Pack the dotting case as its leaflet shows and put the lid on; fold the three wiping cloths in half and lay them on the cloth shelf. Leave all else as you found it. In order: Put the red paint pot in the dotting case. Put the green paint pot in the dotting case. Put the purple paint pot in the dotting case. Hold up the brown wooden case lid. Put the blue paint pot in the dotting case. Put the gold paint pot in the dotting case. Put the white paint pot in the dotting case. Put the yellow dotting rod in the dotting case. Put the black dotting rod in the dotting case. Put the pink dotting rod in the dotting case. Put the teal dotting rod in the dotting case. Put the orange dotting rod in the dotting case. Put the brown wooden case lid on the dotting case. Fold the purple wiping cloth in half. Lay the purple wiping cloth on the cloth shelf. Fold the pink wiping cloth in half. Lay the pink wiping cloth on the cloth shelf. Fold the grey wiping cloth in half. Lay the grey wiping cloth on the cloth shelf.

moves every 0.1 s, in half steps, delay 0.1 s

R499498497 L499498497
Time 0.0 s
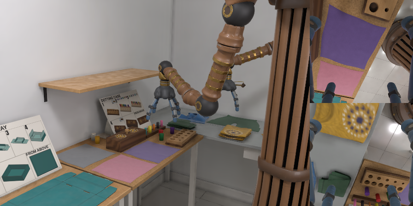C514 R623627752500600500416500446195t500390679i609500679m500609679r391500679e717515737 L517629688500600500584500554195t500610679i610500679m500390679r390500679e565591601

B503500504
B509500515
B518500530
B527501545
B534502556
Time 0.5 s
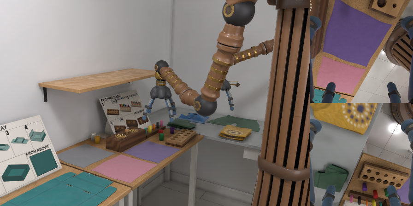C514 R610627755499600500419499441195t500390679i609500679m500609679r391500679e708515743 L509628684499600500581501559195t500610679i610500679m500390679r390500679e562591601

B538502563
B541503567
B541503569
B538503566
B534502559
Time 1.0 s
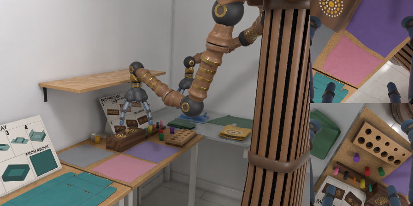C514 R555628758500600500436500423195t500390679i609500679m500609679r391500679e656515770 L474629665500600500564500577195t500610679i610500679m500390679r390500679e547591596

B529501548
B521501536
B512501522
hold
hold
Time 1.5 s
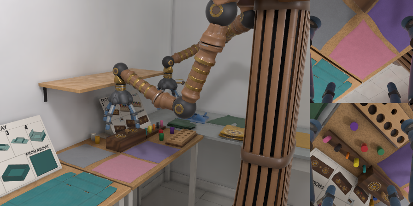C514 R524628753501600500447500415195t500390679i609500679m500609679r391500679e617515780 L457629649500600500553500585195t500610679i610500679m500390679r390500679e539591591

hold
hold
hold
hold
hold
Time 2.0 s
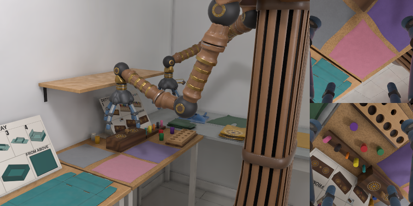C514 R525627753500600500447500415195t500390679i609500679m500609679r391500679e617515780 L458629649500600500553500585195t500610679i610500679m500390679r390500679e538591591

hold
hold
hold
R495500497501504505500
R488502497501510510500
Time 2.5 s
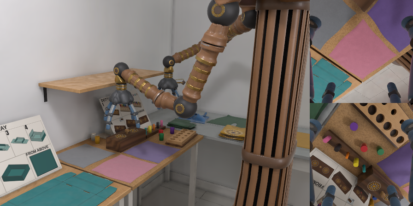C514 R525627753499600500447500415195t500390679i609500679m500609679r391500679e617515780 L458629649500600500553500585195t500610679i610500679m500390679r390500679e538591591

R483504497503516514500
R479504496503520518500
R477506495504522521500
R479506496504522521500
R480508495505522522500
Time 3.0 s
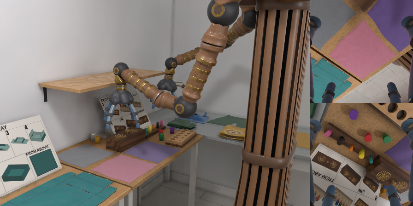C514 R519629753485599504434493425195t500390679i609500679m500609679r391500679e622521779 L458629649500600500553500585195t500610679i610500679m500390679r390500679e538591591

R478508494505522522500
R478508494504522521500
R478508494504522521500
R478508494505522522500
R478506494505522522500
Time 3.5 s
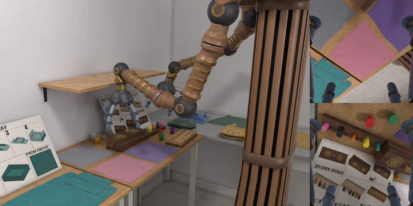C514 R512632752468594512422481440195t500390679i609500679m500609679r391500679e629532775 L458629649500600500553500585195t500610679i610500679m500390679r390500679e538591591

R478506494504522524500
R478508494504522524500
R478510494505520522500e510556464
R477508495505522522500
R475508494504522521500
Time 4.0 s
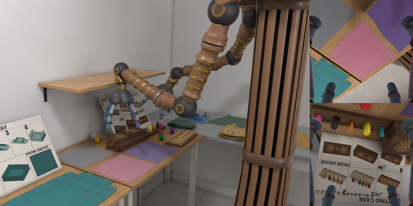C514 R505634752453585523417466456195t500390679i609500679m500609679r391500679e635547766 L458629649500600500553500585195t500610679i610500679m500390679r390500679e538591591

R477508491505522519500
R481506493506518518500
R487504494503512514500
R495502497503506507500
hold
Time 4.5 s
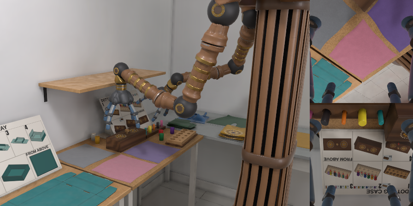C514 R500635751446577533417455468195t500390679i609500679m500609679r391500679e637561755 L458629649500600500553500585195t500610679i610500679m500390679r390500679e538591591

hold
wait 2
R500496496
hold
R500496496
R500498496
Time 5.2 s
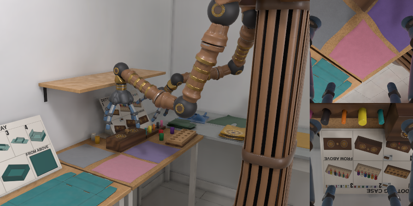C514 R500635751446577534417455468195t500390679i609500679m500609679r391500679e637562755 L458629649500600500553500585195t500610679i610500679m500390679r390500679e538591591

hold
hold
R504500498498500496500t500503500i497500500m500498500r503500500
R508504495495500492500t500504501i495500502m500495502r505500502
R513508494493500489500t500515504i477500506m500477506r523500506
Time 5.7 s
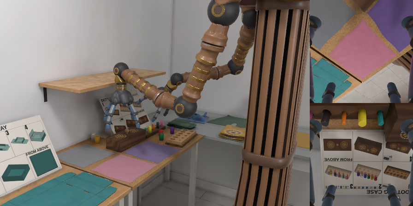C514 R500636751447578533416456469195t500392679i608500679m500608679r392500679e636562755 L458629649500600500553500585195t500610679i610500679m500390679r390500679e538591591

R516510493491498485500t500503499i497500499m500497499r503500499
R518512494492498483500t500505498i497500497m500497497r503500497
R518512494490498482500t500504497i499500496m500499496r501500496
R518512494490498482500t500508499i492500498m500492498r508500498
R516512496490500482500t500509500i489500500m500489500r511500500
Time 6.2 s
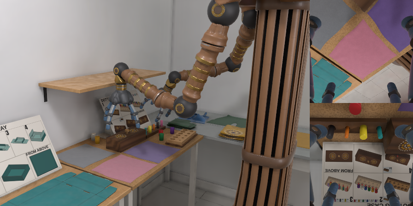C514 R505640750458587525411466471172t500404679i595500679m500596679r405500679e633558758 L458629649500600500553500585195t500610679i610500679m500390679r390500679e538591591

R518514494490500482500t500510500i488500500m500488500r512500500
R517514492490498482500i488500500m500488500r512500500
R516512493490498482500t500506500i488500500m500488500r512500500e471482513
R516512493490498482500t500506500i488500500m500488500r512500500
R515516495490498482500t500507500i488500500m500488500r512500500
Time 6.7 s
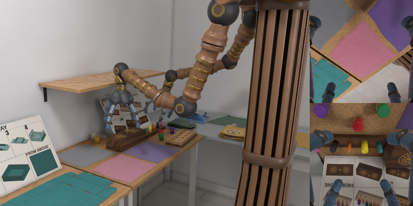C514 R509644748473595516406478473142t500416679i577500679m500577679r423500679e628554761 L458629649500600500553500585195t500610679i610500679m500390679r390500679e538591591

R515522495490500482500t500508500i488500500m500488500r512500500
R515530495490498482500t500509500i488500500m500488500r512500500
R515538495490496482500t500509500i488500500m500488500r512500500
R515544498488496481500t500511500i488500500m500488500r512500500
R515548498488498481500t500512500i488500500m500488500r512500500
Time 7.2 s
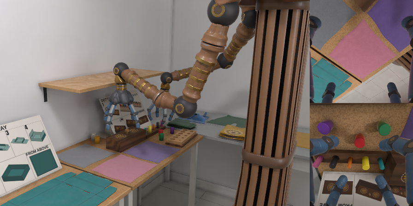C514 R514653747489599506404492472110t500430679i559500679m500559679r441500679e621553761 L458629649500600500553500585195t500610679i610500679m500390679r390500679e538591591

R513540498492498486500t500512500i488500500m500488500r512500500
R509526496495498490500t500512500i488500500m500488500r512500500
R505512499t500512500i488500500m500488500r512500500
R502502497499500497500t500512500i488500500m500488500r512500500
Rt500511500i495500500m500495500r505500500
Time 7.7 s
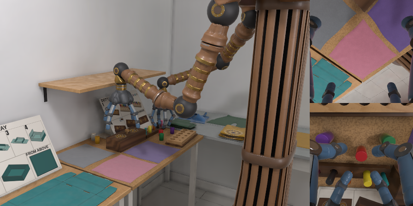C514 R517661747500600500404500471071t500450679i541500679m500541679r459500679e614554759 L458629649500600500553500585195t500610679i610500679m500390679r390500679e538591591

Rt500512500i495500500m500495500r505500500
Rt500509500i498500499m500498499r502500499
Rt500508497i484500494m500484494r516500494
Rt500501500i499500500m500498500r501500500
R501502498t500504499i496500499m500496499r504500499e492496502
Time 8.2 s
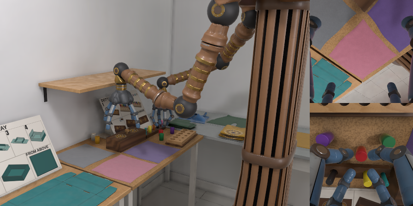C514 R517661747500600500404500471043t500466677i528500676m500528676r472500676e614554759 L458629649500600500553500585195t500610679i610500679m500390679r390500679e538591591

R500508500t500512496i487500494m500487494r513500494
R497516501t500501501i504500502m500504502r496500502
R496522500i508500503m500508503r492500503
R497526501
R499524502
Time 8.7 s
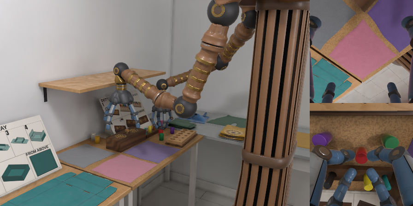C514 R516666747500600500404500471044t500468678i531500678m500531678r469500678e612555758 L458629649500600500553500585195t500610679i610500679m500390679r390500679e538591591

R500524500
R501524498502500501500
R502520497
R502514497
R499508497
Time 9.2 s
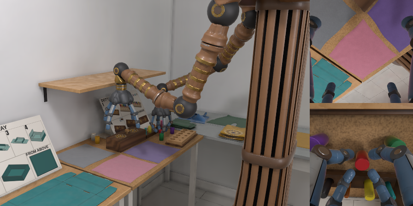C514 R516672748500600500404500471047t500467679i534500678m500534679r467500678e611558755 L458629649500600500553500585195t500610679i610500679m500390679r390500679e538591591

hold
hold
Rt500503500i498500500m500498500r502500500
Rt500505500i496500500m500496500r504500500
Rt500505500m500496500r504500500
Rt500505500i496500500m500496500r504500500
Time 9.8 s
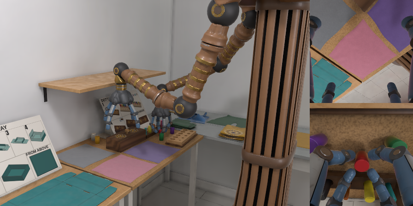C514 R516673748500600500404500471041t500470679i531500679m500531679r469500679e610558755 L458629649500600500553500585195t500610679i610500679m500390679r390500679e538591591

Rt500505500i496500500m500496500r504500500
Rt500505500i496500500m500496500r504500500
Rt500505500i495500500m500495500r505500500
Rt500505500i495500500m500495500r505500500
Rt500503500i495500500m500495500r505500500
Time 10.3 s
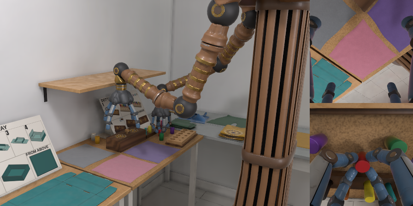C514 R516673748500600500404500471028t500478679i526500679m500526679r475500679e610558755 L458629649500600500553500585195t500610679i610500679m500390679r390500679e538591591

Rt500500499i501500500m500500499r505500500
Ri501500499m500501499r505500500
Rt500505498i493500497m500493497r504500498
R502498497t500510496i486500494m500486494r509500494
R502496497t500511496i484500493m500485494r511500493
R501486498
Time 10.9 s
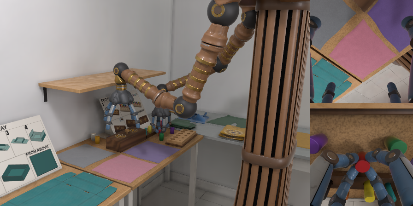C514 R516673748500600500404500471025t500479679i524500679m500524679r479500678e610558755 L458629649500600500553500585195t500610679i610500679m500390679r390500679e538591591

R501474498
R499460497m501486493e501482514
R501450498e500478519
R504448493t500510495i485499493m502485493r512500494e504480516
R508452484t500511494i483499492m502483492r514500493e506486513
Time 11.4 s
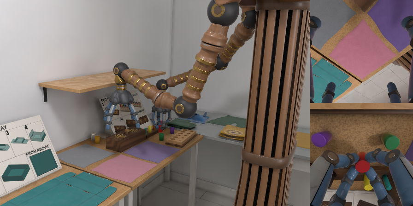C514 R516664747500600501404500471025t500479679i524500679m499524679r479500678e612555758 L458629649500600500553500585195t500610679i610500679m500390679r390500679e538591591

R518466462t500512494i481499491m502482491r515500492e513496506
R530484439t500513493i480500490m501481490r516500491e518508497
R537494424e519514493
R538498422
R541498422
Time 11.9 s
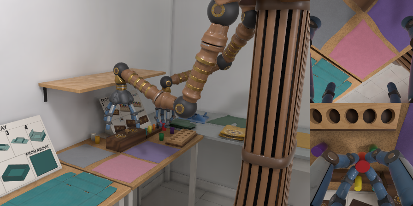C514 R522658734500600501404500471025t500480679i524500679m500524679r479500678e618555759 L458629649500600500553500585195t500610679i610500679m500390679r390500679e538591591

R542500423t500511494i483499491m502484492r513500493
R541500425t500510495i485499492m502485493r512500494
R540504431t500509495i486499492m502486493r511500494
R527512451
R515520472i486499493
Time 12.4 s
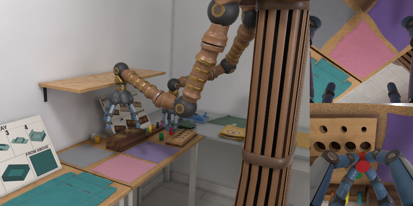C514 R533659715499600501404500471025t500479679i524500679m500524679r479500678e625560756 L458629649500600500553500585195t500610679i610500679m500390679r390500679e538591591

R505520489
R502516497
R501508498
hold
hold
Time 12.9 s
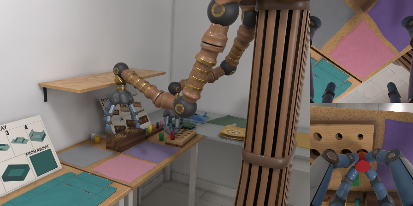C514 R534663713500600500404500471025t500479679i524500679m500524679r479500678e625563753 L458629649500600500553500585195t500610679i610500679m500390679r390500679e538591591

hold
R501502498
R503508499
R504510498
R501508498
R501508498
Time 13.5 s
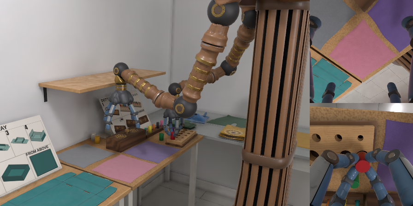C514 R534665713500600500404500471025t500479679i524500679m500524679r479500678e625563753 L458629649500600500553500585195t500610679i610500679m500390679r390500679e538591591

R501508498
R501508498i485500493
R501508498
R501508498
R501510498
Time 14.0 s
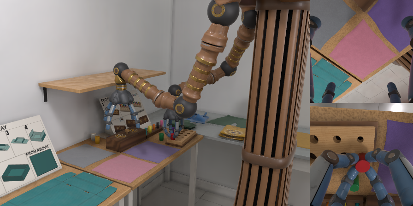C514 R534668713500600500404500471025t500479679i524500679m500524679r479500678e625564752 L458629649500600500553500585195t500610679i610500679m500390679r390500679e538591591

R501510498
R501508498
hold
R501498498t501510495i483500492m502485493r512500494
Rt501511495i482501491m502484492r513500493
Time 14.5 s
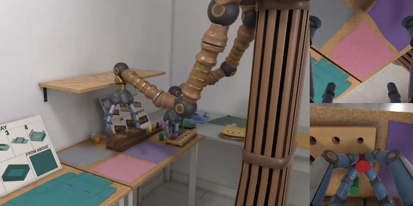C514 R534670713500600500404500471025t500479679i524500679m500524679r479500678e624565751 L458629649500600500553500585195t500610679i610500679m500390679r390500679e538591591

Rt501511495
Rt501511495
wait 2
Rt501509496i486500493m502487494r510500495
Rt500503498i494500497m501495498r504500498
Rt500499500i501500500m500501500r499500500
Rt500499500i501500500m500501500r499500500
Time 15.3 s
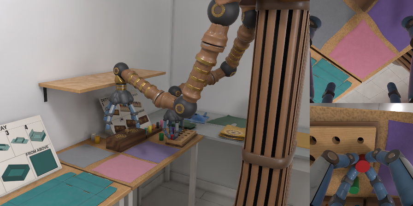C514 R534669713500600500404500471026t500479679i525500679m500524679r479500678e624565751 L458629649500600500553500585195t500610679i610500679m500390679r390500679e538591591

Rt500498500i502500500m500502500r498500500
Rt500498500i502500500m500502500r498500500
Rt500494500i505500500m500505500r495500500
Rt500489500i509500500m500509500r490500500
Rt500491499i507500499m500507499
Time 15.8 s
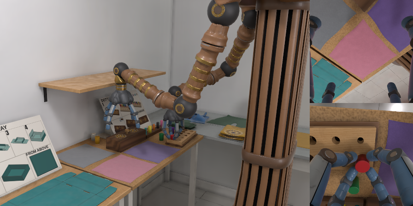C514 R534670713500600500404500471036t500473680i529500679m500529679r474500679e624565751 L458629649500600500553500585195t500610679i610500679m500390679r390500679e538591591

Ri503500499m500503499
Rm500501500
hold
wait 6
R501486498
R503474499
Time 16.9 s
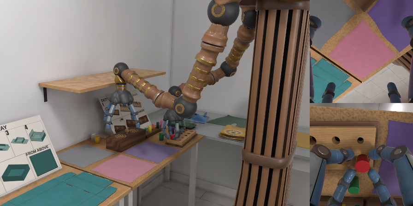C514 R534669713500600500404500471049t500466679i534500679m500534679r467500679e624565751 L458629649500600500553500585195t500610679i610500679m500390679r390500679e538591591

R499462502
R494456506
R473468521
R451484538
R438496551
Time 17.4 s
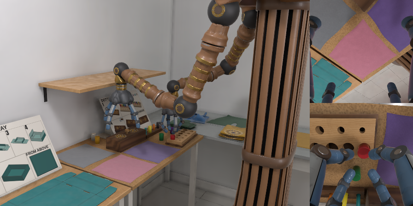C514 R530661717500600500404500471049t500466679i534500679m500534679r467500679e624562754 L458629649500600500553500585195t500610679i610500679m500390679r390500679e538591591

R437504553
R450514544
R467522531e465494495
R484530514
R495534501
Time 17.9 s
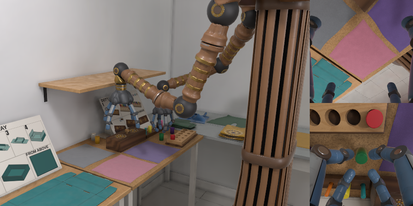C514 R517664728501600500404501471049t500466679i534500678m500534679r467500679e612560754 L458629649500600500553500585195t500610679i610500679m500390679r390500679e538591591

R502534497
R502528497
R502522497
R501514498
R501506498
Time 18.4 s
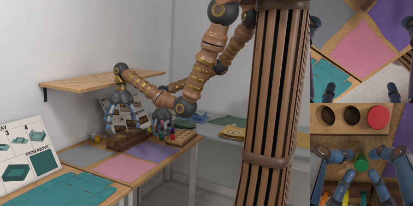C514 R516673728500600500404500471049t500466679i534500678m500534679r467500679e610562751 L458629649500600500553500585195t500610679i610500679m500390679r390500679e538591591

hold
hold
Rt500502500i498500500m500497500r502500500
Rt500504500i496500500m500495500r505500500
Rt500504500m500495500
Rt500504500i496500500m500495500r505500500
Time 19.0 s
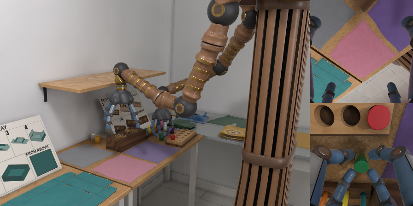C514 R516673728500600500404500471044t500468679i532500679m500532679r468500679e610563750 L458629649500600500553500585195t500610679i610500679m500390679r390500679e538591591

Rt500504500i496500500m500494500r505500500
Rt500504500i496500500m500494500r505500500
Rt500504500i495500500m500494500r505500500
Rt500504500i495500500m500494500r505500500
Rt500504500i495500500m500494499r505500500
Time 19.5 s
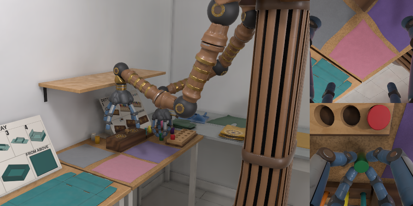C514 R516673728500600500404500471030t500475679i526500679m500524679r476500679e610563750 L458629649500600500553500585195t500610679i610500679m500390679r390500679e538591591

Rt500501500i499500500m500497499r502500499
Rt500504497i493500496m500491495r508500495
Rt500509495i487500493m500485492r514500492
Rt500512493i482500490m500481489r518500490
Rt500512494i483500491
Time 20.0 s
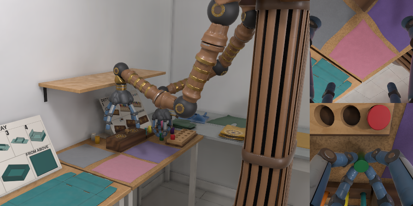C514 R516673728500600500404500471025t500476678i523500678m500521679r478500679e610563750 L458629649500600500553500585195t500610679i610500679m500390679r390500679e538591591

hold
Rt500507497i489500495m500488494r512500495
hold
R501496498t500508496r512500494
R503486499m499488494
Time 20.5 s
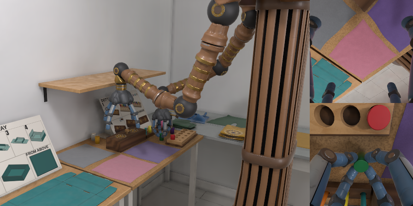C514 R516673728500600500404500471026t500476679i523500678m500521679r478499679e610563750 L458629649500600500553500585195t500610679i610500679m500390679r390500679e538591591

R503472499
R500458500
R501450498e502480520
R513452498
R528462501t500509495i487501493m499486493r514501493
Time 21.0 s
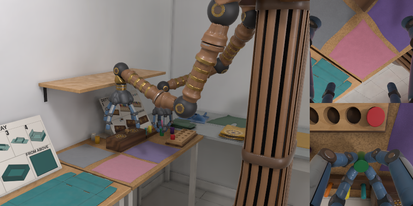C514 R517664728500600501404500471025t500476678i523500678m500521679r478500679e612560753 L458629649500600500553500585195t500610679i610500679m500390679r390500679e538591591

R555478503t500511495i485501492m499484492r515501492
R579490506t500512494i483500491m499483491r517500491
R589496508
R589498508498500499500m499482490
R571504506e557488511
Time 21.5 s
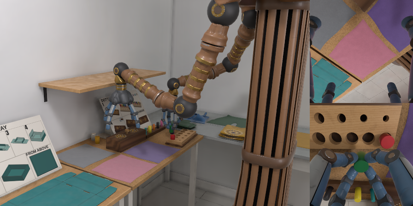C514 R535660730499600501404499471025t500477678i523500678m500521679r478500679e628558758 L458629649500600500553500585195t500610679i610500679m500390679r390500679e538591591

R548512501
R524514498
R508512498
R501506498
hold
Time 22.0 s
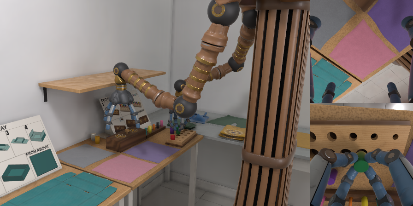C514 R544663731500600500404500471025t500477678i523500678m500521679r478500679e638557759 L458629649500600500553500585195t500610679i610500679m500390679r390500679e538591591

hold
hold
R499500497
R500504496
R500506496
R500506496
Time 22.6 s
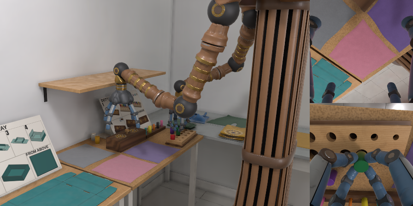C514 R544664731500600500404500471025t500477678i523500678m500521679r478500679e638557758 L458629649500600500553500585195t500610679i610500679m500390679r390500679e538591591

R500506496
R501508498
R501508498
R501508498
R499508497
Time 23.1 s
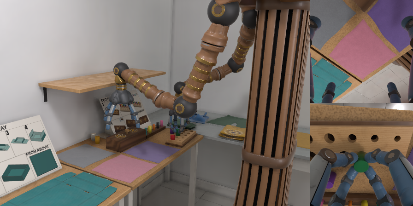C514 R544666731500600500404500471025t500477678i523500678m500521679r478500679e637558758 L458629649500600500553500585195t500610679i610500679m500390679r390500679e538591591

R499508497
R499506497
R501506498
R501508498
R499508497
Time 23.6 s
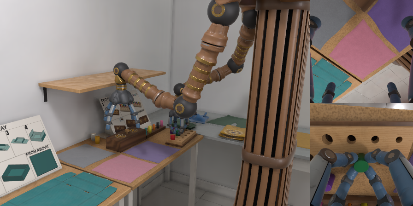C514 R544669731500600500404500471025t500477678i523500678m500521679r478500679e637559757 L458629649500600500553500585195t500610679i610500679m500390679r390500679e538591591

R499506497
hold
R501498498
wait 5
Rt500510495i485500493m499485492r516500492
Rt500505498i493500497m500493497r507500497
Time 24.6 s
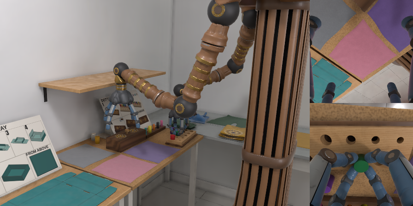C514 R543670731500600500404500471025t500477678i523500678m500521679r478500679e637560756 L458629649500600500553500585195t500610679i610500679m500390679r390500679e538591591

Rt500499500i501500500m500501500r499500500
hold
Rt500498500i501500500m500501500r499500500
Rt500498500i502500500m500502500r498500500
Rt500496500i504500500m500504500r496500500
Rt500492500i509500500m500511500r490500500
Rt500494500i507500500
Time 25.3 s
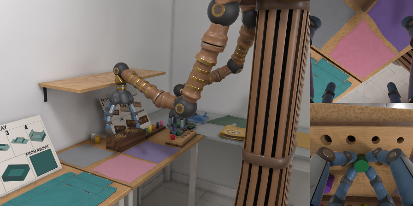C514 R543670731500600500404500471032t500473679i526500679m500525679r475500679e637560756 L458629649500600500553500585195t500610679i610500679m500390679r390500679e538591591

Ri505500500m500506500
Rt500499500
hold
hold
R501486498
R501474498
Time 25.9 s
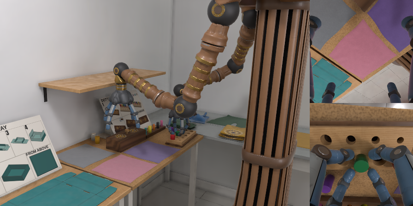C514 R543670731500600500404500471047t500467679i534500679m500533679r466500679e637560756 L458629649500600500553500585195t500610679i610500679m500390679r390500679e538591591

R503462499
R500456507
R492466533
R483484558
R480496575
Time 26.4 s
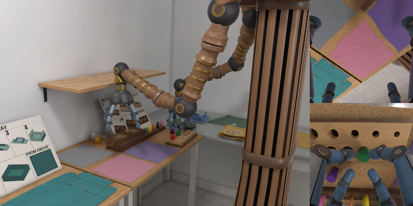C514 R543661734500600500404500471047t500467679i534500679m500533679r466500679e638556759 L458629649500600500553500585195t500610679i610500679m500390679r390500679e538591591

R480500579
R482500583
R484502579
R488510563
R493520542
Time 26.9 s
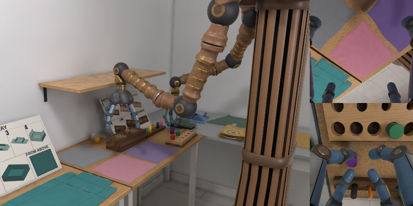C514 R538662756500600499404500471047t500467679i534500679m500533679r466500679e634552763 L458629649500600500553500585195t500610679i610500679m500390679r390500679e538591591

R498530522e482504496
R499534506
R501532498
R504526498
R504518498
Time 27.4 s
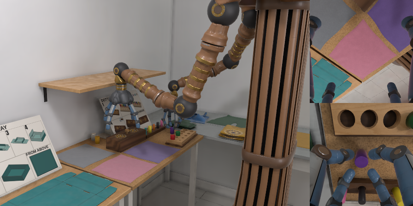C514 R536670762500600499404500471047t500467679i534500679m500533679r466500679e630553762 L458629649500600500553500585195t500610679i610500679m500390679r390500679e538591591

R502512497
hold
R501500498
Rt500502500i498500500m500496499r504500499
Rt500505500i496500500m500494499r506500499
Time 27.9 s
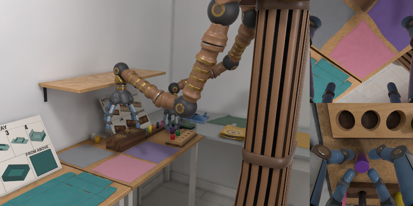C514 R537673763500600500404500471047t500467679i534500679m500533679r466500679e630555760 L458629649500600500553500585195t500610679i610500679m500390679r390500679e538591591

Ri496500500m500494500r505500500
Rt500505500i495500500m500495500r504500500
Rt500504500i495500500m500495500r504500500
Rt500504500i495500500m500495500r505500500
Rt500505500i495500500m500495500r505500500
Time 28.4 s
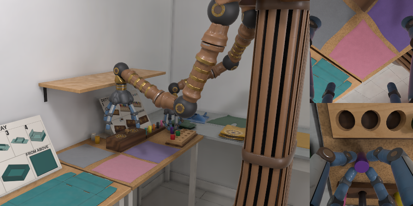C514 R537673763500600500404500471032t500474679i527500679m500525679r473500679e630555760 L458629649500600500553500585195t500610679i610500679m500390679r390500679e538591591

Rt500505500i495500500m500495500r505500500
Rt500499500i495500500m500499500r505500500
Rt500503498i497500498m500495497r504500498
Rt500508496i491500495m500488494r510500494
Rt500513494i484500491m500482491r516500491
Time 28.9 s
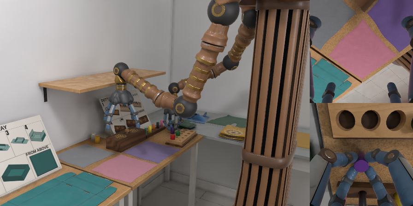C514 R537673763500600500404500471027t500476679i524500679m500523679r477500679e630555760 L458629649500600500553500585195t500610679i610500679m500390679r390500679e538591591

Rt500513494i483500491m499481490r518500491
R501496498r517500491
R499488497
R499476497
R501462498
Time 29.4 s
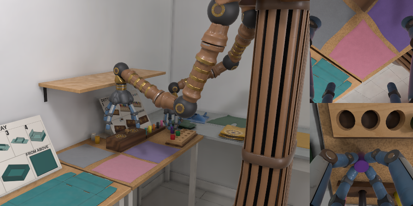C514 R537672763500600500404500471025t500477679i523500678m500522679r478500679e630555761 L458629649500600500553500585195t500610679i610500679m500390679r390500679e538591591

R503452499
R508450495
R519458493e518480516
R542476488e536484510
R563490485500498500500
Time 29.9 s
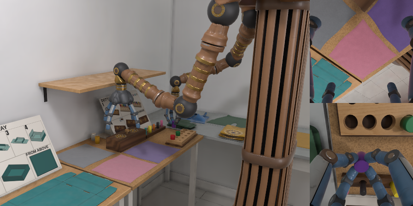C514 R540661762500600500404500471025t500478679i523500678m500522679r478500679e635550764 L458629649500600500553500585195t500610679i610500679m500390679r390500679e538591591

R575496485
R576500483
R559506487
R538510491
R518512494
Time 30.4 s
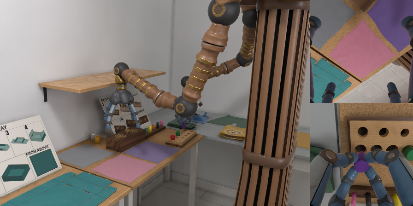C514 R557661759499600500405499470025t500478679i523500678m500522679r478500679e653549763 L458629649500600500553500585195t500610679i610500679m500390679r390500679e538591591

R507510497
R501506498i483501491r516499491
hold
hold
hold
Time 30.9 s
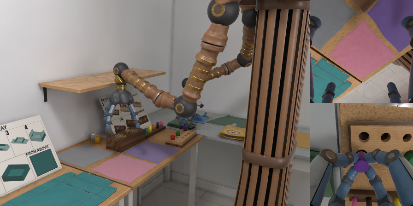C514 R559664759500600500405500470025t500478679i522500678m500522679r478500679e654549762 L458629649500600500553500585195t500610679i610500679m500390679r390500679e538591591

hold
R502500497
R502504497
R500506496
R499508497
R501508498
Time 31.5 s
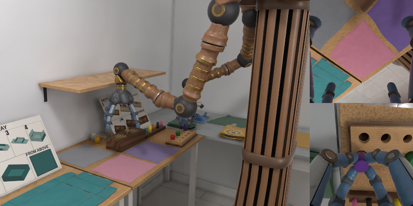C514 R559665758500600500405500470025t500478679i522500678m500522679r478500679e654550762 L458629649500600500553500585195t500610679i610500679m500390679r390500679e538591591

R502508497
R502508497
R501508498
R501508498
R501508498
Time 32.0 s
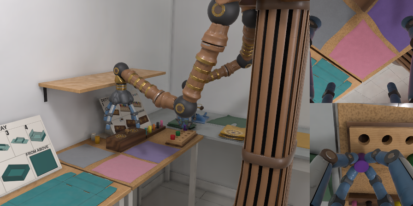C514 R559667758500600500405500470025t500478679i522500678m500522679r478500679e653551761 L458629649500600500553500585195t500610679i610500679m500390679r390500679e538591591

R501508498
R502506497
R500506496
R500506496
R501498498
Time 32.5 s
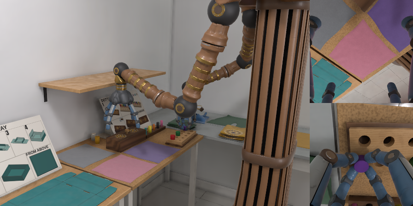C514 R559670758500600500405500470025t500478679i522500678m500522679r478500678e652552760 L458629649500600500553500585195t500610679i610500679m500390679r390500679e538591591

hold
R499498497
hold
hold
hold
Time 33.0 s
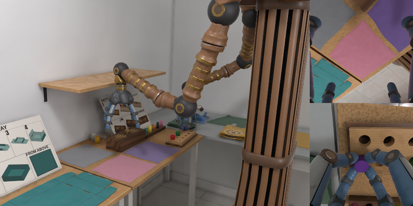C514 R559670758500600500405500470025t500478679i522500678m500522679r478500678e652552761 L458629649500600500553500585195t500610679i610500679m500390679r390500679e538591591

Rt500510495i487501493m499485492r513499493
Rt500504498i495500497m500494497r505500497
Rt500499500i501500500m500501500r499500500
Rt500499500i501500500m500501500r499500500
Rt500498500i502500500m500501500r499500500
Rt500498500i502500500m500502500r498500500
Rt500495500i505500500m500506500r495500500
Rt500492500i508500500m500510499r491500500
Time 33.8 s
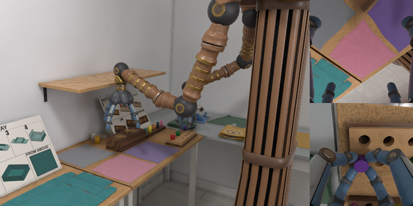C514 R559670758500600500405500470031t500474679i526500679m500525679r475500679e652552760 L458629649500600500553500585195t500610679i610500679m500390679r390500679e538591591

Rt500493500i507500500
Rm500505500
hold
Ri501500500
hold
R502492497
R502484497
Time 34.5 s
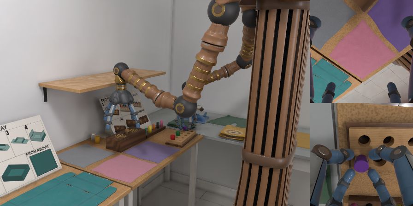C514 R559670758500600500405500470048t500466679i533500679m500534679r466500679e652552760 L458629649500600500553500585195t500610679i610500679m500390679r390500679e538591591

R501472498
R501464498
R501458498
R501460498
R499466497
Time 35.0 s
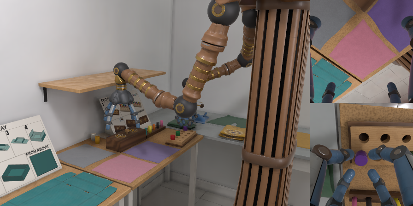C514 R559662758500600500405500470048t500466679i533500679m500534679r466500679e655549762 L458629649500600500553500585195t500610679i610500679m500390679r390500679e538591591

R499476497
R501486498
hold
hold
hold
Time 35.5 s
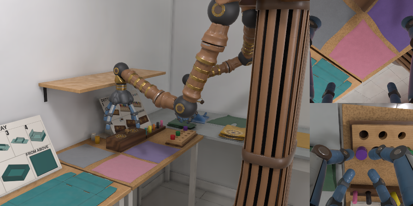C514 R559657758500600500405500470048t500466679i533500679m500534679r466500679e656547763 L458629649500600500553500585195t500610679i610500679m500390679r390500679e538591591

Li502500500r498500499
Li510500496r490500496
Li521500490r483500492
Li524500487r477500487
Li523500485r477500486
Li515500489r481500487
Li510500492r488500491
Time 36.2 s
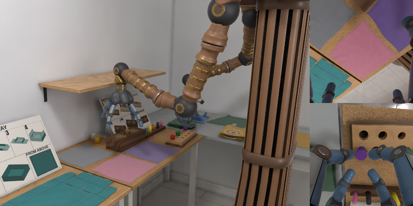C514 R559657758500600500405500470048t500466679i533500679m500534679r466500679e656547763 L458629649500600500553500585195t500610679i636500666m500390679r366500666e538591591

hold
Lr498500498
L502500501t500499500m500501500
L503504511501498503500t500491503i499500501m500513504r502500501
L505506522503498507500t500498500i501500499m500502500r500500499
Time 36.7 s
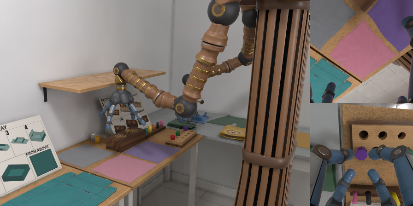C514 R559657758500600500405500470048t500466679i533500679m500534679r466500679e656547763 L458629650500600500553500585195t500609679i645500658m500390679r354500658e538591591

L508510533505496508500t500497499m500503499r499500499
L510510541506496509500t500495498i501500499m500504498
L508512545505496510500t500490499m500509499r499500500
L505512545505496510500t500490500m500511500
R499498497 L505512545506496509500t500492500m500511500
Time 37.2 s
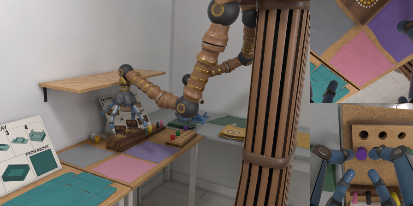C514 R559657758500600500405500470048t500466679i533500679m500534679r466500679e656547763 L459632659493600503550501587178t500599679i645500659m500402679r353500657e541591592

L506512544506496509500t500494500m500511500
L508514545505496510500t500495500m500511500
L505514545505496510500t500494500m500511500
L505512545505496510500t500493500m500511500
L506510544507496511500t500492500m500511500
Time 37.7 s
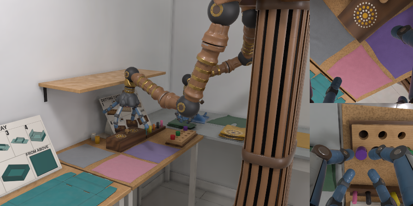C514 R559657758500600500405500470048t500466679i533500679m500534679r466500679e656547763 L461636673485599507546501589149t500588679i644500659m500419679r354500657e542591595

L509514543505496510500t500492500m500512500
L509514543506496509500t500492500m500512500
L507510542506496509500t500492500m500512500
L510512541505496510500t500492500m500512500
L509512543505496510500t500491500m500512500
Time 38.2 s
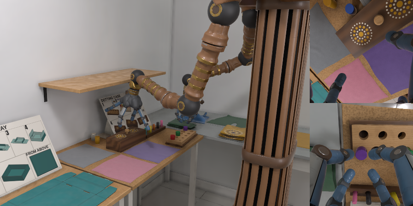C514 R559657758500600500405500470048t500466679i533500679m500534679r466500679e656547763 L462640686476597510542501591118t500575679i644500659m500436679r354500657e543590598

L508512545505496510500t500488500m500513500
L508510545507496511500t500488500m500513500
L508514540506496509500t500488500m500513500
L504520535506498506500t500488500m500506500
L500524531t500488500m500506500
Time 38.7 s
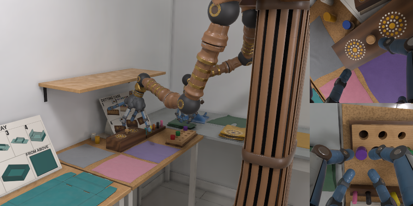C514 R559657758500600500405500470048t500466679i533500679m500534679r466500679e656547763 L464643698467593513537500593082t500557679i644500659m500456679r354500657e543589602

L500528526501500503500t500488500m500506500
L500526523t500488500
L500520516t500491500m500503499
L500512507t500491496i499500500m500516494r502500502
Lt500498500i502500498m500502500r501500500
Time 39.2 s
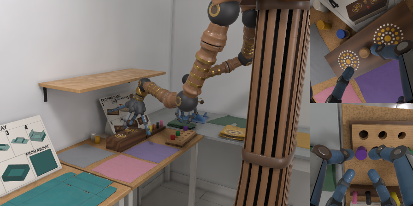C514 R559657758500600500405500470048t500466679i533500679m500534679r466500679e656547763 L463651706465593513537501593055t500538679i644500659m500463679r354500657e541587606

Lt500497499i502500498m500504499
Lt500487495i501500499m500515492r502500502
Lt500499501i504500496m500497501r496500496
Lt500496499i502500498m500507498r497500497
Lt500507504i505500496m500489506r495500496
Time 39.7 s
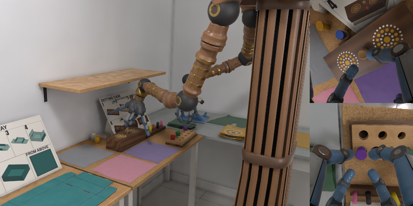C514 R559657758500600500405500470048t500466679i533500679m500534679r466500679e656547763 L463651706465593514537500593030t500527675i641500662m500478673r359500662e541587606

Lm500492503
L500496496
Li504500496r496500496
hold
Li503500497
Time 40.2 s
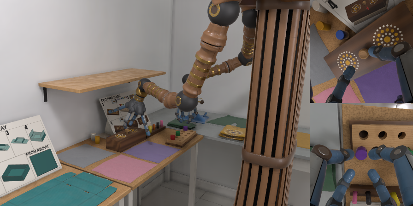C514 R559657758500600500405500470048t500466679i533500679m500534679r466500679e656547763 L463651706465593514537500593048t500534679i644500660m500467679r356500660e541587606

Li504500496r496500496
L500504500
L499508502
L496514502
L496520502501500498500i505500496
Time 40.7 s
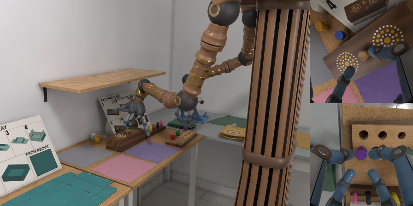C514 R559657758500600500405500470048t500466679i533500679m500534679r466500679e656547763 L463653707465593514537500593048t500534679i643500660m500466679r357500661e541587607

L497524501
L497520501i503500497
L498518499
L498514499i499500500
L498510499
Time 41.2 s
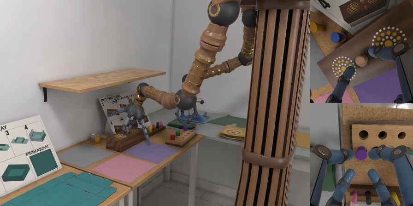C514 R559657758500600500405500470048t500466679i533500679m500534679r466500679e656547763 L462659708466593514537500593048t500534679i646500657m500466679r357500661e540586608

L498508499
Li501500500
Li500500501
Lt500497500i500500501m500502500r497500497
Lt500494500m500505500
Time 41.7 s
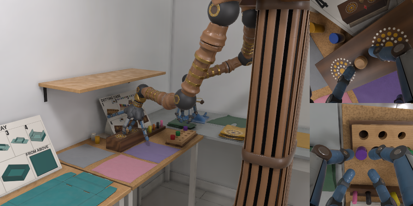C514 R559657758500600500405500470048t500466679i533500679m500534679r466500679e656547763 L461660708466593514537500593048t500534679i647500657m500466679r357500661e539586609

hold
Lt500494500m500505500
Lt500494500m500505500
Lt500494500m500505500
Lt500494500m500505500
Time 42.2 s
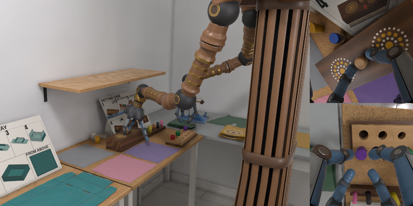C514 R559657758500600500405500470048t500466679i533500679m500534679r466500679e656547763 L461660708466593514537500593031t500524679i644500659m500473679r358500662e539586609

Lt500494500m500505500
Lt500494500m500505500
Lt500499499m500505500
Lt500490494i500500499m500512493r497500497
Lt500481488i497500502m500526484r501500500
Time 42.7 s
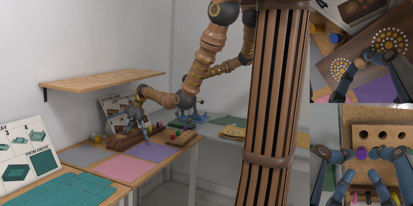C514 R559657758500600500405500470048t500466679i533500679m500534679r466500679e656547763 L462660708466593514537500593022t500520680i644500659m500478680r359500662e539586609

Lt500473482i494500505m500536474r504500503
Lt500474483i494500505m500535475r506500504
Li495500504r504500503
Lt500475484i496500503r502500502
Li496500503
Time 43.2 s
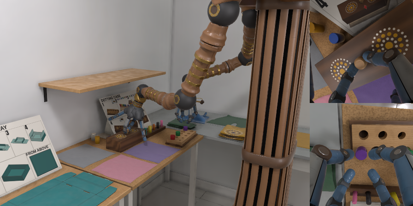C514 R559657758500600500405500470048t500466679i533500679m500534679r466500679e656547763 L461661708466593514537500593019t500518678i633500668m500479678r370500671e539586609

Lr500500499
hold
Li498500501r504500502
L501494498r508500505
hold
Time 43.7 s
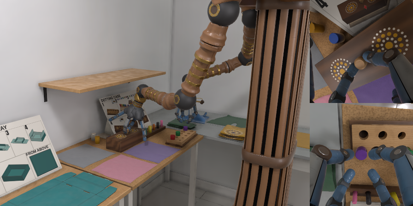C514 R559657758500600500405500470048t500466679i533500679m500534679r466500679e656547763 L461661708466593514537500593019t500518678i629500671m500479678r373500671e539586609

Li497500502r506500503
hold
hold
L502492497i499500500r503500501
L502488497
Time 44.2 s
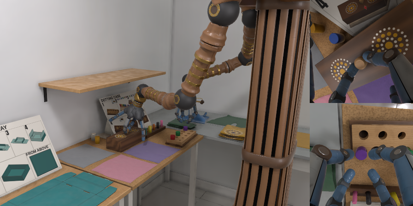C514 R559657758500600500405500470048t500466679i533500679m500534679r466500679e656547763 L461660708466593514537500593019t500518678i626500673m500479678r380500675e539586609

L502484497r504500501
L502478497i496500502
L502468497
L501460498i495500503
L501458498
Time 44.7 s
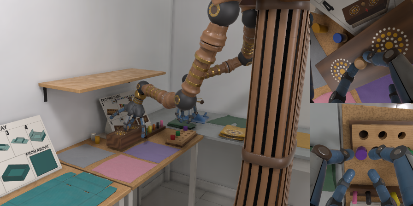C514 R559657758500600500405500470048t500466679i533500679m500534679r466500679e656547763 L462654708465593514537500593019t500518678i622500675m500479678r385500677e540586608

L501458498
L503460495
L505464489
L509474470
L512484449
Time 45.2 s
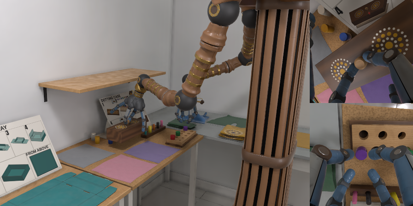C514 R559657758500600500405500470048t500466679i533500679m500534679r466500679e656547763 L462644707465593514537500593019t500518678i620500676m500479678r385500677e540587608

L515492437
L516494432
L516494432
L514494431
L510496426
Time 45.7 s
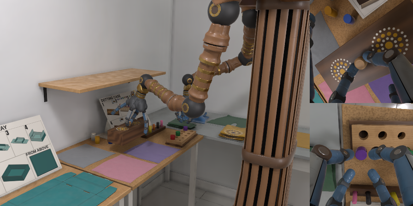C514 R559657758500600500405500470048t500466679i533500679m500534679r466500679e656547763 L466643690465593515537499593019t500518678i620500676m500479678r385500677e548592596

L503498422
L500500423
L499502422
L499502422
L499500422
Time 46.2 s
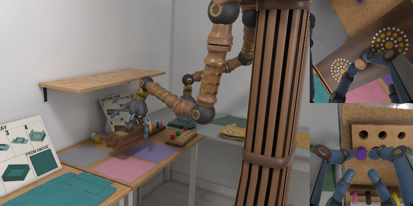C514 R559657758500600500405500470048t500466679i533500679m500534679r466500679e656547763 L467643670466593514537499593019t500518678i620500676m500479678r385500677e558596583

L497500421
L496500418t500476485i500500499m501536475
L496500418
L495500420i499500500
L493500419i496500501
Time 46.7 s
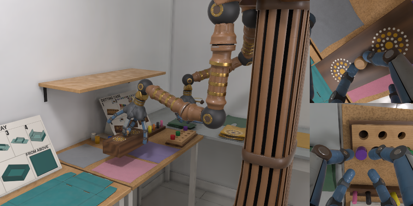C514 R559657758500600500405500470048t500466679i533500679m500534679r466500679e656547763 L466643648466593514537499593019t500518678i619500675m500479678r385500677e568597573

L495500420
L497500421
L497502423
L496500437
L498500454
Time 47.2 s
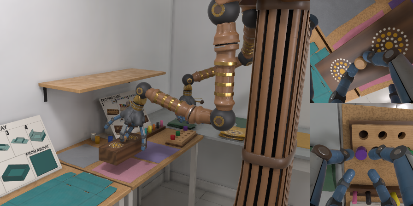C514 R559657758500600500405500470048t500466679i533500679m500534679r466500679e656547763 L464644628466593514537499593019t500518678i615500677m500479678r385500677e576597565

L498498476
hold
L502498497
hold
hold
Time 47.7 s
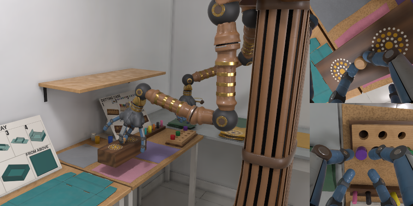C514 R559657758500600500405500470048t500466679i533500679m500534679r466500679e655547763 L464644623466593514537500593019t500518678i615500677m500479678r385500677e578597564

hold
hold
L499500497
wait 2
L502498497
hold
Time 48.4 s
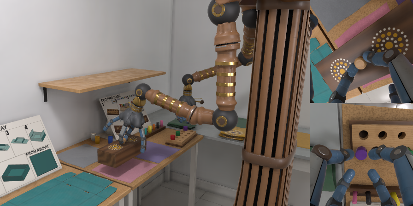C514 R559657758500600500405500470048t500466679i533500679m500534679r466500679e655547763 L464644623466593514537500593019t500518678i615500677m500479678r385500677e578597564

R493498489
R478496475502502501500
R458494458502502504500
R440492440502502504500
R429492428502502504500
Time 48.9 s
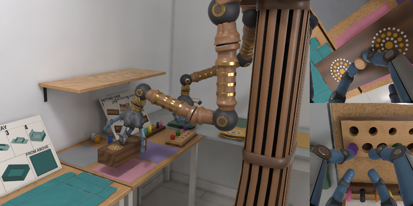C514 R552657752498600501404499471048t500466679i533500679m500534679r466500679e652549763 L464644623466593514537500593019t500518678i615500677m500479678r385500677e578597564

R427494427504502505500
R426494429504502505500e431526486
R430492431504502505500e432524484
R430492431503502507500e431524479
R425494431503502507500
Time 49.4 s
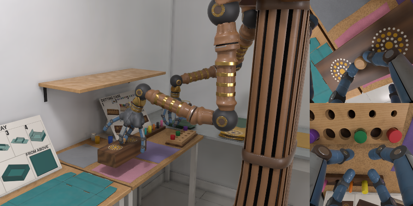C514 R532655734495600504404496473048t500466679i533500679m500534679r466500679e634557759 L464645623466593514537500593019t500518678i615500677m500479678r385500677e578597564

R423496434503502507500 Lm501536474
R423498434503502507500
R424498437503500507500
R423498439505500508500
R419498444505502508500e419508467
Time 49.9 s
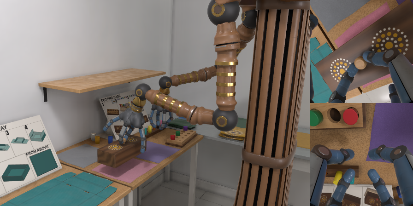C514 R510655716490599506404492474048t500466679i533500679m500534679r466500679e614563750 L464645623466593514537500593019t500518678i615500677m500479678r385500677e578596564

R418500443504502509500e419504464
R417502445504500509500e421504461
R418502446504500509500e423502458
R419502448504502509500e424498456
R417500452504502509500e423492453
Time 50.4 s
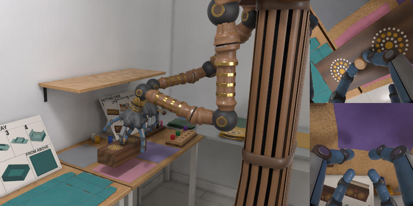C514 R487656702485598510404488475048t500466679i533500679m500534679r466500679e592565740 L464645623466593514537500593019t500518678i615500677m500479678r385500677e578597564

R417500452504500509500e421488452
R417498452504500509500e422484448
R426496457e430484450
R444496466503502507500e447486461
R466498479
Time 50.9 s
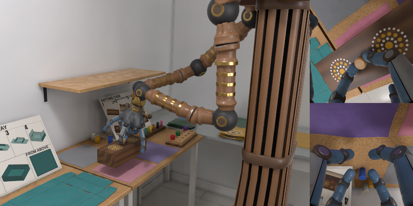C514 R466656689480597513404484476048t500466679i533500679m500534679r466500679e571561727 L464645623466593514537500593019t500518678i615500677m500479678r385500677e579596564

R486496492
hold
hold
hold
hold
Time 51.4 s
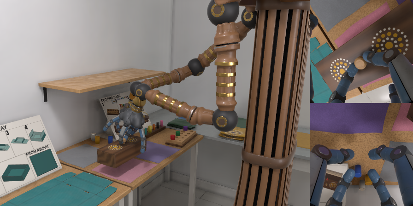C514 R462656687479597514404482476048t500466679i533500679m500534679r466500679e567560723 L464645623466593514537500593019t500518678i615500677m500479678r385500677e579597564

hold
R503498502
hold
hold
hold
R503498502
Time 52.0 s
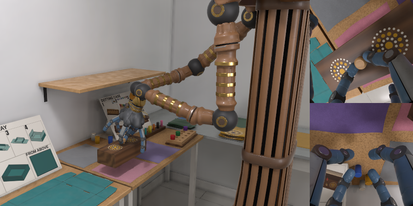C514 R463656687478597514405482476048t500466679i533500679m500534679r466500679e568561724 L464645623466593514537500593019t500518678i615500677m500479678r385500677e578597564

R505498503 B500501500
R507498504 B501503500
R509498505 B502504500
R510500506 B502505500
R512500507 B502506500
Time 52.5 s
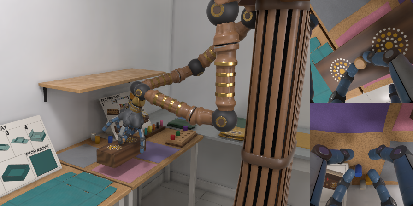C514 R463656688478597514405482476048t500466679i533500679m500534679r466500679e568561724 L463645622466593514537500593019t500518678i615500677m500479678r385500677e578597563

R515498509 Lt500476486m500537473 B502508500
R517498510 B503509500
R520500513 B504510500
R520498513 B504510500
R520498517 B504511500
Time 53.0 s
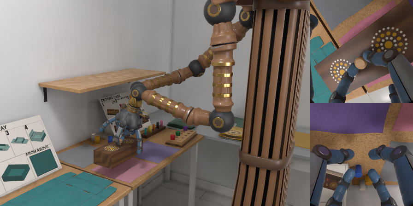C514 R463656687478597514405482476048t500466679i533500679m500534679r466500679e568562724 L459645619466593514537500593019t500518679i615500677m500480678r385500677e574597560

R522498518 B504512500
R525498517 B505513500
R525498517 B505514500
R526498518e522500518 B505515500
R528500519500500500500e524500519 B505515500
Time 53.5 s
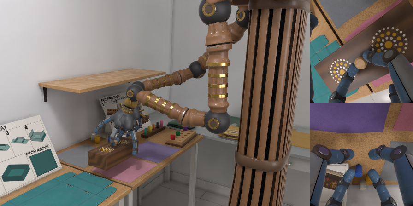C514 R463656688478597514405482476048t500466679i533500679m500534679r466500679e569564723 L453645614466593514537500593019t500518679i615500677m500480678r385500677e568597556

R528500519e525502517 B506515500
R527498521e523502516 B506516500
R529498522 B505516500
R529498522 B505516500
R530500520 B506516500
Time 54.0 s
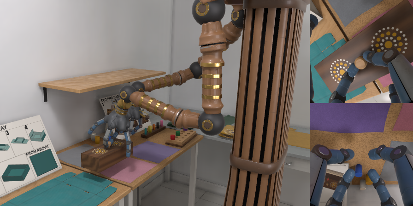C514 R463656688478597514405481476048t500466679i533500679m500534679r466500679e570565723 L446645609466593514537500593019t500518679i615500677m500480678r385500677e561597550

R528498519 B506516500
R525500520 B505515500
R528500519 Lt500475484m501536474 B505515500
R526498518 B505514500
R525498520 B505514500
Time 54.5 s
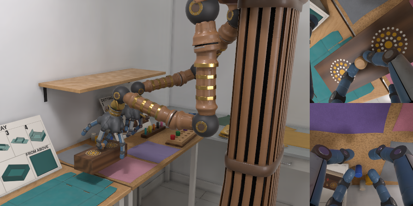C514 R463656688478597514405482476048t500466679i533500679m500534679r466500679e571566721 L439645603466593514537500593019t500518679i615500677m500480678r385500677e554597544

R525498517e517494515 B505513500
R523498516 B505513500
R521498515 B504512500
R520500513 B504511500
R519498511 B504509500
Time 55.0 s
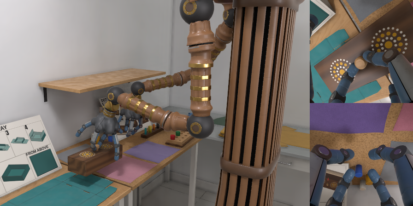C514 R463656688478597514405482476048t500466679i533500679m500534679r466500679e572566720 L433645599466593514537500593019t500518679i615500677m500480678r385500677e548597540

R516498512 B503508500
R513498510 B502508500
R512498507 B502507500
R510498506 B502505500
R509500505 B502503500
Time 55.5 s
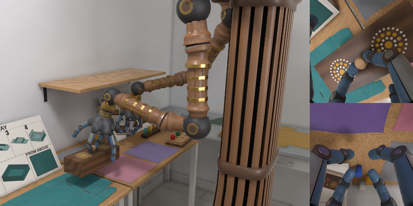C514 R463656688478597514405482476048t500466679i533500679m500534679r466500679e572566719 L430645596466593514537500593019t500518679i615500677m500480678r385500677e545597537

B501503500
R504498500
hold
R503498499
hold
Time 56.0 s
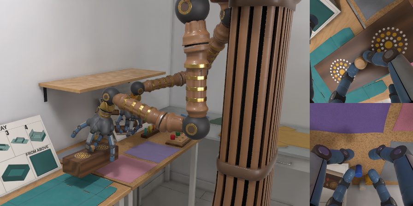C514 R463656688478597514405482476048t500466679i533500679m500534679r466500679e572566718 L429645595466593514537500593019t500518679i615500677m500480678r385500677e544597536

hold
hold
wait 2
Re498506503 Le495510504
R503496499e497512505 L503496499e492518505
Re499516506 Le492524505
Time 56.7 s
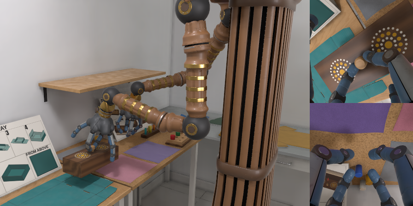C514 R463656688478597514405482476048t500466679i533500679m500534679r466500679e572566718 L429645595466593514537500593019t500518679i615500677m500480678r385500677e544597536

Re496516507 L501494498e490524505
Re496518507 Le490528505
Re495522509 Le489532507
Re495524509 Le487536511
R501498498e494526510 Le485540509
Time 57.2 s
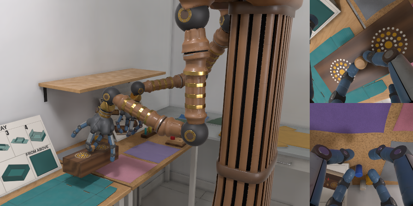C514 R463656688478597514405482476048t500466679i533500679m500534679r466500679e573571721 L429644595466593514537500593019t500518679i615500677m500480678r385500677e542604537

Re494528510 Le482542510
Re494530510 Le481544512
Re494530510 Le480544514
Re494530510 Le480544514
Re492530509 Le479542515
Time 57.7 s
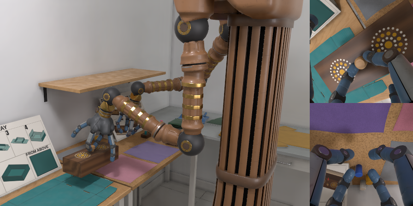C514 R463656688478597514405482476048t500466679i533500679m500534679r466500679e572579724 L429644595465593514537500593019t500518679i615500677m500480678r385500677e539616539

Re492528509 Le477542514
Re492528509 Le477542514
Re492528509 Le476542516
Re490528508 Le473542517
Re490528508 Le473542517
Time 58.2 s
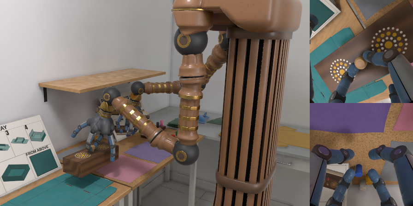C514 R463656688478597514405482476048t500466679i533500679m500534679r466500679e571587726 L429644595465593514537500593019t500518679i615500677m500480678r385500677e535627542

Re490526508 Le473540517
Re490522508 Le475534515
R501500498e491520506 Le477528514
Re492518505 Le480524514
Re493514503 Le483520513
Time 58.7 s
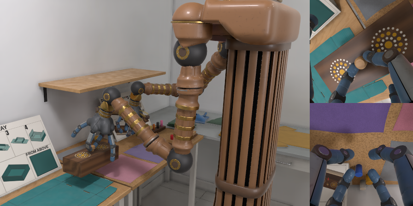C514 R463656688478597514405482476048t500466679i533500679m500534679r466500679e569594729 L429644595466593514537500593019t500518679i615500677m500480678r385500677e530637545

Re493510503 L503500499m501535475e485516509
L501500498e489512507
R501500498 Le492508505
hold
hold
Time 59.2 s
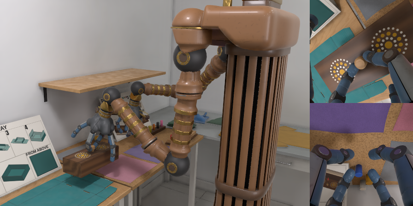C514 R463656688478597514405482476048t500466679i533500679m500534679r466500679e569597730 L429644595466593514537500593019t500518679i615500677m500480678r385500677e527642547

hold
hold
Re505522484
Re510542469
Re510548461
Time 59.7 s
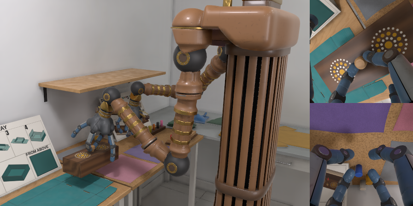C514 R463656688478597514405482476048t500466679i533500679m500534679r466500679e569599728 L429645595466593514537500593019t500518679i615500677m500480678r385500677e527642547

Re509546459
Re507544458
Re505542456
Re505542456
Re504538455
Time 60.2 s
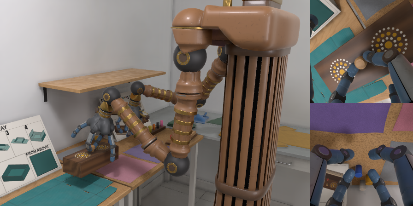C514 R463656688478597513405482476048t500466679i533500679m500534679r466500679e572611717 L429645595466593514537500593019t500518679i615500677m500480678r385500677e527642547

Re502536454
hold
hold
Re498502496
hold
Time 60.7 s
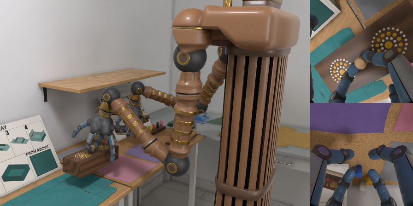C514 R463656688478597513405482476048t500466679i533500679m500534679r466500679e573618709 L429645595466593514537500593019t500518679i615500677m500480678r385500677e527642547

hold
R500504500502496497500
R497512501504492490500t500501500m500499500r501500500
R493520503503488483500i499500500
R490526505505486480500t500501500m500498500
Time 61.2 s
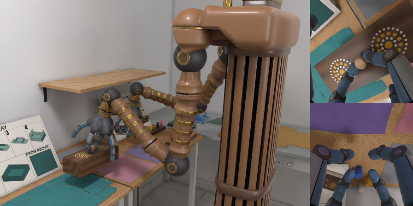C514 R463657688481597514405485473048t500467679i533500679m500534679r466500679e571617709 L429644595466593514537500593019t500518679i615500677m500480678r385500677e527642547

R490526505506484478500t500504498i495500498m500495498r505500498
R491526504506484478500t500501500i499500500m500499500r501500500
R489528503506484478500t500503499i497500499m500496499r504500499
R486528503505484480500t500499501i501500501m500501501r499500501
R473518514504488486500
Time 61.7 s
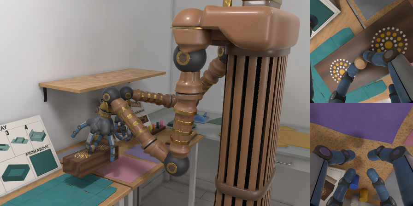C514 R460665690499598518409507459042t500469678i531500678m500530678r469500678e558610712 L429645595466593514537500593019t500518679i615500677m500480678r385500677e527642547

R460508523502494492500
R450500533
R445498537
R449498534e457466502
R457496532
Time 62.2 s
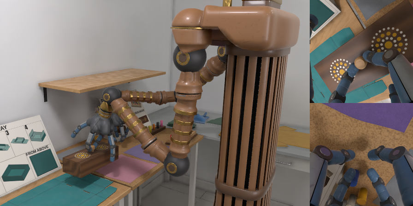C514 R449668697506598520412515454043t500469679i531500679m500531679r469500679e545603711 L429645595466593514537500593019t500518679i615500677m500480678r385500677e527642547

R466496529
R474496524
R475496525
R475498525
R481498519
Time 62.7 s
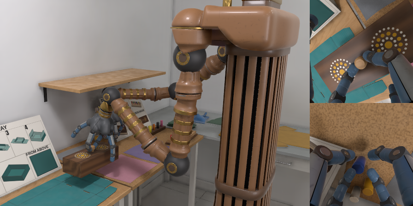C514 R439668705506598520412515454043t500469679i531500679m500531679r469500679e537596711 L429645595466593514537500593019t500518679i615500677m500480678r385500677e527642546

R487498513
hold
hold
R501498498
hold
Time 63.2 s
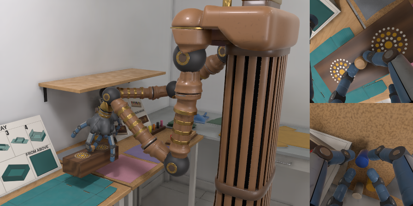C514 R435668708506598520412514454043t500469679i531500679m500531679r469500679e534594711 L429645595466593514537500593019t500518679i615500677m500480678r385500677e527642546

hold
R503502499
R502506501
R502510501
R502512501
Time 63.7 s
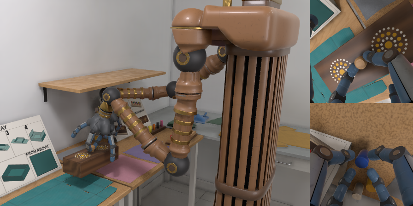C514 R435669708505598520412514454043t500469679i531500679m500531679r469500679e534594710 L429645595466593514537500593019t500518679i615500677m500480678r385500677e527642546

R503514499
R503514499
R503510499
R503508499
hold
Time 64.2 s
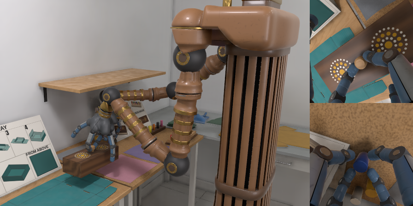C514 R435673708506598520412514454043t500469679i531500679m500531679r469500679e534596709 L429645595466593514537500593019t500518679i615500677m500480678r385500677e527642546

hold
Rt500503500i498500500m500497500r503500500
Rt500505500i496500500m500495500r505500500
Rt500505500i496500500m500495500r505500500
Rt500505500i495500500m500495500r505500500
R503498499t500505500i495500500m500495500r505500500
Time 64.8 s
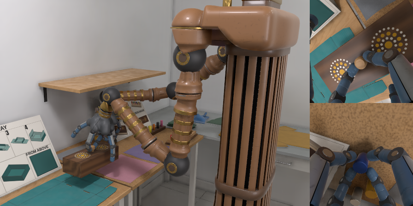C514 R435673708505598520412514454035t500473679i528500679m500527679r473500679e534596709 L429645595466593514537500593019t500518679i615500677m500480678r385500677e527642546

Rt500505500i495500500m500495500r506500500
Rt500503500i495500500m500497500r503500500
Rt500500499i495500500m500500499r500500499
Rt500504498i496500498m500493497r507500497
R503500499t500509495i490500494m500487493r514500493
Rt500510495i489500493m500485493r516500492 Lt500474483m501534476
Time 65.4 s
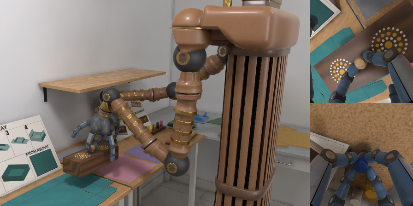C514 R435673708505598520412514454028t500477679i522500680m500524679r476500679e534596709 L429645595466593514537500593019t500518679i615500677m500480678r385500677e527642546

Rr514500493
Ri489500494
Rm499487494
hold
hold
R503494499
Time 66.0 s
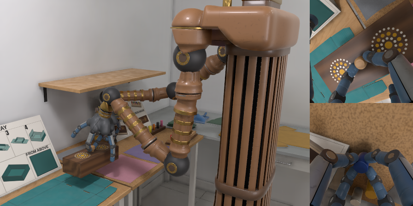C514 R435674708505598520412514454025t500478679i522500678m500523679r477500679e535596709 L429645595466593514537500593019t500518679i615500677m500480678r385500677e527642546

R504490498
R504486493
R507484488
R519488481
R530494474e516510505
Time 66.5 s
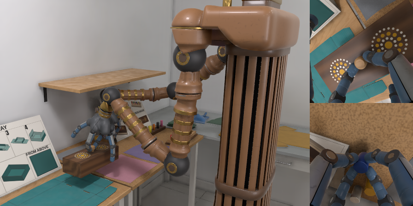C514 R436671706505598520412514454025t500478679i522500678m500523679r477500679e535596710 L429645595466593514537500593019t500518679i615500677m500480678r385500677e527642546

R539496467e522514506
R545496464t500510495i487500493m499485492r515500492
R555498463t500511494i485500492m499483491r517500491
R562498468t500512494i484500491m499481490r519500490
R572498471499500497500
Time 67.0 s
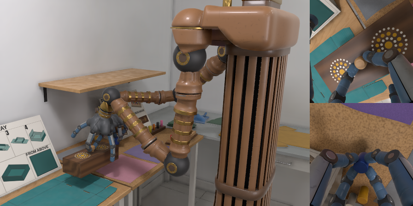C514 R448670697505598520412514454025t500478678i522500678m500523679r477500679e544602711 L429645595466593514537500593019t500518679i615500677m500480678r385500677e527642547

R581498475
R586498475e562530505
R586496475e562524510
R583490483498502499500e557506525
R582486496498506499500e554482547
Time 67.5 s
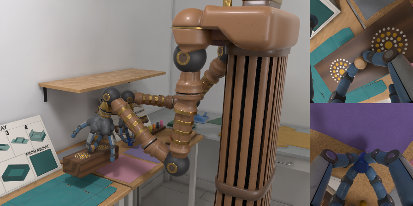C514 R470670690504598520412513454025t500478678i522500678m500522679r478500679e562611713 L429645595466593514537500593019t500518679i615500677m500480678r385500677e527642547

R580476523498510499500e553454570
R580466542496514500500e557434584
R582462550495516501500e563420588
R584462551495516501500e566408587
R583462553495516501500e575420569
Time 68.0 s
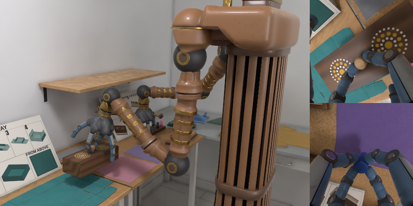C514 R492662698503598518407510464025t500478678i522500678m500522679r478500679e579599731 L429645595466593514537500593019t500518679i615500677m500480678r385500677e527642547

R582466554496514500500e587450541
R581476559497510498500e594472522
R581486563e596472516
R580492565
R577494561t500509496i489500495m498487494r514500493
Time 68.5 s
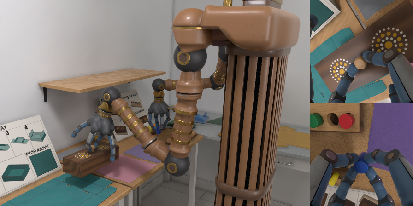C514 R514656714504599515404508471025t500478678i522500678m500522679r477500679e605586742 L429644595466593514537500593019t500518679i615500677m500480678r385500677e527642547

R576496560
R574496559
R576494560
R578496557i488500494m498486493r515500493
R572498551
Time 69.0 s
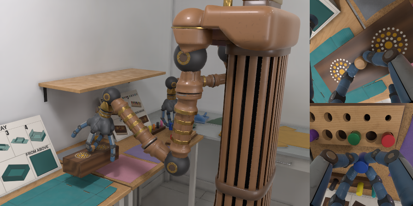C514 R534655731504599515405508471025t500478679i522500678m500523679r477500679e630578741 L429645595466593514537500593019t500518679i615500677m500480678r385500677e527641547

R566502542t500511495i486500493m498484492r517500492
R553508528r517500491
R539514517
R521522508t500509496i489500495m498487494r514500493
R507526500
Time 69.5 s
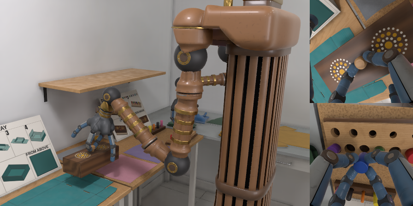C514 R549658740504599514405508472025t500478679i522500678m500523679r477500679e648572736 L429644595466593514537500593019t500518679i615500677m500480678r385500677e527641547

R500522496
R500516496i489500494m498486493
R501508498
hold
hold
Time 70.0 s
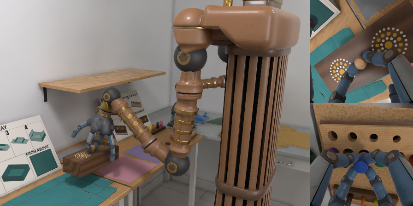C514 R549663740505599515405509472025t500478679i522500678m500523679r477500679e648575735 L429644595466593514537500593019t500518679i615500677m500480678r385500677e527641547

hold
hold
R500498496
R499498495
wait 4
R504502498
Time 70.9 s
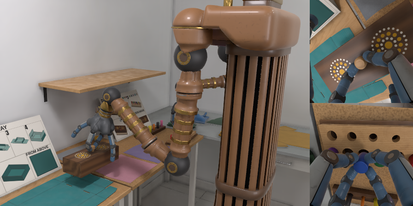C514 R549663739505599515405509472025t500478679i522500678m500523679r477500679e648575735 L429644595466593514537500593019t500518679i615500677m500480678r385500677e527641547

R504506498
R504506498
R502506497
R501506498
R501508498
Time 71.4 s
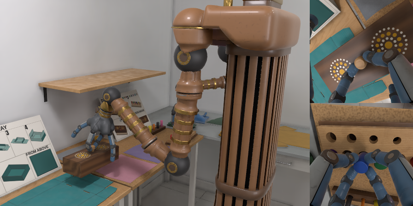C514 R549665739505599515405509472025t500478679i522500678m500523679r477500679e648575735 L429644595466593514537500593019t500518679i615500677m500480678r385500677e527641547

R502508497
R502508497
R501508498
R501508498
R501506498
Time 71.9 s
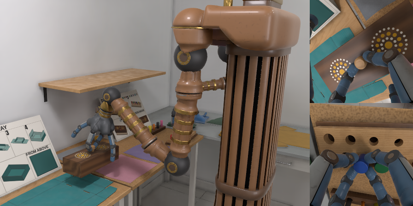C514 R549668740505599515405509472025t500478679i522500678m500523679r477500679e648577734 L429644595466593514537500593019t500518679i615500677m500480678r385500677e527641547

R501506498
R499508497t499509495i490499495r515501492
R499506497
hold
R501500498t499509495i489499494r516501492
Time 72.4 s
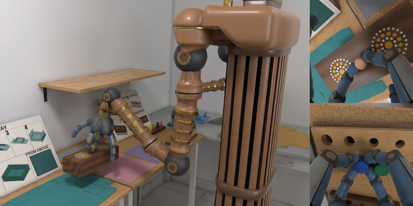C514 R549670740505599515405509472025t500479679i522500678m500523679r477500679e648578734 L429644595466593514537500593019t500518679i615500677m500480678r385500677e527641547

Rt499509495
Rt499510495i488499494m498485492
Rt500505497i494500497m499492496r508500496
Rt500500501i500500501m500500501r501500500
Rt500499500i501500500m500501500r499500500
Rt500498500i501500500m500501500r499500500
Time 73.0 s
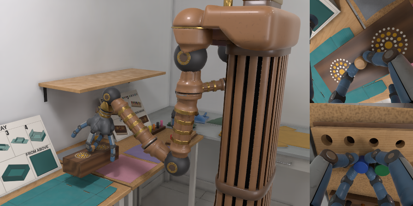C514 R549670740505599515405509472026t500478679i523500679m500524679r477500679e648578734 L429645595466593514537500593019t500518679i615500677m500480678r385500677e527641547

Rt500498499i502500499m500502499r498500499
Rt500497500i503500500m500503500r497500500
Rt500492500i508500500m500508500r492500500
Rt500493500m499509500r493500500
Ri507500501m499509500r496500500
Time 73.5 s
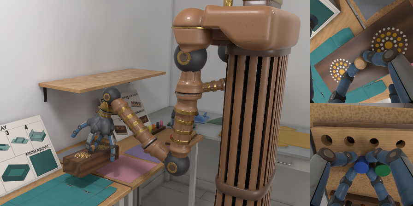C514 R549670740505599515405509472035t500473679i526500678m500527679r472500679e648578734 L429644595466593514537500593019t500518679i615500677m500480678r385500677e527641547

Ri505500501
Ri505500501m500502500
Rm500498500
Ri504499501
Rm500497500
Ri503499502
R502494497
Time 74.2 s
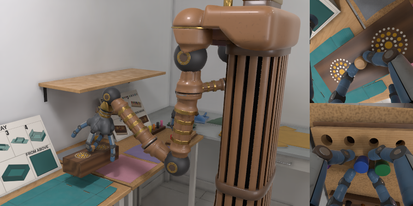C514 R549670740505599515405509472045t500468679i533500678m499532679r468500679e648578734 L429644595466593514537500593019t500518679i615500677m500480678r385500677e527641547

R500482496
R500468496i501500501
R499456497i498501499e502476513
R488458488i497501499
R467472470
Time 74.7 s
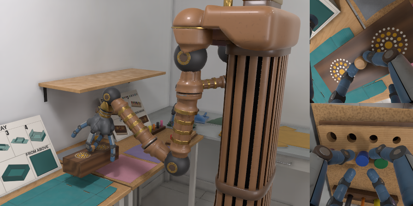C514 R549663739504599515404509472044t500468679i534500679m499532679r468500679e648575735 L429644595466593514537500593019t500518679i615500677m500480678r385500677e527641547

R445484452
R433492441i499500500
R428496437500500500500
R425498438
R427498439
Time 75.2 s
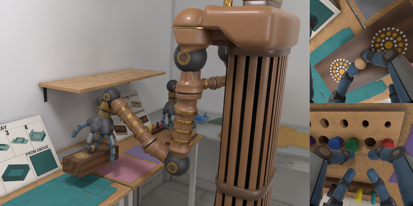C514 R532660726505599514404508472044t500468679i532500679m499532679r468500679e633580739 L429645595466593514537500593019t500518679i615500677m500480678r385500677e527641547

R426498436
R426498436
R425498438
R424502440501502503500e408524493
R423504441500504507500
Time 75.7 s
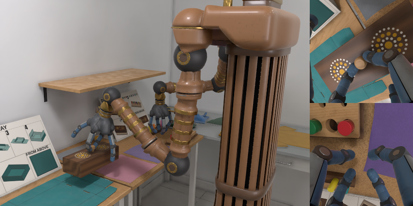C514 R512660709505599514404509472044t500468679i532500679m499532679r468500679e607589740 L429645595466593514537500593019t500518679i615500677m500480678r385500677e527641547

R426508445501506510500
R427508446501508510500
R427510446501508510500
R425514447501508510500
R424514449501508510500e424520470
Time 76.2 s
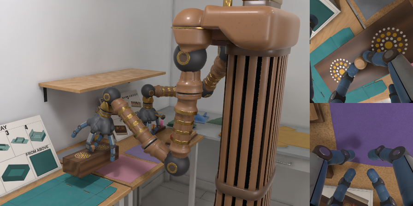C514 R491663695499599515402502479044t500468679i532500679m499532679r468500679e585597734 L429644595466593514537500593019t500518679i615500677m500480678r385500677e527641547

R422514448501508510500e424514470 Lm500534476
R422512448501508510500
R424510449503506511500
R433508457503506511500
R445504467500506507500
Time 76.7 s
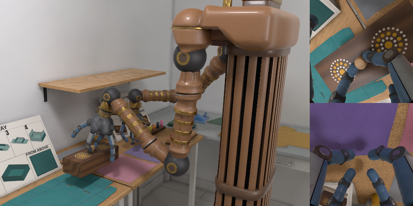C514 R469667681493598516401495486044t500468679i532500679m499532679r468500679e565601724 L429645595466593514537500593019t500518679i615500677m500480678r385500677e527642547

R466500479
R486500492500500504500
hold
R503498502501500503500
hold
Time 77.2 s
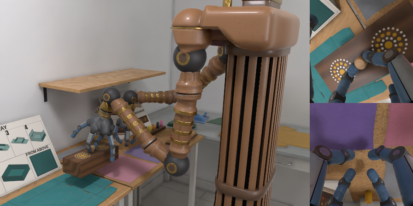C514 R463667678491598516401493488044t500468679i532500679m499532679r468500679e558603720 L429645595466593514537500593019t500518679i615500677m500480678r385500677e527642547

Re501506494
Re508524479
Re514538466
Re514544462
Re513542459
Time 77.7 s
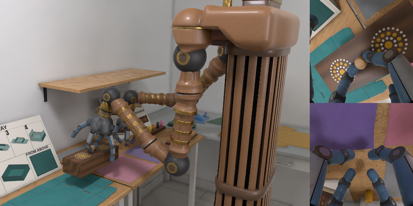C514 R463667678491598516401493488044t500468679i532500679m499532679r468500679e560607716 L429645595466593514537500593019t500518679i615500677m500480678r385500677e527641547

Re512540458
R501498498e510536457
Re508534456
Re508532456
Re505522468
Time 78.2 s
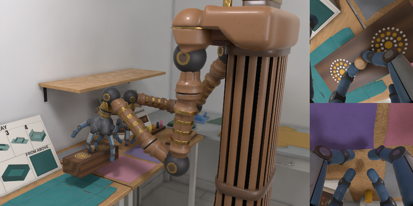C514 R463667678491598516401493488044t500468679i532500679m499532679r468500679e564618705 L429645595466593514537500593019t500518679i615500677m500480678r385500677e527642547

hold
hold
R484500504
R463502510i499500499r501500499
R444502519i499500500
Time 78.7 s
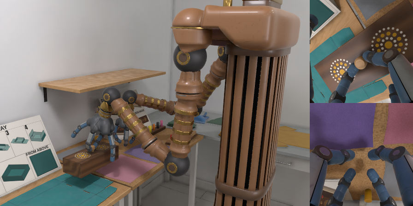C514 R460667678491598517401493488044t500468679i532500679m499532679r468500679e564620701 L429645595466593514537500593019t500518679i615500677m500480678r385500677e527641547

R432502527
R430500534502500501500
R435500538
R437498539e448460513
R436498540r499500501
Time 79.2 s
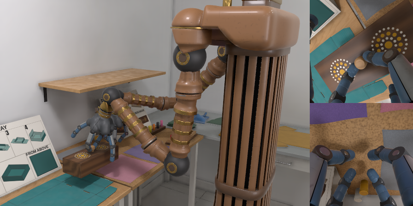C514 R442669687492598517401494488044t500468679i531500679m499532679r469500678e549612703 L429645595466593514537500593019t500518679i615500677m500480678r385500677e527641547

R435496542
R436496540
R444494538
R452492536
R461492533
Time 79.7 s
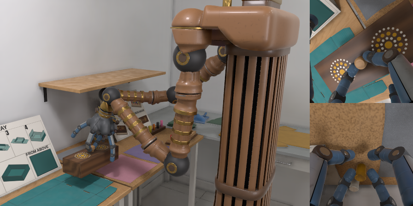C514 R425668698492598517401494488044t500468679i531500679m499532679r468500679e535601703 L429645595466593514537500593019t500518679i615500677m500480678r385500677e527642546

R471496529
R473498528
R473498526
R479498520
R487498513
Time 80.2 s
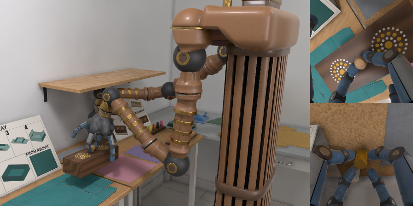C514 R416668706491598517401493488044t500468679i531500679m499532679r468500679e527594702 L429645595466593514537500593019t500518679i615500677m500480678r385500677e527642546

hold
R501496503
hold
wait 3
R504498500
hold
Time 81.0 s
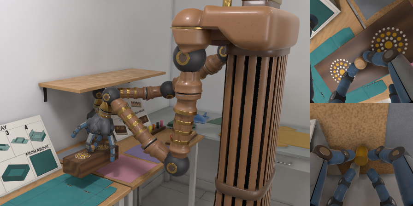C514 R414668707491598517401493488044t500468679i531500679m499532679r468500679e525593702 L429645595466593514537500593019t500518679i615500677m500480678r385500677e527642546

hold
hold
R503502502
R503506502
R504512500e494494499
R503514499
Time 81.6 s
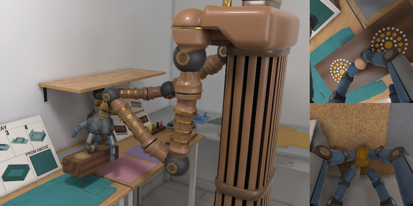C514 R415669707491598517401493488044t500468679i531500679m499532679r468500679e526593702 L429645595466593514537500593019t500518679i615500677m500480678r385500677e527642546

R503514502
R504514500
R504510500
R503506499
R503504499
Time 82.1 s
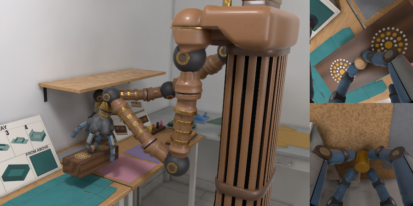C514 R415673708491598517401493488044t500468679i531500679m499532679r468500679e526594701 L429645595466593514537500593019t500518679i615500677m500480678r385500677e527641546

hold
hold
Rt500502500i497500500m501498500r504500500
Rt500505500i495500500m501496500r506500500
Ri495500500m500496500r506500499
Rt500505500i494500500m500495500r506500499
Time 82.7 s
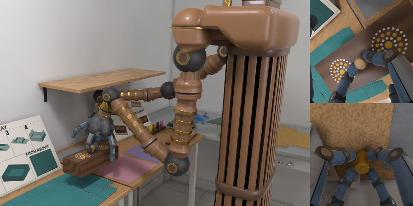C514 R415674708491598517401493488038t500472679i528500679m500529679r472500679e526594701 L429645595466593514537500593019t500518679i615500677m500480678r385500677e527641546

Rt500505500i494500500m500495500r506500500
Rt500505500i494500500m500495500
Rt500505500i499500499m500501500r500500499
Rt500505500m500501499r499500499
Rt500502499i494500498m500495498r506500498
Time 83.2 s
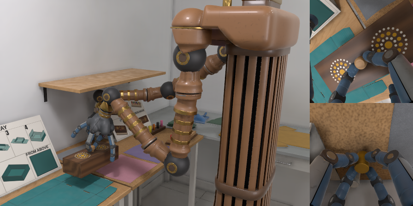C514 R415674707491598517401493488029t500479679i524500680m500527679r475500679e526594701 L429645595466593514537500593019t500518679i615500677m500480678r385500677e527641546

Rt500505497i487500495m500486495r514500495
Rt500509494i481500491m500480491r520500491
Rt500511493i480500489m500480489r520501489
Rt500510494m500481490
Rr519502490
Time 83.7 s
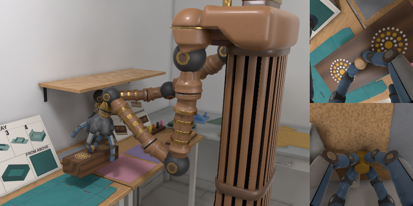C514 R415674707491598517401493488025t500480678i522500679m500524679r478499679e526594701 L429645595466593514537500593019t500518679i615500677m500480678r385500677e527641546

R503494499i481501490
R502490497
R503486495
R508484491
R521486485
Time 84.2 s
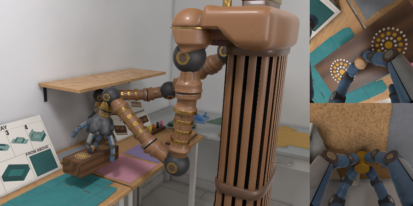C514 R415672707491598517401493488025t500480678i522499679m501524679r478499679e526594701 L429645595466593514537500593019t500518679i615500677m500480678r385500677e527641546

R536492480
R543498475
R547498473
R555500471 Lm501534477
R562500468i480502489m499481490r519503490e544532508
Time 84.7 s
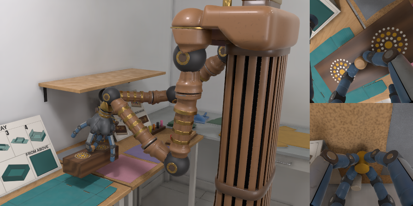C514 R425670700490598518401492488025t500480678i522499679m501524679r478499679e534600704 L429645595466593514537500593019t500518679i615500677m500480678r385500677e527641546

R572500471e550534510
R579498471e558538505
R583498468e559540499
R582498466e560538494
R582496466e557536490
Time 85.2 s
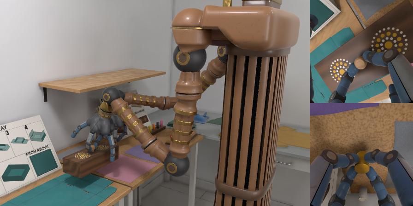C514 R445670692490598517401492488025t500480678i522500679m500524679r478499679e551612705 L429645595466593514537500593019t500518679i615500677m500480678r385500677e527642547

R582496466e557534488
R584498467e559534484
R584500469e560534483
R580494488499498497500i481503490r518504491
R578486510499494497500
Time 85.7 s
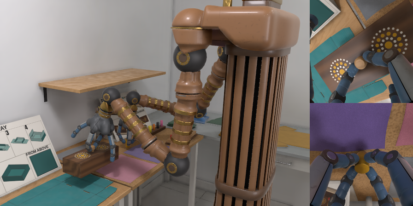C514 R467670683489598517401491488025t500480678i522500679m500524679r478499679e570622701 L429645595466593514537500593019t500518679i615500677m500480678r385500677e527642547

R578478534499492497500
R577472550499490497500e570496527
R579470558499488497500
R581470559499486497500
R581470556499486497500
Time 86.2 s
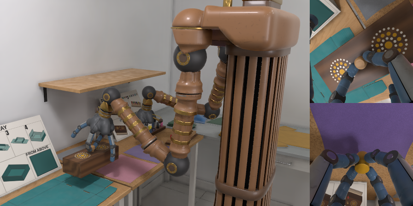C514 R488663694487598516403491479025t500480678i522500679m500525679r478500679e591625705 L429645595466593514537500593019t500518679i615500677m500480678r385500677e527642547

R581472556499488497500
R583478553499492497500
R587484549499494497500
R591490544
R593494540
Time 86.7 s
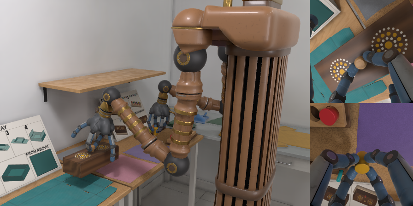C514 R510657708486598514405491470025t500480678i522500679m500525679r478500679e616620710 L429645595466593514537500593019t500518679i615500677m500480678r385500677e527642547

R593496540
R591496539
R582496534e588440521
R573500530e578418541
R556506523499500497500e560420544
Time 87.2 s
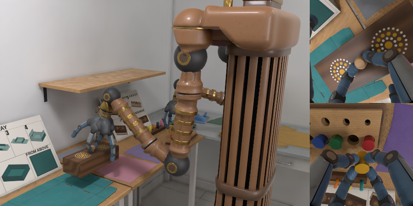C514 R534656718486598515405491470025t500480678i522500679m501525679r478500679e643609711 L429644595466593514537500593019t500518679i615500677m500480678r385500677e527642547

R537514516t500509495m498481490r519505490e541434537
R519522507e519448535
R506526501e505458534
R501522498e497468528
R500514500e497478520
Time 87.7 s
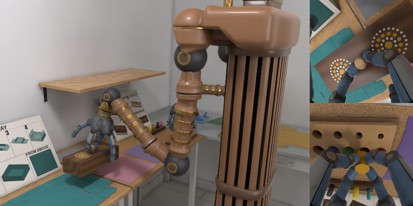C514 R541662722487598514405492470025t500480678i522500679m500525679r478500679e653592720 L429645595466593514537500593019t500518679i615500677m500480678r385500677e527642547

R501506498e498488511
hold
hold
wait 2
R499498497
hold
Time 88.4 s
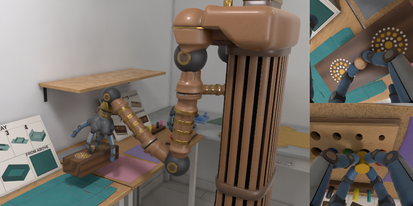C514 R541663722487598514405492470025t500480678i522500679m500525679r478500679e653589723 L429645595466593514537500593019t500518679i615500677m500480678r385500677e527641547

R500498496
hold
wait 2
R498500496t500508496i481503490m497480490e494492510
R496504495e491484518
R498506496e490482520
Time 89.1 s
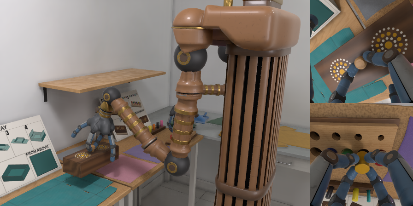C514 R540663721487598514405492470025t500480678i522500679m500525679r478500679e652589724 L429644595466593514537500593019t500518679i615500677m500480678r385500677e527641547

R499506495e491484518
R500506496e495490511
R499508497
R499508497
R501506498
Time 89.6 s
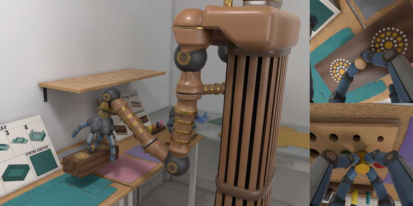C514 R540666721488598514405492470025t500480678i521500679m500525679r478500679e651586727 L429644595466593514537500593019t500518679i615500677m500480678r385500677e527642547

R501506498
R501508498
R501508498
R501508498
R502508497
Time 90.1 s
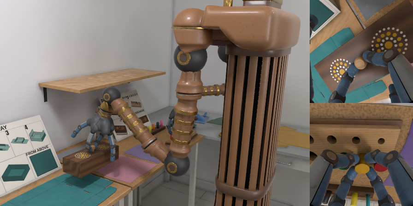C514 R540668721487598514405492470025t500480678i521500679m500525679r478500679e650586727 L429644595466593514537500593019t500518679i615500677m500480678r385500677e527642547

R502506497
R501502498
hold
R499500497
Rt500507497m498479489r519506490
Rt500505498i486502493m498484492r515504493
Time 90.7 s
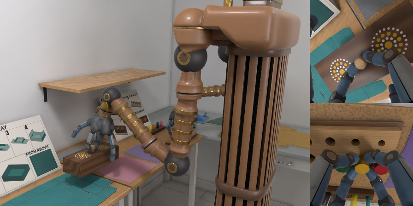C514 R540670721488598514405492470025t500480678i521500679m500525679r477500679e650587726 L429644595466593514537500593019t500518679i615500677m500480678r385500677e527642547

Rt500502499i495501498m499494498r505502498
Rt500500499i501500500m500501500r500500499
R501500498t500499500i502500500m500501500r499500500
Rt500498499i502500500m500501499r499500499
Rt500497499i503500500m500502499r499500499
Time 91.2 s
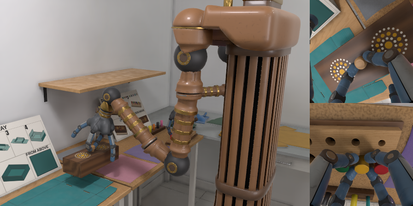C514 R540670721487598514405492470029t500479678i522500679m500527680r475500680e650587726 L429645595466593514537500593019t500518679i615500677m500480678r385500677e527642547

Rt500494500i509500500m500505499r495500499
Rt500492501i512500500m500507499r492500499
Rt500493501i512500501m500504500r494500500
Rt500496501i510500501m500501500r497500500
Ri508500502
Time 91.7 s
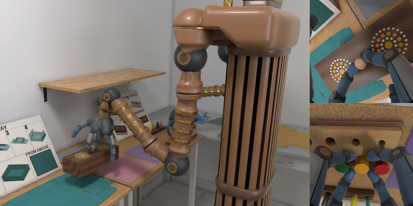C514 R540670721487598514405492470044t500469678i531500677m500533678r468500679e651587726 L429644595466593514537500593019t500518679i615500677m500480678r385500677e527642547

hold
Ri506500503
hold
Ri505500503
hold
R499490497i505499503r501500500
R499478497
R499462497i500500501
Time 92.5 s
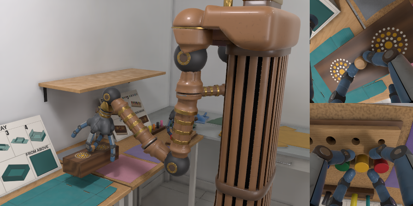C514 R540669721487598514405492470044t500468679i536500680m500532678r468500679e650587727 L429645595466593514537500593019t500518679i615500677m500480678r385500677e527642547

R494452494i496500499
R471462487i495500498
R446478474
R425490466
R416494461
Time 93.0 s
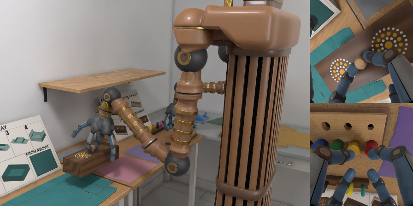C514 R531660718487598514405492470044t500468679i533500679m500532678r469500679e644587730 L429644595466593514537500593019t500518679i615500677m500480678r385500677e527642547

R414496457
R416494458
R415500460503500502500
R415508460506502501500
R415512460
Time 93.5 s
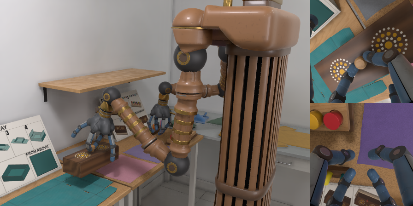C514 R507660707488598515405493470044t500468679i532500679m500532678r469500679e616596734 L429644595466593514537500593019t500518679i615500677m500480678r385500677e527642547

R414510461506502501500
R412512463
R412514463506500501500
R414512461508502502500
R413508459507502504500
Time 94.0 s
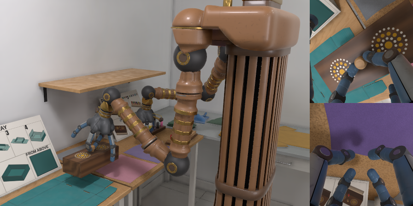C514 R483664698489597520404495472044t500468679i532500679m500532678r469500679e587602730 L429645595466593514537500593019t500518679i615500677m500480678r385500677e527642547

R415508460505502503500e403498474
R417508463505500503500
R432506470505500503500
R455504477
R478500489502500504500
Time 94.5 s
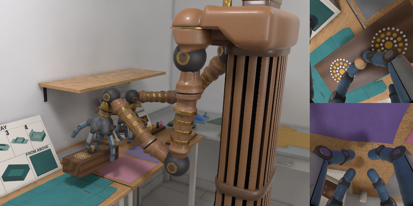C514 R462667688489596524404496473044t500468679i532500679m500532678r469500679e562603722 L429645595466593514537500593019t500518679i615500677m500480678r385500677e527642547

hold
R502498501
hold
hold
hold
hold
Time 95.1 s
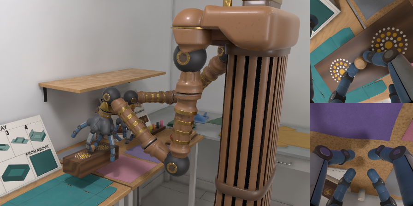C514 R460667687488596525404494473044t500468679i532500679m500532678r469500679e560603721 L429645595466593514537500593019t500518679i615500677m500480678r385500677e527642547

R502498501
hold
hold
hold
Re500510493
Re508530475
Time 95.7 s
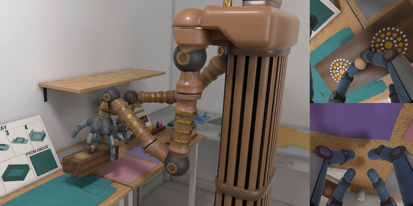C514 R460667688487596525404494473044t500468679i532500679m500532678r469500679e560603721 L429645595466593514537500593019t500518679i615500677m500480678r385500677e527642547

Re513544459
Re514548454
Re512546453
Re510542450
Re508540449
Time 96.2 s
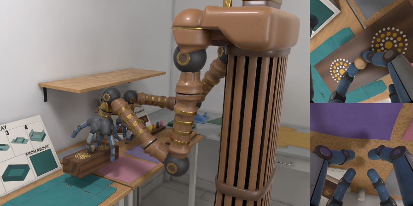C514 R460667688488596524404494473044t500468679i532500679m500532678r469500679e564613711 L429645595466593514537500593019t500518679i615500677m500480678r385500677e527642547

Re508538449
Re505534449
Re505530449
Re502530450
Re501528452
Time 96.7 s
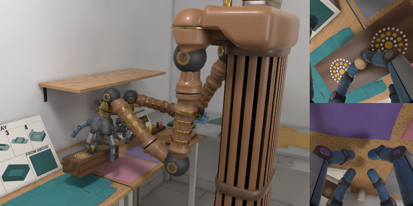C514 R460667688488596524404494473044t500468679i532500679m500532678r469500679e567623698 L429645595466593514537500593019t500518679i615500677m500480678r385500677e527641547

Re501524452
Re499514464
hold
hold
R485502502
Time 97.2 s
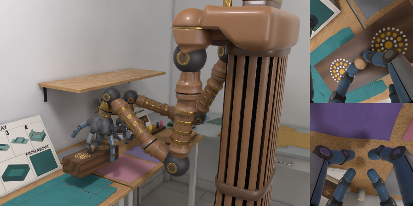C514 R460667688488596525404495473044t500468679i532500679m500532678r469500679e567629687 L429645595466593514537500593019t500518679i615500677m500480678r385500677e527642547

R464508509i499500500m500499500
R446510519
R435510526500500500500 Lt500473482m500533477
R431506533
R435502538
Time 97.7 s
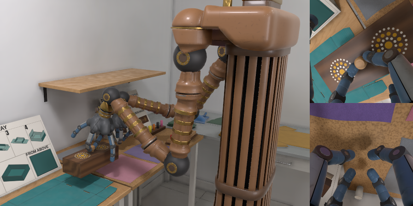C514 R447669692489596525404496473044t500468679i531500679m500532678r469500679e558623691 L429645595466593514537500593019t500518679i615500677m500479678r385500677e527642547

R437498541
R437496541
R437496539
R435494538
R434496539e440448510
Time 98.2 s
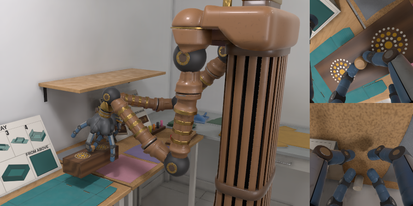C514 R429670703489596525404496473043t500468679i531500679m500531678r469500679e542612696 L429645595466593514537500593019t500518679i615500677m500479678r385500677e527642547

R437496541e441446508
R446496539
R453494535
R462496531
R471496529
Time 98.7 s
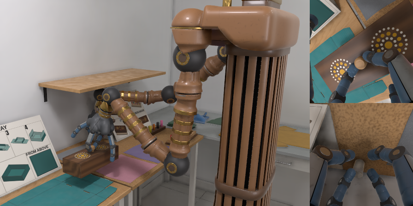C514 R413669713489596525404496473043t500468679i531500679m500531678r469500679e527599697 L429645595466593514537500593019t500518679i615500677m500479678r385500677e527642546

R473498528
R476498528
R480496521
R487496513
hold
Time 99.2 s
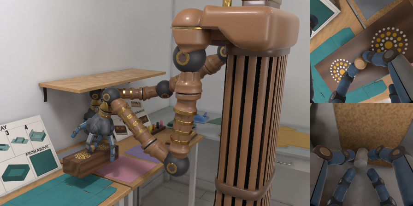C514 R406670720488596525404495473043t500468679i531500679m500531678r469500679e519591695 L429645595466593514537500593019t500518679i615500677m500479678r385500677e527642546

R502498501
hold
hold
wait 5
R504500500
R504504500
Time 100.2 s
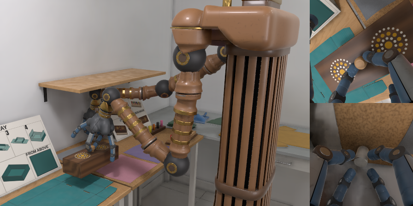C514 R406669721488596525404495473043t500468679i531500679m500531678r469500679e518590695 L429645595466593514537500593019t500518679i615500677m500479678r385500677e527642546

R504508500
R503510502
R505512503
R503512502
R504508500
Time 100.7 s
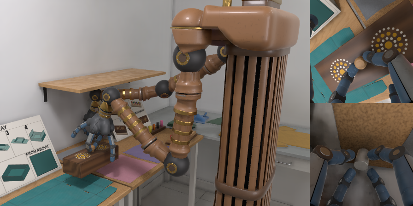C514 R406672721488596525404495473043t500468679i531500679m500531678r469500679e518591694 L429645595466593514537500593019t500518679i615500677m500479678r385500677e527642546

R504504500
hold
hold
Rt500503500i498500500m500498500r502500500
Rt500505500i496500500m500496500r505500500
Rt500505500i495500500
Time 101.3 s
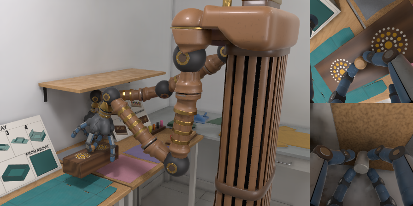C514 R406674721488596525404495473042t500469679i531500679m500531678r469500679e518591694 L429645595466593514537500593019t500518679i615500677m500479678r385500677e527642546

Rt500505500i495500500m500496500r505500500
Rt500505500i495500500m500496500r505500500
Rt500505500i495500500m500496500r505500500
Rt500505500i495500500m500496500r505500500
Rt500501499i498500499m500499499r502500499
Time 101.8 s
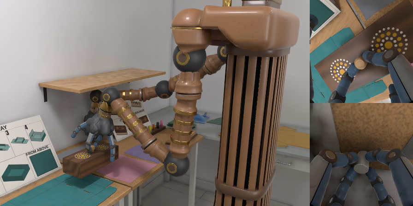C514 R406674721488596525404495473029t500477679i525500679m500526679r476500679e518591694 L429645595466593514537500593019t500518679i615500677m500479678r385500677e527642546

Rt500505497i492500496m500492496r509500495
Rt500509494i485500491m500486492r515500491
Rt500512494i482500490m500483491r518500490
Rr517500491
Ri483501491
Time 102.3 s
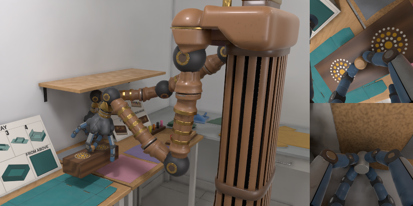C514 R406674721488596525404495473025t500479678i523499678m500524678r478500678e518591694 L429645595466593514537500593019t500518679i615500677m500479678r385500677e527642546

hold
hold
R504494498
R504490498
R505486496
R508484491
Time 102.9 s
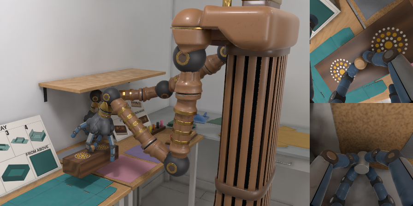C514 R406673721488596525404495473025t500479678i523500678m500524678r478500678e519591694 L429645595466593514537500593019t500518679i615500677m500479678r385500677e527642546

R521486480
R535490470
R543496463
R548498464e537534509
R555500463e544536508
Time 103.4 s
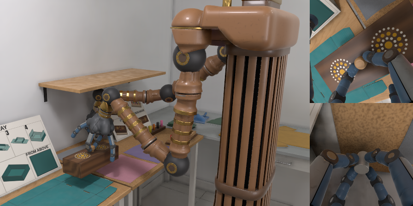C514 R413671715487596525404494473025t500480678i523500678m500524678r478500678e526598696 L429645595466593514537500593019t500518679i615500677m500479678r385500677e527642546

R565502462e551544505
R575502461
R581498463
R584496462
R587496462
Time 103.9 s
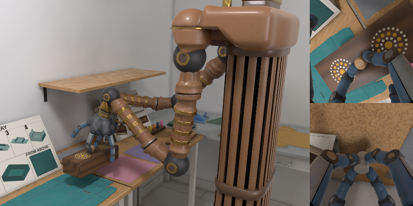C514 R430671705487596525404494473025t500480678i523500678m500524678r478500678e543612697 L429645595466593514537500593019t500518679i615500677m500479678r385500677e527642547

R587498462
R585502460e562540479
R585500460
R584498462
R584498462i482501490m499484492r516499492
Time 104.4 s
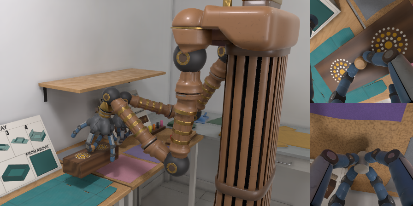C514 R453670694487596525404494473025t500480678i523500678m500524678r478500678e563626691 L429645595466593514537500593019t500518679i615500677m500479678r385500677e527642547

R586500466
R582496480
R577490493e558528451
R572482513498500499500e551526435
R569476533498498499500e541528403
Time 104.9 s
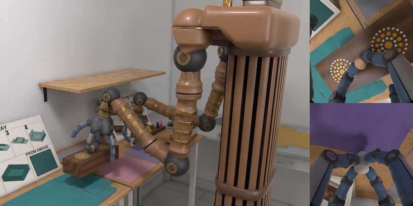C514 R475668688486596525404493473025t500479678i523500678m500524678r478500678e582636676 L429645595466593514537500593019t500518679i615500677m500479678r385500677e527642547

R573472545498498499500e526522385
R580470549498498499500
R583468553500498500500
R584470558499498502500
R585476561
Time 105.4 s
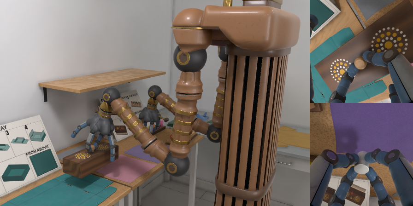C514 R494661699484596521405491470025t500480678i523500678m500524678r478500678e589641645 L429645595466593514537500593019t500518679i615500677m500479678r385500677e527642547

R583484564501500498500
R579492567
R578496568e496500495
R578498568
R578498568
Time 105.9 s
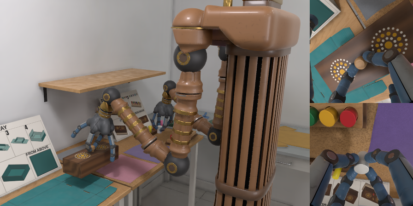C514 R515657716483596520405489470025t500480678i523500678m500524678r478500678e588641636 L429645595466593514537500593019t500518679i615500677m500479678r385500677e527642547

R579496570
R578496571 Lt499474483m501534477
R577496570
R577498570
R575500565
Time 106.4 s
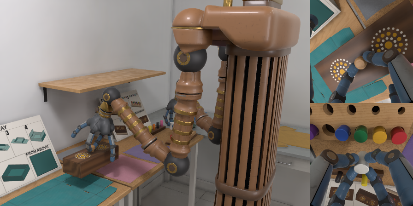C514 R536656736483596520405490470025t500480678i523500678m500524678r477500678e590642643 L429645595466593514537500593019t500518679i615500677m500479678r385500677e527642547

R571502553
R560504539
R545510523
R526518511
R511526502
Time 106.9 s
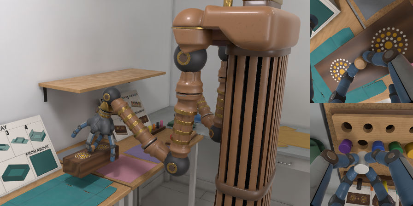C514 R553658749483596520405490470025t500480678i523500678m500524678r477500678e593642649 L429644595466593514537500593019t500518679i615500677m500479678r385500677e527642547

R504526498
R501522498
R501514498
hold
R502500497
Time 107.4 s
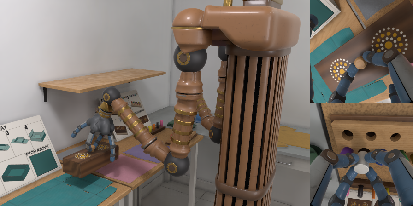C514 R555664749484597520405490470025t500480678i523500678m500524678r477500678e592642645 L429645595466593514537500593019t500518679i615500677m500479678r385500677e527642547

hold
hold
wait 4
R499498497
R500500496
R501504494
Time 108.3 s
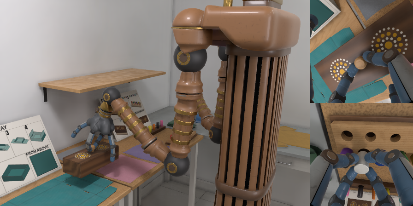C514 R555664749484596521405490470025t500480678i523500678m500524678r477500678e592642645 L429645595466593514537500593019t500518679i615500677m500479678r385500677e527642547

R502506497e491500492
R501506498
R501506498
R499508497
R501508498
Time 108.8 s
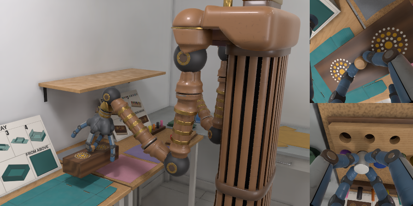C514 R555666749484597520405490470025t500480678i523500678m500524678r477500678e590642643 L429645595466593514537500593019t500518679i615500677m500479678r385500677e527642547

R501508498
R501508498
R501506498
hold
Rm500484492r516501492
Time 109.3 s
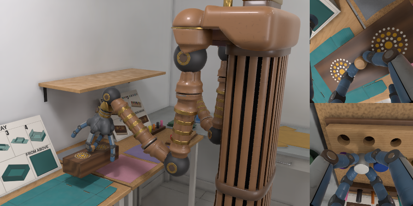C514 R554669749484596521405490470025t500480678i523500678m500524678r477500678e590642641 L429645595466593514537500593019t500518679i615500677m500479678r385500677e527642547

hold
hold
Rt500506497i490501495m500491496r509500496
Rt500501500i499500500m500499500r501500500
Rt500499500i501500500m500501500r499500500
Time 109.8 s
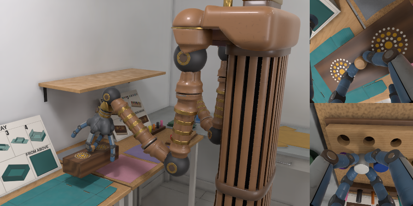C514 R554669749484596521405490470025t500480678i523500678m500524678r477500678e590642641 L429645595466593514537500593019t500518679i615500677m500479678r385500677e527642547

Rt500498500i501500500m500501500r499500500
R501500498t500498499i502500499m500501499r498500499
Rt500498499i502500499m500502499r498500499
Rt500492500i507500500m500507500r493500500
hold
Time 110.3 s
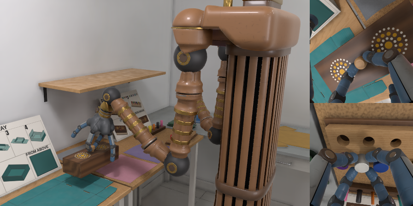C514 R554669748484596521405490470031t500476678i525500678m500527678r475500678e590642641 L429645595466593514537500593019t500518679i615500677m500479678r385500677e527642547

Rt500494501m500504501
Rm500500501
hold
hold
R503486499
R503474499
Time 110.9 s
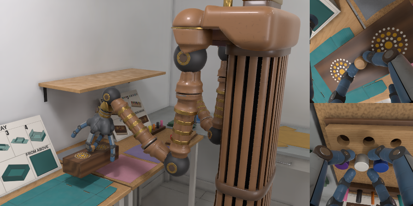C514 R554669748484597521405490470044t500469679i532500679m500532679r468500679e590642641 L429645595466593514537500593019t500518679i615500677m500479678r385500677e527642547

R501460498
R498452499
R484458500498500499500
R464470501496500500500m500499500
R440484503494500499500t500501500i499500500r501500500
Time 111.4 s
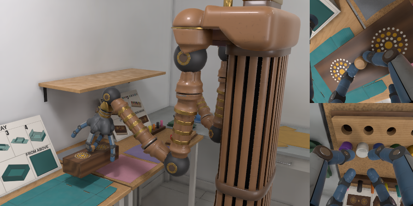C514 R552659749484597520405491470043t500468679i532500679m500531679r468500679e592642648 L429645595466593514537500593019t500518679i615500677m500479678r385500677e527642547

R422498504492500498500i498500500m500499500r502500500
R415504502489502498500t500504498i495500498m500495497r505500498
R414502503491502499500t500501500i498500500m500499500r502500500
R414502503491500499500t500503499i496500498m500495498r504500498
R415502502491500499500t500500501i500500501m500501501r500500501e498478583
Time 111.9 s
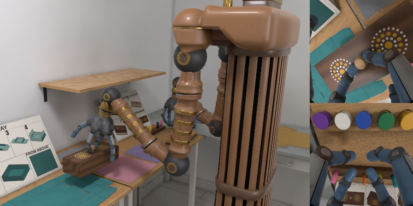C514 R530658750487598513404491472038t500471678i529500678m500529678r471500678e596640667 L429645595466593514537500593019t500518679i615500677m500479678r385500677e527642547

R417504501493500500500t500502499i497500499m500497499r503500499e493476577
R425506501495500501500t500499500i501500501m500502501r499500501
R433506502496500502500t500499501
R442506502t500499501i502500501
R447506503
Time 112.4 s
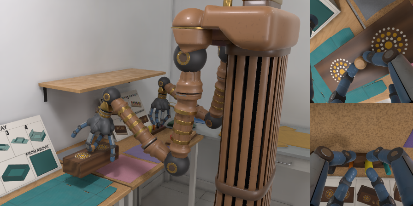C514 R509660751489599507404492473038t500471679i528500678m500528678r472500678e593634686 L429645595466593514537500593019t500518679i615500677m500479678r385500677e527642547

R450506502
R460506501
R472502499
R485500498
hold
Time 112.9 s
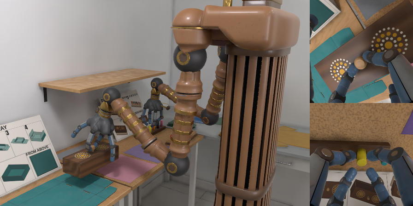C514 R498662751489599507404491473038t500471679i529500679m500529679r472500678e588631693 L429645595466593514537500593019t500518679i615500677m500479678r385500677e527642547

hold
hold
R503502499
R502506501
R500510500
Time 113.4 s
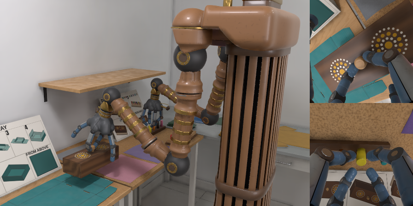C514 R498663752488599507404490473038t500471679i529500679m500529678r472500678e588631692 L429645595466593514537500593019t500518679i615500677m500479678r385500677e527642547

R501512498
R501514498
R500514500
R498514499
R498512499
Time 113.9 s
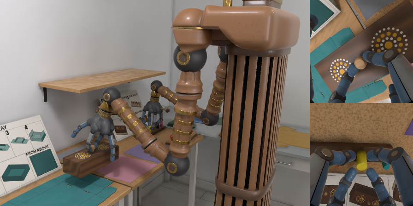C514 R498667752488599507404490473038t500471679i529500679m500529678r472500678e588631691 L429645595466593514537500593019t500518679i615500677m500479678r385500677e527642547

R500510500
R500506500
hold
hold
Rt500503500i498500500m500498500r502500500
Rt500505500i496500500m500496500r504500500
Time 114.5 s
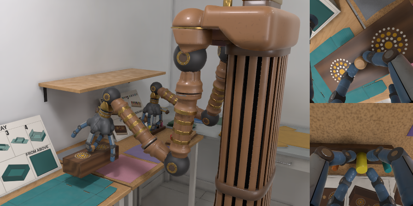C514 R498669752488599507404490473038t500471679i529500679m500529679r472500678e588632691 L429645595466593514537500593019t500518679i615500677m500479678r385500677e527642547

Rt500505500i496500500m500496500
Rt500505500i495500500m500495500r504500500
Rt500505500i495500500m500495500r504500500
Rt500505500i495500500m500495500r504500500
Rt500505500i495500500m500495500r505500500
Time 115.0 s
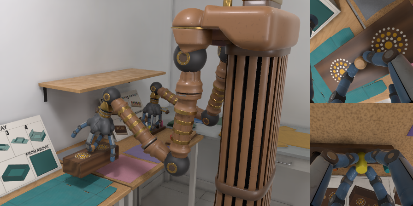C514 R498669752488599507404490473023t500480679i522500679m500522679r478500679e588632691 L429645595466593514537500593019t500518679i615500677m500479678r385500677e527642547

Rt500501500i495500500m500499500r505500500
Rt500501499i499500499m500498499r501500499
Rt500506497i493500496m500491496r507500496
Rt500511494i487500492m500485492r514500492
Rt500513493i482500490m500481489r518500490
hold
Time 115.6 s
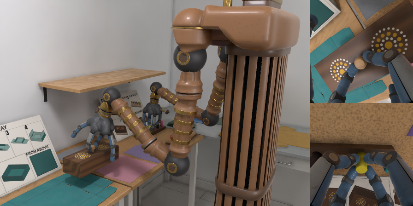C514 R498669752488599507404490473019t500482679i519500678m500521679r480500679e588632691 L429645595466593514537500593019t500518679i615500677m500479678r385500677e527642547

hold
Ri484501491e509492520
Rm500482491e519488530
Re520486533
Re520484533
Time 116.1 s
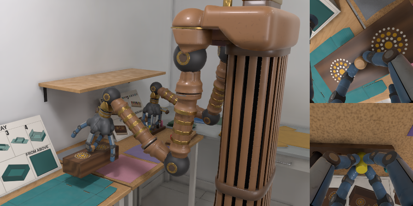C514 R498669752488599508404491473018t500482679i518500678m500520679r480500678e590631693 L429645595466593514537500593019t500518679i615500677m500479678r385500677e527642547

Re520482536
Re521480539
Re521480539
R501496498e522476541
Re521474543
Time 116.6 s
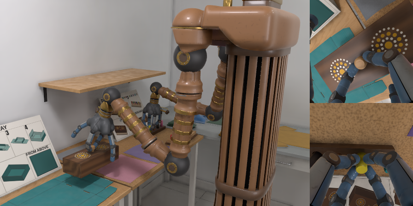C514 R498669752488599508404491473018t500482679i518500678m500520679r480500678e596626702 L429645595466593514537500593019t500518679i615500677m500479678r385500677e527642547

Re521472543
Re521470543
Re518466544
Re518464544
Re517462545
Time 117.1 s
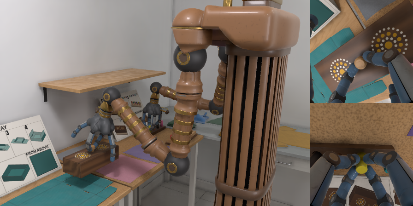C514 R498669752488599508404491473018t500482679i518500678m500520679r480500678e603619713 L429644595466593514537500593019t500518679i615500677m500479678r385500677e527642547

Rm499482490r516499491e514460546
Re512458545
Re511456544
Re509454543
Re506452544
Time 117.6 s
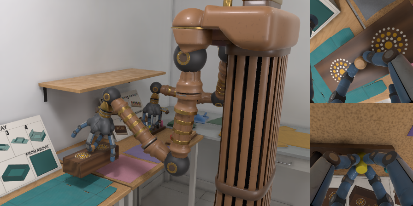C514 R498669752488599508404491473018t500482679i518500678m500520679r480500678e608608725 L429644595466593514537500593019t500518679i615500677m500479678r385500677e527642547

Re504450543
Re503448542
Re501446540
Re498446538
Re496444537
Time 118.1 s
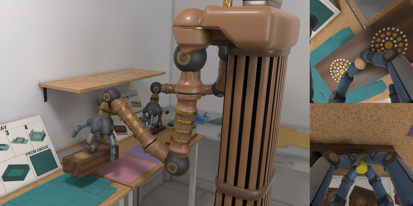C514 R498669752488599508404491473018t500482679i518500678m500520679r480500678e610594736 L429645595466593514537500593019t500518679i615500677m500479678r385500677e527642547

Re493442535
Re489442533
Re487442532
Re484442530
Re482440529
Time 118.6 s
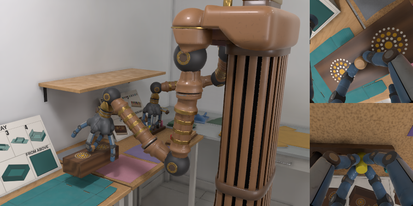C514 R498669752488599508404491473018t500482679i518500678m500520679r480500678e608579745 L429645595466593514537500593019t500518679i615500677m500479678r385500677e527642547

Re477440526
Re477440523
Re476440520
Re472442518
Re469442516
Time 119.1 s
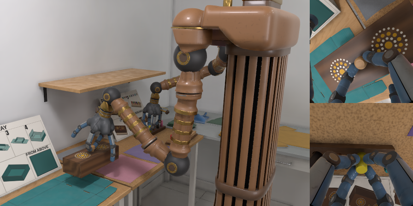C514 R498669752488599508404491473018t500482679i518500678m500520679r480500678e603562752 L429644595466593514537500593019t500518679i615500677m500479678r385500677e527642547

Re466440514
R501494498e470450510
R501490498e485472505
R504484498e496486502
R502476497
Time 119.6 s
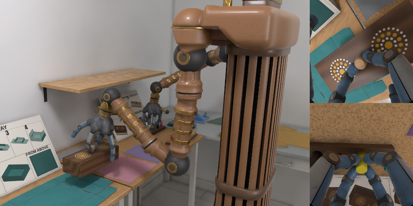C514 R497669752488599508404490473018t500482679i518500678m500520679r480500678e597548756 L429645595466593514537500593019t500518679i615500677m500479678r385500677e527641547

R501472498
R504472498i484500492r517501491
R512474491
R530476478
R548478475 Lt500475483m500535476
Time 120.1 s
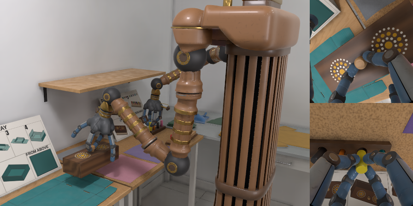C514 R499662752488599508404490473018t500482679i518499678m500520679r480500678e600544756 L429645595466593514537500593019t500518679i615500677m500479678r385500677e527641546

R564480483e549478500
R573482495
R580484507
R582484515498498499500
R581484517
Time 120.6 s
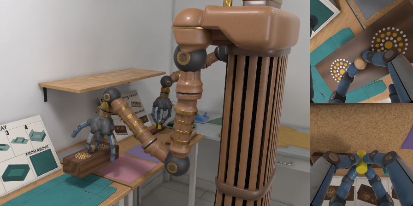C514 R516657749488599508404490473018t500482679i518499678m500520679r480500678e616538755 L429644595466593514537500593019t500518679i615500677m500479678r385500677e527642547

R583482518e568470485
R584480516e567464482
R584484512500498500500e569468479
R585490503e569476474
R586496494e569480472
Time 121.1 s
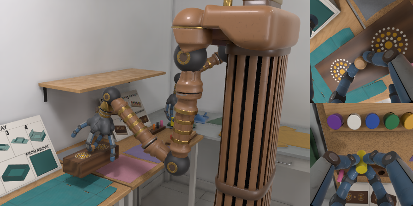C514 R539653754488599507405490472018t500482679i518499678m500520679r480500678e637530750 L429644595466593514537500593019t500518679i615500677m500479678r385500677e527641547

R587498492
R588498490
R588498490
R575500492
R549510492
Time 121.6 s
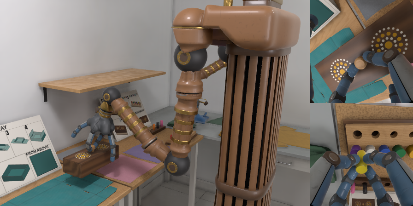C514 R562653753488599507405490472018t500482679i518499678m500520679r480500678e657524741 L429644595466593514537500593019t500518679i615500677m500479678r385500677e527641547

R525520497
R511526497
R505526496
R503518495e495512504
R500510496
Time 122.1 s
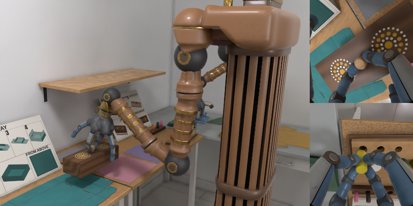C514 R570659752488599507405490472018t500482679i518499678m500520679r480500678e662528737 L429645596466593514537500593019t500518679i615500677m500479678r385500677e527641547

hold
hold
hold
Ri484501490m499481489r516500491
R499502495
R497506493
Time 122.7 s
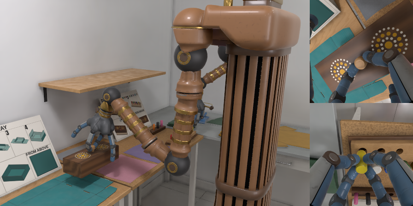C514 R570660752488599507405490472018t500482679i518499678m500520679r480500678e662528738 L429645595466593514537500593019t500518679i615500677m500479678r385500677e527641547

R499508495
R499508497
R501508498
R501508498
R501508498
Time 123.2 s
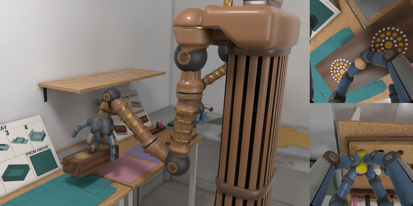C514 R569663751488599507405490472018t500482679i518500678m500520679r480500678e661531738 L429644595466593514537500593019t500518679i615500677m500479678r385500677e527641547

R499508497
R500508496
R500508496
R499508497
R499508497
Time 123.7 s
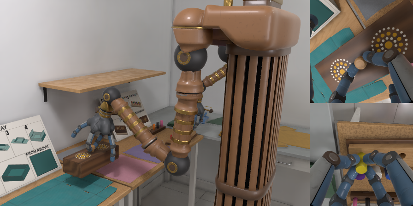C514 R569666751488599507405490472018t500482679i518500678m500520679r480500678e661533738 L429644595466593514537500593019t500518679i615500677m500479678r385500677e527641547

R499508497
R501506498
R501498498i485501492
Lt500475484m502535475
hold
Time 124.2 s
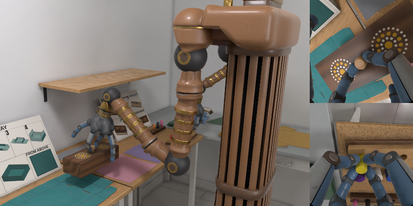C514 R569667751488599507405490472018t500482678i518500678m500520679r480500678e660535738 L429644595466593514537500593019t500518679i615500677m500479678r385500677e527641547

R502498497
hold
hold
Rt500510495i487501493m499484492r514501493
Rt500504498i494500497m500493497r506500497
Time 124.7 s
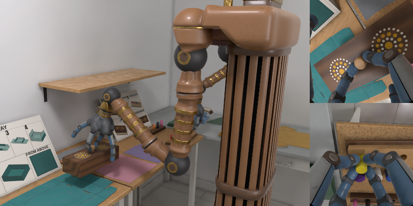C514 R569667751488599507405490472018t500482678i518500678m500520679r480500678e661535738 L429644595466593514537500593019t500518679i615500677m501479678r385500677e527641547

Rt500499500i501500500m500501500r499500500
Rt500499500i501500500
Rt500498500i502500500m500501500r499500500
Rt500498500i502500500m500502500r498500500
Rt500495500i504500500m500504500r496500500 Lm500535475
Rt500493500i506500500m500506499r493500500
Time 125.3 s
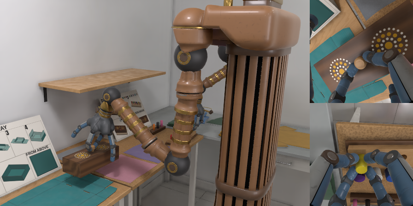C514 R569667751488599507405490472024t500479679i521500678m500523679r477500679e661535738 L429645595466593514537500593019t500518679i615500677m501479678r385500677e527641547

Ri506500500r495500500
Rm500503500r498500500
hold
hold
R499486497
R499474497
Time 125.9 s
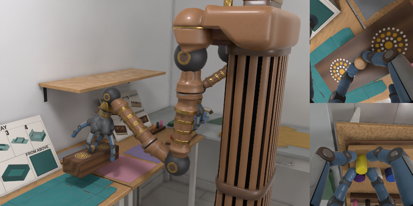C514 R569667751488599507405490472036t500473679i527500678m500528679r472500679e661535738 L429644595466593514537500593019t500518679i615500677m500479678r385500677e527641547

R499460497
R492452498
R471462508
R449480518
R431494526
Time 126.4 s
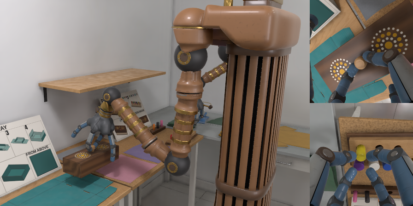C514 R566658752488599507405490472036t500473679i528500678m500528679r473500679e660528739 L429644595466593514537500593019t500518679i615500677m500479678r385500677e527641547

R420500531500502500500e427516540
R419502533
R420500531
R422500532
R422502532m500499500e423522526
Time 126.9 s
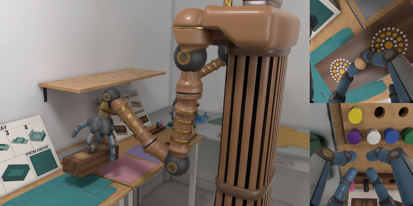C514 R546658761488599507404491473036t500473679i528500678m500528679r473500679e642532749 L429645596466593514537500593019t500518679i615500677m500479678r385500677e527641547

R421504534502502501500e422518525 Le499498502
R422504532e425522520
R431506528e432524515
R440504525e442518511
R446508519e445518509
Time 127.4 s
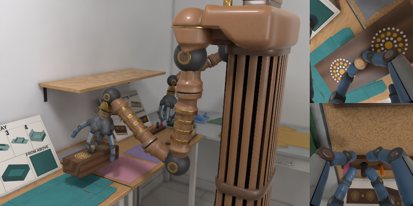C514 R524660770488599507404491473035t500473679i528500678m500527679r473500679e622537754 L429645595466593514537500593019t500518679i615500677m500479678r385500677e527641546

R451506515
R461504514
R473502509
R486500503
hold
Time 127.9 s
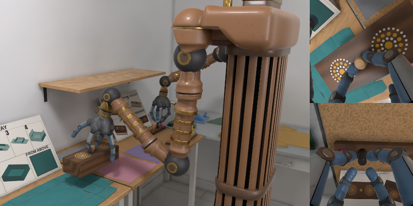C514 R512662775488599507404490473035t500473679i528500678m500527679r473500679e611541756 L429644595466593514537500593019t500518679i615500677m500479678r385500677e527642547

hold
hold
hold
R499500497
R499504497
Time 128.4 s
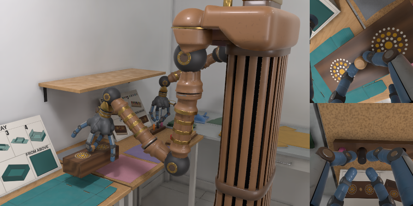C514 R512662775488599507404490473035t500473679i528500678m500527679r473500679e611542756 L429644595466593514537500593019t500518679i615500677m500479678r385500677e527642547

R500508496
R500512496
R499514495
R498512496
R498512499
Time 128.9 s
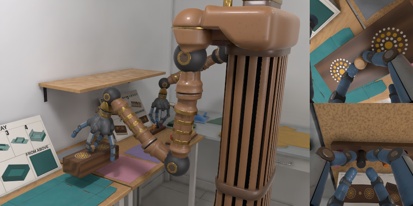C514 R512666775488599507404490473035t500473679i528500678m500527679r473500679e610544756 L429644595466593514537500593019t500518679i615500677m500479678r385500677e527642547

R500512500
R499510497
R500506496
hold
hold
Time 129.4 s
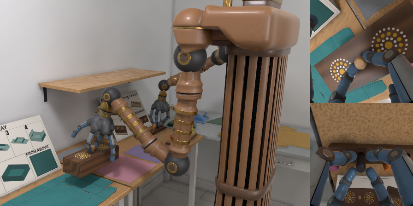C514 R511669775488599507404490473035t500473679i528500678m500527679r473500679e609547755 L429644595466593514537500593019t500518679i615500677m500479678r385500677e527642547

Rt500503500i498500500m500497500r502500500
Rt500505500i496500500m500495500r504500500
Rt500505500m500495500r505500500
Rt500505500i496500500m500495500r505500500
Rt500505500i496500500m500495500r505500500
Rt500505500i496500500m500495500r505500500
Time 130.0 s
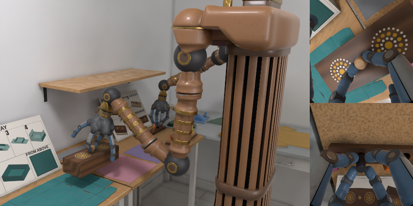C514 R511669775488599507404490473023t500479679i523500679m500522679r478500679e609547755 L429645595466593514537500593019t500518679i615500677m500479678r385500677e527642547

Rt500505500i496500500m500494500r505500500
Rt500500499i495500500m500499499r501500499
Rt500500499i495500500r500500499
Ri495500500
Rt500505498i497500497m500493497r506500497
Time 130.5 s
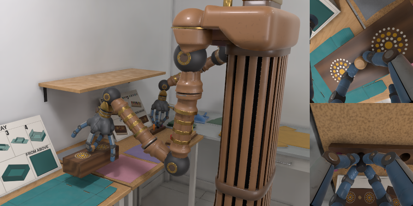C514 R511669775488599507404490473019t500481679i518500679m500520679r480500679e609547755 L429645595466593514537500593019t500518679i615500677m500479678r385500677e527642547

Rt500509496i492500494m500487494r513500494
Rt500510495i490500493m500485493r515500493
hold
R499492497
R499486497m499487494
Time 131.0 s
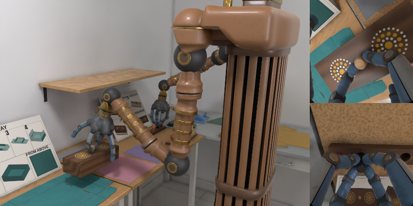C514 R511669775488599507404490473016t500483679i517499678m500518679r481500679e609547755 L429644595466593514537500593019t500518679i615500677m500479678r385500677e527642547

R501478498e496484502
R502472497
R505470496
R512470491
R529474480
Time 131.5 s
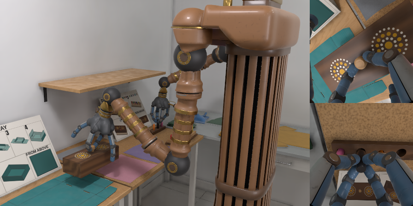C514 R512663775488599507404490473016t500483679i517499678m500518679r481500679e610542756 L429645595466593514537500593019t500518679i615500677m500479678r385500677e527641546

R549478466
R564478457e551474494
R571478452e557472490
R572476448498498499500i489501494m498486493r514500493e564472487
R572476448t500511495i487501493m498484492r516500492e563474485
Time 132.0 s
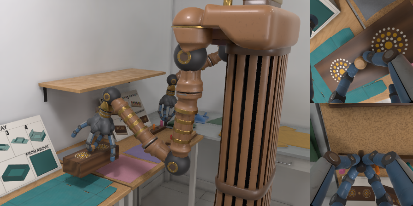C514 R527657765488599508404490473016t500483679i517499678m500518679r481500679e624536754 L429644595466593514537500593019t500518679i615500677m500479678r385500677e528641546

R572476448498498499500t500512494i485501492m498483491r517500491e563474482
R573480446t500513493i484501491m499482490r518500490e562476479
R576488445e567482475
R578494449i485501491e563484473
R578500449
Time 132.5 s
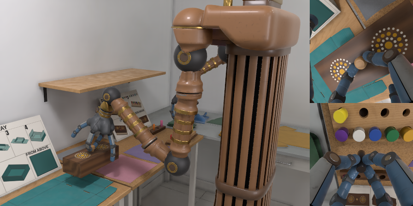C514 R547653751488599507405490472015t500483679i517500678m500518679r482500679e643529748 L429644595466593514537500593019t500518679i615500677m500479678r385500677e527641547

R572502450
R560508459
R543514472
R524522484
R510526492
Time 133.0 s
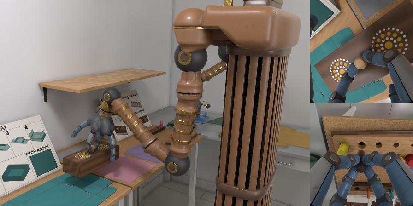C514 R563655741488599507405490472015t500483679i517500678m500518679r482500679e658528740 L429644595466593514537500593019t500518679i615500677m500479678r385500677e527641547

R505524496
R502514497
hold
R502500497m498482489r519499489
hold
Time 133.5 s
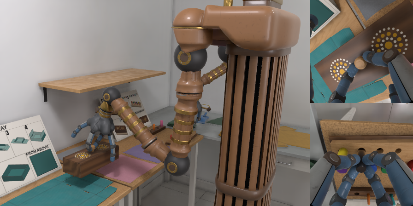C514 R563660740488599507405490472015t500483679i517500678m500518679r482500679e659533740 L429644595466593514537500593019t500518679i615500677m500479678r385500677e527641547

hold
hold
R498500499
R497504498
R498508496
R499508497 Lm499536475
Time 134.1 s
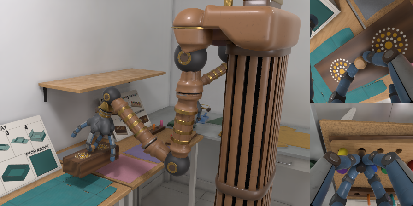C514 R563661740488599507404490472015t500483679i516500678m500517679r482500679e658533740 L429644595466593514537500593019t500518679i615500677m500479678r385500677e527641547

R501506498
R501506498i486500492m498482490r519500489
R502508497
R502508497
R499508497
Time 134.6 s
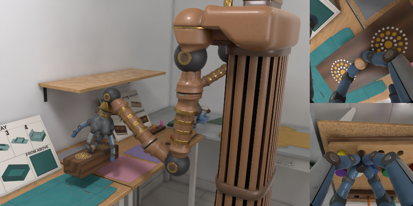C514 R563663740488599507404490472015t500483679i517500678m500517679r482500679e658536740 L429644595466593514537500593019t500518679i615500677m499479678r385500677e527641547

R499508497
R499508497 Lt500476485m501536475
R501508498
R501508498
R501506498
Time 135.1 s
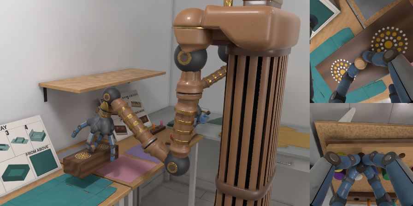C514 R563666740488599507404490472015t500483679i517500678m500517679r482500679e657538740 L429644595466593514537500593019t500518679i615500677m499479678r385500677e527641547

hold
hold
Rt500509495i489500494m498487493r514500492
R499500497t500503498i496500498m499495498r505500498
Rt500499500i501500500m500501500r499500500
Rt500499500i501500500m500501500r499500500
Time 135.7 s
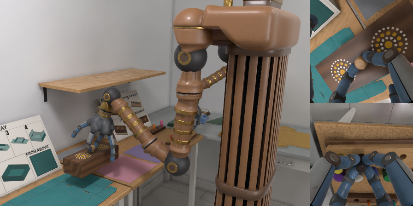C514 R563667740488599507404490472016t500483679i517500678m500518679r481500679e657539740 L429644595466593514537500593019t500518679i615500677m499479678r385500677e527641547

Rt500498500i502500500m500501500r499500500
Rt500498500i502500500m500502500r498500500
Rt500494500i506500500m500506499r495500499
Rt500494499i507500500m500507499r494500499
Rt500495500m500505500r496500500
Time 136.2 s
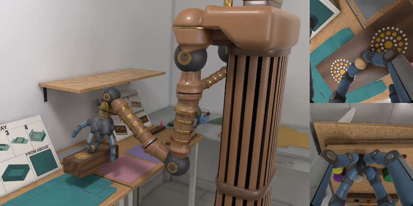C514 R563668740488599507404490472026t500477679i522500678m500523679r477500679e657539740 L429645595466593514537500593019t500518679i615500677m499480678r385500677e527641547

Ri503500501
hold
hold
R502486497
R502470497 Lm502535474
R499456497e498464503
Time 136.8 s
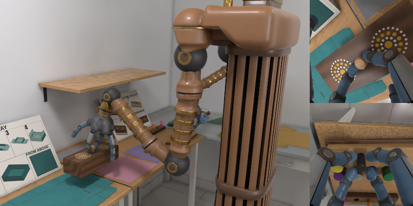C514 R563666740488599507404490472033t500474679i526500679m500526679r474500679e658538740 L429644596466593514537500593019t500518679i615500677m499479678r385500677e527641547

R495452501e497458505
R478466521e476468516
R460484543
R444498557
R440500564
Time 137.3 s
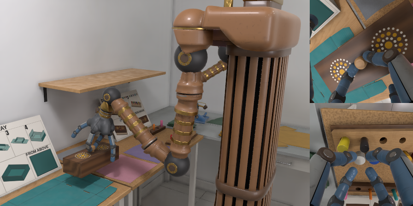C514 R557658747488599507404491472033t500474679i526500679m500526679r474500679e653531743 L429645595466593514537500593019t500518679i615500677m500480678r385500677e527642547

R438502563502500501500
R438502563
R436500562502502501500e433514525
R436500559t500501500m500499500e432510524
R437502560
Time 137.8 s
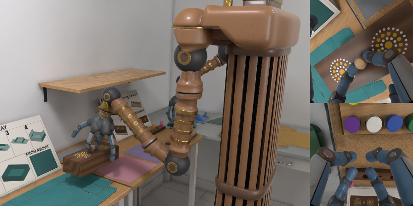C514 R539659765488599507404491473033t500474679i526500679m500526679r474500679e637533750 L429644595465593514537500593019t500518679i615500677m500480678r385500677e527641547

R441504558
R449502553
R457504544
R462506540e453514509
R464506536
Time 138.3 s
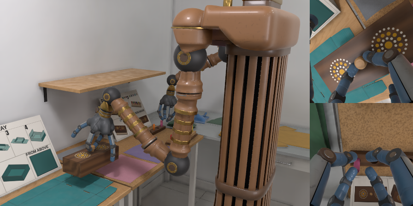C514 R525661780488599506404490473031t500475679i526500679m500525679r474500679e623538754 L429644596466593514537500593019t500518679i615500677m500480678r385500677e527642547

R471506529
R480504521
R489498510
Lt500475484m500535475
hold
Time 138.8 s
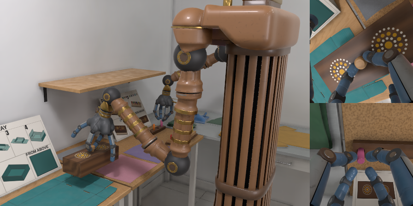C514 R519662786488599507404490473031t500475679i526500679m500525679r474500679e615541755 L429645596466593514537500593019t500518679i615500677m500480678r385500677e527641546

hold
R501502498
R501506498
R501510498
R501512498
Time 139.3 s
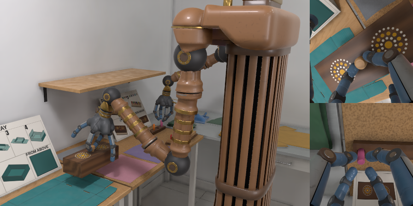C514 R519663786488599507404490473031t500475679i526500679m500525679r474500679e615541755 L429645595466593514537500593019t500518679i615500677m500480678r385500677e527641546

R499514497
R499514497
R500512500
R500512500
R498510499
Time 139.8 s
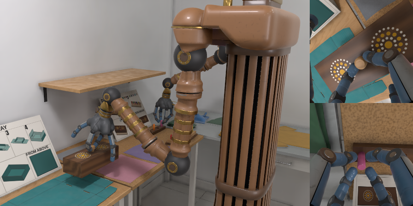C514 R519668787488599507404490473031t500475679i526500679m500525679r474500679e614545755 L429644595466593514537500593019t500518679i615500677m500480678r385500677e527641546

R499506497e487502502
Re489496503
hold
R500498496
hold
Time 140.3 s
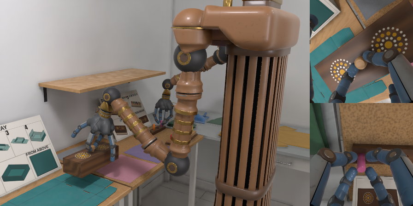C514 R518669787488599507404490473031t500475679i526500679m500525679r474500679e612545755 L429644595466593514537500593019t500518679i615500677m500480678r385500677e527642547

Rt500505500i495500500m500495500r505500500
hold
Rt500505500i495500500m500495500r505500500
Rt500505500i495500500m500494500r506500500
Rt500505500i495500500m500495500r505500500
Rt500505500i494500500m500494500r506500500
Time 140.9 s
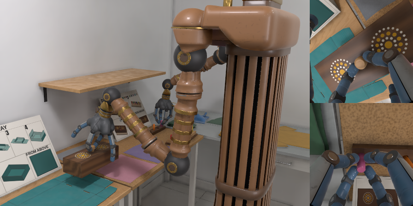C514 R518669787488599507404490473019t500481679i520500679m500520679r480500679e612545755 L429644595466593514537500593019t500518679i615500677m500480678r385500677e527642547

Rt500501499i494500499m500499499r506500499
Rt500502499i498500499m500497499r502500499
Rt500507497i493500496m500491495r509500495
Rt500511494i486500491m500484491r515500491
Rt500514492i481500489m500480488r519500488
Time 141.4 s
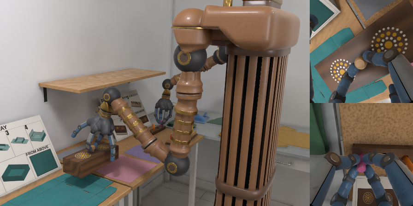C514 R518669787488599507404490473014t500484679i517500679m500517680r483500680e612545755 L429645595466593514537500593019t500518679i615500677m500480678r385500677e527642547

hold
Ri483500490r518500490
Rt500512493m499481489
hold
hold
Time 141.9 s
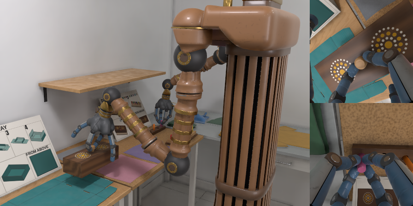C514 R518669787488599507404490473012t500485679i516500679m500516679r484500679e612545755 L429644595466593514537500593019t500518679i615500677m500480678r385500677e527642547

R501490498
R501484498
R502478497
R502474497
R505472496
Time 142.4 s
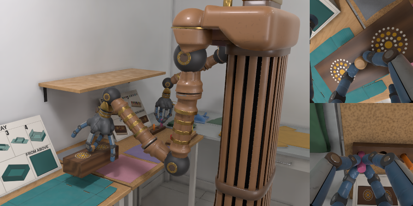C514 R519666787488599507404490473012t500485679i516500679m500516679r484500679e613544755 L429644595466593514537500593019t500518679i615500677m500480678r385500677e527642547

R510472492
R527474479
R544474466
R549476450e546470493
R544478435
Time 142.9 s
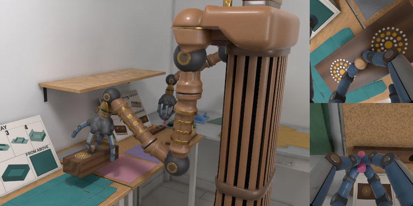C514 R525660782488599508404490473012t500485679i516500679m500516679r484500679e621538755 L429645596466593514537500593019t500518679i615500677m500480678r385500677e527642547

R538480422
R537480417 Lm502535476
R536482414498498499500e534482490
R538484415e531482491 Le499498502
R541486417500498500500e535486489
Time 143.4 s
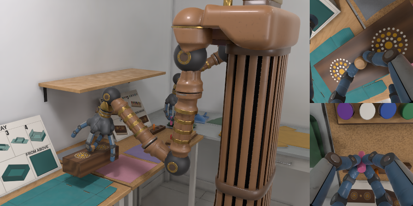C514 R536655760488599508404490472012t500485679i516500679m500516679r484500679e633532752 L429644595466593514537500593019t500518679i615500677m501480678r385500677e527641546

R547490419
R552490426i482501490r518499490
R555496428498500499500
R555500428
R553502432
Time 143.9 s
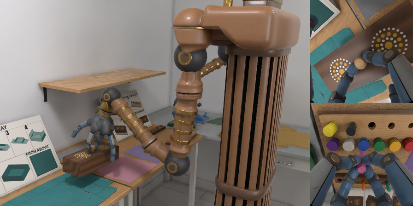C514 R549653740488599508405490472012t500485679i516500679m500516679r484500679e645530747 L429644595466593514537500593019t500518679i615500677m501480678r385500677e527642547

R539508447
R525518466e510510495
R513524482e501518498
R505528491e500524500
R503524495
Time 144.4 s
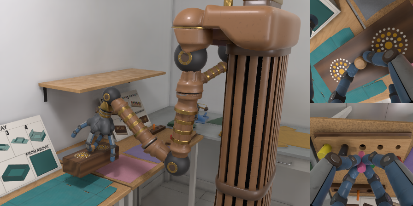C514 R557657730488599507405490472012t500485679i516500679m500516679r484500679e653533743 L429644595466593514537500593019t500518679i615500677m501480678r385500677e527641547

R503514495
R500504496
hold
Lm500535475
R501498498
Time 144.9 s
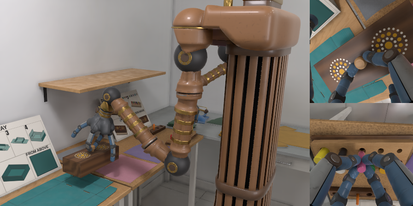C514 R557661730488599507405490472012t500485679i516500679m500516679r484500679e653537743 L429644595466593514537500593019t500518679i615500677m501480678r385500677e527641547

hold
R502502497
R501504494
R501504494
R501506494
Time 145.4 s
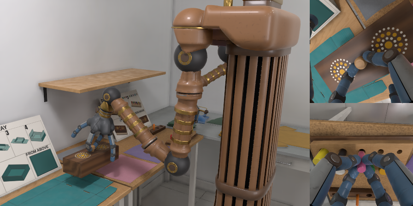C514 R557661729488599507405490472012t500485679i516500679m500516679r484500679e653538743 L429644595466593514537500593019t500518679i615500677m500480678r385500677e527641547

R502508497
R502508497
R502508497
R502508497
R499506497m499482490r518499489
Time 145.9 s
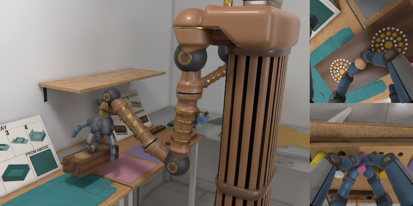C514 R558664729488599507405491472012t500485679i516500679m500516679r484500679e653540743 L429644595466593514537500593019t500518679i615500677m500480678r385500677e527641547

R499506497
R500508496
R502508497
R501508498
R501506498
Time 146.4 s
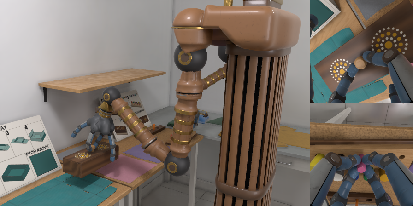C514 R557667729488599507405490472012t500485679i516500679m500516679r484500679e653542743 L429644595466593514537500593019t500518679i615500677m500480678r385500677e527641547

R501504498
hold
hold
Rt500509495i487500492m499486493r514499492
Rt500503499i495500498m500495498r505500498
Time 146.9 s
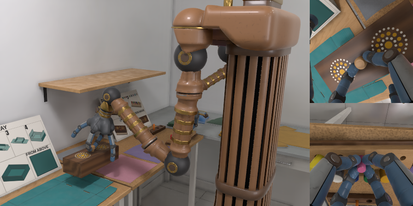C514 R557668729488599507405490472012t500485679i515500679m500516679r484500679e652543743 L429644595466593514537500593019t500518679i615500677m500480678r385500677e527641547

Rt500499500i501500500m500501500r499500500
Rt500499500i501500500r499500500
Rt500498499i502500499m500502499r499500499
Rt500498499i502500499m500502499r498500499
Rt500494500i506500500m500505500r495500500
Rt500493500i507500500m500506500r493500500
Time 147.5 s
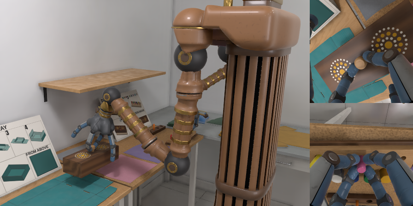C514 R558668729488599507405490472019t500481678i518500678m500520679r481500679e652543742 L429645595466593514537500593019t500518679i615500677m500480678r385500677e527641547

Rr495500500
Rt500498500
hold
hold
R501486498
R499472497
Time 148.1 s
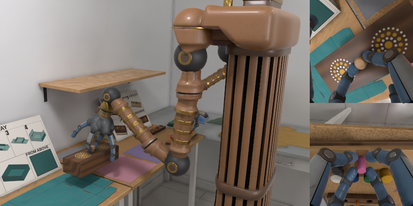C514 R558668729488599507405490472030t500475679i525500678m500525679r475500679e652543743 L429644595466593514537500593019t500518679i615500677m500480678r385500677e527641547

R499458497
R494450499
R476460504
R453478509
R433494510
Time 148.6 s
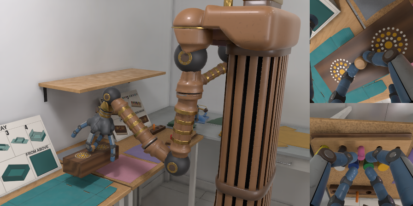C514 R555658730488599508405490472030t500475679i525500678m500525679r475500679e652536744 L429644595466593514537500593019t500518679i615500677m500480678r385500677e527641547

R422500513e419516533
R416502514
R416502512500502500500
R416502507
R418502508
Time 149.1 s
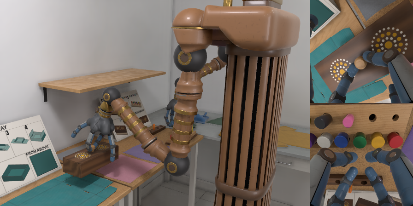C514 R534658734489599507404491472030t500475679i525500678m500525679r475500679e632540752 L429645596466593514537500593019t500518679i615500677m500480678r385500677e527642547

R418502511e421516515
R418500511m500499500r501500500e420512512
R418500511502502501500t500503499i496500499m500495498r504500498e422516509
R422502509t500501500i499500500m500499500r501500500e427520505
R433504506i500500501e433516502
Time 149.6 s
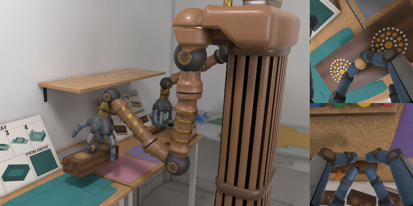C514 R511659737489599507404491473028t500476678i524500678m500524678r476500678e611545756 L429645595466593514537500593019t500518679i615500677m500480678r385500677e527641547

R443506505t500499501
R447508505
R450508505
R460506501
R471502501
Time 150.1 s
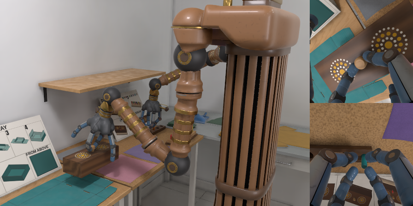C514 R495662740489599507404491474028t500476679i524500679m500524679r476500678e596549755 L429644595466593514537500593019t500518679i615500677m500480678r385500677e528641547

R486500501
R497498498
hold
hold
R501500498
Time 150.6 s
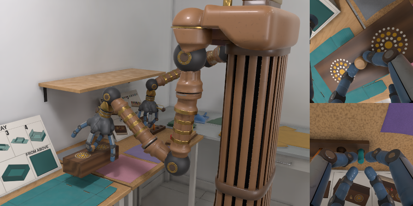C514 R491662740489599507404491473028t500476679i524500679m500524679r476500678e592550755 L429644595466593514537500593019t500518679i615500677m500480678r385500677e528641546

R500504500
R500510500
R500512500
R501514498e489506498
R501514498
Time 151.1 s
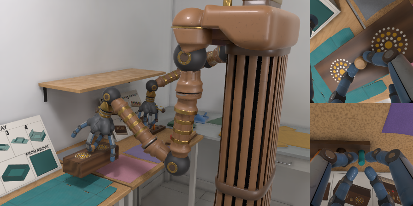C514 R491664740489599507404491474028t500476679i524500679m500524679r476500678e592552755 L429645595466593514537500593019t500518679i615500677m500480678r385500677e527641547

R500512500
R500512500
R501510498
R501508498
hold
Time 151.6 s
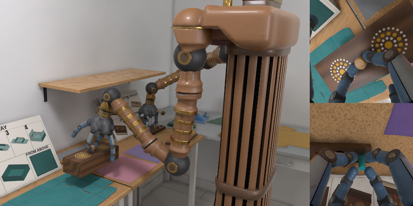C514 R491668741489599507404491474028t500476679i524500679m500524679r476500678e591554754 L429644595466593514537500593019t500518679i615500677m500480678r385500677e527641547

hold
Rt500503500i497500500m500498500r502500500
Rt500505500i495500500m500496500r504500500
Rt500506500i494500500m500495500r504500500
Rt500506500i494500500m500495500r505500500
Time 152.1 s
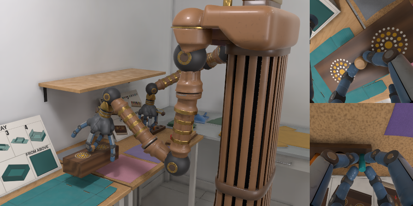C514 R491669741488599507404491473022t500480679i521500679m500521679r478500679e591554754 L429644595466593514537500593019t500518679i615500677m500480678r385500677e527641547

Rt500506500i494500500m500495500r505500500
Rt500506499i494500499m500495500r505500500
Rt500506499i494500499m500495500r505500500
Rt500500499i499500499m500500499r503500500
Rt500505497i492500495m500492495r507500496
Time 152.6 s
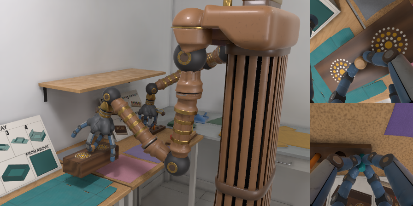C514 R491669741488599507404491473012t500486680i515500680m500517680r484500680e591554754 L429644595466593514537500593019t500518679i615500677m500480678r385500677e527641547

Rt500510494i485500491m500485491r513500492
Rt500512494i483500491m500483491r515500491
Rt500509495i487500493m500487493r511500493
hold
hold
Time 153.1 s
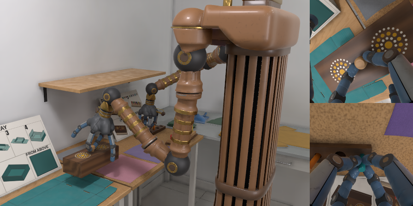C514 R491669741488599507404491473010t500487679i514500679m500516679r485500678e591554754 L429644595466593514537500593019t500518679i615500677m500480678r385500677e527641547

R501492498m501487493
R501484498
R499478497
R499474497
R502472497
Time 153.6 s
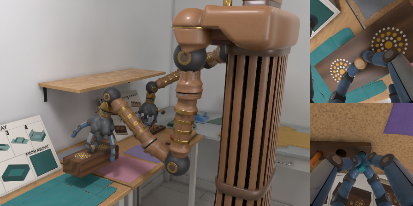C514 R490666741488599507404491473010t500487679i514500679m500516679r485500678e591553755 L429644595466593514537500593019t500518679i615500677m500480678r385500677e527641547

R509472494
R525476482e514482504
R543478475
R559478473
R571478473t500509495i486500492m501486493r512500494
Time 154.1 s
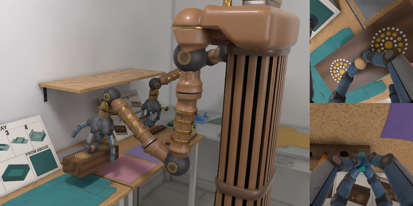C514 R497660737488599508404491474010t500487679i514500679m500516679r485500678e596548756 L429645595466593514537500593019t500518679i615500677m500480678r385500677e527641547

R577480477500498500500t500510495i485500492m501485492r513500493e563478501
R581480479t500511494i483500491m501483491r515500492e562474498
R581478479498498499500t500512493i482500489m501482489r516500490
R582478480
R583484476499498497500
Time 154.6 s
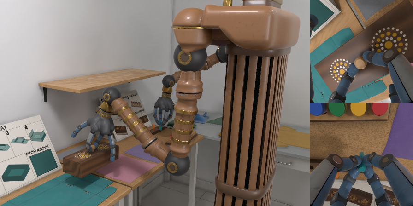C514 R518654732488599507404490472009t500487679i514500679m500516679r485500678e616542755 L429644595466593514537500593019t500518679i615500677m500480678r385500677e527641547

R583492468m501482490
R582498466e562490484
R581500463e563488482
R578498464e565490479
R575498466500500500500e566488477
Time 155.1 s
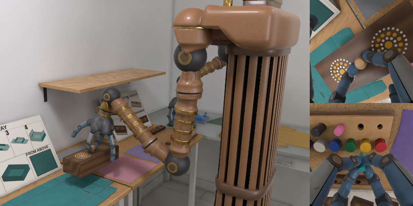C514 R541653724488599507405491472009t500487679i514500679m500516679r485500678e635538751 L429644595466593514537500593019t500518679i615500677m500480678r385500677e527641547

R557506476
R535516484
R515524491
R506528494
R503522495
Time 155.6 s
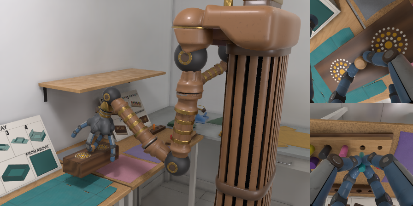C514 R552657719488599507405491472009t500487679i514500679m500516679r485500678e647539746 L429645595466593514537500593019t500518679i615500677m500480678r385500677e527641547

R503516495
hold
hold
hold
hold
R499500497499500497500
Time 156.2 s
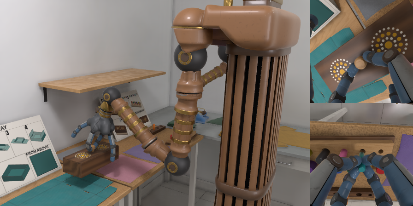C514 R552660719488599507405491472009t500487679i514500679m500516679r485500678e647542746 L429644595466593514537500593019t500518679i615500677m500480678r385500677e527641547

R498502496497500493500
R498502496497500493500
R499506497498500496500
R501508498497500498500
R502508497498500499500
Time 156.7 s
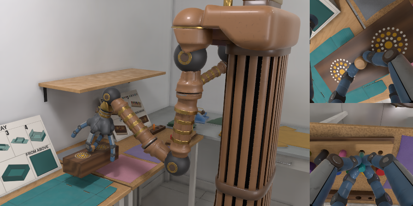C514 R551661718492600505404494472009t500487679i514500679m500516679r485500678e643542747 L429645595466593514537500593019t500518679i615500677m500480678r385500677e527641547

R499508497
R499510497
R499510497
R499508497
R502508497
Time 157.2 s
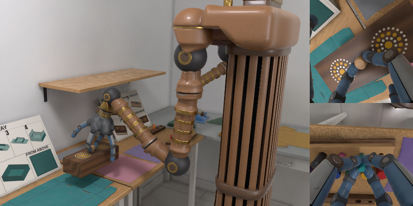C514 R551664718493600504404494472009t500487679i514500679m500516679r485500678e642544747 L429645595466593514537500593019t500518679i615500677m500480678r385500677e527641547

R502508497
R502508497
R500510496
R499508497
R499502497t500510494i484499491m501485491r513500493
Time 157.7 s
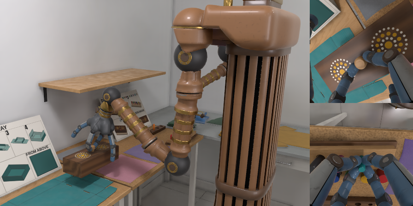C514 R551667718493600504404494472009t500487679i514500679m500516679r485500678e642547747 L429644595466593514537500593019t500518679i615500677m500480678r385500677e527641547

R501498498t500512493i482499489m501482490r515500492
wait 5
Rt500508495i488500493m501488493r510500494
Rt500502499i497500499m500497499r503500499
Rt500499500i501500500m500501500r499500500
Rt500499500i501500500m500501500r499500500
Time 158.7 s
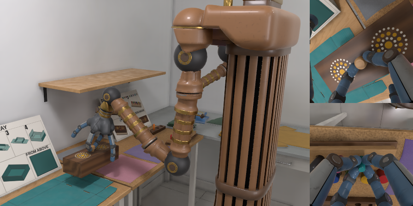C514 R551667718493600504404494472011t500486679i515500679m500517679r484500679e642547747 L429644595466593514537500593019t500518679i615500677m500480678r385500677e527641547

Rt500498499i502500499m500502499r498500499
Rt500498499i502500499m500502499r498500499
Rt500492500i507500500m500507500r493500500
Ri507500500
Rm500503500r496500501
Ri502500500
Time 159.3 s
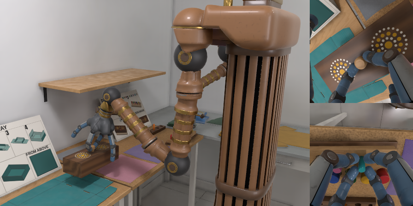C514 R551667718493600504404494472025t500478679i521500679m500523679r478500678e642547747 L429644595466593514537500593019t500518679i615500677m500480678r385500677e527641547

hold
hold
R499488497
R500474496
R500460496
R498454499
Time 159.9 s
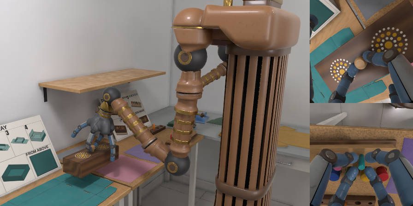C514 R551665718493600504404494472027t500477679i523500679m500523678r477500679e642545747 L429644595466593514537500593019t500518679i615500677m500480678r385500677e527641547

R484462514
R470476526502500501500
R454492540
R446502549501502503500
R441502555
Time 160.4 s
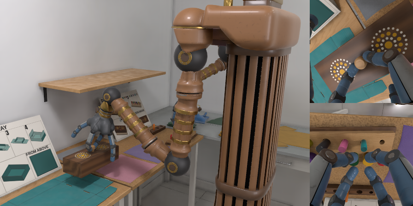C514 R545657724492600505404494472027t500477679i523500679m500523678r477500679e638539750 L429644595466593514537500593019t500518679i615500677m500480678r385500677e527641547

R441500555e450498516
R441502555502500504500e447500514
R440504557
R442504556502502504500
R443502554m500501500
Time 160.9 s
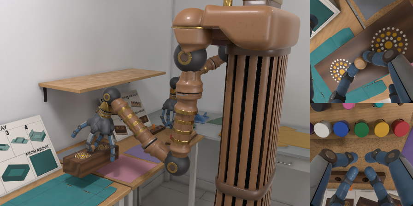C514 R529659740491599505404492473027t500477679i523500679m500523678r477500679e626540753 L429645595466593514537500593019t500518679i615500677m500480678r385500677e527641547

R444500553505500503500m500499500
R446502549e451508508
R452504544e456508506
R459506536e465508504
R465506535e466512502
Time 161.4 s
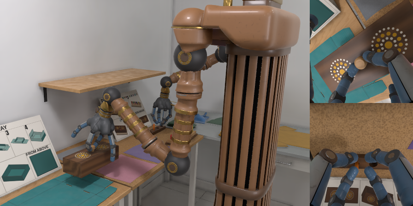C514 R514660754489599507404491473026t500477679i523500679m500523678r477500679e614542755 L429645595466593514537500593019t500518679i615500677m500480678r385500677e527641547

R466504533e464514501
R473502526e471510501
R481500516e478506501
R491500506501502503500e488506500
R497498501
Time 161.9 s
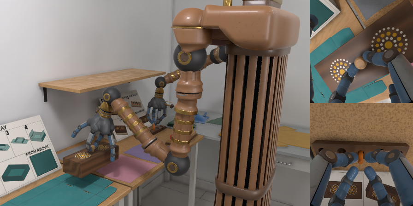C514 R505662763489599507404491473026t500477679i523500679m500523678r477500679e606544756 L429645595466593514537500593019t500518679i615500677m500480678r385500677e527641547

hold
hold
R502502497
R501506498
R500510500
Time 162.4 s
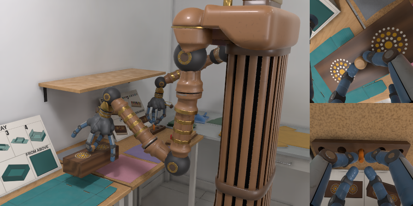C514 R505662763488599507404490474026t500477679i523500679m500523678r477500679e606545756 L429644595466593514537500593019t500518679i615500677m500480678r385500677e528641546

R498512499 Lt500475483m501534476
R499514497
R501514498
R501514498
R501512498
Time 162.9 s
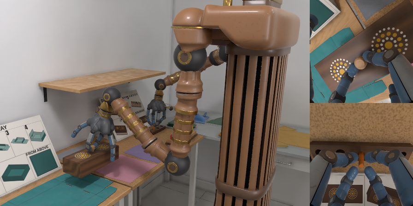C514 R505666764488599507404490474026t500477679i523500679m500523678r477500679e605548755 L429644595466593514537500593019t500518679i615500677m500479678r385500677e528641547

R499510497
R498506499
hold
R501498498
Rt500503500i498500500m500498500r503500500
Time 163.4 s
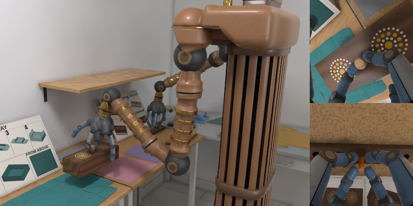C514 R504669764488599507404490474026t500477679i523500679m500523678r477500679e605550755 L429645595466593514537500593019t500518679i615500677m500479678r385500677e528641546

Rt500505500i496500500m500496500r505500500
Rt500505500i495500500r505500500
Rt500505500i495500500m500496500r505500500
Rt500505500i495500500m500496500r505500500
Rt500505500i495500500m500496500r505500500
Rt500505500i495500500m500495500r506500500
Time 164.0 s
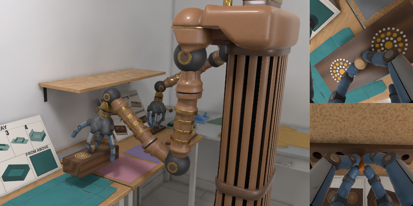C514 R504669764488599507404490474014t500484679i517500679m500518679r483500679e605550755 L429645595466593514537500593019t500518679i615500677m500479678r385500677e528641546

Rt500505500i495500500m500495500r506500500
Rt500502498i497500498m500497498r504500497
Rt500506496i490500494m500490494r511500493
Rt500511493i484500490m500484490r517500489
Rt500512493i482500489m500483490r518500489
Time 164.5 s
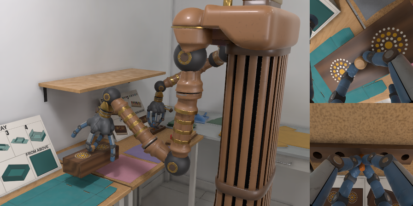C514 R504669764488599507404490474008t500487679i514500679m500515679r487500679e605550755 L429645595466593514537500593019t500518679i615500677m500479678r385500677e528641546

Rm500483490
hold
hold
R501492498
R501486498
R500478496
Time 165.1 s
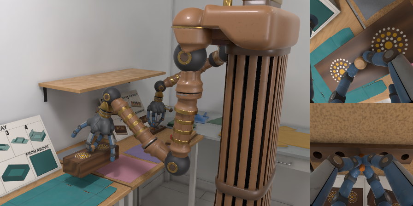C514 R504668764488599507404490474007t500488679i513500679m500514678r487500679e605550755 L429644595466593514537500593019t500518679i615500677m500479678r385500677e528641546

R500472496
R503470495e495478504
R511472490e505478503
R529474480
R546476467
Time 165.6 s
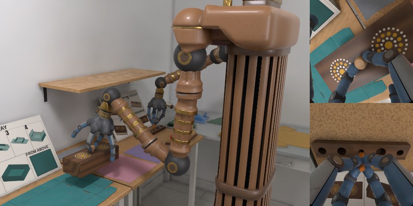C514 R506662762488599508404490474006t500488679i513500679m500514678r487500679e607544756 L429645595466593514537500593019t500518679i615500677m500479678r385500677e527641547

R550478449
R546480432500498500500e534482498
R541480422
R537480417499498497500
R537482417
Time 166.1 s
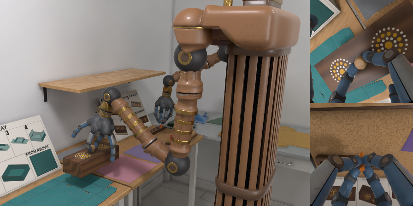C514 R518656746488599508404490473006t500488679i513500679m500514678r487500679e618540755 L429644595466593514537500593019t500518679i615500677m500479678r385500677e527641547

R536484419498498499500
R541486422
R550490425e525498494
R556496427
R559498426
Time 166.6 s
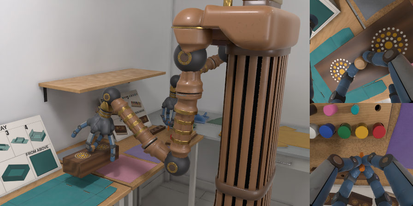C514 R530653725488599508405491472006t500488679i513500679m500514678r487500679e626540753 L429644595466593514537500593019t500518679i615500677m500479678r385500677e527641547

R561500427
R561500432
R547504446
R531512465
R516522482
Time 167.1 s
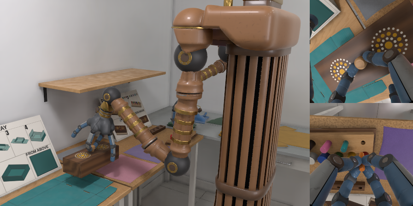C514 R544654709488599507405490472006t500488679i513500679m500514678r487500679e637544750 L429644595466593514537500593019t500518679i615500677m500479678r385500677e527641547

R507528493
R502524497
R502516497
R501506498
hold
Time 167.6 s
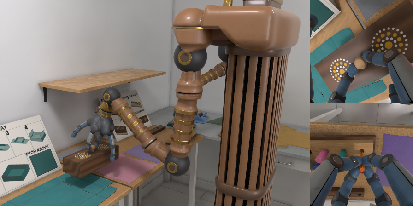C514 R546660707488599507405491472006t500488679i513500679m500514678r487500679e637549748 L429645596466593514537500593019t500518679i615500677m500479678r385500677e527641547

hold
hold
R501500498498500496500
R501502498494500494500
R499504497495500497500e484490507
R499506497497500498500e488496504
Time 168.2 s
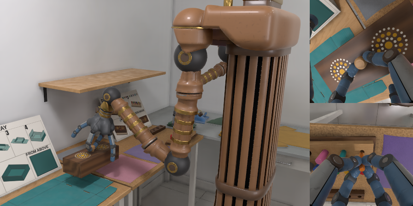C514 R546661708491599505404492472006t500488679i513500679m500514678r487500679e636548749 L429644595466593514537500593019t500518679i615500677m500479678r385500677e527641547

R501508498
R499510497
R500510496
R500508496
R501508498
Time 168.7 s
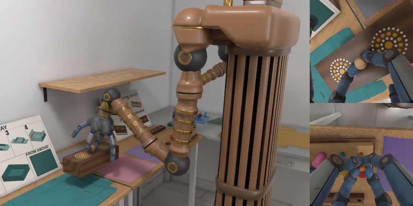C514 R545663707492600503404493472006t500488679i513500679m500514678r487500679e634549749 L429644595466593514537500593019t500518679i615500677m500479678r385500677e527641547

R501510498m499483490r517499490
R501510498 Lt500475484m500535475
R501510498
R501510498
R499508497
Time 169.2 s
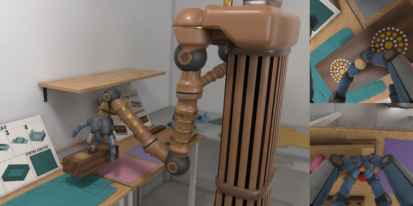C514 R546666708492600503404493472006t500488679i513500679m500514678r487500679e634551749 L429644595466593514537500593019t500518679i615500677m500479678r385500677e527641547

R500504496
hold
R501498498
hold
hold
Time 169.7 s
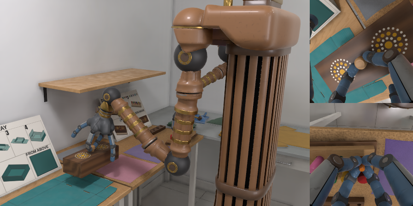C514 R546667707492600503404493472006t500488679i513500678m500514678r487500679e634552749 L429645595466593514537500593019t500518679i615500677m500479678r385500677e527641547

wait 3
Rt500506497i491500495m500491495r509500495
Rt500501500i499500500m500499500r501500500
Rt500499500i501500500m500501500r499500500
Rt500498500i501500500m500501500r499500500
Rt500498499i502500499m500502499r498500499
Rt500497499i503500499m500503499r497500499
Rt500492500i509500500m500508500r491500500
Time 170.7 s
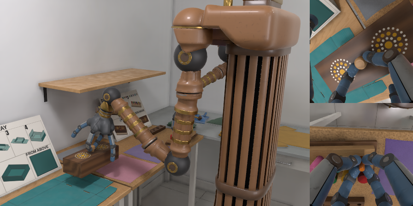C514 R545667708492600503404493472011t500486679i515500679m500516679r485500679e634552749 L429645595466593514537500593019t500518679i615500677m500479678r385500677e527641547

Ri507500500r493500500
Rm500504501
Rt500498500
R501494498
R501484498i500500501
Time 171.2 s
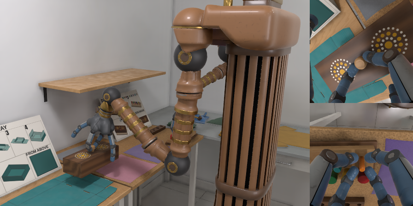C514 R545667708492600503404493472026t500478679i523500678m500523679r478500679e634552749 L429644595466593514537500593019t500518679i615500677m500479678r385500677e527641547

R503474499
R503464499
R501458498
R499456497
R499460497
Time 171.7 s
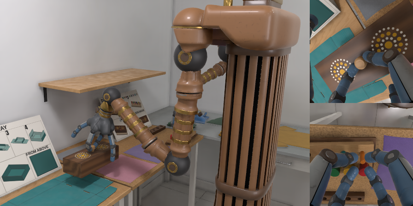C514 R546660708491600503404493472026t500477679i523500679m500523679r477500679e635547750 L429644595466593514537500593019t500518679i615500677m500479678r385500677e527641547

R502468497
R501480498
hold
hold
hold
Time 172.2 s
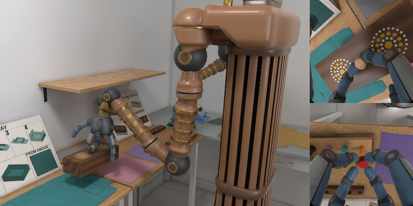C514 R546653708492600503404493472026t500477679i523500679m500523679r477500679e636542750 L429644595466593514537500593019t500518679i615500677m500479678r385500677e527641547

B500497500
B500489500
R501498498 B500477500
B500466500
B500456500
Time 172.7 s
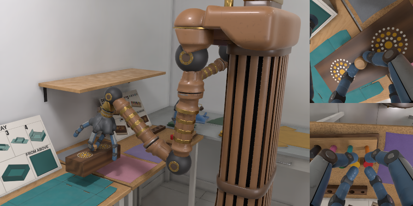C514 R549653712492600504404493472026t500477679i523500679m500523679r477500679e638542754 L432645600466593514537499593019t500518679i615500677m500479678r385500677e530641551

B500449499
B500446499
B500447500
B500449500
B500454500
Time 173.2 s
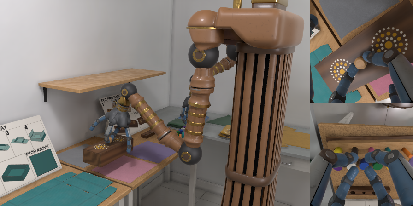C514 R564653737491600503404493472026t500477679i523500679m500523679r477500679e653542777 L448644625465593514537500593019t500518679i615500677m500479678r385500677e544641574

B500462500
B500472499
B500484499
hold
hold
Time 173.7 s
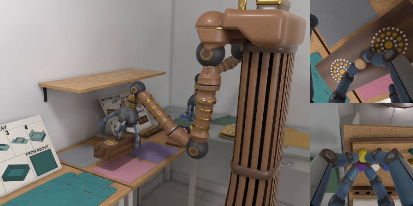C514 R573653751491600503404492473026t500477679i523500679m500523679r477500679e662542792 L456644639465593514537500593019t500518679i615500677m500479678r385500677e554641589

hold
hold
hold
hold
hold
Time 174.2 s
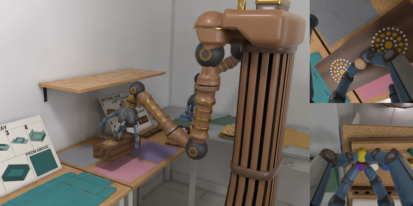C514 R572653750492600503404493472026t500477679i523500679m500523679r477500679e663542792 L456644638466593514537500593019t500518679i615500677m500479678r385500677e554641589

hold
hold
hold
hold
hold
R501500498e497500501 Le503492499
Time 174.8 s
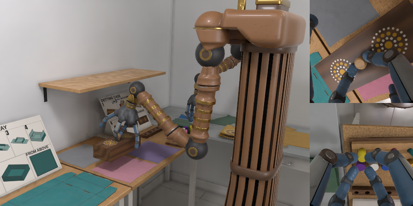C514 R572653750492600503404493472026t500477679i523500679m500523679r477500679e663542792 L456645638466593514537500593019t500518679i615500677m500479678r385500677e554641589

Re496498500
Re496496500 L500500496e510482495
Re497496498 Le511480493
Re497494498 Le513476494
Re497494498 Le514474492
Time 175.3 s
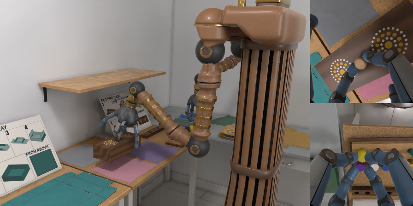C514 R572653750492600503404493472026t500477679i523500679m500523679r477500679e662541792 L456645638466593514537500593019t500518679i615500677m500479678r385500677e556638588

Re495492497 Le514470492
Re495492497 Le517466492
Re495490497 Le520462491
R502500497e493490496 Le518460490
Re493488496 Le518460490
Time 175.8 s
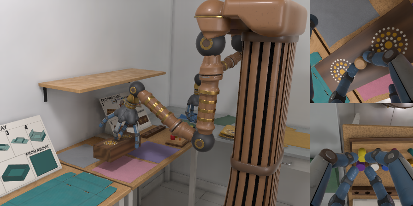C514 R572653750492600503404493472026t500477679i523500679m500523679r477500679e662539791 L456645638466593514537500593019t500518679i615500677m500479678r385500677e561629586

Re494488494 Le517460492
Re494488494 L501498498e516460493
Re494488494 Le514460492
Re494488494 Le514460492
Re494488494 Le513460494
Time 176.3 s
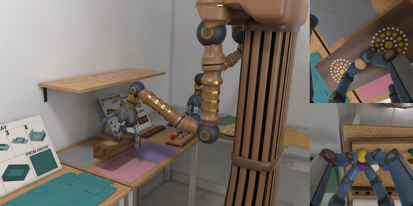C514 R572654750492600503404493472026t500477679i523500679m500523679r477500679e660535790 L456645638466593514537500593019t500518679i615500677m500479678r385500677e565618583

Re494486494 Le512460496
Re494486494 Le510460495
Re494486494 Le510460495
Re494486491 Lm502535475e510460495
Re494486491 Le508458495
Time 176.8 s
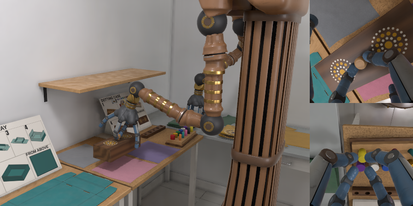C514 R572654750492600503404493472026t500477679i523500679m500523679r477500679e659532788 L456645638466593514537500593019t500518679i615500677m500479678r385500677e569607581

R501496498e494484491 Le508458495
Re493484493 L502496497e507458497
Re493486493 Le507462497
Re494488494 Le504470498
Re496492495 Le501478498
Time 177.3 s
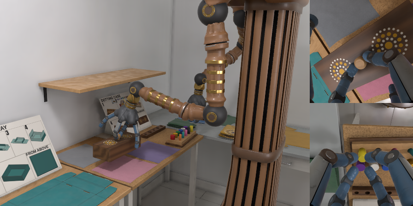C514 R572654750492600503404493472026t500477679i523500679m500523679r477500679e657527786 L456645638466593514537500593019t500518679i615500677m501479678r385500677e571596580

Re495492497 Le500482500
L501496498
Re497496498 Le499490502
hold
hold
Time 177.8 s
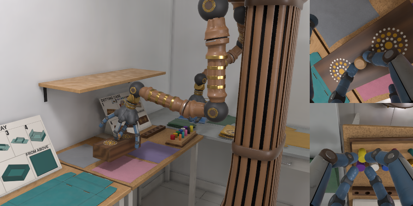C514 R572654750492600503404493472026t500477679i523500679m500523679r477500679e657526785 L456645638466593514537500593019t500518679i615500677m501479678r385500677e571591580

hold
hold
R507496504500494500500t500497500i503500500m500502500r497500500 L514494508
R514496511501486498500 L527490521500498500500m500535475
R525498520501478498500t500493500i507500500m500507500r493500500e509476508 L541488537
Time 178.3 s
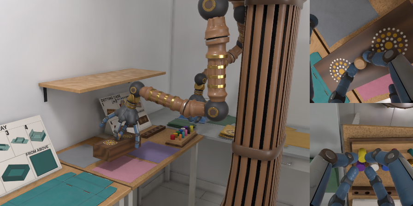C514 R573653751492600503405493471027t500477679i523500679m500524679r477500678e657525785 L457644639466593514537500593019t500518679i615500677m501479678r385500677e572591580

R531498526501472498500t500498500i503500500m500503500r497500500e523480500 L552486548502498501500
R534498528499470497500t500494500i507500500m500507500r493500500e527482498 L559486553503496499500
R535498526499468497500t500498500i503500500m500503500r497500500e527482498 L560486551
R534498525501468498500t500492500i508500500m500508500r492500500e525484497 L559486550501498498500
R533496527502470497500t500497500i503500500m500503500r497500500e525482497 L557486549
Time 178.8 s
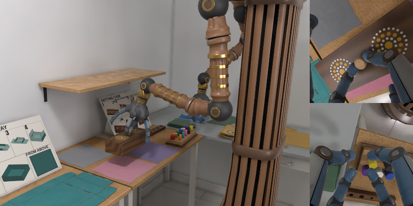C514 R581654758493600501415495447042t500469679i531500679m500531679r469500678e662519785 L470641652465593514535499594019t500518679i615500677m500479678r385500677e576590578

R532496529502470497500t500493500i507500500m500507500r493500500e523482497 L559486550501498498500
R532496529500470496500t500498500i503500500m500503500r497500501e519482500 L559488550501496498500
R534498528499470497500t500493500i508500500m500508500r492500501e510472506 L557488553502496501500
R533498527501468498500t500498500i503500500m500503500r497500500e509474505 L558488554
R533496527502468497500t500493500i507500500m500507500r493500500e514482499 L559492557501498498500
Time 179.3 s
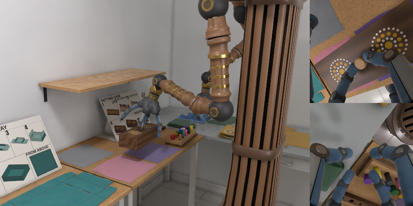C514 R590653766495600500434497425057t500462679i538500679m500538679r462500679e668514785 L486638667465593513532498595019t500518679i615500677m500479678r385500677e576590578

R534498525500470496500t500498500i502500500m500502500r498500500e519488495 L561496558501500498500
R535498526499470497500t500493500i507500500m500507500r493500500e523488493 L563496562
R537496527501470498500t500498500i503500500m500503500r497500500e522484495 L565496563
R537496527502470497500t500493500i507500500m500507500r493500500e508478502 L563498562
R533498527502470497500t500498500i502500500m500503500r497500500e505480503 L562498559
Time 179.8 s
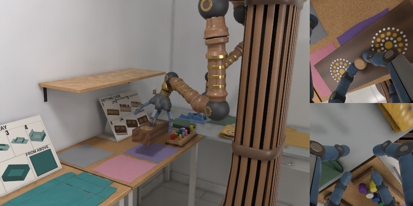C514 R599653774498600500459499409072t500454679i546500679m500546679r454500679e674509784 L503638684465593513531498595019t500518679i615500677m500479678r385500677e572591582

R524498522501476498500t500493500i507500500m500507500r493500500e507486500 L563498562
R519498514499484497500t500489500i511500500m500511500r489500500e508492498 L565498563
R510498506500492500500t500485500i516500500m500515500r485500500e505496499 L566498561
R503498502500496500500t500485500i516500500m500516500r484500500e503500499 L565498558
Rt500490500e499498502 L564496560
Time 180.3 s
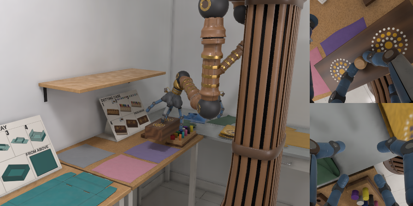C514 R605653780500600500478500403099t500440679i559500679m500558679r442500679e676506784 L520638701465593513531498595019t500518679i615500677m500479678r385500677e564591591

L563496562
R500498496 L563498562
L564498560
L566496561
L561494561
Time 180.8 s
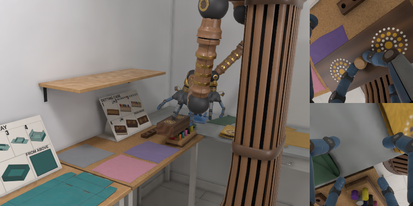C514 R605653780500600500478500402119t500431679i569500679m500569679r431500679e676505784 L538638719465593513531498595019t500518679i615500677m500479678r385500677e554589607

L553496551
L543500538e499484548
L527506521e513492529
L515512509e515498514
L506518501e511500505
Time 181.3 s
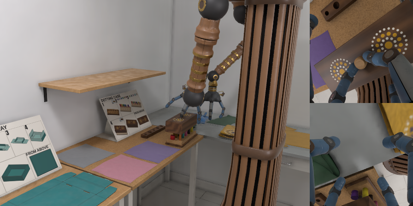C514 R606653780500600500478500402119t500431679i569500679m500569679r431500679e676505784 L551639732465593513531499595019t500518679i615500677m500479678r385500677e551585621

L502522497e507500500
L500524496e507500500
L499524497e509500501
L501524498e509500501
L502522497e508500502
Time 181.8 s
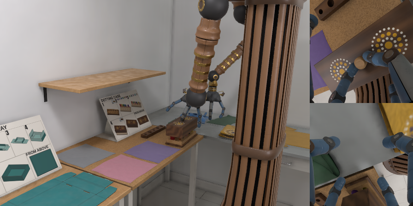C514 R605653780500600500478500402119t500431679i569500679m500569679r431500679e676505784 L551646732465593513531498595019t500518679i615500677m500479678r385500677e554585621

L502518497e505500503
L502512497e504500505
hold
hold
L501496498
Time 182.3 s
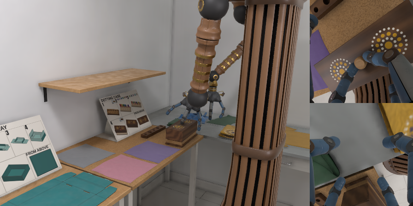C514 R606653780500600500478500402119t500431679i569500679m500569679r431500679e676505784 L551651732466593513531498595019t500518679i615500677m500479678r385500677e556586620

hold
hold
hold
L501498498
L499500497
L499504497m499535475
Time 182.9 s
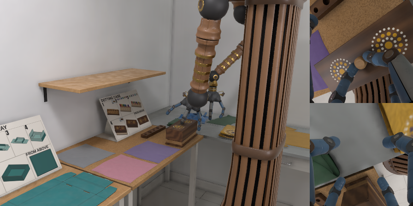C514 R606653780500600500478500402119t500431679i569500679m500569679r431500679e676505784 L551651733466593514531498595019t500518679i615500677m500479678r385500677e556586620

L500506496
L500504496
L500504496
L502506497
L502506497
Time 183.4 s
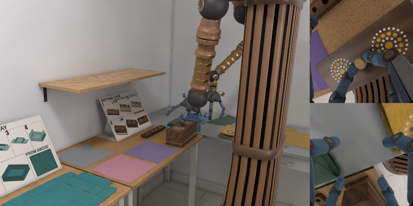C514 R606653780500600500478500402119t500431679i569500679m500569679r431500679e676505784 L551653732466593514532498595019t500518679i615500677m500479678r385500677e556586620

L501506498
L499506497
L499506497e507498504
L499506497e509498505
L502506497
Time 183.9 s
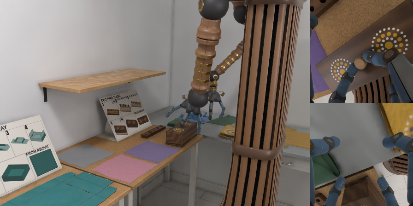C514 R605653780500600500478500402119t500431679i569500679m500569679r431500679e676505784 L551655732466593514532498595019t500518679i615500677m500479678r385500677e556586620

L500504496
L500504496
L499506497
L499506497
L499496497
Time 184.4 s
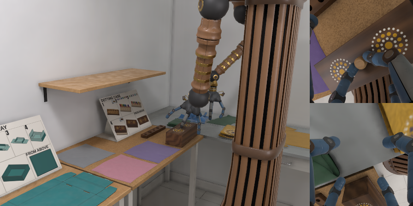C514 R606653780500600500478500402119t500431679i569500679m500569679r431500679e676505784 L551657733465593514532498595018t500518679i615500677m500479678r385500677e557586620

L500496496
hold
hold
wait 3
L500502496
L500506496
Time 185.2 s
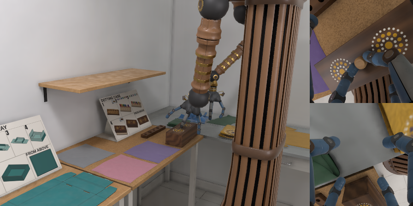C514 R606653780500600500478500402119t500431679i569500679m500569679r431500679e676505784 L551657732466593514532498595019t500518679i615500677m500480678r385500677e557586620

L500510496
hold
hold
hold
hold
hold
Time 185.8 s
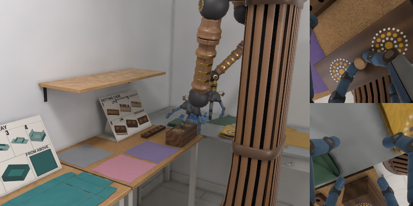C514 R606653780500600500478500402119t500431679i569500679m500569679r431500679e675506784 L551657733465593514531497595018t500518679i615500677m501479678r385500677e557586620

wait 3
L500506496t500473482m498539471
Lt500478487m499532479
Lt500492496m500512494
Lt500501500m500499500
Lt500501500m500499500
Lt500502500m500499500
Lt500501499m500498500
Lt500507500i509500496m500494500r491500496
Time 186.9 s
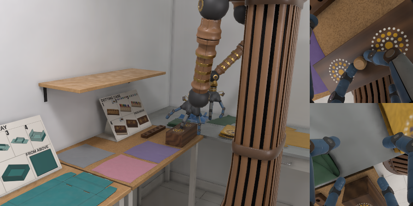C514 R606653780500600500478500402119t500431679i569500679m500569679r431500679e675506784 L551658732465593514531498595024t500520679i615500677m501477678r385500677e557586620

Lt500515499i520500490m499487500r480500490
Lt500517499i518500490m499483500r482500490
Lt500511500i516500489m499485501r484500489
L501498498t500502501i513500490m499489501r487500490
L501490498t500497501i510500492m499493501r490500492
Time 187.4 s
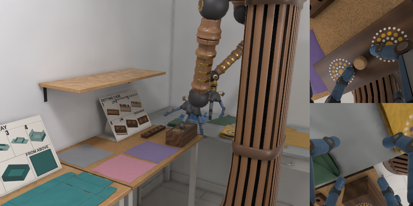C514 R606653780500600500478500402119t500431679i569500679m500569679r431500679e676505784 L551658732465593514531498595057t500538678i637500665m500461678r363500665e557586620

L499482497i506500495r494500495
L498472499m500504501
L499464497m500508500
L491464488498502499500m500508500
L480468476497506498500
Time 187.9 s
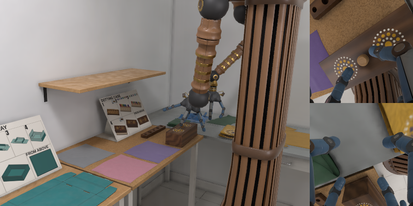C514 R606653780500600500478500402119t500431679i569500679m500569679r431500679e676505784 L551651732466593514532497595053t500535679i645500658m500462679r355500658e557586620

L463474461496508495500
L452478452495512492500
L448480447495512492500
L452482448494512494500
L461486457495510497500
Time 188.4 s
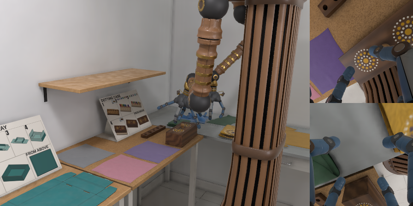C514 R605653780500600500478500402119t500431679i569500679m500569679r431500679e676505784 L540645721473595513541499591050t500535679i645500658m500465679r355500658e557589609

L474490470495506497500
L487494483
hold
L499498497500500500500
L501498498
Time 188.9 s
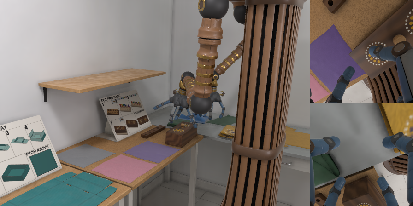C514 R606653780500600500478500402119t500431679i569500679m500569679r431500679e676505784 L535644716476596512545500589050t500535679i645500658m500465679r355500658e557590604

Lt500501500
Lt500511504i496500504m500490504r504500504
Lt500535507i485500512m500466507r516500512
Lt500554504i472500518m500442503r528500518
Lt500557496i470500516m500439496r530500516
Lt500538493i479500509m500458492
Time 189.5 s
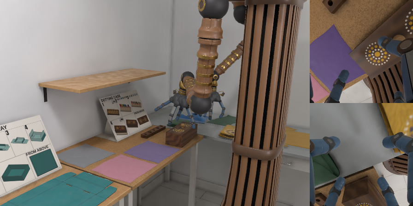C514 R606653780500600500478500402119t500431679i569500679m500569679r431500679e676505784 L535643716476596512545500589118t500570686i631500669m500432686r370500670e557590604

Lt500522494m500480494r510500504
hold
Lt500504499
Lt500499500
L499500497t500496500i498500500m500501500r502500500
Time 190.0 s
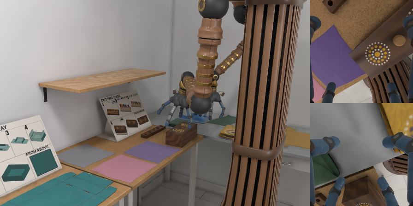C514 R606653780500600500478500402119t500431679i569500679m500569679r431500679e676505784 L535643716476596512545500589195t500612679i610500678m500391679r390500679e557590604

R495492492500502500500 L495500490500506500500
R488486488500506500500 L487500478497512501500t500497500i496500500m500503500r502500500
R481478481500510500500 L480500467497520501500t500497501i494500502m500505501r504500501
R475474475500510500500 L474500458496526500500t500487504i481500505m500519505r519500505
R471472475502512501500 L469500455496528500500t500496500i496500500m500504500r504500500
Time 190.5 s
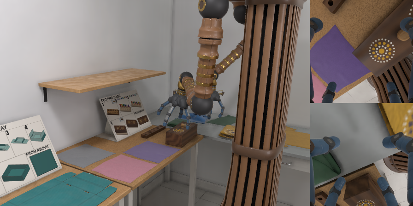C514 R603651778500600499474499403119t500431679i569500679m500569679r431500679e676506784 L532644712477596513553502585193t500607679i606500679m500395679r393500679e558590600

R468472476502512501500 L468502457494528499500t500497498i500500498m500500498r502500498
R471474475501512498500 L468502457493528500500t500501498i503500497m500496497r496500497
R467478473500512500500t500502500i498500500m500498500r502500500 L469500458495526501500t500497500i499500499m500501499r502500499
R459486463500516500500t500505499i492500499m500492499r508500499 L468500457495526501500t500496500i496500500m500504500r503500500
R454492453500520500500t500502500i498500500m500498500r502500500 L468498457496528500500t500492500i495500500m500507500r506500500
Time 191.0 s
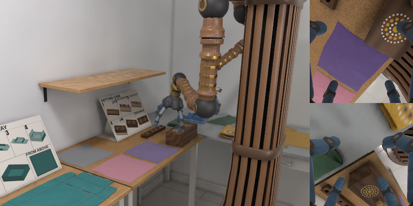C514 R595644772500600500463500407119t500431679i569500679m500569679r431500679e675508784 L524644701481597513574505567179t500599679i598500679m500401679r401500679e561591591

R450496448500520500500t500505499i494500499m500494499r506500499 L466500456494528499500t500491500m500504500r509500500
R447496444500520500500t500513498i482500497m500482497r518500497 L468502457493526500500t500496500i494500500m500506500r505500500
R446496446500520500500t500501500i499500500m500499500r501500500 L468502457495526501500t500493500r504500500
R447498449500520500500t500508500i488500499m500489499r511500499 L468502457496526500500t500494500i493500500m500507500r506500500
R445498448500522500500t500498502i506500502m500506502r494500502 L467502459494528499500t500493500m500510500r509500500
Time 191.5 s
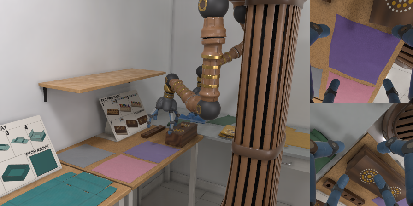C514 R581643759500600500446500416093t500442677i555500677m500555677r445500677e668521783 L515645690484598513589508545160t500589679i591500679m500409679r409500679e564591585

R445500448500522500500t500501501i502500501m500502501r498500501 L468504457493528500500t500494500i493500500m500506500r510500500
R446500451502520501500 L469504455495526501500t500494500m500505500r504500500
R448500452502520501500t500503500i499500500m500498500r502500500e460558480 L467500454495526501500t500495500i493500500m500505500r504500500
R444498450500520500500t500506499i491500499m500492499r509500499e455560477 L468500457494528499500t500495500i490500500r504500500
R445498448500520500500t500502500i498500500m500498500r502500500 L469502458494528499500t500494500i493500500m500507500r507500500
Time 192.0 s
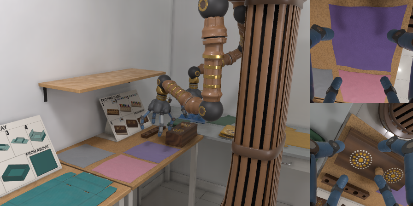C514 R566643745500600500430500428096t500442679i558500679m500558679r442500679e657536779 L506645679488599512598510520140t500579679i582500679m500419679r419500679e566591581

R445500448500520500500t500505499i494500499m500494499r506500499 L468502460493526500500t500494500i495500500r509500500
R447500449502520501500t500513497i483500496m500483496r517500496 L471498459495526501500t500494500i495500500m500507500r506500500
R447500449502522501500t500501500i499500500m501500500r501500500 L472498457496528500500t500498500i495500500r505500500
R448500447500520500500t500507498i488500497m500489497r511500497 L472500457494528499500t500495500i493500500m500507500r507500500
R447500449500520500500t500498502i505500502m500505502r495500502 L468500457493526500500m500510500r505500500
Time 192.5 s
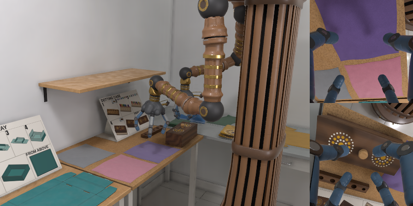C514 R550643732500600500417500444071t500453677i544500677m500544676r456500677e644551772 L497646668491599509599509492123t500570679i572500679m500428679r429500679e566591579

R447500449502520501500i502500502m500502502r498500502 L467500459495526501500t500493500i493500500m500507500r506500500
R445500448502520501500t500498501i501500501m500501501r499500501 L469500458496528500500m500505500r505500500
R445500448502520501500t500508498i487500497m500488497r513500497 L471502459494528499500t500493500i493500500m500505500r507500500
R446500446502522501500t500504500i498500500m500497500r502500500 L472504462493526500500i490500500m500505500
R447498444501522503500t500508498i490500497m500491497r510500497 L475506468495526501500t500494500i493500500m500507500r506500500
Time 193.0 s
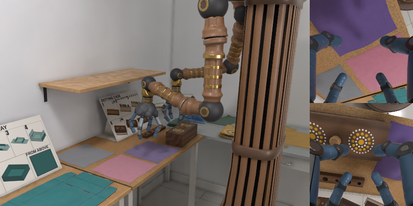C514 R535643719501600500408501461070t500454678i542500677m500543677r457500677e629563762 L489646657494600506594508466105t500562679i563500679m500437679r438500679e565591578

R451498446499520502500t500498501i503500502m500503502r497500502 L484512481496528500500t500494500i495500500r506500500
R452498448500520500500t500501500i498500500m500499500r502500500 L496518495497528498500t500494500i495500500m500505500r506500500
R453500450502520501500t500510497i486500495m500486496r514500495 L501522503497528498500t500494500i495500500m500505500r506500500
R455504454501520503500t500502501i501500501m500500501r499500501 L502524508498528499500t500494500i495500500m500506500r506500500
R466514468501516503500t500504500i494500499m500494499r506500499 L504524509498528499500i495500500m500505500r506500500
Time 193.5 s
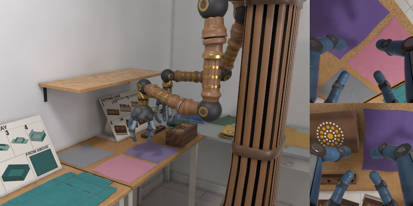C514 R521643705501600500402501480056t500461677i535500676m500537676r465500676e615573748 L485650653496600503581505442087t500552679i553500679m500445679r446500679e564591580

R480526479502510501500t500513495i483500492m500482492r518500492 L506522509498528499500t500495500i495500500m500505500r506500500
R488534486501508503500t500498501i506500502m500505502r494500502 L505522510498528499500t500497499i497500499m500503499r504500499
R491536488501508503500t500493503 L504524512498528499500t500490497i487500496m500514496r514500496
R492538490501508503500m500515506 L504524512498528499500t500497500i498500500m500502500r503500500
R492538490499506502500 L505524510498528499500t500497501i498500501m500503501r502500501
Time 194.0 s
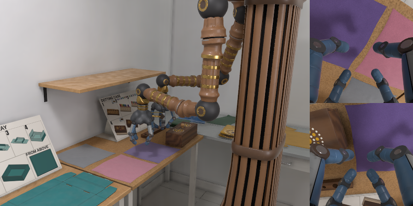C514 R515651699501600500400501491051t500463678i534500677m500534677r466500677e610577740 L486657656499600502563503422070t500544678i545500678m500455678r456500678e562591582

R496536495 L506522509498528499500t500500501i499500500m500501500r501500500
R499534497 L505522508498528499500t500490497i486500496m500515496r515500495
R504536498 L505522508498524499500t500498500i500500501m500501501r501500501
R504536498 L505522508498518499500t500498499i498500500m500502500r502500500
R503534499 L505526503500510500500t500504502i504500503m500496503r494500503
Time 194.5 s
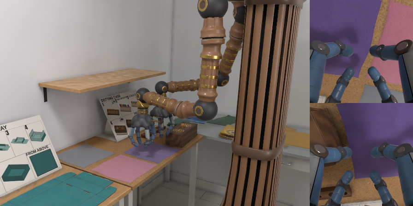C514 R514661698500600500400500494060t500460679i539500678m500540679r460500678e609579736 L487664659500600500541500409052t500536677i536500676m500464677r466500676e560591584

R503532499 L504528500i501500501m500498501
R502532497 L504530500t500502501r497500501
R502534497 L503528502
R503534499 L503528502
R503532499 L503528502
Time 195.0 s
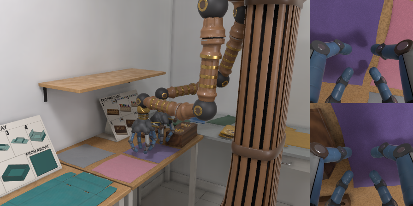C514 R514671697500600500400500494060t500460679i539500678m500540679r460500678e609580734 L488672660501600500536500407060t500540679i540500679m500460679r461500679e560591585

R503526499 L502522501
R501518498 L502516501
R500510500
hold
L501498498
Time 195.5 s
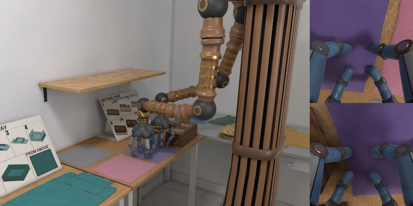C514 R514678697500600500400500494060t500460679i539500678m500540679r460500678e609581732 L488678660500600500536500407060t500540679i540500679m500460679r461500679e559591585

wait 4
L502498501
hold
hold
hold
L501500498
R503502499 L501502498
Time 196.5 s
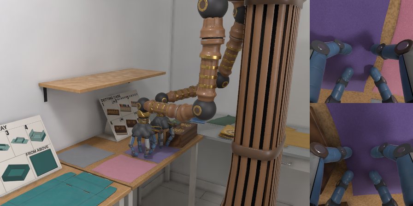C514 R514678698500600500400500494060t500460679i539500678m500540679r460500678e609581732 L488677661500600500536500407060t500540679i540500679m500460679r461500679e559591586

R503504499 L501504498
R501504498 L501504498
R501504498 L501504498
L500504500
R503502499 L500504500
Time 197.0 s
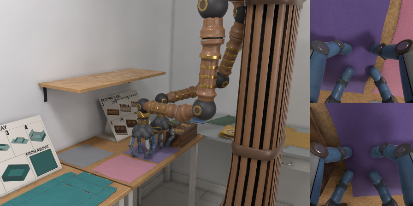C514 R514679698500600500400500494060t500460679i539500678m500540679r460500678e609581732 L488679660500600500536500407060t500540679i540500679m500460679r461500679e559591586

R501504498 L503504499
R501506498 L503506499
hold
L501504498
R501504498r500499501 Lr499500500
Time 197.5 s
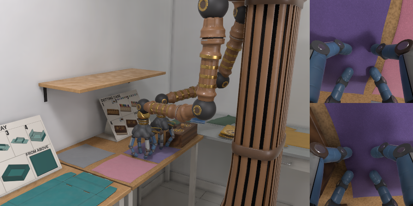C514 R514679698500600500400500494059t500461679i539500678m500540678r460500678e608581731 L488679660500600500536500407060t500540679i540500679m500460679r461500679e559591586

L503504499m500501500r501500500
Rt500511496i484500494m500484494r516500494 Lt500488495i483500493m500517493r517500493
R501502498500500500500t500523489i468500484m500468484r532500484 L502504501t500477490i467500484m500533484r533500484
R499502497t500531483i459500475m500459475r541500475 Lt500469484i460500476m500540476r540500476
Rt500522488i471500482m500471482r528500482 L502498501t500479489i472500483m500528483r528500483
Rt500509497i488500495m500487495r512500495 L501498498t500517510i523500514m500477514r477499514
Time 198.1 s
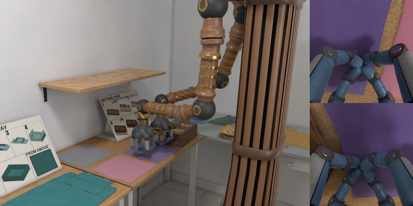C514 R514680698501600500400501494005t500486666i509498663m500510664r491499663e608581731 L488680661500600500536500407005t500515667i509501663m500490664r491502664e559592586

R503498499t500506499r510501497 Lt500512509i512498511m500489510r488498511
Rt500507498i489502495m500487494r512502495 Lt500498500i497499500m500504499r503498500
Rt500508496i488502493m500487492r512502493 Lt500479488i471500481m500529481r529500481
Rt500508495i488502492m500487491r512502492 Lt500480489i473500482m500527482r527500482
Rt500483509i521502512m500521511r478502512 Lt500515509i521499511m500480511r479499511
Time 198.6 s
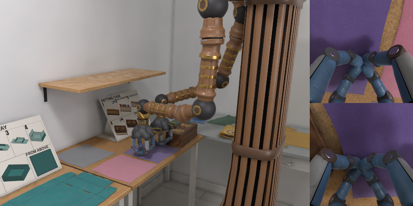C514 R514680698500600500400500494004t500486670i509498667m500510668r491498667e608581731 L488680661500600500536500407004t500514669i508502667m500490667r491502667e559591586

Rt500480509i525502512m500524511r475502512 Lt500520510i525498512m500476512r475498512
Rr477501510 Lt500518507
Rt500491503 Lm500489503
Rt500494502i506500502m500505502r493500502 Lt500508502i506500501m500495501r492500502
Rt500494502i505500501r494500502 Lt500506502i504500501m500496501r492500502
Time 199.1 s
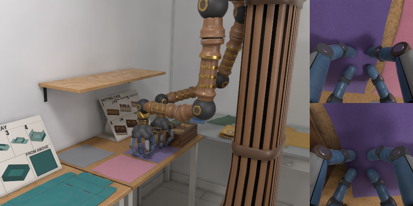C514 R514679698500600500400500494043t500469678i531500678m500532678r470500678e608581731 L488679661500600500536500407042t500531677i531500678m500469678r471500678e559591586

Rm500503501r494500502 Lm500496501r492500502
Rt500495502i504500501m500503501r494500502 Lt500505502i503500501r493500502
Ri503500501m500504501 Lr493500502
Rt500495502 Lt500505502m500496501
Rr495500502 Lt500505502r494500502
Rm500503501r495500502 Li502500501
Ri502500501 Lm500501500
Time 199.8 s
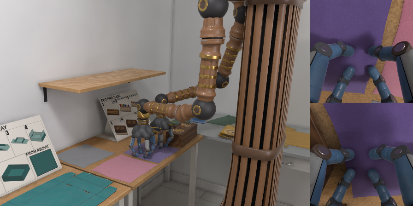C514 R514679698500600500400500494048t500467678i534500679m500534679r467500678e608581731 L488679661500600500536500407049t500534678i534500679m500465679r465500678e559591586

Rr494500502 Lt500505502
Rt500496502r495500502 Lr496500503
Rt500499500i499500500m500499500r500500501 Lt500504503m500501500
Rt500503499i494500498m500494498r506500498 L504506498
Rt500505498i493500497m500492497r507500497 L504506498
L504506498i499500500
R499502497i497500499
R499502497i498500500r502500500 L504504498t500504501r496499501
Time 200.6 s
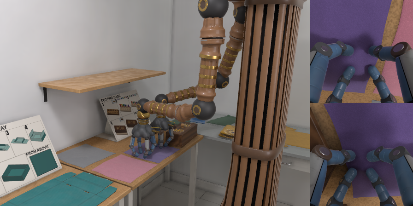C514 R514680698501600500400501494038t500470677i528500676m500527676r473500676e608581731 L488679661500600500536500407048t500534680i535500679m500466679r466500680e559591587

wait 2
R501502498t500502500
R501504498 Lt500503501r497499501
Ri499500500m500499500r501500500 L502506497
Rt500502500
hold
Rm500499500r501500499 L502504497r498499501
R499502497r501500500
Rt500501500i501500501m500501501r499500501 Lt500502500
R499504497i502500501m500502501r498500501
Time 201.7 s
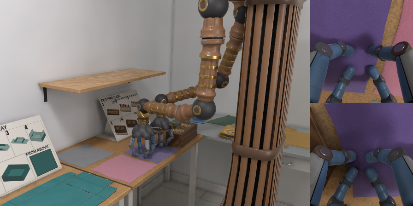C514 R514680698501600500400501494035t500471677i526500676m500526676r475500676e608581731 L488679661500600500536500407049t500534679i534500679m500466679r465500679e559591586

Rt500500501i503500501m500503501r498500501
Rm500503502r497500501
Ri502500501 L501506498r499499500
R499504497i502500501m500502501
hold
Rr499500501 L501504498t500500501i499500500
R501504498
R501502498r499500501
Rt500499501 Li499501499r500500501
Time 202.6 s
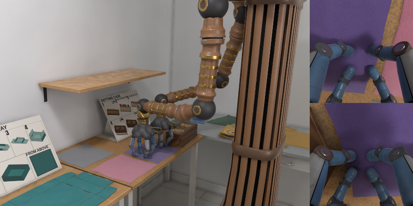C514 R514679698501600500400501494039t500471678i529500678m500529678r472500678e608581731 L488679661500600500537500407049t500535679i534500679m500466679r465499679e559591586

R499504497
hold
Lt500499500
R501504498 Li501500501
Lt500499499
hold
L503504499
hold
R501502498 Li500499500
hold
R501504498
hold
Lr501500500
L503506499
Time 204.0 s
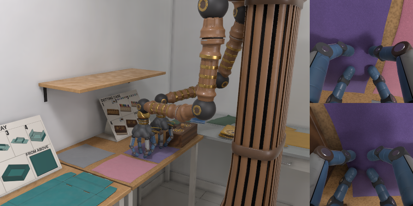C514 R514679698501600500400501494040t500470679i530500678m500530678r472500678e608581731 L488679661500600500537500407048t500534679i534501679m500466679r466500679e559591586

hold
L503504499
hold
Li500498500
Lt500500501
R501502498
Lr501500499
R501504498
Li500501500
hold
Rt500503499i496500499m500496499r504500499 Lr499500501
Rt500505498i494500498m500494498r505500498 Li500501500
R500504496i494500498m500494498r505500498
Li500501500
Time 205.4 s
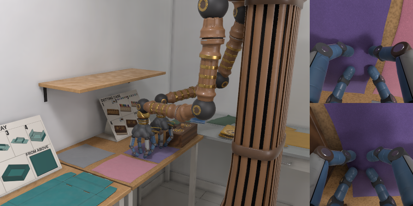C514 R514679698501600500400501494036t500471678i527500677m500527677r474500677e608581731 L488679661500600500536499407048t500534679i534499679m500466679r467500679e558591587

R499502497t500502500i499500500m500499500r501500500
Ri502500501m500502501r499500501
Rt500500501r498500501 Lt500500499
R501504498 L503506499
Ri502500501m500502501r498500501
Rt500499500 Lr498500500
Rm500502501 L503504499
Rt500499501
Rr498500501 Lt500500501r499500501
Ri502500501 Li501499500
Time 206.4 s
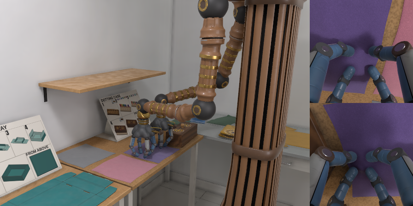C514 R514679697501600500400501494033t500474678i526500678m500526677r475500678e608581731 L488679661500600500536500407048t500534678i533500679m500466679r466500678e559591586

hold
R500502500 L503506499r499499501
hold
R501504498 L503504499
hold
Lr498500501
hold
hold
hold
Lt500501500
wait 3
R501502498
L503506499
R501504498 Lr497499502
L504504498
Lt500500501i500501501
hold
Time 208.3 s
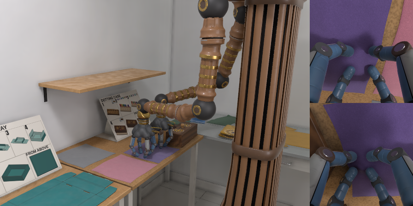C514 R514679697501600500400501494034t500473678i527500678m500527678r474500678e608581731 L488679661500600500537500407048t500534679i534500679m500466679r466500679e559591586

hold
Lr497499501
hold
Lt500501500i500501500
hold
L503504499
Li500501499
R501502498
hold
R501504498
Li500499501
L503506499
hold
L503504499r497499501
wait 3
Rt500502499i496500498m500496499r503500499
R501502498t500504499i494500498m500494498r505500498 Li501500500
Ri494500498r505500498
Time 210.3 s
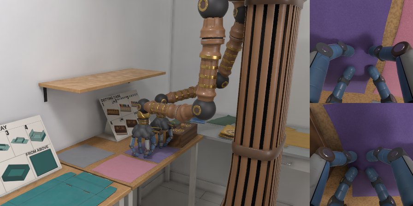C514 R514679697501600500400501494033t500474678i527500678m500527678r475500678e608581731 L488679661500600500536500407048t500534679i533500679m500466679r466500679e559591586

R499504497t500503499
Ri499500500m500499500r501500500 Lr498499501
Rt500501500i502500501m500501501r499500501
Rm500503501r498500501
Ri503500501m500503501r498500501 L503506499
Rt500501500i502500501r498500501
Rt500500501i502500501r498500501 L503504499
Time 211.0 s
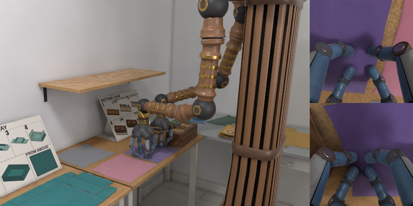C514 R514679697501600500400501494030t500475678i524500677m500524677r477500677e607581731 L488679661500600500536500407048t500534679i534500679m500466679r466500679e559591586

Rm500501501
hold
R501502498 Li501499500
hold
R501504498
hold
hold
Li500501500
L503506499
hold
L503504499
hold
hold
hold
R499502497
hold
R501504498
hold
hold
L503506499
Lt500501501
L503504499
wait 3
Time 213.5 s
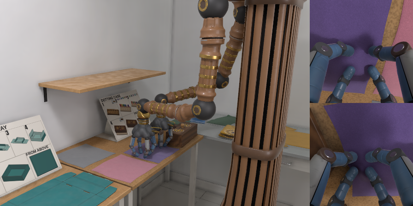C514 R514679697501600500400501494031t500475679i525500678m500525678r476500678e608581731 L488679661500600500537500407049t500534679i534500679m500466679r466500679e559591586

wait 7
Lt500502500
hold
hold
hold
R501502498
hold
L503506499t500501501i499499500
R501504498
R499504497i501500501 L503504499
Rr499500501
hold
Rr499500501 L504504500t500501500
hold
Rr498500501 Lr499498501
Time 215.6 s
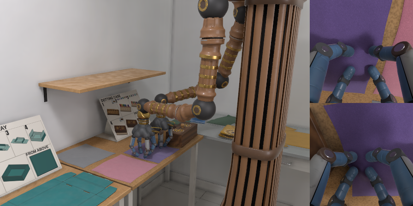C514 R514679697501600500400501494031t500474679i526500679m500525678r476500679e607581731 L488679661500600500537500407049t500534679i533500679m500466679r466500679e559591586

L503506499t500500501
R499502497
L503504499i501500500
R501504498r498500501
hold
Rr497500501
hold
hold
Rt500499500 Lt500501500
Rr497500501
R501502498
R501502498
R501504498
hold
Rr496501501
hold
Lr500498500
Ri500501501
Rt500500501
Rr498500502
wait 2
R501504498i501501500
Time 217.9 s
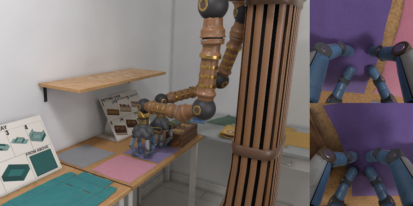C514 R514679697501600500400501494032t500474679i525500679m500525678r473500679e608581731 L488679661500600500537500407048t500534679i534500679m500466679r466500679e559591586

R501502498
Rr499500501
R501504498t500500499
hold
hold
Ri500499500
Rr499501500
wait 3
Rt500500501
Rr500501501
hold
R501504498
Rr500501500
hold
Rr501501500
hold
Lt500499500
hold
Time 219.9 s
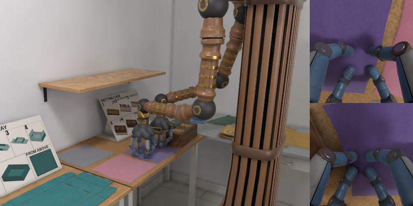C514 R513679697501600500400501494032t500475679i526500679m500526678r474500679e608581731 L488679661500600500537500407048t500533679i534500679m500466679r466500679e559591586

R501502498t500501500i499500500m500501501r502501500
Rt500502499i498500499m500499500r503501499
R501504498t500505498i493500497m500494498r508500497 L503504502t500501500
Rt500506498i492500497m500493497r509500496
Rt500504498 Lr501498500
Rt500502499m500496499
R501502498m500498499
hold
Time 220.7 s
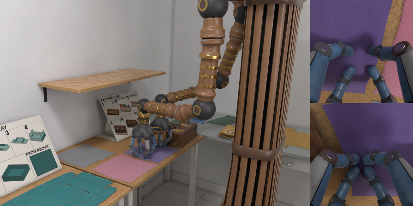C514 R513680697500600500400500494019t500481677i518500676m500519676r482500676e608581731 L488679661500600500537500407048t500534679i534500679m500466679r466500679e559591586

R503502499i501500501m500501501r499501501
R501504498t500499501i502500501m500502501 Lt500499500
Ri502500501m500502501r498500501
Rt500498501i503500501m499503501r498500501
Rr497500501
Rm500503501
Ri502500501
Rt500499501i499500500m500500501r500500501
Rt500501500i498500499m500498499r502500499
Ri497500499m500497499r503500499
Ri499500500m500499500r501500500
Rt500499501i501500501m500501501r499500501
Ri503500501m500502501r498500501
Rt500498501i503500501m500503501r497500501
hold
Ri502500501r497500501
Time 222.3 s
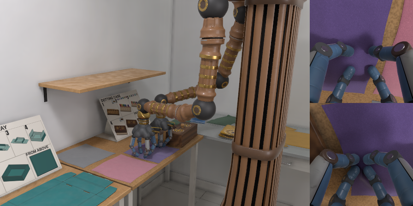C514 R513680697501600500400501494020t500481677i519500677m500520677r481500676e607581730 L488679661500600500537500407048t500534679i534500679m500466679r466500679e559591586

Rt500498502r497500502
Rm500503502
Rr499500501
Ri502500501
R503504499
L503506502r502498500
hold
L504504500
hold
R501502498r499500501 Lt500500501
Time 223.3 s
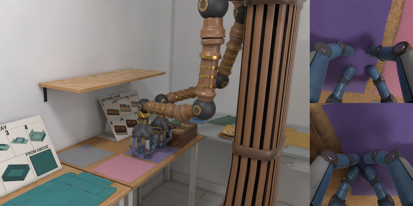C514 R513680697500600500400500494020t500481677i520500677m500521677r479500678e608581731 L488679661500600500537500407048t500534679i534500679m500466679r466500679e559591586

hold
R501504498 L503504502
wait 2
Lr500499500
Lr499501500
Lt500499499
L504504500
Lr499501500
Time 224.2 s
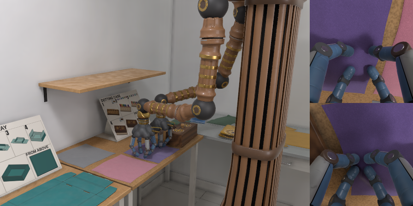C514 R513680697500600500400500494021t500481677i521500678m500521677r480500678e607581731 L488679661500600499536499407048t500534679i534500679m500466679r467499679e558591587

hold
R503502499 Lr499502500
L503504499
R501504498
hold
Lr498501501
hold
L503506499
Rt500501500i497500499m500497499r503500499 Li500501501r498502501
Rt500502499i495500498m500495498r505500498 L503504502
Ri495500498r505500497
Rt500502499r504500498
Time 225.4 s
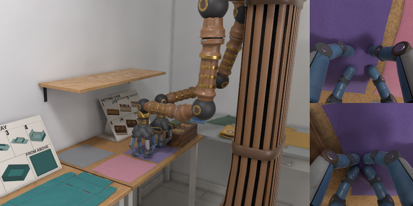C514 R513680697500600500400500494018t500481677i518500677m501519677r481500677e607581731 L488679662500600500536500407048t500534679i533500679m500466679r466500679e558591587

Rr502500499
hold
Li501499501
Lr498500501
R501504498t500501500m499499499 Lt500499500
hold
Rr500500501 Li502498500
Ri501500500m499500500
hold
Ri501500501r499500500
Rt500499501i502500502m499501501r498500501
Li502500501r499500501
Rm499501501r497500501
Ri502500501m499502501
R501502498t500499501r497500501 Lr498499501
Rt500498501
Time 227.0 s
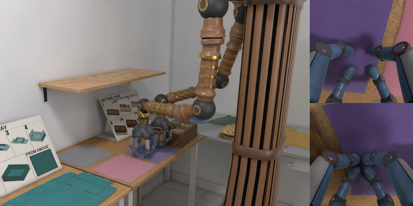C514 R514680697501600500400501494017t500482677i517500677m501519677r482500677e607581730 L488679662500600500537500407048t500534679i534500679m500466679r466500679e558591587

R501504498i502500501
Rm500502501r499500501 Lr498499500
Ri503500501
L503504499
Lt500500501
Li501501501
hold
Li501501500r500500501
Lr501500500
hold
Lt500501500r501501500
Li499500500
hold
R501502498
Lt500500499r502500499
R501504498r498500501
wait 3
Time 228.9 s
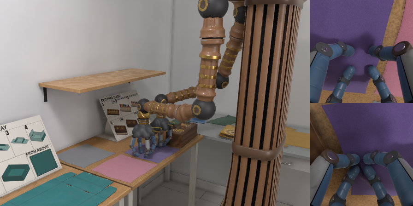C514 R513680697500600500400500494018t500482677i519500677m501519677r481500678e608581730 L488679662500600500536500407048t500534678i534500679m500466679r466500679e559591587

L501506498t500500501i500499500
hold
hold
L503504499r501501500
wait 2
Lr499500500
R501502498
hold
R501504498
hold
Rt500502500i497500499m499497499r503500499 L503506499
Rt500503499i495500498m499496498r505500498
R499504497
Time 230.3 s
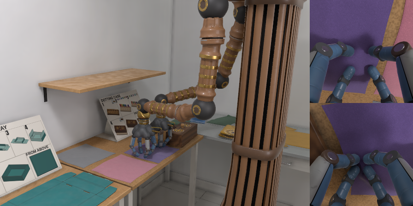C514 R513680697500600500400501494017t500482677i518500677m500518677r482500677e608581730 L488679662500600500536499407048t500534679i534500679m500466679r467500678e558591587

L503504499
hold
Lt500501501
hold
hold
L503506499
hold
hold
L503504499
hold
hold
Lt500501500
hold
R501504498 L503506499
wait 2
L503504499
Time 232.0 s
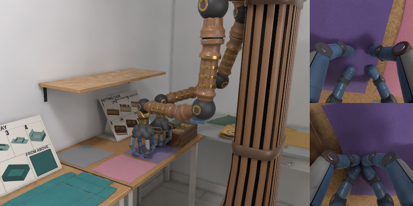C514 R513680697501600500400501494014t500483677i515500676m500517676r484499677e607581730 L488679662500600500536500407048t500534679i534500679m500466679r466500678e558591587

Lr500500501
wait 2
L503506499i500500501
hold
Lr499499500
L503504499
hold
Li501500500
Lt500500501
hold
R499502497 L503506499
L503506499
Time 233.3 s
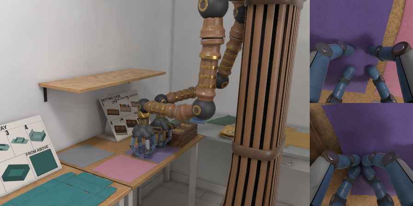C514 R513680697501600500400501494014t500483677i515500676m500517676r484499677e607581730 L488679662500600500537499407048t500534679i534500679m500466679r466500679e558591587

R501504498
Ri499500500 L503504499
hold
Rm500498499
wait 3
L503506499t500500499
hold
L503504499
R500504500
hold
hold
L503506499r500501500
Lt500500501
hold
L503504499
hold
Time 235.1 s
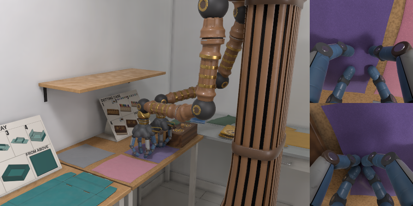C514 R513680697501600500400501494013t500484676i514500676m501517676r485500676e607581730 L488679662500600500536500407048t500534679i534500679m500466679r466500679e558591587

R499502497
hold
R499504497
hold
Lt500499500
Li501499500
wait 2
Lr500500501
hold
L503506499i500501500
hold
R501502498
L503504499
R501504498
hold
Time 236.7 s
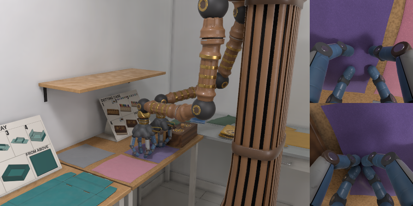C514 R513680697501600500400501494013t500484676i514500676m501516676r485500676e607581730 L488679662500600500537500407048t500534679i534500679m500466679r466500679e558591587

hold
Lr500500499
L503506499
Lt500499499
L503504499
hold
hold
L503504499i499500500
hold
Lt500499500r500500501
L503506499m501500500
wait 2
L503504499i499500501
hold
Lr499500500
L503506499t500500501
hold
L503504499
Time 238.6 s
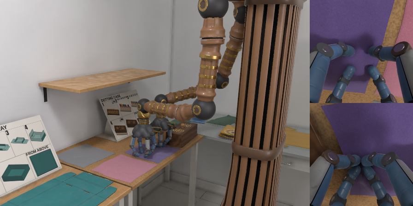C514 R513680697501600500400501494013t500484676i514500676m501516676r485500676e607581730 L489679662500600500536500407047t500533679i533500679m501466679r466500679e559591587

hold
Li501499500
hold
hold
Lt500501500
Li501499500r501500500
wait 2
Lt500501500i501499500
L503506499
hold
L503504499
Lt500501501i501499500r500499500
hold
R499504497
L503506499
Li500501500
R499502497 L503504499t500502501
hold
R499504497
hold
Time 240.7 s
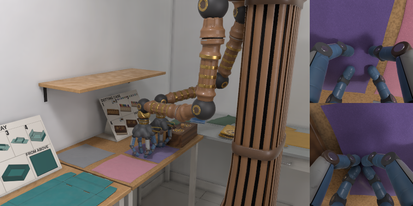C514 R513680697501600500400501494014t500483677i514500676m501516676r485499676e607581730 L489679662500600500537499407048t500534679i534500678m501466679r466500679e558591587

L503506499
hold
hold
hold
L504504498
hold
hold
L503506499
R499502497
hold
R501504498 L503504499
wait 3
L504506498
hold
hold
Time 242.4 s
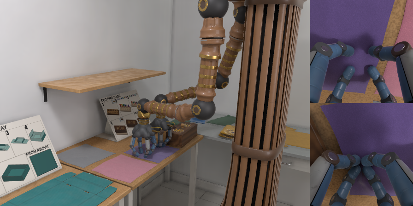C514 R513680696501600500400501494013t500484676i514500676m501516676r485499676e607581730 L489679662500600500537499407048t500534679i534500678m501466679r466500679e558591587

L503504499
hold
Lr500501500
L503506499
hold
hold
L504504498
hold
hold
L503506499
hold
hold
L504504498
hold
hold
L503506499
hold
Lr500499500
L504504498
hold
hold
L503506499
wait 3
R499504497 L503504499
hold
Lr500501500
L504506500
hold
Lt500501500
L505504499
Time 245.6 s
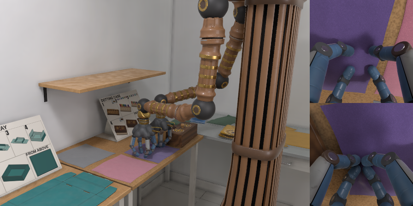C514 R513680696501600500400501494013t500483676i514500676m501516676r485499676e607581730 L489679662500600499536499407048t500534679i534500678m501466679r466500679e558591587

hold
Lt500500501m499500500
L503506499
R499502497
Lr500499500
R499504497 L503504499
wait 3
L504506500
Lr500501500
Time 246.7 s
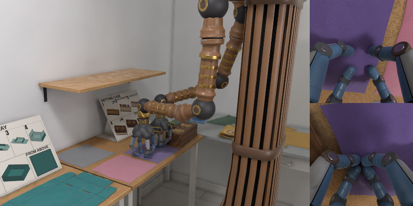C514 R513680696501600500400501494013t500483677i514500676m501516676r485499676e607581730 L489679662500600499537499407048t500534679i534500678m500466679r466500679e558591587

hold
L503504499
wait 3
L503506499
hold
hold
L504504500
Lt500500499
hold
L504506498
R501502498 Lt500499500
Lm501500500
R501504498
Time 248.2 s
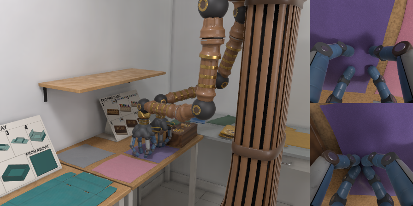C514 R513680696501600500400501494013t500483677i514500676m501516676r485499676e607581730 L489679662500600500536500407048t500534678i534500678m500466679r466500679e558591587

Li500500501
hold
Lt500500501
L503504499
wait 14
R499504497
L504506500
R500504496
hold
L504504500i501499500
hold
hold
R500502496
L504506500i501500500
hold
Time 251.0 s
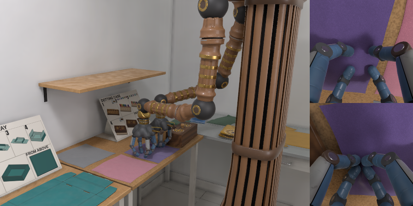C514 R513680696501600500400501494013t500484676i514500676m501516676r485499676e607581730 L489679662500600499536499407048t500534679i534500679m500466679r466500679e558591587

R501504498 L504504500
Lt500500499
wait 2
L503504499i500500501
L503506499
Lr501499500
Lt500499501
L504504498
hold
L503506499
Lt500501500
L503504499
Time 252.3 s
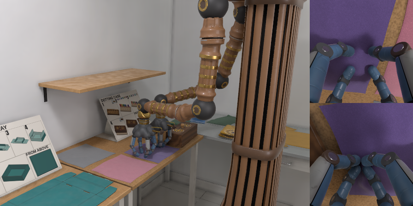C514 R513680696501600500400501494013t500484676i514500676m501516676r485500676e607581730 L489679662500600500537500407047t500533679i534500678m500467679r466501679e559591587

hold
Li502499500
hold
Lr502498499
L503506499t500501501r502498500
hold
Lt500502501
R499504497 L503504499
Li501500501
hold
hold
L504506498
Lr502498499
hold
Lt500502500
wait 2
L502504497
R501502498 Lt500502501r500500501
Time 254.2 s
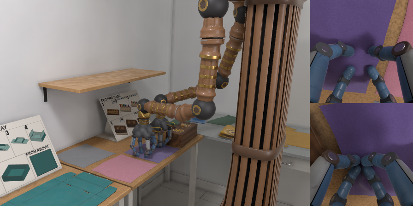C514 R513680696501600500400501494013t500484676i514500676m501516676r485500676e607581730 L489679662500600500537500407047t500534678i534500679m500467679r468499678e558591587

Lm500499501
R501504498
L504506498r499501500
Li501500501r498501500
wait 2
L502504497
Li502499501r498501500
R499504497 Lt500500501m500498500
L503506499r498501501
Lr500500501
hold
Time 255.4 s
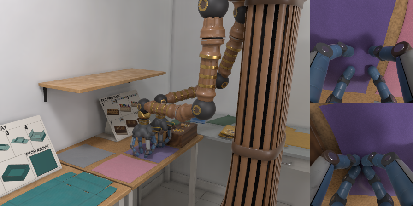C514 R513680696501600500400501494013t500484676i514500676m501516676r485500676e607581730 L489679663500600500537500407048t500534679i533500679m500466679r466500679e558591587

L503504499i503500501
hold
hold
R500502496 L504506498t500500499m500501500
hold
R499504497
L504504498
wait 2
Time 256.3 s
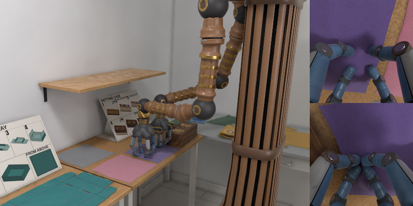C514 R513680696501600500400501494013t500483676i514500676m501516676r485499676e607581730 L489679663500600500537500407048t500534679i534500679m500467679r466500679e559591587

L503506499
Lr500500499
hold
L504504498
Li504499502
hold
L504506498m501499500
Li504499502r500500501
R501502498
L503504499
R501504498
hold
L504506498
hold
Li505498502
Lr501499500
L503504499
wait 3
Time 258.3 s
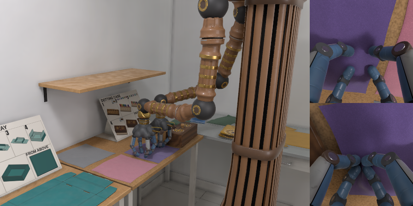C514 R513680696501600500400501494013t500484676i514500676m501516676r485500676e607582730 L489679662500600500537500407048t500534679i534500679m500466679r466500679e558591587

L503506499
hold
L504504498
hold
hold
L503506499
hold
L503504499
hold
Li505499502
Lr500500501
hold
L503506499m499500500
Lr499500500
hold
L504504498
R499504497
L503504499r499500500
hold
L503506499
hold
L504504498
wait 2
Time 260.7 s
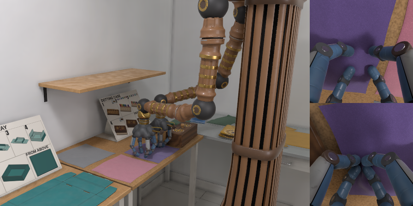C514 R513680696501600500400501494013t500483676i514500676m501516676r485499676e607582730 L489679662500600500537500407048t500534679i534500679m500466679r466500679e558591587

L503506499
hold
Lr499500501
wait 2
Rt500503499i497500499m499496499r504501498
R501502498t500507497i492500495m499491495r509501494
Rt500508496i491500494m499489494r511501493 L504504498
R501504498i492500495
Rt500504498r510502495
Rm498492496
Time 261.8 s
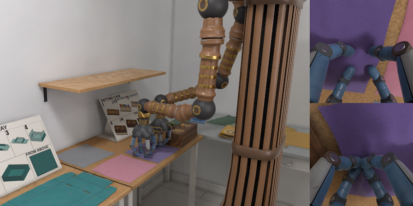C514 R513680696501600500400501494005t500488674i509500673m502512674r487498674e607582730 L489679662500600500537500407048t500534679i534500679m500466679r466500679e559591587

R501502498 L503506499
Rt500504498
Rm498491495
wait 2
R501500498t500507496i490500494m498487493r514502492 L503504499
R501496498t500514491i480500486m498478485r524502484 L503502499
R501492498t500516489i478500484m498475482r526502481 L503498499
R501488498i477500484 L504494498t500502500i507498501m500498500r496500500
R503486499 L504492498i507499501
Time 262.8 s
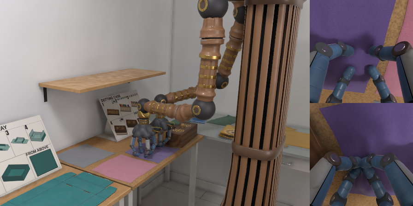C514 R513679696500600500400500494003t500489674i509500673m503512674r489498674e607582730 L489679663500600500537500407048t500534679i535500680m500466679r466500679e559591587

R503484499 L502490497t500503500i503500499m500497500
R502484501 L499484495t500506500i503501499m500494500r494500500
R500486500 L497480493t500503500i499501499m500497500r498500500
R501488498m498475482 L496482495t500507500i504501499m500493500r493500500
R503502499t500497504i506501506m498508505r492502504 L502504501r495500500
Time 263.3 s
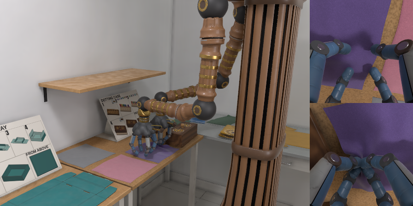C514 R513676696500600500400500494003t500489675i508499673m502512674r489498674e608581731 L489676662500600500536500407059t500540679i541499679m500461679r460500679e559591586

hold
Rt500499503i504500505
Rt500503501i498500502
Rt500504500i496500500r498500501
Rt500505500i494500500
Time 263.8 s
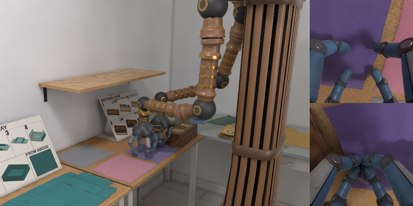C514 R513676696500600500400500494012t500487679i513500679m500519679r482500678e608581731 L489676662500600500537500407070t500545679i545500678m500456679r455500679e559591586

Rt500505500i494499500
Rt500493499i506499499m500498500r501500500 L499496497
Rt500484501i512498498m500504500r496500500 L498486492
R501496498t500483500i519499500m500510500r490500500 L496476488500498500500
R501490498t500485499i517500500m500513500r487500500 L494468482500492500500
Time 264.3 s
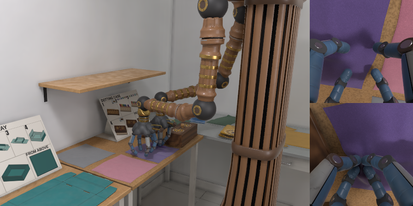C514 R513676696500600500400500494017t500483679i515500679m500519679r481500679e608581731 L488675661500600500536500407070t500545679i545500678m500456679r455500679e559591586

R500480500t500492499i511500500 L494464480500486500500t500501500i501500500m500499500r499500500
R500470500 L493470481500478500500
R500466500500502500500i503500500 L493478484500470500500t500501500i502500500m500498500r498500500
R501466503500506500500t500498500i503500500m500503500r497500500 L494480487500468500500r499500500
R503470507500510500500t500497500i504500500m500504500r496500500 L494480487498468499500t500501500m500498500r499500500
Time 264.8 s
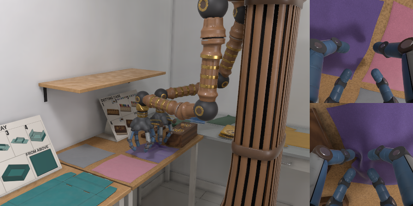C514 R513670696500600500400500495044t500468679i532500679m500532679r468500679e608581732 L486667657500600501552501414072t500546679i546500679m500455679r454500679e561591583

R506474509500516500500t500495500i505500500m500505500r495500500 L492480486498468499500t500501500r499500500
R506476509500520500500t500497500i503500500m500503500r497500500 L492480486500468500500t500502500i501500500r498500500
R507476511500522500500t500494500i506500500m500506500r494500500 L493480484500468500500m500499500
R505476510500520500500t500497500i503500500m500503500r497500500 L492480483499468502500i502500500m500499500
R505478510501520498500t500493500i507500500m500507500r493500500 L492480486499468502500t500501500
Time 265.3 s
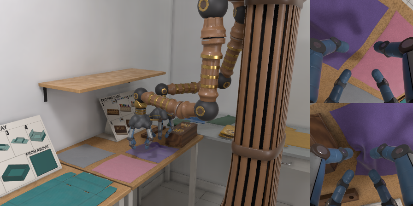C514 R513663699500600499401500510056t500462679i538500679m500537679r463500678e612582731 L484662653500600501575500434076t500548679i547500679m500453679r452500679e561591583

R505476510501520498500t500497500i503500500m500503500r497500500 L492480486500468500500t500501500m500498500r499500500
R505476510502520501500t500493500i507500500m500508500r492500500 L492478486500468500500i501500500
R506478509502520501500t500498500i503500500m500503500r497500500 L493480484500470500500
R505482508500516500500t500494500i506500500m500506500r494500500 L496484488500478500500
R504488505500510500500 L498490492500484500500
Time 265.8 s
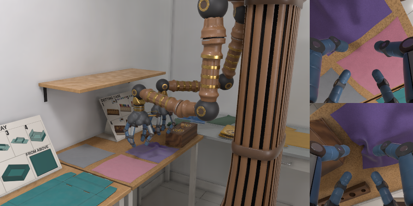C514 R514657702499600500404499529072t500454679i545500679m500546679r454500679e615583729 L481656649500600500591500460079t500549679i549500679m500451679r451500679e562591582

hold
L499498497
Ri501500500
hold
Rt500499500i502500501m500502500r498500501
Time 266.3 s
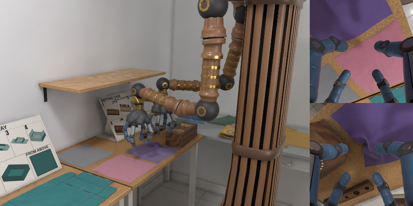C514 R515655702500600500406500533080t500450679i550500679m500549679r451500679e616583728 L481655648500600500594500466079t500549679i549500679m500450679r451500679e562591582

Rt500488503i516500503m500512503r481500504
Rt500473505i548500503m500532505r452500503
Rt500455502i580500486m500549501r421500486
Rt500455497i570500480m500546497r432500480
Ri540500482m500529495r460500482
R503498499500502500500t500486496i516500489r483500489
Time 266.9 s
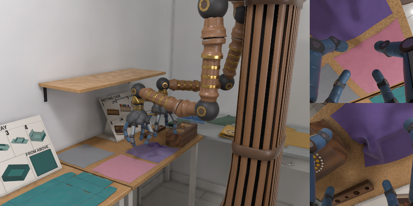C514 R515655702500600500406500533174t500404683i624500673m500597682r376500672e616583728 L481655648500600500594500466079t500549679i549500679m500450679r451500679e562591582

Ri511500491r490500492
Ri509500493r492500494
Rr494500496 Lt500502501i502500501m500499501r498500500
Lt500512503i516500503m500488503r483500503
Lt500530505i548500503m500468505r452500503
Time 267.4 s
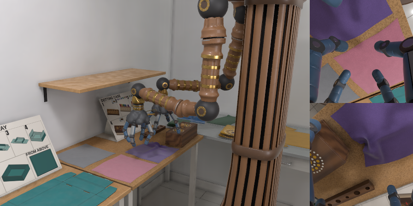C514 R515655702500600500406500534195t500390679i646500657m500609679r354500658e616583728 L481655648500600500594500466080t500549679i550500679m500450679r451500679e562591582

Lt500548502i580500487m500451501r424500489
Rr498500498 Lt500547496i570500481m500454496r432500482
Lt500528495i540500482m500471495r458500482
Lt500512496i516500489r484500490
Li512500491r490500492
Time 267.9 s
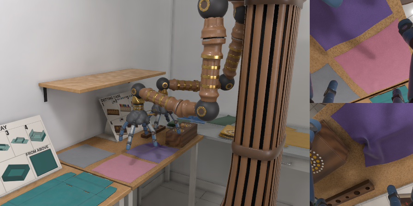C514 R515655702500600500406500534195t500390679i646500657m500609679r356500659e616583728 L481655648500600500594500466193t500607680i634500667m500395680r366500668e562591582

Lr492500493
R500500500t500504500m500497499r498500498 Lr493500493
R498502499t500506502i499500501m500493502r499500499 Lt500499500r496500496
R499504497t500501500i499500500m499500500r498500498
R498506499t500504500m500497500
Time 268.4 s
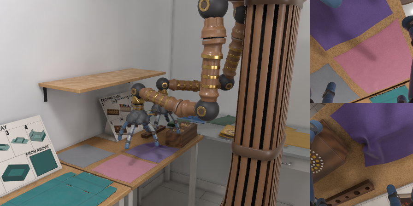C514 R515656702500600500406500534193t500393679i646500657m500606679r356500660e616583728 L481655648500600500594500466195t500610678i645500658m500391679r355500658e562591582

R498510499t500507499m500493499
R498510499t500511499m500490499
R498508499t500509499m500490499
R498508499t500507500m500489500
R498508496t500505500i506500495m500488500
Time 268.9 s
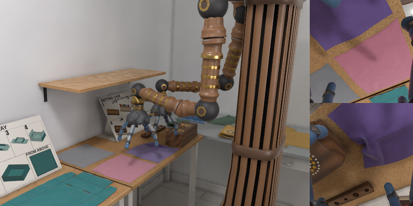C514 R514658702500600500406500534170t500405679i640500663m500595679r357500660e615584727 L481655648500600500594500466195t500609678i646500658m500391679r354500657e562591582

R498510496t500506500m500488500
R498510499t500507500m500489500
R500510500t500508500m500488500
R498512499t500508500m500488500
R498520499t500508500m500488500
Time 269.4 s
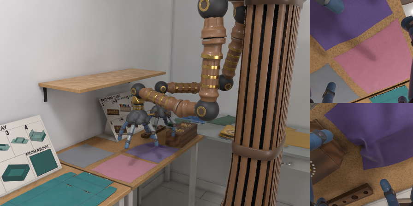C514 R513661702500600500406500534142t500416679i646500658m500577679r357500660e614584726 L481655648500600500594500466195t500609678i646500658m500391679r354500657e562591582

R500528500t500508500m500488500
R501532498t500508500m500488500
R503534499t500508500m500488500
R502534501t500510500m500488500
R502532501t500512500m500488500e492498502
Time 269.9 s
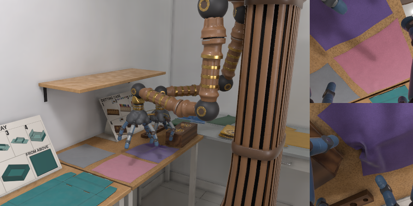C514 R512669702500600500406500534110t500429679i646500658m500558679r357500660e613584724 L481655648500600500594500466195t500609678i646500658m500391679r354500657e562591582

R503526499t500512500m500488500e493498503
R503518499t500512500m500488500
R503508499t500512500m500494500
Rt500512500m500495500
Rt500512500
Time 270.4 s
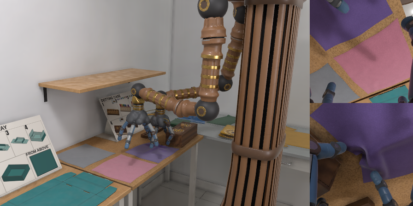C514 R512676702500600500406500534074t500448679i646500658m500541679r357500660e612584724 L481655648500600500594500466195t500609678i646500658m500391679r354500657e562591582

Rt500503499m500493498
Rt500509496i497500503m500482493r501500500
Rt500503500i500500499m500501500r497500497
R503504499t500505499i499500500m500495498r497500498
R503508499t500495502i502500498m500509503r494500495
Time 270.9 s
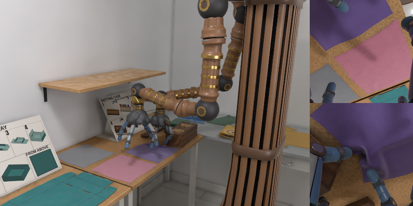C514 R512676702500600500406500534048t500461677i644500659m500529675r360500663e612584724 L481655648500600500594500466195t500609678i646500658m500391679r354500657e562591582

R501510498t500499501m500507502
R500510500t500500502m500507503
R500508500m500503501
R501504498t500502499i499500501m500495499
R504504498t500509496i494500505m500485494r503500503
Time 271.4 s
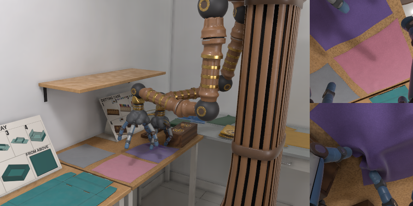C514 R512678702500600500406500534059t500461679i646500657m500539679r354500658e612585724 L481655648500600500594500466195t500609678i646500658m500391679r354500657e562591582

R504504498t500510496i492500506m500483494r508500507
R503504499t500504499i492500506m500493498r509500507
R500504500t500499501i492500506m500501501r509500507
R501504498t500497502i492500506m500505503r507500505
Ri492500505m500505503r507500505
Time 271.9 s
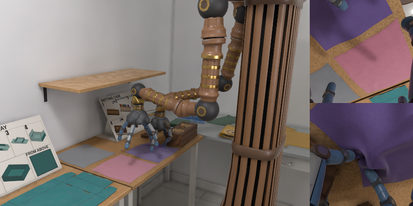C514 R512680702500600500406500534037t500468676i637500665m500525675r364500666e611585723 L481655648500600500594500466195t500609678i646500658m500391679r354500657e562591582

R503498499t500497502i494500504r503500502
Ri500500501r500500499
Rt500498501i504500498r497500498
Rt500499501i504500497
Ri503500497r497500498
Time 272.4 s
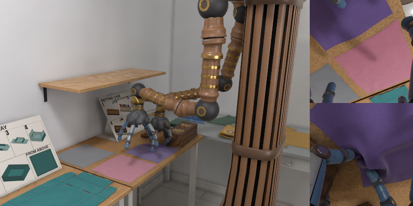C514 R512680702500600500406500534042t500467677i632500669m500529677r368500668e612585723 L481655648500600500594500466195t500609678i646500658m500391679r354500657e562591582

Ri503500498m500501501
Rr498500499
Rt500498501i503500498m500502501r497500498
R500500500i506500495m500504501r494500495
R499502502t500492502i509500493m500511502r492500493
R497502505t500495502i508500493m500508502r492500493
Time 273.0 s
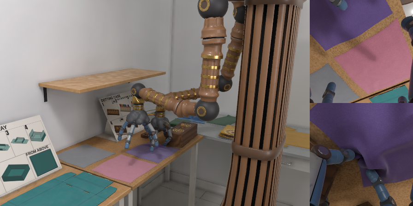C514 R512680702500600500406500534042t500467678i638500664m500529677r362500664e611585723 L481655648500600500594500466195t500609678i646500658m500391679r354500657e562591582

R496502507t500492502i505500496m500512502
R496502507m500508502
R496502510t500489501i504500497m500514502
R495504511t500491501i502500498m500510502
R495504511t500488501m499516502
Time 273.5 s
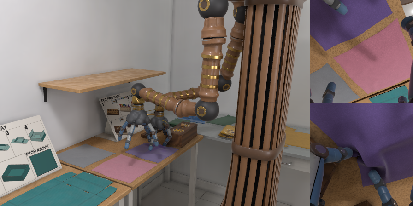C514 R511679703500600500406500534058t500461678i645500658m500538678r355500658e610584724 L481655648500600500594500466195t500609678i646500658m500391679r354500657e562591582

R496502510t500491501
R496502510t500487500m499519501
R495504509t500490500m499516501
R495504509t500487500m499521501
Rt500483500m499524500
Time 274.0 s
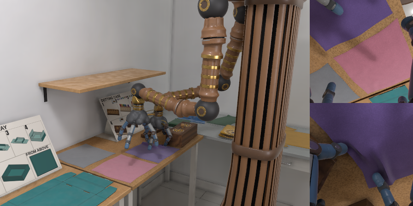C514 R509680705500600500406500534084t500447678i644500659m501551677r354500658e609584724 L481655648500600500594500466195t500609678i646500658m500391679r354500657e562591582

R500502504t500483500m499523500
Rt500488501i502500498
Rt500507500i501500499m500490500r502500502
Rt500521497i497500502m500469496r507500506
Rt500531494i494500505m500455490
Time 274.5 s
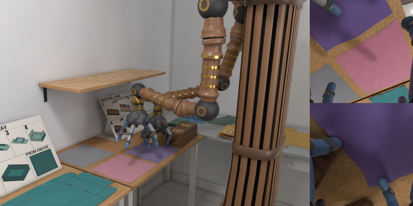C514 R508680706500600500406500534117t500434678i643500660m500570677r355500658e608584725 L481655648500600500594500466195t500609678i646500658m500391679r354500657e562591582

Rt500524493i492500506m500464489r508500506
Rt500487504i504500496m500517505r494500495
Ri508500493
Ri510500492r493500494
R504502498t500487503m500512502
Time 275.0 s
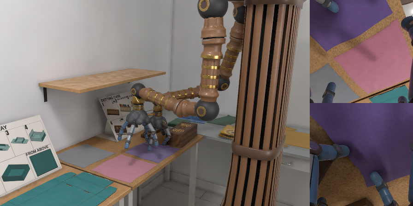C514 R508680706500600500406500534079t500450677i635500667m500549677r356500659e608584725 L481655648500600500594500466195t500609678i646500658m500391679r354500657e562591582

Rt500490502m500509502
Rt500489502i505500496m500509502
Rt500489501i505500496m500509501
Rt500490502i505500496m500508502 Lt500497500m500502499
R504500498i504500496m500509502 L502500501t500498501m500502500
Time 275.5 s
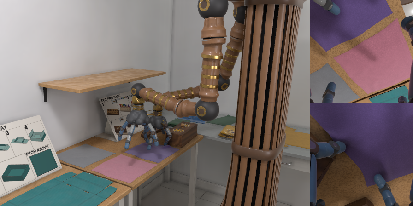C514 R508679706500600500406500534094t500442678i642500661m500555678r354500657e608584725 L481655648500600500594500466195t500609678i646500658m500391679r354500657e562591582

R505496496t500497501m500503502 L502502504t500495502i496500503m500507502r503500503
R506488494t500504500i502500498m500499500 L502504504t500496500i501500500m500503500r500500501
R507482493t500508499m500494499 L503506507500502500500t500491499m500508499
R513484489500498500500m500494499 L503506507t500491499m500508499
R518492485500496500500t500507500m500493500 L502506508t500492500m500510499
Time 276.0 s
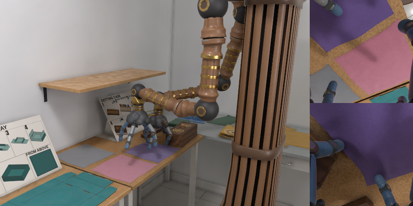C514 R509677705500600500406500534095t500442679i643500661m500557679r354500657e610584724 L481656649500600500594500466183t500601679i645500658m500398680r354500658e561591583

R519496484t500505500 L504506509t500493500m500511500
R519496484501496498500t500506500m500494500 L505508508t500494500m500511500r498500498
R520498486t500505500m500495500 L506512509500502500500t500494500m500512500
R516500489500498500500t500505500m500495500 L509516512t500494500m500511500
R511502493t500505500m500495500 L514524516t500493500m500511500
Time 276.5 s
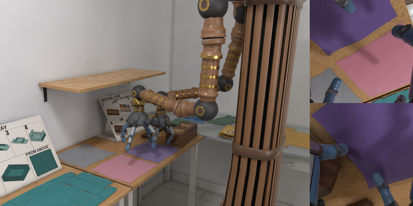C514 R514676701500600500405500531077t500451679i643500660m500548679r354500657e614585724 L482659652500600500594500465154t500589679i646500658m500416679r356500660e561591584

Rt500502499m500498499 L521534520t500492500m500512500
R503502499t500505499i500500499m500493498r505500504 L522538521t500492500m500512500
R500504500t500501500i503500497m500499500r501500500 L521538520t500492500m500512500
R500504500t500503499i502500498m500496499r502500502 L517534515t500492500m500512500
R503504499t500500501i506500495m500502501r497500498 L514530511t500492500m500512500
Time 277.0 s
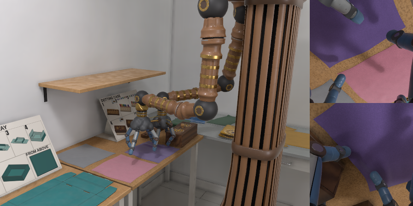C514 R515677700500600500405500531064t500458678i640500662m500541678r357500660e614585723 L486668657500600500594500465124t500577679i646500658m500433679r357500660e561591585

R503504499t500501500i505500496m500498500r499500500 L509526505t500491500m500512500
R503504499t500504499i500500499m500495499r505500504 L506520501t500488500m500512500
R501504498t500499501i502500498m500501501r500500499 L503518499t500488500m500513500
R501504498t500498501m500503501r498500498 L500518500t500488500m500506500
L500516500t500488500m500505500
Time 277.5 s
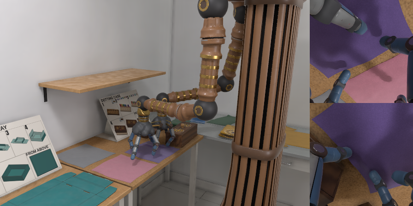C514 R515678701500600500405500531059t500460678i643500660m500539678r358500661e614585723 L488675659500600500594500465089t500560679i646500658m500452679r357500660e560591585

R503502499 L501512498t500487500
Lt500499499m500504499
Lt500497498i495500504m500508497r501500500
Lt500496500i501500500m500501500r497500497
Lt500495500i500500501m500502500r497500498
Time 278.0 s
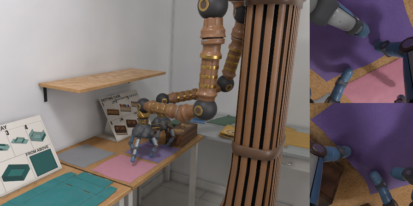C514 R515679700500600500405500531065t500458679i646500658m500542679r354500657e614585723 L488678659500600500594500465070t500549678i645500658m500459678r358500661e560591585

Lt500496499i494500505m500504499r499500499
Lt500499501i501500499m500497501r496500496
Rt500499500 L501500498
R503500499 L503502499t500500501i509500492
R503502499 L503502499i505500496
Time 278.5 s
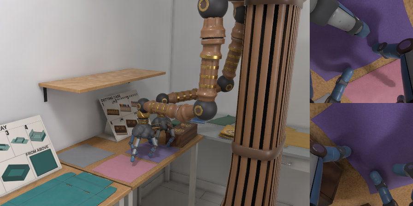C514 R515679701500600500405500531065t500458679i646500658m500542679r354500657e614585723 L488678659500600500594500465065t500543679i641500662m500459679r355500659e560591585

L501502498i504500496
R501502498 L501502498i501500499
L500502500
L502502501
Rt500501500m500499500 L501502498t500498500m500503500
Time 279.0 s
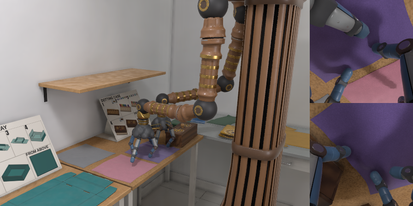C514 R515679700500600500405500531065t500457679i646500658m500542679r354500657e614585723 L488679659500600500594500465066t500543679i646500657m500457679r354500657e560591585

Rm500498500 L501502498t500498499i499500501m500504499r501500501
Rt500504499i495500504m500493498r505500505 Lt500494498i495500504m500509497r506500505
Rt500505499i492500506r507500506 Li493500506r508500506
Ri492500506m500493498r508500506 Li492500506r508500506
R500500500t500505499i492500506r508500506 Lt500497499i492500506m500503499r508500506
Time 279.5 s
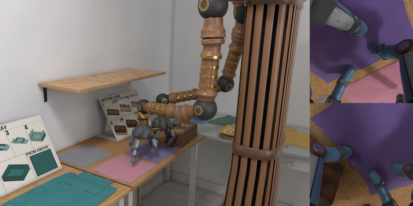C514 R515679700500600500405500531057t500460678i640500662m500536677r359500662e614585723 L488680659500600500594500465053t500538677i641500662m500465677r360500662e560591586

Ri492500506m500497500r508500506 L500500500i492500506r508500505
R501500498t500503499i492500505r508500505 Lt500498500i492500505r508500505
Ri492500505r508500505 L501502498i492500505m500501500r507500505
R501502498t500501500i493500504r506500504 Li492500505
Ri498500501m500501501r502500501 Li492500504r505500503
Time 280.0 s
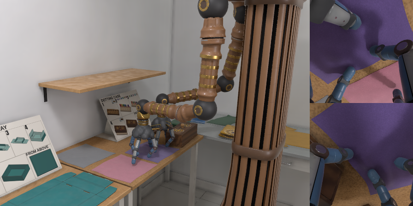C514 R515680701500600500405500531049t500464677i628500670m500533677r372500670e614585723 L488680659500600500593500465049t500536677i628500670m500467676r371500670e560591586

Rt500499501i503500498m500502501r497500498 L500500500i496500502m500500501r505500503
Rt500500501i507500496m500501501r494500496 Li501500500r501500501
Rt500503500i503500498m500498500r497500498 L500502500t500498500i502500499m500502500r501500500
Ri498500502m500497499r503500502 Lt500497500i499500500r501500501
Rt500504499i494500504m500496499r507500504 Li497500501r502500501
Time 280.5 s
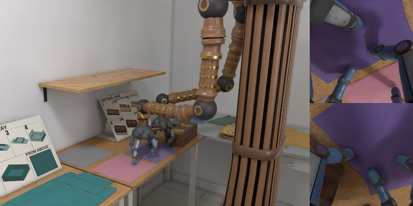C514 R515680700500600500405500531049t500465678i631500669m500533677r369500669e614585723 L488680659500600500594500465048t500536677i625500673m500468677r376500673e560591586

Ri493500504r507500504 Li498500501m500502499r502500501
R500500500r505500503 L500500500t500497499r503500501
Rt500504499i496500502r504500502 Li499500501m500502500
Rm500499500 L500502500
R501502498i498500501 Lt500498500
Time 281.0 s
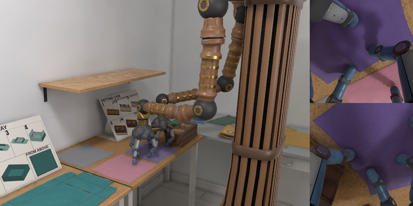C514 R515680701500600500405500531042t500468677i623500674m500529676r378500674e614585723 L488680659500600500594500465044t500534677i622500674m500470676r379500674e560591586

Rt500502500m500498500 Lt500498500
R501500498 Li499500500m500501500
Rt500502500 Lt500497500m500502500
Rm500498500
Rt500502500
R500502500t500503500 Lt500497499m500502499
Rt500503499 L498500499t500496499
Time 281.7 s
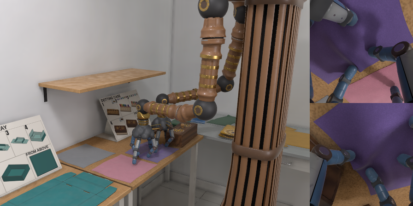C514 R515680701500600500405500531037t500469677i621500674m500526676r379500674e614585723 L488680659501600500593499464041t500532678i621500674m500472676r379500674e560591586

Rt500503499m500499500
Lm500501500
R500500500t500503499 L503502499m500501500
L503502499m500501500
R501500498t500502500m500499500 Lt500499500
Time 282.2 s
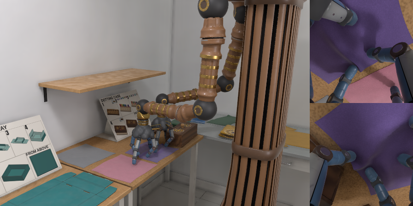C514 R515680701500600500405500531034t500472677i621500674m500525676r379500674e614585723 L488680659500600500594500465036t500529677i621500674m500473676r379500674e560591586

R501500498t500502500 Lm500501500
R501502498m500499500
Rm500498500 Lm500501500
Rt500502500 Lt500499500m500502500
R500500500
Rt500503499m500499499
Rt500503499m500498499 Lt500498500
R501502498
Rm500499500 Lm500502500
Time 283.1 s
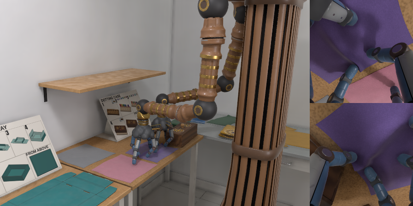C514 R515680701500600500405500531028t500474677i621500674m500522676r379500674e614585723 L488680659500600500593500465033t500528677i621500674m500475676r379500674e560591586

hold
hold
Lt500498499
Lm500501499
hold
Lt500498500m500501500
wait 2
Lm500501500
hold
Lm500501500
Rt500502500m500499500r501500501 Lt500497499m500502499
Ri498500501r502500501 Li499500501r502500501
Ri496500502m500498499r503500502 L500500500t500497499i497500502m500502499r503500502
R501498498t500503499i496500502r504500502 Li496500502r504500502
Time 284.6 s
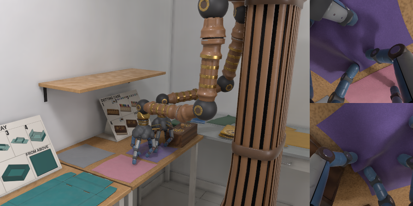C514 R515680701500600500405500531026t500475677i621500674m500521676r379500675e614585723 L488680659500600500594500465027t500525677i621500675m500479675r379500674e560591586

Ri497500502 L500498500m500502500
R500498500i498500501m500499500r503500501 Lt500499500i498500501r502500501
R500496500i498500501 L501498498t500499500r502500501
Rm500499500 L502496497t500499500i499500501m500501500
Rt500501500m500499500 L501498498t500504503i522500487m500495504r478500487
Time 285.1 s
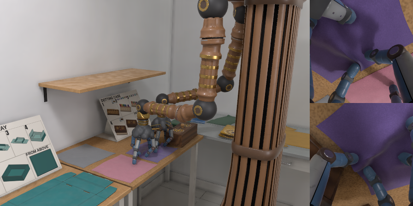C514 R515679701500600500405500531022t500478676i616500677m500519675r384500677e614585723 L488680659500600500594500465022t500522676i617500677m500481675r384500677e560591586

Lt500500503i529500481m500498504r470500481
Rm500499500 Lm500500503
Rt500501500m500499500 Lt500496501m500503501
Rm500499500 Lt500495500m500505500
Rm500499500 Lm500503500
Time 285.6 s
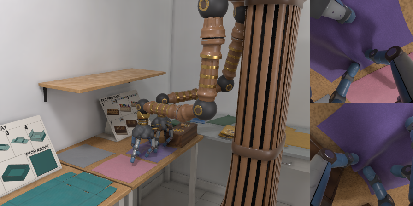C514 R515679701500600500405500531019t500479676i616500677m500518675r385500677e614585723 L488679659500600500594500465023t500523680i644500659m500480679r355500659e560591586

R501498498i503500498m500500501r496500498 L501502498t500502499i501500499m500495500
R501494498t500497501i515500492m500505502r485500492 L503498499t500505499m501493499
Rt500494502i524500485m500509503r479500487 L503496499t500505499m501492499
Rt500493503i520500487m500509503r478500486 Lt500502500m500496500
Ri515500489r482500487 Lm500500501
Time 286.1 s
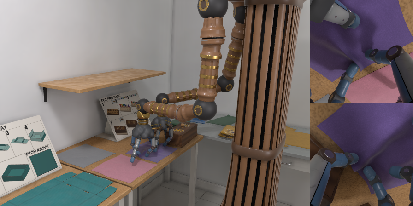C514 R515679700500600500405500531026t500477677i630500670m500522677r372500670e614585723 L488679659500600500594500465028t500524678i646500658m500476678r354500658e560591585

Rt500499501i509500493m500501501 Lm500499501
Rt500501500m500499500 L501500498t500496500m500504500
Rt500505498i499500501m500494498r502500502 Lt500498500m500503499
Rt500503500i501500499m500497500r499500500 Lt500496498i495500504m500508497r502500502
Rt500502499i501500500m500498499r501500500 Lt500501500i500501500m500501500r500500499
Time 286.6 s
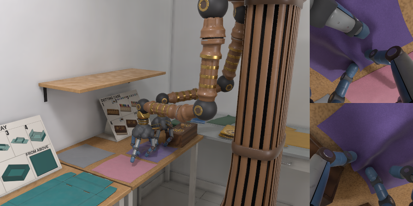C514 R515679701500600500405500531031t500474679i645500659m500525678r354500658e614585723 L488679659500600500594500465025t500522679i646500657m500477679r354500658e560591585

Rt500504498i496500504m500494497r503500502 Lt500498499i499500501m500503499r501500500
Rt500501500i500500499m500499500r499500499 Lt500500501i503500498m500499501r498500498
Rt500502499i499500501m500496499r497500498 Lt500499500i501500500m500501500r496500497
Rt500503499i497500503m500495498r501500501 Lt500497498i495500504m500506497r498500499
Rt500498501i505500496m500503501r496500496 Lt500499500i499500500m500501500r497500497
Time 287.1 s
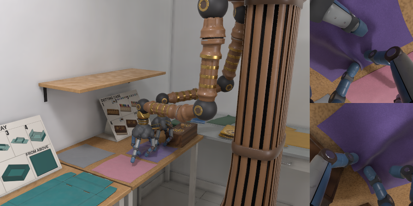C514 R515679700500600500405500531023t500478678i641500662m500521677r358500662e614585723 L488679659500600500594500465021t500521678i646500657m500480678r357500661e560591585

Rt500500501i504500497m500501501r497500497 Lt500498499i500500499m500503498r501500500
Rt500499502i505500495m500503503r495500496 Lt500499502i507500494m500500503r497500497
Rt500503501i502500498m500499502 Lt500502501m500497502r496500496
Rt500502499i501500499m500498499r497500497 Lt500499499i504500496m500502499r496500496
Rt500506497i499500501m500492496r503500502 Lt500498500i503500497m500501500r495500496
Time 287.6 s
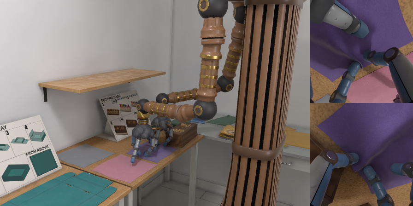C514 R515679700500600500405500531022t500479679i643500660m500521679r356500659e614585723 L488679659500600500594500465017t500519678i643500660m500482679r359500662e560591585

Rt500501499i503500497m500498499r499500499 Lt500498500i501500499m500503499r496500496
Rt500503500i501500499m500496499r502500502 Lt500496498i495500504m500507497r499500499
Rt500503499i496500503m500495498r508500506 Lt500496497i492500506m500508496r505500504
Ri493500506r508500506 Li492500506r507500505
Rt500502499i493500506m500496498r508500506 Lt500498500i492500506r506500505
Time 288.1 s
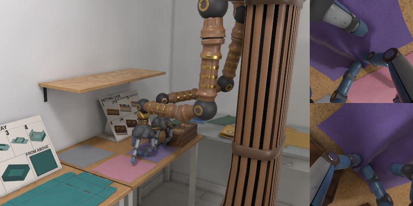C514 R515679700500600500405500531011t500484677i640500663m500514676r358500661e614585723 L488679659500600500594500465007t500515676i641500662m500488675r362500664e560591585

Rt500496503i509500492m500506504r491500493 Li492500505m500501500r504500502
Ri510500492r490500492 Li492500505r501500500
Ri510500491 Li492500505r502500501
Ri505500496 Lt500499500i492500505m500501500r507500504
Ri503500497 Li492500504r508500505
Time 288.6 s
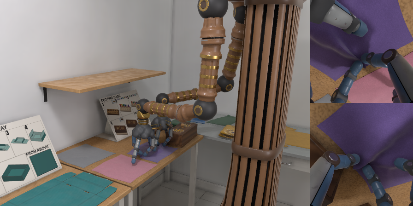C514 R515679700500600500405500531016t500482679i643500661m500518679r355500658e614585723 L488679659500600500594500465002t500513676i629500670m500491675r371500670e560591585

Ri502500498 Li492500504
Li493500504m500502499r504500502
Li496500502m500500501r501500500
Lt500501501i502500499m500498502r498500498
Lt500502501i508500496m500497502r495500497
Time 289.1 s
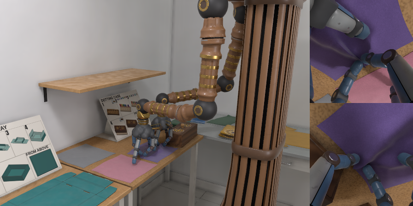C514 R515679701500600500405500531017t500481679i646500658m500518679r354500657e614585723 L488679659500600500594500465001t500512676i618500676m500491675r379500675e560591585

Lt500504502i520500488m500493503r484500490
Li518500489r484500489
Rt500498500m500503500 Li516500489r484500489
Lt500501501i511500492r488500491
Li507500494
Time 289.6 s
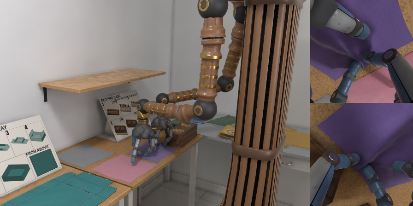C514 R515679700500600500405500531018t500481679i646500657m500519679r354500657e614585723 L488679659500600500594500465012t500516678i639500664m500484678r361500663e560591585

hold
Rt500502499m500499499
Rt500505498i497500502m500494497r503500503 Li501500499
Rt500507497i492500506m500491496r507500506
Ri492500506r507500506
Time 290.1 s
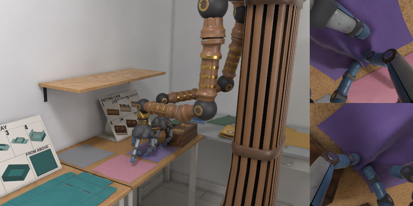C514 R515679700500600500405500531018t500482678i645500658m500519678r354500658e614585723 L488679659500600500594500465013t500517679i645500658m500484679r354500658e560591585

Ri492500506r508500506
Ri492500506m500497499r508500506
Ri492500505r508500506
Rt500501500i492500505r508500505
Ri492500505r508500505
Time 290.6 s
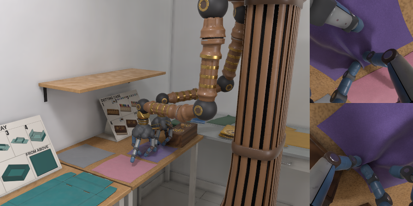C514 R515679700500600500405500531005t500487676i632500667m500511675r366500667e614585723 L488679659500600500594500465013t500517679i646500658m500484679r354500658e560591585

Ri494500504r508500505
Rt500501500i494500504m500499500r508500505
Ri493500504r507500503
Ri493500504r504500502
Rt500501500i494500503m500498500r503500501
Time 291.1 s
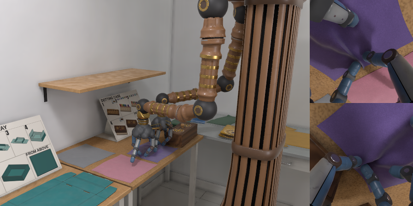C514 R515679700500600500405500531003t500488676i622500674m500510675r379500675e614585723 L488679659500600500594500465013t500517679i646500658m500484679r354500658e560591585

Ri496500502r504500502
Rt500501499m500498499
Rt500502499m500498499
hold
hold
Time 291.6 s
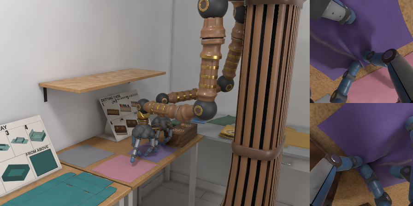C514 R515679700500600500405500531001t500489676i616500677m500509675r384500677e614585723 L488679659500600500594500465013t500517679i646500658m500484679r354500658e560591585

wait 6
R503494499 L501494498t500502500m500497500
R503492499t500499500i506500497m500501500r494500497 L503488499
R503492499t500492502i517500491m500509503r483500491 Lt500508500m500492500
R501494498t500493503i522500487m500509504r472500482 Lt500502500m500497500
R501496498t500489502i519500487m500513503r479500485 Lt500506500m500493500
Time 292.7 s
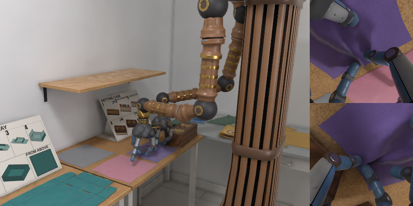C514 R515678701500600500405500531010t500484677i627500671m500514677r372500671e615585723 L488677659500600500594500465023t500522679i646500658m500479678r354500658e560591585

Rt500487501i514500489m500515502r487500489 L500498500t500509500m500490500
Rt500484500i509500492m500517500 Lt500514500m500486501
Rt500487500m500514500 Lm500489501
Rt500493500
Lt500502500
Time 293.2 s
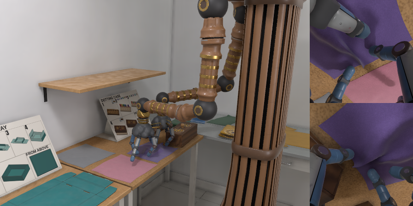C514 R515677700500600500405500531050t500465679i645500658m500535678r354500658e615585723 L488677659500600500594500465051t500536679i646500658m500465679r354500658e560591585

hold
hold
R501500498 L501502498
R501502498 L501504498
R502504501 L501504498
R502504501 L501504498
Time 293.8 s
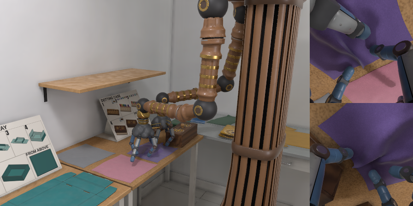C514 R515678700500600500405500531054t500463679i646500657m500537679r354500657e614585723 L488678659500600500594500465053t500537679i646500658m500464679r354500658e560591585

hold
hold
R503500499
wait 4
R501500498 L503502499
R501502498
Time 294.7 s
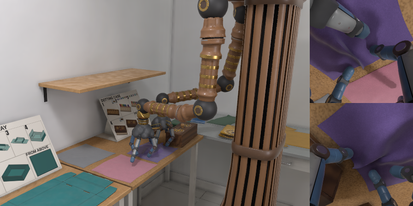C514 R515679701500600500405500531054t500463679i646500657m500537679r354500657e614585723 L488679659500600500594500465053t500537679i646500658m500464679r354500658e560591585

L500502500
R503502499 L501504498
R503504499 Lm500499500
hold
R501504498
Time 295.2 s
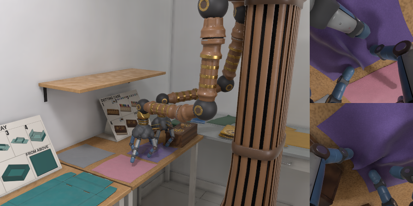C514 R515679701500600500405500531054t500464678i646500657m500537679r354500657e614585723 L488679659500600500594500465053t500537679i646500658m500464679r354500658e560591585

Lt500498499m500503499
R501502498t500504499i498500502m500493498r502500502 Lt500493498i496500503m500510497r502500502
Rt500509497i496500504m500487495r506500505 Lt500489496i493500506m500516494r506500505
Rt500512495i492500506m500483493r508500506 Lt500489495i492500506m500517493r509500507
Rt500510496i492500506m500487495r508500506 L500500500t500492496i492500506m500511495r508500506
Rt500506498i492500506r508500506 Lt500508504i506500495m500488505r494500495
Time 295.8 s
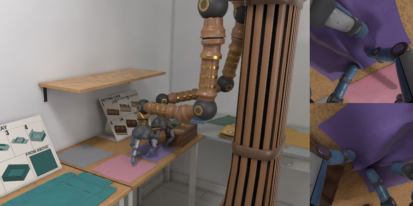C514 R515680701500600500405500531034t500472675i642500661m500526674r359500662e614585723 L488680659500600500594500465029t500527675i640500663m500478673r360500663e560591586

R503498499t500491505i508500494m500512507r492500494 L503500499t500509505m500488507
R503500499t500494504i508500494m500508505r492500494 L503502499t500503502i505500496m500497503r496500496
R503502499t500494504i508500494m500510505r491500493 L503504499t500496498i495500504m500510496r503500503
R503504499t500499501i501500499m500498500r498500499 Lt500492496i492500506m500515493r508500506
Rt500503499i493500505m500491497r506500505 Lt500493497i492500506r508500506
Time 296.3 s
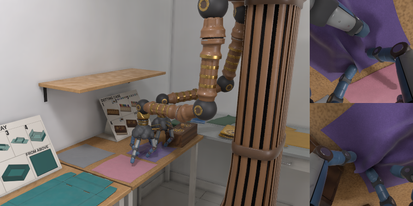C514 R515680700500600500405500531035t500473677i645500659m500528677r356500659e614585723 L488680659500600500594500465034t500529676i642500660m500475676r357500660e560591586

Rt500503499i492500506 Lt500496499i492500506m500505498r508500506
R500502500t500501500i492500506m500495498r508500506 Lt500501501i492500505m500498502r508500505
Rt500500501i492500506m500501501r508500506 L501500498t500503502i492500505m500494504r508500505
Rt500499501i492500505m500504502r508500506 L501502498t500504503i492500505m500493504r508500505
Rt500499501i493500505m500505502r507500505 Lt500504503m500494503r508500505
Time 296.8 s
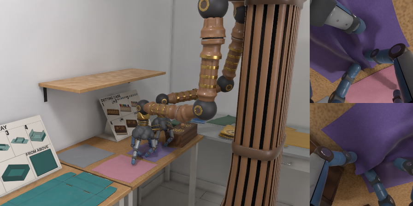C514 R515680700500600500405500531028t500474677i635500666m500521675r364500666e614585723 L488680659500600500594500465020t500523674i630500669m500483673r370500669e560591586

Ri498500501m500504502r502500501 L501504498t500505503i498500502m500495503r502500501
Rt500498501i503500498r498500498 Lt500505503i504500498m500495503r496500498
Rt500501500i506500497m500497499r495500496 Lt500503502i506500497m500499501r493500496
Rt500505498i501500500m500492496r499500500 L502502497t500500501i500500499m500503499r499500499
R503502499t500509497i494500504m500487494r507500504 Li496500502r504500502
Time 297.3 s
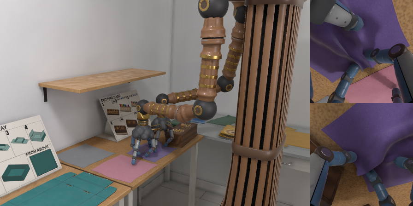C514 R515680700500600500405500531032t500473677i634500667m500524677r367500668e614585723 L488680659500600500594500465024t500523675i629500671m500480675r371500671e560591586

Rt500497502i510500492m500507503r488500491 Li493500504m500502500r507500504
Rt500495503i514500489m500507504 L501502498t500498500i493500504m500505498r507500504
Rt500499501i508500493m500500501r491500493 Lt500495498i493500504m500508496r507500503
R501502498t500505498i498500502m500489495r505500503 Lm500508496r505500502
Rt500507497i493500505m500487494r508500506 Lt500495498i496500502r504500502
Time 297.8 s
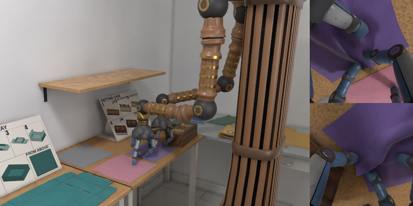C514 R515680701500600500405500531026t500477676i642500661m500522676r357500660e614585723 L488680659500600500594500465016t500521675i621500675m500485673r380500675e560591586

Rt500506497i494500505r508500506 Li497500501m500503499
Rt500503499i493500505m500497499r508500505 L503502499t500500501m500500501r503500501
R501500498t500499501i492500505m500502502r508500505 Lt500503502i497500501m500496503
Rt500496503m500506504r508500505 Lt500504503m500494504
R503502499t500495503i495500503m500507504r508500504 Lt500504503i501500500m500494504r498500500
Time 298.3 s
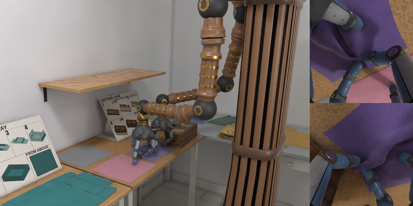C514 R515680701500600500405500531008t500483674i631500670m500511672r370500669e614585722 L488680659500600500594500465009t500518674i618500676m500489672r383500676e560591586

R503504499t500495503i497500502m500506503r506500504 Lt500505503i505500497m500494503r494500497
Ri499500500m500505503r499500500 L501504498t500505503i509500495m500495503r490500495
R503502499t500494504i504500497m500505503r494500497 Li512500494m500495503r489500494
Rt500497502i507500495m500501501r492500495 L501502498t500502502i511500494m500499501r489500494
Rt500501500i503500498m500495498r497500498 Lt500499500i503500498m500505498r497500498
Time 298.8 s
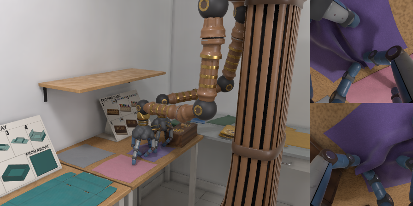C514 R515680701500600500405500531013t500483675i626500672m500515675r374500672e614585722 L488680659500600500594500465014t500518675i627500671m500485675r374500672e560591586

Rt500503499i495500503m500492496r504500502 Lt500496499i497500502m500508496r505500503
Ri492500505r508500505 Lt500497499i493500504m500506497r507500504
Rt500503499i492500505m500494497r508500505 Lt500496499i492500505m500506497r508500505
Rt500503499i493500504m500496498r508500504 Lt500496498m500505497r507500504
Ri495500503 Li494500503m500505498r506500503
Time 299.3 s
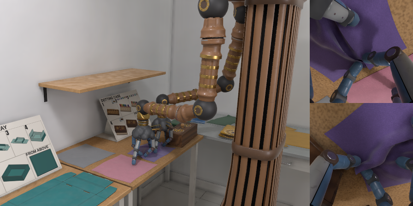C514 R515681701500600500405500531004t500485674i623500674m500508671r377500674e614585722 L488680659500600500594500465006t500515674i625500673m500490672r375500673e560591586

Rt500503499m500497499r504500502 Lt500497499m500505498
R500502500i497500501r503500501 L503502499i497500501r503500501
Ri498500501 Li497500501r504500501
Rt500504499i498500501m500497499 Lt500497499i496500502m500504498
Ri497500501
Rm500496498 Lm499505497r502500501
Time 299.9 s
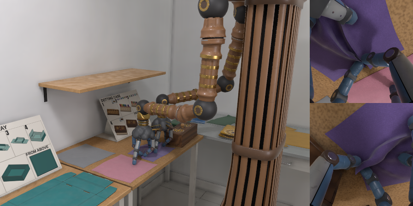C514 R515680701500600500405500531002t500486675i620500676m500507672r384500676e614585722 L488680659500600500594500465001t500513674i618500676m501493672r383500676e560591586

Rt500504498
R500502500t500505498i497500501
hold
Rm500495498
hold
hold
Rt500506497m500494497
R500502500
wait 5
R501502498500500500500 L500500500
R500500500
L500498500
R501498498
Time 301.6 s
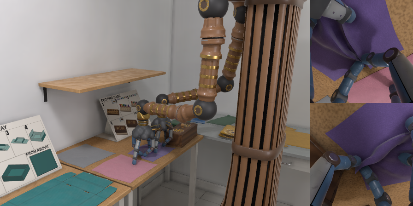C514 R515680701500600500405500531001t500486676i616500677m500507673r384500677e614585723 L488680659500600500594500465000t500513674i617500677m500493672r384500676e560591586

L503498499t500497499
R503496499 L503496499
R503494499 L503494499m500505498
R503492499 L501494498
R501490498 L501492498t500496498
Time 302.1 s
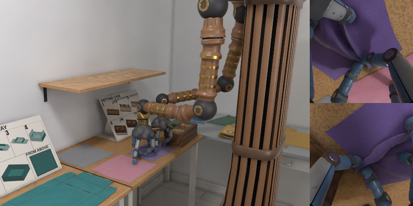C514 R515679701500600500405500531001t500486676i616500677m500507673r384500677e614585723 L488679659500600500594500465000t500513674i616500677m500493672r384500677e560591586

R500490500 L501490498m500506497
R502488501 L503488499
R503488499 L503488499t500495498
R503486499 L501486498
R503486499 L501486498
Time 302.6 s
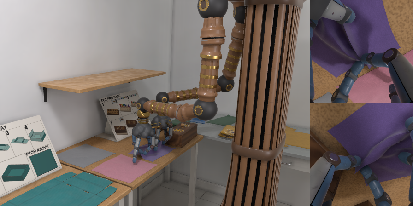C514 R515677701500600500405500531001t500486676i616500677m500507673r384500677e615585723 L488677659500600500594500465000t500513675i616500677m500494673r384500677e560591585

R501486498 L503486499t500495497m500507496
R501486498 L503486499
R501486498 L501488498t500494497
R500490500 L501490498
L501494498
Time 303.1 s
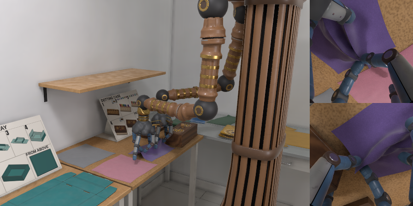C514 R515673700500600500405500531001t500486676i616500677m500507673r384500677e615585724 L488673659500600500594500465000t500513675i616500677m500494673r384500677e561591585

R503498499
hold
hold
R501498498
R501496498 L500498500
R501490498 L500490500
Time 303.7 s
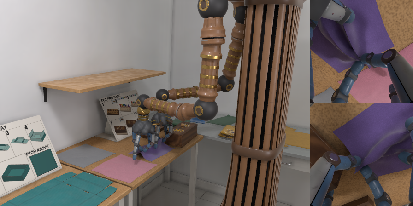C514 R515672700500600500405500531001t500486676i616500677m500507673r384500677e615585724 L488673659500600500594500465000t500512676i616500677m500494673r384500677e561591585

R503482499501500503500 L501482498
R501470498 L503470499501500503500
R501462498501500503500 L502462501502500504500
R501458498502500504500 L500460500502500504500
R500458500 L498462499
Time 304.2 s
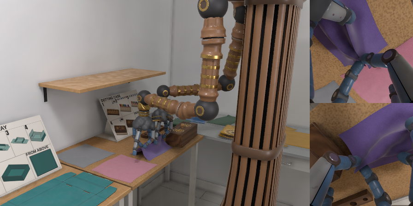C514 R515665700498600501405498531001t500486676i616500677m500507673r384500677e616584726 L488666659498600501594502465000t500512676i616500677m500494673r384500677e562591584

R499460502502500501500 L500462500501500503500
R501460503502500501500 L499458502502500504500
R502456501502500504500 L500456500502500504500
R500454500503500507500 L498454499502500504500
R498454499505500508500 L497452501503500507500
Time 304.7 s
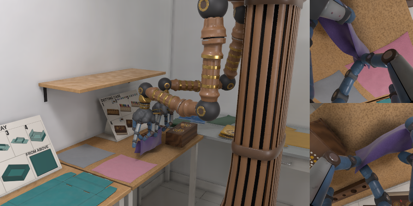C514 R514654701495600503405494530001t500486676i616500677m500507673r384500677e618583728 L487655660495600503593506465000t500512676i616500677m500494673r384500677e563591582

R496452502506500509500 L497450501504500509500
R496452502506500509500 L497450501505500510500
R498452503505500508500 L497450501506500509500
R498460503506500506500 L499460502505500508500
R499470502504500505500 L499472502504500505500
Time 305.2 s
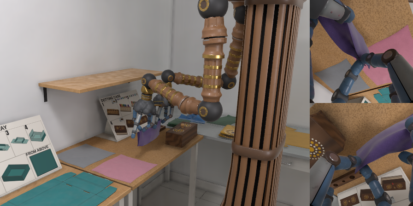C514 R513641702487599508406485530001t500486676i616500677m500507673r384500677e620582731 L485641660487599508593515465000t500512676i616500677m500494673r384500677e565591580

R500484500 L500486500
hold
hold
L501498498m500508496
hold
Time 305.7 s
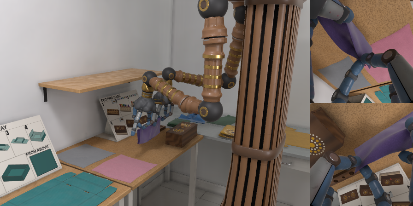C514 R513638703485599509406483530001t500486676i616500677m500507673r384500677e620582732 L485639661486599509592517465000t500512676i616500677m500494673r384500677e565591580

hold
Lt500493496m500508495
hold
hold
hold
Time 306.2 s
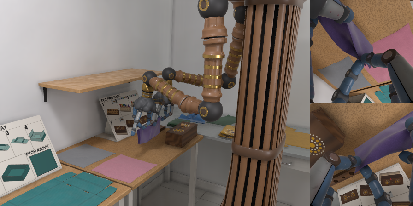C514 R513638703485599509406483530001t500486676i616500677m500507673r384500677e620582732 L485639661486599509592517465000t500513676i616500677m500494674r384500677e565591580

hold
hold
hold
hold
hold
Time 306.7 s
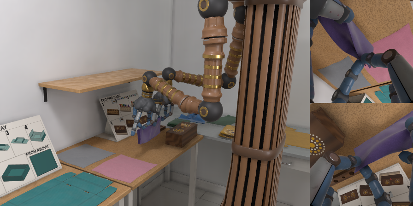C514 R513638703485599509406483530001t500486676i616500677m500507673r384500677e620582732 L485639661486599509592517465000t500513676i616500677m500494674r384500677e565591580

hold
hold
hold
hold
hold
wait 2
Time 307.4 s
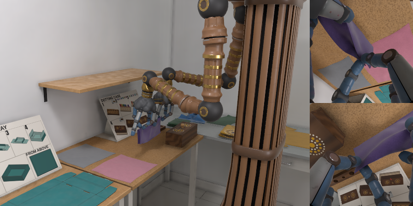C514 R513638703485599509406483530001t500486676i616500677m500507673r384500677e620582732 L485639661486599509592517465000t500513676i616500677m500494674r384500677e565591580

hold
hold
hold
hold
hold
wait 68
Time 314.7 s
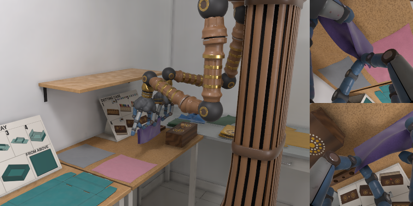C514 R513638703485599509406483530001t500486676i616500677m500507673r384500677e620582732 L485639661486599509592517465000t500513676i616500677m500494674r384500677e565591580

hold
hold
hold
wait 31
R500482504502500504500 L500482507501500505500
R497462512505500510500 L500462516505500510500
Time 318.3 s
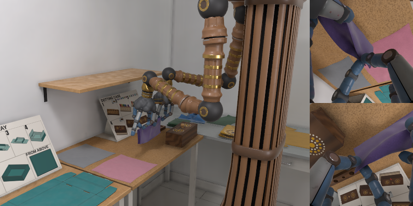C514 R513638703485599509406483530001t500486676i616500677m500507673r384500677e620582732 L485639661486599509592517465000t500513676i616500677m500494674r384500677e565591580

R499444525509500515500 L499444525508500514500
R504432535511500516500 L498432534509500515500
R506428541509500515500 L502426543511500516500
R506430548508500514500 L507428546509500515500
R509434550507500511500 L511434551507500511500
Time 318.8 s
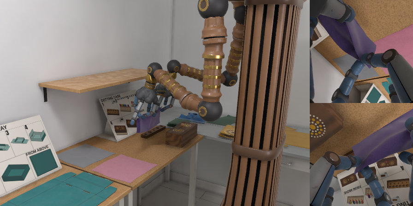C514 R512623710473595516409470528001t500486676i616500677m500507673r384500677e624578740 L484623669474595517589531467000t500513676i616500677m500494674r384500677e565591581

R514440553506500509500 L514438558505500510500
R519444556506500509500 L517442557505500510500
R522444560506500509500 L522442556506500509500
R522442560506500509500 L522440556506500509500
R523440558506500509500 L522440556506500509500
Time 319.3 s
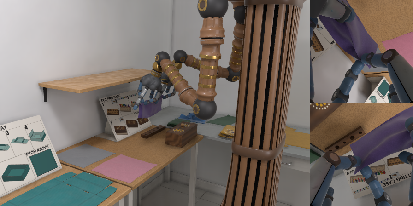C514 R516607726464591521412459526001t500486676i616500677m500507673r384500677e633572750 L488606685464591522586541469000t500512676i616500677m500494674r384500677e559591589

R520438559506502509500 L521442557506500509500
R518440558506502509500 L520442559505502510500
R518442558506500509500 L518444558505502510500
R518442558506500509500 L521444557506500509500
R517442557503500507500 L521442557
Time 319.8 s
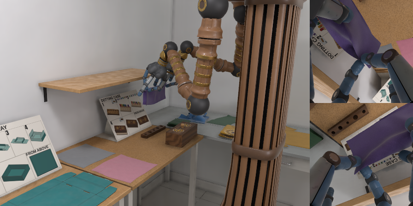C514 R521590743457586526416451523001t500486676i616500677m500507673r384500677e643565758 L493590701456586527582550471000t500512676i616500677m500494674r384500677e553590602

R518440555 L518440558
R518438558502500501500 L516440559
R517438557 L514440558502500501500
R511442556 L511444556
R504450554 L504450554
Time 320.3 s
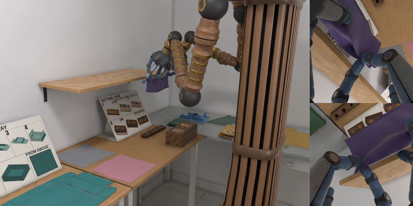C514 R526574760454584528418448522001t500486676i615500677m500507673r384500677e649557764 L498575718454584528580553473000t500512676i616500677m500494674r384500677e546584622

R495458553 L495458553
R485466552501500498500e485468533 L486466550499502497500
R472474546498500496500e470466538 L474474547499502495500
R464482544498502496500e460468534 L462480543497500493500
R457490539499502495500 L455488538497500493500
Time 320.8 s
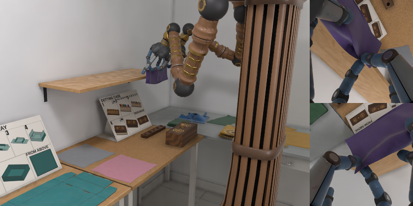C514 R523564775456586527417450523001t500486676i615500677m500507673r384500677e646549773 L496564734456585527581551472000t500512676i616500677m500494674r384500677e539575639

R454494537497500493500 L455492536499500495500
R454496533496500495500 L457496532499500495500
R457498528498500496500t500506497 L458498531499502495500
R459502524499500497500 L460500527499502495500
R459504524499500497500e462478517 L459504524
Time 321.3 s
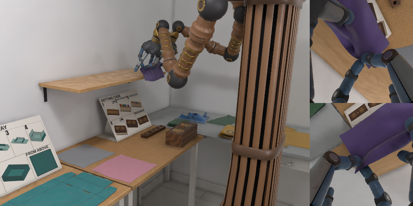C514 R511563786461589524414456525001t500486676i615500677m500507673r384500677e633542780 L483563744461589524584545470000t500512676i616500677m500494674r384500677e532567649

R461506525499500497500m500493496 L459508522499500497500
R460506523498500496500 L459508522499500495500
R460506523498500496500 L461508521499500495500
R460506523499500497500 L461506521499500497500
R460508520499500497500 L462506519499502497500
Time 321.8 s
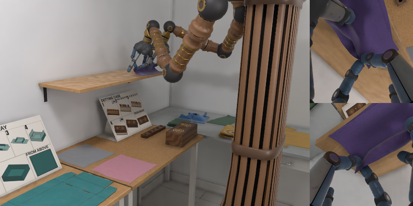C514 R499565793465591521412460526001t500486676i615500677m500507673r384500677e622537784 L472566752465591521586540469000t500512676i616500677m500494674r384500677e526560655

R461506518498500496500t500507496 L461506518499502497500
R462504519e457476509 L461506518499500495500
R461504521499500497500 L460506520
R461508521498500496500 L462506519499500497500
R464508520498500496500 L465506519498500496500
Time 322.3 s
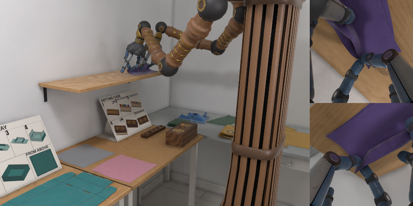C514 R488568800468593519411464527001t500487676i615500677m500507673r384500677e611532786 L461568758469593519588536468000t500512676i616500677m500494674r384500677e520552660

R472506516 L470502515
R479502511500500500500 L479500508501500498500
R489498503 L492500502
hold
hold
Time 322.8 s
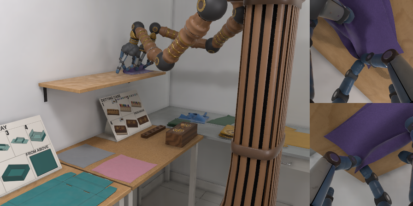C514 R481570804471594517410467527001t500487676i615500677m500507673r384500677e603529786 L454570763471594518589533468000t500512676i616500677m500494674r384500677e517546663

hold
hold
hold
L499498495
hold
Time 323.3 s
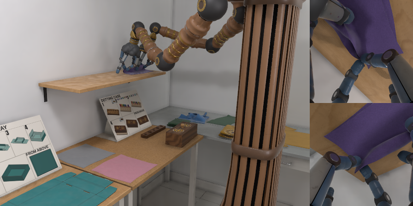C514 R481570804470594518410466527001t500487676i615500677m500507673r384500677e603529786 L454570763471594518589534468000t500512676i616500677m500494674r384500677e517546663

hold
hold
R499498497 L497500498
R497502501 L493502500
R492504502 L491504504
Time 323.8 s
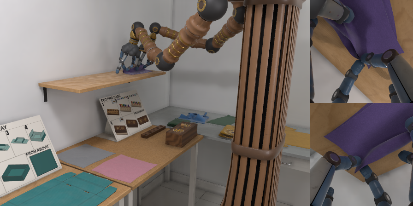C514 R481570805470594518410466527001t500487676i615500677m500507673r384500677e603529786 L453570763471594518589534468000t500512676i616500677m500494674r384500677e517546663

R489504503 L491506504
R488502504 L489506503
R488502504 L488502504
R489496503t500503498i508500496m500498499r492500497 L488496504t500497498i507500496m500502498r492500496
R488492504t500497501i517500491m500507503r480500489 L489492503t500502501i520500488m500494502r479500489
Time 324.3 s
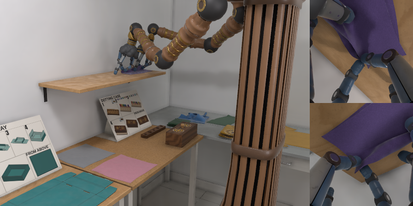C514 R478572807470594517410467527001t500487676i616500677m500507673r384500676e601528785 L450572765471594518589534468000t500512676i616500677m500494674r384500677e515544664

R488490504t500488503i523500486m500519506r474500483 L489490503500500500500t500512503i521500488m500482505r476500486
R489490503t500492503i517500489m500514505r479500485e480484502 L491490504t500507503i516500489m500487505r479500485
R492488502t500491502i513500490m500513503e482482503 L491486504t500509502i513500490m500487503
R495484501t500497500i509500493m500504501r495500496 L493484500t500503500i505500496m500495501r495500496
R496482500t500493500m500508500 L496480500t500508500i509500492m500492500r497500497
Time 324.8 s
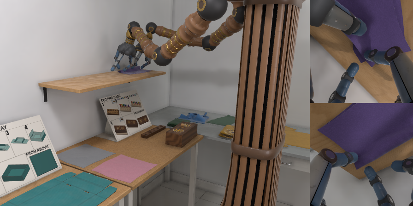C514 R474569808471594517410467527029t500475679i642500661m500524679r355500658e597525786 L447569767471594518589533468025t500523679i640500663m500478678r356500659e513540666

R498478499t500498500m500503500 L499478497t500502500i504500496m500497500
R506472494503500502500t500494500m500507500 L507470493502500504500t500506500m500493500
R513464489504500505500t500497500m500503500 L514464488503500507500t500503500m500497500
R518460485503500507500t500492500m500508500 L518460485503500507500t500508500m500492500
R520460486503500507500t500498500m500503500 L517460484503500507500t500503500m500497500
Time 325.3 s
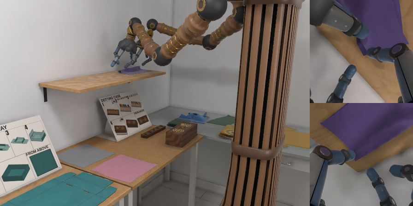C514 R475562808468593519411464527043t500469679i646500657m500531679r354500658e598524787 L448562766468593520587537468040t500530679i646500657m500471678r354500657e513540667

R514468488502500504500t500494500m500507500 L513468487504500505500t500507500m500493500
R509476494t500490500m500511500 L508478491t500510500m500489500
R503488495502500501500t500485500m500515500 L503490495t500515500m500484500
Rt500487500m500514500 L500496496t500514500m500485500
R500498496t500492500
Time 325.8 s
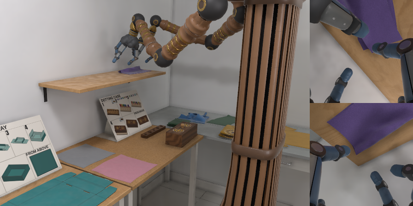C514 R478556807465591521412460526073t500453679i646500657m500546679r354500658e602523788 L450556764466591521586540469071t500546679i646500657m500455678r354500657e515542666

hold
hold
hold
L502496497
R501496494e496492502 L502496497
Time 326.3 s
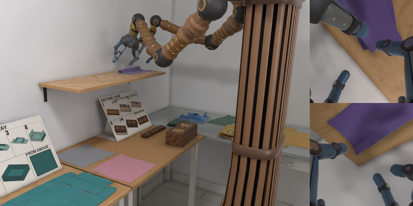C514 R478556807465591521412460526085t500448679i646500657m500552679r354500658e602524788 L451556764466592521586540469084t500552679i646500657m500448678r354500657e515542666

hold
hold
hold
B500503500
B500512500
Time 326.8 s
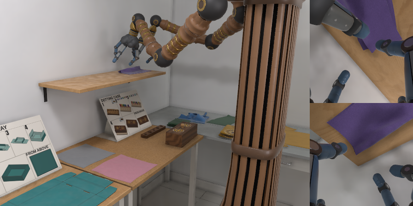C514 R478556806465591521412460526085t500448679i646500657m500552679r354500658e602523788 L451556764466592521586540469084t500552679i646500657m500448678r354500657e515541666

L500498493 B500525500
B500538500
B500549501
B500557501
B500561500
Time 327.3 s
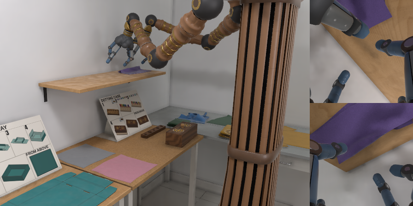C514 R468556790465591521412460526085t500448679i646500657m500552679r354500658e593522775 L440556748466591521587540469084t500552679i646500657m500448678r354500657e506542652

B500562500
B500560500
L507498504499500502500 B500555500
B500548501
B500539501
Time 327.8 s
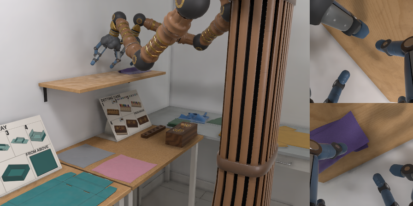C514 R451556763465591521412461526085t500448679i646500657m500552679r354500658e577523747 L423556721465591521586540469084t500552679i646500657m500448678r354500657e489541625

B500528500
B500514500
hold
hold
hold
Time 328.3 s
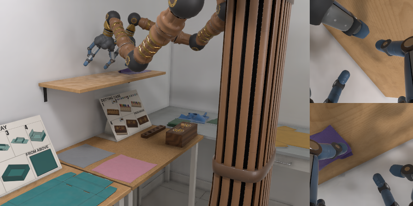C514 R445556754465591521412461525085t500448679i646500657m500552679r354500658e570523737 L418556712465591521586540469084t500552679i646500657m500448678r354500657e482541614

hold
hold
hold
hold
hold
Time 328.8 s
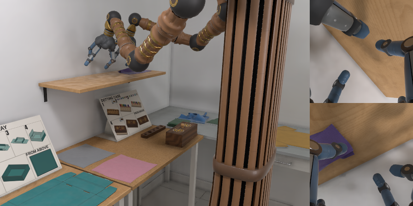C514 R445556754465591521412461526085t500448679i646500657m500552679r354500658e570523737 L418556712465591521586540469084t500552679i646500657m500448678r354500657e483542614

hold
L503498499
R507498504500502500500t500501500
R510498511500504500500t500504499i498500501m500495499r502500501
R515500521497506501500t500502500i500499500m500498500r500500499 L500498493
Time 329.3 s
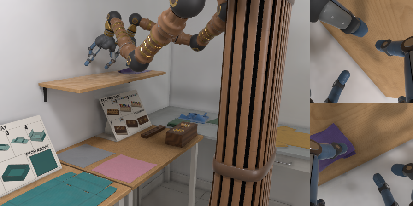C514 R447556756466591521412461527084t500448679i646500658m500552679r354500658e570523737 L418556713465591521586540469084t500552679i646500657m500448678r354500657e483541614

R521500531496508500500t500506500i501500499m500494500r499500499
R524500538496508500500t500511501m500490501
R524500538497508501500t500511500m500489500
R524500538497510501500t500512500m500488500e510496504
R524500538497510501500t500513500m500488500e509492505
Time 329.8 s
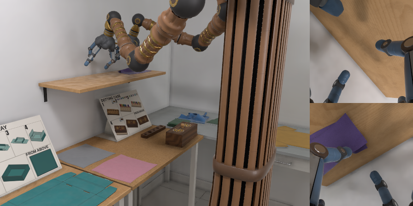C514 R452557766467592520414461534059t500461679i646500657m500540679r354500657e574523737 L418556712465591521586540469084t500552679i646500657m500448678r354500657e483542614

R523500535497508501500t500512500m500488500
R523502535497508501500t500506500m500495500
R523506535496510500500t500506500m500494500
R524510538496510500500t500505500m500495500
R525518539497508498500t500506500m500495500
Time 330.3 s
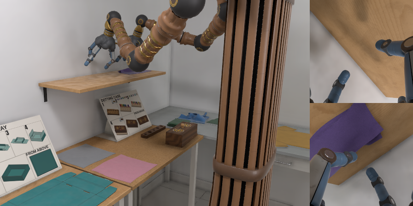C514 R458558777468593519418463543032t500476679i646500657m500528679r354500657e577523738 L418556712465591521586540469084t500552679i646500657m500448678r354500657e482542614

R527522540497508498500t500506500m500494500
R522518532497508498500t500505500m500494500e499496502
R515512521498506499500t500506500m500494500e496494502
R506504509t500506500m500494500
R503500499500500500500t500506500m500494500
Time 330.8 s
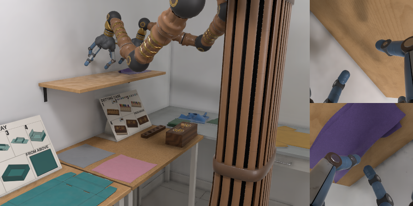C514 R464564786471594518420466550015t500485679i646500657m500519679r354500657e579523738 L418556712465591521586540469084t500552679i646500657m500448678r354500657e482542614

Rt500506499m500494499
Rt500506499m500493499
Rm500494500
Rm500495500
Rt500501500m500496499
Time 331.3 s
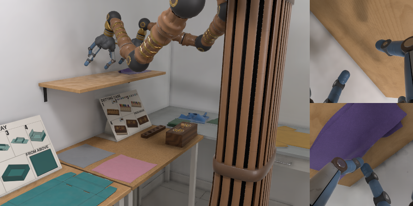C514 R464564786471594518420466549000t500493679i646500657m500511680r354500657e580523738 L418556712465591521586540469084t500552679i646500657m500448678r354500657e482542614

R498498496t500505498i498500502m500493496r502500502
Rt500509495i493500506m500487492r507500506
Rt500513492i493500506m500481488r507500506
Rt500513492i492500506r508500506
Ri492500506r508500506
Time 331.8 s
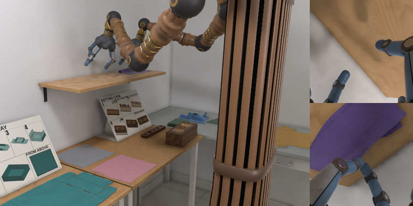C514 R463564786471594518420466549000t500495678i640500663m500509679r360500662e579523738 L418556712465591521586540469084t500552679i646500657m500448678r354500657e482542614

R508498502t500512493i492500506r508500506 L501498494
R514498516i492500505r508500505 L500498488
R524500533i492500505r508500505 L498498480
R536504548i492500505r508500505 L495498474
R542504558i492500505r508500505e510488506 L494498471502500501500
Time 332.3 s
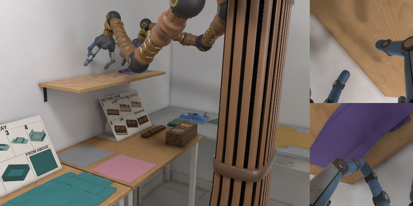C514 R467564792471594518420466549000t500495678i628500671m500509679r372500671e581523738 L418556710465591521586540469084t500552679i646500657m500448678r354500657e482543613

R544504562i492500504r508500504e509484508 L494498471
R538504553e503486507 L493498470
R524506541i496500502r504500502 L490498470
R510510525i496500501r504500502 L490500470
R501514514i497500501r503500501 L491502469
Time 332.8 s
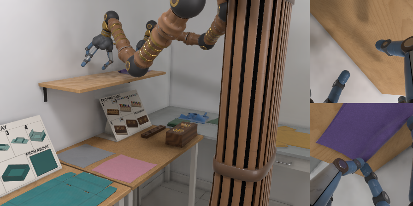C514 R476567807471594517420466549000t500495678i618500676m500509679r382500676e584521740 L415556703465591522586541470084t500552679i646500657m500448678r354500657e482547609

R496514507 L494502468501500503500
R493510503 L495500469
R492510502 L495500469t500498500i500500501m500502500r501500501
R492510502 L493498470t500494499i496500504m500508499r504500503
R493508500 L492498471t500498500i499500501m500502500r501500500
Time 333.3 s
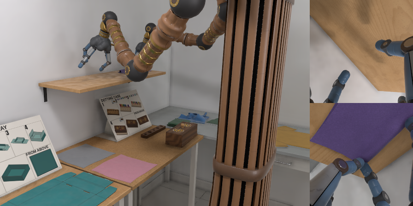C514 R474571809471594518420466549000t500495678i616500677m500509679r384500677e582521740 L413557695464590522586542470082t500551679i647500657m500449678r354500658e481552604

R496506500 L493500473t500501500m500498500r499500499
R497502498 L495500474i502500498m500496501
R499498497 L496498472502500501500i503500497
R500494496 L494498471
R500486493 L494498468
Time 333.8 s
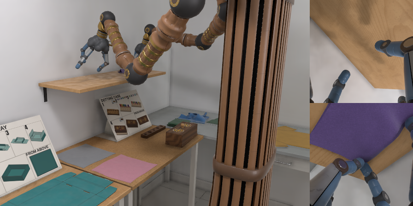C514 R473573810471594518420466549000t500495678i616500677m500509679r384500677e580521739 L411557689463590523585543470082t500551679i644500660m500449679r354500657e481555601

R496478491 L493498470
R495470490 L493500470499500502500
R490472475 L493500470
R482480449500498500500e493498500 L494498471
R474488431501496498500e493506496 L494498471502500501500
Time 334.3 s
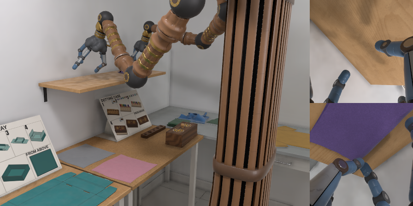C514 R471567806471594518420466549000t500495678i616500677m500509679r384500677e580520740 L409557681462590523585543470082t500551679i643500660m500449679r354500657e481558597

R471490421503494499500e489510495 L493498470
R467494416501494498500e484512492 L493500470t500499500i502500498m500503499
R466494418501494498500e479510492 L493500470t500495499i500500499m500509498r504500503
R464496417e475510492 L494500471t500498500i503500498m500503500r500500501
R465496415500494500500e475510492 L493500473t500501501i505500496m500498501r499500499
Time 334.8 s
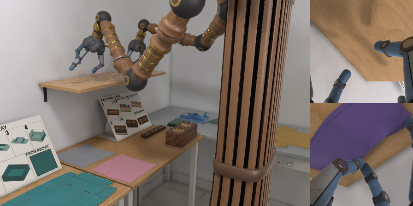C514 R462566786471594519417465545000t500495678i616500677m500509679r384500677e579523738 L407557674462589524585544470074t500548678i641500662m500454678r356500659e481561593

R467494416501494498500e472508492 L494498475502500501500i505500496
R467492416501494498500e467506492 L496498479i503500497
R469498427e470506491 L498500485
R476506450500498500500
R483510471500498500500 Li503500497
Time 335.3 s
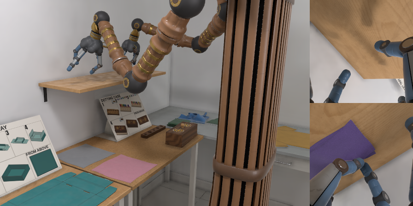C514 R453565766471594519415466541000t500495678i616500677m500509679r384500677e574526736 L406557670462589524584544470079t500550679i644500660m500451679r354500657e481563590

R487512483
R491514492
R491512499
R492510502
R492512502
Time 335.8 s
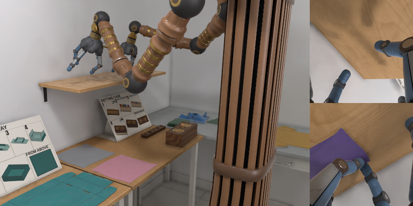C514 R449569764471594518415466540000t500495678i616500677m500509679r384500677e570528735 L406557670462589524584544470079t500550679i643500660m500451679r354500657e481563590

R493510500
R494506499
R497502498
R499500497
R502494497
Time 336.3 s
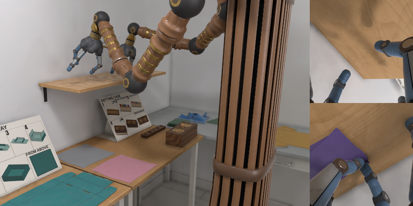C514 R447572764471594518415466540000t500495678i616500677m500509679r384500677e569528734 L406557670462589524585544470079t500550679i643500660m500451679r354500657e481563590

R503488495
R504480493
R504474490
R504470479t500510494i503500499m500484490r497500499
R504472458503496502500t500503497i514500493m500492494r486500493e502494504
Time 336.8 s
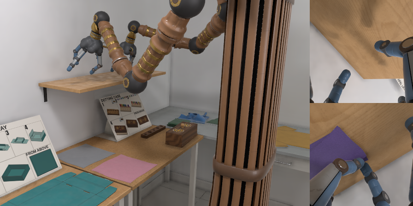C514 R448568763471594518415466540000t500495678i616500677m500509679r384500677e569527734 L406557670462589524584544470079t500550679i643500660m500451679r354500657e481563590

R506474440505494503500t500495500i521500488m500501499r479500488
R508474432504496505500t500487500m500509500
R509474428504496505500t500493501i516500488m500504501r484500489
R506476429505494503500t500492501i512500491m500508501r488500491
R505478438505494503500
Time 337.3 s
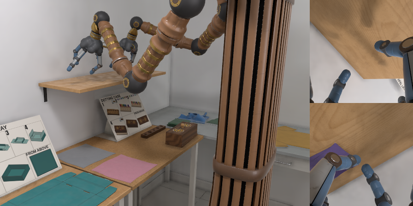C514 R449561747466592521415460535010t500485679i640500662m500514679r359500662e572529734 L406557670462589524585544470080t500550679i643500660m500451679r354500657e481563590

R504484451t500492500m500509500e498500499
R504490467502498501500t500493500m500508500
R502494485r498500498
hold
hold
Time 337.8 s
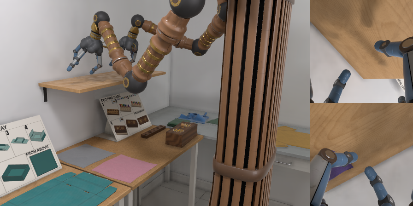C514 R450558739464591523415458532029t500476679i646500658m500524679r356500659e573530734 L406557670462589524585544470080t500550679i643500660m500451679r354500657e481563590

hold
hold
hold
L499498495
hold
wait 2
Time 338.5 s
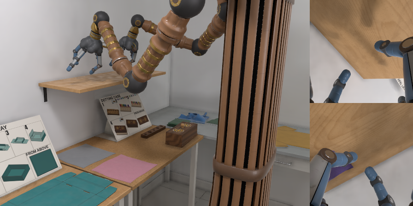C514 R450558739464591523415459532030t500475679i646500658m500525679r356500659e572530734 L405557669462589524585544470080t500550679i643500660m500451679r354500657e481563590

R506498478501500503500t500498500m500502500 L509498482501500503500
R513498456502500504500t500497500m500503500 L516498465502500504500t500499500
R520498433506498506500t500494500m500506500 L527498448504500505500
R523496416506498509500t500498500m500503500 L535496435505498508500
R526498408506498509500t500494500m500507500e508528486 L537498431505498508500
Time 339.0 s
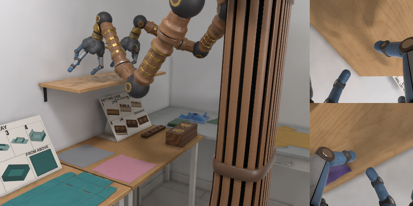C514 R453558729461589525416454530038t500471679i646500658m500529679r356500659e574533732 L409557662459587526583548471079t500549679i643500660m500451679r354500657e484567585

R525498410506500509500t500497500m500503500e506524487 L535498435505500508500m500501500
R524498411506500509500t500493500m500507500e500524484 L536500437505500508500
R523498413506498509500t500498500m500503500e498524485 L536502437505498508500
R524498414506498509500t500493500m500507500 L537504436503498507500
R524500411506498509500t500497500m500503500 L538506434503498507500t500498500i503500497m500501500
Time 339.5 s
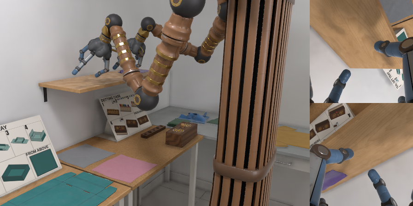C514 R459558705452583530421445526051t500465679i646500658m500535679r356500659e577541728 L419557645452582531579556475078t500549679i643500660m500451679r354500657e494578572

R523508413506498506500t500493500m500507500 L536510437505498508500t500499500i504500496
R521518416506498506500t500491500m500510500 L535520442503500507500
R519528423e489524479 L533530445502500504500
R518536424501500503500e489524477 L532540447
R518540429501500503500 L532546447501500503500
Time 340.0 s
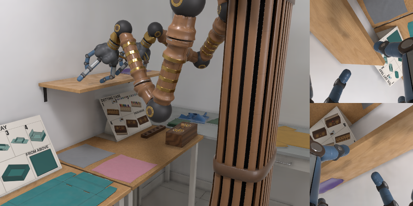C514 R465562684447578533424439523074t500453679i646500658m500547679r356500659e574549722 L428562629447578533576561477076t500548679i643500660m500452679r354500657e507587557

R518546432 L531550449501500503500
R518550432502500501500 L530550450501500503500
R517554433 L527552456
R514558443498500496500e496524476 L524558461499500497500
R512564453494498491500e498518480 L521566466495498492500
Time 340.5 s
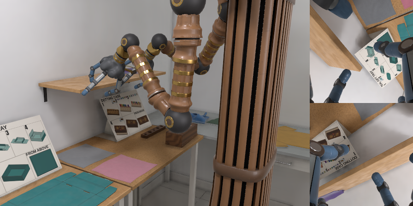C514 R469576666446577534425438522076t500452679i646500658m500548679r356500659e573557714 L436576617446577534575562477076t500548679i643500660m500452679r354500657e526591538

R507570465491498488500 L517572473491498488500
R506574471491500485500 L514574478491500485500
R507576474491500485500 L511576481491500485500
R507578474491500485500 L511576481491500485500
R508576475491500485500e504516482 L513578482491500485500
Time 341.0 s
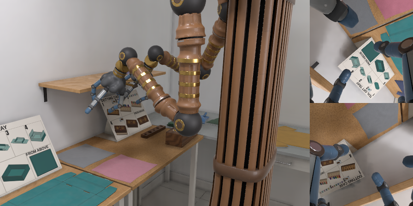C514 R471597657456585528418449527076t500452679i646500658m500548679r356500659e574563707 L440597610456586527582551474076t500548679i643500660m500452679r354500657e534591529

R507576476491498485500 L515578483492500483500
R508576475491498485500 L515578483492500483500
R508576475489500484500 L515578483491500485500
R508578475489500484500 L513578482491500485500
R506580478489500484500 L512578484489500484500
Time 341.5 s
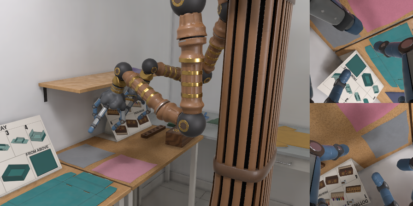C514 R473618650469593519412465530076t500452679i646500658m500548679r356500659e575569701 L444619606469593519588536470076t500548679i643500660m500452679r354500657e537591527

R506580483489500484500e495512481 L513578487490500482500
R505580489490500482500e492510483 L515578491490500482500
R507582488488500481500e492512479 L516582493490500482500
R509582485487500483500e493514477 L516584493490500482500
R512580488489500484500 L514582492490500482500
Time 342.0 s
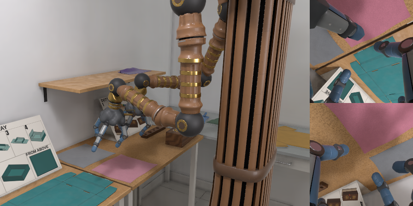C514 R475642646486599510407483533076t500452679i646500658m500548679r356500659e573573695 L448642603485598509593517467076t500548679i643500660m500452679r354500657e536591528

R515580491489500484500 L514580492490500482500
R512576491489500484500 L511576493489500484500
R510570492491500488500 L509570496491500488500
R507564493494500494500 L508562498495500492500
R506556494 L507554500
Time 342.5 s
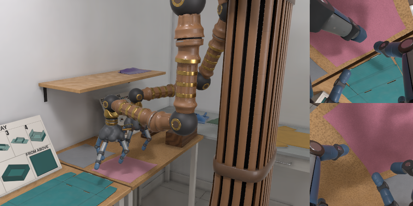C514 R478663643500600500406500534076t500452679i646500658m500548679r356500659e571576688 L451664601500600500594500466076t500548679i643500660m500452679r354500657e531591533

R505546496e494502491 L505544499
R504536498e493500493 L505536499
R502528501 L503528499
R503524499 L503524499
R500520500 L503520499
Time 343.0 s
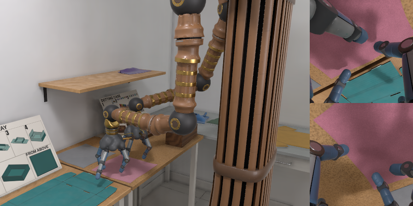C514 R478674642500600500406500534076t500452679i646500658m500548679r356500659e570577685 L452674601500600500594500466076t500548679i643500660m500452679r354500657e530591533

R500518500 L503516499
R502512501 L503512499
R503508502 L503508499
hold
L501500498
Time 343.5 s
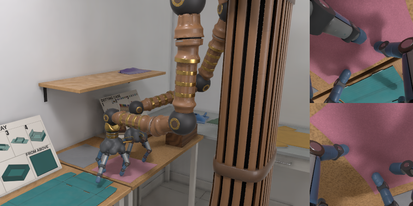C514 R478678643500600500406500534076t500452679i646500658m500548679r356500659e570578683 L452678601500600500594500466076t500548679i643500660m500452679r354500657e530591534

hold
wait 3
R503500499 L502498501
L502498504
R502500501
hold
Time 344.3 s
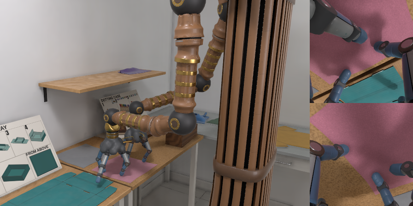C514 R479679643500600500406500534076t500452679i646500658m500548679r356500659e570578683 L452678602500600500594500466076t500548679i643500660m500452679r354500657e530591534

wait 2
R503500499
L501502498
R503502499
R501502498 L503502499
R501502498 L503504499
R501502498
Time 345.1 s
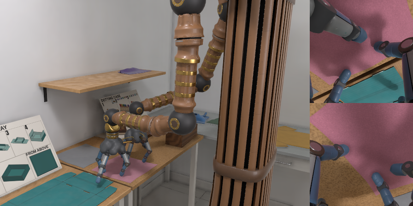C514 R479679643500600500406500534076t500453679i646500658m500548679r356500659e570578683 L452679602500600500594500467076t500548679i643500660m500452679r354500657e530591534

L501504498
R501502498
Rr498500498 Lt500499499i503500497
Rt500505499i498500502m500494499r499500499 Lt500494498i502500498m500507498r502500502
Rt500510497i493500506m500487496r503500502 Lt500489497i498500502m500513496r505500505
Rt500513495m500482494r507500505 L504502498t500488496i494500505m500517494r508500506
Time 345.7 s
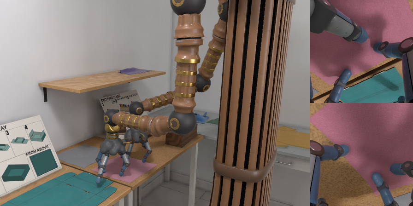C514 R479679643500600500406500534073t500454679i645500658m500546678r357500660e570578683 L452680602500600500594500467069t500544678i642500661m500455678r355500658e529591534

Rt500511496i492500506m500485495r508500506 Lt500491497i492500506m500514496r508500506
Rt500507498i492500506r505500504 Lt500493499i492500506m500510498r508500506
Rt500492504i507500494m500510505r487500489 Li494500505r508500505
Rt500496503i507500494m500505504r486500489 Lt500495499i493500505m500505499r508500505
Rt500503500i499500500m500496500r493500494 Lt500495499i496500503m500505499r508500505
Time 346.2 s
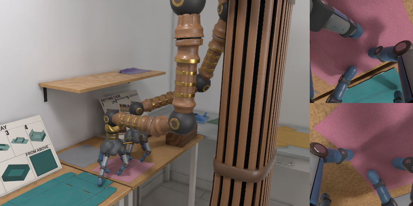C514 R479680643500600500406500534053t500462677i640500663m500535676r364500666e570578683 L452680602500600500594500466038t500531675i633500669m500473673r368500668e529591534

Rt500509497i492500506m500486495r503500502 Lt500499500i498500501m500502500r508500505
Rt500508497i492500506m500487495r507500505 Lr508500504
Rt500491503i508500494m500513504r490500492 Lt500512505i514500489m500484507r484500489
Lt500513504i517500487m500482506r482500488
Ri509500492 Lr484500489
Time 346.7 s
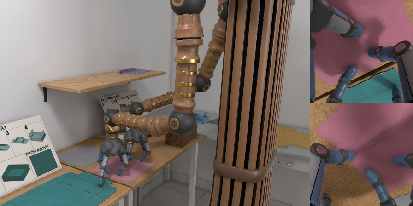C514 R479680643500600500406500534048t500464677i640500663m500532676r364500666e570578683 L452680602500600500594500466046t500534677i631500670m500468676r367500667e529591534

Rt500494502 Lt500508502i509500493r491500493
Rt500495502m500503501r496500496 Li505500496m500494502
Rt500495502m500503501 Lt500505502i505500496m500493502
Rt500495502i501500500m501503502 Lt500505502i505500495
Rt500495502m501503502r496500496 Lt500505502m500492503
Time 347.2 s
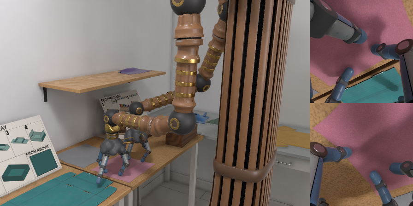C514 R478679643500600500406500534061t500460678i646500657m500541678r357500660e570578683 L452680602500600500594500466060t500540678i642500661m500461678r354500658e529591534

Rt500495502 Lt500505501i504500496
Rt500495502m501504501 Lt500506501i503500497m500493502
Li503500497
Lt500505502
Rt500495501m500504501 Lt500505502i503500497m501492503
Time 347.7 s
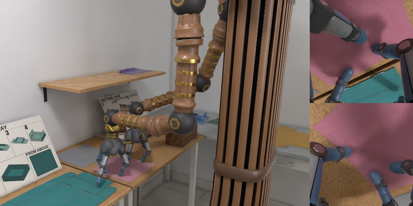C514 R478679643500600500406500534063t500459679i646500657m500541679r357500660e570578683 L452679602500600500594500466062t500542678i641500662m500460678r354500658e529591534

Li503500497
R503500499t500493501m500505501 L504498498i503500497m501492503
R503492499 L502492497i507500494
R500488500t500493501m500508501 L499490497t500508501m501488502
R497490501t500499500m500504500 L498490499t500502499i508500493m500491500
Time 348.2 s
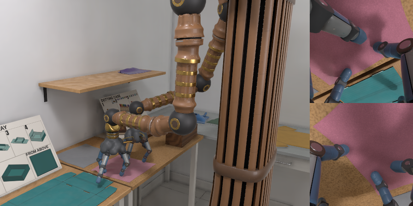C514 R479678643500600500406500534073t500452680i646500658m500545680r357500660e570578683 L452678601500600500594500466073t500546680i641500662m500453681r354500658e530591533

R497496501t500498499m500504499 L498494499t500501499i503500497m500498498
Rt500500499 Lt500501499
R500502500 L500502500
R502506501 L500506500m499501500
R502506501 L501506498
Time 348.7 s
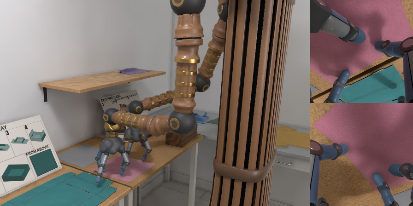C514 R478678643500600500406500534080t500450679i646500658m500550679r357500660e570578683 L452678601500600500594500466081t500550679i646500657m500450679r354500658e529591534

L501502498
hold
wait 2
R503500499 L503502499
R503502499 L503504499
R501504498 L501504498
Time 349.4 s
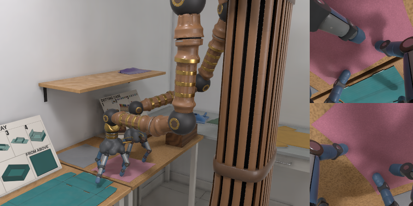C514 R478679644500600500406500534080t500450679i646500658m500550679r357500660e570578683 L451679601500600500594500467080t500550679i646500657m499450679r354500658e529591534

Lm501500500
R501502498 L501502498500502500500m501500500
L503502499
R503502499
hold
Rm501500501 L504504498
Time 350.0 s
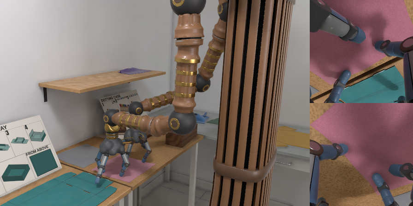C514 R478679644500600500406500534080t500450679i646500658m500550678r357500660e569578683 L451679602499600500594501466080t500550679i646500657m499451679r354500658e529591534

Rr497500497 Lt500499500m501501500
Rt500504499i499500501m500496499r498500498 Lt500496499i497500502m501505499r502500502
Rt500506498i494500505m500493498r502500502 L501502498t500495499i493500506m501508498r508500506
Ri491500507r505500504 Li492500506
R501502498t500503499i492500507m500494499r506500505 Lt500496499i492500506m501507499r508500506
Rt500502500i492500506m500495499r506500504 L503502499t500496499i492500506r508500506
Ri492500506r505500504 Lt500496499i492500505m500503499r508500505
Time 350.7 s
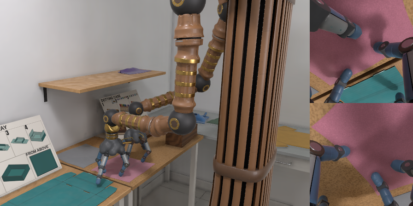C514 R478680644499600500406499534070t500456677i638500664m500545677r362500665e569578683 L451680601500600500594500466069t500546678i638500664m500457677r362500664e529591534

R503502499t500502500r504500503 Li492500505m500503500r508500505
R503502499t500502500i495500503m500497500r505500503 Lt500497500i492500505r508500505
Rt500502500r501500501 Lt500497500m500502500r506500504
Rt500502500i497500502m500498500 L500502500t500496500i494500503m500502500r506500504
R500502500t500502500i496500502m500498500r496500497 Li495500503m500502499
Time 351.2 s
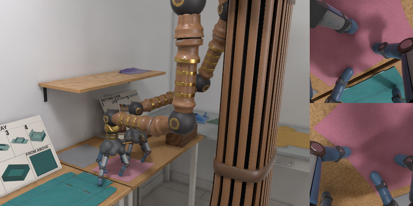C514 R478680643500600500406500534063t500458677i629500671m500541677r372500672e569578683 L452680601500600500594500466063t500543678i626500671m500461677r375500672e529591534

Rm500498500 Lt500496499r503500501
Rt500503500m500498500 L498502499t500496499m500502500
Ri497500501 Lr501500500
Ri496500502m500498500
Rt500504500m500498500 Lt500496499m500501500
Rm500498500
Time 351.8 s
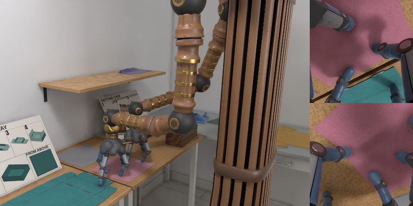C514 R478680643501600500406501534059t500459678i621500674m500538677r373500672e569578683 L452680601501600500594499466059t500542678i621500674m500464677r379500674e529591534

Rt500504499 Lt500496499
Rt500505499m500497500 Lm500502500
hold
R499502502 Lt500496500
Rt500506499 Lt500495499
R500502500m500498499
Lt500495499m500502500
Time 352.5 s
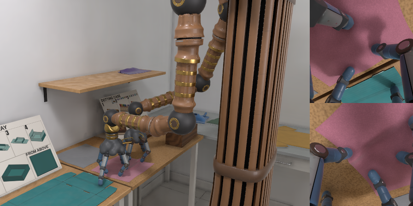C514 R478680643501600499406501534054t500462678i621500675m500535677r373500672e569578683 L452680601501600500594499466055t500540678i621500674m500465677r379500674e529591534

Rt500505499m500498500 L498500499
Rt500504499
Rm500498500 L500500500t500497499m500502499
Rt500504499 L500502500
R500500500m500498499
Rt500504499 Lt500497500
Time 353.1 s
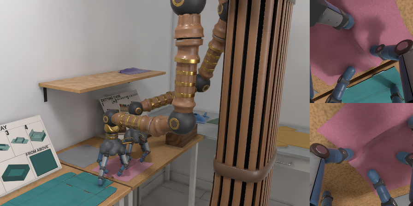C514 R478680643501600500406501534049t500464678i621500675m500533677r373500672e569578683 L452680601500600500594500466050t500537677i621500674m500468676r379500674e529591534

R500502500m500498500
Rt500502500
Lm500501500
Rt500503500m500498500
R500504500 Lt500497499
Rt500503499 Lm500501500
R500502500t500503499m500498499
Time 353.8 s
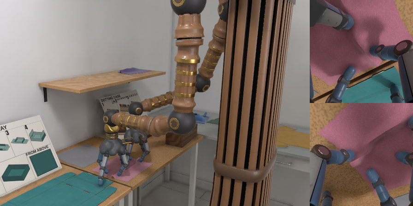C514 R478680643500600500406501534042t500468678i621500675m500530677r373500672e569578683 L452680601501600500594499466048t500536678i621500674m500468676r379500674e529591534

Lm500501500
hold
L500500500
Lm500501500
Lt500498500
L500502500t500498500
Lt500497500m500501500
hold
Lm500501500
Lt500497499m500502500
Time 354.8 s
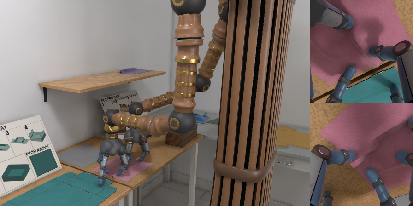C514 R478680643500600500406500534040t500469677i621500675m500528676r373500672e569578683 L452680601501600500594499466044t500534678i621500674m500470676r379500674e529591534

hold
R498502499500500500500t500505498m500495498 L498502499500498500500t500494498m500506498
R498504499498498496500t500507497i498500501m500492497r497500498 L497504501499498497500t500491497i498500501m500508496r502500501
R500504500497498493500i497500501 L497504501498498496500i496500502m500508497r503500502
R499500502497500493500t500505499i496500502r498500498 L499502502496498495500t500494498i496500502r504500502
R500500500496500495500m500497499 L502500501496500495500t500496499i496500502m500503499
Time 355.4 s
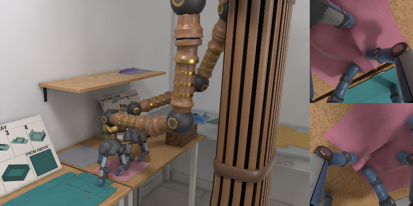C514 R478680643504600498406504533027t500475674i618500676m500522673r373500672e567578682 L451680601503600498594496467028t500526675i620501675m500479673r380500675e527591535

Rt500502500i498500501 Lm500503500
Rt500502500m500497500r496500497 Lt500498500r503500501
Rt500502500r495500497 Lt500498500m500503500
Rt500502500m500497500 Lt500498500m500503499
Rt500503500i499500500 Lt500497500m500503499
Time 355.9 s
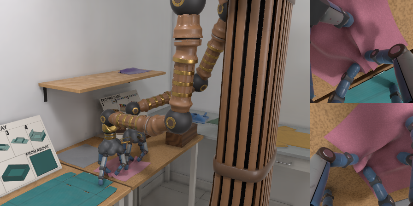C514 R478680643505600496406506533020t500479675i616500677m500519673r375500674e566578682 L451680602505600497594494467020t500522674i619500675m500482673r383500676e526591537

Rm500497499 L501500498
Rt500503499 Lt500498500i496500502m500502500
Rm500497499 Lt500498500m500502500
Rm500498500 Lm500502500
Rt500501500 Lt500498499m500503499
Rt500501500m500499500 Lt500498499
Rt500502500m500498500 Lt500498500
hold
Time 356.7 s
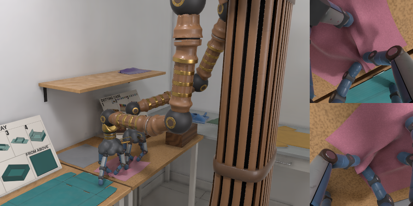C514 R478681643505600496406506533011t500483674i616500677m500514672r371500671e566578682 L451680602505600497594494467010t500517674i619500676m500488672r383500676e526591537

Rt500502500 Lt500499500m500501500
Rt500502500m500498500 Lt500499500m500502500
hold
R501496498t500499500i503500499m501500500r498500499 Lt500498500m500502500
R498492499500498500500t500493502i513500494m500508503r495500496
R497488501499496497500t500488504i522500488m500514505r486500489 Lt500498500m500502500
R496486502499494497500t500483504i517500490m500520506 Lt500498499
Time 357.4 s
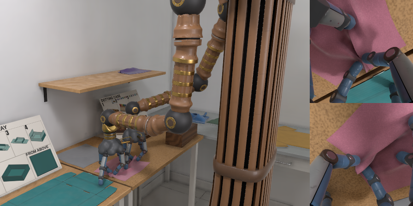C514 R477680643506600496406507532015t500481676i624500673m500516674r370500671e566577682 L451680602505600497594494467005t500515674i619500676m500490672r383500676e526591537

R492488505498496499500t500491503i514500490m500511504 Lm500502499
R490490508498496499500t500491501i508500493m500511502 Lt500498499m500502499
R493494507t500492500i508500493m500509500r495500496
R498500503500498500500r495500496 Lt500499500
R503504499r495500496
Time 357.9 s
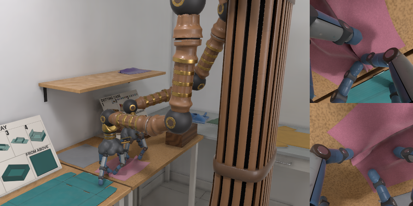C514 R475677645507600495405508529053t500463679i644500659m500536679r359500662e563576684 L451680602505600497594494467001t500513674i619500676m500492672r383500676e526591537

R503506499r496500496 Lt500499500
R503506499
R503506499 Lm500502500
R501504498 Lt500499500
Rm500501501
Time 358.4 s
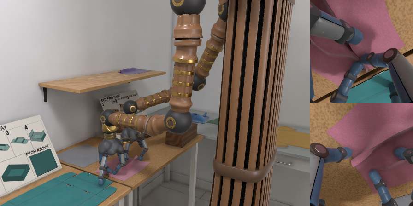C514 R475679645507600496404508528057t500461679i646500658m500538678r354500658e563576684 L451680602505600497594494467001t500512674i619500676m500492672r383500676e526591537

R504502498 Lt500498499m500502499
R507504497 Lm500503499
R510504495m500502501
R514502492m500502502 Lt500497499
R518504490
R519504488
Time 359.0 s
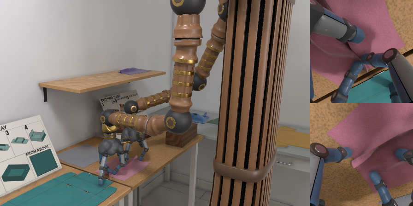C514 R476679645506600496404507528060t500461679i646500658m499541679r354500658e565576683 L451680602505600497594494467000t500512675i619500676m500493673r383500676e526591537

R521506489m502496500 Lm500503498
R520508491m503493499 Lt500497499
R519508488m503490498
R520508486m504488497
R520508486m504487497 Lm500504498
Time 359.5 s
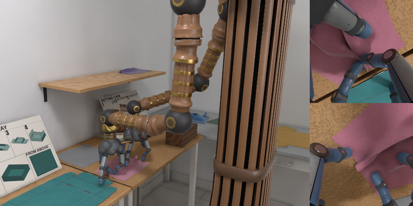C514 R479678643505600496404506529066t500461679i646500658m498547681r354500658e568578683 L451680602505600497594494467000t500512675i619500676m500492673r383500676e526591537

R516506489m504487497 Lt500497498
R512504491
Rm502493498
hold
Rm501497499
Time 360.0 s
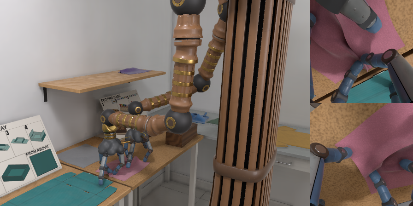C514 R482679641506600496404507528054t500461679i646500658m502535678r354500658e569578683 L451680602505600497594494467000t500512675i619500676m500492673r384500676e526591537

Rm500498500
R503500499m500499500e490496505
R500498500m499500500
R497496501t500502500
R495498501t500504499i499500501m498496499r501500501
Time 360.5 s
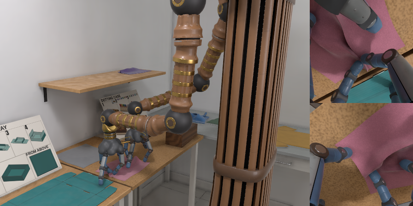C514 R482679641507600496404508528053t500461679i646500658m502534678r354500658e568578683 L451680602505600497594494467000t500512675i619500676m500492673r384500676e526591537

R493498503502502501500t500502500i500500499m499500501r499500500
R492498505t500504500m499498501
R493498503t500509500i501500499m500498501
R495500504501502503500t500510500m500496500
R493500503t500511500m500492500
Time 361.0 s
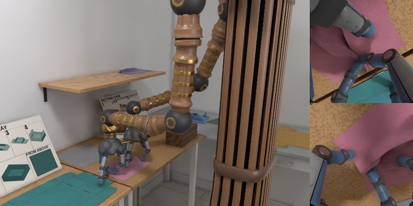C514 R480679642507600496405507529042t500470679i646500657m500531679r355500659e567577683 L451680602505600497594494467000t500512675i619500676m500492673r384500676e526591537

R493500503t500504500m500491500
R493500503502502501500t500505500m500489500
R495500504t500504500m500495500
R496502502t500510500m499495500
Rt500505500m499495500
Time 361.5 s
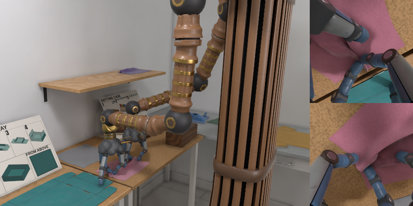C514 R477679644505600497405506531021t500480679i646500657m501521679r355500659e566577683 L451680602505600497594494467000t500512675i619500676m500492673r384500676e526591537

R500502500501502503500t500505500m499495500
R503504499t500505500m499495500
R505506499m499494500
Rt500505500m499500500
Rt500506500
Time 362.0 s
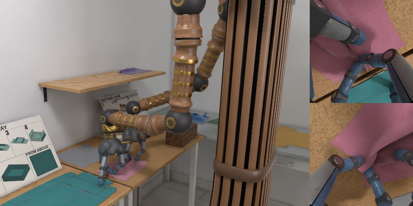C514 R477679644503600497405504532007t500489679i646500657m501516680r355500659e567577683 L451680602505600497594494467000t500512675i619500676m500492673r384500676e526591537

R507506497t500506500
Rt500507500
Rt500506498m499494497r499500499
Rt500509494i495500505m499486494r502500501
Rt500512491i492500506m499479489r506500505
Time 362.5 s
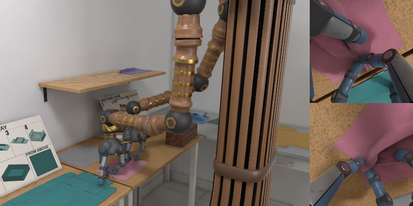C514 R477679644504600497405504532004t500495680i646500658m501518680r356500659e567578683 L451680602505600497594494467000t500512675i619500676m500492673r384500676e526591537

Rt500512491m499479488r508500506
Ri490500508r507500505
Ri494500504r504500503
Rt500511494i497500502r501500501
Ri498500501m499480489
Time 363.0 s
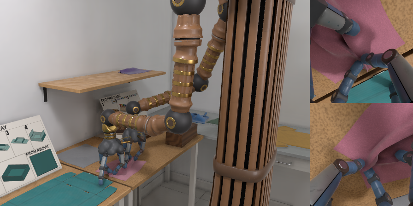C514 R477679644504600497405504532000t500497677i631500670m501516679r371500671e567578683 L451680602505600497594494467000t500512675i619500676m500492673r384500676e526591537

Ri495500503
Rr501500500
Ri495500503
Ri496500502r501500500
Rr505500503 Lt500495498m500506497
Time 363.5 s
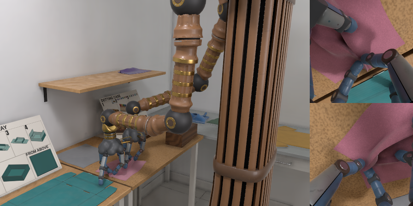C514 R477679644504600497405504532000t500497678i625500673m501516679r372500671e567578683 L451680602505600497594494467000t500512675i619500676m500492673r384500676e526591537

Ri497500501r507500504 Lt500495497m500507496
R504502498i496500502 L501498498
R504500498i496500502 L500496500t500494497
R504500498i496500502r503500501 L502494501
R504498498 L502494501501500503500
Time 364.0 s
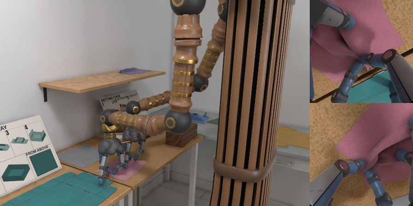C514 R477679644504600497405505532000t500497678i620500676m501516679r379500675e567578683 L451680602505600497594494467000t500511675i617500677m500493673r384500676e526591537

R504496498i498500501r503500501 L500494500
R502496497i498500501r504500501 L500492500m500508496
R502494497 L500490500
R502490497502500501500t500511493r502500501 L500488500502500501500
R503484499i499500500 L501484498t500493496
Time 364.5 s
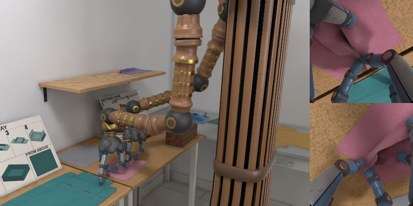C514 R477678643504600497405505532000t500497678i617500677m501516679r384500677e567578683 L451678602504600497594495467000t500512676i616500677m500493674r384500676e526591536

R503480499502500501500 L501480498502500504500m500508495
R503478499502500504500 L501478498
R504476498 L500476500502500504500
R503472499502500504500 L499472502502500504500
R500464500502500504500e501492514 L502466501502500504500
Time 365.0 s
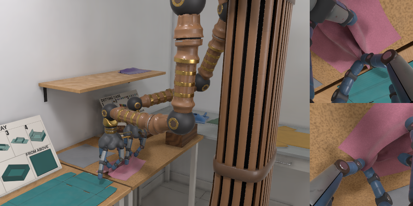C514 R478672643501600499405502532000t500497678i616500677m501516679r385500677e569577684 L451672602501600500594499467000t500511676i616500677m500493674r384500676e528591535

R501460498502500504500 L503460499502500504500
R504458498502500504500 L501458498502500504500
R504458498502500504500 L501458498502500504500
R501456498502500504500 L502456497502500504500
R500454500502500504500 L501456498501500505500
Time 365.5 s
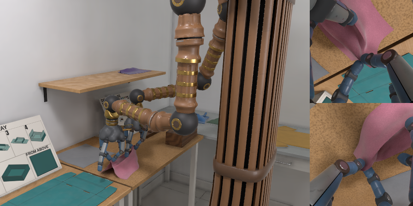C514 R477661643497600501405497532000t500497678i616500677m501516679r385500677e572576688 L450661602497600502594503467000t500511676i616500677m500493674r384500676e531591532

R499454502504500505500 L500456500501500505500
R499452502506500506500 L501454503503500507500
R499450502505500508500 L499450502505500508500
R497448501506500509500e498490518 L499446502506500509500
R496446500506500509500 L497444501506500509500
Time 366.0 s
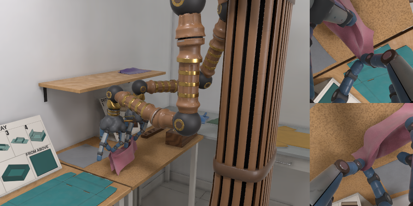C514 R477648644491599505406490532000t500497678i616500677m501516679r385500677e573575691 L450648603491599506594511467000t500511676i616500677m500493674r384500676e534591530

R497452501505500508500 L497450501506500509500
R498462503505500508500 L497464501505500508500
R499476502 L500478500
L500490500
hold
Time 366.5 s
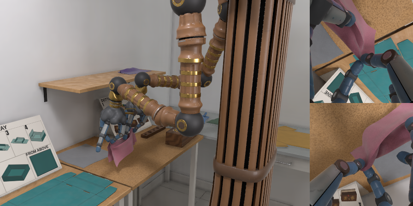C514 R475638644485598509407483531000t500497678i616500677m501516679r385500677e574573694 L449638603485598510593517468000t500511676i616500677m500493674r384500676e536591528

hold
hold
hold
hold
hold
hold
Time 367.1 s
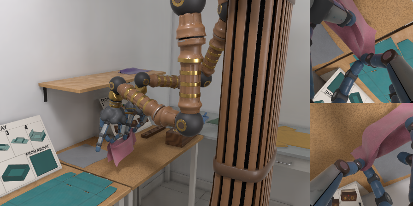C514 R475638644485598509406483531000t500497678i616500677m501516679r385500677e573573694 L449638603485598510593517468000t500511676i616500677m500493674r384500676e536591529

hold
hold
hold
hold
hold
hold
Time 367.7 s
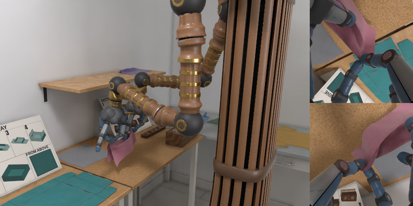C514 R475638644485598509406483531000t500497678i616500677m501516679r385500677e573573694 L449638603485598510593517468000t500511676i616500677m500493674r384500676e535591529

hold
R515500502 L515500502
R528500508 L531500507
R546500514 L547500512
R561502519 L556502516
R565504521 L560506518
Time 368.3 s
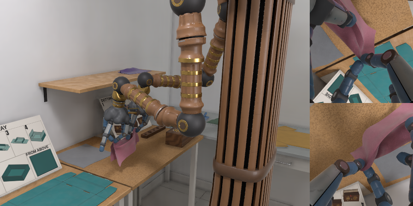C514 R481638646485598509407483531000t500497678i616500677m501516679r385500677e579572696 L454638605485598510593517468000t500511676i616500677m500493674r384500676e538591527

R561504519 L560508520
R560504520 L561506516
R563504520 L561504516
R561504519 L562504517
R561504516 L561504516
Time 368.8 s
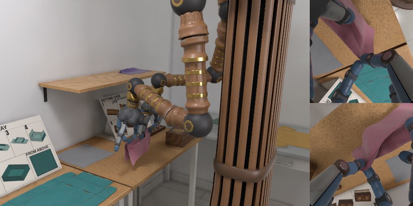C514 R498640652484598509407482531000t500497678i616500677m501516679r385500677e594567705 L471640610485598509593517468000t500511676i616500677m500493674r384500676e543590522

R561504511 L559504515
R558504505 L558506509
R556506501 L556506504
R552508499 L556508501
R549510500 L552510499
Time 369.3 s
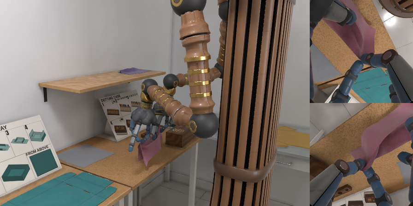C514 R514641655484598509407482531000t500497678i616500677m501516679r385500677e606561711 L487641614485598509593518468000t500511676i616500677m500493674r384500676e548588517

R542510500 L543510498
R524514503499500497500 L523512500
R506520506499500495500 L502518504498500496500
R489524510497500493500 L489522507499500495500
R482524510496500495500 L483524508499500495500
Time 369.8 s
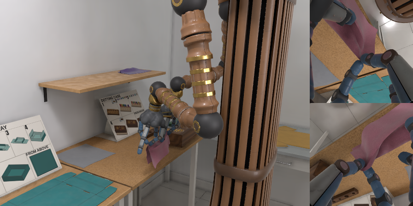C514 R523645656486599509406484531000t500497678i616500677m501516679r385500677e612558713 L495645615486599509593516467000t500511676i616500677m500493674r384500676e550588515

R481522507498500496500 L483524508498500496500
R481520507498500496500 L484520511498500496500
R482520510498500496500 L483518513498500496500
R480518514 L481516512498500496500
R477516514499500497500 L478516513499500497500
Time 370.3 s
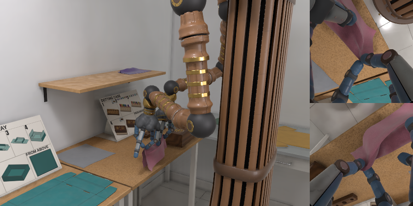C514 R517652659491599506406489532000t500497678i616500677m501516679r385500677e608560712 L491652618490599506594512467000t500511676i616500677m500493674r384500676e545589521

R477516514498500496500 L476516513499500497500
R477516511498500496500 L477516511499500497500
R478514510 L476514509499500497500
R478514510499500497500 L476516509498500496500
R478516510 L478516510
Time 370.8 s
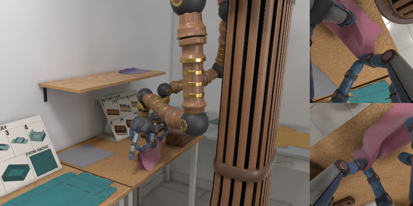C514 R511657663494600504405493532000t500497678i616500677m501516679r385500677e602562711 L484656622493600504594508467000t500511676i616500677m500493674r384500676e539590527

R481512507498500499500 L483514508499500497500
R489508507498500499500 L487508506
R496504502 L495504501501500498500
hold
hold
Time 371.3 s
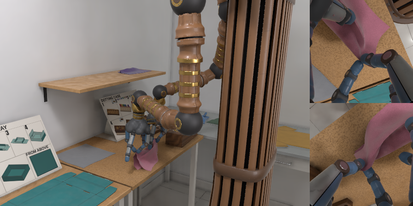C514 R507660666496600503405495532000t500497678i616500677m501516679r385500677e599563710 L480660624495600503594506467000t500511676i616500677m500493674r384500676e535591531

hold
hold
R502500497 L502502497
R506504494 L505504496498500499500
R510506492498500499500 L510506495
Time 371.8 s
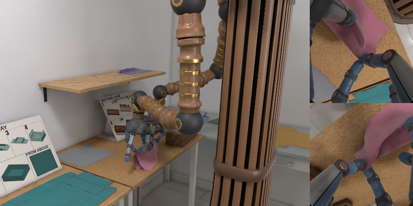C514 R507660666496600503405495532000t500497678i616500677m501516679r385500677e599563710 L480660624495600503594506467000t500511676i616500677m500493674r384500676e535591531

R512508491498500496500 L512508491499500497500
R513508489 L513510489499500497500
R514510488499500497500 L512510488499500497500
R514512488499500497500 L513512489499500497500
R515514491499500497500 L513516489498500499500
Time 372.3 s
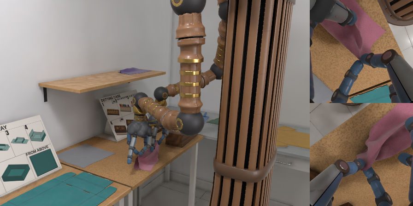C514 R510663664498600501405497532000t500497678i616500677m501516679r385500677e600563710 L483662623497600502594503467000t500511676i616500677m500493674r384500676e536591530

R515518491 L514518488498500499500
R515520491498500499500 L514518488
R514518488 L513518489499500497500
R513518489 L513520489
R511520490 L511522490
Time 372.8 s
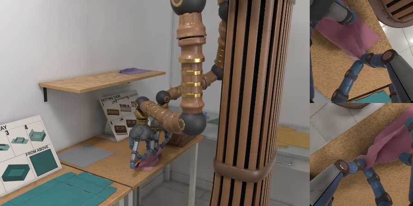C514 R514668661499600500405499532000t500497678i616500677m501516679r385500677e601564708 L487668620499600501594501467000t500511676i616500677m500493674r384500676e538591529

R510520492 L511522490
R510520492 L512522491
R510520492 L512522491
R508518491 L510516492
R507512493 L506510494
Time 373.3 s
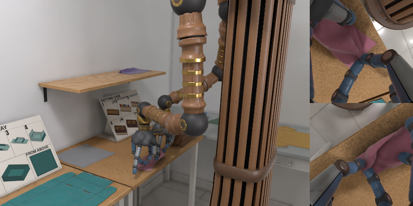C514 R517674660499600500405499532000t500497678i616500677m501516679r385500677e602566707 L490674618499600500594501467000t500511676i616500677m500493674r384500676e540590527

L502506497
R501500498
hold
hold
R498490499 L501490498
R497480501 L498482499
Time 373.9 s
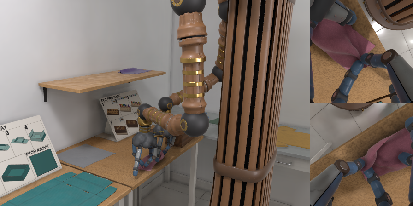C514 R518675659499600500405499532000t500497678i616500677m501516679r385500677e602566706 L490676618499600501594501467000t500511676i616500677m500493674r384500676e540590527

R496470502502500501500 L496470502501500503500
R495462504 L493462503502500504500
R493460503502500501500 L493460503
R493462503503500502500 L493462503501500503500
R492462502502500504500 L491462504501500503500
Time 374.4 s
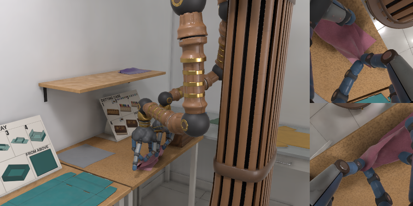C514 R516667660498600501405498532000t500497678i616500677m501516679r385500677e603564709 L489668619498600502594503467000t500511676i616500677m500493674r384500676e541590526

R488462504 L491462504501500503500
R485464505501500503500 L487462506502500504500
R484464507502500504500 L483464508502500504500
R485464509504500505500 L483466508502500504500
R482464510 L483466508502500504500
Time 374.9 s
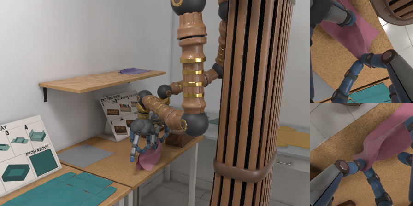C514 R513657662495600503405495532000t500497678i616500677m501516679r385500677e603562711 L486657621494600503594506467000t500511676i616500677m500493674r384500676e540590527

R480474509503500502500 L482474510
R478486510 L477486511502500501500
R471500513 L473500514
R470510515 L471512517
R469516516498500499500 L471518517498500499500
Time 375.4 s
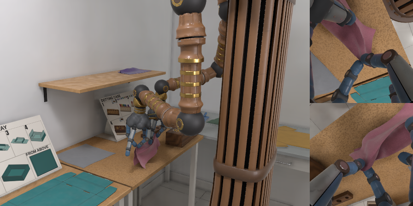C514 R506652666493600505405492532000t500497678i616500677m501516679r385500677e600561712 L480652625493600505594509467000t500511676i616500677m500493674r384500676e536591531

R469518516 L469518516
R472520516 L472520516
R475524515500500500500 L474522512501500498500
R478526513498500499500 L478524510499500497500
R478526513 L475524510
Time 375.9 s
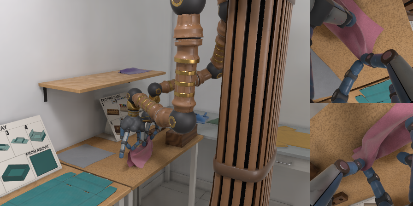C514 R498658671495600503405494532000t500497678i616500677m501516679r385500677e594563711 L472658630494600503594507467000t500511676i616500677m500493674r384500676e529591537

R477528511501500498500 L476526513
R476528513 L475526515501500498500
R477526511498500499500 L475526515499500497500
R477524514498500499500 L475524515
R476520516 L476522513499500497500
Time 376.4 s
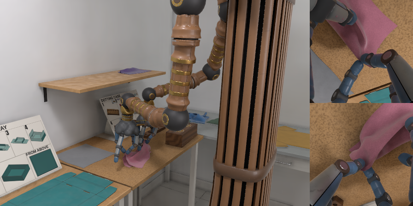C514 R492666675497600502405496532000t500497678i616500677m501516679r385500677e587565708 L465666634496600502594505467000t500511676i616500677m500493674r384500676e523590544

R475516515500500500500 L476518513
R476514513 L474514512
R474512512498500499500 L475514510500500500500
R475512510 L475512515
R477512511501500498500 L476512516499500497500
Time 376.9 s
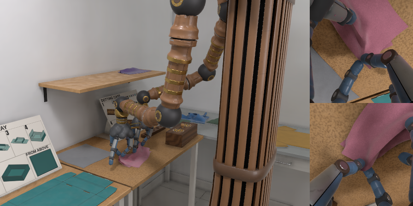C514 R485671680498600501405498532000t500497678i616500677m501516679r385500677e580565706 L458671638497600501594503467000t500511676i616500677m500493674r384500676e516589550

R477512514501500498500e466496498 L475512515
R476512513e466494498 L477512511
R479510511500500500500 L480510509500500500500
R486506508 L487506506
R493502503 L495502501
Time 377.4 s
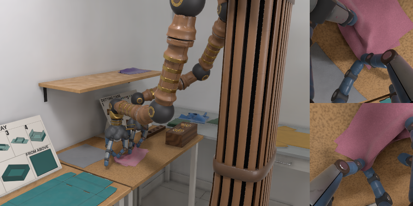C514 R478675683500600500405500532000t500497678i616500677m501516679r385500677e572565705 L451675642499600500594501467000t500511676i616500677m500493674r384500676e509587556

L499500497
hold
hold
R498500499 L498502499
R495502501 L495504501
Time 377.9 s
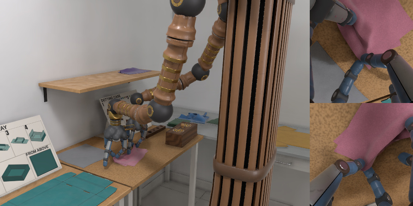C514 R477676684500600501405499532000t500497678i616500677m501516679r385500677e571565705 L450676643499600500594501467000t500511676i616500677m500493674r384500676e508587557

R491502504t500506495i508500496m499484491r492500496 L491502504
R488502504t500497499i519500489m499491497r483500491 L488500504
R488500504t500486501i522500486m499502500r477500486 L488498504t500497498i508500496m500503498r492500497
R489498503500500500500t500492501i516500489m499499500r480500486 L490498505t500503501i517500491m500495502r484500491
R490496505t500488501i512500491m499506500r485500488 L491496506t500513503i522500487m500483505r478500487
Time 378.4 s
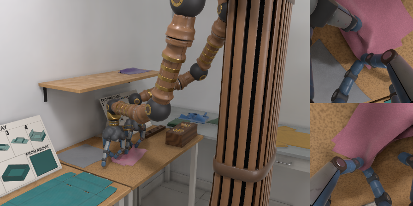C514 R474677685500600500405500532003t500491678i632500668m500513679r369500669e569565704 L448677644499600500594501467000t500512676i617500677m500493674r382500676e506586559

R491492506t500496500m500503500 L491494504t500508503i518500488m500488505
R492488505t500493500i506500496m500507500 L491490504t500509502i513500490m500487503r487500490
R493484503t500499500m500503500 L492484502t500503501i509500492m500495501r491500493
R502474497501500503500t500494500m500508500 L502474497502500501500t500507500m500492500
R511466490502500504500t500490500m500511500 L511468490504500505500t500511500m500489500
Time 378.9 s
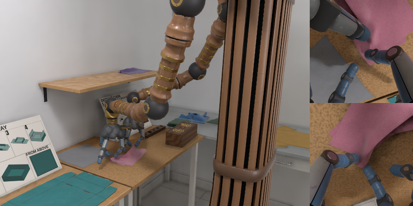C514 R472675687500600500405500532021t500479679i646500658m500520679r354500657e567563705 L445675646499600500594501467027t500524679i643500660m500477679r357500660e504585561

R520462486504500505500t500485500m500516500e527494517 L520464486503500507500t500515500m500485500
R525464485505500508500t500499500m500502501 L525464482503500507500t500501500m500498500
R534470483t500498500m500503501 L531470477504500505500t500501500m500498500
R541476478501500503500t500497500m500503500 L537478471m500499500
R544476478502500501500t500494500m500505500 L540480468501500503500m500498500
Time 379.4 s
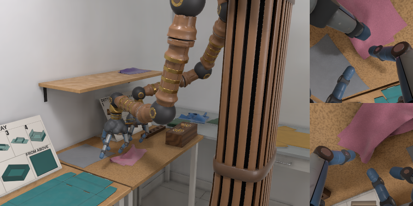C514 R477666684494600503405494532041t500470679i646500658m500530679r354500657e577563709 L450666643494600504594507467047t500533679i646500657m500467679r354500657e512588553

R544478478502500501500t500499500m500502500 L540480468501500503500m500499500
R536482480502500501500t500499500m500501500 L531484472501500503500
R525488485502500501500 L520488482
R512494491t500499500 L511494490
hold
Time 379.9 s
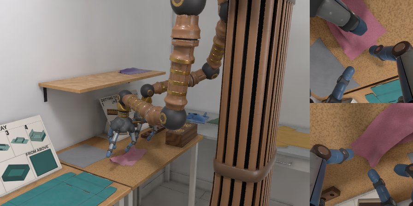C514 R487661679492600505406491532050t500465679i646500658m500534679r354500657e588563710 L459661636492600505594510467051t500535679i646500657m500465679r354500657e521590545

hold
hold
R506504501498500496500t500503500m500497500
R511512505495500492500t500503499m500496498r501500501e488496504
R513524510493500489500t500502500m500498500r500500501e480496502
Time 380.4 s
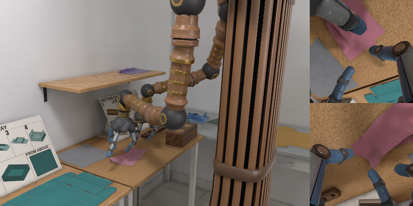C514 R488661680494600504405493532049t500466679i646500658m500534679r354500657e587563710 L459661636492600505594509467051t500535679i646500657m500465679r354500657e522590544

R515532514491500485500t500506500m500494500e475498499
R518536513490500482500t500511501m500490501
R519536511490500482500t500502499m500497499
R515530509491500488500t500506497i498500502m500490496r503500503
R511526505495500492500t500505500i500500499m500496500r500500499
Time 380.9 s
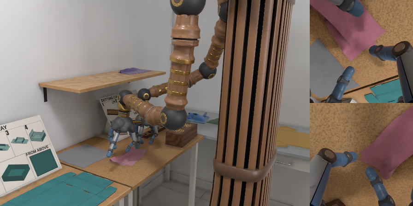C514 R493670683508600495406509532031t500475679i646500658m500525679r354500658e582563709 L459661636492600505594509467051t500535679i646500657m500465679r354500657e521590544

R506520501498500496500t500502501m500498501
R501516498t500502502m500499502
R501516498t500501499i503500497m500498499r497500497
R499516497t500507497i502500498m500491496r498500498
R501512498t500501500i505500495m500499500r495500496
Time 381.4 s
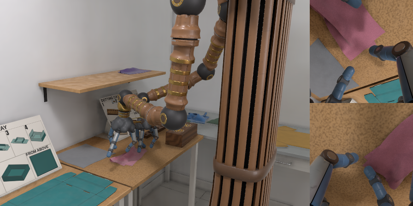C514 R494676684512599492406513531023t500479679i641500662m500521679r359500662e580564707 L459661636492600505594509467051t500535679i646500657m500465679r354500657e522590544

R501506498t500504499i504500497m500495498r496500497
R502504497t500507497i501500500m500491495r500500499
R502504497t500499500i505500495m500501500r497500497
R501504498t500501499i501500499m500498499r501500500
Rt500496502i504500496m500506503r496500497
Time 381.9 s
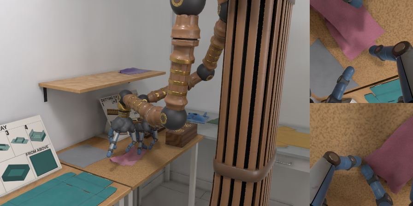C514 R494679684511599493406513531007t500486676i642500662m500512674r358500661e579565706 L459661636492600505594509467051t500535679i646500657m500465679r354500657e522590544

R501500498t500503499i502500498m500498499r501500501
Rt500507497i499500501m500492496r507500506
R505498496t500509496i495500504m500488494r508500506
R510498492t500506497i493500505r508500506
R515498491t500491505i506500495m500511507r492500494
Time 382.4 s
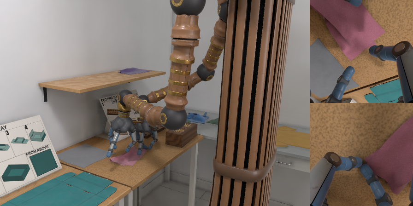C514 R495679684511599493406513531000t500490674i638500664m500508672r362500664e580565706 L459661636492600505594509467051t500535679i646500657m500465679r354500657e522590544

R518498490
R519498488i509500492
R520498486i505500496
R521500485i503500497e508500502
R522502483i505500496m501500500e508500502
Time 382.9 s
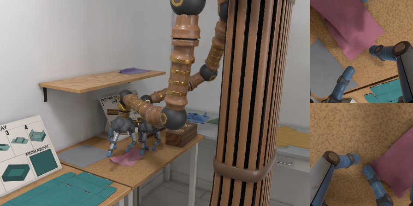C514 R499679682511599493406513531018t500481679i642500661m499519679r355500659e584566706 L459661636492600505594509467051t500535679i646500657m500465679r354500657e522590544

R523502486m502500500 L499498497
R523504486i502500498
R523502486m502500500
R524502484
R522502483
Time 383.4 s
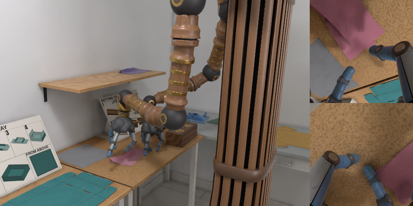C514 R504679678511599493406512531019t500481679i646500658m499519679r355500659e588566707 L459661636492600505594509467051t500535679i646500657m500465679r354500657e521590544

R521502485
R523504486
R522502487m502499501
R519502488
R515504491m502499500
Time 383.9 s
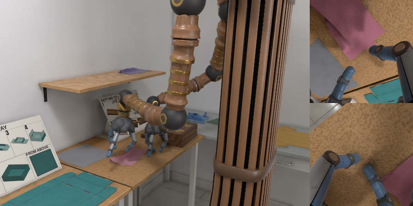C514 R509679675511599493406512531019t500481679i646500658m500519679r355500659e593566707 L459661636492600505594509467051t500535679i646500657m500465679r354500657e521590544

R511504493r498499498
hold
Rm502498500
hold
Rr496497496
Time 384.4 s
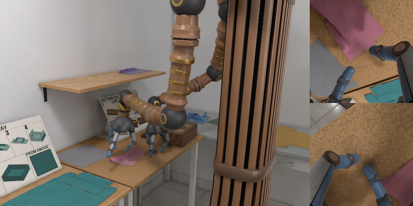C514 R511679675511599493405512530018t500481679i646500658m500519679r355502658e594566707 L459661636492600505594509467051t500535679i646500657m500465679r354500657e521590544

R502502497
R500502496r496496495
R495498497m501499499r498496498
R492494498r499497498
R487490499m500501500r497498496
R484488500502502501500m499501501r496499495
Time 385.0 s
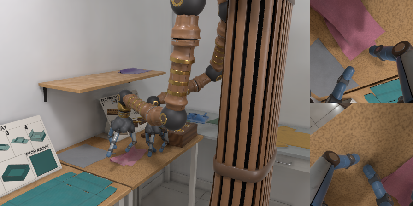C514 R509678675511599493406513531017t500481679i646500658m501517678r356498659e593566707 L459661636492600505594509467051t500535679i646500657m500465679r354500657e522590544

R481484500503502502500r495501495
R479480504504502505500m499501500r496502496
R478480505505500508500
R478480505503500507500
R478480505502500504500
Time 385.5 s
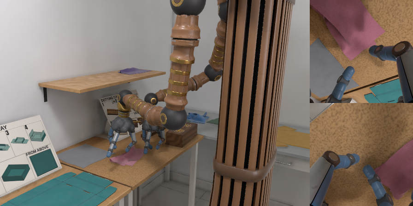C514 R503674676508600495406509532018t500481679i646500658m500519679r356500659e591566707 L459661636492600505594509467051t500535679i646500657m500465679r354500657e521590544

R479480508502500504500
R478480510
R479484511
R483488508
R487490506
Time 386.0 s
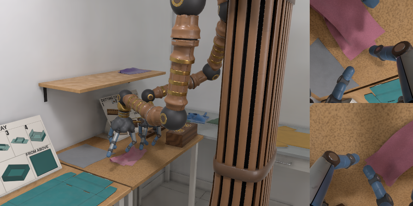C514 R497669679506600496405507532018t500481679i646500658m500519679r356500660e588565708 L459661636492600505594509467051t500535679i646500657m500465679r354500657e521590544

hold
R498496499
hold
hold
R499504502501498498500e484494504
R494512506500494496500
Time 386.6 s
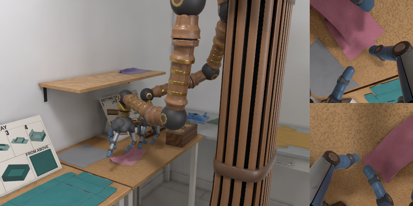C514 R496668680506600496405507532018t500481679i646500658m500519679r356500660e587564709 L459661636492600505594509467051t500535679i646500657m500465679r354500657e522590544

R490520513501490494500
R490524513500488493500
R491522511500492496500
R496518507501496498500
R500514500501498498500
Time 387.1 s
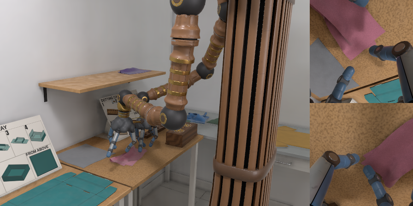C514 R493674684511599497404512524018t500481679i646500658m500519679r356500660e579563709 L459661636492600505594509467051t500535679i646500657m500465679r354500657e521590544

R501512498
R502510497
R501506498
hold
hold
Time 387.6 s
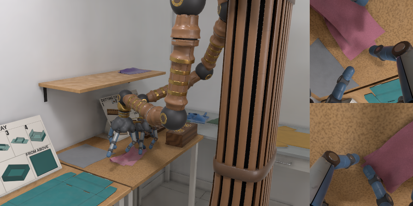C514 R494677684512599497404512524018t500481679i646500658m500519679r356500660e577564707 L459661636492600505594509467051t500535679i646500657m500465679r354500657e522590544

hold
R501500498
R501504498
R499504497
R499502497
R501502498
R501504498
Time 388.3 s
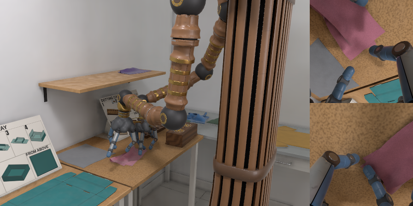C514 R493678684512599497404512524018t500481679i646500658m500519679r356500660e577564707 L459661636492600505594509467051t500535679i646500657m500465679r354500657e522590544

R500504496
R502498497m500501501
hold
hold
hold
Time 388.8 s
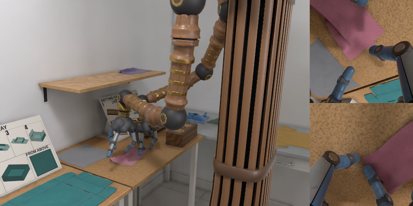C514 R493679684512599497404512524018t500481679i646500658m500518679r356500660e577564707 L459661636492600505594509467051t500535679i646500657m500465679r354500657e522590544

Rm501501501
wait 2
Rm501502501
R502500497
R505500496
R507500493
R512500488
R517500487
R520500486
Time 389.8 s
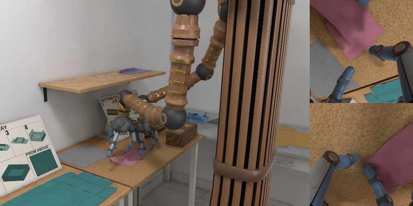C514 R495678683512599497404512524019t500481679i646500658m500519679r356500660e578565707 L459661636492600505594509467051t500535679i646500657m500465679r354500657e522590544

R518498485
R519498484
R521500485
R521498485m500499500
R521498485
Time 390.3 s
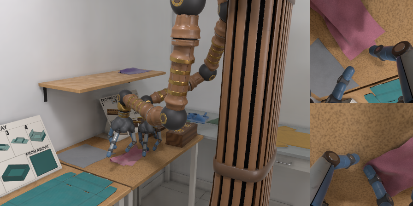C514 R500678679512599497404512524019t500481679i646500658m501520680r356500660e583565707 L459661636492600505594509467051t500535679i646500657m500465679r354500657e522590544

R519500484m499499499
R519500484
R521500485
R520500486
R516500489
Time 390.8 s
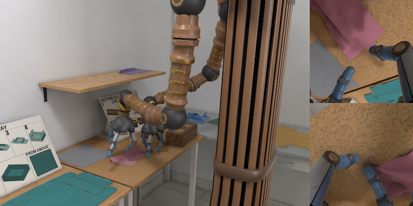C514 R505679676512599497404512524018t500481679i646500658m500519679r356500660e587566706 L459661636492600505594509467051t500535679i646500657m500465679r354500657e521590544

R511500490
hold
R503500495m501499500
hold
hold
R501498498499500502500 L504504498t500498499m500501499
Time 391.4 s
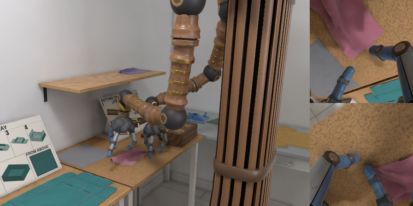C514 R507679674512599497404512524018t500481679i646500658m499519679r356500660e589566706 L459661636492600505594509467051t500535679i646500657m500465679r354500657e521590545

R499494497t500499500m502501500 L505508499499500497500t500495498i496500503m500506498r502500502
R497488498498502503500 L510514499498500496500t500499500i500499500m499500500r500499500
R496484500498502503500t500498500m500503500 L512520500496500495500t500498499i498500502m500503499r501500501
R493484500500502504500t500498500 L514522499497500493500t500500501i502500499m500499501r499500499
R487484502499502506500t500498500m499503500 L512520500497500493500r500500499
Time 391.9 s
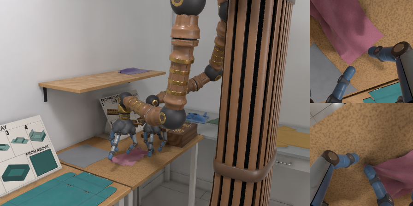C514 R507676674509600496404510525021t500480679i646500658m501520679r356500660e591566707 L461665636495600502594505467045t500532678i644500659m500468677r355500658e521590546

R482488503500504507500t500496500m499504500 L510520499497500493500t500497499i497500503m500504499r502500501
R475490506505506508500t500498500m500503500 L509520501t500498500i500500499m500503500r498500498
R471492506506506506500t500495500m500505500 L509520501499500497500t500498499i500500499m500502499r496500497
R471492506506504506500t500497500m500503500 L508518498t500500501i502500498m500499501r494500495
R475496503504504505500t500495500m500505500 L509516496m500500501
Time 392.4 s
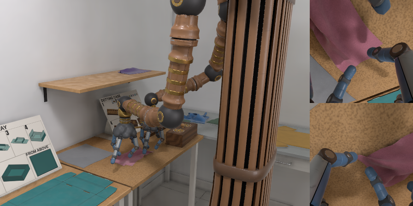C514 R500674676503600498404503529032t500474679i646500658m500525678r356500660e591566707 L464671637499600500594501467040t500530678i641500662m500470677r357500660e519590548

R479500499503502507500 L509514496t500497499i502500498m500505499r501500501
R484506500 L509514496t500500501i504500496m500499500r500500499
R488510500 L508514498t500497499i503500497m500503499r501500500
R490512501 L508514498t500501501i503500497m500499501r497500497
R492512502 L507514497
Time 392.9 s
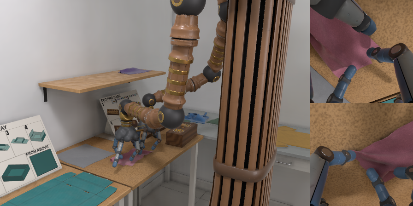C514 R495676677500600500405500530039t500471679i646500658m500529679r356500660e588567705 L466675636499600500594501467037t500528678i640500662m500471678r359500662e519590547

R493510500 L507512497i503500497r495500496
R494506499 L504508498t500501500i503500497r495500496
Li503500497r497500497
L501500498r499500499
Li505500496
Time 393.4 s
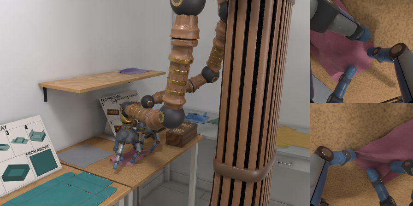C514 R493678678500600500405500530039t500471679i646500658m500530679r356500660e586568704 L467678636499600500594501467039t500530679i637500665m500471679r355500659e520590547

Li506500495r498500498
hold
Li505500496
Li505500496r497500497
R495498497499498497500 L497500498498498499500i505500496
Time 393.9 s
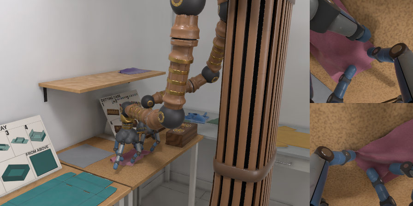C514 R493678678500600500405500530039t500471679i646500658m500530679r356500660e586568704 L467678636499600500594501467039t500530679i641500662m500471679r356500660e520590547

R490498494498498496500 L492502498498496496500i504500496
R489500495499498497500 L492504498499498497500
R491502499 L495502497i503500497
R497504498 L498502496i505500496
R499506497 L499504497
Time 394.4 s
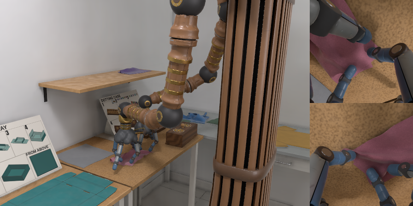C514 R491678677502600499404502529039t500471679i646500658m500530679r356500660e583568703 L466679636501600499595499468039t500530679i643500661m500471679r356500660e518589549

Li503500497
R501500498 Lm500499501
Lm500498501
hold
Rm500501501
hold
Lm500497502
hold
R501502498
hold
Lm500496502
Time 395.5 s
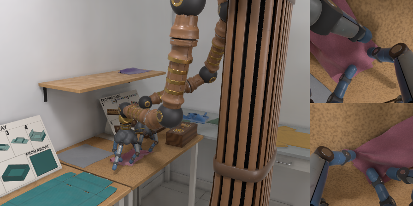C514 R491679677501600499404501529039t500471679i646500658m500529679r356500660e583568703 L465679636501600499595499468039t500530679i646500657m500471679r356500660e518589549

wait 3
R501500498m499502501 Lm500495502
Rt500502500m500499501r498500498 Lt500498500m500499501r498500498
Rt500503499i499500501m500497499 Lt500497499i498500501m500503499
Rt500506497i494500505m500492496r501500501 Lt500498500i500500501m500501500
R502502497t500506497i493500506m500491496r506500505 Lt500498499i499500501m500503499
Ri492500506r508500506 Lt500496498i496500503m500507497r501500501
Ri492500506r508500506 Lt500499500i501500500m500501500r497500497
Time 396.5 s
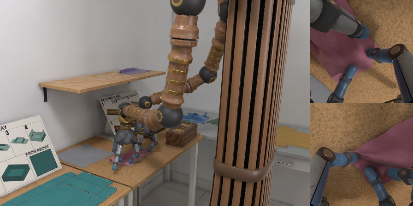C514 R491679677501600499404502529025t500477676i640500663m500522675r362500664e583568703 L465679636501600499595499468033t500527678i645500658m500473678r357500661e518589549

Ri492500506r505500504 Lt500498500i498500502m500503499r498500498
R501500498t500501500i492500505r502500501 L502500497t500497499i493500505m500504498r503500503
R501502498i492500505 L499502497t500496498i492500506m500505498r507500506
R499502497i492500505r501500500 L499502497t500498499i492500506m500503499r508500506
Ri492500505m500501501r504500502 Li492500505m500500501
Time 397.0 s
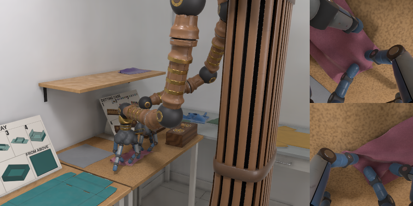C514 R491680677502600499404502529021t500479676i628500671m500520675r371500671e583568703 L465680636501600499595499468023t500522676i638500664m500480675r363500665e518589549

R501502498t500499501i495500503m500502502 L501500498t500501501i492500505m500498501
Rt500498501i500500499m500504502r502500501 L501502498t500502501i494500504m500497501
R501500498t500497502i505500497m500504503r499500499 Li499500502m500497502r499500499
Ri509500495m500505503r495500497 Li503500499m500496502r498500498
Ri510500494r492500495 Lt500503502i505500497r497500498
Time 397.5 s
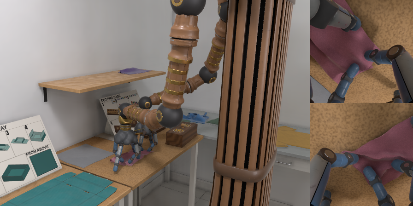C514 R491680677501600499404502529022t500478677i625500672m500520675r374500672e582568703 L465680636501600499595499468023t500522676i631500669m500479676r367500668e518589549

R501502498t500499501i509500494m500503502r491500494 Lt500502501i506500496m500497501r497500497
Rt500502500i502500498m500499500r498500498 Lt500499500i501500499m500502500r501500501
Rt500502499i495500503m500498499r505500503 Lt500498499i496500503m500503499r505500503
Rt500502499i492500505r508500505 Li493500505r508500505
Ri492500505r508500505 Li492500505r508500505
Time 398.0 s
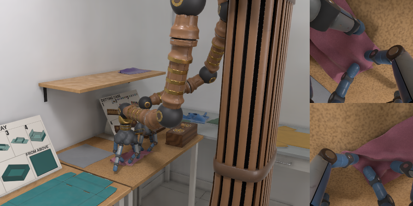C514 R491680677502600499404502529020t500479676i631500669m500519675r369500669e582568703 L466680636501600499595499468021t500521676i633500668m500481675r367500668e518589549

R501500498i492500505m500499500r508500505 Lr508500505
Ri492500505r509500505 Li495500503r508500505
Ri493500503 Li495500503r507500504
Rt500501500i496500502 Li495500503
Ri498500501r503500501 Lr503500501
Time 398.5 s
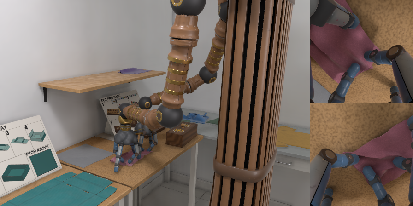C514 R491680677502600499404502529018t500480676i618500676m500518675r381500676e582568703 L466680636501600499595499468020t500521676i624500674m500482675r379500675e518589549

R499502497i498500501r503500501 Li498500501r502500501
Rm500499500 Lr503500501
Lr503500501
R501500498 Lt500499500i498500501
Ri499500500
Rt500501500 L499502497
hold
R499502497
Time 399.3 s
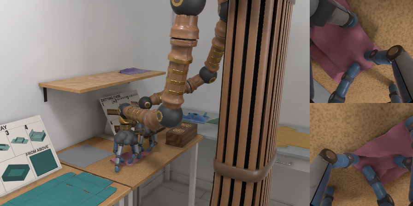C514 R491680677502600499404502529017t500480676i616500677m500517675r384500677e582568703 L466680636501600499595499468020t500521676i622500675m500482675r384500677e518589549

Rt500502500m500499500
L499500497
R498500499 Lt500499500
Rt500502499m500499500 L499502497m500501500
Rm500499500
hold
R501500498 Lt500498500
hold
Lm500501500
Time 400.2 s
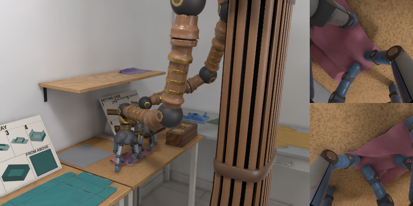C514 R491680677502600499404502529014t500482676i616500677m500515675r384500677e582568703 L466680636501600499595498468018t500520677i621500675m500482675r384500677e518589549

Rt500502499i501500500m500498499r499500500 Lt500497499i499500500m500503499r499500500
R499504497t500505498m500493497 L498506499t500494497m500508497
R499506497t500506497m500493496 L498508499t500493497i498500500m500508496
R499506497t500505498i499500500m500494497r501500500 L498508499i497500501r501500500
R501508498t500503499 L497508498t500495498i495500502
hold
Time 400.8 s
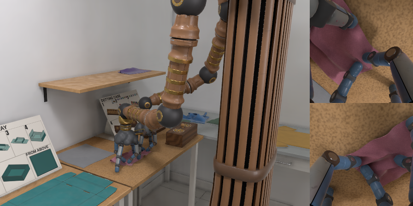C514 R491680677501600499404502529003t500487674i617500677m500510672r383500677e582569702 L466680636502600499595498468006t500516675i620500675m500490671r384500677e518589549

Lm500501500
Rm500497499
Rt500502499
Lt500496499m500501500
hold
hold
Lm500501500
hold
Lt500496498m500502499
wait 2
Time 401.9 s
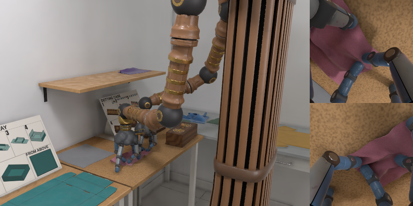C514 R491680677501600498404502529002t500487674i617500676m500509672r383500676e582569702 L466680636502600499595498468003t500515675i619500675m500492671r384500677e517589549

Lm500501500
L497508498499500502500
hold
hold
Lt500495499
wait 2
Lt500495498m500502499
hold
Lm500503499
Rt500504498m500495497 Lt500493497m500505498
R500504500t500505498m500493496 L497508498t500492496m500506496
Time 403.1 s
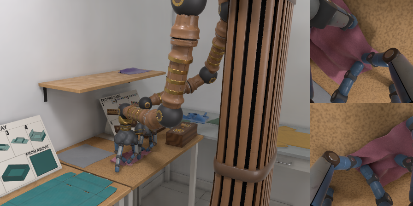C514 R491680677501600499404502529002t500487674i617500676m500509672r383500676e582569702 L466680636502600499595498468001t500514675i618500676m500493672r384500677e517589549

L497506498m500506496
R500502500 Lt500492496
Rt500505497m500493496 L497504498
R501500498t500506497 L495502497
hold
hold
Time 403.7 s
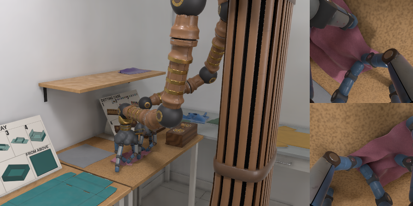C514 R491680677501600499404502529001t500488674i617500676m500509672r383500676e582569702 L466680636502600499595498468000t500512675i618500676m500494672r384500677e517589549

Rm500492496
hold
Lm500506496
R500500500t500506497 L498500499
R500498500
R501498498m500492495 L499498497t500493496
R501496498 L499496497
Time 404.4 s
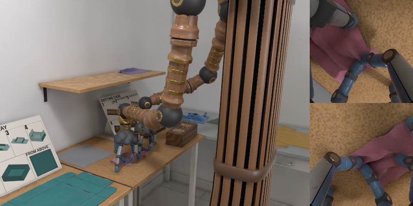C514 R491680677501600499404502529001t500488675i617500676m500509673r384500677e582569702 L466680636502600499595498468000t500512675i618501676m500493672r384500677e517589549

R499494497t500507497m500491495 L499496497
R501492498 L501494498
R502490497t500507496 L502490497
R502488497t500507496m500490494 L501488498
R502486497 L499486497
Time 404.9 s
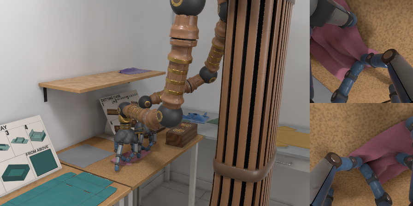C514 R491678677501600499404502529000t500489675i616500677m500509674r384500677e583568703 L466678636501600499595498468000t500511675i616500677m499493672r384500677e518589549

R501484498 L499484497
R500482496 L501482498
R500482496 L501482498
R499484497 L501484498
R499486497 L501488498
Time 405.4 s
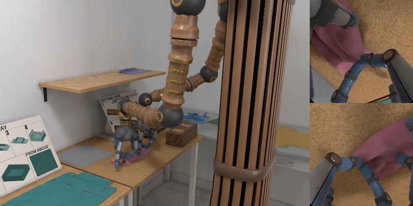C514 R491674677501600499404502529000t500489675i616500677m500509674r384500677e584567704 L465674636501600499595499468000t500511675i616500677m499493671r384500677e518589548

R501490498 L501492498
hold
hold
hold
hold
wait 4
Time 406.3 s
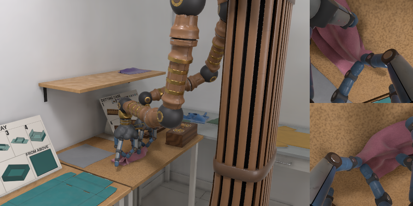C514 R491673677502600499404502529000t500489675i616500677m500509674r384500677e584567705 L465673636501600499595498468000t500511675i616500677m499494671r384500677e518589548

hold
hold
Lm501506497
hold
hold
Lt500493496
Lm501507496
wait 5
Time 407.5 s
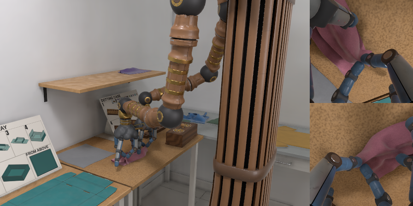C514 R491673677502600499404502529000t500489675i616500677m500509674r384500677e584567705 L465673636501600499595498468000t500512675i616500677m499494672r384500677e518589548

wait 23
Lt500492496
hold
hold
Lm502508496
hold
Lt500492495
hold
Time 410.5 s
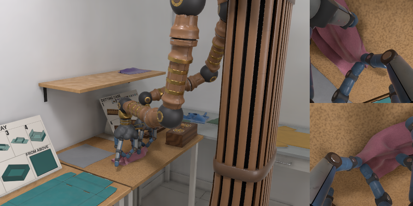C514 R491673677502600499404502529000t500489675i616500677m500509674r384500677e584567705 L465673636501600499595498468000t500511676i616500677m498494673r384500677e518589548

Lt500491495m502508495
hold
hold
hold
Lm502509495
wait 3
Lt500490494
hold
hold
R501490498502500501500 L499490497502500501500
R500480500 L498480499
R500468500502500504500 L498470499501500503500
R500462500 L497462498502500504500
R501460498502500504500 L497460498502500504500
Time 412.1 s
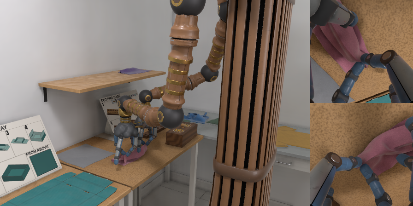C514 R491669678500600500404500529000t500489675i616500677m500509674r384500677e586566706 L465669637500600500595500468000t500511676i616500677m498494673r384500677e519590548

R500458500502500504500e507488516 L497460498502500504500
R502458501502500504500e506486518 L497460498502500504500
R501458503502500504500 L498458496502500504500
R497456501504500505500 L498456496502500504500
R496454500504500505500 L499454497503500507500
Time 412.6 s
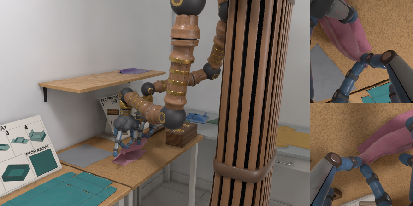C514 R491658678496600502404496529000t500489675i616500677m500509674r384500677e589563710 L464658637496600502595504468000t500511676i616500677m498494673r384500677e521590546

R498450499505500508500 L497452498505500508500
R498448499505500510500 L497448498505500510500
R499448497505500510500 L497444501505500510500
R500448496506500509500 L499444502505500510500
R499448497508500510500t500508496 L497446501505500510500
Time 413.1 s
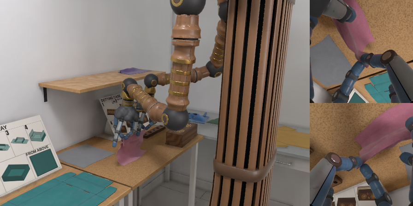C514 R490644679488599506405487528000t500489675i616500677m500509674r384500677e593560713 L463644637489599507594513468000t500511676i616500677m498494673r384500677e523590543

R498446499508502510500 L497448498505500510500
R499446502506500509500m500489494e509484515 L498448499507500511500
R499448502505500510500t500508495e511484516 L500450500507500511500
R501448503507500511500m500488493 L501448503507500511500
R501446503507500511500 L502448504507500511500
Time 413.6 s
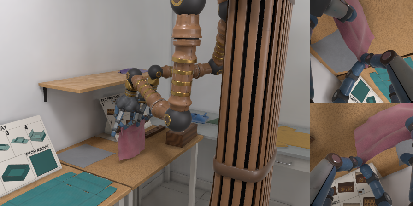C514 R489630680479597513407476528000t500489676i616500677m500509674r384500677e597557716 L462630638479597513592524469000t500511676i616500677m498494673r384500677e526591541

R502446504507500511500 L502448504507500511500
R502448504507500511500 L502450501505500510500
R501458503506500509500 L501458498505500508500
R500470500506500506500 L501470498505500508500
R499484497 L501484498
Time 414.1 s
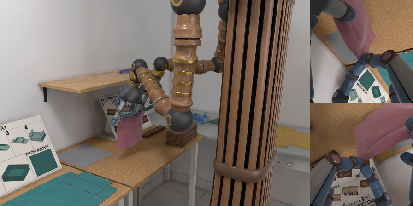C514 R489616682469593519410465526000t500489676i616500677m500509674r384500677e601554719 L462616639470593519589535471000t500511676i616500677m498494673r384500677e527591540

hold
hold
hold
hold
hold
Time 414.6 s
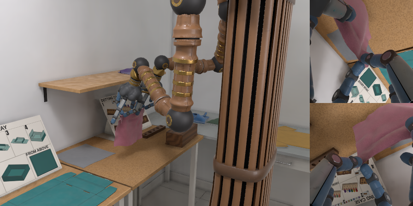C514 R489615682468593520410464525000t500489676i616500677m500509674r384500677e601554719 L462614640468593520588537472000t500511676i616500677m498494673r384500677e527591540

hold
hold
hold
hold
hold
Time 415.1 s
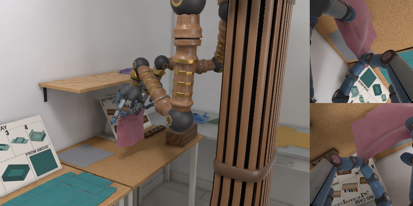C514 R489615682468593520410464525000t500489676i616500677m500509674r384500677e601554719 L462614640468593520588537472000t500511676i616500677m498494673r384500677e527591540

hold
hold
hold
hold
hold
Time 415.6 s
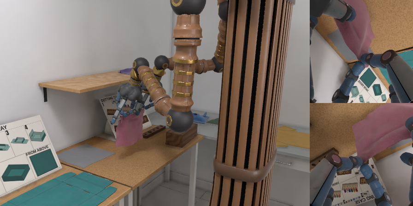C514 R489615682468593520410464525000t500489676i616500677m500509674r384500677e601554719 L462614640468593520588537472000t500511676i616500677m498494673r384500677e527591540

hold
hold
hold
hold
hold
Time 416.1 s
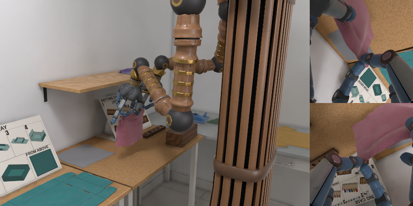C514 R489615682468593520410464525000t500489676i616500677m500509674r384500677e601554719 L462614640468593520588537472000t500511676i616500677m498494673r384500677e527591540

hold
hold
hold
hold
hold
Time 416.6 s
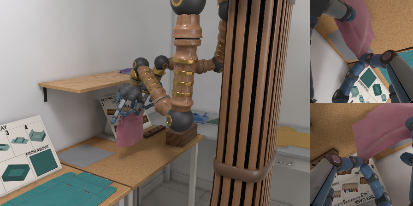C514 R489615682468593520410464525000t500489676i616500677m500509674r384500677e601554719 L462614640468593520588537472000t500511676i616500677m498494673r384500677e527591540

hold
hold
R501484503501500503500 L501488503502500501500
R501470510503500507500 L501474510504500505500
R503456518505500508500 L501458517505500508500
R503448525506500509500 L504448524505500510500
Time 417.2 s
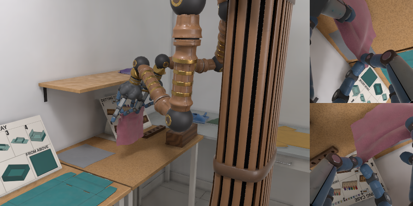C514 R489612683466592521411462525000t500489676i616500677m500509674r384500677e603553720 L462612641466592521588539472000t500511676i616500677m498494673r384500677e527591541

R502444532507500511500 L502440527507500511500
R500442531507500511500e521472520 L501440529507500511500
R503442530507500511500 L502442527507500511500
R501442529507500511500 L502442527507500511500
R502442527507500511500 L502442527507500511500
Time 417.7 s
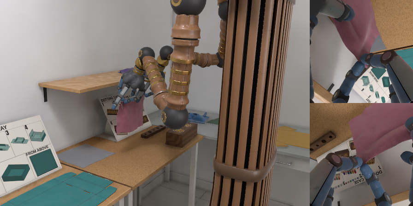C514 R489597692458587526415452522000t500489676i616500677m500509674r384500677e609546724 L462596649458587526584549475000t500511676i616500677m498494673r384500677e523590547

R503440525508500510500 L500442526508500510500
R503440525506500509500 L500442526506500509500
R502440524505500510500 L499440528505500510500
R499442525506500509500e512474514 L498440529505500508500
R497442528505500508500e506470518 L499442528505500508500
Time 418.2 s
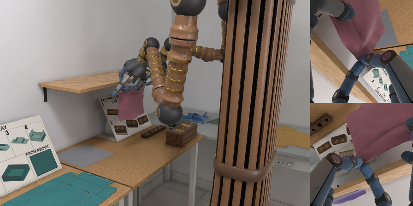C514 R489581700450581531420443519000t500489676i616500677m500509674r384500677e615541727 L462580657450581531579558478000t500511677i616500677m498494673r384500677e517588556

R497442528503500507500e508472514 L498444527505500508500
R498444529503500507500e512474512 L497444528504500505500
R498442529506500506500 L497442528504500505500
R498442529506500506500 L495442527505500508500
R496444530505500508500 L493444526505500508500
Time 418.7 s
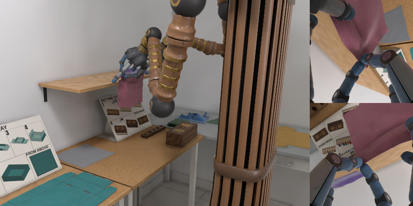C514 R488565709445577534424438517000t500489676i616500677m500509674r384500677e617533731 L461565666445576534575563480000t500511677i616500677m498494673r384500677e510584568

R492446528505500508500 L491446527504500505500
R487448525504502505500e495476516 L487448525504500505500
R482450522504502505500e487472518 L483452520504500505500
R479452520504500505500 L479454520504500505500
R476454516504500505500 L475454522504500505500
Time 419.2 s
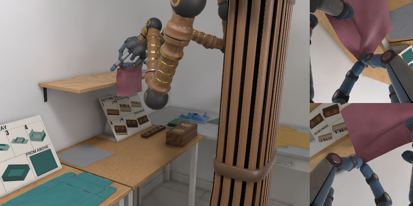C514 R485551718441572537427433515000t500489676i616500677m500509674r384500677e616526735 L457551674441572536572567482000t500511677i616500677m498494673r384500677e503578579

R475454518503500507500 L476454520504500505500
R473456517503500507500 L477454519504500505500
R475456518 L477454519
R476456516502500504500e479472515 L477458519502502504500
R473464517504500505500 L476466516502502504500
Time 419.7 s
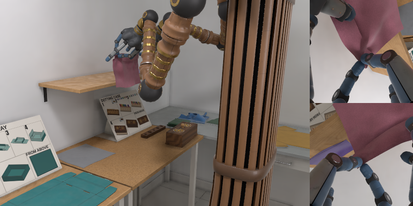C514 R478539723439569538430430514000t500489676i616500677m500509674r384500677e611521739 L450539681438569538569570484000t500511677i616500677m498494673r384500677e497571589

R472476518 L475476515
R471492517500500500500 L472490516500500500500
R469504516498500496500 L469506516499500497500
R469512516497500493500 L469514516499500495500
R470516515497500493500e471490506 L469518516497500493500
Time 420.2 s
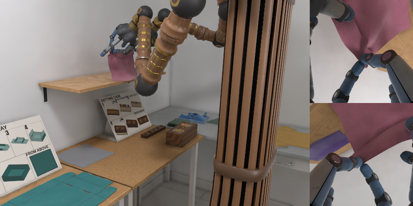C514 R470535729438569538430430513000t500489676i616500677m500509674r384500677e604516741 L443535687438569538569571484000t500511677i616500677m498494673r384500677e492566593

R467518515496500495500e472492504 L469518516497500493500
R467518515496500495500 L470518515497500493500
R469520516496500495500 L470518515497502493500
R469520516497500493500 L467518515497502493500
R469518516497500493500 L465516516499500495500
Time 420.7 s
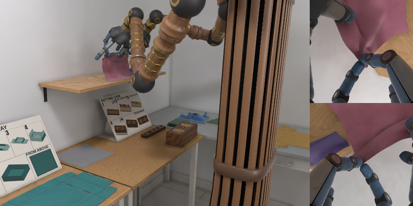C514 R461540735443574535426435516000t500489676i616500677m500509674r384500677e596515742 L434540692443574535573565481000t500511677i616500677m498494673r384500677e489563596

R467518515497500493500 L466516517498500496500
R470518515498500496500e468492502 L467518515496500495500
R470516515498500496500e468490502 L468520513497500493500
R470516515497500493500 L471518513497500493500
R471516513495498492500 L473516514497500493500
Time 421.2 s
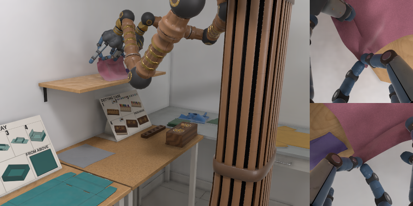C514 R452546740447578533422440518000t500489676i616500677m500509674r384500677e588513743 L425546698447578532577560479000t500511677i616500677m498494673r384500677e485559599

R473518514497500493500 L473518514497502493500
R473518514497500493500 L473518514497502493500
R473518514497500493500 L473518514497500493500
R473518514496500495500 L473518517497500493500
R473516514496500495500 L473516517497500493500
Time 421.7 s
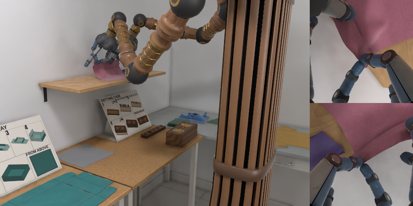C514 R444552745453583530418446520000t500489676i616500677m500509674r384500677e578512742 L417552702453583529581554477000t500511677i616500677m498494673r384500677e481554602

R472516516495500492500 L473516514497500493500
R473516514495500492500e458486496 L472516511497500493500
R476516513497500493500 L472518511497500493500
R479512511498500496500 L478512510499500495500
R484508507499500497500 L487508506499502495500
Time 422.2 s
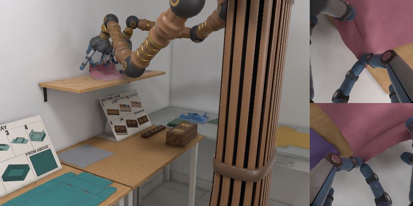C514 R437558750459587525415453523000t500489676i616500677m500509674r384500677e569510741 L409558707458587525584548475000t500511677i616500677m498494673r384500677e478547606

L495502501
hold
hold
hold
hold
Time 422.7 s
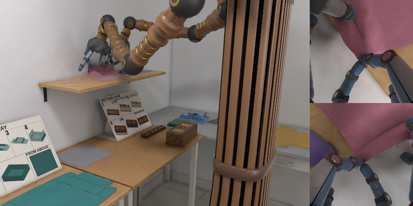C514 R435559751460588525414454523000t500489676i616500677m500509674r384500677e567509741 L407559709460588525585546474000t500511677i616500677m498494673r384500677e476545607

hold
hold
R500498496 L500498496
hold
R500496496
hold
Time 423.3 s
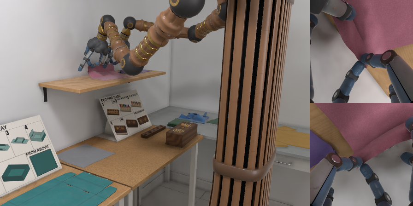C514 R434559751460588525414454523000t500489676i616500677m500509674r384500677e567510741 L407559709460588525585546474000t500511677i616500677m498494673r384500677e476545607

L500498496
hold
R503498495498500499500 L503498495
R505498491498500496500 L508498491498498499500
R512496488498500496500 L513496487498498496500
R518494483499500495500 L517494484496500495500
R521494480497500493500 L519496481495500492500
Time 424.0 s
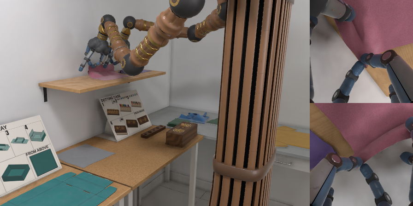C514 R435559750461589524413456523000t500489676i616500677m500509674r384500677e566509741 L408559708461589524586544474000t500511677i616500677m498494673r384500677e477545607

R520496482495500492500 L521496480495500492500
R519500484495500492500 L520498482497500493500
R518502483497500493500 L520502482497500493500
R519504481497500493500e497496501 L519504481495500492500
R519504481496500495500e497496501 L519504481494500494500
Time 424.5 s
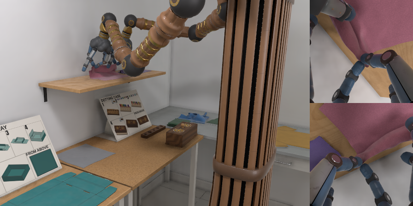C514 R441559746467592521411462525000t500489676i616500677m500509674r384500677e567509741 L414559703467592521588538472000t500511676i616500677m498494673r384500677e478546607

R520504482496500495500 L518502483496500495500
R521504480495500492500 L519502484497500493500
R519504481495500492500 L519506484497500493500
R515504483497500493500 L517508484496500495500
R516508486499500495500 L516508486496500495500
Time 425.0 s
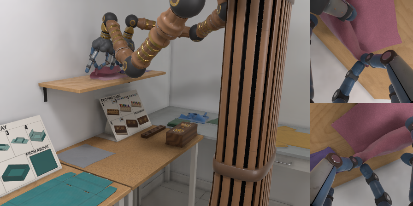C514 R446561742472594517409468526000t500489676i616500677m500509674r384500677e569509741 L419561699472594518590532471000t500511676i616500677m498494673r384500677e479548606

R514508488498500496500 L516506486497500493500
R514508488496500495500 L516508486
R516508486496500495500 L516506486498500496500
R516508486499500495500 L517506487496500495500
R514508488499500495500 L516508486496500495500
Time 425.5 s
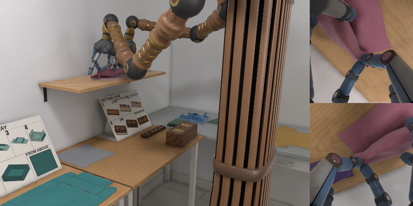C514 R450564739476596514408473527000t500489676i616500677m500509674r384500677e570510741 L423563697476596515591528470000t500511676i616500677m498494673r384500677e480550605

R513506489498500496500 L513508487498500496500
R512504491498500496500 L509506489498500496500
R510502492 L507502493
Lm502509494
hold
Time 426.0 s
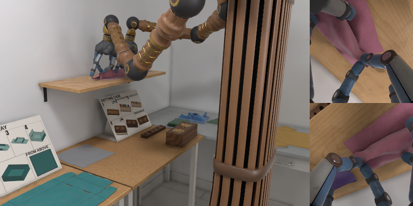C514 R453566737479597513407476527000t500489676i616500677m500509674r384500677e571511741 L426566694479597513592524469000t500511676i616500677m498494673r384500677e481551605

hold
hold
hold
L503496495
hold
hold
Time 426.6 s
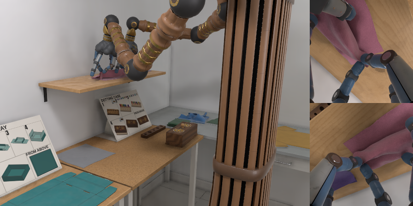C514 R453566737479597513407477527000t500489676i616500677m500509674r384500677e571511741 L426565694479597513592524469000t500511676i616500677m498494673r384500677e481551605

hold
hold
hold
hold
hold
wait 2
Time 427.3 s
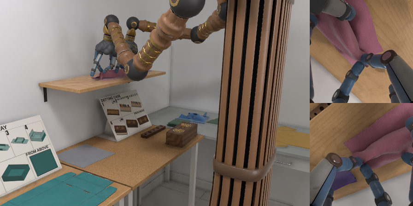C514 R453566737479597513407477527000t500489676i616500677m500509674r384500677e571511741 L426565694479597513592524469000t500511676i616500677m498494673r384500677e481551605

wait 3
R500494496e499494502 L502496497
R502492497501500503500 L502494497502500501500
R504488498502500504500 L503490495502500504500
R504488498502500504500 L501490494504500505500
R498494499 L495496497
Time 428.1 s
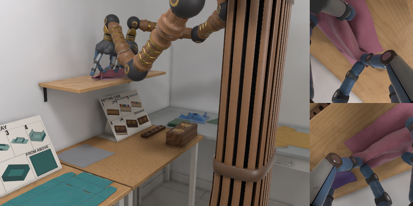C514 R454565737478597514407475527000t500489676i616500677m500509674r384500677e572510742 L426564694478597513592525469000t500511676i616500677m498494673r384500677e481551604

R491502499 L491502499
R487506502 L489506503498500499500
R486508503 L488508504
R488508504 L488508504
R492508502499500497500 L491508504501500498500
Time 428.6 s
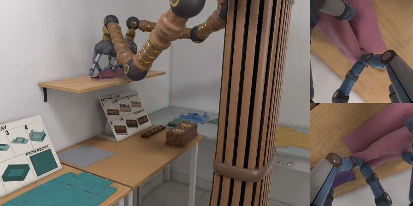C514 R451566738477596514407474527000t500489676i616500677m500509674r384500677e570511741 L424565695477596514592526469000t500511676i616500677m498494673r384500677e481551605

R495508501 L493508500499500497500
R493510500 L493510500
R493512500500500500500 L495512501
R492512502498500499500 L495512501501500498500
R495510501499500497500 L495512501499500497500
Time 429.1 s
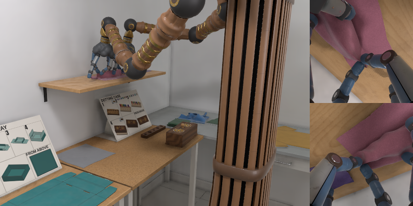C514 R449569740479597513407476527000t500489676i616500677m500509674r384500677e567512740 L421569697479597513592524469000t500511676i616500677m498494673r384500677e480549605

R496508500499500497500 L496510500
R497506498 L497506498498500499500
R499502497 L498504496
R502500497500500500500
hold
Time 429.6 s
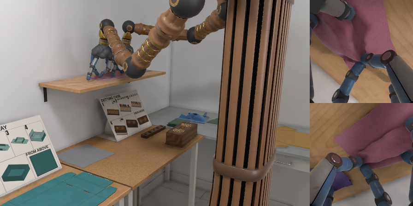C514 R447572741480597512406478527000t500489676i616500677m500509674r384500677e565512740 L420572698480597512592522469000t500511676i616500677m498494673r384500677e479548606

R500498496
hold
hold
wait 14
R498498499 L498498496
R493496500t500506496i504500498m500491495r496500498e484488500 L494498499t500493496i504500498m502506496r496500498
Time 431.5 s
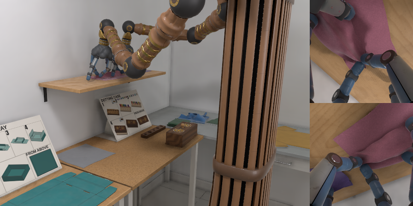C514 R447572741480597512406478528000t500489676i616500677m500509674r384500677e565512739 L420572698480597512592523469000t500511676i616500677m498494673r384500677e479548606

R490496501t500499500i517500491m500501500r485500492e479486499 L491496499501500498500t500501499i517500491m502497501r484500492
R490496501t500492503i521500488m500510504r478500487e482496496 L489496498t500508502i522500487m502488505r478500487
R490494501500500500500t500490503i521500486m500512505r480500487 L489496498t500509503m502486506r483500489
R492494502i515500489r485500489 L492496498i515500489r485500489
Rt500497501i510500492r490500492 L497496498t500503501i510500492r489500492
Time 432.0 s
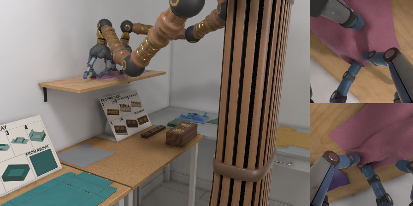C514 R444571742481597512406478528018t500481679i639500663m500518678r362500664e563510739 L417571698481597512593522469017t500519679i637500665m500482678r363500665e478546607

Rm500502500 Li507500494
hold
hold
hold
L500500496
R500500496 L500502496
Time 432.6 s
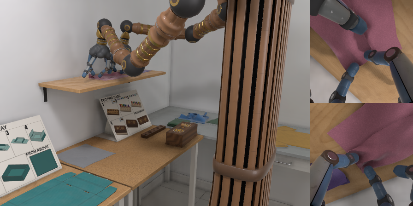C514 R444571742481597512406478528022t500479679i645500659m500521679r354500658e562510739 L417571699481597512593522469022t500521679i646500657m500479679r354500657e477546607

R500502496 L500502496
R500504496 L502502497
R500504496 L502502497
R502502497 L502502497
R502502497 L500502496
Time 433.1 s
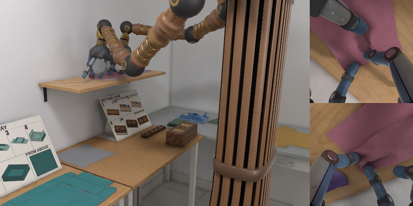C514 R444573742481597512406478528022t500479679i645500659m500521679r354500658e562511739 L417572699481597512593522469022t500521679i646500657m500479679r354500657e478546607

R502502497 L501504494
R502498497 L500498496
Rt500499500
R499498497
L502498497
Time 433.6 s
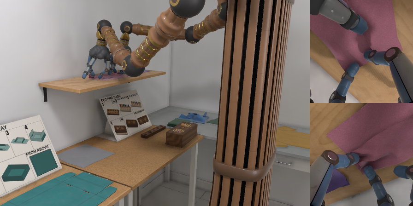C514 R444573742481597512406478528022t500480679i645500659m500521679r354500658e562511739 L417573699481597512593522469021t500520679i646500657m500479679r354500657e478547606

Rt500499500
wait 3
Rt500499501 L500500496
hold
L500500496
R502500497
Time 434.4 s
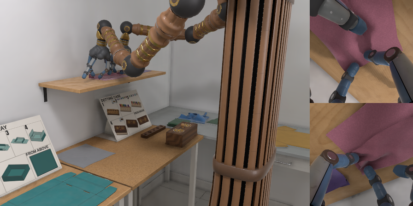C514 R444573742481597512406478528022t500479679i645500659m500521679r354500658e562511739 L417573699481597512593522469021t500520679i646500657m500479679r354500657e478547606

hold
L502500497
R503498495 L503500495
R507500493 L508500491t500501500
R511500490 L512500488
R514500488t500498501 L514500488
R516500486 L514502488t500502501
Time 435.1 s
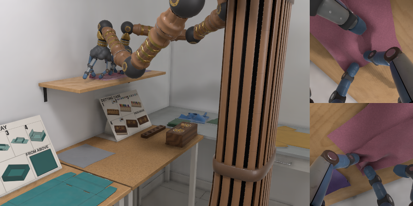C514 R446573741481597512406478527021t500480678i645500659m500521679r354500658e563512739 L418573697481597512593522469020t500519678i646500657m500479679r354500657e479548606

R516500486t500497501 L514502488
R514502488 L514502488t500503502
R511502490 L511502490t500504502
R507502493t500496502 L509502494
R504500493 L506502494
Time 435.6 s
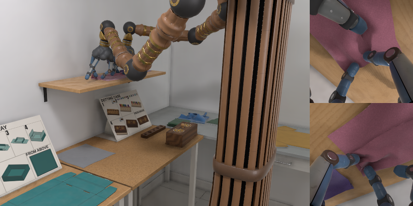C514 R449573739480597512406478528020t500481678i645500659m500521679r354500658e567513739 L422573695481597512593522469019t500519678i646500657m500479679r354500657e480551604

Rt500495503 Lt500506503
Rt500494503
Rt500494503 Lt500507503
R501502498 Lt500507503
R504500498t500493503 L503502495
R506500494 L506502494499500502500t500507504
R510500492 L512502491501500503500
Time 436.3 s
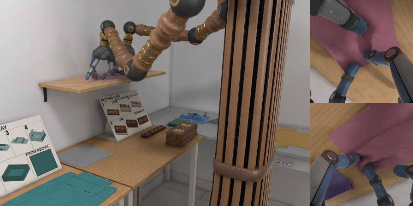C514 R450573738481597512406478528021t500480678i645500659m500521679r354500658e567513739 L422573695481597512593522469021t500520678i646500657m500479679r354500657e481551604

R516502489502500501500t500493503 L516502489
R521502485502500504500 L521504485501500503500t500507503
R524502484502500504500 L525504482502500504500t500508503
R525504482502500504500t500493504 L528506482502500504500
R526506481502500504500 L527508483502500504500
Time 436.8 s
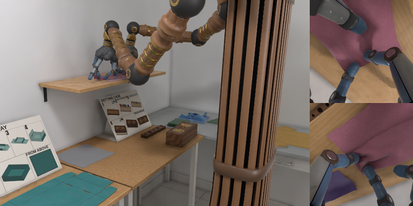C514 R454573736478597513407475527022t500480678i645500659m500521679r354500658e572515740 L427573692478597514592525470021t500520679i646500657m500479679r354500657e483556601

R526506481502500504500 L527508483502500504500
R525508482502500504500 L525508482501500503500
R525508482502500504500t500491504 L525508482501502503500t500509504
R525508482t500489504 L525508482501502505500t500510505
R526508481503500502500t500488505 L526510481501500505500
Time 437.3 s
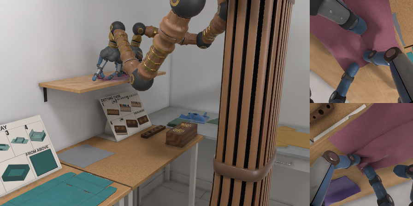C514 R460573732474595515408471527019t500483677i645500659m500521679r354500658e579519740 L433573688475595516591529470019t500518677i646500657m500479679r354500657e487561597

R526508481502500504500 L528510482t500511505
R525508482502500504500t500486506 L525510482501500503500t500513506
R523508486 L524510484501500503500t500514506
R517510487502500501500t500485507 L518510485501500503500t500515506
R512508488t500484507 L513510489
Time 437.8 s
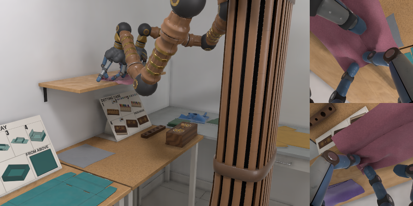C514 R466573728472594518409468526019t500483677i645500659m500521679r354500658e586522739 L439573684471594518590533471018t500517677i646500657m500479679r354500657e492566593

R508508491t500483507 L509510494500500500500t500516507
R505510496500500500500t500483507 Lt500517507
R502510497t500482507 Lt500518507
Rt500481508
Rt500481508 Lt500518508
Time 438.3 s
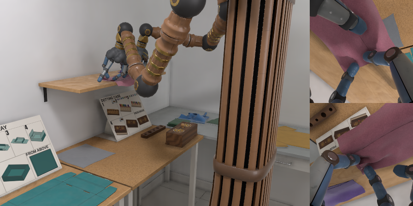C514 R468573727471594518409467526019t500482677i645500659m500521679r354500658e588523739 L440573684471594518590534471019t500518677i646500657m500479679r354500657e493567592

Rt500481508 Lt500518508
Rt500480508
hold
R503510495 Lt500518507
R506510494502500501500t500480508 L506512494
R509510494t500480508 L510512492501500503500
R513508489502500504500 L515510491
R516506486502500504500t500480508 L517508487501500503500
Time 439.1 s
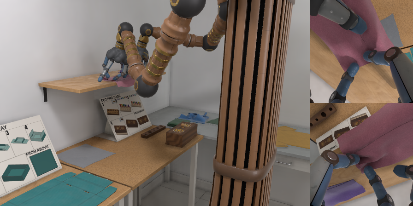C514 R468573727471594519409466526020t500481678i645500659m500521679r354500658e589523739 L441573683470594519589535471020t500519678i646500657m500479679r354500657e493568591

R514500488503500507500 L514502488502500504500
R510494492503500507500t500481507 L510496492503500507500t500517507
R506488494504500505500 L508488495503500507500
R509482494505500508500t500485504m500503500 L507484497505500508500t500514504m500497500
R519476488509500515500t500489502e537504497 L517478492509500515500t500510502
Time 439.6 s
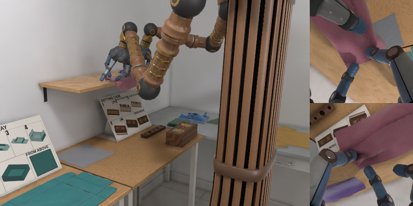C514 R471571725466592521411461525031t500471682i645500659m500521679r354500658e593525738 L444571682466592521588539472029t500528682i646500657m500479679r354500657e495570589

R529474480515500521500t500496499 L530472481513500522500t500504500
R537478474516500524500t500504496m500505500 L539478475515500525500t500499498m500495500
R539490470515500525500t500510495m500503500 L543490472515500525500t500491496m500497500
R541502471513500524500t500505496m500507500 L543502472515500525500t500496496m500492500
R539508475514500523500t500503498m500504500 L537508474514500523500t500495497m500497500
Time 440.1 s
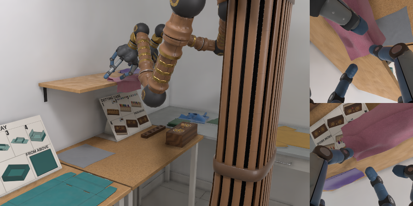C514 R478565721450581531420443519040t500466681i645500659m500526678r354500657e608530735 L451565678450581531579557478040t500534682i646500657m500474679r354500657e503578580

R539512475514500523500t500495499m500508500e578538456 L534514474514500523500t500503499m500493500
R538512472514500523500t500498500m500504500e581536451 L536514472515500525500t500501500m500497500
R539512475516500524500t500494500m500508500e584536443 L538512472515500525500t500507500m500492500
R536514475515500525500t500498500m500504500 L536514472515498525500t500502500m500498500
R525526482513500524500t500493500m500508500 L526528481515498525500t500506500m500493500
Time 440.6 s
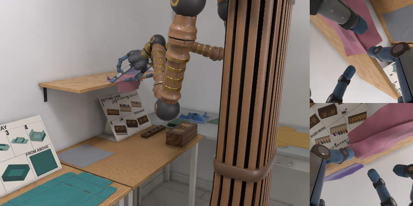C514 R488568715434563541435425510050t500465679i645500659m500534678r354500657e630541721 L460568671434563541564575487047t500534679i646500657m500467679r354500657e517587561

R512538488514500523500t500497500m500503500e557522448 L516540489515500525500t500502500m500498500
R506544494514500523500t500493500m500507500e545506464 L510546495515500525500t500507500m500493500
R503546495514500523500t500494500m500506500e537504471 L505548496514500523500t500509500m500491500
R496542500512500519500e517504484 L496544502512502519500
R487534506509498515500e497502501 L487536506511502516500
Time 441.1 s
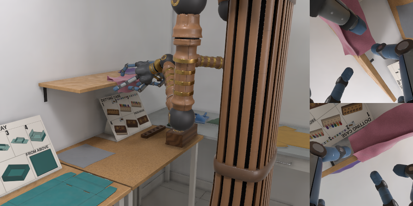C514 R491577713423541549453412499068t500456679i645500659m500543678r354500657e645547708 L464577669422542547546589498065t500543679i646500657m500458679r354500657e530590541

R484526507505498510500e489500510 L482526506507500511500t500501500
R487518506503500507500e488500509 L485520505505500508500
R493506503502500504500e492498505 L492510502
R499500497
hold
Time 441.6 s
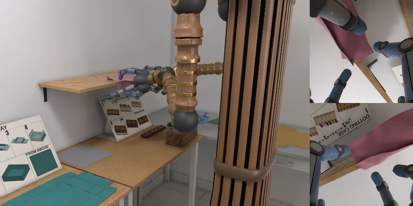C514 R488583715419531550461408494072t500454679i645500659m500546678r354500657e643548709 L460583671419531550538592503074t500547679i646500657m500453679r354500657e532591537

hold
hold
hold
L498498499
L498498499
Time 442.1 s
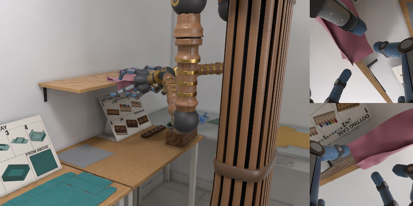C514 R488583715419531550461408494072t500454679i645500659m500546678r354500657e643548709 L461583671419531550538592503074t500547679i646500657m500453679r354500657e532591537

hold
hold
R500500496504500505500t500497500m500503500e499504497 L501500494503500507500t500502500m500498500
R500504493508500510500e500508493 L501502494507500511500
R498510487511500516500t500493500m500507500e498514487 L502504492511500516500t500506500m500494500
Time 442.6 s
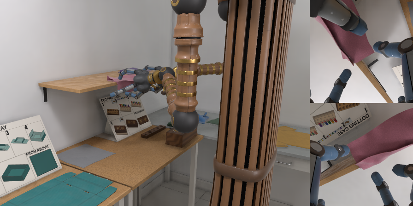C514 R488583715419529550462408493074t500453679i645500659m500546678r354500657e643548709 L460583671419530550536593504075t500547679i646500657m500453679r354500657e532591537

R495512485513500522500t500497500m500503500e493518484 L504504490514500523500t500502500m500498500
R493514484514500523500t500493500m500507500e487518490 L505506489515500525500t500506500m500494500
R495514485516500524500t500497500m500503500e479516499 L504506490515500525500t500502500m500498500
R495514485516500524500t500493500m500508500e470512507 L501506491516502524500t500507500m500493500
R494512487514500523500t500498500m500503500e465510511 L500506493516502524500t500501500m500498500
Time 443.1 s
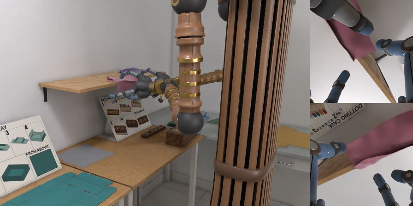C514 R486586712415507553480404481090t500445679i645500659m500554679r354500657e641552706 L461584670415507552518597515087t500554679i646500657m500447679r354500657e536591531

R484506495512500519500t500493500m500507500e465514507 L491504499512500519500t500506500m500493500
R475502506508500514500t500497500m500503500 L480502506508500514500t500501500m500498500
R474500512507500511500t500495500m500506500 L474498512507500511500t500507500m500493500
R474500512508500510500m500504500 L474500512507500511500
R475498515506500509500 L475500510507500511500
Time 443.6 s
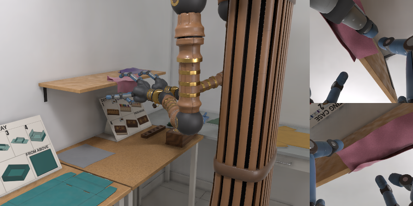C514 R481587713416488552496404472103t500438679i645500659m500561679r354500657e632556707 L457584671416488552502597525099t500560679i646500657m500441679r354500657e535591532

R477496514504500509500t500503500m500497500 L478496510505500510500t500498500m500502500
R488486509503500507500i501500499m500494500r501500501 L487488506t500493499i498500502m500508499r502500502
R497478501t500502500m500498500r500501500 L497482501t500497500i500500501m500502500r500499500
R501474498t500505500m500495500r500501500 L503476499t500495500m500505500r499500500
R501476498t500505500i502500498m500496500r499500500 L503476499t500495499i499500501m500506499r501500501
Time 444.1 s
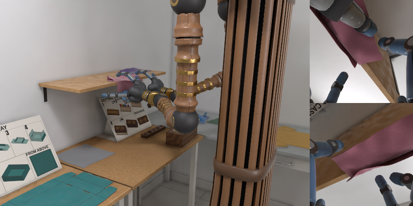C514 R476585716417481552502405468101t500439679i644500660m500560679r354500658e627558707 L452582674417481552496596529097t500559679i646500658m500442679r355500658e532591536

R501484498t500501500m500499500 L501486498t500498500i499500500m500502500r500501500
Rt500506499i501500499m500491499r503499502 Lt500496499m500505499r501500501
Rt500501500i503500497m500499500r501500501 Lt500501500i503500497m500499500r497500497
Rt500506499i502500498m500493499r501500500 L500498496502500501500t500501500i503500497r497500497
Rt500499500i504500496m500502500r495500496 Li503500497m500498501r498500498
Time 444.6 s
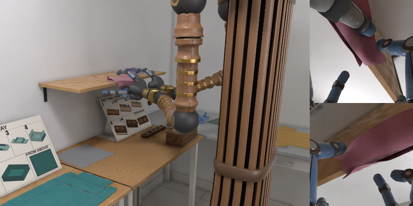C514 R476582716417481552502405468088t500446678i643500661m500553678r358500661e628557708 L452579675417481552496596529088t500554678i641500662m500447678r356500659e532591536

Rr497500497 Li503500497r497500497
Li503500497
Ri503500497m500502501 Li506500495
hold
L502498497i505500496
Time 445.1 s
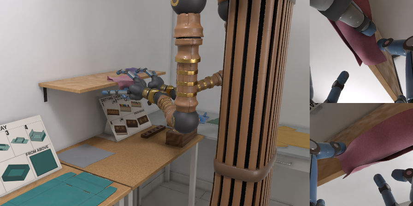C514 R477582716417481552502405468090t500445678i642500661m500555678r354500657e628557708 L453579675417480552496596529092t500556678i640500663m500444679r356500660e532591536

Ri503500497 Li503500497
hold
Ri503500497
Ri503500497
R501496498t500501500i505500495m500497499 Lt500499500m500502499r498500498
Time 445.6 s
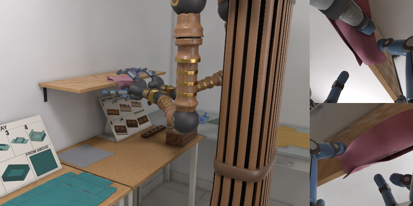C514 R477582716417481552502405468091t500445678i640500663m500556679r354500657e628557708 L453579675417480552496596529092t500556678i646500657m500444679r356500660e532591536

R501494498t500505499i504500496m500490498r504500503 L501494498t500495499i497500503m500509498r500500499
R505492496t500504501i506500494m500495500r500500501 L502490497t500496500i500500501m500505500r498500498
R509490494499500497500t500500501m500500501 L505490496499500497500t500496501
R511492493499500495500t500504499i505500495m500495499r500500501 L508492495496500495500t500497500m500503500r496500496
R515494491497500493500t500502500i506500494m500498500r499500499 L510492492495500492500t500499500i501500499m500501500r496500496
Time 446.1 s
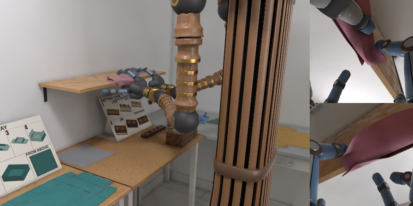C514 R478580716416483552500405469083t500448679i640500663m500550679r355500658e629556709 L453578675416482552497596529081t500551679i645500659m500450679r358500661e532591536

R516496489495500492500t500504500m500496500 L511494490495500492500t500495500m500504500
R517496487495500492500t500503501m500497501 L511496490495500492500m500504500
R516498489495500492500t500505500m500496500 L511498493495500492500t500495500r495500495
R515498491495500492500t500505500m500496500 L511500493495500492500t500495500m500504500
R515498491495500492500t500509500m500491500 L511500493495500492500t500491500m500508500
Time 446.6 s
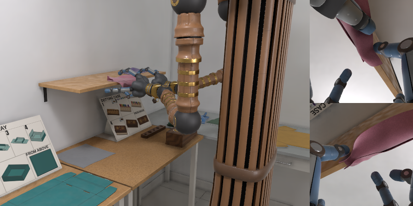C514 R482580714415491553494404473070t500455679i640500663m500544679r354500658e634553709 L456577673415491553504597524070t500545679i644500659m500455678r359500662e534591534

R518498490495500492500t500501500i506500495m500498500e511482513 L511502493495500492500t500499500m500502500
R518498490495500492500t500505498i504500497m500492497r503500503e507478519 L511502493495500492500t500495498i499500500m500508498r497500497
R515498491495500492500t500504500i505500495m500497500r499500500 L510500495495500492500t500496500i502500498m500503500r494500495
R513496494497500493500t500510501m500492501 L509502494497500493500t500490501m500508501
R510496495498500496500t500509501m500491502r499500499 L507502493499500495500t500491501m500509501
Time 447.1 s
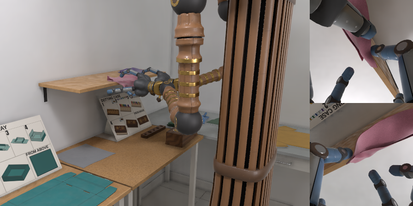C514 R486581713415499553487403477054t500463678i644500659m500536678r355500658e637548712 L459578672415499553511598519054t500536678i641500662m500463678r358500661e535591532

R506498494498500496500t500503499i501500500m500495499r501500501 Lt500498499i503500497m500504499r498500498
Rt500508497i496500504m500487495r505500504 Lt500493497i500500499m500512496r502500502
Rt500501500i500500501m500497499r500500499 Lt500498500i503500497m500503500r500500499
Rt500506498i497500503m500492497r502500502 Lt500496499i504500497m500505498r501500500
R502498497t500508496i496500504m500488495r506500505 Lt500493497i501500499m500510495r505500504
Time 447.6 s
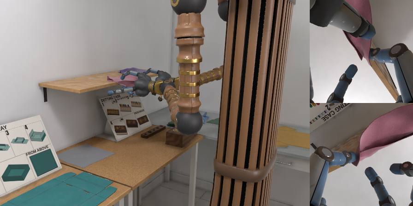C514 R487581712415502553484404479033t500473678i645500659m500525677r357500659e638547713 L459579672415501553513597519034t500527678i640500663m500474677r356500659e535591532

Rt500499500i501500499m500502501r498500499 L502498497t500501500i505500496m500500501r498500499
Rt500501500i501500499m500498500r501500501 Lt500498499i501500499m500504499r502500502
R502496497t500495504i504500496m500510505r495500496 Lt500494497i495500504m500509496r507500506
Lt500502501i502500498m500498501r499500499
R502498497t500497502 Lt500499501i498500501m500502500r497500497
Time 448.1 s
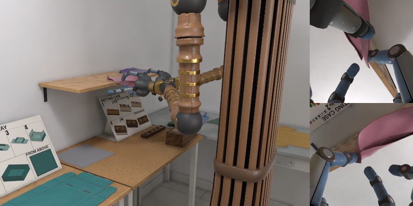C514 R488580712415502553485403479030t500474678i644500659m500524677r357500660e638547713 L460579672415501553513597519018t500521674i641500662m500483673r362500665e535591532

Lt500507504i505500496m500490505r492500492
Lm500492504r495500496
Rr498500498 Lr492500493
Lr495500496
Lr498500498
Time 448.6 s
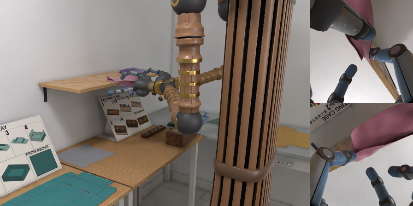C514 R488581712415502553485403479036t500472679i646500658m500528679r356500659e638547713 L459579672415501553513597519035t500528679i646500658m500473679r355500658e535591532

Rr497500497
hold
hold
hold
hold
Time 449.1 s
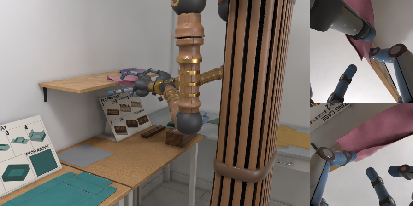C514 R488581712415502553485403479036t500472679i646500658m500528679r356500660e638547713 L459579672415501553513597519036t500528679i646500658m500472679r354500658e535591532

hold
hold
hold
hold
hold
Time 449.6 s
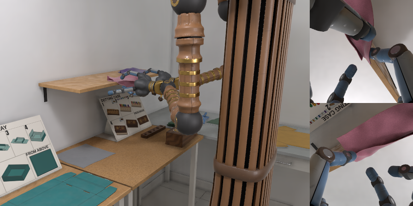C514 R488581712415502553485403479036t500472679i646500658m500528679r356500660e638547713 L459579672415501553513597519036t500528679i646500658m500472679r354500658e535591532

hold
hold
L500500496t500498500m500502500
L500504496t500495500m500505500
L501504498m500505500
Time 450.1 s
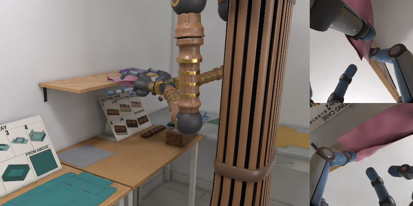C514 R488581712415502553485403479036t500472679i646500658m500528679r356500660e638547713 L459579672415501553513597519034t500527679i646500658m500473679r354500658e535591532

L501504498t500493500m500507500
Lm500506500
L500502496t500495500m500506500
L499504497t500495500m500506500
L499504497t500495500m500506499
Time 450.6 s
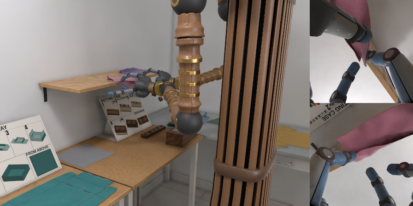C514 R488581712415502553485403479036t500472679i646500658m500528679r356500660e638547713 L459580672415501553513597519016t500518679i646500658m500482679r354500658e535591532

Lt500495500m500507499
L499500497t500495500m500506500
Lt500495500m500505500
Lt500495500m500506500
Lt500495500m500507502
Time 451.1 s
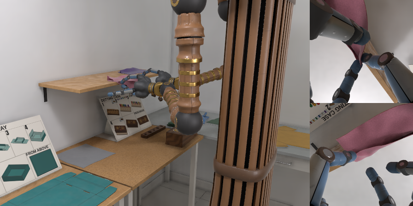C514 R488581712415502553485403479036t500472679i646500658m500528679r356500660e638547713 L459581672415501553513597519001t500510679i646500658m500490680r354500658e535591532

Lt500493499m500508500
Lt500491499m500508498
Lt500490496i499500500m500514494r502500501
Lt500485491i496500504m500524488r507500506
Lt500481487i492500506m500532482r508500506
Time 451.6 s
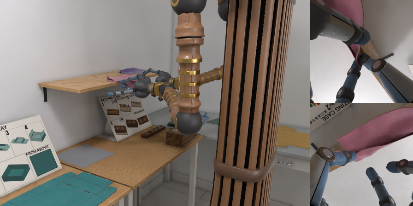C514 R488581712415502553485403479036t500472679i646500658m500528679r356500660e638547713 L459581672415501553513597519000t500508682i643500660m500490684r356500659e535591532

Li492500506r508500506
Li492500506r508500506
Li492500505r508500505
Li492500505r508500505
Li492500505r508500505
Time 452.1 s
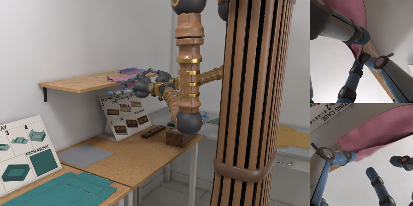C514 R488581712415502553485403479036t500472679i646500658m500528679r356500660e638547713 L459581672415501553513597519000t500510682i630500669m500494682r369500668e535591532

Li492500505r508500505
Rt500498500m500502500 Li492500504r508500505
R500500496501500503500t500496500m500504500 Lr509500504
R501504494t500498500m500502500 Li496500502r508500504
R501510491500500504500t500494500m500506500e493504500 Li496500502
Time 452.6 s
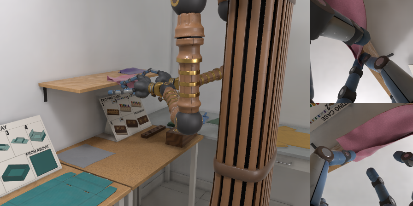C514 R488581712415501553486403479041t500470679i646500658m500530679r356500660e638547713 L459581672415501553513597519000t500510682i619500675m500494682r381500675e535591532

R502512489500500507500t500498500m500502500e486502503
R503512488500500507500t500493500m500507500e488506500
R503512488499500506500t500490500m500511500e493510496
R502508489500500504500t500486500m500515500e487502506
Rm500511500e479488522
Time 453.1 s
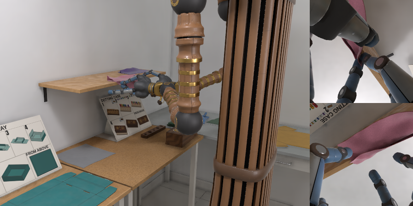C514 R488584710415497553491403480061t500459679i646500658m500540679r356500660e636549712 L459581672415501553513597519000t500510682i616500677m500494682r385500677e535591532

Re476482528
R499498497500500500500e480484525
R501500498499500502500t500497500m500503500e495498504
R503506495498500503500t500492500m500508500e536534449
R502506492500500504500e564566399
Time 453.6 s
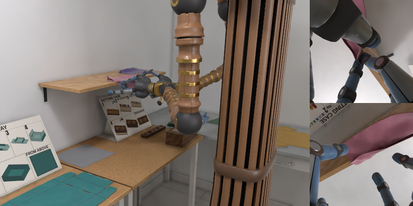C514 R488585710415496552492402480080t500450679i646500658m500550679r356500660e632546717 L459581672415501553513597519000t500510682i616500677m500494682r385500677e535591532

R498504492503500507500t500497500m500504500e545562408
R491506492504500509500t500495500m500506500e502536459
R482508498505500510500e471512506
R474508508504500509500t500491500m500509500e455500531
R471504513503500507500e456498530
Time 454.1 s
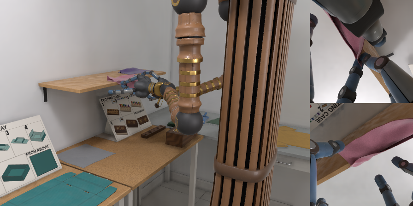C514 R485587709416488553500403477099t500441679i646500658m500559679r356500660e638558702 L459581672415501553513597519000t500510682i616500677m500494682r385500677e535591532

R471500513504500505500
R475496510504500505500t500498500m500503500 L503496495500500500500
R475496510504500505500
R479494511502500504500t500503500m500497500r498500498
R486490508501500503500t500508499i496500503m500489499r500500499
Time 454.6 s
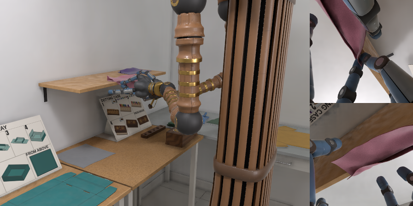C514 R478587713417482552505404474111t500435679i646500658m500565679r356500660e628559706 L459581672415501553513597519000t500510682i616500677m500494682r385500677e535591532

R491484506502500501500t500505500i501500500m500495500r497500498
R496478502t500501500m500499500
R500476500t500505499i500500501m500494499r497500497
R501478498t500502500i500499500m500498500r498500498
R499478497t500504500i499500500m500496500
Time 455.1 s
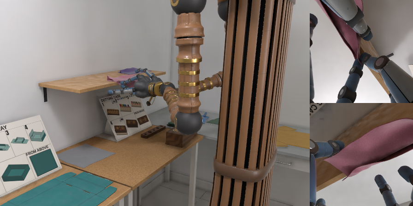C514 R476582715417481552505404474094t500443678i646500658m500556678r355500658e627559707 L459581672415501553513597519000t500510682i616500677m500494682r385500677e535591532

R500482500t500504501i501500499m500496501
R501488498
Rt500501500m500498500
Rt500507498i501500499m500490497r503500503
Rt500501500i503500497m500499500r499500500
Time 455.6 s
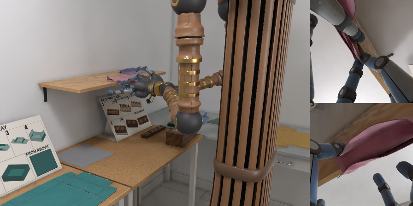C514 R476579716417481552505404474086t500447679i643500660m500552679r354500658e628558708 L459581672415501553513597519000t500510682i616500677m500494682r385500677e535591532

hold
Rt500498501
Ri504500496
hold
Rt500501500i503500497m500499500
R502498497t500503499i503500498m500496499r500500499
R506500494t500501500i503500497m500499500r499500499
R511500493t500501500m500499500
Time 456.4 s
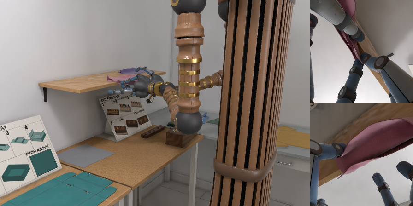C514 R476579716417481552505404474081t500449679i643500660m500550679r356500659e628558708 L459581672415501553513597519000t500510682i616500677m500494682r385500677e535591532

R515500491t500505499i499500501m500493498r499500499
R516500489t500503500i501500499m500497500r497500497
R516502489t500504501m500497501
R513504489t500503501m500498501
R513504489t500505500m500495500
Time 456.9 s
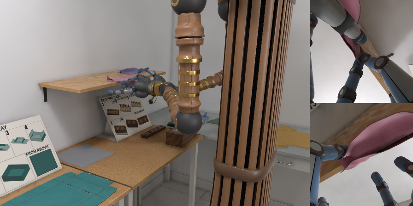C514 R480580714417481552505404474073t500454679i645500658m500546678r358500661e630557707 L459581672415501553513597519000t500510682i616500677m500494682r385500677e535591532

R512504491t500506500m500490500
R512506491t500506500m500495500
R512508491t500510500m500492500
R511506493t500506500m500494500
R510506495t500509500m500490500
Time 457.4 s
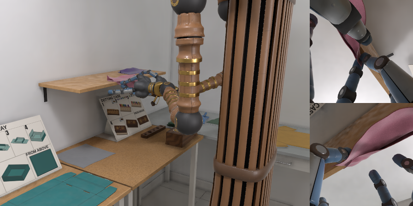C514 R483582712417481552505404474054t500463679i646500658m500537679r358500661e632556707 L459581672415501553513597519000t500510682i616500677m500494682r385500677e535591532

R510508495m500489500
R510508495t500510500m500488500
R508506495t500504499m500497499
R508506495t500507497i498500502m500492496r498500498
R507508497t500503500i501500500m500496500r496500497
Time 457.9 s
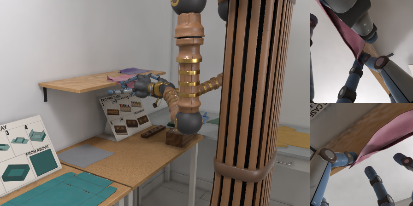C514 R485585711417481552505404474028t500476679i646500658m500523679r358500661e633556707 L459581672415501553513597519000t500510682i616500677m500494682r385500677e535591532

R505508496t500503501m500497501
R503506495t500502501m500498501
Rt500504500m500496500
Rt500505500m500496500
Rt500505500m500496500
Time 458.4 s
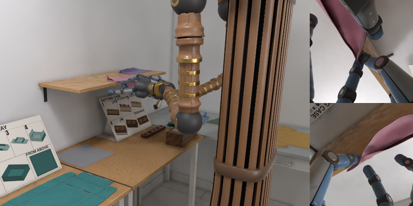C514 R486587711417481552505404474018t500481679i645500658m500518679r354500658e633556707 L459581672415501553513597519000t500510682i616500677m500494682r385500677e535591532

Rt500505500m500495500
Rt500505500m500495500
Rt500505500m500495500
Rt500505500m500495500
Rt500505500m500495500
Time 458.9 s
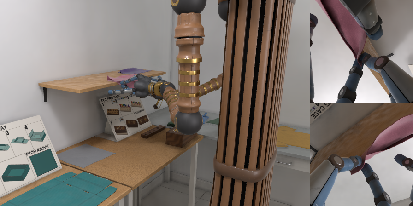C514 R486587711417481552505404474003t500489679i645500658m500511679r354500658e633556707 L459581672415501553513597519000t500510682i616500677m500494682r385500677e535591532

Rt500506500m500493502
Rt500508500m500492500
Rt500509498i501500499m500489495
Rt500512492i498500502m500479489r505500504
Rt500519488i494500505m500471484r507500506
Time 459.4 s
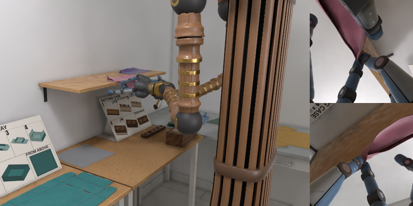C514 R486587711417481552505404474000t500492683i645500659m500510683r354500658e633556707 L459581672415501553513597519000t500510682i616500677m500494682r385500677e535591532

R499498497t500521487i491500507m500470482r508500506
Ri491500507r508500506
Rt500521488i492500506r508500506
Ri492500505r508500505
Ri492500505r508500505
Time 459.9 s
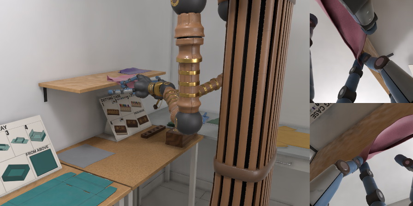C514 R486587711417481552505404474000t500491682i634500667m500506682r365500666e633556707 L459581672415501553513597519000t500510682i616500677m500494682r385500677e535591532

R502496497i493500504r508500505 L500496496
R501488498499500495500i492500504r508500505 L500492496
R501480498497500489500r509500505e503474525 L500488496
R501470498493500484500i494500503r508500504e499460539 L501482498499500497500
R498464499493500481500i494500503e505460534 L501476498
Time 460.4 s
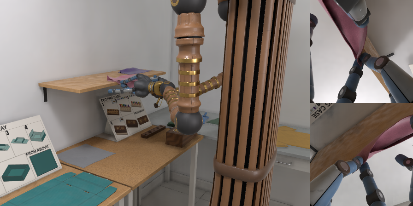C514 R486585712416485552502403475000t500492682i622500674m500506682r378500674e634553709 L459580672415501553513597519000t500510682i616500677m500494682r385500677e535591532

R497460501494500480500r504500502e510466525 L501476498
R497458501494500480500e509468524 L499474497498500499500
R497454501491500480500e504464528 L497466498495498492500
R495450504491500480500 L496458500493498489500
R491446506491500480500 L495452501491500485500
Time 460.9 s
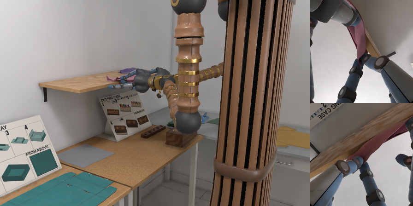C514 R485575712415504553484403482000t500492682i616500677m500506682r384500677e636543717 L459573672415505552516597516000t500510682i616500677m500494682r385500677e534591534

R490444508488502481500 L493450503490500482500
R490440508488502481500 L495448504490500482500
R493438507490500482500e484456535 L495446504490500482500
R492436505492500486500e483458532 L495442504491500485500
R492436505493500489500e475448537 L494438506492500486500
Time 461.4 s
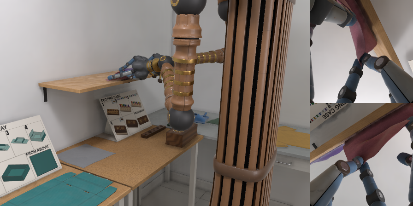C514 R483561715418525551467406492000t500492682i616500677m500506682r385500677e632531727 L457561674417523551531595507000t500510682i616500677m500494682r385500677e527590545

R491436506493500489500e471438541 L489436507492500486500
R489434507493500489500e466434540 L486434508491500488500
R486432508493500489500e464430539 L489434507493500489500
R488434509493500489500e466428533 L489436507493500489500
R490438505495500490500e469432528 L489438507495498490500
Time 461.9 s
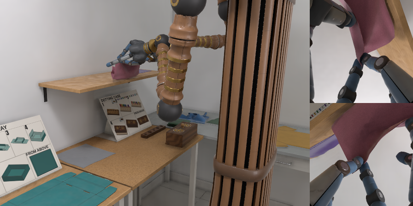C514 R480544718421537549457410498000t500492682i616500677m500506682r385500677e624515738 L455544677421536549542591500000t500510682i616500677m500494682r385500677e517586563

R490442505496502491500e473440526 L488440504496498491500
R491444504495502492500e475438522 L489444503495500492500
R491444504495500492500 L489444503495500492500
R491446504497500493500 L491446504495500492500
R490446505497500493500 L492444505495500492500
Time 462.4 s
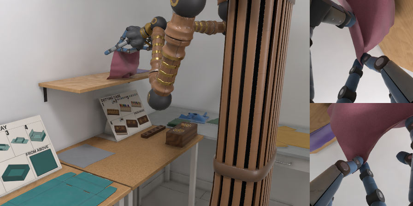C514 R478529720425546547449414503000t500492682i616500677m500507682r385500677e617497744 L451529679424545547549587496000t500510682i616500677m500494682r385500677e507578580

R490446505497500493500 L491444506495500492500
R492450505497500493500e489440507 L491448504495500492500
R495458501496500495500 L492460502497500493500
R495470497498500496500 L496470500
R498484496
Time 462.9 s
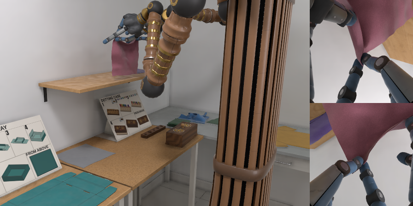C514 R475516723427552545444417506000t500492682i616500677m500507682r385500677e613482746 L449516681427552545555583492000t500509682i616500677m500494682r385500677e499568594

L500494496
L500498496500500500500
hold
hold
hold
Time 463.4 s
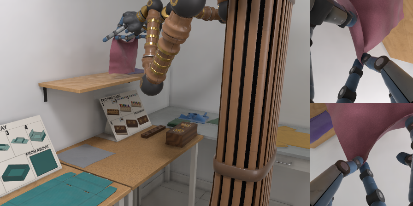C514 R475514723428553545443418506000t500492682i616500677m500507682r385500677e613480746 L449514681428552545555583492000t500509682i616500677m500494682r385500677e498566596

hold
hold
hold
hold
hold
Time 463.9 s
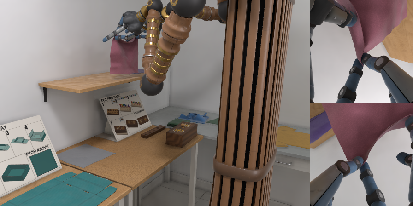C514 R475514723428553545443418506000t500492682i616500677m500507682r385500677e613480746 L449514681428552545555583492000t500509682i616500677m500494682r385500677e498566596

hold
hold
hold
hold
hold
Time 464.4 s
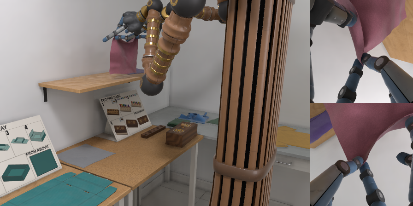C514 R475514723428553545443418506000t500492682i616500677m500507682r385500677e613480746 L449514681428552545555583492000t500509682i616500677m500494682r385500677e499566596

hold
hold
hold
hold
hold
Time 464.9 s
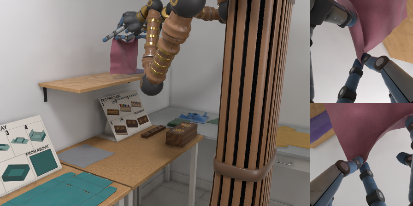C514 R475514723428553545443418506000t500492682i616500677m500507682r385500677e613480746 L449514681428552545555583492000t500509682i616500677m500494682r385500677e499566596

hold
hold
hold
R496500500 L494502499499500497500
R485504505499500497500 L485506505
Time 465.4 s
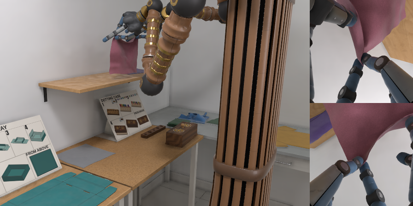C514 R475514723428553545443418506000t500492682i616500677m500507682r385500677e613480746 L449514681428552545555583492000t500509682i616500677m500494682r385500677e499566596

R477508511496500495500 L477508511498500496500
R472510516497500493500 L470512515496500495500
R470512515497500493500e478494505 L470512515497500493500
R471512513496500495500e473490502 L471512513497500493500
R475516515497500493500e479496504 L475516510497502493500
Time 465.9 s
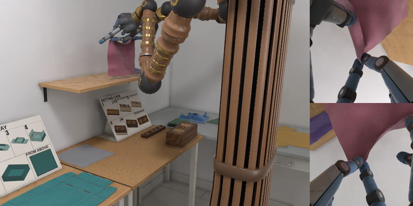C514 R468517727430557543440420508000t500492682i616500677m500507682r385500677e607480747 L442518685430557543559580490000t500509682i616500677m500494682r385500677e496564598

R476520513495500492500e473502502 L475520510497502493500
R476522513495500492500e471504501 L474524512495500492500
R474522512495500492500e470500503 L473524514495500492500
R474526512495500492500 L473526514495500492500
R474528512494500491500 L471528513495500492500
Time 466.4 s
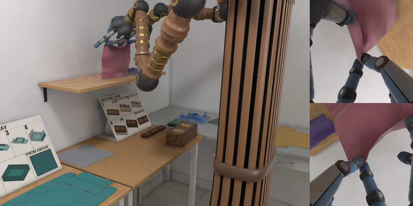C514 R461524731434563541435425512000t500492682i616500677m500507682r385500677e600479748 L435524690434563541564576487000t500509682i616500677m500494682r385500677e493562599

R474526512495500490500 L473524514496500491500
R475526515496500491500 L476526513496502491500
R473526514495500492500 L476526513495502492500
R475526515495500492500e468504499 L472524511495500492500
R474526512495500492500e465498500 L472524511496500491500e492486505
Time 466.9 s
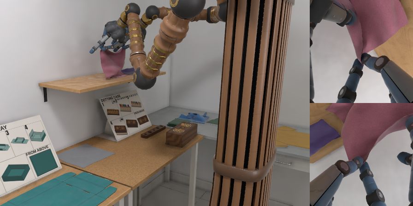C514 R453532736440571537429431515000t500492682i616500677m500507682r385500677e592480748 L427532695439570537570569483000t500509681i616500677m500494682r385500677e490560601

R475524510494500491500 L474526512496500491500e483484508
R475526510495500490500 L474530512494500491500
R476524513495500490500 L472526511495500490500
R476526513495500490500 L472526511495502490500
R476526513494500491500 L474526512496502491500
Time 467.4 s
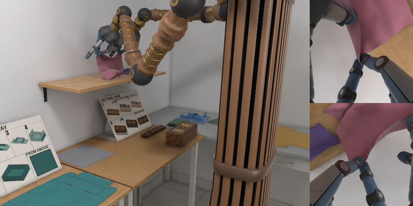C514 R446540741446578533423439519000t500492682i616500677m500507682r385500677e584480748 L419540699446577533576562480000t500509681i616500677m500494682r385500677e487556603

R472526511495500492500 L476524513496500491500
R472524511496500491500 L475524515495500490500
R472524511495500490500e453500492 L475526515494500491500
R474526512495500490500 L473526514495500492500
R474526512494500491500 L474526512496500491500
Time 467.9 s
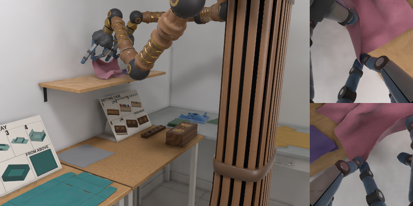C514 R439548745454584529418447522000t500492682i616500677m500507682r385500677e573482747 L412548704453584528581554476000t500508681i616500677m500494682r385500677e483550607

R477526511495500492500 L475524510496502491500
R482520510497500493500 L481520507495502492500
R487512506497500493500 L488512504499500495500
R496504502 L495504501
R499498497 L499500497500500500500
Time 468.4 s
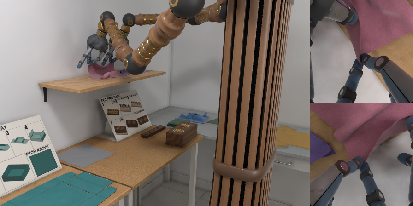C514 R433555749460588525414455524000t500492682i616500677m500507682r385500677e565484745 L406555708460588525585546474000t500508681i616500677m500494682r385500677e479544610

hold
hold
hold
L500498496
hold
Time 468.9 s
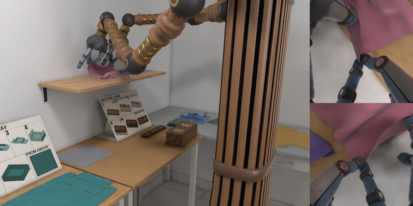C514 R433555749460588525414455524000t500492682i616500677m500507682r385500677e564484744 L406555708460588525585546474000t500508681i616500677m500494682r385500677e479544610

R502490497e492492498 L500490496e498484503
R502478497e492480498 L502478497e498470503
R502464497e492470498 L503464495e496458502
R503454495e492464498 L503454495e495450504
R501444494e492458498 L500444496e495444509
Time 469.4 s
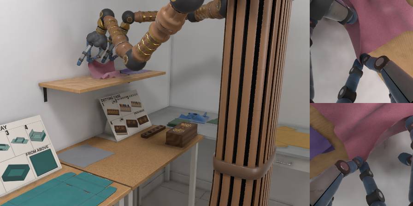C514 R433550749460588525414455524000t500492682i616500677m500507682r385500677e564479744 L406550708460588525585546474000t500508681i616500677m500494682r385500677e479540610

R500446496e492458498 L500446496e495446509
R499454497e492464498 L500454496e494450506
R499462497e492468498 L499462497e496454502
R500462496e492466498 L499462497e498452503
R503456495e492462498 L502456497e497450505
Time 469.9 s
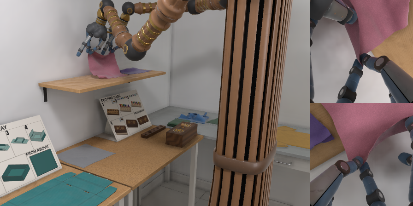C514 R433537749460588525414455524000t500492682i616500677m500507682r385500677e564467744 L405537708460588525585546474000t500508681i616500677m500494682r385500677e479528610

R503454495e492462498 L503454495e497450505
R502456497e492464498 L503456495e497452505
R500458496e490466496 L500458496e495452504
R500458496e490466496 L500460496e495452504
R500460496e492464498 L500460496e498452503
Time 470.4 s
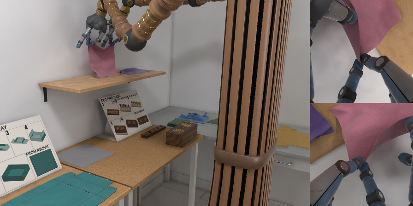C514 R433526749460588525414455524000t500492682i616500677m500507682r385500677e565456745 L406526708460588525585546474000t500508681i616500677m500494682r385500677e479517610

R502466497e492466498 L500466496e499454502
R502476497e492476498 L502476497e499464502
hold
hold
hold
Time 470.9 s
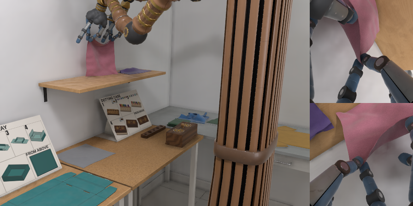C514 R433520749460588524414455524000t500492682i616500677m500507682r385500677e565448744 L406520708460588525585546474000t500508681i616500677m500494682r385500677e480509610

hold
hold
R501496494
hold
hold
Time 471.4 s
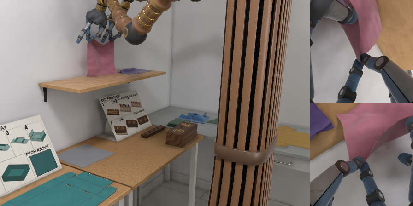C514 R433520749460588525414455524000t500492682i616500677m500507682r385500677e565448744 L406520708460588525585546474000t500508681i616500677m500494682r385500677e479509610

hold
L500498496
hold
hold
hold
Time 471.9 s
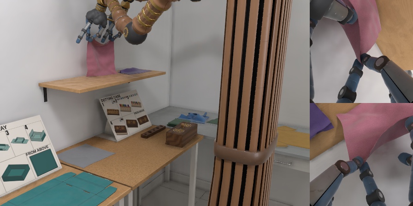C514 R433520749460588525414455524000t500492682i616500677m500507682r385500677e564448744 L406520708460588525585546474000t500508681i616500677m500494682r385500677e479509610

R510490492501500503500 L511490490502500501500
R518482485502500504500 L518482485502500504500
R529474480506500506500 L529474480504500505500
R535470477505500508500 L538468476505500508500
R543474472504500509500e540498508 L544474470505500508500
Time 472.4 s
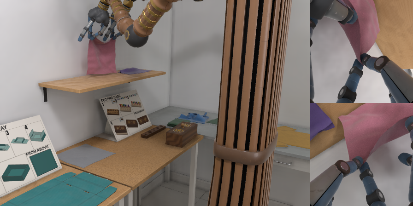C514 R437517747457586527416451523000t500492682i616500677m500507682r385500677e569447746 L410516705457586527583549475000t500508681i616500677m500494682r385500677e481512608

R547482470506500509500e542500507 L546484467505500508500
R549490469506500509500e545502507 L547492465505500508500
R551496466505500508500 L549498466504500509500
R552498464505500508500 L550500465504500509500
R552498464505500508500 L551496466506500509500
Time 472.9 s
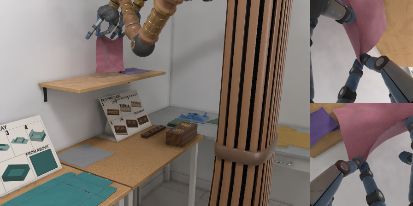C514 R450513739450581531421443520000t500492682i616500677m500506682r385500677e583447748 L423513697450581531579557477000t500509681i616500677m500494682r385500677e488523602

R552500464506500509500e548518501 L554498465506498509500
R552498464506500509500e547514500 L555498463504498509500
R551496463504500509500e542516497 L555498463504500509500
R551496463504500509500e544518497 L552498464504500509500
R550498465506500509500 L550498465504498509500
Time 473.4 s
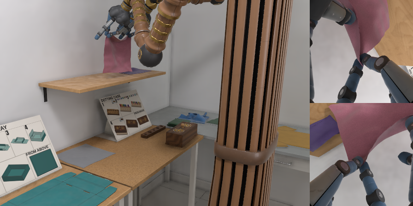C514 R463512730443574535426435517000t500492682i616500677m500506682r385500677e597452748 L437513688444574536573565480000t500509681i616500677m500494682r385500677e497533593

R549500466506500509500m500472484 L550500465505498508500
R550500465505500508500 L550500467506500509500
R550500465505500508500e538520491 L549498466505500510500
R543504468505500508500e536518491 L542502469503500507500
R533506473504500505500 L534506474502500504500
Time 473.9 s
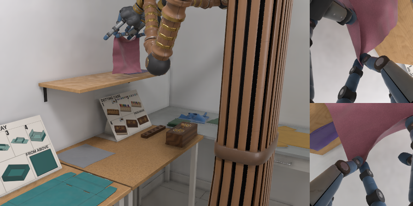C514 R477513722437567539432428514000t500491682i616500677m500506682r385500677e610458746 L450512680438568540568572484000t500509681i616500677m500494682r385500677e505541584

R527510479 L531510479
R526514481502500501500 L528514482501498503500
R526514481 L525514482501498503500
R528512482501502503500 L525512482501500503500
R526512481501500503500e521512492 L523512481
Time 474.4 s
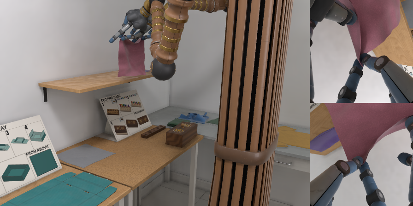C514 R484516717436565540433427513000t500491682i616500677m500506682r385500677e617463744 L458516676436566540566574485000t500509681i616500677m500494682r385500677e510545577

R522514483502500501500 L520516482502500501500
R514522488501500498500 L513524487500500500500
R505530491498500496500 L505530491498500499500
R500534496498500496500 L500536496498500496500
R500536496498500496500 L499538497497500493500
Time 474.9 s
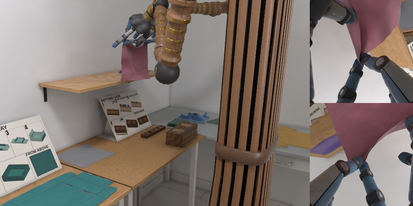C514 R488522715436566540433427513000t500491682i616500677m500506682r385500677e620468742 L462522673436566540566573485000t500509681i616500677m500494682r385500677e514548571

R500536496496500495500 L502538497
R499534497498500496500e493506500 L502536497498500496500
R502526497498500496500e496504500 L503528495498500496500
R502518497e494502499 L500518496
Re498502499 L500508496
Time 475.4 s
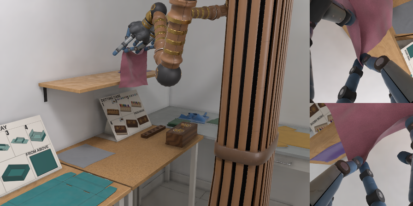C514 R488532715438569538430430515000t500491682i616500677m500506682r385500677e619471741 L462532673439569538569570483000t500509681i616500677m500494682r385500677e516550567

L500502496
R500498496
R500498496501500498500
hold
hold
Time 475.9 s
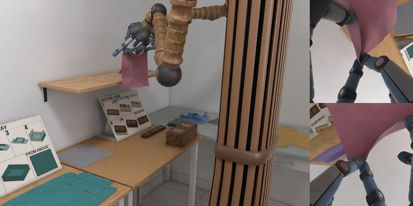C514 R488532715439569538430430515000t500491682i616500677m500506682r385500677e619472742 L461533673439569538569570483000t500509681i616500677m500494682r385500677e516550566

hold
hold
hold
hold
hold
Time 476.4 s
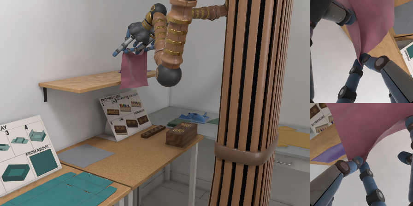C514 R488532715439569538430430515000t500491682i616500677m500506682r385500677e619472742 L461533673439569538569570483000t500509681i616500677m500494682r385500677e516550566

hold
hold
hold
hold
hold
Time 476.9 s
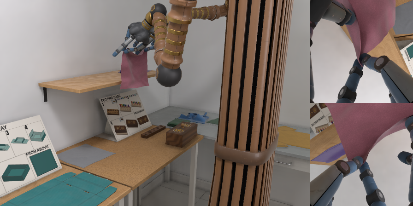C514 R488532715439569538430430515000t500491682i616500677m500506682r385500677e619472742 L461533673439569538569570483000t500509681i616500677m500494682r385500677e516550566

hold
hold
R495498501 L493498500
R484498507 L485498505499500497500
R473498514498500499500 L474496512
R466496521 L464496518
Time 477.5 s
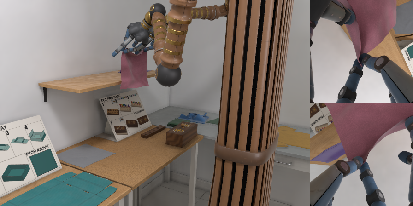C514 R486532716439569538430430515000t500491682i616500677m500506682r385500677e617471742 L460533674439570538570570483000t500509681i616500677m500494682r385500677e515550567

R463494522499500497500 L461498518498500499500
R462494519499500497500e466484510 L464496518499500497500
R464494518e466480510 L466496517499500497500
R465496519498500499500e470486507 L464496518
R466502517498500496500 L465500519499502497500
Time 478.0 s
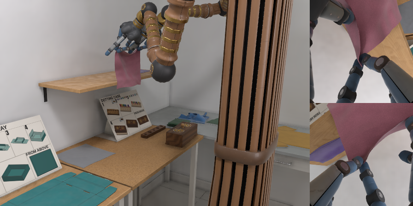C514 R476532723440571537429432516000t500492682i616500677m500506682r385500677e609468744 L450532680441572537571568482000t500509681i616500677m500494682r385500677e510546574

R468508518498500496500 L465506519499502495500
R466512517498500496500 L464514520499500495500
R466514517498500496500 L464516520498500496500
R464516518499500495500e462492505 L465516519498500496500
R465518519497500493500e460492504 L465516516499500495500
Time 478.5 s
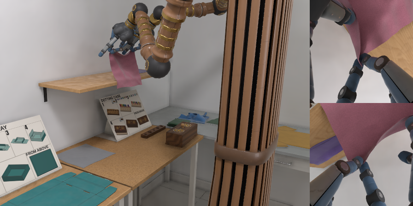C514 R467535728443574535426435518000t500492682i616500677m500506682r385500677e600467745 L440535687443575535574565481000t500509681i616500677m500494682r385500677e504543580

R466516517496500495500e466496502 L466514514497500493500
R466514517498500496500e464496501 L466514514497502493500
R466514517498500496500 L466514517498502496500
R466516517498500496500 L466516517498500496500
R468516518497500493500 L466516517499500495500
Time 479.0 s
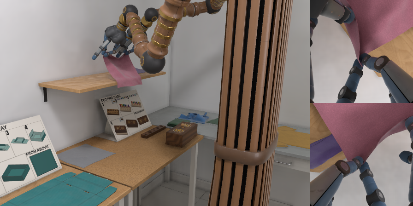C514 R457540734447578533423439520000t500492682i616500677m500506682r385500677e590466746 L430540692447579533577560478000t500509681i616500677m500494682r385500677e499539585

R471514517497500493500 L467518515499500495500
R471514517498500496500 L469518516499500495500
R469516516496500495500e460496497 L470516515497500493500
R472516516497500493500e455492496 L470514515497502493500
R472514516497500493500e458494496 L470514515497502493500
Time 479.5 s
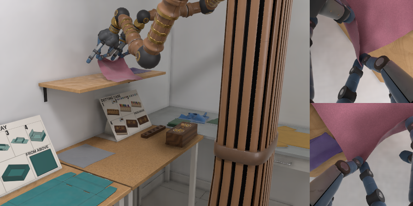C514 R448546740451582530420444522000t500492682i616500677m500506682r385500677e581466745 L421546698451582530580556477000t500509681i616500677m500494682r385500677e494534590

R472516516497500493500 L470514515499500495500
R471516517498500496500 L475514515499500495500
R470516515498498496500 L475514515496500495500
R473514514497500493500 L472514516496500495500
R471514513497500493500 L469514516499500495500
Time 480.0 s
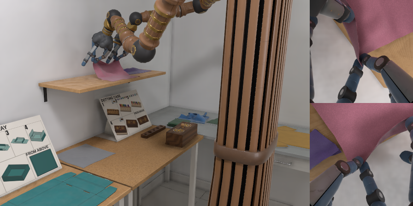C514 R440551745456585527417449523000t500492682i616500677m500507682r385500677e571465744 L413551703456586527583550475000t500508681i616500677m500494682r385500677e489528596

R470514515496500495500e453500488 L468516513499500495500
R477510511498500496500 L476512509499500495500
R484506507499500497500 L485506505
R495502501 L495502501
L501498498500502500500
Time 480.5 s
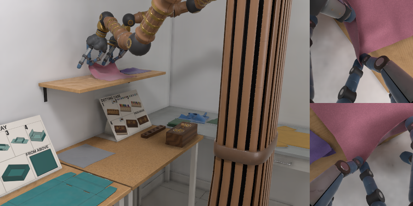C514 R433555750460588525414454524000t500492682i616500677m500507682r385500677e562465742 L405555707460588525585546474000t500508681i616500677m500494682r385500677e484521601

R503496495
hold
hold
hold
hold
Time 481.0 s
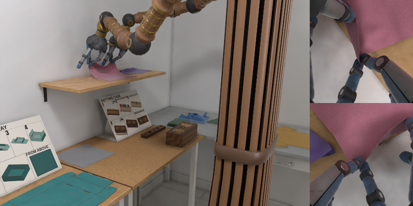C514 R433555750460588525415454524000t500492682i616500677m500507682r385500677e562465742 L406555708460588525585546473000t500508681i616500677m500494682r385500677e484521601

R507496493 L507494493
R517492487499500497500 L514492488499500497500
R527488483498500496500 L522488483498500496500
R532484482498500496500 L527486479498500496500
R534486479498500496500 L530488478498500496500
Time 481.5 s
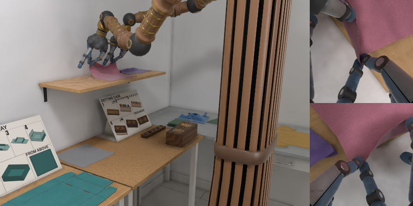C514 R436554748461589524414455525000t500492682i616500677m500507682r385500677e564465742 L408554706462589525586544473000t500508681i616500677m500494682r385500677e485522600

R533490476499500495500e507488504 L530492478496500495500
R535494477497500493500e507488504 L530494478496500495500
R532496478496500495500e510494504 L529496480496498495500
R532498478496500495500 L529496480497498493500
R532498478497500493500 L529498480497500493500
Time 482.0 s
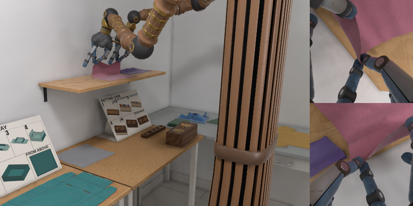C514 R445552743464591522412459526000t500492682i616500677m500507682r385500677e570462744 L416552701465591522587540472000t500508681i616500677m500494682r385500677e487525598

R531502479497500493500 L527502479496500495500
R529504480497500493500 L526506481496500495500
R529508480496500495500 L525508482496500495500
R529510480496500495500 L525510482496500495500
R529512480497500493500e500500500 L526512481499500495500
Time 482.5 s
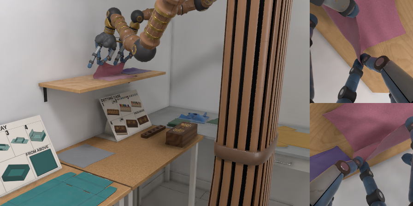C514 R453554738469593519411464527000t500492682i616500677m500507682r385500677e575462745 L423554696469593519589535471000t500508681i616500677m500494682r385500677e490528596

R526510481499500495500 L525512482499500495500
R523510481498500496500 L522512483496500495500
R521514485496500495500 L521512485496500495500
R520514486497500493500 L520514486496500495500
R517514487 L516514489499500495500
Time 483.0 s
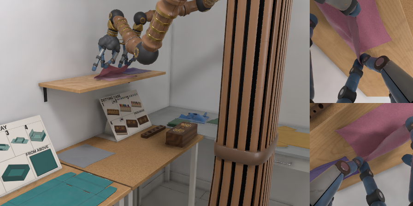C514 R460557734473595517409469528000t500492682i616500677m500507682r385500677e577463745 L430557693473595517590531470000t500508681i616500677m500494682r385500677e493531594

R516514486498500496500 L514514488499500495500
R517514484496500495500 L516514486498500496500
R518514485 L517514487498500496500
R517514487499500495500 L517514487496500495500
R514514488499500495500e489502498 L513514489
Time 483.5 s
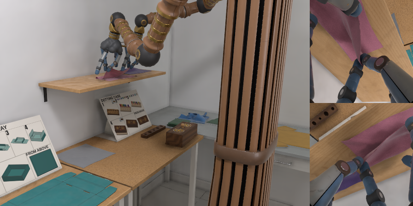C514 R464562731476596514408473529000t500492682i616500677m500507682r385500677e579465745 L434562690477596515591527470000t500508681i616500677m500494682r385500677e495533592

R511516490498500496500e489502498 L510516492498500496500
R510516492498500496500 L508518491498500496500
R510514492498500496500 L508516491498500496500
R508512491 L508512491499500497500
R506510494499500497500 L507508493
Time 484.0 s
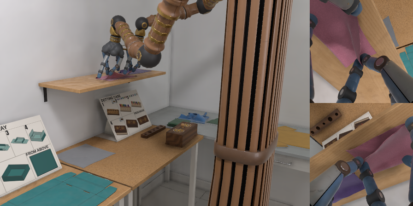C514 R467567729480597512407477529000t500492682i616500677m500507682r385500677e578466745 L437567688480597512592523469000t500508681i616500677m500494682r385500677e496534591

R505504496
hold
hold
hold
hold
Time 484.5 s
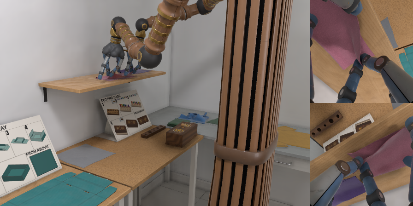C514 R468568729481597512407478529000t500492682i616500677m500507682r385500677e578467745 L438568688481597512592522469000t500508681i616500677m500494682r385500677e496534591

R500498496
hold
L500500496
R502500497 L499502497499500497500
R501504498 L497504498
R499506497498500499500 L496504500
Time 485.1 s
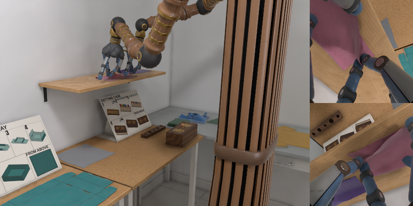C514 R468569729481597512407478529000t500492682i616500677m500507682r385500677e578467745 L437569688482598512593521469000t500508681i616500677m500494682r385500677e496534591

R499506497 L497506498
R502506497 L497506498
R502504497501500498500 L498504499498500499500
R500502496 L498502499
R500500496
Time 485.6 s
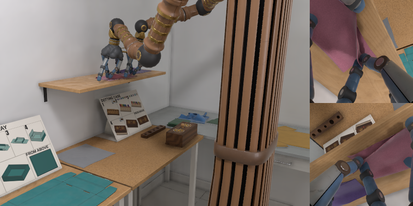C514 R468571729482598511407479529000t500492682i616500677m500507682r385500677e577468744 L436571689482598511593520469000t500508681i616500677m500494682r385500677e495533592

hold
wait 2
Rt500518489i502500499m500474485r497500498 Lt500483490i502500499m500525486r497500498
Rt500508494i514500492m500487492r485500492 Lt500492494i514500492m500512492r485500492
Rt500495498i520500488m500505498r479500488 Lt500505499i523500486m500495499r478500488
Rt500493498i521500487m500511499r479500487 Lt500507499i518500489m500489499r481500488
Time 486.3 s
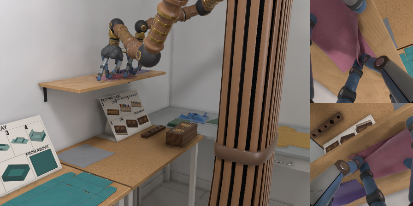C514 R468571729482598511407480529000t500492681i620500675m500507683r380500675e577469744 L436571689482598511593520469000t500508680i620500675m500493683r380500675e495533592

Rt500493498i518500487m500509496r484500488 Lt500507499i516500488m500492496r485500489
Rm500506497r490500491 Li510500492m500494497r495500495
Rt500499500m500501499 Lt500501500m500499499r494500495
Rr497500497 Lr495500496
Rt500494500m500506500 L503498495t500506500i501500499m500494500r495500496
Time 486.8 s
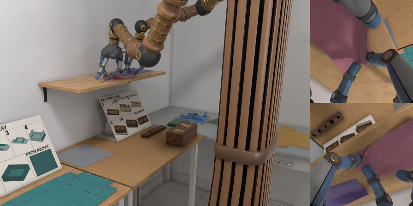C514 R468571729482598511407480529012t500484678i645500658m500516678r356500659e577469744 L436571689482598511593520469011t500515679i645500659m500484678r361500663e495533592

R503498495t500493500m500506500 Lt500507500m500493500r495500496
R506496494t500496500m500505500 L506498494t500504500m500495500
R507496493t500494500m500507500 L506496494t500506500m500493500
R507492493 L509492494m500495500
R510486492t500490500m500510500 L510488492t500509500m500490500
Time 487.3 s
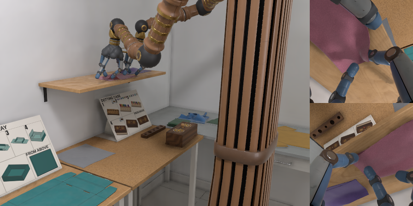C514 R469571729482598511407480529025t500478679i646500658m500522678r354500657e578469744 L437571688482598511593520469024t500522679i646500658m500478679r355500658e495534592

R510480492t500496500m500504500 L509482489t500504500m500496500
R511472490t500493500m500508500 L509474489t500507500m500493500
R516464486e509480505 L516466486t500506500m500494500
R524456484e515474507 L523458481
R528456482m500502501e519474507 L530458478t500502500
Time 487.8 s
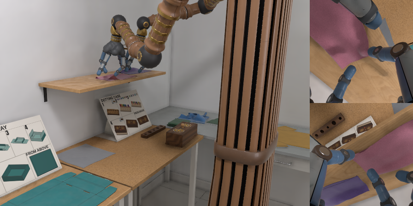C514 R472565727482598511407479529046t500467679i646500658m500533678r354500657e581465745 L440565687482598511593520469045t500533679i646500658m500468678r354500658e496534591

R530464478e520482505 L530462478
R523476481e512488503 L524474484
R511490490 L511488490
R502498497
hold
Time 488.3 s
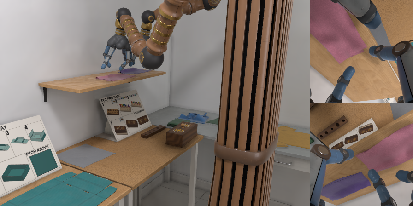C514 R478557723482598512407479529050t500466679i646500658m500535679r354500657e586460747 L446557683482598511593521469050t500535679i646500658m500465678r354500658e498535590

hold
R504498479502500504500 L506498478503500502500
R511498460505500508500 L513498456506500509500
R515498437507500511500 L518500432509500512500t500496499i499500501m500505499r501500501
R517498422509500515500 L521500416509500515500t500499500i501500500m500501500r500500499
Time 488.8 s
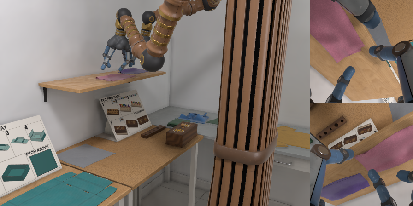C514 R478558720480597513407477529050t500466679i646500658m500535679r354500657e587461747 L446558679480597513592523469050t500535679i646500658m500465678r354500658e500539585

R513504414510500518500e500536493 L517506410510500518500t500496499i498500502m500506498r502500501
R508514414511500516500e487546490 L514512412508500517500t500502501i500500499m500498501r499500499
R502520417507500511500e471548487 L507522415505500510500t500502501
R498524419e460546485 L501528418i504500496
R494530421e450544481 L494530421i505500496
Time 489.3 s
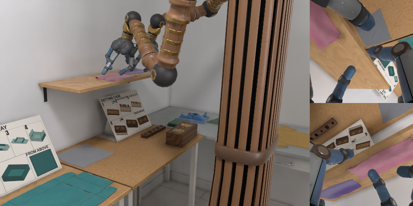C514 R481560699466592521412462527050t500466679i646500658m500535679r354500657e585472744 L450560656467592522588538472047t500534679i642500661m500467678r354500657e512551562

R492532420 L491530422
R493532419 L491534422499498502500
R493534419502500501500 L492534420i501500499
R494536421e444548468 L493536423
R491538427e447544468 L491540427
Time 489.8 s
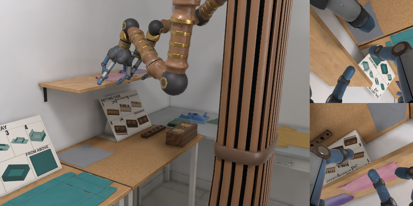C514 R478569678466592521412461526050t500466679i646500658m500535679r354500657e571486738 L448569636466592521588539472048t500534679i646500657m500466679r354500657e522555544

R487544436e454544465 L487546436498500499500
R485554444498500496500e458542465 L487554445498500496500
R483562455495500492500e463538465 L483562455495500492500
R481568462493500489500e467536466 L483568462495500490500
R480572467493498489500e470534468 L482572468493500489500
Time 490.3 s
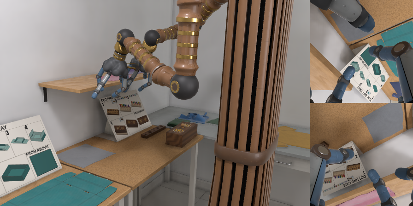C514 R475583662469593520411464527050t500466679i646500658m500535679r354500657e559498728 L444583620469593520589535471048t500534679i646500657m500466679r354500657e530556533

R482572468492498490500e473532467 L481574470493500489500
R482572472492500490500e474532466 L479574473493500489500
R482570472491500488500e472530464 L482570475493500489500
R484556476494500491500e477524469 L487556478494500491500
R486538484496500495500 L492540483496500495500
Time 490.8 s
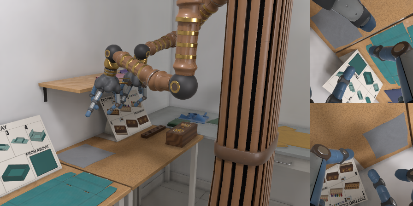C514 R469604653480597513407477529050t500466679i646500658m500535679r354500657e550507718 L439603612480597513592523469048t500534679i646500657m500466679r354500657e529556533

R496520491 L497520489
hold
L503498499500500500500
hold
hold
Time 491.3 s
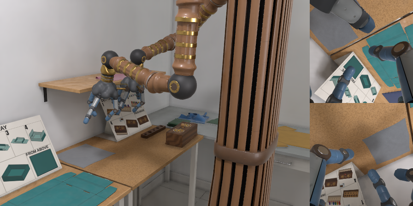C514 R468609651482598512407479529050t500466679i646500658m500535679r354500657e548509715 L438609610482598511593520468048t500534679i646500657m500466679r354500657e528556534

hold
R500500500
L503500499
hold
L503498499
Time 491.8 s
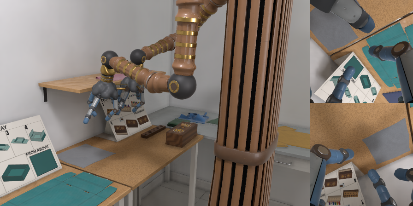C514 R467609652482598511407479529050t500466679i646500658m500535679r354500657e548509715 L438609610483598511593520468048t500534679i646500657m500466679r354500657e528556534

hold
hold
R501502498 L501502498
R501510498e497508501 L501510498e494512506
R501520498e497520501 L501520498e494524506
R501530498e499534502 L503530499e495536504
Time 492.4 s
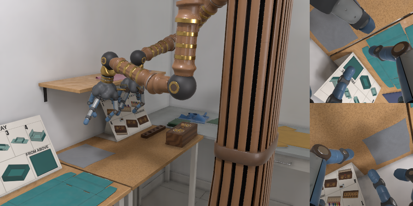C514 R467611652482598511407479529050t500466679i646500658m500535679r354500657e548510715 L438611610483598511593520468048t500534679i646500657m500466679r354500657e528556534

R501540498e500540500 L503540499e497540505
R503550499e499546497 L501550498e498542503
R503550499e500546496 L501552498e496542502
R501544498e499544497 L503544499e496542502
R501540498e498540499 L501538498e497542505
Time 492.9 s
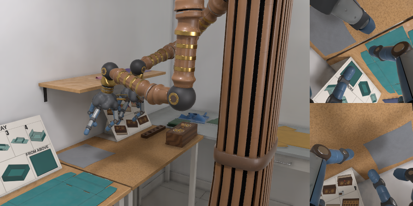C514 R467623652482598511407479529050t500466679i646500658m500535679r354500657e548521715 L438624610483598511593520468048t500534679i646500657m500466679r354500657e528567534

R503540499e498540499 L501538498e497542505
R503538499e500540500 L501538498e495542504
R501538498e500540500 L503538499e495542504
R501540498e498540499 L501540498e495542504
R501542498e498542499 L501542498e495542504
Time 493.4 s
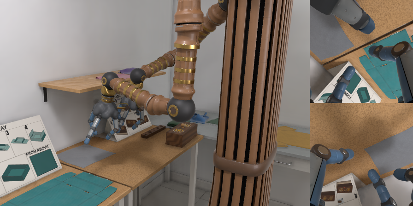C514 R467635652482598511407479529050t500466679i646500658m500535679r354500657e548532715 L438634610483598511593520468048t500534679i646500657m500466679r354500657e528578534

R501540498e498542499 L501540498e495542504
R503538499e500540500 L501538498e495542504
R503540499e500540500 L503540499e495540504
R501538498e498540499 L503538499e497540505
R501538498e498540499 L501538498e497540505
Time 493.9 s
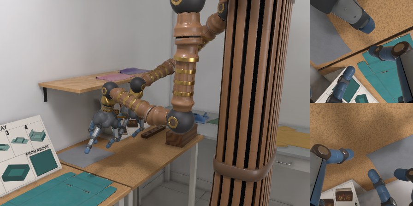C514 R467646652482598511407479529050t500466679i646500658m500535679r354500657e549544715 L438646610483598511593520468048t500534679i646500657m500466679r354500657e528590534

R501538498e497540501 L501538498e495540504
R503538499e499540502 L503538499e495542504
R503532499e498538503 L501532498e495542504
R501520498e498528503 L501522498e495534504
R501508498e497514501 Le495516504
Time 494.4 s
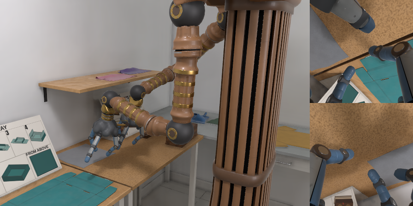C514 R467656652482598511407479529050t500466679i646500658m500535679r354500657e548555715 L438656610483598511593520468048t500534679i646500657m500466679r354500657e528601534

hold
hold
hold
hold
R488508504 L488508504
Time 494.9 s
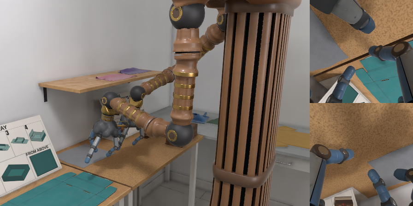C514 R467656652482598512407479529050t500466679i646500658m500535679r354500657e548556715 L438656610483598511593520468048t500534679i646500657m500466679r354500657e528603534

R475518510498500499500 L474518512
R460528520 L459528522
R447532526 L449534525500498500500
R443536528e468500480 L446534528
R443536528 L446534528
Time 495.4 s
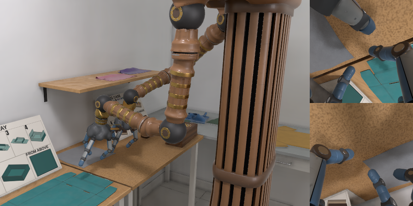C514 R457663657483598511406481530050t500466679i646500658m500535679r354500657e545558712 L428663616483598511593520469048t500534679i646500657m500466679r354500657e521603540

R445534529 L448534527
R448532527 L450532528
R457524525 L457522525
R463516522e475496483 L463514522
R467512520e474494484 L469512521
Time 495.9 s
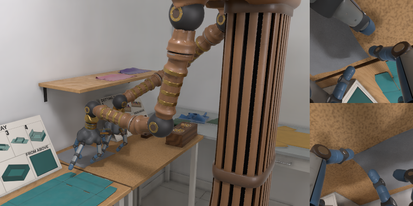C514 R443672664483598511406481530050t500466679i646500658m500535679r354500657e536559706 L414672623483598511593519469048t500534679i646500657m500466679r354500657e510600551

R470510519e478496482 L469514521
R476512513 L475514515
R485512509 L485514509
R492510505 L493510503
R498506503 L497506501
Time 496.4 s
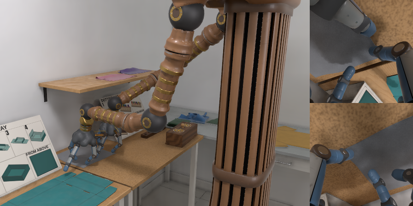C514 R436676668483598511406481530050t500466679i646500658m500535679r354500657e531558702 L407676628483598511593519469048t500534679i646500657m500466679r354500657e503597557

hold
R503500499
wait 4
R503498499
hold
hold
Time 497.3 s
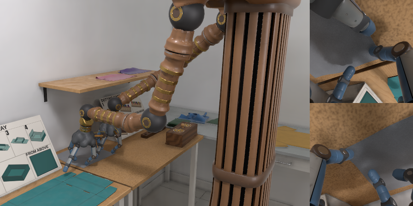C514 R436677669483598511407480530050t500466679i646500658m500535679r354500657e531558701 L407677628483598511593520469048t500534679i646500657m500466679r354500657e502597557

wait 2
R503500499 L502500501
R503502499 L502502501
R503504499 L501504498
R501504498 L501504498
R501498498 L501498498
hold
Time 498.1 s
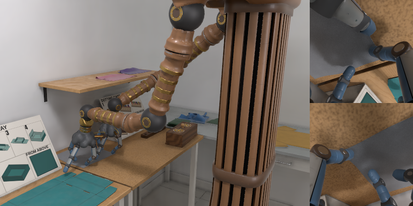C514 R436678669483598511407480530049t500466678i646500658m500535679r354500657e531559701 L407678628483598511593520469048t500534679i646500657m500466679r354500657e502597557

hold
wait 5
R503500499 L501500498
hold
R503500499 L501502498
R501502498
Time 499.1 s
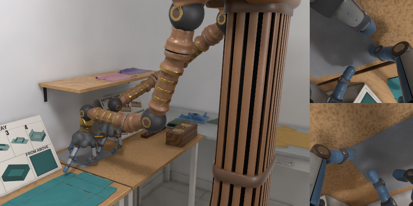C514 R436678669483598511407480530049t500466678i646500658m500535679r354500657e531559701 L407677628483598511593520469048t500534679i646500657m500466679r354500657e502597557

L501500498
R507502500t500499501 L505500499500500500500t500501500
R514502499498498499500 L514500499
R526500500 L526500500498500499500
R537500497498500496500t500496502 L536500499498500496500
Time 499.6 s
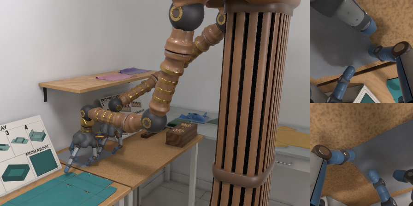C514 R437678669483598510406481529047t500469678i646500658m500535679r354500657e532559701 L408678628483598511593519469047t500533678i646500657m500466679r354500657e503597557

R543502496498500496500 L542500497498500496500
R543502498498500496500t500495502 L540500499498500496500t500502501
R542500497498500496500 L540502499498502496500
R542502497499500495500 L540502499498502496500
R543502498497500493500t500495502 L540504499496500495500
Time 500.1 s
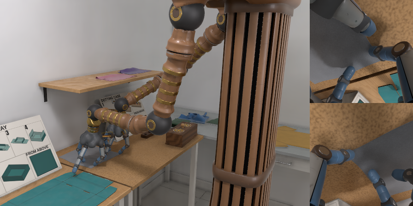C514 R448678668486599508406484530048t500468678i646500658m500535679r354500657e539561706 L419678628486599509594516468047t500533678i646500657m500466679r354500657e508599554

R544502497497500493500 L542504497496500495500t500503501
R544502497497500493500t500494503 L543502498497500493500
R546502498497500493500t500494502 L544502497497500493500
R546502498497500493500 L544502497497500493500t500505502
R546502498495500492500t500494502 L544502497497500493500
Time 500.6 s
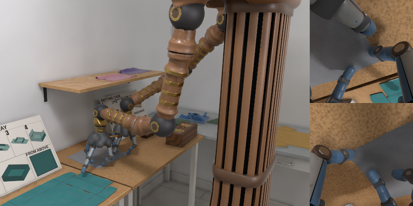C514 R459678668491599505405490530049t500467679i646500658m500535679r354500657e546562709 L430679627491599505594510468047t500533678i646500657m500466679r354500657e512600552

R546502498495500492500 L545502499495500492500
R546502498497500493500 L545502499495500492500
R546502498497500493500 L543502498497500493500t500504502
R544502497497498493500 L542502497497500493500
R543502496497498493500t500496501 L540502496
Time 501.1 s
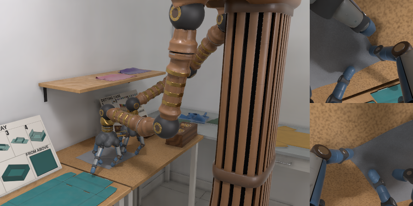C514 R471679668497600501405497530051t500465680i646500658m500535679r354500657e554563713 L442679627497600502595503468049t500534679i646500657m500466679r354500657e515601549

R537500497 L537502497
R535500496t500497501 L534500498499500497500
R535500496499500497500 L534502498
R530500497t500499500 L528502496498500499500
R522502499 L523500497
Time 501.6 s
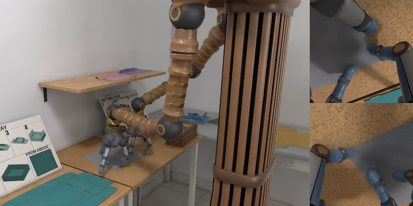C514 R481679667500600500405500530052t500463680i646500658m500535679r354500657e561563715 L451679626499600500595501468049t500534679i646500657m500466679r354500657e519602546

R513500498t500501500 L513500498t500503501
hold
Lt500502500
hold
hold
R501496498500502500500 L501498498t500501500
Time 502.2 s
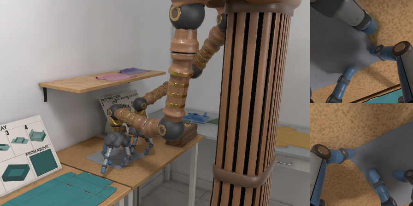C514 R483679667500600500405500530050t500465679i646500658m500535679r354500657e563563716 L453679626499600500595500467050t500535679i646500657m500466679r354500657e520602545

R501492498t500500499 L501492498501498498500
R499490497 L500490500
R496490500t500501500 L496492500t500499500
R493494500t500501500 L493496500t500498500
R489500503 L490500501
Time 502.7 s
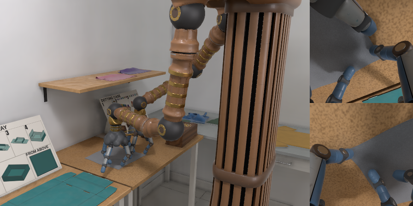C514 R482677667500600500405500531050t500465679i646500658m500535679r354500657e563563717 L453678626500600500595500468050t500536679i646500657m500466679r354500657e519602546

R490504501 L492502502
R496506500 L496506500
R499504497 L499506497
R502502497
L501500498
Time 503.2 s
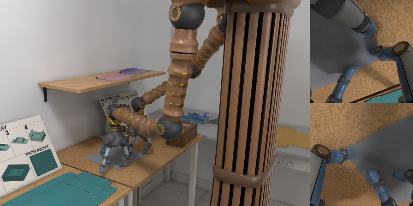C514 R480679668500600500405500531049t500466679i646500658m500535679r354500657e561563716 L451679627500600500595500468049t500534679i646500657m500466679r354500657e518602547

R503500499
hold
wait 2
R499500497
L501502498
R501502498
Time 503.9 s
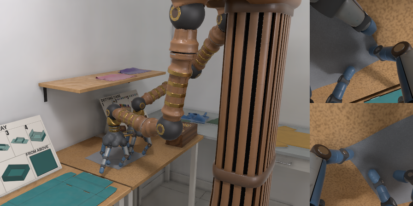C514 R480679668500600500405500531049t500466679i646500658m500535679r354500657e561564715 L451679627500600500595500468049t500534679i646500657m500466679r354500657e518602547

Rm501499500
R501502498
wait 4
Rt500501500m501499500 Lt500499500m500501500
Rm501498499 Lt500498499i499500500m500503499
Rt500504499i497500503m501493498r502500503 Lt500495498i496500503m500507497r505500504
R501500498t500506497i493500506m500490496r506500505 L499502497t500493497i492500506m500509496r507500506
Rt500506498i493500506m500492497r508500506 Li492500506r508500506
R501500498i492500506m500495498r508500506 Lt500497499i492500506m500504499r508500506
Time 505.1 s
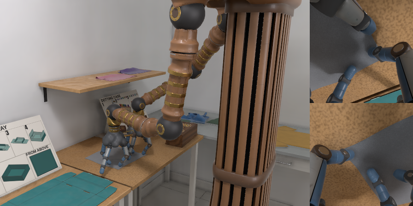C514 R480679668500600500405500531040t500469678i643500660m500528677r356500659e561564715 L451680627500600500595500468038t500530677i642500660m500472676r358500660e518602547

R501500498t500496502i497500502m500506503r501500501 L501500498i492500506r508500506
R501498498t500497502i507500494m500505503r492500494 L501498498t500499500i492500505r508500505
Rt500501500i506500495m500499500r496500497 Li492500505m500501500r508500505
Rt500504499i495500504m500493498r507500505 Lt500499500i492500505m500501500r508500505
Ri492500506m500493497r508500506 Lt500499500i493500504m500501500r508500505
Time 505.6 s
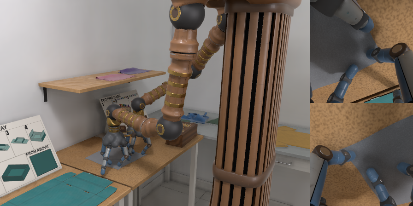C514 R480679668500600500405500531039t500470678i642500661m500528678r357500660e561564715 L451680627500600500595500468031t500527676i629500669m500476675r370500669e518602547

Rt500503499i492500506m500495498r508500506 Lt500499500i493500504m500501500r509500505
R501498498t500492502i510500492m500512503r491500493 Lt500510503i521500485m500488504r484500489
R501496498t500489502m500515504 L501496498t500511503i522500485m500487504r483500489
R501494498t500491502r490500492 L502494497i519500487r484500489
Rt500495501 L502496497t500505501m500494501r489500492
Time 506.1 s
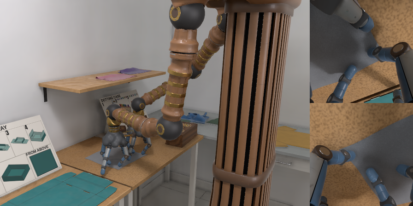C514 R480679668500600500405500531044t500467678i643500660m500531678r358500661e561564715 L451679627500600500595500468044t500533678i639500663m500469678r365500666e518602547

R501496498t500499500
Rt500502500m500499500 Lt500498500m500501500
Rt500504499i499500501m500495499r501500501 Lt500496499i499500501m500506498r501500500
R501500498t500501500i500501500m500499500r501500500 Lt500493497i495500504m500510496r505500504
Rr501500500 Lt500499500i500500499m501500500r499500499
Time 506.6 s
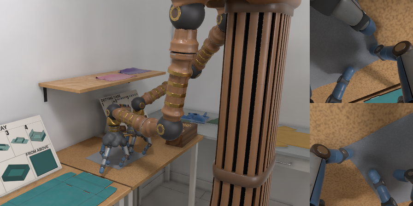C514 R480679668500600500405500531050t500465679i646500658m500535679r354500657e562564716 L451679627500600500595500468050t500535679i646500658m500465679r355500658e518602547

Rm500501500r499500499 Lt500502501i502500498m500496502
Li503500497m500495502
Ri500499500
hold
Rt500501500
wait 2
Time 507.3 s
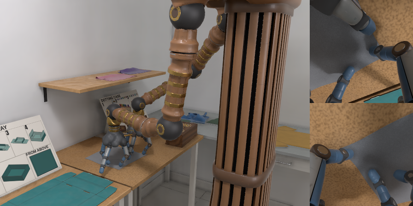C514 R480679668500600500405500531050t500466679i646500658m500535679r354500657e562564715 L451679627500600500595500468050t500535679i646500657m500465679r354500658e518602547

R501500498 L501500498
R501504498 L501502498
R501504498 L501504498
R501504498 L501504498
Rt500499500 L501506498
hold
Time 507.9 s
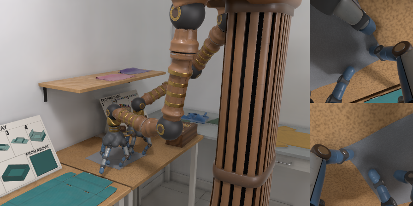C514 R480679668500600500405500531049t500466678i646500658m500535678r354500657e561564715 L451679627500600500595500468050t500535679i646500657m500465679r354500658e518602547

R501506498502500501500t500499501
Rt500499501m500500501
Rt500501500m500497499r501500501
Rt500504498i497500503m500492497r506500506 Lm500500501
Rt500505498i492500507m500491497r507500506 Lt500500501
R500504500i491500508r508500506
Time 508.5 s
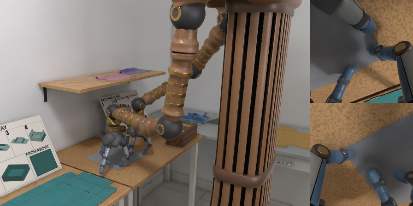C514 R481679668500600500405500531047t500467678i645500658m500533678r355500659e561564715 L451679627500600500595500468050t500535679i646500657m500465679r354500658e518602547

Rt500504499i491500507r508500506 Lt500498500m500502500
Rt500505499i491500506m500497499r508500506 L501508498t500497499i500500501m500504499r500500501
R501500498500500500500t500497502i509500492m500506503r491500493 L501500498t500494498i497500503m500509497r505500504
Rt500499500i511500491m500502501r490500492 Lt500492497i492500506m500511496r507500506
Rt500503499i503500497m500496499r498500498 Li492500506m500509496r511500509
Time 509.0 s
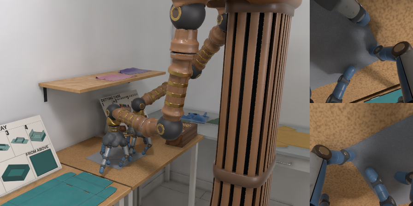C514 R481680668501600500405501531038t500469677i635500667m500526676r364500666e561564715 L451679627500600500595500468044t500532678i645500658m500469678r355500659e518602547

R501500498t500504499i492500506m500493498r507500505 L501498498t500496499i492500506m500506498r507500505
Rt500504499i492500506m500494498r508500506 Li492500506r505500503
Rt500497502i506500496m500508503r493500494 Lt500505503i504500497m500491504r493500494
Rt500495503i511500492m500511504 Li510500492r481500485
R498496499t500490503m500513503 L499496497t500510502m500487503r480500484
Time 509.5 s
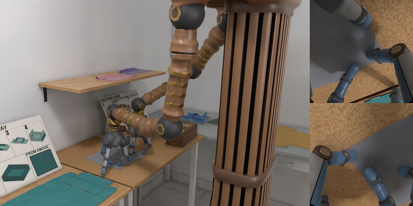C514 R481680668501600500405501531033t500471677i637500665m500524676r363500664e561564715 L451679627500600500595500468031t500527677i635500666m500476676r372500672e518602547

R494494499t500489503m500510502 L499494497498500499500i507500495r487500489
Rt500490502m500507501 L502494497r496500496
R499496497m500502500 L502496497r498500498
R501498498 Lr497500497
R501500498t500501499 L501500498
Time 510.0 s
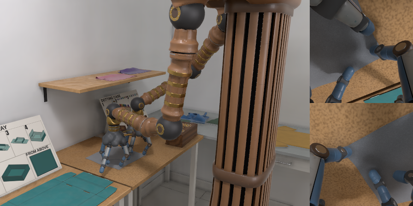C514 R480679668501600500405501531059t500459680i646500658m500537679r355500658e561564715 L451678627501600499595499468053t500537679i646500657m500464679r357500660e518602547

R501502498t500504499 L501504498
R501506498t500505499 L501506498
R501508498t500503499 L501506498
R500510500t500505498i498500501m500495499r501500501 L501506498
Rt500506498i494500505m500493498r506500505 L501508498
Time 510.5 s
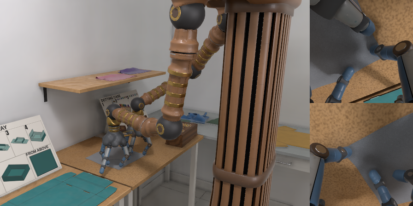C514 R480679668501600500405501531058t500460680i646500658m500538679r355500658e561564715 L451679627501600499595499468054t500537679i646500657m500463678r356500660e518602547

R501510498i492500506m500493498r508500506 Lm500500501
Ri492500506r508500506
Ri492500506r508500506 Lt500499500r498500498
Ri492500505r506500505 Li499500501m500501500
R498508499t500503499i492500505r507500505 Lt500495498i496500503m500506498r501500500
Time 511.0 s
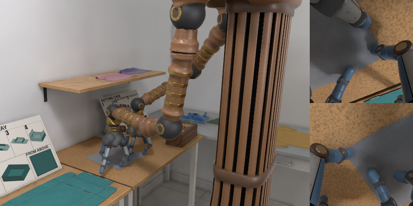C514 R480680668502600499405502531049t500464678i636500665m500532677r364500665e561564714 L451679627500600499595499468054t500537679i646500657m500464678r356500660e518602548

Ri493500505r508500505 Li493500506r504500503
Rr508500505 Li492500506r505500504
Ri495500503m500498500 Li492500506r503500502
Rr503500502 Li492500506r501500500
Rr502500501 Li492500505r499500499
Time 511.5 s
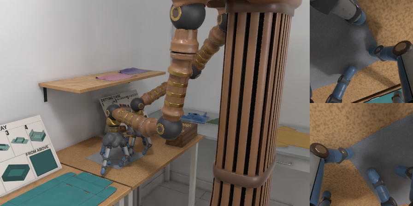C514 R480680668502600499405502531048t500464678i626500672m500531677r375500672e560564714 L451680627501600499595499468046t500534677i637500664m500468677r366500668e518602548

Li492500505r497500498
Li493500505r496500497
Li494500504
hold
Li499500500
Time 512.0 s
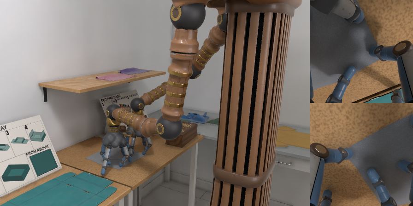C514 R480680668502600499405502531048t500463678i624500673m500531677r377500673e560564714 L451680627501600499595499468046t500534677i626500672m500469677r369500670e518602548

Li499500500
hold
Lr496500497
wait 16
R500510500 L499508497
hold
R498510499
hold
hold
Rt500507498m500495498 Lt500495499m500506498
Rt500509497i497500502m500491496r503500501 Lt500492497i497500502m500509496r498500498
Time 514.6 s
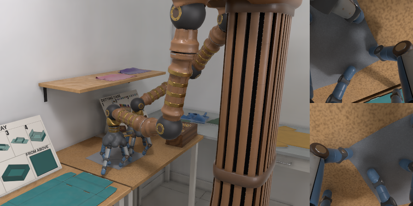C514 R480680668502600499405502531048t500463678i624500673m500531677r377500673e560564714 L451680627501600499595499468046t500534677i624500673m500469677r370500671e517602548

Rt500510497i495500503m500491496r505500502 L498508499i495500503m500509496r499500499
Ri494500503r505500503 L498508499502500501500t500492498i494500503r499500499
Rr504500502
R498500499500500500500t500495502i527500482m500509506r473500482 L498500499500500500500t500507503i527500482m500491506r480500484
Rm500506506 Lt500508503m500493506r479500484
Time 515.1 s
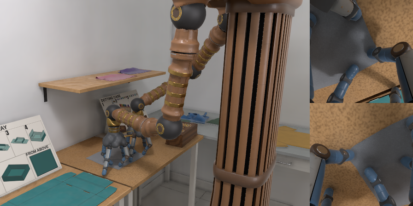C514 R481680667503600499405503530035t500468676i619500676m500522673r381500676e560564714 L452680626502600499595497468032t500529676i619500676m500478673r374500673e517602548

R501500498 Lm500496505
Rm500502504 Lm500498503
Rm500501503 Lm500499503
Rm500500502 Lm500500502
Rm500498502 Lm500501502
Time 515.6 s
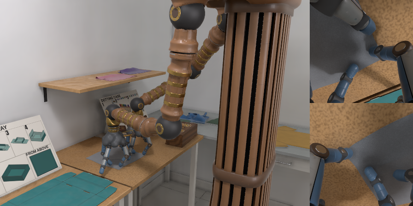C514 R480679668502600499405502530041t500463678i645500658m500523678r354500658e560564715 L451680627502600499595498468038t500535678i645500659m500477677r355500658e517602548

Rm500497501 Lm500502502
R504506498499500497500t500501500m499500500 L505508496m500502501
R505510496498500496500t500507498i499500501m500494497r503500503 L505512496498500496500t500499500m500499500
R505514496498500496500t500511496i495500505m500488493r508500506 L505516496t500495498i499500500m500505497r501500501
R505514499498500496500t500512495i491500508m500484492 L505518496498500496500t500490496i495500504m500512494r505500504
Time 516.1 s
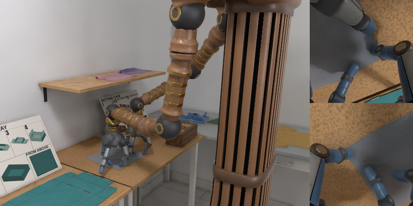C514 R480680668502600498405503531035t500466678i645500659m500521677r355500659e560564714 L451680627502600499595497468037t500536678i645500658m500479677r355500658e517601548

Rt500507497i492500507m500487494r508500506 L505516496498500496500t500487495i492500507m500516492r509500507
Ri492500506r508500506 Lt500489496i493500506r508500506
R497506501t500503500i493500505r508500505 Li494500504m500506497r508500506
Rt500490505i511500491m500512509r489500492 L496510500i495500504r508500505
Rm500510509 Lt500507504i513500489m500488509r490500491
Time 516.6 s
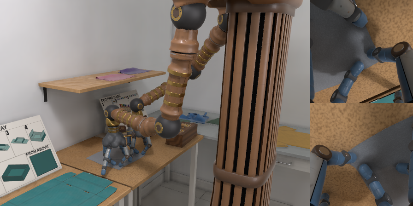C514 R481681667505600497405505530014t500473674i630500671m500507670r368500668e560565714 L452681626505600497595494468015t500528675i630500670m500494670r366500667e516601550

Rm500507507 Lm500489509
Rm500503504 Li513500489m500493506
Rm500503504 Lm500497504
Rm500502504 Lt500504502m500497504r498500499
Rm500502504 Lm500498504
Rm500501503 Lm500498504
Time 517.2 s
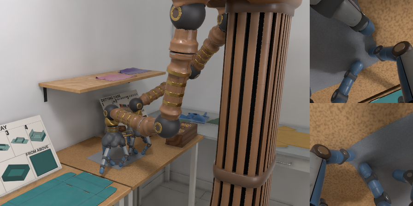C514 R480680668504600497405505530019t500468677i645500658m500507676r356500659e559564714 L451680627505600497595494468022t500533677i645500658m500492675r354500657e515601550

Rm500501503 Lm500499503
Rm500502503 Lm500499503
Rt500502500i500501500m500499499r499500499 Lm500496502
Rt500507498i496500503m500492495r503500503 Lt500495499i498500502m500502499r503500503
Rt500511496i492500507m500487491r507500506 Lt500490496i493500506m500509494r507500506
Ri490500508r509500507 Lt500488496i492500506m500513492r508500506
Rt500506498i493500505m500494496r509500507 Li492500506r508500506
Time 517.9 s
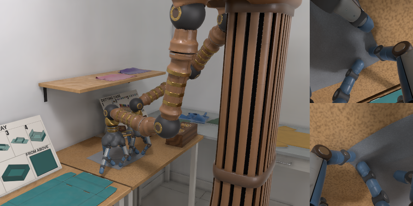C514 R481680667505600497405506530007t500472675i639500664m500498672r359500662e560565714 L452680627505600497595494468016t500532677i643500660m500496675r357500660e516601550

Ri494500504r507500505 Lt500494498i492500506m500504497r508500506
Ri494500504r506500504 Lt500507503i499500501m500485509r500500501
Ri493500504 Li510500492m500489510r490500492
Ri494500504m500499500r505500503 Lt500506503m500492508
Ri495500503r505500503 Lm500498506
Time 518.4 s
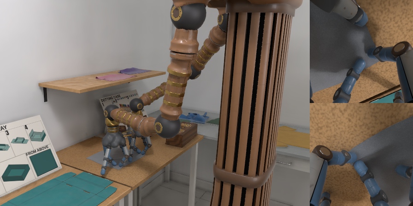C514 R481681667505600497405506530000t500473675i628500671m500493669r370500670e559565714 L452680627506600497594494468013t500531676i638500664m500498674r361500663e515601550

R497500501i496500502r505500503 L501506498m500499505
R497494501t500506499i498500501 L502500497t500500501m500498503r495500496
R498486499t500503500i503500498m500504502r499500499 L503494495t500498500m500493502
R501482498t500503502i513500491m500515506r489500492 L503488495t500493501m500485503
R502482501499500497500t500497504i515500490m500530509r482500487 L503484499498500499500t500494501m500470505
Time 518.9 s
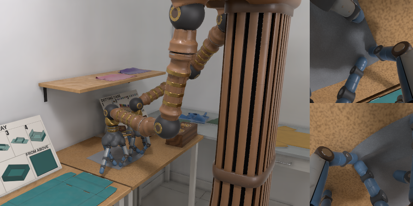C514 R480679668505600497405505530000t500477675i624500674m500494670r376500674e560564714 L451680627505600497595495468011t500533678i645500658m500502677r355500659e516601549

R499486506497500493500i516500489m500527508r481500486 L501486505498500496500t500495501m500476503
R493492507i513500490m500519505 L499492509499500495500m500485500
R492498509t500494500m500514501 L500500507t500504500m500489499
R497504505t500489500m500515500 L501504505t500511500m500487499
R502506501t500487500m500515500 L502506501t500513500m500486500
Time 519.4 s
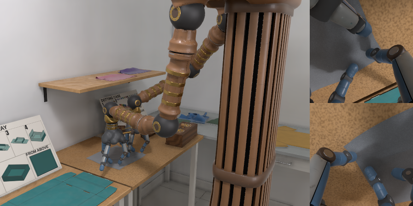C514 R479677670507600496405508530033t500473679i645500659m500525679r354500658e559563715 L452677628507600496594492468033t500527679i645500658m500474679r354500657e514601552

R504504498 L501504498m500490500
Rt500496500 L501502498
hold
hold
hold
R501500498
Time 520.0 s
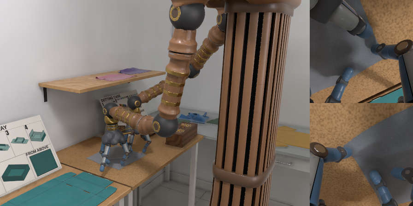C514 R479678670507600496405508530060t500460679i646500658m500540679r354500657e559563715 L452678629507600496594492468060t500540679i645500658m500460679r354500657e514601552

hold
R499500497
hold
R501500498
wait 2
R502500497
R502504497 L501502498
R501506498 L501504498
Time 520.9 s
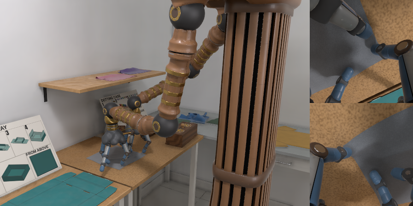C514 R479678670507600496405508530060t500460679i646500658m500540679r354500657e559563715 L452678629507600496594492468060t500540679i645500658m500460679r354500657e514601552

R501506498
R501504498
R501500498
L501502498
Rm500501501
R505502496 L503502495m501499500
R511502493 L510502492
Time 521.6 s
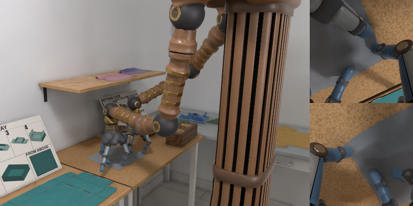C514 R479679670507600496405508530059t500460679i646500658m500539678r354500657e559564714 L452679629507600496594492468059t500540679i645500658m500461679r354500657e514601552

R519500488 L520502486m500499500
R529502480m500499501 L530502481
R536502475 L535502477
R541502476m502495500 L539502475m499502500
R539502475m502493499 L539502475
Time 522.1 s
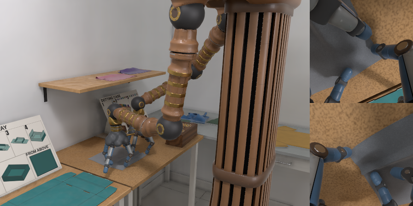C514 R485678667506600496405506531066t500460679i646500658m498545680r354500657e563565715 L458679625507600496594493468062t500540679i645500658m501458679r354500657e518602547

R539502475m503492498 L538502476m499503500
R538502476m502493498 L538502476
R535500477m501496499 L539502475m499504500
R535498477m499500500 L539502475
R535500477m499501500 L539502475m499504499
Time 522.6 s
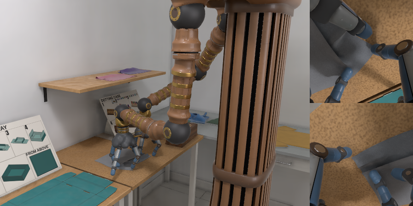C514 R495678661507600496405508531058t500460679i646500658m501538679r354500657e569566715 L467679619507600496594493468061t500540679i645500658m500459679r354500657e525603539

R535502477m499502500 L539502475
R535502477 L538502476m499503499
R536502475 L536502475
R538502476 L536502475
R538502476m501496499 L538502476m499501500
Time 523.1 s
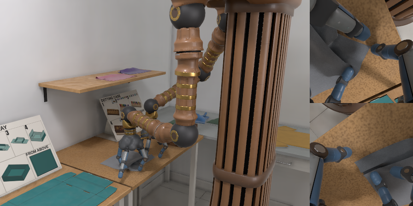C514 R503678655506600496405507531063t500460679i646500658m499543679r354500657e575568716 L477679613507600496594492468059t500540679i645500658m500461679r354500657e532603531

R538502476m501495499 L538502476
R537502478 L536502475
R537502478m501494499 L536502475498500499500m498501500
R537500478 L537502474
R535500477m500495499 L539502475
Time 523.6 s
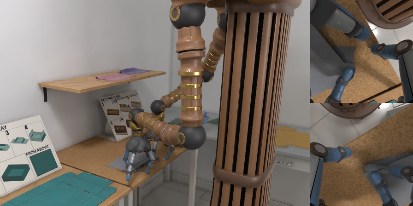C514 R513678649506600496405507531061t500460679i646500658m501540679r354500657e580569715 L486679607506600496594493468059t500540679i645500658m500461679r354500657e538602523

R535500477 L538502476
R535500477 L536502475
R532500478m499498500 L533502476
R527502483m499499500 L529502480
R519502488 L520502486
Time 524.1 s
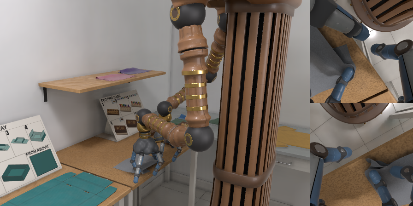C514 R522678644507600496405508530059t500460679i646500658m500538679r354500657e584570715 L495679602506600496594493468060t500540679i645500658m500460679r354500657e544601516

R511502493m499499499 L511502493
R505502496
hold
Rm500498500 Lm499501499
hold
R505502496 L506502494
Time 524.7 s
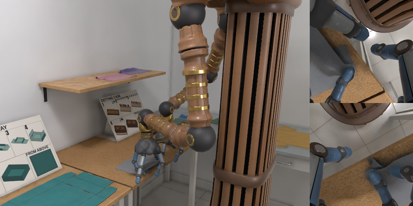C514 R523679643507600496405507530060t500460679i646500658m500540678r354500657e586570715 L497679601507600496594492468060t500540679i645500658m500460679r354500657e545600514

R509502494 L509502494
R512502491 L512502491m499502500
R516502489 L516502489
R519502488 L516500489
R516502489 L516500489
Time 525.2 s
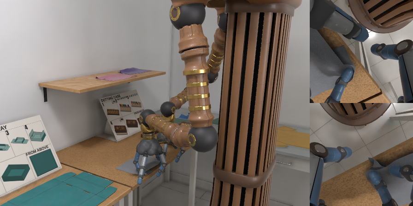C514 R526678641506600496405507531061t500460679i646500658m499541679r354500657e586570715 L500679599506600496594493468061t500540679i645500658m500459679r354500657e546600512

R516504489m501496500 L514500488m499503500
R516504489 L513500489
R519504488 L512500491
R517504487m502494499 L512502491
R515504491 L512502491
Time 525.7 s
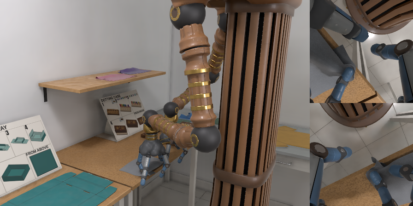C514 R529678639506600496405507531063t500460679i646500658m499542680r354500657e588571715 L503679597507600496594492468059t500540679i645500658m500461679r354500657e548599509

R511504493m502493498 L511502493m499501500
Lm499502500
Rm501494498
Rm500500499 L502502497
R499498497m499503501
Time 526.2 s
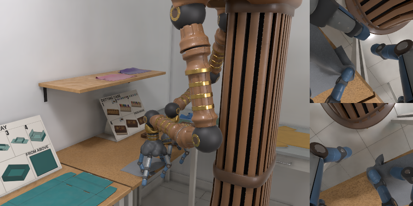C514 R531679638507600496405508530056t500460679i646500658m501536678r354500657e589571714 L504679596506600496594493468061t500540679i645500658m500459679r354500657e549598508

Rm499504501
hold
hold
R499498497m500502501 Lm498503499
Lm498504499
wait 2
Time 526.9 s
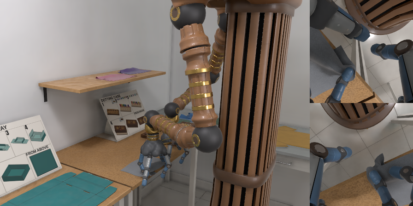C514 R531679638507600496405508530059t500460679i646500658m500539679r354500657e588571714 L504679596507600496594492468059t500540679i645500658m500462679r354500657e549598508

L501500498
Rm500502500 Lm501498500
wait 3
R501494498 L501494498m500498501
R500486500m500501501 L501488498
R500480500 L503480499
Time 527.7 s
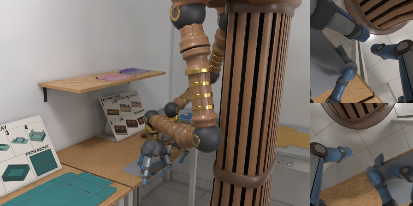C514 R531678638507600496405508530061t500460679i646500658m500541679r354500657e588571714 L505678596507600496594492468060t500540679i645500658m500461679r354500657e549598508

R501476498m500499500 L504476498
R504470498 L504472498
R506470494 L504470498
R508476495 L505476496
R506484494 L506482494
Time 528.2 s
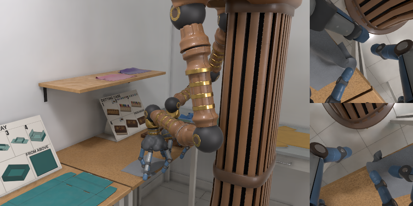C514 R531671637507600496405508530061t500460679i646500658m500540679r354500657e589569716 L505671596507600496594492468060t500540679i645500658m500460679r354500657e550598507

R505492496
hold
hold
hold
B497500500
B488501500
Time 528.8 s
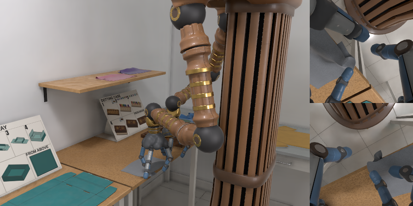C514 R532669637507600496405508530060t500460679i646500658m500540679r354500657e589568717 L506670596507600496594492468060t500540679i645500658m500460679r354500657e550598507

B476502500
B464503500
B453503501
B445504501
B440504501
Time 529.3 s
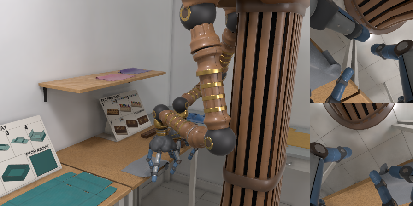C514 R544669628507600496405508530060t500460679i646500658m500540679r354500657e601568708 L518670587507600495594492468060t500540679i645500658m500460679r354500657e563598497

L498500499 B437505500
B437505501
B440504501
B445504501
B452504500
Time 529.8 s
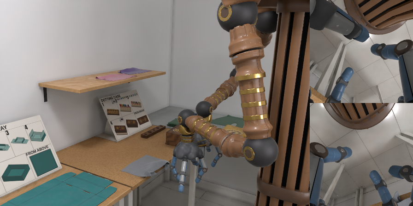C514 R571669608507600496405508530060t500460679i646500658m500540679r354500657e628568689 L545670566507600496595492468060t500540679i645500658m500460679r354500657e590598478

B462503500
B473501500
B485501500
hold
hold
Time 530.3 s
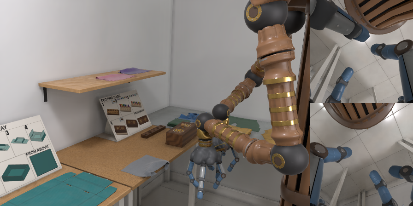C514 R586669597507600496405508530060t500460679i646500658m500540679r354500657e643569678 L561669555507600496595492469060t500540679i645500658m500460679r354500657e605598467

hold
hold
hold
hold
B496500500
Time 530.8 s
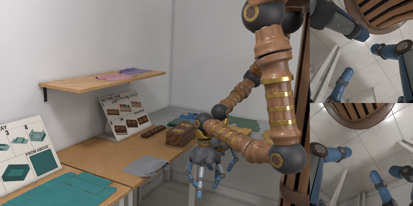C514 R586669598507600496405508530060t500460679i646500658m500540679r354500657e643568678 L560670556507600496595492469060t500540679i645500658m500460679r354500657e605598467

R498500499 L498500499 B484500500
B469500500
B456500500
B449500500
B450500500
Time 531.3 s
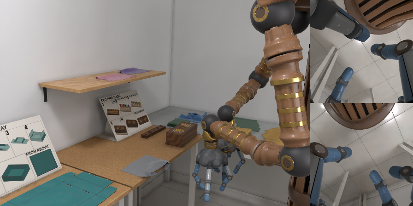C514 R595670592508600496405509530060t500460679i646500658m500540679r354500657e653569672 L569670550508600495595491469060t500540679i645500658m500460679r354500657e615598461

B458500500
B472500500
B488500501
hold
hold
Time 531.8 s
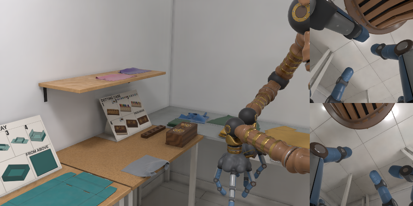C514 R613669581507600496405507530060t500460679i646500658m500540679r354500657e669569661 L587669539506600496595493469060t500540679i645500658m500460679r354500657e631598451

hold
hold
hold
hold
hold
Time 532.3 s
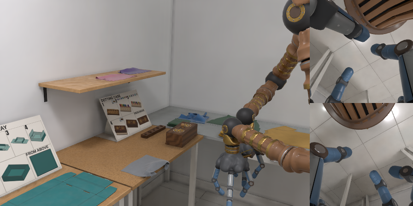C514 R611669582507600496405508530060t500460679i646500658m500540679r354500657e668569662 L586669540507600496595492469060t500540679i645500658m500460679r354500657e631598451

hold
hold
R488496509502500504500 L486496508502500504500
R471490520505500508500 L470490519505500508500
R451486534509500512500 L451486534509500512500
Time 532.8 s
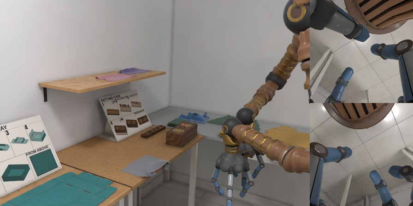C514 R610669583506600497405507530060t500460679i646500658m500540679r354500657e668568662 L584669541506600496595493469060t500540679i645500658m500460679r354500657e630598452

R438482544510500518500 L438484544511500516500
R432480550510500518500 L431484544510500518500
R432480550512500519500 L428484545512500519500
R431482547512500519500 L429486543512500519500
R431482544512500519500 L430484542512500519500
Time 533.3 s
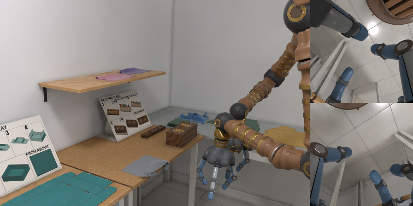C514 R593665595492600505405491530060t500460679i646500658m500540679r354500657e666565665 L567666553492600505595509469060t500540679i645500658m500460679r354500657e625600459

R435478542511500521500 L437478541512502519500
R442476542511502521500 L444472538514502520500
R452472536514502523500e499490509 L453468535514500523500
R461466530515500525500 L462464528515500525500
R469462523517498527500 L468462525517500527500
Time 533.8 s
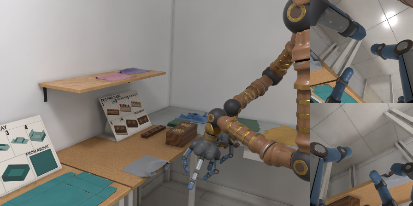C514 R576659608474595516409471528060t500460679i646500658m500540679r354500657e664563667 L550659564475595516591529470060t500540679i645500658m500460679r354500657e621602464

R473462521517500527500 L473462526517500527500
R475462522517500527500 L474462527517500527500
R474462524515500525500 L474462524517500527500
R474462524515500525500 L473462521517500527500
R475464522518500525500 L473460521518500525500
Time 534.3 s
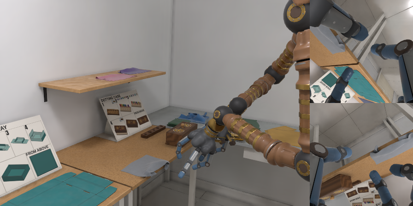C514 R567648615453584528418447522060t500460679i646500658m500540679r354500657e668561668 L540649573453584529581553476060t500540679i645500658m500460679r354500657e623601461

R475462522518500525500e503498502 L474460524518500525500
R473460521515500525500e503498502 L474462524517500527500
R473462521515500525500e504500500 L475464522515500525500
R473462521517500527500 L475464522515500525500
R472462523517500527500 L475462522517500527500
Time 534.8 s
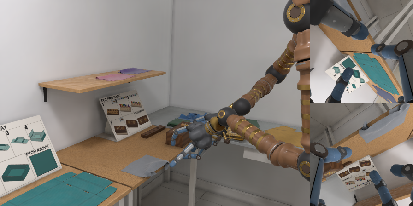C514 R559638622436566539433427513060t500460679i646500658m500540679r354500657e670561669 L532638580436566540567573486060t500540679i645500658m500460679r354500657e624601459

R474462524515500525500 L475462522517500527500
R477464523515500525500 L476462520517500527500
R479464520517500527500 L479464520517500527500
R480464518518500525500 L480464518517502527500
R480462518518500525500e495502497 L479464515515502525500
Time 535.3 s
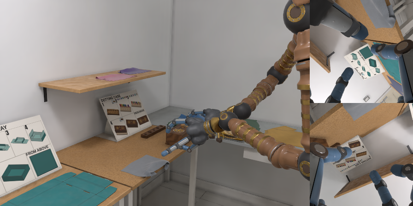C514 R551627629423543547452412501060t500460679i646500658m500540679r354500657e672562668 L524627587423543547547588497060t500540679i645500658m500460679r354500657e624601460

R480462518515500525500e492502498 L479464515516500524500
R480464518515500525500e493504496 L480464518518500525500
R480466518515500525500e491506495 L479464520517500527500
R481464519515500525500 L480466521515500525500
R484470514514500520500 L486472515512500519500
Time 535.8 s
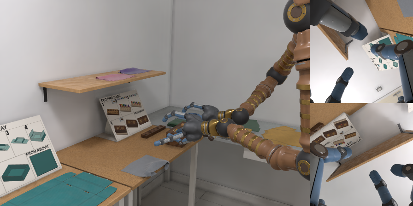C514 R545616636416517552473404488060t500460679i646500658m500540679r354500657e670563667 L518616593416517552526596511060t500540679i645500658m500460679r354500657e624601463

R488480509509500515500 L490478508509500515500
R493488503 L496488502
R500494500502500504500
hold
hold
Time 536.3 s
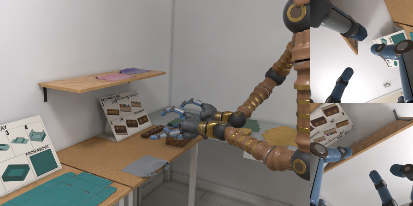C514 R542611638415503552485403481060t500460679i646500658m500540679r354500657e669563666 L516611596415504553515597517060t500540679i645500658m500460679r354500657e622602465

hold
hold
hold
L500498496
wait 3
R499500497 L502502497
R499506497e497508501 L502506497e494508499
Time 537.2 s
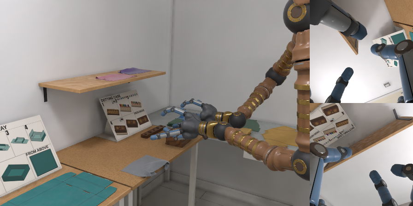C514 R542611639415503552485403481060t500460679i646500658m500540679r354500657e669563666 L516611596415504553515597517060t500540679i645500658m500460679r354500657e622602465

R500514496e497516501 L501514498e494518499
R502522497e499524502 L499522497e497526501
R501530498e499532502 L499530497e499532502
R501538498e498540499 L500538496e499538502
R500544496e499544497 L502544497e499542502
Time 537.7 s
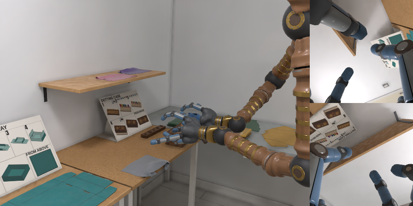C514 R542618639415503552485403481060t500460679i646500658m500540679r354500657e669568666 L516618596415504553515597517060t500540679i645500658m500460679r354500657e621607465

R500550496e498546496 L501552498e499542502
R501544498e498542499 L499546497e496542502
R501540498e500540500 L499540497e497542501
R501538498e500540500 L501538498e499542502
R500540496e498542499 L502540497e499542502
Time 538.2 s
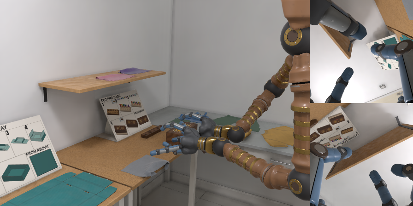C514 R542630639415503552485403481060t500460679i646500658m500540679r354500657e669580666 L516631596415504553515597517060t500540679i645500658m500460679r354500657e621618465

R500540496e498542499 L502540497e499542502
R501538498e500540500 L501538498e499542502
R501538498e500540500 L499540497e499542502
R501538498e499540502 L499538497e499542502
R500540496e498542499 L502540497e499542502
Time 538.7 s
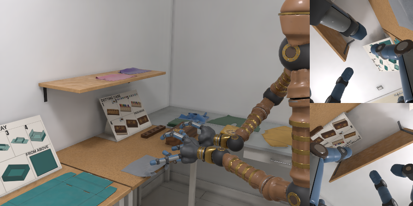C514 R542642638415503552485403481060t500460679i646500658m500540679r354500657e669592666 L516642596415504553515597517060t500540679i645500658m500460679r354500657e621629465

R499540497e498542499 L501540498e499542502
R501538498e500540500 L501538498e499542502
R501540498e500540500 L499540497e499542502
R502538497e498540499 L500540496e500542500
R500540496e498542499 L500542496e499542502
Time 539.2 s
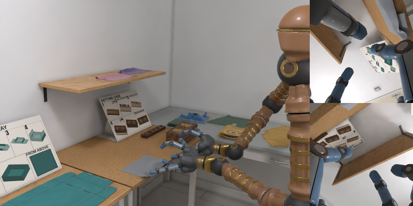C514 R542653639415503552485403481060t500460679i646500658m500540679r354500657e669603666 L516654596415504553515597517060t500540679i645500658m500460679r354500657e621641465

R499538497e500540500 L501538498e499542502
R501540498e500540500 L501538498e499542502
R501540498e500540500 L501540498e499542502
R501536498e499540502 L501538498e499542502
R499538497e498542499 L501540498e499542502
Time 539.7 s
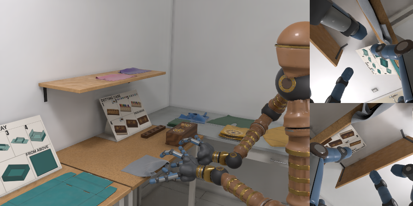C514 R542664638415503552485403481060t500460679i646500658m500540679r354500657e669614666 L516665596415504553515597517060t500540679i645500658m500460679r354500657e621652465

R499540497e498542499 L499540497e499542502
R501540498e498542499 L499540497e499542502
R501538498e499540502 L499538497e499542502
R502540497e500542500 L501540498e499542502
R502540497e500542500 L501540498e500542500
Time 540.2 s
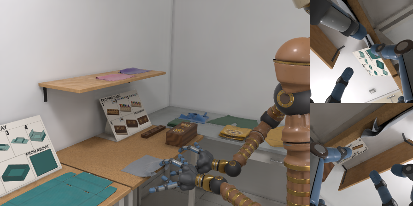C514 R542676638415503552485403481060t500460679i646500658m500540679r354500657e669626666 L516676596415504553515597517060t500540679i645500658m500460679r354500657e621663465

R501538498e500542500 L501538498e500542500
R499532497e499540502 L501534498e500542500
R499526497e500536504 L502528497e500540500
R501518498e499524502 L500518496e500528500
R501508498e500512500 L499510497e499512502
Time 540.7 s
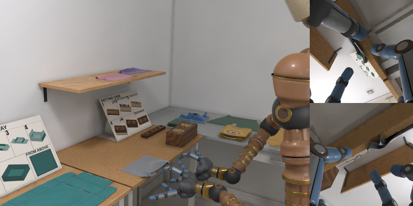C514 R542685638415503552485403481060t500460679i646500658m500540679r354500657e669636666 L516685596415504553515597517060t500540679i645500658m500460679r354500657e621675465

R501502498
L501500498
hold
hold
R491498495498500496500t500501500m500499500 L493500496499500497500t500499500m500501500
R482498491495500492500t500503499i499500500m500495498r501500501 L484498495497500493500t500497500m500503500
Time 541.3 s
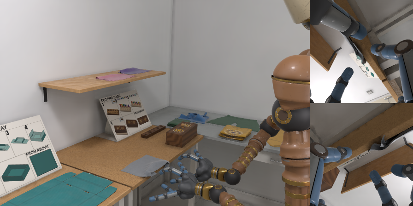C514 R542686638415504552484403481060t500460679i646500658m500540679r354500657e669638666 L516686596415504553515597517060t500540679i645500658m500460679r354500657e621676465

R471498489493500489500t500502500i500500499m500498500r501500500 L473494495495500490500t500496498m500505498r501500501
R465496488492500486500i500500499m500498499 L464492494492500486500t500497500m500503500r501500500
R463494487492500483500t500504499i497500503m500493498r502500501 L462492493491500485500t500498499m500502499
R462496486492500483500t500504500i501500500m500496500r496500497 L465492493491500485500t500495499i496500503m500507498r503500503
R461494488491498485500m500498501 L469494493491500485500t500497500i501500500m500503500r498500499
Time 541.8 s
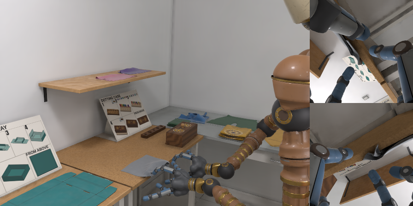C514 R533686636416518552472405488050t500464678i644500659m500534677r360500663e664638666 L507685594416517552526596511051t500535678i645500658m500464678r355500658e619677468

R464492490491498488500t500499500i501500499m500501501 L470494496492500486500t500498499i501500500m500503499r500500501
R473492498494500491500t500504499i498500502m500494498r498500498 L476494502495502490500t500501501i502500498m500499501r499500499
R480496506497500493500t500500501i500500499m500500501r497500497e481490505 L480496506t500499500i499500500m500501500
R482496510498500496500t500503499i498500501m500496498r498500498e483488508 L483496508498500496500t500495499i498500502m500507498r503500502
R482494510498500496500t500500501i501500499m500501501r496500496 L483496508498498496500t500501500i504500497m500499500r499500499
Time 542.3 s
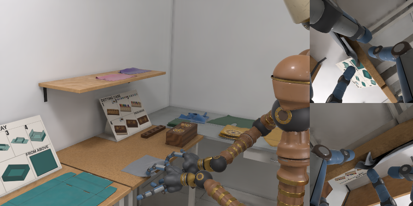C514 R525685636418528550464407493045t500467678i644500659m500532678r358500661e658637666 L500684595419527551534594505045t500532678i641500662m500468678r355500658e615677472

R485494509498500496500t500503499i503500497m500497499r497500497 L483496508498500496500t500497499i503500497m500505499r501500501
R486494508499500497500t500506498i501500499m500492497r501500500 L486494508498500496500t500501501i504500496m500498502r498500498
R493492503t500503500i504500496m500498501r496500496 L495494504t500498501m500501502r499500499
R502490501t500504501m500497502 L502492501t500496501m500504501
R504490500t500505502m500497503 L504490500t500490500m500509500
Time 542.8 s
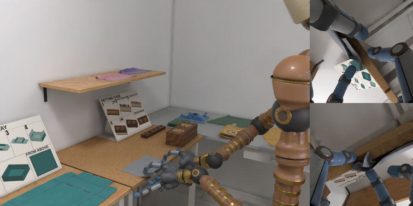C514 R522684638419531550462408495035t500472678i640500663m500527677r361500664e655635667 L497684597419531550537593503040t500530679i642500662m500470679r355500658e612678476

R505492499t500502499i505500496m500496498r495500495 L504492498t500497499i504500497m500505498r501500501
Rt500501500i505500495m500499500r494500495 Lt500499500i504500496m500501500r499500500
Rt500502500m500499500 Lt500499500m501500500
Rt500504499i502500498m500494498r496500496 Lt500495499i500500499m500506498r502500502
Rt500501500i505500496m500499500r498500498 Lt500499500i501500499m500501500r501500500
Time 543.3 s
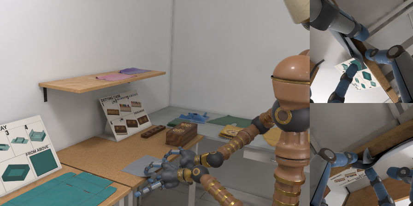C514 R523683638419531550462408495028t500477678i641500662m500524678r356500659e656635668 L497682597419531550537593503028t500523678i645500658m500476678r354500657e612678476

Rt500501500m500499500 L501498498t500499500m500501500
Rt500504498i503500498m500495497r503500502 Lt500496498i498500502m500506497r501500500
Rt500509495i496500503m500487493r508500506 Lt500499501i501500500m500500501r496500497
Rt500510495i491500507m500486492r508500506 Lt500499499i500500501m500502499r495500496
Rm500490495r508500506 Lt500495498i495500505m500507497r498500498
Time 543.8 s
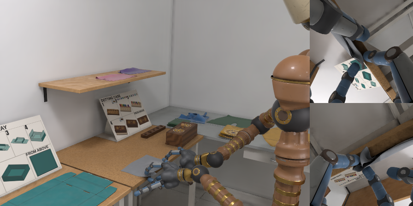C514 R523683638419531550462408495011t500484675i641500662m500514673r360500662e656635668 L497682597419531550537593503020t500520678i645500658m500481677r359500662e612678476

Ri492500506m500495498r508500506 Lt500501501i500500499m500498501r496500496
Ri492500505r508500505 Lt500498499i500500499m500502499r499500499
Ri492500505m500496499r508500505 Lt500494497i499500500m500507496r506500505
Rt500503499i492500505r508500505 Lt500501501i505500495m500497502r499500499
Ri492500505r508500505 Lt500500501i505500495m500501500r501500500
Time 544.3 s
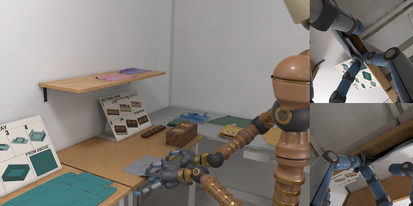C514 R523683638419531550462408495004t500486674i628500671m500509672r372500670e656635668 L497682597419531550537593503008t500514675i637500665m500487674r359500662e612678476

Ri492500504r509500504 Lt500496498i503500498m500506497r505500504
Rt500503499m501498499r508500504 Li497500502m500509495r508500506
Rt500501500i496500502m501500500r506500503 Lt500497499i495500504m500504499r508500506
Rt500500501i496500502m500502502 Lt500503502i493500505m500497503r508500506
Rt500498501m500503502 Lt500504503i494500504m500494504r508500505
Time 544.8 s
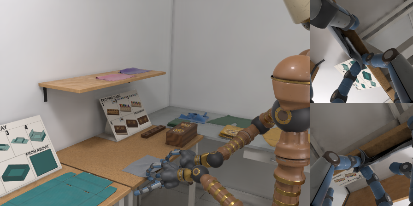C514 R523683638419531550462408495004t500486675i619500676m500510673r384500677e656635668 L497682597419531550537593503002t500512675i635500667m500490673r366500666e612678476

Rt500498501i500500499m500504502r498500499 Li499500501r508500505
Rt500498501i505500497m500504502r494500497 Li501500499r504500502
Rt500498502i509500495m500504503r490500495 Lt500502501i502500498m500497501r498500499
Ri511500494m500503502r488500494 Lt500502501i504500497m500497501r494500496
Rt500498501i511500494m500503502r488500493 Li503500497m500498501r492500495
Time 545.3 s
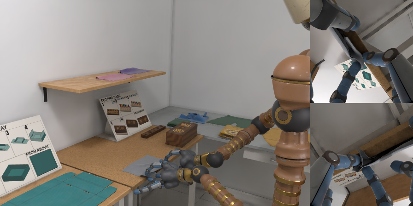C514 R523683638419531550462408495013t500483677i623500673m500516677r377500674e656635668 L497682597419531550537593503011t500515677i632500668m500484677r372500671e612678476

Rt500499500i510500494r490500494 Li504500497m500498501r492500495
Ri509500494r492500494 Lt500502501i504500497r493500495
Ri507500495r493500495 Li505500497
Rt500501500i506500496m500499499r494500496 Lt500501501i504500497m500501500r496500497
Rt500505498i502500499m500493496r498500499 Lt500496499i499500500m500507497r499500499
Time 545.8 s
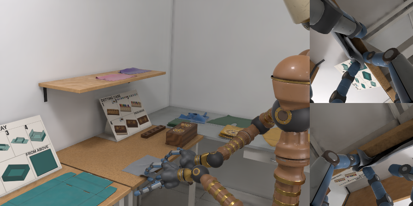C514 R523683638419531550462408495016t500482678i637500664m500518678r362500664e656635668 L497682597419531550537593503014t500516677i640500663m500482678r361500664e612678476

R503500499t500510495i494500504m500486492r504500503 L503500499t500491495i498500502m500514492r506500504
R505500499t500511494i492500506m500483491 L503500499t500489493i492500506m500517490r508500506
R507500500i492500506m500488493r508500506 L503500499t500492495i492500506r508500506
R505500499i492500505r508500505 L503500499i492500506r508500505
Ri492500505r508500505 L504500498i492500505m500509495r508500505
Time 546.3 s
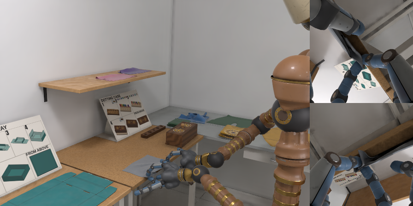C514 R524683639419531550462408495003t500488675i631500669m499510674r367500668e657635668 L498683598419531550537593503000t500510675i632500669m500492673r368500669e612678476

R501500498i493500504r506500503 Li495500503r508500505
R501500498t500508496i493500503r507500504 Lr508500505
Rr507500504 L501500498i497500502r506500503
Ri495500502m501489493r507500503 Li496500502r503500501
Ri495500502m501488493r504500502 Lt500493496r502500500
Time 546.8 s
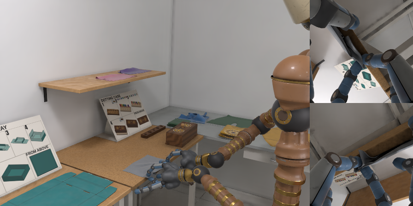C514 R524683639419531550462408495003t500488676i620500675m499510674r379500675e657635668 L498683598419531550537593503000t500511675i625500673m500492673r380500676e612678476

Rr503500501 L501498498r503500501
Rr503500501 Li497500501r504500502
Rt500508495
Li497500501
Li496500502
hold
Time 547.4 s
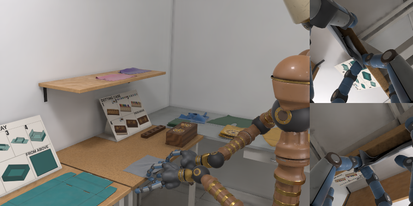C514 R524683639419531550462408495003t500488676i616500677m499510675r384500677e657635668 L498683598419531550537593503000t500511675i619500676m500492673r384500677e612678476

Li497500501
hold
hold
Lm500509495
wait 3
Lt500492496
hold
hold
Lm500510494
Lt500492495
hold
hold
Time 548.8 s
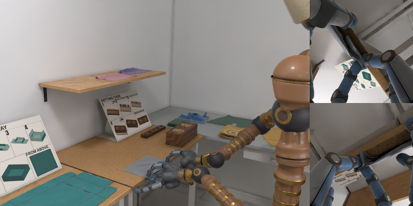C514 R524683639419531550462408495003t500488676i616500677m499510675r385500677e657635668 L498683598419531550537593503000t500510676i615500677m501493673r385500677e612678476

Lm499510494
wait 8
R501494498 L501496498
R501490498 L500492500
R501486498 L502486501
R501484498 L502484501
R501482498 L501482498
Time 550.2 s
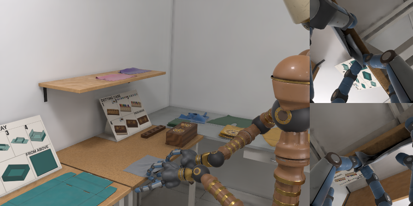C514 R524682639419531550462408495003t500488676i616500677m499510674r385500677e657634668 L498682598419531550537593503000t500510675i615500677m501493674r385500677e612678476

R500480500498500499500e496486510 L499480497
R501474503 L498476496499500497500
R501472503499500497500 L497474498
R501472503 L495472497499500497500
R500472504499500497500 L494474494
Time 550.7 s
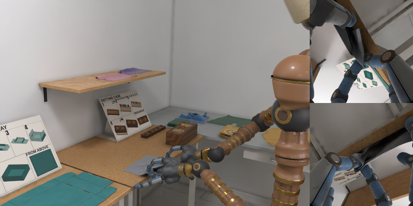C514 R524676639419532550461408496003t500488676i616500677m499510674r385500677e657631670 L498676598420532550538592503000t500510675i615500677m501493674r385500677e611678478

R500472504 L496472495499500497500
R498472503498500499500 L496472495
R501472503499500497500e495482511 L496472495498500499500
R503470502499500497500e494480513 L498470496498500499500
R503470499 L499470497499500497500
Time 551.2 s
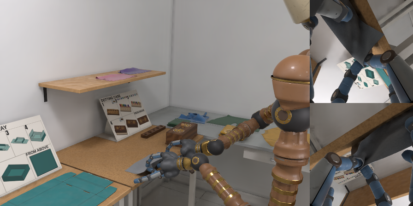C514 R524669641420535549458409497003t500488676i616500677m500510674r385500677e657627673 L497669597420534550540592502000t500510675i615500677m501493674r385500677e609677480

R504472500499500497500 L499472495499500497500
R503470502499500497500 L500470493499500497500
R502472501498500499500 L500472493499500497500
R503478499498500499500 L499476495498498499500
R503484499 L498484496498498499500
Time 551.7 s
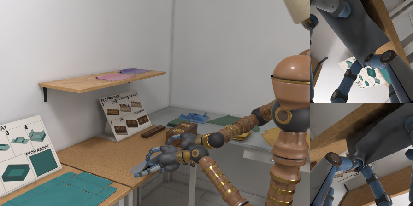C514 R524662641421537548457410498002t500488676i616500677m500510674r384500677e657624675 L497662597421536550542591501000t500510675i615500677m501493674r385500677e607678483

R500490500 L499490497
R500496500
hold
hold
hold
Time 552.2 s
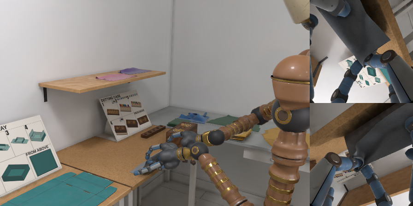C514 R524660641421537548456410498002t500488676i616500677m501510674r384500677e657623676 L496659596421537549543590500000t500510675i615500677m501493674r385500677e606677484

hold
R508494495 L506494494
R512488491499500497500e497490505 L512488491498500499500
R517482487e497488505 L519482488499500497500
R522476483499500497500e500492504 L524478487499500497500
R523476481498502496500e501496503 L527476486498500496500
R521474480e498496503 L527476486
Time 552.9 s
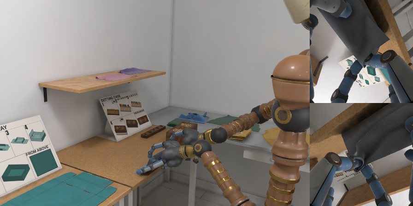C514 R528656639421539548455411499002t500488676i616500677m500510674r384500677e658621677 L500656595422538549544590500000t500510675i615500677m501493674r385500677e607677483

R522474479499500497500 L527476486498500496500
R527476479499500495500 L529478483498500496500
R527476479496500495500 L529476483498500496500
R527476479498500496500 L530478481496500495500
R528478477498500496500 L529478480497500493500
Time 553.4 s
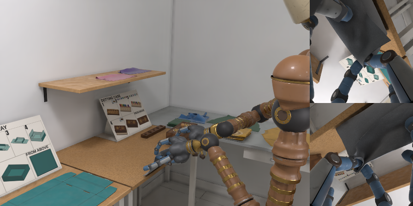C514 R535650634423543547451413501002t500488676i616500677m500510674r384500677e658620678 L508650591423542548547588497000t500510675i615500677m501493674r385500677e608678482

R527480479499502495500e493496503 L526480481
R519488484499500495500 L518488485498498496500
R511498490498500496500 L511498490498498496500
R502510501 L499510497498500496500
R495518504499500497500 L492518502498500496500
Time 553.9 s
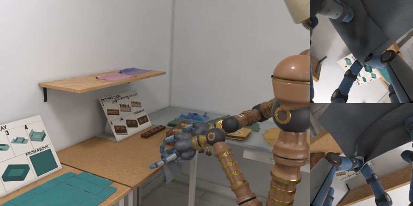C514 R541647630425548546448415503002t500488676i616500677m500510674r384500677e659620678 L514647587425547547551586496000t500510675i615500677m501493674r385500677e608678482

R491522504498500496500 L488522504
R491522504 L488522504499500497500
R490520505499500497500 L488520504499500497500
R488516509499500497500 L487516506499500497500
R483514508499500497500e492494502 L483514508498500496500
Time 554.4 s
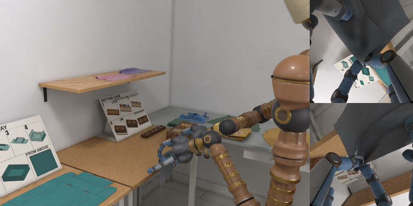C514 R538653632426550545446416505002t500488676i616500677m500510674r384500677e659621677 L511653588426550546553585494000t500510675i615500677m501493674r385500677e607677483

R481514507498500496500e489494503 L480512509
R481510507e490496501 L481512507
R483510508 L484512507499502497500
R487506506498500499500 L489508507
R491506504 L491506504498500499500
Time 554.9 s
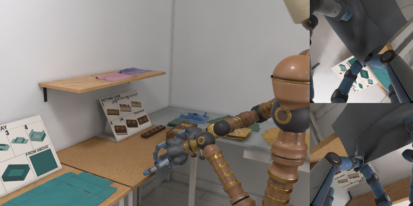C514 R533657635427552545444417506002t500488676i616500677m500510674r384500677e657620677 L506657591428552545555583493000t500510675i615500677m501493674r385500677e604677486

L496504500
hold
R501498498
hold
hold
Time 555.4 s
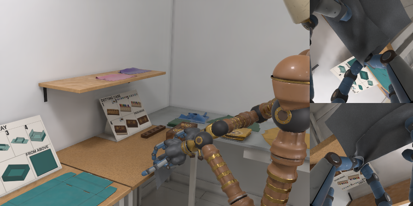C514 R532658636428553544444418507002t500488676i616500677m500510674r384500677e657621677 L505658592428553545556583492000t500510675i615500677m501493674r385500677e604677487

hold
hold
hold
hold
hold
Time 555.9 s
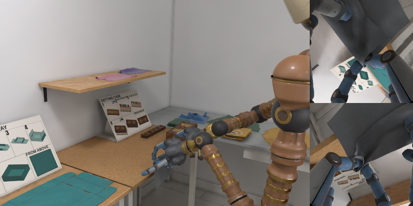C514 R532658636428553544444418507002t500488676i616500677m500510674r384500677e657621677 L505658592428553545556583492000t500510675i615500677m501493674r385500677e604677487

hold
hold
hold
hold
hold
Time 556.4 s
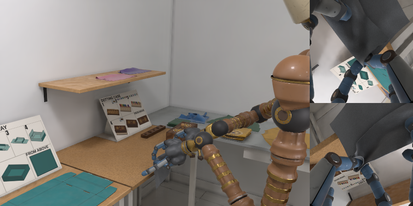C514 R532658636428553544444418507002t500488676i616500677m500510674r384500677e657621677 L505658592428553545556583492000t500510675i615500677m501493674r385500677e604677487

hold
hold
hold
hold
hold
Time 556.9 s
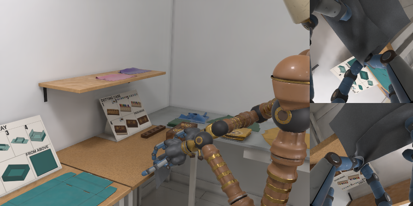C514 R532658636428553544444418507002t500488676i616500677m500510674r384500677e657621677 L505658592428553545556583492000t500510675i615500677m501493674r385500677e604677487

hold
hold
hold
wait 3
R495498501499500497500 L493500503501500498500
R486498508 L486500508499500497500
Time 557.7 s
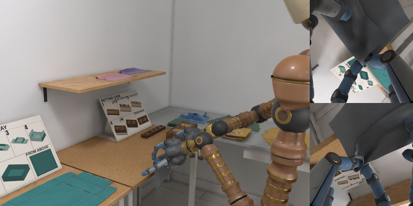C514 R532658636428553544444418507002t500488676i616500677m500510674r384500677e657621677 L505658592428553545556583492000t500510675i615500677m501493674r385500677e604677487

R476498513498500496500 L477500514498500496500
R469500516497500493500e478484505 L471502517497500493500
R466500517497500493500e475482506 L466502517497500493500
R467500520497500493500e479486504 L466500517497500493500
R469500516497500493500e480488502 L469500516497500493500
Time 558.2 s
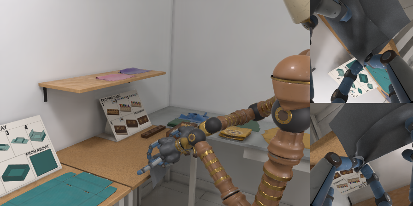C514 R525659640430557543440421509002t500488676i616500677m500510674r384500677e652618678 L498659597430557544559580490000t500510675i615500677m501493674r385500677e598676494

R472502516496500495500e480486502 L472500516495500492500
R475506515495500492500 L473506514495500492500
R476510513494498491500 L473508514495500492500
R474508512494498491500 L474510512494500491500
R474508512495500492500 L476510513495500490500
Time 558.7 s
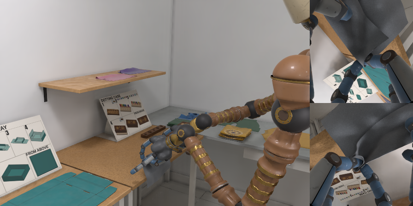C514 R517661645435564540434425512002t500488676i616500677m500510674r384500677e647614678 L490661601434563541564575487000t500510675i615500677m501493674r385500677e590673503

R477510511496500491500 L475508515496500491500
R477510511495500490500 L476508513496500491500
R478510513494500491500 L478510513494502491500
R479510511494500491500e477486500 L479512511494500491500
R483514508495500492500e477484500 L481514507496500491500
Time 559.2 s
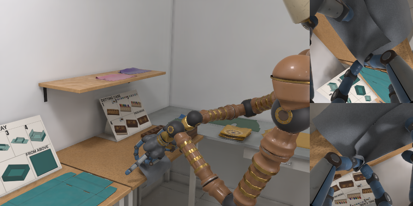C514 R511664649440571537428432516002t500488676i616500677m500509674r384500677e641612678 L483664606440571537571569483000t500510675i615500677m501493674r385500677e582669511

R484514507495500492500e480496495 L485514505496500491500
R485516505495500492500e483498494 L488516504495500492500
R487516506495500492500 L487516506495500492500
R489518507495500492500 L487516506495500492500
R489516507495500492500 L487516506495500492500
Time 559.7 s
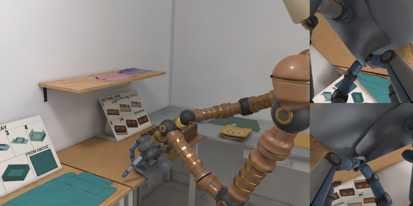C514 R506669651446577533423438519002t500488676i616500677m500509674r384500677e636610677 L479669608446577534576562480000t500510675i615500677m501493674r385500677e577666516

R490512505497498493500 L490514505497500493500
R491508504498500496500 L492508502499500495500
R496502500499500497500 L496502500
hold
hold
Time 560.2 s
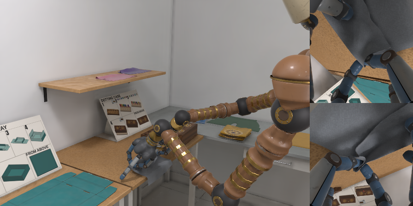C514 R504673653450581531420443521002t500488676i616500677m500509674r384500677e633609676 L476673610450581531579557478000t500510675i615500677m501493674r385500677e574664519

hold
hold
R503494495501500503500 L505494496501500503500
R508490491502500504500 L510488492502500504500
R514484488504500505500 L516482489504500505500
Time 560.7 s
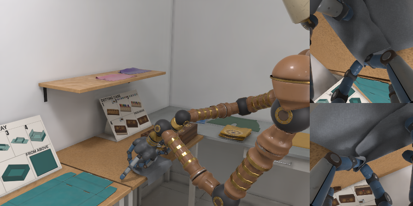C514 R504672653449580531421442520002t500488676i616500677m500509674r384500677e633610676 L477672609449580532578558478000t500510675i615500677m501493674r385500677e574664518

R520480486505500508500 L519478488505500508500
R520478486505500508500 L519478488505500508500
R520478486505500508500e513500506 L517478487505500508500
R518484485505500508500e511500505 L516482489505500508500
R517490487503500507500 L519488488503500507500
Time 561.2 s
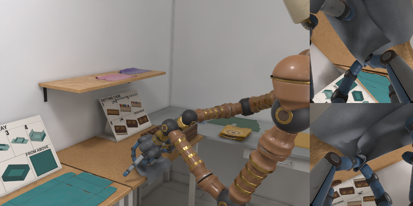C514 R509667650444575534425436518002t500488676i616500677m500509674r384500677e638610678 L481667607444575535574564481000t500510675i615500677m501493674r385500677e579667514

R517496487504500505500 L519492488503500507500
R518500485504500505500 L516496489
R519504488 L516498489502500504500
R519504488502500504500 L516496489502500504500
R519502488504500505500 L517498487502500504500
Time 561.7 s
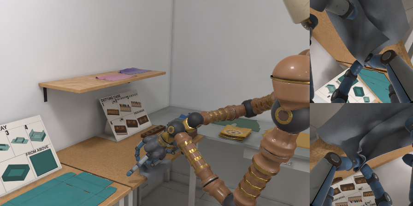C514 R513667647441572536428433516002t500488676i616500677m500509674r384500677e642613678 L486665604441572537571568483000t500510675i615500677m501493674r385500677e583670510

R517504487 L513498489502500504500
R507506493500500500500 L503500495
R496506500498500496500e490494501 L493504503499500497500
R490506505497500493500e483488501 L487508506497500493500
R488506509495500492500e482490498 L484510507495500492500
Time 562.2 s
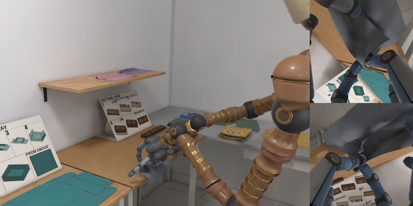C514 R515669646441572536428433515002t500488676i616500677m500509674r384500677e644615678 L487666604440571537571568483000t500510675i615500677m501493674r385500677e585671508

R486508508495500492500e480490497 L484508507495500492500
R487508506495500492500 L486510508494500491500
R488508504495500492500 L484510507496500491500
R490508505495500492500 L485512505496500491500
R490510505495500492500 L488514504495500492500
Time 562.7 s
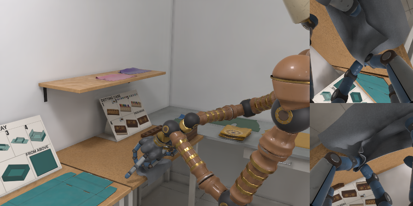C514 R512672648446578533423439519002t500488676i616500677m500509674r384500677e640612677 L483670606446577534576562480000t500510675i615500677m501493674r385500677e580668513

R490510505495500492500 L490512505495500492500
R491508504495500492500 L491510504495500492500
R495506501497500493500 L492506502
R498502499 L496504500499500497500
hold
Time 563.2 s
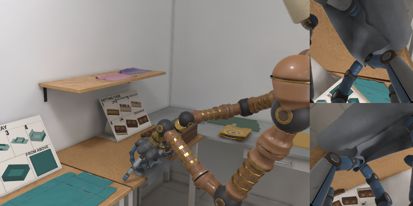C514 R509675650452582530419445521002t500488676i616500677m500509674r384500677e636611677 L480673608451582531580556478000t500510675i615500677m501493674r385500677e576665517

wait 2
L501498498
Rt500508496m500490495 Li501500500r499500499
Rt500506496m500493496 Lt500496498i508500496m499506497r492500496
Rt500505497m500494497 Lt500504502i517500491m499496502r481500490
Rt500501498i508500497m500499499r492500496 Lt500514503i522500487m499484504r479500488
Rt500494501i520500489m500509503r483500491 Lt500515503i521500485m499482505r484500489
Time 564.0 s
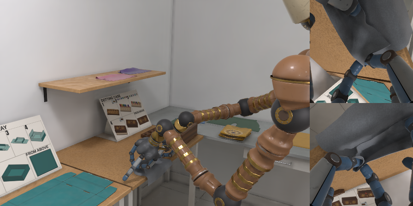C514 R510675650451582530419445521002t500487676i616500677m500509674r384500677e636611677 L480673608451582531580556478000t500511676i623500673m501492675r376500673e576665517

Rt500489502i523500487m500515504r475500485 Li515500489r490500492
Rt500489503i518500487m500514504r483500489 Lt500503501m500495502r491500492
Rt500494502i513500490r486500489 Lm500499500r493500494
hold
hold
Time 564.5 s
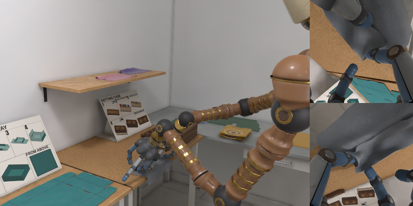C514 R510675650451582530419445521029t500475679i642500661m500524678r359500662e636611677 L480673608451582531580556478030t500525679i646500658m500475679r356500659e576665517

hold
R502498501t500499499m500502500 L497498493t500501500m500499500
R505498508t500498499m500503500 L495496490t500502500m500497500
R506496513t500496500m500504500 L491496485t500504500m500496500
R508494517 L487498483t500502500m500498500
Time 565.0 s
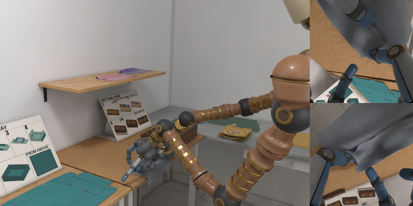C514 R510675651451582530419445521033t500474678i646500658m500527679r354500658e637611677 L479673607451582531580556478033t500526679i646500657m500474679r354500657e575665517

R509494520t500496500m500504500 L486498480t500504499m500496500
R510494518e512494507 L488494481t500503500
R509486512501500503500e509488508 L492484486501500503500m500497500
R506474506502500504500 L497476489502500504500t500501500
R503464502502500504500 L504470490502500504500
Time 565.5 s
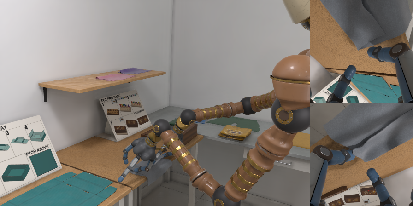C514 R512673656450581530420444521042t500469679i646500658m500531679r354500658e641609679 L476671603450581531579557478042t500531679i646500657m500469679r354500657e574665516

R505462499504500505500 L506468490504500505500
R511466493505500508500 L513468489505500508500
R519472488506500509500 L526474488504500509500
R531482479509500512500e527510505 L543482487507500511500
R544488470509500515500e537520501 L555490482509500515500
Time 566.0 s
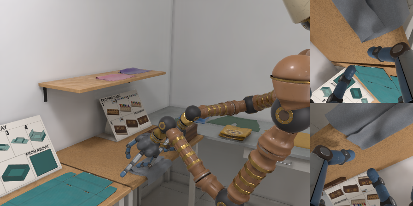C514 R515664655445577534424438518043t500469679i646500658m500531679r354500658e644608681 L480663601445576534575563480043t500531679i646500657m500469679r354500657e577666514

R547490465511500516500e540528496 L560496478510500518500
R545490464511500516500e539530493 L562496479512500519500
R546494463510500518500e537530492 L560496483511500516500
R545498464510502518500e537532492 L554498484510500518500
R542504469512502519500 L553506486512500519500
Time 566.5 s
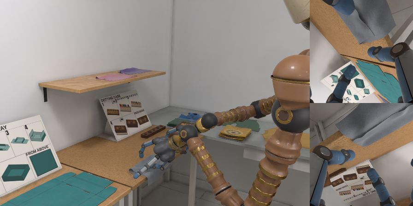C514 R528661646434563540435425511043t500469679i646500658m500531679r354500657e656615680 L496661596434563541564575487043t500531679i646500657m500469679r354500657e593674499

R538516472512500519500 L552518487512500519500
R534530474514500520500 L547532489513500522500
R529544476515500521500e536546475 L545544492514500523500
R528548477514500523500e534544474 L542550493514500523500
R529548480513500522500e533540473 L536552491514500523500
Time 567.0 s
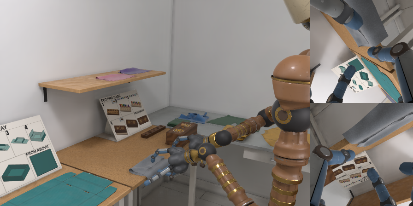C514 R536668640424544547450413502043t500469679i646500658m500531679r354500657e667626675 L508668594424545547549587496043t500531679i646500657m500469679r354500657e609678480

R517548487510500518500e522534476 L525550494512500519500
R503546495511500513500 L510546499509500515500
R498546499508500510500 L498544503509500512500
R496544500505500510500 L495542504507500511500
R495540501505500510500 L495542504505500510500
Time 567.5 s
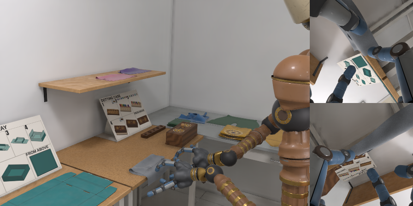C514 R539681638419529550463407494043t500469679i646500658m500531679r354500657e672635669 L512680594418528550536593505043t500531679i646500657m500469679r354500657e618677468

R495538501506500509500 L496542502505502510500
R496532500505498508500 L496534500505502508500
R498524499 L498522499504500505500
R499510497502500501500 L500510500
hold
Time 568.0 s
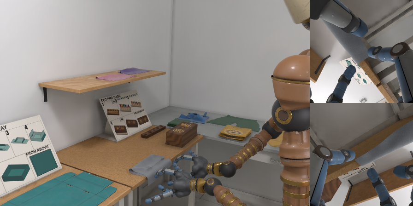C514 R537689639417522551469405490043t500469679i646500658m500531679r354500657e672640665 L511689595417520552529595509043t500531679i646500657m500469679r354500657e620677467

R501498498
hold
hold
hold
R495496497503500507500t500497500m500503500 L495500497505500503500t500503500m500497500
R490496496505500510500 L490504494509500508500
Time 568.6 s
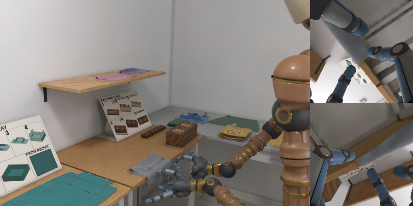C514 R537689639417521551470405489043t500469679i646500658m500531679r354500657e672640664 L510689595417520552529595510043t500531679i646500657m500469679r354500657e620677468

R485494493509500515500t500493500m500508500e482512487 L484508492514498511500t500507500m500493500
R483492494512500519500t500497500m500503500 L480506495519498514500t500502500m500497500
R482492496512500519500t500493500m500507500 L480506497521500515500t500506500m500493500
R482492498511500516500t500494500m500506500 L481506500518500513500t500506500m500494500
R482494503509500512500 L479504504513500510500
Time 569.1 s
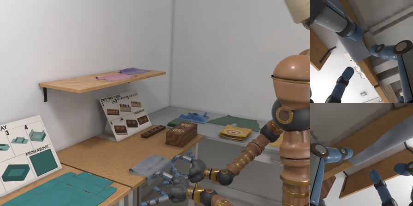C514 R533687638415503552484403481059t500460679i646500658m500539679r354500657e668644661 L505690595415502553518595524058t500539679i646500657m500461679r354500657e620677469

R481496507505500508500 L478500510506500509500t500502500
R480498509503500507500 L478498513503500507500t500501500m500498500
R479500511503500507500m500501500 L477498511504500505500
R479500511504500505500 L474498512504500505500
R479498511504500505500t500502500m500498500 L478498513502500504500t500498500m500502500
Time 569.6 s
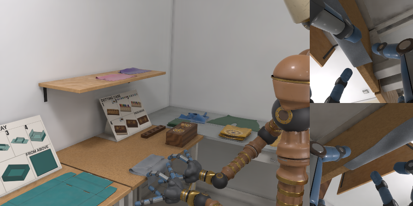C514 R527687641415495553492403476066t500457679i646500658m500543679r354500657e664646658 L499690598415494553511595530067t500543679i646500657m500457679r354500657e615677474

R485496509502500504500t500503499m500495499r501500501 L485492509502500504500t500496499i499500501m500505499r501500501
R491494506t500501500m500499500r501500500 L492486505t500498500i499500500m500502500r501500500
R496490502t500504500m500496500r501500500 L499480502t500496500i500500499m500504500r500499500
R500488500t500503501r499500499 L500478500t500499500i501500500m500503500r500500501
R502490501t500504500m500496500 L500484500t500494498i498500502m500510497r504500503
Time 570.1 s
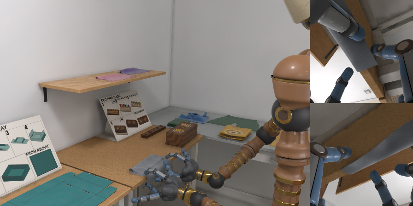C514 R524685643415492553494403475059t500461678i646500658m500539678r355500658e662646658 L496687600415491553509595531058t500539679i645500658m500461679r354500657e612677477

R500492500t500499500m499500500 L500488500t500496500i501500500m500503500r500501500
Rt500504498i499500501m500494498r502500502 Lt500497499i500500501m500503499r500500499
Rt500502500i500500499m500499500r500500501 L501496498t500493498i494500505m500510497r499500499
Rt500502499i499500500m500496499r501500501 Lt500501500i499500500m500500501r496500496
Rt500506498i497500503m500490497r504500504 Lt500497499i498500502m500505498r497500497
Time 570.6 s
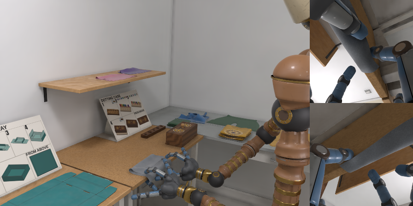C514 R524684643415492553494403475051t500465678i644500659m500535678r354500657e662646658 L496685601415491553509595531041t500531677i642500661m500471676r360500663e612677477

Rt500501501i503500497m500500501r500500499 Lt500504502i504500496m500495502r494500494
Rt500502500i504500496m500498499r499500499 Lt500502502m500496502
Rt500507498i499500500m500491497r503500502
Rt500498501i502500498m500503502r498500498 Li503500497
Rm500506503r498500498 Li503500497
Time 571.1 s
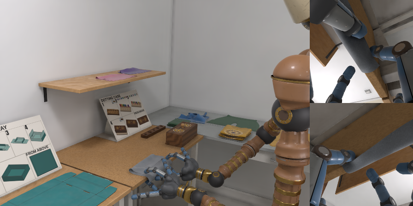C514 R524684643415492553494403475037t500470677i643500660m500526675r357500660e662646658 L496686601415491553509595531049t500535679i641500662m500466679r360500663e612677477

Rt500494502 Li503500497m500499500r494500495
R501498498502500501500t500498501
Li503500497
Rt500501500 Li503500498
hold
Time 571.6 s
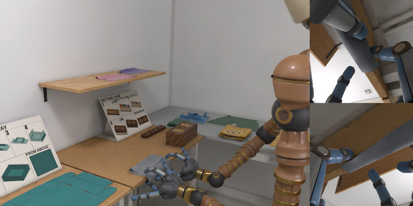C514 R524684644415491552494403475050t500465679i645500658m500534679r355500658e662646658 L496686601415491553509595531050t500535679i638500664m500465679r355500658e612677477

R502498497 L502498497i505500496
R505498496498500499500t500501500m500499500 L505496496t500499500i506500495m500501500
R508496495 L509496494498500499500t500497499i504500496m500503499
R509496494499500497500t500502500 L511494493499500497500t500499500m500500501
R509496494499500497500t500501500m500499500 L512494491499500497500t500498499i501500499m500503499
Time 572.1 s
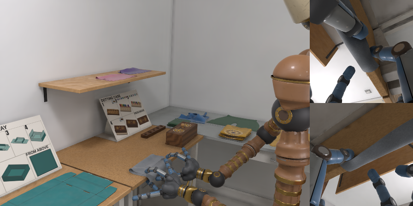C514 R525684643415493552493403475048t500466679i645500658m500534679r355500658e663646658 L497685600415492553510595530047t500533678i645500659m500467678r354500658e613677476

R509496494498500496500t500501500m500499500 L511494493499500497500t500500501i501500499m500500501
R508494495498500496500t500502499m500498499 L511496493498500496500t500499500m500501500
R505494496498500496500t500506498i498500502m500493497r502500502 L510496495498500496500t500496499i498500502m500507498r501500501
R505496496498500496500t500503500i501500500m500497500r499500500 L512498496496500495500t500497500i501500500m500503500r500500499
R507496497498500496500t500504501m500496501 L512500496496500495500t500495500m500505500
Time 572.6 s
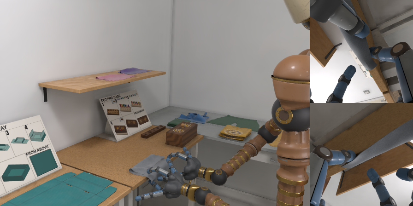C514 R526684642415497553490403478039t500471678i645500658m500529677r355500658e665645659 L500684599415496553513595528040t500530678i645500658m500470678r354500658e615677474

R507496500497500493500t500508501m500493502 L512500496499500495500t500491501m500508501r499500499
R505496499t500502499m500498499r501500501 L509500496499500495500t500497499i499500501m500504498r498500498
R505498499498500496500t500501500m500499500r501500500 L508500495498500496500t500499500i501500499m500501500r496500496
R505500499498500496500t500504500m500495500 L507502497498500496500t500496500i501500499m500504500
R504500498498500496500t500504501m500497501r499500499 L508502498498500496500t500496500m500502501
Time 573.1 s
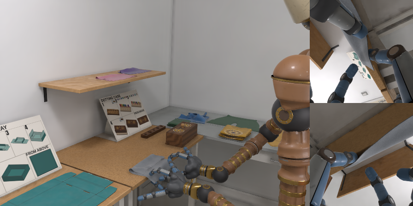C514 R528684642415502553485403480031t500475679i646500657m500526679r355500658e666644661 L503685598415501553518595526030t500525679i645500658m500475678r359500662e617677472

R504500498t500505500m500495500 L508502498t500495500m500504500
Rt500505500m500494500 L505504499t500495500m500505500
R503500499t500505500
Rt500505500m500494500 Lt500495500m500505500
Rt500505500m500494500 Lt500495500m500505500
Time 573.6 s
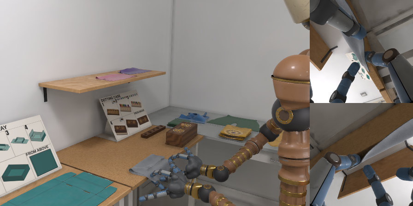C514 R529684642415504553484403481014t500484679i646500657m500518679r354500657e667643661 L504686598415503553519595525015t500517679i645500659m500482679r359500662e617677471

Rt500506500m500494500 Lt500495500m500505500
Rt500506500m500493499 Lt500495500m500505500
Rt500506500m500493499 Lt500495500m500506500
Rt500506500m500493501 Lt500495500m500506500
Rt500507500m500492501 Lt500495500m500506500
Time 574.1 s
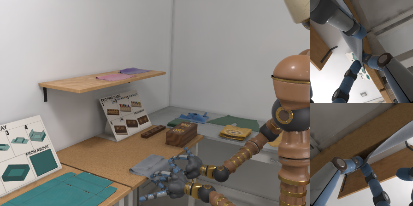C514 R529684642415504553484403481000t500491680i646500657m500511681r354500657e667643661 L504686598415503553519595525001t500509679i645500659m500489680r359500662e617677471

Rt500508499m500490498 Lt500493500m500508500
Rt500512493i497500503m500483492r504500503 Lt500492499m500510499
Rt500518490i493500506m500473486r507500506 Lt500490494i500500499m500515494r496500497
Rt500520488i493500506m500468482r508500506 Lt500483490i497500503m500524488r500500499
Ri492500506r508500506 Lt500478487i493500506m500531482r505500504
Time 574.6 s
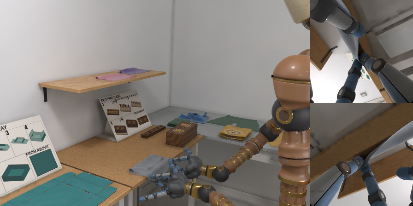C514 R529684642415504553484403481000t500492682i642500661m500508683r359500661e667643661 L504686598415503553519595525000t500510683i643500661m500492683r357500661e617677471

Ri492500506r508500506 Li492500506r508500506
Ri492500506r508500505 Li491500506r508500506
Ri492500505r508500505 L501500498i493500505r508500506
Ri492500505r508500505 Li492500505r508500505
Ri493500504r508500505 Li492500505r508500505
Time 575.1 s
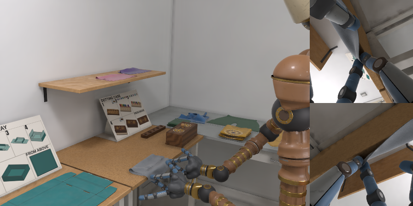C514 R529684642415504553484403481000t500492682i629500670m501507682r371500670e667643661 L504686598415503553519595525000t500510683i631500669m500492682r368500669e617677471

Ri492500504r508500504 Lr507500504
Rr508500504 Li495500503r507500504
Ri494500503r507500504 Li496500502r506500503
Ri494500503 Lr505500502
R502492497499500497500 L499492497498500499500i497500501r504500502
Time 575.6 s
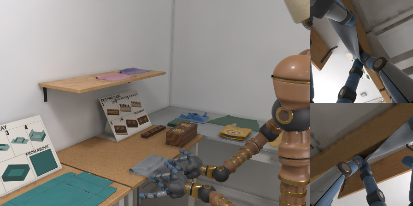C514 R529684642415504553484403481000t500492682i620500675m501507682r382500676e667643661 L504686598415503553519595525000t500510683i622500675m500492682r379500675e617677471

R500486496498500496500 L499484497495500497500i497500501r504500502
R500478496497500493500e498486515 L501476498491500495500i497500501
R501474498494500491500 L500470500490500494500i496500501
R503470499495500490500 L500466500490500494500i497500501
R503470499495500490500 L500466500490500494500r501500500
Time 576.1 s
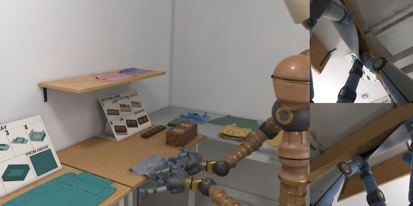C514 R529680642415511552478404485000t500492682i616500677m501507682r384500677e667641664 L504681598415510552523596519000t500510683i616500677m500492682r384500677e617677472

R501466498493500489500 L500462500489502491500
R500460496491500488500 L500456500488502488500
R502454497491500485500 L498450499488500486500
R504448498490500482500e489466526 L498448499488500481500
R504444498488500481500e483462527 L498444499489500479500
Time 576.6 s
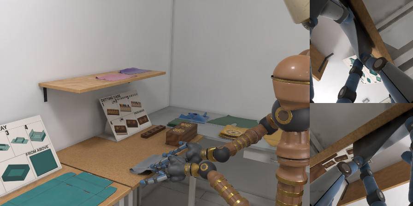C514 R530670642418525551466406492000t500492682i616500677m501507682r384500677e668635668 L504670598418525551533594508000t500510683i615500677m500492683r385500677e614677474

R503444495488500481500e481464524 L500442500488500481500
R503444495488500481500e479466522 L501440498488500481500
R503444495488500481500e476466520 L502440497488498481500
R507440493490500482500e474464519 L506438494488498481500
R511438490490500482500e472464518 L509436494490500482500
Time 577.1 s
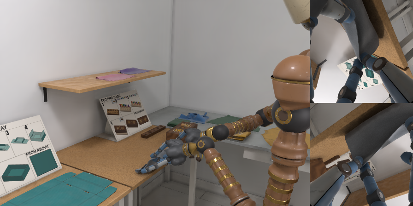C514 R531656641424545546450413502000t500492682i616500677m501507682r384500677e664625675 L505656598424544547549587498000t500510683i615500677m500492683r385500677e605677486

R511436490490500482500e469464516 L510436492490500482500
R510434492490500482500e467462515 L507438493488498481500
R509434494490502482500e465460516 L507436493488498481500
R509438494490502482500e464462513 L507436493490498482500
R507450493492502486500t500521488e469470509 L505448491491498485500
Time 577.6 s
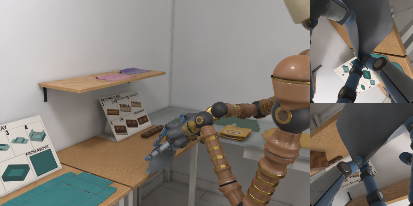C514 R534639639433561541436423510000t500492682i616500677m501507682r384500677e656615680 L508639597433560543562577489000t500510683i615500677m500492683r385500677e592673503

R504464493495500490500e477478507 L502462492493498489500
R502478497e486488503 L501478494497498493500
Re495496501
R502498497500502500500
hold
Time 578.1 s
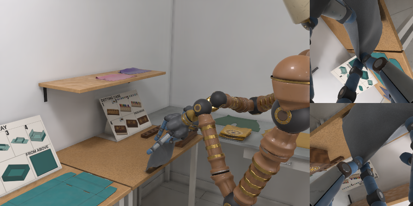C514 R535633638437567539432428513000t500492682i616500677m501507682r384500677e651610682 L509633596437566540568572487000t500510683i615500677m500492683r385500677e584669513

hold
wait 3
R499498497
hold
R501492498e502494501 L501494498e504492505
R501486498e502486501 L501486498e504486505
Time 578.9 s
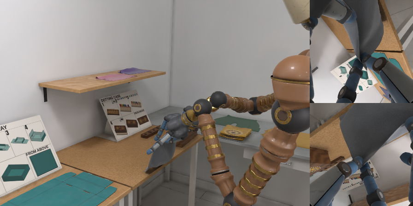C514 R535633638437567539432428513000t500492682i616500677m501507682r384500677e651610682 L508633596437566540568572487000t500510683i615500677m500492683r385500677e584669513

R502480497e500480500 L500478496e501478503
R500474496e500476500 L500474496e497474501
R499466497e500470500 L501468498e497466501
R501462498e501464498 L501462498e499460502
R502456497e500458500 L500456496e498456503
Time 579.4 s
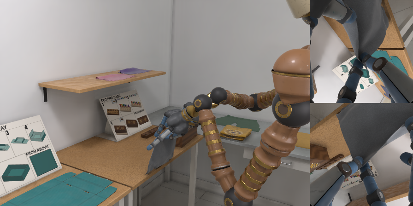C514 R535627638437567539432428513000t500492682i616500677m501507682r384500677e651604682 L508627596437566540568572487000t500510683i615500677m500492683r385500677e585663514

R502450497e497456501 L500452496e494456506
R499446497e497456501 L501448498e492454509
R499450497e497458501 L501452498e495454509
R499458497e500460500 L502458497e498458503
R502460497e500462500 L500460496e497460501
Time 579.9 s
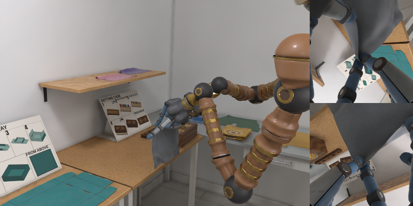C514 R535614638437567539432428513000t500492682i616500677m501507682r384500677e651592682 L508614596437566540568572487000t500510683i615500677m500492683r385500677e584651515

R502458497e500462500 L500458496500500500500e497460501
R502460497e501462498 L501460498e500460500
R499460497e500460500 L501460498e500458500
R499458497e500458500 L500458496e499458502
R500458496e500460500 L500458496e499458502
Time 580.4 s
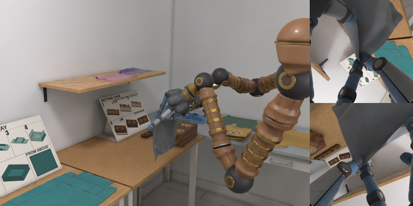C514 R535604638437567539432428513000t500492682i616500677m501507682r384500677e651581682 L508604596437567539568572487000t500510683i615500677m500492683r385500677e584640515

R502456497e500460500 L501458498e497458501
R502456497e500460500 L501458498e497458501
R501458498e500460500 L502458497e500458500
R499458497e500458500 L500456496e499458502
R500456496e500458500 L500456496e497458501
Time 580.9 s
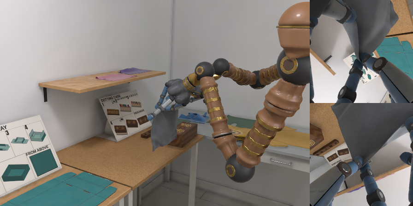C514 R535593638437567539432428513000t500492682i616500677m501507682r384500677e651570682 L508592596437567539568572487000t500510683i615500677m500492683r385500677e584629515

R500458496e500460500 L501458498e497458501
R502456497e500458500 L501456498e498458503
R502456497e500458500 L500456496e498458503
R502458497e500460500 L500458496e499458502
R499460497e500460500 L502460497e498460499
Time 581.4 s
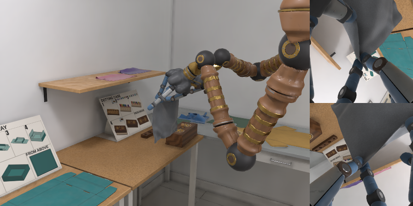C514 R535581638437567539432428513000t500492682i616500677m501507682r384500677e651559682 L508581596437567539568572487000t500510683i615500677m500492683r385500677e584618515

R499458497e500460500 L502460497e498460499
R500458496e500462500 L500460496e500460500
R502456497e500460500 L499458497e498458503
R502458497e500460500 L501458498e496458502
R500460496e500460500 L502460497e497458501
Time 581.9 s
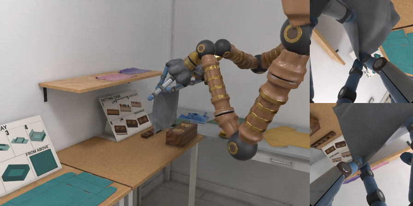C514 R535570638437567539432428513000t500492682i616500677m501507682r384500677e651548682 L508570596437567539568572487000t500510683i615500677m500492683r385500677e584607515

R500458496e500460500 L500458496e499458502
R500456496e500458500 L500456496e498458503
R502458497e500460500 L502458497e499458502
R502460497e501462498 L502460497e500458500
R501456498e500460500 L500456496e497456501
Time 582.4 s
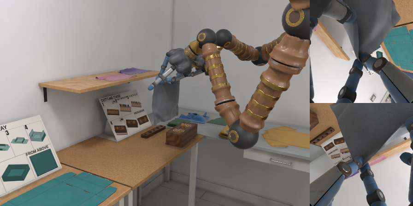C514 R535559638437567539432428513000t500492682i616500677m501507682r384500677e651537682 L508559596437567539568572487000t500510683i615500677m500492683r385500677e584596515

R500454496e500456500 L500454496e496456502
R500454496e500456500 L500456496e496456502
R500458496e500458500 L502458497e499458502
R500458496e500460500 L502458497e499458502
R502456497e500460500 L499456497e498458503
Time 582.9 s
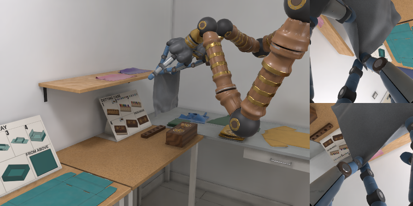C514 R535548638437567539432428513000t500492682i616500677m501507682r384500677e651525682 L508547596437567539568572487000t500510683i615500677m500492683r385500677e584584515

R502456497e500460500 L499458497e496458502
R500460496e500460500 L502460497e497460501
R500464496e501462498 L502464497e501460498
R500468496e504464498 L500470496e504462493
R502476497e503472499 L500476496e503470495
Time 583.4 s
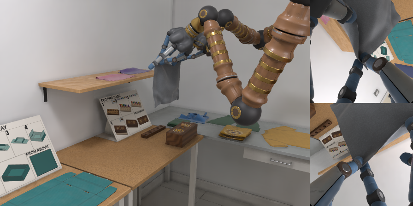C514 R535537638437567539432428513000t500492682i616500677m501507682r384500677e651514682 L508537596437567539568572487000t500510683i615500677m500492683r385500677e584573515

R502482497e502482501 L503482495e500480500
L502488497e496490502
R499494497
hold
hold
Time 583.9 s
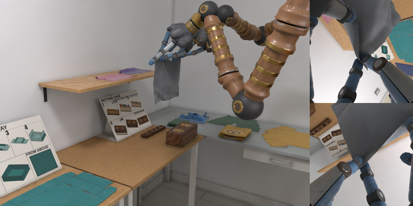C514 R535534638437567539432428513000t500492682i616500677m501507682r384500677e651510682 L508533596437567539568572487000t500510683i615500677m500492683r385500677e585569513

hold
hold
hold
hold
hold
hold
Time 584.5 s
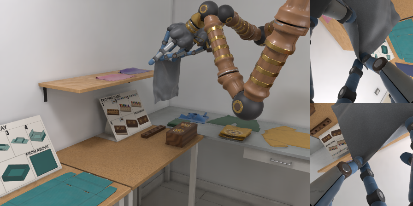C514 R535533638437567539432428513000t500492682i616500677m501507682r384500677e651510682 L508533596437567539568572487000t500510683i615500677m500492683r385500677e585569513

B502501500
B506502500
B512504500
B518506500
B524507500
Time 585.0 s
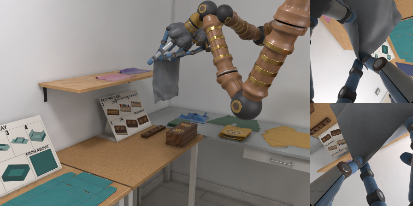C514 R533533639437567539432428513000t500492682i616500677m501507682r384500677e648510682 L507533597436566539568573487000t500510683i615500677m500492683r385500677e582569514

B530509500
B535511500
B538512500
B541513500
B543514500
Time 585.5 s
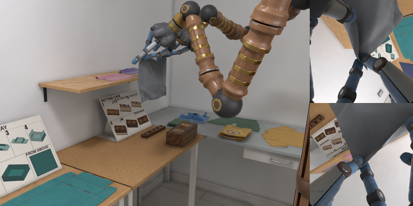C514 R515534643437567539432428513000t500492682i616500677m501507682r384500677e631510686 L488533601437567539568572487000t500510683i615500677m500492683r385500677e565569518

B545514500
B547514500
B548515500
B547515500
B546514500
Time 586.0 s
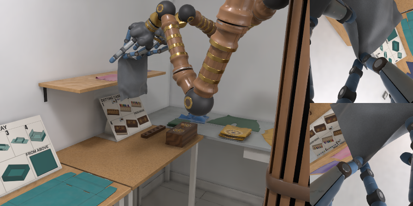C514 R490533650437567539432428513000t500492682i616500677m501507682r384500677e606510693 L464533607437567539568572487000t500510683i615500677m500492683r385500677e540569525

B544514500
B541513500
B537512500
B533511500
B529509500
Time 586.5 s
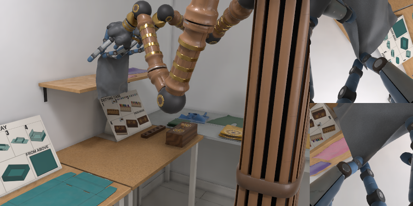C514 R466533656437567539432428513000t500492682i616500677m501507682r384500677e583510699 L440533613437567539568572487000t500510683i615500677m500492683r385500677e517569531

B524507500
B519506500
B513504500
B507502500
hold
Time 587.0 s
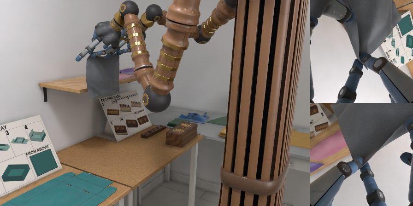C514 R454534659437567539432428513000t500492682i616500677m501507682r384500677e571510702 L427533617437567539568572487000t500510683i615500677m500492683r385500677e504569534

hold
hold
hold
hold
hold
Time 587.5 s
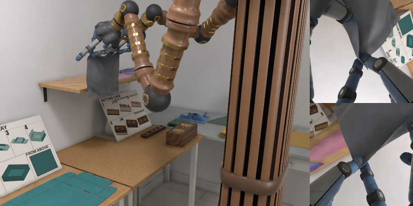C514 R454533659437567539432428513000t500492682i616500677m501507682r384500677e570510702 L428533616437566539568572487000t500510683i615500677m500492683r385500677e504569534

hold
hold
hold
hold
L502498497
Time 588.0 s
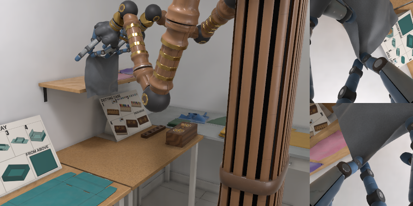C514 R454533659437567539432428513000t500492682i616500677m501507682r384500677e570510702 L427533616437567539568572487000t500510683i615500677m500492683r385500677e504569534

hold
hold
hold
hold
hold
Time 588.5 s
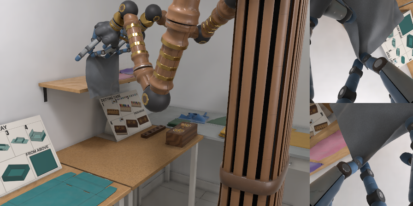C514 R454533659437567539432428513000t500492682i616500677m501507682r384500677e570510702 L427533617437567539568572487000t500510683i615500677m500492683r385500677e504569534

hold
hold
hold
hold
hold
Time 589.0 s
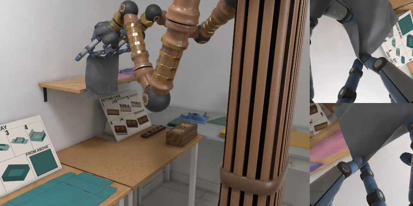C514 R454533659437567539432428513000t500492682i616500677m501507682r384500677e570510702 L427533617437567539568572487000t500510683i615500677m500492683r385500677e504569534

hold
hold
hold
hold
hold
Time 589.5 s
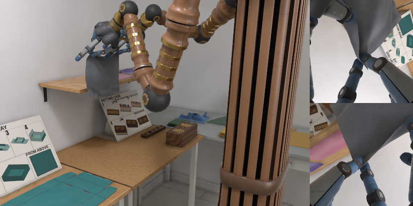C514 R454533659437567539432428513000t500492682i616500677m501507682r384500677e570510702 L427533617437567539568572487000t500510683i615500677m500492683r385500677e504569534

hold
hold
hold
hold
hold
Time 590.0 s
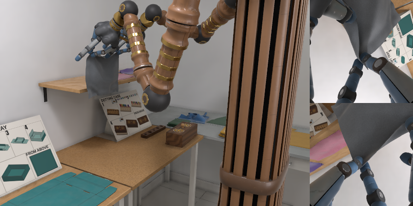C514 R454533659437567539432428513000t500492682i616500677m501507682r384500677e570510702 L427533617437567539568572487000t500510683i615500677m500492683r385500677e504569534

hold
hold
hold
hold
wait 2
R495498501 L493498500
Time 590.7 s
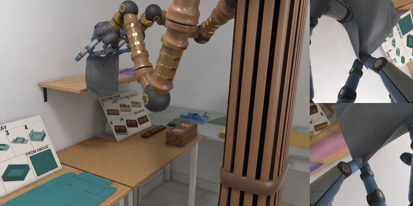C514 R454533659437567539432428513000t500492682i616500677m501507682r384500677e570510702 L427533617437567539568572487000t500510683i615500677m500492683r385500677e504569534

R484498507498500499500 L484498507499500497500
R474498512498500496500 L474498512498500496500
R465498516 L466498514498500496500
R462496519499500497500 L463496515498500496500
R464496518498500496500e478484501 L465496516498500496500
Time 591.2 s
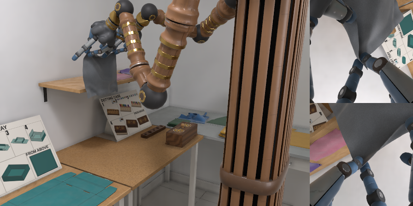C514 R448533662438569538431429514000t500492682i616500677m501507682r384500677e567509702 L422533620438568538569571486000t500510683i615500677m500492683r385500677e500566538

R464494518498500496500e477482503 L466496517498500496500
R465496519498500496500e478486501 L466496517498500496500
R465500519498500496500e479488499 L466500517498500496500
R465502519498500496500 L466502517499500497500
R465506519498500496500 L466508517499500495500
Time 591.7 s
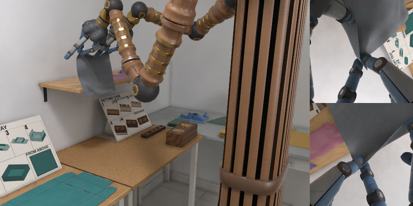C514 R438533668441572537428433516000t500492682i616500677m501507682r384500677e561505702 L412533625441572536572567484000t500510683i615500677m500492683r385500677e493561545

R466512517498500496500 L466512517499500495500
R465514519498500496500 L466514517498502496500
R465514519498500496500 L466514517498502496500
R466514517498500496500e477492495 L466514517499500495500
R469514516498500496500 L467514515499500495500
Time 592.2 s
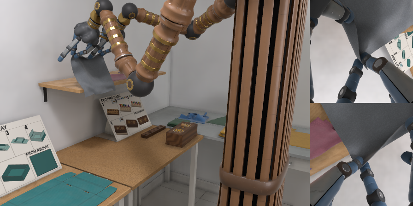C514 R428537674444576535425436518000t500492682i616500677m501507682r384500677e556504700 L402537631444576534575563482000t500510683i615500677m500492683r385500677e488557549

R470514519496500495500 L467514515498500496500
R469514516496500495500 L466514517498500496500
R470514519498500496500 L466516517498500496500
R469514516498500496500 L467516515498500496500
R469514516497500493500e469488490 L467514515499500495500
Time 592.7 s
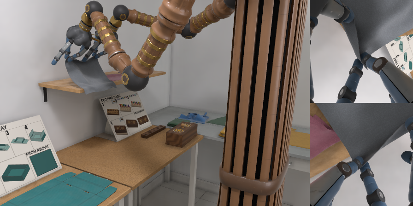C514 R419542680448579532422441520000t500492682i616500677m501507682r384500677e550503699 L393542637448579532578559480000t500510683i615500677m500492683r385500677e482552553

R469514516497500493500e469486490 L467514515497500493500
R468512513498498496500e470490488 L469514516497500493500
R470514515496500495500 L472514516498500496500
R471512517497500493500 L473514517498502496500
R470514515497500493500 L472514516499502495500
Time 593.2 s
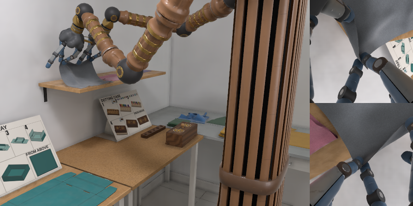C514 R410547685453583529419446522000t500492682i616500677m501507682r384500677e543500696 L384547642453583529581554479000t500510683i615500677m500492683r385500677e477546557

R470514515498500496500 L470514515497500493500
R472514516498500496500 L470514515496500495500
R471514513496500495500 L472514516498500496500
R471512513497500493500 L473514514499500495500
R470512515499500495500e458486477 L471514513497500493500
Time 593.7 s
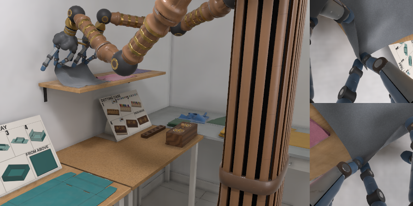C514 R402552691457587526416451524000t500493682i616500677m501507682r384500677e535499692 L376552648457587526584549476000t500510683i615500677m500492683r385500677e471538562

R472512516498500496500e460486478 L471512513497500493500
R478510513498500496500 L479510511
R486506508499500497500 L487506506499500497500
L495502501
R500496496500500500500
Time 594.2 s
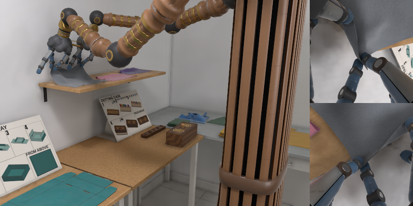C514 R395555695461589524414456525000t500493682i616500677m501507682r384500677e527496688 L369556652462589523587543475000t500510683i615500677m500492683r385500677e466530566

R503496495 L503496495
hold
hold
hold
R506496494 L507494493
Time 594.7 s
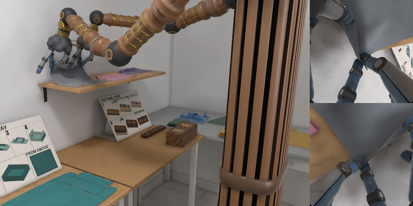C514 R395555695461589524414456525000t500493682i616500677m501507682r384500677e527496688 L369555652462589524587544475000t500510683i615500677m500492683r385500677e466530566

R514492488 L514490488
R527488483499500497500 L524488484498500499500
R534486479 L531488479
R535488477498500496500 L535490477498500496500
R533494476498500496500e506498506 L533494476
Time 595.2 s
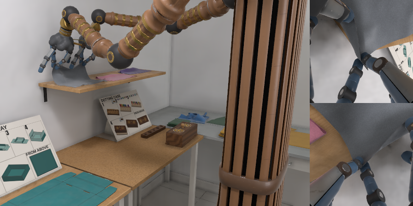C514 R400554693462589524413457525000t500493682i616500677m501507682r384500677e530497690 L373554649462590523587543475000t500510683i615500677m500492683r385500677e468533565

R532498478498500496500 L531496477498500496500
R532500478497500493500 L531500477496500495500
R531502479497500493500 L532500478497500493500
R531506479496500495500 L532506478
R531510479496500495500 L531510479498500496500
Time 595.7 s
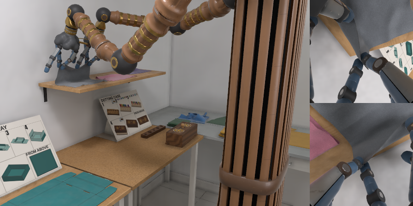C514 R408553687465591522412460526000t500493682i616500677m501507682r384500677e535498693 L382553644466591521588539474000t500510683i615500677m500493682r385500677e471538562

R530510481499500495500 L530510481496500495500
R529510483499500495500 L527510483496500495500
R527510483497500493500e504502500 L525510485497500493500
R522512483e500500500 L523514486
R520512486498500496500 L518516485498500496500
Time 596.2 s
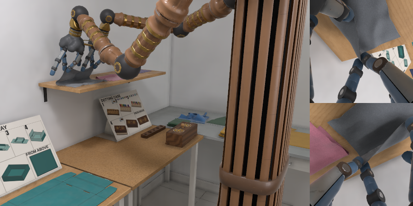C514 R416557683469593519410465527000t500493682i616500677m501507682r384500677e540501694 L390556640469593519590535473000t500511683i615500677m500493682r385500677e475542560

R520516486498500496500 L517518484498500496500
R517516487498500496500 L517516487498500496500
R516518489498500496500 L516516489498500496500
R515516491498500496500 L516516489498500496500
R513516489499500495500 L513516489498500496500
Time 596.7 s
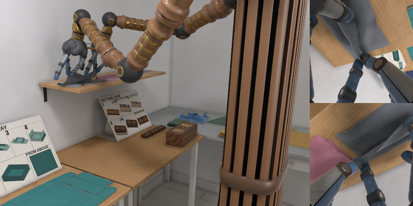C514 R421561680472594517409468528000t500493682i616500677m501507682r384500677e542504694 L395561637472595517591532472000t500511683i615500677m500493682r385500677e477546558

R512516488499500495500 L512516491498500496500
R511518490498500496500 L511518490499500495500
R510518492498500496500 L508518491498500496500
R508514495498500496500 L507514493498500496500
R505510496 L508510495
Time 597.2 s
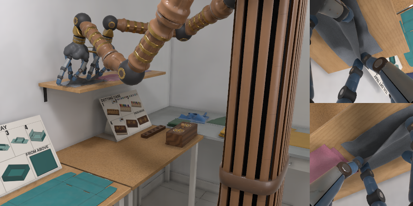C514 R424567679475596515408472528000t500493682i616500677m501507682r384500677e543507694 L398567635476596515592528472000t500511683i615500677m500493682r385500677e479547557

R505504496
hold
hold
hold
hold
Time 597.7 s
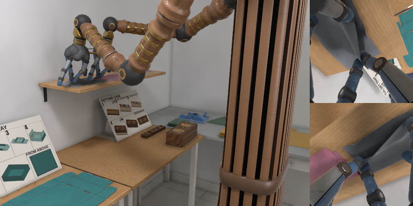C514 R425568678476596515408473528000t500493682i616500677m501507682r384500677e543507693 L398568635477596515592527471000t500511683i615500677m500493682r385500677e479548557

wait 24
R502500497 L500500496
R503502495 L503504495
R503504495 L504506493
R503506495 L506506494
R504508493 L505506496
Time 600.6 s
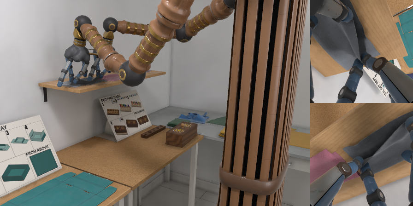C514 R425569678476596515408473528000t500493682i616500677m501507682r384500677e543508693 L399569635477596515592527471000t500511683i615500677m500493682r385500677e480548556

R504508493 L505508496
R505504496 L504506493
R504502498e493492500 L504504493
Re491494499
hold
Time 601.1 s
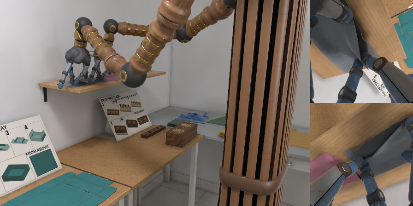C514 R426571678476596515408473528000t500493682i616500677m501507682r384500677e544509693 L400571634477596515592527471000t500511683i615500677m500493682r385500677e481550555

hold
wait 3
R503498495
hold
hold
hold
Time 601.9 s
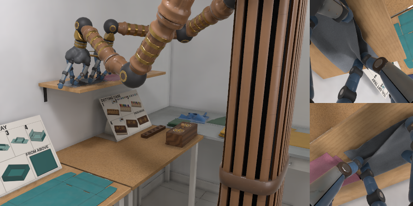C514 R426571678476596515408473528000t500493682i616500677m501507682r384500677e544509693 L400571634477596515592527471000t500511683i615500677m500493682r385500677e481550555

Rt500518489i503500499m499474485r497500498 Lt500478488i503500499m500525486r497500499
Rt500508493i514500492m499490494r486500492 Lt500488492i514500493m500512492r485500492
Rt500495498i522500487m499502497r478500487 Lt500500495i519500489m500498496r476500485
Rt500491499i519500488m499509498r479500487 Lt500507498i521500487m500493496r479500486
Rt500494497i516500488m499511496r485500489 Lt500506497i518500487m500492495r485500489
Ri510500491m499510496r490500492 Lr491500493
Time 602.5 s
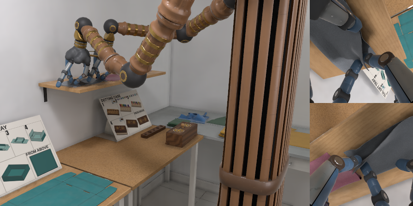C514 R426571678476596515408473528005t500486680i637500665m500510680r362500664e544509693 L400571634477596515592527471005t500514680i638500664m500489679r361500663e481550555

Rt500500499i507500494m500504499 Lt500500499m500497500
Rm500500501 Li504500496m500500502r497500498
Lt500499501
Rt500501500m500498500
Li504500496
Rm500499500
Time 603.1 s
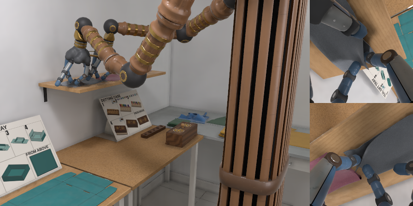C514 R426571678476596515408473528010t500485679i646500657m500515679r354500657e544509693 L400571634477596515592527471010t500515679i643500660m500485679r354500657e481550555

Rt500494500m500506500 Lt500505500m500495500
R503498495t500492500m500507500 L503498495t500508500m500493500
R506496494t500495500m500505500 L504498493t500504500m500496500
R507494493t500493500m500508500 L507496493t500506500m500493500
R508490491t500496500m500505500 L508492491t500503500m500496500
R510486492502500501500t500491500m500510500 L508488491501500503500t500508500m500491500
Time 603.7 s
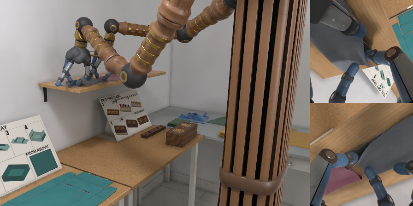C514 R427571677476596515408473528028t500476678i646500657m500523678r354500657e545509694 L401571634477596515592527471025t500523679i643500660m500478679r354500658e481550555

R510480492504500505500t500496500m500504500 L508480491503500507500t500503500m500496500
R512474488506500509500t500492500m500508500 L512472491506500509500t500507500m500492500
R518466485507500511500 L520464486507500511500t500507500m500492500
R528460482508500514500 L528458482508500514500
R533460476508500517500m500502501e536500515 L532456478511500516500
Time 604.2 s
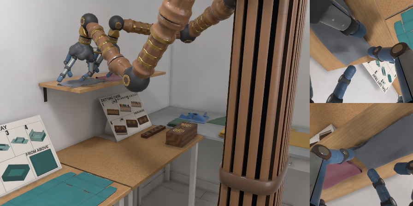C514 R430564675469593519410465527048t500466679i646500657m500533678r354500657e549509696 L404564631469593519590535473045t500533679i643500660m500468679r354500658e484553552

R537464474512500519500 L536464475512500519500
R539468470512500519500t500497500m500503500 L541470471512500519500t500503500m500497500
R547474465512500519500 L549474466512500519500
R555478463512500519500t500496500m500505500 L558480463512498519500t500505500m500495500
R563482459513500517500e549520504 L567486459512498519500
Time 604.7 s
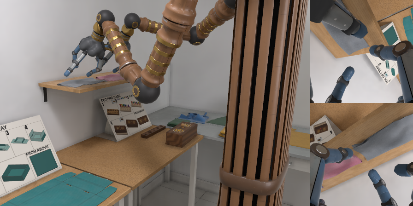C514 R441555668453584529418447522054t500463679i646500657m500537679r354500657e562512699 L415554625454584529582553478054t500537679i643500660m500463679r354500658e494563543

R568488455513500517500t500496500m500505500e548518501 L574490456510500518500t500505500m500496500
R570490454511500516500e549522500 L570494454508500517500m500497500
R563494459509500512500t500495500m500505500e543522496 L560496459508500514500t500505500m500495500
R550496465505500510500e531516495 L548500468505500510500t500503500
R531498477503500507500 L529500480503500507500
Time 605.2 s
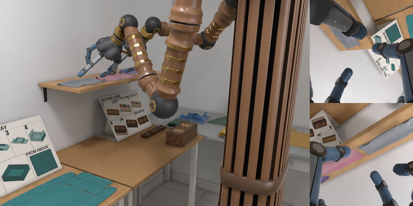C514 R459552658441572536428433516067t500457679i646500657m500543679r354500657e576518699 L432552614442572537573567484067t500544679i643500660m500457679r354500658e510573525

R513500489 L512502491
hold
hold
hold
R516494505502500501500t500496500m500504500 L499494478502500501500t500504500m500496500
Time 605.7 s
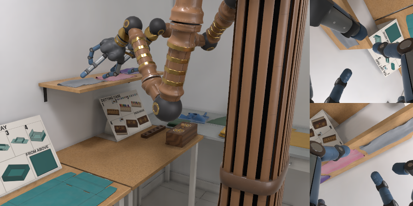C514 R461552656440571537429431516070t500455679i646500657m500545679r354500657e579519699 L435552613440571537571568484070t500545679i643500660m500455679r354500658e514574521

R530492516t500497500m500503500 L496492460502500504500t500503500m500497500
R543490526503500502500t500492500m500508500 L492490444502500504500t500507500m500493500
R551490531502500504500t500497500m500503500e572484509 L490488435502500504500t500502500m500498500
R547492531502500504500t500494500m500507500e570482508 L489490442t500506500m500494500
R537492525t500498500m500503500e555486506 L490494452501498503500t500502500m500498500
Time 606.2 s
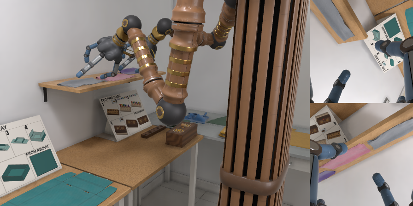C514 R471550663438569538431429514083t500449679i646500657m500551679r354500657e592517701 L433550601439569539570570485081t500550679i643500660m500450679r354500658e517576515

R523494516t500493500m500508500e534492502 L492494467t500507500m500493500
R514496508t500498500m500502500e522494502 L495496478t500502500m500498500
R510498506t500493500m500507500e516494500 L497496482t500506500m500493500
R511498505502502501500t500497500m500502500e516498500 L497496482502500501500t500502500m500498500
R512496503t500493500m500507500e515496502 L499494483t500507500m500493500
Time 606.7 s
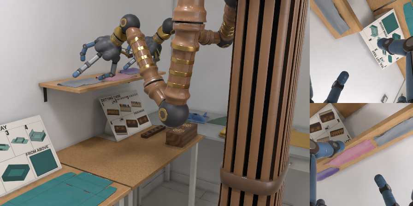C514 R476549667438568538431429514099t500441679i646500657m500559679r354500657e602515701 L431549594438568538569571486096t500558679i643500660m500442679r354500658e519576511

R513494501t500498500m500503500 L500494484t500502500m500498500
R512494503t500493500m500507500 L502496485t500506500m500493500
R511494505t500498500m500503500 L502496485t500502500m500497500
R510496504t500493500m500507500 L499496486t500507500m500493500
R511496502501500503500t500498500m500503500 L499496486t500502500m500498500
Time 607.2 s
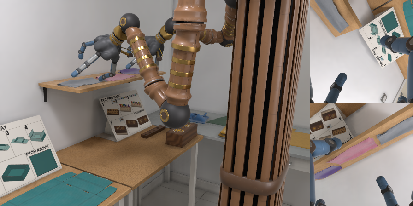C514 R479548669438568539431429514112t500434679i646500657m500565679r354500657e606514701 L431548591437568539569571486108t500564679i643500660m500436679r354500658e520577509

R509496501t500493500m500507500 L498498487502500501500t500506500m500493500
R507496500t500489500m500511500 L500498488t500510500m500489500
Rt500485500m500516500 Lt500515500m500484500
Rt500483500m500517500 Lt500517500m500483500
Rt500483500m500518499 L499498497t500517500m500482500
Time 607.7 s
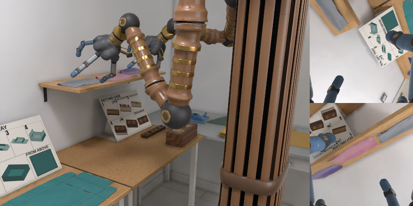C514 R481548670437567539432428514143t500418679i646500657m500581679r354500657e610513701 L431547589437567539568572487139t500579679i643500660m500421679r354500658e521577508

Rt500484500m500518499 Lt500517500m500482500
Rt500483500m500518500 Lt500515500m500482499
Rt500487500m500515500 Lt500517499m500484499
Rm500508500 Lt500510500
Rt500497500 Lt500506500m500495500
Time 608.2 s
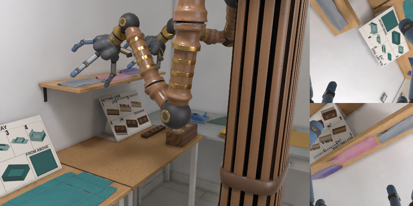C514 R481548670437567539432428514195t500392679i646500657m500609679r354500657e610513701 L430547589437567539568572487195t500607679i643500660m500393679r354500658e520577508

Lt500501500
hold
hold
hold
hold
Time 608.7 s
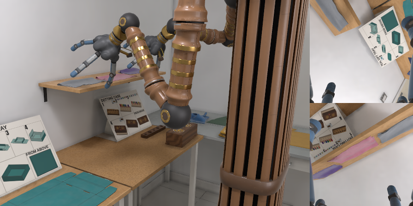C514 R481548670437567539432428514195t500390679i646500657m500610679r354500657e610513701 L430547589437567539568572487195t500610679i643500660m500390679r354500658e520577508

hold
hold
hold
hold
hold
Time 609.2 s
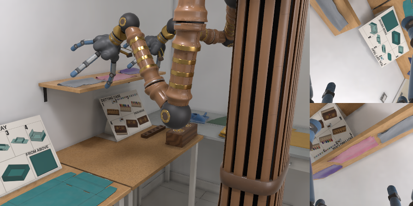C514 R481548670437567539432428514195t500390679i646500657m500610679r354500657e610513701 L430547589437567539568572487195t500610679i643500660m500390679r354500658e520577508

done
